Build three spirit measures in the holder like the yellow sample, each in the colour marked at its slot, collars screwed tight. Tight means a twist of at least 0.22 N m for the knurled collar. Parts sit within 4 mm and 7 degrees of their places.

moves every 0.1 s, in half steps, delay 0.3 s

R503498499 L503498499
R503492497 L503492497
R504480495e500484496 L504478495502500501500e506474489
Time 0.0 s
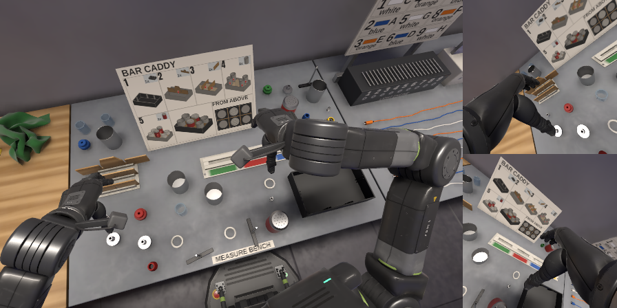C566 R526620312500600500476500597096t515488623i521606624m504606625r487607622l472604602e604605299 L434644283500600500524500403096t515512623i521394624m504394625r487393622l472396602e414623190

R505462493502500501500e499468491 L504460495e511446483
R505448491e501454485 L504446495e514426480
R504442495e499452485 L504444495e516424485
R503446499e497452484 L503444499e516428487
R502452501e499456487 L502452501e512438490
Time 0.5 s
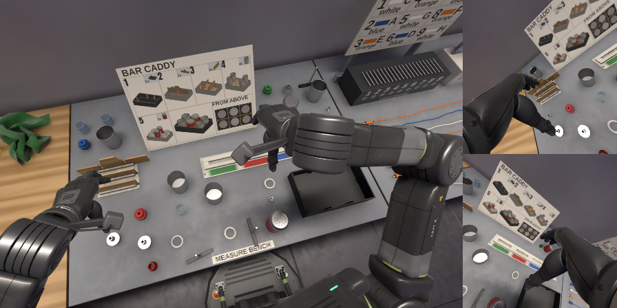C566 R527614312500600500476500597096t515488623i521606624m504606625r487607622l472604602e603602298 L435639283500600501524501403096t515512623i521394624m504394625r487393622l472396602e415618188

R502462501e502462490 L502460501e507448492
R501462503e501462492 L502460501e507448492
R502460501e501460492 L502460501e507446494
R502456501e501458492 L502456501e507444494
R502458501e501458492 L502456501e506444496
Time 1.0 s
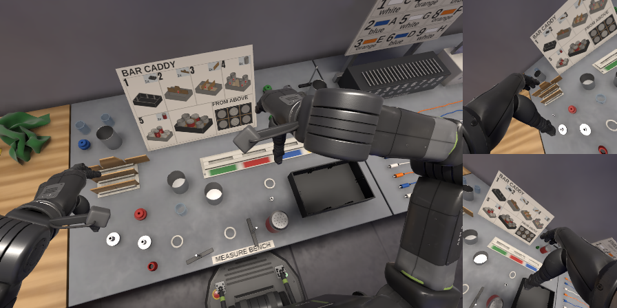C566 R527602311500600500476500597096t515488623i521606624m504606625r487607622l472604602e603590294 L435627282500600500524500403096t515512623i521394624m504394625r487393622l472396602e418600185

R501458503e501458492 L502458501e506444496
R503462503e500458494 L501462503e505446498
R503472503e503466497 L503472503500500500500e503452499
Re502482501 L501484503
R501498503498500499500 L502496501
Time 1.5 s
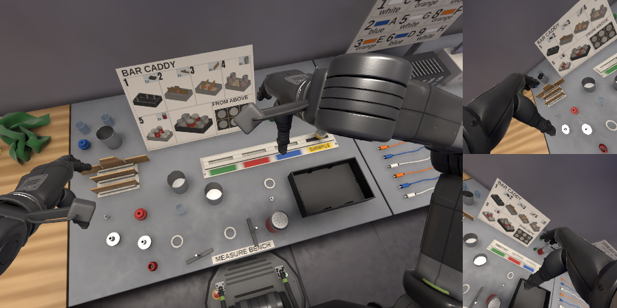C566 R527591312500600501477499597096t515488623i521606624m504606625r487607622l472604602e604579292 L435616282500600500524500403096t515512623i521394624m504394625r487393622l472396602e420585184

L502500501
L502496501500500500500
hold
hold
R504508489501492503500e516498497
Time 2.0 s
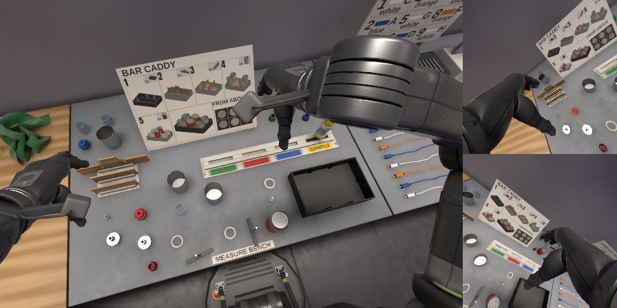C566 R526589312501600500477501597096t515488623i521606624m504606625r487607622l472604602e604575292 L434614283500600500524500403096t515512623i521394624m504394625r487393622l472396602e421579184

R503524480501482503500e529498496
R505538470500472500500e535510503
R505546463500466500500
R503552458500462500500
R504554456500462500500
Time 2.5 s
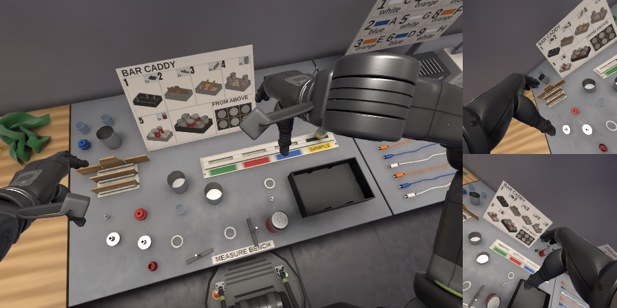C566 R526592310500600500471500596096t515488623i521606624m504606625r487607622l472604602e607575291 L434614283500600500524500403096t515512623i521394624m504394625r487393622l472396602e421579184

R504554456498460499500
R503554458497462501500
R502554460499462502500
R502552460500462500500
R505552459500462500500
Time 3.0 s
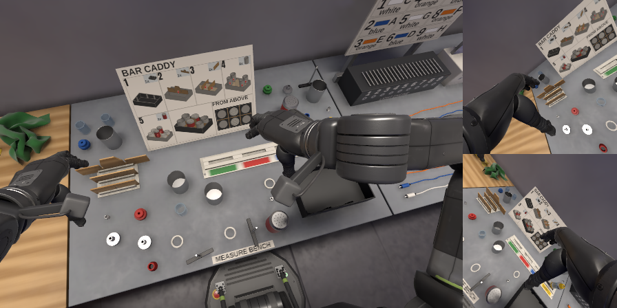C566 R527607299500600500439500579096t515488623i521606624m504606625r487607622l472604602e615584295 L434614283500600500524500403096t515512623i521394624m504394625r487393622l472396602e421579184

R504552456500462500500
R504554456500460500500
R502554460498460499500
R501554462498462499500
R503554465499462502500
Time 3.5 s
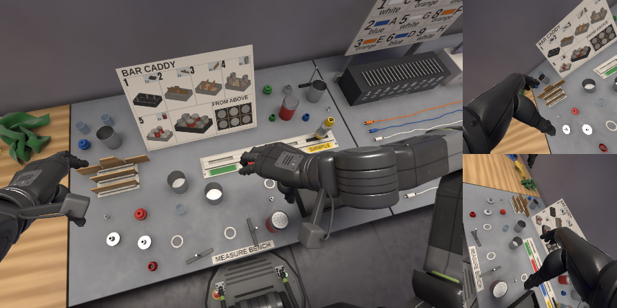C566 R527621288500600501416499554096t515488623i521606624m504606625r487607622l472604602e620595298 L434614283500600500524500403096t515512623i521394624m504394625r487393622l472396602e421579184

R504556467499462502500
R503560469500462500500
R502572471500466500500e507550505
R501584475500470500500e509554504
R503596482500474500500
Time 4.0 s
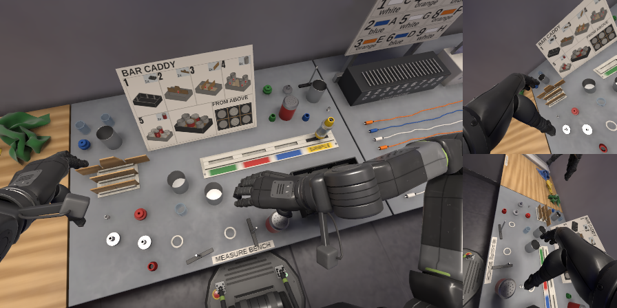C566 R526635279500600500402499522096t515488623i521606624m504606625r487607622l472604602e622607301 L434614283500600500524500403096t515512623i521394624m504394625r487393622l472396602e421579184

R502596488500478500500
R502580494500484500500
R501558498499488502500
R500528500
R502510501
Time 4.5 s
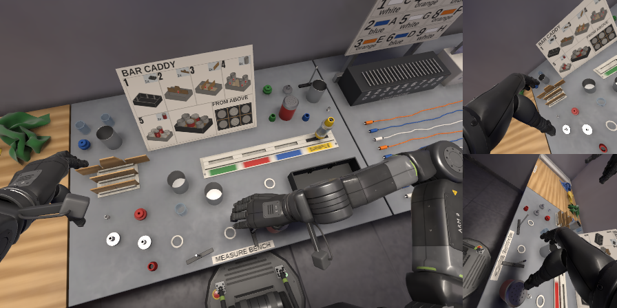C566 R526658274500600500400500497096t515488623i521606624m504606625r487607622l472604602e624622301 L434614283500600500524500403096t515512623i521394624m504394625r487393622l472396602e421579184

hold
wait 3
R504496500
R504496500
hold
hold
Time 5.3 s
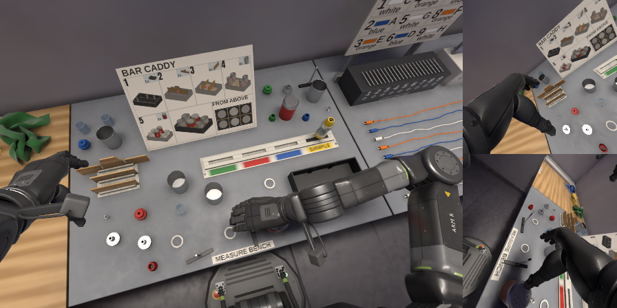C566 R526664274499600500400499494096t515488623i521606624m504606625r487607622l472604602e624627301 L434614283500600500524500403096t515512623i521394624m504394625r487393622l472396602e421579184

hold
Ri499500500m500493500r500499500
Ri497500500m500467494r500480501l501492504
Ri495500500m501445473r501448487l503463506
Ri495500500m502450457r502438457l507439486
Rm502473461r502459447l506447460
Rl504474456
Rm500498493r501499488l500497475
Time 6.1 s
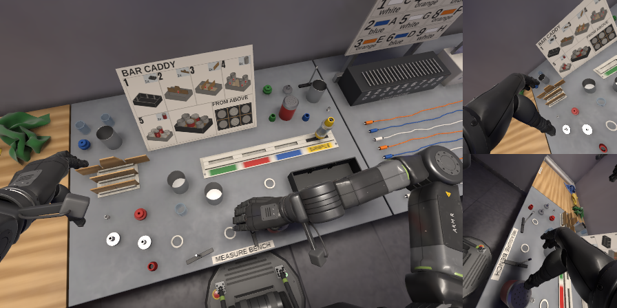C566 R526663274499600500400499494085t515488623i518605624m504570617r488581621l473591608e625627300 L434614283500600500524500403096t515512623i521394624m504394625r487393622l472396602e421579184

Rm500500495r500500498l500500492
Rr500500498l501500498
Rl501500498
Rr500500498l501500498
Rr500500498l500500498
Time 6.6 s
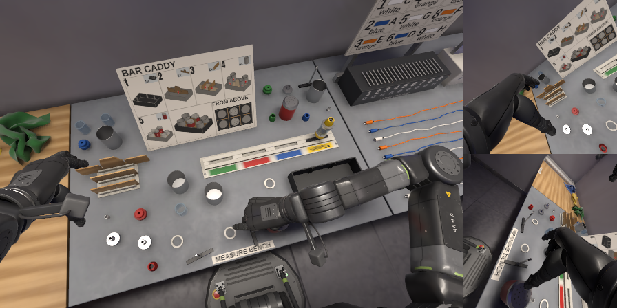C566 R526663274499600500400499494072t515488623i515605624m506543577r490540570l478539564e625627300 L434614283500600500524500403096t515512623i521394624m504394625r487393622l472396602e421579184

Rl500500498
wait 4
Rt500505502i500489502
Rt500511502i500483502
Rt500511501i500485501
Rt500512500i500489500
Rt500510500i500489500
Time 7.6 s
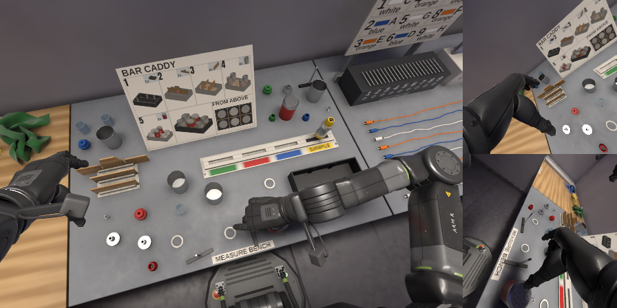C566 R526663274499600500400499494070t515489623i515603624m506544575r490540566l479539560e625627300 L434614283500600500524500403096t515512623i521394624m504394625r487393622l472396602e421579184

Rt500511500i500489500
Rt500511500i500489500
Rt500510500i500489500
Rt500509500i500494500
Rt500509500i500496500
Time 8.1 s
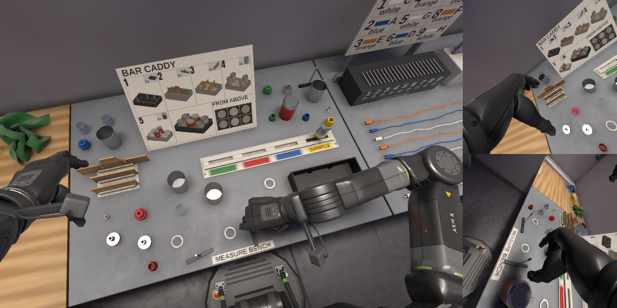C566 R526663274499600500400499494040t515507625i515580626m506544575r490540566l479539560e625627300 L434614283500600500524500403096t515512623i521394624m504394625r487393622l472396602e421579184

Rt500502499i500494499
Rt501515497i502481495m500500498r500501498l500501498
Rt500503500i499500500m500500499r500501500l500501499
Rt501509499i501495499r500500499
R504504501t499497501i499510502m500500501r500500501
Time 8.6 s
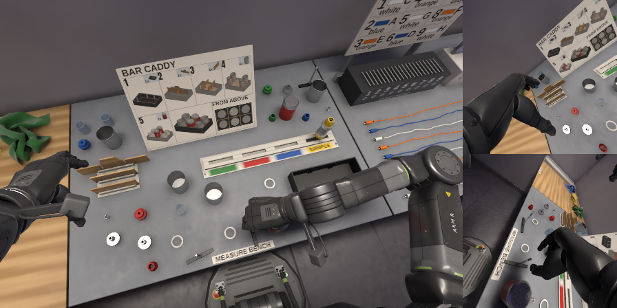C566 R526663274499600500400499494021t515521625i515569626m506544574r490540566l479539560e625627300 L434614283500600500524500403096t515512623i521394624m504394625r487393622l472396602e421579184

R504514501499500497500
R504522500
R503524499
R504524501
R504524501
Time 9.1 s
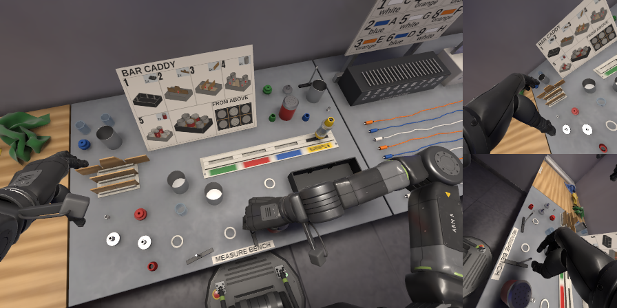C566 R527665274500600500400500494014t515526624i516566625m506544574r490540566l478539559e625628300 L434614283500600500524500403096t515512623i521394624m504394625r487393622l472396602e421579184

R504522501
R503522499
R502522501
R503522499
R504516501
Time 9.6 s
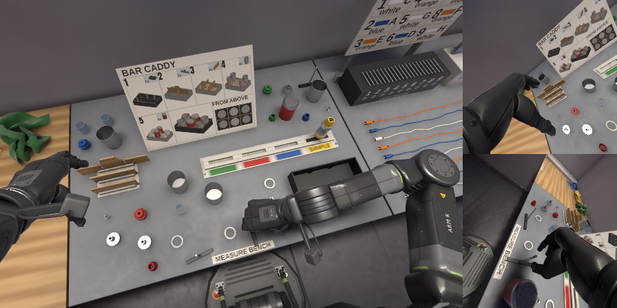C566 R527671274500600500400500494017t515525624i515569625m506544574r490540566l478539559e625632300 L434614283500600500524500403096t515512623i521394624m504394625r487393622l472396602e421579184

R504508500
hold
hold
hold
R500498500t500505500i500496500
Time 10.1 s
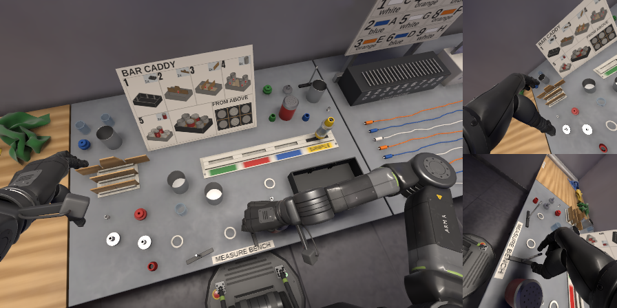C566 R527676274500600500400500494017t515525624i515569625m506544574r490540566l478539559e626635299 L434614283500600500524500403096t515512623i521394624m504394625r487393622l472396602e421579184

hold
R500498500t500505500i500495500
Rt500504500i500495500
Rt500504500i500495500
Rt500504500i500495500
Rt500504500i501495500
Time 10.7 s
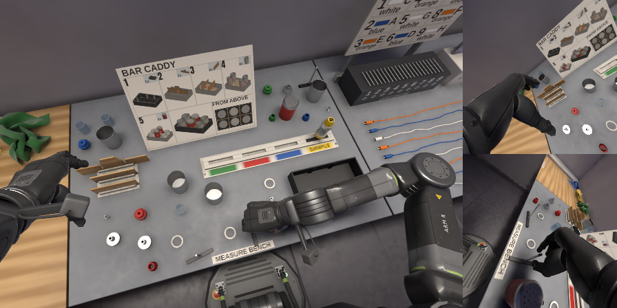C566 R527676274500600500400500494010t515529624i515565625m506544574r490540566l478539559e626635299 L434614283500600500524500403096t515512623i521394624m504394625r487393622l472396602e421579184

Rt500504500i501495500
Rt500504500i501495500
Rt500504500i500495500
Rt500504500i500495500
Rt500503498i500496498
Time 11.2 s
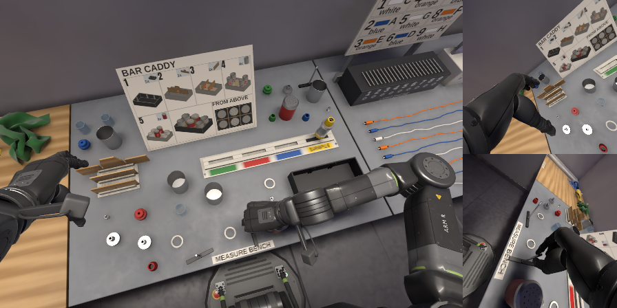C566 R527676274500600500400500494000t515536624i516556626m506544574r490540566l478539559e625635299 L434614283500600500524500403096t515512623i521394624m504394625r487393622l472396602e421579184

Rt501508497i502492496m500500497r500500498l501500498
Rt501509496i502491496r500500497
Rt501510497m500500497l501500497
Rt500504499i500496499m500499500r500500499l500500499
Rt500499500i499500500m500500502r500500502l500500502
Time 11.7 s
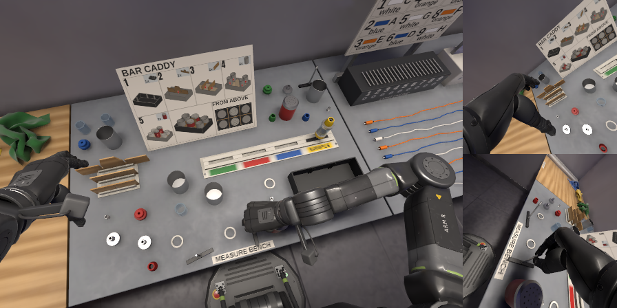C566 R527676274500600500400500494000t515538624i517554625m506544572r490540565l479540558e625635299 L434614283500600500524500403096t515512623i521394624m504394625r487393622l472396602e421579184

Rt500498500i500501500l500500502
Rt500498500i500501500
Rt500498500i500502500
Rt500497500i500503500
Rt500497500i499505500
Rm500500501r500500501l500500501
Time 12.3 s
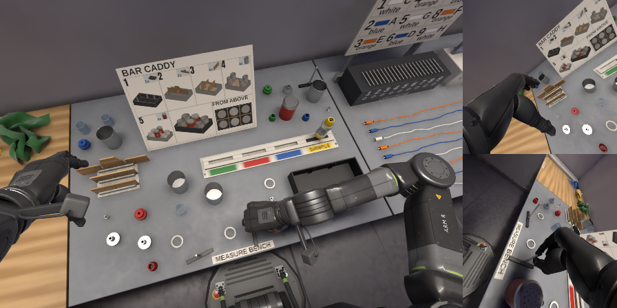C566 R527676274500600500400500494000t515536624i516556626m506544573r490540565l479540559e626635299 L434614283500600500524500403096t515512623i521394624m504394625r487393622l472396602e421579184

Ri499503500
hold
R503500499
R503500497i500501500
hold
R503498499
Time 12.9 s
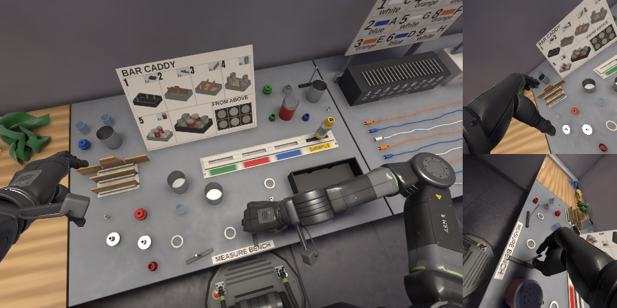C566 R527676274500600500400500494005t515533624i515561625m506544574r490540566l478540559e626635299 L434614283500600500524500403096t515512623i521394624m504394625r487393622l472396602e421579184

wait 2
Rt500504500i500495500
hold
Ri501495500
Rt500504500i501495500
Ri501495500
Rt500499500i500497500
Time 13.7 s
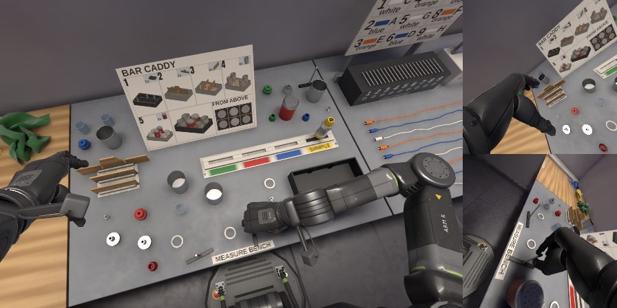C566 R527676273500600500400500494001t515535624i516558626m506544574r490540566l478540559e625635299 L434614283500600500524500403096t515512623i521394624m504394625r487393622l472396602e421579184

Rt501504499i501495498m500500499r500500499l500500499
Rt501509497i501491496m500500497r500500497l500500497
Rt501510497l501500497
Rt501511497i501492497m500500497r500500497
Rt501510497m500500497r500500497l501501498
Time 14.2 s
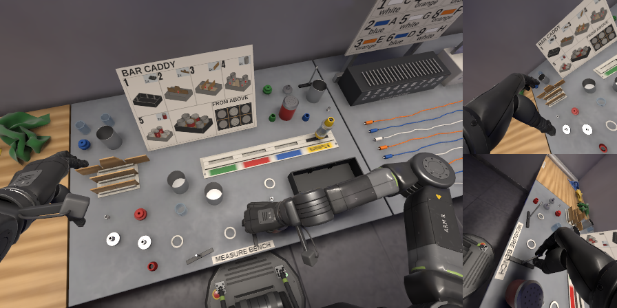C566 R527676273500600500400500494000t515536624i516554626m506544574r490540566l478540559e625635299 L434614283500600500524500403096t515512623i521394624m504394625r487393622l472396602e421579184

Rm500500497l501501498
Ri502491497m500500497r500500497l500500498
Rt501507498i501493498l500500499
Rt500502499i500497499m500500501r500500501
Rt500499500i499500500l500500501
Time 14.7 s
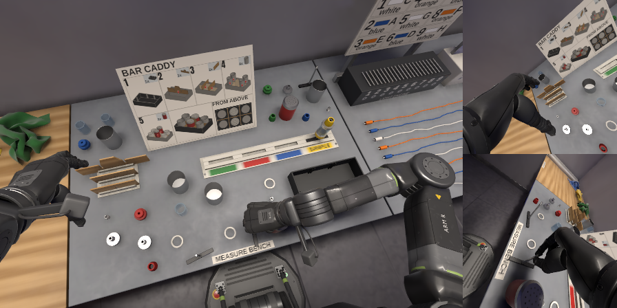C566 R527676273500600500400500494000t515538624i516554625m506544569r490540561l479540556e625635299 L434614283500600500524500403096t515512623i521394624m504394625r487393622l472396602e421579184

Rt500499500i500501500
Rt500498500i500502500
Rt500498500i500503500
Rt500496500i499506500m500500501r500500501l501500501
Rm500500502r500500502l500500502
Rt500498500m500499503
Rm500499503r500500502l500500502
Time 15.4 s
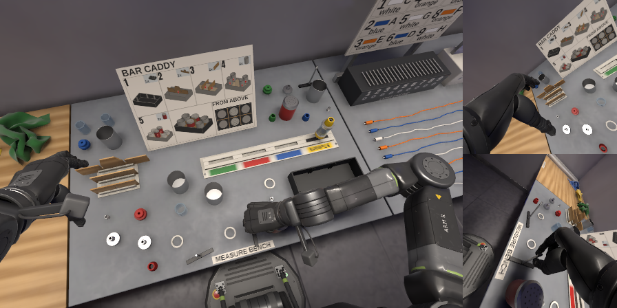C566 R527676273500600500400500494001t515535624i516557626m506544569r490540561l478540555e625635299 L434614283500600500524500403096t515512623i521394624m504394625r487393622l472396602e421579184

Rm500500502r500500502
R503498499m500500502r500500502
R503498497r500500502l500500501
hold
Rl500499501
R502500501
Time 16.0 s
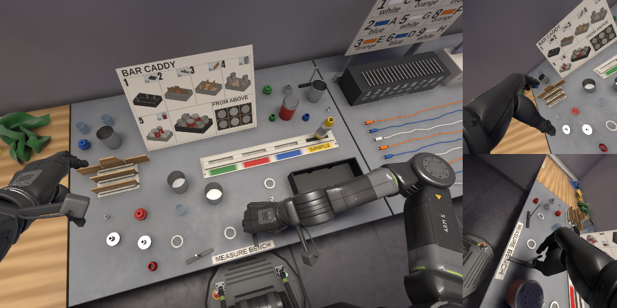C566 R527676273500600500400500494006t515532624i515561626m506544573r490540565l479540558e625635299 L434614283500600500524500403096t515512623i521394624m504394625r487393622l472396602e421579184

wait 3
Rt500503500i500496500
Rt500505500i501494500
Ri501493500
Rt500505500i501493499
Rt500504500i501494499
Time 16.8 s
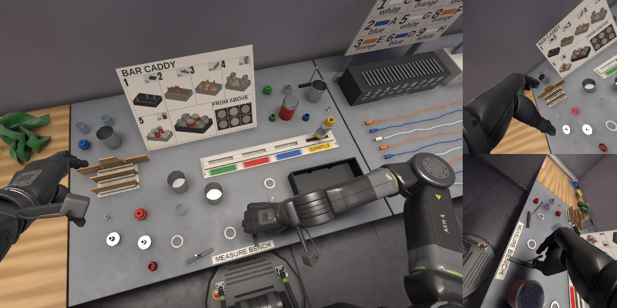C566 R527676273500600500400500494005t515532624i515561626m506543574r490540566l478539559e625635299 L434614283500600500524500403096t515512623i521394624m504394625r487393622l472396602e421579184

Rt501502499i501496499
Rt501507497i501492497m500500498r500500498l501500499
Rt501510496i501490496m500500497r500500497l501500497
Rm500500497
Rm500500497r500500497l501500497
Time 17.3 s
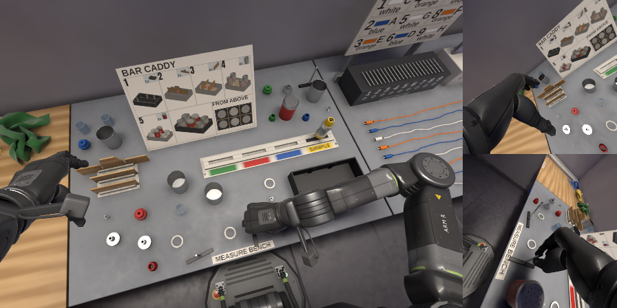C566 R527676273500600500400500494000t515536625i517554626m506543574r490540566l478539559e625635299 L434614283500600500524500403096t515512623i521394624m504394625r487393622l472396602e421579184

Rm500500497r500500497
Rm500500497l500500498
Rm500500497r500500497l500500498
hold
R502488501m500500497r500501497l500501498
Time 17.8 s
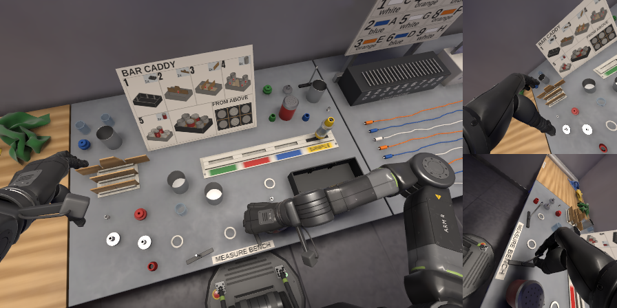C566 R527676273500600500400500494000t514537624i516553626m506544569r491540561l479539555e625635299 L434614283500600500524500403096t515512623i521394624m504394625r487393622l472396602e421579184

R502468501500502500500
R500442500502508501500t502509497m500500497r499501498
R501418498503514499500m500501498r499501499l500501499
R502408507503520497500
R503412527503526497500e489432507
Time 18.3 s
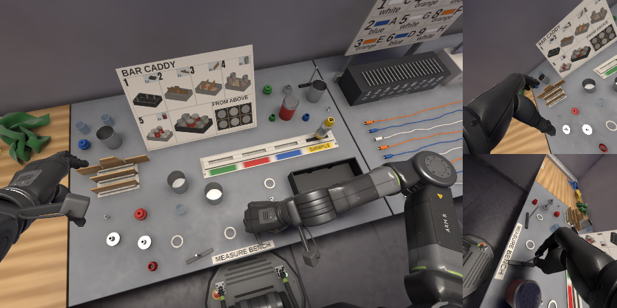C566 R527672273501600500400501495000t514537624i516553626m506544565r491541558l479540552e625633299 L434614283500600500524500403096t515512623i521394624m504394625r487393622l472396602e421579184

R503432542501530496500m500501499r500501499l500501499e495444502
R504458546500534494500e493458502
R503482548500538494500
R502492552502540494500
R502498558502538494500
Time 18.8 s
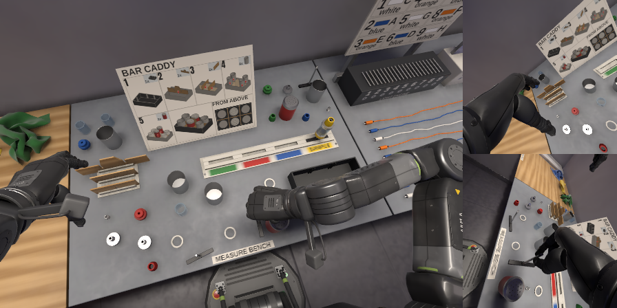C566 R527652279503600502401503517000t515537624i516553625m506545563r490542556l478542551e623619301 L434614283500600500524500403096t515512623i521394624m504394625r487393622l472396602e421579184

R501504565501538492500
R500506568501538492500
R500508568502538494500
R503508567502538494500
R503508567502538494500
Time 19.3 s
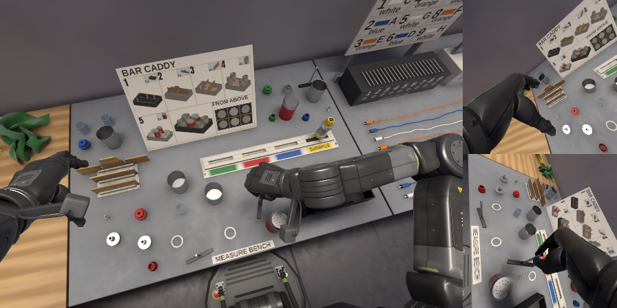C566 R527651294510600500413509549000t515537624i516553625m506545563r490542556l478542551e620614302 L434614283500600500524500403096t515512623i521394624m504394625r487393622l472396602e421579184

R500508568503540493500
R501510566503538493500
R503510567502538494500
R504508570502538494500
R504508570500538494500
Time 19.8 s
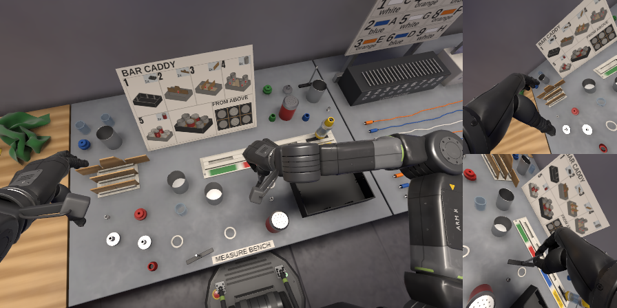C566 R527654311515599496436513576000t515537624i516553625m506545563r490542556l478542551e615613303 L434614283500600500524500403096t515512623i521394624m504394625r487393622l472396602e421579184

R504506568500538494500
R503506565503538493500
R502508563503538493500
R502512558502538494500
R502514552502538494500
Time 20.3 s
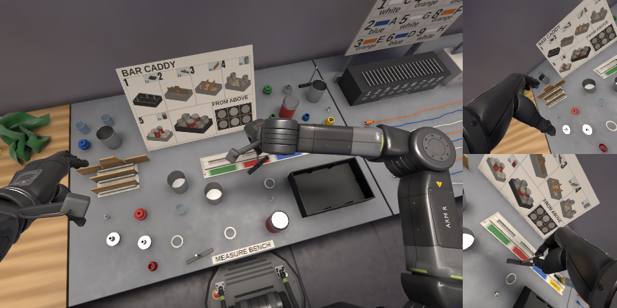C566 R528657329519598490466516593000t515537624i516553625m506545563r490542556l478542551e608612304 L434614283500600500524500403096t515512623i521394624m504394625r487393622l472396602e421579184

R503522548502536494500
R503532548502534494500
R504542540500526496500
R503544525501518498500
R503536510501510498500
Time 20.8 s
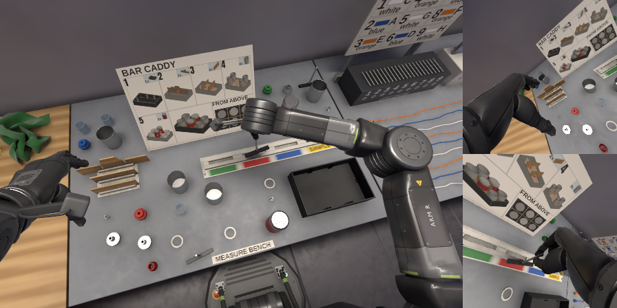C566 R528661343520597485499516599000t515537624i516553625m506545563r490542556l478542551e596613305 L434614283500600500524500403096t515512623i521394624m504394625r487393622l472396602e421579184

R504518501
hold
R503498499
hold
hold
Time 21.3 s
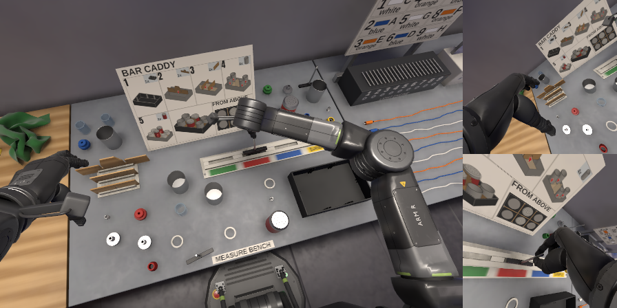C566 R528670348521596482511516598000t515537624i516553625m506545563r490542556l478542551e590617304 L434614283500600500524500403096t515512623i521394624m504394625r487393622l472396602e421579184

R504502495
R507504494502496501500
R509506493
R510504495500496500500
R507504498
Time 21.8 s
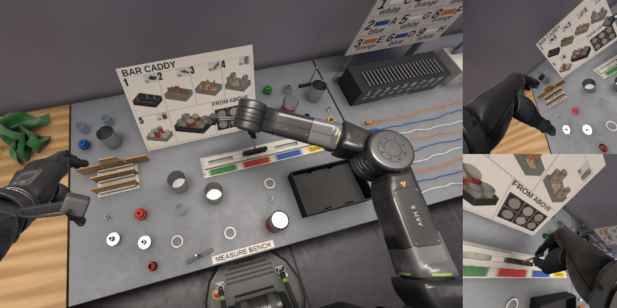C566 R528670348521596482511516598000t515537624i516553625m506545563r490542556l478542551e591617304 L434614283500600500524500403096t515512623i521394624m504394625r487393622l472396602e421579184

R501502503
R499502504
R498500506
R498500506
R499500504
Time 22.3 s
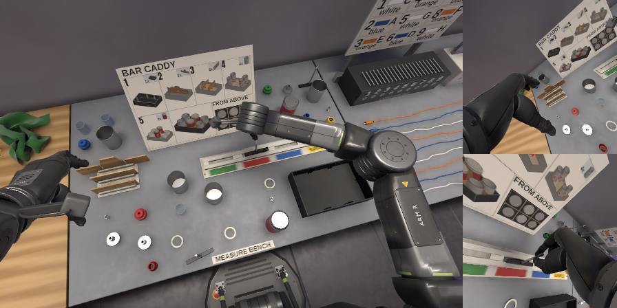C566 R529672348521596483508516598000t515537624i516553625m506545563r490542556l478542551e593618305 L434614283500600500524500403096t515512623i521394624m504394625r487393622l472396602e421579184

R500500500504498501500
R501498496507498503500
R504496491509500504500
R505496487511500504500
R504496484514498503500
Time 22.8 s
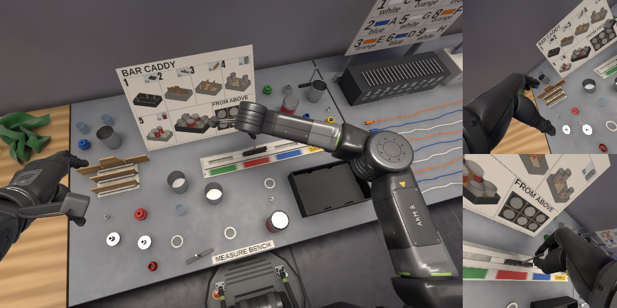C566 R528672349521597485507514599000t515537624i516553625m506545563r490542556l478542551e591618304 L434614283500600500524500403096t515512623i521394624m504394625r487393622l472396602e421579184

R504496484513498505500
R502496484513498505500
R501498485512500502500
R501498485512500502500
R501498485511498504500
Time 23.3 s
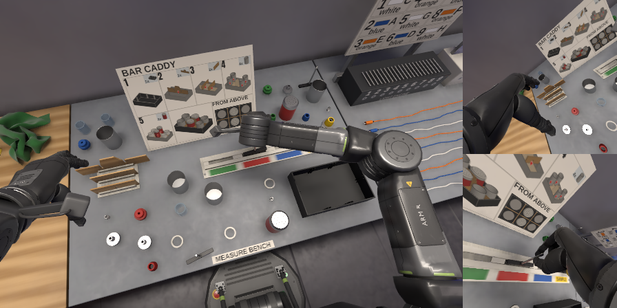C566 R528672346517598495506504600000t515537624i516553625m506545563r490542556l478542551e596618305 L434614283500600500524500403096t515512623i521394624m504394625r487393622l472396602e421579184

R501498485511498504500
R503500486509500505500t503510497r500501500
R507500492504500508500
R511502498498500510500
R514502503498500510500
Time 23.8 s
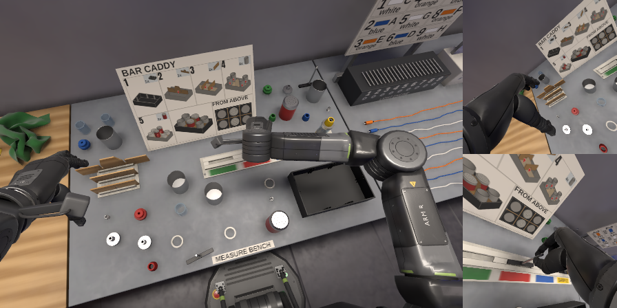C566 R528672343514599506505493600000t515537624i516553625m506545563r490542556l478542551e599618305 L434614283500600500524500403096t515512623i521394624m504394625r487393622l472396602e421579184

R514502503498500510500
R512504502498500510500
R509506499
R507506498499500504500
R505504498
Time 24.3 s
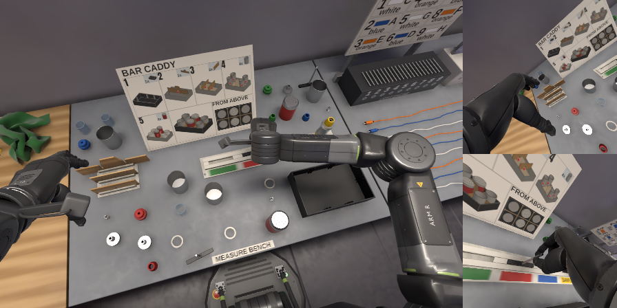C566 R530673343506600506506494600000t516537624i516553625m506545563r490543556l478542551e604620305 L434614283500600500524500403096t515512623i521394624m504394625r487393622l472396602e421579184

R504502500
hold
hold
hold
hold
hold
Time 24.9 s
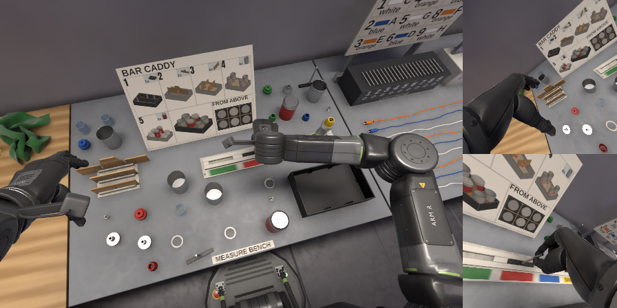C566 R531675343504600505506495600000t516537624i516553625m506545563r490543556l478542551e606621305 L434614283500600500524500403096t515512623i521394624m504394625r487393622l472396602e421579184

R503500497
hold
hold
Rt501509497
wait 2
L503498497
L501502492498502499500
L496512482496506499500
L492524471493510495500e486532482
L493536461492516493500e481546476
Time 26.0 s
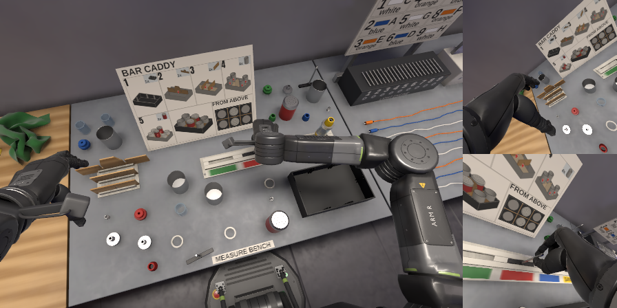C566 R531675343504600505506495600000t515537624i516553625m506545563r490543556l478542551e607621305 L434614283500600500524500403096t515512623i521394624m504394625r487393622l472396602e421579184

L498548454488522491500e478562474
L508560452489530489500e474580478
L522566453488540487500e473592486
L540570455490552486500e475600499
L556570464492562486500e477606511
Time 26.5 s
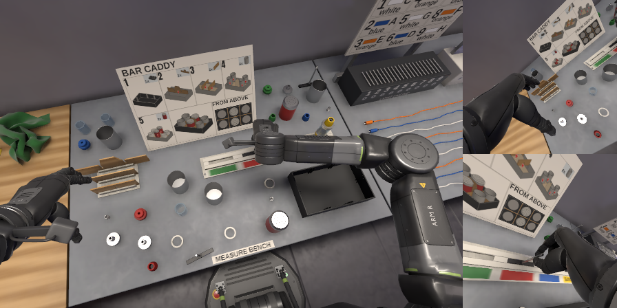C566 R531675343504600505506495600000t515537624i516553625m506545563r490543556l478542551e607621305 L433621275504600494513493401096t515512623i521394624m504394625r487393622l472396602e417589179

L575566471497572486500e481608529
L591562474499580485500e485608546
L600552478505588487500e494604568
L606536484510592491500e498592580
L606526484514594492500e505578589
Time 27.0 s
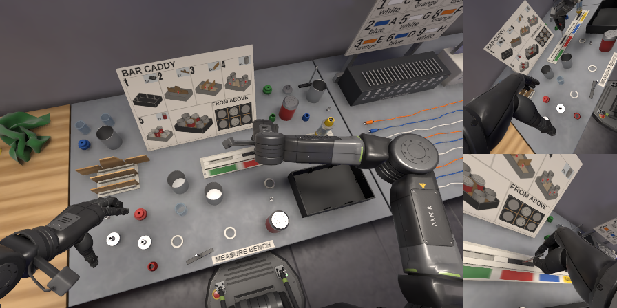C566 R531675343504600505506495600000t515537624i516553625m506545563r490543556l478542551e607621305 L444639264510598483464488407096t515512623i521394624m504394625r487393622l472396602e411615180

L600516484517592494500e512562594
L592510481518588496500e516546594
L579504483518580498500e518530588
L566500482517570500500e520520578
L553498484515560499500e518512565
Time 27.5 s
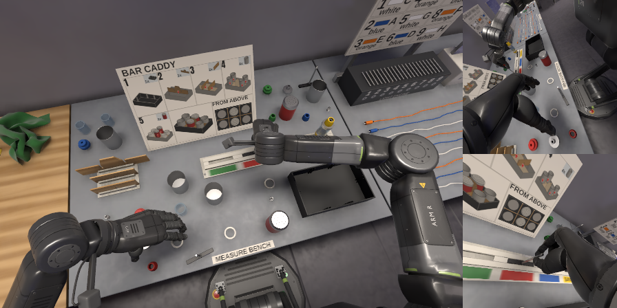C566 R531675343504600505506495600000t515537624i516553625m506545563r490543556l478542551e607621304 L469649259505599486407499462096t515512623i521394624m504394625r487393622l472396602e411637201

L539498487511546500500e514506548
L525498490506532500500e511502534
L515498493504516500500
hold
L503498499500500500500
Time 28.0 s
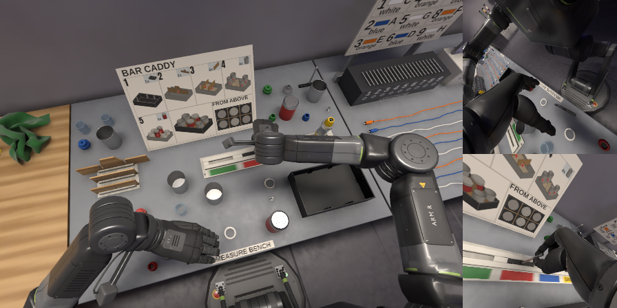C566 R531675343504600505506495600000t515537624i516553625m506545563r490543556l478542551e606621305 L484650256500600498402501518096t515512623i521394624m504394625r487393622l472396602e416642220

hold
L503498499
hold
hold
L503496497
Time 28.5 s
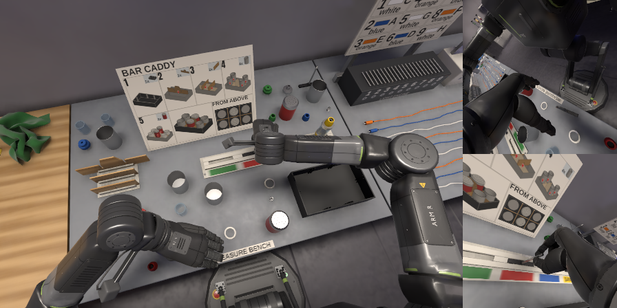C566 R531675343504600505506495600000t515537624i516553625m506545563r490543556l478542551e606621304 L486650255500600500404500528096t515512623i521394624m504394625r487393622l472396602e416642222

L505496498
L505496498
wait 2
Le495490496
Le486468486
Le481448478
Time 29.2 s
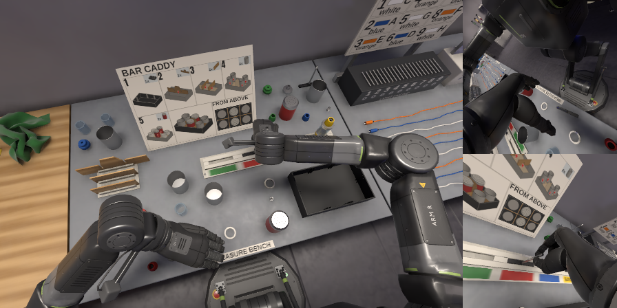C566 R531675343504600505506495600000t515537624i516553625m506545563r490543556l478542551e606621305 L487650255500600500404500528096t515512623i521394624m504394625r487393622l472396602e416642223

Le481442476
Le483444477
Le488448481
Le490450481
Le492454482
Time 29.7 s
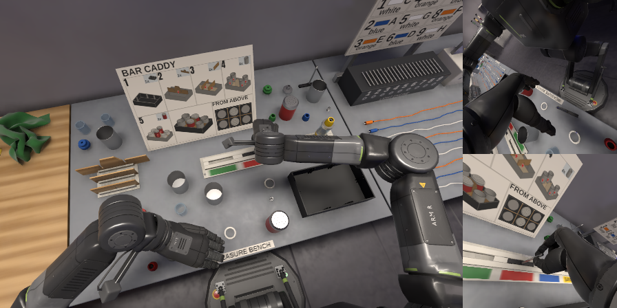C566 R531675343504600505506495600000t515537624i516553625m506545563r490543556l478542551e606621304 L487650255500600500404500528096t515512623i521394624m504394625r487393622l472396602e413634219

Le495458485
Le498458489
Le497458486
Le498458489
Re500498500 Le500462489
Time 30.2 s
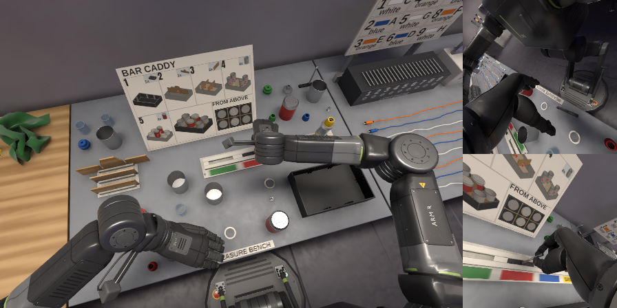C566 R531675343504600505506495600000t515537624i516553625m506545563r490543556l478542551e606621305 L487650255500600500404500528096t515512623i521394624m504394625r487393622l472396602e411621215

Le502464490
Re500504500 Le502462490
Le502460488
Le505460491
Le507458492
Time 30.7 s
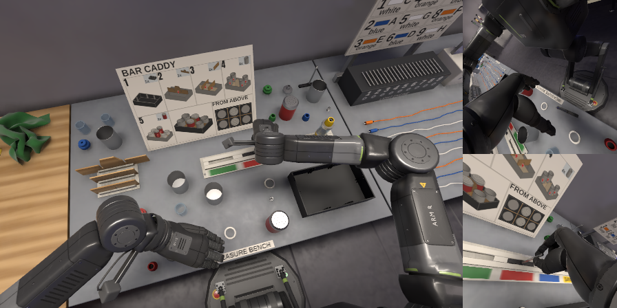C566 R531675343504600505506495600000t515537624i516553625m506545563r490543556l478542551e606621304 L486650255500600500404500528096t515512623i521394624m504394625r487393622l472396602e411611212

Le507466494
hold
hold
hold
hold
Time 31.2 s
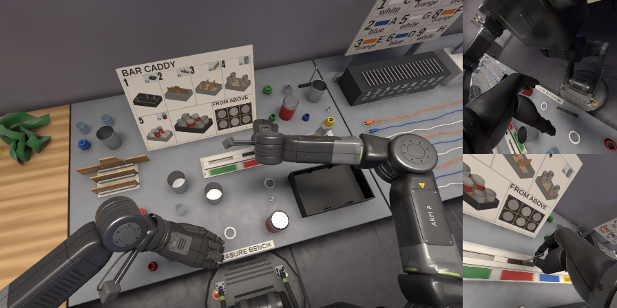C566 R531675343504600505506495600000t515537624i516553625m506545563r490543556l478542551e606622305 L487650255500600500404500528096t515512623i521394624m504394625r487393622l472396602e412601210

Rt501505499i501496499 L503516499
Rt500501500i500499500 L501536496
Rt500499500i500501500 L501552496
R503496499t500498500i500501500 L501554496e499512504
R503478499t500498500i500502500 L503550499
R503454499t500498500i499503500 L503536499
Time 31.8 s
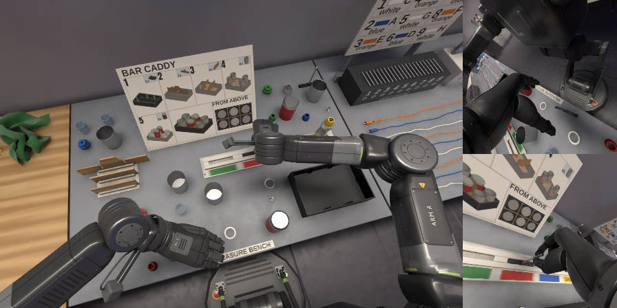C566 R531675343504600505506495600000t515537624i516554626m506545563r490543556l478542551e607621305 L486653255500600500404500528096t515512623i521394624m504394625r487393622l472396602e412602210

R507432498t500492500i498510500m500500502r500498502l500499501 L503520499
R515424499i499510500m500498507r500499504l501498505
R541426505499500502500t500495500m500499504l500499504
R567436510497500501500m500499506r500499506l501498504
R589446514497500503500m500501504r500499505l501498503
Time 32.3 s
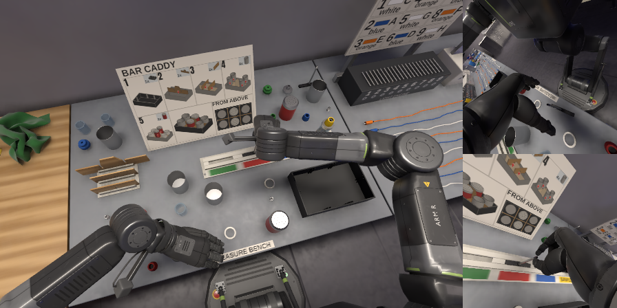C566 R531669343504600505506495600003t515534624i516556626m507545563r490543556l478542551e607617304 L486664255500600500404500528096t515512623i521394624m504394625r487393622l472396602e411605211

R593452514497500503500r500499505l501499503
R594450516497500503500m500500502r500500502
R594450516m500500502r500500502l500500501
R591452515497500503500r500500501l500500501
R584458515m500500502l500500501
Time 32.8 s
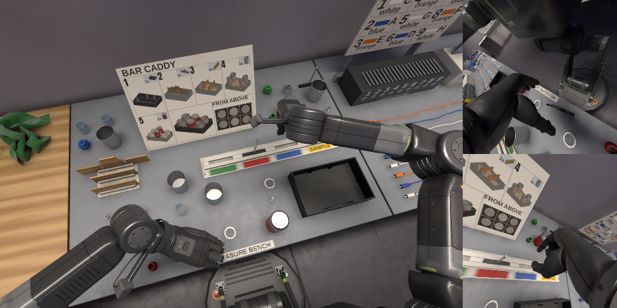C566 R548652346502600503506497600013t515527624i515566626m507545571r490540564l479538558e623610301 L486665255500600500404500528096t515512623i521394624m504394625r487393622l472396602e411605211

R569468511497500501500
R549478506
R526488504498500499500
L501498498
R501498498
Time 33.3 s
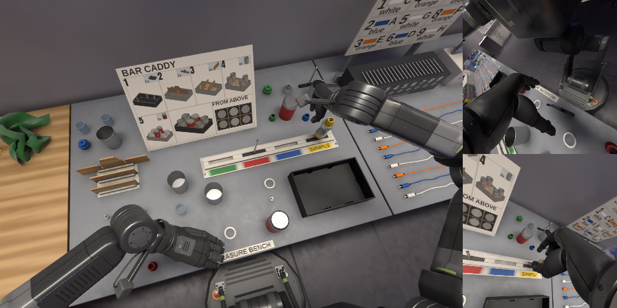C566 R569641350500600501506499600013t515527624i515566626m507544574r490540566l479539559e640608293 L487664255500600500404500528096t515512623i521394624m504394625r487393622l472396602e411605211

hold
hold
hold
hold
R498498499
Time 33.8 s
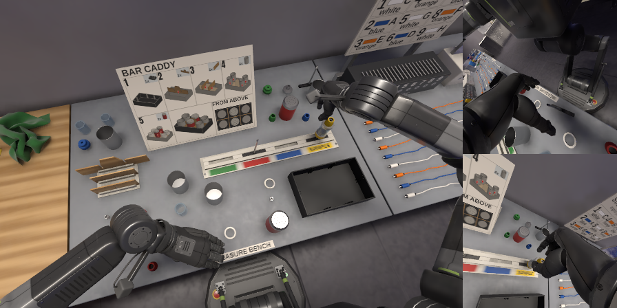C566 R573640350500600500506500600013t515527624i515566626m507544574r490540566l479539559e642608292 L487664255500600500404500528096t515512623i521394624m504394625r487393622l472396602e411605211

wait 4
Li499500500m500507500r500502500
Li497500500m500533494r500520501l501508504
Li495500500m501555473r501551487l503537506
Li495500500m502550457r502562457l507561486
Lm502527461r502541448l506553460
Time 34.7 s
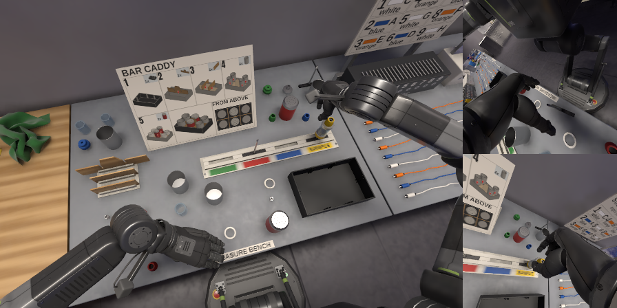C566 R572640350500600500506500600013t515527624i515566626m507544574r490540566l479539559e641608292 L487664255500600500404500528096t515512623i521394624m504395625r487394622l472396602e411605211

Lr502514463l504526456
Lm500502493r501501487l500503475
Lm500500495l500500492
Lr500500496l501500495
Ll500500496
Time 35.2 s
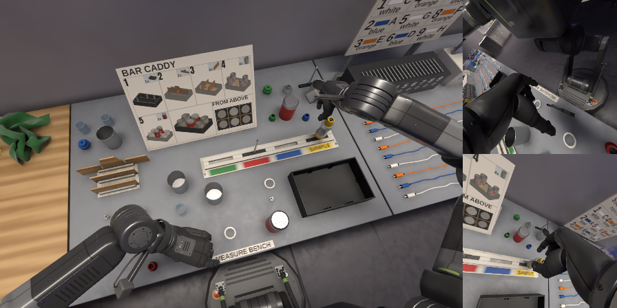C566 R572640350500600500506500600013t515527624i515566626m507544574r490540566l479539559e641608292 L487664255500600500404500528072t515512623i515395624m506456581r490460575l479461578e411605211

Lr500500498l500499497
hold
hold
Lr500499500
hold
hold
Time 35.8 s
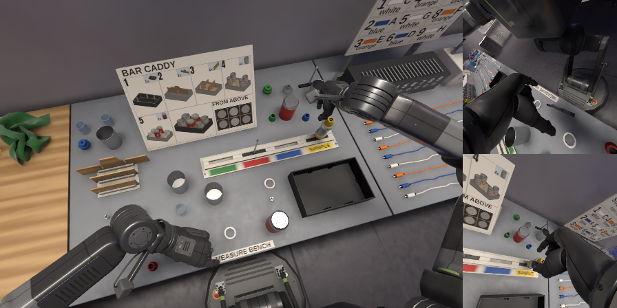C566 R572640350500600500506500600013t515527624i515566626m507544574r490540566l479539559e641608292 L487664255500600500404500528072t515512623i515395624m506456575r490460566l479461560e411605211

hold
L500510500t500497501i500508502
L500524500t500492502i500514502
L500528500t500489501i500516501
R501498498 L503526499t500488501i500512500
L503526499t500490500i500510500
L503526499t500490500i500512500
L501524498t500490500i500512500
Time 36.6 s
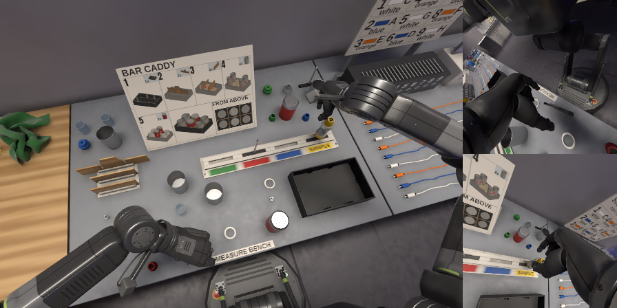C566 R572640350500600500506500600013t515527624i515566626m507544574r490540566l479539559e641608292 L486669255500600500404500528054t515503625i515411626m506456575r490460566l479461560e411606212

L500520500t500491500i500512500
L501512498t500491500i500505500e502498505
L501504498t500491500i500505500
Lt500491500
Lt500497499i500506499
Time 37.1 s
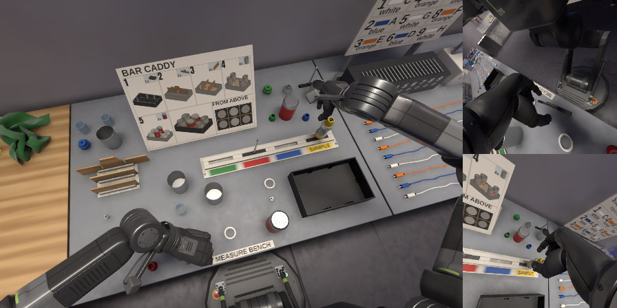C566 R572640350500600500506500600013t515527624i515566626m507544574r490540566l479539559e641608292 L487676255500600500404500528031t515488625i515428626m506456574r490460566l479461560e411609213

Lt501484496i502518495m500500497r500500498l500500498
Lt500496500i499500500m500500499r499500500l501500500
Lt501490498i501506498m500500499r500500499l500500499
L500498500t499504501i499490502m500500502r500500501l500500501
hold
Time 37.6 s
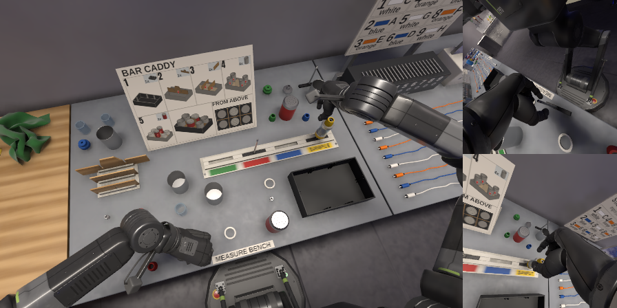C566 R572640350500600500506500600013t515527624i515566626m507544574r490540566l479539559e642608292 L487676255500600500404500528009t516472623i516441623m506456573r490460565l479461559e411608214

hold
hold
hold
L499498497t500495500i500504500
Lt500496500
L499498497t500496500i500504500
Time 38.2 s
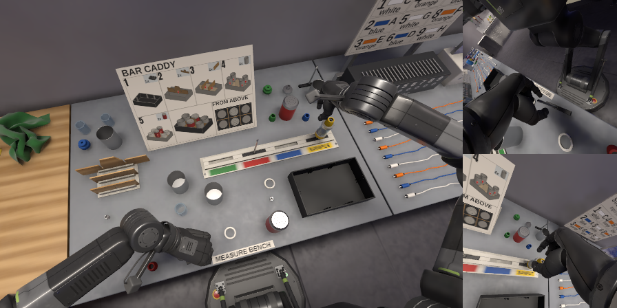C566 R572640350500600500506500600013t515527624i515566626m507544574r490540566l479539559e642608292 L487676255500600500404500528016t515475624i515431625m506456575r490460566l478461560e411608214

Lt500497500i500504500
Lt500497500i500504500
L501498498t500497500i500504500
Lt500497500i500505500
Lt500497500i500505500
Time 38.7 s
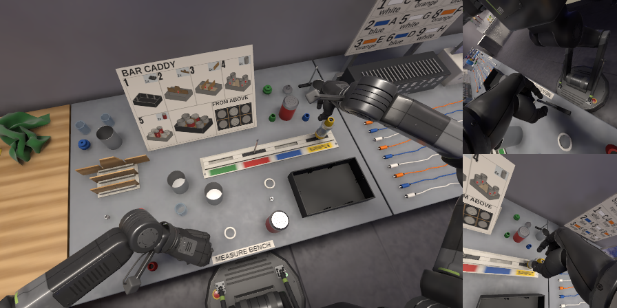C566 R572640350500600500506500600013t515527624i515566626m507544574r490540566l479539559e642608292 L486676255500600500404500528009t515470624i516437625m506456574r490460566l478461560e411608213

Lt500497500i501505500
Lt500497500i501505500
Lt500497500i501505500
Lt499497501i500505500
Lt499500500i500502499
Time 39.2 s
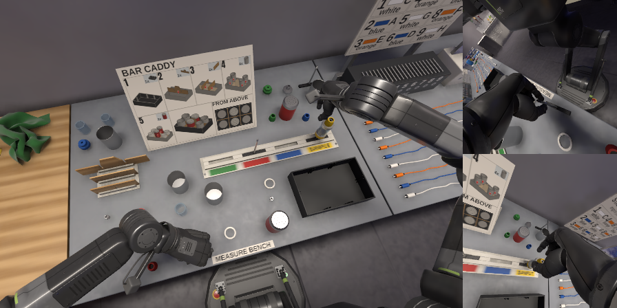C566 R572640350500600500506500600013t515527624i515566626m507544574r490540566l479539559e641608292 L486676255500600500404500528000t515465624i516444626m506456574r490460566l478461560e411608213

Lt501496498i501506497m500500498r500500498l500500499
Lt501493497i501506497m500500497r500500497l501500497
Lt501492497i501506498m500500497
Lt501494499i501504500m500500497r500500497l501499497
Lt501496499i501503499m500500497r500500497
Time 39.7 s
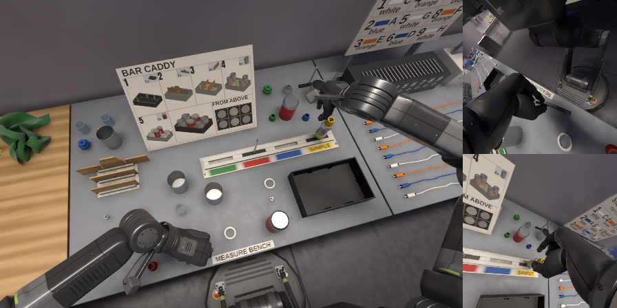C566 R572640350500600500506500600013t515527624i515566626m507544574r490540566l479539559e641608292 L486676255500600500404500528000t515464624i517448625m506456573r490460565l478461559e411608213

Lt500498500i500504499m500500497l500499498
Lt500497499i500504498r500499498
Lt500496499i500505498m500500498l500500499
Li501505498m500500498r500499498l500500499
hold
hold
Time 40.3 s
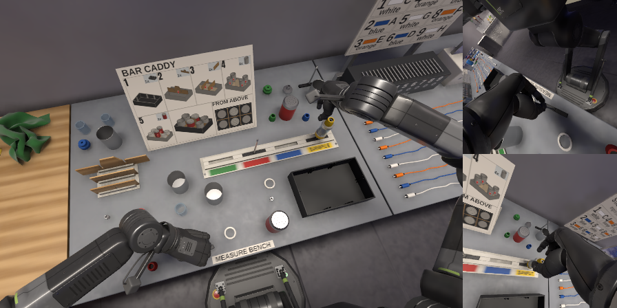C566 R572640350500600500506500600013t515527624i515566626m507544574r490540566l479539559e642608292 L486676255500600500404500528000t515461624i517450625m506456568r490459560l479460554e411608213

hold
Ll500500499
Lt501495498i501506498m500499499r499499499l500499499
Lt501494498i501507498m500499498r499499498l500499499
Lt501493498i501508497m500499498l500499499
Lm500500498r500499498l500500499
Lm500500498l500500499
hold
Lt501495498i501505498m500500501
Lt500503500i499495500m500501505r500502504l501500501
Lt500511501i499485501m500502508r500504505l501502506
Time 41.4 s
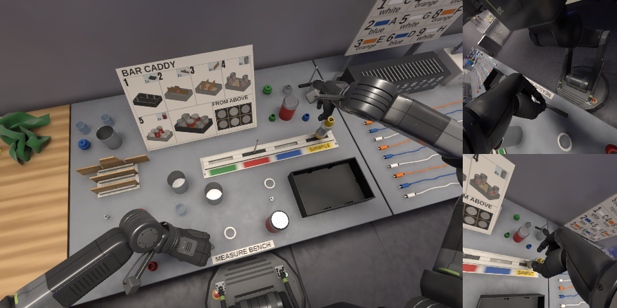C566 R572640350500600500506500600013t515527624i515566626m507544574r490540566l479539559e642608292 L486676255500600500404500528000t515461624i517450625m506455564r490457557l478459552e411608213

Lt500514501i498482501m500501506r500501505l501502507
Lr500500503
Lm500500502r500500502l500501503
Lm500500502r500500502
Lm500500502r500500502
Lm500500502r500500502
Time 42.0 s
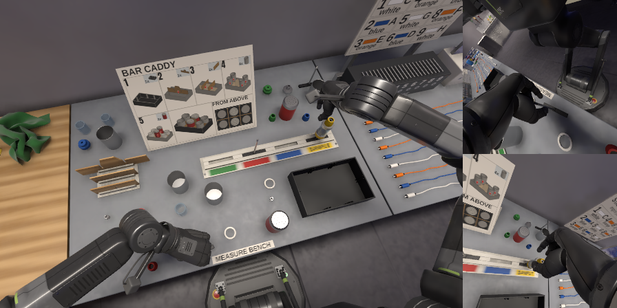C566 R572640350500600500506500600013t515527624i515566626m507544574r490540566l479539559e642608292 L486676255500600500404500528014t515473624i515433626m506457571r490459562l479461558e411608213

Lr500500502
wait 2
L501488498
L503468497
L503448497
L503438499
L503450499
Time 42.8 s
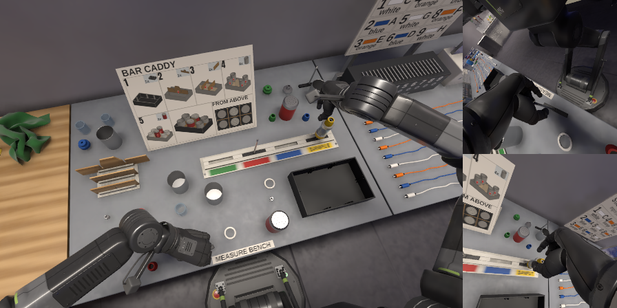C566 R572640350500600500506500600013t515527624i515566626m507544574r490540566l479539559e642608292 L486675255500600500404500528017t515475624i515431626m506457574r490460566l478461559e411608213

hold
hold
hold
L500500500
hold
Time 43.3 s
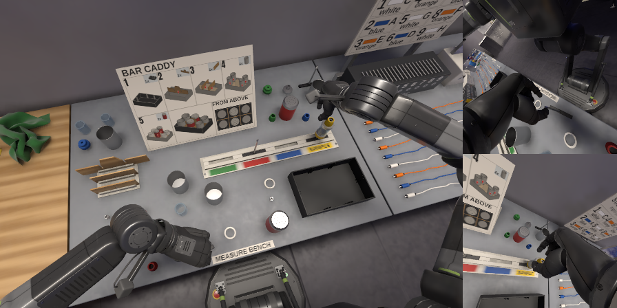C566 R572640350500600500506500600013t515527624i515566626m507544574r490540566l479539559e642608292 L487664255500600501404500528017t515475624i515431626m506457574r490460566l478461559e411605211

L500500500
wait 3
L502510507
L503522514
L502528511e506496519
L500526504e503498510
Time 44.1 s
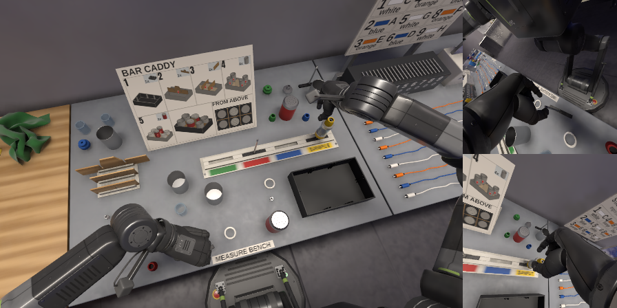C566 R572640350500600500506500600013t515527624i515566626m507544574r490540566l479539559e641608292 L487664255500600500404500528017t515475624i515431626m506457574r490460566l478461559e411605211

L500526500e502504507
L501526498e500512506
L501526498
L501524498
L501512498
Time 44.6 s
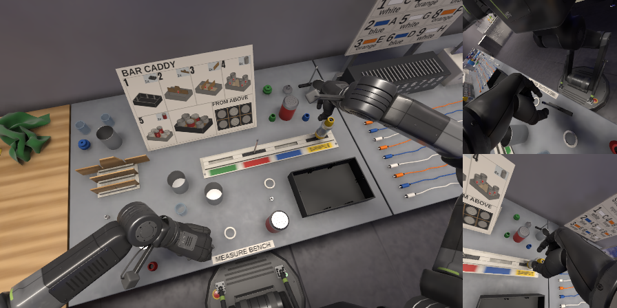C566 R572640350500600500506500600013t515527624i515566626m507544574r490540566l479539559e641608292 L487671258500600500404500528017t515475624i515431626m506457574r490460566l478461559e412606215

hold
L501498498
hold
hold
hold
hold
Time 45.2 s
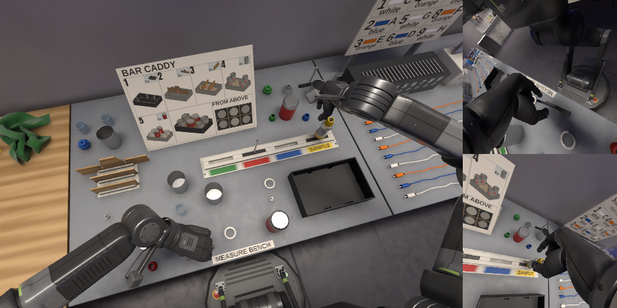C566 R572640350500600500506500600013t515527624i515566626m507544574r490540566l479539559e641608292 L487676258500600500404500528017t515475624i515431626m506457574r490460566l478461559e412608216

hold
L501496498
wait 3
L503500499t500495500i500507500
hold
L503498499t500495500i501507500
Lt500496500i501507500
Lt500496500i501507500
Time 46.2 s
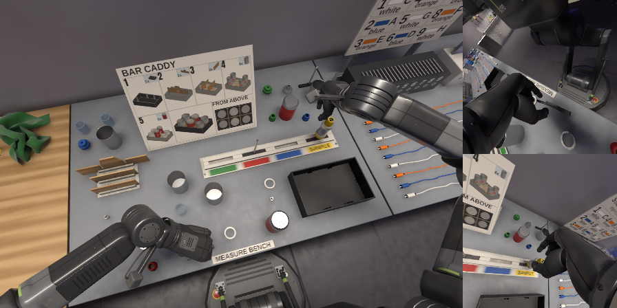C566 R572640350500600500506500600013t515527624i515566626m507544574r490540566l479539559e641608292 L487676258500600500404500528013t515473624i515434626m506457574r490460566l478461559e412608216

Lt500496500i501507500
Lt500496500i501507499
Lt500496500
Lt499495500i500504499
Lt500498499
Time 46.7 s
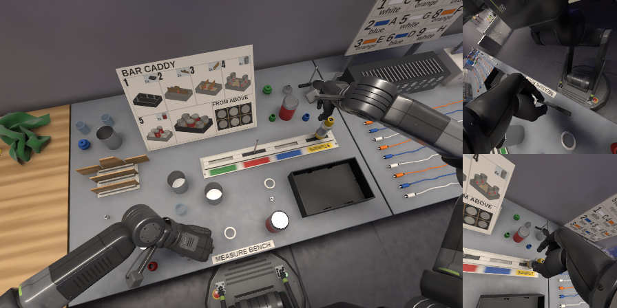C566 R572640350500600500506500600013t515527624i515566626m507544574r490540566l479539559e641608292 L487676258500600500404500528001t515467624i516445626m506457574r490460566l478461559e412608216

Lt500494498i501508498m500500498r500500498l501499498
Lt501494498m500500497r500500497
Lt501492498i502509497m500500497l501500497
Lm500500497r500500497l500500497
Lt501494499i501504499m500500497r500500497
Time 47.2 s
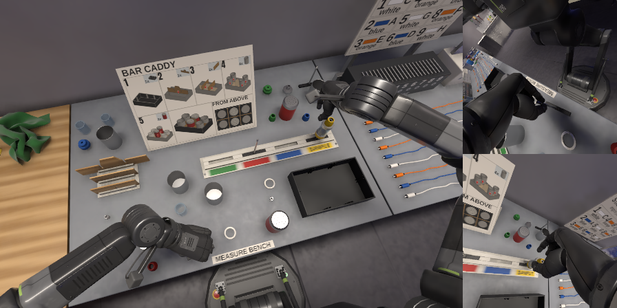C566 R572640350500600500506500600013t515527624i515566626m507544574r490540566l479539559e641608292 L487676258500600500404500528000t515465624i516448626m506457573r490460565l479461558e412608216

Lt500496499i500503499m500500497l500499498
Lt500495498i500505498r500499498
Lt501493498i501507498m500499498l500499498
Lt501492498m500499498r500499498
Lt501491498i501508497m500500497r500499498l500499498
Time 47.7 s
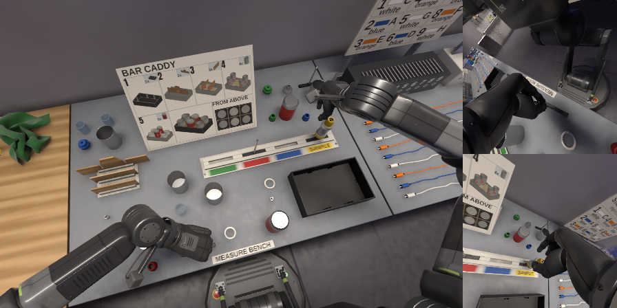C566 R572640350500600500506500600013t515527624i515566626m507544574r490540566l479539559e641608292 L487676258500600500404500528000t515462624i517450625m506457568r490460561l479460555e412608216

Lt501490497m500500497r500499498
Lt501491498i501505498m500499498
Lm500499500
Lt501492498i501504499m500500502r500500501l500500501
Lt501493498i500502499m500501503r500500502l501501502
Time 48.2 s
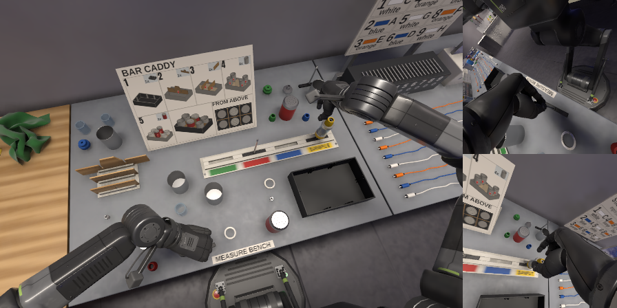C566 R572640350500600500506500600013t515527624i515566626m507544574r490540566l479539559e641608292 L487676258500600500404500528000t514462624i517452625m506456564r490458558l478459552e412608216

Lt501494498i500501499m500501504r500501503l501501503
Lm500501504l500500502
Lt501496499i500499500m500500503r500500502l500500502
Lt500503500i498491502m500500504r500500502
Lt501511500i498482501m500500504l500500502
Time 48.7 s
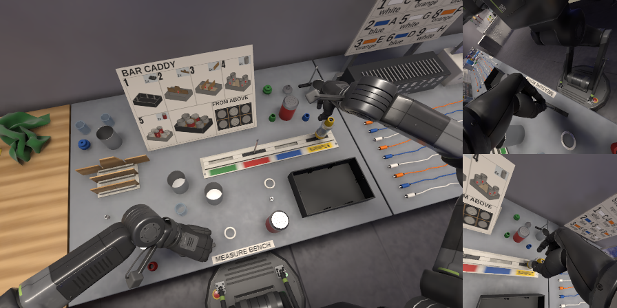C566 R572640350500600500506500600013t515527624i515566626m507544574r490540566l479539559e641608292 L487676258500600500404500528000t514462625i518452625m506456568r490459560l479460554e412608216

Lt500512500i497479502m500500504r500500502l500500502
Lt500510500i498486499r500500502
Li499494499l500500502
Lr500500502
Ll500501501
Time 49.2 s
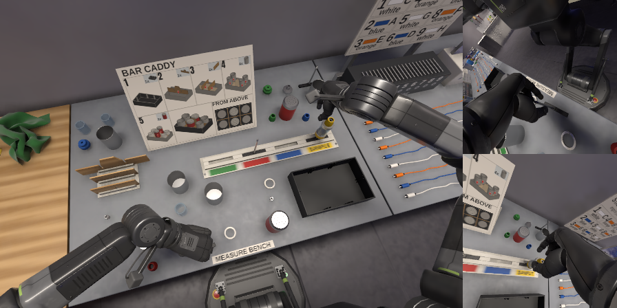C566 R572640350500600500506500600013t515527624i515566626m507544574r490540566l479539559e641608292 L487676258500600500404500528012t515472625i515434627m506457574r490459563l478460557e412608216

Lr500501501
Lr500501501
Ll501501501
hold
L501486498
L501468498
L500448500
L503436499
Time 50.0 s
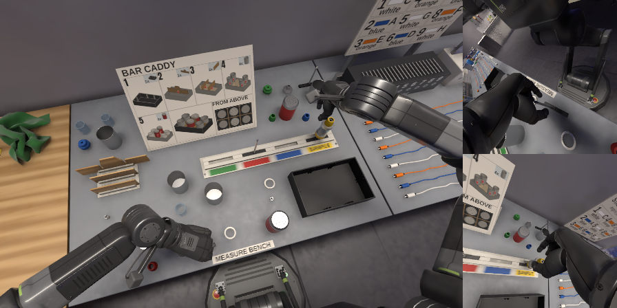C566 R572640350500600500506500600013t515527624i515566626m507544574r490540566l479539559e641608292 L487676258500600500404500528017t515476625i515432625m507456574r490460566l479461560e412608216

L503450499e502482494
Le503486499
L500498500
hold
hold
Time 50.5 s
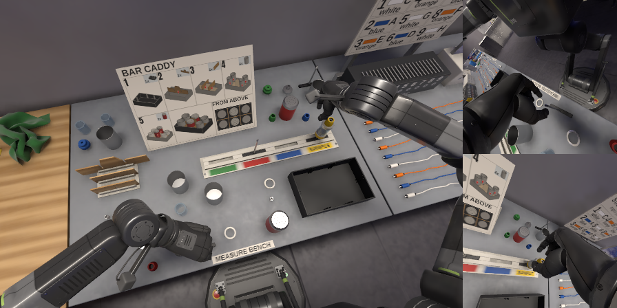C566 R572640350500600500506500600013t515527624i515566626m507544574r490540566l479539559e641608292 L487664258500600501404500528017t515476625i515432625m507456574r490460566l479461560e412605214

hold
L503510503
L504522508
L504530508
L501528503
L501528498
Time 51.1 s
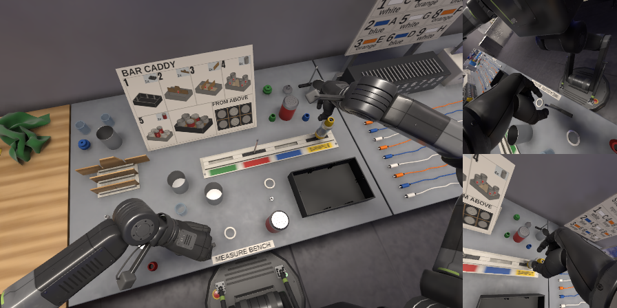C566 R572640350500600500506500600013t515527624i515566626m507544574r490540566l479539559e641608292 L487665258500600500404500528017t515476625i515432625m507456574r490460566l479461560e412604214

L501526498
L501524498
L501522498
hold
hold
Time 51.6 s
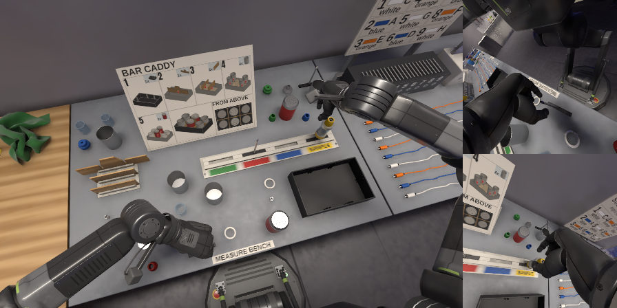C566 R572640350500600500506500600013t515527624i515566626m507544574r490540566l479539559e641608292 L488673259500600500404500528017t515476625i515432625m507456574r490460566l479461560e413607217

L501498498
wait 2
L502498501t500494500i500506500
L504498501
Lt500494500i500506500
Lt500495500i501506500
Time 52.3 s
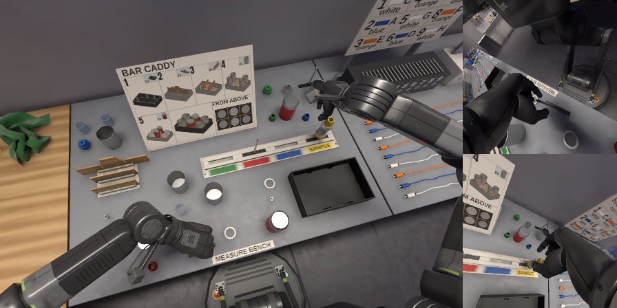C566 R572640350500600500506500600013t515527624i515566626m507544574r490540566l479539559e641608292 L487676259500600500404500528017t515476625i515432625m507456574r490460566l479461560e412608217

Lt500495500i501506500
Lt500495500i501506500
Lt500494500i500506500
Lt500494500i500506500
Lt500494499i501505499
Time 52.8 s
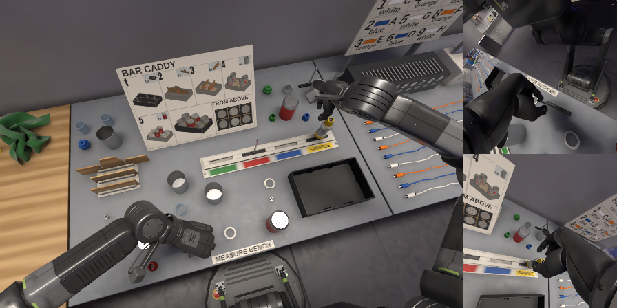C566 R572640350500600500506500600013t515527624i515566626m507544574r490540566l479539559e641608292 L488676260500600500404500528004t515467625i516441626m507456574r490460566l479461560e413608218

Lt501496498i501505498l500500499
Lt501492497i502509497m500500497r500500498l500499498
Lt501490496i502511496r500500497l501500497
Lm500500497l501500497
Lt501490497m500500497r500500497l501500497
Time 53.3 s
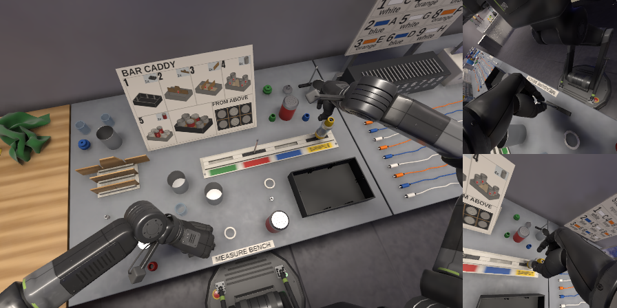C566 R572640350500600500506500600013t515527624i515566626m507544574r490540566l479539559e641608292 L488676260500600500404500528000t515463625i516445626m506456574r490460566l479461560e413608218

Lm500500497r500500497
Lt501495499i501505499m500500499r500500499
Lt500499500i500499500m500500502r500500502l500500502
Lt500501500r500500502l500500502
Lt500502500i500499500
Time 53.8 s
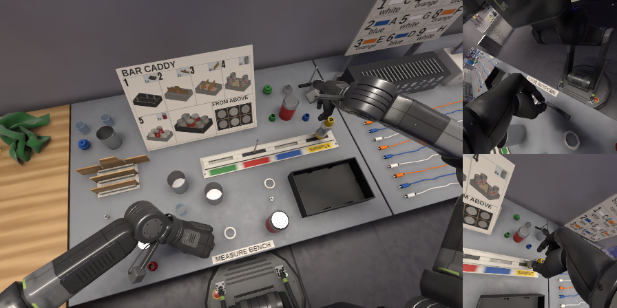C566 R572640350500600500506500600013t515527624i515566626m507544574r490540566l479539559e641608292 L488676260500600500404500528000t515462624i517446626m507456569r491460561l479461555e413608218

Lt500502500i500498500
Lt500503500i499497500
Lt500504499i499494499m500500501r500500501l500500501
Lm500500502r500500502l500500502
Lt500501500
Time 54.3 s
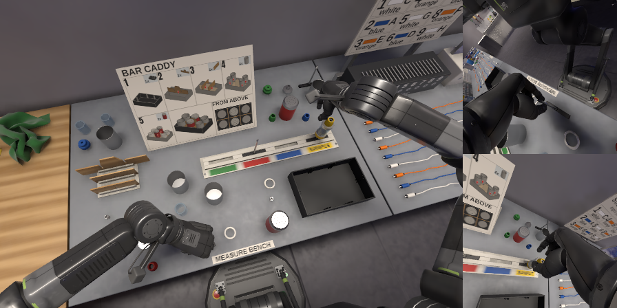C566 R572640350500600500506500600013t515527624i515566626m507544574r490540566l479539559e641608292 L488676260500600500404500528000t515465625i517444626m506456571r491460563l479461557e413608218

Lm500500502r499500502
Li499500500l500500501
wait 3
Lt500494500i500504500
hold
Lt500494500i500505500
Lt500495500i500505500
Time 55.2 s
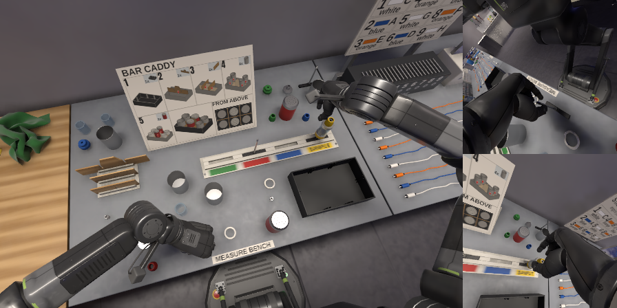C566 R572640350500600500506500600013t515527624i515566626m507544574r490540566l479539559e641608292 L488676260500600500404500528005t515468625i515439625m507456574r490460566l479461560e413608218

Lt500495500i500505500
Lt500497499i500502499
Lt501493497i501506497m500500498r500499498l500500499
Lt501491496i501508496m500500497r500500497l501500497
Lm500500497
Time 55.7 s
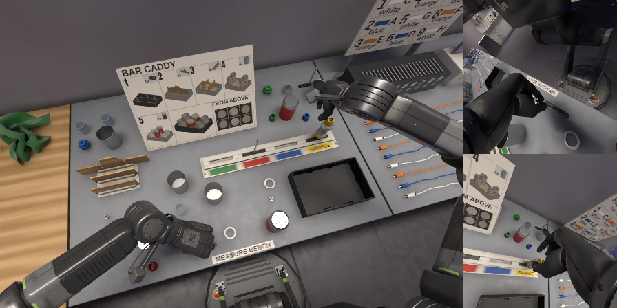C566 R572640350500600500506500600013t515527624i515566626m507544574r490540566l479539559e641608292 L488676260500600500404500528000t515461625i516444626m507456574r490460566l479461560e413608218

Li501508498m500500497r500500497l501499497
Lt501493498i501506498m500500497r500500497
Lt501496499i500504499m500500497l500500498
Lm500500497r500499498l500500498
Lt501497499i500503499m500500499r500499499l500500499
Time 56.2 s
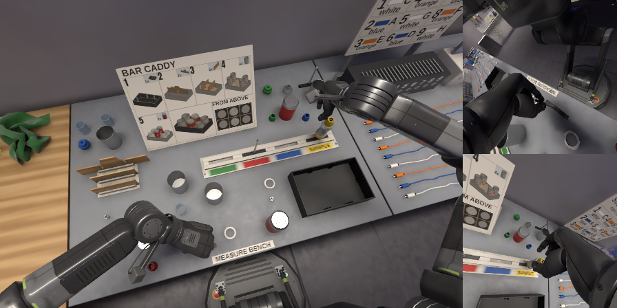C566 R572640350500600500506500600013t515527624i515566626m507544574r490540566l479539559e641608292 L488676260500600500404500528000t514460624i516445625m507456571r490460563l479461556e413608218

Lt500499500i500501500m500500501r500500501l500500501
Lt500501500i500500499
Li500499500
Lt500501500i500498500
Lt500502500i500497500
Lt500505500i499495500m500500501
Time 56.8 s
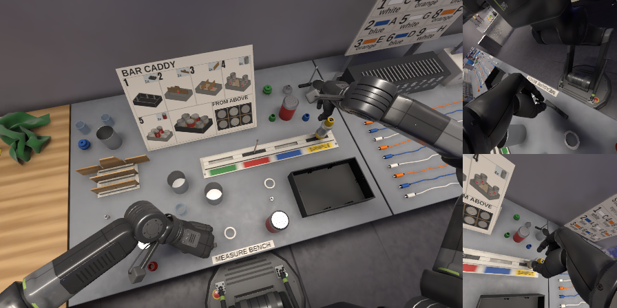C566 R572640350500600500506500600013t515527624i515566626m507544574r490540566l479539559e641608292 L488676260500600500404500528000t514461625i516444625m507456568r490460561l478460555e413608218

Li499497500m500500502r500500502l500500502
Lt501504500m500501503l501501502
Li500499500m500501503r500500503l501501503
Lm500500502l500500502
Lm499500502r500500502l500500502
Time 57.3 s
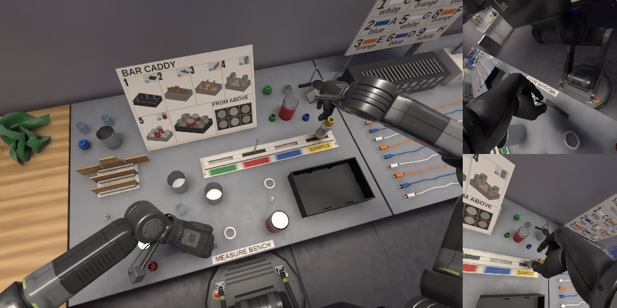C566 R572640350500600500506500600013t515527624i515566626m507544574r490540566l479539559e641608292 L488676260500600500404500528003t514466624i515439625m507456570r490460562l478460556e413608218

L502498501
hold
L502498501
hold
hold
hold
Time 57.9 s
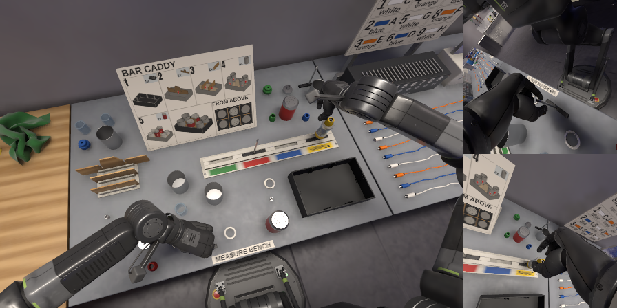C566 R572640350500600500506500600013t515527624i515566626m507544574r490540566l479539559e641608292 L488676260500600500404500528005t515468624i516439625m506457574r490460566l479461560e413608218

Lt500495500i500504500
hold
Lt500495500i500504500
Lt500495500i501505500
Lt500495500
Lt500498500i500501500
Lt500495498i500504498l500500499
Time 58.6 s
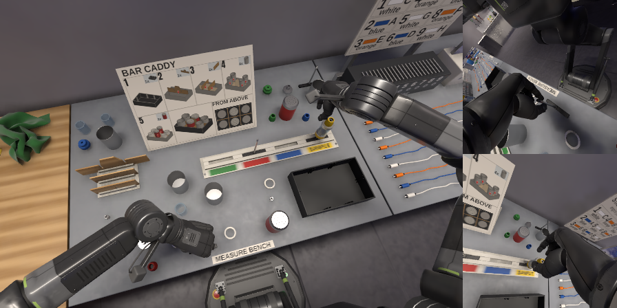C566 R572640350500600500506500600013t515527624i515566626m507544574r490540566l479539559e641608292 L488676260500600500404500528000t515463625i516442625m506457574r490460566l479461560e413608219

Lt501491496i501509496m501500497r500500497l501500497
hold
Lt501491497i502509497m500500497r500500497l501499497
Lm500500497r500500497l501499497
Lm500500497
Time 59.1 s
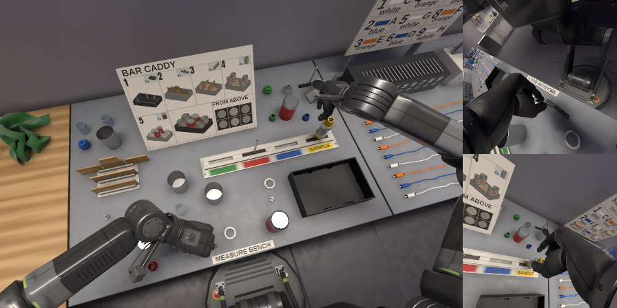C566 R572640350500600500506500600013t515527624i515566626m507544574r490540566l479539559e641608292 L488676260500600500404500528000t515461624i516444625m506457573r490460565l479461558e413608219

Li501509497m500500497r500500497l500500498
L501494498
L501478498m500500497r500499497l500500498
L501458498e498484489
L500434500502500501500e499474485
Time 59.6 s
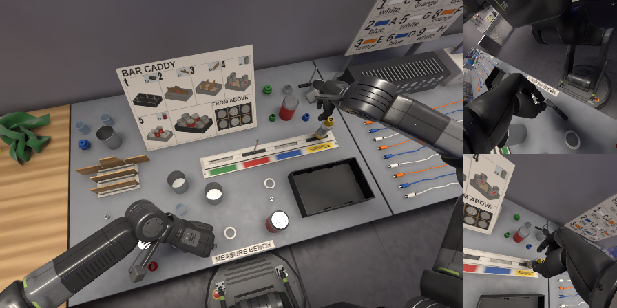C566 R572640350500600500506500600013t515527624i515566626m507544574r490540566l479539559e641608292 L488676260500600500404500528000t515460624i517445625m506457568r490460560l479460554e413608219

L500418506504498500500m500499498r499499499l500499499e503472486
L508416531505498498500e507470505
L515426557508496496500e518468532
L518440582510496497500m500499498r500499499l500499499e525466552
L520450595510496495500e529472560
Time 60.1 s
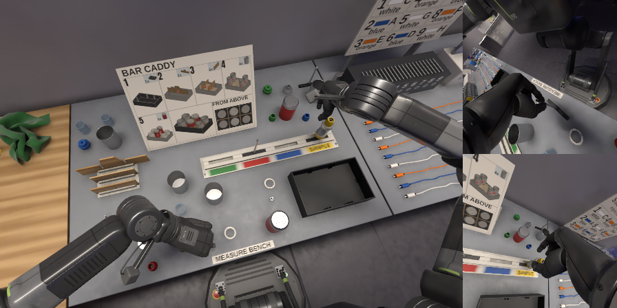C566 R572640350500600500506500600013t515527624i515566626m507544574r490540566l479539559e641608292 L488664261500600502404500528000t515461624i517445625m506456565r490459557l479460552e413603216

L518466599510496495500e530482563
L518478601512496496500e532490563
L518490601512496496500e532494561
L520504600512496496500e537500565
L518516601514496497500e536510563
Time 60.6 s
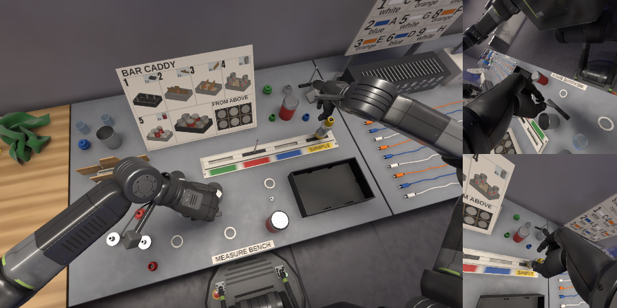C566 R573640350500600500506500600013t515527624i515566626m507544574r490540566l479539559e641608292 L492649282503599510403501524000t515461624i517445625m506455562r490458556l478458551e419596228

L516526600514496497500e538518563
L514536599514496497500
L512546594512496496500
L512560581511496498500
L512566564511496498500t502491497i501508497r500499499e529540541
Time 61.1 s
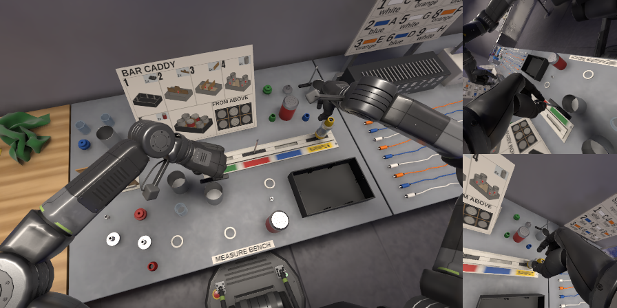C566 R573640350500600500506500600013t515527624i515566626m507544574r490540566l479539559e642608292 L497651309506598520402502521000t515461624i517445625m506455562r490458556l478458551e428597244

L509562540e519534524
L503548516e510528514
L499528502e501516503
L498508499503500499500
L499500497
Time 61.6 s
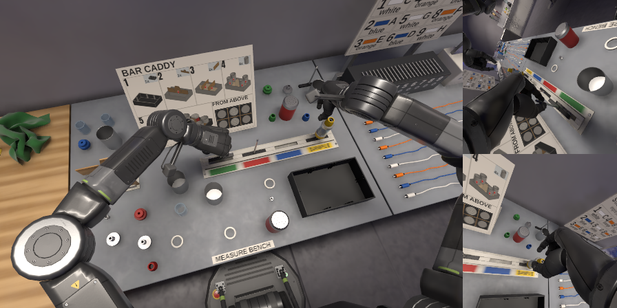C566 R573640350500600500506500600013t515527624i515566626m507544574r490540566l479539559e642608292 L500666328508596528402503519000t515461624i516445625m506455562r490457556l478458551e437607256

hold
hold
hold
hold
L498498495
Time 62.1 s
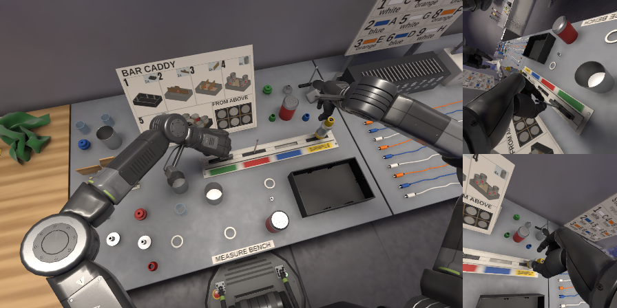C566 R573640350500600500506500600013t515527624i515566626m507544574r490540566l479539559e642607292 L500670329508595529402503519000t516461624i516445625m506455562r490457556l478458551e437609257

hold
hold
hold
L499498502
L500500504501502498500
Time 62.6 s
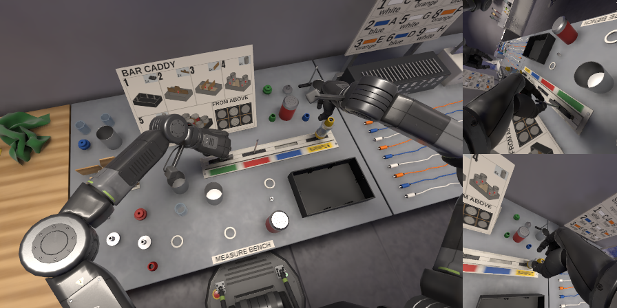C566 R573640350500600500506500600013t515527624i515566626m507544574r490540566l479539559e642607292 L500670329508595529402503519000t516461624i516445625m506455562r490457556l478458551e436609257

L500502506501504496500
L500502504
L501502503501502498500
L501502496
L501500492
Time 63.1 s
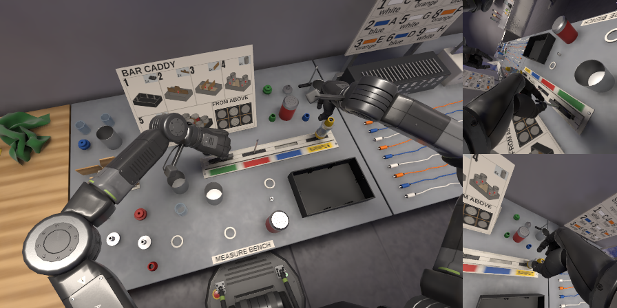C566 R573640350500600500506500600013t515527624i515566626m507544574r490540566l479539559e642607292 L500670330510595529402504520000t516461624i516445625m506455562r490457556l478458551e437610257

L502498490
L502500490
L499500491
L498500493498500499500
L496498499496502499500
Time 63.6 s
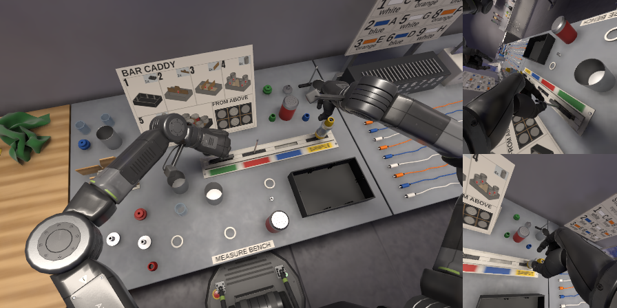C566 R573640350500600500506500600013t515527624i515566626m507544574r490540566l479539559e642607292 L501671330511595529402505521000t516461624i516445625m506455562r490457556l478458551e437611257

L496498505493502497500
L495498509489502496500
L494498511488500498500
L492498510488500498500e519518518
L491498507490500498500e516518515
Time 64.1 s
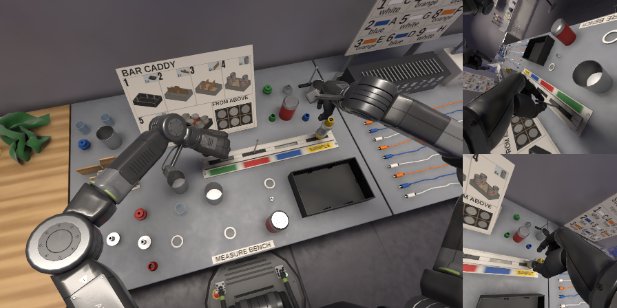C566 R573640350500600500506500600013t515527624i515566626m507544574r490540566l479539559e642607292 L500671329512596526403506521000t516461624i516445625m506455562r490457556l478458551e437612258

L489500507490502498500
L492498505490502498500
L496498505490500498500
L500498506492500504500e520512514
L505500504495500509500
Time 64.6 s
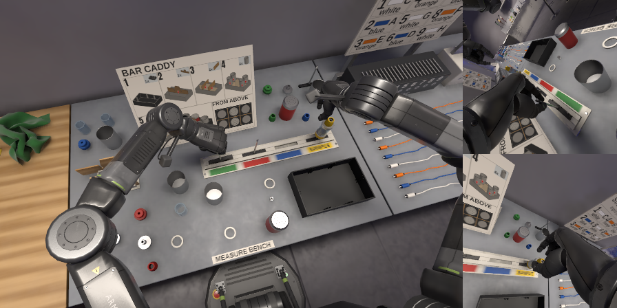C566 R573640350500600500506500600013t515527624i515566626m507544574r490540566l479539559e642607292 L498671332514598516403511521000t516461624i516445625m506455562r490457556l478458551e442616262

L508502501498500512500
L508502501498500510500
L508504501499500508500
L506504500500500506500
L504504500500500504500
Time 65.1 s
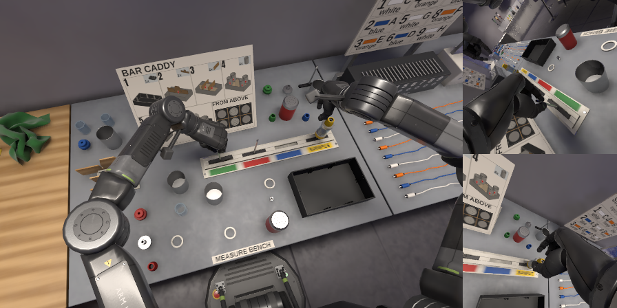C566 R573640350500600500506500600013t515527624i515566626m507544574r490540566l479539559e642608292 L498672333510599510403508521000t516461624i516445625m506455562r490457556l478458551e446617265

L503506499499500502500
hold
L501500498
hold
hold
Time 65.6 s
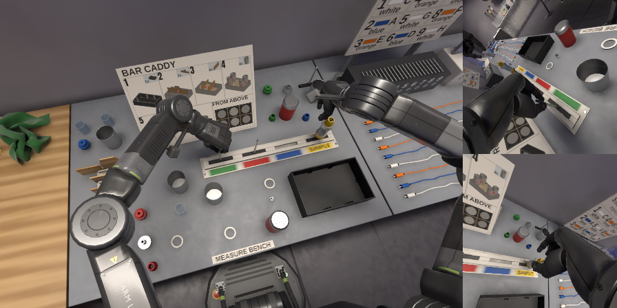C566 R573640350500600500506500600013t515527624i515566626m507544574r490540566l479539559e642608292 L500674334505599509402504521000t516461624i516445625m506455562r490457556l478458551e449617267

Lt501495499i501504499
Lt500501500i500501500
Li500499500
Lt500502500i500499500
Lt500502500i499498500
Lt500502500i499497500
Lt500509500i499491500m500500502r500501502l500501501
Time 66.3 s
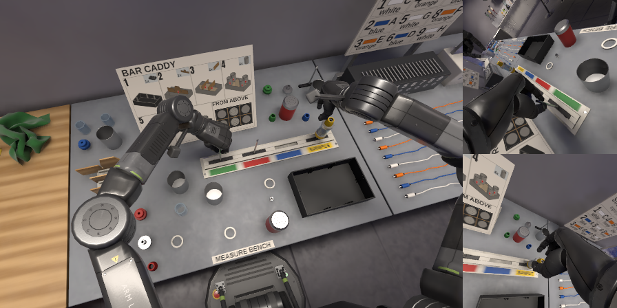C566 R573640350500600500506500600013t515527624i515566626m507544574r490540566l479539559e642608292 L500674334506599509402504521000t515463625i516444625m506455562r490457556l478458551e449617267

Lm500503505r500502506l501502505
Lt500507500m500502508r500501504l500501504
Lm500502506r500501507l500501503
Li500499500m500499506l501502503
Lr500501505
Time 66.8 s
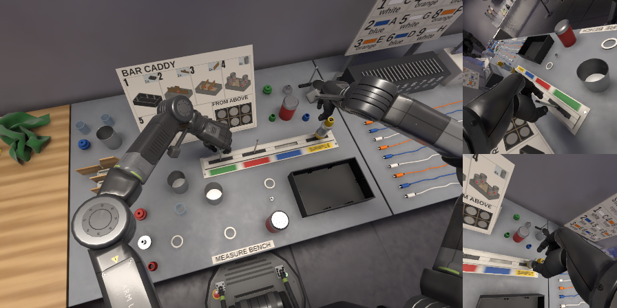C566 R573640350500600500506500600013t515527624i515566626m507544574r490540566l479539559e642608292 L500674334506599509402504521010t515471624i515435625m507457566r490459559l478460554e449617267

Lm500500502r500500502l501501502
Lm500500502l500500501
L499488497
L499470497l500499501
L501452498497500501500
L501446498494500504500l500499501
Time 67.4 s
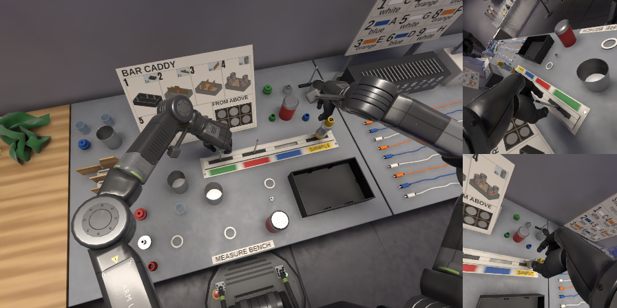C566 R573640350500600500506500600013t515527624i515566626m507544574r490540566l479539559e642608292 L500674334506599509402504521013t515473624i515434626m507457573r490460566l479462558e449617267

L501452498491500507500
L503462499488500508500l500500501
L501476498489500507500
hold
hold
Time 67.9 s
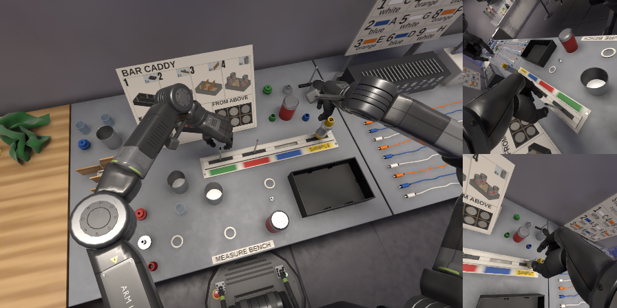C566 R573640350500600500506500600013t515527624i515566626m507544574r490540566l479539559e642608292 L500664334503600505402502521013t515473624i515434626m507457574r490460566l479461559e451612268

hold
L499498497
hold
B503497500
B511490500
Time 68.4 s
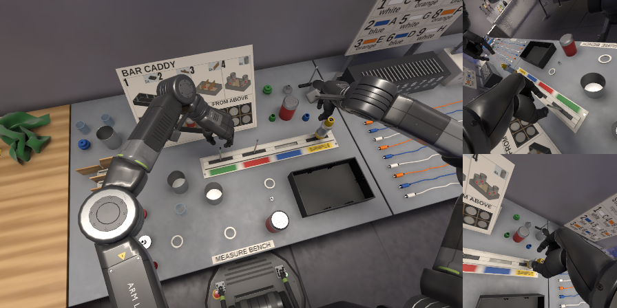C566 R573640350500600500506500600013t515527624i515566626m507544574r490540566l479539559e642608292 L500661334500600500402500521013t515473624i515434626m507457574r490460566l479461560e455611269

B522479500
B532469500
B540462501
B542461501
B539463500
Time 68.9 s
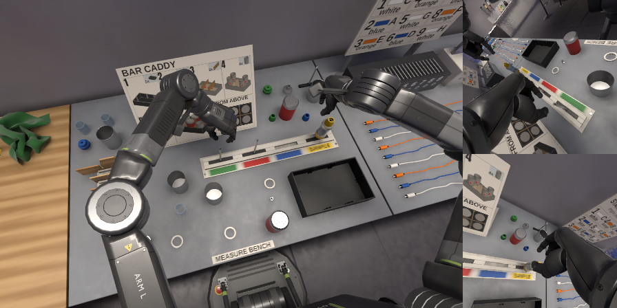C566 R576639356501600501506499600013t515527624i515566626m507544574r490540566l479539559e644608297 L503661339500600501402500521013t515473624i515434626m507457574r490460566l479461560e458611275

B533469500
B524478500
B512489500
hold
hold
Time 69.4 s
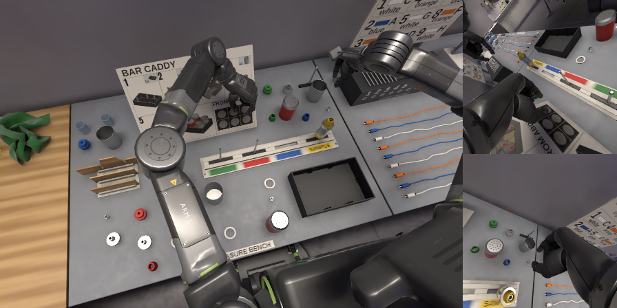C566 R591641382500600500506500600013t515527624i515566626m507544574r490540566l479539559e658608322 L518661366500600500402500521013t515473624i515434626m507457574r490460566l479461560e471611299

hold
hold
hold
hold
hold
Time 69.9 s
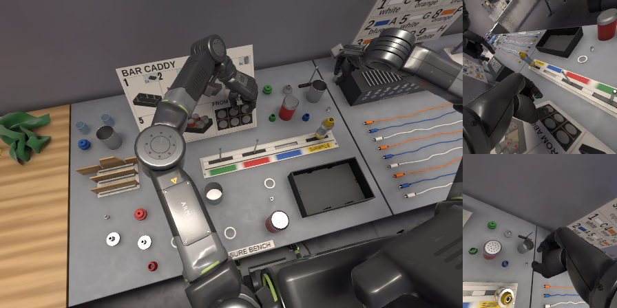C566 R591639382500600500506500600013t515527624i515566626m507544574r490540566l479539559e660607325 L518661366500600501402500521013t515473624i515434626m507457574r490460566l479461560e473610302

hold
hold
hold
R502508518t501497500i500503499
R502518539500502500500
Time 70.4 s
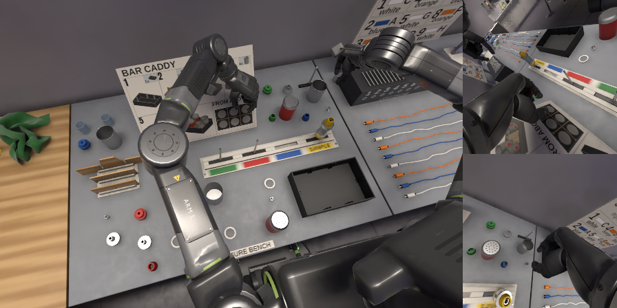C566 R591640383500600500506500600013t515527624i515566626m507544574r490540566l479539559e660608325 L519661367500600500402500521013t515473624i515434626m507457574r490460566l479461560e473611302

R503528561t500498500i500503500
R502534574500502500500
R503540582502504501500
R504542585
R506544586502504501500
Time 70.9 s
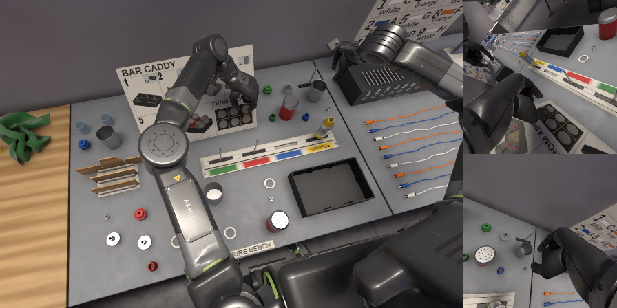C566 R592644393500600499507501600017t515525624i515569625m507544574r490540566l479539559e658609327 L519661367500600500402500521013t515473624i515434626m507457574r490460566l479461560e474611302

R508546586
R508548582503504499500
R504546574
R502540552
R501532532502502501500
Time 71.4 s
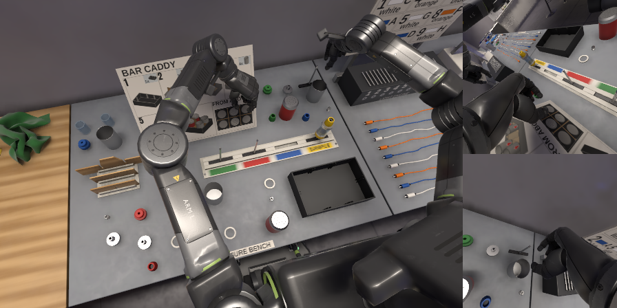C566 R594656415500600499510501600017t515525624i515569626m507544574r490540566l479539559e648614332 L519661367500600500402500521013t515473624i515434626m507457574r490460566l479461560e473610302

R500516513
hold
hold
hold
hold
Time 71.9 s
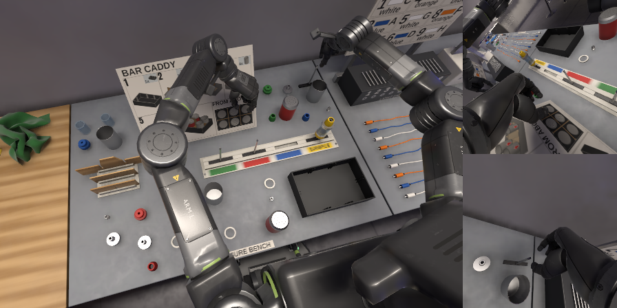C566 R594665426500600499512501599017t515525624i515569626m507544574r490540566l479539559e638619336 L519661367500600500402500521013t515473624i515434626m507457574r490460566l479461560e473610302

hold
hold
R498496495
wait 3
R494508498
R491520496
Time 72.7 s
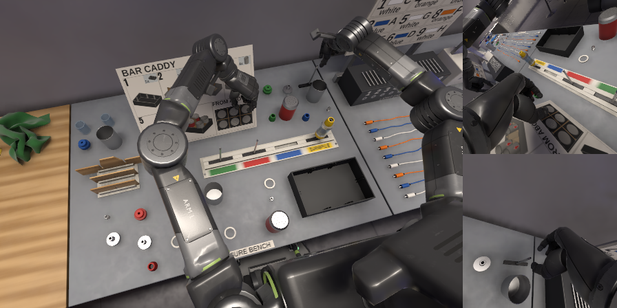C566 R594665425500600500512500599017t515525624i515569626m507544574r490540566l479539559e638619336 L519661367500600500402500521013t515473624i515434626m507457574r490460566l479461560e473610302

R491528495500498500500
R495526496
R501524498
R501524498
R501524498
R499520497
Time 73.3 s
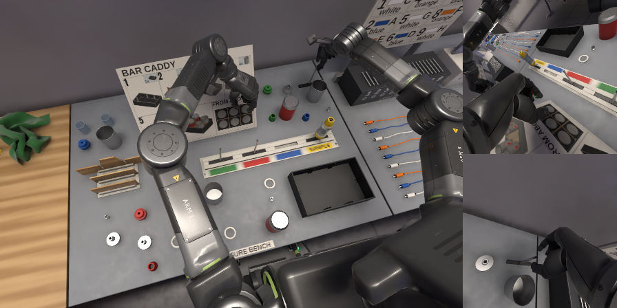C566 R593670425500600500511500599017t515525624i515569626m507544574r490540566l479539559e637621336 L519661367500600500402500521013t515473624i515434626m507457574r490460566l479461560e473610302

R499510497
R499502497
hold
hold
R497498497t500503500i500497500
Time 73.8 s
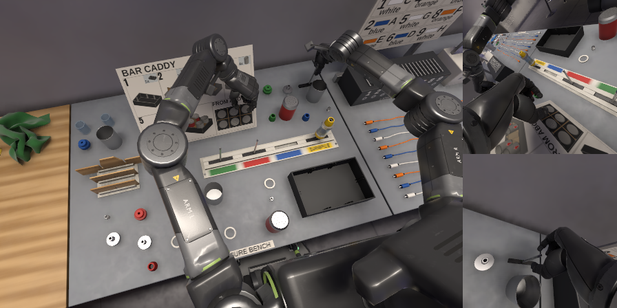C566 R593676425500600500511500599017t515525624i515569626m507544574r490540566l479539559e637624336 L519661367500600500402500521013t515473624i515434626m507457574r490460566l479461560e473610302

Rt500505500i500495500
R497498497t500505500i500495500
Rt500504500i500494500
Rt500504500i500494500
Ri500494500
Rt500504500i501494500
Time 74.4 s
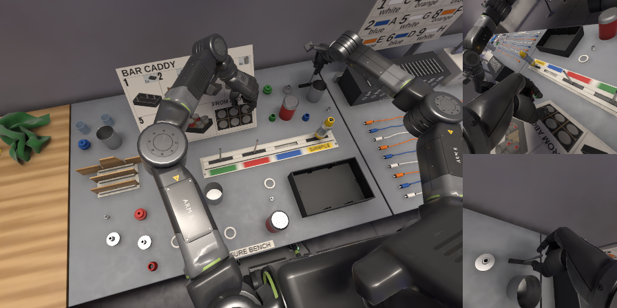C566 R593676425500600500511500599010t515529624i515564626m507544574r490540566l479539559e637624336 L519661367500600500402500521013t515473624i515434626m507457574r490460566l479461560e473610302

Rt500504500i501494500
Rt500504500i501494500
Rt500504500i501494499
Ri500496499
Rt500504498i500494498m500499499r500500499
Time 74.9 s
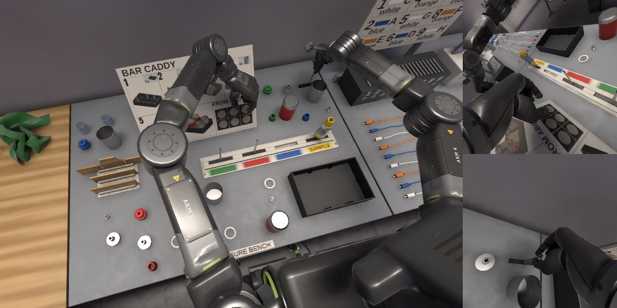C566 R593676425500600500511500599000t515535624i516555626m507544574r490540566l479539559e637624336 L519661367500600500402500521013t515473624i515434626m507457574r490460566l479461560e473610302

Rt501509497i502491497m500500497r500500497l500501498
Rt501510496i502490496l501500497
Rt501510497i502490496m500500497r500500497l501501497
R500486496m500500497r500500497l501501498
R498468495m500500497r500500497l500500498
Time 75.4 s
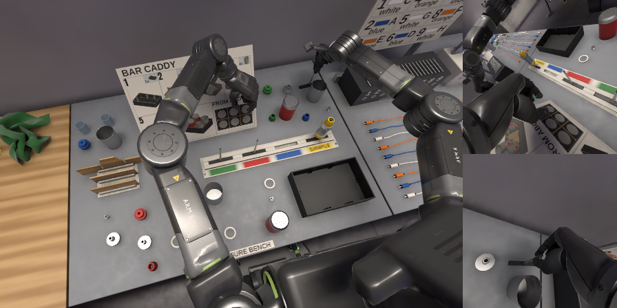C566 R593676425500600500511500599000t515536624i517553626m507544572r490540564l479539558e637624336 L519661367500600500402500521013t515473624i515434626m507457574r490460566l479461560e473610302

R498446495t502506498i501494498m500500497r500500497l500500498
R498428495t502504499i500496499m500500497l500500498
R500416496r499501499l500501499
R501408498m499500500
R494406493498500499500m500500501l500500501
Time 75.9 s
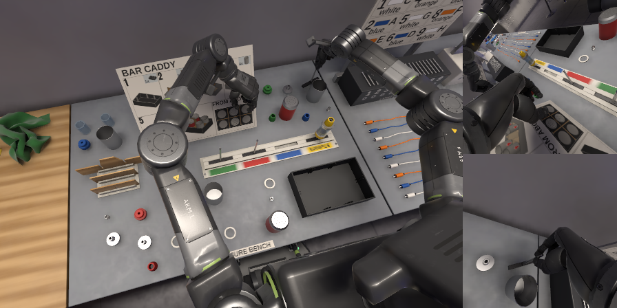C566 R593669425500600500511500599000t514537624i517553626m507544568r490540560l479540554e637621336 L519661367500600500402500521013t515473624i515434626m507457574r490460566l479461560e473610302

R486398482497500497500
R474416456496500494500
R460450425492500493500
R451486403488500491500
R448504393488502491500t502506499i501494498
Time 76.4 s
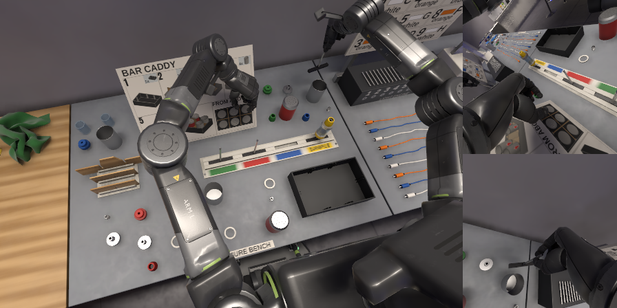C566 R591645423501600499511501599000t515536624i516553626m507544567r490541560l478540554e635611336 L519661367500600500402500521013t515473624i515434626m507457574r490460566l479461560e473610302

R446512392488502491500t502507498i501493497m500500499l501500499
R445512390488500491500t502508498i501492497r500501499
R446512392488500491500t501509497i501492497m500500498r500501498l500501498
R445512396488500491500t502510497i502491497m500500497r500501498
R443512397488500491500r500501498l500501498
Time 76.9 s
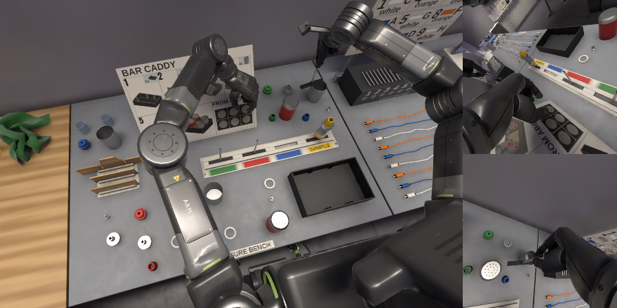C566 R579643398508599490512509599000t515536624i516552626m507544567r490541560l479540554e638606334 L519661367500600500402500521013t515473624i515434626m507457574r490460566l479461560e473610302

R441510395488500491500m500501498r500501498e460484504
R443522395488500491500e455466500
R447542403488500491500e453470499
R459566422488502493500e457504505
R474584445491500495500
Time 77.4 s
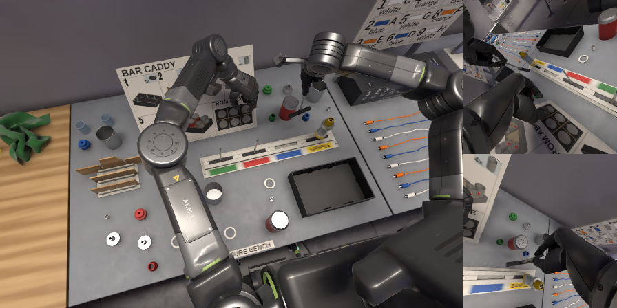C566 R565646371515597482513516598000t516537624i517553626m507545563r490542557l478542551e632604335 L519661367500600500402500521013t515473624i515434626m507457574r490460566l479461560e473610302

R489584468495500496500
R497572486496500499500t501506498i500493498
R502548494t502504499i500495499m500499502r500500501l501500501
Rm500499503r500499502l501499502
R501502498t501504499m500499503r500499503l501499503
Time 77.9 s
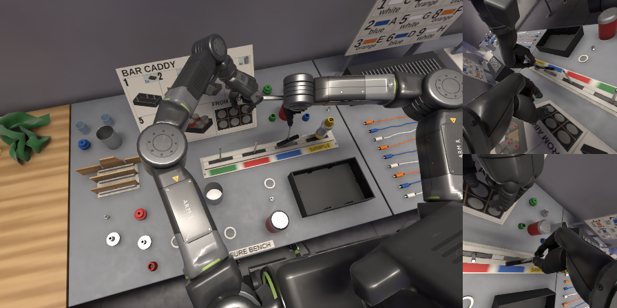C566 R557665356521595475514522596000t516537624i517553626m507545563r490543556l478542551e623605337 L519661367500600500402500521013t515473624i515434626m507457574r490460566l479461560e473611302

Rm500500502
R501498498
hold
R503500497501504498500
R505504498501510496500
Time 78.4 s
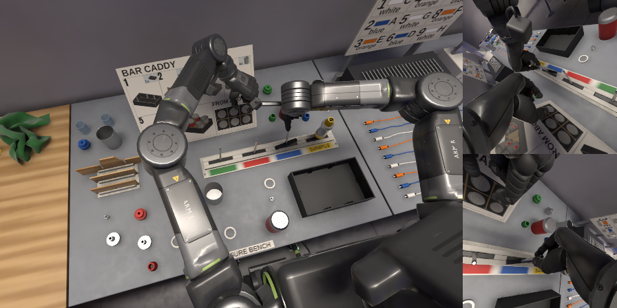C566 R557669356520595474514523596000t516536625i517552626m507544567r490541559l479541554e623609337 L519661367500600500402500521013t515473624i515434626m507457574r490460566l479461560e473611302

R507506498502514494500e487494500
R508506496503516493500
R508504496505516493500e484484498
R508506496502514494500
R506502502501510496500
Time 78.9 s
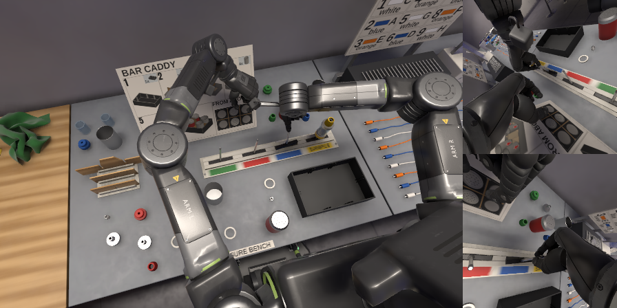C566 R558671356521594474522522595000t516536625i517552626m507544567r490542560l479541554e621609337 L519661367500600500402500521013t515473624i515434626m507457574r490460566l479461560e473610302

R501502503
R499500504501502498500
R499500504
R499502504
R499502504
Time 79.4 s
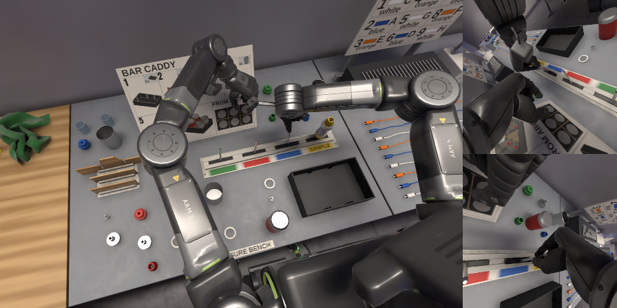C566 R559672356522594473531519593000t516536625i517552626m507544567r490542560l479541554e618607337 L519661367500600500402500521013t515473624i515434626m507457574r490460566l479461560e474610302

R499500504502500501500
R500498500504500501500
R500498494507498503500
R502496488511498504500
R501494485514498503500
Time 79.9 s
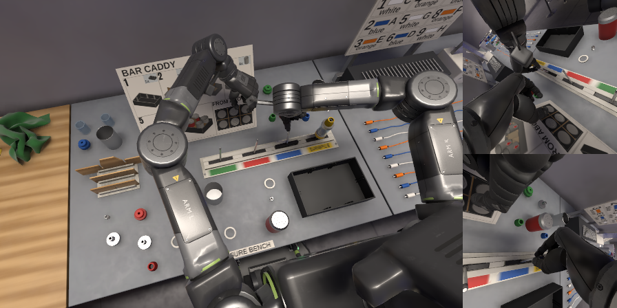C566 R559673358522594474531518593000t516536625i517552626m507544567r490542560l479541554e617607337 L519661367500600500402500521013t515473624i515434626m507457574r490460566l479461560e473610302

R502494484514500503500
R500496483512500502500
R499496485511498504500
R499496485511498504500e500492500
R501496485512498502500e501488498
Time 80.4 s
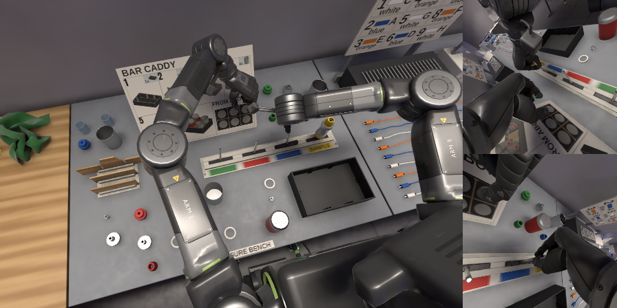C566 R559672355520597484530510595000t516536625i517552626m507544567r490542560l479541554e619606337 L519661367500600500402500521013t515473624i515434626m507457574r490460566l479461560e473610302

R499498485512500502500
R497496484512500502500
R499498485511498504500
R502498488511498506500e503484497
R507500492505500508500e512480496
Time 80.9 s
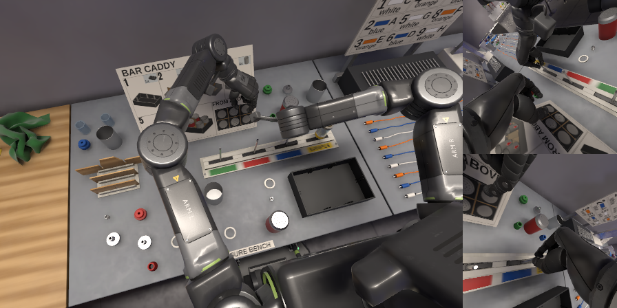C566 R558672352517598494529500596000t516536625i517552626m507544567r490542560l479541554e619604337 L519661367500600500402500521013t515473624i515434626m507457574r490460566l479461560e473610302

R510500497500500511500e517484496
R513504500496500509500
R511502500496500509500
R509506499497500507500
R508506501498500506500
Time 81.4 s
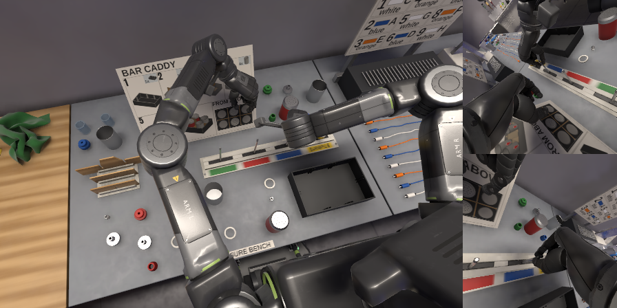C566 R559673351511599500528497596000t516536625i517552626m507544567r490542560l479541554e621601336 L519661367500600500402500521013t515473624i515434626m507457574r490460566l479461560e473611302

R507506498499500504500
R505504498
R501498498t500506498i500497499m500500501r500500501
Rt500507498
hold
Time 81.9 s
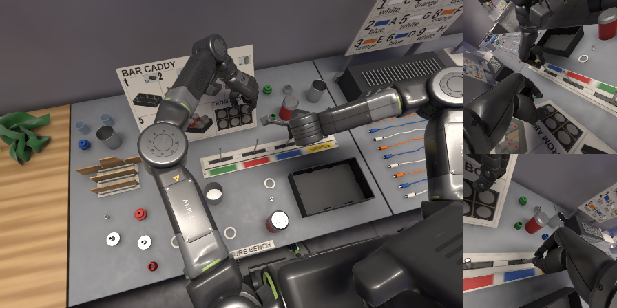C566 R561674351506600498528501596000t516536625i517552626m507544567r490542560l479541554e626602336 L519661367500600500402500521013t515473624i515434626m507457574r490460566l479461560e474610302

Rr500500499
Rt501507498m500500499
hold
Rt501506498
Rt500503499i500499499 L487500489500494500500
Rt500499500i500501500m500500501 L469504474500486500500
R499498497t500499500 L449508459500476500500
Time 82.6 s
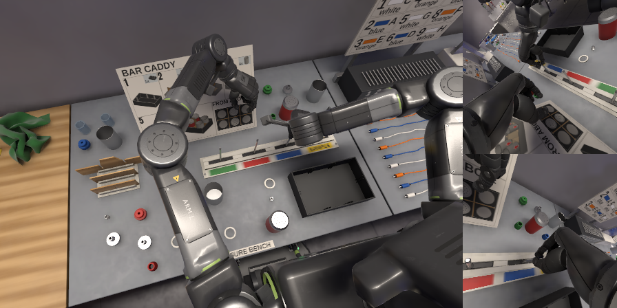C566 R561674351506600498528501596000t516536624i517552626m507544567r490541560l479540554e626602336 L519661367500600500402500521013t515473624i515434626m507457574r490460566l479461560e474610302

Rt500499500i499503501 L436510448500468500500e408496433
R499480497t500499500i499505501 L426512442500464500500e406490420
R501454498t500497500i499507501 L421512436501462498500e409494412
R500426500t500492500i498514500m500500503r500500502l500500502 L423510437501462498500e419496410
R501412498500496500500i498515500m500499505r500499505l500499504 L423512437500462500500e428502407
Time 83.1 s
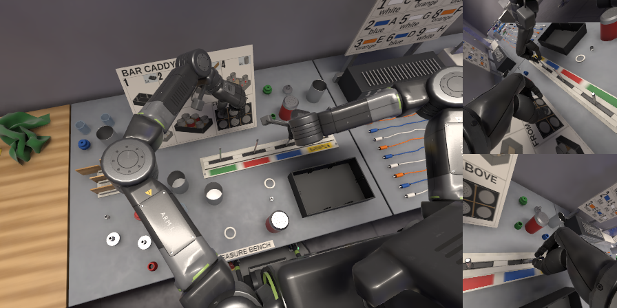C566 R561674351506600497528501596000t515533625i516552626m507544568r490541560l479540554e626602336 L508663358500600500400500502013t515473624i515434626m507457574r490460566l479461560e459610293

R500398500502494501500t500496500i499510499e509468488 L424506440500462500500e442500405
R499392502502494501500t500501500i500504499m499500502r500499503l500499503e516448480 L423506437500462500500e445500402
R506398513499492502500t500501500m499500502r500500502e522448476 L425510438498462499500e456506402
R510404530499486502500 L425512438500462500500e464510403
R520444555499480502500m500500501 L424512440499462502500
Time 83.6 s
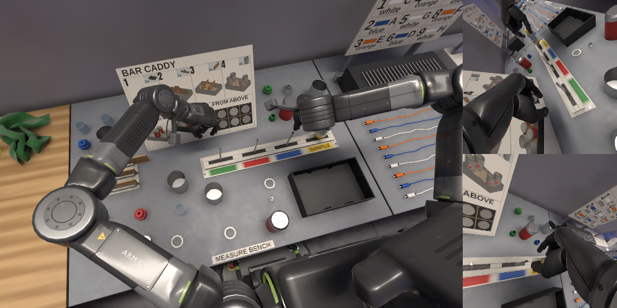C566 R560653351506600499526500597014t515526625i515566626m507543573r490540564l479539558e629594333 L487666343500600501405500468013t515473624i515434626m507457574r490460566l479461560e439609269

R527498581500476504500 L424512441499464502500
R531540595500476504500 L424512441498464499500
R530556597500478504500 L422512441500462500500
R527562593501480503500 L421512438500462500500
R526562591503480503500 L421512436499462502500
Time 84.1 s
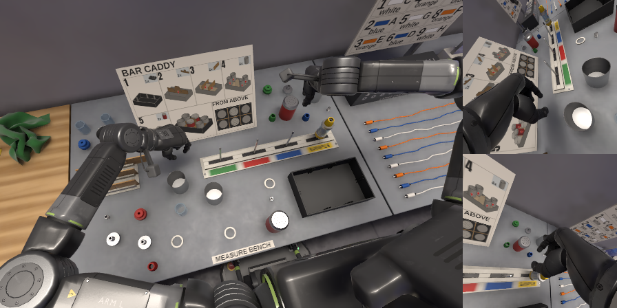C566 R564640364504600499510501599013t515527625i515566625m506544574r490541566l478539559e637588329 L467670327500600500421500439013t515473624i515434626m507457574r490460566l479461560e429611243

R523564592503478503500 L421512436499462502500
R519566592502476505500 L423510439500462500500
R504570591502474505500 L425510438500462500500
R488572589502474505500 L427510438497462501500
R460566577500476504500 L427510438497462501500e525530434
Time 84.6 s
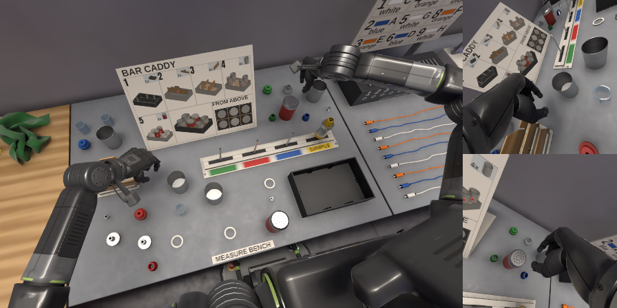C566 R569656389502600499491501600013t515527625i515566625m506544574r490541566l478539559e644601331 L446674312500600501447500415013t515473624i515434626m507457574r490460566l479461560e428619218

R435560565500478504500 L424512440500462500500
R417552550500478504500 L427512443500464500500
R414550536500478504500 L430512442499464502500
R429546525503482503500 L440510450499464502500
R452544514503490503500 L449512455500464500500
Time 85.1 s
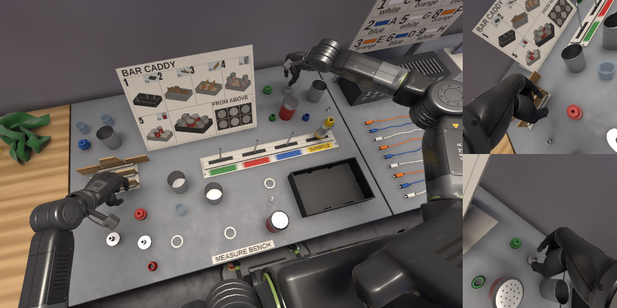C566 R561672409499600499470501595013t515527625i515566625m506544574r490541566l478539559e633614336 L426677296500600501478501402013t515473624i515434626m507457574r490460566l479461560e434626199

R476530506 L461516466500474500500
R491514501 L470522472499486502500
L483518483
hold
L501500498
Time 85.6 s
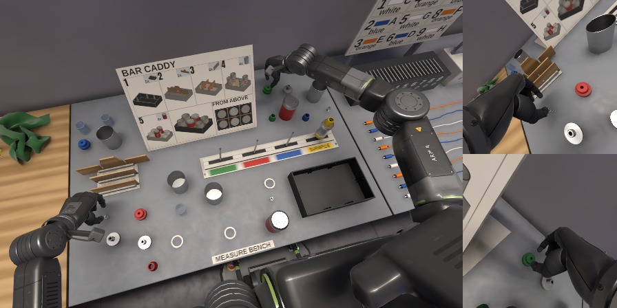C566 R547682414497600499460500592013t515527625i515566625m506544574r490541566l478539559e615623338 L412682285500600500506500400013t515473624i515434626m507457574r490460566l479461560e439628189

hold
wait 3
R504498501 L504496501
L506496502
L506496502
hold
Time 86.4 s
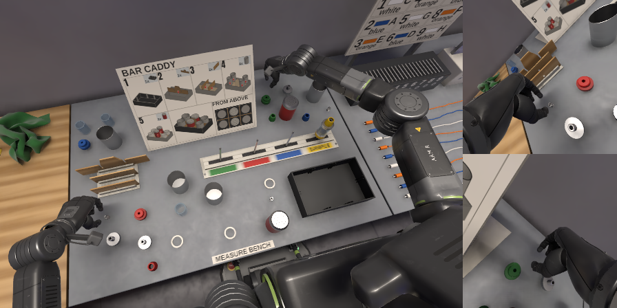C566 R547683414497600499460499592013t515527625i515566625m506544574r490541566l478539559e615623338 L410684283500600500507500400013t515473624i515434626m507457574r490460566l479461560e439629188

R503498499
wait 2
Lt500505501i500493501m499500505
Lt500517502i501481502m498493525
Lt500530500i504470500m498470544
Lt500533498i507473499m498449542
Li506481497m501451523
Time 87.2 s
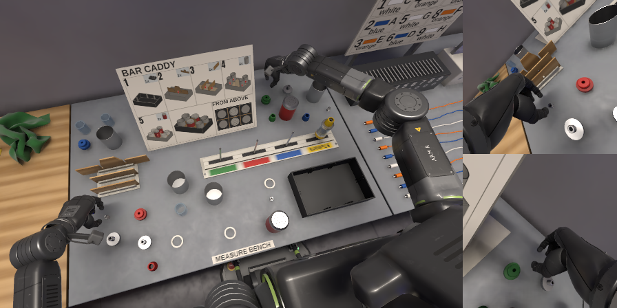C566 R547683415497600499460499592013t515527625i515566625m506544574r490541566l478539559e615623338 L410683284500600500507500400018t515475625i515429626m506457578r490460566l479461560e439628188

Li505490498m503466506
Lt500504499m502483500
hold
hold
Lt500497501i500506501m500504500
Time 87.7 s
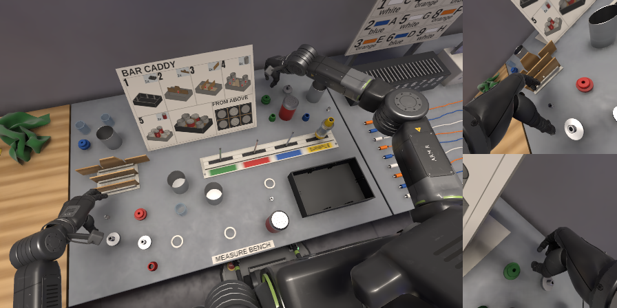C566 R547683415497600499460499592013t515527625i515566625m506544574r490541566l478539559e615623338 L410683284500600500506500400096t515511623i523395625m506398626r490460566l479461560e439628188

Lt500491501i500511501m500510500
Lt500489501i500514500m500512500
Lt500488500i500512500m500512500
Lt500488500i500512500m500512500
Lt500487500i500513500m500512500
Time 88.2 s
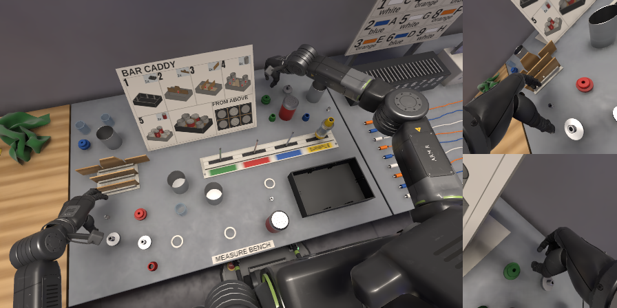C566 R547683415497600499460499592013t515527625i515566625m506544574r490541566l478539559e615623338 L410683284500600500507500400089t515506624i524404626m506401625r490460566l479461560e439628188

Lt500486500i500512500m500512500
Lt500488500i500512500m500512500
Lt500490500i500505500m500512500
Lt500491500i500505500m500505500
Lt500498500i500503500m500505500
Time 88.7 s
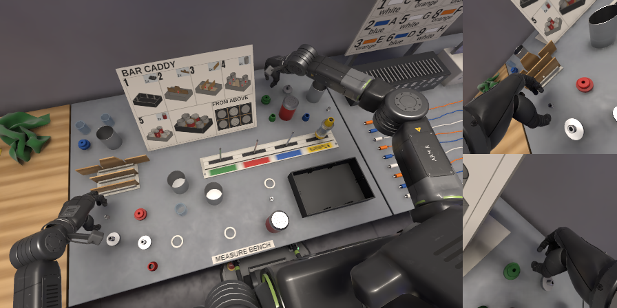C566 R547683415497600499460499592013t515527625i515566625m506544574r490541566l478539559e615623338 L410683284500600500507500400050t515486624i524423625m506420625r490460566l479461560e439628188

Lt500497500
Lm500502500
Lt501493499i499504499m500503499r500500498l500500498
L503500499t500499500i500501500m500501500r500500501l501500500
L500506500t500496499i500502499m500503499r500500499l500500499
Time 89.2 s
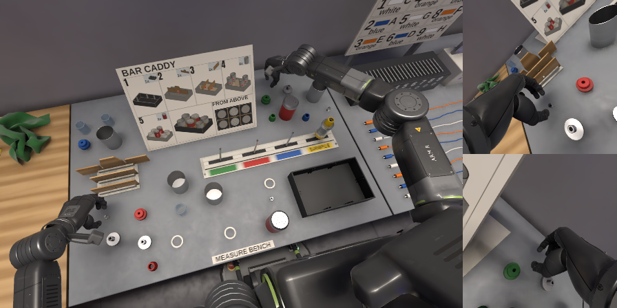C566 R547683415497600499460499592013t515527625i515566625m506544574r490541566l478539559e615623338 L410683284500600500507500400032t515478624i524431625m506431625r490460566l479461560e439628188

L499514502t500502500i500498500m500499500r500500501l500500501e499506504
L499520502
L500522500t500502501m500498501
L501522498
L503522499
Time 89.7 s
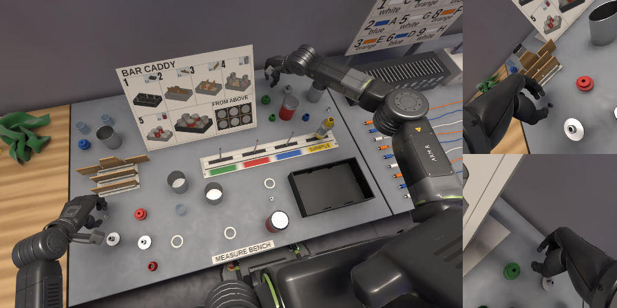C566 R547683415497600499460499592013t515527625i515566625m506544574r490541566l478539559e615623338 L410685284500600500507500400026t515473624i524433625m506433624r490460565l479461559e439629189

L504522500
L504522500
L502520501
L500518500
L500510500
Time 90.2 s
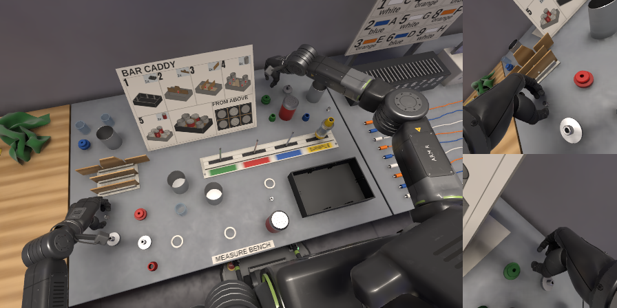C566 R547683415497600499460499592013t515527625i515566625m506544574r490541566l478539559e615623338 L410692284500600500507500400030t515475625i523431625m506431625r490460566l478461560e438629190

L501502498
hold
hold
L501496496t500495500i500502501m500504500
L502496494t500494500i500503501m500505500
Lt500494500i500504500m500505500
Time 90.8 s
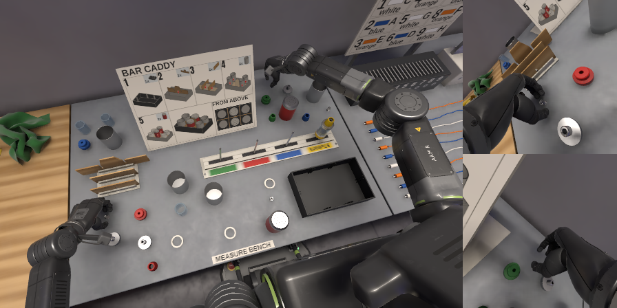C566 R547683415497600499460499592013t515527625i515566625m506544574r490541566l478539559e615623338 L410696284500600500506500400030t515475625i523431625m506431625r490460566l478461560e438628190

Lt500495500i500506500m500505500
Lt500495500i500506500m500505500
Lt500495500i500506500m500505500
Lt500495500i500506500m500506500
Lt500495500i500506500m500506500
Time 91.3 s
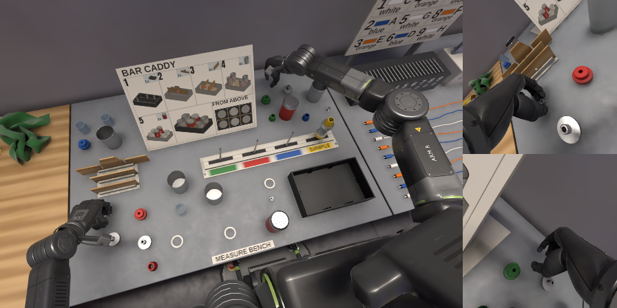C566 R547683415497600499460499592013t515527625i515566625m506544574r490541566l478539559e615623338 L410696284500600500507500400016t515468625i524436626m506438626r490460566l478461560e438628190

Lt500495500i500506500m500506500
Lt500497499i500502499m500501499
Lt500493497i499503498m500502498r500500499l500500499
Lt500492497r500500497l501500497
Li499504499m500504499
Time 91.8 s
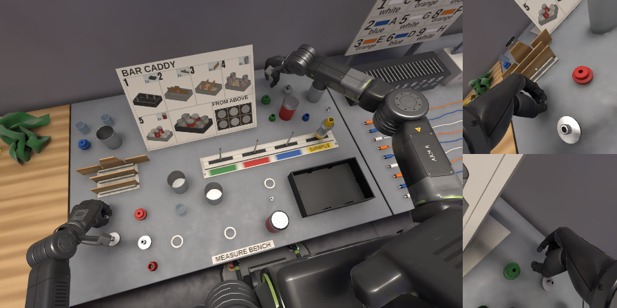C566 R547683415497600499460499592013t515527625i515566625m506544574r490541566l478539559e615623338 L410696284500600500507500400005t515464626i524444626m506445626r490460566l478461560e438628190

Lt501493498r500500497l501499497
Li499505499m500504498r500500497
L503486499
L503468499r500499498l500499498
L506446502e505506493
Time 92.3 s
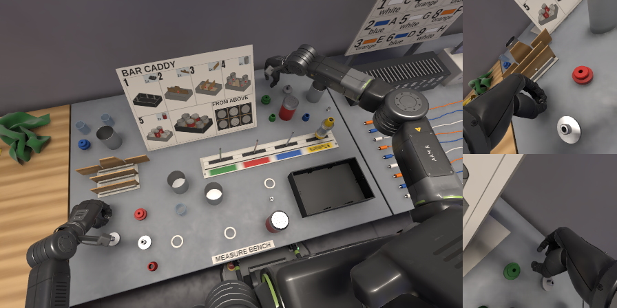C566 R547683415497600499460499592013t515527625i515566625m506544574r490541566l478539559e615623338 L410696284500600500507500400004t515462624i524443626m506444626r490460562l479460556e438628190

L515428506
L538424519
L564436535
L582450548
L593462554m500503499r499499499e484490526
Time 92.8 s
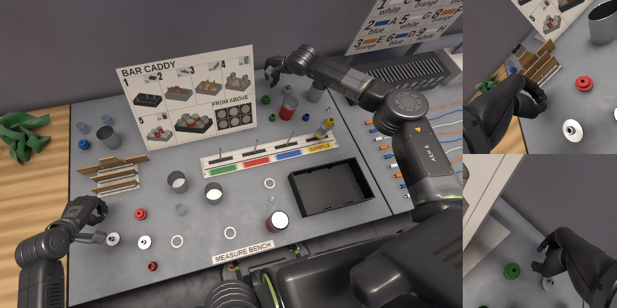C566 R547683415497600499460499592013t515527625i515566625m506544574r490541566l478539559e615623338 L411684285499600500507500400004t515462625i524444626m506445625r490459560l479459554e439629188

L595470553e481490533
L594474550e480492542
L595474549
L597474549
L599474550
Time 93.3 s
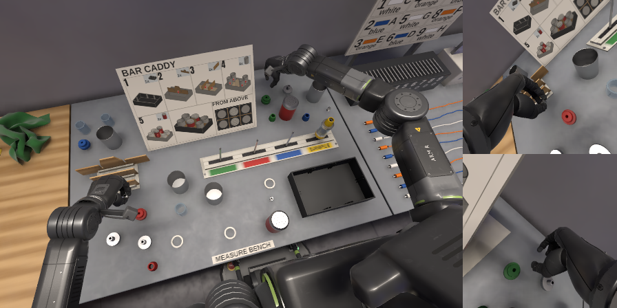C566 R548683415497600499460499592013t515527625i515566625m506544574r490541566l478539559e615623338 L433674297499600500507500400004t515462624i524444626m506444626r490458559l479459554e436626194

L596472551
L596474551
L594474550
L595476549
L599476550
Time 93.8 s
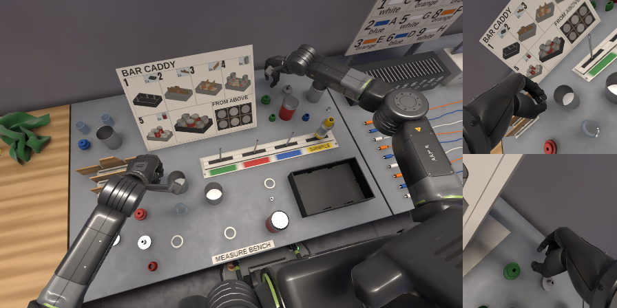C566 R547683415497600499460499592013t515527625i515566625m506544574r490541566l478539559e615623338 L457668310499600500506500400004t515462624i524444626m506444626r490458559l479459554e430621210

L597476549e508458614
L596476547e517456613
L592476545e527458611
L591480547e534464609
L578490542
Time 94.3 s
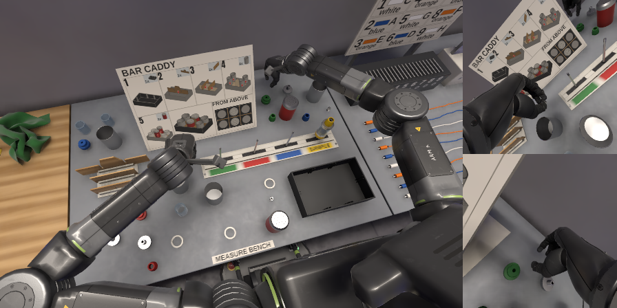C566 R547683415497600499460499592013t515527625i515566625m506544574r490541566l478539559e615623338 L481662323500600500507500400004t515462624i524444626m506444626r490458559l479459554e428612237

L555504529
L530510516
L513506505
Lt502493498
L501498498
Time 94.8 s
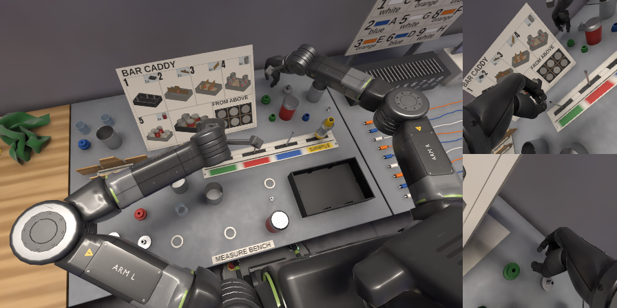C566 R548683415497600499460499592013t515527625i515566625m506544574r490541566l478539559e615623338 L499660333499600500507500400004t515462624i524444626m506444626r490458559l479459554e436604262

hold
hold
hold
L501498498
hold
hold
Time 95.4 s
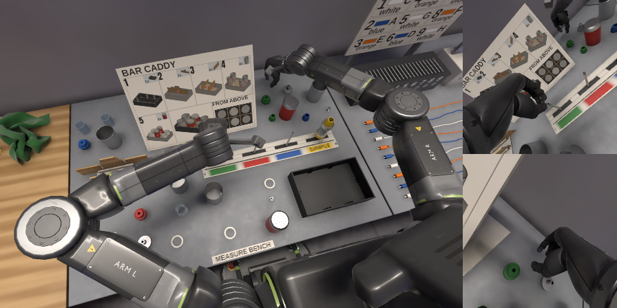C566 R548683415497600499460499592013t515527625i515566625m506544574r490541566l478539559e615623338 L500661334500600500507500400004t516462625i524444626m506445625r490458559l479459554e437604264

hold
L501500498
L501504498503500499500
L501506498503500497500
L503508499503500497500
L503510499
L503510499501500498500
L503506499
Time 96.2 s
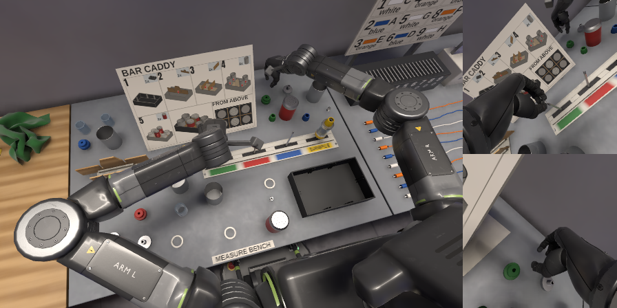C566 R547683415497600499460499592013t515527625i515566625m506544574r490541566l478539559e615623338 L500662334501600501507501400004t516462625i524444626m506445625r490458559l479459554e436605263

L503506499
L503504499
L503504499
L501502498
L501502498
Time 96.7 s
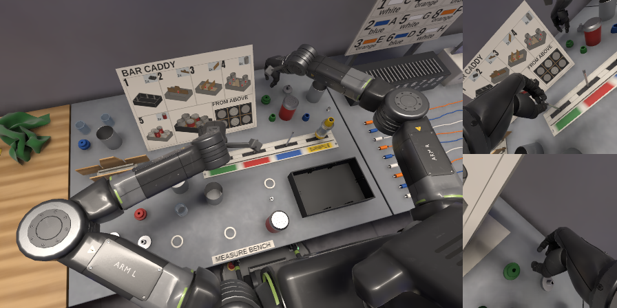C566 R547683415497600499460499592013t515527625i515566625m506544574r490541566l478539559e615623338 L500665334502600502507502400004t516462625i524444626m506445625r490458559l479459554e436607263

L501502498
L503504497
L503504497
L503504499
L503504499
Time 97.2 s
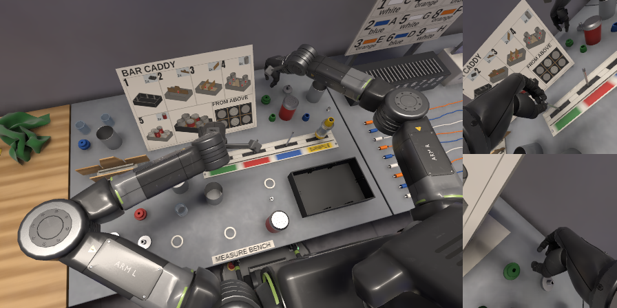C566 R547683415497600499460499592013t515527625i515566625m506544574r490541566l478539559e615623338 L500666334502600502507502400004t516462625i524444626m506445625r490458559l479459554e436608263

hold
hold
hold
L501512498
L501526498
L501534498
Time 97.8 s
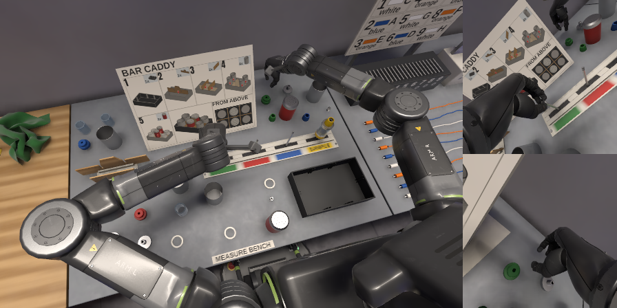C566 R547683415497600499460499592013t515527625i515566625m506544574r490541566l478539559e615623338 L500667334502600502507502400004t516462625i524444626m506445625r490458559l479459554e436608263

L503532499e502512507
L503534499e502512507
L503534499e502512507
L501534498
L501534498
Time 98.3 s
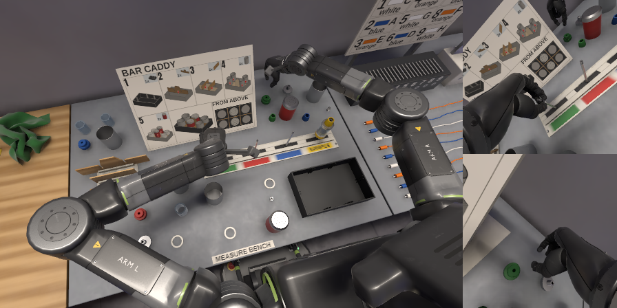C566 R547683415497600499460499592013t515527625i515566625m506544574r490541566l478539559e615623338 L500675334502600502507501400004t516462625i524444626m506445625r490458559l479459554e436611264

L500538500
L502536501
L503532499
L505526498t500493498i499505498
L503514497
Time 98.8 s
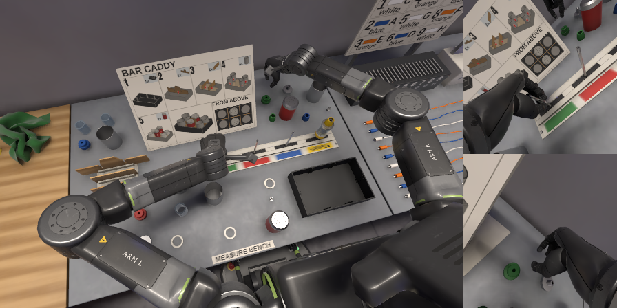C566 R547683415497600499460499592013t515527625i515566625m506544574r490541566l478539559e615623338 L500684334502600502507502400004t516462625i524444626m506445625r490458559l479459554e436616266

L503504499
hold
hold
hold
Rt500496500i500506501m500500504
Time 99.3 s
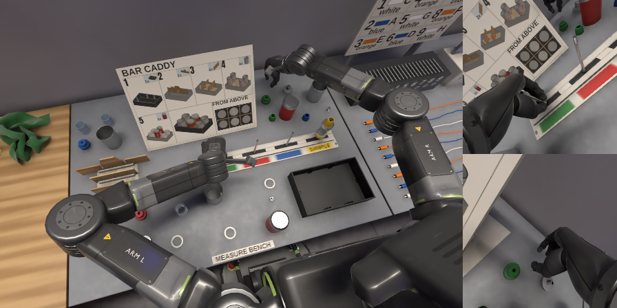C566 R547683415497600499460499592013t515527625i515566625m506544574r490541566l478539559e615623338 L501689334502600502507502400004t515463625i524444626m506445625r490458559l479459554e437619267

Rt500484502i500519502m499504522
Rt500471501i502529501m498526543
Rt500467498i506529498m499551544
Rt500477496i506520497m499552526
Ri506511498m502538507
Rm502518500
hold
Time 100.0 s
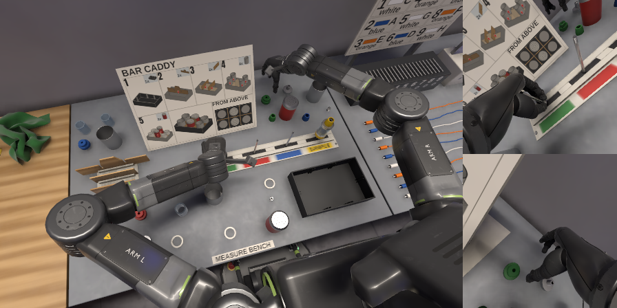C566 R548683415497600499460499592067t515499626i518595627m504568618r490541566l478539559e615623338 L501689334502600502507502400004t515463625i524444626m506445625r490458559l479459554e437619267

Rt500499500
hold
hold
hold
R500496487500508500500t500504502i500496501m500496500 Lt501495499i500503499m500502499
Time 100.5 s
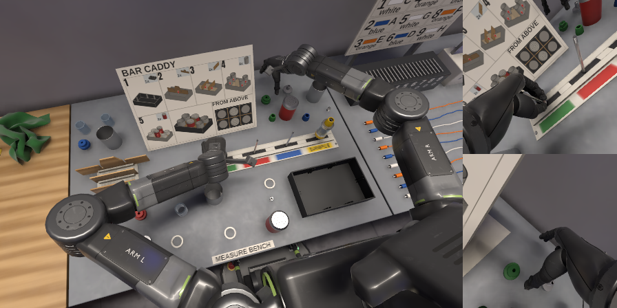C566 R547683415497600499460499592096t515487623i523604625m506606625r490541566l478539559e615623338 L501689334502600502507502400004t515463625i524444626m506445625r490458559l479459554e437619267

R500494477500516500500t500509502i500491501m500490500 Lt500499500i500501500m500501500
R499492468498524499500t500511501i500490500m500488500 Lt500501500i500499500m500499500
R499492463498530499500t500512500m500488500 L501494498t500501500i499498500m500498500
R497492467500534500500t500510500i501498498m500488500 L501474498t500502500i499498500m500498500
R499496470500532500500t500511500i501495499m500488500 L503450497t500502500i500497500m500497500
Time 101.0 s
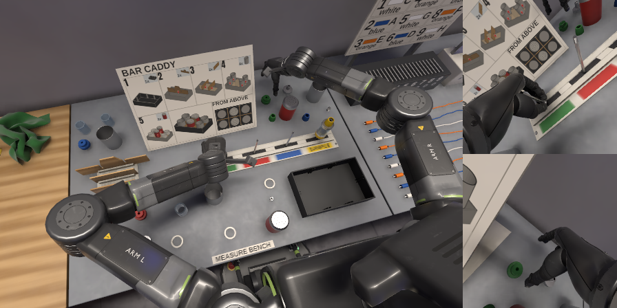C566 R547682412497600499467500594089t515494625i523595627m506599625r490541566l478539559e617622338 L501689334502600502507502400005t515464625i524444626m506444626r490458559l479459554e437619267

R498502471500524500500t500512500i500490500m500488500e492486499 L503432497t500506500i500494500m500493500r500500502l500501501e497462490
R498510471500516500500i500489500m500495500 L503426497t500507500i500492500m500492500e497458490
R499510480t500503500i500496500m500496500 L503424499l500500503e497460490
Rt500502500i500496500 L503424499r500500502l500500503e498466489
Rt500502500i500499500m500497500 L496420505e499462487
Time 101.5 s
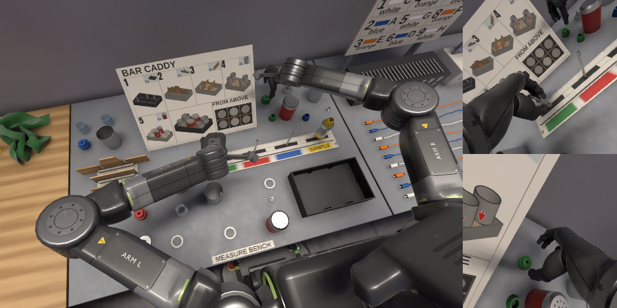C566 R546682404497600500492500600056t515512625i524584626m506580625r490541566l478539559e617618338 L500679334502600502507502400015t515468625i524438626m506438626r490458560l478460554e436615266

Rt500501500i500498500m500499500 L486420514r500500502l500500502
Rt500502500i500498500m500499500 L465426530499500502500t500501499r500500502
Rt500501500m500501500 L444430545
L430438555499500502500l501501501
L427440558499500502500r500501501
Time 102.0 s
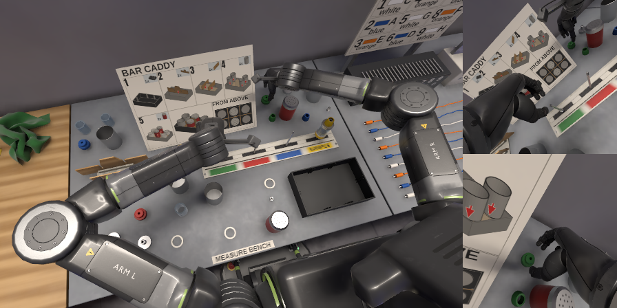C566 R546684402497600500493500600049t515515625i524580626m506577625r490541566l478539559e617618338 L498660336502600502507502400024t515472625i524433626m507434626r490458563l478460558e436605262

L431444553499500504500
L440446546r500501501e508480507
L452456536499500502500r500501501
L467468526499500502500
L484484513
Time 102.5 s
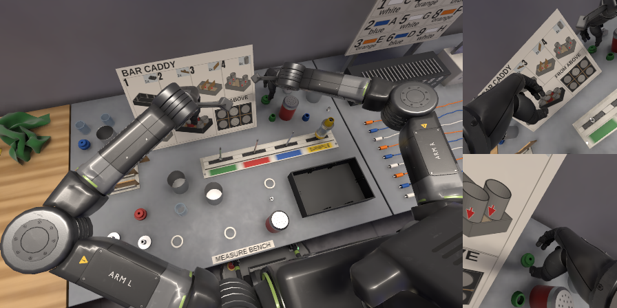C566 R546683403497600500493500600048t515516625i524578626m506578625r490541566l478539559e617617338 L481645350500600501506501400025t515473624i524433626m507434626r490459565l479461559e436602260

hold
hold
hold
hold
R501510496
R500524496
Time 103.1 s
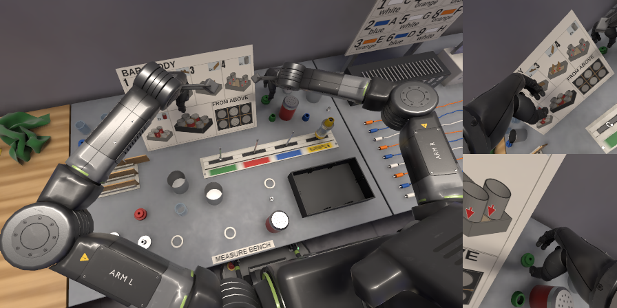C566 R546683403497600500493500600048t515516625i524578626m506578625r490541566l478539559e617617338 L474640355500600500506500400025t515473624i524433626m506434626r490460566l479461559e437599262

R501530496
R503526499
R503522499
R501520496
R503510497
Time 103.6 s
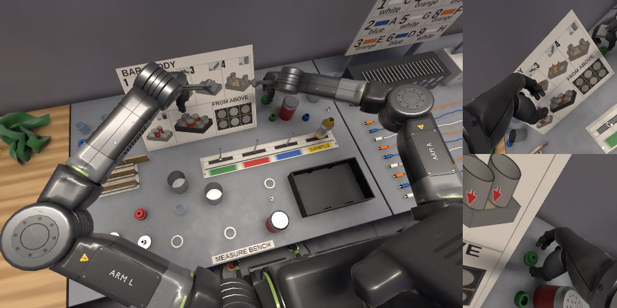C566 R546688402497600500493500600048t515516625i524578626m506578625r490541566l478539559e616620338 L474640355500600500506500400025t515473624i524433626m506434626r490460566l479461559e437599262

R503502499
hold
hold
hold
Rt500505500i500494500m500495500
hold
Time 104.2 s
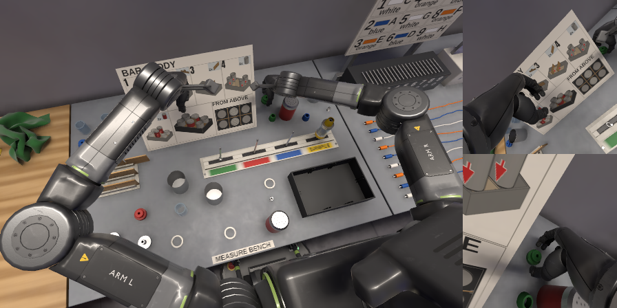C566 R546692402497600500493500600048t515516625i524578626m506578625r490541566l478539559e615622338 L474640355500600500506500400025t515473624i524433626m506434626r490460566l479461559e437599262

Rt500505500i500494500m500495500
Rt500504500i500494500m500495500
Rt500504500i500494500m500495500
Rt500504500i500494500m500495500
Rt500505500i500494500m500495500
Rt500505500i500494500m500495500
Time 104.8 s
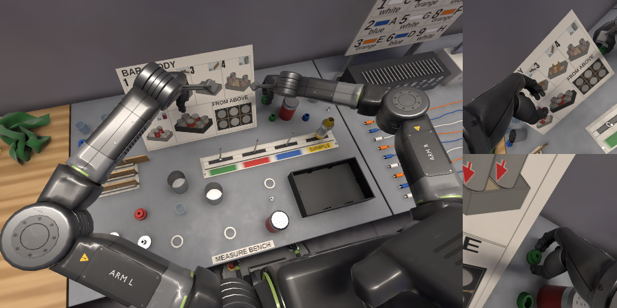C566 R546692402497600500493500600034t515522625i524569626m506571626r490541566l478539559e615622338 L474640355500600500506500400025t515473624i524433626m506434626r490460566l479461559e437599262

Rt500505500i500493500m500495500
Rt500502499i500497499m500499499
Rt500507498i499496498m500498498r500500499
Rt501511497i499495498m500497498r500500497l501500497
Rt501507499i499496499m500499500
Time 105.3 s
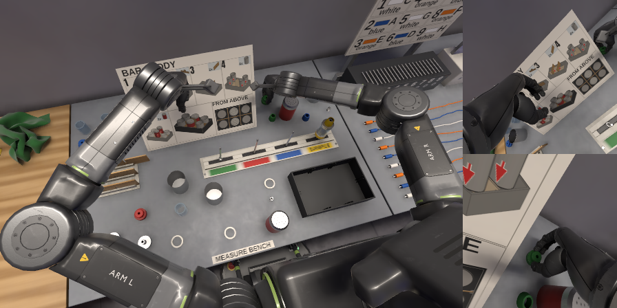C566 R546692402497600500493500600023t515526625i524562627m506564626r490541566l478539559e615622338 L474640355500600500506500400025t515473624i524433626m506434626r490460566l479461559e437599262

Rt502504499i499496499r500500497
Rr500500497l500501498
Rt502505499i499495499
Rt501506499r500501498l500501498
hold
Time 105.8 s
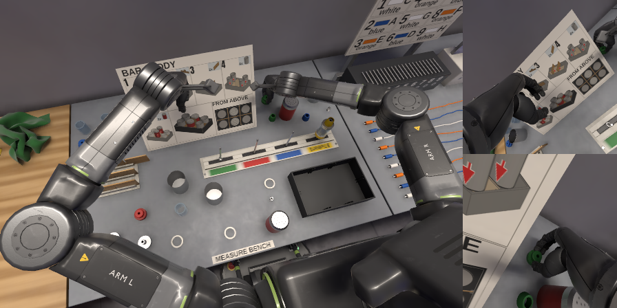C566 R546692402497600500493500600021t515527624i524563626m506563625r490540562l479539556e615622338 L474640355500600500506500400025t515473624i524433626m506434626r490460566l479461559e437599262

Ri499495498r500501498
hold
hold
R503478497
R502454494
R501426496
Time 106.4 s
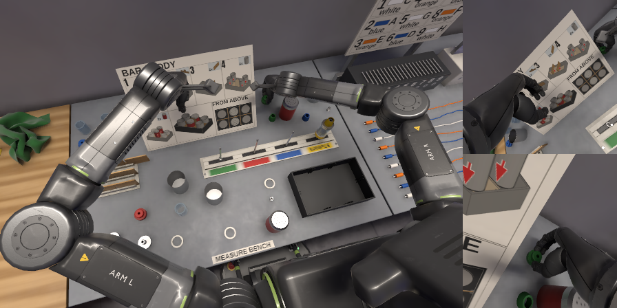C566 R546692402497600500493500600021t515527624i524563626m506563625r490542559l479540554e615622338 L474640355500600500506500400025t515473624i524433626m506434626r490460566l479461559e437599262

R500412494
R502400484498498499500
R502402467
R502422439500496500500m500498499l500500499
R500444410500494500500t502507499i499494499l500501499
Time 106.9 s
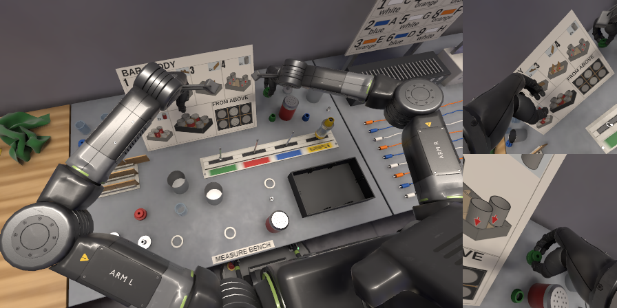C566 R546677401497600500493500600021t515527624i524563626m506563625r490542559l479540554e617615338 L474640355500600500506500400025t515473624i524433626m506434626r490460566l479461559e437599261

R502468394500494500500r499501499l500501499
R499482389500494500500t502508498m500498499r499501498l500501498
R491488388500494500500
R482488389500494500500t501508498r500501498
R465488395500494500500
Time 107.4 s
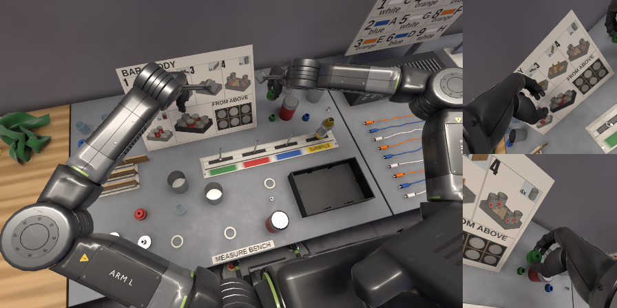C566 R545661382497600500489499599021t516528625i524563626m506563624r490542558l478541553e626603336 L474640355500600500506500400025t515473624i524433626m506434626r490460566l479461559e437599261

R448488406498494499500
R429486416499492497500
R418484429501492498500
R409484442500494500500
R404486455500494500500
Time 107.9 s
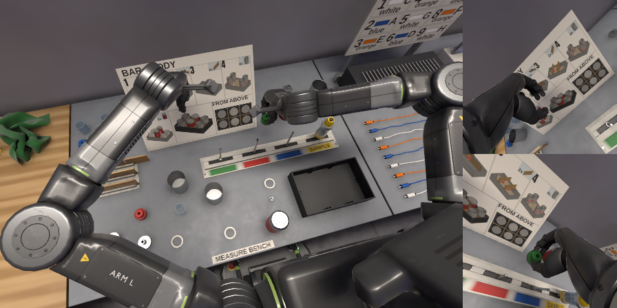C566 R536659356497600501484499599020t516528624i524563626m506562624r490543556l478542551e623599335 L474640355500600500506500400025t515473624i524433626m506434626r490460566l479461559e437599262

R402488459500494500500
R407494458500494500500
R429506467e430532487
R456514479501498503500e453544495
R480512490e478536500
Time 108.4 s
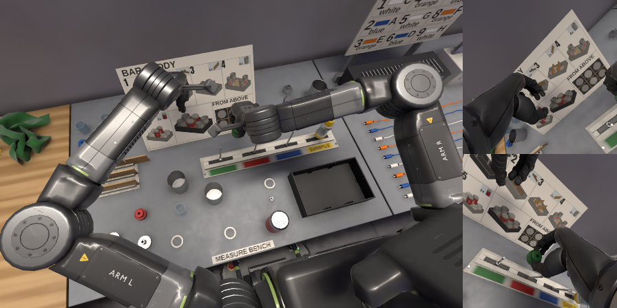C566 R512656343498600501478499598020t516528624i524563626m506562624r490543556l478542551e599597332 L474640355500600500506500400025t515473624i524433626m506434626r490460566l479461559e437599262

R497502497 L504496500
hold
hold
hold
R500498496
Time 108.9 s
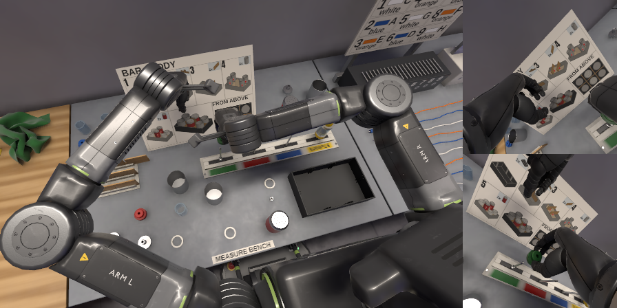C566 R503658339497600501477498597020t516528624i524563626m506562624r490543556l478542551e588603331 L474640355500600500506500400025t515473624i524433626m506434626r490460566l479461559e437599262

R501500492e495512502
R502502490499500502500e495522502
R500502489499500504500e499524504
R499502491500500504500e499516502
R498502489i499493497e494514500
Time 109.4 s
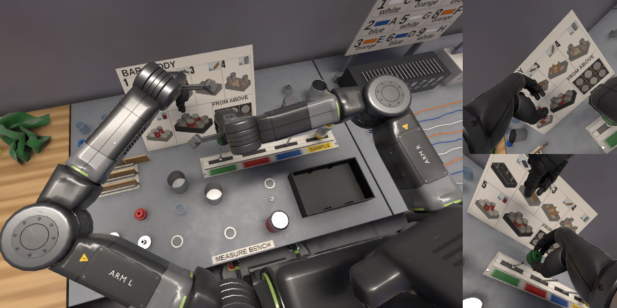C566 R503658338497600501477498597020t516528624i524563626m506562624r490543556l478542551e588604331 L474640355500600500506500400025t515473624i524433626m506434626r490460566l479461559e437599262

R498504489501500503500e494510500
R500506489499500502500e496506499
R500500494499500504500
R500502494
R505514493
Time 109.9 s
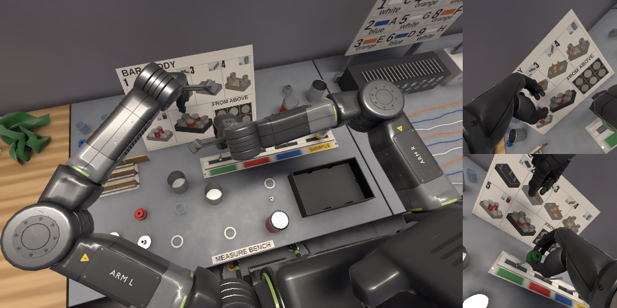C566 R502660336494600501477498597020t515528624i524563625m506562624r490543556l478542551e588608331 L474640355500600500506500400025t515473624i524433626m506434626r490460566l479461559e437600262

R501506496
R503504499
R501504498
R503504499
R503504499
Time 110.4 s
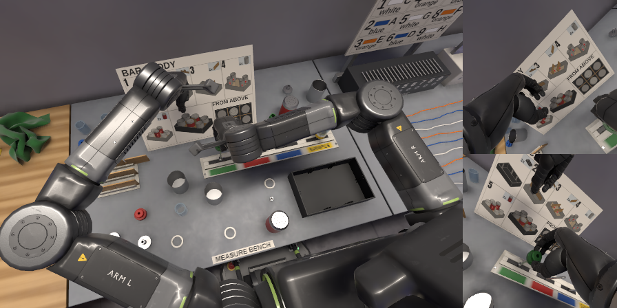C566 R501662335493600500477498597020t515528624i524563625m506562624r490543556l478542551e588609331 L474640355500600500506500400025t515473624i524433626m506434626r490460566l479461559e437598262

R503504499
R503506499
hold
R503502499
hold
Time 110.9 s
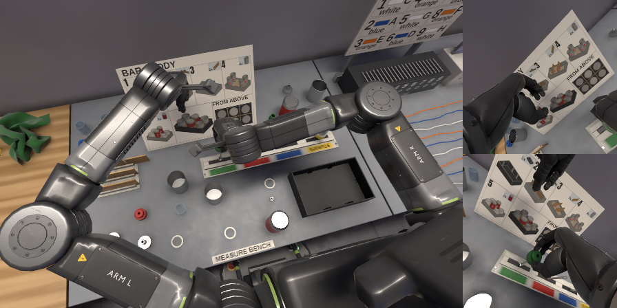C566 R501663335493600500477498597020t515528624i524563625m506562624r490543556l478542551e587610331 L474639355500600500506500400025t515473624i524433626m506434626r490460566l479461559e437598262

hold
hold
R503512499e497518501 Le500512500
R503526499e499536504
R501536498e497552503
R500532500e494540500
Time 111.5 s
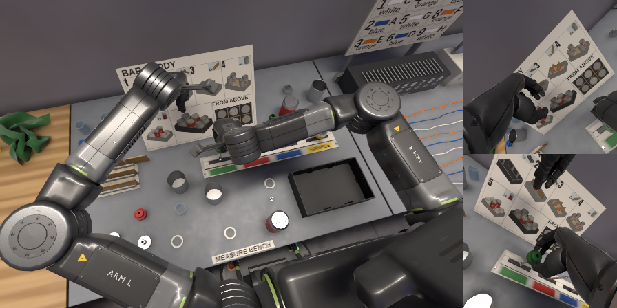C566 R501664335493600500477498597020t515528624i524563625m506562624r490543556l478542551e587611331 L474639355500600500506500400025t515473624i524433626m506434626r490460566l479461559e437598262

R501538498
R503536499
R503534499e499534497
R503536497e501550496
R503532497e501542496
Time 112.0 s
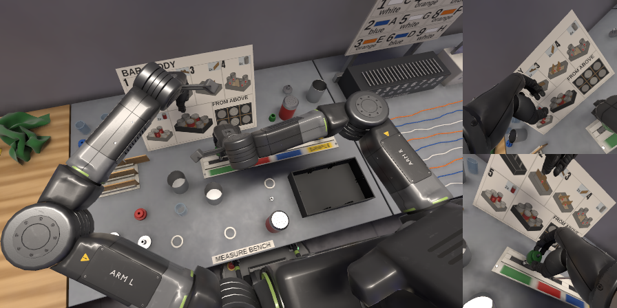C566 R501673335493600500477498597020t515528624i524563625m506562624r490543556l478542551e587620332 L474640355500600500506500400025t515473624i524433626m506434626r490460566l479461559e437600262

R505528498
R503516499
R503504499
hold
hold
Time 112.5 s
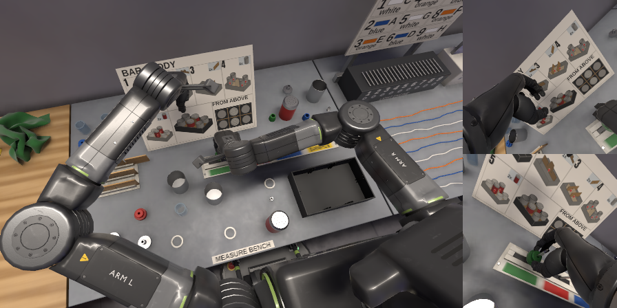C566 R501682335493600500477498597020t515528624i524563625m506562624r490543556l478542551e587629331 L474640355500600500506500400025t515473624i524433626m506434626r490460566l479461559e437599262

hold
Rt500504499i499497499 Lt500502500i500498499m500497499
Rt500499500i500499500m500499500
Ri500501500m500501500 Li500498500m500498500
Rt500499500i500502500m500502500
Rt500498500i500503500m500503500
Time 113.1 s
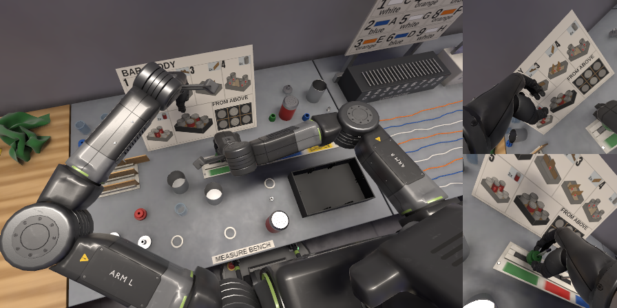C566 R501683335493600500477498597020t515528624i524563625m506562624r490543556l478542551e587629331 L474639355500600500506500400026t515474624i524433626m506433625r490460566l479461559e437599262

Rt500497500i500503500m500503500
Rt500493500i500509500m500508501r500498503l501498502
Rt500495500m500508501r500497504l501497503
Rr500498506l500498505
Rm500503501
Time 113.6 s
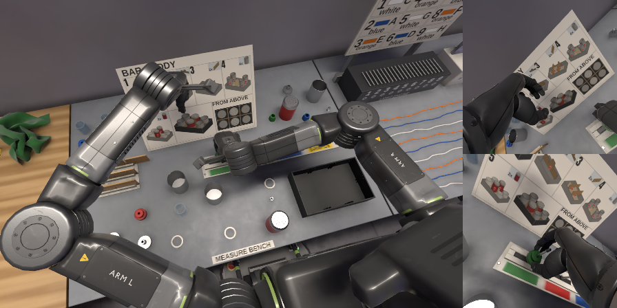C566 R501683335493600500477498597025t515525624i524566625m506565624r490543556l478542551e587629331 L474639355500600500506500400029t515475624i524431626m507431625r490460566l479461559e437599262

Rl500500503
Ri499500500m500501500r500500502
Rr500500502l501500502
Rr500500502
R503484499r500500502l501500502
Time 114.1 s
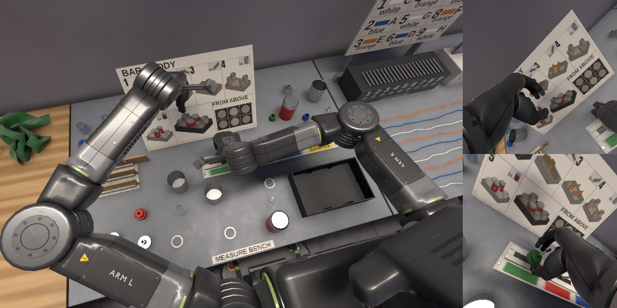C566 R501683335493600500477498597040t515519624i524574625m506574625r490540563l478539557e587629331 L474639355500600500506500400029t515475624i524431626m507431625r490460566l479461559e437599262

R503460499r500500502l500500501
R503436499
R501422496
R508416501
R521414508e515442506
R545426521e538440512
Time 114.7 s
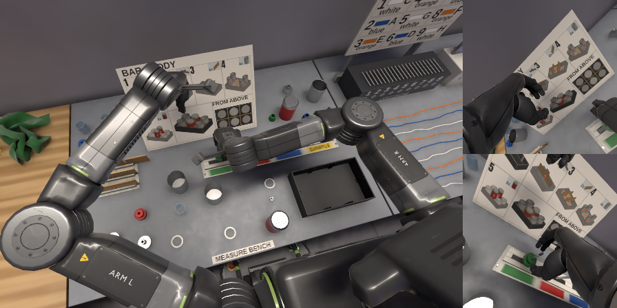C566 R501674335493600501477498597040t515519624i523574625m506574625r490540566l479539559e587625332 L474639355500600500506500400029t515475624i524431626m507431625r490460566l479461559e437599262

R570442535501500498500e566454518
R592458545
R602468551
R602482551499500497500
R604490554
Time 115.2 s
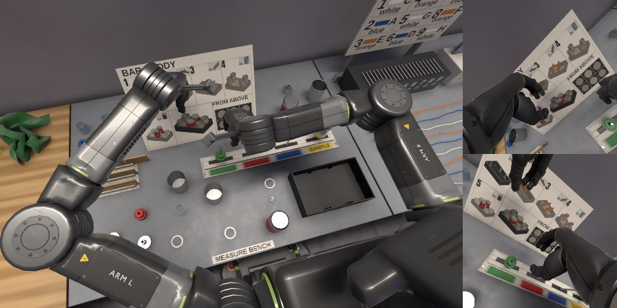C566 R509657339494600501477498597040t515519624i523574625m506574625r490540566l479539559e595612335 L474640355500600500506500400029t515475624i524431626m507431625r490460566l479461559e437600262

R606500555 L507502492500504500500
R602508553499500497500e604526496 L520510482500512500500
R602514553e598532490 L533518470500522500500
R602520553 L546524462500532500500
R602522551501500498500 L554526458500536500500
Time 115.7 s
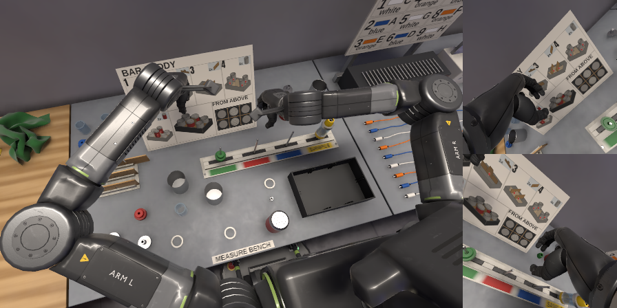C566 R538653354495600501477498597040t515519624i523574625m506574625r490540566l479539559e623610337 L475640354500600500504500400029t515475624i524431626m507431625r490460566l479461559e437600261

R603526549 L557532457500538500500
R599526550501500498500 L556532459500538500500
R598526552 L557534457500540500500
R596524551501500498500 L557532455500540500500
R599524550501500498500 L556532455498538499500
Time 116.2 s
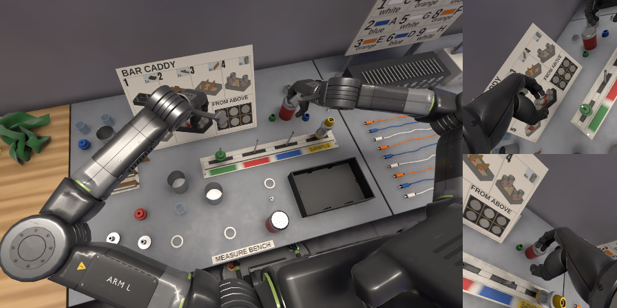C566 R564659368496600500477499597040t515519624i523574625m506574625r490540566l479539559e648617332 L487647345499600500476500403029t515475624i524431626m507431625r490460566l479461559e434604258

R601524549 L556532455500538500500
R602522551501500498500 L557534455501540498500e500512504
R601526551 L557532455500540500500e503506510
R594532550501500498500 L555532457498538499500
R584546544 L555532457498538499500
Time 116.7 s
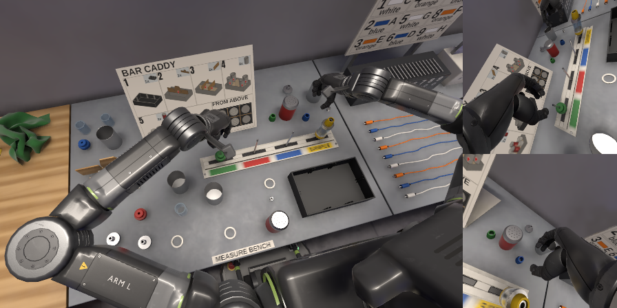C566 R589666381498600500476499597040t515519624i523574625m506574625r490540566l479539559e666621323 L501656333499600501444500417029t515475624i524431626m507431625r490460566l479461559e433608257

R568566534501500498500 L557530457500540500500
R547572522 L557530455500540500500
R526562510501502498500 L555532457500538500500
R507540503 L555532457501538498500
R498518499 L553532456499538497500
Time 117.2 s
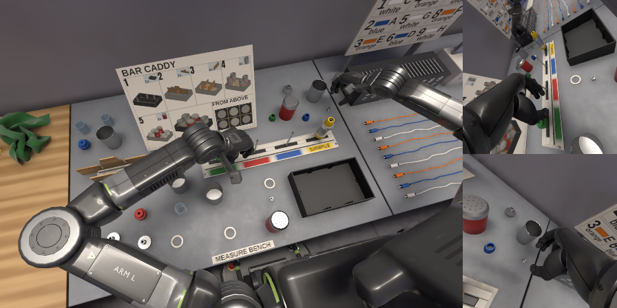C566 R610679393499600500476500597040t515519624i523574625m506574625r490540566l479539559e674625315 L516665323499600501419499442029t515475624i524431626m507431625r490460566l479461559e434611261

L554532454498538499500e521512540
L554530454500538500500e521510540
L553530456500540500500e524512543
L548530458500540500500
L541530464500536500500
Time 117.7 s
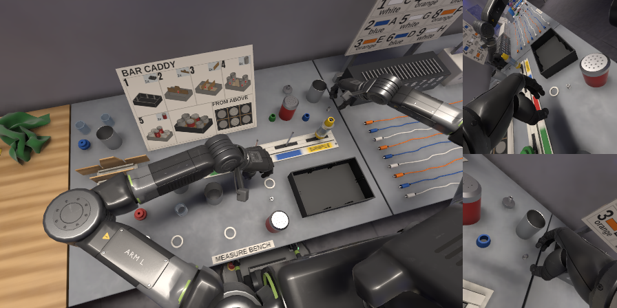C566 R612687394500600500477500597040t515519624i523574625m506574625r490540566l479539559e675628315 L530674312499600500404499473029t515475624i524431626m507431625r490460566l479461559e438615269

L535528468500534500500
L530530473500528500500
L526532478501516498500
L519528484501506498500
L508514490500502500500
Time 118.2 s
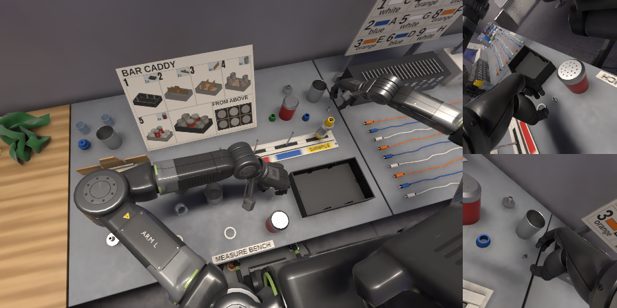C566 R612687394500600500477500597040t515519624i523574625m506574625r490540566l479539559e675628315 L541682303499600501400499505029t515475624i524431626m507431625r490460566l479461559e445619280

hold
hold
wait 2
R497496497 L496498499
hold
R497496497
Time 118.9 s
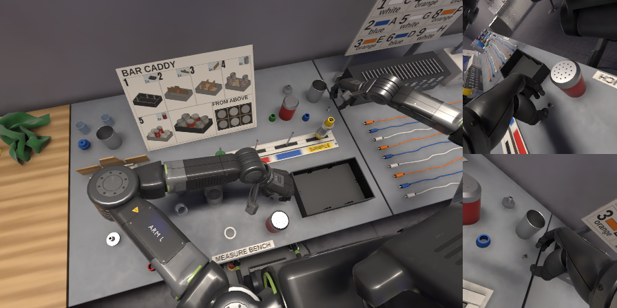C566 R612687394500600500477500597040t515519624i523574625m506574625r490540566l479539559e675628315 L545687300499600501401499511029t515475624i524431626m507431625r490460566l479461559e448623284

hold
hold
L498512495
L496526492499500497500
L496530494
L497526497
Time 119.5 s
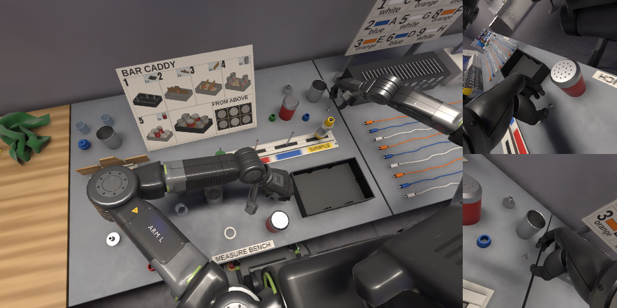C566 R612686394500600500477500597040t515519624i523574625m506574625r490540566l479539559e675628315 L544687300499600501401499511029t515475624i524431626m507431625r490460566l479461559e448623284

L499524497
L500520496
L500512496
Le503496503
hold
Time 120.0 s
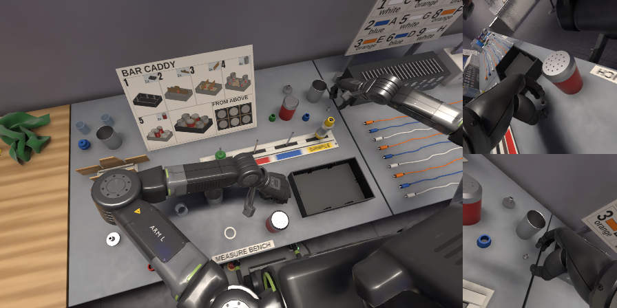C566 R612686394500600500477500597040t515519624i523574625m506574625r490540566l479539559e674628315 L544694299500600500401500511029t515475624i524431626m507431625r490460566l479461559e448628283

hold
hold
L497498501t500496500i500506500m500505500
L499498504
Lt500496501i500506500m500505500
Lt500497501i500506500m500505500
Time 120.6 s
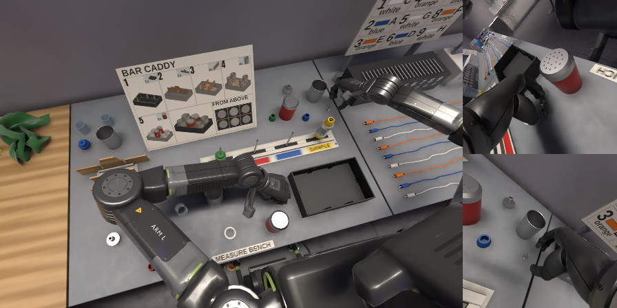C566 R612686394500600500477500597040t515519624i523574625m506574625r490540566l479539559e675628315 L544695299500600500401500510029t515475624i524431626m507431625r490460566l479461559e448628283

Lt500496500i500506500m500505500
Lt500494500i500506500m500506500
Lt500494500i500506500m500506500
Lt500495500i500506500m500506500
Lt500494500i500506500m500506500
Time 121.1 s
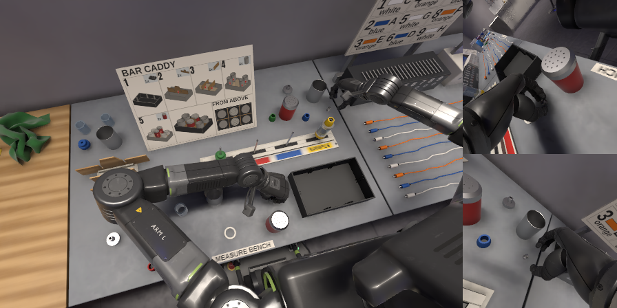C566 R612686394500600500477500597040t515519624i523574625m506574625r490540566l479539559e675628315 L544695300500600500401500510015t515470625i524441626m507439626r490460566l479461559e448628283

Lt500495499i499503499m500502499
Lt501492497i499503498m499502498r500499498l500500498
Lr500500497
Lr500500497l501500497
Lt500494498r500500497
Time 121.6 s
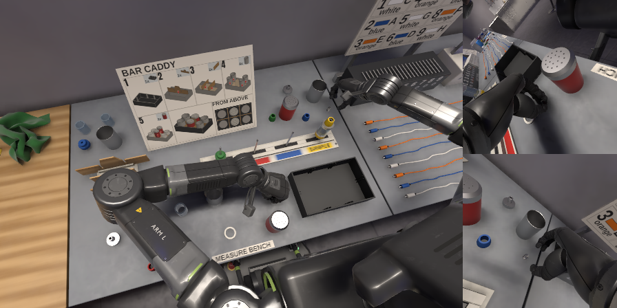C566 R612686394500600500477500597040t515519624i523574625m506574625r490540566l479539559e675628315 L544695300500600500401500510004t515465626i524447626m507445627r490460566l479461559e448628283

Lm500503498r500500497l501499498
L499490497
L499472497
L495452507r500499498l500499498
L490438526
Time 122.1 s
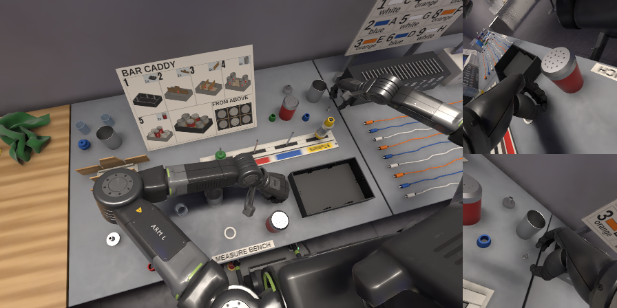C566 R612686394500600500477500597040t515519624i523574625m506574625r490540566l479539559e675628315 L544695300500600500401500510004t515464624i524446626m506445625r490460562l479461556e448628283

L484434548
L480434565
L476438574e509472510
Re500494500 L475438578500502500500
L473438582
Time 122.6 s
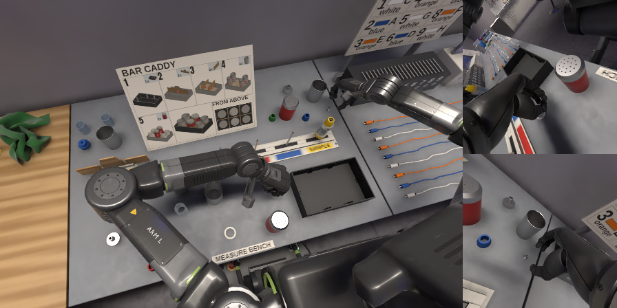C566 R612686394500600500477500597040t515519624i523574625m506574625r490540566l479539559e675628315 L543684305500600500401500510004t515464624i524446626m506445625r490459559l479459553e447622283

L474440580
L474444580
L475446578
L478460564e524484522
L484480548
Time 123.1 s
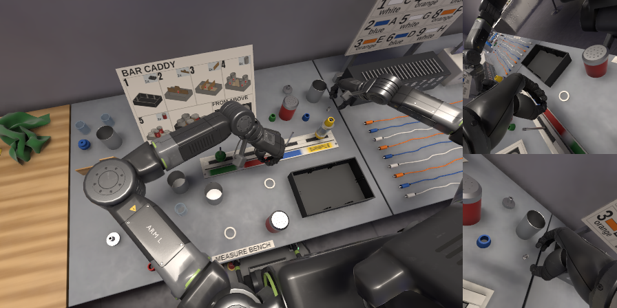C566 R612686394500600500477500597040t515519624i523574625m506574625r490540566l479539559e674627315 L536668326501600500401501511004t515464624i524446626m506445625r490459559l479459553e450617286

L489496528
hold
hold
L499498497
hold
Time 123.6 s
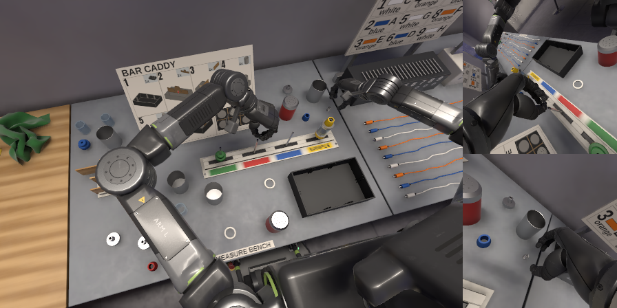C566 R612686394500600500477500597040t515519624i523574625m506574625r490540566l479539559e675627315 L532660341500600500401501511004t515464624i524446626m506445625r490459559l479459553e456615291

hold
L498504499499500502500
L497508501499500504500
L496510500496500505500
L496508499496500505500i499504498m500502499r500499500
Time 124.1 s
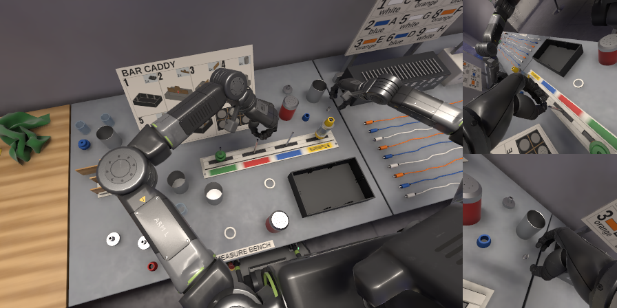C566 R612686394500600500477500597040t515519624i523574625m506574625r490540566l479539559e675627315 L532660342500600500401500511004t515464624i524446626m506445625r490459559l479459553e456615291

L496510499499500504500
L496510499499500504500
L498508499
L500506500
L501506498
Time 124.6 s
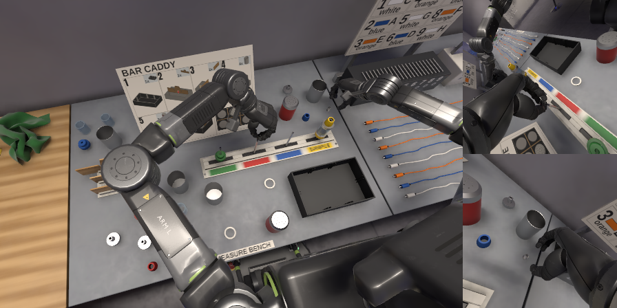C566 R612686394500600500477500597040t515519624i523574625m506574625r490540566l479539559e675627315 L531663342496600498401497511004t515464624i524447625m506444625r490458559l479459553e458615293

L499504497
L497502497
L496502499
L498502499
L498504499
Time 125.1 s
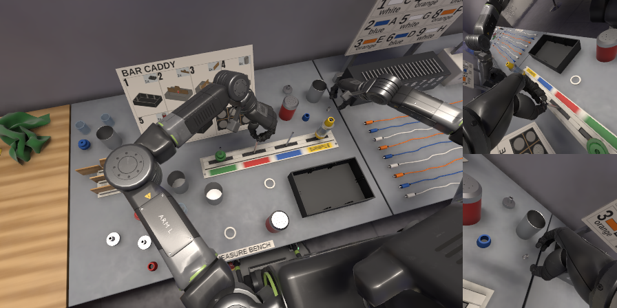C566 R612686394500600500477500597040t515519624i523574625m506574625r490540566l479539559e675627315 L531665343496600497401496511004t515464624i524447625m506444625r490458559l479459553e458616293

L499506497
L499506497
hold
L499500497
hold
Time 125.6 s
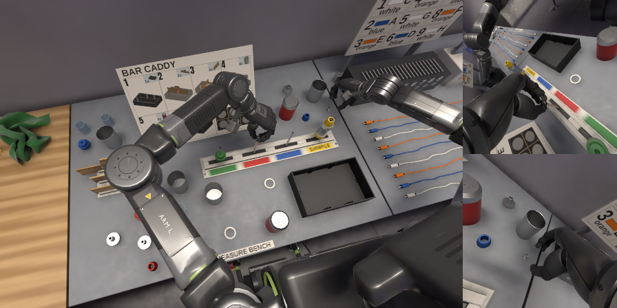C566 R612686394500600500477500597040t515519624i523574625m506574625r490540566l479539559e675627315 L531667343496600497401496511004t515464624i524447625m506444625r490458559l479459553e458617293

hold
L499514497
L499530497e500510500
L499538497
L499534497
L499534497
L499534497
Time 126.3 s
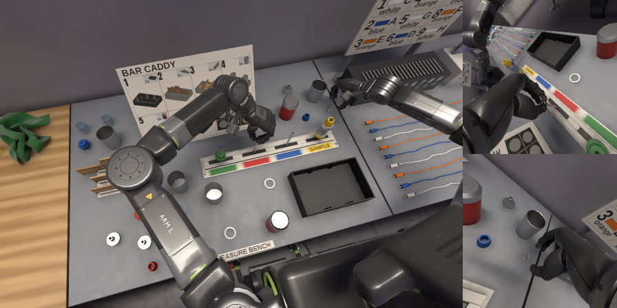C566 R612686394500600500477500597040t515519624i523574625m506574625r490540566l479539559e675627315 L531671343496600497401496511004t515464624i524447625m506444625r490458559l479459553e458618293

L499534497
L499536497
L498536499
L496536499e502514501
L497532497
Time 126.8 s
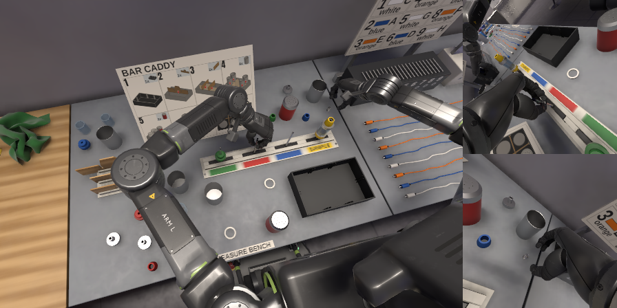C566 R612686394500600500477500597040t515519624i523574625m506574625r490540566l479539559e675627315 L531680343495600497401496512004t515464624i524447625m506444625r490458559l479459553e458623293

L499526497
L499516497
Lt502494498i499503499m500503499
hold
hold
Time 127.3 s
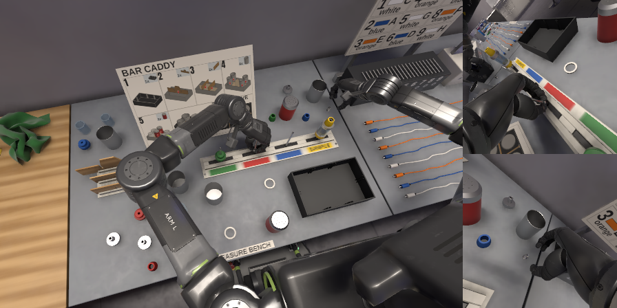C566 R612686394500600500477500597040t515519624i523574625m506574625r490540566l479539559e675628315 L531689343496600497401496511004t515464624i524447625m506444625r490458559l479459553e459627294

R487502495500498500500t500505500i500495500m500495500
R479508494
R481516495t500501500i500499500m500499500
R491522496t500505499i500498499m500498499r500500499l500500499
R496526499t500501500i500499500m500499500r500499500l501500500
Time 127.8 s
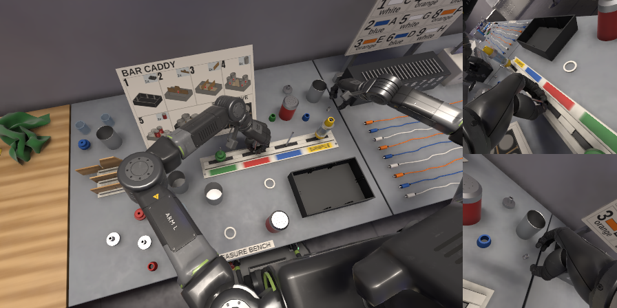C566 R612687394500600500477500597038t515520624i523573625m506573625r490540566l479539559e674628315 L531690343496600497401496511004t516464624i524446625m506445625r490458559l479459553e459628294

R498524499500500500500t500503500i500498500r500500499
R499522497t500506499i500497500m500497500r500501498l500501498
R497520497t500499500i501500500m500500501r500500501l500500501
Ri500501500m500501500r500500501l500500501
R499500497m500501500
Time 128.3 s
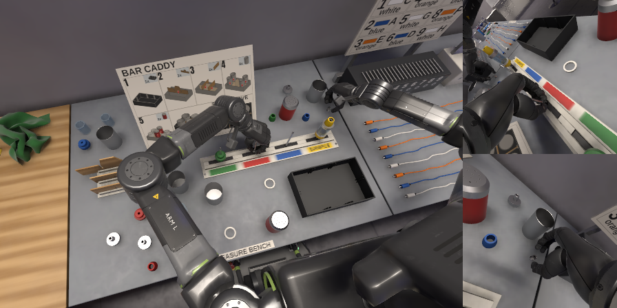C566 R609693393500600500476500597029t515525624i523569625m506569625r490540566l479539559e673630316 L531690343496600497401496511004t516464624i524446625m506445625r490458559l479459553e459628294

hold
hold
hold
Rt500505500i500496500m500495500 Lt500494499
hold
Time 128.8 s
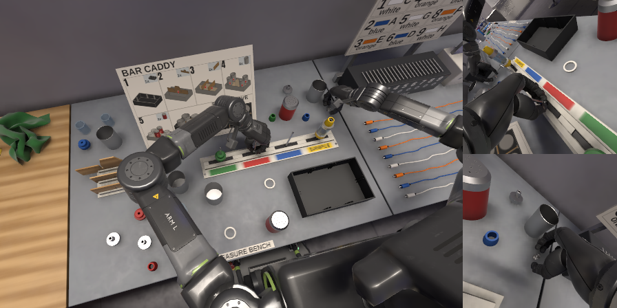C566 R609696393500600500476500597030t515525624i523569625m506569625r490540566l479539560e672631316 L531690343496600497401496511004t516464624i524446625m506445625r490458559l479459553e459628294

Ri500496500m500495500
Rt500504500i500496500m500495500
Ri500496500m500495500
Rt500503500i500496500m500495500
Rt500503500i500495500m500495500
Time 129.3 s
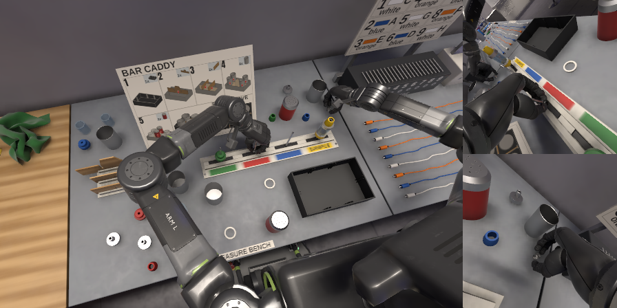C566 R609696393500600500476500597021t515529624i523565625m506564625r490540566l479539560e672631316 L531690343496600497401496511004t515464625i524446625m506445625r490458559l479459553e459628294

Rt500504500i500495500m500495500
Rt500504500i500495500m500495500
Rt500504500i500495500m500495500
Rt500499500i500495500m500499500
Rt500503499i500499499m500499499
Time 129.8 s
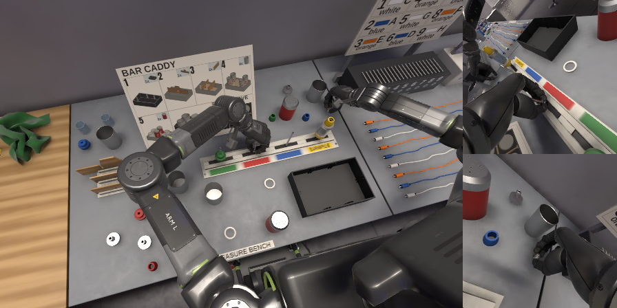C566 R609696393500600500476500597010t515533624i523559625m506557625r490540566l479539560e672631316 L531690343496600497401496511004t515464625i524446625m506445625r490458559l479459553e459628294

Rt500507498i499499499m500498498r500500497l500500498
Rt500507498i500500499
Ri500498499r500500497l501500497
Rt500504499m500497499r500500497
Ri499497499r500501498l500501498
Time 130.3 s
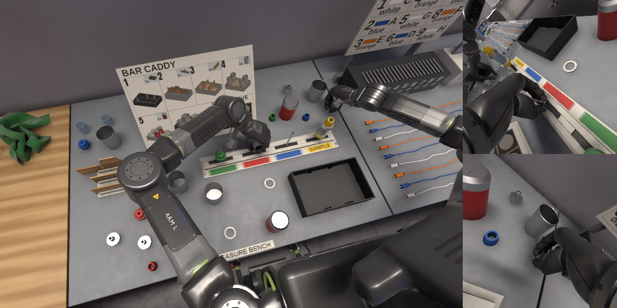C566 R609696393500600500476500597005t515535624i524556625m506554625r490540565l479539559e672631316 L531690343496600497401496511004t515464625i524446625m506445625r490458559l479459553e459628294

Rr500501498
hold
R498494499 Lt500495498i499503499m500502499
R498478499 Lt500498500i500501500m500501500
R498458499t500505499l500500499 Lt500501500i500499500m500499500
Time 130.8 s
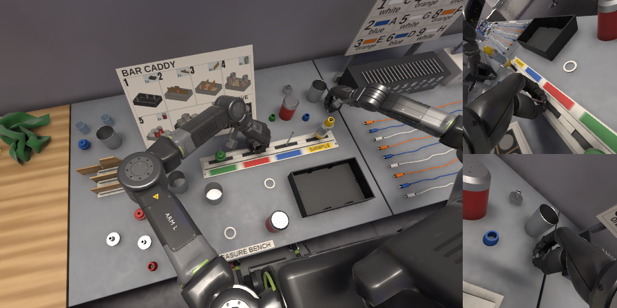C566 R609696393500600500476500597005t515535624i524556625m506554625r490541561l479540555e672631316 L531690343496600497401496511004t515464625i524446625m506445625r490458559l479459553e459628294

R498434499 Lt500501500i500499500m500499500
R494416498 L499494497t500502500i500498500m500498500
R480408484t500506498r500500499 L499470497t500502500i500497500m500497500
R464410465e495464507 L501444498t500505500i500493500m500494500r500500501l500500501
R444426449 L501426496t500510500i500488500m500489500r500500502l500502503
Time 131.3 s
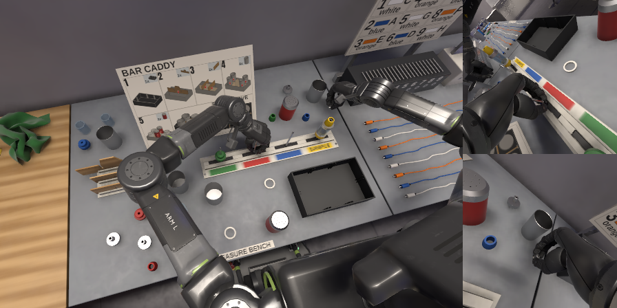C566 R609688393500600500476500597005t515535624i524556625m506553625r490541560l478540555e673629316 L531690343496600497401496511006t515465625i524445625m506444625r490458559l479459553e459628294

R430446437 L501420496t500514500i500484500m500486500r500500503
R421466432r500501499l501501499 L499416497t500514500i499484500m500485500r499500503l500502503e498456499
R421474432 L494416500500498500500l501501502e497454497
R420476429 L477418500500492500500r500500502e486458486
R420474429 L458428499500486500500r500500502l500500502e475466476
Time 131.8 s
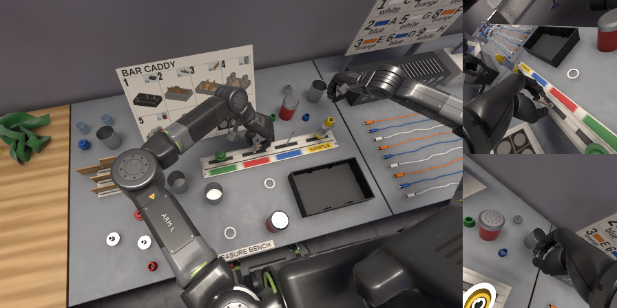C566 R599669384500600500476500597004t515536624i524556625m507554625r490541560l478540554e672622318 L531677343496600497401496511028t515475625i524432625m506432625r490458561l479461556e458622293

R420474427499500497500 L445448499500474500500e463474463
R422476428 L442466500500464500500r500501501e459482457
R424482431 L436478499501460498500r500501501e457488454
R430488435 L429480501501460498500e457492450
R446498450 L423480499500460500500r500501501e458488446
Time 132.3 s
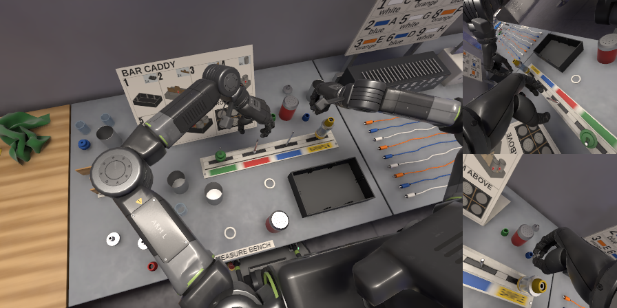C566 R579663367500600500476500597004t515536624i524556625m507554625r490542559l479541553e662619325 L524658343496600497400496501048t515484625i523422625m506422625r490458564l478462559e453612289

R463508467 L419478499500460500500
R483510483 L422480498500460500500
L421478500500460500500
L420476502500460500500
L419478504502462501500
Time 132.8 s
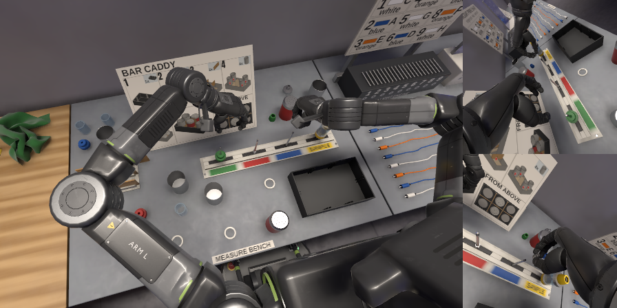C566 R563661353501600500476500597004t515536624i524556625m507554625r490542559l479541553e648617332 L506653344498600496406497466048t515485625i523422625m506422625r490460566l478462559e442609275

L421476505502460501500e481488454
L422476503500460500500
R503498499 L423478501500460500500
L427486500500464500500
L453492499500476500500
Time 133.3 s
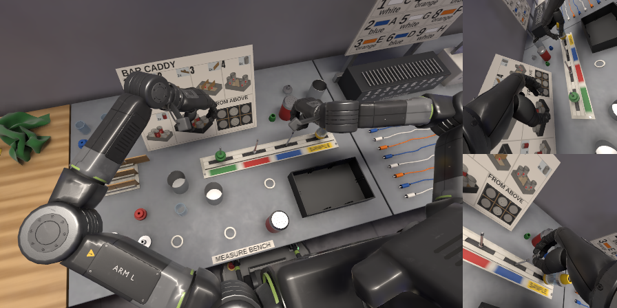C566 R562662353501600500476500597004t515536624i524556625m507554625r490542559l479541553e647618333 L485648345500600496424498435048t515485625i523422625m506422625r490460566l478462559e435608262

L484496498
hold
hold
L503498499
hold
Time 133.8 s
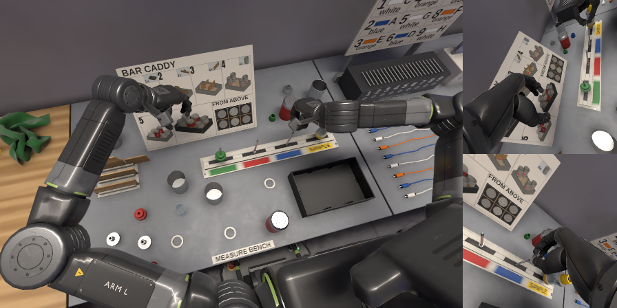C566 R562662353501600500476500597004t515536624i524556625m507554625r490542559l479541553e647618332 L470645345502600496442498418048t515485625i523422625m506422625r490460566l478462559e433607255

hold
R504500500
hold
hold
hold
L469494497502484501500
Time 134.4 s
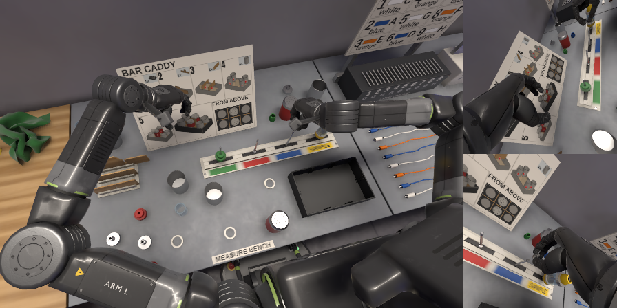C566 R562662353501600500476500597004t515536624i524556625m507554625r490542559l479541553e647618332 L470645345502600496442498418048t515485625i523422625m506422625r490460566l478462559e433607255

L437492498502466501500
R501496496 L416496496500458500500e490500464
L420502498500460500500e493496472
L421506500500460500500
L423512501502460501500
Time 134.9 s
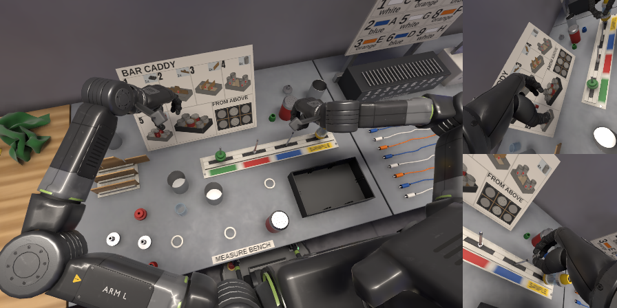C566 R562662353501600500476500597004t515536624i524556625m507554625r490542559l479541553e648618332 L462644345502600497455498411048t515485625i523422625m506422625r490460566l478462559e432608252

L427518500502460501500
L427522500502460501500
L427524500500460500500
L427526500499460502500
L429530501501460503500
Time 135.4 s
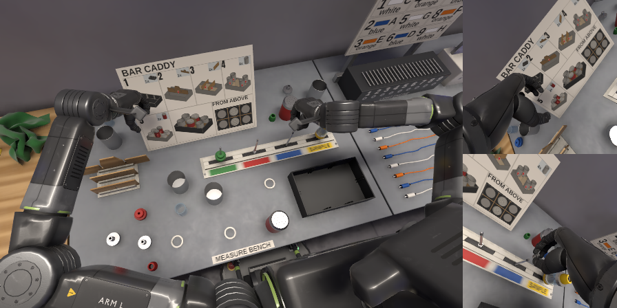C566 R562662353501600500476500597004t515536624i524556625m507554625r490542559l479541553e648618332 L441648346504600498489499401048t515485625i523422625m506422625r490460566l478462559e430609246

L429532501501460503500
Rt501506498 L429532501502460501500e500502504
L428534503502460501500e501500513
L428532503501460503500e503500516
L429536501499460502500
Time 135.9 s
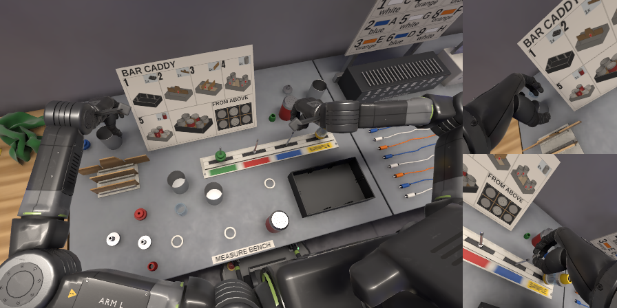C566 R562662353501600500476500597004t515536624i524556625m507554625r490542559l479541553e648618332 L424655346504600499521499402048t515485625i523422625m506422625r490460566l478462559e429611244

L428534503502460501500
L426536504502460501500
L424534503501460503500
L426532502499460502500
L434532501499460502500
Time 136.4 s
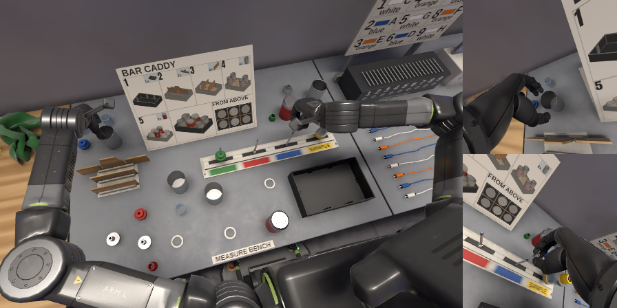C566 R562662353501600500476500597004t516536624i524556625m507554625r490542559l479541553e648618332 L402666348504600502557499418048t515485625i523422625m506422625r490460566l478462559e430612248

L441532499501460503500
L449530500501462503500
L455528500502466501500
L463532501500476500500
L470534500499488502500
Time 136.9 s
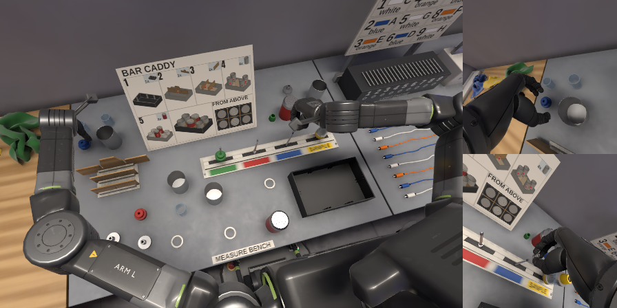C566 R562662353501600500476500597004t516536624i524556625m507554625r490542559l479541553e648618332 L384676348502600503582500443048t515485625i523422625m506422625r490460566l478462559e433616259

L484522498
hold
hold
hold
hold
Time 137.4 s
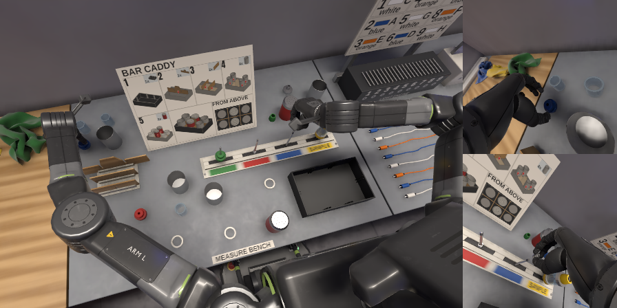C566 R562662353501600500476500597004t516536624i524556625m507554625r490542559l479541553e648618332 L376683349502600503590500456048t515485625i523422625m506422625r490460566l478462559e438621268

hold
hold
L506496500
hold
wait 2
R501500496
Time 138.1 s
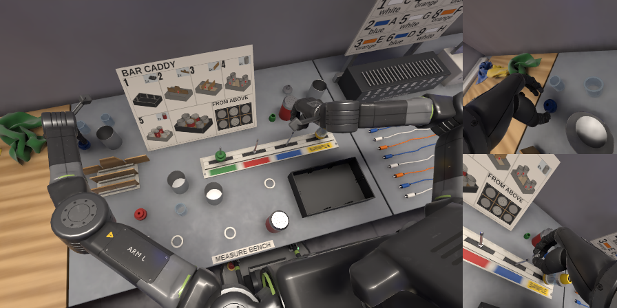C566 R562662353501600500476500597004t516536624i524556625m507554625r490542559l479541553e648618332 L377683349502600503590500456048t515485625i523422625m506422625r490460566l478462559e437621268

R500502494t500505499m500497499
R499504491502500501500
R498504489
R500504489
R501504492
R502506494
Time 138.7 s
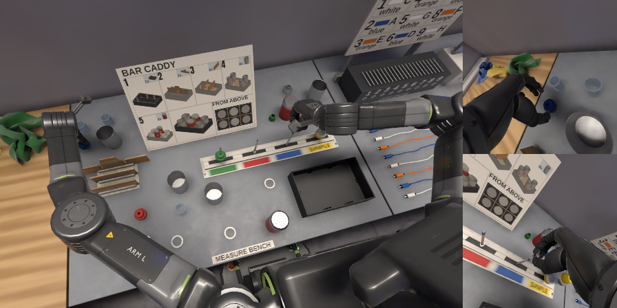C566 R562663352501600501476500597004t516536624i524556625m507553625r490542559l479541553e647618333 L377683349502600503590500456048t515485625i523422625m506422625r490460566l478462559e437621268

R501506496
R503506499
R503504499
R503504499
hold
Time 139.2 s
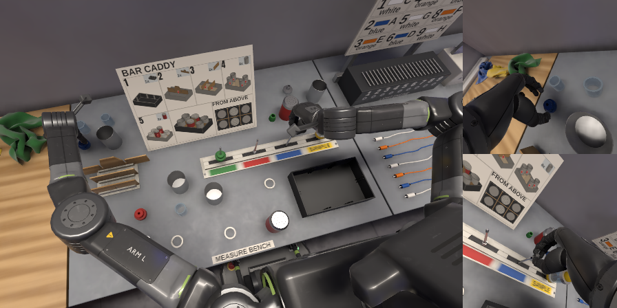C566 R561665350501600501476500597004t516536624i524556625m507553626r490542559l479541553e647619333 L377683349502600503590500456048t515485625i523422625m506422625r490460566l478462559e437621268

R503504497
R503504497
R503504499
R503504499
R503504499
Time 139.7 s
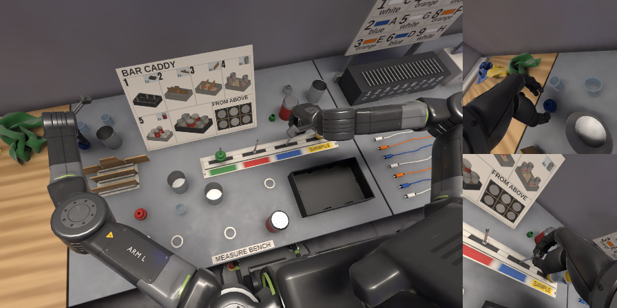C566 R561666350501600501476500597004t516536624i524556625m507553626r490542559l479541553e647620333 L377683349502600503590500456048t515485625i523422625m506422625r490460566l478462559e437621268

hold
hold
hold
R503512499
R503526499
R503534499
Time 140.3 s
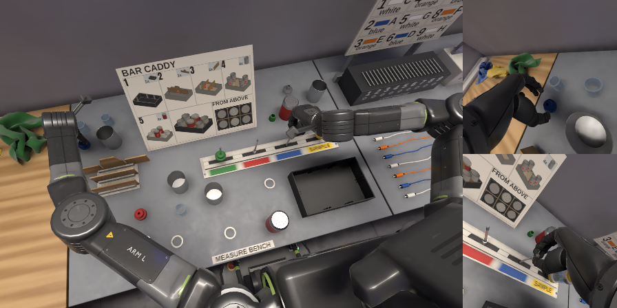C566 R561667350501600501476500597004t516536624i524556625m507553626r490542559l479541553e647621333 L377683349502600503590500456048t515485625i523422625m506422625r490460566l478462559e437621268

R502534501
R503534499
R503536497
R503536499
R502536501
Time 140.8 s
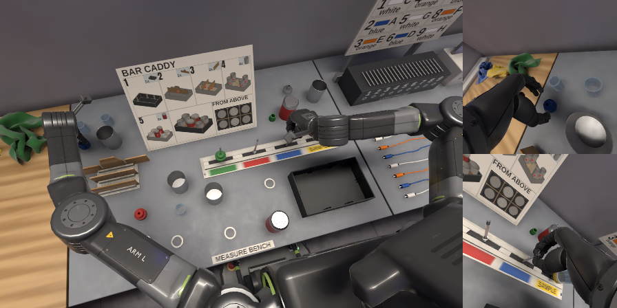C566 R561675351501600501476500597004t516536624i524556625m507553626r490542559l479541553e647624333 L377683349502600503590500456048t515485625i523422625m506422625r490460566l478462559e437621268

R503536499
R503534497
R503532497
R501528498
R501516498
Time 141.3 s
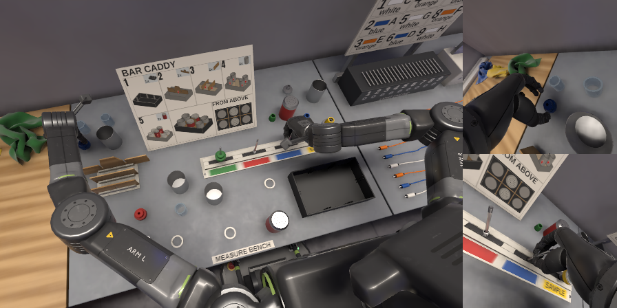C566 R562685350501600500476500597004t516536624i524556625m507553626r490542559l479541553e647629332 L377683349502600503590500456048t515485625i523422625m506422625r490460566l478462559e437621268

hold
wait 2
L501510496
L500524496
L501528498
L501524498e506506513
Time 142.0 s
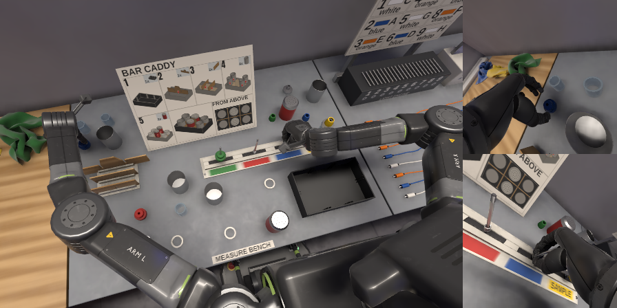C566 R561689350501600501476500597004t516536624i524556625m507553626r490542559l479541553e646632332 L377683349502600503590500456048t515485625i523422625m506422625r490460566l478462559e437621268

L503522499e507504509
L501518496e504510506
L503512497500498500500
hold
hold
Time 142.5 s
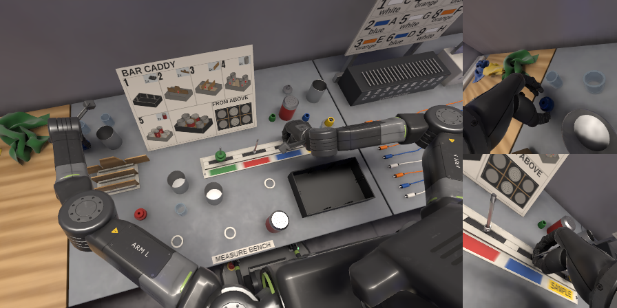C566 R561689350501600501476500597004t516536624i524556625m507553626r490542559l479541553e646632332 L376690349501600503590500456048t515485625i523422625m506422625r490460566l478462559e439624270

hold
Rt499506498m499497498 Lt500494500i500505500m500505500
hold
Lt500494500i500505500m500505500
Lt500494500i500505500m500505500
Lt500494500i500505500m500505500
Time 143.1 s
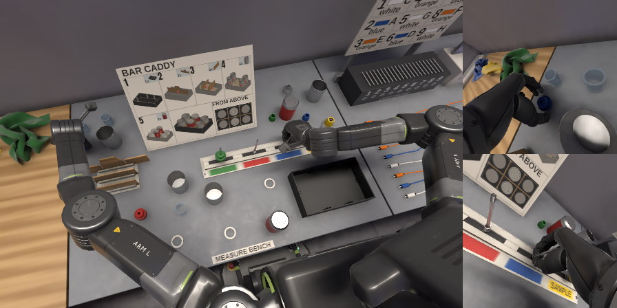C566 R561689350501600501476500597004t516536624i524556625m507553625r490542559l479541553e646632332 L376692349502600503590500456046t515484625i523423625m506423625r490460566l478462559e439625271

Lt500494499i500505500m500505500
Lt500494499i500505500m500505500
Lt500495500i500505500m500505500
Lt500501500i500505500m500500499
Li500505500m500499500
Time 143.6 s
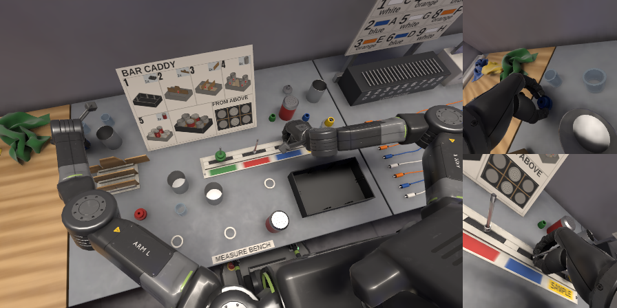C566 R561689350501600501476500597004t515536624i524556625m506553625r490542559l479541553e646632332 L376692349502600503590500456028t515474625i523431625m506432625r490460566l478462559e439625271

Lt500495498i500501499m500502499l501499500
Lt501490498i500501499m500505499r500500497l501499498
Lt501493499i500500499m500504500
Lt501496500m500502500r500500497l500500497
Lt501496499i499503499m500503499r500499497l500500498
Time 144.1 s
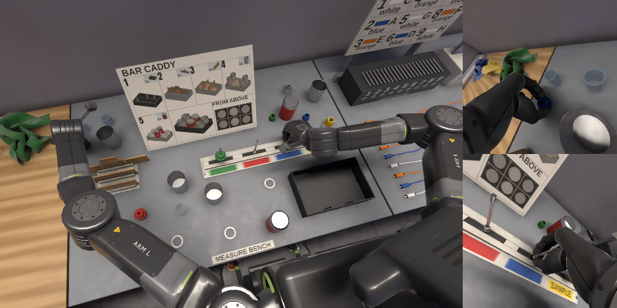C566 R561689350501600501476500597004t515536624i524556625m506553625r490542559l479541553e646632332 L376692349502600503590500456023t515473624i524437626m506434625r490460566l478461559e439625271

Lt500494499l500499498
Lr500499498l500499498
Lt500493498m500503499r500499498
Lr500499498l500499498
Lr500499498
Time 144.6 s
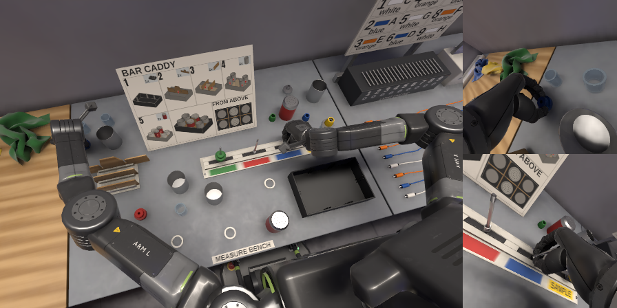C566 R561689350501600501476500597004t515536624i524556625m506553625r490542559l479541553e646632332 L376692349502600503590500456021t515471624i523435625m506435625r490459561l479460556e439625271

hold
Li500504500
Lm500504499r500500499
Rt500503500i500498500m500499500 L503484497t500493498i500504499l500500499
Rt501500500i500499500m500499500 L503466497r500499499
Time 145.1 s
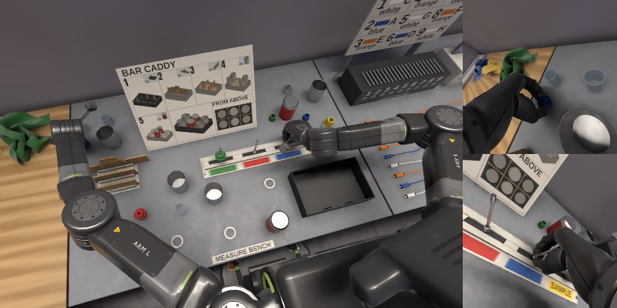C566 R561689350501600501476500597004t515536624i524556625m506553625r490542559l479541553e646632332 L376692349502600503590500456021t515471624i523435625m506435625r490458559l478459553e439625271

Rt500499500i500501500m500501500 L503442497500502500500t500492498
Rt500499499i500502499m500502499 L505418498r500499499
R503484499t500498500i500503500m500503500 L515404499500502500500m500504498
R503458499t500497500i500503500m500503500 L530398499500504500500t501492498l501500499
R503434499t500492500i500508500m500511500r500500502l500499502 L556408500500506500500
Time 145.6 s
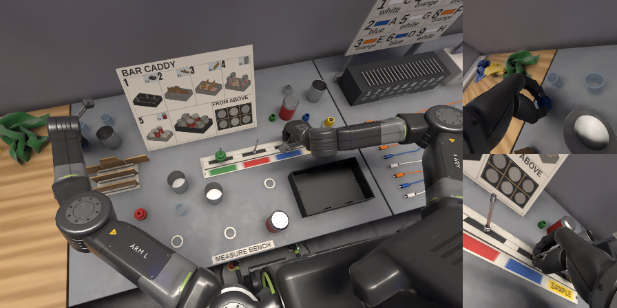C566 R561689350501600501476500597006t516535625i524556626m506554625r490542559l479541553e646632332 L376686348502600503590500456020t515471624i524436625m506435625r490457557l478459552e438622269

R503422499t500494500m500510500r500498503l500499504e501478503 L582432497499508502500r499500499e485458454
R503416499r500498504l500499504e499454504 L605460499499510502500e486468456
R503414497r500498503l500499504 L616480499500510500500e490480464
R504408506r500500502l500500502 L620488500498510499500e494490476
R508404518r500500502 L617494501498510499500e498492489
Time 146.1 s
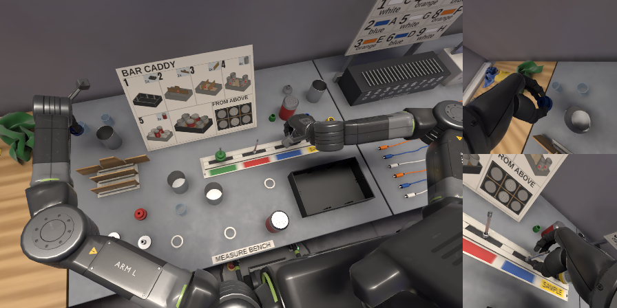C566 R561678350501600501476499597021t516528624i524564625m506564625r490541561l479540555e647627332 L387664349501600503588501452020t515471624i524436625m506436625r490457557l479459551e434611260

R514398537l500500501 L619492502498510499500e501486496
R523402553r500500502 L617494501498510499500
R525406563 L617492501498510499500
R527408566 L614492502498508499500
R524406567 L614492502500508500500e512486526
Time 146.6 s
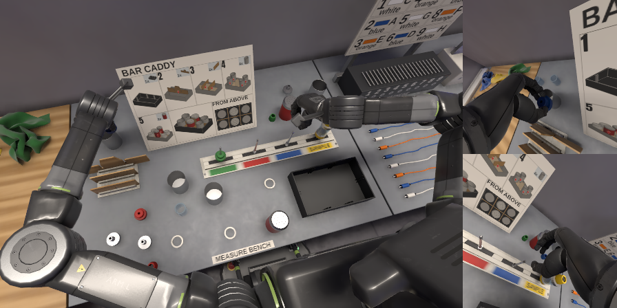C566 R563655354501600501476499597024t516527624i524566625m506566625r490540565l478540559e648614332 L416661349500600503583501445020t515471624i524436625m506436625r489457556l478459551e432607254

R524406567 L616492503500510500500e516482532
R521420557 L613492500500510500500e517484534
R519438546499500502500 L614492498498510499500e521484540
R514458531 L614492498498508499500e525484546
R508482514 L613494500498508499500e532484552
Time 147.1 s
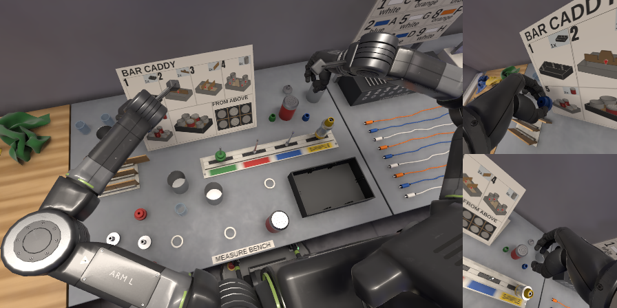C566 R568633370501600500476500597024t516527624i524566625m506566625r490540566l478539560e649604330 L442660349500600502579502439020t515471624i524436625m506436625r489457556l478459551e435603259

L614492502500510500500e537478555
L614488502500510500500
L616488499500510500500
L615490496499508502500
L612492497499508502500e558482560
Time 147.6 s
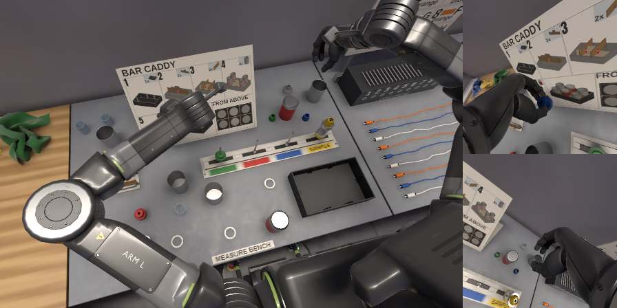C566 R571622379500600499476500597024t516527624i524566625m506566625r490540566l478539560e648601330 L474658350500600502573502432020t515471624i524436625m506436625r489457556l478459551e442599271

L615492501498510499500e565484561
L615492501500510500500e570486558
L618496498500510500500e578490559
L618494498500508500500e584488555
L616492499500508500500
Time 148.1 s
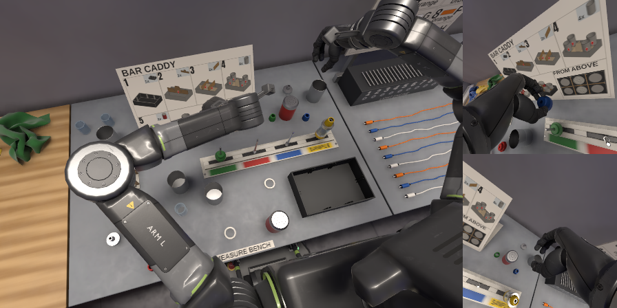C566 R571622379500600500476500597024t516527624i524566625m506566625r490540566l478539560e648601330 L503656350499600502568502426020t515471624i524436625m506436625r489457556l478459551e456594286

L613490500500510500500
L609490500500510500500
L607492500500510500500e591496532
L604498501500510500500
L591504502500510500500
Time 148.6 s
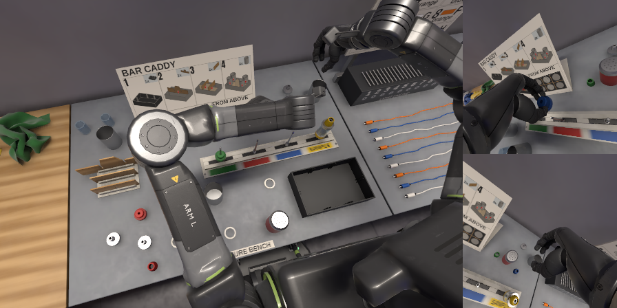C566 R572622379500600500476500597024t516527624i524566625m506566625r490540566l478539560e648601330 L533655350498600501562502421020t515471624i524436625m506436625r489457556l478459551e477592300

L562516500t502492498i499504499l500499500
L532516499e529524513
L511508498
hold
hold
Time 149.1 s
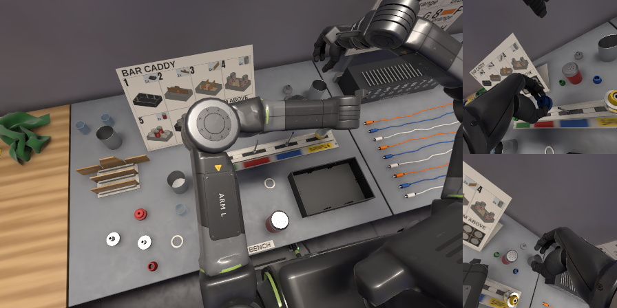C566 R572622379500600500476500597024t516527624i524566625m506566625r490540566l478539560e648601330 L558656351497600501555502417020t515471624i524436625m506436625r489457556l478459551e498594306

hold
hold
hold
R497498497 L494498498
L493498497
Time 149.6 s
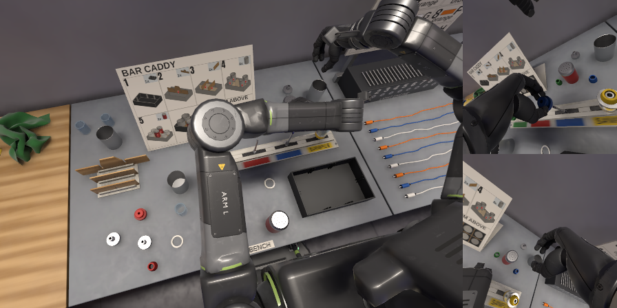C566 R571622379500600500476500597024t516527624i524566625m506566625r490540566l478539560e648601330 L559657351498600501555502417020t516471624i524436625m506436625r489457556l478458551e499596307

R495498496
hold
hold
R499496497
Lt500492498m500504499
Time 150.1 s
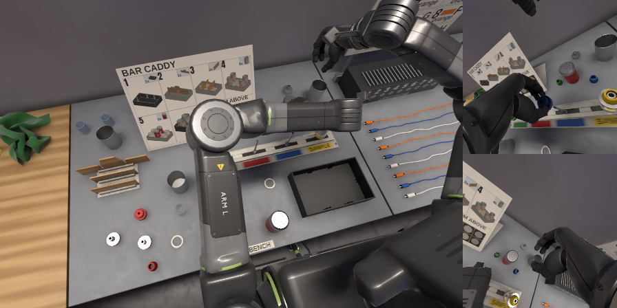C566 R571622378500600500476500597024t516527624i524566625m506566625r490540566l478539560e648601330 L559657351498600501555502417020t516471624i524436625m506436625r489457556l478458551e499596307

L501500496
L504502495e500516504
L504504495503500499500e502524507
L504506495e502524507
L504506495503500499500e502526507
L506506496503500499500e502528507
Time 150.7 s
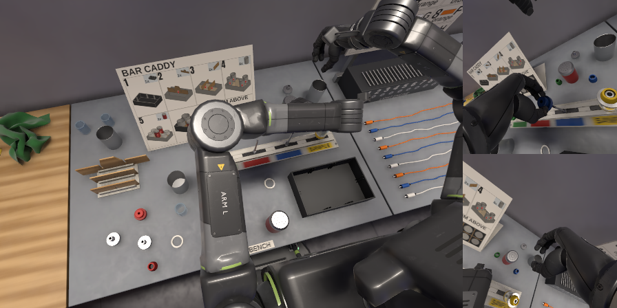C566 R571622378500600500476500597024t516527624i524566625m506566625r490540566l478539560e647601330 L560658350498600501555502417020t516471624i524436625m506436625r489457556l478458551e499597307

R499500497 L504508495e498526506
L501506496501500498500e499520504
L500506496e499514502
L497508497
L497504497
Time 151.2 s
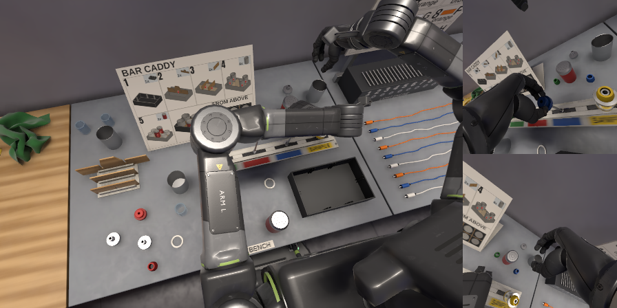C566 R571622379500600500476500597024t516527624i524566625m506566625r490540566l478539560e647601330 L561660350499600503555503417020t516471624i524436625m506436625r489457556l478458551e499603309

L497504497
L499504497
L498506499
L498506499
L499504497
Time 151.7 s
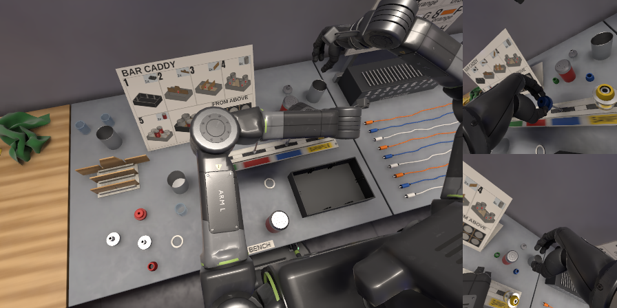C566 R571622379500600500476500597024t516527624i524566625m506566625r490540566l478539560e647601330 L561662350499600503555503417020t516471624i524436625m506436625r489457556l478458551e498606309

L499502497
hold
hold
hold
L497512497t499492498
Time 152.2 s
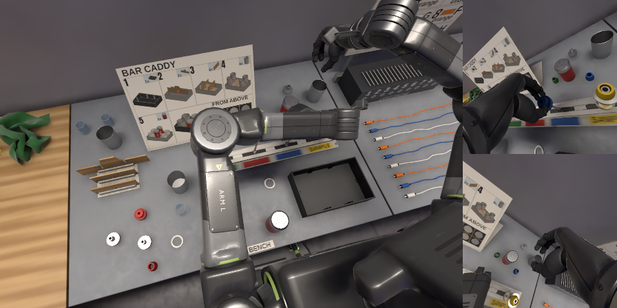C566 R571622379500600500476500597024t516527624i524566625m506566625r490540566l478539560e647601330 L561664350499600503555503417020t516471624i524436625m506436625r489457556l478458551e498607310

L497526497e499528504
L497534497e496546505
L496534499e500542504
L498536499e501532503
L499536497e499538502
L500534496e497546501
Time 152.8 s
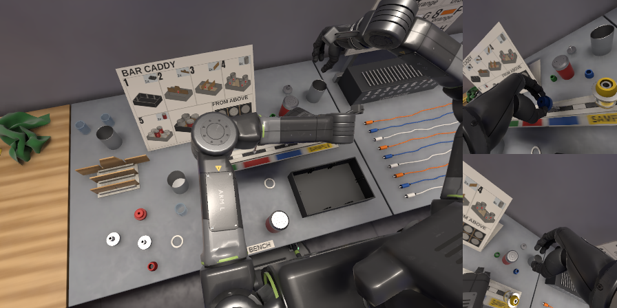C566 R571622379500600500476500597024t516527624i524566625m506566625r490540566l478539560e647601330 L561669350499600503555503417020t515471624i524436625m506436625r489457556l478458551e498612310

L499534497e500542500
L501532498e503534499
L501528498e503530499
L499518497e503522499
hold
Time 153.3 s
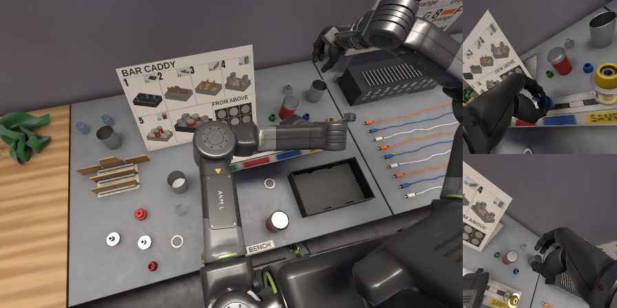C566 R571622379500600500476500597024t516527624i524566625m506566625r490540566l478539560e647601330 L561679350499600503555503417020t515471624i524436625m506436625r489457556l478458551e498622311

Lt501492499m500505498
hold
hold
Lt501496499i499502500m500502499
Lt500500499i500499500m500500501
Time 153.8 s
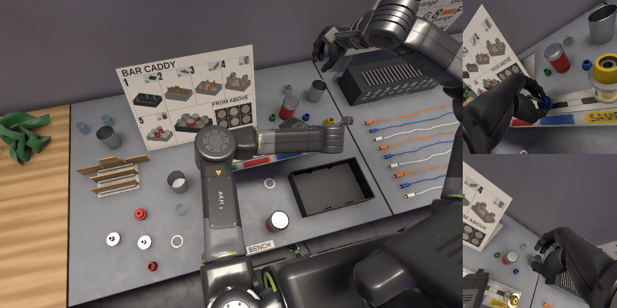C566 R571622378500600500476500597024t516527624i524566625m506566625r490540566l478539560e647601330 L561682350499600503555503417020t515471624i524436625m506436625r489457556l478458551e498626310

Lt500501499m500499500
Lt499501500i500498500m500498500
Lt499502500i500498500m500497499
Lt500503500i500497500m500497500
Lt500508500i500492500m500492500r500501502l501502502
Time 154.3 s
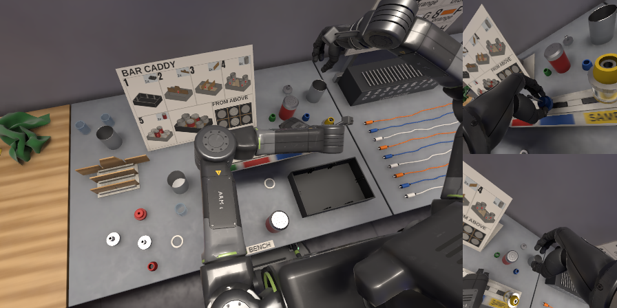C566 R571622379500600500476500597024t516527624i524566625m506566625r490540566l478539560e647601330 L561682350499600503555503417023t515472624i524435625m506435625r489457556l478458551e498626310

Lt500511500i500489500m500489500r500502506l500501503
Lr500501505l501502506
Ll500501504
Lr500500502
Lt501500500r500500502l500500502
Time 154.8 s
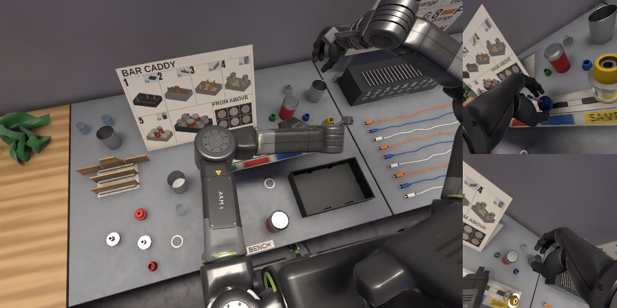C566 R571622379500600500476500597024t516527624i524566625m506566625r490540566l478539560e647601330 L561682350499600503555503417043t514482624i524424625m506424625r490459560l478459553e498626310

hold
Lr500500502l501500502
L499484497
L500460496
L497434497r500501501
L494422498
L482422496e482444497
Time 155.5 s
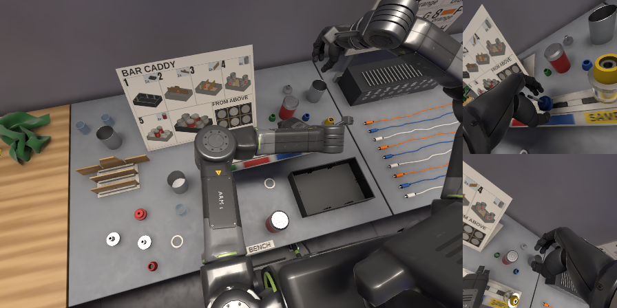C566 R571622379500600500476500597024t516527624i524566625m506566625r490540566l478539560e647601330 L561681350499600503555503417048t515484624i524422625m506422625r490459565l478461559e498626310

L464430488500502500500r500500501e463426490
L436448482500504500500e438418479
L408472476500506500500e409446468
R494506487 L389496471500508500500e390478458
R488522474500496500500 L384510467498508499500
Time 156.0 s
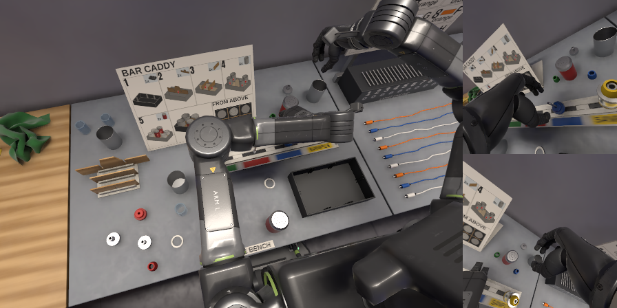C566 R571623379500600500476500597024t516527624i524566625m506566625r490540566l478539560e647601330 L558664349499600503555503417048t515484624i524422625m506422625r490460566l479460559e494613310

R482540457499490502500 L388508469498508499500
R477556442499486504500 L388508469498508499500
R474566433498484506500 L390506469500508500500e397508423
R470572427496484505500 L385508470500508500500
R470576427497484503500 L385508472500506500500
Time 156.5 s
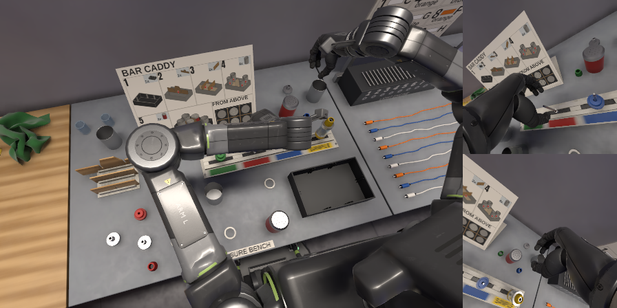C566 R569627374499600500473500596024t516527624i524566625m506566625r490540566l478539560e649603330 L531662343500600503550502413048t515484624i524422625m506422625r490460566l479460559e467607299

R470572427497484503500 L388510473500506500500
R471578425496482505500 L387514470498508499500
R470574427496482505500 L387512470498508499500
R470572427498482506500 L388510469500506500500
R469572429498484506500e487534506 L389508467500508500500e460514374
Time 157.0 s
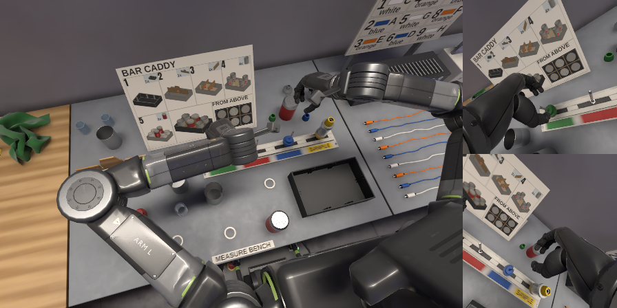C566 R562643358496600498461500592024t516527624i524566625m506566625r490540566l478539560e652613330 L505664337501600503544502410048t515484624i524422625m506422625r490460566l479460559e442611275

R471572429496484505500 L391506461500508500500e469512373
R469574429496484505500 L393506455500508500500e478510372
R472576427499482504500 L401510446500508500500
R474576428499482504500 L404510438500508500500
R475572431498482506500 L412508428500508500500
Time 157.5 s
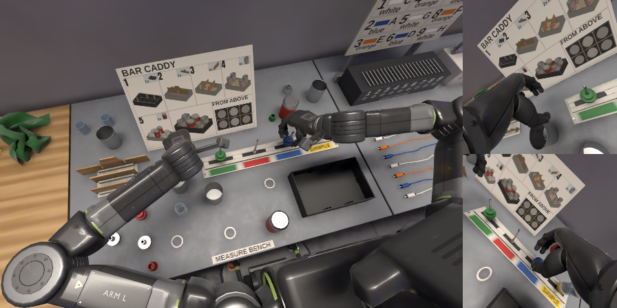C566 R553665338492600494446501584024t516527624i524566625m506566625r490540566l478539560e649622332 L473668328502600502537501407048t515484624i524422625m506422625r490460566l479460559e429616244

R475574435496484505500 L420506418500506500500
R480566445496486505500 L434506409498506499500
R486556463 L443510402498508499500
R494536481 L450520404500508500500
L457538411500508500500
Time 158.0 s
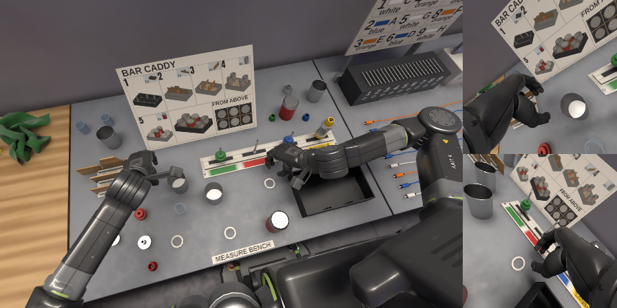C566 R545684320490599491434500575024t516527624i524566625m506566625r490540566l478539560e642636333 L449671311502600502531501405048t515484624i524422625m506422625r490460566l479460559e429620212

L470550433498506499500e537508431
L484552462
R501500503 L494540487
hold
hold
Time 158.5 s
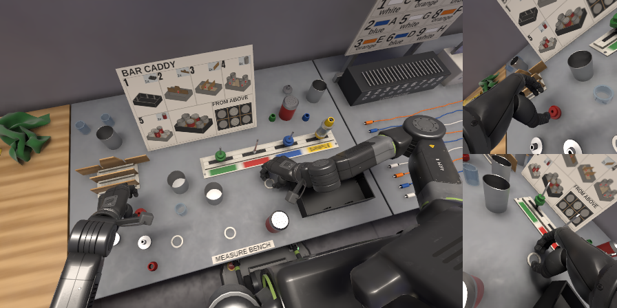C566 R543692314489599489432500573024t516527624i524566625m506566625r490540566l478539560e640643332 L437678288503600502525501403048t515484624i524422625m506422625r490460566l479460559e440623186

hold
L502498501500502500500
hold
L502498501500500500500
hold
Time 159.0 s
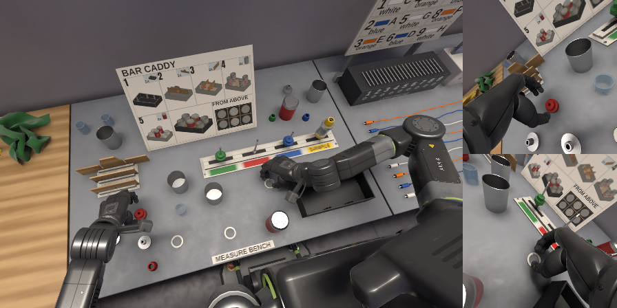C566 R543692315489599489432500573024t516527624i524566625m506566625r490540566l478539560e640643332 L436683286503600501524500403048t515484624i524422625m506422625r490460566l479460559e441623185

hold
hold
hold
R503500503 L503498503
R504500506 L504500506
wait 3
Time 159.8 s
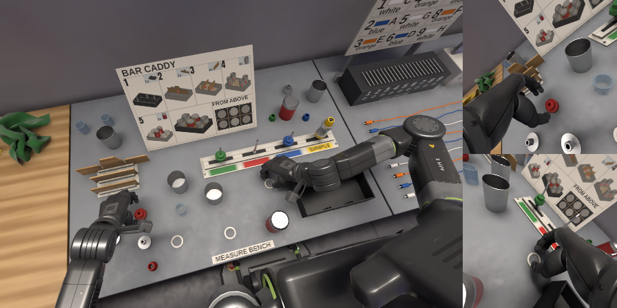C566 R543692315489599489432500573024t516527624i524566625m506566625r490540566l478539560e640643332 L436683286503600501524500403048t515484624i524422625m506422625r490460566l479460559e441623185

Ri500502500
Rt499493501i499510502m500494496
Rt499480502i497523502m499482481
Rt500468500i494531500m499478464
Rt501469498i495528497m500487461
Rt500480497i494516496m501495474
Rt500491498m501499488
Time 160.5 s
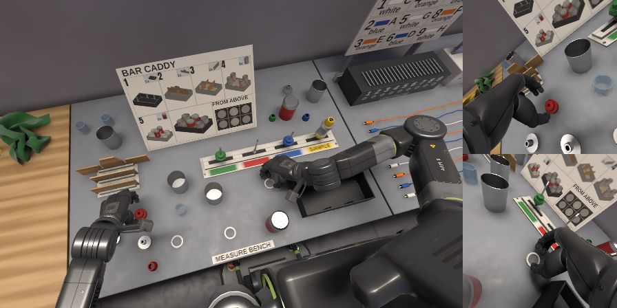C566 R543693315489599489432500573034t515519626i523577627m505558618r490540566l478539560e640643332 L436684287503600501524500403048t515484624i524422625m506422625r490460566l479460559e440623185

Rm501499494
Rm500500496
R502500501t500505501i500496500
R502502501t500511501i500490500
R504504500500498500500t500513501i500490500
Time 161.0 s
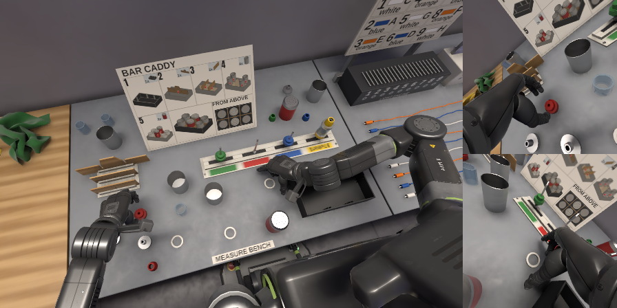C566 R543693315489599489432500573070t515489623i515603625m506543578r490540566l478539560e640643332 L436684287503600501524500403048t515484624i524422625m506422625r490460566l479460559e440623185

R504506500t500511498i500493498
R504506500t500510492i500492490
R503506499t500512484i500488482
R502504501t501510492i500494496m500500499
R502504501t499499499i499502499
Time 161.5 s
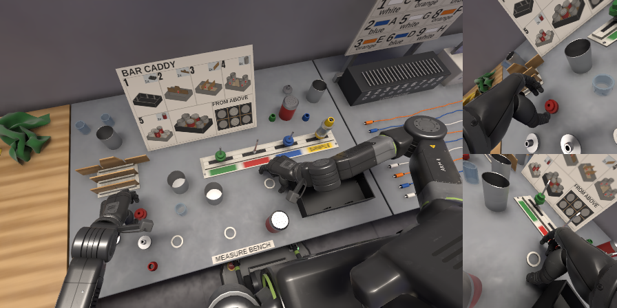C566 R544693315489599489431500572050t515502624i515590625m506543575r490540566l478539560e641643331 L436684287503600501524500403048t515484624i524422625m506422625r490460566l479460559e440623185

R502504501t500502495i501499495
R502504501t499502496i500498497r500500499
R502504501t500500498i500501499r499500500
R504504501t500499501i499500500
R504504501t500502500i500496497m500500499r500501499l501500499
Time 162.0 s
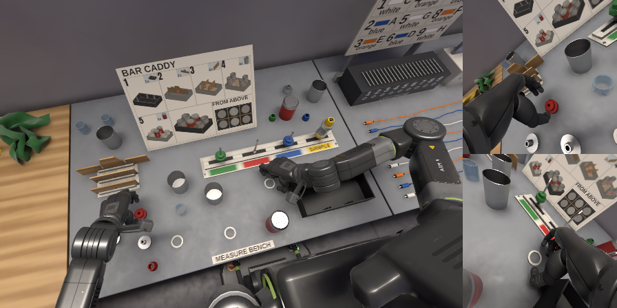C566 R544695315489599489431500572035t516513613i515581614m506543574r490540566l478539560e641644331 L436684287503600501524500403048t515484624i524422625m506422625r490460566l479460559e440623185

Rt501502496i501498495m500500501r500501500l501500500
Rt500502499i500499500m501500500l500500499
Rt500498499i500501498m500500501r500500501l500500501
Rt500500499
hold
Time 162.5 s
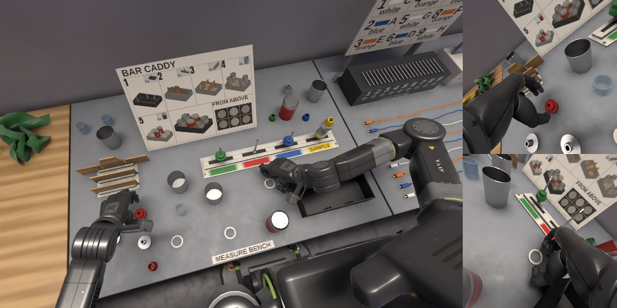C566 R544696315489599489431500572030t516516609i516578608m506543574r490541565l479539559e641644331 L436684287503600501524500403048t515484624i524422625m506422625r490460566l479460559e440623185

R499502502499500502500
R499506502
R499510502
R499512502
R500512500
R503510499
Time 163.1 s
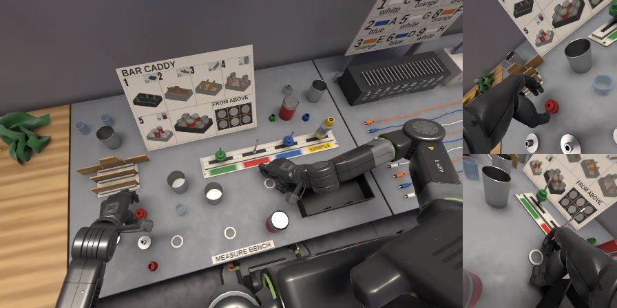C566 R544697315488599489431500572030t516516607i516578607m506543575r490540566l479539560e642645330 L436684287503600501524500403048t515484624i524422625m506422625r490460566l479460559e440623185

R502510501
R502510501
R502510501
R502508501
R501506503
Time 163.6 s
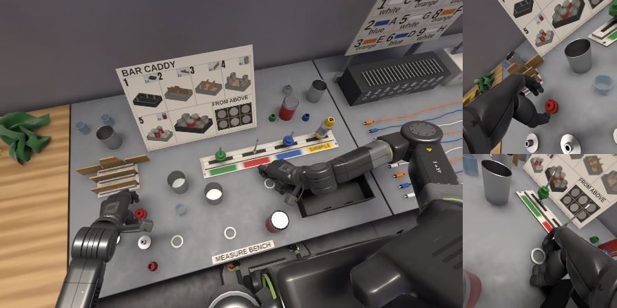C566 R544700315488599489431500572030t516516607i516578607m506543575r490540566l479539560e642647330 L436684287503600501524500403048t515484624i524422625m506422625r490460566l479460559e440623185

R502500501
R501498503
hold
Rt500499500
hold
hold
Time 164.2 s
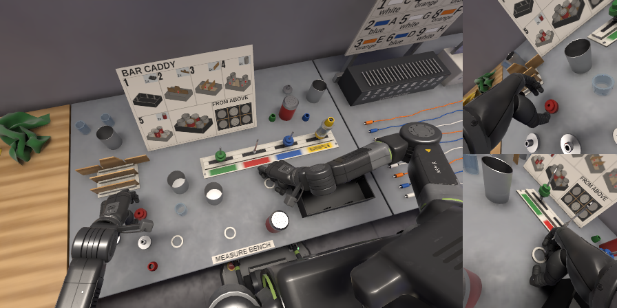C566 R544701314489599489431500572030t516516607i516578607m506543575r490540566l479539560e642648329 L436684287503600501524500403048t515484624i524422625m506422625r490460566l479460559e440623185

Rt500501499i500499500
Rt500505499i500495500
hold
Rt501505500i501495500
Rt501504500i501495500
Ri501495500
Ri500495500
Rt500497500i499500500
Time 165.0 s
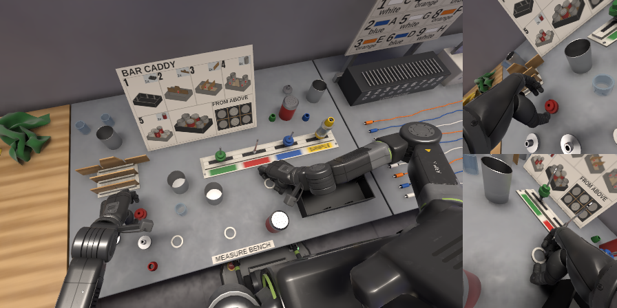C566 R544701315488599489431500572024t516520606i516573607m506543575r490540566l479539560e642648329 L436684287503600501524500403048t515484624i524422625m506422625r490460566l479460559e440623185

R502502501t499500499i500498499m500500499r500500499l500500499
Rt500502499i501497499m500500497r500500497l500500497
R502502501t500504499i501496499l501500497
R502502501m500500497r500500497
Ri500495499m500500497r500500497l501501498
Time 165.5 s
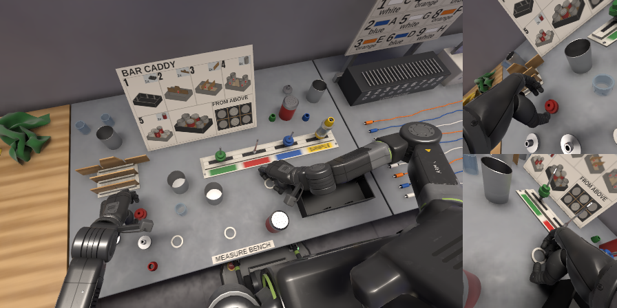C566 R544701315488599489431500572021t517521606i517569607m506543574r490540566l479539560e642648329 L436684287503600501524500403048t515484624i524422625m506422625r490460566l479460559e440623185

Rm500500497l500500498
Rm500500497r500500497l500500498
Rm501500497r500500497l500500498
hold
Rm500501497r500501498l500501498
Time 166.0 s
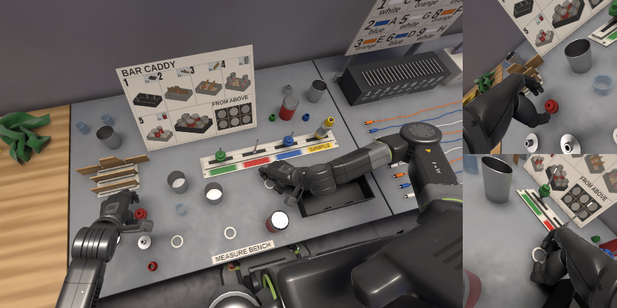C566 R544701314488599489431500572020t517522606i517569607m506543569r490540561l479540556e642648329 L436684287503600501524500403048t515484624i524422625m506422625r490460566l479460559e440623185

R501498503
R501490503
R499482504r499501499
R501474503
R503466499
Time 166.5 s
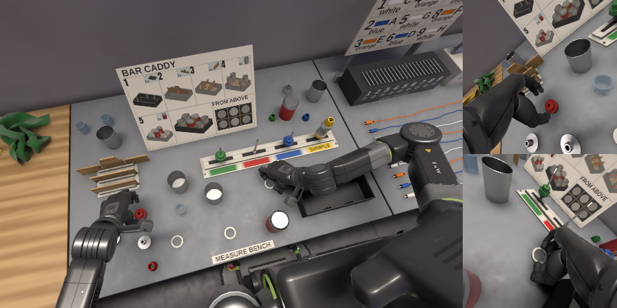C566 R544701314488599489431500572020t517522607i517570608m506544565r490541558l478541553e642648329 L436684287503600501524500403048t515484624i524422625m506422625r490460566l479460559e440623185

R503446497
R504426501
R507410511
R512404530
R525414559
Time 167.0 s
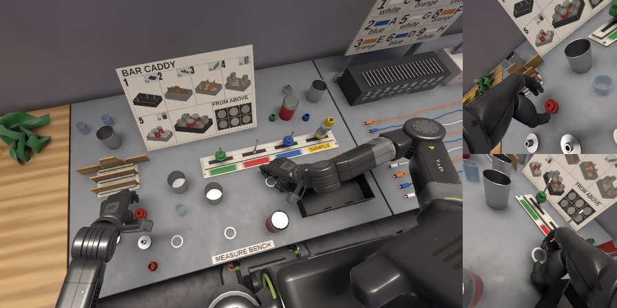C566 R544693314488599489431500572020t517522607i517570608m506544565r490542557l478541552e641643331 L436684287503600501524500403048t515484624i524422625m506422625r490460566l479460559e440623185

R537432584
R546452599
R549466602
R549476602501500503500
R544486593
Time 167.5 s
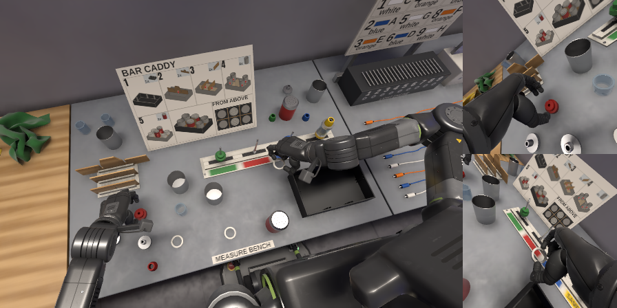C566 R548672325489599489431500572020t517522607i517570608m506544565r490542557l478541552e649628331 L436684287503600501524500403048t515484624i524422625m506422625r490460566l479460559e440623185

R535502571
R524512545
R513510522
hold
hold
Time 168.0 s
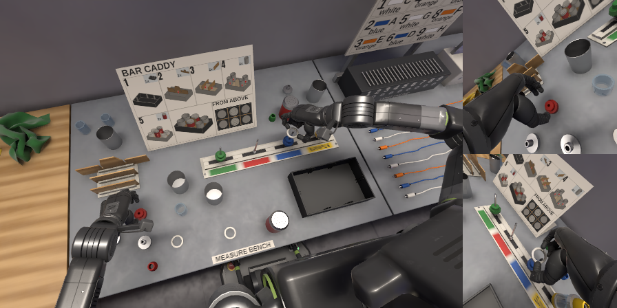C566 R559667348487599489431499572020t517522607i517570608m506544565r490542557l478541552e661625325 L436684287503600501524500403048t515484624i524422625m506422625r490460566l479460559e440623185

hold
hold
R501504503496500505500
R503512503489500511500
R503532503489500511500
R504550501493500506500
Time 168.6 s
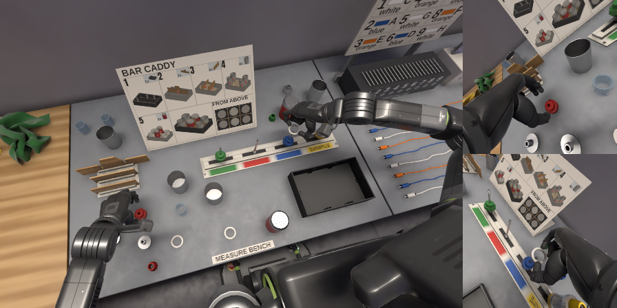C566 R561668351487599490431499572020t517522607i517570608m506544565r490542557l478541552e662625325 L436684287503600501524500403048t515484624i524422625m506422625r490460566l479460559e440623185

R502558501
R503550503
R501530503
hold
hold
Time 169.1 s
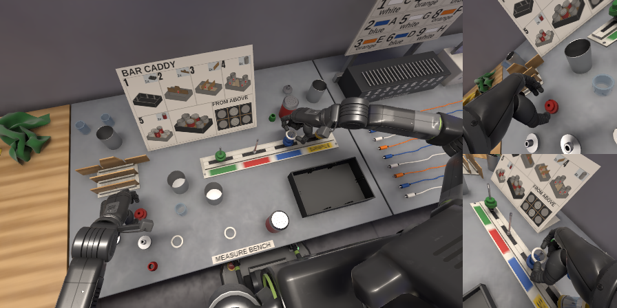C566 R561679351482597484431499572020t517522607i517570608m506544565r490542557l478541552e664631323 L436684287503600501524500403048t515484624i524422625m506422625r490460566l479460559e440623185

hold
R504500500
R505502498499500502500
R506504496
R503506497
R503508499
R502508501
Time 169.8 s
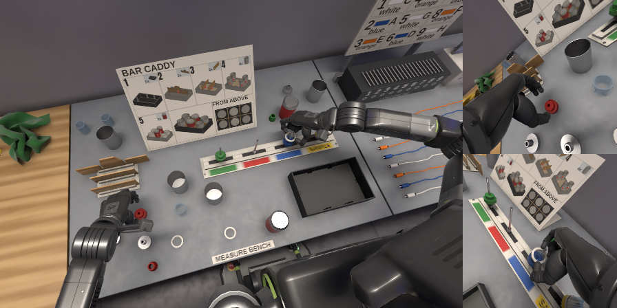C566 R561681351481597484431499572020t517522607i517570608m506544565r490542557l478541552e664633323 L436684287503600501524500403048t515484624i524422625m506422625r490460566l479460559e440623185

R502506501
R502506501
R500506500e499496502
R502508501
R502498501
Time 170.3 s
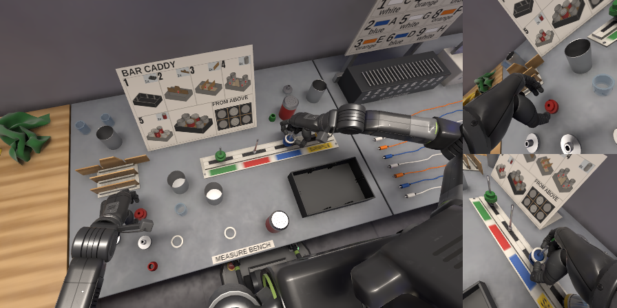C566 R561683350481597484431499572020t517522607i517570608m506544565r490542557l478541552e665633322 L436684287503600501524500403048t515484624i524422625m506422625r490460566l479460559e440623185

hold
hold
R502500501
hold
hold
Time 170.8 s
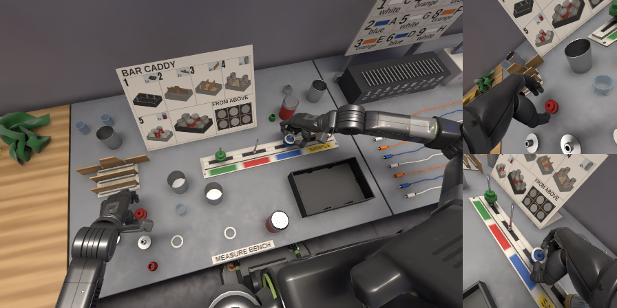C566 R561684350481597484431499572020t517522607i517570608m506544565r490542557l478541552e664633322 L436684287503600501524500403048t515484624i524422625m506422625r490460566l479460559e440623185

hold
R501502503
R501504503499500502500
R501508503
R501510503
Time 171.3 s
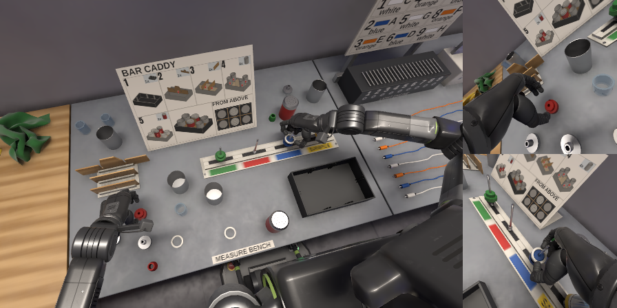C566 R561684350481597484431499572020t517522607i517570608m506544565r490542557l478541552e665633322 L436684287503600501524500403048t515484624i524422625m506422625r490460566l479460559e440623185

R502498501t498502499i501495498r500501500
hold
hold
hold
hold
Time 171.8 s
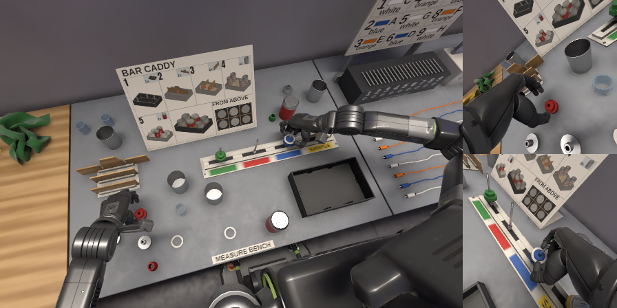C566 R561684350480597483431498572020t516522607i517570608m506544565r490542557l478541552e664633322 L436684287503600501524500403048t515484624i524422625m506422625r490460566l479460559e440623185

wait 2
R502496501
R502492501
R502490501497500501500
hold
R501498503497500501500
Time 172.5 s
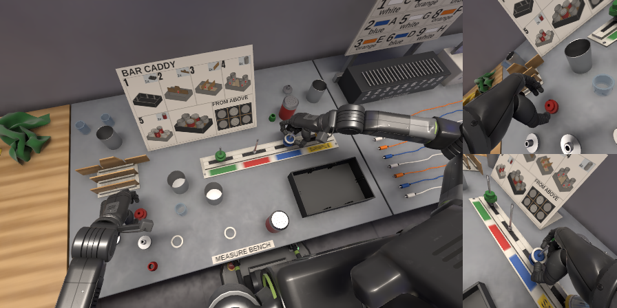C566 R561684350480597483431498572020t516523607i517570608m506544565r490543558l478541552e665633322 L436684287503600501524500403048t515484624i524422625m506422625r490460566l479460559e440623185

R501502503496500500500
R501504503
R502506501
R500506500t501502499
R500506500
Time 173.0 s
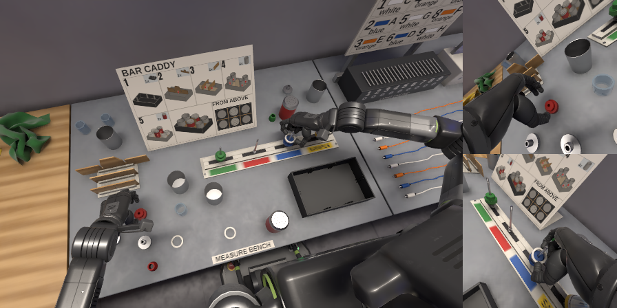C566 R561683350480596481431500572020t516523607i517570608m506544565r490543558l478541552e665633322 L436684287503600501524500403048t515484624i524422625m506422625r490460566l479460559e440623185

R502508501
R502510501
R502510501
R502508501499500502500
R501508503
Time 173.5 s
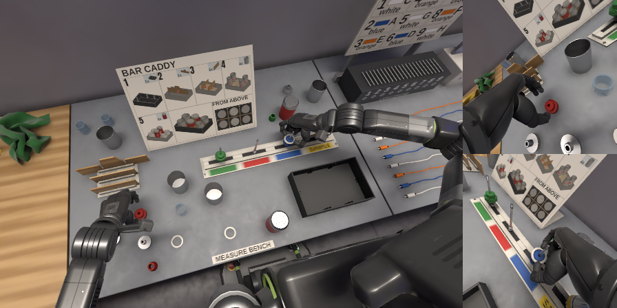C566 R561685350480596480431500572020t517522607i517569608m506544565r490543558l478541552e664633322 L436684287503600501524500403048t515484624i524422625m506422625r490460566l479460559e440623185

R501508503
R502500501
hold
hold
hold
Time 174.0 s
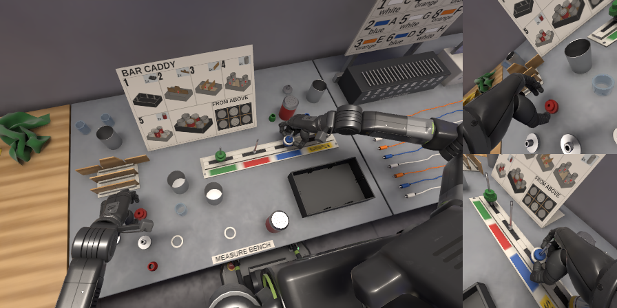C566 R561687350479596480431500572020t517522607i517569607m506544565r490543558l478541552e664634322 L436684287503600501524500403048t515484624i524422625m506422625r490460566l479460559e440623185

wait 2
L502500501
L503512499
L505524498
L505528498
L505528498
L503524499
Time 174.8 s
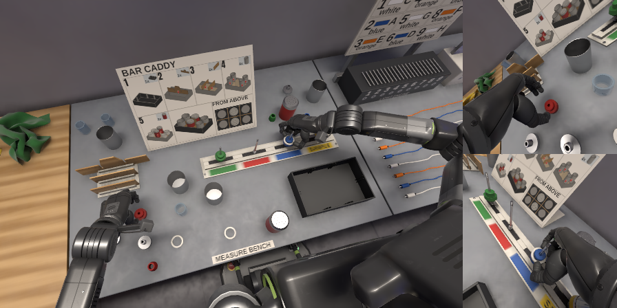C566 R561686350479596480431500572020t517522607i517569607m506544565r490543558l478541552e664634322 L436685287503600501524500403048t515484624i524422625m506422625r490460566l479460559e440623185

L500520500
L499512502
hold
hold
hold
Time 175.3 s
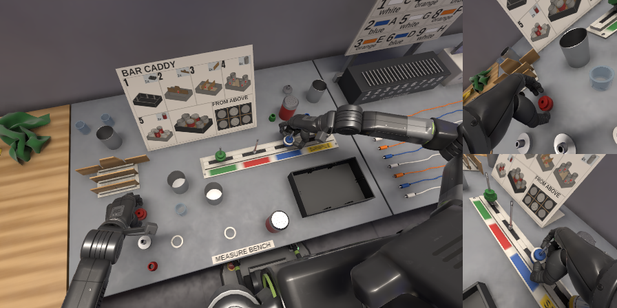C566 R561686350479596480431500572020t517522607i517569607m506544565r490543558l478541552e664634322 L437691286503600501524500403048t515484624i524422625m506422625r490460566l479460559e440622186

L504498501t500495500i500505500m500505500
hold
L504498501i500505500
L504498501t500496500i500505500m500504500
Li500505500m500504500
Lt500496500i500505500m500504500
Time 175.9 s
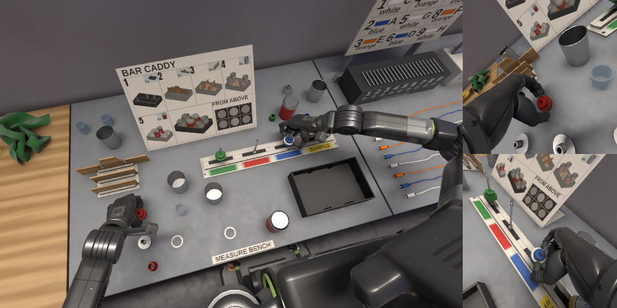C566 R561686350479596480431500572020t517522607i517569607m506544565r490543558l478541552e664634322 L437692286503600501524500403040t515480624i524426625m506426625r490460566l479460559e440622187

Lt500496500i500505500m500504500
Lt500496500i500505500m500504500
Lt500496500i500505500m500504500
Lt500496500i500505500m500504500
Lt499500500i500506500m500499500
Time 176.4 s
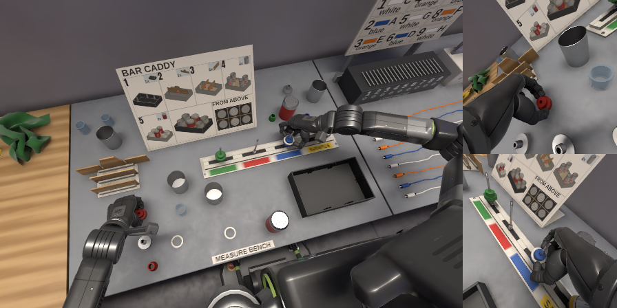C566 R561686350479596480431500572020t517522607i517569607m506544565r490543558l478541552e664634322 L437692286503600501524500403028t515475624i524434625m506432625r490460566l479460559e440622187

Lt500499500i500501500m500501500
Lt500493499i499502499m500503499r500500499
Rt498502498i500496499 Lt501491498i499502499r500500497l500500497
Lt501493498
Lr500500497
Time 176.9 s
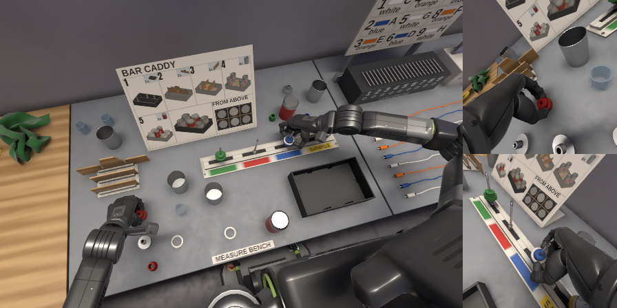C566 R561686350479596480431500572020t517522607i517569607m506544565r490543558l478541552e664634322 L437692286503600501524500403024t515475625i524438626m506433625r490460566l479460559e440622187

Li499504499m500504499r500500497l501499498
Rt500501499i501496499 L502496501l501499498
Rt500501500i500499500 L503480499t501493499r500500497l501499498
Rt500499500i500501500 L506458502l500500498
Rt500498500 L522438515m500504498r500499498e500504500
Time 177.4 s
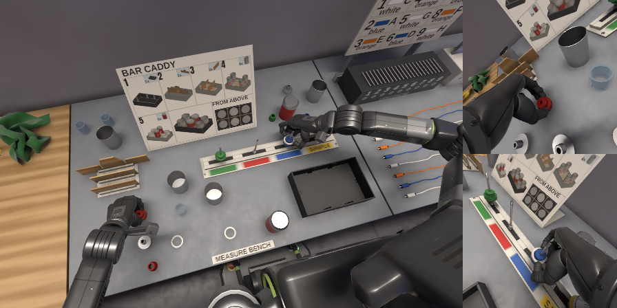C566 R561686350479596480431500572020t516523606i517570608m506544565r490543558l478541552e664634322 L437692286503600501524500403023t515473624i524438626m506433626r490460562l479460555e440622187

R504496501t500497500i500502500 L543426529r500499498l500500499e492508516
R504474501t499497500i499503500 L559426541l500499499e478506536
R503450503t499497500i499505500m500499503r500500502l500500502 L572432548497500501500t501492498r500499499e466502556
R500430504t500498500m500499506r500498503 L582438554t501491498m500505498r500499499
R501424503m500499507r500499503l501497503 L586446556i499506498m500502499r500499498l500500499
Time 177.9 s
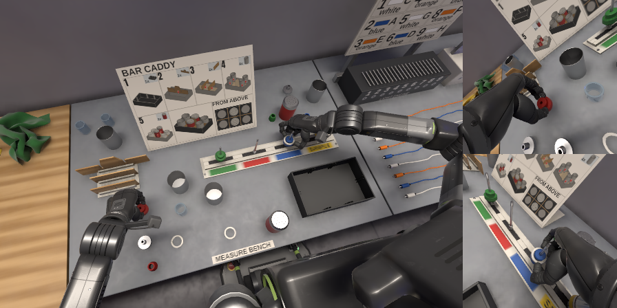C566 R561686350479596480431500572023t516520606i517571608m506544565r490543558l478541552e664634322 L442679290503600501524501403023t515473624i524438626m506433625r490459558l478459553e440623187

R509416499501500498500m500500506r500497504l501498503 L590452557t501491498i499507498m500503500
R525422497503500497500l501499503 L590464555r500499499
R557434491508500490500r500499503 L593472559
R587448486514500486500m500500501l500500502 L597476560
R603458481515500482500r500500502 L598478563
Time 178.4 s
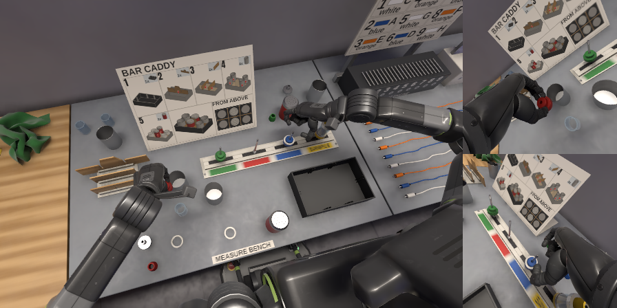C566 R562668350480596481431500572027t516518606i516576608m506543573r490540562l479538556e665627323 L463665303503600500524500403021t515472624i524437626m506436625r490458556l478459552e431621207

R606466480515500482500r500501502 L596482562
R601472482515500484500l500500501 L593484560502500501500e523470639
R594476482514500486500 L591484560e537470636
R576478486511498489500 L591482560e549470625
R555484489506498489500 L591480560e556472617
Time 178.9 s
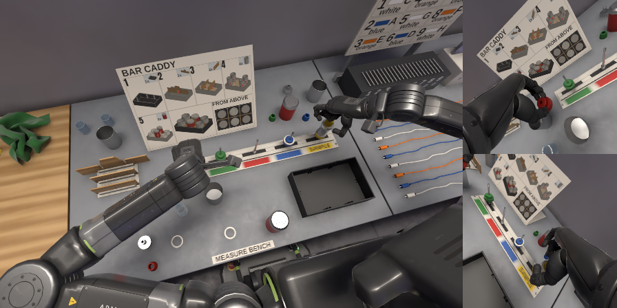C566 R585656347492599493431500573027t516518606i516576608m506543574r490540566l478539559e679620311 L488660319503600500524499403021t515472624i524438626m506436625r490457556l478459551e429615241

R530490494 L590482562
L590484562
R500498500500500500500 L587490558
L581494552e574488577
L562508538
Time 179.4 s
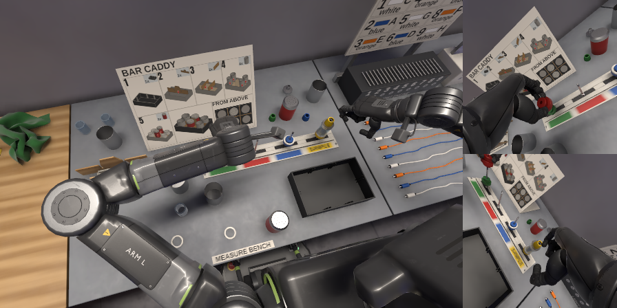C566 R600652344500600500431500572027t516518606i516576608m506543574r490540566l478539559e689618298 L511656335502600501524500403021t515472624i524438626m506436625r490457556l478459551e442608274

L540516524
L517512511
hold
hold
hold
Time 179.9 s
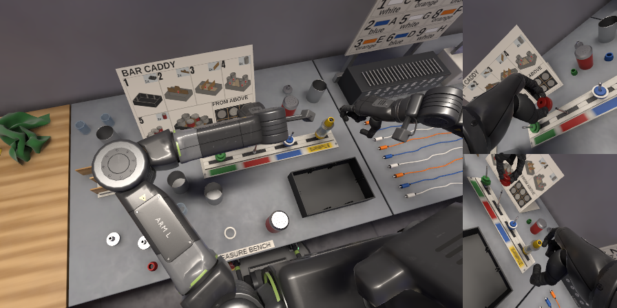C566 R601652345500600500431500572027t516518606i516576608m506543574r490540566l478539559e689618297 L528657345502600500524500403021t515472624i524438626m506436625r490457556l478459551e458606291

hold
hold
hold
R495498496 L495498496
hold
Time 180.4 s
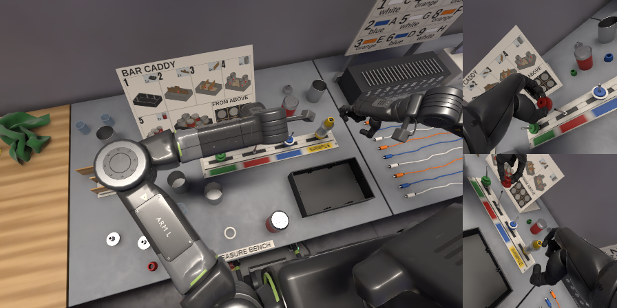C566 R600652345500600500431500572027t516518606i516576608m506543574r490540566l478539559e689618297 L528658346502600501524500403021t515472624i524438626m506436625r490457556l478459551e458607292

L495498496
hold
R499496497
L499498497
L501500496
L504502495501500503500
L507504494
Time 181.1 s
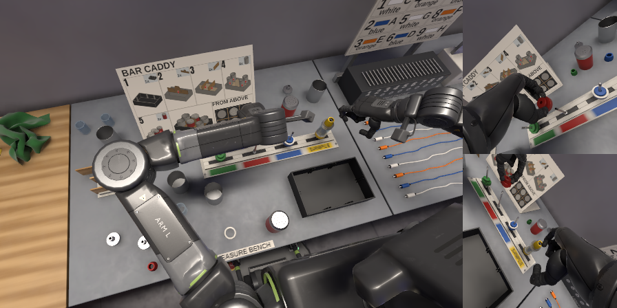C566 R600652344500600500431500572027t516518606i516576608m506543574r490540566l478539559e689618298 L528658345502600501524500403021t515472624i524438626m506436625r490457556l478459551e458607292

L507504492502500505500t501492498m500503498r500500499
L505504491
L507502492503500503500
L507502492503500503500
L508504490503500503500
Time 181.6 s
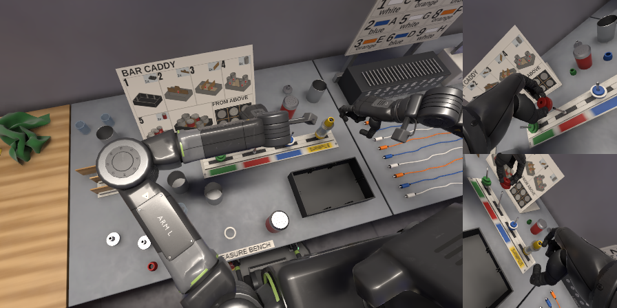C566 R600652344500600500431500572027t516518606i516576608m506543574r490540566l478539559e689618298 L529659344500600502524502403021t515472624i524438626m506436625r490457556l478459551e459607293

L507504492503500503500
L505506493
L502506494
L500508496
L499506497
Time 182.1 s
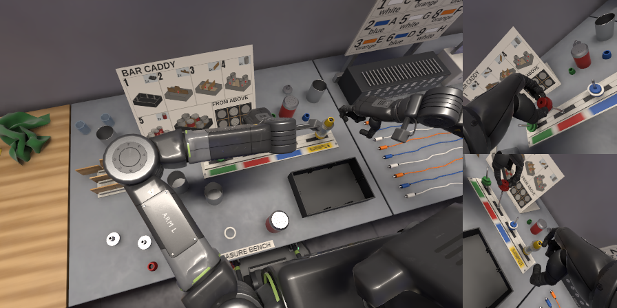C566 R600652344500600500431500572027t516518606i516576608m506543574r490540566l478539559e689618298 L531660343497600504524505403021t515472624i524438626m506436624r490457556l478459551e462607295

L499506497
L499506497
L499506497
L499504497
L499504497
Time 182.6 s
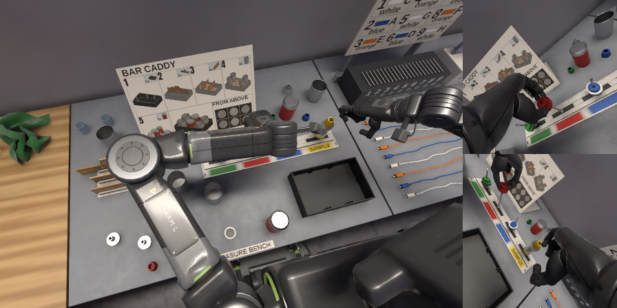C566 R600652344500600500431500572027t516518606i516576608m506543574r490540566l478539559e689618298 L532662342497600504524505403021t515472624i524438626m506436624r490457556l478459551e462608295

L499504497
hold
hold
hold
L499514497
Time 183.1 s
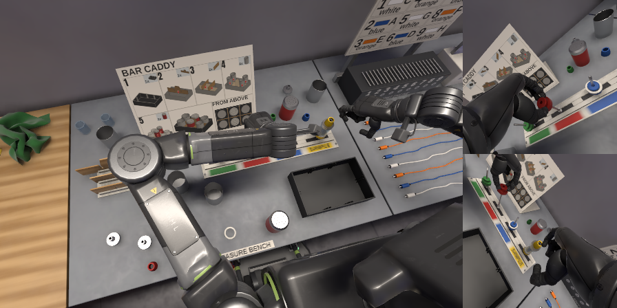C566 R600652344500600500431500572027t516518606i516576608m506543574r490540566l478539559e689618298 L532664342497600504524505403021t515472624i524438626m506436624r490457556l478459551e462609295

L499528497e505510504
L498536499
L498536499
L499538497
L499536497
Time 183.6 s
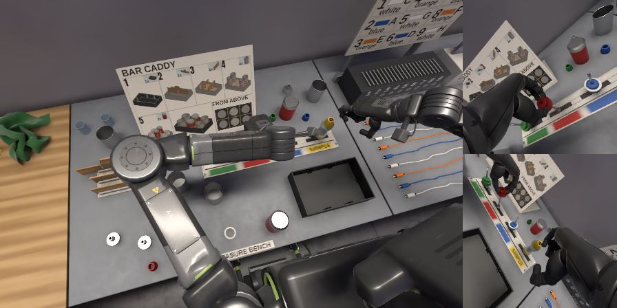C566 R600652344500600500431500572027t516518606i516576608m506543574r490540566l478539559e689618298 L532668342497600504524505403021t515472624i524438626m506436624r490457556l478459551e462610296

L499536497
L499534497
L497532497
L497526497
L496516499e504506501
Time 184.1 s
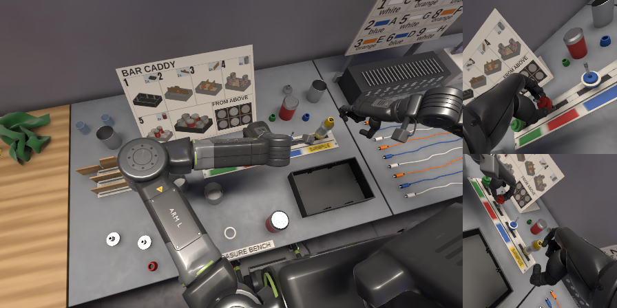C566 R600652344500600500431500572027t516518606i516576608m506543574r490540566l478539559e689618298 L532678342497600504524505403021t515472624i524438626m506436624r490457556l478459551e463616297

L499506497e503494503
Le504496501
hold
hold
hold
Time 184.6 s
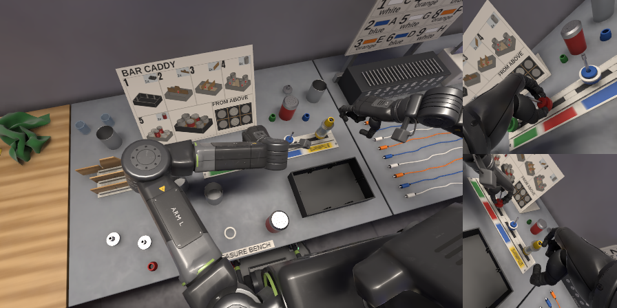C566 R600652344500600500431500572027t516518606i516576608m506543574r490540566l478539559e689618298 L532683342497600505524505403021t515472624i524438626m506436624r490457556l478459551e463619297

hold
Lt501494499i500505499m500502500
Lt500498500i500502500m500501500
Lt500501500i500499500m500499500
Lt500501500
Lt500502500i499498500m500498500
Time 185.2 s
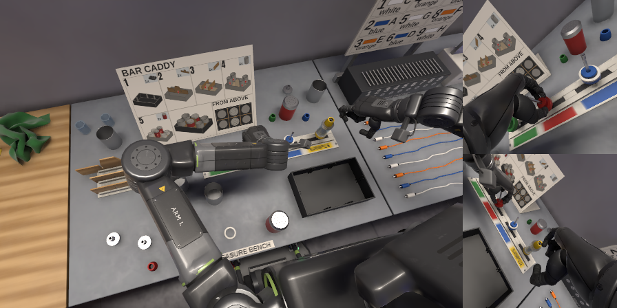C566 R600652344500600500431500572027t516518606i516576608m506543574r490540566l478539559e689618298 L532682342497600505524505403021t515472624i524438626m506436624r490457556l478459551e463619297

Lt500502500i500497500m500497500
Lt500505500i500492500m500494500r500501501l500501501
Lt500507500i500489499m500492500r500503503l501501504
Lt500505500r500502506l501501503
Li500496500r500501504l501502504
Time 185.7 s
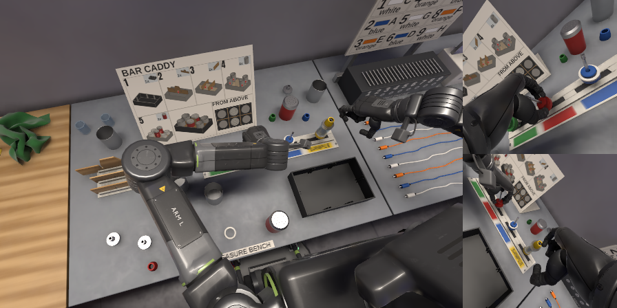C566 R600652344500600500431500572027t516518606i516576608m506543574r490540566l478539559e689618298 L532683342497600504524505403026t515475624i524436626m506434625r490457556l478459551e463619297

Li500499500r500500503l500501504
Lr500500502l500501504
Lr500500502l500500503
Lr500500502
L498496499r500500502
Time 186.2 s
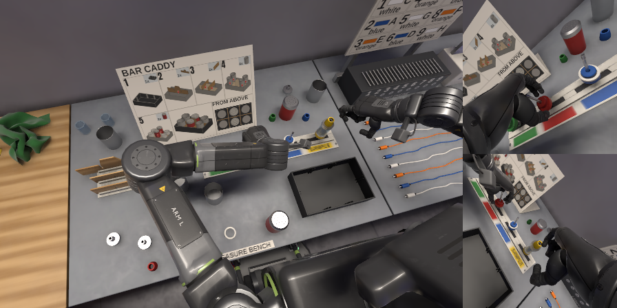C566 R600652344500600500431500572027t516518606i516576608m506543574r490540566l478539559e689618298 L532683342497600504524505403041t515481624i524425626m506426625r490460561l479461557e463619297

L498480499r500500502
L498460499r500500502
L499444497
L499440497
L498436499e501458496
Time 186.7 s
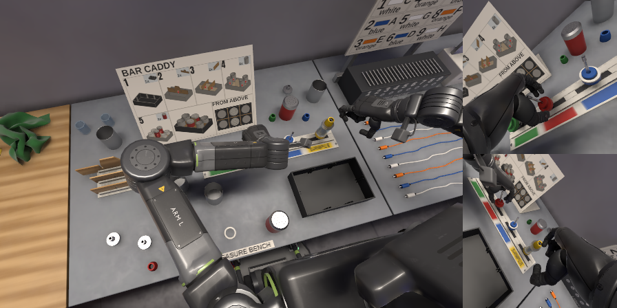C566 R600652344500600500431500572027t516518606i516576608m506543574r490540566l478539559e689618298 L532680342497600504524505403041t515481624i524425625m506426625r490460565l478461559e463618297

L498438499498500499500
L498446499493500497500
L496458499491500495500
L496476499
hold
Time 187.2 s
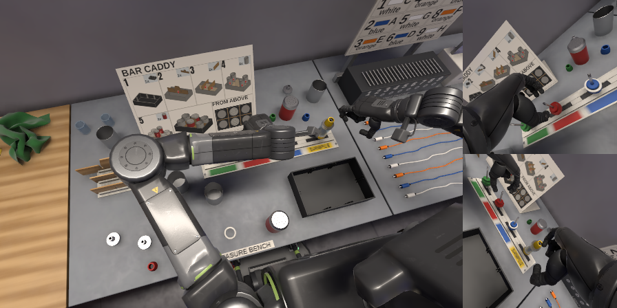C566 R600652344500600500431500572027t516518606i516576608m506543574r490540566l478539559e689618298 L532665342497600503524504403041t515481624i524425625m506426625r490460566l478461559e462610296

L498498499498500499500
hold
hold
hold
L499498497 B500503500
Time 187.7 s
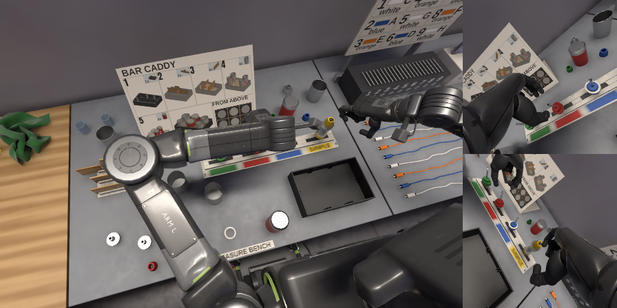C566 R600652344500600500431500572027t516518606i516576608m506543574r490540566l478539559e689618298 L532661342499600499524500403041t515481624i524425625m506426625r490460566l478461559e461607295

B500512500
B500525500
B500539500
B499549500
B499558500
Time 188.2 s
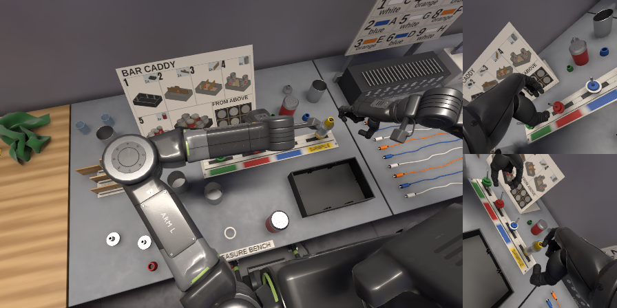C566 R598652344499600500431500572027t516518606i516576608m506543574r490540566l478539559e687618297 L530661342499600499524499403041t515481624i524425625m506426625r490460566l478461559e460607294

B499562500
B500563500
B500561500
B499556500
B499550500
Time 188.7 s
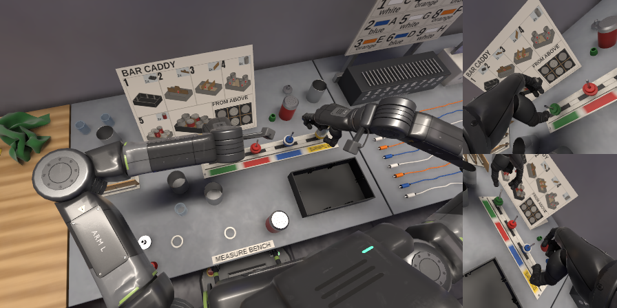C566 R569652336500600500431500572027t516518606i516576608m506543574r490540566l478539559e661618291 L500661334500600499524499403041t515481624i524425625m506426625r490460566l478461559e434607287

B500539500
B500527500
B500514500
hold
hold
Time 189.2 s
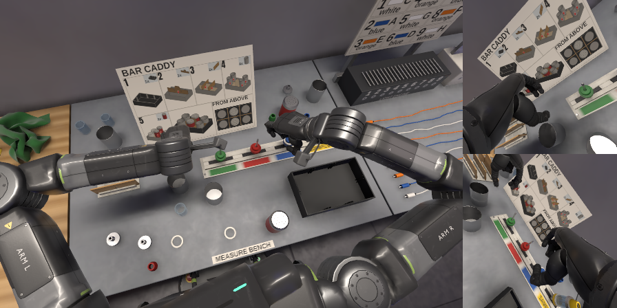C566 R543652330500600500431500572027t516518606i516576608m506543574r490540566l478539559e634618284 L474661328500600500524500403041t515481624i524425625m506426625r490460566l478461559e407607281

hold
hold
hold
hold
hold
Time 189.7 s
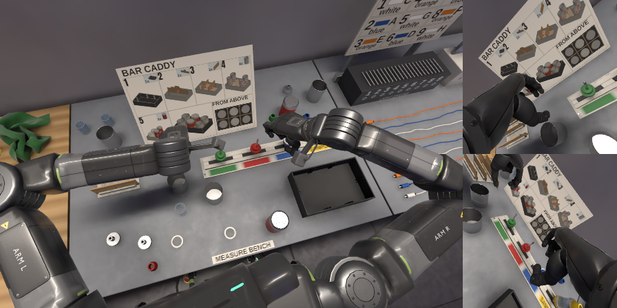C566 R543652330500600500431500572027t516518606i516576608m506543574r490540566l478539559e631618283 L475661328499600499524499403041t515481624i524425625m506426625r490460566l478461559e404607280

hold
hold
hold
R488498498500510500500t500498501i500502500 L473500498500502500500t500504500i500496500m500496500
R480500497500520500500 L445500499500504500500t500508500i500492500m500491500
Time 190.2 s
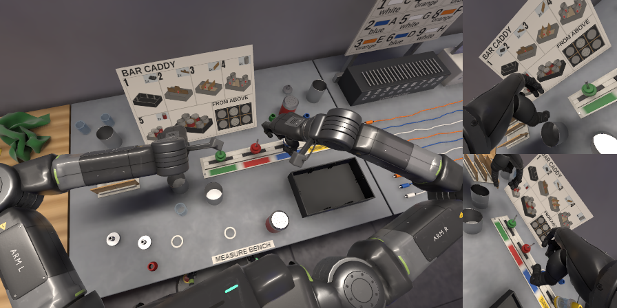C566 R542652330500600500431500572027t516518606i516576608m506543574r490540566l478539559e631618283 L474661328499600499524499403041t515481624i524425625m506426625r490460566l478461559e404607280

R469502497500528500500 L416500501500506500500
R465504497499536502500 L399500502501510498500
R463506495501540503500 L388502503501510498500e425510416
R467506492501540503500 L388502503500510500500e434508415
R467508490499540502500 L389500505500510500500e444510417
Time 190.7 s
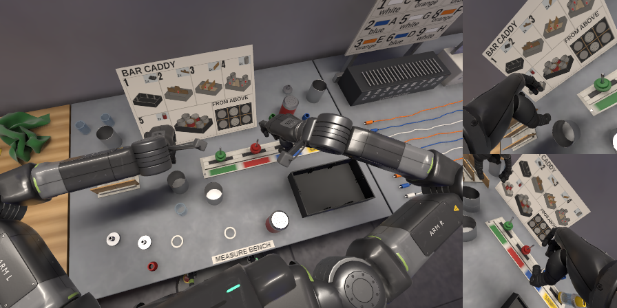C566 R538653330499600500443500582030t516516607i516578608m506543574r490540566l478539559e628618287 L462661328499600499521499402056t515488624i524418625m507417625r490460566l478461559e396609274

R469508491499542502500 L391502512500510500500e452512422
R467508490500542500500 L392502526502512501500
R470508489500540500500 L398502539502512501500
R471510487499540502500 L404500550500510500500
R473510486499540502500 L411500561500510500500
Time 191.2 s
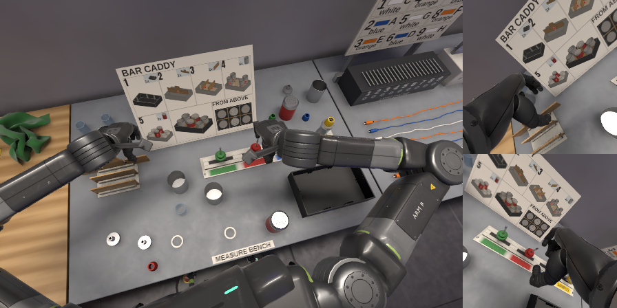C566 R530655328497600500476499597030t516516607i516578608m506543574r490540566l478539559e618617300 L433662331500600499511499401057t515489624i524417625m506417625r490460566l478461559e380612253

R476510485499540502500e431478540 L420500570502510501500
R477512483499542502500e429458535 L427500580502510501500
R477510481499542502500e431446530 L435496589502510501500
R480510480499540502500 L442498591502510501500
R482508478502540501500e433450520 L445510590502512501500
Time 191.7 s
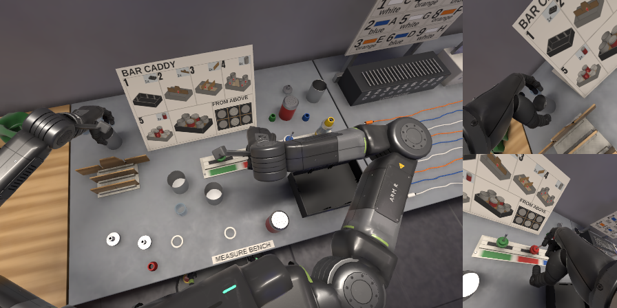C566 R523658325496600501512500599030t516516607i516578608m506543574r490540566l478539559e601616312 L410663346500600499502499400057t515489624i524417625m506417625r490460566l478461559e377614249

R485508477502540501500e429438512 L449528584502512501500
R485506477502540501500e430436506 L459554564501510503500
R483508477500540500500e428446503 L474570541501506503500
R486510474502542501500e428450499 L489572519
R486508474502542501500e430448493 L497556507502502501500
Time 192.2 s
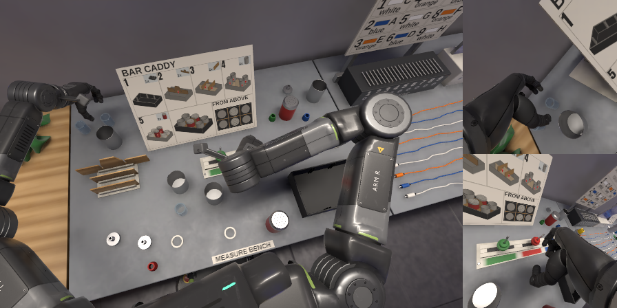C566 R517661320496600504546499589030t516516607i516578608m506543574r490540566l478539559e583603318 L395667369500600499492500400057t515489624i524417625m506417625r490460566l478461559e387618265

R489510472502542501500e431452489 L502530501
R490510470502540501500e434452484
R492510469502540501500e437454481
R493508472502538501500e448470485 L503500497
R496504482500524500500e471488493
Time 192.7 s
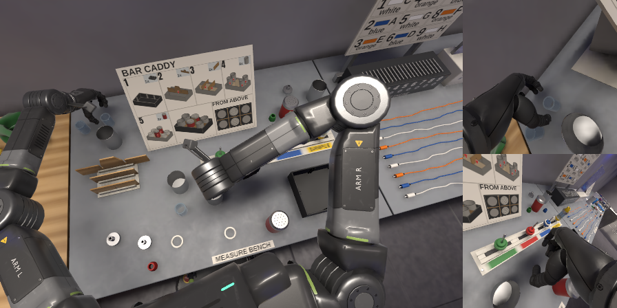C566 R513664314497600507575498566030t516516607i516578608m506543574r490540566l478539559e565589317 L392681373500600500489500401057t515489624i524417625m506417625r490460566l478461559e393626272

hold
hold
hold
hold
hold
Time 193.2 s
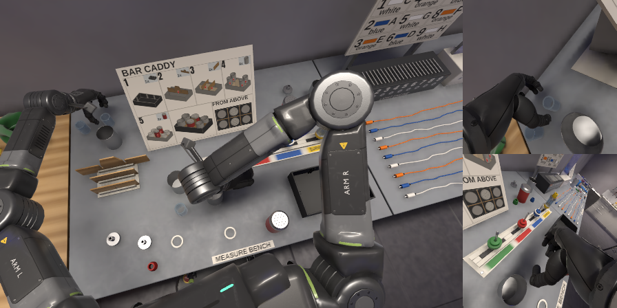C566 R512666309499600508587497548030t516516607i516578608m506543574r490540566l478539559e554583314 L392681373500600500489500401057t515489624i524417625m506417625r490460566l478461559e393626272

hold
R503498499 L505496498
R504498500
hold
L503496499
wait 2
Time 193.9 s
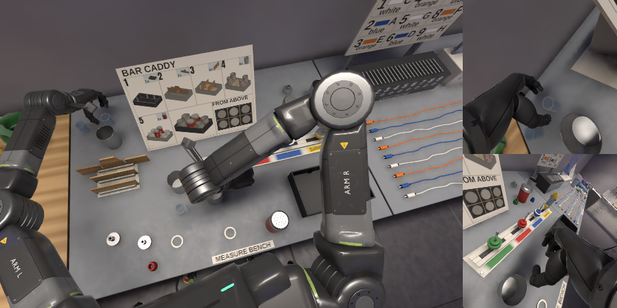C566 R512666309499600508587497549030t516516607i516578608m506543574r490540566l478539559e554583314 L392681373500600500489500401057t515489624i524417625m506417625r490460566l478461559e393626272

R499504485502516501500
R496508471502532501500
R494510464502542501500
R496510466502542501500
R498510465502540501500
R501510462502540501500
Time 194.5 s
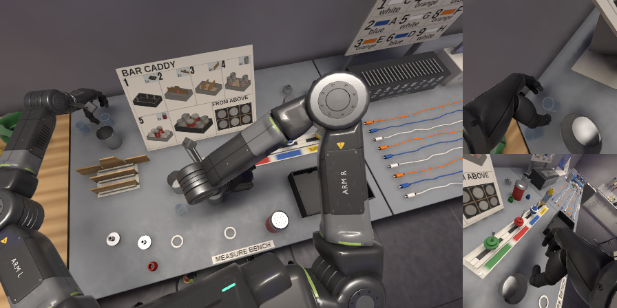C566 R512667307499600509592497539030t516516607i516578608m506543574r490540566l478539559e551584314 L392681373500600500489500401057t515489624i524417625m506417625r490460566l478461559e393626272

R501510462502540501500
R499512463502540501500
R499514463502540501500e483508500
R499514463502540501500e485504499
R501512464502540501500
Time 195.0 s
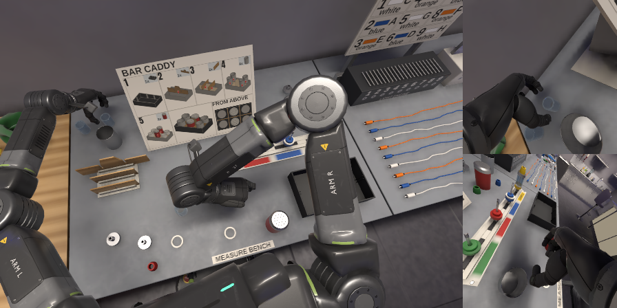C566 R511669298503599511600497503030t516516607i516578608m506543574r490540566l478539559e545587315 L392681373500600500489500401057t515489624i524417625m506417625r490460566l478461559e393626272

R501512464502542501500
R501512464502540501500
R501514464502540501500
R502514467502540501500
R501514468501542503500
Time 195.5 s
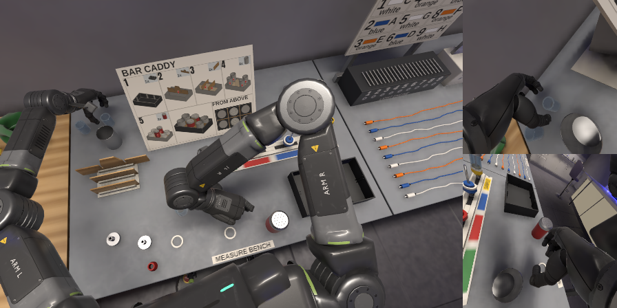C566 R510673289507599511595497467030t516516607i516578608m506543574r490540566l478539559e542589315 L392681373500600500489500401057t515489624i524417625m506417625r490460566l478461559e393626272

R500514472501540503500
R501516475502540501500
R500516477502540501500
R500520477502542501500
R500536470500540500500e515540516
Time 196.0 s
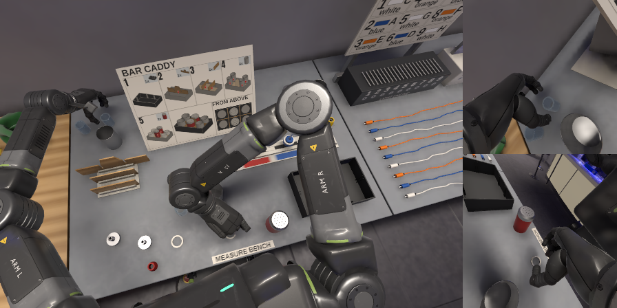C566 R510677280510599510577499436030t516516607i516578608m506543574r490540566l478539559e542592316 L392681373500600500489500401057t515489624i524417625m506417625r490460566l478461559e393626272

R500552466500536500500e511562521
R502558473500530500500e508566518
R502552488502522501500e512560513
R504532495500512500500e514544509 Le498502499
R503508499
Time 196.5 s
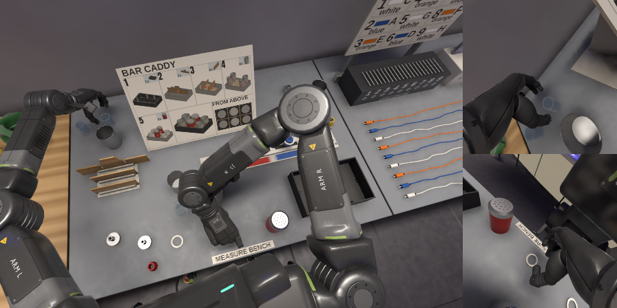C566 R509686273514599507550500413030t516516607i516578608m506543574r490540566l478539559e545600319 L392681373500600500489500401057t515489624i524417625m506417625r490460566l478461559e393626272

hold
hold
hold
R503502499
R501506498e505514504
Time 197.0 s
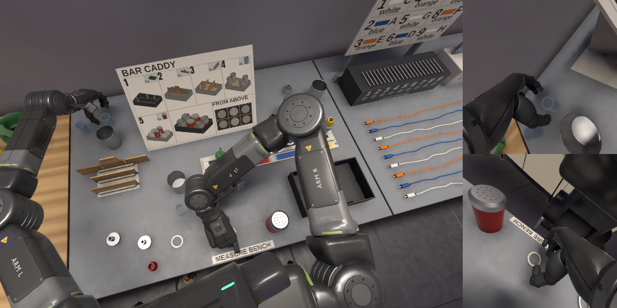C566 R509693272515599506540500408030t516516607i516578608m506543574r490540566l478539559e547608321 L392681373500600500489500401057t515489624i524417625m506417625r490460566l478461559e393626272

R501508498501500503500e507522505
R501510498e507522505
R501510496e504524501
R501508496
R501510496
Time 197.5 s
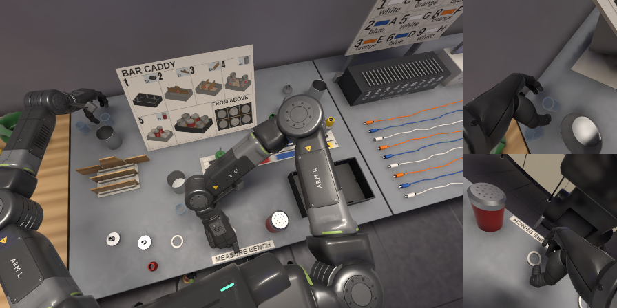C566 R509694272514599506540500409030t516516607i516578608m506543574r490540566l478539559e548610322 L392681373500600500489500401057t515489624i524417625m506417625r490460566l478461559e393626272

R501512498
R500510500
R502510501
R503510499
R503508499
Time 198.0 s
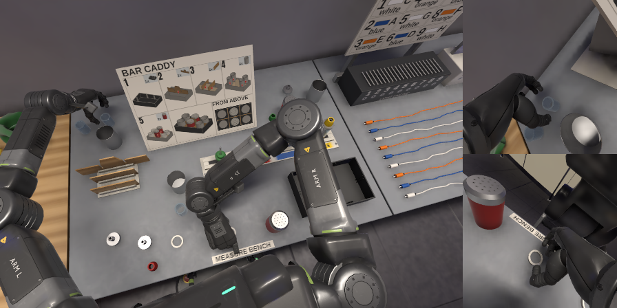C566 R509697271514599507540500408030t516516607i516578608m506543574r490540566l478539559e548614322 L392681373500600500489500401057t515489624i524417625m506417625r490460566l478461559e394625272

R503508497
R503508499e506524502
R503508499e507528503
R503508499e507524503
R501506498e502514501
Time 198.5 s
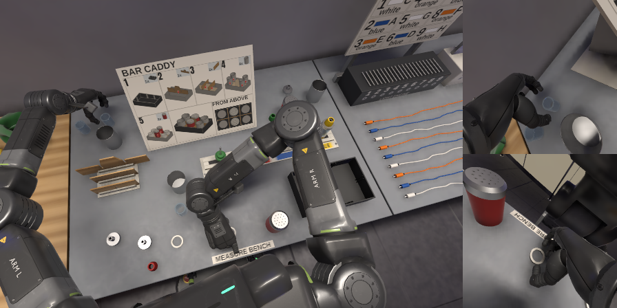C566 R509700272514599507540501408030t516516607i516578608m506543574r490540566l478539559e547616322 L392681373500600500489500401057t515489624i524417625m506417625r490460566l478461559e394625272

R503498499
R503498499
hold
hold
hold
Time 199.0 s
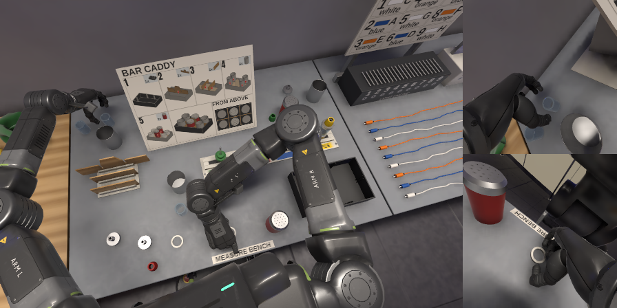C566 R509701272514599507540501408030t517516607i516578608m506543574r490540566l478539559e549621322 L392681373500600500489500401057t515489624i524417625m506417625r490460566l478461559e393626272

hold
Ri500498500
Rt500504499i500495500
hold
Rt501504500i501495500
Rt501504500i501495500
Ri501495500
Rt500503500i500495500
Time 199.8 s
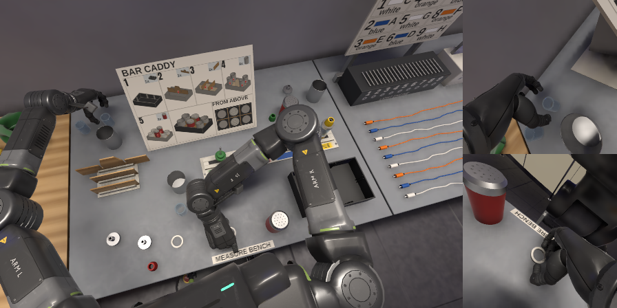C566 R509701272514599507540501408024t516519606i516573608m506543574r490540566l478539559e549621322 L392681373500600500489500401057t515489624i524417625m506417625r490460566l478461559e393626272

Rt499499499i500499499
Rt499501499i500497498m500500498r500500498l501501498
R503500499t500502499m500500497r500500497l501501497
Rt501504499i501496499m500500497r500500497
R503502499m500500497r500500497l501500498
Rm500500497r500500497l500500498
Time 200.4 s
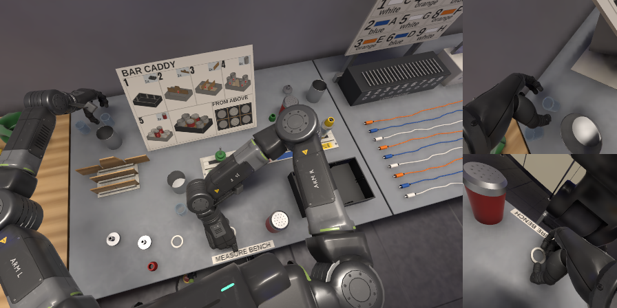C566 R509701272514599507540500408021t516521606i517569607m506543574r490540566l478539559e549621322 L392681373500600500489500401057t515489624i524417625m506417625r490460566l478461559e393626272

Rm500500497l500500498
R503500497i500495499m500500497r500500497l500501498
hold
Rt499502499m500501497r500501498l500501498
hold
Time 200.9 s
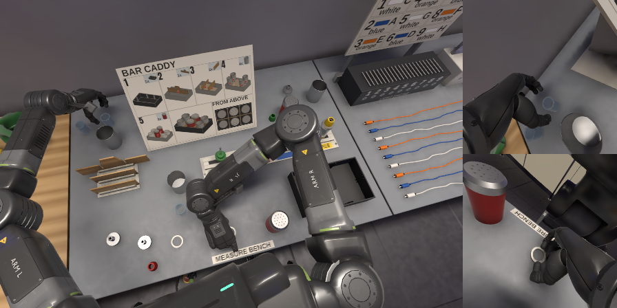C566 R509701272514599507540501408019t517522606i517569607m506543568r490540561l479540555e549621323 L392681373500600500489500401057t515489624i524417625m506417625r490460566l478461559e393626272

hold
R503490499r500501499
R504482500
R503476499
R501470498
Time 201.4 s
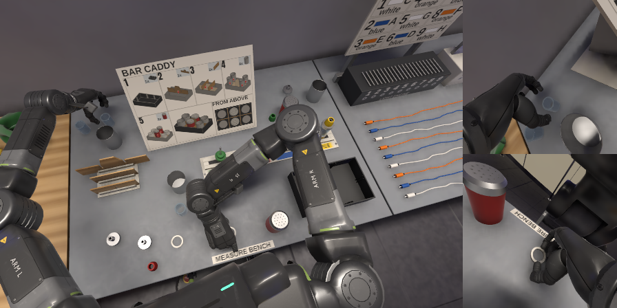C566 R509701272514599507540501408020t517522607i517569608m506544565r490541558l478541553e549621322 L392681373500600500489500401057t515489624i524417625m506417625r490460566l478461559e393626272

R502454501500504500500
R505438504500508500500
R512426519500512500500
R519422541500516500500
R524436567500526500500
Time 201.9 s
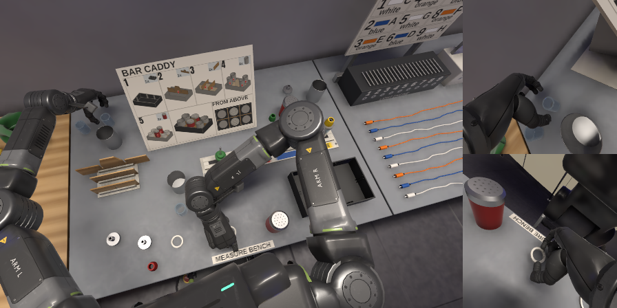C566 R509694272514599506539500408020t517522607i517569608m506544565r490542558l478541552e550616323 L392681373500600500489500401057t515489624i524417625m506417625r490460566l478461559e393626272

R528454585500534500500
R529468599501536498500 L503498499
R532474604501534498500
R535474605501534498500
R538474604500534500500
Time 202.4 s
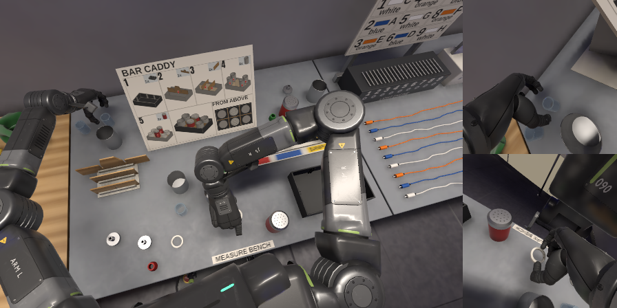C566 R513678284514599504521501402020t517522607i517569608m506544565r490542558l478541552e568607322 L392681373500600500489500401057t515489624i524417625m506417625r490460566l478461559e393626272

R539474602500534500500
R537476601503534499500
R536476603503536499500
R534476603503536499500e513494494
R529480592501536498500e506494496
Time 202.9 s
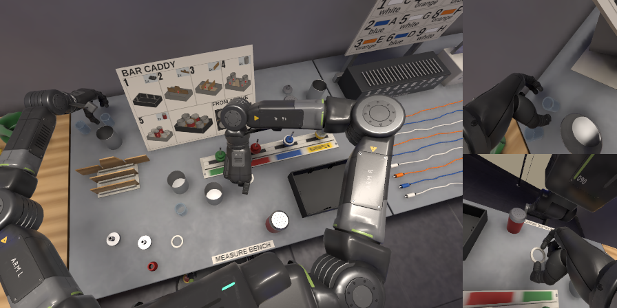C566 R522671311515599498490500400020t517522607i517569608m506544565r490542558l478541552e584606318 L392681373500600500489500401057t515489624i524417625m506417625r490460566l478461559e393626272

R524486578501532498500
R519500558503522499500
R514512544503510499500
R506512524
hold
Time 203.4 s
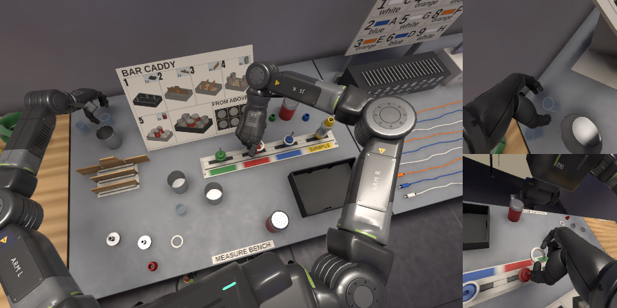C566 R530666336515599494460500408020t517522607i517569608m506544565r490542558l478541552e588605317 L392681373500600500489500401057t515489624i524417625m506417625r490460566l478461559e393626272

hold
hold
hold
R496510499499500504500
R491524501496500505500
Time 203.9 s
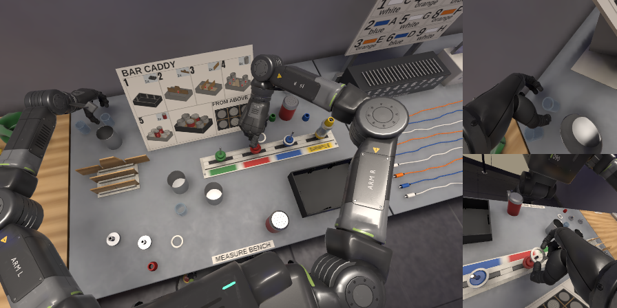C566 R531668342515599494456501410020t517522607i517569608m506544565r490542558l478541552e586607318 L392681373500600500489500401057t515489624i524417625m506417625r490460566l478461559e393626272

R492540499
R497546497497500501500
R501544496
R501536498
R501520498
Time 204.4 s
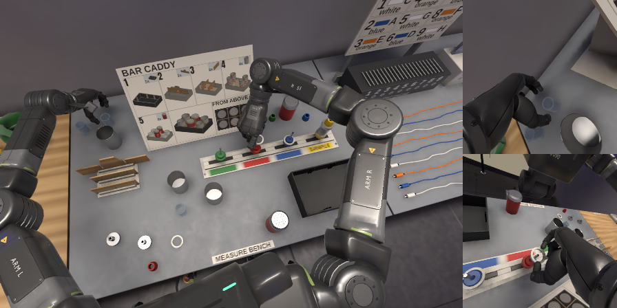C566 R530672342513599492456499410020t517522607i517569608m506544565r490542558l478541552e585610319 L392681373500600500489500401057t515489624i524417625m506417625r490460566l478461559e393626272

R501508498502500501500
R503498499
hold
hold
hold
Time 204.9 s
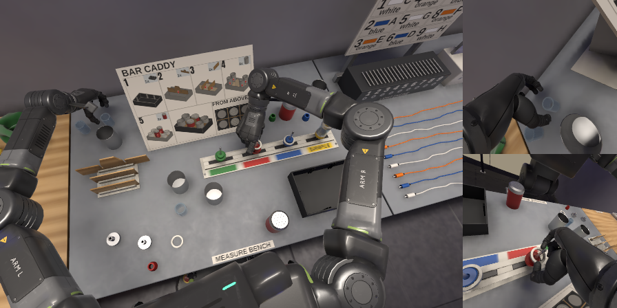C566 R530681342513599491456498410020t517522607i517569608m506544565r490542558l478541552e584614319 L392681373500600500489500401057t515489624i524417625m506417625r490460566l478461559e393626272

hold
R501502498
R503508499
R503510499
R503510499
R501508498
R501506498
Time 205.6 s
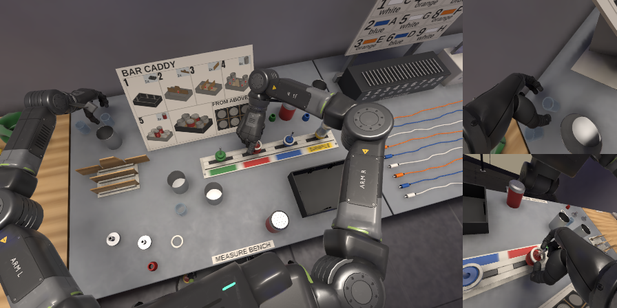C566 R530682342512599492456498410020t517522607i517569608m506544565r490542558l478541552e584614319 L392681373500600500489500401057t515489624i524417625m506417625r490460566l478461559e393626272

R501504498
R501504498
R501506498
R501508496
R501508496
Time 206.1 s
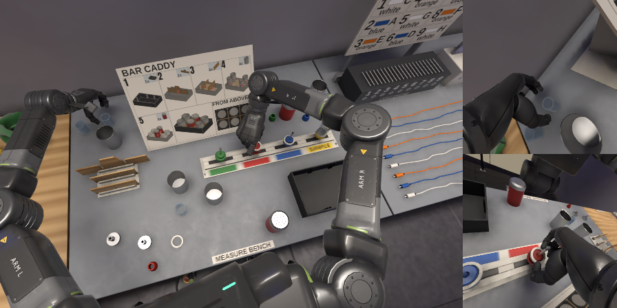C566 R530684342512599492456498410020t517522607i517569608m506544565r490542558l478541552e584615320 L392681373500600500489500401057t515489624i524417625m506417625r490460566l478461559e393626272

R501506498
R501504498
R501504498
hold
R501498498
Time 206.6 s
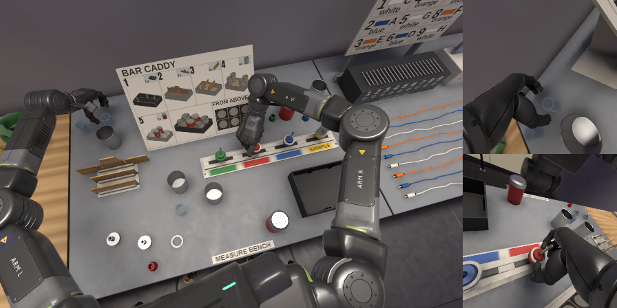C566 R530686342512599492456498410020t517522607i517569608m506544565r490542558l478541552e584617320 L392681373500600500489500401057t515489624i524417625m506417625r490460566l478461559e393626272

hold
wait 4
R503498499 L503512499
L506526500
L507532498
L503528499
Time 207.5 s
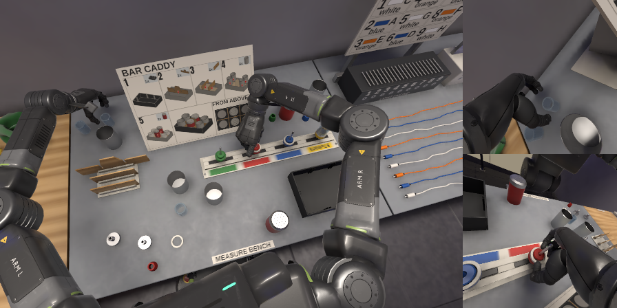C566 R530686342512599492456498410020t517522607i517569608m506544565r490542558l478541552e584617320 L392681373500600500489500401057t515489624i524417625m506417625r490460566l478461559e393626272

L501524498
L501522498
L501512496
L501504496
hold
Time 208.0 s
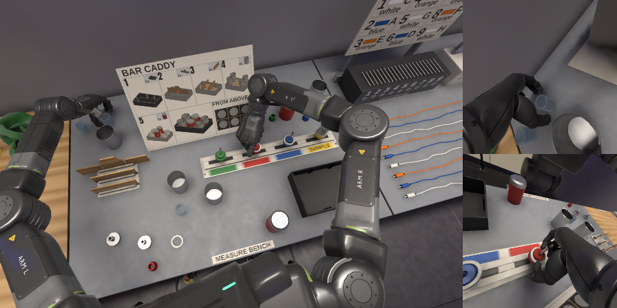C566 R530686342512599492456498410020t517522607i517569608m506544565r490542558l478541552e584617320 L393689373500600500489500401057t515489624i524417625m506417625r490460566l478461559e394630272

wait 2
Lt500494500i500505500m500505500
hold
Li500505500m500505500
Lt500496500i500505500m500504500
Lt500496500i500505500m500504500
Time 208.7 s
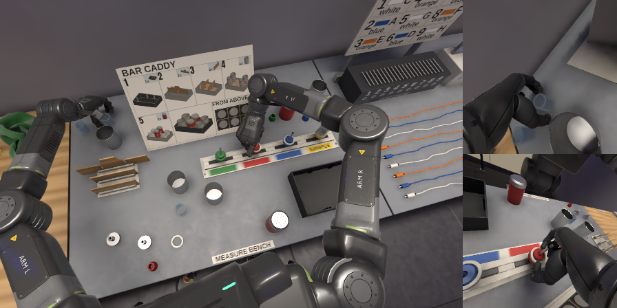C566 R530686342512599492456498410020t517522607i517569608m506544565r490542558l478541552e584617320 L393691373500600500489500401055t515488624i524418625m506418625r490460566l478461559e395631272

Lt500496500i500505500m500504500
Lt500496500i500505500m500504500
Lt500496500i500505500m500504500
Lt500496500i500505500m500504500
Lt500495500i500505500m500504500
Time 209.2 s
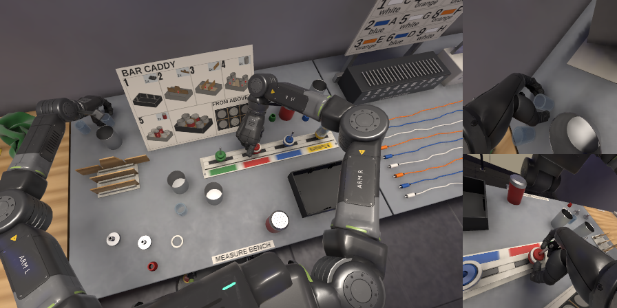C566 R530686342512599492456498410020t517522607i517569608m506544565r490542558l478541552e584617320 L393691373500600500489500401040t515480625i524427625m506425625r490460566l478461559e395631272

Lt500500499i500501500m500504501
Lt500501500m500504501
Lt500495499i500503499m500500499
Lt501489498i499505499m500501498r500500498l501499498
Lt501492499i500503500m500499499r500500497
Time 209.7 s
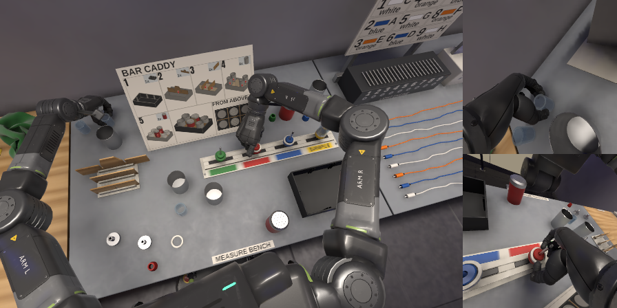C566 R530686342512599492456498410020t517522607i517569608m506544565r490542558l478541552e584617320 L393691373500600500489500401031t515477625i524432626m506431625r490460566l478461559e395631272

Lt501493499i499504499m500502499l501500497
Lr500500497l500500498
Ri501496498 L501494498i499505499r500500497l500500498
Rt499500500i500499500 L501476498t501493499r500500497l500500498
Rt500499500i500501500 L499454497l500499498
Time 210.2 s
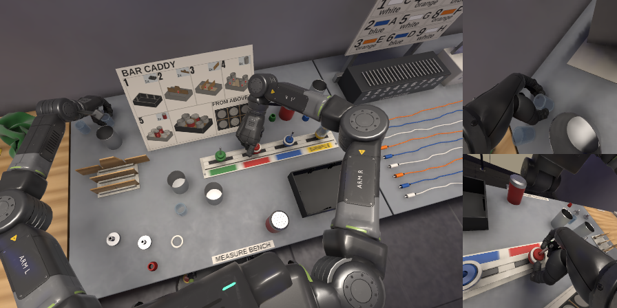C566 R530686342512599492456498410020t517522607i517569608m506544565r490542558l478541552e584617320 L393691373500600500489500401030t515476624i524432626m506430625r490460563l479460557e395631272

Rt500498500 L501426498r500499498l500499498
R501494496t500497500i500503500 L505408498500502500500l500499498
R501476498t500497500i500504500 L520400482500504500500i499505499m500503500r499499498e481448482
R502452501i499505500m500499505r500499504l500500502 L534406461500504500500t501492499r499499499e467446464
R500432500m500500506l500499503 L553426439500506500500t501492498i499506498r500499499
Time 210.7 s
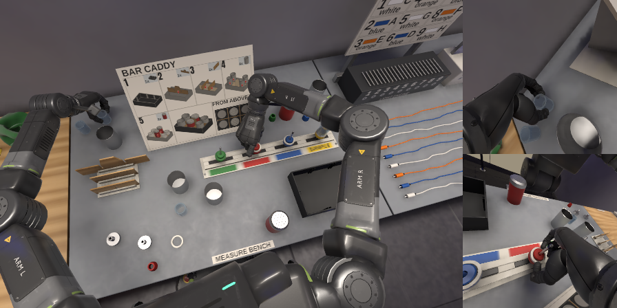C566 R530686342512599492456498410021t517521607i517570608m506544565r490542558l478541552e584617320 L392683373500600500489500401030t515476624i524432626m506431625r491460560l479460554e393627272

R501424498m500500506 L565454424500508500500t501491498m500503499r500499499l500499499
R508422501499500502500m500500505r500500502 L576474417498508499500r500499498
R523430507r500500502l500500502 L582484420498508499500l500499499
R553456518500500504500r500500502 L593492430498508499500e482486468
R582480527504500506500m500500501r500500502 L601494442498508499500
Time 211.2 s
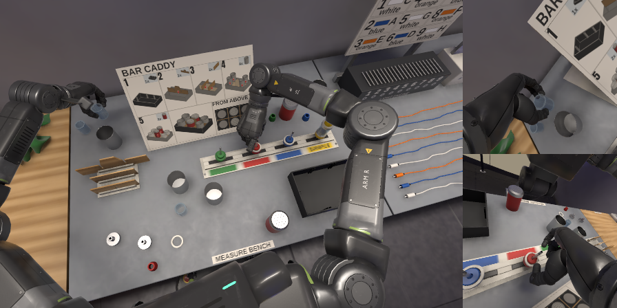C566 R530674343512599492456498410026t517519607i516575608m506544570r490541561l478540555e585611319 L402663363499600501485501401029t515476624i524432625m506431625r490458558l478459552e384616261

R599498531505500508500r500500502l501500502 L609494455498506499500
R605506533505500508500r500500502 L617494463498508499500
R603510532506500507500 L618492472500508500500
R599510533504500506500l500499501 L613492478500508500500e529486543
R595510531504500506500 L614492487501508498500e540480553
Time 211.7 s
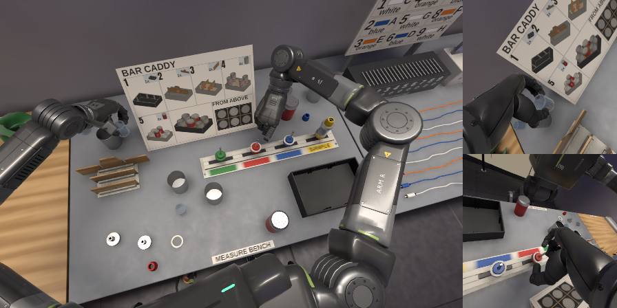C566 R544665348508600494456498410026t517519607i516575608m506543574r490541564l478540557e594608315 L425661346499600500479500402029t515476624i524432625m506431625r490458556l478458551e380613254

R590510527504500506500 L615490496499508497500
R573506521505500504500 L615490501498508499500
R554500516 L613490500500508500500
R527498508502500501500 L612490497500508500500
L611490499501506498500e572488559
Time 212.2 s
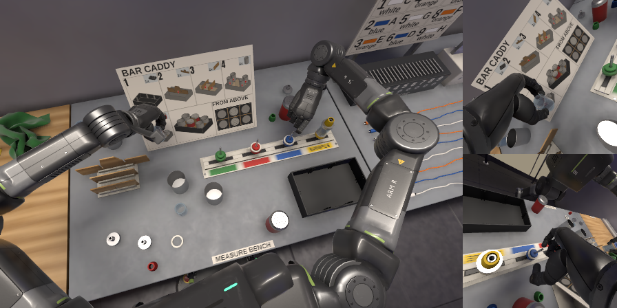C566 R569668356501600498456498410026t517519607i516575608m506543574r490541566l478539559e602612311 L455659342499600500472500404029t515476624i524432625m506431625r490458556l478458551e389609266

Re495492502 L609490500501506498500e573484555
L609490500503508499500e581484552
L611488499502508501500
L610490498500506500500
L612486497501506498500
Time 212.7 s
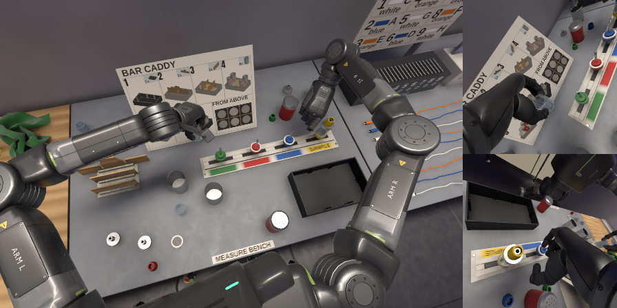C566 R577669359499600499456499410026t517519607i516575608m506543574r490541566l478539559e603612311 L485657342500600499466499406029t515476624i524432625m506431625r490458556l478458551e406607281

L610490497501508498500
R497496497 L610494497501508498500e601494527
L603500498500508500500
L580508498502506501500
L552516498
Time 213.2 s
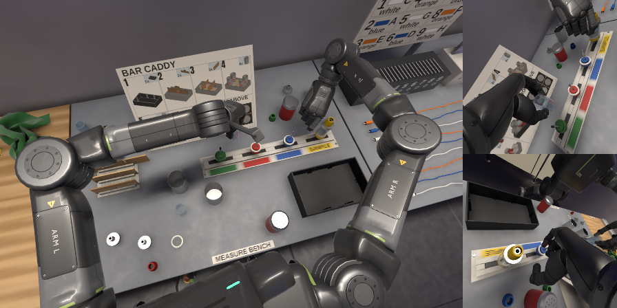C566 R577668359500600499456499410026t517519607i516575608m506543574r490541566l478539559e603611311 L514655343500600500460500408029t515476624i524432625m506431625r490458556l478458551e429605292

L522512500
hold
hold
hold
hold
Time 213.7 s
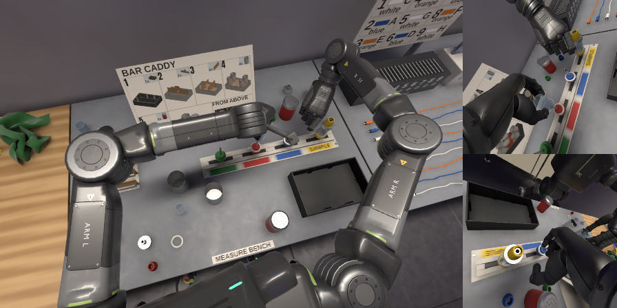C566 R577668359500600499456499410026t517519607i516575608m506543574r490541566l478539559e603611311 L532657343499600500456499410029t515476624i524432625m506431625r490458556l478458551e445606295

hold
hold
R497496497 L497498497
hold
hold
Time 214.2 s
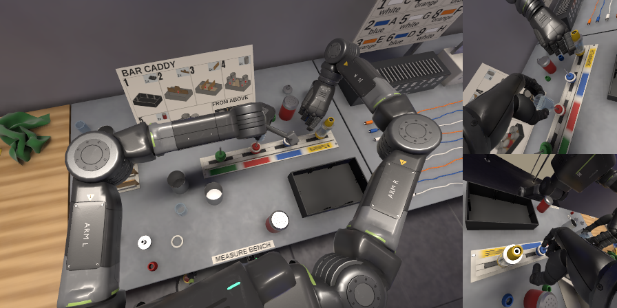C566 R577668359500600499456499410026t517519607i516575608m506543574r490541566l478539559e603611311 L532657343499600500456500410029t515476624i524432625m506431625r490458556l478458551e445606295

hold
L498512495
L496528494e499528504
L495542496e498546506
L496548499e502546505
L498546499e503540503
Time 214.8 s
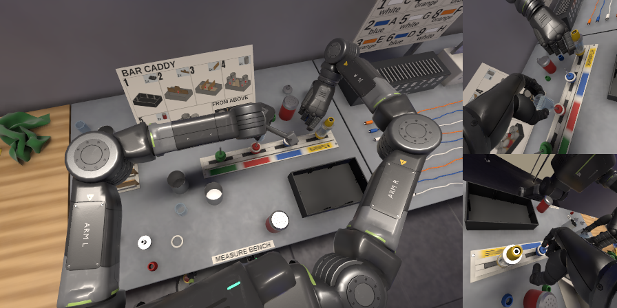C566 R577668359500600499456499410026t517519607i516575608m506543574r490541566l478539559e603611311 L532658343499600500456500410029t515476624i524432625m506431625r490458556l478458551e445606295

L499538497e501540503
L500524496t500491498i500505499m500504498r500499499
hold
hold
hold
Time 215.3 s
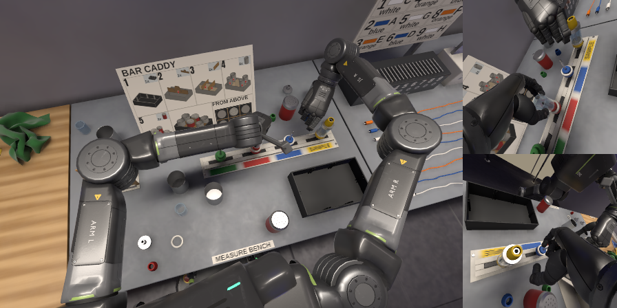C566 R577668359500600499456499410026t517519607i516575608m506543574r490541566l478539559e603611311 L531669343499600500456500410029t515476624i524432625m506431625r490458556l478458551e444617296

hold
L499500497
L498504499
L498508499
L497508497
L497506497
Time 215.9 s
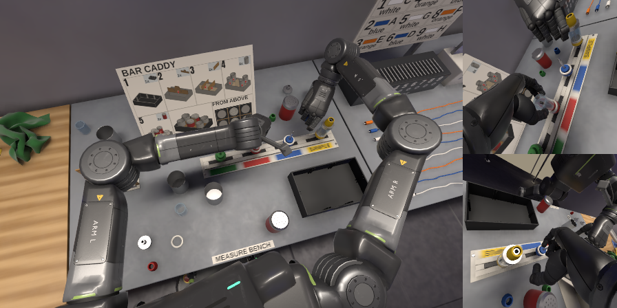C566 R577668359500600499456499410026t517519607i516575608m506543574r490541566l478539559e603611311 L531671343499600500456500410029t514476624i524433625m506431624r490457556l478458551e444618296

L497504497
L497504497t502491498
L497506497
L496508499
L498506499
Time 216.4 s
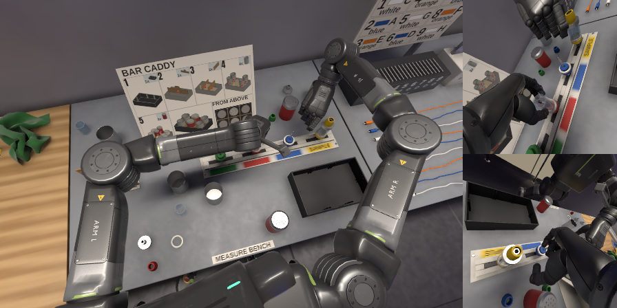C566 R577668359500600499456499410026t517519607i516575608m506543574r490541566l478539559e603611311 L531673343499600500456500410029t514476624i524433625m506431624r490457556l478458551e444620296

L499504497
hold
L499498497
hold
hold
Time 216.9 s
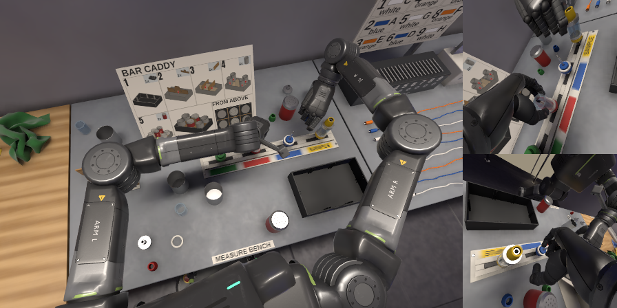C566 R577668359500600499456499410026t517519607i516575608m506543574r490541566l478539559e603611311 L531675343499600500456500410029t515476624i524433625m506432624r490457556l478458551e444621296

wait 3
Lm500503499
Rt499497500i500503499 Lt500496500i499502500m500501500
Lt500501500i500499500m500499500
hold
Ri500501500 Lt500501500i500498500m500498500
Lt500502500i500498500m500498500
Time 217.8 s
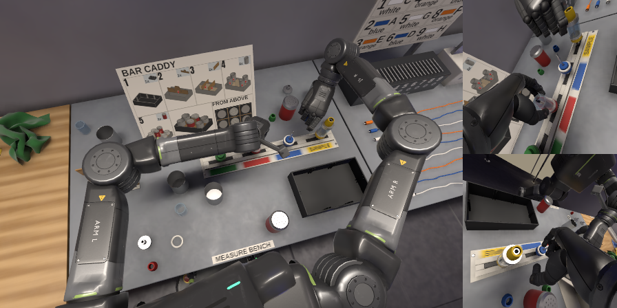C566 R577668359500600499456499410028t516517607i516577608m506543574r490541566l478539559e603611311 L531675343499600500456500410030t515476624i524432625m506431625r490457556l478458551e444621296

Lt500503500i500497500m500497500
Lt500509500i500490500m500491500r500501502l500501501
Lt500511500i500488500m500489501r500502506l501503503
Lr500502504l501503505
Lt500504500i499496500r500503504l501501505
Lr500502503l500500504
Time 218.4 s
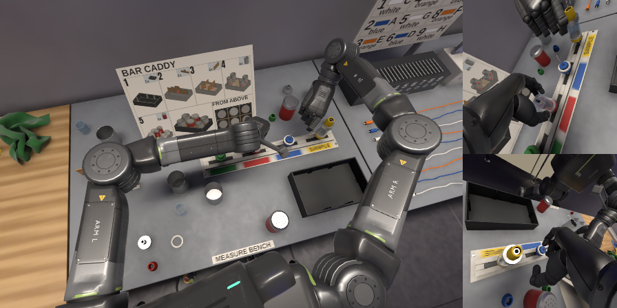C566 R577668359500600499456499410030t516516607i516578607m506543574r490541566l478539559e603611311 L531675343499600500456500410045t515483625i524424625m506423625r490458557l478459552e444621296

Lr500501503
Lr500500502l500500502
Lr500500502
L497480497
L498456495r500499501
R490490488 L489436494r500499501
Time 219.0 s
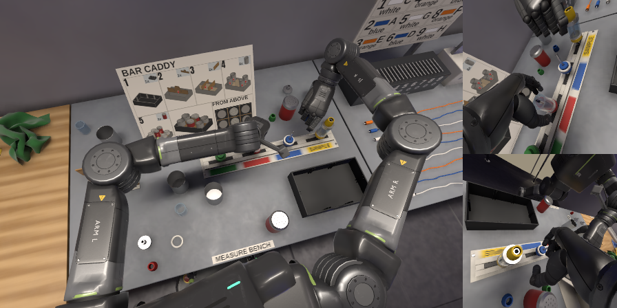C566 R577668359500600499456499410030t516516607i516578607m506543574r490541566l478539559e603611311 L531675343499600500456500410057t515489625i523417625m506418626r490461564l478461558e444621296

R476478474 L477428493501498498500
R455476455501496498500 L448446491498494499500
R433486439500492496500 L414470485500488500500e427482485
R418500429500492496500 L390494480500486500500e406492477
R410508426499492497500 L380502478500486500500e402494470
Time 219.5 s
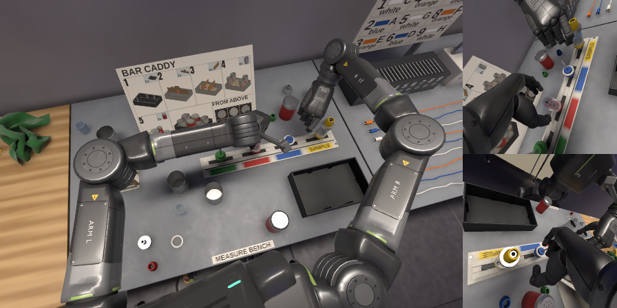C566 R575667357500600499456499410030t516516607i516578607m506543574r490541566l478539559e604610310 L529665342500600500457500410057t515489625i523417625m506418626r490460566l479461559e442616296

R409508423498492499500 L383506477498486499500
R411508424497492497500 L388506475498486499500
R412512422497492497500 L388512475499486502500
R411512424499492497500 L390508480499488502500
R409514423498494499500e464494521 L389508482499488502500e417500441
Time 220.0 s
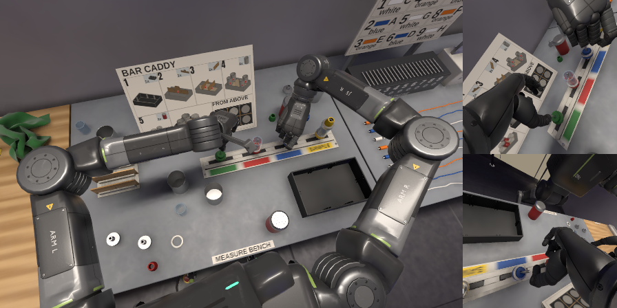C566 R555666340503600499462501407030t516516607i516578607m506543574r490541566l478539559e607608307 L503661338500600500467500406057t515489625i523417625m506417626r490460566l479461559e419613289

R406514422498494499500 L387508483500486500500
R407512422499492497500 L386506485500486500500
R412510422499492497500 L386506489498486499500
R413508425499492497500 L387506498500488500500
R409508423498492499500 L387508505500488500500e449504432
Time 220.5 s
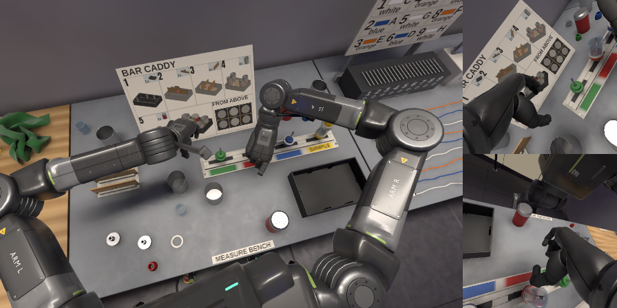C566 R532670321506600498468500405030t516516607i516578607m506543574r490541566l478539559e599607312 L475664333500600500478500402057t515489625i523417625m506417626r490460566l479461559e397615275

R409510423499492497500 L386510513499486502500
R412510422499494497500 L386508519499486502500
R412510422499494497500 L388506526500486500500
R414510427498492499500e398496511 L393504530500486500500
R412512426498492499500e392500504 L396504538500486500500e488502476
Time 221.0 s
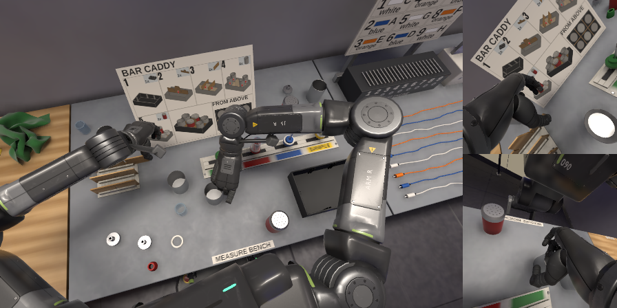C566 R511673303509600498475500403030t516516607i516578607m506543574r490541566l478539559e580607320 L448666333501600500489500401057t515489625i523417625m506417626r490460566l479461559e382617258

R415510425499492497500e392504498 L398506543500486500500e496500492
R414512423501492498500 L400506546502486501500e500502500
R414516421501492498500 L401510546501488503500e502506505
R422530428498494499500 L401508546501488503500e507506515
R433550439498494499500e416566479 L401504548502486501500
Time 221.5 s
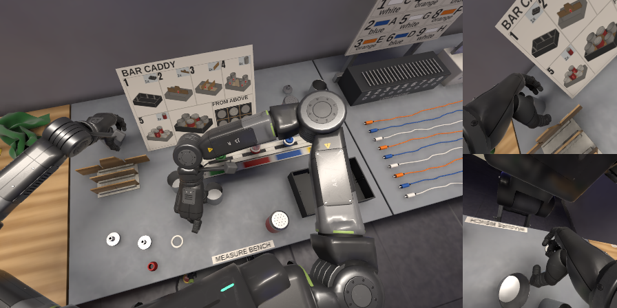C566 R486676282513599498482500402030t516516607i516578607m506543574r490541566l478539559e553607322 L417669343501600499502499400057t515489625i523417625m506417626r490460566l479461559e378619250

R456562458e444592485 L399504547502486501500
R480560480500498500500e476590491 L403508547500486500500
R498540495e493556495 L410520545499486502500
R503518497 L417530544501486503500
L437542530501490503500
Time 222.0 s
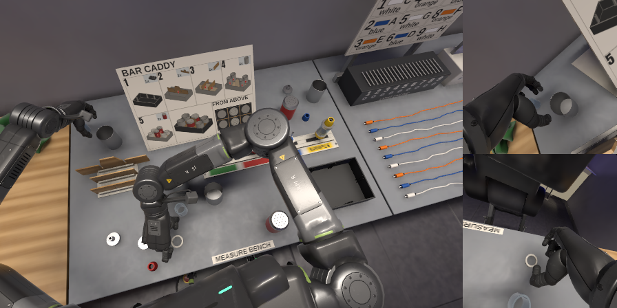C566 R467686266516599498488500401030t516516607i516578607m506543574r490541566l478539559e529619317 L390671355501600500514500401057t515489625i523417625m506417626r490460566l479461559e380620254

L464544516502494501500
L487534506
hold
hold
L503496499
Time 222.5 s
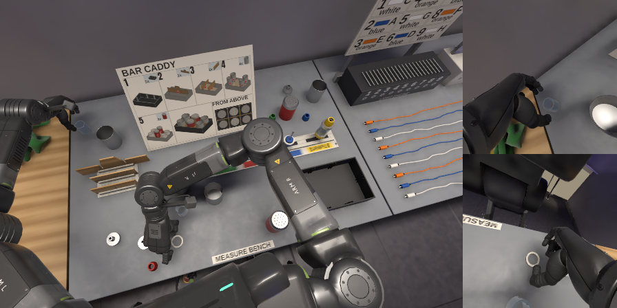C566 R467692265516599498488500401030t516516607i516578607m506543574r490541566l478539559e528626317 L372680365501600499523499403057t515489625i523417625m506417626r490460566l479461559e386625264

L503498499
hold
hold
R503498499 L505496498
R504498500 L507496498
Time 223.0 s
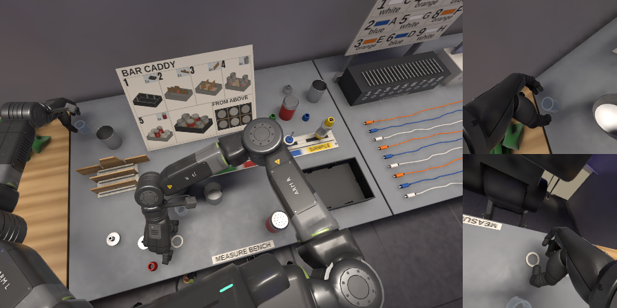C566 R467692265516599498488500401030t516516607i516578607m506543574r490541566l478539559e529626317 L371683365501600500524499403057t515489625i523417625m506417626r490460566l479461559e387626264

hold
L504496500
hold
hold
hold
R503502499
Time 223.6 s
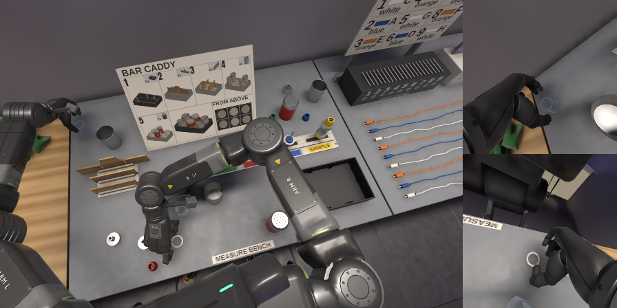C566 R467692265516599498489500401030t516516607i516578607m506543574r490541566l478539559e529626317 L372683365501600500524499403057t515489625i523417625m506417626r490460566l479461559e387626264

R503508499500498500500e499520497
R503510499e501528498
R503510499e501526498
R503512499e501522498
R503512499e501522496
R503510499e501524496
R503510499e501524496
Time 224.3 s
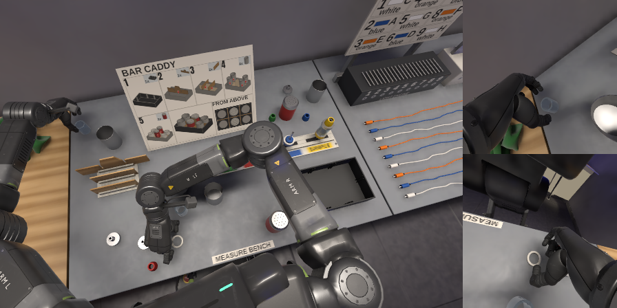C566 R467694265516599498489500401030t516516607i516578607m506543574r490541566l478539559e529630317 L372683365501600499524499403057t515489625i523417625m506417626r490460566l479461559e386627264

R503510499e501524496
R503510499e501520496
R503510499e502522494
R503510499e502524494
R503510499e500524494
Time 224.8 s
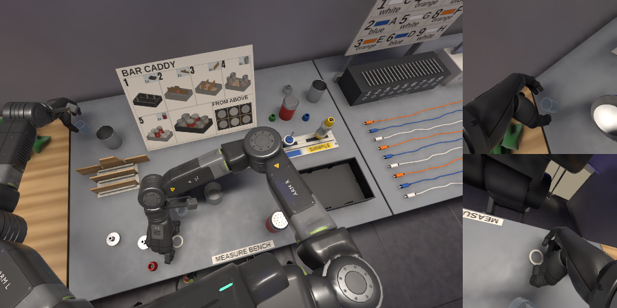C566 R467697265516599498489500401030t516516607i516578607m506543574r490541566l478539559e530636316 L372683365501600500524499403057t515489625i523417625m506417626r490460566l479461559e386627264

R503510499e500522494
R501508498e500522494
R503506499e500522494
R503506499e500522494
R503498499e498498499 L503496499
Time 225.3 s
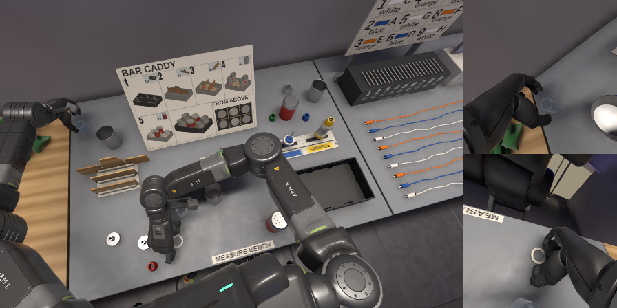C566 R467700265516599498489500401030t516516607i516578607m506543574r490541566l478539559e531642315 L372683365501600500524499403057t515489625i523417625m506417626r490460566l479461559e387627264

hold
hold
hold
hold
hold
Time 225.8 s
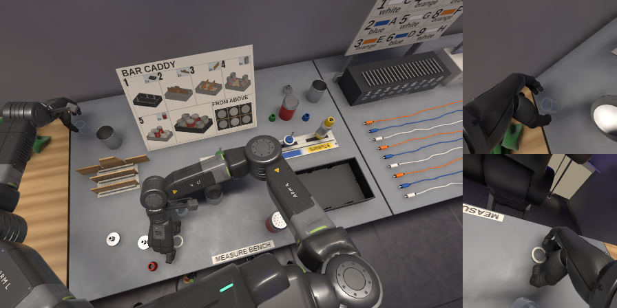C566 R467701266516599498489500401030t516516607i516578607m506543574r490541566l478539559e531644314 L372683365500600500524499403057t515489625i523417625m506417626r490460566l479461559e387627264

Rt500502499i500497500
Rt501505499i501495500
hold
Rt501504500i501495500
Rt500503500i500495500
Ri500495500
Rt500502500i500495500
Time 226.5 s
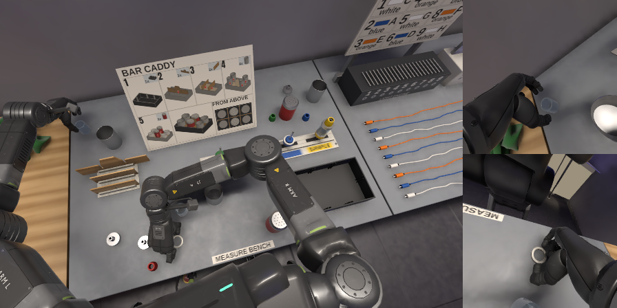C566 R467701265516599498489500401024t516520606i517574607m506543574r490541566l478539559e531644314 L372683365501600500524499403057t515489625i523417625m506417626r490460566l479461559e387627264

Rt500498500i500499500
R503500499t500501500i500498499m500500498r500500498l501500499
Rt500502499m500500497r500500497l501500497
Rt500504499i500496499m500500497
Rm500500497r500500497l501500497
R503500497i501495499m500500497r500500497
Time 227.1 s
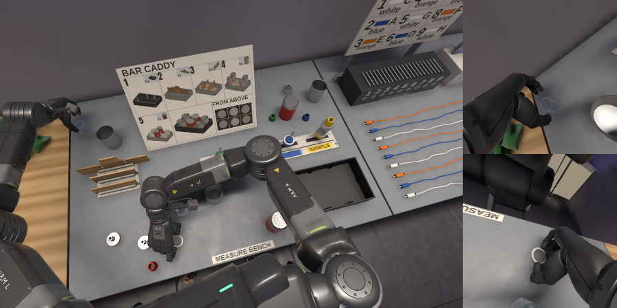C566 R467701265516599498489500401020t517521606i517569607m506544573r490541565l479539559e531644314 L372683365501600500524499403057t515489625i523417625m506417626r490460566l479461559e387627264

R503502497m500500497l500500498
Rm500500497r500500497l500501498
hold
Rm500500497r499501498l500501499
hold
hold
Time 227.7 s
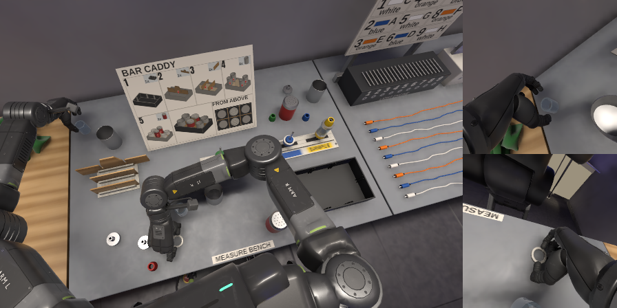C566 R467701266516599498489500401020t517522606i517569607m506544568r491540560l479539554e531644314 L372683365501600500524499403057t515489625i523417625m506417626r490460566l479461559e387627264

R503490497m500501499r500501499l500501499
R503482497e501506498
R503474497e501508498
R503472497e501506498
R500456500e497492501
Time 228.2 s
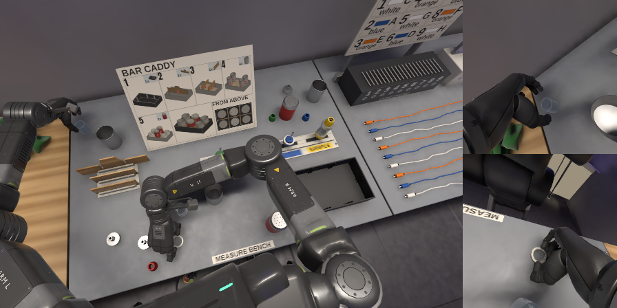C566 R467700265516599498489500401020t517523607i517569608m506544564r490541558l478541553e531644314 L372683365501600500524499403057t515489625i523417625m506417626r490460566l479461559e387627264

R501438503e495474507
R508424518e504450517
R519422539e519442522
R533432566e538452523
R545450585e550468521
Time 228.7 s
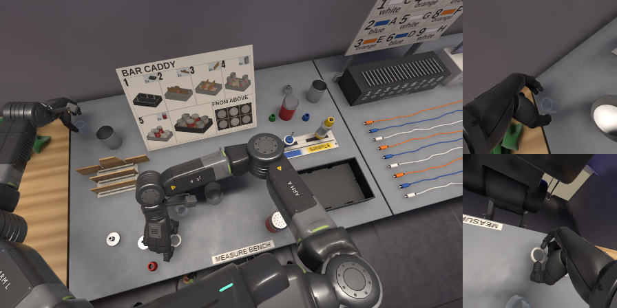C566 R467689266516599498489500401020t517523607i517569608m506545564r490542558l478541552e532642315 L372683365501600500524499403057t515489625i523417625m506417626r490460566l479461559e387627264

R550464596e559480518
R551470596
R549474597
R546476599
R547478597
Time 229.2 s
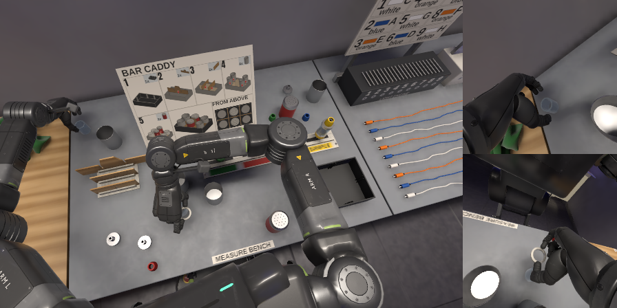C566 R476675285515599498489500401020t517523607i517569608m506545564r490542558l478541552e542632320 L372683365500600500524499403057t515489625i523417625m506417626r490460566l479461559e387627264

R551476598
R551474598
R550474596e518456504
R549480591e514446503
R546484588e506446500
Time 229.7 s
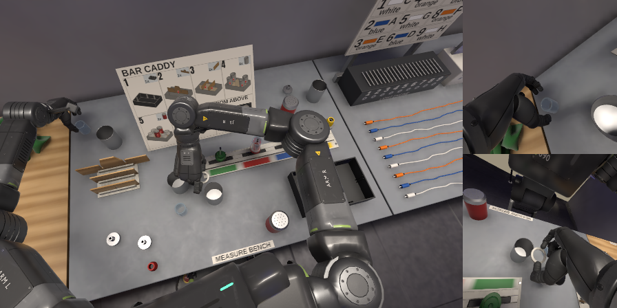C566 R489669311515599498489499401020t517523607i517569608m506545564r490542558l478541552e554627323 L372683365501600500524499403057t515489625i523417625m506417626r490460566l479461559e387627264

R537498567e498472499
R524508545
R513512522
hold
hold
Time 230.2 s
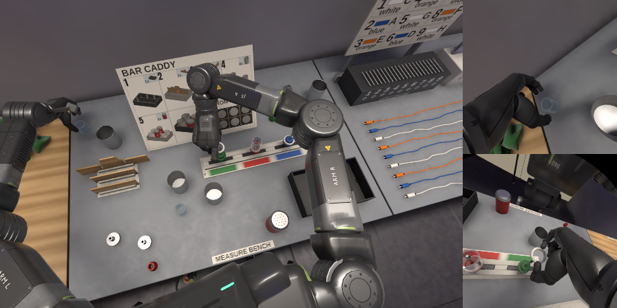C566 R499666332515599498489499401020t517523607i517569608m506545564r490542558l478541552e558617323 L372683365500600500524499403057t515489625i523417625m506417626r490460566l479461559e386626264

hold
R503498497
hold
R503504497503500493500e487490500
R501512496505500487500e477480498
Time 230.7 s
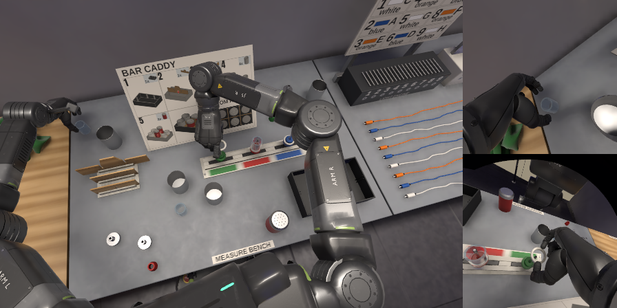C566 R500668334516599498489500401020t517523607i517569608m506545564r490542558l478541552e557617323 L372683365501600500524499403057t515489625i523417625m506417626r490460566l479461559e387626264

R500532496504500489500
R499552497
R503560497
R503548499
R503526499
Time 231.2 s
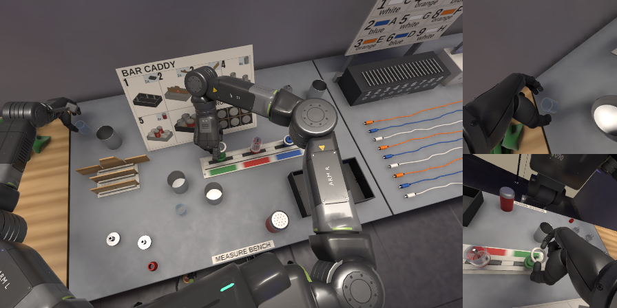C566 R500672334522597500490503401020t517523607i517569608m506545564r490542558l478541552e555615323 L372683365501600500524500403057t515489625i523417625m506417626r490460566l479461559e387626264

hold
R501498496
hold
hold
R502500501
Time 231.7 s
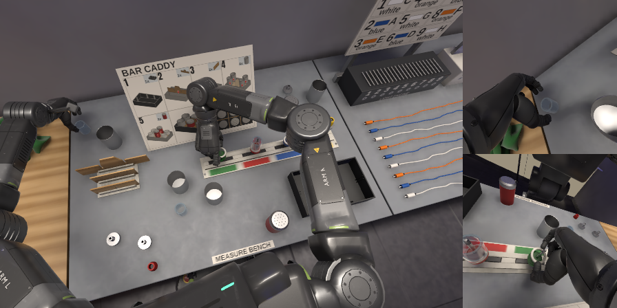C566 R500681334522597500489503401020t517523607i517569608m506545564r490542558l478541552e554621323 L372683365500600500524499403057t515489625i523417625m506417626r490460566l479461559e387626264

R502506501
R502510501
R503508499
R503506499
R505506498
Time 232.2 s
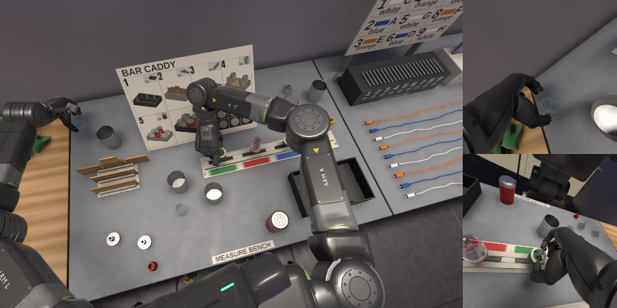C566 R500682334522597500489503401020t517523607i517569608m506545564r490542558l478541552e553621323 L372683365501600500524499403057t515489625i523417625m506417626r490460566l479461559e387626264

R505506498
R503508497
R503508497
R503508499
R503508499
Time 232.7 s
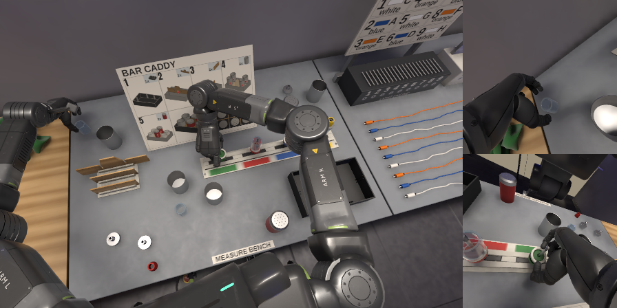C566 R500684334522597500489503401020t517523607i517569608m506545564r490542558l478541552e553622323 L372683365501600500524499403057t515489625i523417625m506417626r490460566l479461559e387626264

R503508499
R503506499
R503498499
hold
hold
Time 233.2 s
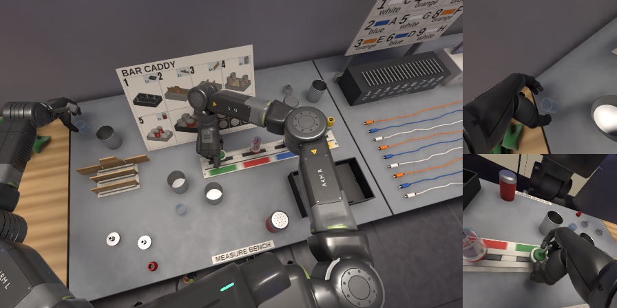C566 R500686334522597500489503401020t517523607i517569608m506545564r490542558l478541552e553624323 L372683365501600500524499403057t515489625i523417625m506417626r490460566l479461559e387626264

hold
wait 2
L503508497
L504520495501500503500
L502528494
L501526496
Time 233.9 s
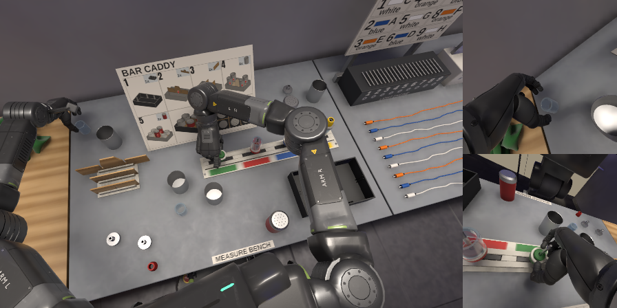C566 R500686334522597500489503401020t517523607i517570608m506545564r490542558l478541552e553624323 L372683365501600500524499403057t515489625i523417625m506417626r490460566l479461559e387626264

L500522500
L504518501
L504510500
hold
hold
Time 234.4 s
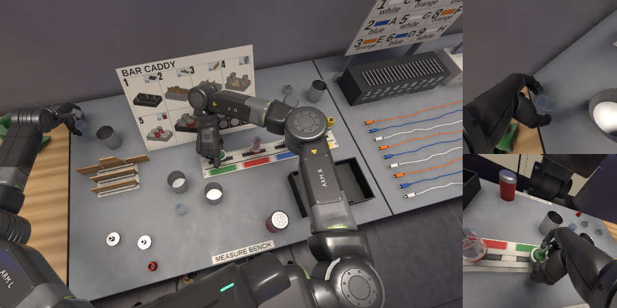C566 R500686334522597500489503401020t517523607i517570608m506545564r490542558l478541552e553624323 L372689365500600500524500403057t515489625i523417625m506417626r490460566l479461559e387629264

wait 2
Lt500497500i500503500m500503500
Lt500495500i500505500m500505500
Li500505500m500505500
Lt500496500i500505500m500505500
Lt500496500i500505500m500506500
Lt500496500i500505500m500505500
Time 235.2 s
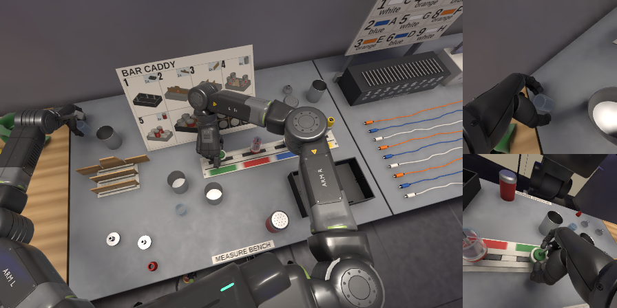C566 R500686334522597500489503401020t517523607i517570608m506545564r490542558l478541552e553624323 L372691365500600500524500403052t515487625i523420625m506420626r490460566l479461559e387630264

Lt500496500i500505500m500506500
Lt500496500i500505500m500506500
Lt500495500i500505500m500506500
Lt500495500i500505500m500506500
Lt499500500i500505500m500501500
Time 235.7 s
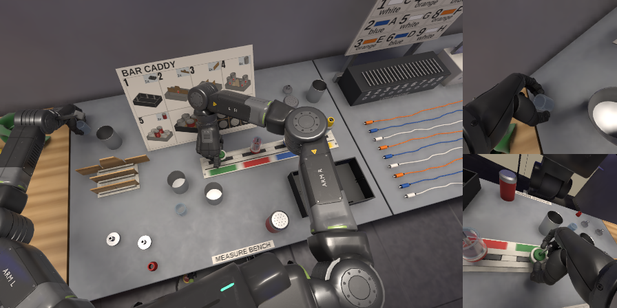C566 R500686334522597500489503401020t517523607i517570608m506545564r490542558l478541552e553624323 L372691365500600500524500403039t515481625i523427625m506428626r490460566l479461559e387630264

Lt500497499i500501499m500502499
Lt500491498i500502499m500503498r500500499l500500499
Lt501490498m500504498r500500497l501500497
Li500503500
Li499504499r500500497
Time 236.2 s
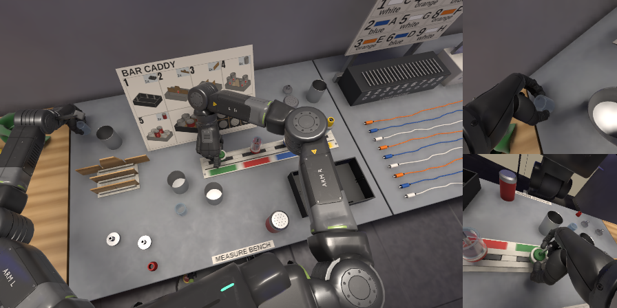C566 R500686334522597500489503401020t517523607i517570608m506545564r490542558l478541552e553624323 L372691365500600500524500403031t515479625i524433626m506433626r490460566l479461559e387630264

Lr500500497l500500498
Ll500500498
Lr500500497l500500498
Lt501491499r500500497l500499498
Rt500501499i500498499 Lm500505499l500499498
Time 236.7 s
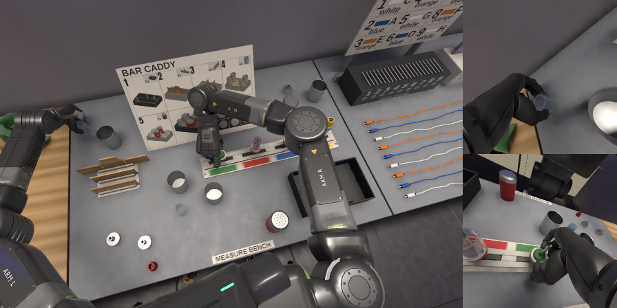C566 R500686334522597500489503401020t517523607i517570608m506545564r490542558l478541552e553624323 L372691365500600500524500403029t515477624i524433625m507434625r490460562l479461556e387630264

Rt499500500i500499500 Lr500499498l500499498
Rt500499500i500501500
Rt500498500i500502500
Rt500497500i500503500 Lr499499499l500499499
Rt499496500i499505500m500500502r500500501l500500501
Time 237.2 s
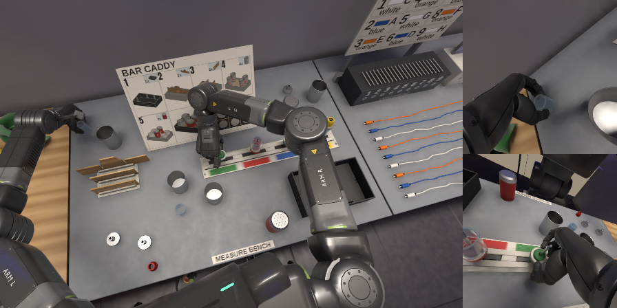C566 R500686334522597500489503401020t517522607i517570608m506545564r490542558l478541552e553624323 L372691365500600500524500403029t515477625i523433625m507434626r491460558l479459552e387630264

Rm500499505r500498503l500500503
Rm500499507r500497504l500500503 Lr500498499
Rm500500506r500499505l501498505
Rm500500505r500500504l501498503
R503484499r500501503l501499503
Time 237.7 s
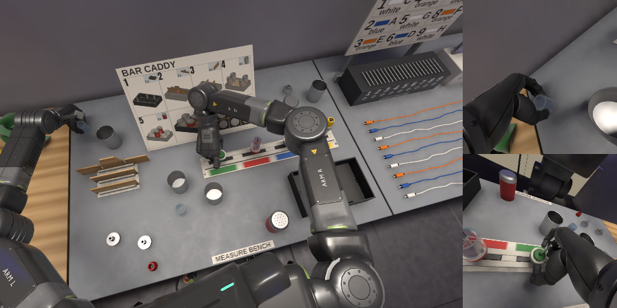C566 R500686334522597500489503401027t516518607i516575608m506544568r490540560l478541554e553624323 L372691365500600500524500403029t516477625i523433625m507434626r490459556l478458551e387630264

R501460498r500500502l500500502
R501436498 L501486496
R501422496r500500501 L500466496
R501412498500506500500 L503438497
R502402501499514502500 L512414496
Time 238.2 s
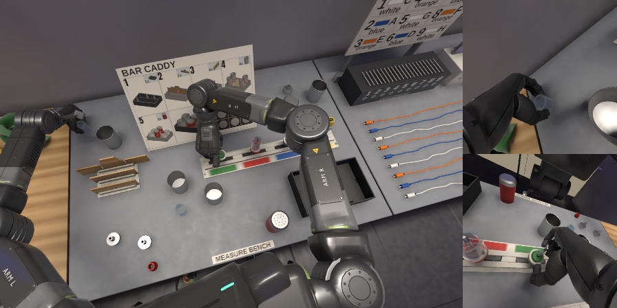C566 R500682334522597500490503401027t516518607i516575608m506544574r490540565l479539559e554622323 L372691365500600500524500403029t516477625i523433625m507434626r490457556l478458551e387630264

R502402507500522504500 L533404491e488454487
R501412515500526504500 L561408486e487452484
R499430521502530505500 L584420480
R498448523502534505500 L598432477
R500460522504538506500 L601446476
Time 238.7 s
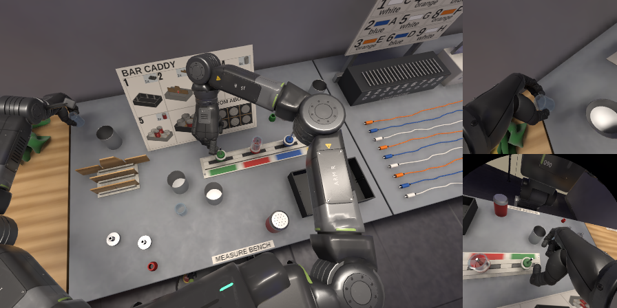C566 R499659335520598498479503402027t516518607i516575608m506544574r490540566l479539559e557611323 L376673364499600500524500403029t516477625i523433625m507434626r490457556l478458551e385623262

R499462521506540507500 L607454476
R499460525506540507500 L612462476e506478507
R498458527504538506500 L616470471e510476512
R498458529504538506500 L616480469
R493458529506538507500 L615484473
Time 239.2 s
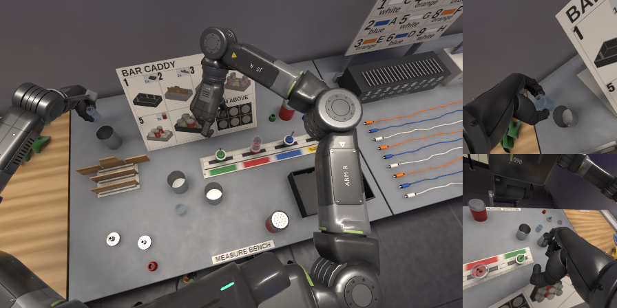C566 R498646341515599496449504414027t516518607i516575608m506544574r490540566l479539559e562605322 L401658358499600500524501403029t516477625i523433625m507434626r490457556l478458551e383615258

R493462529506538507500 L612490474
R492456531506540507500 L614492476501500498500e529486537
R494456532506540507500 L614496476
R496456528506540507500 L616498475
R496456526506538507500 L617496473
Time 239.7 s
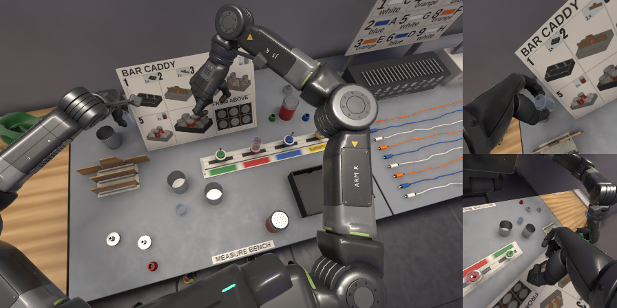C566 R496636349508600496423504437027t516518607i516575608m506544574r490540566l479539559e566600321 L429654352499600500524501403029t516477625i523433625m507434626r490457556l478458551e386611263

R497458525504536506500 L616498469e554486550
R498462523504532506500 L616496469
R497470518504524506500 L614496470
R498482510503516503500 L613498472
R499492504 L613498472e580490549
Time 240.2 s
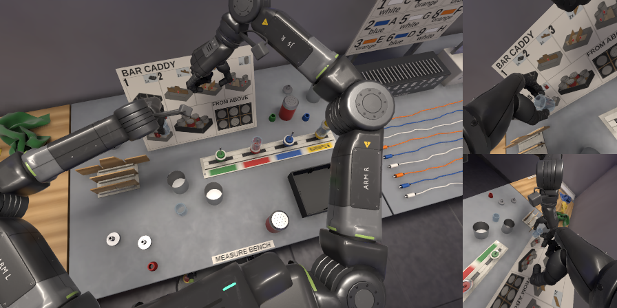C566 R494625357502600498406502467027t516518607i516575608m506544574r490540566l479539559e570595319 L459654345500600501524501403029t516477625i523433625m507434626r490457556l478458551e397608275

L611498473e584488544
L608500474e585490541
L592508477
L566516482
L538516489
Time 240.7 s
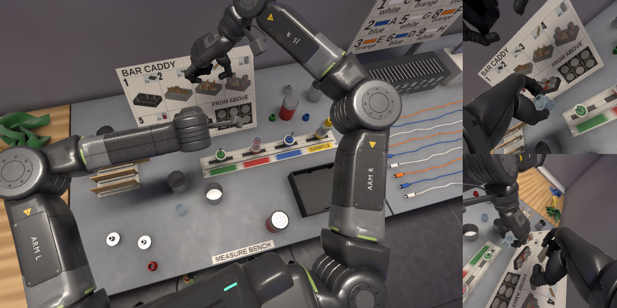C566 R494622360500600500403500476027t516518607i516575608m506544574r490540566l479539559e571593318 L485654339500600501524501403029t516477625i523433625m507434626r490457556l478458551e416605287

L513508494
hold
hold
hold
Lt500491498
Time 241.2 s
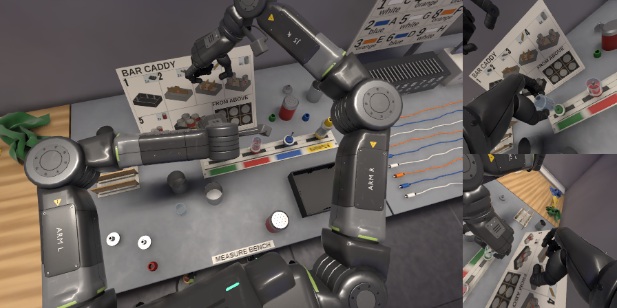C566 R494623360500600500403500476027t516518607i516575608m506544574r490540566l479539559e571593318 L501657335500600501524501403029t516477625i523433625m507434626r490457556l478458551e429606292

hold
R497498497 L496498499
R496498494 L494498498
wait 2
R499496497
hold
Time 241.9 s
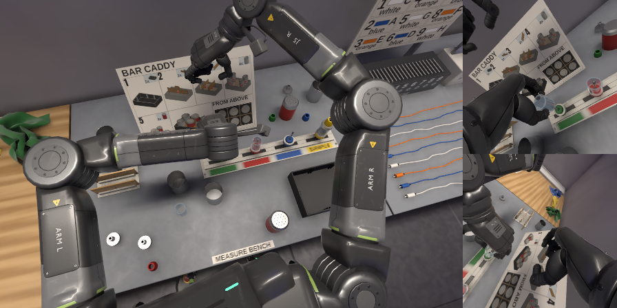C566 R494623360500600500403500476027t516518607i516575608m506544574r490540566l479539559e571593318 L500657336500600501524501403029t515477624i523433625m507434626r490457556l478458551e428606292

L499500497
L500510496499500502500
L502524494498500506500
L502538494
L501548496
L500550496500500500500e505522504
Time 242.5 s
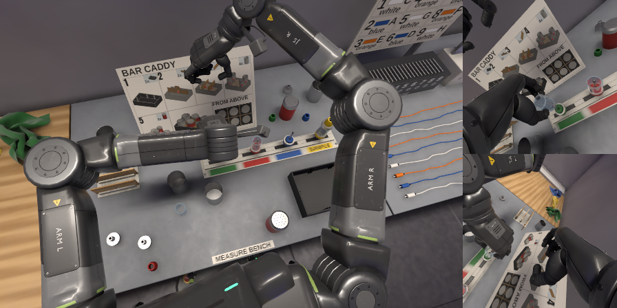C566 R494622360500600500403500476027t516518607i516575608m506544574r490540566l479539559e571593318 L500659335499600500524500403029t515477624i523433625m507434626r490457556l478458551e429607292

L500542496
L501524498
L499508497
hold
hold
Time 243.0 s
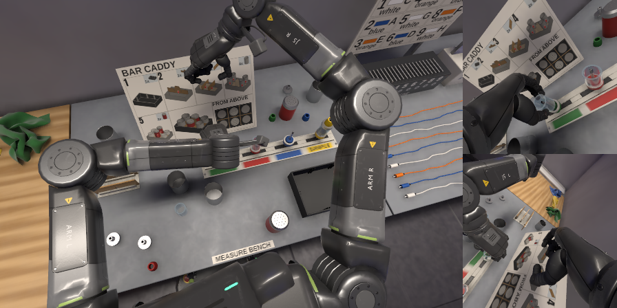C566 R494622360500600500403500476027t516518607i516575608m506544574r490540566l479539559e571593318 L501671335497600499524500403029t515477624i523433625m507434626r490457556l478458551e430612293

hold
L499498497
L500502500
L500506500
L500508500
L501506498
L501504498
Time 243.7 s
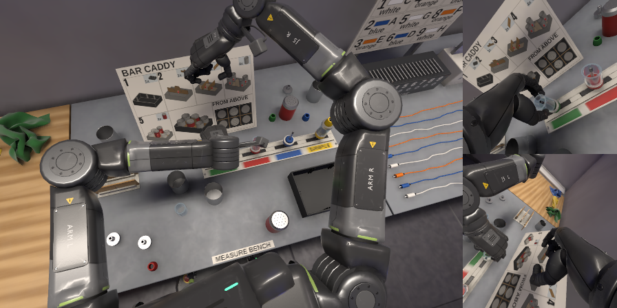C566 R494622360500600500403500476027t516518607i516575608m506544574r490540566l479539559e571593318 L501672335497600499524500403029t515477624i523433625m507434626r490457556l478458551e430613293

L499504497
L498504499
L497506497
L499506497
L499504497
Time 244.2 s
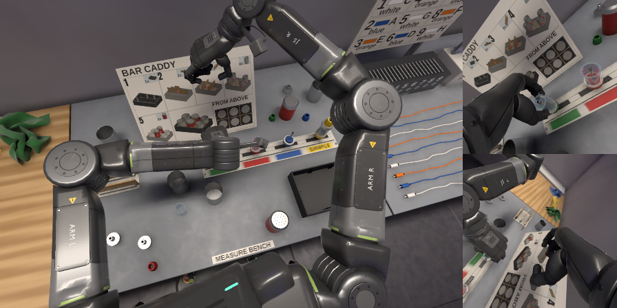C566 R494622360500600500403500476027t516518607i516575608m506544574r490540566l479539559e571593318 L501674335497600499524500403029t515477624i523433625m507434626r490457556l478458551e431614294

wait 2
L499500497t500495499i500502500m500503499
Lt500499500i500501500m500501500
Lt500501500i500499500m500499500
Lt500501500i500498500m500498500
Lt500502500i500497500m500497500
Lt500503500i500497500m500497500
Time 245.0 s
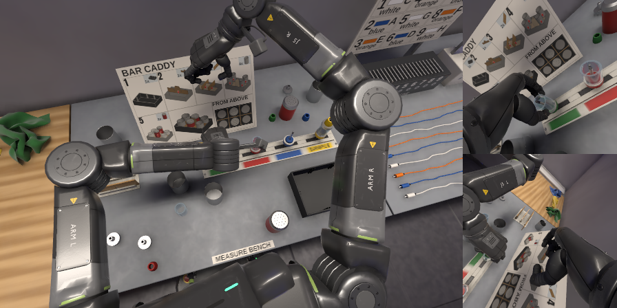C566 R494622360500600500403500476027t516518607i516575608m506544574r490540566l479539559e571593318 L501675335497600499524500403031t515478625i524432625m507434626r490457556l478458551e431615294

Lt500507500i500492500m500490500r500501502l500501501
Li500492500m500490500r500502506l500501503
Lt500503500r500501505l500501503
Lt500501500r500501503l501502506
Lr500500502l500501503
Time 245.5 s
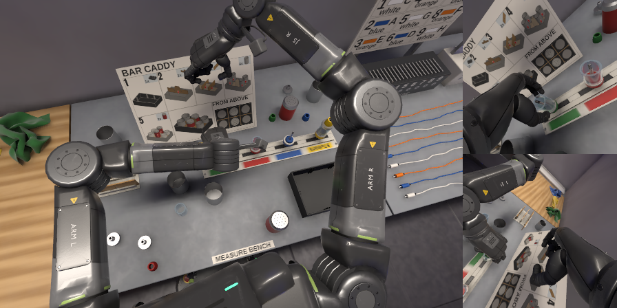C566 R494622360500600500403500476027t516518607i516575608m506544574r490540566l479539559e571593318 L501675335497600499524500403043t515484625i524425625m507426626r490458557l478459552e431615294

Lr500500502l500500503
Lr500500502l500500502
Lr500500502
L499486497r500500502
L500462496r500500502l501500501
L497438497
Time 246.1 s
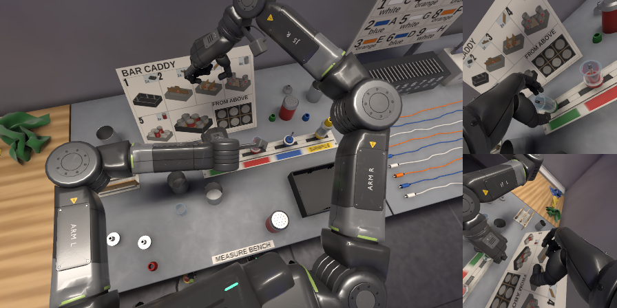C566 R494622360500600500403500476027t516518607i516575608m506544574r490540566l479539559e571593318 L501675335497600499524500403050t515486625i524421625m507421626r490459563l478461558e431615294

L489424500r500501501
L469420508e475454486
L438432517
L412444524501500498500
L401452529
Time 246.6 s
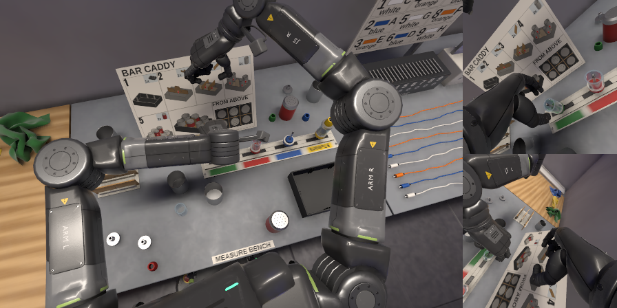C566 R494622360500600500403500476027t516518607i516575608m506544574r490540566l479539559e571593318 L500663336497600500524500403050t515486625i524421625m507421626r490460566l479461559e430610293

L401450531
L401450529501500498500
L404456528e440490460
L407458527e448488461
L414462523e456490464
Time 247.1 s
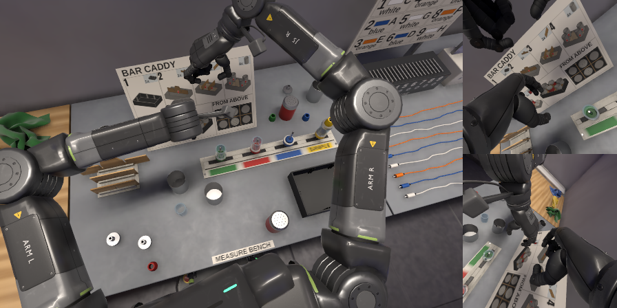C566 R493623360500600500403500476027t516518607i516575608m506544574r490540566l479539559e571592318 L477649343498600500524500403050t515486625i524421625m507421626r490460566l479461559e413604285

L436470517501500498500
R506502489 L457480512
R519512473500496500500 L482490504
R532526450500490500500
R542538428500486500500
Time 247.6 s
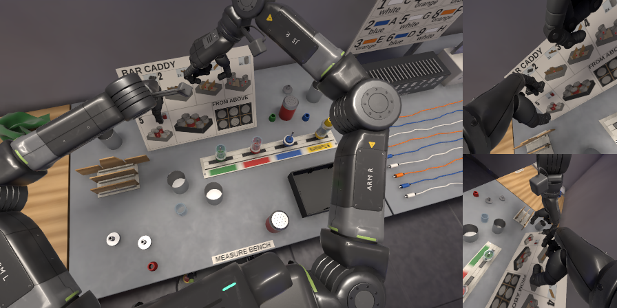C566 R493622359500600500403500476027t516518607i516575608m506544574r490540566l479539559e571593318 L456640349500600500524500403050t515486625i524421625m507421626r490460566l479461559e401602276

R539546414500484500500e575514483
R529556406500484500500 L501498498
R511562402498482499500
R496564402498482499500
R480564405498480499500
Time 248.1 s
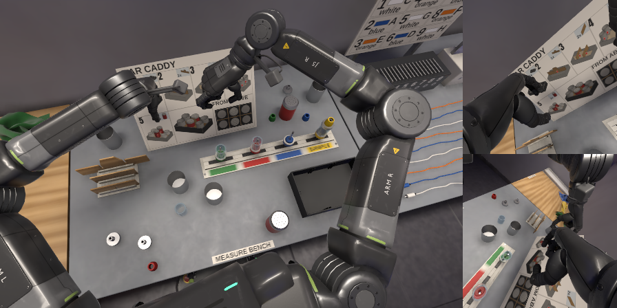C566 R501630346500600501405501468027t516518607i516575608m506544574r490540566l479539559e586596315 L455640350500600500524500403050t515486625i524421625m507421626r490460566l479461559e400602275

R467566413500482500500
R453566420499482502500
R443564425499484502500
R435562429498484499500
R434562430500484500500
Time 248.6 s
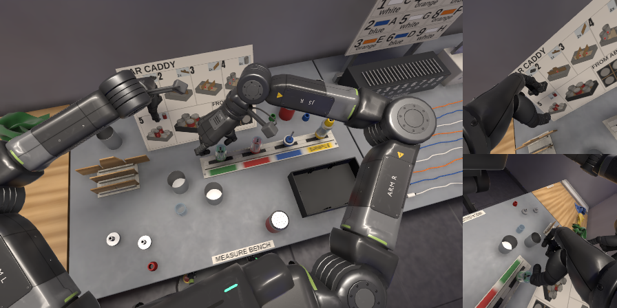C566 R498649320501600501412501452027t516518607i516575608m506544574r490540566l479539559e592601314 L455640350500600500524500403050t515486625i524421625m507421626r490460566l479461559e400602275

R434562430499484502500
R436562431499484502500
R438560432500484500500
R442558438502484501500
R453556448501486503500
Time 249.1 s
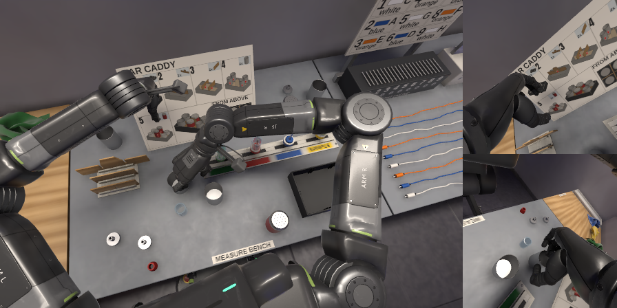C566 R481665303501600500420500439027t516518607i516575608m506544574r490540566l479539559e577606320 L455640350500600500524500403050t515486625i524421625m507421626r490460566l479461559e400602275

R470548465
R487536478
R497516490500500500500
hold
hold
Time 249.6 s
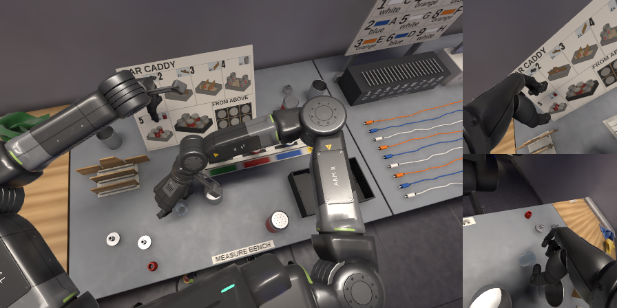C566 R469680290501600500427500431027t516518607i516575608m506544574r490540566l479539559e559613323 L455640350500600500524500403050t515486625i524421625m507421626r490460566l479461559e400601275

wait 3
R502496501 L503496499
L504496500
hold
R503498499
hold
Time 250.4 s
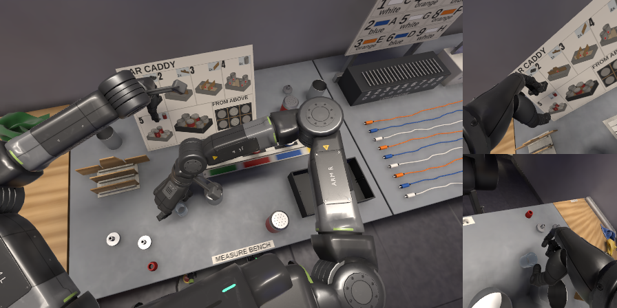C566 R469681289501600500427500431027t516518607i516575608m506544574r490540566l479539559e558614323 L455640350500600500524500403050t515486625i524421625m507421626r490460566l479461559e400602275

hold
Rt501500501i500501502m500500501
Rt502497507i500507509m499500510
Rt502487515i502518516m499511532
Rt499477515i504525513m499540546
Rt499476509i505521506m501553539
Rt499484502i505509501m501549518
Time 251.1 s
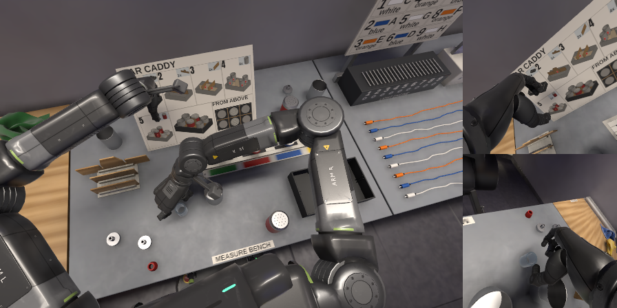C566 R469681290501600500427500431032t517516611i516581615m506543581r490540566l479539559e558614323 L455639350500600500524500403050t515486625i524421625m507421626r490460566l479461559e400601276

Rt499493499i504503500m501526502
Rt499497499m501512499
hold
hold
R503500499t499502501i500499500
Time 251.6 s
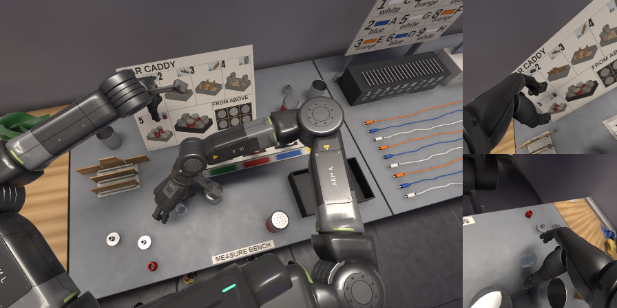C566 R469681290501600500427500431096t516489623i523605624m506603625r490540566l479539559e558614323 L455639350500600500524500403050t515486625i524421625m507421626r490460566l479461559e400601276

R503510499t499511501i500494501m500494500
R503522499499498502500t500516501i500489501m500488500
R503526499t500513501i500486501m500489500
R503522499i500488500m500489500
R503520499i500489500m500488500
R503520499t500501498i500497500 L501498496
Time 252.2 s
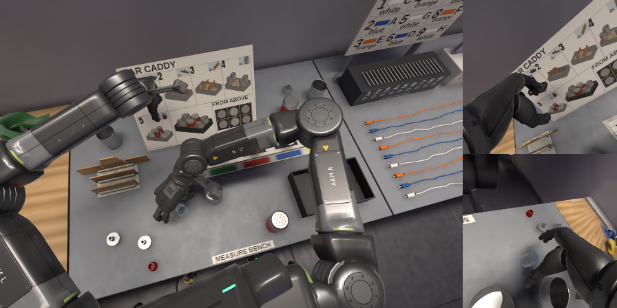C566 R469683290500600500428500431089t515496624i524599625m507600626r490540566l479539559e558615323 L455639350500600500524500403050t515486625i524421625m507421626r490460566l479461559e400601276

R503520499t500506499i500496500
R501518498t500501500i500498500m500499500
R501510498t500505500i500494499m500496499r500501498l500500498
Rt500503500i500499500m500499500r500501500l500499500
Ri500499500m500498500
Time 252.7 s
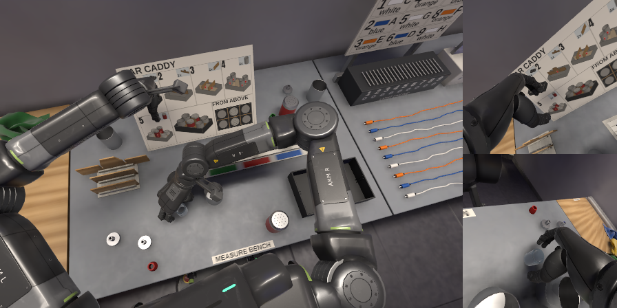C566 R469689290500600500428500431064t515506625i523585626m507584626r490540566l479539559e557619323 L455640350500600500524500403050t515486625i524421625m507421626r490460566l479461559e400601275

Ri500502500m500501500r500500501
hold
Rt500505500i500495500m500495500
Ri500495500m500495500
Ri500495500m500495500
Rt500504500i500495500m500495500
Rt500504500i500495500m500495500
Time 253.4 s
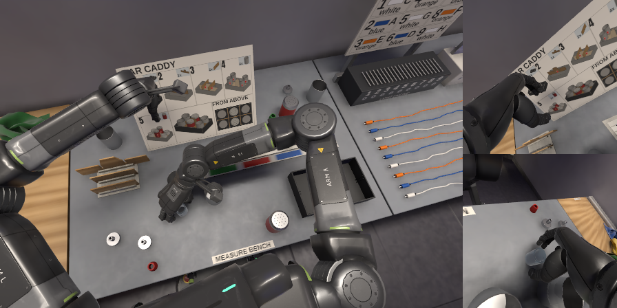C566 R469691290500600500428500431057t515511625i523582625m507582625r490541566l478538559e557620323 L455640350500600500524500403050t515486625i524421625m507421626r490460566l479461559e400601275

Rt500504500i500495500m500495500
Rt500504500i500495500m500495500
Rt500505500i500495500m500495500
Rt500505500i500495500m500495500
Rt500505500i500495500m500495500
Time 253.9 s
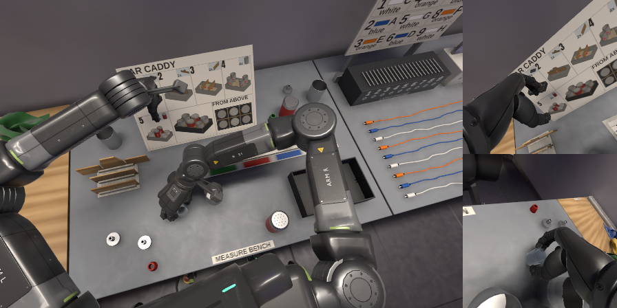C566 R469691290500600500428500431040t515518625i523573625m507573625r490541566l478538559e557620323 L455640350500600500524500403050t515486625i524421625m507421626r490460566l479461559e400601275

Rt499500500i501500500m500498500
Rt500505499i500499499m500499499
Rt501510498i499497499m500497499r500500497l501501498
Ri499496499l501501497
Rt501509498i499495499m500495498r500500497
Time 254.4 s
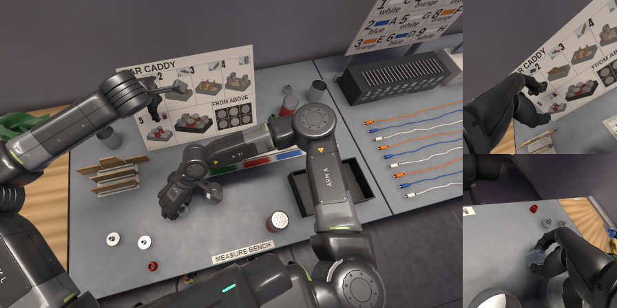C566 R469691290500600500428500431031t515522625i524568626m507567626r490541566l478538559e557620323 L455640350500600500524500403050t515486625i524421625m507421626r490460566l479461559e400601275

Rr500500497l501500498
Rt500509498r500500497l501500498
Rr500500497l500500498
hold
R503496499r500501497l500500498
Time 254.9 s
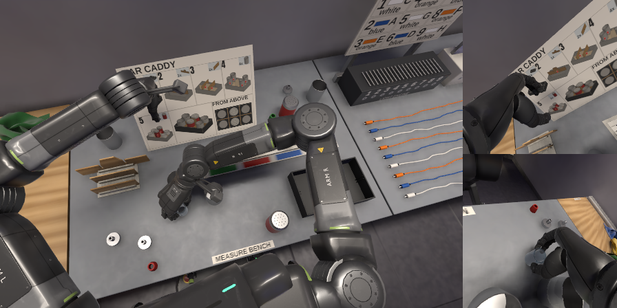C566 R469691290500600500428500431029t516523624i524568625m507567625r490541562l479539556e557620323 L455640350500600500524500403050t515486625i524421625m507421626r490460566l479461559e400601275

R503478499
R501456498
R498430499m499496499r499501498l500501499
R502414501
R516404508
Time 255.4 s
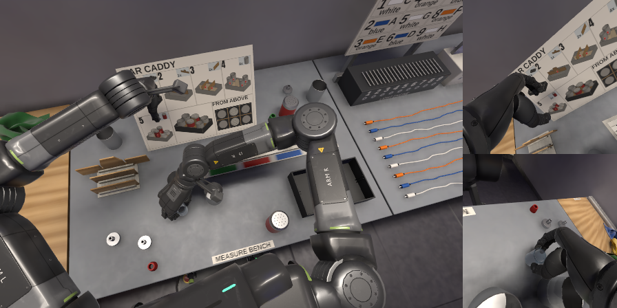C566 R469690290500600500428500431029t515523624i524567625m507567625r490541558l479539553e557619323 L455640350500600500524500403050t515486625i524421625m507421626r490460566l479461559e400601275

R534406517r500501499l500501499
R558428534
R578450549
R592472556
R596482557
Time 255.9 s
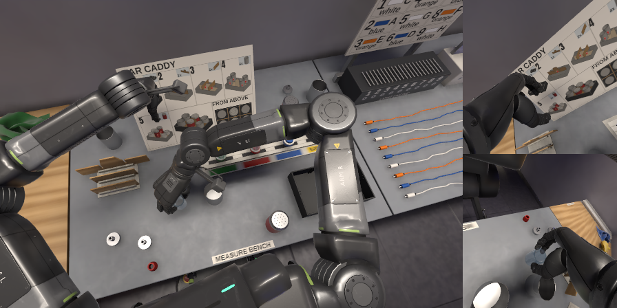C566 R472669292500600500428500431029t515524624i523567625m506567625r490542556l478541552e563608322 L455640350500600500524500403050t515486625i524421625m507421626r490460566l479461559e400601275

R598488558
R596488557
R594488557
R592488556
R593488559
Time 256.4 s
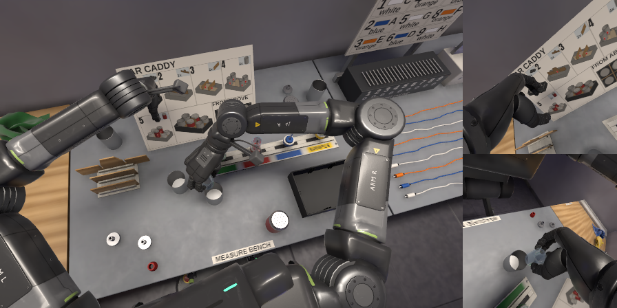C566 R494661306499600500428499431029t515524624i523567625m506567625r490543556l478541551e586608318 L455640350500600500524500403050t515486625i524421625m507421626r490460566l479461559e400601275

R593488560
R591488560
R590488562e537496475
R589488564
R589488564
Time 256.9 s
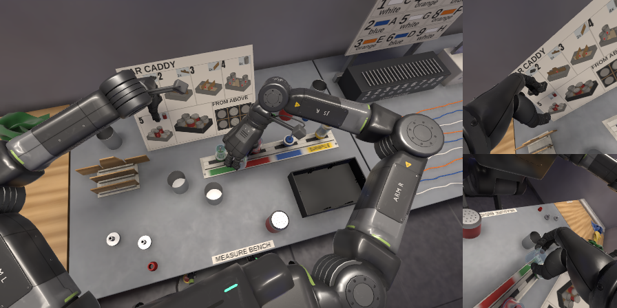C566 R518658321499600500428499431029t515524624i523567625m506567625r490543556l478541551e604611310 L456640350500600500524500403050t515486625i524421625m507421626r490460566l479461559e400601275

R588488561
R587490558
R589494559
R583498553
R566508540
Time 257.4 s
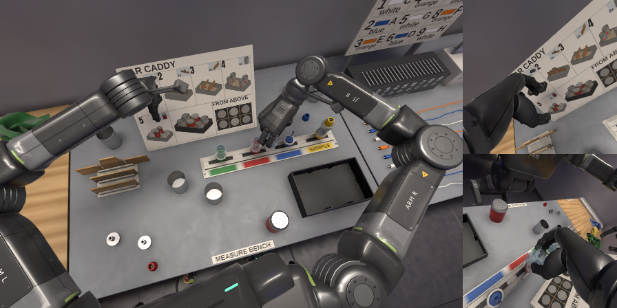C566 R542655337499600499428499431029t515524624i523567625m506567625r490543556l478541551e612611304 L456640350500600500524500403050t515486625i524421625m507421626r490460566l479461559e400602275

R542514524
R517512511
hold
hold
hold
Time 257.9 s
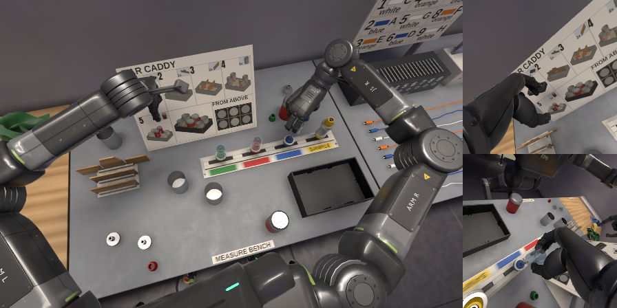C566 R560656349499600499428499431029t515524624i523567625m506567625r490543556l478541551e613613303 L456640350500600500524500403050t515486625i524421625m507421626r490460566l479461559e400602275

hold
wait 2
R497496497
R495496496
hold
hold
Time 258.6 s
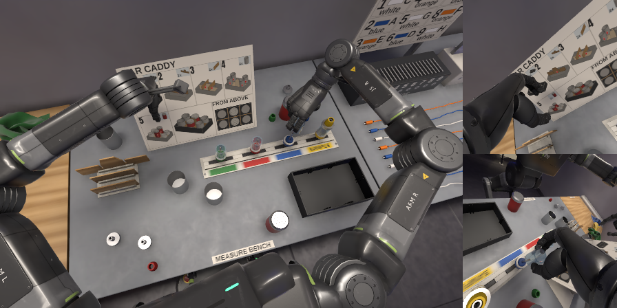C566 R562657350500600500428500431029t515524624i523567625m506567625r490543556l478541551e613613303 L456640350500600500524500403050t515486625i524421625m507421626r490460566l479461559e400602275

hold
R494512498499502502500
R490526498t499508498m500495498
R493542497
R495552496
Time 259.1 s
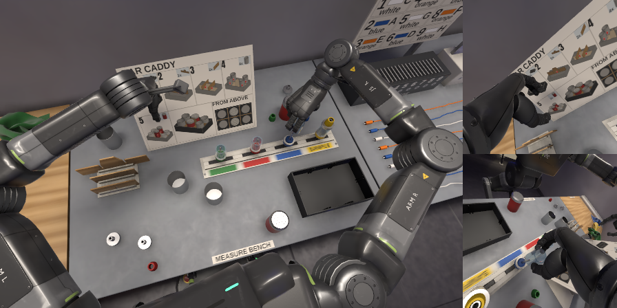C566 R561657350500600500428499431029t515524624i523567625m506567625r490543556l478541551e613613303 L456640350500600500524500403050t515486625i524421625m507421626r490460566l479461559e400602275

R499552497
R499542497 L499498497
R499522497
R499506497t501509499
hold
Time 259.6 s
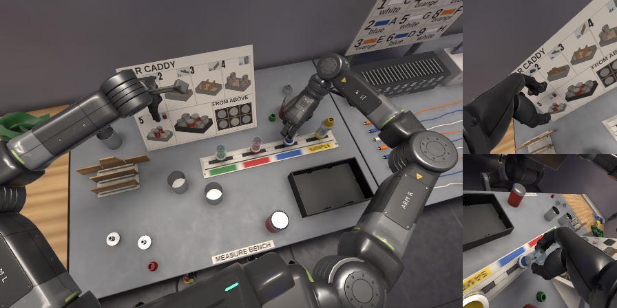C566 R560669350499600499427499431029t514523624i523567625m506567625r490543556l478541551e613617304 L456640350500600500524500403050t515486625i524421625m507421626r490460566l479461559e400602275

hold
R501498496498500499500
R504500495497500497500
R504502495
R503504497
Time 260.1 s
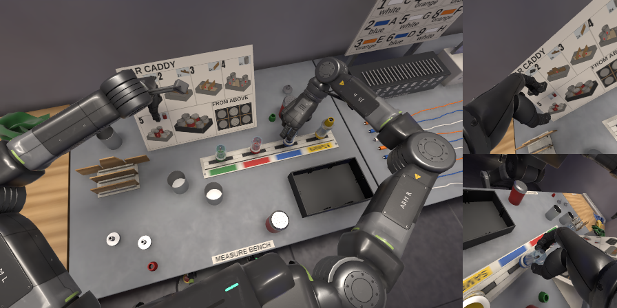C566 R560672350499600499427499431029t514523624i523567625m506567625r490543556l478541551e613618304 L456640350500600500524500403050t515486625i524421625m507421626r490460566l479461559e400602275

R501506498
R499506497
R499504497
R499504497
R498504499e497494503
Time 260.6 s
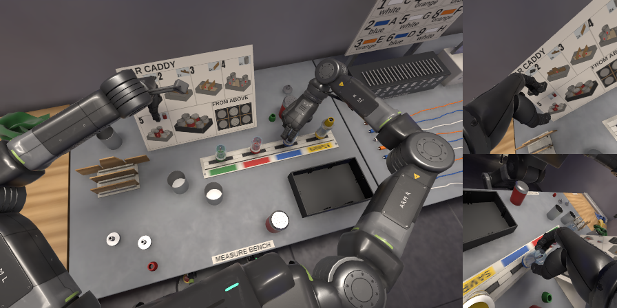C566 R561673349500600498427499431029t514523624i523567625m506567625r490543556l478541551e613619304 L456640350500600500524500403050t515486625i524421625m507421626r490460566l479461559e400602275

R498504499
R499504497
R499504497
R499504497
R499496497t502509498
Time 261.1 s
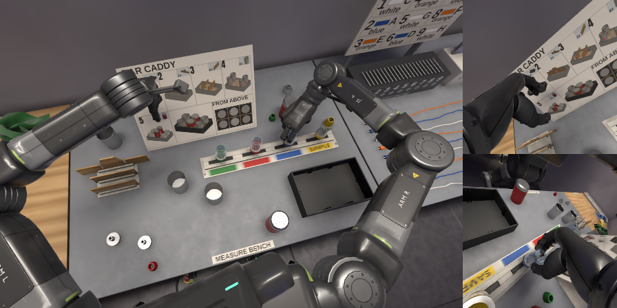C566 R561675350500600498427499431029t514523624i523567625m506567625r490543556l478541551e612618304 L456640350500600500524500403050t515486625i524421625m507421626r490460566l479461559e400602275

hold
hold
hold
hold
hold
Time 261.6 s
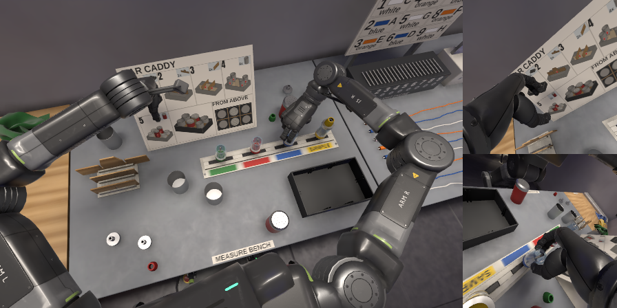C566 R561675350500600498427499431029t515523624i523567625m506567625r490543556l478541551e612618304 L456640350500600500524500403050t515486625i524421625m507421626r490460566l479461559e400602276

R499498497t500505500i500498500m500498500
Rt499500500i500499500m500499500
Rt500499500i500501500m500501500
Rt500498500i500502500m500502500
Rt500498500i500503500m500503500
Rt500497500i500503500m500503500
Rt500493500i500509500m500509500r500500503l500499501
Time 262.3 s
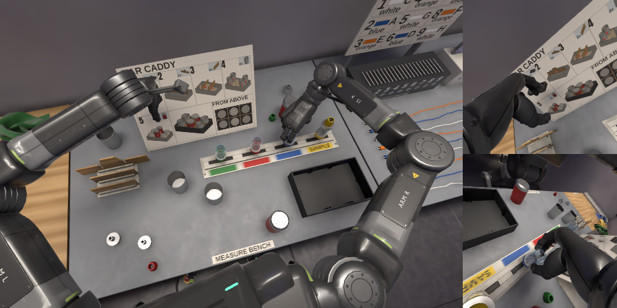C566 R561675349500600498427499431032t515521625i524568625m506568625r490543556l478541551e613618304 L456640350500600500524500403050t515486625i524421625m507421626r490460566l479461559e400602276

Rt500495500r500499504l501498505
Rr500498507
Ri500502500m500502500
Rr500501503l500500502
Rr500500502l500500502
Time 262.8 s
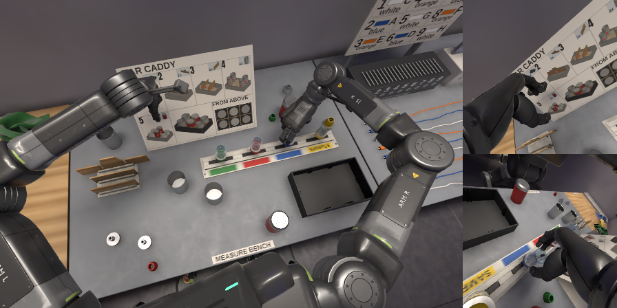C566 R561675349500600498427499431047t514515625i524577625m506577625r490542559l478540554e613619304 L456640350500600500524500403050t515486625i524421625m507421626r490460566l479461559e400602276

Rr500500502
Rl500500502
R499484497r500499501
R498460499r500499501
R498440493l501500501
R500430478
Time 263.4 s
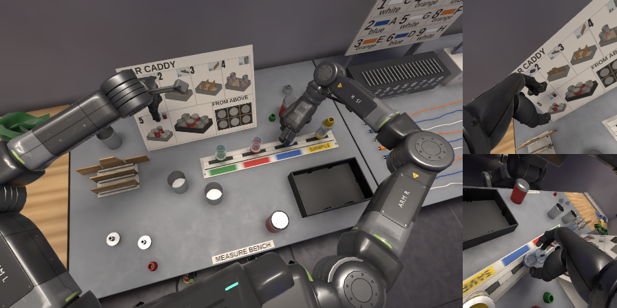C566 R561675349500600498427499431049t514515625i524578625m506578625r490541565l478539559e612619304 L456640350500600500524500403050t515486625i524421625m507421626r490460566l479461559e400602276

R504442448
R511468414
R517494393502500501500
R520504386
R518506396
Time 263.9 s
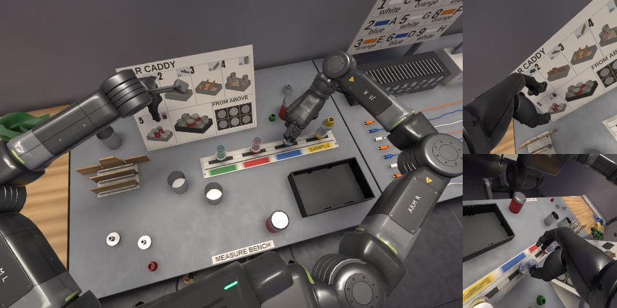C566 R561662345500600498427499431049t514515625i524578625m506578625r490540566l479539560e616615301 L456640350500600500524500403050t515486625i524421625m507421626r490460566l479461559e400602275

R511506421500500500500
R504504450
R500502477
hold
hold
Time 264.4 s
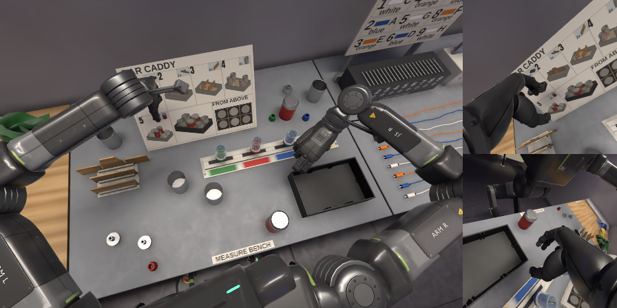C566 R566663320500600500427500431049t514515625i524578625m506578625r490540566l479539560e631617283 L456639350500600500524500403050t515486625i524421625m507421626r490460566l479461559e400602276

hold
hold
B500494500
B500484500
B500473500
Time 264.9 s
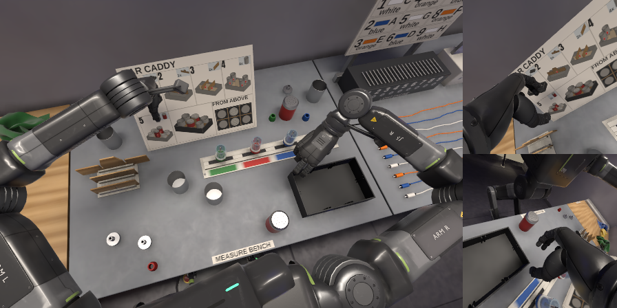C566 R566663317500600500427500431049t514515625i524578625m506578625r490540566l479539560e632617281 L456640350500600500524500403050t515486625i524421625m507421626r490460566l479461559e400602276

B501463500
B501454500
B501447500
B500443500
B500442500
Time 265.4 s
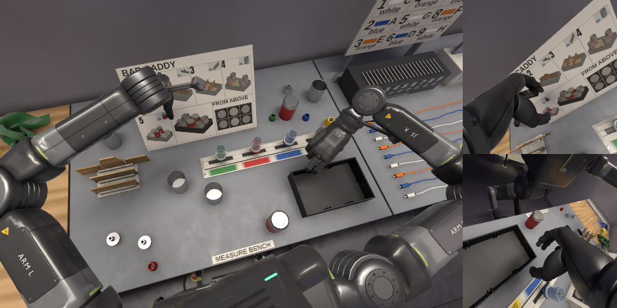C566 R578663320500600500427500431049t514515625i524578625m506578625r490540566l479539560e642618283 L467640353500600500524500403050t515486625i524421625m507421626r490460566l479461559e410602278

B501444500
B501446499
B501452499
B500460500
B500468501
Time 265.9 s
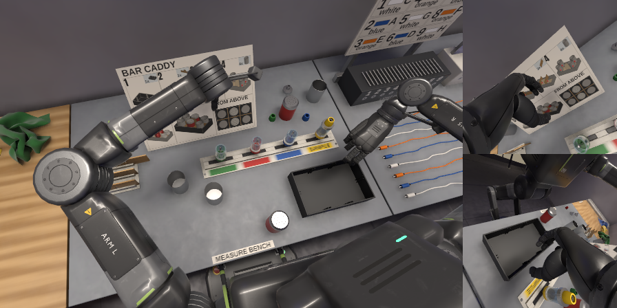C566 R607663328500600500427500431049t514515625i524578625m506578625r490540566l479539560e670617291 L497639361500600500524500403050t515486625i524421625m507421626r490460566l479461559e438602286

B500479500
hold
hold
hold
hold
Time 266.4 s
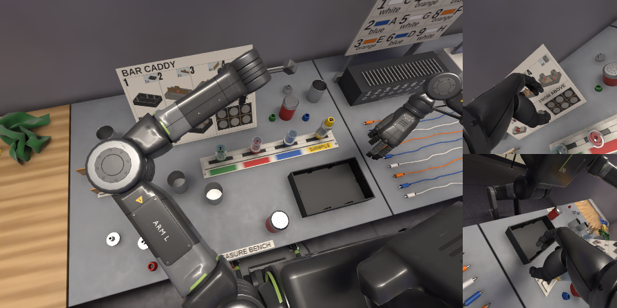C566 R625663332500600499427500431049t514515625i524578625m506578625r490540566l479539560e689617296 L514639365499600500524500403050t515486625i524421625m507421626r490460566l479461559e457602290

hold
hold
hold
hold
hold
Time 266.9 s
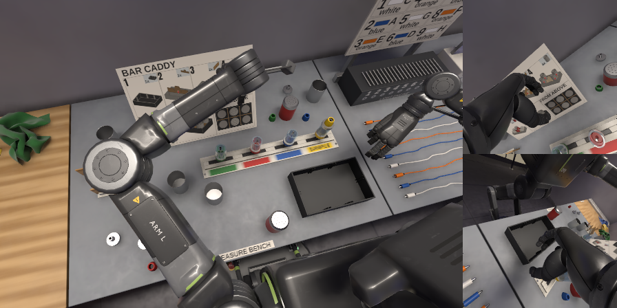C566 R624663332500600500427500431049t514515625i524578625m506578625r490540566l479539560e689617296 L513640365500600500524500403050t515486625i524421625m507421626r490460566l479461559e458602291

L481506478t500502500i500498500m500498500
L463516456500498500500t500505500i500494500m500495500
L440524437500496500500
L428526426500496500500
R499498497 L420530418500496500500
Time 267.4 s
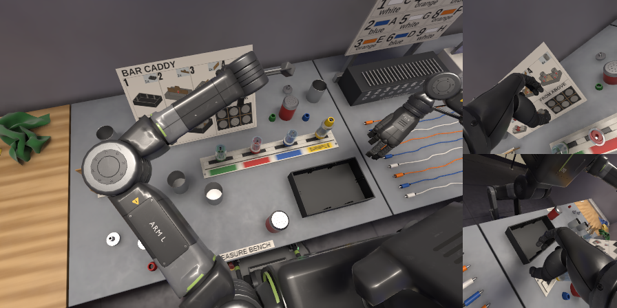C566 R624663332500600499427500431049t514515625i524578625m506578625r490540566l479539560e689617296 L511641363500600500524500403052t515487625i524420625m507420626r490460566l479461559e456602290

L418532416500496500500e433520406
L420534417498496499500
L421532419498496499500
L420534418498496499500
L420532418500496500500
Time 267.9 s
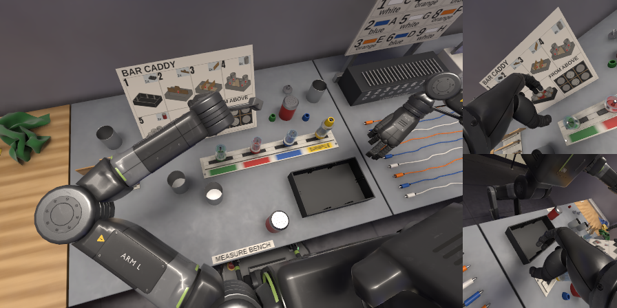C566 R624663332500600500427500431049t514515625i524578625m506578625r490540566l479539560e690617295 L493648343500600501527501404060t515490625i524416625m507416626r490460566l479461559e440608271

L421530419500496500500
L421530419497496501500
L422532417497496501500
L423536415498496499500
L423534415500496500500
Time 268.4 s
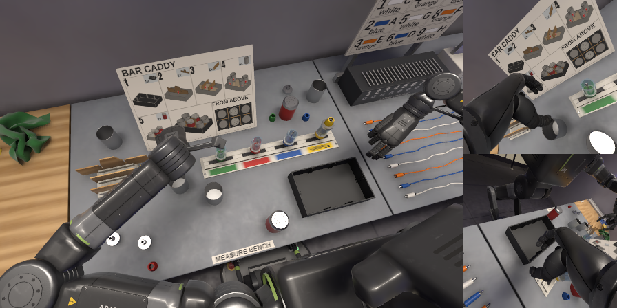C566 R624663332500600500427500431049t514515625i524578625m506578625r490540566l479539560e690617295 L472657323500600501531501405060t515490625i524416625m507416626r490460566l479461559e428615242

L422532417500496500500e526516369
L420530418500494500500e535518374
L421528421e545516387
L423530422500496500500e551508393
L423534420498496499500e554506403
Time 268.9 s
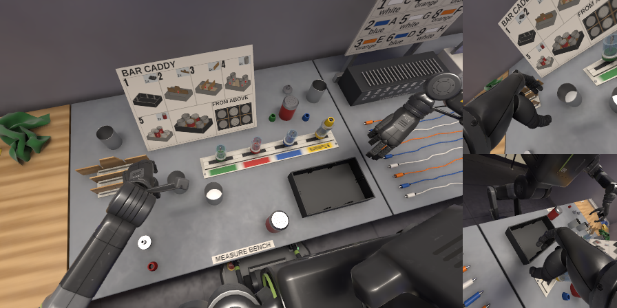C566 R624663332500600500427500431049t514515625i524578625m506578625r490540566l479539560e690617295 L452666301500600500534500406060t515490625i524416625m507416626r490460566l479461559e430620207

L424534418498494499500e556508414
L423532420
L426536425499496502500
L429540428499494502500
L445538447e528506472
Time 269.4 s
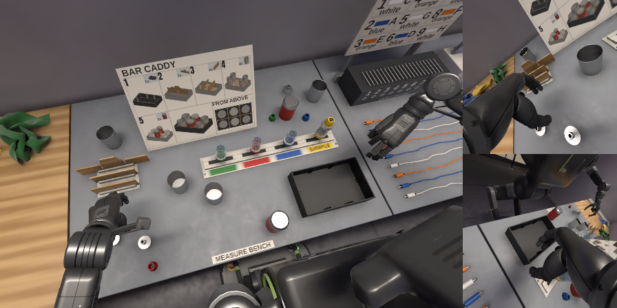C566 R624663332500600500427500431049t514515625i524578625m506578625r490540566l479539560e690618295 L432674280500600500538500408060t515490625i524416625m507416626r490460566l479461559e443623181

L463536467
L483522487
hold
hold
hold
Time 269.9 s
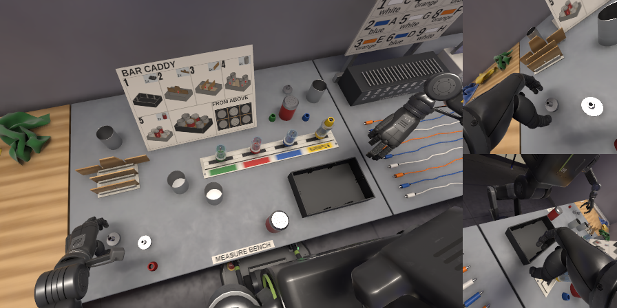C566 R624663332500600500427500431049t514515625i524578625m506578625r490540566l479539560e690617296 L418684266500600500541500409060t515490625i524416625m507416626r490460566l479461559e452623171

hold
hold
L500498506
hold
L500500506
hold
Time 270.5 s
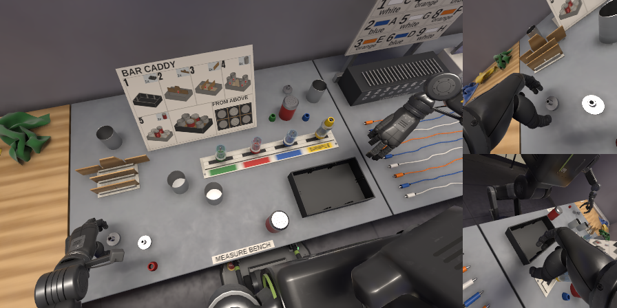C566 R624663332500600500427500431049t514515625i524578625m506578625r490540566l479539560e690617296 L418684266500600500541500409060t515490625i524416625m507416626r490460566l479461559e452623171

hold
hold
L502510505
L505522508
L506530507
L505530504
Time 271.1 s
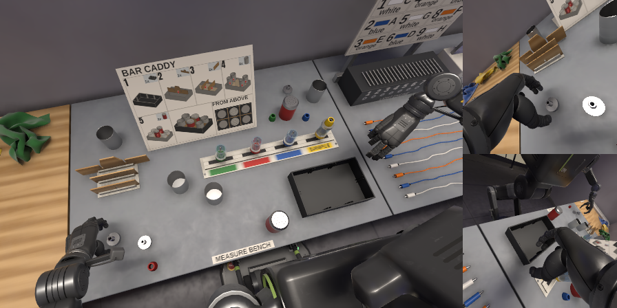C566 R624663332500600500427500431049t514515625i524578625m506578625r490540566l479539560e690617296 L418684266500600500541500409060t515490625i524416625m507416626r490460566l479461559e452623171

L503530503
L501528503
L499526502
L499524502
L499514502
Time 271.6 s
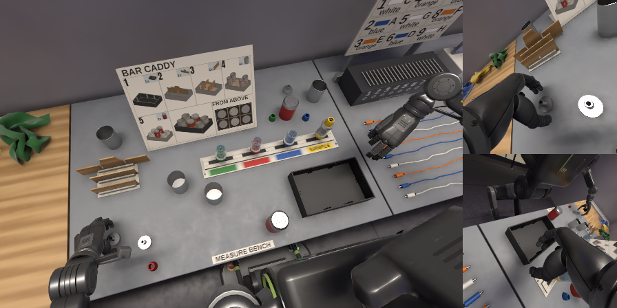C566 R624663332500600500427500431049t514515625i524578625m506578625r490540566l479539560e690617296 L419692267500600500541500409060t515490625i524416625m507416626r490460566l479461559e450623173

hold
hold
L504498501t500496500i500503500m500503500e503506497
L506498500t500494500i500505500m500506500e503504497
Li500505500e503504499
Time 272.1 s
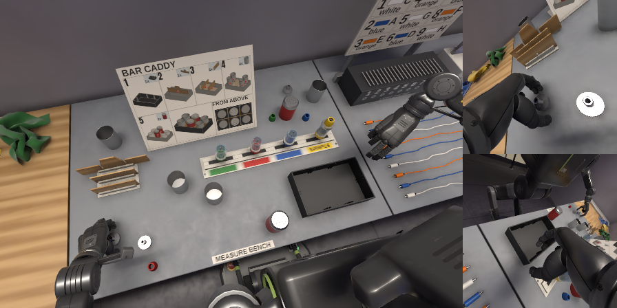C566 R624663332500600500427500431049t514515625i524578625m506578625r490540566l479539560e690618296 L419696267500600500541500409060t515490625i524416625m507416626r490460566l479461559e449624174

Lt500496500i500505500m500506500
Lt500496500i500505500m500506500
Lt500496500i500505500m500506500
Lt500496500i500505500m500506500
Lt500496500i500505500m500506500
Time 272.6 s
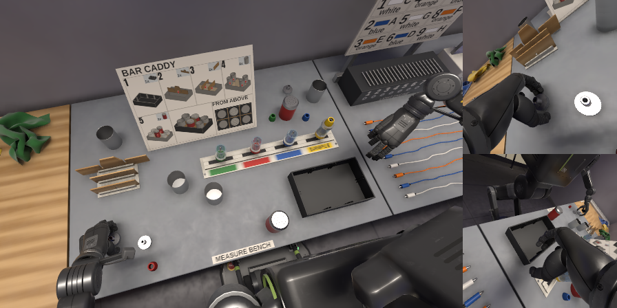C566 R624663332500600500427500431049t514515625i524578625m506578625r490540566l479539560e690617296 L420696267500600500541500409047t515484625i524422625m507423626r490460566l479461559e450624173

Lt500496500i500505500m500506500
Lt500500499i500505500m500501499
Li500505500
Li500505500
Li500506500
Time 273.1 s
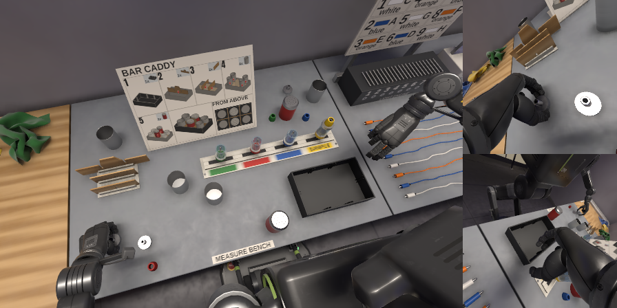C566 R624663332500600500427500431049t514515625i524578625m506578625r490540566l479539560e690617295 L420696267500600500541500409036t515480625i524430625m507430626r490460566l479461559e450624173

Lt500496500i500501499m500502499
Lt501491499i499502499m499504499r500500498l500500498
Lt501487499i499503499m499505499r500500497
Lt501489499i499505499r500500497l501500497
Lt500492499r500500497
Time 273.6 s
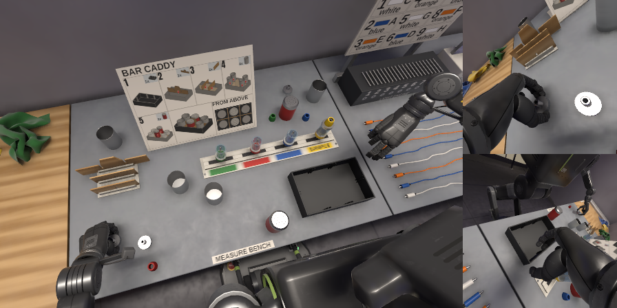C566 R624663332500600500427500431049t514515625i524578625m506578625r490540566l479539560e690617296 L420696267500600500541500409035t515482624i524434625m507431625r490460566l479461559e450624173

Lr500500497l501499498
Lr500500497l500500498
Lr500500497l500500498
hold
L502496501i500504499r500499498l500499498
L502478501
L502460507500498500500
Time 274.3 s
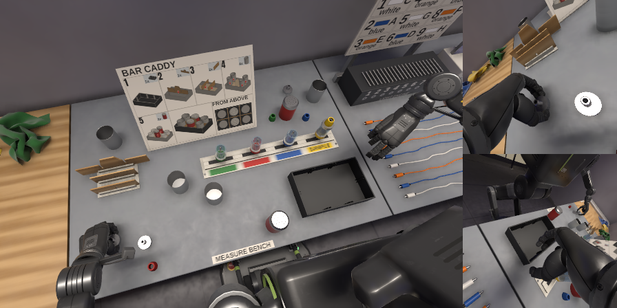C566 R624663332500600500427500431049t514515625i524578625m506578625r490540566l479539560e690617296 L420696267500600500541500409033t515480624i524434626m506431625r490460560l479460554e450624173

L510448531500494500500i499504499r499499499l500499499
L519448556498488499500
L531454582498482499500e454514555
L539464596500476500500r500499499
L544470600500474500500
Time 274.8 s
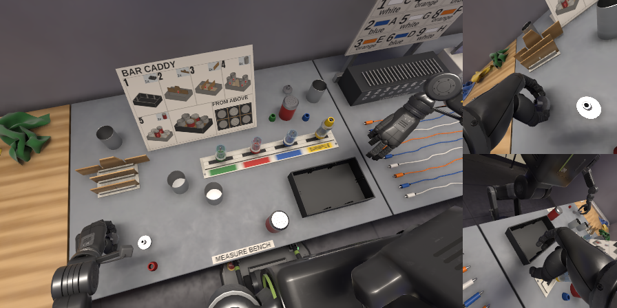C566 R624663331500600500427500431049t514515625i524578625m506578625r490540566l479539560e690617296 L420689269500600500542500409033t515480624i524434625m506431625r490459558l479459552e450623173

L546472600500476500500t500489498i499505498r500499499l500500499
L549474597500476500500t500488498i499506499m500505499r500499499
L551474596500476500500
L557474592500476500500m500506498
L564474586500476500500
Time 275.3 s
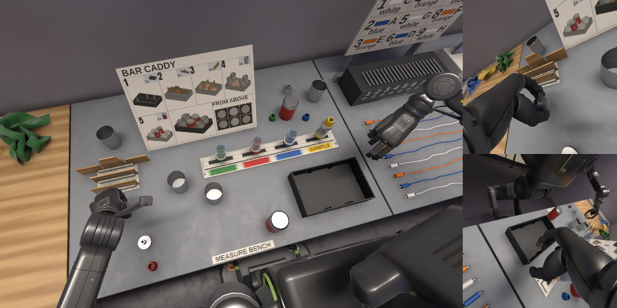C566 R624663332500600500427500431049t514515625i524578625m506578625r490540566l479539560e690618296 L430680292500600499559499419033t515480624i523434625m506431625r490458557l478459552e436624194

L576472578500474500500e485472637
L583468570500474500500e500470641
L587468558499474502500e509468634
L591470549500476500500e522468630
L596470540500476500500
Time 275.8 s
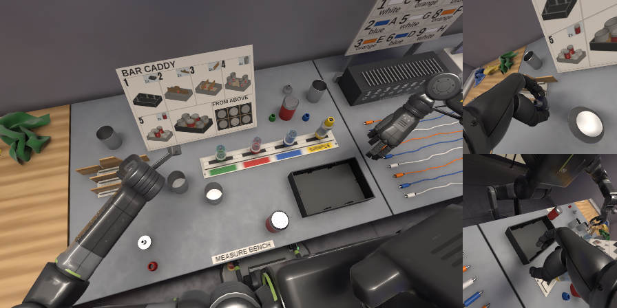C566 R624663332500600500427500431049t514515625i524578625m506578625r490540566l479539560e690618295 L446674314501600499575499434032t515480624i523434626m506431625r490457556l478459551e427618228

L599472531500476500500
L606472529500476500500e556474619
L605472529500476500500e568450613
L598474528500476500500e580430600
L591480526500474500500e585424586
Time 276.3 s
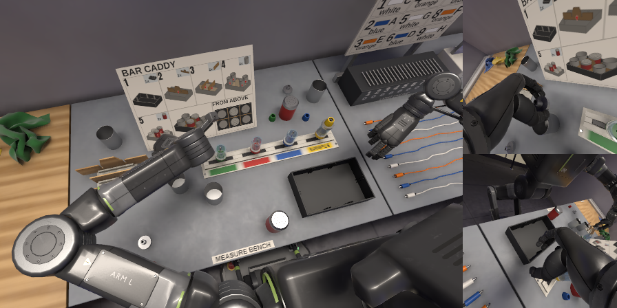C566 R624663332500600500427500431049t514515625i524578625m506578625r490540566l479539560e690617296 L470666326500600500588500452032t515480624i523434626m506431625r490457556l478459551e434611261

L568494517498482499500e570442558
L547506511e552466539
R497496497 L522508504501498498500e525486518
Lt500492499i500504499m501504499e509496505
hold
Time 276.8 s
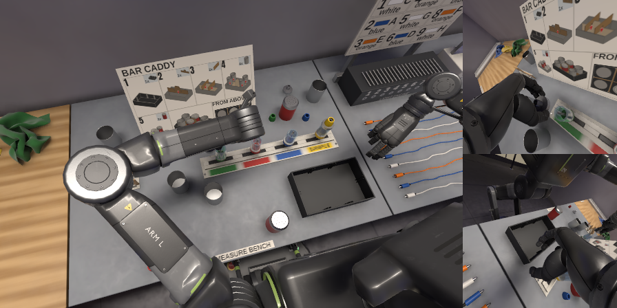C566 R624664332500600499427500431049t514515625i524578625m506578625r490540566l479539560e690617296 L494661333499600499596500471032t515480624i523434626m506431625r490457556l478459551e454596285

hold
hold
hold
L499498497
L496498494
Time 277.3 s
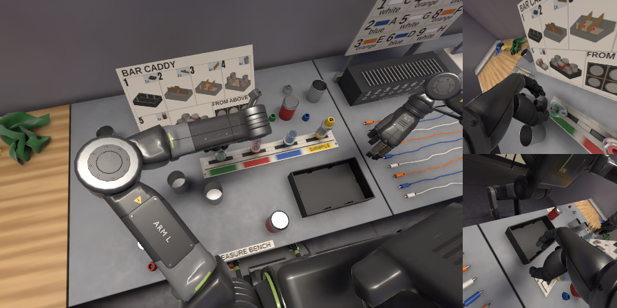C566 R624663332500600500427500431049t514515625i524578625m506578625r490540566l479539560e690618296 L497663334500600500596500472033t514480624i524434626m507431625r490457556l478459551e457594287

hold
hold
L499498497
hold
Lt502491499
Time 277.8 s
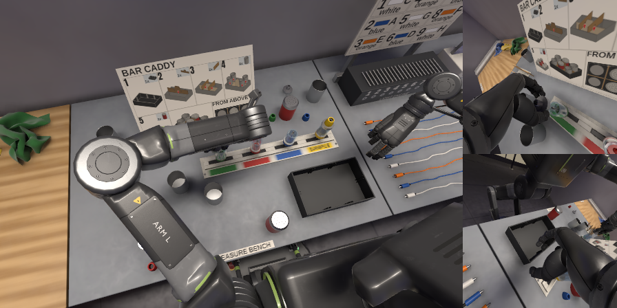C566 R624663332500600499427500431049t514515625i524578625m506578625r490540566l479539560e690618295 L496663334500600500596500472033t514480624i524434626m507431625r490457556l478459551e456594287

L500500500
L502500501
L506500502
L507502503
L507502503
L507502503
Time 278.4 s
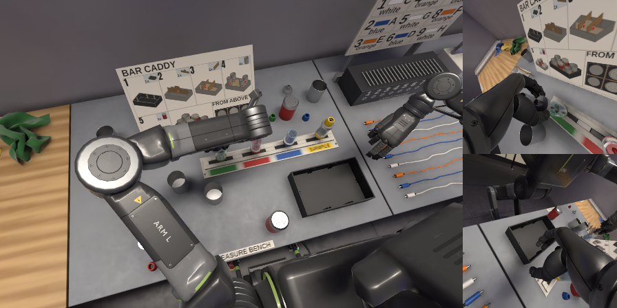C566 R624663332500600499427500431049t514515625i524578625m506578625r490540566l479539560e690618295 L497663334500600500596500472033t516480625i524434626m507431625r490457556l478459551e457594287

L508504501
L506506500
L504506501
L500506500
L498506499
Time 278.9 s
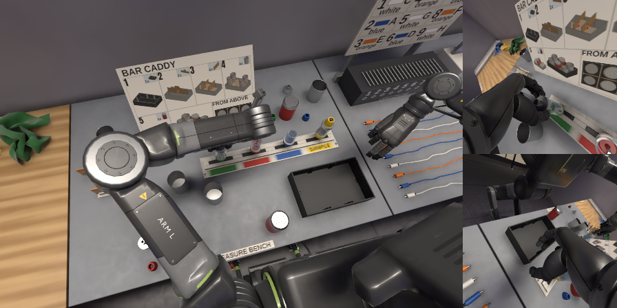C566 R624663332500600499427500431049t514515625i524578625m506578625r490540566l479539560e690618295 L500664335500600499596500472033t516480625i524434626m507431625r490457556l478459551e459595289

L499508497
L499508497
L499508497
L499506497
L499506497
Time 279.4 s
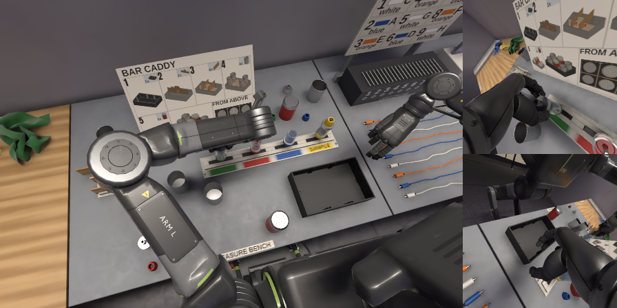C566 R624663332500600500427500431049t514515625i524578625m506578625r490540566l479539560e690618295 L500666335500600500596500472033t516480625i524434626m507431625r490457556l478459551e459596290

L498508499
L498508499
L498506499
hold
L499498497t500489498
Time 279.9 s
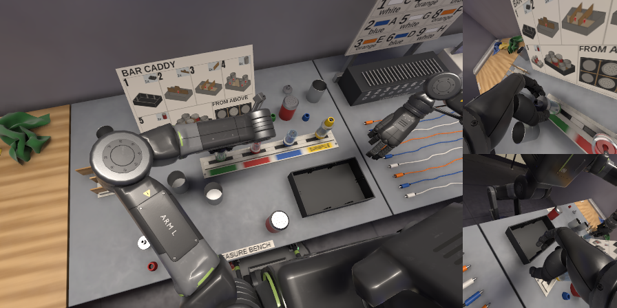C566 R624663332500600500427500431049t514515625i524578625m506578625r490540566l479539560e690618295 L500669335500600500596500472033t516480625i524434626m507431625r490457556l478459551e459598291

Lm499505499
hold
Li499505498
Lm500505498
hold
L499500497500502500500
L499500497500522500500t501486497i499506499m500506498
L497500497500546500500t501485497
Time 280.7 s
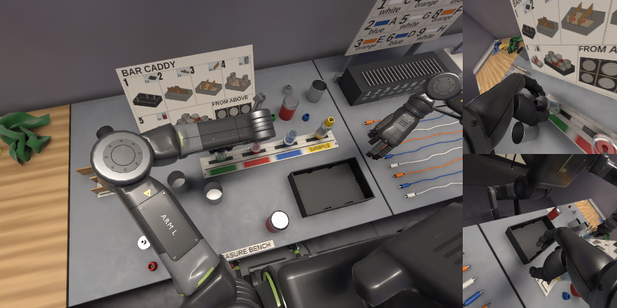C566 R624663332500600499427500431049t514515625i524578625m506578625r490540566l479539560e690618295 L500669336500600500596500472033t515480625i524434625m506431625r490457556l478459551e460598291

L497500497501570498500t500485497i499507499m500507498
L497502497501588498500t500482496i499509498m500508498
L497500497500598500500t500480495i499510497m500509497
L497500497500600500500
L497502497501600498500t499480495
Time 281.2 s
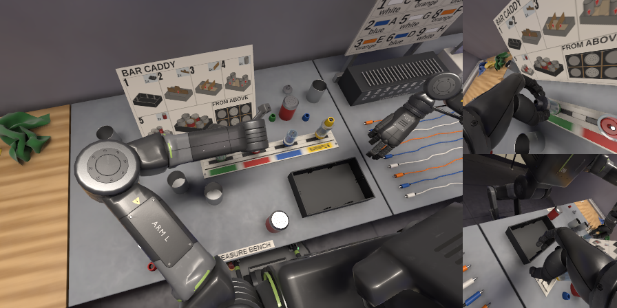C566 R624663332500600499427500431049t514515625i524578625m506578625r490540566l479539560e690618295 L500669336500600499579499439032t516480624i524434626m506432625r490457556l478459551e454598286

L496502499501600498500
L497502497500602500500
L496502499500600500500
L494502498501598498500
L496502500500596496500
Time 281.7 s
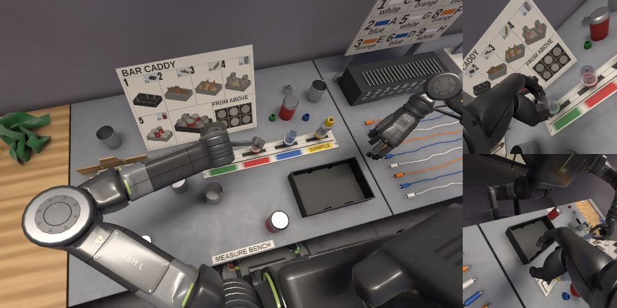C566 R624663332500600500427500431049t514515625i524578625m506578625r490540566l479539560e690618295 L501669335500600499513499401032t516479624i524434625m507432625r490457556l478459551e439602268

L496502500498596495500
L496502500501600498500
L496504500503604499500
L496504500501604498500
L496502499498602499500
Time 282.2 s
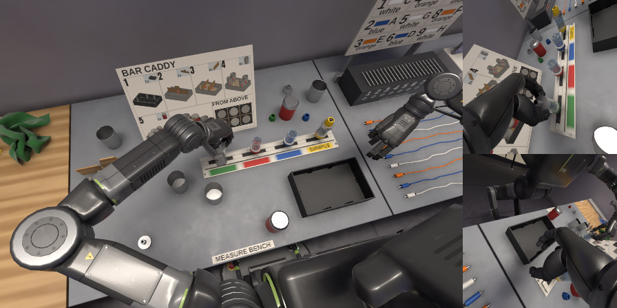C566 R624663332500600500427500431049t514515625i524578625m506578625r490540566l479539560e690618295 L501668335500600499427499432032t516479624i524434625m507432625r490457556l478459551e434607260

L498502499498602499500
L498502499500602500500
L498502499500600500500
L499502497500600500500
L499500497499602502500
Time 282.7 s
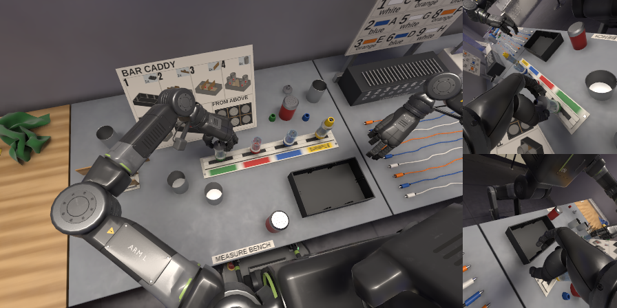C566 R624663332500600500427500431049t514515625i524578625m506578625r490540566l479539560e690618295 L500669335500600501401500515031t516479624i524434625m507431625r490457556l478459551e440616273

L498500499499600502500
L500500500499600502500
L500502500499600502500
L503500499499600502500
L500500500501584503500
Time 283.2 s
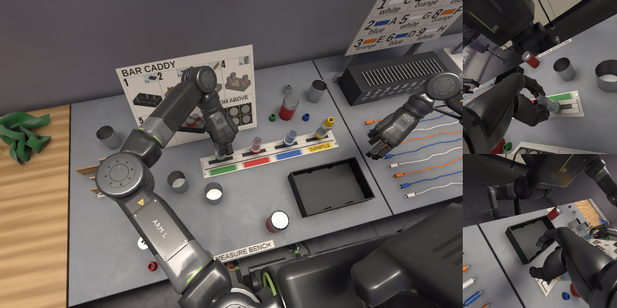C566 R624663332500600500427500431049t514515625i524578625m506578625r490540566l479539560e690618295 L500669335501600501448500586032t516479624i524434625m507432625r490457556l478459551e454619290

L500500500502560501500
L501500498500534500500
L501500498500514500500
hold
hold
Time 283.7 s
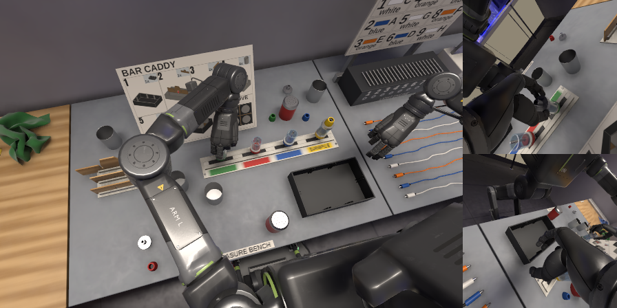C566 R624663332500600500427500431049t514515625i524578625m506578625r490540566l479539560e690618295 L500669335501600500516500599032t516479624i524434625m507432625r490457556l478459551e464614298

L500498500t499487497i499506498m500506498
Lt500497500i500501500m500501500e506484502
L500498500t500501500i500499500m500499500
L500498500502496501500t500501500i500499500m500499500
L499500497500476500500t500501500i500498500m500498500e495496496
L497498497500450500500t500502500i500498500m500498500
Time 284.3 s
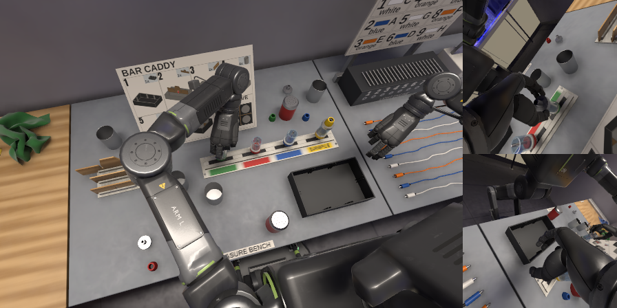C566 R624663332500600499427500431049t514515625i524578625m506578625r490540566l479539560e690618295 L500669335501600499519500598033t516480624i524434625m507431625r490457556l478459551e465612298

L497498497500422500500t500506500i500490500m500493500r500501502l500501501e471502481
L500498496500402500500t499509499i499484499m500490500r500503503l501503503
L499498497500392500500t499506500i499488500r500502506l501502505e445506458
L499498497500390500500t500502500i500495500m499495500r500501504l501501503
L497498497501390498500t500499500l500500502e431500433
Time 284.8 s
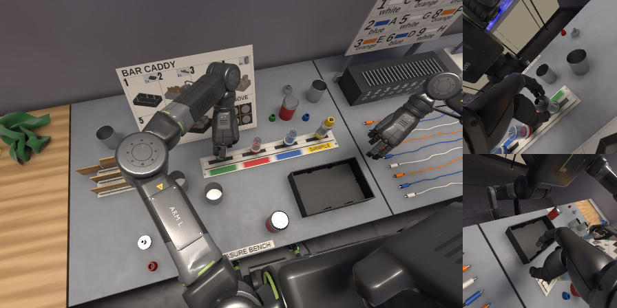C566 R624663332500600499427500431049t514515625i524578625m506578625r490540566l479539560e690617295 L500669335500600500487500599041t516483625i524429625m507427625r490458556l478459551e463611296

L498498495501390498500i500501500r500500502l500500502
L499496497501390498500e436488420
L499496497500388500500r500500502
L499498497502390501500r500500502l501500502e452478418
L499498497503392499500r500500502
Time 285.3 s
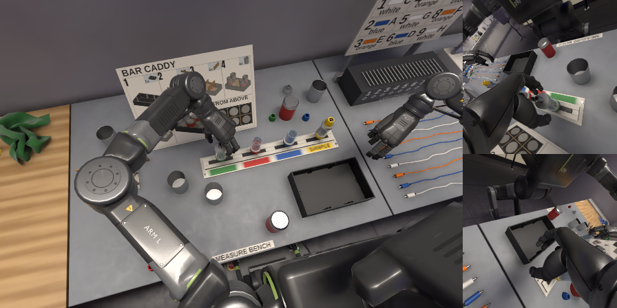C566 R624663332500600499427500431049t514515625i524578625m506578625r490540566l479539560e690617295 L500669335500600500411500546056t515488624i524417625m506418625r490460562l478461556e447611282

L501496498503406499500r500500502e476464440
L501498496501420498500l500500501
L501498498502428501500
L501500498500432500500
L501498498500434500500e502478490
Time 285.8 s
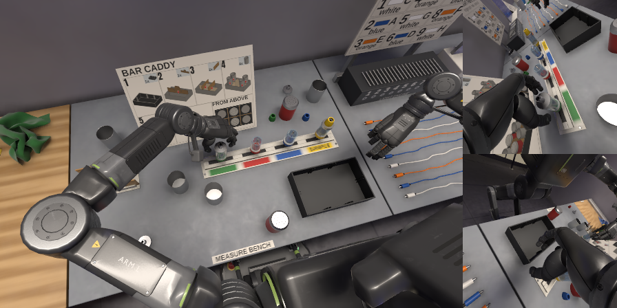C566 R624663332500600500427500431049t514515625i524578625m506578625r490540566l479539560e690617295 L500669335500600499411499455056t515488624i524418625m506418625r490460565l479461559e436605264

L501498496500434500500e497506497
L499498497500428500500e495532507
L497498501500420500500e499540521
L497498503502412501500
L499498502502402501500
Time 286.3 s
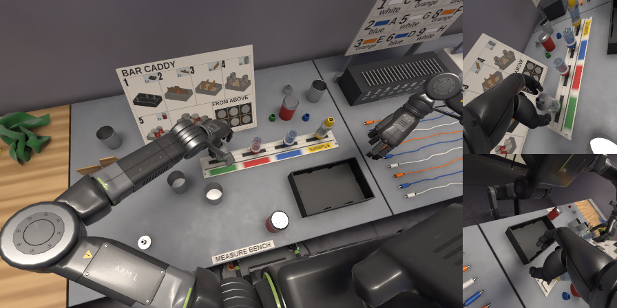C566 R624663332500600499427500431049t514515625i524578625m506578625r490540566l479539560e690618295 L500669335500600499452499412056t515488624i524418625m506418625r490460566l479461559e436599260

L502498501500394500500
L502498501500390500500
L500500500499388502500e576480595
L498500499497388501500e581474586
L498498499497390501500
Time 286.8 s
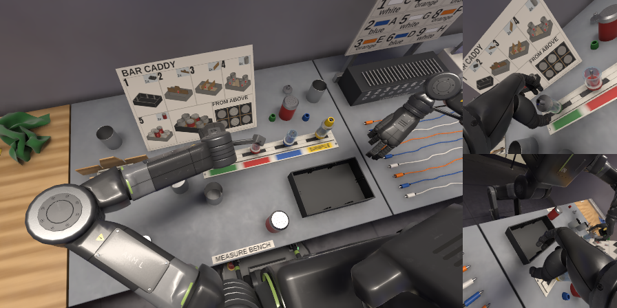C566 R624663332500600500427500431049t514515625i524578625m506578625r490540566l479539560e690617295 L500669335501600500530499405056t515488624i524418625m506418625r490460566l479461559e440603271

L499498497497390501500e581468563
L500498496497392501500e585450551
L501498496499416502500e572454536
L505504493497444501500
L502500494498472499500
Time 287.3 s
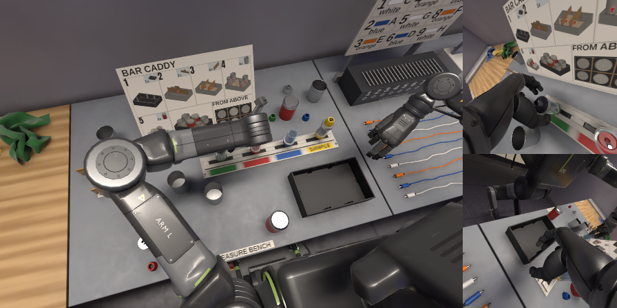C566 R624663332500600499427500431049t514515625i524578625m506578625r490540566l479539560e690618295 L500669336501600500596499471056t515488624i524418625m506418625r490460566l479461559e458599290

hold
hold
hold
hold
L499502497t500495500i500505500m500505500
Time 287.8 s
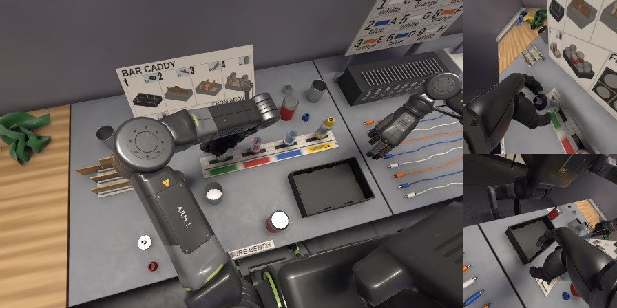C566 R624663332500600499427500431049t514515625i524578625m506578625r490540566l479539560e690618296 L501669335501600499599499516056t515488624i524418625m506418625r490460566l479461559e468594295

L496502494
L496502494t500495500i500505500
Lt500496500i500505500m500504500
Lt500496500i500505500m500504500
L499498497500504500500i500505500m500504500
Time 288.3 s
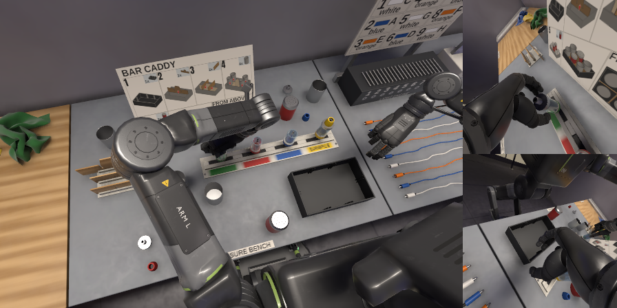C566 R624663332500600499427500431049t514515625i524578625m506578625r490540566l479539560e690618295 L501670335501600499599499515049t515485624i524421625m506422625r490460566l479461559e468594295

L499498497500524500500t500496500i500505500m500504500
L498498499502550501500i500505500m500504500e485484484
L496498499502580501500t500496500i500501500m500504500
L499498497500598500500t499501500i500500499m500504500
L500498496500610500500t499497500i500503500m500501500e438486443
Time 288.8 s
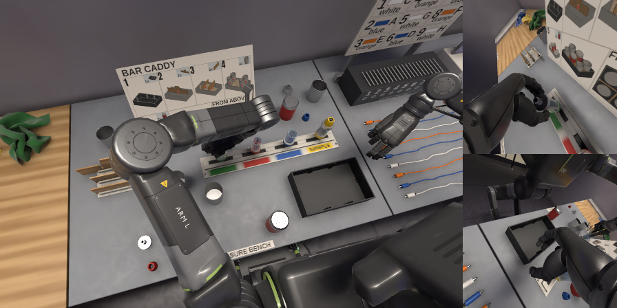C566 R624663332500600499427500431049t514515625i524578625m506578625r490540566l479539560e690618295 L501670335501600499600499509037t515480624i524428625m506427625r490460566l479461559e467594295

L499498497501612498500t500489498i499507499m500504499r500500498l500499498
L499498497501612498500t501481496i499511498m500506498r500500497l501500497e425504421
L499498497501612498500t501479495i499511497m500508497r500500497l501500497
L499498497500612500500t501479495i499512497m500509497r500500497l501499497e429520411
L497498497501606498500i498512497r500500497l501500498
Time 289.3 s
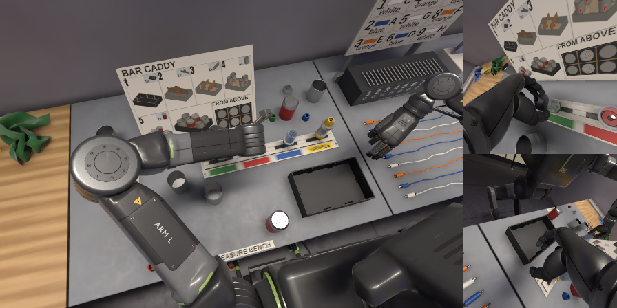C566 R624663332500600499427500431049t514515625i524578625m506578625r490540566l479539560e690618296 L501670335500600499573499432034t516479625i524429626m506430625r490460565l479461559e454591283

L499498497501594498500r500500497l500500498e464506437
L499500497501578498500r500500497l500500498e483492459
L498498499501570498500
L497498501501566498500r500499497l500499498e489510483
L497498501500564500500e482540491
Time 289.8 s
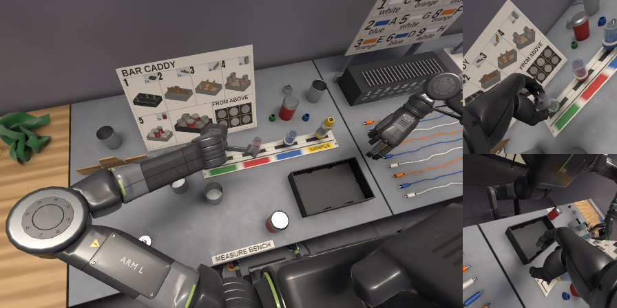C566 R624663332500600500427500431049t514515625i524578625m506578625r490540566l479539560e690618295 L501670334499600499488499401032t516478624i524430625m506431625r490460560l479461555e439595264

L497498501500564500500e478564496
L498498499501566498500r499499499l500499499e483572504
L499498497501574498500e490578515
L499498497500582500500e500580528
L499500497500590500500r500498499
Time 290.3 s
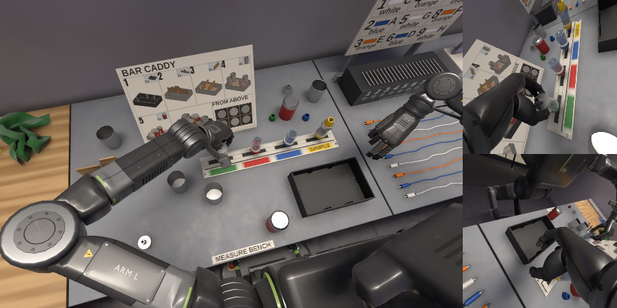C566 R624663332500600500427500431049t514515625i524578625m506578625r490540566l479539560e690617295 L501670334499600500435499424032t516478624i524430625m506431625r490459557l479460552e436600260

L500500500500602500500
L500498500502610501500
L500498500501614498500e556510585
L501498498500614500500
L501498498500614500500e570488582
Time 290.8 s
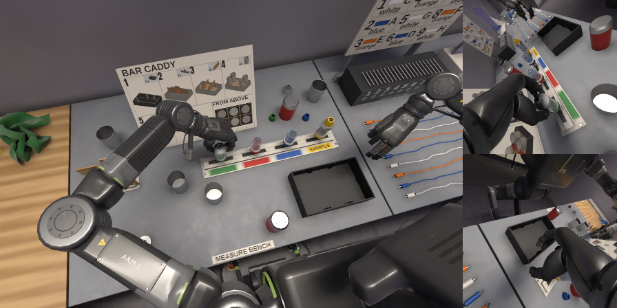C566 R624663332500600500427500431049t514515625i524578625m506578625r490540566l479539560e690618295 L500670334500600500401500488032t516478624i524430625m506431625r490457556l478459551e437616269

L499502497501612503500
L498498499501612503500e567486561
L499498497501614503500e566466552
L499498497501614503500e567436544
L496498499501600503500e553436529
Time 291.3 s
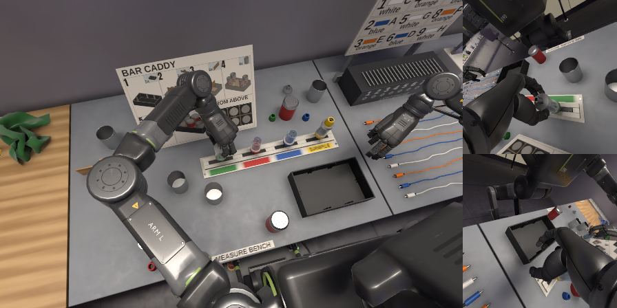C566 R624664332500600499427500431049t514515625i524578625m506578625r490540566l479539560e690617295 L501670334502600500436501577032t515478624i524430625m506431625r490457556l478459551e453617289

L496498499499572502500
L497498497499544502500
hold
hold
L499498497500500500500
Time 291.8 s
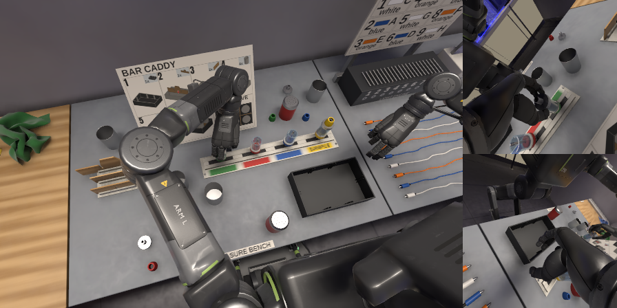C566 R624664332500600499427500431049t514515625i524578625m506578625r490540566l479539560e690618295 L501670334501600500519500598032t515478624i524430625m506431625r490457556l478459551e466607298

L499498497
Lt501483496i499510498m500507498
Lt500494499i500504499m500503499
L499496497t500501500i500499500m500499500
Lt500501500m500499500
L499496497500498500500t500501500i499498500m500498500
L499496497500478500500t500502500i500498500m500498500e495498496
L499498497500452500500t500504500i500495500m500495500r500501501l500500501
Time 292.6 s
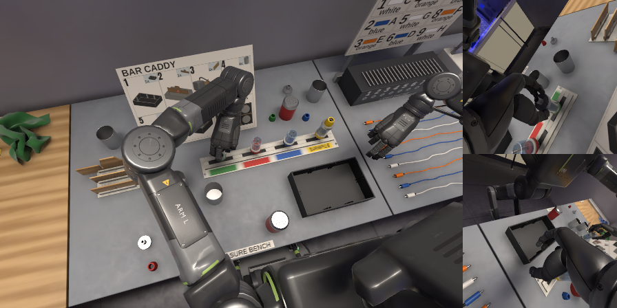C566 R624663332500600499427500431049t514515625i524578625m506578625r490540566l479539560e690618295 L501670334500600499528500596035t516480625i524429625m506430625r490457556l478459551e467607298

L496498499502422501500t500509500i500491500m500490500r500502504l500500503e472506483
L497500497500402500500t500507500r500501503l500501503
L496498499501390498500m501494500r500501506l501502505e448504463
L498496499501384498500l500501503
L499496497500386500500l500500503e433494439
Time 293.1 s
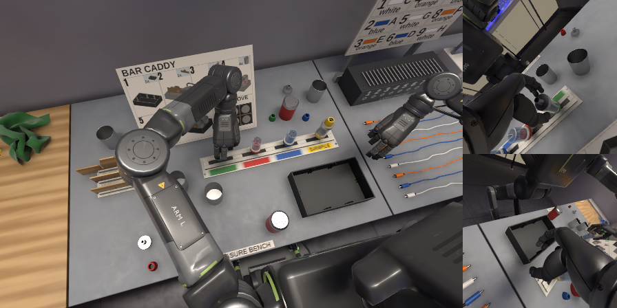C566 R624664332500600499427500431049t514515625i524578625m506578625r490540566l479539560e690618295 L501670334500600500488500599050t515486625i524421626m506422625r490458558l478459553e464607297

L500498496500384500500r500500502l500500502
L499498497503384499500r500500502e434488420
L499498497503386499500
L499498497501386498500r500500502l501500501e449478415
L499496497503388499500r500501501
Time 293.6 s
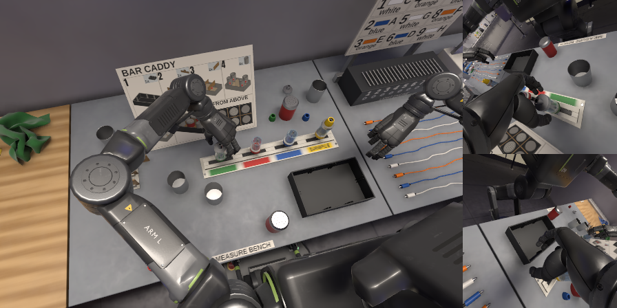C566 R624663332500600499427500431049t514515625i524578625m506578625r490540566l479539560e690617295 L501669334499600500409499542056t515489625i524419625m507418625r490459564l478460558e449607283

L499496497503400499500r500501501e480454439
L501498496503414499500
L503498499502424501500
L503498499500434500500e527420491
L501496498500444500500
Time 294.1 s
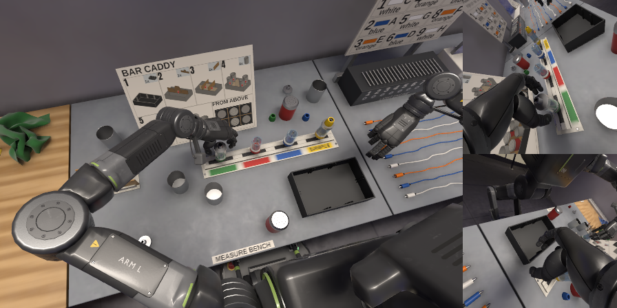C566 R624663332500600500427500431049t514515625i524578625m506578625r490540566l479539560e690618295 L500669334500600500413500451056t515489625i524419625m507418625r490460566l479460559e438600264

L499498497500452500500e537434505
L499498497500454500500e521468506
L499500497498450499500e497508503
L498500499500436500500e480542507
L498500499500424500500e477560517
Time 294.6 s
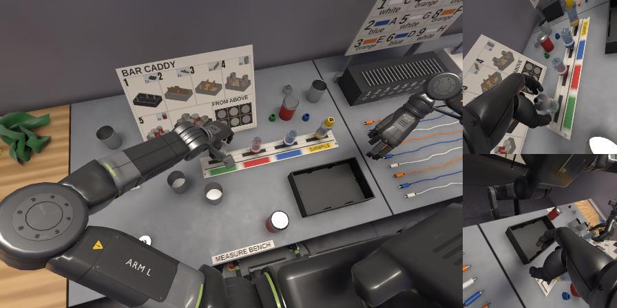C566 R624663332500600500427500431049t514515625i524578625m506578625r490540566l479539560e690618295 L501669334499600500449499414056t515489625i524419625m507418625r490460566l479460559e444582262

L497496501502412501500e490564537
L497496501502398501500e515542561
L500498500500390500500
L502498501500386500500e571488591
L502500501499386502500
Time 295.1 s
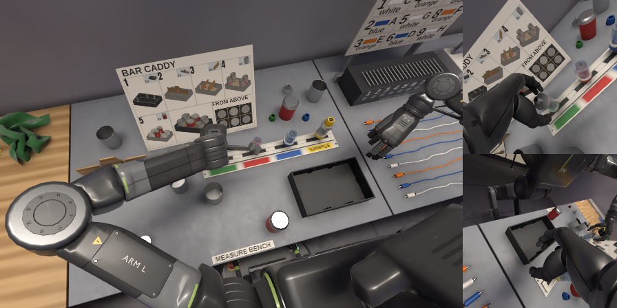C566 R624663332500600500427500431049t514515625i524578625m506578625r490540566l479539560e690618295 L500669334500600499511499401056t515489625i524419625m507418625r490460566l479460559e442591266

L501500498499386502500e583490580
L499500497497384501500e581490569
L499498497497384501500
L499498497498394499500
L501500496498424499500e536510529
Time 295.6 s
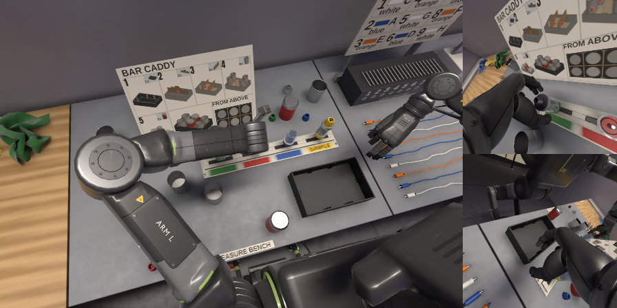C566 R624663332500600500427500431049t514515625i524578625m506578625r490540566l479539560e690618295 L501669335501600500590500456056t515489625i524419625m507418625r490460566l479460559e457592286

L501500498498454499500e529492515
hold
L499498497500494500500
hold
L499498497
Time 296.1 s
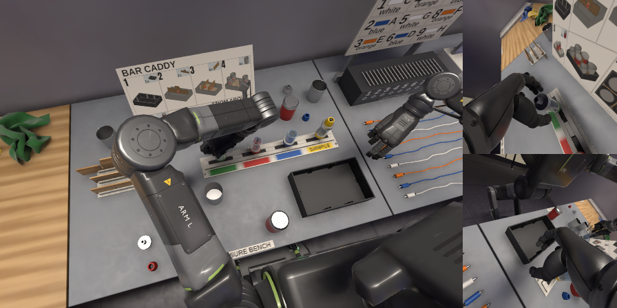C566 R624663332500600499427500431049t514515625i524578625m506578625r490540566l479539560e690617296 L501669335501600500597500524056t515489625i524419625m507418625r490460566l479460559e469592295

Lt500499500i500502500m500502500
Lt500495500i500505500m500505500
L498500499i500505500
Lt499495500i500505500m500505500
Lt499496500i500505500m500505500
Lt500496500i500505500m500505500
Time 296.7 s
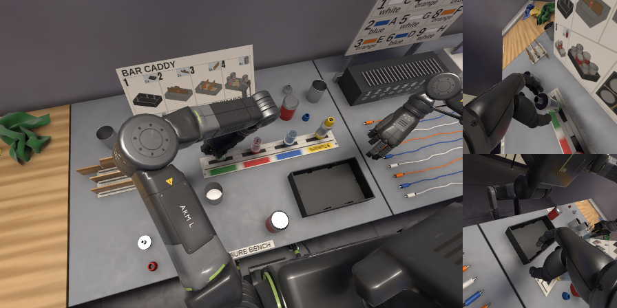C566 R624663332500600499427500431049t514515625i524578625m506578625r490540566l479539560e690617295 L501669334500600499597500524052t516487625i524421626m507420625r490460566l479460559e470592296

L499500497500502500500t500496500i500506500m500505500
L499500497500520500500t500495500i500506500m500505500
L499498497500544500500t500495500i500506500m500505500
L499498497501574498500t500497499i500502499m500501499
L499498497501598498500t500489497i499505498m500504498r500500498l500500499e459480461
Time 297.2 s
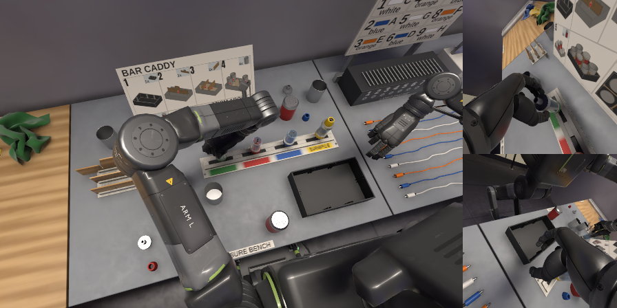C566 R624663332500600499427500431049t514515625i524578625m506578625r490540566l479539560e690617295 L501670335500600499597500524039t515481625i524428626m507427625r490460566l479460559e470592296

L500498496500610500500t501481495i499508497m500507497r500500497l500500497
L500498496502614501500t501479495i498510498m499509498r500500497
L499496497501614498500i499511497m499509497r500500497l501500498e423500426
L498496499501616498500r500500497l501499498
L498496499501614498500r500500497l501499498e426518412
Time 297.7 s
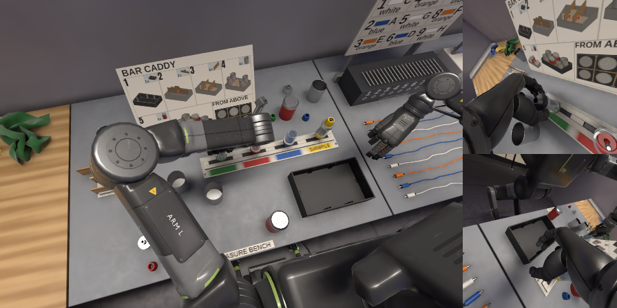C566 R624663332500600499427500431049t514515625i524578625m506578625r490540566l479539560e690618296 L501670335500600499590499457033t516478624i524430625m507430625r490460564l479460558e461589288

L499498497501612498500t500481495r500500497l500500498
L499498497503600499500i498510498r500500497l500500498e452518429
L496498499501584498500e476496450
L498498499501574498500r500499498l500499498
L497496501501568498500
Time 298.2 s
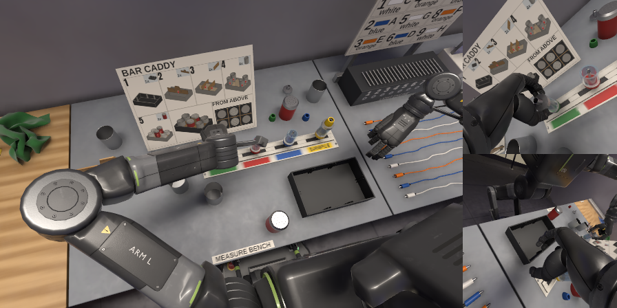C566 R624663332500600499427500431049t514515625i524578625m506578625r490540566l479539560e690618295 L501670334499600499512499401032t516478624i524431625m506430625r490460560l479460554e443592269

L497496501501564498500e486522486
L497496501501560498500r499499499l500499499e482548496
L498498499500562500500e478570500
L498498499500568500500e483582511
L498500499501578498500t499481495r500498499e490586522
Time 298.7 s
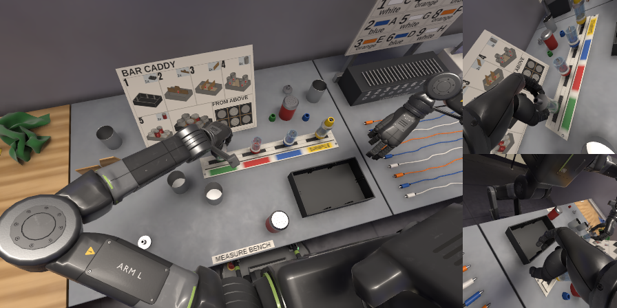C566 R624663332500600500427500431049t514515625i524578625m506578625r490540566l479539560e690618295 L501670334499600500452499412033t516478624i523431625m506430625r490459557l479459552e438593260

L498498499501588498500e503580533
L499500497500598500500
L501498498500610500500
L502496501501614498500
L502498501500616500500e560506585
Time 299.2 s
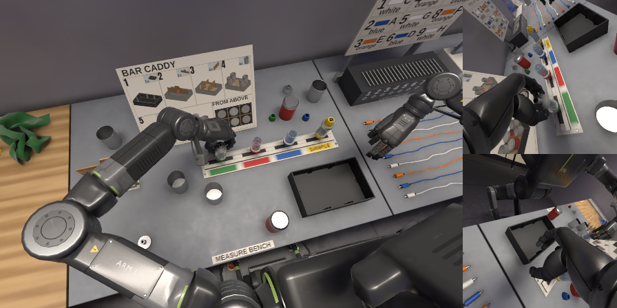C566 R624663332500600500427500431049t514515625i524578625m506578625r490540566l479539560e690618295 L501670334500600500407500462033t515478624i523431625m506430625r490457556l478458551e435612264

L501500498502618501500e568492586
L501498498502616501500e570484575
L501496498501616503500
L500496500501614503500e570474558
L498496499501616503500e568448547
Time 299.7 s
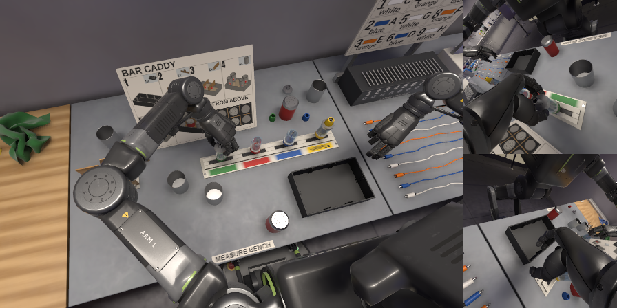C566 R624663332500600500427500431049t514515625i524578625m506578625r490540566l479539560e690618295 L501670334501600500418501557032t514478624i523431625m506430625r490457556l478458551e448617284

L496496499501608503500e563430537
L497496497500584504500
L497498497501554503500e525476514
L496498499501526503500
hold
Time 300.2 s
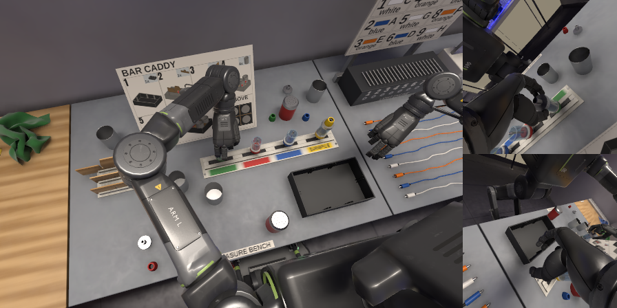C566 R624663332500600499427500431049t514515625i524578625m506578625r490540566l479539560e690617295 L501670334502600500503500600032t514478624i523431625m506430625r490457556l478458551e464609297

hold
hold
Lt501482496
L499496497t500491498i500505499m500504499
Lt500501500i500499500m500500501
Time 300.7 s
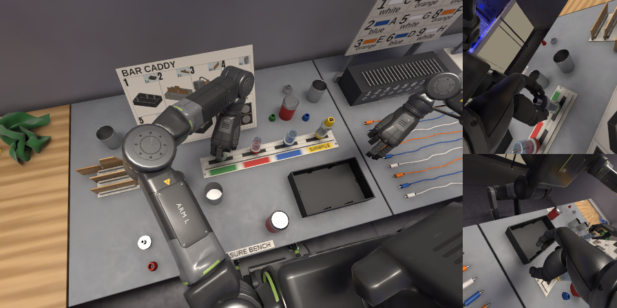C566 R624663332500600499427500431049t514515625i524578625m506578625r490540566l479539560e690617296 L501670334500600499528500596032t514478624i523431625m506430625r490457556l478458551e467606299

Lm500499500
L497496497501496498500t500501500i500498500m500498500
L497496497500476500500t500501500i500498500m500498499
L499498497500450500500t500503500i500497500m500497500
L499500497500420500500t500508500i500491500m500491500r500501502l500500502e472508483
L497500497500398500500i500491500r500502506l501502505
L497498497500388500500t501505500i500493500r500501504l500502503e443500457
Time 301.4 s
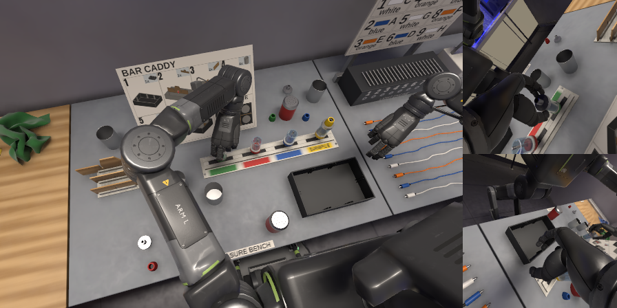C566 R624663332500600499427500431049t514515625i524578625m506578625r490540566l479539560e690617295 L501669334500600500517500599038t514480624i524428625m506427625r490457556l478458551e467606298

L497498497501386498500l501502505
Re500502500 L499496497501384498500m501499500r500502504l500500503e430494435
L499496497501384498500
L499496497500384500500l500500502e436486420
L499498497500386500500r500500502
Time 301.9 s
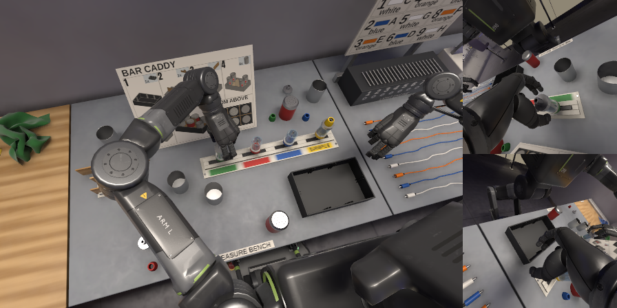C566 R624663332500600499427500431049t514515625i524578625m506578625r490540566l479539560e690618295 L501669334500600500432500574055t515488624i524418626m506419625r490459561l479460556e456607290

L499498497502384501500e451474415
L499498497503388499500r500499501
L501496498503402499500r500499501l501501501e480454439
L501498498503416499500e501438462
L503498499502426501500
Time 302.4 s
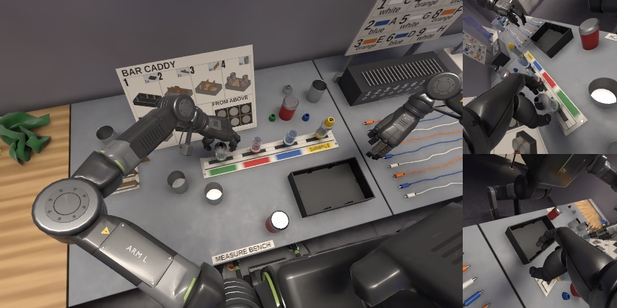C566 R624663332500600499427500431049t514515625i524578625m506578625r490540566l479539560e690618295 L501669334499600499402499481055t515488624i524418626m507418625r490461565l478460559e440603271

L501498498500436500500
L501496498500448500500
L499498497500454500500e529448502
L499500497500454500500e512480502
L499500497500452500500e494510500
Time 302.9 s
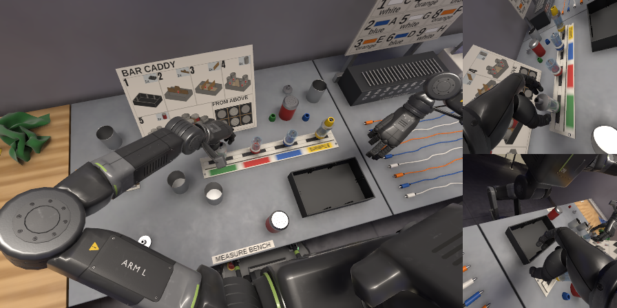C566 R624663332500600499427500431049t514515625i524578625m506578625r490540566l479539560e690618295 L501669335500600499436499423055t515488624i524418626m507418625r490460566l479461560e441587262

L498500499500442500500e481538506
L498500499500428500500e477558515
L499496502502414501500e485564533
L499498502502400501500e512548560
L499498502500392500500
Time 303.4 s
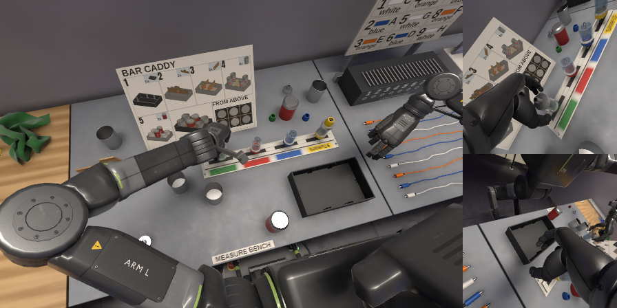C566 R624663332500600500427500431049t514515625i524578625m506578625r490540566l479539560e690618295 L501670334500600499476499403055t515488624i524418626m507418625r490460566l479461560e443584262

L500498500500388500500
L501500498499384502500e580486590
L501500498499384502500
L501500498497384501500e582490571
L499500497498384499500
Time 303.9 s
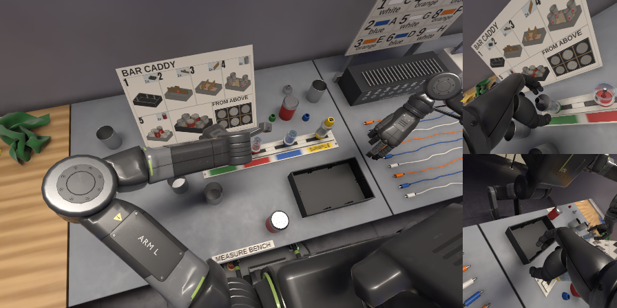C566 R624663332500600500427500431049t514515625i524578625m506578625r490540566l479539560e690618295 L501669335501600500562499421055t515488624i524418626m507418625r490460566l479461560e448593277

L499498497497392501500e558506545
L500500496497418501500
L500500496498448499500e530496518
L499500497500476500500
L499498497500492500500
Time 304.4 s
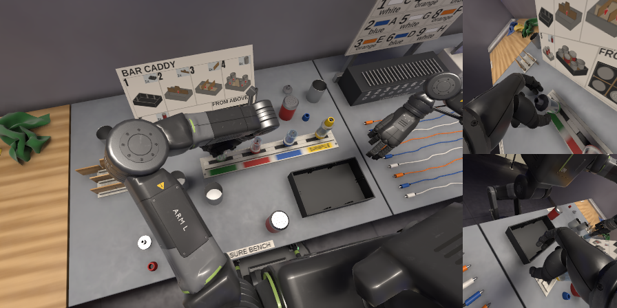C566 R624664332500600499427500431049t514515625i524578625m506578625r490540566l479539560e690618296 L501669335500600500600500508055t515488624i524418626m507418625r490460566l479461560e466593294

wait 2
Lt500499500i500501500
Lt500495500i500505500m500505500
hold
Lt500495500i500505500m500505500
Lt500496500i500505500m500505500
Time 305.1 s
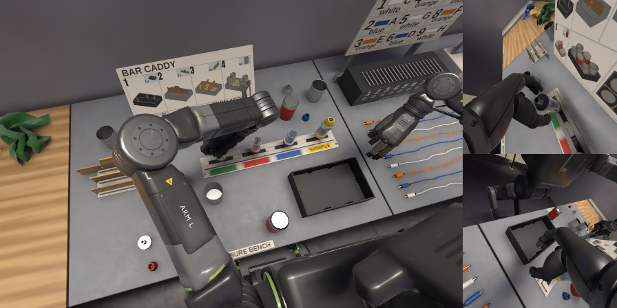C566 R624663332500600499427500431049t514515625i524578625m506578625r490540566l479539560e690618296 L501669334500600499597500524055t515488624i524418626m507418625r490460566l479461560e470592296

Lt500496500i500506500m500505500
L499500497500504500500t500496500i500506500m500505500
L499500497500524500500t500496500i500506500m500505500
L499500497501550498500t500496500i500501500m500505500
L499498497501580498500t500498500i500503500m500501500
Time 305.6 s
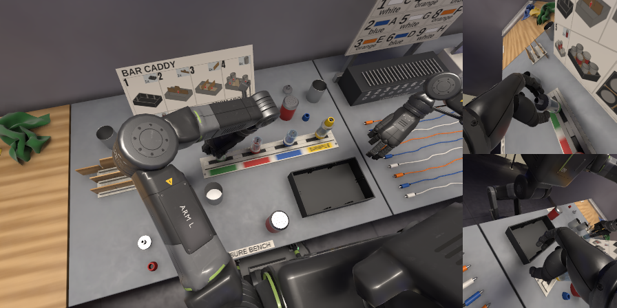C566 R624663332500600499427500431049t514515625i524578625m506578625r490540566l479539560e690618296 L501669334500600499597500524040t515481624i524427626m507426625r490460566l479461560e470592296

L499498497501602498500t500490498i499507498m500503499r500500498l500499498e458478459
L499500497502612501500t500487497i499510498m499504498r500500497l500500497
L501498498502614501500t501485497i499510498m499506498r500500497
L501498498501616498500t501484496i499511497r500500497l501500497e422504424
L499500497501614498500t502482496i499513497m500506498r500500497
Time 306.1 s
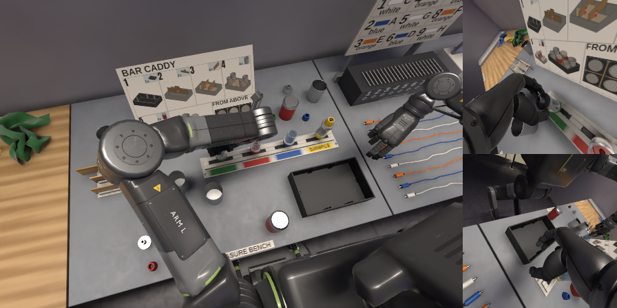C566 R624663332500600499427500431049t514515625i524578625m506578625r490540566l479539560e690618296 L501670334501600499596499473034t516479624i524429626m507431625r490460566l479461559e464589290

L499500497501614498500r500500497l501499498e426522412
L499500497500612500500r500500497l500500498
L499498497501598498500i498512497l500500498e459512433
L496500499501582498500r500499497l500500498e479496454
L496500499501574498500
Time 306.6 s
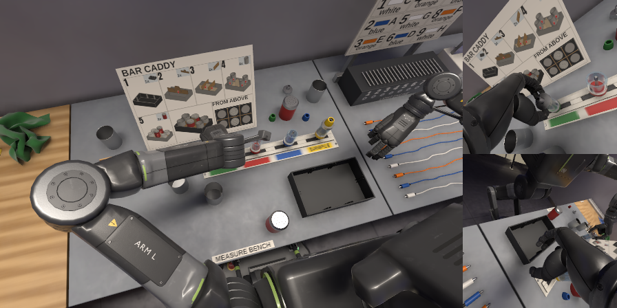C566 R624663332500600500427500431049t514515625i524578625m506578625r490540566l479539560e690618295 L501670334500600499528499404032t515477624i524430626m506433624r490460561l479460555e445591272

L497498501500568500500
L497498501500562500500t502484496i499511498m500504499r499499499l500499499e485528490
L497498501500562500500t502488497i499509498m500502499r499499499e478558496
L498500499501564498500l500499499e477574500
L498500499501570498500r500499499l500499499e486582514
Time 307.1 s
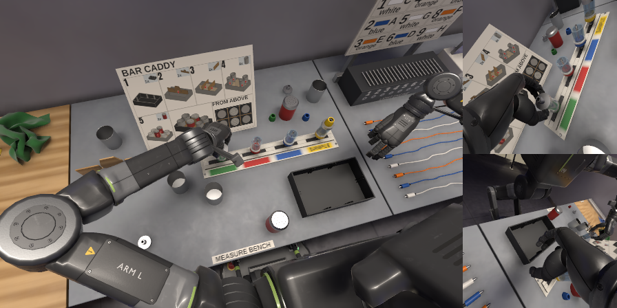C566 R624663332500600500427500431049t514515625i524578625m506578625r490540566l479539560e690618295 L501670334500600499455499410032t515478624i524430625m506433624r491459557l479460552e439591260

Re500498500 L498498499500578500500t500488498e495586524
L499498497500588500500r500499499e506576536
L501498498501600498500m500502500
L503498499501612498500t501486497i499510498m500503500
L502498501502616501500t501484496i499511497m500504499e553512586
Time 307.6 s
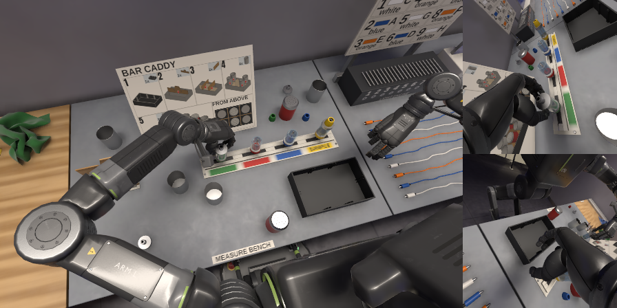C566 R624663332500600500427500431049t514515625i524578625m506578625r490540566l479539560e690618295 L501670334499600500413499451032t516478624i524429626m506432624r490458556l478459551e435609262

L502498501502614501500t502482495i499512497m500505498
L500498500500614500500e569492584
L501498498499614502500m500505498
L499498497501618503500e573482568
L499498497501618503500e571462556
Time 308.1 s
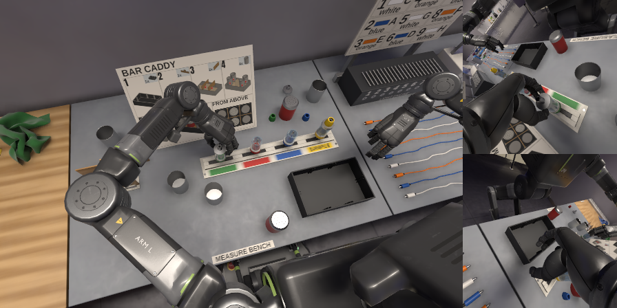C566 R624663332500600499427500431049t514515625i524578625m506578625r490540566l479539560e690618295 L501670334501600501410500543032t515477624i524429626m506432625r490457556l478458551e445618281

L498498499501614503500e567442544
L498498499501604503500e558440533
L497496497501578503500
L497496497501548503500t501488497i498510497m500503499r500499500e520480510
L496498499500520500500t501489498i498510498m500502500
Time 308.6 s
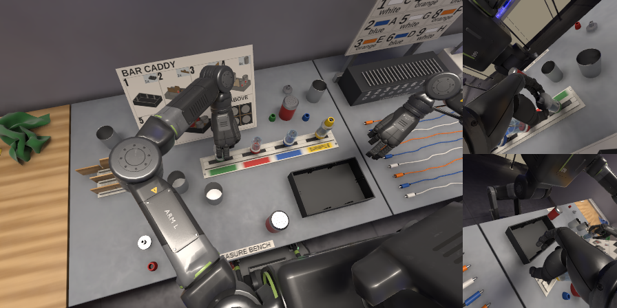C566 R624663332500600499427500431049t514515625i524578625m506578625r490540566l479539560e690617295 L501670334502600500488500599031t515477624i524429626m506432624r490457556l478458551e462611296

L496498499500506500500
Li499509498m500502499
L499498497
Lt501489498i499508498
Lt500496499i500503499m500501500
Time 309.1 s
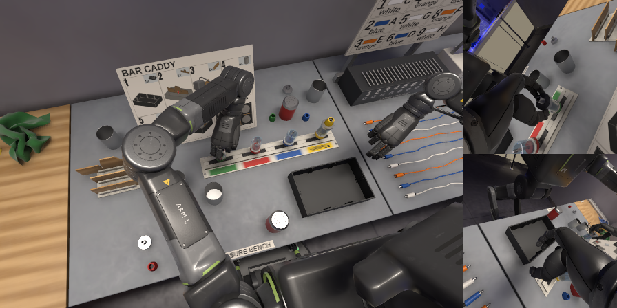C566 R624663332500600499427500431049t514515625i524578625m506578625r490540566l479539560e690617296 L501670334501600499528500596032t515478624i524430626m506432625r490457556l478458551e467606298

L499496497t500501500i500499500m500500501
Lt500501500i500499500m500499500
Lt500502500i500498500m500498500
L499498497500480500500t500502500i500498500m500497500
L499498497500456500500t500504500i500495500m500495500e488502493
L497498497500426500500t500509500i500491500m500489500r500500503l500501501
L496498499500402500500t500507500m500490500r500502506l501502505e460506474
L498498499500390500500t500504500r500504505l500501504
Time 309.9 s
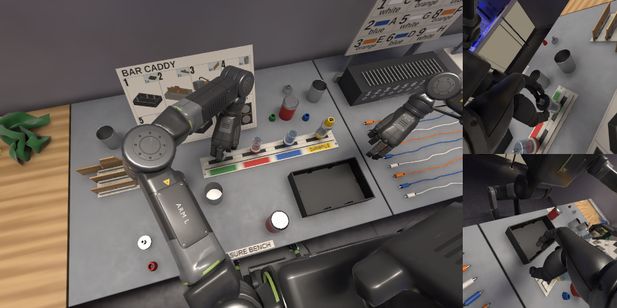C566 R624663332500600499427500431049t514515625i524578625m506578625r490540566l479539560e690617295 L501669334500600500523500597038t515481624i524427625m506430625r490457556l478458551e467606298

L499498497501384498500r500502505l500501503e435502450
L500498496501384498500m500499500r500499503l500500502
L497498497500386500500r500499503e431494427
L497498497500388500500r500500502l501500502
L499498497503384499500e439478413
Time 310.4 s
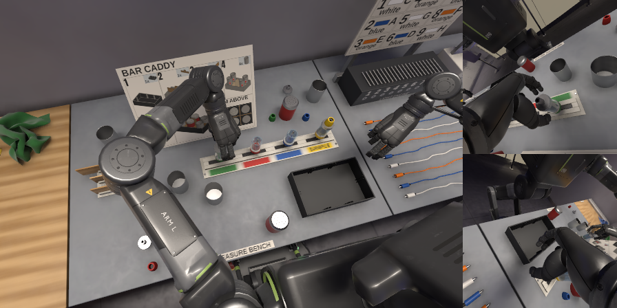C566 R624663332500600499427500431049t514515625i524578625m506578625r490540566l479539560e690617295 L501669334500600500443500582055t515488624i524418625m506419625r490460562l478460555e456607291

L499498497503386499500r500501501l500500502
L499498497503386499500
L499498497503400499500e480454439
L501498496503414499500l500500501
L503496499502426501500
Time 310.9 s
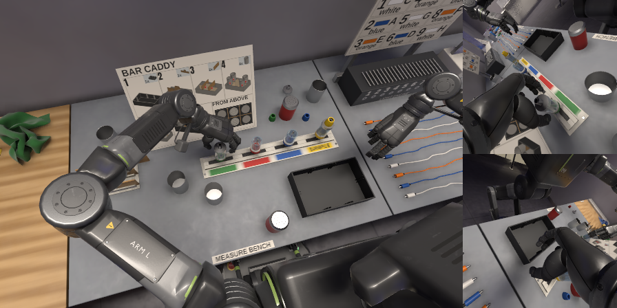C566 R624663332500600499427500431049t514515625i524578625m506578625r490540566l479539560e690618295 L501670334499600500400499494055t515488624i524418625m506418625r490459565l479460558e441603271

L503498499500434500500
L501498498500446500500
L499498497500452500500e533444504
L499498497500456500500e515476501
L501500498500454500500e497506501
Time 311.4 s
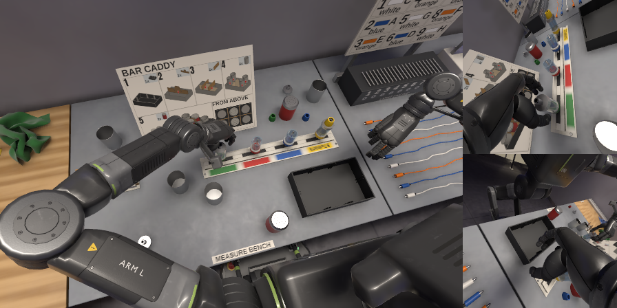C566 R624663332500600500427500431049t514515625i524578625m506578625r490540566l479539560e690617295 L501670334499600500431500428056t515488624i524418625m506418625r490460566l478460559e441588262

L501500498500444500500e483532504
L498500499500428500500e476556512
L497496503501416498500e483564528
L497496503500404500500e506554553
L500496500500392500500
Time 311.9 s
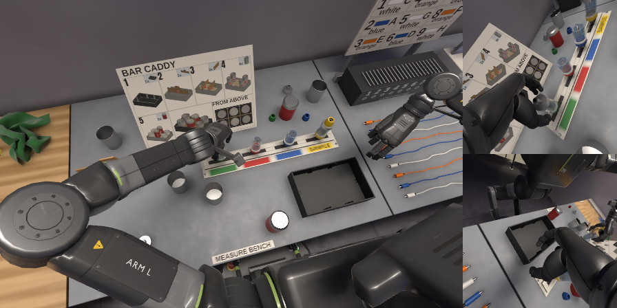C566 R624663332500600500427500431049t514515625i524578625m506578625r490540566l479539560e690618295 L501670334499600499467499406056t515488624i524418625m506418625r490460566l478460559e444584263

L503498499499386502500
L502498501499386502500e579486592
L501500498499386502500
L499500497499384502500e580486571
L499500497497384501500
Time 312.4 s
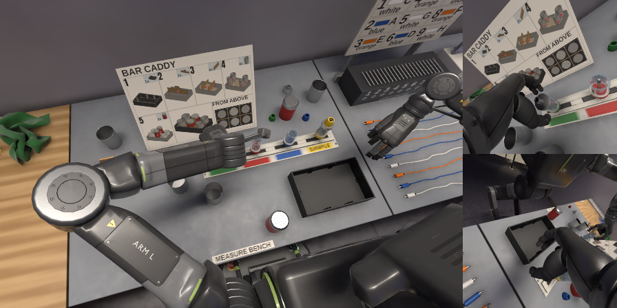C566 R624663332500600500427500431049t514515625i524578625m506578625r490540566l479539560e690618295 L501669334501600499551499414056t515488624i524418625m506418625r490460566l478460559e448593277

L499498497497388501500e561506549
L500500496498412499500e546502532
L497500497500442500500e536488518
L496498499500470500500
hold
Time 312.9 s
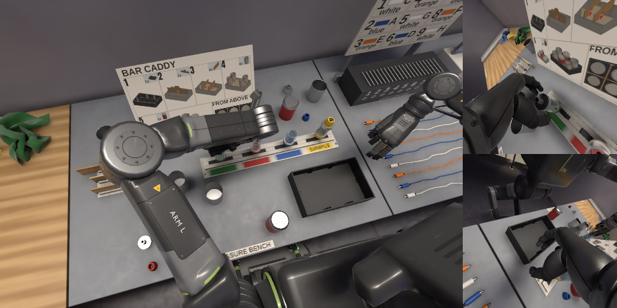C566 R624663332500600499427500431049t514515625i524578625m506578625r490540566l479539560e690617295 L501669334500600500600500497056t515488624i524418625m506418625r490460566l478460559e466593293

hold
hold
L498500499t500495500i500505500m500505500
hold
Lt500495500i500505500m500505500
Lt500496500i500505500m500505500
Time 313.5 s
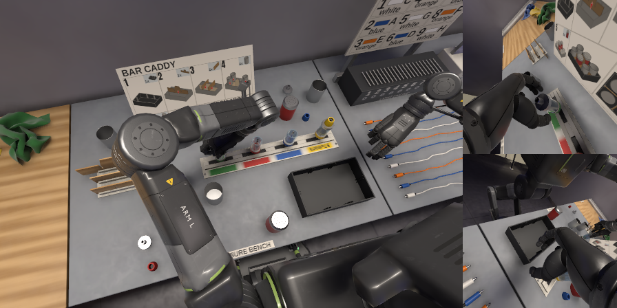C566 R624663332500600500427500431049t514515625i524578625m506578625r490540566l479539560e690617296 L500669334500600500597500524056t515488624i524418625m506418625r490460566l478460559e470591296

Lt500496500i500505500m500504500
L497498497500504500500i500505500m500504500
L497500497500524500500t500496500i500505500m500504500
L498500499500550500500t500496500i500506500m500504500e487484484
L498498499500580500500t500496500i500501500m500504500
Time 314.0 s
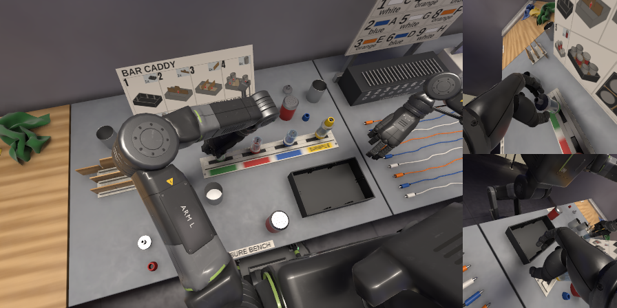C566 R624663332500600499427500431049t514515625i524578625m506578625r490540566l479539560e690617295 L500670335500600500597500524041t515482624i524426625m506426625r490460566l478460559e470591296

L499498497500602500500i499503499m500501499
L499498497501612498500t500488497i499506498m500504498r500499498l501500498e438484444
L499498497501612498500t501481495i499510497m500508497r500500497
L499498497501616498500t501481495r500500497l501500497e424502424
L499498497500614500500t500481496i499511498m500509498r500500497
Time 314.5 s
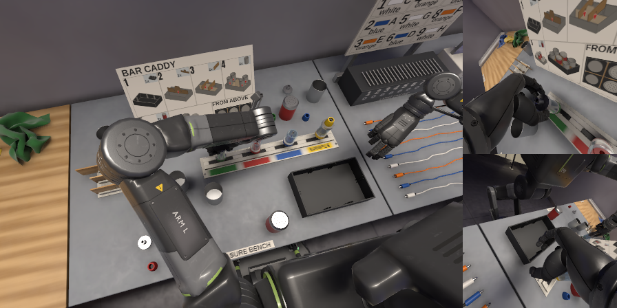C566 R624663332500600499427500431049t514515625i524578625m506578625r490540566l479539560e690618296 L500670335500600499596500472035t516479625i524430626m506430625r490460566l478460559e464588290

L499498497503612499500r500500497l500500498e412542409
L497498497503608499500r500500497l500500498
L494500498501598498500t501481495m500509497r500500497l500499498
L496500499501584498500
L498500499499574497500r500499497l500499498
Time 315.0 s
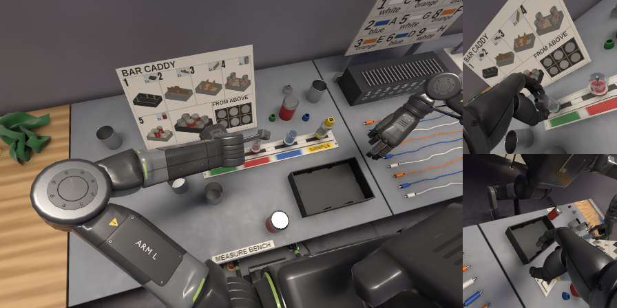C566 R624663332500600500427500431049t514515625i524578625m506578625r490540566l479539560e690617295 L501670335500600499528499404032t515478624i524431625m506430625r490460561l479460556e445591272

L498498499499570497500
L497498501501564498500e490524492
L497500501500564500500r499499499l500499498e484544496
L496500499500566500500
L498498499500572500500
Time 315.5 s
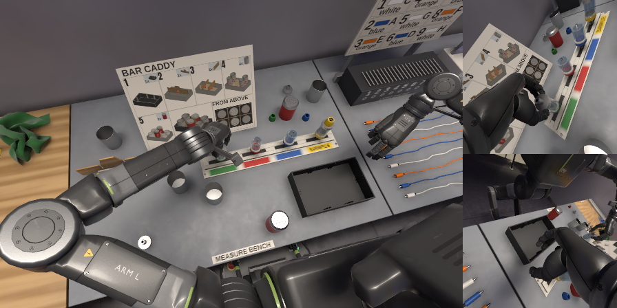C566 R624663332500600500427500431049t514515625i524578625m506578625r490540566l479539560e690618295 L501670334500600499455499411032t515478624i525431626m506431625r490459557l479459553e437596260

L498498499501576498500i498511497r500498499
L499498497500584500500
L499498497500598500500e526526561
L500500500500610500500
L500500500500616500500e553514586
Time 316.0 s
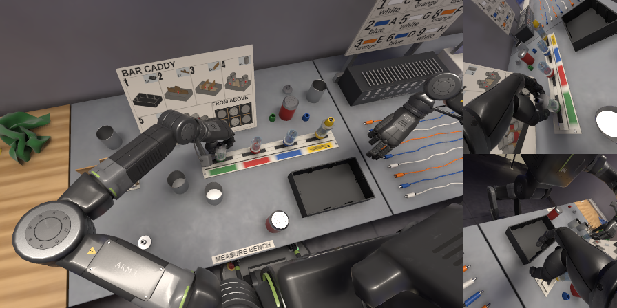C566 R624663332500600500427500431049t514515625i524578625m506578625r490540566l479539560e690618295 L500670335500600500412500452032t516478624i524431626m506431625r490458556l478458551e435607262

L498500499500616500500
L498498499500616500500e569504584
L499500497502616501500
L499500497502616501500e571494567
L499500497501616503500
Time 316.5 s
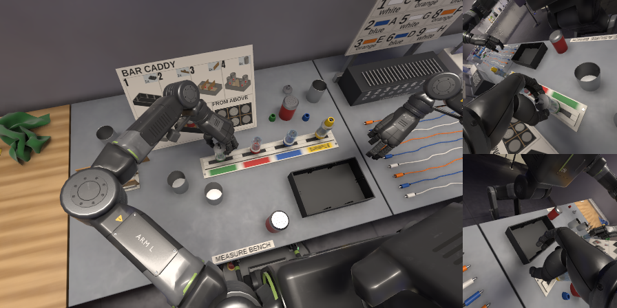C566 R624663332500600500427500431049t514515625i524578625m506578625r490540566l479539560e690617295 L500670334501600500410500543032t515478624i524431625m506431625r490457556l478458551e446612281

L498498499501616503500e564470545
L499498497501604503500e553456530
L497498497501576503500e538458519
L497498497501546503500
L496498499502522501500
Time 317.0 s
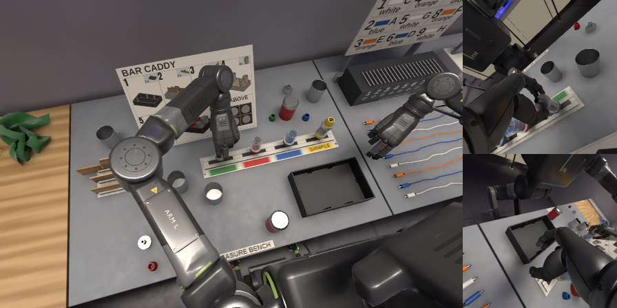C566 R624663332500600499427500431049t514515625i524578625m506578625r490540566l479539560e690618295 L501670334502600500489500599032t515478624i524431625m506431625r490457556l478458551e462611296

hold
hold
hold
L499496497t500488498i499506499m500505499
Lt500498500i500501500m500501500
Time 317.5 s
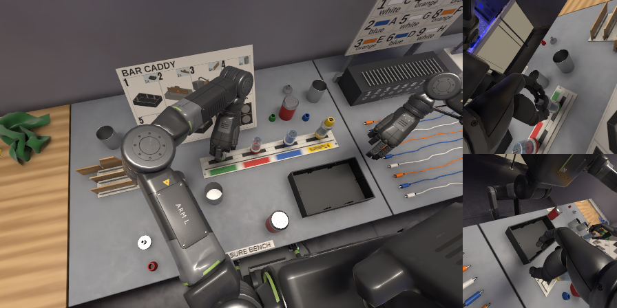C566 R624663332500600499427500431049t514515625i524578625m506578625r490540566l479539560e690617295 L500670334501600500528500596032t515478624i524431625m506431625r490457556l478458551e467605298

L499496497500500500500t500501500i500499500m500499500
L499496497500496500500t500501500i500499500m500499500
L499496497500476500500t500501500i500498500m500498500e499496497
L498498499500450500500t500502500i500497500m500497500
L496498499500422500500t500507500i500492500m500493500r500502502l500501502
L496500499500406500500t500508500i499490500m500491500r500501504l500501503e462510477
L497500497500398500500r500502507l501502506
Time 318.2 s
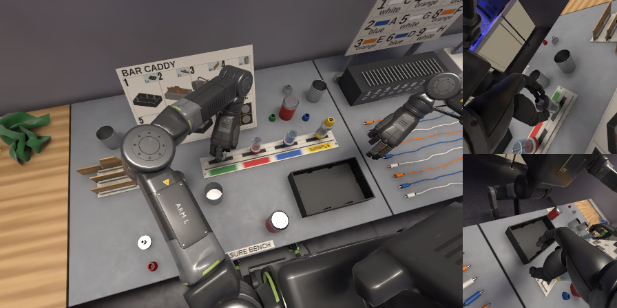C566 R624663332500600499427500431049t514515625i524578625m506578625r490540566l479539560e690617295 L500669334501600500522500598037t515480625i524429626m506429625r490457556l478458551e467605298

L499498497500396500500m500496500l500501504e442502455
L501498496501394498500r500500504l500500503
Re499502502 L499498497501394498500r500500502l500500502e437492436
L499498497501396498500r500500502
L499498497500394500500e442486422
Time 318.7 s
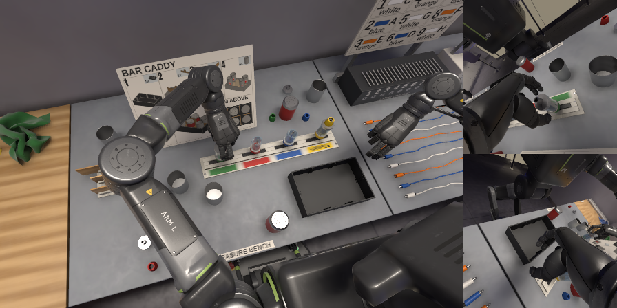C566 R624663332500600499427500431049t514515625i524578625m506578625r490540566l479539560e690617295 L500670335500600500445500583055t515488625i523418626m506419625r490459562l478460556e457607291

L499498497502394501500r500501501l501500501
L499498497503396499500r500501501e459468422
L501496496503398499500
L501496496503404499500l500501501
L501496496503422499500e501446464
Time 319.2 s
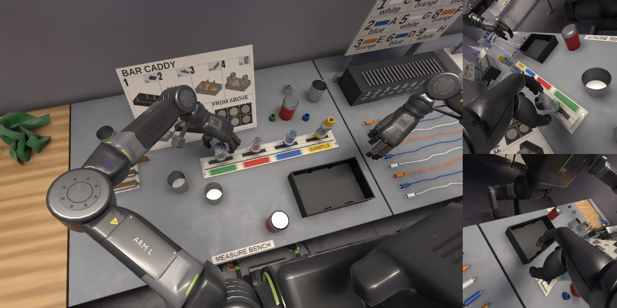C566 R624663332500600499427500431049t514515625i524578625m506578625r490540566l479539560e690618295 L500670335499600499400499505056t515489625i523418626m506418625r490459565l478460558e442604274

L501496498501442498500
L501498498500452500500
L501500498499454502500
L499498497499454502500e533442504
L499498497500456500500e517470500
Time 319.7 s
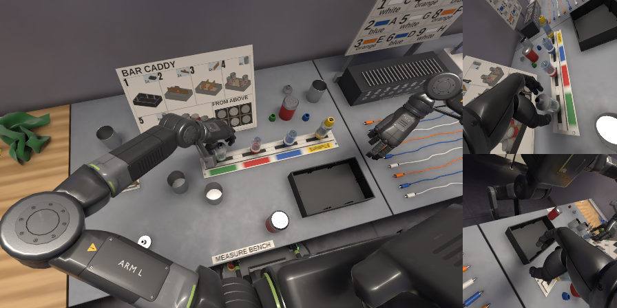C566 R624663332500600500427500431049t514515625i524578625m506578625r490540566l479539560e690617295 L500669335500600500424500435056t515489625i523418626m506418625r490460566l479461560e439592262

L499498497501456498500e503496499
L499498497500454500500e491516501
L498498499500452500500e482536504
L497500501500440500500e480554514
L499500502500420500500e487566534
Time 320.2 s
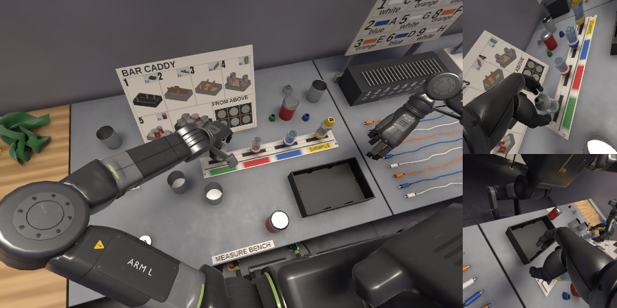C566 R624663332500600499427500431049t514515625i524578625m506578625r490540566l479539560e690618295 L501669334500600500455500411056t515489625i523418626m506418625r490460566l479461560e445581262

L500500500500416500500e501560548
L502500501502432501500
L503502499502460501500
hold
hold
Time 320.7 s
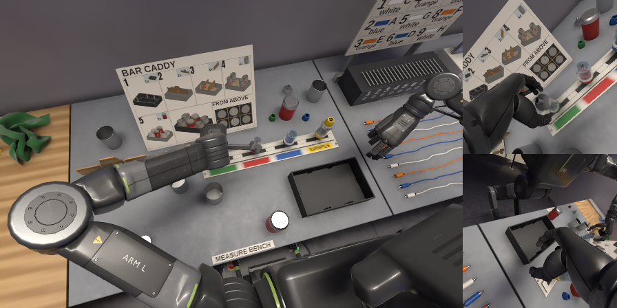C566 R624663332500600500427500431049t514515625i524578625m506578625r490540566l479539560e690618295 L500669334500600499512499401056t515489625i523418626m506418625r490460566l479461560e441594267

hold
hold
L499500497498500499500t500497500i500502500m500503500
L499502497t500495500i500504500m500505500
Li500505500m500505500
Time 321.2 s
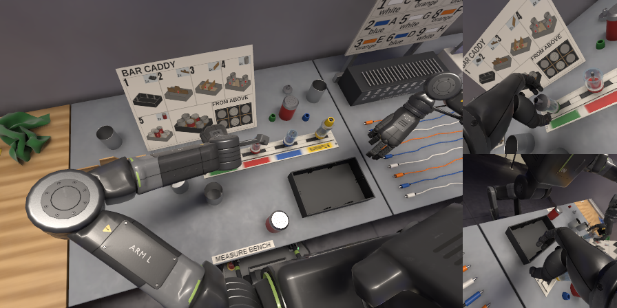C566 R624663332500600500427500431049t514515625i524578625m506578625r490540566l479539560e690618295 L501670334500600500529500404056t515489625i523418626m506418625r490460566l479461560e444594272

L499500497t500496500i500505500m500505500
Lt500496500i500506500m500505500
Lt500496500i500506500m500505500
Lt500496500i500506500m500505500
Lt500495500i500506500m500505500
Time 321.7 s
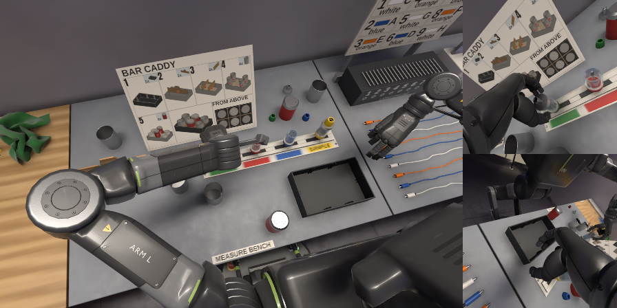C566 R624663332500600500427500431049t514515625i524578625m506578625r490540566l479539560e690618295 L501670334500600499529499404046t515484625i523423626m506424625r490460566l479461560e444595272

Lt499495500i500506500m500502500
Lt500498500i500502500
Lt500491498i500504498m500504498r500500499l500500499
L498498499500504500500t501483496i499508497m500508497r500500497l501500497
L498498499500524500500t502478494i499510497m500510496
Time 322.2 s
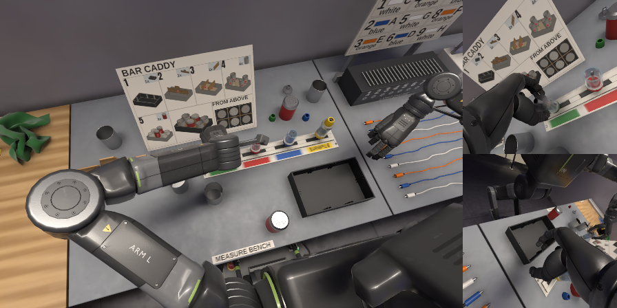C566 R624663332500600500427500431049t514515625i524578625m506578625r490540566l479539560e690618295 L501670334500600499529499404035t515480625i524431626m506430626r490460566l479461560e444595272

L496498499500548500500r500500497l501499497
L497498497501566498500i499511498m500510497r500500497l501499497e470508450
L497498497501578498500t500480495e478492451
L499498497501580498500i498512497r500500497l500500498
L498498499500574500500t500481495i498511497m500510497l500500498
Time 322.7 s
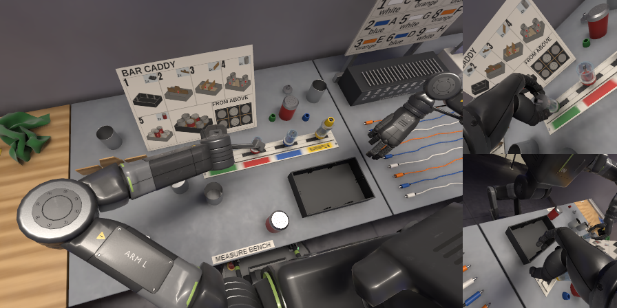C566 R624663332500600499427500431049t514515625i524578625m506578625r490540566l479539560e690618295 L501670334500600499507499400032t517478624i524431625m506430625r490460562l479461556e441596268

L498500499500566500500r500499497l500500498
L500500500503564499500l500499498e486536492
L500500500501566498500e481566499
L498500499500572500500r499499499e484582509
L498500499500576500500e492578521
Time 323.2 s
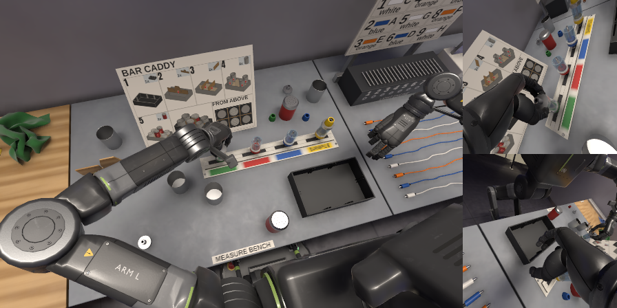C566 R624663332500600500427500431049t514515625i524578625m506578625r490540566l479539560e690618295 L501670334499600499446499416026t517474624i524434625m506434624r490460558l479460552e437595260

L499498497501584498500t499481495i498511498m500509498r500499499l500499499
L499500497500596500500
L499500497500608500500i498512497r500499499
L501502498500616500500t499480494i498513496m501510496r499499499
L500502500500618500500
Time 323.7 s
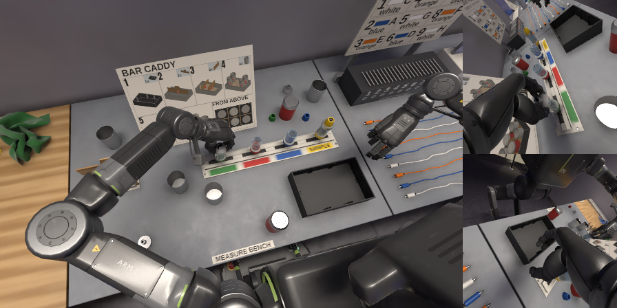C566 R624663332500600500427500431049t514515625i524578625m506578625r490540566l479539560e690618295 L501670334500600500406500467025t518474624i524434626m505434625r490458557l478459551e435612263

L498502499500616500500e566502585
L498502499499616502500e574484581
L499498497500500500500m501509497
hold
hold
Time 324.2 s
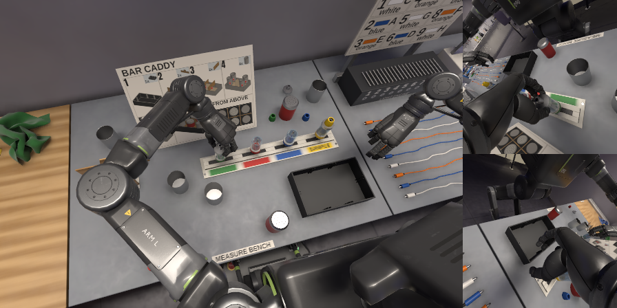C566 R624663332500600500427500431049t514515625i524578625m506578625r490540566l479539560e690618295 L501670334502600500422501562025t520474624i525433626m505435625r490457556l478458551e447618283

hold
hold
hold
hold
hold
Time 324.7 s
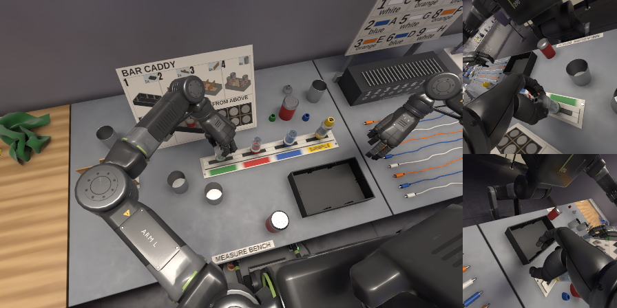C566 R623663332500600500427500431049t514515625i524578625m506578625r490540566l479539560e690617295 L501670334502600500416501554025t515474624i525435626m505434625r489457556l478458551e447617283

Lt502480495i497511497m500510497
L498496499t501491498i499505499m500505499
Lt500499500i500501500m500501500
Lt500500499i500499500m500500499
L499498497t500500499m500499499
Lt500500499i499499499m501499499
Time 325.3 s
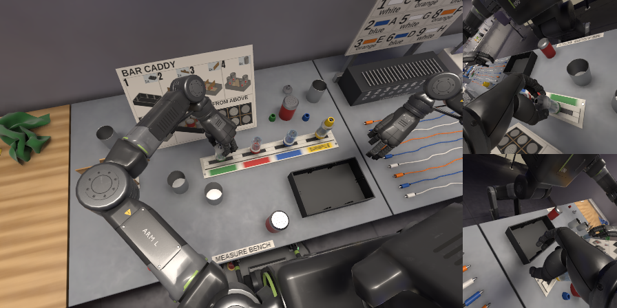C566 R624663332500600499427500431049t514515625i524578625m506578625r490540566l479539560e690617295 L501670334501600500416501554030t515478625i526433626m505433626r489457556l478458551e447617283

Lt500501500i499497499m501497500
L499498497500498500500t500506500i499489499m501490500r500501504l500501503
L499498497500484500500t501512500i499484499m501485499r500501503
L500500500500472500500t501508500i499489500m500490499r500502507l501502506
L498500499500478500500t500503500i499497500m500497500r500501504l500501503
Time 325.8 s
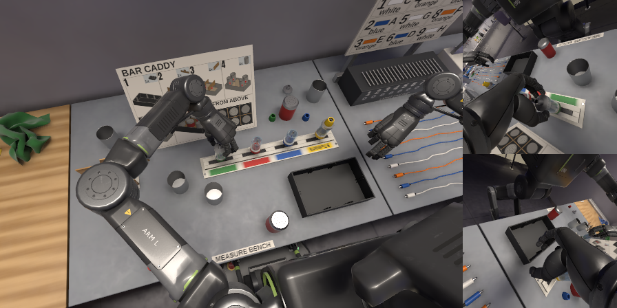C566 R624663332500600499427500431049t514515625i524578625m506578625r490540566l479539560e690617295 L501670334501600500416501554037t515481624i525429625m506429626r489457556l478458551e447617283

L499498497t500499500
L499498497501498498500r500500502l500500502
hold
Lr500500502
Lt500495500i500505500m500505500r500500503l501500502
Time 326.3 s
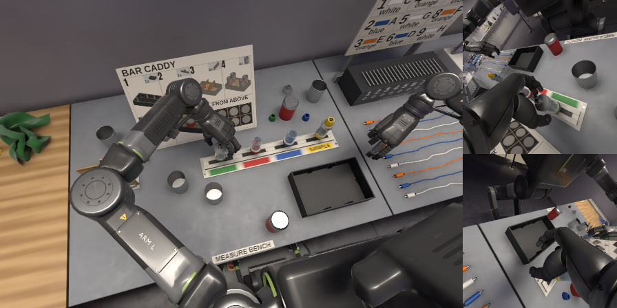C566 R624663332500600500427500431049t514515625i524578625m506578625r490540566l479539560e690617295 L501670334501600500409501542056t515489624i524418625m506418625r490459562l478460556e445617281

L497500497
Lt500495500i500505500m500505500
Lt500496500i500505500m500505500
Lt500496500i500505500m500505500
Lt500496500i500505500m500505500
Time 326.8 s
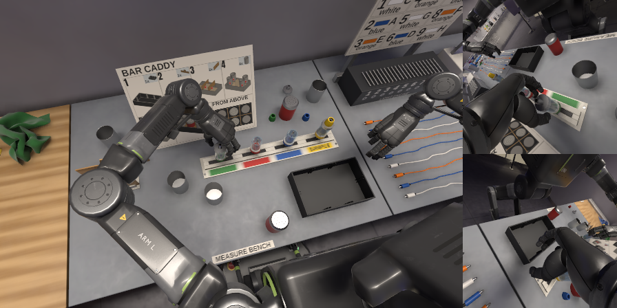C566 R624663332500600499427500431049t514515625i524578625m506578625r490540566l479539560e690617295 L501670334502600500409502542048t515485624i524422625m506422625r490459566l479461559e445617280

Lt500496500i500504500m500505500
Lt500496500i500504500m500505500
Lt500501500i500504500m500501500
Lt500496499i499501500m500502499r500500499
Lt501487498i499504499m500506498r500500497l500500498
Lt502478495i499508498m500509497
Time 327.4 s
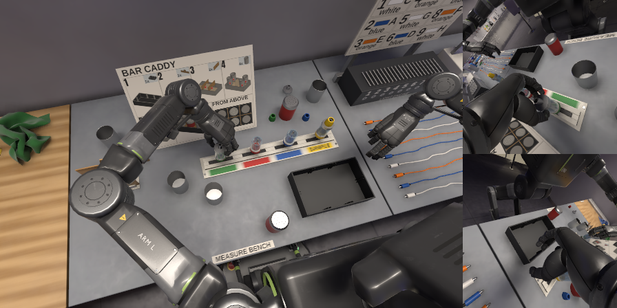C566 R624663332500600499427500431049t514515625i524578625m506578625r490540566l479539560e690617295 L501670334502600500409502542036t515480624i524429625m506430626r490459566l479461560e445617280

L498498499502506501500t502478495i499509498m500510497r500500497l501500497
L498498499502516501500t501478494i499511497m500512496r500500497
L499498497500522500500l501499498
L499498497500524500500r500500497l500500498
L499498497500526500500l500500498
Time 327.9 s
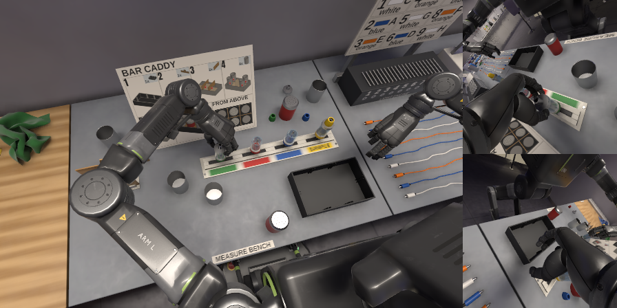C566 R624663332500600499427500431049t514515625i524578625m506578625r490540566l479539560e690617295 L501670334502600500409501542033t515478624i524430625m506430625r490459564l478461558e445617280

L499498497500528500500t498479494r500499497l500500498
L499500497500528500500
L499498497502526501500t494479495m500510497r500499497l500499498
L499498497502520501500
L499498497500512500500t491480494i499512497m501509497r500499498l500499498
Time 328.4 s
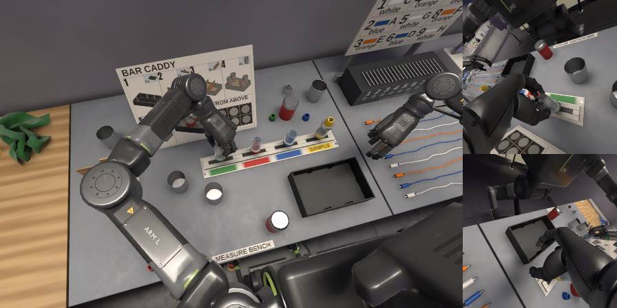C566 R624663332500600499427500431049t514515625i524578625m506578625r490540566l479539560e690617295 L501670334502600500420501559032t519477624i524430625m506432625r490460560l479460554e449618285

hold
Lt490479494m501508497r500499499l500499499
hold
L499498497500500500500t489479494
hold
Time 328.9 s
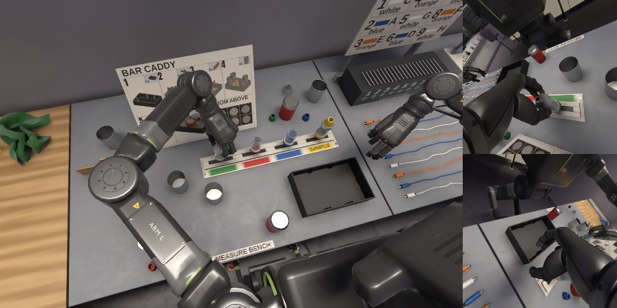C566 R624663332500600499427500431049t514515625i524578625m506578625r490540566l479539560e690617295 L501670335502600500430501571031t521477624i524430625m505433625r490458556l478459551e451618287

hold
Lt489479494
hold
Lt494488498i499506499m501504499
Lt500499500i500501500m500501500
Lt501501500i500499500m500499500
Li500499500m500498500
Lt500501500i500498500m500497500
Lt500502500i500498500m500497500
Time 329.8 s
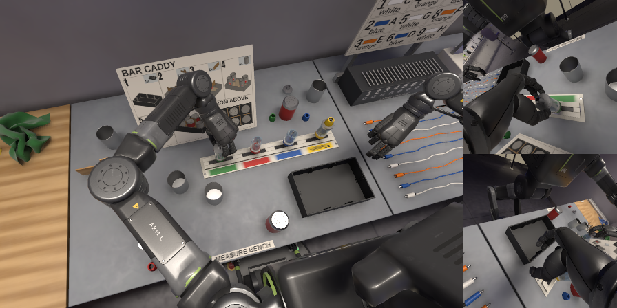C566 R624663332500600499427500431049t514515625i524578625m506578625r490540566l479539560e690617295 L501670335502600500429501570033t519478625i524429625m505433625r490457556l478458551e451618287

Lt498508500i500492500m500489500r500502502l500501501
Lt497507500m501488500r500502506l501502505
Lt496504500i499496500r500500505l500501504
Li499499500m501498500r500500503l501502504
Lm500501500r500500502l501502503
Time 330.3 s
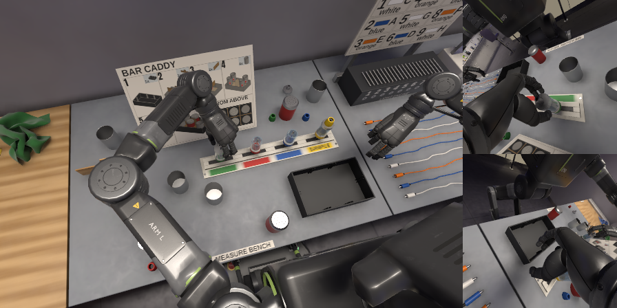C566 R624663332500600499427500431049t514515625i524578625m506578625r490540566l479539560e690617295 L501670335502600500430501571046t519484625i525423626m505424626r490459557l478459551e451618287

Lt499500500m500502500r500500502l501501503
L499486497r500500502
L499462497r500500502l500500502
L504440501500496500500r500500502
L515430512500490500500r500500502l500500501
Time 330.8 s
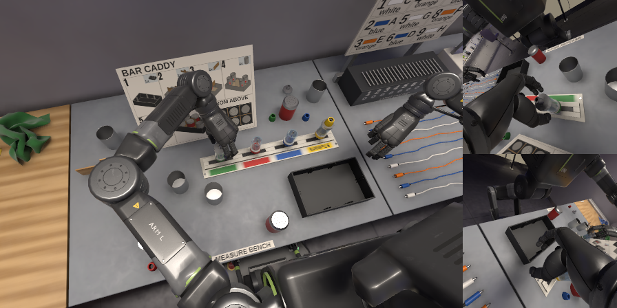C566 R624663332500600499427500431049t514515625i524578625m506578625r490540566l479539560e690617295 L501670335502600500430501571052t516486625i524420625m506420626r490459563l479461558e451618287

L523440519500480500500
L523468519500470500500r500501501e503480499
L519490518500462500500
L517498517500458500500
L519498518501458498500
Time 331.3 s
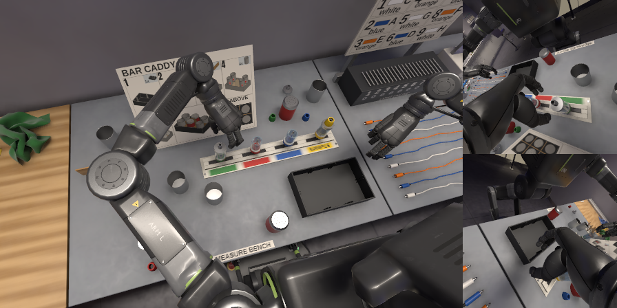C566 R624663332500600499427500431049t514515625i524578625m506578625r490540566l479539560e690617295 L504656338502600500423501564052t515487625i524420625m506420626r490459566l479461559e453613289

L521502519503460499500
L525502520502460501500
L528502523500460500500e499494497
L529502526500460500500e501490498
L531504526500458500500e501490498
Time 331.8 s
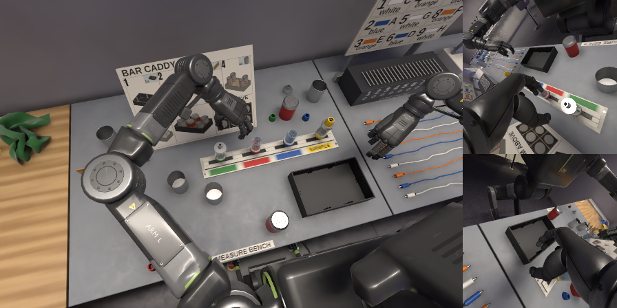C566 R624663332500600499427500431049t514515625i524578625m506578625r490540566l479539560e690618295 L510657343501600501405501532052t515487625i524420625m506420626r490460566l479461559e451612287

L529504526500460500500e505492504
L529502524503460499500e502492501
L529502526503460499500e504488501
L529504526500460500500
L529502526500460500500
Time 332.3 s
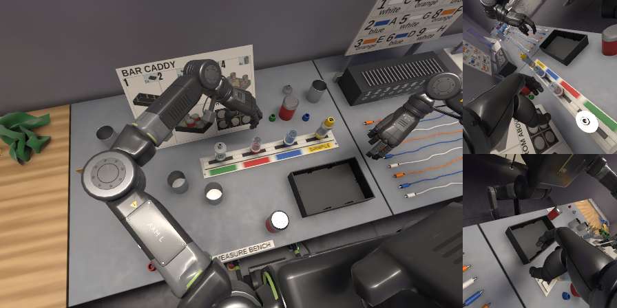C566 R624663332500600499427500431049t514515625i524578625m506578625r490540566l479539560e690618295 L518658350500600500400500496052t515487625i524420625m506420626r490460566l479461559e452610287

L531502526502460501500
L531502525502460501500
L531504526503460499500e521472512
L529504526501460498500e526464512
L529504526500460500500e531462514
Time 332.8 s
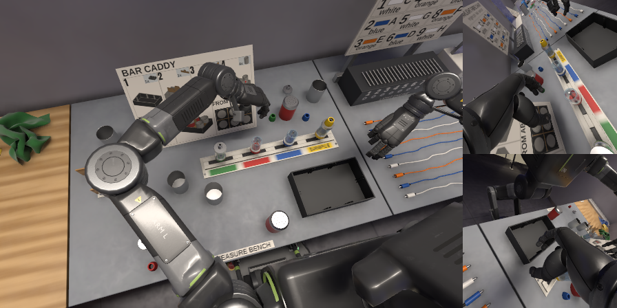C566 R624663332500600499427500431049t514515625i524578625m506578625r490540566l479539560e690617295 L526659358500600501408500461052t515487625i524420625m506420626r490460566l479461559e455607289

L529504526500460500500
L528500528502458501500
L527502525500458500500
L529502524501460498500
L529506526501460498500
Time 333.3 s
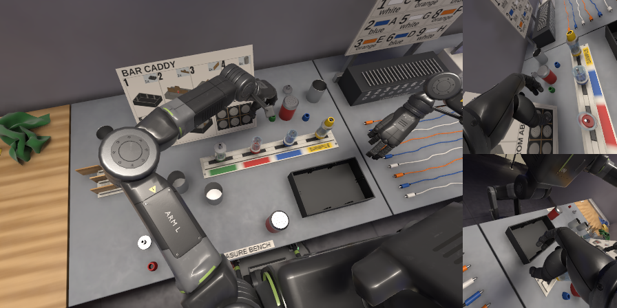C566 R624663332500600499427500431049t514515625i524578625m506578625r490540566l479539560e690618295 L534661365500600501427500431052t515487625i524420625m506420626r490460566l479461559e462598293

L527506525502458501500
L526508522500458500500e559478520
L526510521500460500500e547506524
L522514521500460500500e535528526
L518516520500458500500e531534525
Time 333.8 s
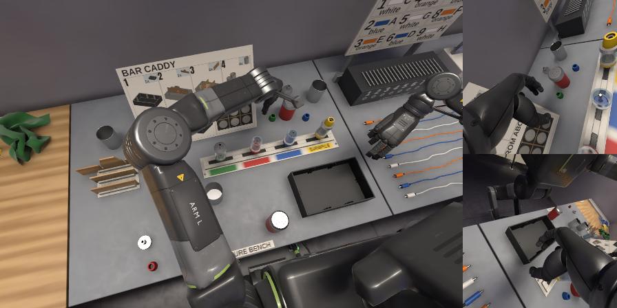C566 R624663332500600499427500431049t514515625i524578625m506578625r490540566l479539560e690618295 L542662372499600501457500410052t515487625i524420625m506420626r490460566l479461559e475590298

L518520520502458501500e544526525
L523532519502460501500e555524525
L523550519500460500500e558536526
L519574518500460500500e553562529
L511582511500466500500e538580525
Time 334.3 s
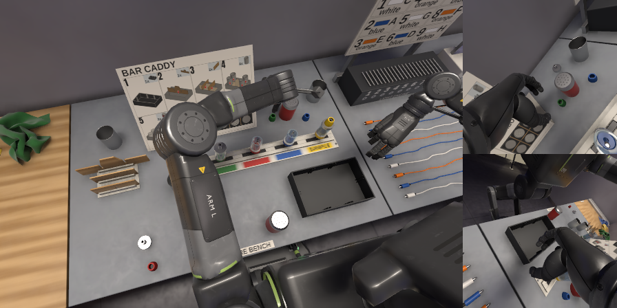C566 R624663332500600500427500431049t514515625i524578625m506578625r490540566l479539560e689617296 L547667378499600500492500400052t515487625i524420625m506420626r490460566l479461559e486594304

L506572502501474498500e522574517
L501548498503482499500e513558511
L500522496502492501500
hold
L501496498
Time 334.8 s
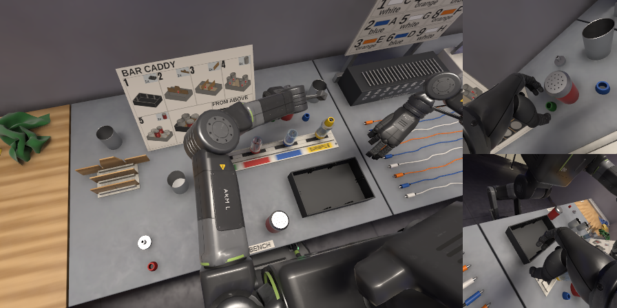C566 R624664332500600499427500431049t514515625i524578625m506578625r490540566l479539560e689617296 L551684382500600499519499402052t515487625i524420625m506420626r490460566l479461559e496609310

hold
Lt500498500i500502500m500503500
L497510497500498500500t500496500m500502500e500514500
L496522494500496500500t500490499i500505500m500505499r500500498l500499499e497532501
L496528494t500499500i500501500m500501500r499500500l500499500e497536501
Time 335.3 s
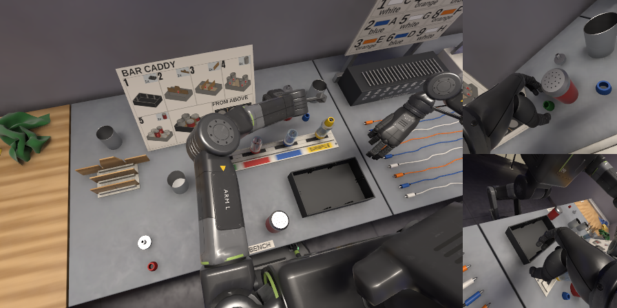C566 R624663332500600500427500431049t514515625i524578625m506578625r490540566l479539560e690618296 L551687382500600500523500403052t515486625i524420625m506420626r490460566l479461559e497613310

L496526494t500501500i500501500l500500501
L497524497r500500501
L499520497
L500512496e502518501
L499502497
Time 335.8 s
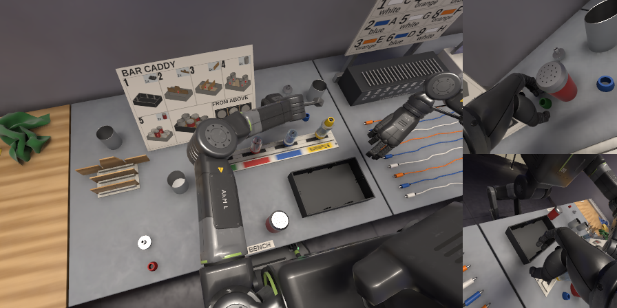C566 R624663332500600499427500431049t514515625i524578625m506578625r490540566l479539560e689618296 L551693381500600500525500403044t515482625i524423626m506423625r490460566l478461560e496619311

hold
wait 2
Lt500494500i500505500m500505500
hold
Li500505500m500506500
Lt500495500i500506500m500506500
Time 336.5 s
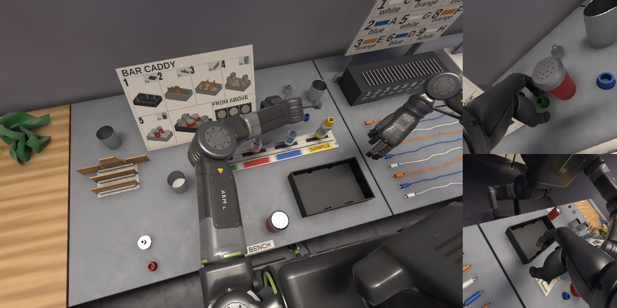C566 R624663332500600499427500431049t514515625i524578625m506578625r490540566l479539560e690618296 L551695381500600500524500403045t515483625i524424626m506423626r490460566l478461560e496622311

Lt500496500i500506500m500505500
Lt500496500i500506500m500506500
Lt500495500i500506500m500506500
Lt500495500i500506500m500506500
Lt500495500i500506500m500506500
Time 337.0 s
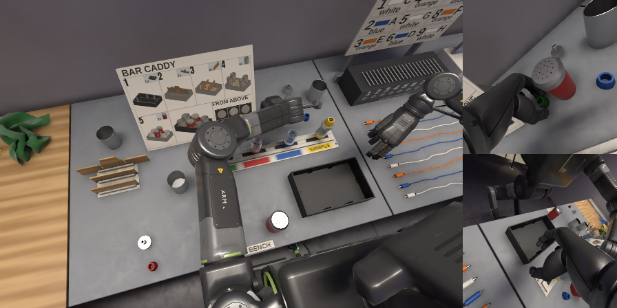C566 R624663332500600499427500431049t514515625i524578625m506578625r490540566l479539560e690618296 L551695381500600500524500403028t515475625i524432626m506432626r490460566l478461560e496622311

Lt500497499i500502499m500502499
Lt500492498i499503499m500503498r500500498l501500498
Lt501487496i499504498m500505497r500500497
Li499505498r500500497l501499497
Lt501487497i499507498m500507498r500500497l501500497
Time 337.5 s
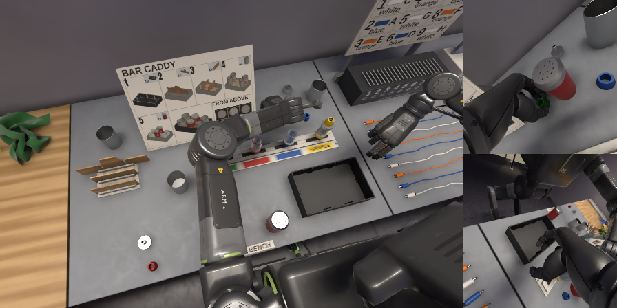C566 R624663332500600499427500431049t514515625i524578625m506578625r490540566l479539560e690618296 L551695381500600500524500403020t515473625i524439626m506438626r490460566l478461560e496622311

Lm500507497r500500497l501500497
Lt500488497r500500497l500500498
Lr500500497l500500498
L499496497
L499484497i499506498r500499497l500499498
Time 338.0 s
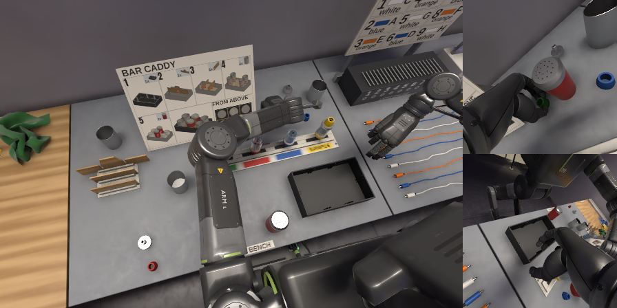C566 R624663332500600499427500431049t514515625i524578625m506578625r490540566l479539560e690618296 L551695381500600500524500403018t516471625i524439625m506438626r490460562l479461556e496622311

L499466497
L499446497
L496432499r500499499l500499499
L496424499
L497420497e497454497
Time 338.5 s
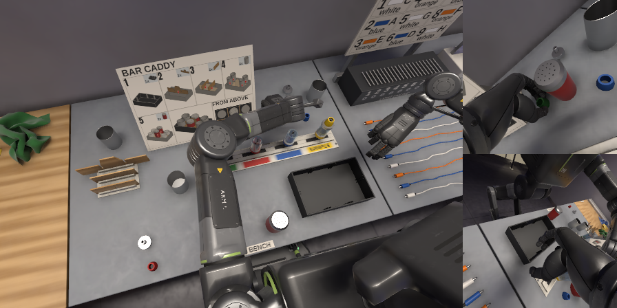C566 R624663332500600499427500431049t514515625i524578625m506578625r490540566l479539560e690618296 L551693381500600500524500403018t515471625i524439625m507438625r490460558l479460553e496620310

L496412494r499499499l500499499e494448493
L489408489e488448491
L468422471e460450481
L440442450
L421462436
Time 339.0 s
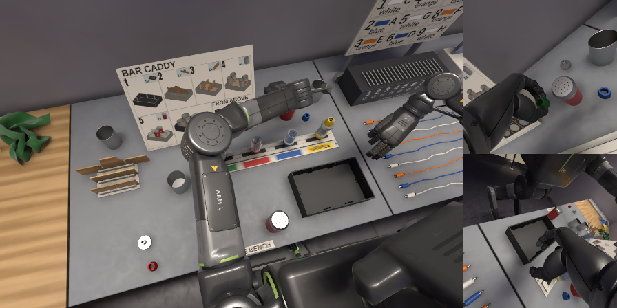C566 R624663332500600499427500431049t514515625i524578625m506578625r490540566l479539560e690618296 L550674381499600500524500403018t515471625i524439625m507438625r490459557l478459552e493610309

L417476430
L414484427
L413484429e414480444
L415484432
L415484430
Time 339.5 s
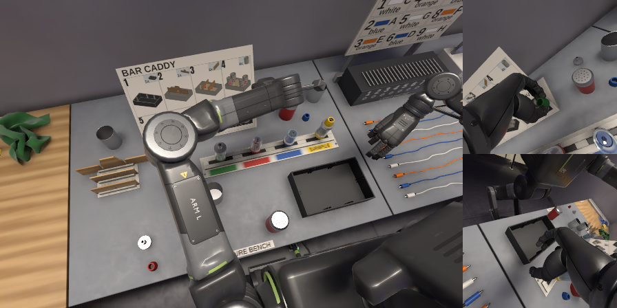C566 R624663332500600499427500431049t514515625i524578625m506578625r490540566l479539560e689618296 L536660369500600500524501403018t515471625i524439625m507438625r490458556l478458551e475600302

L417486426
L415486425499500502500e427498421
L416488428e433498417
L424494435t502487497r500499500
L442502450
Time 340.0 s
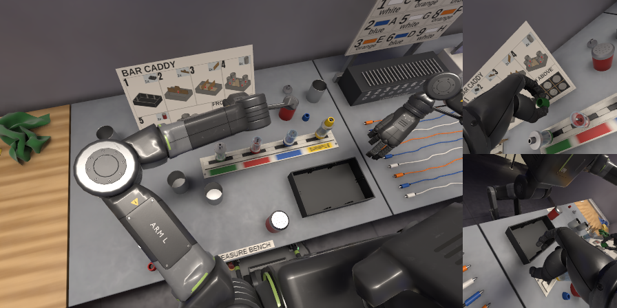C566 R624663332500600499427500431049t514515625i524578625m506578625r490540566l479539560e690617295 L515656351500600500524501403018t515471625i524439625m507438625r490458556l478458551e453597285

L461512466
L480512484t501489497i499504499m499505498
Lt500491497i499503499
L498500499
Li499504499m500505499
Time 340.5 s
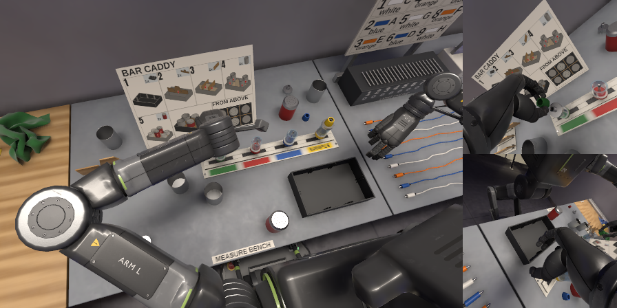C566 R624663332500600500427500431049t514515625i524578625m506578625r490540566l479539560e690617295 L498656337499600501524501403018t516471625i524439625m507438625r490457556l478458551e439600267

hold
L501500498
L504502495
L508504495498500499500t500490498m500505498
L508504495i499505499
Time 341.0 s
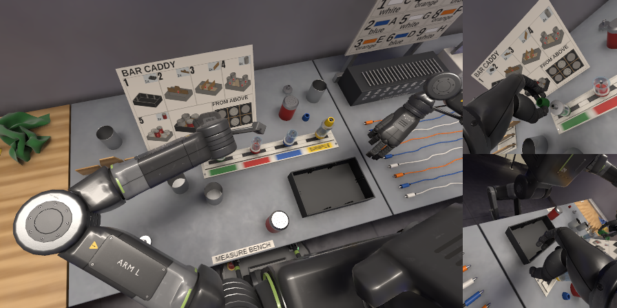C566 R624663332500600500427500431049t514515625i524578625m506578625r490540566l479539560e690617295 L497657336499600500524500403018t516471624i524438626m506438626r490457556l478458551e439600266

L508502495498500499500m500506497
L508502495i499505498
L508504495
L508506495t499489497m500505498
L504506495
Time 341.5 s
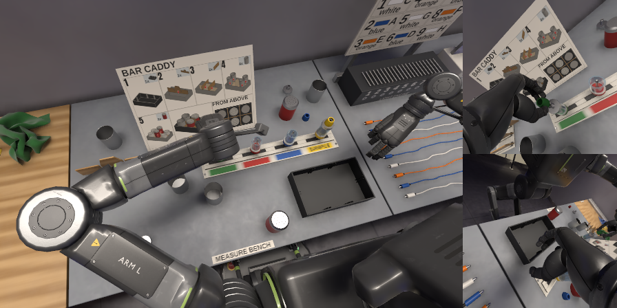C566 R624663332500600500427500431049t514515625i524578625m506578625r490540566l479539560e690617295 L499658335499600499524499403018t516471625i524439626m506438626r490457556l478458551e439600267

L501508498
L498508499
L498506499
L499506497498500499500
L499506497
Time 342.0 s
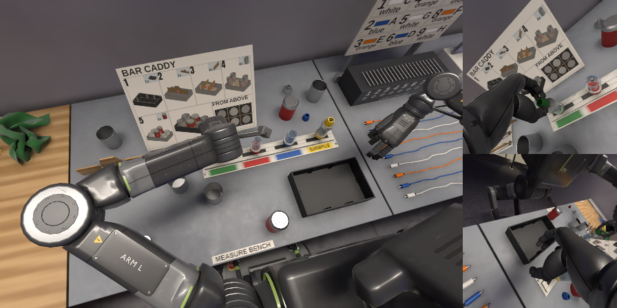C566 R624663332500600500427500431049t514515625i524578625m506578625r490540566l479539560e690617295 L501660335499600499524499403018t515471625i524439625m506438626r490457556l478458551e440601269

L500508500
L498508499
L499510497
L497510497
L499510497
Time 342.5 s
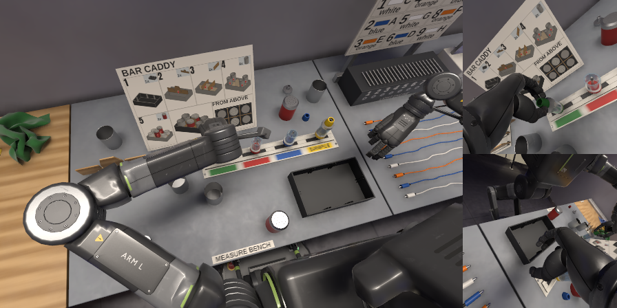C566 R624663332500600500427500431049t514515625i524578625m506578625r490540566l479539560e690617295 L501662335499600498524498403018t515471625i524439625m506438626r490457556l478458551e440602269

L498508499
L498508499
L498508499e500496500
L498506499
Lt501487497m500506498
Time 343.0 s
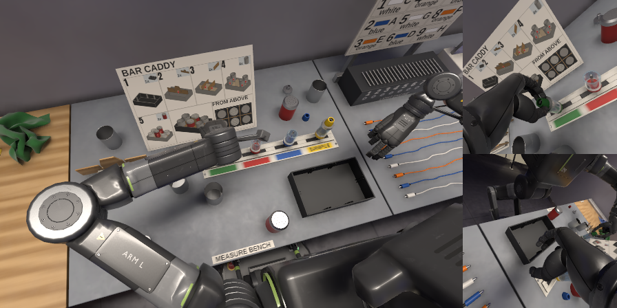C566 R624663332500600500427500431049t514515625i524578625m506578625r490540566l479539560e690617295 L501665335499600498524498403018t515471625i524439625m506438626r490457556l478458551e440603270

L498498499t501487496
hold
Lm500507497
L499500497
hold
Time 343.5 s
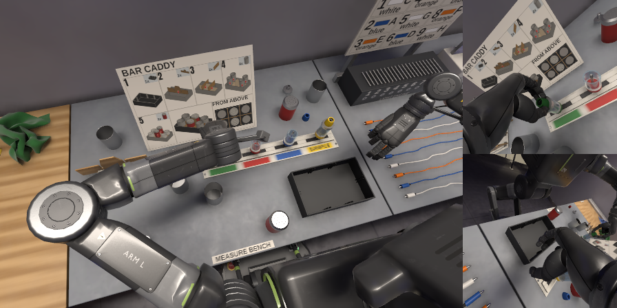C566 R624663332500600500427500431049t514515625i524578625m506578625r490540566l479539560e690617295 L501665335499600498524498403018t515471625i523439625m506438626r490457556l478458551e440603270

hold
hold
R488478504500502500500t501497500i500503500m501504500 Lt500491498i500503499m500505498
R472460513500508500500t501494500i500506500m501506500 Lt500497500i500501500m500501500
R452458525500518500500t500495500 Lt500501500i500499500m500499500
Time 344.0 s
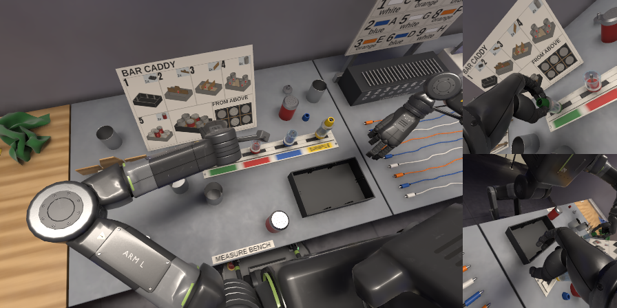C566 R624663332500600500427500431049t514515625i524578625m506578625r490540566l479539560e690617295 L501665335499600498524498403018t515471624i524439625m506438625r490457556l478458551e440603270

R435470536500528500500m500503500 L498496499t500501500i500498500m500499500
R418482546500534500500 L498476499t500502500i500498500m500498500
R407490553500538500500 L494454498500502500500t500502500i500497500m500498500
R403496553502538501500 L469452486502506501500t500506500i500493500m500493500r500501502l500501501
R400498554502538501500 L442466474500510500500t500511500i500488500m500488500r500500504l501502503
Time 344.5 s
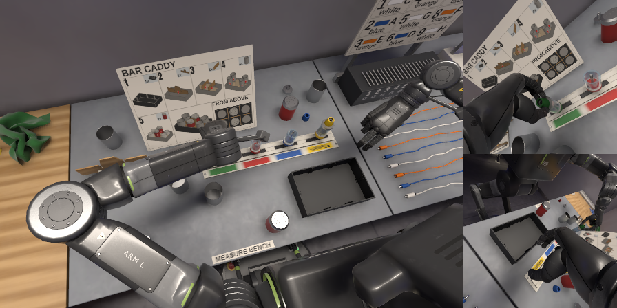C566 R613656338500600499418500443060t515510625i524584625m507584625r490540566l479539560e686615301 L501665335499600498524498403021t515473625i524437625m506436626r490457556l478458551e440602270

R401498563502538501500e442482557 L413490463501512498500t500515500i500484500m500485500r500501504l501502506
R409498571502538501500 L400510458501516498500t500513500i500486500m500487500r500502507l500501504
R421500579503538499500 L395524454500516500500t500507500i500491500
R434502584502540501500 L400528454500516500500r500501504l500500502
R447502591502540501500 L405526451502516501500r500500502
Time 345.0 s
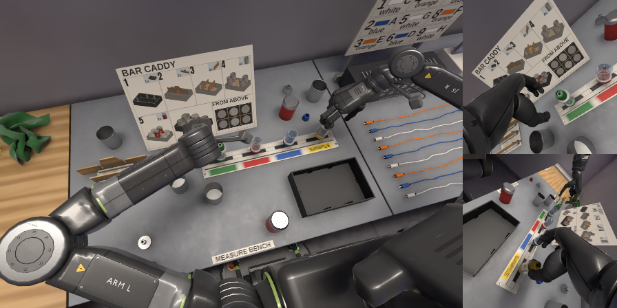C566 R589655354500600499404500473060t515509625i524584625m507584625r490540566l479539560e673612316 L488657330500600499517499402050t515486625i524422625m506421626r490458560l479460555e434603256

R457502597502540501500 L412524445502516501500
R465500604503538499500 L420526436500516500500l501500501
R473500607503538499500 L428528426500518500500
R481502613502538501500 L438530415500518500500l500500501e528546386
R488506611502538501500 L449530408500518500500e535550389
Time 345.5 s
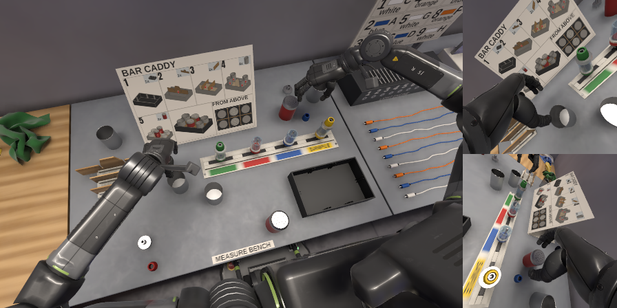C566 R573656377500600499400500507060t515509625i524584625m507584625r490540566l479539560e657610327 L463664317500600499503499400060t515491625i524416625m506416626r490460566l478460558e427616225

R491512608503538499500 L461530400500516500500l500501501e547552387
R492522600503538499500 L469528394500516500500e557546389
R495548581504534500500 L476526393500516500500e565538396
R500576562503528499500 L481526392499516502500e571538409
R503592537503520499500 L485526398499518502500e571530418
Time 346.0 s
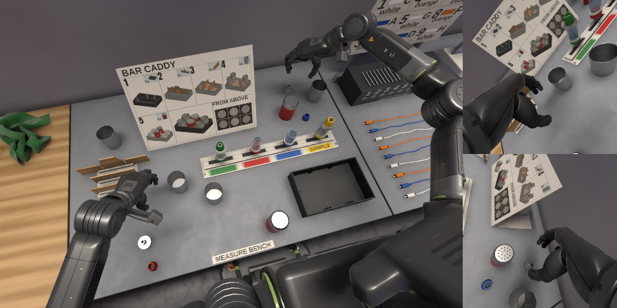C566 R568657405500600499408501539060t515509625i524584625m507584625r490540566l479539560e638610335 L448673294500600500488500401060t515491625i524416625m506416626r490460566l478461559e435628196

R504598517503514499500 L486530407500518500500e568526434
R505586504503510499500 L487532427500512500500
R504562501502506501500 L492530454
R504534501 L498520478498502499500
R502512501500502500500 L500508494
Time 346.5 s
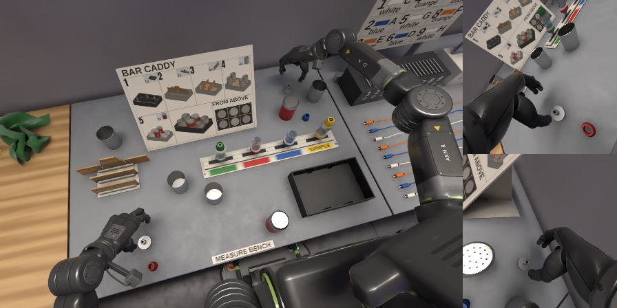C566 R568678416500600500418501557060t515509625i524584625m507584625r490540566l479539560e626620338 L443680268500600501474501404060t515491625i524416625m506416626r490460566l478461559e453637172

hold
hold
hold
hold
hold
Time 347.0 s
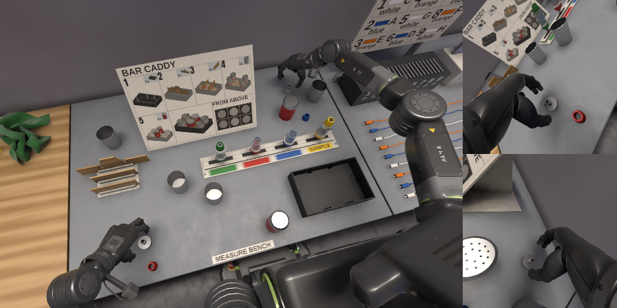C566 R568684416500600500419500559060t515509625i524584625m507584625r490540566l479539560e626624337 L442684264500600501472501404060t515491625i524416625m506416626r490460566l478461559e458638168

R505500504 L504496501
R507500505
L504496501
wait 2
R507514498 L502498501
R510526497
R509532499
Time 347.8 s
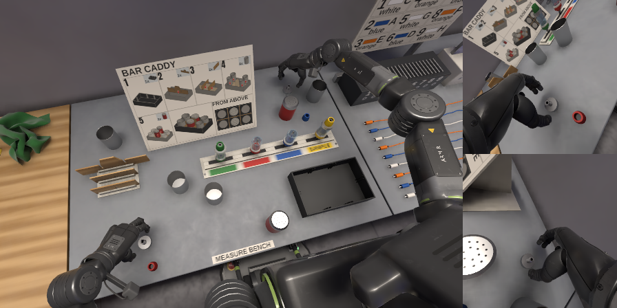C566 R568684417500600500419500559060t515509625i524584625m507584625r490540566l479539560e626624337 L443684264500600500472500404060t515491625i524416625m506416626r490460566l478461559e457638169

R504530500
R502530501
R502530501
R502528501
R502524501
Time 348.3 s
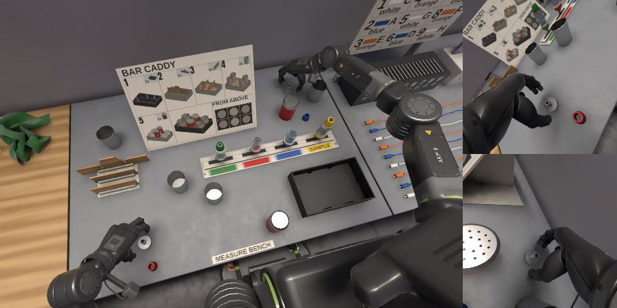C566 R569690416500600500419500559060t515509625i524584625m507584625r490540566l479539560e626627337 L443684264500600500472500404060t515491625i524416625m506416626r490460566l478461559e457638169

R502514501
hold
hold
hold
R501498496t500505500i500495500m500495500
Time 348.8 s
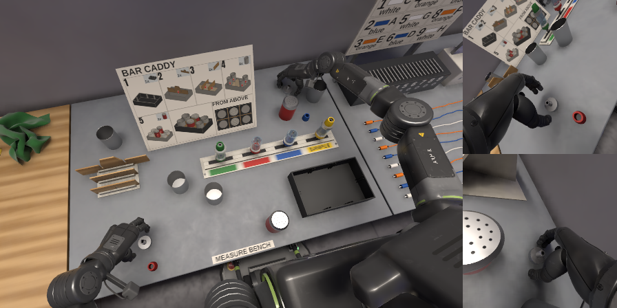C566 R569696416500600500419500559060t515509625i524584625m507584625r490540566l479539560e624631337 L443684264500600500472500404060t515491625i524416625m506416626r490460566l478461559e457638169

hold
R501500496t500505500i500495500m500495500
Rt500504500i500495500m500495500
Rt500504500i500495500m500495500
Rt500504500i500495500m500495500
Rt500504500i500495500m500495500
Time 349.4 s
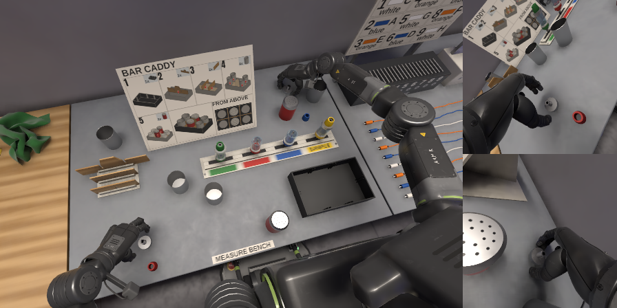C566 R569696416500600500419500559050t515514625i524579625m506579625r490540566l479539560e625631337 L443684264500600500472501404060t515491625i524416625m506416626r490460566l478461559e457638169

Rt500504500i500495500m500495500
Rt500505500i500495500m500495500
R502498501t500505500i500495500m500495500
Rt500502500i500499500m500499500
Rt500507498i500498499m500498499r500500499l500500499
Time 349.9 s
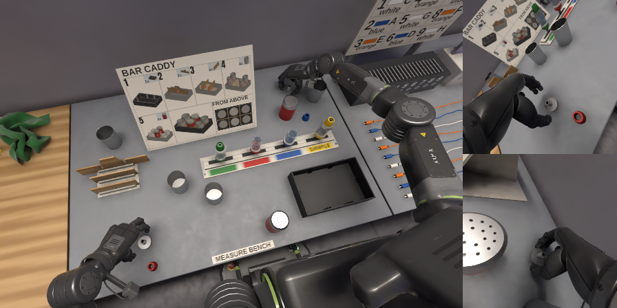C566 R569696416500600500419500559037t515520625i524571625m506571625r490540566l479539560e625631337 L443684264500600500472500404060t515491625i524416625m506416626r490460566l478461559e457638169

Rt501511497i499496498m500496498r500500497l500500497
Rt501513497i499494499m500494498
Rt501511498r500500497l501500497
R503488499t501511498r500500497l501501498
R504468500502498501500l501501498
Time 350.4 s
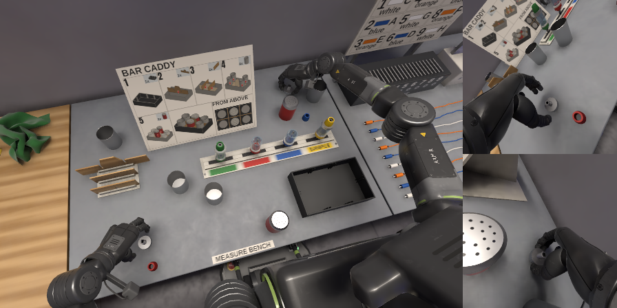C566 R569696416500600500419500559034t515522624i524570625m507570625r490540564l479539558e625631337 L443684264500600500472500404060t515491625i524416625m506416626r490460566l478461559e457638169

R504440495502494501500r500500497l500500498
R500416487499488502500
R498412476499482502500r500501497l500500498
R497428463500472500500
R496442449500464500500
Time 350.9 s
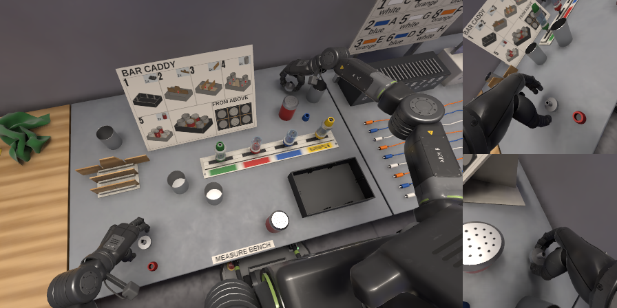C566 R569688415500600501417500556033t515522624i524569626m507570625r490540560l479540554e628627337 L443684264500600500472500404060t515491625i524416625m506416626r490460566l478461559e457638169

R491448443498462499500r499501499l500501498
R492446437498460499500
R489448434500460500500
R488452429499458502500r500501499l500501499
R489458427497460501500
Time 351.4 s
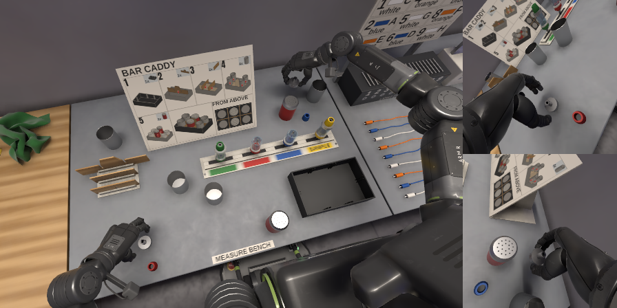C566 R567671404500600501405500532033t515522624i524569626m507570625r490541557l479541552e636618336 L443684264500600500472500404060t515491625i524416625m506416626r490460566l478461559e457638169

R490464426498460499500
R490470424498460499500e518482492
R489476421498458499500
R487482416498460499500
R486490413497460501500
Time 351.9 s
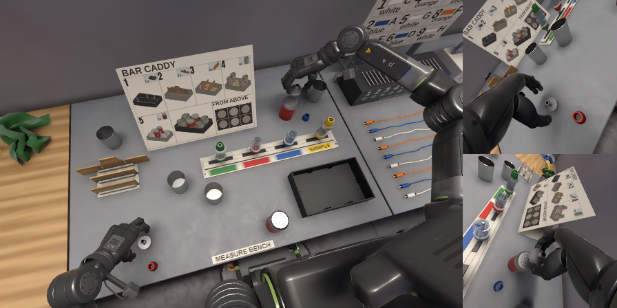C566 R564660385500600501400500496033t515522624i524569626m507570625r490542556l478542551e642614334 L443684264500600500472501404060t515491625i524416625m506416626r490460566l478461559e457638169

R486498418499460502500
R490506424499460502500
R494508438498462499500
R494512448498468499500
R493520457498480499500
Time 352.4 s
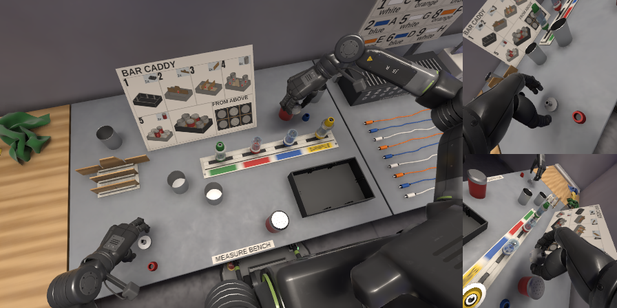C566 R560657365500600501407500464033t515522624i524569626m507570625r490542556l478542551e645612333 L443684264500600501472501404060t515491625i524416625m506416626r490460566l478461559e457638169

R497522469
hold
hold
hold
hold
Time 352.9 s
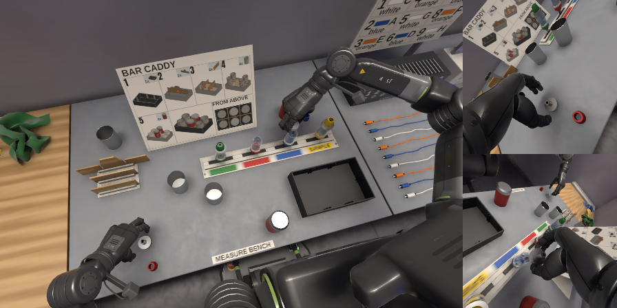C566 R558662351500600501417500444033t515522624i524569626m507570625r490542556l478542551e645614333 L443684264500600501472501404060t515491625i524416625m506416626r490460566l478461559e457638169

hold
hold
R499500502
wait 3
R504500500
R507504498
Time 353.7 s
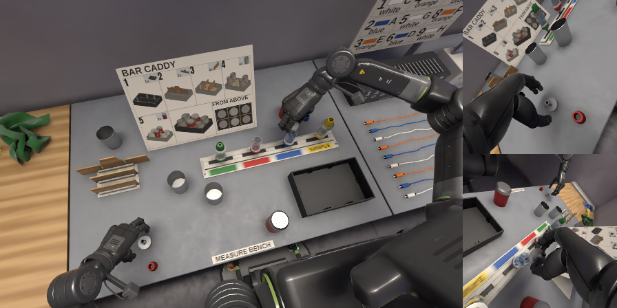C566 R558662352500600500417500444033t515522624i524569626m507570625r490542556l478542551e645615333 L443684264500600501472501404060t515491625i524416625m506416626r490460566l478461559e457638169

R510506497
R510508497
R510508497
R510508497
R510508497
R507510498
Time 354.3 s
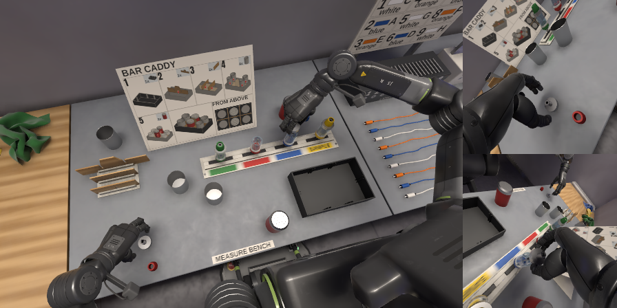C566 R559663351500600500417500444033t515522624i524569626m507570625r490542556l478542551e646615333 L443684264500600501472501404060t515491625i524416625m506416626r490460566l478461559e457638169

R504510500
R502508501
R502508501
R501508503
R501508503
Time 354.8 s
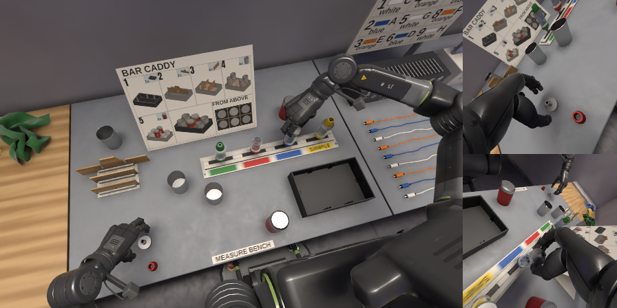C566 R561665350500600500417500444033t515522624i524569626m507570625r490542556l478542551e648616332 L443684264500600501472501404060t515491625i524416625m506416626r490460566l478461559e457638169

R501506503
R502508501
R502508501
R502510501
R504508501
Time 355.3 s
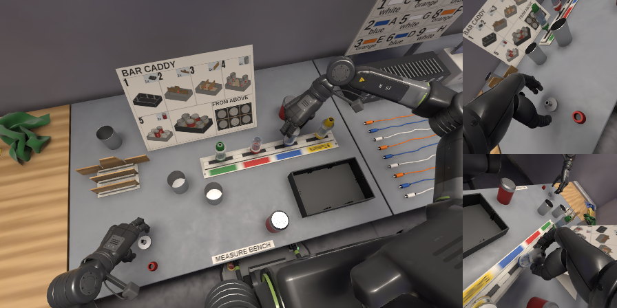C566 R561668350500600500417500444033t515522624i524569626m507570625r490542556l478542551e648617332 L443684264500600501472501404060t515491625i524416625m506416626r490460566l478461559e457638169

R504506501
R502504501
R501500503
hold
hold
hold
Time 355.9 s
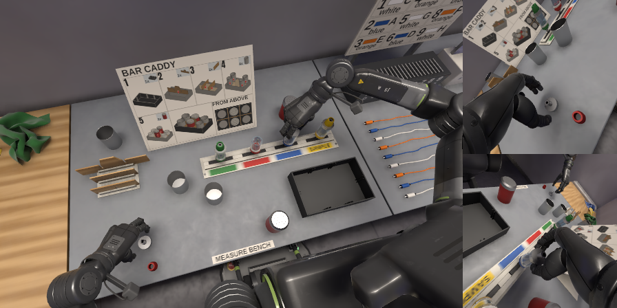C566 R561669350500600500417500444033t515521624i524569626m507570625r490542556l478542551e648618332 L443684264500600501472501404060t515491625i524416625m506416626r490460566l478461559e457638169

R502500501
hold
R502500501500502500500t501513498i499493498m499493498r500501500
R501500503500522500500t502519496i499490497m499490497
R501502503500546500500
R504502501500570500500t502521495
R504502501500584500500i499491498m500490497
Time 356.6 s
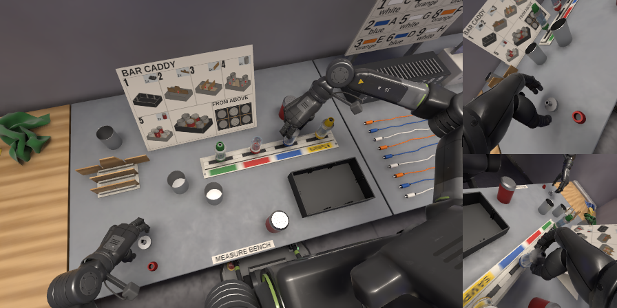C566 R561669350500600500416500446033t515521624i524568625m506569625r490542556l478542551e648618332 L443684264500600501472501404060t515491625i524416625m506416626r490460566l478461559e457638169

R504500501499574502500
R502500501501552503500
R501502503500528500500
R501502503500512500500
hold
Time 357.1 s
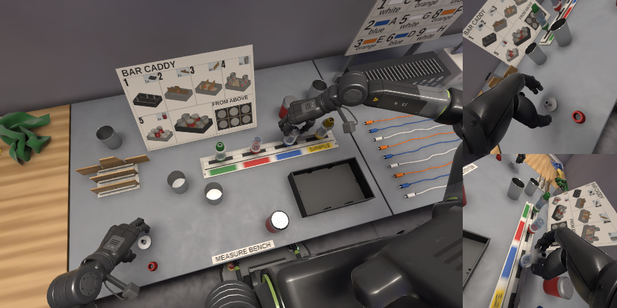C566 R561669350500600500400500502032t514522624i524568625m506569625r490543556l478542551e657613327 L443684264500600501472501404060t515491625i524416625m506416626r490460566l478461559e457638169

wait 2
R501500503t502512498i499495499m500494498
Rt500501500i500499500m500499500
Rt500499500i500501500m500501500
R501500503500496500500t500499500i500502500m500502500
R502500501500476500500t500499500i500502500m500502500
R502500501500450500500t500498500i500503500m500503500
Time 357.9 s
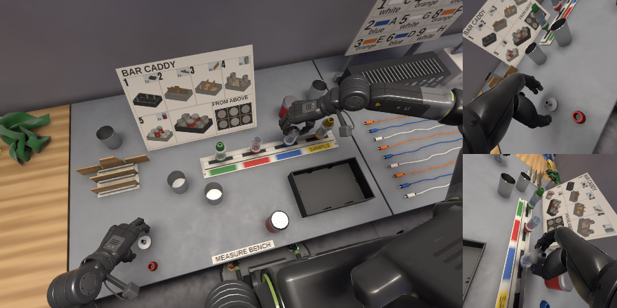C566 R561669350500600501401500511034t514521624i524568625m507570625r490543556l478542551e659611327 L443684264500600501472501404060t515491625i524416625m506416626r490460566l478461559e457638169

R501500503500420500500t500492500i500509500m500508500r500498502l500499501e464538521
R501500503500400500500t500491500i500511500m500509500r500499504l501498505
R501500503500390500500t501495500m500507500r500497505l500498504
R501500503500388500500i499504500r500499506l500500504
R501498503500386500500l500499504
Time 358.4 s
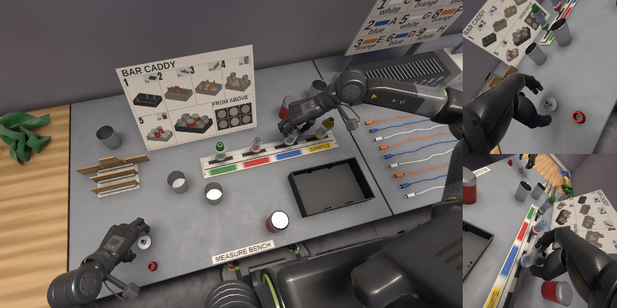C566 R561669350500600501402500479043t514517625i524574625m507575625r490542557l478542551e655616329 L443684264500600501472501404060t515491625i524416625m506416626r490460566l478461559e457638169

R501500503501388498500r500501503l501499504
R500500500501388498500r500500502
R500498500501386496500r500500502e398478511
R502498501503386497500l500500501e407448503
R501498503503386499500e414426495
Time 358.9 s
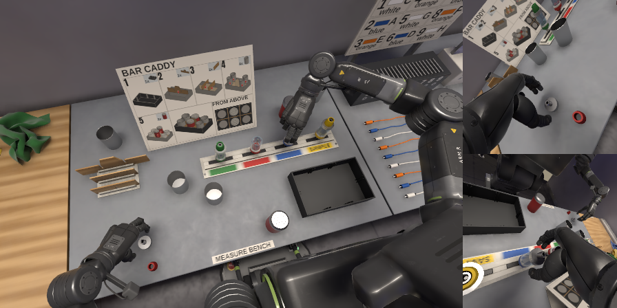C566 R561669350499600500464500407056t515512625i523582625m507582625r490540564l478539558e633620336 L443684264500600500472500404060t515491625i524416625m506416626r490460566l478461559e457637169

R503496503503390499500e430424488
R504498501503390497500e440430484
R504496501503388499500e460436483
R504500501501386498500
R504498501501388498500
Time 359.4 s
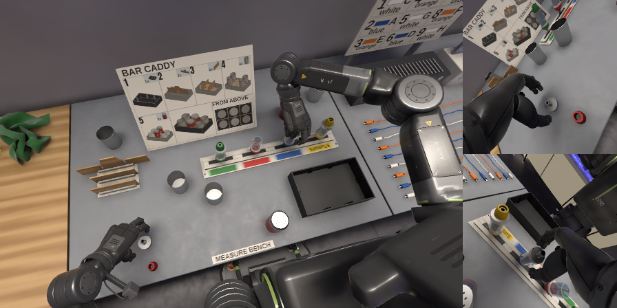C566 R560670350499600500551501414056t515512625i523582625m507582625r490540566l479539560e611608337 L442684264500600501472501404060t515491625i524416625m506416626r490460566l478461559e457638169

R502500501501388498500
R502498501500390500500
R502500501500388500500e533468493
R502498501500388500500
R502498501501390498500
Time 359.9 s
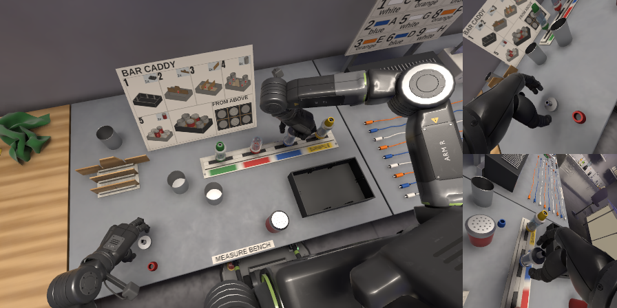C566 R561669350499600501600501505056t515512625i523582625m507582625r490540566l479539560e607597334 L443684264500600500472500404060t515491625i524416625m506416626r490460566l478461559e457637169

R502498501500390500500e574492496
R502500501500388500500
R501498503500388500500
R501498503500388500500
R502500501500390500500
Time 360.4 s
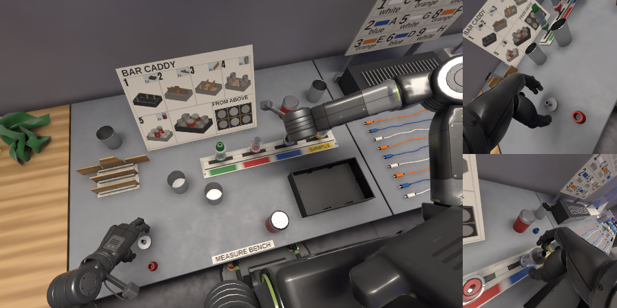C566 R561669350500600500550500587056t515512625i523582625m507582625r490540566l479539560e621591333 L443684264500600501472501404060t515491625i524416625m506416626r490460566l478461559e457638169

R504500501499392502500e600514472
R503500503499400502500
R502498505499412502500
R500500504499426502500e532498484
R499498508499440502500
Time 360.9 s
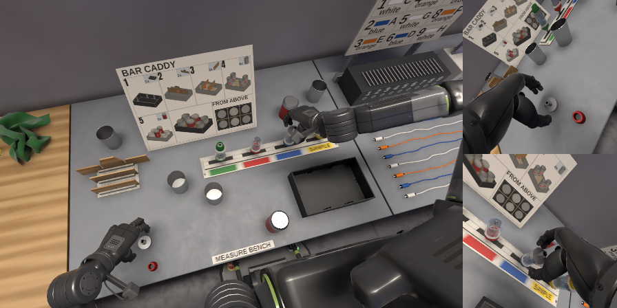C566 R561669350501600500454500589056t515512625i523582625m507582625r490540566l479539560e647593328 L443684264500600501472501404060t515491625i524416625m506416626r490460566l478461559e457638169

R496498509499458502500
R499500508499478502500
hold
hold
R502498501
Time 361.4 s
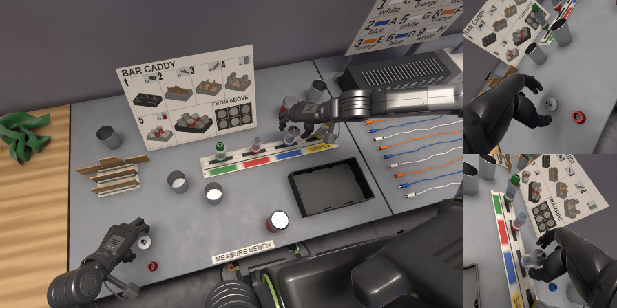C566 R560669350500600500411500546056t515512625i523582625m507582625r490540566l479539560e654593324 L443684264500600501472501404060t515491625i524416625m506416626r490460566l478461559e457638169

Rt500501500i500499500m500499500
R504500501t500505500i500495500m500495500
R507502505
R509502504t500505500i500495500m500495500
Rt500504500i500495500m500495500
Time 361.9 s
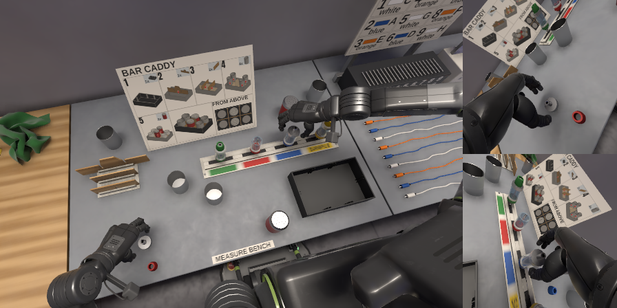C566 R560669350500600500410499544055t515512625i523582625m507582625r490540566l479539560e655594324 L443684264500600501472501404060t515491625i524416625m506416626r490460566l478461559e457638169

Rt500504500i500495500m500495500
R501500503500502500500t500504500i500495500m500495500
R501500503500518500500t500504500i500495500m500495500
R502502501500542500500t500504500i500494500m500495500
R502502501498566499500t500501500i500499500m500499500e485510511
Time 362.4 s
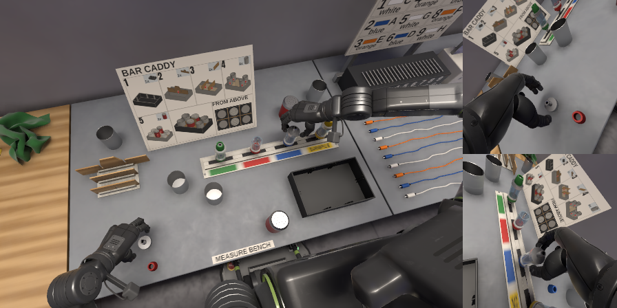C566 R561669351499600500410499544042t515518625i523574625m507574625r490540566l479539560e656594324 L443684264500600501472501404060t515491625i524416625m506416626r490460566l478461559e457638169

R502500501500584500500t501509498i500496499m500496498r500500499l500500499e478540524
R501500503500598500500t502518496i499493498m499493497r500500497l501500497
R501500503499606502500t503522494i499490497m499491496
R499498502500612500500t503520495r500500497l501501497
R499498502500614500500t503520495i499489497m500490497r500500497l501501497
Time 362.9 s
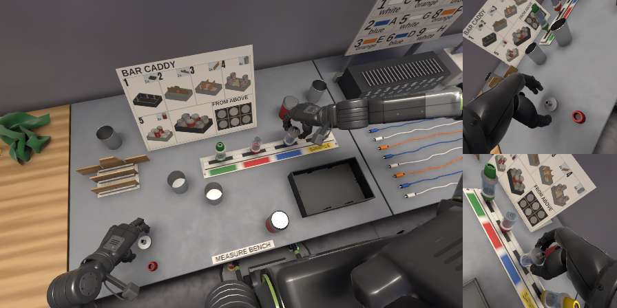C566 R561669351500600500430500571035t514520625i524570626m507570626r490540566l479539560e653596326 L443684264500600501472501404060t515491625i524416625m506416626r490460566l478461559e457638169

R501498503500614500500r500500497e384484518
R503498503498614499500t503520495r500500497l500500498
R501498503499614497500e397494506
R502500501499612497500r500501497l500500498e410494500
R502500501498612499500
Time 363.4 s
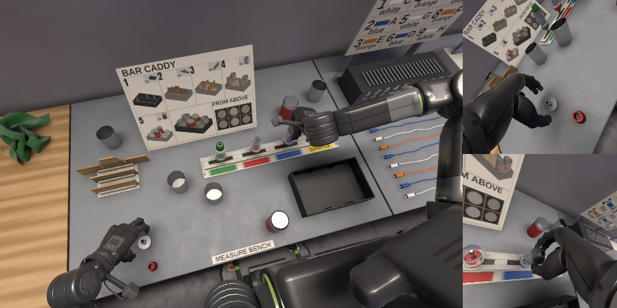C566 R562669351498600500527500596032t514523624i524570625m506569625r490540561l479540555e631597334 L442684264500600501472501404060t515491625i524416625m506416626r490460566l478461559e457638169

R502498501498614499500
R502500501497614501500t504520495r499501498l500501499
R502498501500612500500
R502500501500612500500
R502500501499612502500i498489498r500502499l500501499
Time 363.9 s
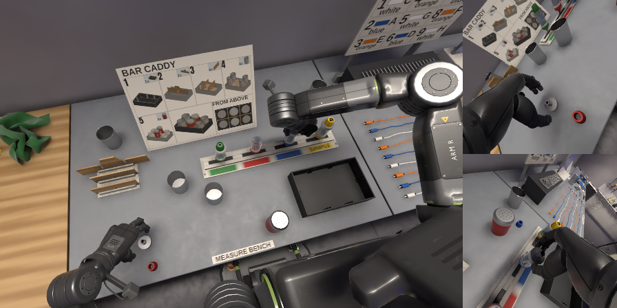C566 R562669351499600501592501539032t514523624i525570625m506569625r490541558l479540552e611598335 L442684264500600501472501404060t515491625i524416625m506416626r490460566l478461559e457638169

R504500501499612502500
R503500503499612502500
R501500503499612502500
R504500501499612502500
R504500501499612502500
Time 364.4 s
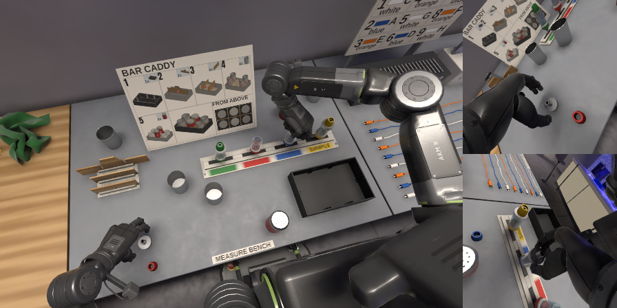C566 R562669350500600501577501436032t516522624i524570626m506569625r490543556l478541551e609606336 L443684264500600501472501404060t515491625i524416625m506416626r490460566l478461559e457638169

R504500501499614502500e587494496
R502500501501614503500
R504500501501612503500
R504500501501612503500
R504500501501612503500
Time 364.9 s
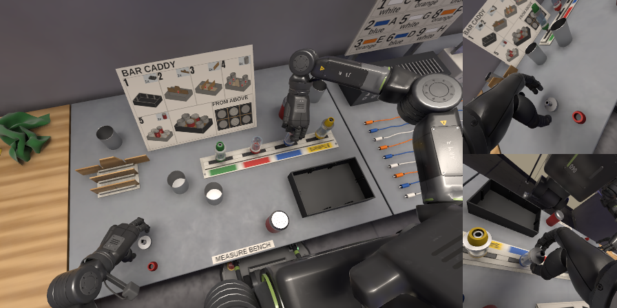C566 R561669350500600500488500401032t516522624i524570626m506569625r490543556l478542551e624608337 L443684264500600501472501404060t515491625i524416625m506416626r490460566l478461559e457638169

R504500501502610501500
R504498501502610501500
R502498501501598503500e537430463
R503498499500572504500
R503498499501544503500
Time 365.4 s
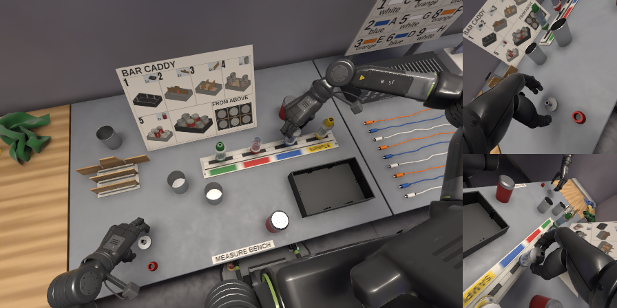C566 R561669351501600500411501455032t516522624i524570626m506569625r490543556l478542551e648603330 L443684264500600501472501404060t515491625i524416625m506416626r490460566l478461559e457638169

R502498501502520501500
hold
hold
R502498501
Rt501518496i498490498m500493498
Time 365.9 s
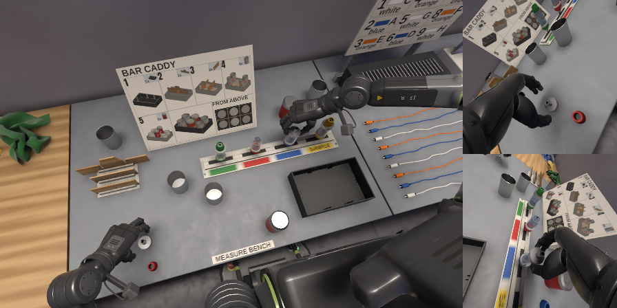C566 R561669351499600500401499511032t516522624i524570626m506568625r490543556l478542551e652590324 L443684264500600501472501404060t515491625i524416625m506416626r490460566l478461559e457638169

Rt500507499i499496499m500497499
Rt500499500i500501500m500501500
R501498503t500499500
R501498503500498500500t500499500i500502500m500502500
R501498503500480500500t500498500i500502500m500502500
R502500501500456500500t500496500i500505500m500505500
R504500501501428498500t500491500i500509500m500510500r500499502l500499501
R503500503501404498500t500493500m500509500r500498506l500498505
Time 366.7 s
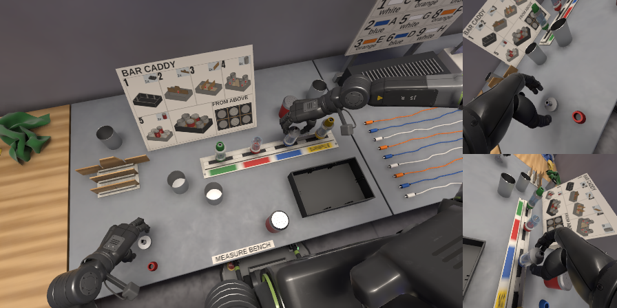C566 R561669351499600501400499509037t516520625i524572626m506571625r490543556l478542551e652590324 L443684264500600501472501404060t515491625i524416625m506416626r490460566l478461559e457638169

R501500503498390499500m500506500r500498504l500499504
R499502502498386499500t499499500r500498506l501499506
R497500501500388500500r500499505
R500500500500388500500r500499505l501499504
R502500501501386498500r500500502l500500502
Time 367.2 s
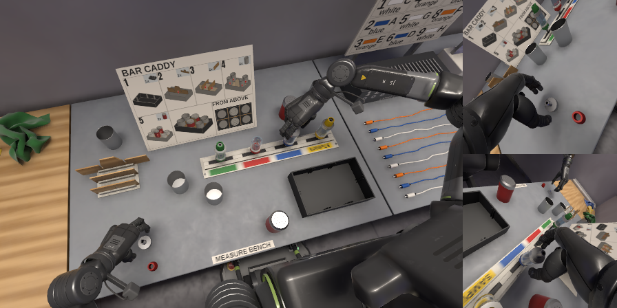C566 R562669351500600501421500438055t516512625i524581626m506581625r490541560l478540555e646604331 L443684264500600501472501404060t515491625i524416625m506416626r490460566l478461559e457638169

R504500501501386498500r500500501l500500501e400498510
R501500503501388498500
R501500503503388497500e416478496
R502500501503388497500e429468490
R502498501503386497500
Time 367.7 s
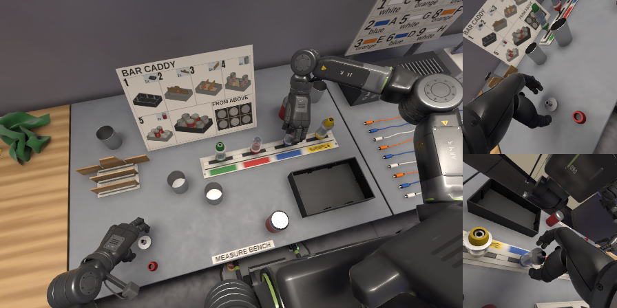C566 R562669351498600500509500400055t515512625i524582626m506582625r490540566l479539559e623609337 L443684264500600500472500404060t515491625i524416625m506416626r490460566l478461559e457638169

R502500501503388499500e462462488
R502498501503386499500e473452486
R503498503503388499500
R502500501501388498500e502464490
R501498503501388498500
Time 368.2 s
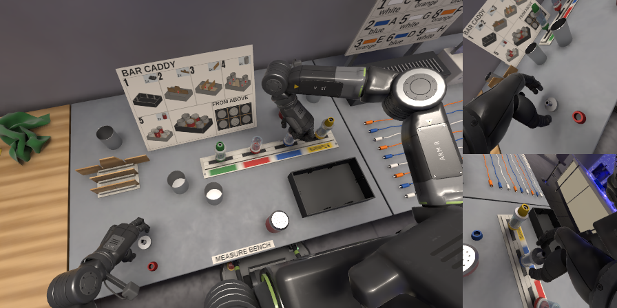C566 R562669351499600500588501453055t515512625i524582626m506582625r490540566l479539559e607603335 L443684264500600500472500404060t515491625i524416625m506416626r490460566l478461559e457638169

R502498501501390498500
R502498501500388500500
R502500501500388500500
R502500501500388500500
R502498501500390500500
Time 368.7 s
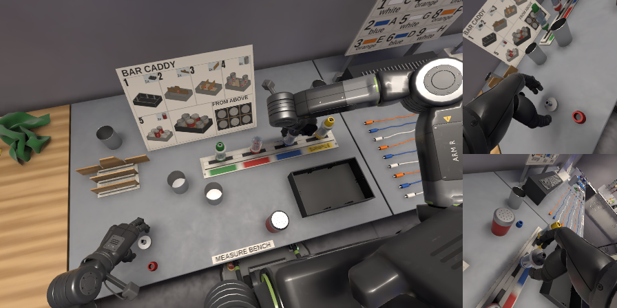C566 R562669351500600501592500540055t515512625i524582626m506582625r490540566l479539559e610593333 L443684264500600501472501404060t515491625i524416625m506416626r490460566l478461559e457638169

R501498503500390500500
R501500503500390500500
R504500501500390500500
R504500501499388502500e604518473
R503498503501398503500
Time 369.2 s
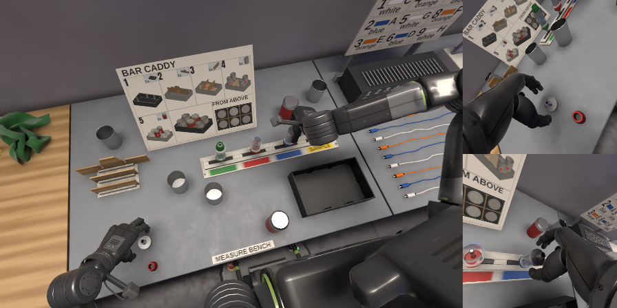C566 R561669351500600500506500600055t515512625i524582626m506582625r490540566l479539559e630589331 L443684264500600501472501404060t515491625i524416625m506416626r490460566l478461559e457638169

R502498505501414503500
R503500503500424500500
R499500504497436501500e517494489
R494500504499452502500
R496500505499474502500
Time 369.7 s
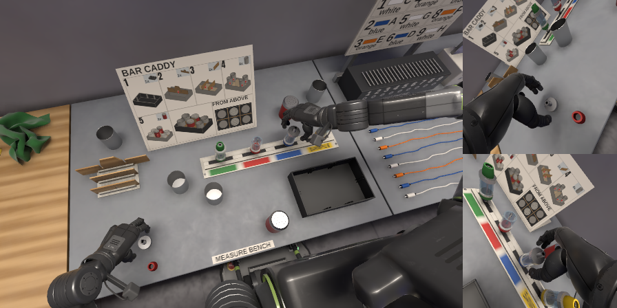C566 R561669350500600501426500568055t515512625i524582626m506582625r490540566l479539559e652593325 L443684264500600501472501404060t515491625i524416625m506416626r490460566l478461559e457638169

hold
hold
R501500503500500500500
hold
hold
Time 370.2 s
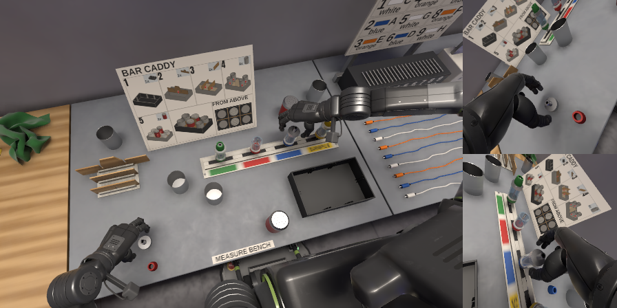C566 R561669351500600500410499544055t515512625i524582626m506582625r490540566l479539559e654593324 L443684264500600501472501404060t515491625i524416625m506416626r490460566l478461559e457638169

R506500502t500505500i500495500m500495500
R509502504
Rt500505500i500495500m500495500
Rt500504500i500494500m500495500
Rt500504500i500494500m500495500
R502500501500504500500t500504500i500493500m500495500
R502500501500524500500t500505500i500493500m500495500
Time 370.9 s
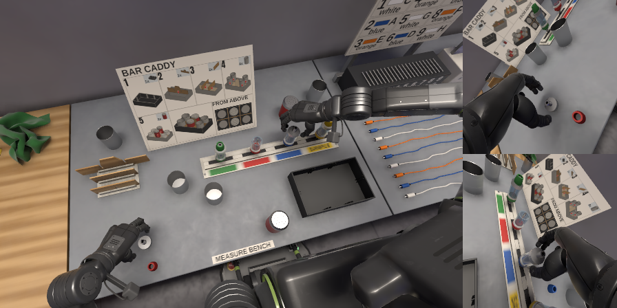C566 R561669351500600500410499544045t515517625i524576626m506576625r490540566l479539559e655593324 L443684264500600501472501404060t515491625i524416625m506416626r490460566l478461559e457638169

R502500501498548499500t500505500i500498500m500495500
R502502501500572500500t501500500m500495500e490526515
R501500503500590500500t501503500i499495499m500499500e475540527
R503500503499602502500t502511498i499491498m500496498r500500499l500500499
R499498502499610502500t503520496i499489498m499493497r500500497l501500497
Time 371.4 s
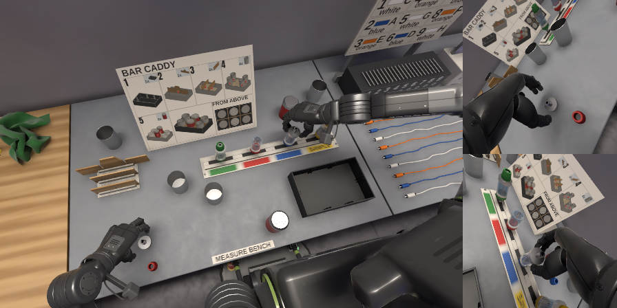C566 R562669351500600500422500563034t514521625i524571626m506569626r490540566l479539559e654592324 L443684264500600501472501404060t515491625i524416625m506416626r490460566l478461559e457638169

R499498502500614500500t503523494i498487497m499492497
R499498502501614498500r500500497l501501497
R499500502501612498500t504522494i497484495m500492497r500500497l501500498e387486517
R500500500498612499500l500500498
R502500501498612499500i498484496r500500497l500500498e403490502
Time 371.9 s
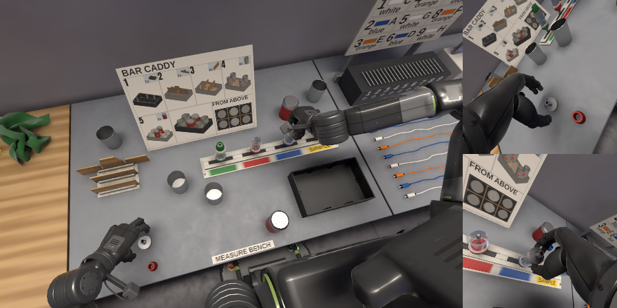C566 R562669351499600500504500600030t513523624i525570626m506566625r490540563l479539557e640596332 L443684264500600501472501404060t515491625i524416625m506416626r490460566l478461559e457638169

R502500501498614499500e415492498
R502500501498612499500m500493498r500501497l500501498
R502500501498614499500
R502500501498612499500
R502498501497612501500t505522495r499501499l500501499
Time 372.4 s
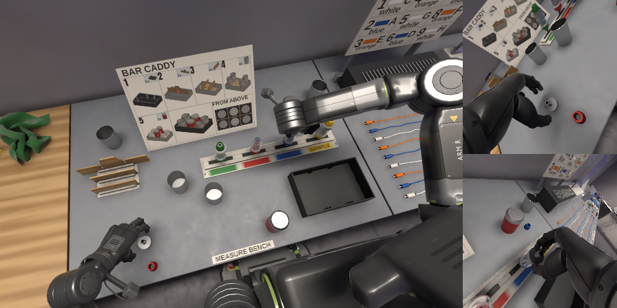C566 R562669351499600501586500552030t513523624i525569626m506565624r490540559l479540554e615594334 L443684264500600501472501404060t515491625i524416625m506416626r490460566l478461559e457638169

R502498501499612502500
R502500501500612500500
R502500501500610500500t506522495r500501499l500501499
R501500503499610502500
R503502503499612502500
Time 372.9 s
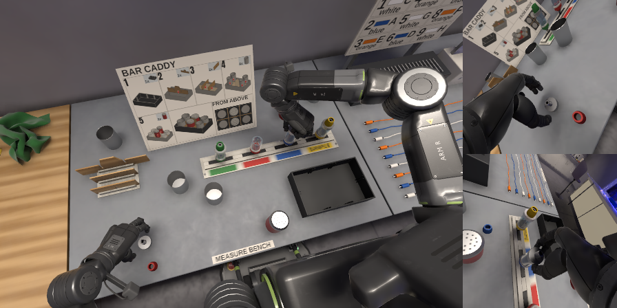C566 R562669350499600501589501455030t513522624i525569626m506565625r490541557l478541552e607602335 L443684264500600501472501404060t515491625i524416625m506416626r490460566l478461559e457638169

R504502501499612502500
R504502501499612502500
R504502501501612503500
R504502501501612503500
R506502502501612503500t505522494i496484495m500494498r500501499e600480478
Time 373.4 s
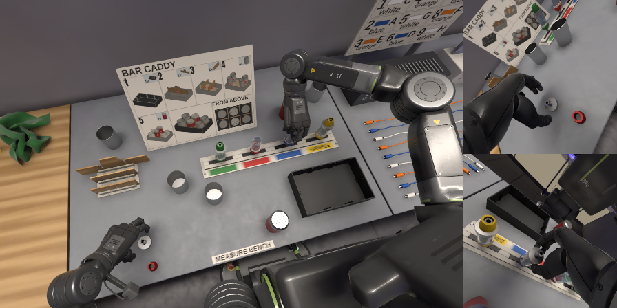C566 R561669350500600500512500401030t514522625i525569626m506565625r490542556l478542551e616607337 L443684264500600501472501404060t515491625i524416625m506416626r490460566l478461559e457638169

R506502502499614502500
R504502501499612502500
R504502501502612501500
R504502501502610501500
R503500499501590503500
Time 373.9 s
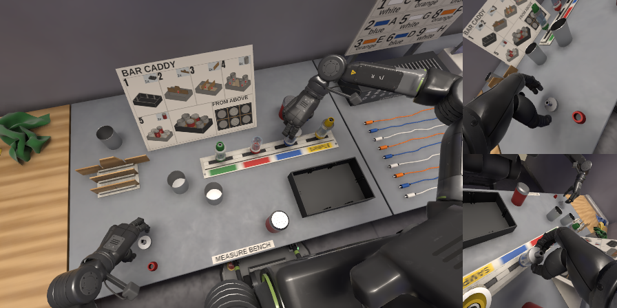C566 R561669351500600500423500436030t514522625i524569626m506565625r490543556l478542551e640604333 L443684264500600501472501404060t515491625i524416625m506416626r490460566l478461559e457638169

R503500499501564503500
R503500499502534501500
R502498501502512501500
hold
hold
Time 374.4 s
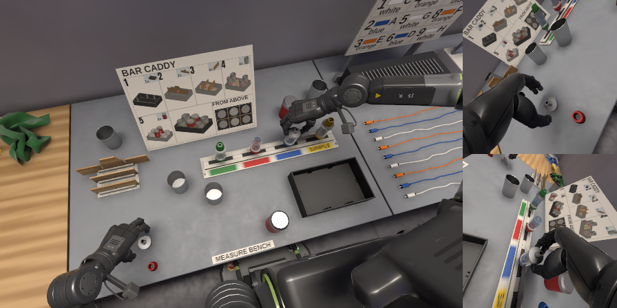C566 R561670351500600500400500508030t515522625i524570626m506565625r490543555l478542551e651591325 L443684264500600501472501404060t515491625i524416625m506416626r490460566l478461559e457638169

R502498501t502515497i499489498m500497499
Rt500503500i500497500m500499500
R502498501t500499500i500501500m500501500
R502498501500496500500t500499500i499501500m500501500
R502498501500476500500t500499500i499502500m500502500
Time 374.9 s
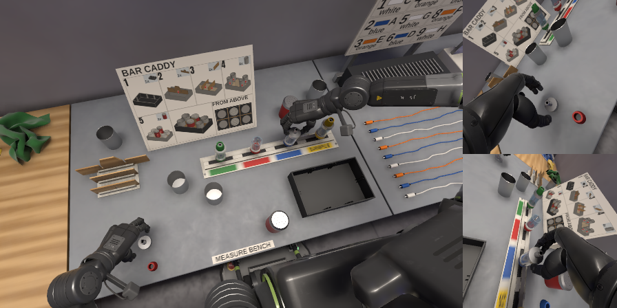C566 R561670351499600500401499510031t515522625i524570626m506565625r490543555l478542551e651588324 L443684264500600501472501404060t515491625i524416625m506416626r490460566l478461559e457638169

R501498503500450500500t500498500i500502500m500503500
R503500503500422500500t500494499i500506499m500508500r500499502l500499501
R503500503500400500500t500490499i500510499m500513500r500498506l501498505
R501500503500388500500t500493499m500512500r500499504l500499503
R499500502500386500500t500497500r500497504l501498505
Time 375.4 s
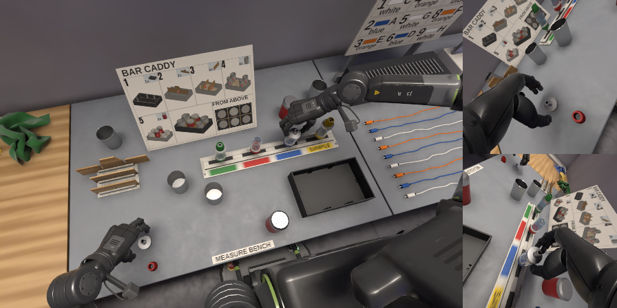C566 R561669350500600501401500487037t515519625i524573627m506568625r490543556l478542551e652594326 L443684264500600501472501404060t515491625i524416625m506416626r490460566l478461559e457638169

R499500502501388498500r500499505l500500503e401516529
R500500500501388498500m501501500
R500498500501388498500i500499500r500501503l500500502
R502500501501386498500r500500502
R503500503501386496500
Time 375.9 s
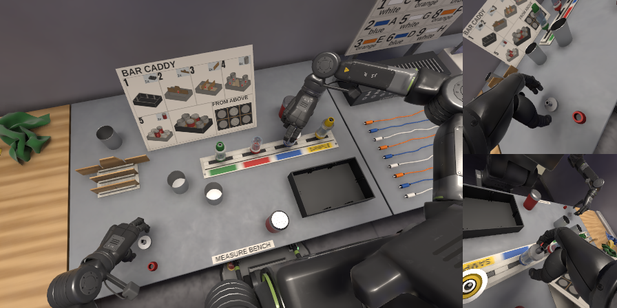C566 R562669351499600501455500411056t515511624i524582626m506582625r490540563l478540557e636607335 L443684264500600500472500404060t515491625i524416625m506416626r490460566l478461559e457638169

R502500501503386497500l501500501
R500500500503388497500e434476492
R502498501503388499500l500499501e442458489
R503498503503388499500
R504500501503388499500
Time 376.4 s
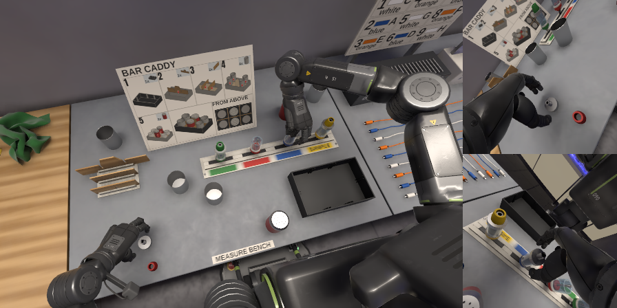C566 R562669350498600500550501414056t515511624i524582626m507582625r490540566l479540559e614608337 L442684264500600500472500404060t515491625i524416625m506416626r490460566l478461559e457638169

R502500501503388499500
R502498501501388498500e507466492
R501498503501388498500
R502498501501388498500
R502500501500388500500
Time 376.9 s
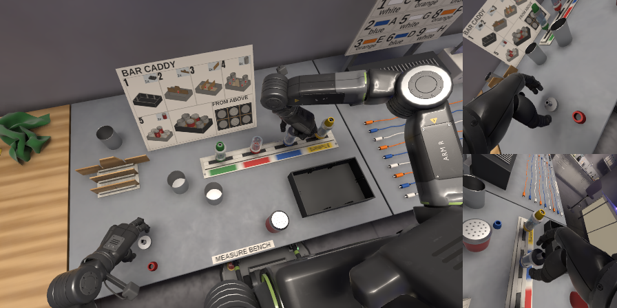C566 R562669351499600500600501496056t515511624i524582626m507582625r490540566l478539560e608600335 L443684264500600500472500404060t515491625i524416625m506416626r490460566l478461559e457638169

R502500501500390500500
R502500501500390500500
R502498501502388501500
R502500501500388500500
R502500501500390500500
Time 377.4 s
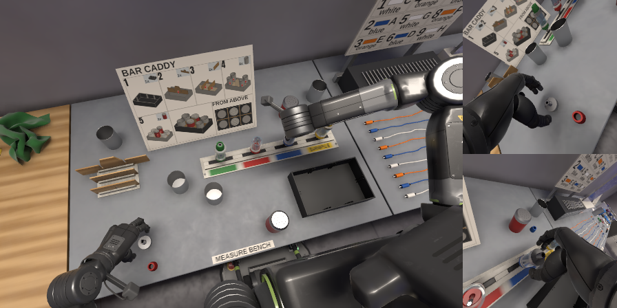C566 R562669351500600500558500581056t515511624i524582626m507582625r490540566l478539560e618592333 L443684264500600501472501404060t515491625i524416625m506416626r490460566l478461559e457638169

R501498503500390500500
R503498503499392502500
R503498503499402502500
R503500503499416502500e552502477
R500500504499424502500
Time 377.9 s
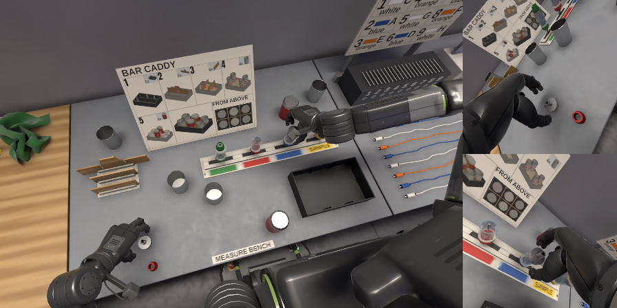C566 R561669350501600500463500593056t515511624i524582626m507582625r490540566l478539560e643593329 L443684264500600501472501404060t515491625i524416625m506416626r490460566l478461559e457638169

R500500506499440502500
R500500506499458502500
R500500504499478502500
hold
R501500503500498500500
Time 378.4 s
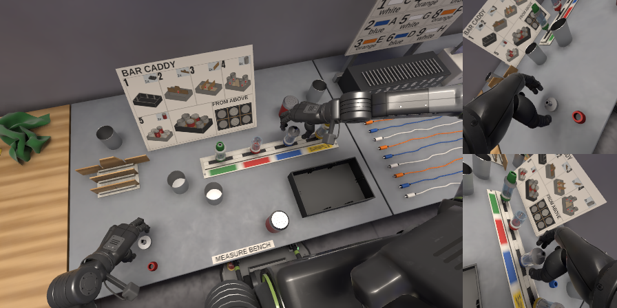C566 R561669350500600500413500550056t515511624i524582626m507582625r490540566l478539560e655594324 L443684264500600501472501404060t515491625i524416625m506416626r490460566l478461559e457638169

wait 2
Rt500501500
R504500501t500505500i500495500m500495500
R506502502
Rt500505500i500495500m500495500
Rt500504500i500494500m500495500
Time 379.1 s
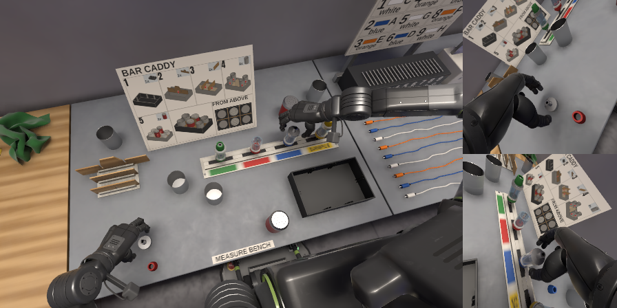C566 R561669351500600500410499544056t515512624i524582626m507582625r490540566l478539560e656595324 L443684264500600501472501404060t515491625i524416625m506416626r490460566l478461559e457638169

Rt500504500i500494500m500496500
R501500503500504500500t500504500i500494500m500496500
R501500503500524500500t500504500i500494500m500496500
R502500501500550500500t500504500i500499499m500496500
R500500500500574500500t500499500m500496500e485522516
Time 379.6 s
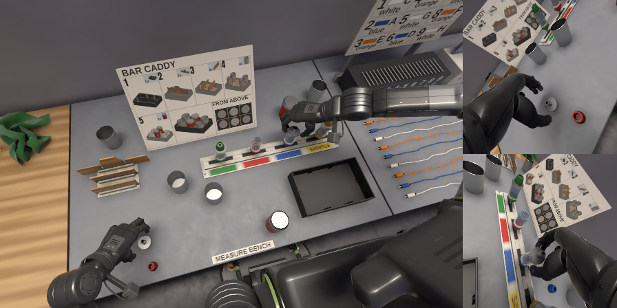C566 R562670351500600500410499544040t515518624i524573626m507574625r490540566l478539560e656595324 L443684264500600501472501404060t515491625i524416625m506416626r490460566l478461559e457638169

R499500502500588500500t501499500m500495500e475538527
R500500504499602502500t502507499i499495500m500498500l501500499
R500500504499610502500t502515497i499491499m499497498r500500497l501501498
R499498502500612500500t502522495i499489498m499493497l501501497
R500500500500612500500i499488497r500500497e386488525
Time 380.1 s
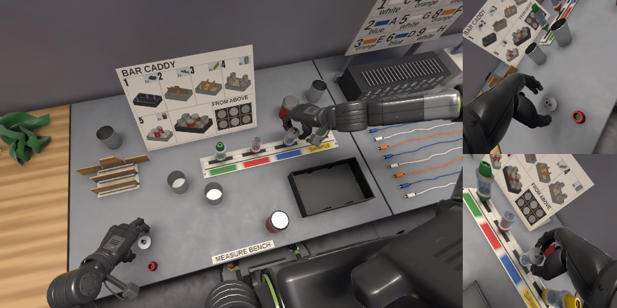C566 R562670350500600500433500574036t514520625i524571625m507569625r490540566l478539560e653598327 L443684264500600501472501404060t515491625i524416625m506416626r490460566l478461559e457638169

R500500500498612499500i498487497m500493498r500500497l501500498e387484517
R501500503498612499500t505519496r500500497l500500498
R502500501498614499500r500500497l500500498e402492504
R502500501498614499500
R502498501498612499500i498486497r500501497l500501498
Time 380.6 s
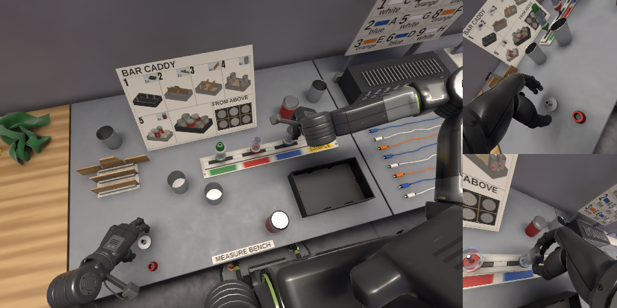C566 R562670351498600501532500595030t512523624i525570626m506567624r490540563l479540556e629597334 L442684264500600501472501404060t515491625i524416625m506416626r490460566l478461559e457638169

R502500501496612499500
R502498501498614499500
R502498501498612499500i497486496r500501498l500501498
R502500501499612502500
R502500501499612502500
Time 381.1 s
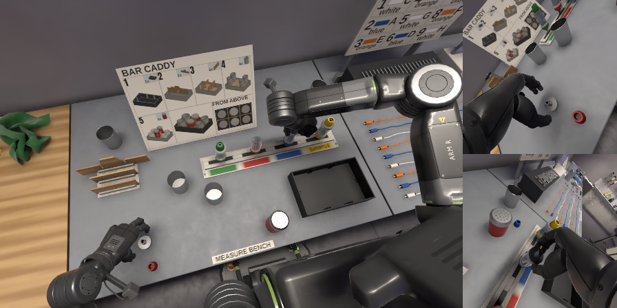C566 R562670351499600501597501524030t513523624i525570626m506566624r490540558l479541553e611600335 L443684264500600501472501404060t515491625i524416625m506416626r490460566l478461559e457638169

R501500503499612502500t505520495r499501499
R501502503499612502500
R503502503499614502500
R504502501499612502500
R503502503500612500500e575498498
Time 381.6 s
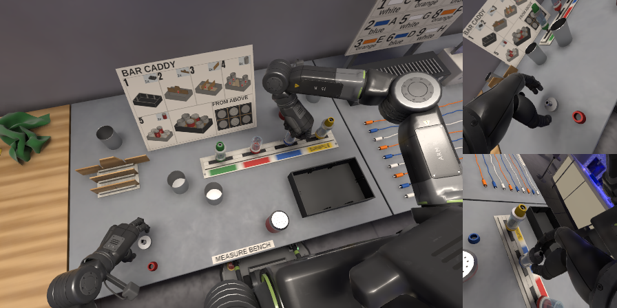C566 R561669350500600500573501432030t513522624i524569626m506565624r490541556l478542551e609608337 L443684264500600501472501404060t515491625i524416625m506416626r490460566l478461559e457638169

R503502503500612500500
R505502504501614503500
R506502502501612503500m500496499r500501500
R506502502501612503500
R504502501502612501500
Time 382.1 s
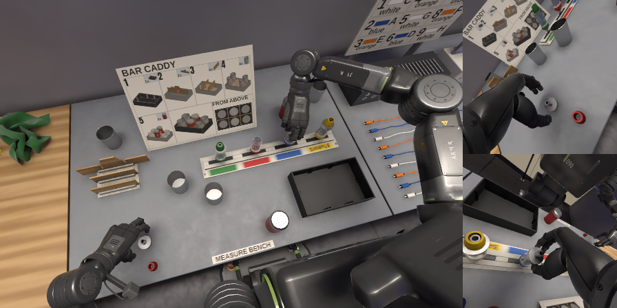C566 R561669351501600500482500402030t513523624i524569626m506565624r490542556l478542551e625609337 L443684264500600501472501404060t515491625i524416625m506416626r490460566l478461559e457637169

R504502500502610501500
R503502499501604503500e559444462
R502500501503588503500
R502500501504564501500
R502498501502538501500
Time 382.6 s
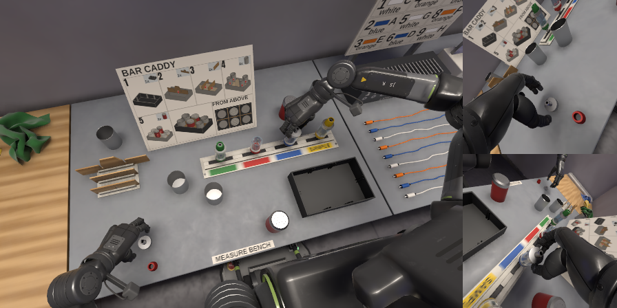C566 R561670351501600500408501461030t514523624i524570626m506566624r490543556l478542551e649605330 L443684264500600501472501404060t515491625i524416625m506416626r490460566l478461559e457637169

hold
R502500501500504500500
R502500501
hold
Rt503515496i498489497m500497499
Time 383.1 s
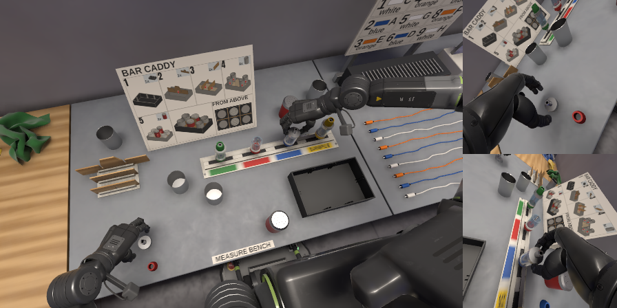C566 R561670351500600500401500510030t514523624i524570626m506566624r490543556l478542551e653592325 L443684264500600501472501404060t515491625i524416625m506416626r490460566l478461559e457638169

R502498501t501505499i499496499m500499500
Rt500499500i500501500m500501500
R504496501t500499500i500501500
R503498503500496500500t500499500i500502500m500502500
R501498503500476500500t500498500i500502500m500503500
R502500501500450500500t500495500i500505500m500507500r500499501l500499501
R504500501500422500500t501491500i500510500m500512501r500499504l500499504
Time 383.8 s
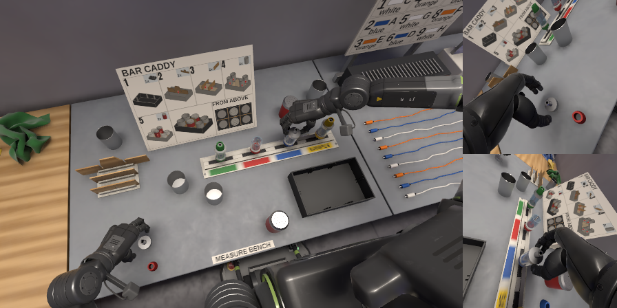C566 R561669351500600500400500510034t514521624i524572626m506567625r490543556l478542551e653592325 L443684264500600501472501404060t515491625i524416625m506416626r490460566l478461559e457638169

R503502503500400500500m500511501l500499503
R501500503500390500500i500505499r500499507l501498503
R499500502500388500500m501503500l501498503
R499500502500386500500r500499505l501499503
R500500500501388498500r500500502
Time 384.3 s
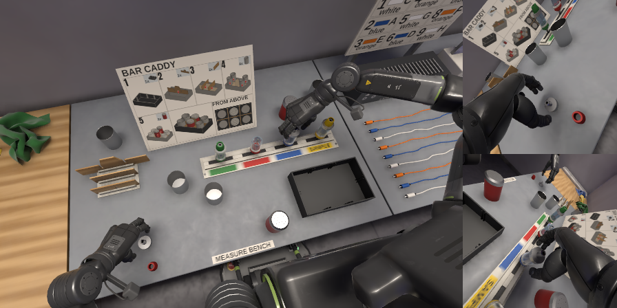C566 R562670351500600501412500452054t514512624i524582626m506580626r490541560l478540554e650604330 L443684264500600501472501404060t515491625i524416625m506416626r490460566l478461559e457638169

R500500500501388498500l500500502
R500500500501386498500
R502500501501386498500t500501500e409492502
R502500501503388497500e421468494
R501498503503388497500
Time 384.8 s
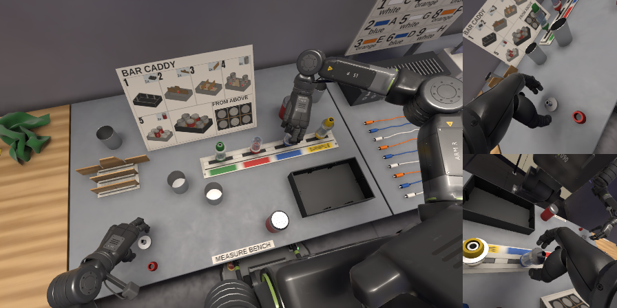C566 R561669350499600500493500400056t515511624i524582625m507582625r490540566l479539558e627611337 L443684264500600500472500404060t515491625i524416625m506416626r490460566l478461559e457638169

R501498503503386497500e444452485
R503498503503386499500e461448485
R503498503503388499500
R504498501503388499500
R502500501501388498500
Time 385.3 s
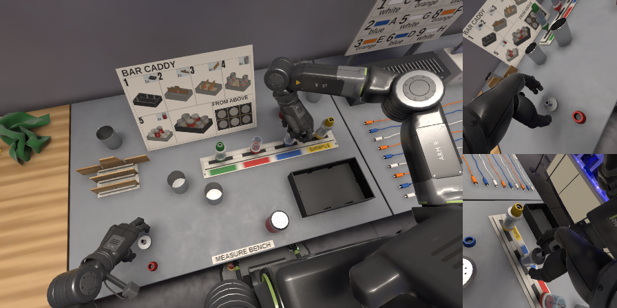C566 R561670350499600500574501432056t515512624i524582625m507582625r490540566l478539559e608605336 L443684264500600500472500404060t515491625i524416625m506416626r490460566l478461559e457638169

R501498503501388498500
R501498503500388500500e535464492
R502500501500388500500
R502498501500390500500
R502500501500390500500e578494497
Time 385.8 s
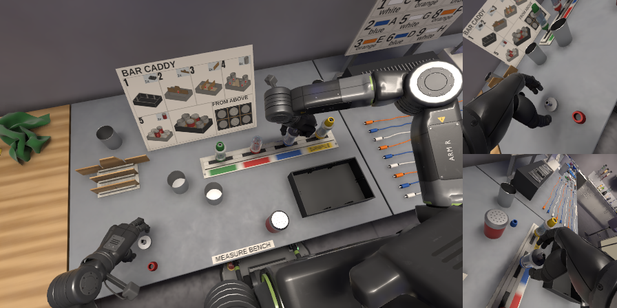C566 R562669351500600501594500535056t515512624i524582625m507582625r490540566l478539559e609596334 L443684264500600500472501404060t515491625i524416625m506416626r490460566l478461559e457638169

R504498501500388500500
R504500501502390501500
R502500501502390501500
R502500501500390500500
R501498503500392500500e599512471
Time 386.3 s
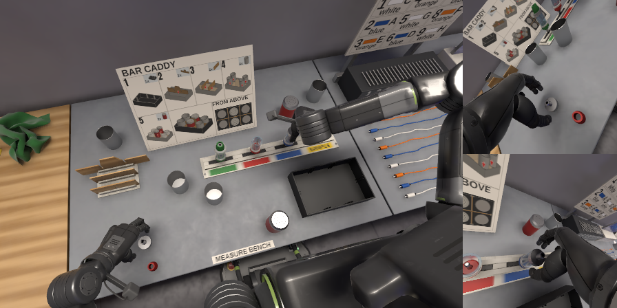C566 R562669351500600500521500598056t515512624i524582625m507582625r490540566l478539559e627591332 L443684264500600501472501404060t515491625i524416625m506416626r490460566l478461559e457638169

R502498505499402502500
R502500505499414502500
R501500503499424502500
R502500505499440502500e517494489
R502500505499458502500
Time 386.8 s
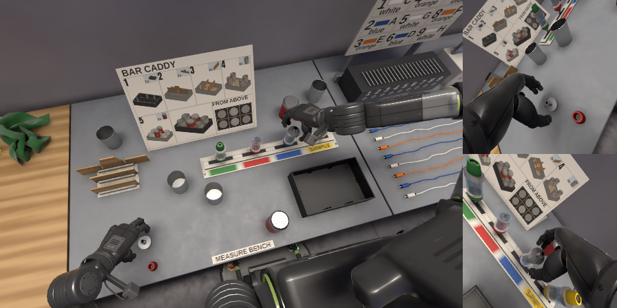C566 R562669351500600501435500576056t515512624i524582625m507582625r490540566l478539559e651594326 L443684264500600501472501404060t515491625i524416625m506416626r490460566l478461559e457638169

R502500505499478502500
hold
hold
Ri500499501m500499500
Rt500505500i500495501m500495500
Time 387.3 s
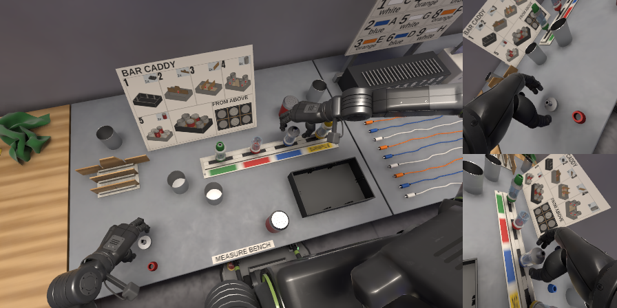C566 R562669351499600501410499544056t515512624i524582625m507582625r490540566l478539559e655594324 L443684264500600501472501404060t515491625i524416625m506416626r490460566l478461559e457638169

R502502501i500495500
Rt500505500i500495500m500495500
Rt500504500i500494500m500495500
R501500503t500504500m500495500
R501500503500504500500t500504500i500494500m500495500
R501500503500524500500t500504500i500494500m500495500
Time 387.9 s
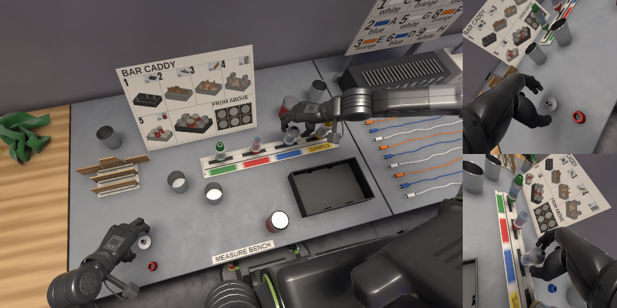C566 R562670351499600500410499544045t515517624i524577626m507576625r490540566l478539559e656594324 L443684264500600501472501404060t515491625i524416625m506416626r490460566l478461559e457638169

R502500501499548497500t500504500i500499500m500495500
R503500499498572499500t500499500m500494500e488526515
R501498503500590500500t501505499i499495499m500498499e475544527
R502498505501602503500t502512498i499491498m499496498r500500498l501501499
R499498504502608501500t502520495i498488497m499494496r500500497l501501497
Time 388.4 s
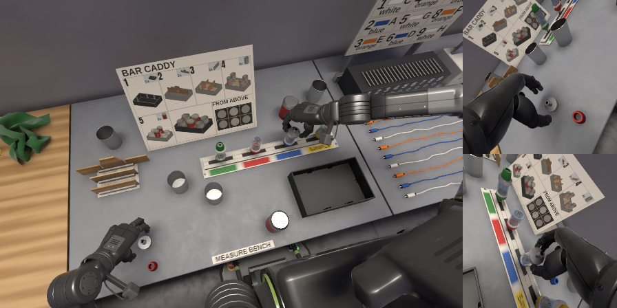C566 R562670351500600500419500558035t514521625i524571626m507569626r490540566l478539559e654593324 L443684264500600501472501404060t515491625i524416625m506416626r490460566l478461559e457638169

R499500502500610500500t503520495i498488497m500494497
R499500502498614499500t504519495i498486496m500495498r500500497l501500498e386484525
R499500502498612499500i498485497r500500497l500500498
R501500503501614498500i498485496m500496499l500500498e391496512
R502500501499612497500t505517496r500500497l500500498e401490503
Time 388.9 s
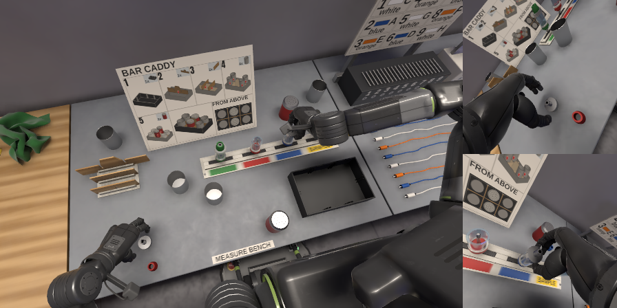C566 R562670351499600500503500600027t512525623i524570626m506563623r490540563l479540556e640598332 L443684264500600501472501404060t515491625i524416625m506416626r490460566l478461559e457638169

R502500501498614499500l500501498
R502500501498616499500
R502500501498614499500t505518496m500497500r500501498l500501498
R502500501500612500500
R502500501499612502500
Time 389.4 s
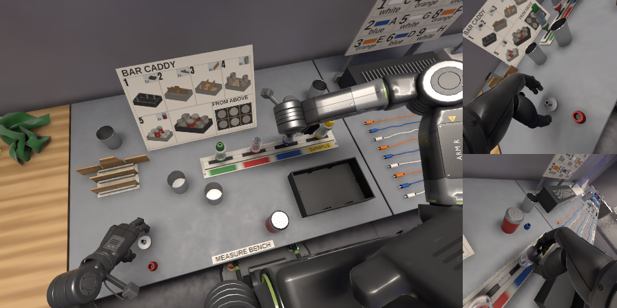C566 R562670351499600501586500551026t513525624i524570626m506561623r490540559l479540553e616596334 L443684264500600501472501404060t515491625i524416625m506416626r490460566l478461559e457638169

R502500501499612502500i498485496m500498499r500501499l500501499
R504500501497610501500
R504502501498610499500
R506502502500612500500t505519495r499501499
R504502501499612502500e547508505
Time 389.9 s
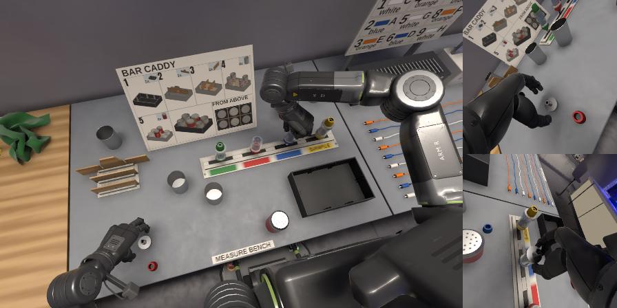C566 R561670350499600501590501456026t513524624i524570626m506561623r490542557l478541551e608604336 L443684264500600501472501404060t515491625i524416625m506416626r490460566l478461559e457638169

R506504502499612502500
R505504504499612502500
R504504501499612502500
R504504501501612503500t507518495
R504504501501614503500
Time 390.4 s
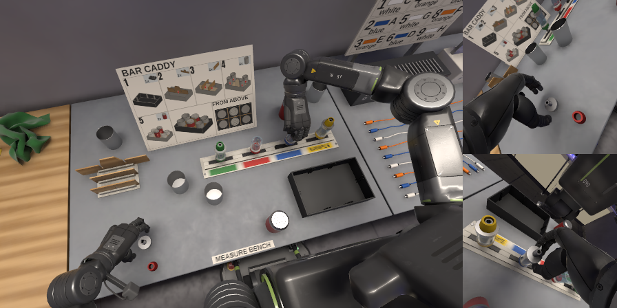C566 R561669350500600501512500401026t513525624i525570626m506561623r490543556l478542551e617608337 L443684264500600501472501404060t515491625i524416625m506416626r490460566l478461559e457638169

R505504504501614503500
R506502502499612502500e592470466
R504502501501610503500
R502502501501608503500
R502500501501592503500
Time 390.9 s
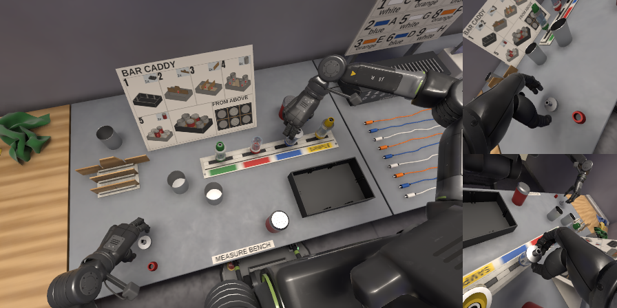C566 R561670351501600500423501436026t515525624i525570626m506561623r490543556l478542551e641607334 L443684264500600501472501404060t515491625i524416625m506416626r490460566l478461559e457638169

R503498499501566503500
R502498501501536503500t503517496i497484496m500499500
R502498501502514501500
Rt503514496i498485496m500501500
Rt503511498i498486497m500502501
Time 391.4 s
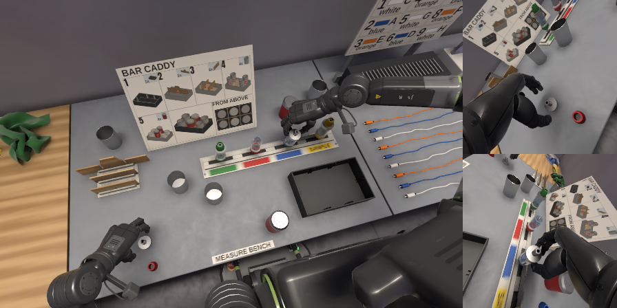C566 R562670351500600500400500507026t515525624i525570626m506560623r490543556l478542551e653594325 L443684264500600501472501404060t515491625i524416625m506416626r490460566l478461559e457638169

R501498503500500500500
Rt502508498i498490498m500501500
Rt501503499i500498499m500499499
R502496501t500501500i500501500
Rt501500500i500502500m500501500
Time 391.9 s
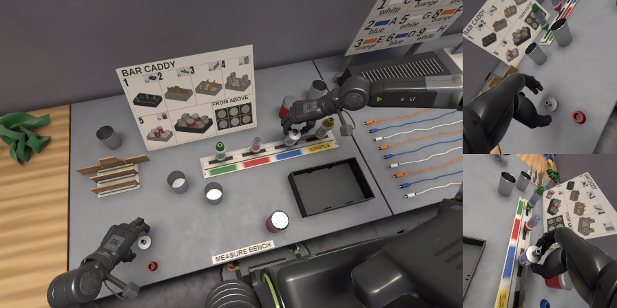C566 R562670351500600500401500510027t515524624i524570626m506562624r490543556l478542551e652591325 L443684264500600501472501404060t515491625i524416625m506416626r490460566l478461559e457638169

R502498501500494500500t500499500i500502500m500502500
R502500501500474500500t500498500i500503500m500503500
R502500501500448500500t500494500i500505500m500509501r500499502l500499501
R503500503500418500500t500489500i500509500m500516502r500499504l500498504
R503500503500398500500t500491500m500515502l501497504
R501500503500390500500m500510501r500499506l501499505
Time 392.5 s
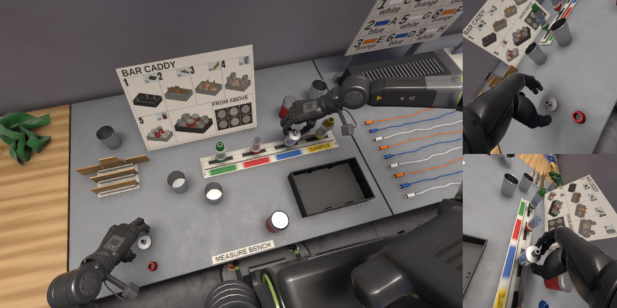C566 R561669350500600501400500503032t515522624i524573626m506564623r490543556l478542551e653593325 L443684264500600501472501404060t515491625i524416625m506416626r490460566l478461559e457638169

R499500502500388500500i499501499
R499500502501386498500r500499505l500500503
R499500502501386498500r500500502
R500500500501386498500r500500502l500500502e394500516
R502500501501386498500
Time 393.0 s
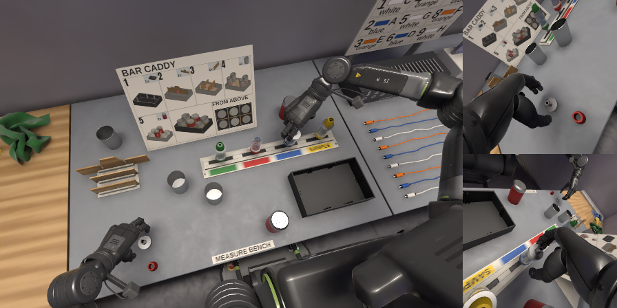C566 R562669351499600501432500426055t515512624i524582626m506581625r490541563l478539557e641608333 L443684264500600501472500404060t515491625i524416625m506416626r490460566l478461559e457638169

R502498501503386497500l501500501
R502500501503388497500e423474495
R502500501503388497500
R503500503503388497500e451462488
R503498503503388499500e463452486
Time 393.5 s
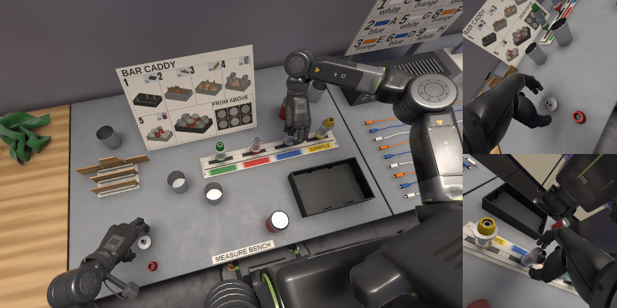C566 R562670350498600500526500403056t515511624i523582625m506581625r490540566l478539559e617609337 L442684264500600500472500404060t515491625i524416625m506416626r490460566l478461559e457638169

R503498503501386498500
R502498501501388498500
R502498501503386499500e510464491
R502498501503390499500
R502500501501390498500
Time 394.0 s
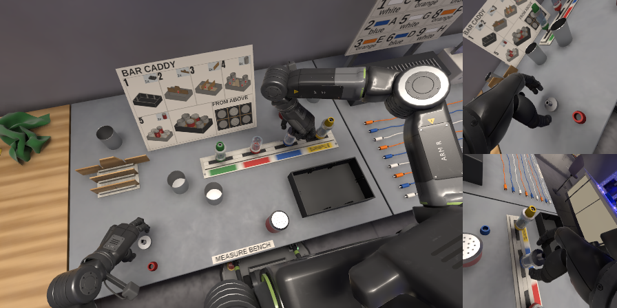C566 R562670351499600500595501469056t515511624i523582625m506581625r490540566l479539559e607599335 L443684264500600501472501404060t515491625i524416625m506416626r490460566l478461559e457638169

R502500501500388500500
R502498501500388500500
R502498501500386500500
R502498501500394500500
R500500500500420500500
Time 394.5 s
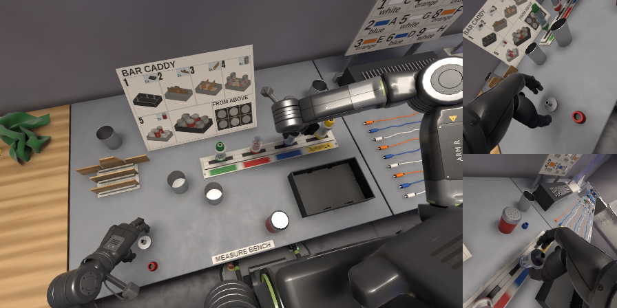C566 R562670351500600501577500563056t515511624i523582625m506581625r490540566l479539559e615592333 L443684264500600501472501404060t515491625i524416625m506416626r490460566l478461559e457638169

R500500500500450500500
R499502502500476500500
hold
hold
hold
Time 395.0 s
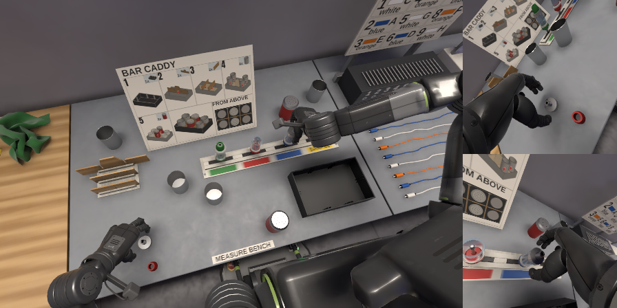C566 R562670350500600500509500600056t515511624i523582625m506581625r490540566l479539559e632590331 L443684264500600501472501404060t515491625i524416625m506416626r490460566l478461559e457638169

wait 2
Rt500504500i500497500m500497500
R502502501t500505500i500495500m500495500
Rt500505500m500495500
Rt500504500i500495500m500495500
Rt500504500i500496500m500495500
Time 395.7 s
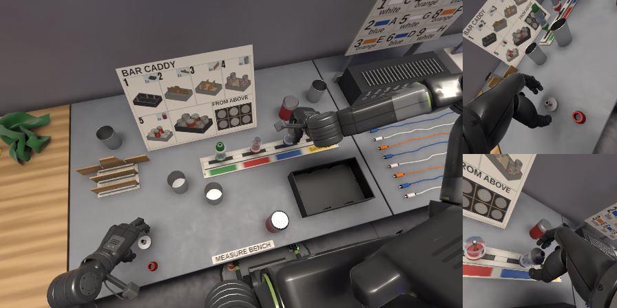C566 R562670351500600500506500600054t515512624i523581625m506581625r490540566l479539559e633590331 L443684264500600501472501404060t515491625i524416625m506416626r490460566l478461559e457638169

Rt500504500i500496500m500495500
Rt500504500i500496500m500495500
Rt500504500i500496500m500495500
Rt500504500i500496500m500495500
Rt500503499i500499500m500499499
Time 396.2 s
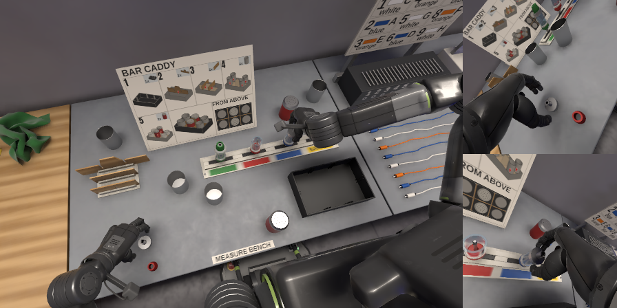C566 R562670350500600500506500600039t515519624i523574625m506572625r490540566l479539559e633590331 L443684264500600501472501404060t515491625i524416625m506416626r490460566l478461559e457638169

Rt501511498i500497499m500496498r500500498l500500499
R501500503500504500500t501518496i499493499m500493497r500500497l500500497
R501500503500524500500t502520495i499491498m500491497l501500497
R501498503499550502500i499490498m500489497r500500497
R501500503499580502500r500500497l501501498
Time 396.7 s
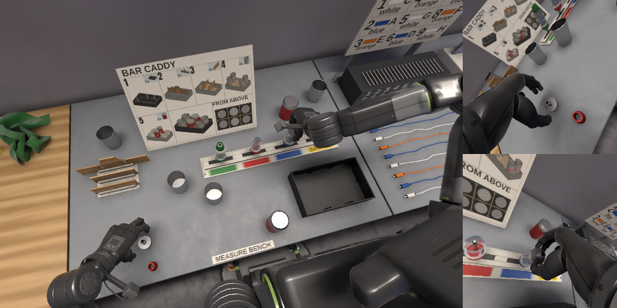C566 R562670350500600500506500600034t515522624i524571625m506569625r490540565l479539559e633590331 L443684264500600501472501404060t515491625i524416625m506416626r490460566l478461559e457638169

R501500503500602500500i499490498l500500498
R499500502498610499500t502519496r500500497l500500498
R499500502498614499500t502520495l500500498
R501500503500614500500
R504500501500612500500t503520495r500501497l500501498e454526504
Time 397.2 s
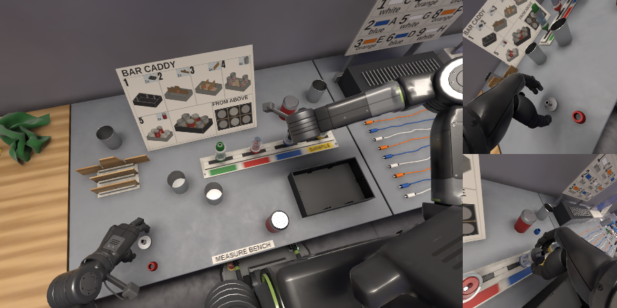C566 R562670351499600501563500578032t515523624i524571625m507569625r490540561l479539555e621592333 L443684264500600501472501404060t515491625i524416625m506416626r490460566l478461559e457638169

R504500501498612499500e462512499
R504500501497614501500e473508498
R503500503499616502500
R503500503500614500500t504520495r500501499l500501499
R503500503500614500500
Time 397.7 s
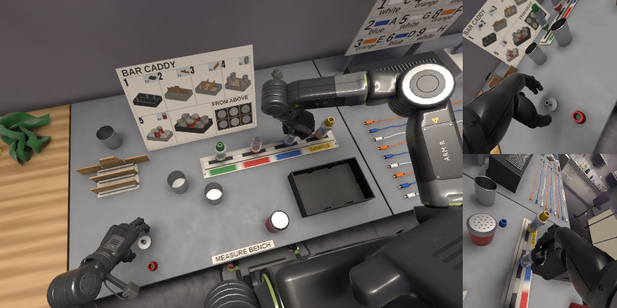C566 R562670350500600500599500489032t514523624i524570625m507569625r490541557l478540552e607598334 L443684264500600501472500404060t515491625i524416625m506416626r490460566l478461559e457638169

R504500501499612502500e538514508
R504502501499614502500r499501499
R503500503501614503500
R503500503501616503500
R504500501499614502500
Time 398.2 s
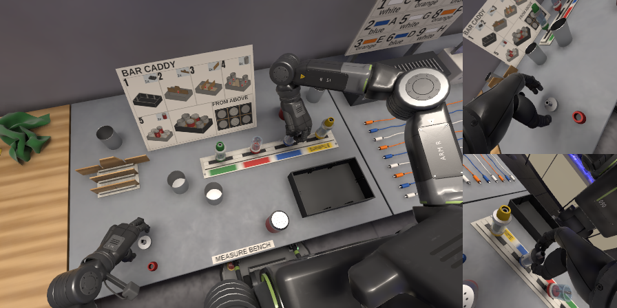C566 R561670350500600500544500410032t514523624i524570625m507569625r490542556l478541551e610603336 L443684264500600501472501404060t515491625i524416625m506416626r490460566l478461559e457638169

R504500501499614502500t506520495i498491498r500501500
R504500501501608503500
R502498501500482500500t510520495
hold
hold
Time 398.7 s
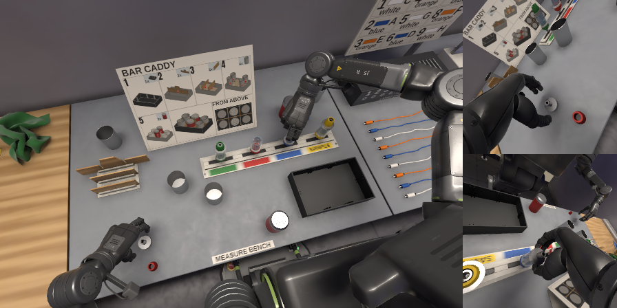C566 R561670350500600500447500415032t511523624i524570625m507569626r490543556l478541551e631602335 L443684264500600501472501404060t515491625i524416625m506416626r490460566l478461559e457638169

Rt501520495i499490497
hold
hold
R502500501500510500500t500521495i499489498
R502502501500520500500
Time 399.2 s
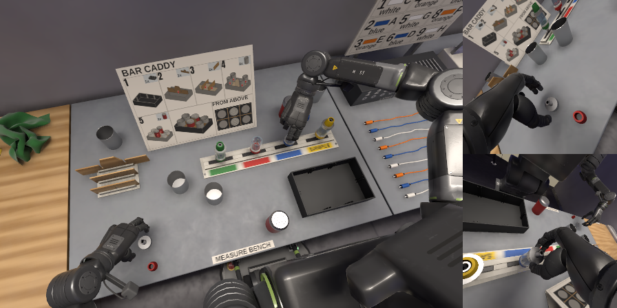C566 R561670350501600500463500407032t519523624i524571625m507567625r490543556l478541551e629603335 L442684264500600500472501404060t515491625i524416625m506416626r490460566l478461559e457638169

R502502501500524500500
R502500501500526500500e519490494
R504500501500526500500
R504500501500524500500
R501500503499516502500t507521494m499489496
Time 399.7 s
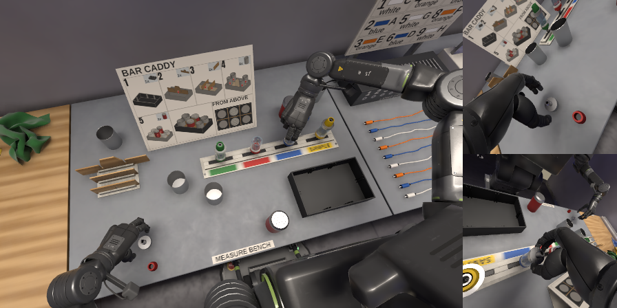C566 R561670350501600500451500413032t515523624i524570625m507568625r490543556l478541551e632603335 L443684264500600501472501404060t515491625i524416625m506416626r490460566l478461559e457638169

hold
Rt510521495
R502500501
R502500501
R502500501500506500500
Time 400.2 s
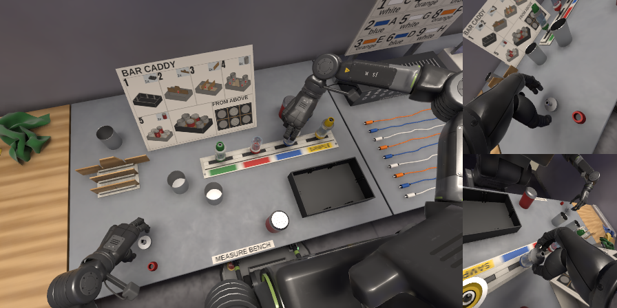C566 R561670350500600500440500420032t512523624i524569625m507569625r490543556l478541551e635602334 L443684264500600501472501404060t515491625i524416625m506416626r490460566l478461559e457638169

R501500503500514500500t511522495
R501500503500516500500
hold
hold
R502500501500512500500t511520494i497488497
R502500501500518500500
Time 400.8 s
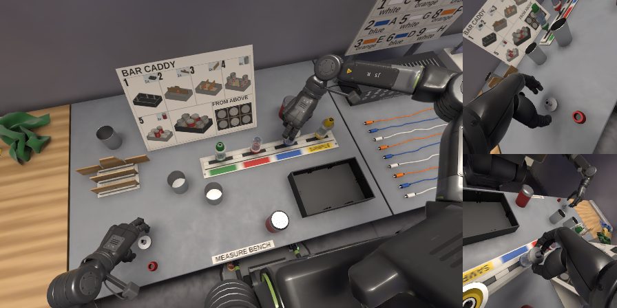C566 R561670350500600500434500424031t513524624i525570625m506568625r490543556l478541551e637601333 L443684264500600501472501404060t515491625i524416625m506416626r490460566l478461559e457638169

R502500501500514500500
hold
Rt512521494
hold
hold
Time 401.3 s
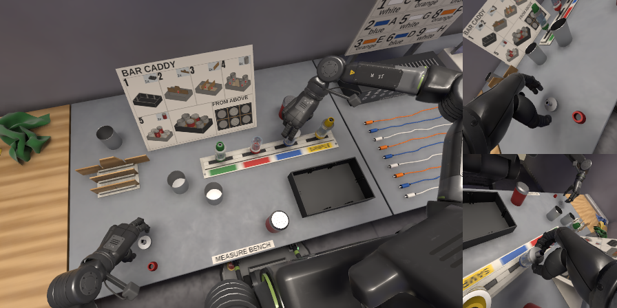C566 R561670350501600500429500430030t513524624i525570625m506567625r490543556l478541551e639600333 L443684264500600501472501404060t515491625i524416625m506416626r490460566l478461559e457638169

L505512504
Rt513521494i496487496 L509526505
L507530505499500502500
L503526503
L501528503
L502528501
L502526501
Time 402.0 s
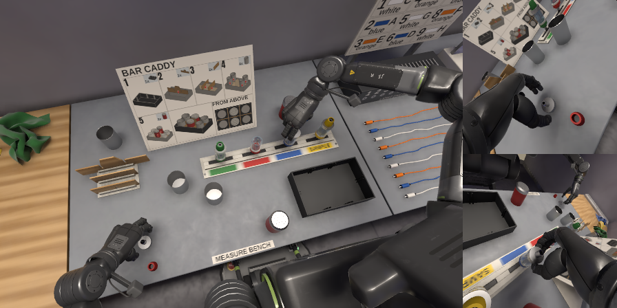C566 R561670350501600500429500430031t514524624i524571625m506567625r490543556l478541551e639600333 L443688265500600500472500404060t515491625i524416625m506416626r490460566l478461559e457638169

L502522501e501508503
L502512501e503506499
L502504501e502506501
Rm500492497
hold
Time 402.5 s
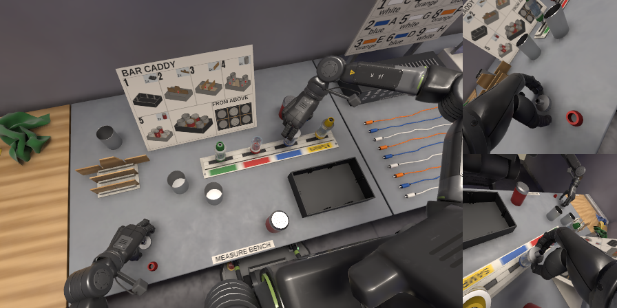C566 R561670350501600500429500429031t515524624i524571625m506567625r490543556l478541551e639600333 L443695265499600500472500404060t515491625i524416625m506416626r490460566l478461559e457639169

hold
Lt500496500i500505500m500505500
hold
Li500505500m500505500
Lt500496500i500505500m500506500
Lt500496500i500505500m500506500
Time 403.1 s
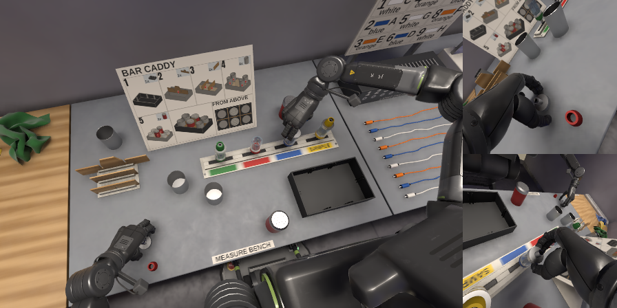C566 R561670350501600500429500429031t515524624i524571625m506567625r490543556l478541551e639600333 L443696265499600500472500404058t515490625i524417625m506417626r490460566l478461559e457640169

Lt500496500i500505500m500506500
Lt500496500i500505500m500506500
Lt500495500i500505500m500506500
Lt500495500i500505500m500506500
Lt500499500i500505500m500501500
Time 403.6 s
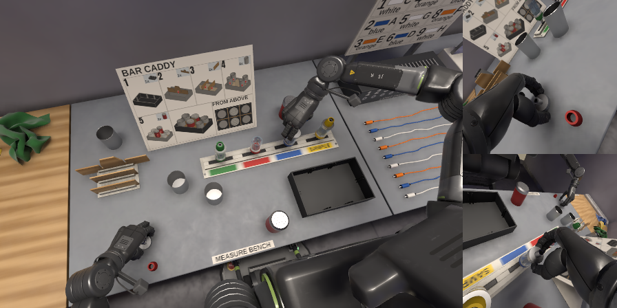C566 R561670350501600500429500430031t515524624i524571625m506567625r490543556l478541551e639600333 L443696265499600500472500404043t515484625i524425625m506427626r490460566l478461559e457640169

Li500505500
Lt500497499i500501500m500502499
Lt500492498i499501499m500505498
Lt500487498i499503499m500507498r500500497l501499498
Lt501486498i499506499m500508498
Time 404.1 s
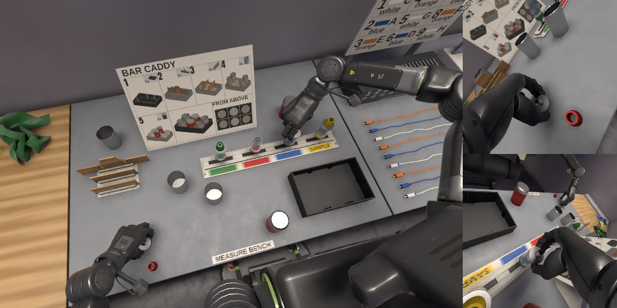C566 R561670350501600500429500430031t515524624i524571625m506567625r490543556l478541551e639600333 L443696265499600500472500404036t515482625i524432626m506431626r490460566l478461559e457640169

Rt509516496i498490497m500494498 L502494501r500500497l501499497
Rt503505499i499496499m500498499 L502476501500498500500r500500497
Rt500499500i500501500m500501500 L503458503500496500500l500500498
Rt500499500i500501500m500501500 L511446521500490500500r500500497l500500498
R504496501t501498500i500502500m500502500 L522444543500484500500e475488521
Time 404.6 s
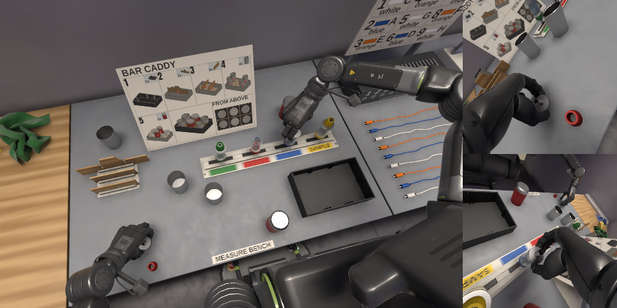C566 R561670350501600500429500430031t515524624i524571625m506567625r490543556l478541551e639600333 L443696265499600500472500404033t516480625i524432626m506431626r490460563l479460557e457640169

R504474501t501498500i500502500m500502500 L531448565498476499500r500499497l500499498e458492538
R505448504t501495500i500505500m500507500r500499501l500499501 L534452579500466500500e447486551
R512428513t500491500i500509500m500511500r500500503 L539454589500462500500r500499498l500499498e433480571
R525428524t500493500i500506500m500510500r500499504l501498505 L543454591500460500500e426472588
R546448547r501497505l501499504 L546450594500460500500i499505498r500499498l500499498e423462614
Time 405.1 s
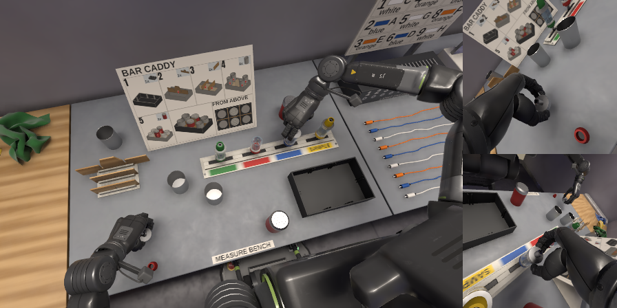C566 R561668350501600500428500430037t515521624i524574625m506570625r490543556l478541551e639599332 L447684272500600500483500401033t516480625i524432626m506432626r490460559l479460554e453637173

R566472570r500498506l501498504 L547448597500460500500e425448630
R577490585l501500504 L551450596500460500500
R578494587r500501503 L557450594502460501500t500487497r499498499
R580494583500500500500r500500502l500500502 L561448587502460501500
R574492575l500500501 L564446580502460501500
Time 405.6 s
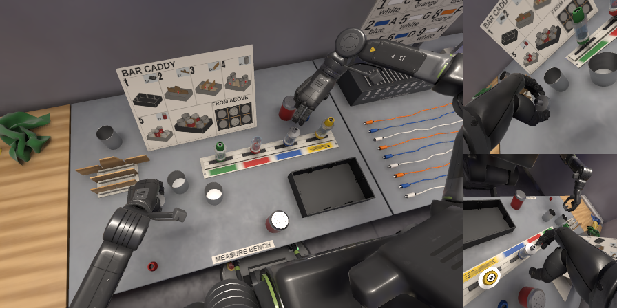C566 R570654359500600500428500430054t515513624i524582625m506581625r490540562l478539556e642595330 L457672295499600499517499402033t516480625i524432625m506432626r490458556l478458551e434628198

R563492560l500500501 L569446571501460498500
R544494542 L574448560501460498500
R522496521 L578448553500460500500
L583448546500462500500e568426632
R501498498 L590448540500462500500e582428623
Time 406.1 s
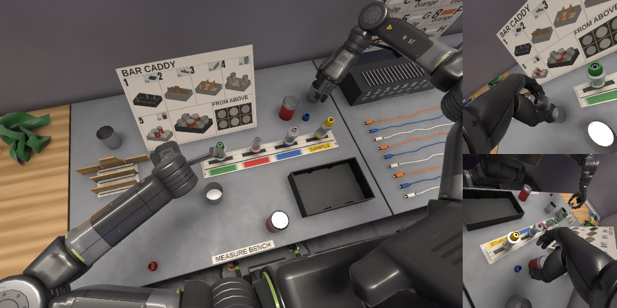C566 R587653378499600499428499431054t515513624i524582625m506581625r490540566l479539559e640600333 L471661316499600500547500412033t515480624i523432625m506432626r490457556l478458551e429607239

L595448536500462500500e593434612
L601450534500462500500e604434599
R501498498 L601450532500462500500e620418577
L600450529500462500500e629416559
L598454528500462500500e636420542
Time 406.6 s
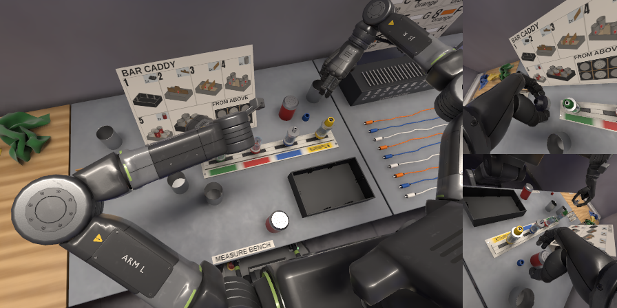C566 R591652382500600500428500430054t515513624i524582625m506581625r490540566l479539560e638601333 L494647330500600499577500436033t515480624i523432625m506432626r490457556l478458551e447589272

L587472524500462500500e631438532
L571496522502462501500e611468529
L553538518503468499500e580508538
L538578512501476498500e554538548
L518600504499484497500e532550546
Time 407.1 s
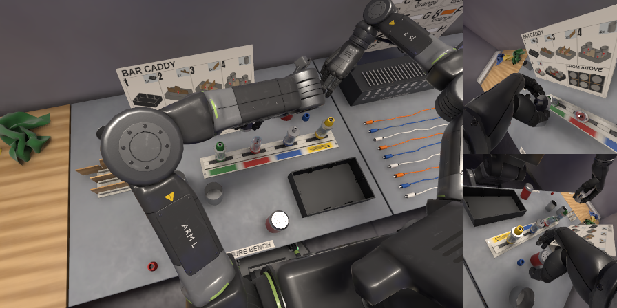C566 R592652382500600500428500430054t515513624i524582625m506581625r490540566l479539560e638601333 L520636337500600499594500466033t515480624i523432625m506432626r490457556l478458551e480569287

L504602500500488500500e514558544
L500584496500492500500e504552534
L498560495500494500500e502540524
L498530495
hold
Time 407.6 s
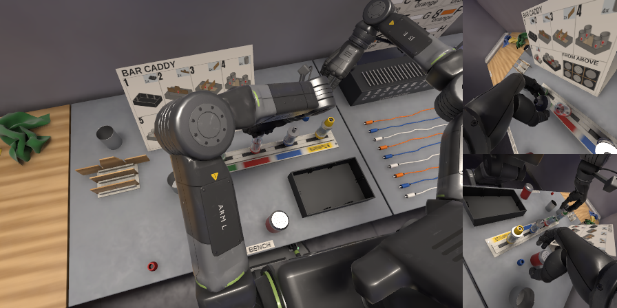C566 R591653382500600500428500430054t515513624i524582625m506581625r490540566l479539560e638601333 L528655341500600499599500487033t515480624i523432625m506432626r490457556l478458551e493577298

L499500497
hold
hold
hold
hold
R496496494 L496496494
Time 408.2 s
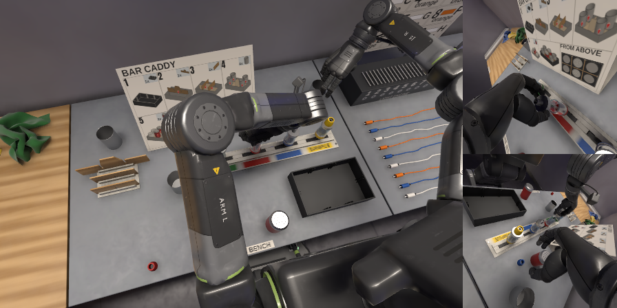C566 R592652382500600500428500430054t515513624i524582625m506581625r490540566l479539560e638601333 L528663340500600499599500489033t515480624i523432625m506432626r490457556l478458551e493583301

hold
hold
R497496497
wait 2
L499500497
L502500501
L505502504
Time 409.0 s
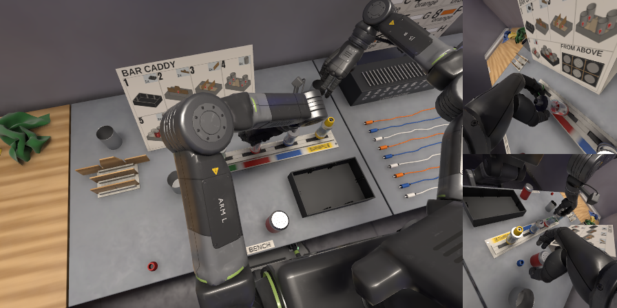C566 R591652382500600500428500430054t515513624i524582625m506581625r490540566l479539560e638601333 L528663340500600499599500489033t515480624i523432625m506432626r490457556l478458551e493583301

L507502505
L506502507
L506502507
L505502504
L504504501
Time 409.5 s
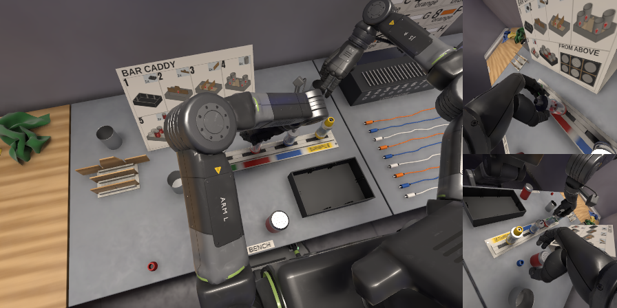C566 R591652382500600500428500430054t515513624i524582625m506581625r490540566l479539560e638601333 L529664341500600499599500489033t515480624i523432625m506432626r490457556l478458551e494583301

L501506498
L501506498
L499506497
L498504499
L498504499
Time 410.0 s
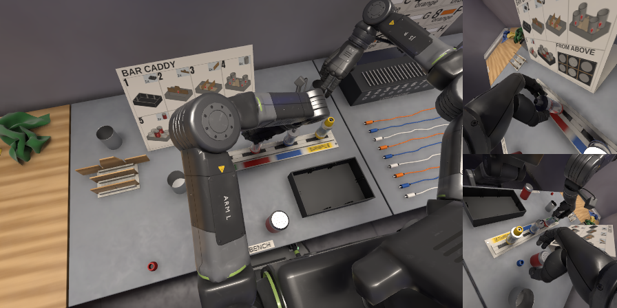C566 R591652382500600500428500430054t515513624i524582625m506581625r490540566l479539560e638601333 L530665342500600499599500489033t515480624i523432625m506432626r490457556l478458551e496585302

L498506499t499487498i500505499m499508497
L497508497
L497508497
L497506497
L499506497
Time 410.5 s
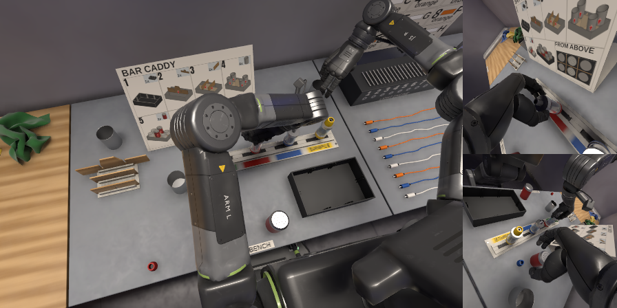C566 R591652382500600500428500430054t515513624i524582625m506581625r490540566l479539560e638601333 L530667343500600499599500489033t515480624i524433625m506432626r490457556l478458551e496586303

L499506497
hold
hold
L499498497
hold
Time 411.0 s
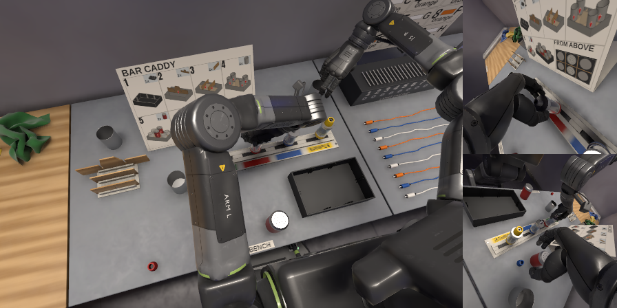C566 R591652382500600500428500430054t515513624i524582625m506581625r490540566l479539560e638601333 L530669343500600499599500489033t514480624i524433625m505432625r490457556l478458551e496587304

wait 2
Lt501487498
hold
L499498497503512499500t502481496i499506499m500510497
L499500497501536498500t502478495i499508498m500511496
L497500497500562500500t502478495i499509498m500512496
L497500497500582500500t501478495
L497500497500594500500t500478495
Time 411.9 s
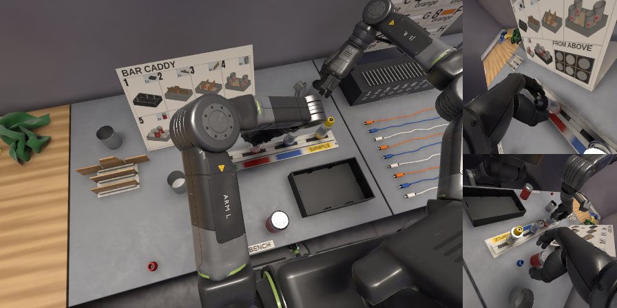C566 R591652382500600500428500430054t515513624i524582625m506581625r490540566l479539560e638601333 L530669343500600500599500483033t516480625i524433625m506432626r490457556l478458551e495587303

L497500497501598498500
L497500497501600498500
L497500497500602500500
L497500497500600500500
L497500497500600500500
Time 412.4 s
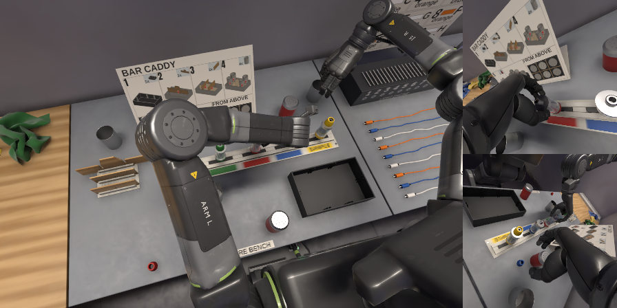C566 R591652382500600500428500430054t515513624i524582625m506581625r490540566l479539560e638601333 L531669343500600499560499420032t517480625i524433625m506433625r490457556l478458551e482584298

L497500497501600498500
L497502497501602498500
L495502496499598497500t498478495m500511496
L499500497493584489500
L501498496487572484500
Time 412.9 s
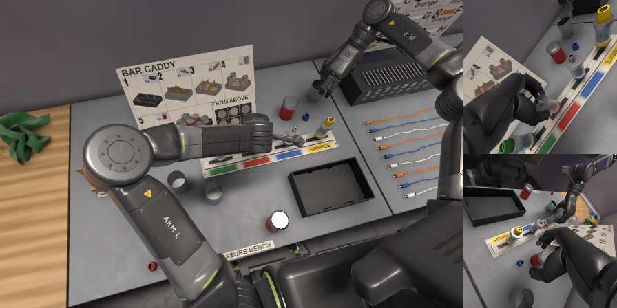C566 R591652382500600500428500430054t515513624i524582625m506581625r490540566l479539560e638601333 L531669343499600499476499403032t517479625i524433625m506432625r490457556l478458551e462587288

L501500496489578489500
L497502497501600498500
L492504499514624503500
L492504499516624502500
L496504500509614499500
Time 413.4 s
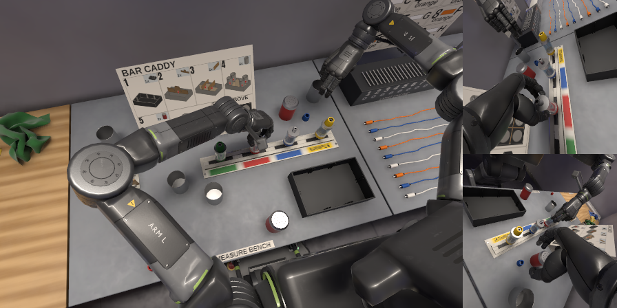C566 R591652382500600500428500430054t515513624i524582625m506581625r490540566l479539560e638601333 L532669342503600492417498445032t515480625i524433625m506432625r490457556l478458551e452597284

L496502499502604501500
L496502499499600502500
L496502499499600502500
L496502499499602502500
L496502499499600502500
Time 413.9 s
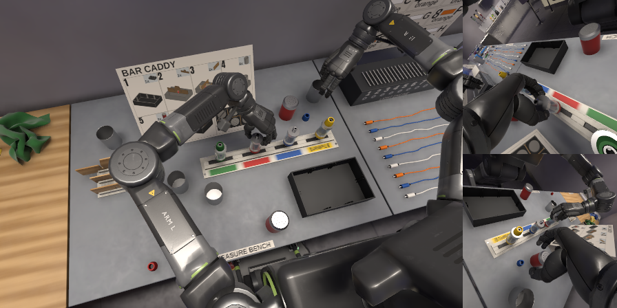C566 R591652382500600500428500430054t515513624i524582625m506581625r490540566l479539560e638601333 L531669342500600501408500540032t515479625i524433625m506432625r490457556l478458551e460617295

L499502497501598503500t501478495
L499502497501598503500
L498500499501594503500
L500500500501572503500
L500500500501548503500
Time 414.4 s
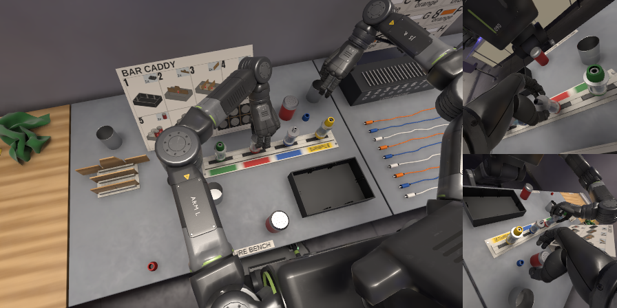C566 R591652382500600500428500430054t515513624i524582625m506581625r490540566l479539560e638601333 L530669342502600500473501596032t515479625i524433625m506432625r490457556l478458551e480620306

L498500499503522503500
L496500499501508503500
hold
L498500499501500503500
L499498497500500500500t501480495m500510497
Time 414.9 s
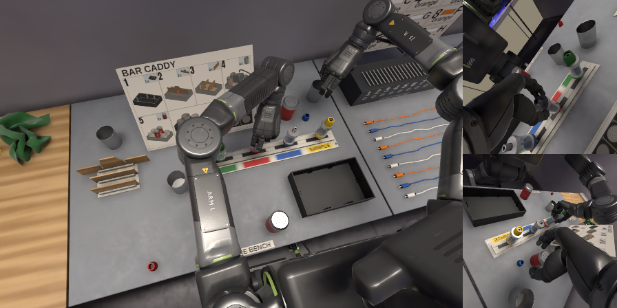C566 R591652382500600500428500430054t515513624i524582625m506581625r490540566l479539560e638601333 L531669342501600499519500598032t515479625i524433625m506432625r490457556l478458551e490615309

Lt500491498i499504499m500505498
L496498499501498503500t500501500i500499500m499500500e503492499
L498498499503498503500m500499500e504488500
L498498499t500501500i500498500m500498500
L499498497502484501500t500501500i500498500m500498500e498488499
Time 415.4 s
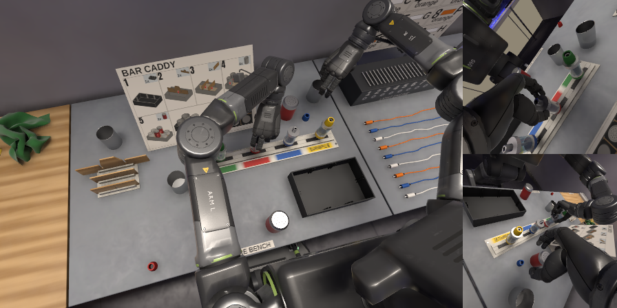C566 R591652382500600500428500430054t515513624i524582625m506581625r490540566l479539560e638601333 L530669342502600499519501598033t515480625i524433625m506432625r490457556l478458551e490615309

L496498499500458500500t500503500i500496500m500496500e485486494
L496498499500428500500t500507500i500490500m500490500r500502504l501502503
L497498497500406500500t500507500i500489500m501490500l500501503
L497498497500394500500t500504500r500502507l501502505
L497498497500390500500i499496500r500500504l500501503e412504462
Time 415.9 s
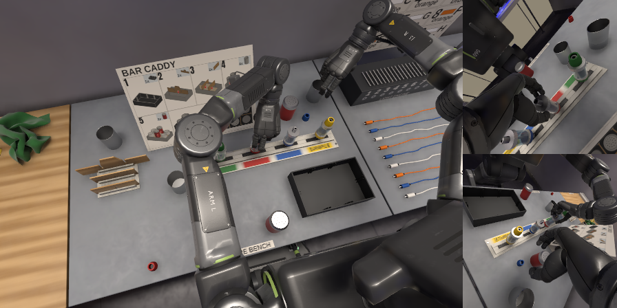C566 R591652382500600500428500430054t515513624i524582625m506581625r490540566l479539560e638601333 L530669343500600500500500600041t515483625i524429625m506427626r490457556l478458551e489612309

L500498496501388498500r500500504
L500496496503390499500l500500502e409486447
L499496497501388498500r500500502
L499496497501388498500r500500502e426470440
L499498497501394498500l501500502
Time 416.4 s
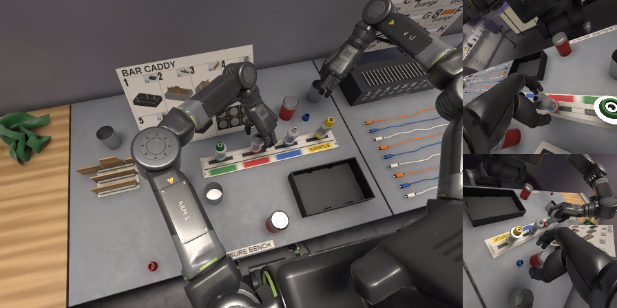C566 R591652382500600500428500430054t515513624i524582625m506581625r490540566l479539560e638601333 L530669343499600500419500559056t515489625i524418625m507418626r490459563l478460556e470613301

L500496496502398501500r500501501e463434450
L501498496503410499500
L503496497503428499500e507416475
L503498499501438498500
L503498499500444500500
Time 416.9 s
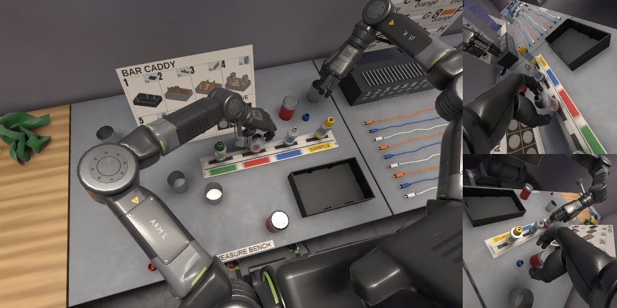C566 R591652382500600500428500430054t515513624i524582625m506581625r490540566l479539560e638601333 L530669343499600499405499469056t515489625i523418625m507418626r490460566l479460559e453603287

L501498498500448500500e578392497
L500496496500454500500e587398496
L500496496500460500500e565436499
L500498496500462500500e521484501
L499500497500462500500e485518505
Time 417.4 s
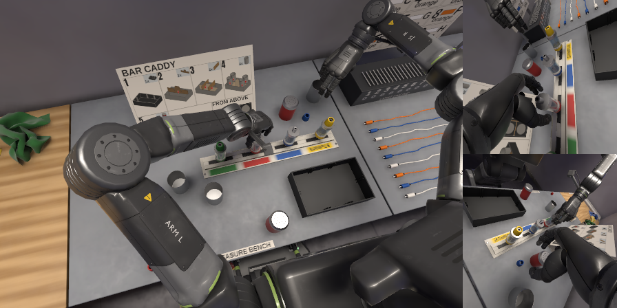C566 R591652382500600500428500430054t515513624i524582625m506581625r490540566l479539560e638601333 L530669343500600500432500426056t515489625i523418625m507418626r490460566l479460559e462579283

L498498499500460500500e471536508
L498498499500446500500
L499498497500422500500e509526527
L503498497500404500500e531524542
L503498499500394500500
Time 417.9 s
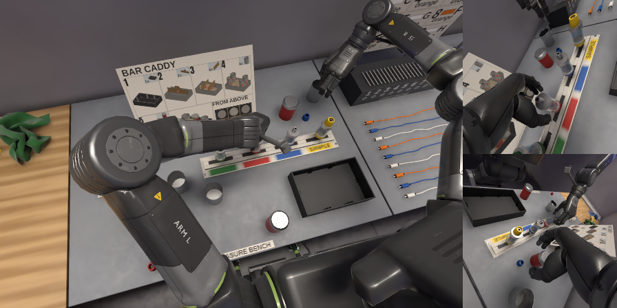C566 R591652382500600500428500430054t515513624i524582625m506581625r490540566l479539560e638601333 L530669343500600499462499408056t515489625i523418625m507418626r490460566l479460559e467575284

L503498499499390502500
L501498498499388502500e566540557
L501500496499390502500e558558556
L498502495499390502500
L499500497499390502500
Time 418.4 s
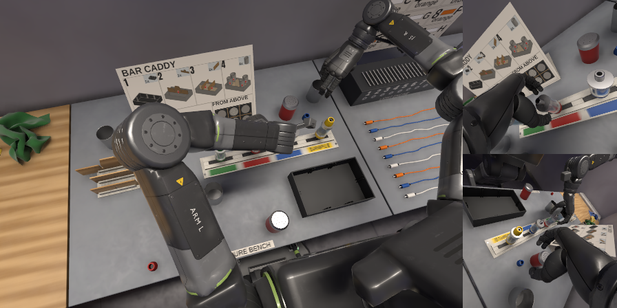C566 R591652382500600500428500430054t515513624i524582625m506581625r490540566l479539560e638601333 L530669343500600500547499412056t515489625i523418625m507418626r490460566l479460559e477580293

L501500496498388499500e570522529
L503500497498402499500
L505498498499430502500
L503500497500458500500e524512509
L501500496500482500500
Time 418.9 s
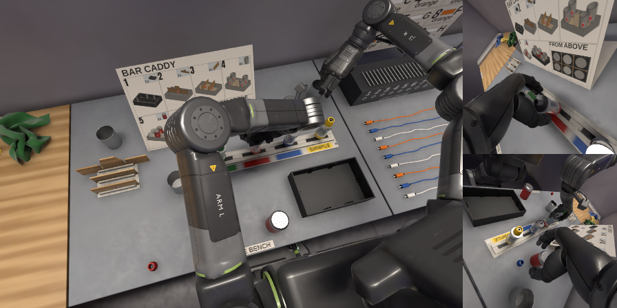C566 R591652382500600500428500430054t515513624i524582625m506581625r490540566l479539560e638601333 L530669343500600500599499490056t515489625i523418625m507418626r490460566l479460559e492590304

hold
hold
hold
L499500497t500499500i500502500m500503500
L498500495t500496500i500505500m500506500
hold
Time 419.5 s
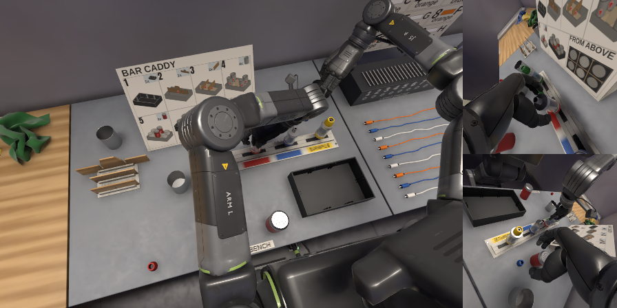C566 R591652382500600500428500430054t515513624i524582625m506581625r490540566l479539560e638601333 L531669343500600499599500516056t515489625i523418625m507418626r490460566l479460559e498592306

Lt500496500i500505500m500506500
Lt500495500i500505500m500506500
L499498497500504500500i500505500m500506500
L499498497500524500500t500495500i500505500m500506500
L497498497501550498500t500495500i500505500m500501500
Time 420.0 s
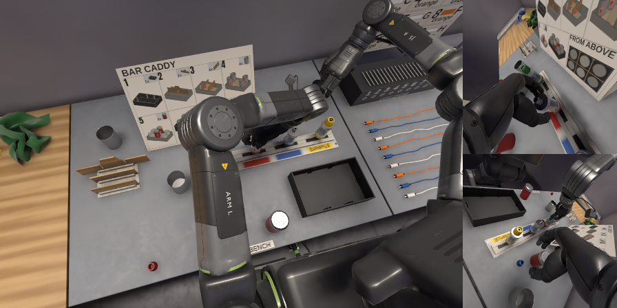C566 R591652382500600500428500430054t515513624i524582625m506581625r490540566l479539560e638601333 L531670342500600499599500516046t515485625i523423625m507425626r490460566l479460559e498592306

L497498497501578498500t500494500i500505500
L499500497500596500500t500496499i500502500m500503499e456474479
L501498498500608500500t500489497i500506498m500507497r500500498l500500498
L500498496500610500500t501482495i499510497m499511496r500500497e421492470
L499498497501610498500t501480495i499511497l501500497
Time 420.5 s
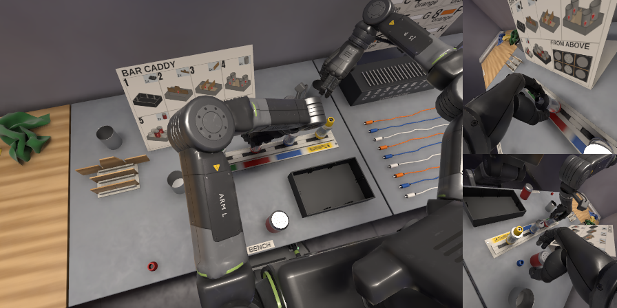C566 R591652382500600500428500430054t515513624i524582625m506581625r490540566l479539560e638601333 L531670342500600499597500475035t515479625i524429626m507430626r490460566l479460559e493590304

L499498497501610498500t501480495i499511498r500500497
L499498497501610498500r500500497l501499498
L499498497500610500500l500500498
L497498497500604500500r500500497l500500498e423512450
L497498497501598498500
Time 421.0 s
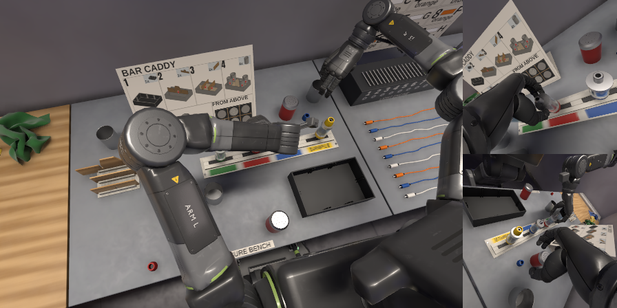C566 R591652382500600500428500430054t515513624i524582625m506581625r490540566l479539560e638601333 L531670343500600499534500406032t516478624i524430625m506433625r490460562l479460556e474588296

L499498497499584497500r500499497l500499498
L498498499499570497500
L497498501498564499500
L497498501501562498500i498511497m500508498r500499498l500499498e482534497
L500496500501564498500e470574501
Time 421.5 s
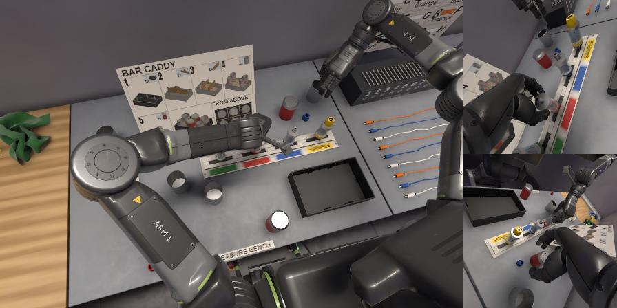C566 R591652382500600500428500430054t515513624i524582625m506581625r490540566l479539560e638601333 L531670342499600499451499413032t516478624i524430625m506433625r490460558l478459553e457591285

L501496498501566498500e471604508
L499498497500568500500r500498499e482610513
L497498497502578501500
L500498496502590501500
L501498496500602500500
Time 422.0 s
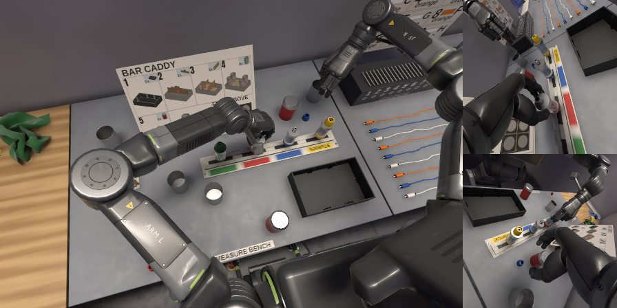C566 R591652382500600500428500430054t515513624i524582625m506581625r490540566l479539560e638601333 L531669342500600499412500452032t516478624i523430625m506433625r490459556l478458551e451603284

L503498499500608500500
L501498498500610500500e579518562
L501498498500612500500
L499498497500612500500e596498557
L499498497500612500500t500480495
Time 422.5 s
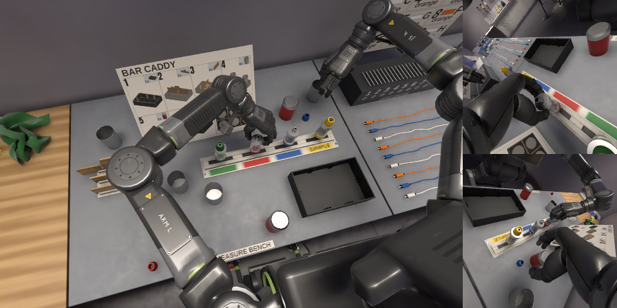C566 R591652382500600500428500430054t515513624i524582625m506581625r490540566l479539560e638601333 L531670342500600500406500533032t516478624i523430625m506433625r490457556l478458551e458620293

L499498497501612503500e594480540
L501498498503612503500e591458532
L498498499503598503500e575450522
L498496499501570503500
L496496499501540503500
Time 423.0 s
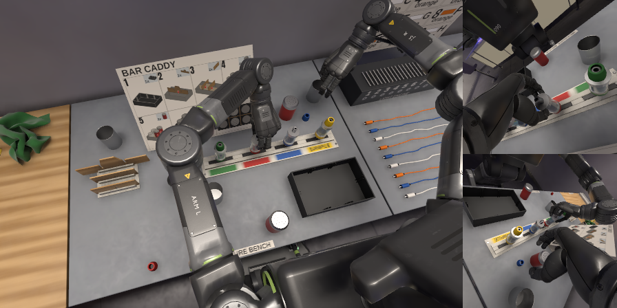C566 R591652382500600500428500430054t515513624i524582625m506581625r490540566l479539560e638601333 L531670342502600499475501597032t515478624i523430625m506433625r490457556l478458551e480620306

hold
L496498499
hold
hold
L499496497500502500500t500485497i499509498m500506498
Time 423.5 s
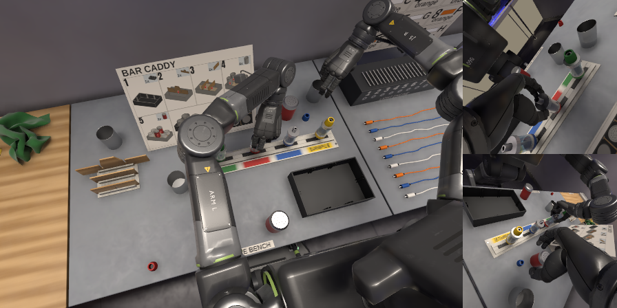C566 R591652382500600500428500430054t515513624i524582625m506581625r490540566l479539560e638601333 L531670342501600500518500598032t515478624i523430625m506433625r490457556l478458551e491613309

Lt500495499i500503499m500502499
Lt500501500i500499500m500499500
L499496497500496500500t500501500i500499500m500499500
L499496497500474500500t500501500i500498500m500498500
L497496497500450500500t500502500i500498500m500498500e475502493
L497498497502422501500t500505500i500495500m500493500r500501501l500501501
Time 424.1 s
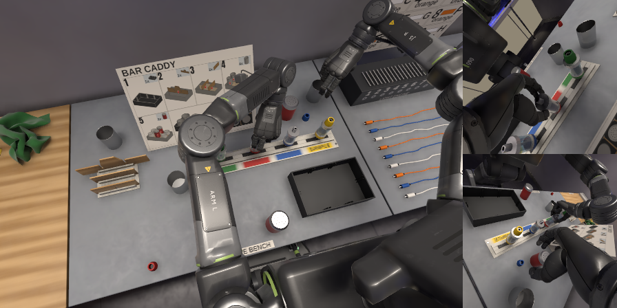C566 R591652382500600500428500430054t515513624i524582625m506581625r490540566l479539560e638601333 L531670342500600499519500598034t515479624i523429625m506432625r490457556l478458551e491613309

L497498497502402501500t500509500i500491500m500488500r500501502e433504479
L499498497500390500500t500506500r500501505l501502505
L496496499501388498500r500501504l501501504e409496459
L499496497501390498500r500501507
L499496497501390498500l500501504e412486445
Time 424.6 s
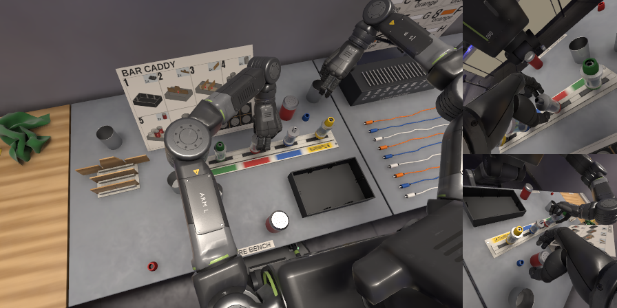C566 R591652382500600500428500430054t515513624i524582625m506581625r490540566l479539560e638601333 L531669342500600500469500595047t515485625i523423625m506424626r490458557l478459551e482614307

L500498496501390498500r500501504l500501504
L500498496501392498500e429464439
L500498496503396499500r500500501
L499498497502402501500
L501498496501418498500e492428469
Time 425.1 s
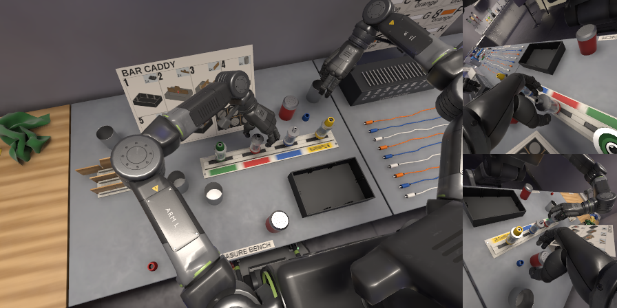C566 R591652382500600500428500430054t515513624i524582625m506581625r490540566l479539560e638601333 L531669342499600500404499527055t515488624i523418625m506418626r490459565l478461558e460611294

L501498496501434498500
L503498499500442500500e534406489
L503498499502444501500
L501498498502448501500
L500498496500452500500e561426497
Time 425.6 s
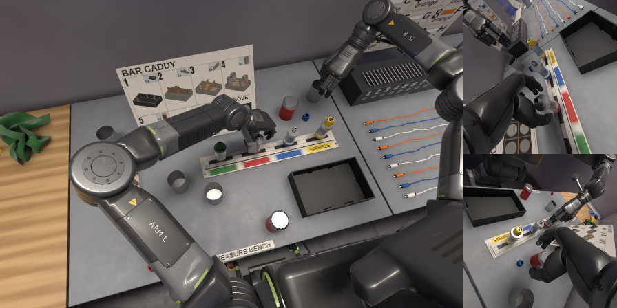C566 R591652382500600500428500430054t515513624i524582625m506581625r490540566l479539560e638601333 L531669342500600500413499451055t515488624i523418625m506418626r490460566l478461559e454595284

L500498496498456499500e525476501
L499498497500456500500e492516505
L498498499500456500500e478534509
L498498499500444500500e481542516
L499498497500422500500
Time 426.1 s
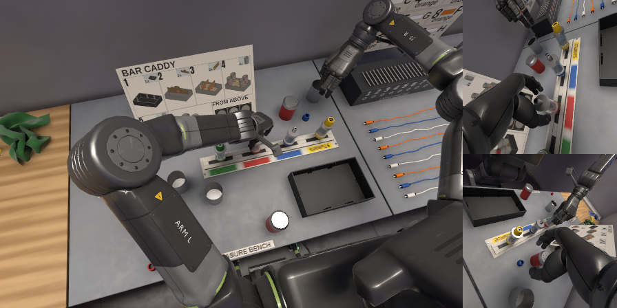C566 R591652382500600500428500430054t515513624i524582625m506581625r490540566l479539560e638601333 L532669342499600499442499418055t515488624i523418625m506418626r490460566l478461559e467575283

L501498498502402501500
L503498499502392501500e576494548
L503500499500392500500
L503498499499390502500e571536556
L499498497499388502500e560558557
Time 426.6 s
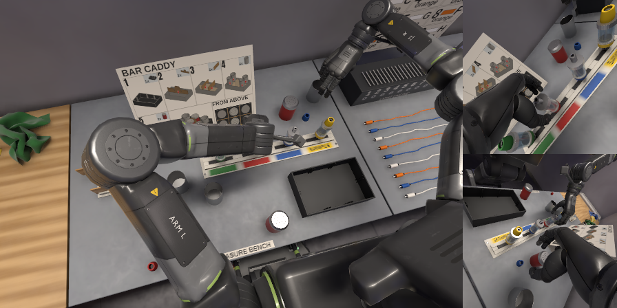C566 R591652382500600500428500430054t515513624i524582625m506581625r490540566l479539560e638601333 L531669342500600499499499400055t515488624i523418625m506418626r490460566l478461559e467582289

L497500497497388501500
L498500495497390501500
L502500494497390501500e570522529
L501498496500400500500
L501496498500426500500e540512513
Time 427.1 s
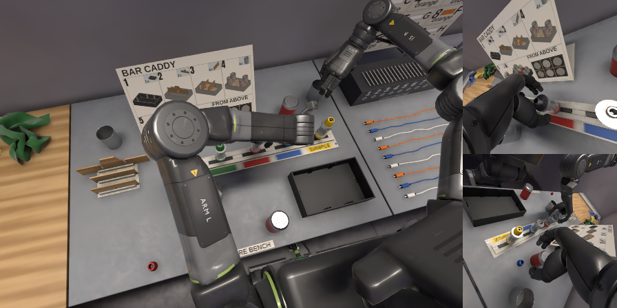C566 R591652382500600500428500430054t515513624i524582625m506581625r490540566l479539560e638601333 L531669343500600500582500443055t515488624i523418625m506418626r490460566l478461559e484589301

L499496497500454500500
L499496497500480500500
hold
L499498497500500500500
hold
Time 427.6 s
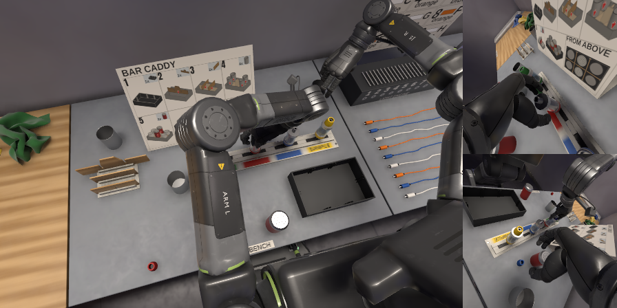C566 R591652382500600500428500430054t515513624i524582625m506581625r490540566l479539560e638601333 L531669343500600499599500513055t515488624i523418625m506418626r490460566l478461559e496593306

Lt500498500i500502500m501502500
L497500497t500495500i500505500m501505500
L495502496m500505500
Lt500496500i500505500m500506500
Lt500496500i500505500m500506500
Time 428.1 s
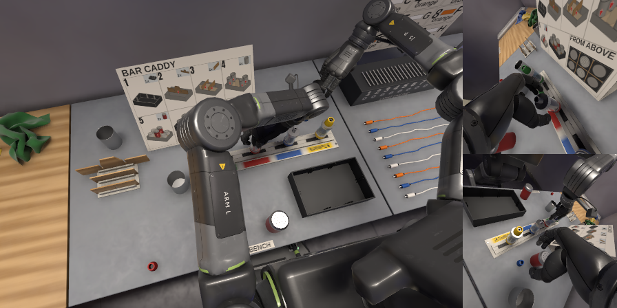C566 R591652382500600500428500430054t515513624i524582625m506581625r490540566l479539560e638601333 L531669343500600499599500516053t515487624i523419625m506419626r490460566l478461559e497594306

Lt500496500i500505500m500506500
L499498497500502500500t500496500i500505500m500506500
L499498497500520500500t500496500i500505500m500501500
L499498497500544500500t500499500i500505500
L499498497501574498500t500497499i500501500m500503499
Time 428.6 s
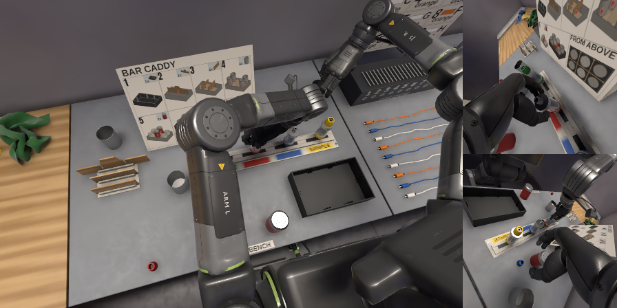C566 R591652382500600500428500430054t515513624i524582625m506581625r490540566l479539560e638601333 L531669342500600499599500516038t515481625i523428625m506428626r490460566l478461559e496594306

L497498497501596498500t500489498i500504499m500507498r500500498l501499499e458474480
L497496497500608500500t501481496i499507498m500510497r500500497l501499497
L498496495500608500500t501480495i499509498m500510497
L499496497501608498500t501479495i499510498m499511497r500500497l500500498e422484462
L499496497501610498500t500480495m499512496r500500497l500500498
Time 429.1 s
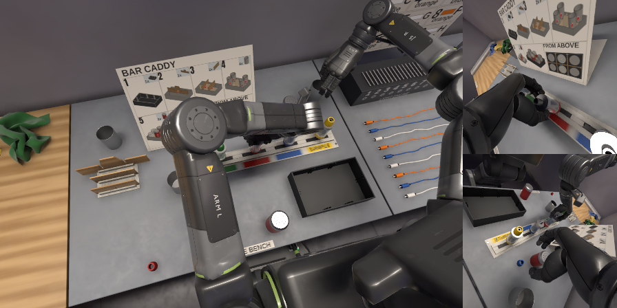C566 R591652382500600500428500430054t515513624i524582625m506581625r490540566l479539560e638601333 L531670342500600499591499460034t516479624i524430625m506430625r490459565l479461559e490590303

L499496497501612498500i499510497l500500498e409502451
L497498497501610498500r499500497l501499498
L497498497501608498500e419514448
L497498497501604498500m500510497r500499497l500499498e442506455
L499498497501592498500e468488465
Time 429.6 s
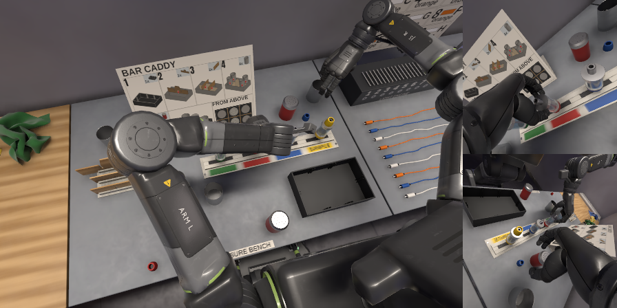C566 R591652382500600500428500430054t515513624i524582625m506581625r490540566l479539560e638601333 L531669342499600499518499402032t516478624i524431625m505431625r491460560l479460555e470587294

L498498499501572498500
L497496501499560497500r499499498l500499498
L499496502499556497500e472540496
L499496502501560498500e457586501
L498498499501564498500e459612506
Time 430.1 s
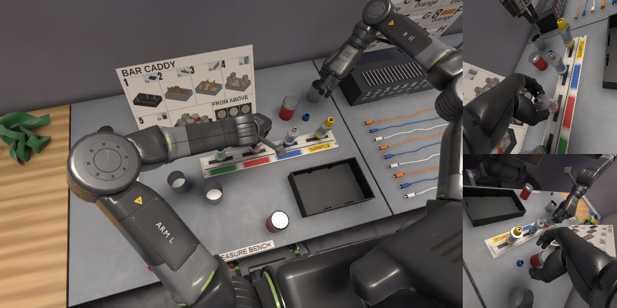C566 R591652382500600500428500430054t515513624i524582625m506581625r490540566l479539560e638601333 L531670342499600500442499418032t516478624i524431625m505431625r490459557l479459552e458587284

Re497504503 L499498497500568500500e476614512
L499498497500576500500
L499498497500588500500
L501498498500598500500t499480495m501510497r500499500
L503498499500606500500
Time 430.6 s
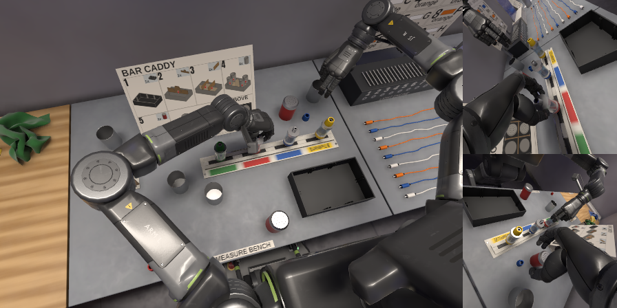C566 R591652382500600500428500430054t515513624i524582625m506581625r490540566l479539560e638601333 L531669342499600500408499461032t516478624i524431625m505431625r490458556l478458551e450606284

L501498498501610498500e576524560
L501498496500610500500
L501496496502610501500
L501498496502612501500e599496554
L499498497501612503500
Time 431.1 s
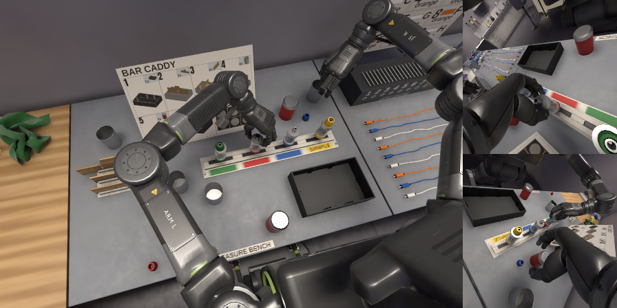C566 R591652382500600500428500430054t515513624i524582625m506581625r490540566l479539560e638601333 L531669342501600500412501547032t515478624i524431625m507430626r490457556l478458551e461619296

L501498498501612503500e594464535
L499498497501600503500e580448526
L496496499501576503500
L496496499501546503500t501482495i498508498
L496498499501520503500t501486497i498506499m500508497
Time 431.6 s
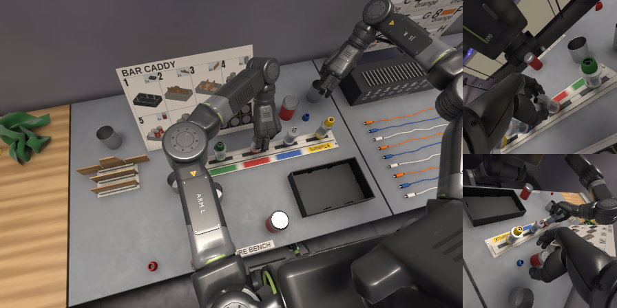C566 R591652382500600500428500430054t515513624i524582625m506581625r490540566l479539560e638601333 L531670342502600500481501598032t515478624i524431625m507430626r490457556l478458551e483618307

L496498499
hold
hold
L499496497t500488498i499506499m500507498
Lt500495499i500502499m500503499
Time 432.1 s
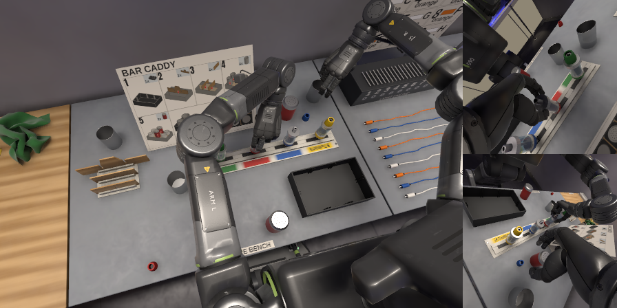C566 R591652382500600500428500430054t515513624i524582625m506581625r490540566l479539560e638601333 L531669342501600500519500598033t515478624i523431625m507430626r490457556l478458551e490613309

L499496497t500501500i500499500m500499500
L499496497500496500500
L499496497500476500500t500501500i500498500m500498500
L499498497500450500500t500502500i500498500m500498500e479500494
L497500497500422500500t500504500i500495500m500495500
L497498497500402500500t500509500i500490500m500490500r500502503l500501501
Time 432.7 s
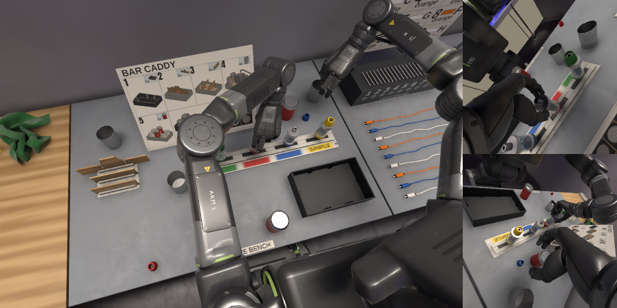C566 R591652382500600500428500430054t515513624i524582625m506581625r490540566l479539560e638601333 L531669342500600500516500599037t515480624i524429625m507429626r490457556l478458551e491613309

L497498497501392498500t500507500r500502506l501502505e416502468
L499496497501390498500r500501505l500502504
L499496497500388500500r500500503l501502506e408492450
L499498497500390500500r500500502
L499498497503388499500r500500502l501500504e416476439
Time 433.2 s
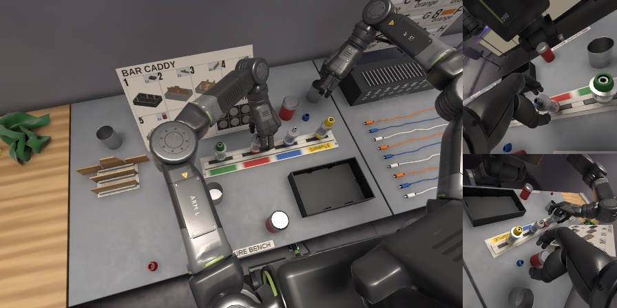C566 R591652382500600500428500430054t515513624i524582625m506581625r490540566l479539560e638601333 L531669342500600500442500582055t515488624i524419625m507418626r490459560l478460554e478613305

L499498497503392499500r500500502l500500502
L499496497503394499500r500500502e448446444
L501498496501400498500r500500502
L501496496501414498500e494416466
L501496496503432499500
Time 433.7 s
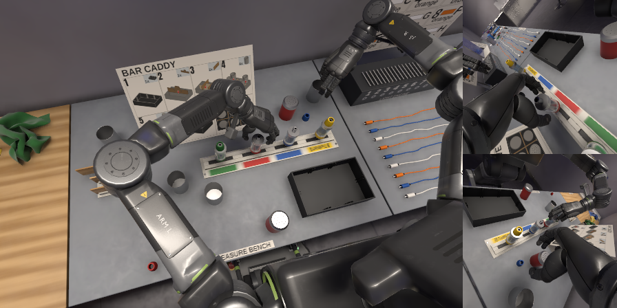C566 R591652382500600500428500430054t515513624i524582625m506581625r490540566l479539560e638601333 L531669342499600500400499499056t515489624i524418625m507418626r490459564l479461559e457608291

L502496501502440501500
L503498499500444500500e574386496
L501498498500450500500
L499496497502460501500e599400497
L500498496500468500500
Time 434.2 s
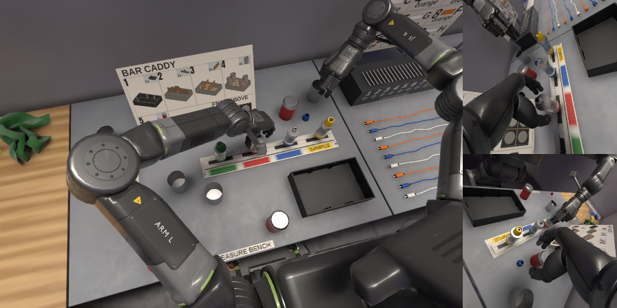C566 R591652382500600500428500430054t515513624i524582625m506581625r490540566l479539560e638601333 L531669343499600500420499441056t515489624i524418625m507418626r490459565l478461560e457588284

L500500496498470499500e525482501
L499500497500468500500
L496498499500468500500
L496496499501468498500
L501496498500450500500e500514513
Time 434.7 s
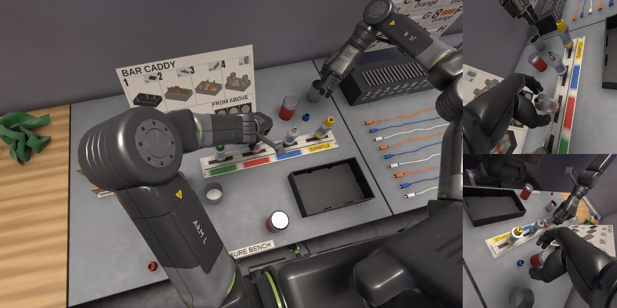C566 R591652382500600500428500430054t515513624i524582625m506581625r490540566l479539560e638601333 L531669342499600499447499415056t515489624i524418625m507418626r490459565l478461560e475568283

L503498497502420501500
L503498497502398501500e524538545
L501498498500392500500
L498500499500388500500e552542556
L501498498499388502500e545568562
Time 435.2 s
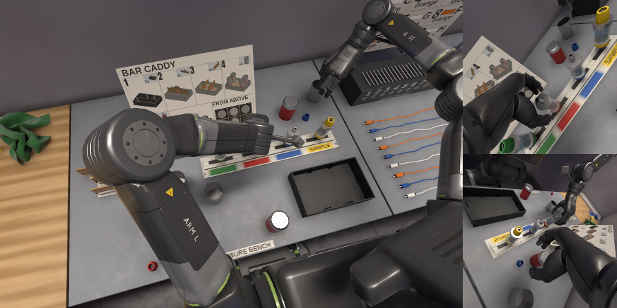C566 R591652382500600500428500430054t515513624i524582625m506581625r490540566l479539560e638601333 L531669343500600500494500400056t515489624i524418625m507418626r490459565l478461560e473573286

L500500496497388501500e541580560
L498500495497390501500
L498500495497390501500e572530536
L500498494499388502500e567518525
L501498496499406502500
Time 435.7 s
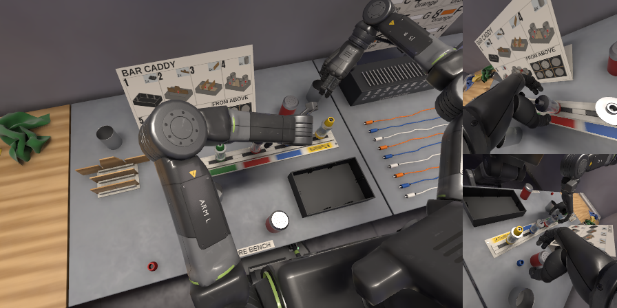C566 R591652382500600500428500430054t515513624i524582625m506581625r490540566l479539560e638601333 L531669343501600500579499439056t515489624i524418625m507418626r490459565l478461560e482587300

L501502496500434500500
L501504498498464499500
L499500497
L499498497500498500500
hold
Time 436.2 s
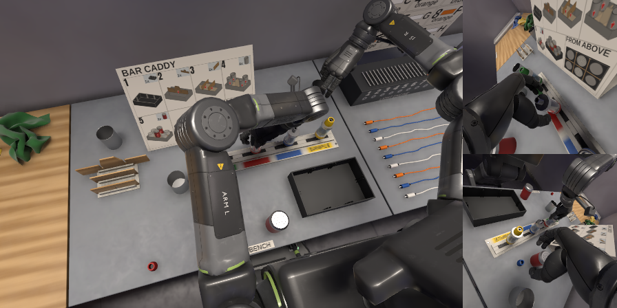C566 R591652382500600500428500430054t515513624i524582625m506581625r490540566l479539560e638601333 L531669342500600500599500513056t515489624i524418625m507418626r490459565l478461560e495593306

hold
L499500497t500497500i500503500m500504499
Lt500495500i500505500m500506499
Li500505500
Lt500496500i500505500m500505500
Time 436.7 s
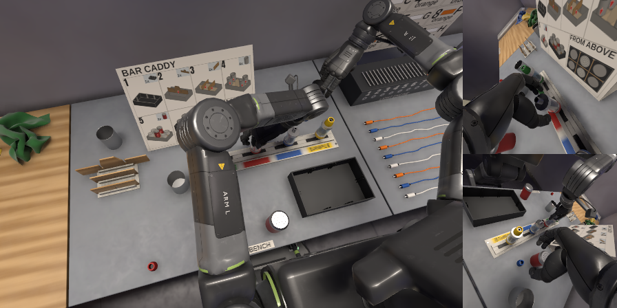C566 R591652382500600500428500430054t515513624i524582625m506581625r490540566l479539560e638601333 L531669342500600499599500516056t515489624i524418625m507418626r490459565l478461560e496594306

Lt500496500i500505500m500504500
L499498497500504500500t500496500i500505500m500504500
L497498497500524500500t500496500i500505500m500504500
L496498499501550498500t500496500i500505500m500504500
L498498499501578498500t500496500i500499500m500504500e470470482
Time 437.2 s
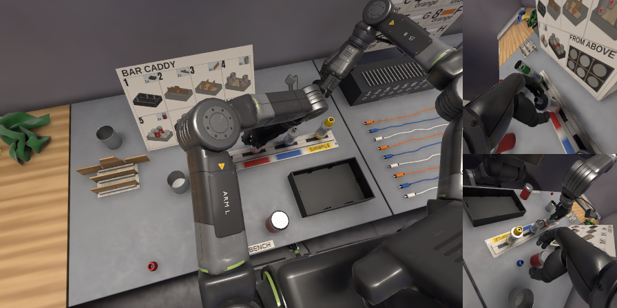C566 R591652382500600500428500430054t515513624i524582625m506581625r490540566l479539560e638601333 L531670342500600499599500515041t515482624i524426625m507426625r490459565l478461560e496594306

L499498497501598498500t500500499i500499500m500504500
L500496496500608500500t500498499i500502499m499500500
L500498496500610500500t500492498i499509498m500502499r500500499l501500499e431478468
L499498497500610500500t501484497i499510498m500505498r500500497l501500497
L499498497501610498500t501479495i499511498m500508497
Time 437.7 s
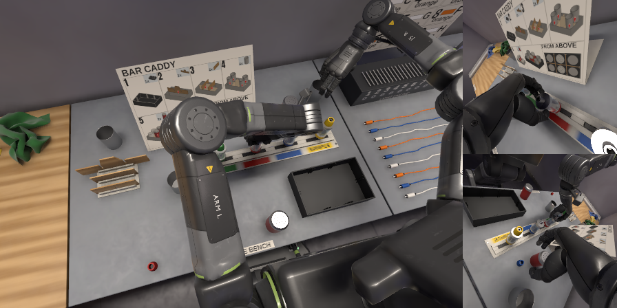C566 R591652382500600500428500430054t515513624i524582625m506581625r490540566l479539560e638601333 L531670343500600499590499456035t515479624i524427626m507432625r490459565l478461560e490589303

L499498497501610498500r500500497l501500497e407508452
L497500497501608498500i499512498r500500497l501499497
L499498497501606498500e425512450
L499500497499604497500r500500497l500500498e449494455
L499498497501588498500l500500498
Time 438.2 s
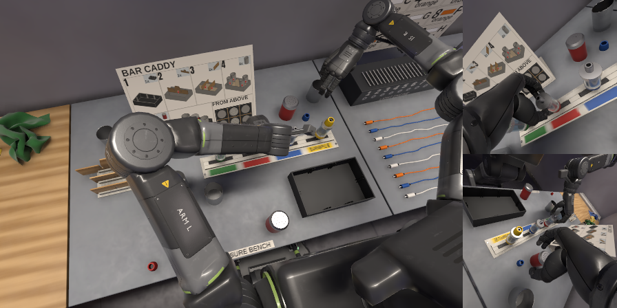C566 R591652382500600500428500430054t515513624i524582625m506581625r490540566l479539560e638601333 L531670342499600499514499401031t515477624i524429625m506432624r490459562l479461556e470587293

L498498499501570498500t503481495r500499497l500500498
L500498500500560500500
L499498502500558500500e469548497
L500498500501560498500i498512497r500499499l500499499e458594503
L499498497501564498500e461616507
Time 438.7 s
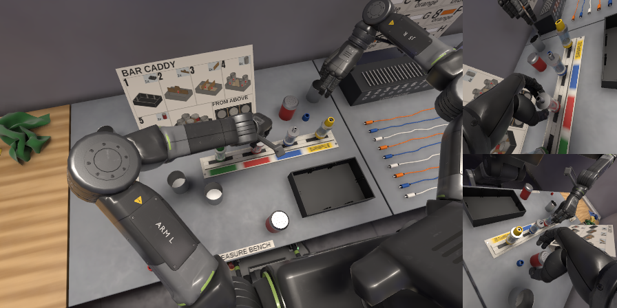C566 R591652382500600500428500430054t515513624i524582625m506581625r490540566l479539560e638601333 L531670342499600500440499420031t515477624i524429626m506432624r490459558l479460553e457587284

L497498497500568500500e479610511
L497500497500578500500r499499499l500499499
L501498498500588500500
L503496499501598498500
L501498498501606498500
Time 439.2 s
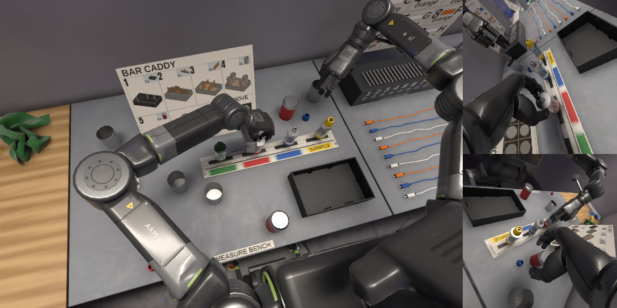C566 R591652382500600500428500430054t515513624i524582625m506581625r490540566l479539560e638601333 L531670342499600499407499464031t516477624i524429626m506433624r490458557l478459551e450608285

L501500498502610501500e579518562
L501498498502612501500
L501498498501610503500e595498555
L501498498499612502500
L499498497501612503500e597486543
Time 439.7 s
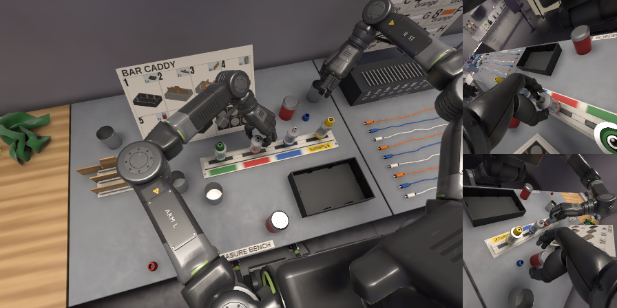C566 R591652382500600500428500430054t515513624i524582625m506581625r490540566l479539560e638601333 L531670342501600500409501542031t516477624i524429626m506433624r490457556l478459551e462620297

L501498498501612503500e589462529
L499498497501596503500t501481495m500506498e572450519
L496498499501568503500
L494498498501540503500
L496498499501518503500
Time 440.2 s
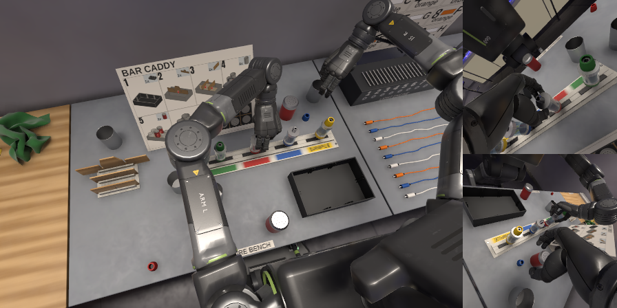C566 R591652382500600500428500430054t515513624i524582625m506581625r490540566l479539560e638601333 L532670342501600500493500600031t516477624i524429626m506433624r490457556l478459551e485617308

hold
hold
hold
Lt500491498i499506499m500503499
L497496497t501500500i500501500m500501500
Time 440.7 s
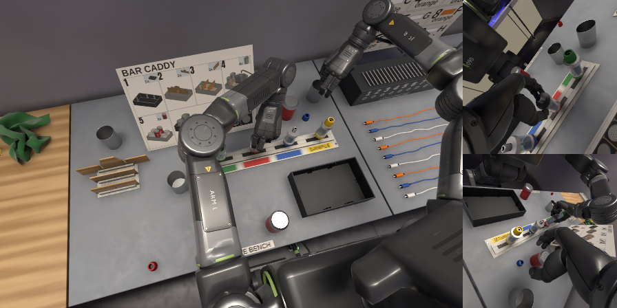C566 R591652382500600500428500430054t515513624i524582625m506581625r490540566l479539560e638601333 L531670342500600500519500598031t515477624i524429626m506432624r490457556l478459551e491613309

Lt500501500i500499500m500499500
L497496497501496498500t500501500i500498500m500498500
L499498497501476498500t500501500i500498500m500497500e492500499
L499498497500450500500t500502500i500497500m500497500
L496498499500420500500t500508500i500492500m500491500r500500503l500501503e456504488
L497498497500400500500t500509500i500492499m500490500r500501504
L497498497500390500500t500506500r500502507l501502506e418500469
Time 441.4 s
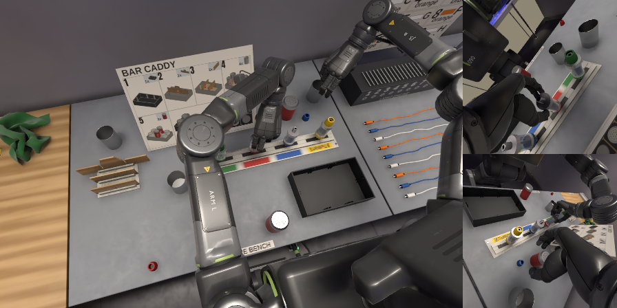C566 R591652382500600500428500430054t515513624i524582625m506581625r490540566l479539560e638601333 L531669342501600500513500599036t515479624i524427626m506430625r490457556l478459551e490613309

L500498496501390498500i500498500l501501503
L499496497501390498500m500498500r500499503l500500503e409494453
L499496497501388498500r500500502l500500502
L499496497500388500500r500500502e418472439
L499496497503392499500r500501502l501500502
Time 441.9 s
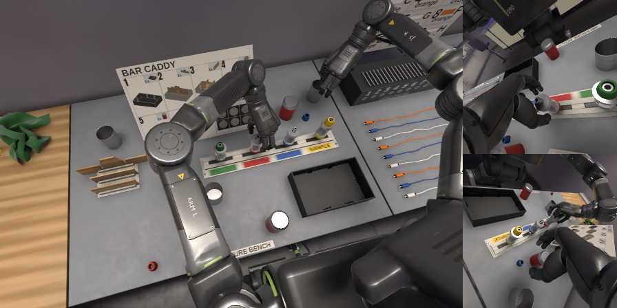C566 R591652382500600500428500430054t515513624i524582625m506581625r490540566l479539560e638601333 L531670342499600500435500576054t515488624i524418625m506419625r490459563l478461556e473613303

L499496497503396499500
L500498496503400499500r500501501l501500501e472432455
L501496498501414498500
L501494498501432498500
L503496499500440500500e544400491
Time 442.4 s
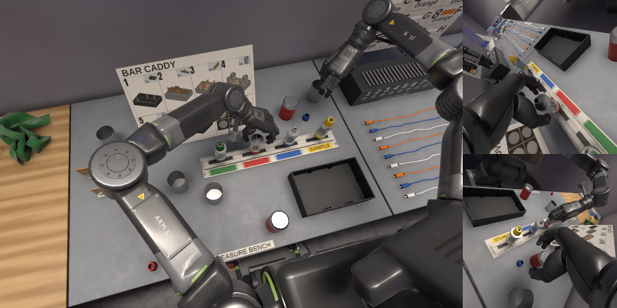C566 R591652382500600500428500430054t515513624i524582625m506581625r490540566l479539560e638601333 L531670342499600500401499490055t515488624i524418626m506418625r490459565l479461559e454606289

L503498497502444501500e583370495
L501498496502452501500
L499496497500464500500e593410497
L499498497498470499500e563450498
L499500497500470500500e521486501
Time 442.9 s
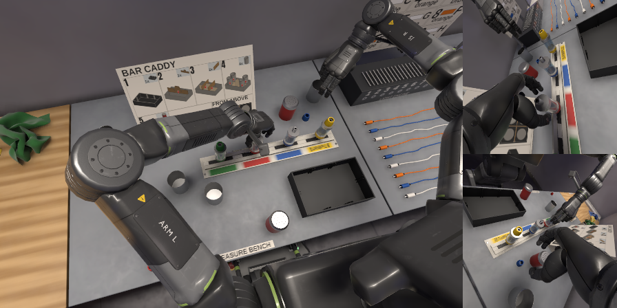C566 R591652382500600500428500430054t515513624i524582625m506581625r490540566l479539560e638601333 L531670343499600500426499433055t515488624i524418626m506418625r490460566l479461559e462581284

L500500496500470500500
L498496499501472498500
L499498497500472500500
L501498498500466500500
L501498498500438500500e508514518
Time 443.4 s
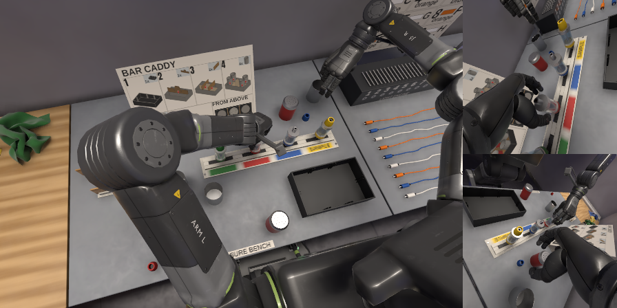C566 R591652382500600500428500430054t515513624i524582625m506581625r490540566l479539560e638601333 L531669342499600500448499415055t515488624i524418626m506418625r490460566l479461559e474569283

L501498498500410500500e517530534
L503498499502394501500e529542549
L501500498499390502500
L499500497499390502500e553550558
L500498496499390502500e554558556
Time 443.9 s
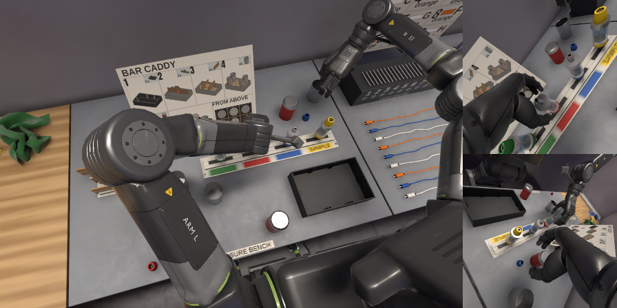C566 R591652382500600500428500430054t515513624i524582625m506581625r490540566l479539560e638601333 L531669343500600499492499400055t515488624i524418626m506418625r490460566l479461559e472574287

L500500496499390502500
L500498496499388502500
L501500496500388500500e567528532
L500500496498394499500
L499500497498418499500
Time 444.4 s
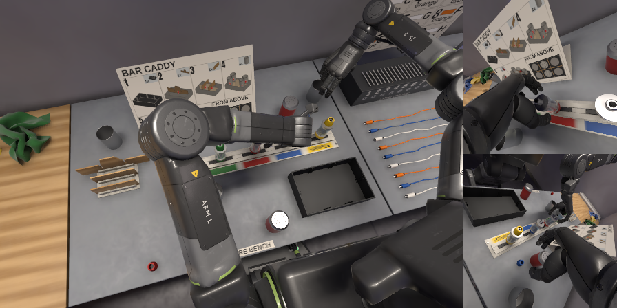C566 R591652382500600500428500430054t515513624i524582625m506581625r490540566l479539560e638601333 L531669343500600500578500437055t515488624i524418626m506418625r490460566l479461559e485586300

L501500498500448500500
L501500498500474500500
hold
hold
L498500495t500497501i500503500m500502501
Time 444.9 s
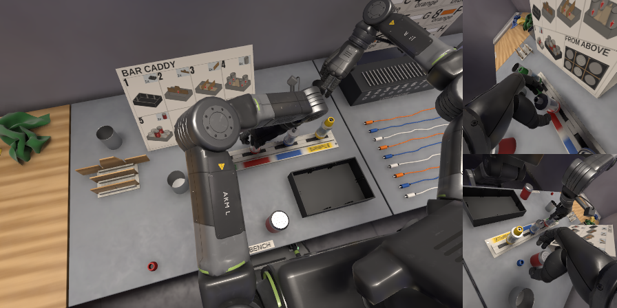C566 R591652382500600500428500430054t515513624i524582625m506581625r490540566l479539560e638601333 L531670343500600500599500512055t515488624i524418626m506418625r490460566l479461559e496593306

L496502494t500495501i500505500m500504501
Lt500495500i500505500m500505500
Lt500496500i500505500m500505500
Lt500496500i500506500m500505500
L498498499500504500500t500496500i500506500m500505500
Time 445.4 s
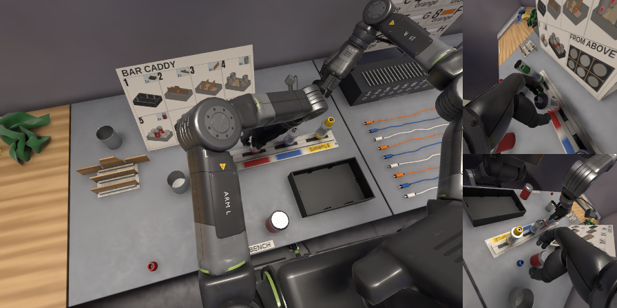C566 R591652382500600500428500430054t515513624i524582625m506581625r490540566l479539560e638601333 L531670342500600499599500516051t515486625i524421626m506420626r490460566l479461559e496593306

L499498497500524500500t500495500i500506500m500505500
L499498497500550500500t499495500i500506500m500505500e488482491
L499496497500578500500t499500500i500501500m500505500
L499496497500598500500t500495499i499504499m500502499
L497498497501608498500t500487497i499507498m500504498r500499498l500500498e442472472
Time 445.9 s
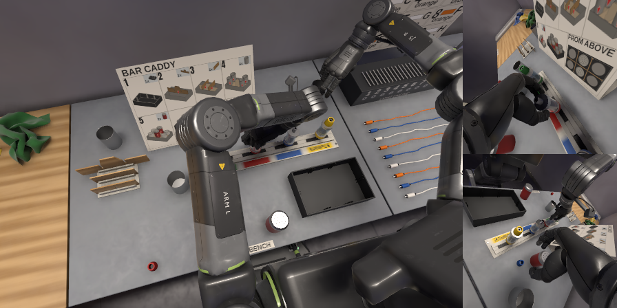C566 R591652382500600500428500430054t515513624i524582625m506581625r490540566l479539560e638601333 L531670342500600499600500510037t516479625i524429626m506428625r490460566l479461559e496593306

L497498497501610498500t501479495i499510498m500507497r500500497
L498496495501610498500t501478494i499511497m500509497r500500497l501500497e404510466
L500496496500610500500i499512497m500510497r500500497
L499498497501610498500r500500497l501499498
L499498497501608498500m499510497r500500497l500500498e413512448
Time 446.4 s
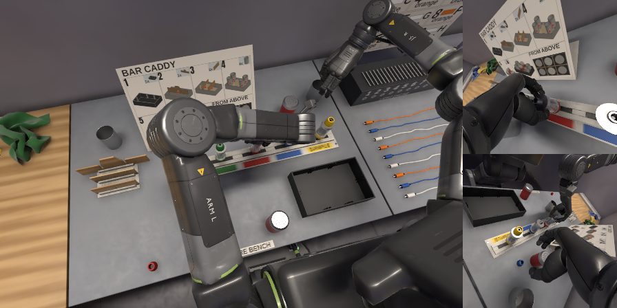C566 R591652382500600500428500430054t515513624i524582625m506581625r490540566l479539560e638601333 L531670342500600499574499432033t516478625i524431626m506430625r490460564l479461558e484586300

L499498497501602498500r500500497l500500498
L499496497501598498500e442506455
L498498499499586497500r500499497l500499498
L498498499499572497500
L497498501501562498500
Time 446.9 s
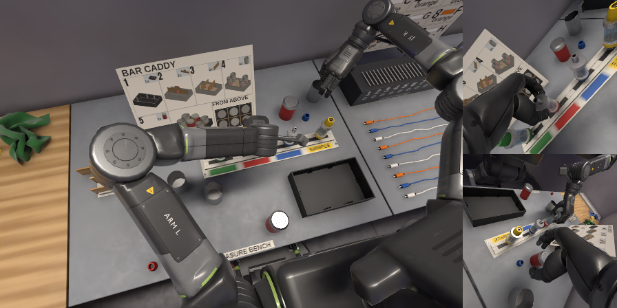C566 R591652382500600500428500430054t515513624i524582625m506581625r490540566l479539560e638601333 L531670342499600499487499401032t516477624i525431626m506430625r490460560l479460554e461591289

L497496501501560498500r500499499l500499498e479534494
L497496501501564498500e474564501
L499496497501566498500e476590508
L499496497500568500500t500479495i498512497r500499499e484604513
L499498497500580500500e503610525
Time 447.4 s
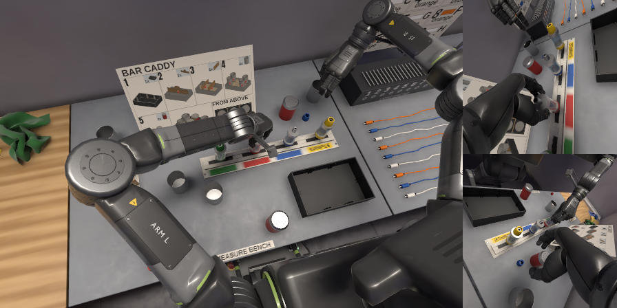C566 R591652382500600500428500430054t515513624i524582625m506581625r490540566l479539560e638601333 L531670342499600500430499429032t516477624i525431626m506430625r490459557l478459552e454593284

L499500497500598500500
L501500498500608500500
L503498499500612500500
L503498499500612500500
L501498498500610500500e591498560
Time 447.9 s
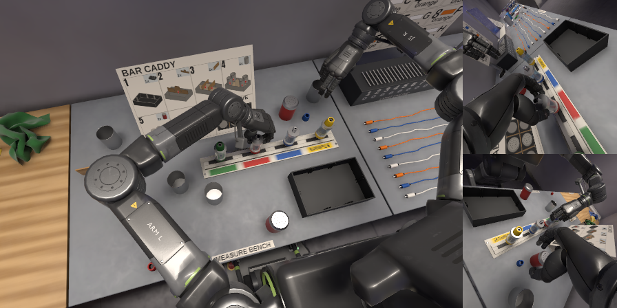C566 R591652382500600500428500430054t515513624i524582625m506581625r490540566l479539560e638601333 L531670342499600500401499489032t516478625i524431626m506430625r490458556l478458551e452617288

L501498496502610501500e593482554
L501496498502612501500
L501498498501614503500e598478541
L499498497501610503500e589454531
L499498497501590503500e570450520
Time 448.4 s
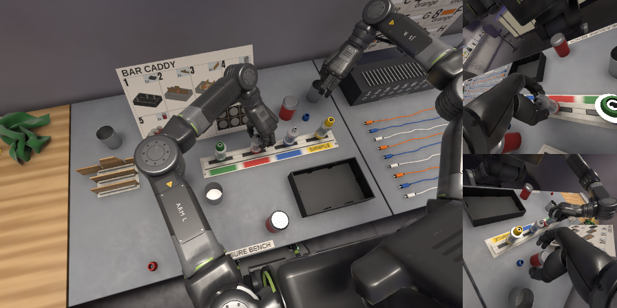C566 R591652382500600500428500430054t515513624i524582625m506581625r490540566l479539560e638601333 L531670342501600500435501576032t515478625i524431626m506430625r490458556l478458551e472621302

L496498499501564503500
L496498499501536503500
hold
hold
hold
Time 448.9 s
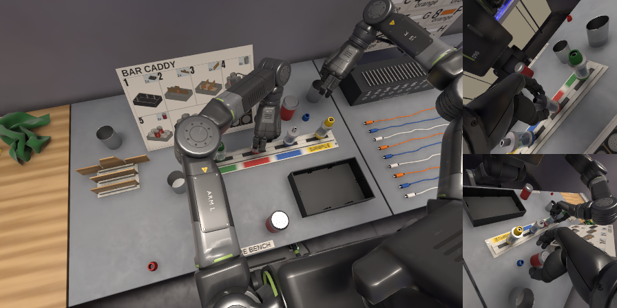C566 R591652382500600500428500430054t515513624i524582625m506581625r490540566l479539560e638601333 L531670342502600499513501599032t515478625i524431626m506430625r490458556l478458551e490613309

hold
L499496497t501486497i499507498m500506498
Lt500497500i500502500m500502500
L497496497t500501500i500499500m500499500
L497496497500498500500t500501500i500499500m500499500
L499496497500476500500t500501500i500498500m500498500
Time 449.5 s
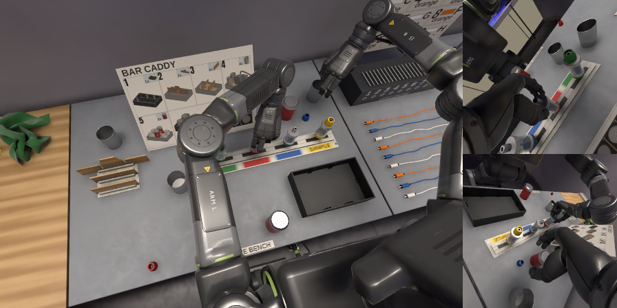C566 R591652382500600500428500430054t515513624i524582625m506581625r490540566l479539560e638601333 L531670342501600499518500598032t515478625i524431626m506430625r490458556l478458551e491613309

L499496497502450501500t500502500i500497500m500497500e478502496
L499498497502422501500t500506500i500493500m500494500r500501502l500501501
L497498497500404500500t500509500i500490500m500491500r500503503l501502505e437504481
L497498497500396500500t500507500r500501506l500501504
L497498497500394500500t500503500i499496500r500501504l500501503e414500461
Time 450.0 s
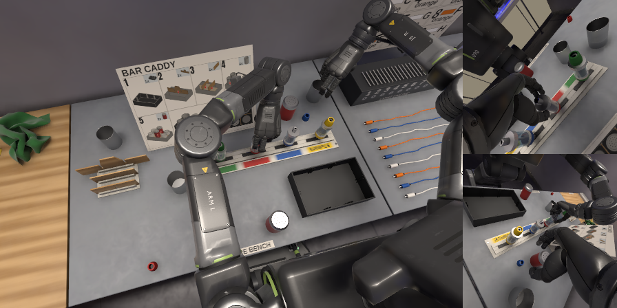C566 R591652382500600500428500430054t515513624i524582625m506581625r490540566l479539560e638601333 L531670342500600500502500600038t515481625i524428626m506427626r490458556l478458551e488613309

L500498496501392498500r500500503l500501504
L499498497501390498500r500500502l501501504e413488448
L499498497501392498500r500500502
L499498497501394498500r500500502e430466442
L501498498503396499500r500500502l500500501
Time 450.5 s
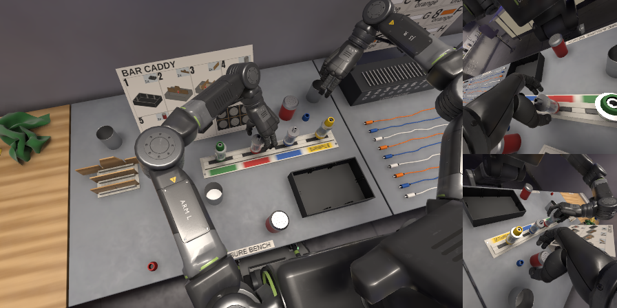C566 R591652382500600500428500430054t515513624i524582625m506581625r490540566l479539560e638601333 L531670342499600500423499564055t515488625i524419626m506418626r490460562l478461556e469614300

L501496498503400499500
L501496496503414499500r500500502e487426465
L501496496501430498500
L503496499500438500500e538398489
L501498498500442500500
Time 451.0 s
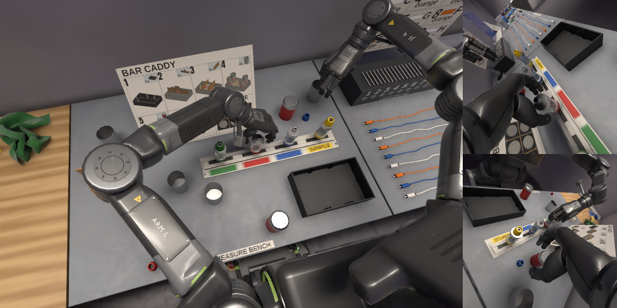C566 R591652382500600500428500430054t515513624i524582625m506581625r490540566l479539560e638601333 L531670342499600499403499476055t515488625i523419626m506418626r490460565l479461559e453604287

L501496498502452501500e579388495
L500496496500462500500
L500498496500466500500e573432500
L499500497500468500500
L499498497500468500500
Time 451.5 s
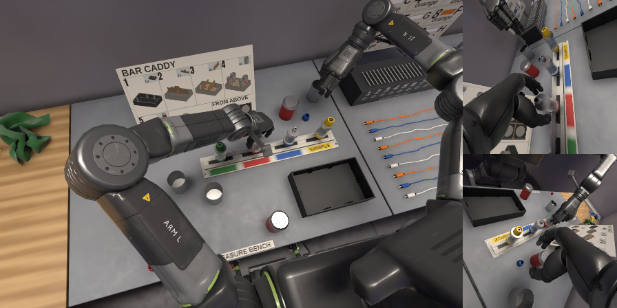C566 R591652382500600500428500430054t515513624i524582625m506581625r490540566l479539560e638601333 L531670342500600500429500430055t515488625i523419626m506418626r491460566l479461560e463579284

L496498499500464500500
L497498497500444500500
L501498498500418500500
L501496498502400501500e524528539
L503498499502396501500
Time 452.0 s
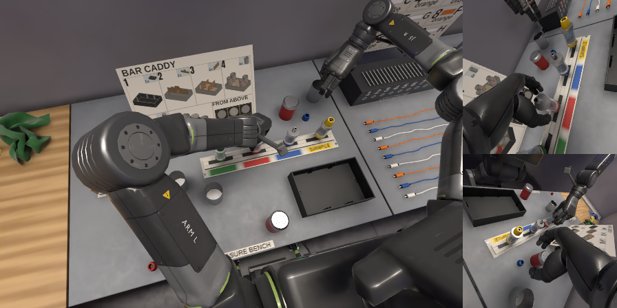C566 R591652382500600500428500430054t515513624i524582625m506581625r490540566l479539560e638601333 L531670342499600499453499412055t515488625i523419626m506418626r491460566l479461560e470573284

L501500498500394500500e565520550
L501500498500392500500e554550556
L501498496499410502500e532570552
L500500496497438501500
L497500497497466501500
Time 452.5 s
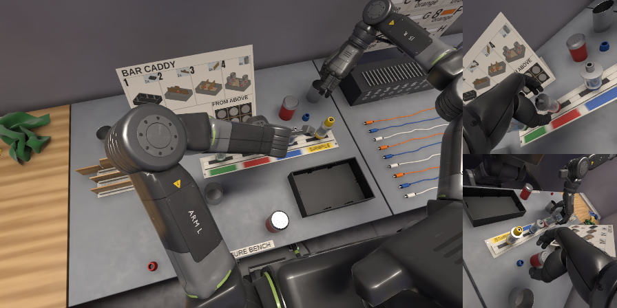C566 R591652382500600500428500430054t515513624i524582625m506581625r490540566l479539560e638601333 L531670342500600500533500406055t515488625i523419626m506418626r491460566l479461560e477579293

hold
L500498496
L501498496500500500500
hold
hold
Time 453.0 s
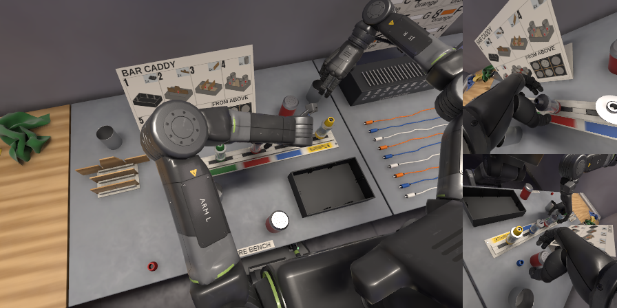C566 R591652382500600500428500430054t515513624i524582625m506581625r490540566l479539560e638601333 L531670342500600499574500432055t515488625i523419626m506418626r491460566l479461560e483588300

Lt500497500i500504500m500504500
L501500498t500496500i500505500m500506500
Lt500495500i500505500
L499500497t500496500i500506500m500506500
Lt500496500i500506500m500506500
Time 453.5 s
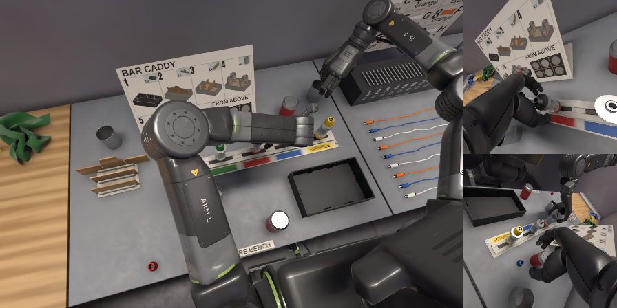C566 R591652382500600500428500430054t515513624i524582625m506581625r490540566l479539560e638601333 L531670342500600499574500432052t515487625i523421626m506420626r491460566l479461560e483588300

Lt500495500i500506500m500506500
Lt500495500i500507500m501506500
Lt500494499i500507499m501506499
Lt500496499i500503499m500502499
Lt500487497i500505498m500505497r500499498l500499498
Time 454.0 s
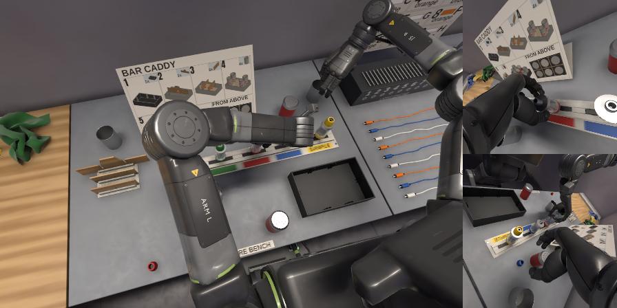C566 R591652382500600500428500430054t515513624i524582625m506581625r490540566l479539560e638601333 L531670342500600499574500432037t515481625i523429626m506429626r491460566l479461560e483588300

Lt501480495i499508498m499508497r500500497l501500497
L499498497500504500500t501484497i499507499m500507498l501500497
L499496497500524500500r500500497l501499497
L499496497501550498500i499508498r499500497l501500498
L497498497501576498500t500486497l500500498
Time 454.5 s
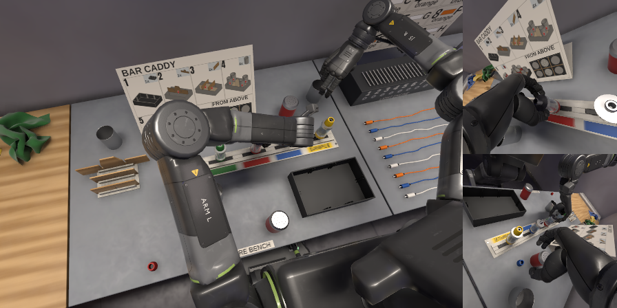C566 R591652382500600500428500430054t515513624i524582625m506581625r490540566l479539560e638601333 L531670342500600499574500432033t516479624i524432625m506431625r491460565l479461558e483588300

L497498497501594498500r500500497l500500498e421502460
L497498497500604500500t500484496i499508498m499508497l500500498
L499498497500606500500t501481496i499509498m499509497r500499497l500499498e418512450
L499498497501602498500t501479495i499510497m500510497l500499498
L499498497499596497500r500499498e455496460
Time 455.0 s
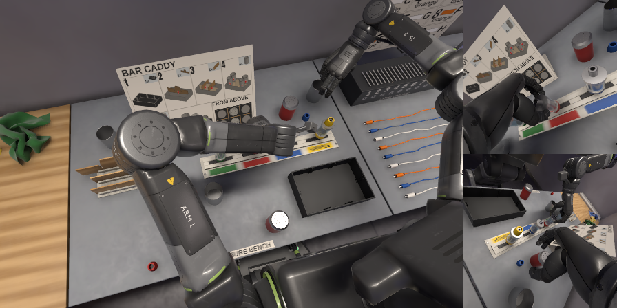C566 R591652382500600500428500430054t515513624i524582625m506581625r490540566l479539560e638601333 L531670342499600499524499403033t516479624i524432626m506431625r490460560l479460554e471588295

L497498497499584497500t501480495l500499499e479482471
L498496499501570498500r500499499
L500496500501562498500e479520492
L500496500501560498500t500481495r499499499e466566500
L500498500501564498500t500486497i498507499m499507498r499499499e458604503
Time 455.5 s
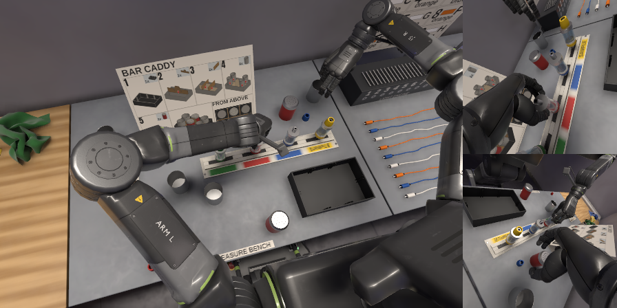C566 R591652382500600500428500430054t515513624i524582625m506581625r490540566l479539560e638601333 L531670342499600499444499417032t516478624i524432625m507431625r490459557l478459551e458588285

Re497502501 L499498497501570498500e469624510
L499498497500574500500i499507498r500499499e489620517
L499498497500586500500
L501500498500600500500t499486497
L501498498501606498500t498484496i499509498
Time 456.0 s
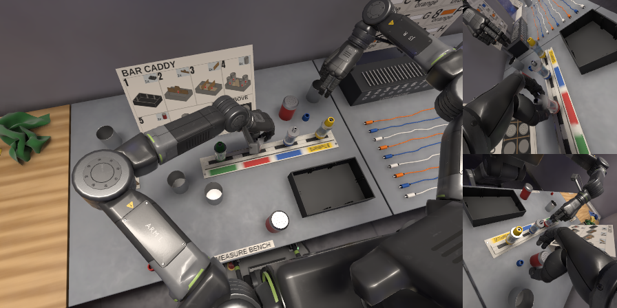C566 R591652382500600500428500430054t515513624i524582625m506581625r490540566l479539560e638601333 L531670342500600500408500460033t517479624i523431626m506431625r490458556l478459551e451606285

L501498498501608498500t497482496m500508497e574522560
L503498499500608500500t497480495i499511498m501509497
L503498499502598501500i499511497e585496553
L503496497502574501500
L499498497500486500500t495480495m500508497
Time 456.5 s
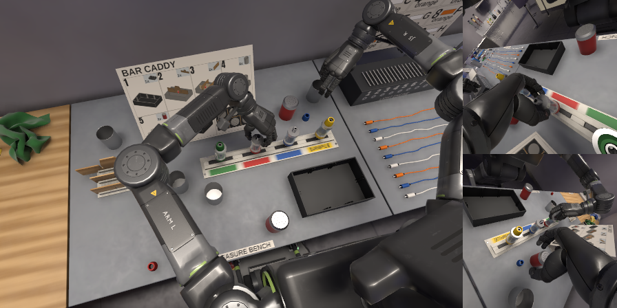C566 R591652382500600500428500430054t515513624i524582625m506581625r490540566l479539560e638601333 L531670342501600500411501545033t518479624i524431625m505431625r490457556l478459551e461621296

hold
hold
hold
hold
L501498498500510500500t500479495m500509497
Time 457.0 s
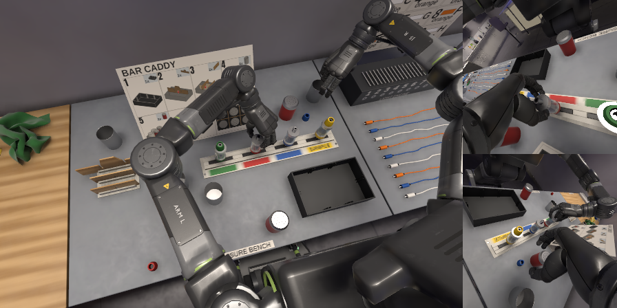C566 R591652382500600500428500430054t515513624i524582625m506581625r490540566l479539560e638601333 L531670342501600500421501562032t515478624i524431625m506432625r490457556l478459551e467622300

L501496498500520500500
L501496498500524500500i498512497
L499498497500524500500
L500498496500524500500
L500498496502524501500
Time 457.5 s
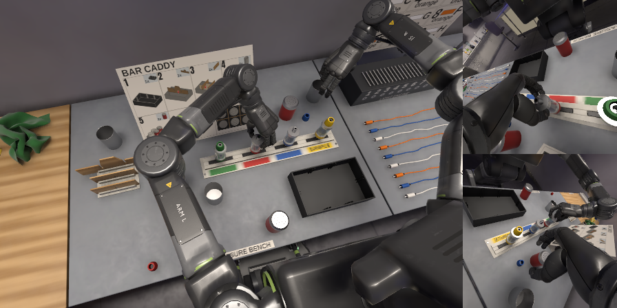C566 R591652382500600500428500430054t515513624i524582625m506581625r490540566l479539560e638601333 L532670342501600499427501568032t516478624i524431625m506432625r490457556l478459551e469622301

L499498497502516501500t495478494
L499498497500508500500
hold
hold
Lt493479494
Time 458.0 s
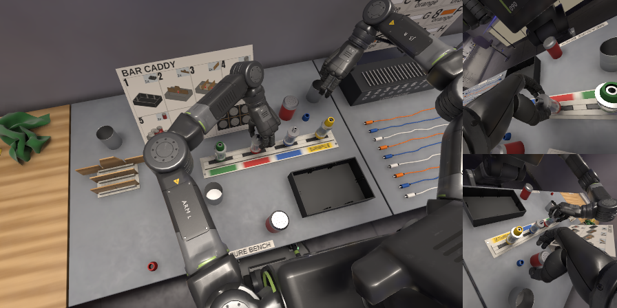C566 R591652382500600500428500430054t515513624i524582625m506581625r490540566l479539560e638601333 L532670342501600500439500579032t519478624i523431626m506433625r490457556l478459551e474622303

hold
L497498497500512500500
L497498497500522500500t492479494m500507497
L499498497500518500500
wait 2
L499496497500512500500
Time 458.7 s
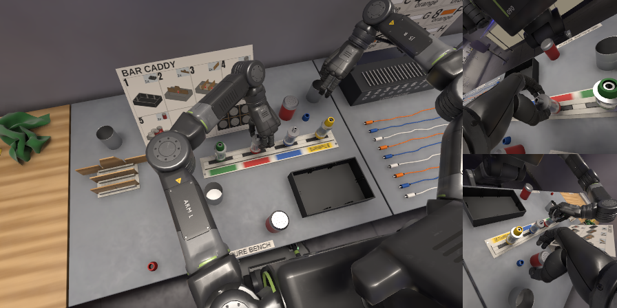C566 R591652382500600500428500430054t515513624i524582625m506581625r490540566l479539560e638601333 L531670342501600499445501583032t518478624i523431626m506433625r490457556l478459551e476622304

L499496497500520500500
L499498497500518500500t492479494
Le507492503
hold
hold
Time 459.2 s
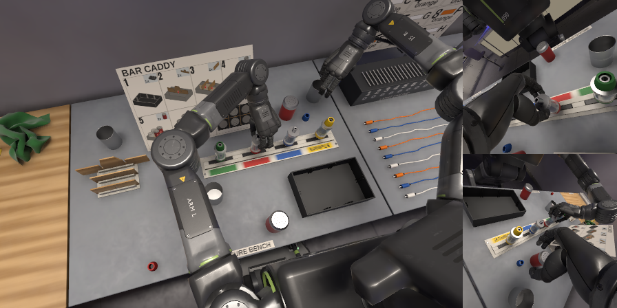C566 R591652382500600500428500430054t515513624i524582625m506581625r490540566l479539560e638601333 L531670342501600499452501588032t517478624i523431626m505433625r490457556l478459551e478622305

hold
R497498486500492500500t500504500i500495500m500495500 Lt496490498i500506499m501504499
R493498472500480500500t500506500i499497500m500497500 Lt501500500i500501500m500501500
R490496458500470500500t500502500i500498500m500499500 Lt500501500i500499500m500499500
R489496451500464500500t500503500i500498500m500498500 L497492497t499501500i500498500m500498500
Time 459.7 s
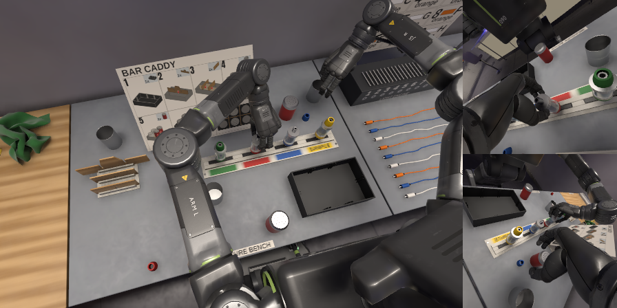C566 R591652382500600500428500430054t515513624i524582625m506581625r490540566l479539560e638601333 L531670342501600499455501589032t516478624i523430626m505433625r490457556l478459551e479621306

R487498448500462500500t501510499i500494500m500494499r500500498l500500498 L497472497t499501500i500498500m500497500
R488500446500460500500t500502500i500499500m500499500r500500501l501500500 L499446497503500499500t499502500i500498500m500497500
R488502446500460500500t500498500m500501500r500500501 L499422497503496499500t499508500i500492500m500490500r500501504l500500502
R488500446500460500500i500502500r500500501l500500501 L495416492500490500500t499507500i500492500l500501503e491458495
R487500448500460500500 L478432474500482500500t499504500m501493500r500502507l501502506e462466481
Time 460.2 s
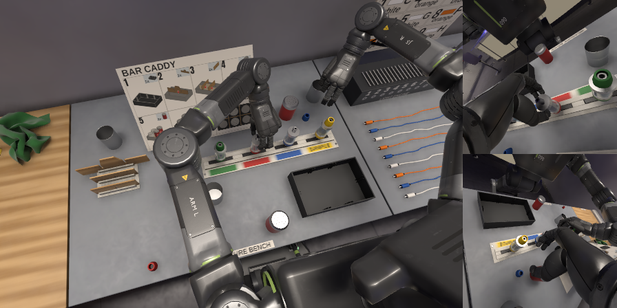C566 R589652372500600500448500414042t515519624i524576625m506576625r490540565l479539559e640600332 L531668342501600499456501590037t517481625i524428626m505430625r490457556l478459551e479620306

R489498449500460500500 L461460455500474500500t499501500e429482462
R489498451500460500500 L446486444500466500500r500499503l500500503e408502448
R487498455499460497500 L442504438498462499500r500500502l500500502e405508439
R489500462498460499500 L441516431498460499500r500500502l500500502e399514421
R489500466500460500500 L439520424500460500500r500501502e403514412
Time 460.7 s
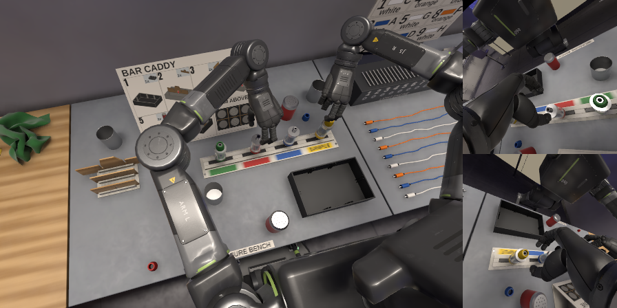C566 R587653360500600500482500402045t515518624i524577625m506577625r490540566l478539560e641598332 L528652338501600500445500584053t516487625i524420626m506420625r490459563l479461557e470612301

R492502469500462500500 L440524422500460500500e409516402
R493500472500460500500 L440526422498460499500e419518397
R493498478500460500500e476486502 L441526424498460499500e428516390
R494500483500460500500e471476498 L440530426498460499500e439516383
R496498488500460500500e471474498 L438528427500460500500
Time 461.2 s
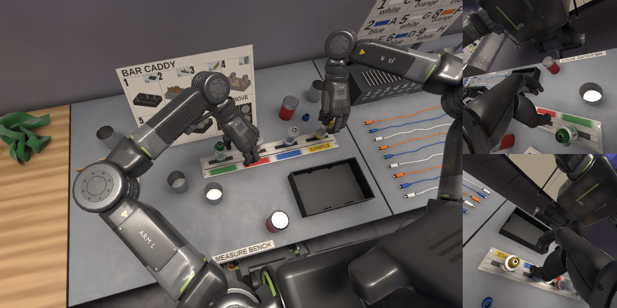C566 R584654350500600500517500402045t515517624i524577625m506577625r490540566l478539560e638597332 L512656320500600501420500560053t515487625i524420626m506420625r490459565l478461559e445615281

R497502490500460500500e473480498 L436530427500460500500
R498502495500462500500e472476496 L438528427500460500500
R499502502500460500500 L436526425500460500500
R499500508500460500500e475488499 L436524425500462500500
R501500513500460500500e474482496 L437524423500460500500
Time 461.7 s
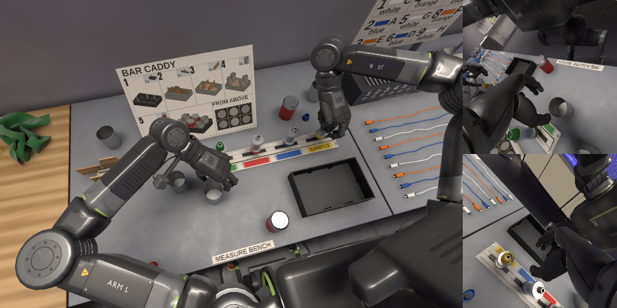C566 R582654346500600500551500414045t515517624i524577625m506577625r490540566l478539560e632592332 L496664302501600501404500528053t515487625i524420626m506420625r490460566l478460559e430619250

R503500520501460498500e475478493 L439524424498460499500
R505500527500460500500 L441524424498460499500
R504502534500460500500 L438526426499460502500
R507502539500460500500e484494498 L438526426499460502500
R507502543502460501500e479484494 L438526426499460502500
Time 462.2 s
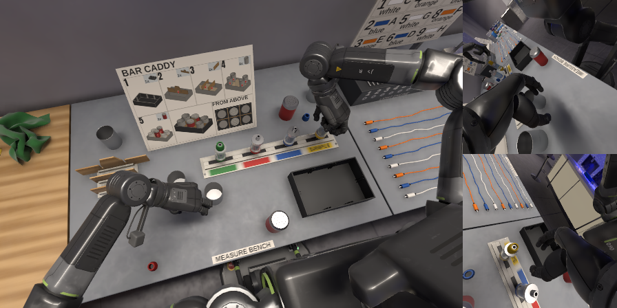C566 R582654349500600500578500437045t515517624i524577625m506577625r490540566l478539560e625587331 L480671283501600501400501492053t515487625i524420626m506420625r490460566l478460559e429620212

R507500550502460501500e482488496 L438526426500460500500
R504500551500460500500e487498500 L441522429500460500500
R504502553500460500500 L444520434500460500500
R504506551502460501500 L453520444497462501500e559500439
R505508549502460501500 L460522453497466501500e550504453
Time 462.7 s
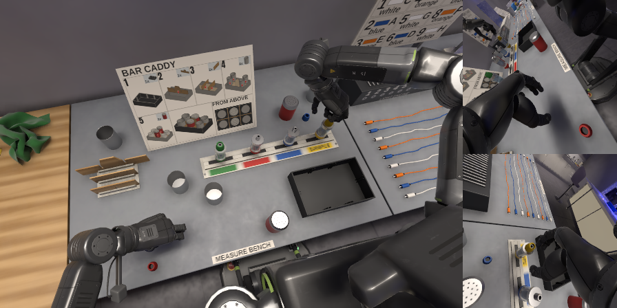C566 R583655358500600500594500465045t515517624i524577625m506577625r490540566l478539560e621585330 L465677265500600501408501461053t515487625i524420626m506420625r490460566l478460559e443618181

R504510546500460500500 L470528465499476502500e531500473
R503512542500460500500 L478530473500488500500e516498487
R503518537500460500500 L489520485e507502494
R504526536502460501500e517518506 L497506497
R504550540502460501500
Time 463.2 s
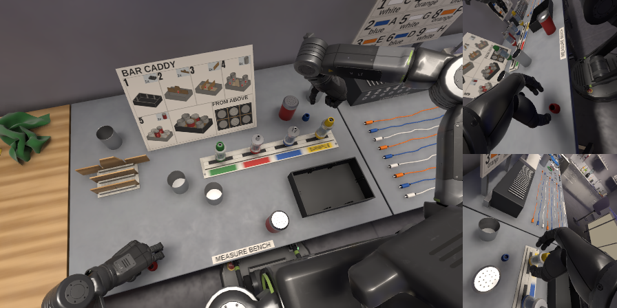C566 R583656372500600500600500504045t515517624i524577625m506577625r490540566l478539560e620586331 L451684250500600501427501432053t515487625i524420626m506420625r490460566l478460559e457617166

R504578540502462501500
R503600527500466500500
R500608511500468500500e511558517
R502590501502476501500e518560515
R503566499502482501500
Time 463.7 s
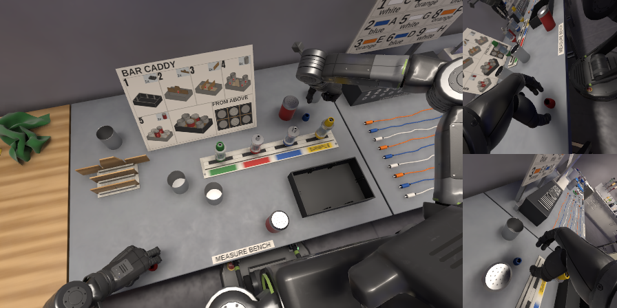C566 R584667382500600500592500538045t515517624i524577625m506577625r490540566l478539560e623592333 L450687247500600501428501431053t515487625i524420626m506420625r490460566l478460559e458618166

R504532501
hold
hold
hold
hold
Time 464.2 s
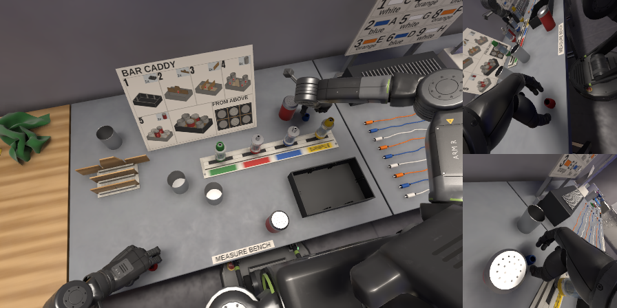C566 R584687383501600500583499555045t515517624i524577625m506577625r490540566l478539560e625604336 L450687248500600501428501431053t515487625i524420626m506420625r490460566l478460559e458617166

hold
R505500504 L503498503
L505498504
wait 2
R502500501
hold
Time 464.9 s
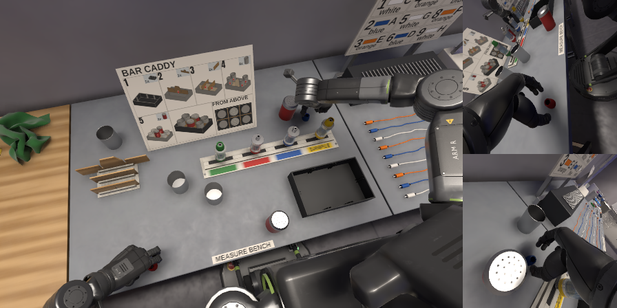C566 R584687383500600501583499555045t515517624i524577625m506577625r490540566l478539560e626604336 L450687248500600501428501431053t515487625i524420626m506420625r490460566l478460559e458617166

R502504501
R503516497499498502500
R505526493
R504530495
R503526499
R500524500
R500522500
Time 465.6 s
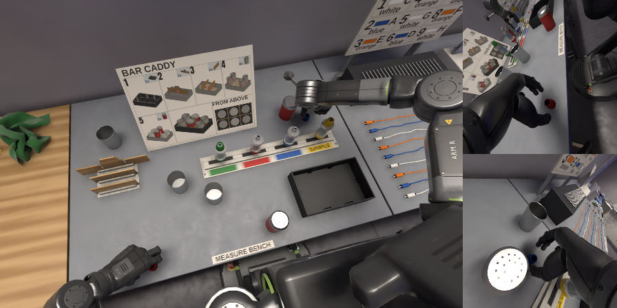C566 R585690382500600500583500556045t515517624i524577625m506577625r490540566l478539560e626605336 L450687248500600501428501431053t515487625i524420626m506420625r490460566l478460559e458617166

hold
hold
hold
hold
hold
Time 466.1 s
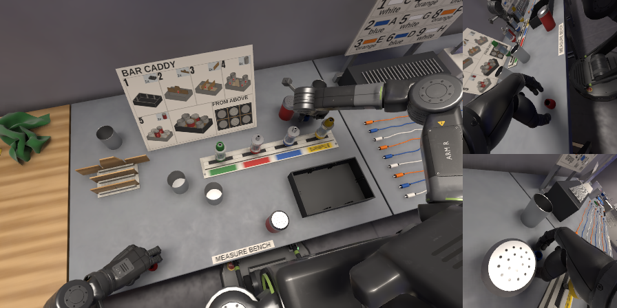C566 R585696382500600500583500556045t515517624i524577625m506577625r490540566l478539560e625609337 L450687248500600501428501431053t515487625i524420626m506420625r490460566l478460559e458617166

hold
R502498501
R501484503
R501466503
R501452503498500499500
R502450501
hold
R501494503
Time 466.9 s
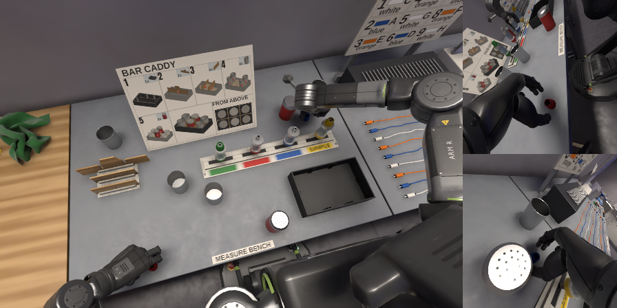C566 R585691382500600500583500556045t515517624i524577625m506577625r490540566l478539560e626607337 L450687248500600501428501431053t515487625i524420626m506420625r490460566l478460559e458617166

L501498503
R501504503
R502502501
hold
hold
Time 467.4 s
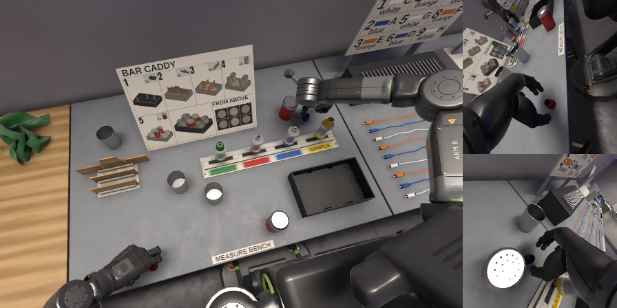C566 R585686382500600499583500556045t515517624i524577625m506577625r490540566l478539560e626604336 L450687248500600501428501431053t515487625i524420626m506420625r490460566l478460559e458617166

R502512501
R502526501
R502532501
R501530503502500501500
R502528501
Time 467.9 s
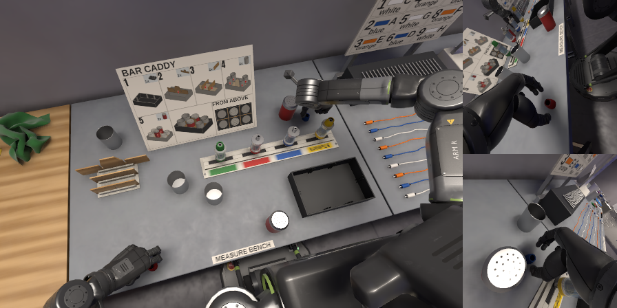C566 R585688382500600499583500556045t515517624i524577625m506577625r490540566l478539560e626604336 L450687248500600501428501431053t515487625i524420626m506420625r490460566l478460559e457617166

R502524501
R502514501
hold
hold
R502500501
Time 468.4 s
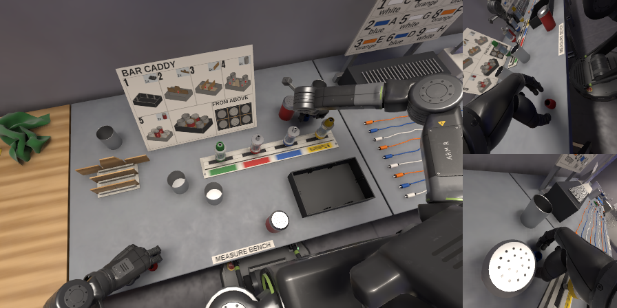C566 R585695382500600500583500556045t515517624i524577625m506577625r490540566l478539560e625609337 L450687248500600501428501431053t515487625i524420626m506420625r490460566l478460559e457617166

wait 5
R502490501
R502474501
R500458500
R501448498
R500456500
R501482503
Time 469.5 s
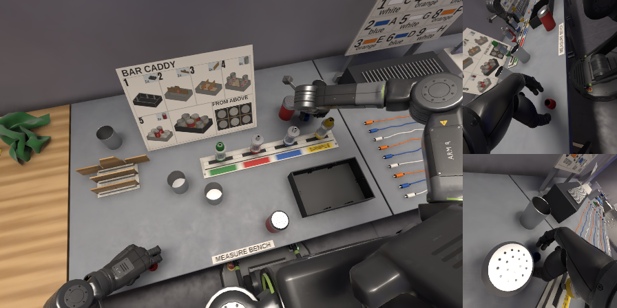C566 R585692382500600500583500556045t515517624i524577625m506577625r490540566l478539560e626608337 L450687248500600501428501431053t515487625i524420626m506420625r490460566l478460559e457617166

R501502503
hold
R502502501
hold
hold
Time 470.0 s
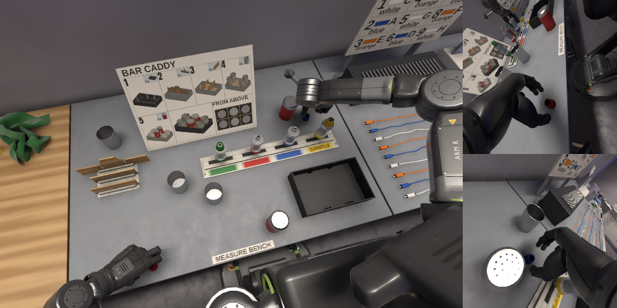C566 R584686382500600500583500556045t515517624i524577625m506577625r490540566l478539560e627604336 L450687248500600501428501431053t515487625i524420626m506420625r490460566l478460559e457617166

R504514501
R504528501498500499500
R504536501
R502532501
R502530501
R501524503
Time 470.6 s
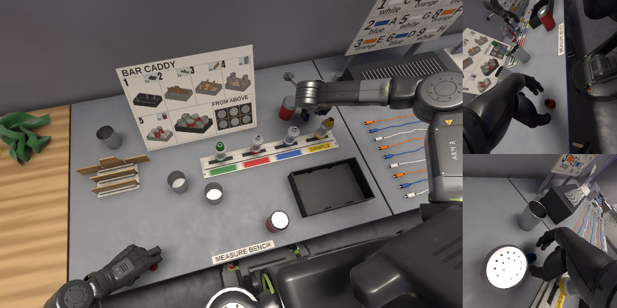C566 R585690382500600500583500556045t515517624i524577625m506577625r490540566l478539560e626606336 L450687248500600501428501431053t515487625i524420626m506420625r490460566l478460559e457617166

R501514503
hold
hold
R502500501
hold
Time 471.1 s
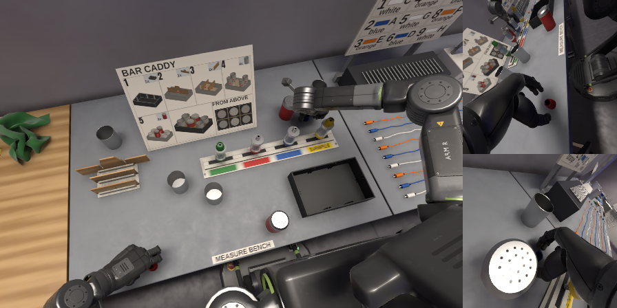C566 R585696382500600500583500556045t515517624i524577625m506577625r490540566l478539560e625610337 L450687248500600501428501431053t515487625i524420626m506420625r490460566l478460559e457617166

hold
R502498501e498494499
R500484500e499482497
R500466500
R502452501
R504450501
R502470501
R502494501
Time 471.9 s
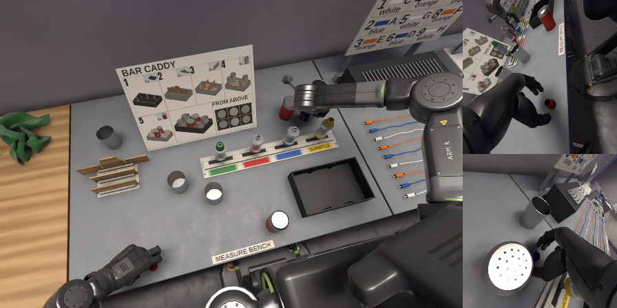C566 R585692382500600500583500556045t515517624i524577625m506577625r490540566l478539560e625607337 L450687248500600501428501431053t515487625i524420626m506420625r490460566l478460559e458618166

R502506501500500500500
hold
hold
hold
R501512503
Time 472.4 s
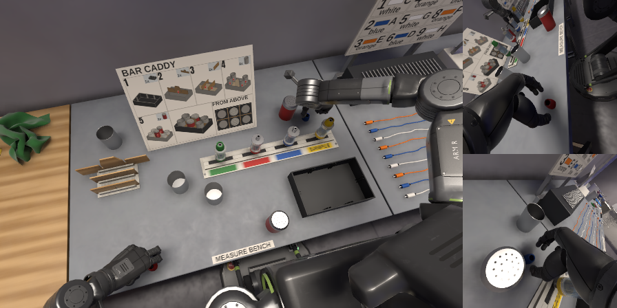C566 R585687382500600500583500556045t515517624i524577625m506577625r490540566l478539560e626604336 L450687248500600501428501431053t515487625i524420626m506420625r490460566l478460559e458618166

R500526504
R499534502
R499530502
R499526502
R499520502
R500512500
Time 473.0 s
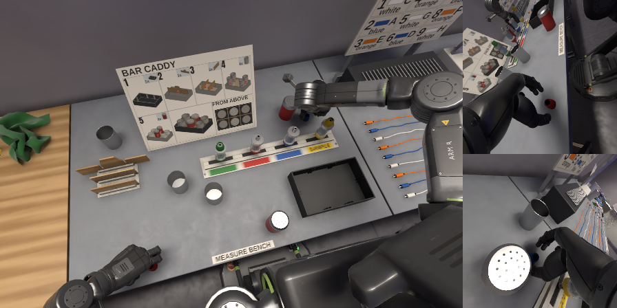C566 R585692382500600500583500556045t515517624i524577625m506577625r490540566l478539560e625606336 L450687248500600501428501431053t515487625i524420626m506420625r490460566l478460559e458618166

hold
hold
hold
hold
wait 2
R502496501
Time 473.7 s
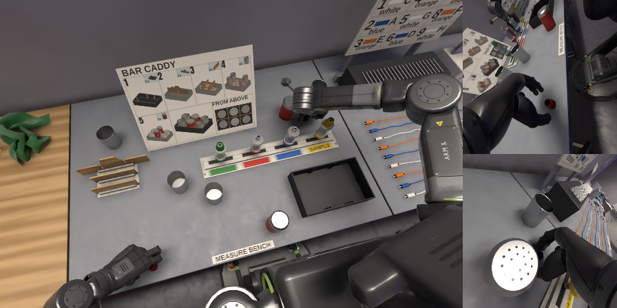C566 R584696382500600500583500556045t515517624i524577625m506577625r490540566l478539560e624609337 L450687248500600501428501431053t515487625i524420626m506420625r490460566l478460559e458618166

R501482503
R499468502
R499454502
R502450501
hold
R503494503501500503500
R503508503
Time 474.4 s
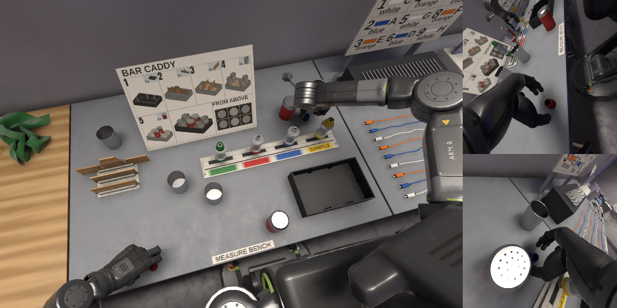C566 R584689382500600500583500556045t515517624i524577625m506577625r490540566l478539560e625606336 L450687248500600501428501431053t515487625i524420626m506420625r490460566l478460559e458618166

R503504503500500500500
hold
hold
R503512499
R505524498
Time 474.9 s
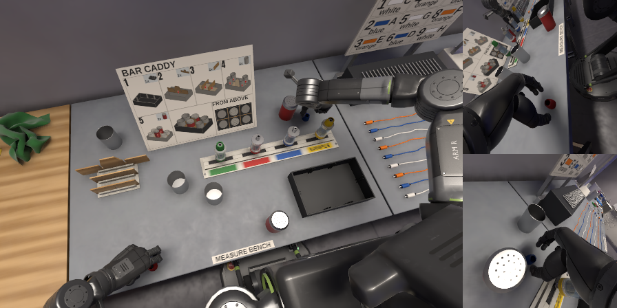C566 R584687383500600500583500556045t515517624i524577625m506577625r490540566l478539560e626604336 L450687248500600501428501431053t515487625i524420626m506420625r490460566l478460559e458618166

R505532498
R502528501
R502526501
R502524501
R502516501
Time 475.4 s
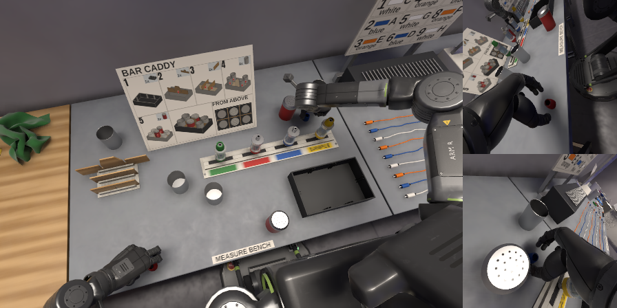C566 R585691382500600500583500556045t515517624i524577625m506577625r490540566l478539560e626606336 L450687248500600501428501431053t515487625i524420626m506420625r490460566l478460559e458618166

hold
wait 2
Rt500505500i500495500m500496500
hold
Ri500495500m500496500
Rt500503500i500495500m500496500
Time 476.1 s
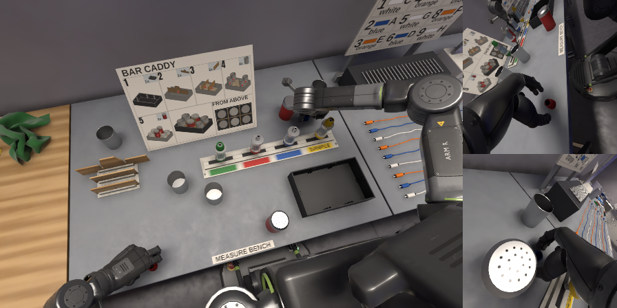C566 R585696382500600500583500556045t515517624i524577625m506577625r490540566l478539560e625609337 L450687248500600501428501431053t515487625i524420626m506420625r490460566l478460559e458618166

Rt500503500i500495500m500496500
Rt500503500i500495500m500496500
Rt500503500i500495500m500496500
Rt500503500i500495500m500496500
Rt500503500i500495500m500496500
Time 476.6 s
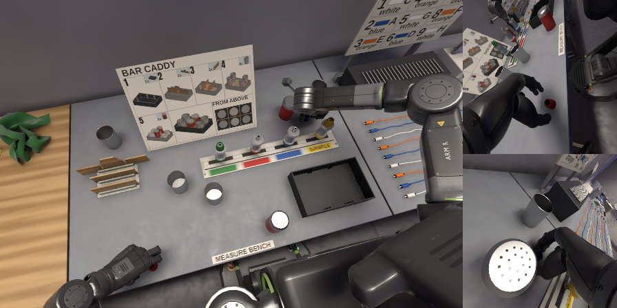C566 R585696382500600500583500556031t515523624i524568625m506570625r490540566l478539560e625609337 L450687248500600501428501431053t515487625i524420626m506420625r490460566l478460559e458618166

Rt500504500i500495500m500496500
Rt500499500i500499500m500496500
Rm500496500
Ri500501499m500496500
Rm500495500
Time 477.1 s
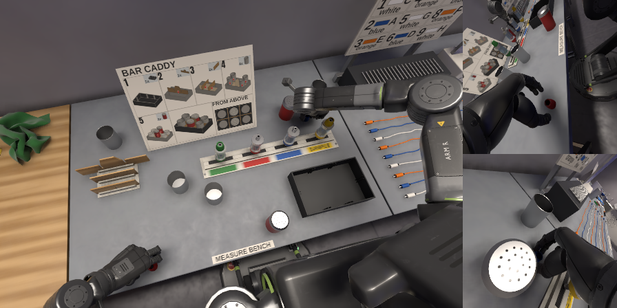C566 R585696382500600500583500556022t515527624i524562626m506564625r490540566l478539560e625609337 L450687248500600501428501431053t515487625i524420626m506420625r490460566l478460559e458618166

Rt500502500i500498500m500500499
Rt500507499i499496500m500499499r500500499l501500499
Rr500500497l501500497
Ri499497499m500498499
Rt501507499i499496499m500497499r500500497l500500497
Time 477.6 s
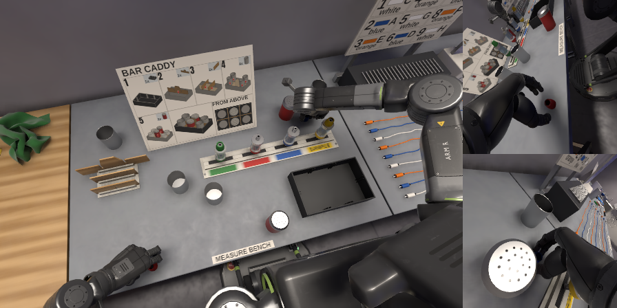C566 R585696382500600500583500556021t515525624i524562625m506560625r490540566l478539560e625609337 L450687248500600501428501431053t515487625i524420626m506420625r490460566l478460559e458618166

Rr500500497l500500497
Rt501508498i500495499m500496499r500500497
Rr500500497l501501498
hold
Rt501508498r500501497l500501498
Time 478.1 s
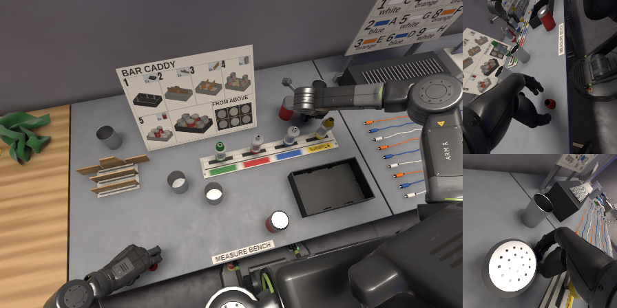C566 R585696382500600500583500556019t515527624i523561626m506560625r490540562l479539556e625609337 L450687248500600501428501431053t515487625i524420626m506420625r490460566l478460559e458618166

Rt501509498
R502490501i499495498m500496498
R501468503r500501499l500501499
R503440503t501510498
R506416502r499501499l500501499
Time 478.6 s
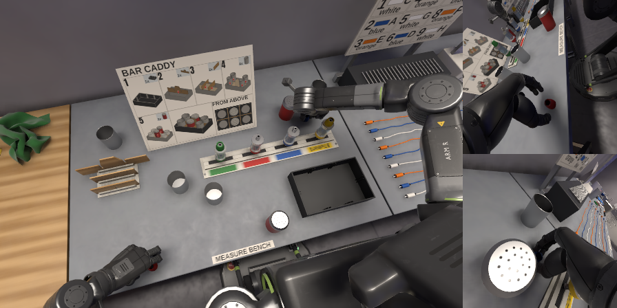C566 R585695382500600500583500556018t515527624i524560626m506560625r490541558l479540552e625609337 L450687248500600501428501431053t515487625i524420626m506420625r490460566l478460559e458618166

R501402498r499501499
R495392492m499495499e506438483
R485398473t502511497i499494498m499495498r500501499
R471414446
R460434425t502512497i498494498m500495498
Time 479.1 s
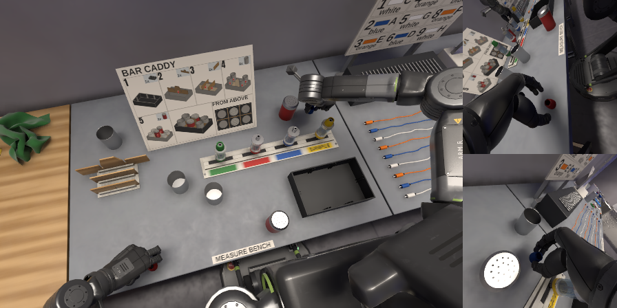C566 R585680382499600501583500556018t515527624i524560625m507560625r490542557l478542551e629600335 L450687248500600501428501431053t515487625i524420626m506420625r490460566l478460559e458618166

R451450415
R445464409498500499500
R446476411
R454490423
R466504442
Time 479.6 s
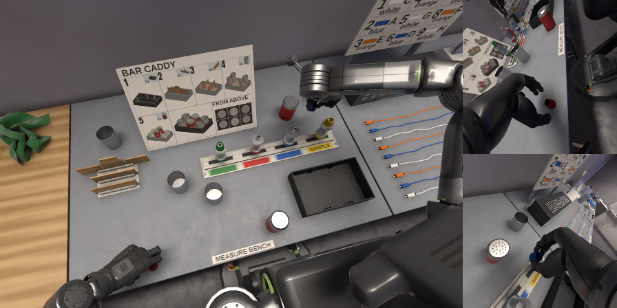C566 R576659368499600501583500556018t515528624i524561625m506559625r490543556l478542551e627587331 L450687248500600501428501431053t515487625i524420626m506420625r490460566l478460559e458617166

R482510468
R494506487
hold
hold
hold
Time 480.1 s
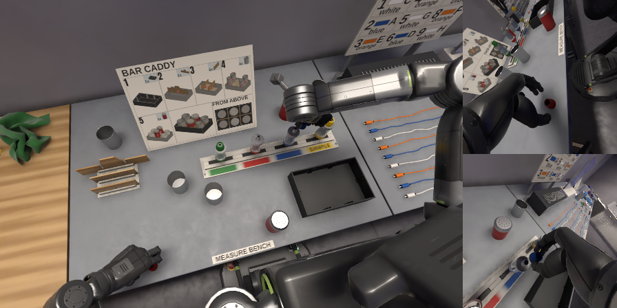C566 R566657350500600501583500556018t515528624i523561625m506559625r490543556l478542551e619584330 L450687248500600501428501431053t515487625i524420626m506420625r490460566l478460559e458617166

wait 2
R499502502
R494504504498500499500
R492504505499500497500
R492504505499500497500
R492504504497500497500
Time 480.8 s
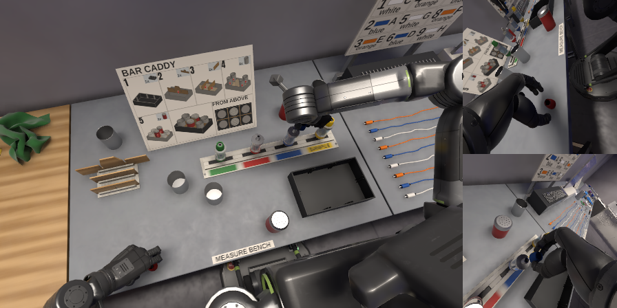C566 R566657350500600500583500556018t515528624i523561625m506559625r490543556l478542551e618584330 L450687248500600501428501431053t515487625i524420626m506420625r490460566l478460559e458617166

R492504504t500511497
R492506504
R497508503498500499500
R499508504
R501508503
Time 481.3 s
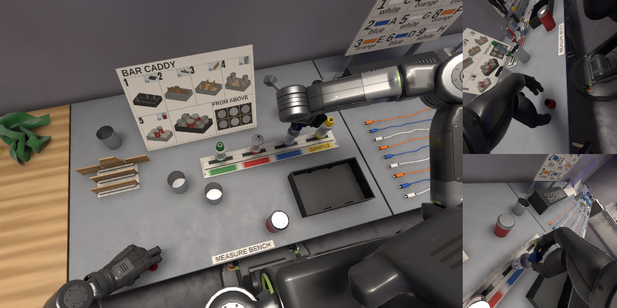C566 R563658350502600498583499556018t515528624i523561625m506559625r490543556l478542551e615586330 L450687248500600501428501431053t515487625i524420626m506420625r490460566l478460559e458617166

R502508501
R502506501
R500506500e493494497
R502508501e492498499
R501508503
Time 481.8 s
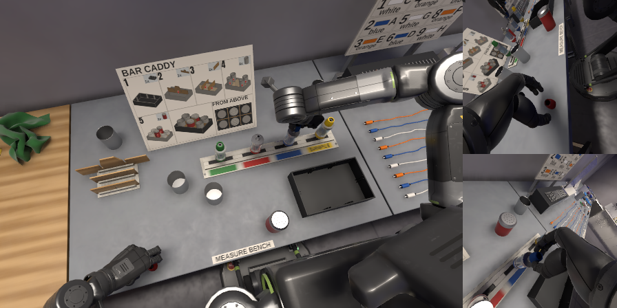C566 R562660350503600498583499556018t514528624i523561625m506560625r490543556l478542551e613587331 L450687248500600501428501431053t515487625i524420626m506420625r490460566l478460559e458617166

R503510503
R500510504
R501510503
R501510503t502511497
R502510501
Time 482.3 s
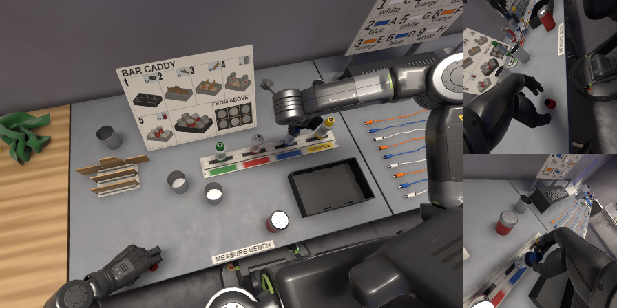C566 R562662350502600498583499556018t514528624i523560625m506560625r490543556l478542551e613587331 L450687248500600501428501431053t515487625i524420626m506420625r490460566l478460559e458617166

R502508501
R501508503
R501506503
hold
R502500501
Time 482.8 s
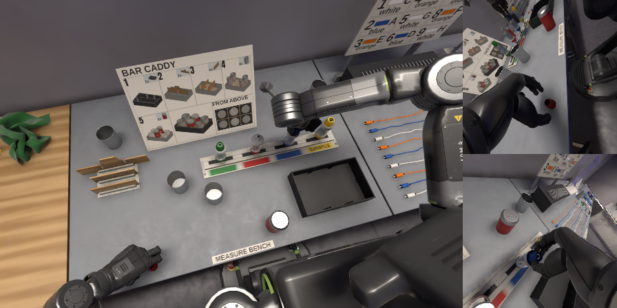C566 R562665350503600498583499556018t515528624i523561625m506560625r490543556l478542551e612589332 L450687248500600501428501431053t515487625i524420626m506420625r490460566l478460559e458617166

hold
hold
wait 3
L506510502t500496500i500504500m500504500
L508522501499498502500t500495499i500503499m500503499
L508526501t500498500m500502500
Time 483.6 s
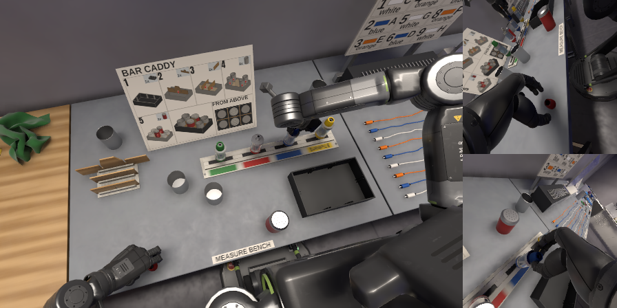C566 R562665350503600498583499556018t515527624i523560625m506559625r490543556l478542551e612589332 L450687248500600501428501431053t515487625i524420626m506420625r490460566l478460559e458617166

L506526502t500497500i500503500m500502500
L504526501t500490499i499506500m500505499r500500498l501500498
L502522501t500497500i500501500m500501500r500500501l501500500
L500512500t500502500i500498500r500500501
hold
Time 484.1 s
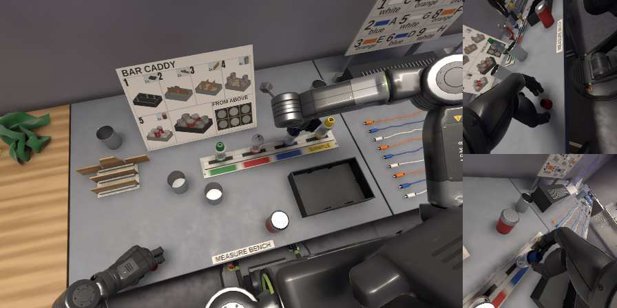C566 R562665350503600498583499556018t515527624i523560625m506559625r490543556l478542551e612589332 L451692248500600501428500430046t515484624i524423625m506423625r490460566l478460559e457617166

hold
Lm500499500
hold
Lt500495500i500505500m500505500
Lm500505500
Li500505500m500505500
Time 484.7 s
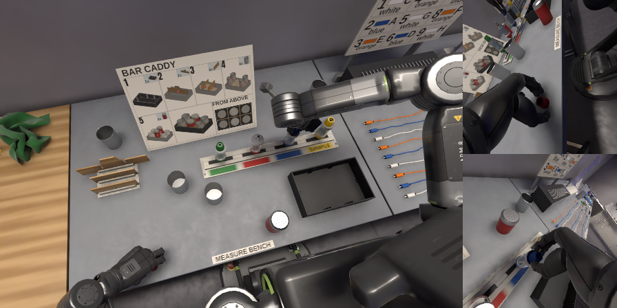C566 R562665350503600498583499556018t515527624i523560625m506559625r490543556l478542551e612589332 L451695248500600501428500430044t515482624i524424625m506423625r490460566l479461559e456618167

Lt500496500i500505500m500505500
Li500505500m500505500
Lt500496500i500505500m500505500
Lt500496500i500505500m500505500
Lt499496500i500505500m500505500
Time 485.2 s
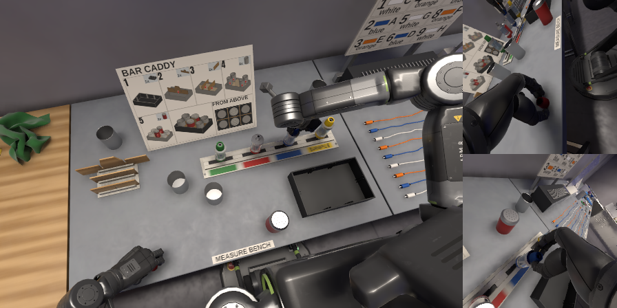C566 R562665350503600498583499556018t515527624i523560625m506559625r490543556l478542551e612589332 L451695248500600501428500430031t515477624i524431625m506431625r490460566l479461559e456618167

Lt499496500i500505500m500505500
Lt500496500i500505500m500505500
Lt500499500i500501500m500501500
Lt501495499i500502499m500502499r500500499
Lt501490497i499504498m500504498r500500497l500500498
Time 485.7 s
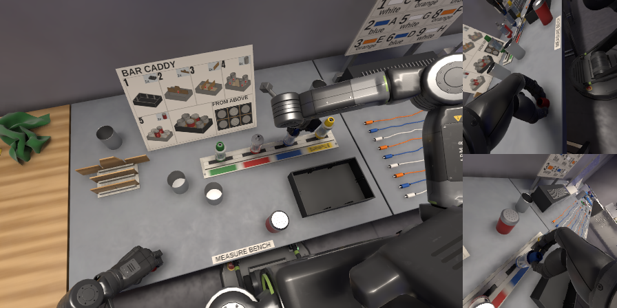C566 R562665350503600498583499556018t515527624i523560625m506559625r490543556l478542551e612589332 L451695248500600501428500430020t515472625i524438626m506437626r490460566l479461559e456618167

Lt501488496i499505498m500505497
Lt501489497r500500497l500500497
Lt501488497i499507498m500506497r500500497
Lr500500497l501500498
Lm499507498r500500497l501499498
hold
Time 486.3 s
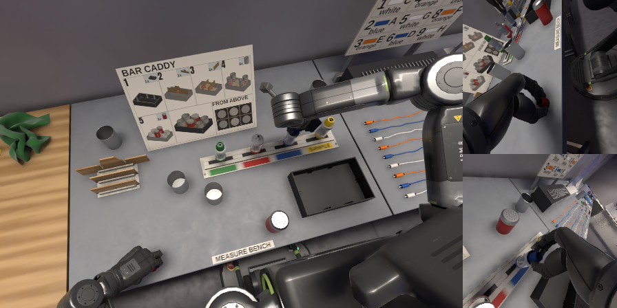C566 R562665350503600498583499556018t515527624i523560625m506559625r490543556l478542551e612589332 L451695248500600501428500430018t515471624i524438625m507438625r490460563l479460556e456618167

Rt502509499i500495499m500496499 L501494503r500499497l500500498
Rt501503500i500498500m500499500 L501476503
Rt500499500i500501500m500501500 L503454503i499506499r500499498l500500498
Ri499501500m500501500 L504426508
R502496501t500498500i499502500m500502500 L506406513
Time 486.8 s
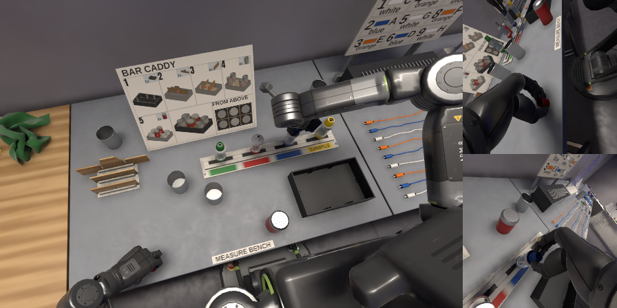C566 R562665350503600498583499556018t515527624i524561625m506560625r490543556l478542551e612589332 L451695248500600501428500430017t515471624i524439625m506439625r490459559l479460553e456618167

R501476503t500498500i500503500m500503500 L516400525498500499500i499506498r499499499l500499499e499492502
R504452508t500495500i500508500m500508500r500499501l500499501 L530406539
R507434526t500494500i500509500m500511500r500497503 L547418558
R515432546502500501500t500497500i500507500r500498506l501498505e513454477 L561430572
R523436570r500499504l501499504e515458478 L569444584
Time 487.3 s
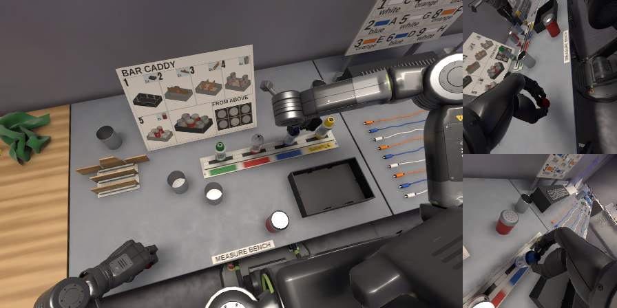C566 R562662350502600498583499556024t515524624i523564626m506563625r490543556l478542551e612588331 L453674251499600500428500430017t515471624i524439626m506439625r490458557l479459552e459615165

R528442585503500503500r500500503l501498504e518476487 L570454586
R530450590r500500502l501499503 L571464589
R530456586503500503500r500500502 L575470590
R527466570r500500502l500500502 L577478591
R520478550r500500502 L574482588
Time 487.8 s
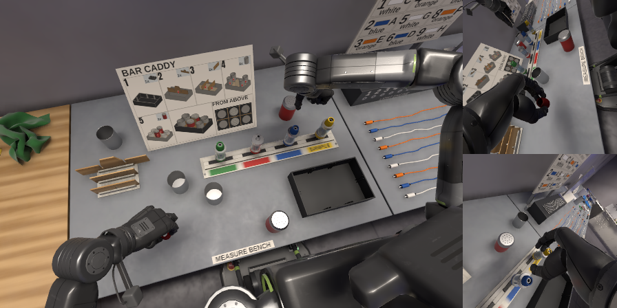C566 R566647363501600499583500556038t515520624i523572626m506573626r490540561l479539556e617579327 L467660268499600500428499430017t515471624i524439626m506439625r490458556l478459551e446614177

R511488528r500500502 L576486588
Rr500500502l500501501 L576490588
R503498499 L576494588
L576498586e495520650
L576500586
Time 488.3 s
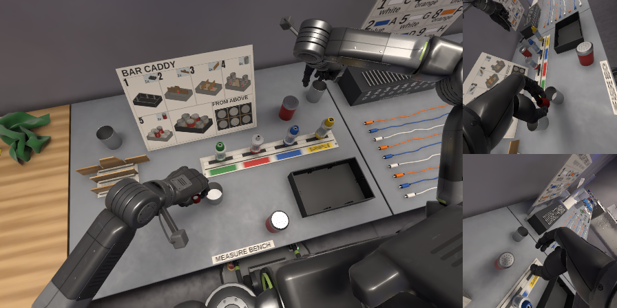C566 R571640379500600500583500556038t515520624i523572626m506573626r490540565l479538559e619580328 L488654293500600499428499431017t515471624i524439626m506439625r490458556l478459551e430618209

R503498499 L576500586
L575500586
L574496588t500488497r500499499
L573496589
L575500590
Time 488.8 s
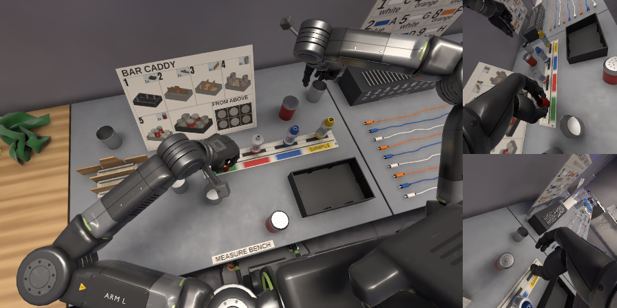C566 R571640379500600500583500556038t515520624i523572626m506573626r490540566l478539559e619580327 L507654316500600499428499431017t515471624i524439626m506439625r490458556l478459551e429623248

L576502588503500499500
L569504584e561500583
L553510565e548498559
L533518542
L514516518
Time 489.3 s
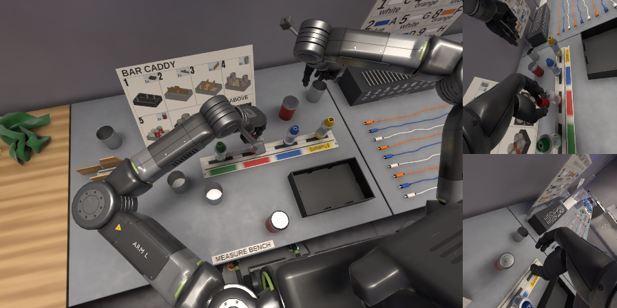C566 R571640379500600500583500556038t515520624i523572626m506573626r490540566l478539559e619580327 L526655339500600499428500431017t515471624i524440625m506439625r490457556l478459551e443625278

hold
hold
hold
hold
hold
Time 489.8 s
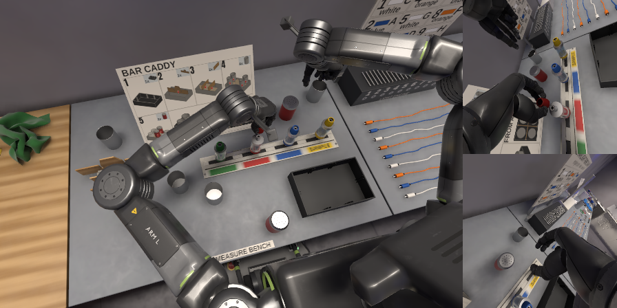C566 R571640379500600500583500556038t515520624i523572626m506573626r490540566l478539559e619579327 L532658347500600500428500431017t515471624i524440625m506439625r490457556l478459551e451626287

hold
R500498496 L500498496
hold
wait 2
L501498496
L500498494
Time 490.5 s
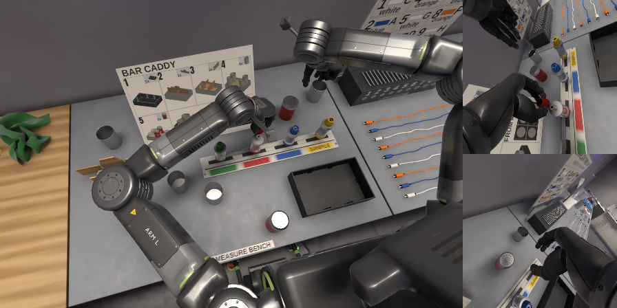C566 R571640379500600500583500556038t515520624i523572626m506573626r490540566l478539559e619579327 L532658346500600500428501431017t515471624i524440625m506439625r490457556l478459551e451626286

L498498489
L499500487
L499500485
L501500485
L499500487
L500502489
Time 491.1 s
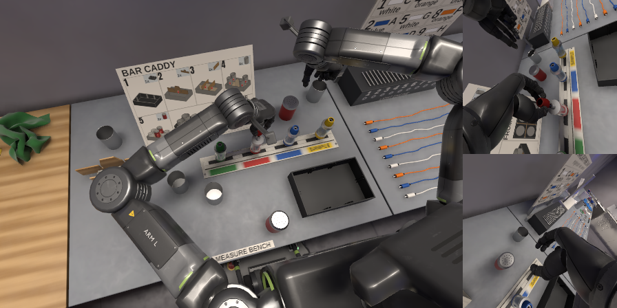C566 R571640379500600500583500556038t515520624i523572626m506573626r490540566l478539559e619579327 L531658344500600500428501430017t515471624i524440625m506439625r490457556l478459551e450626285

L501504492
L502506494
L501506498
L501506498
L501506498
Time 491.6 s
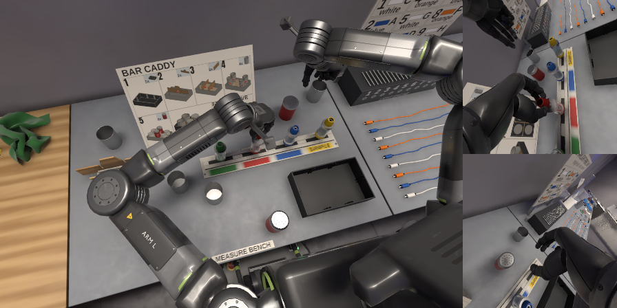C566 R571640379500600500583500556038t515520624i523572626m506573626r490540566l478539559e619579327 L531659342500600500428501431017t515471624i524440625m506439625r490457556l478459551e448626284

L501506498
L501506498
L501510498
L501498498500500500500
hold
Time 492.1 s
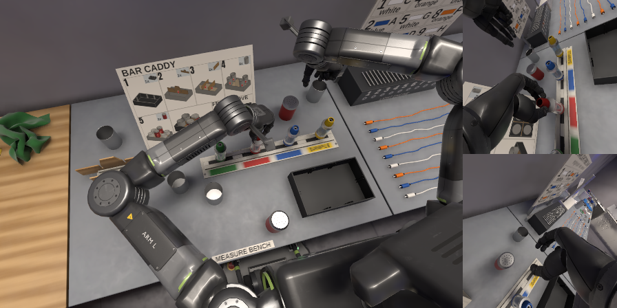C566 R571640379500600500583500556038t515520624i523572626m506573626r490540566l478539559e619579327 L531660342501600501428501431017t515471624i524440625m506439625r490457556l478459551e448627284

hold
hold
Li498506498m501506498
hold
L501498498502500501500
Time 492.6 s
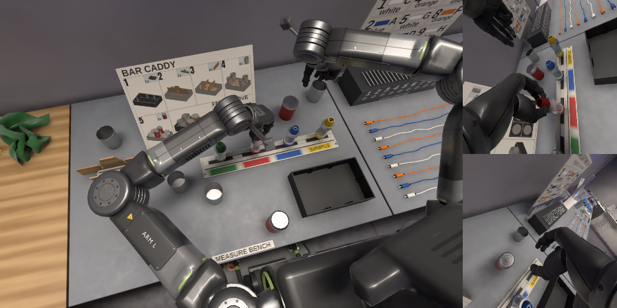C566 R571640379500600500583500556038t515520624i523572626m506573626r490540566l478539559e619579327 L531660342501600501428501431017t515471624i524440625m506439625r490457556l478459551e448628284

L503500497503500503500
L506502496504500506500
L506504496502500505500
L503506497500500504500
L503508499
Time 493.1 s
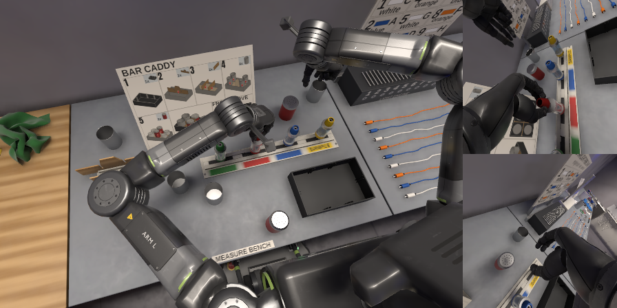C566 R571640379500600500583500556038t515520624i523572626m506573626r490540566l478539559e619579327 L531661342499600502428501430017t514471624i523440625m507438626r490457556l478459551e448627284

L502510501
L500510500
L501508498
L501506498
L501506498t502488497m499506497
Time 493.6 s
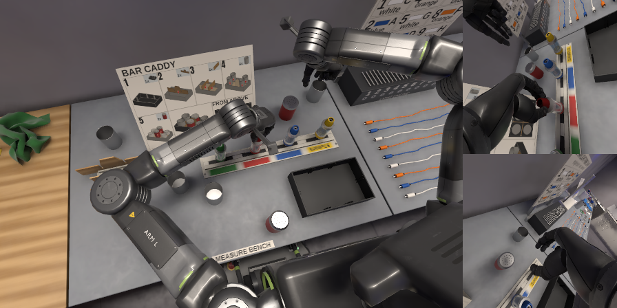C566 R571640379500600500583500556038t515520624i523572626m506573626r490540566l478539559e619579327 L531663342497600502428499430017t514471624i523440625m507438626r490457556l478459551e449628285

L501506498
L501506498
hold
hold
L501498498
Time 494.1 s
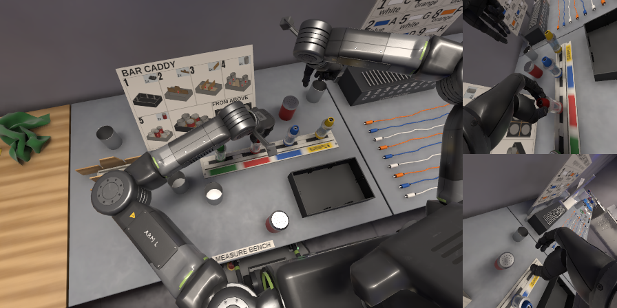C566 R571640379500600500583500556038t515520624i523572626m506573626r490540566l478539559e619579327 L531665342497600503428500430017t515471624i523440625m506439625r490457556l478459551e449629284

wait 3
Lt501489497i499505498
Lt501495499i500503499m500503499
Lt500501500i500500501m500499500
Li500499500
Lt500501500i500498500m500498500
Lt500502500i500498499m500498500
Lt500503500i500496500m500496500
Lt500508500i500490500m500491500r500501502l501502502
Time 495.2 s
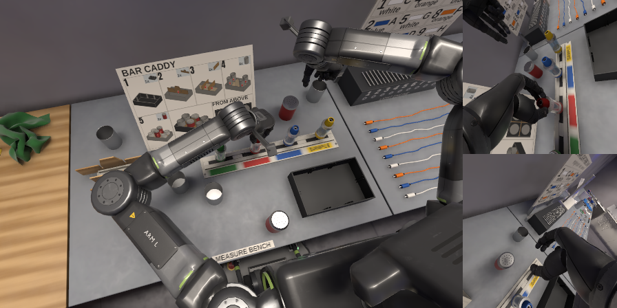C566 R571640379500600500583500556038t515520624i523572626m506573626r490540566l478539559e619579327 L531665342497600502428500430020t515473624i523438626m506437625r490457556l478459551e449629284

Lt500506500r500502506l500502505
Lt500503500r500501504l500502505
Lm500498500r500501503
Li500499500r500502503l501500502
Lr500502503l501500502
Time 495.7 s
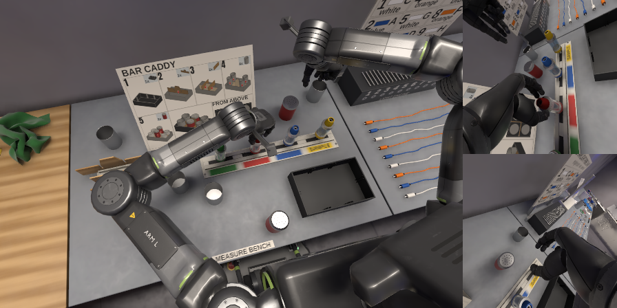C566 R571640379500600500583500556038t515520624i523572626m506573626r490540566l478539559e619579327 L531665342497600502428499430037t515480624i524428625m506428625r490459560l478461555e449629284

Lr500501503
Ll500500502
L503484499
L503462499r500499501
L494440511r500499501
L480426525r500499501
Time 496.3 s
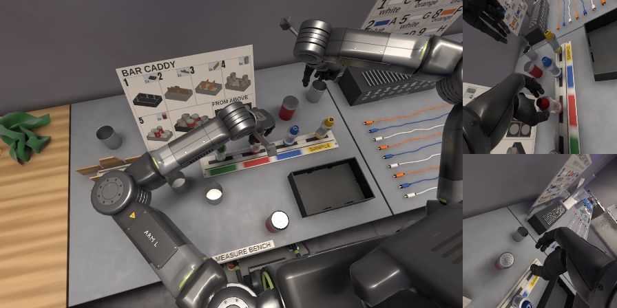C566 R571640379500600500583500556038t515520624i523572626m506573626r490540566l478539559e619579327 L531665342497600502428499430038t515480624i524427625m506427625r490461564l479461558e449629284

L462424544499500497500
L447434561
L442446570497500497500
L444452569
L454462555
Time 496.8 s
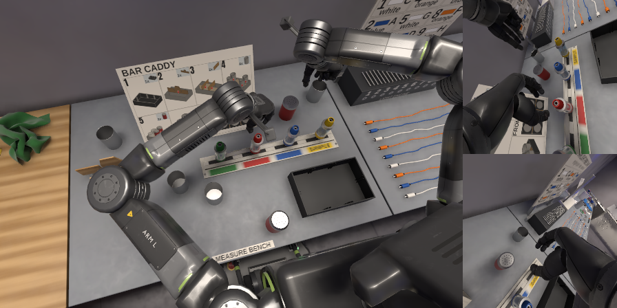C566 R571640379500600500583500556038t515520624i523572626m506573626r490540566l478539559e619579327 L527651347498600502428500430038t515480624i524427625m506427625r490460566l478461559e450623286

L462470544500500500500
L475482527
hold
hold
hold
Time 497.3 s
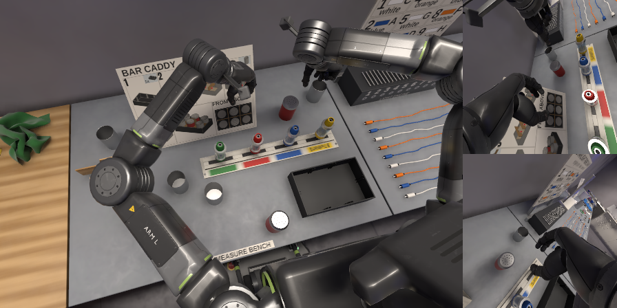C566 R571640379500600500583500556038t515520624i523572626m506573626r490540566l478539559e619579327 L514640363499600500428500431038t515480624i524427625m506427625r490460566l478461559e453619289

hold
hold
hold
hold
hold
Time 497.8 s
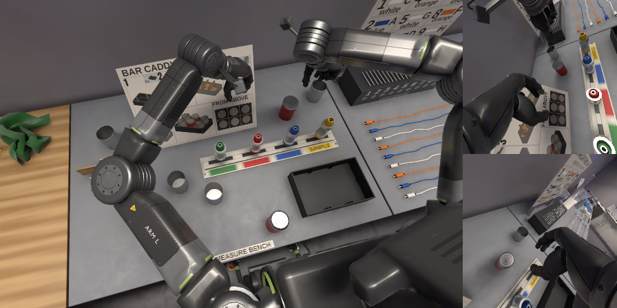C566 R571640379500600500583500556038t515520624i523572626m506573626r490540566l478539559e619579327 L513639365499600500428500431038t515480624i524427625m506427625r490460566l478461559e453618289

hold
hold
hold
hold
hold
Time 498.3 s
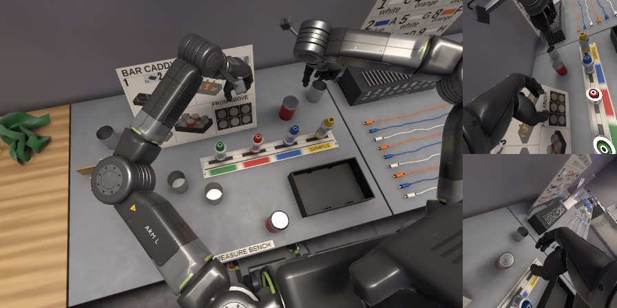C566 R571640379500600500583500556038t515520624i523572626m506573626r490540566l478539559e619579327 L513639365499600501428500431038t515480624i524427625m506427625r490460566l478461559e453618289

done
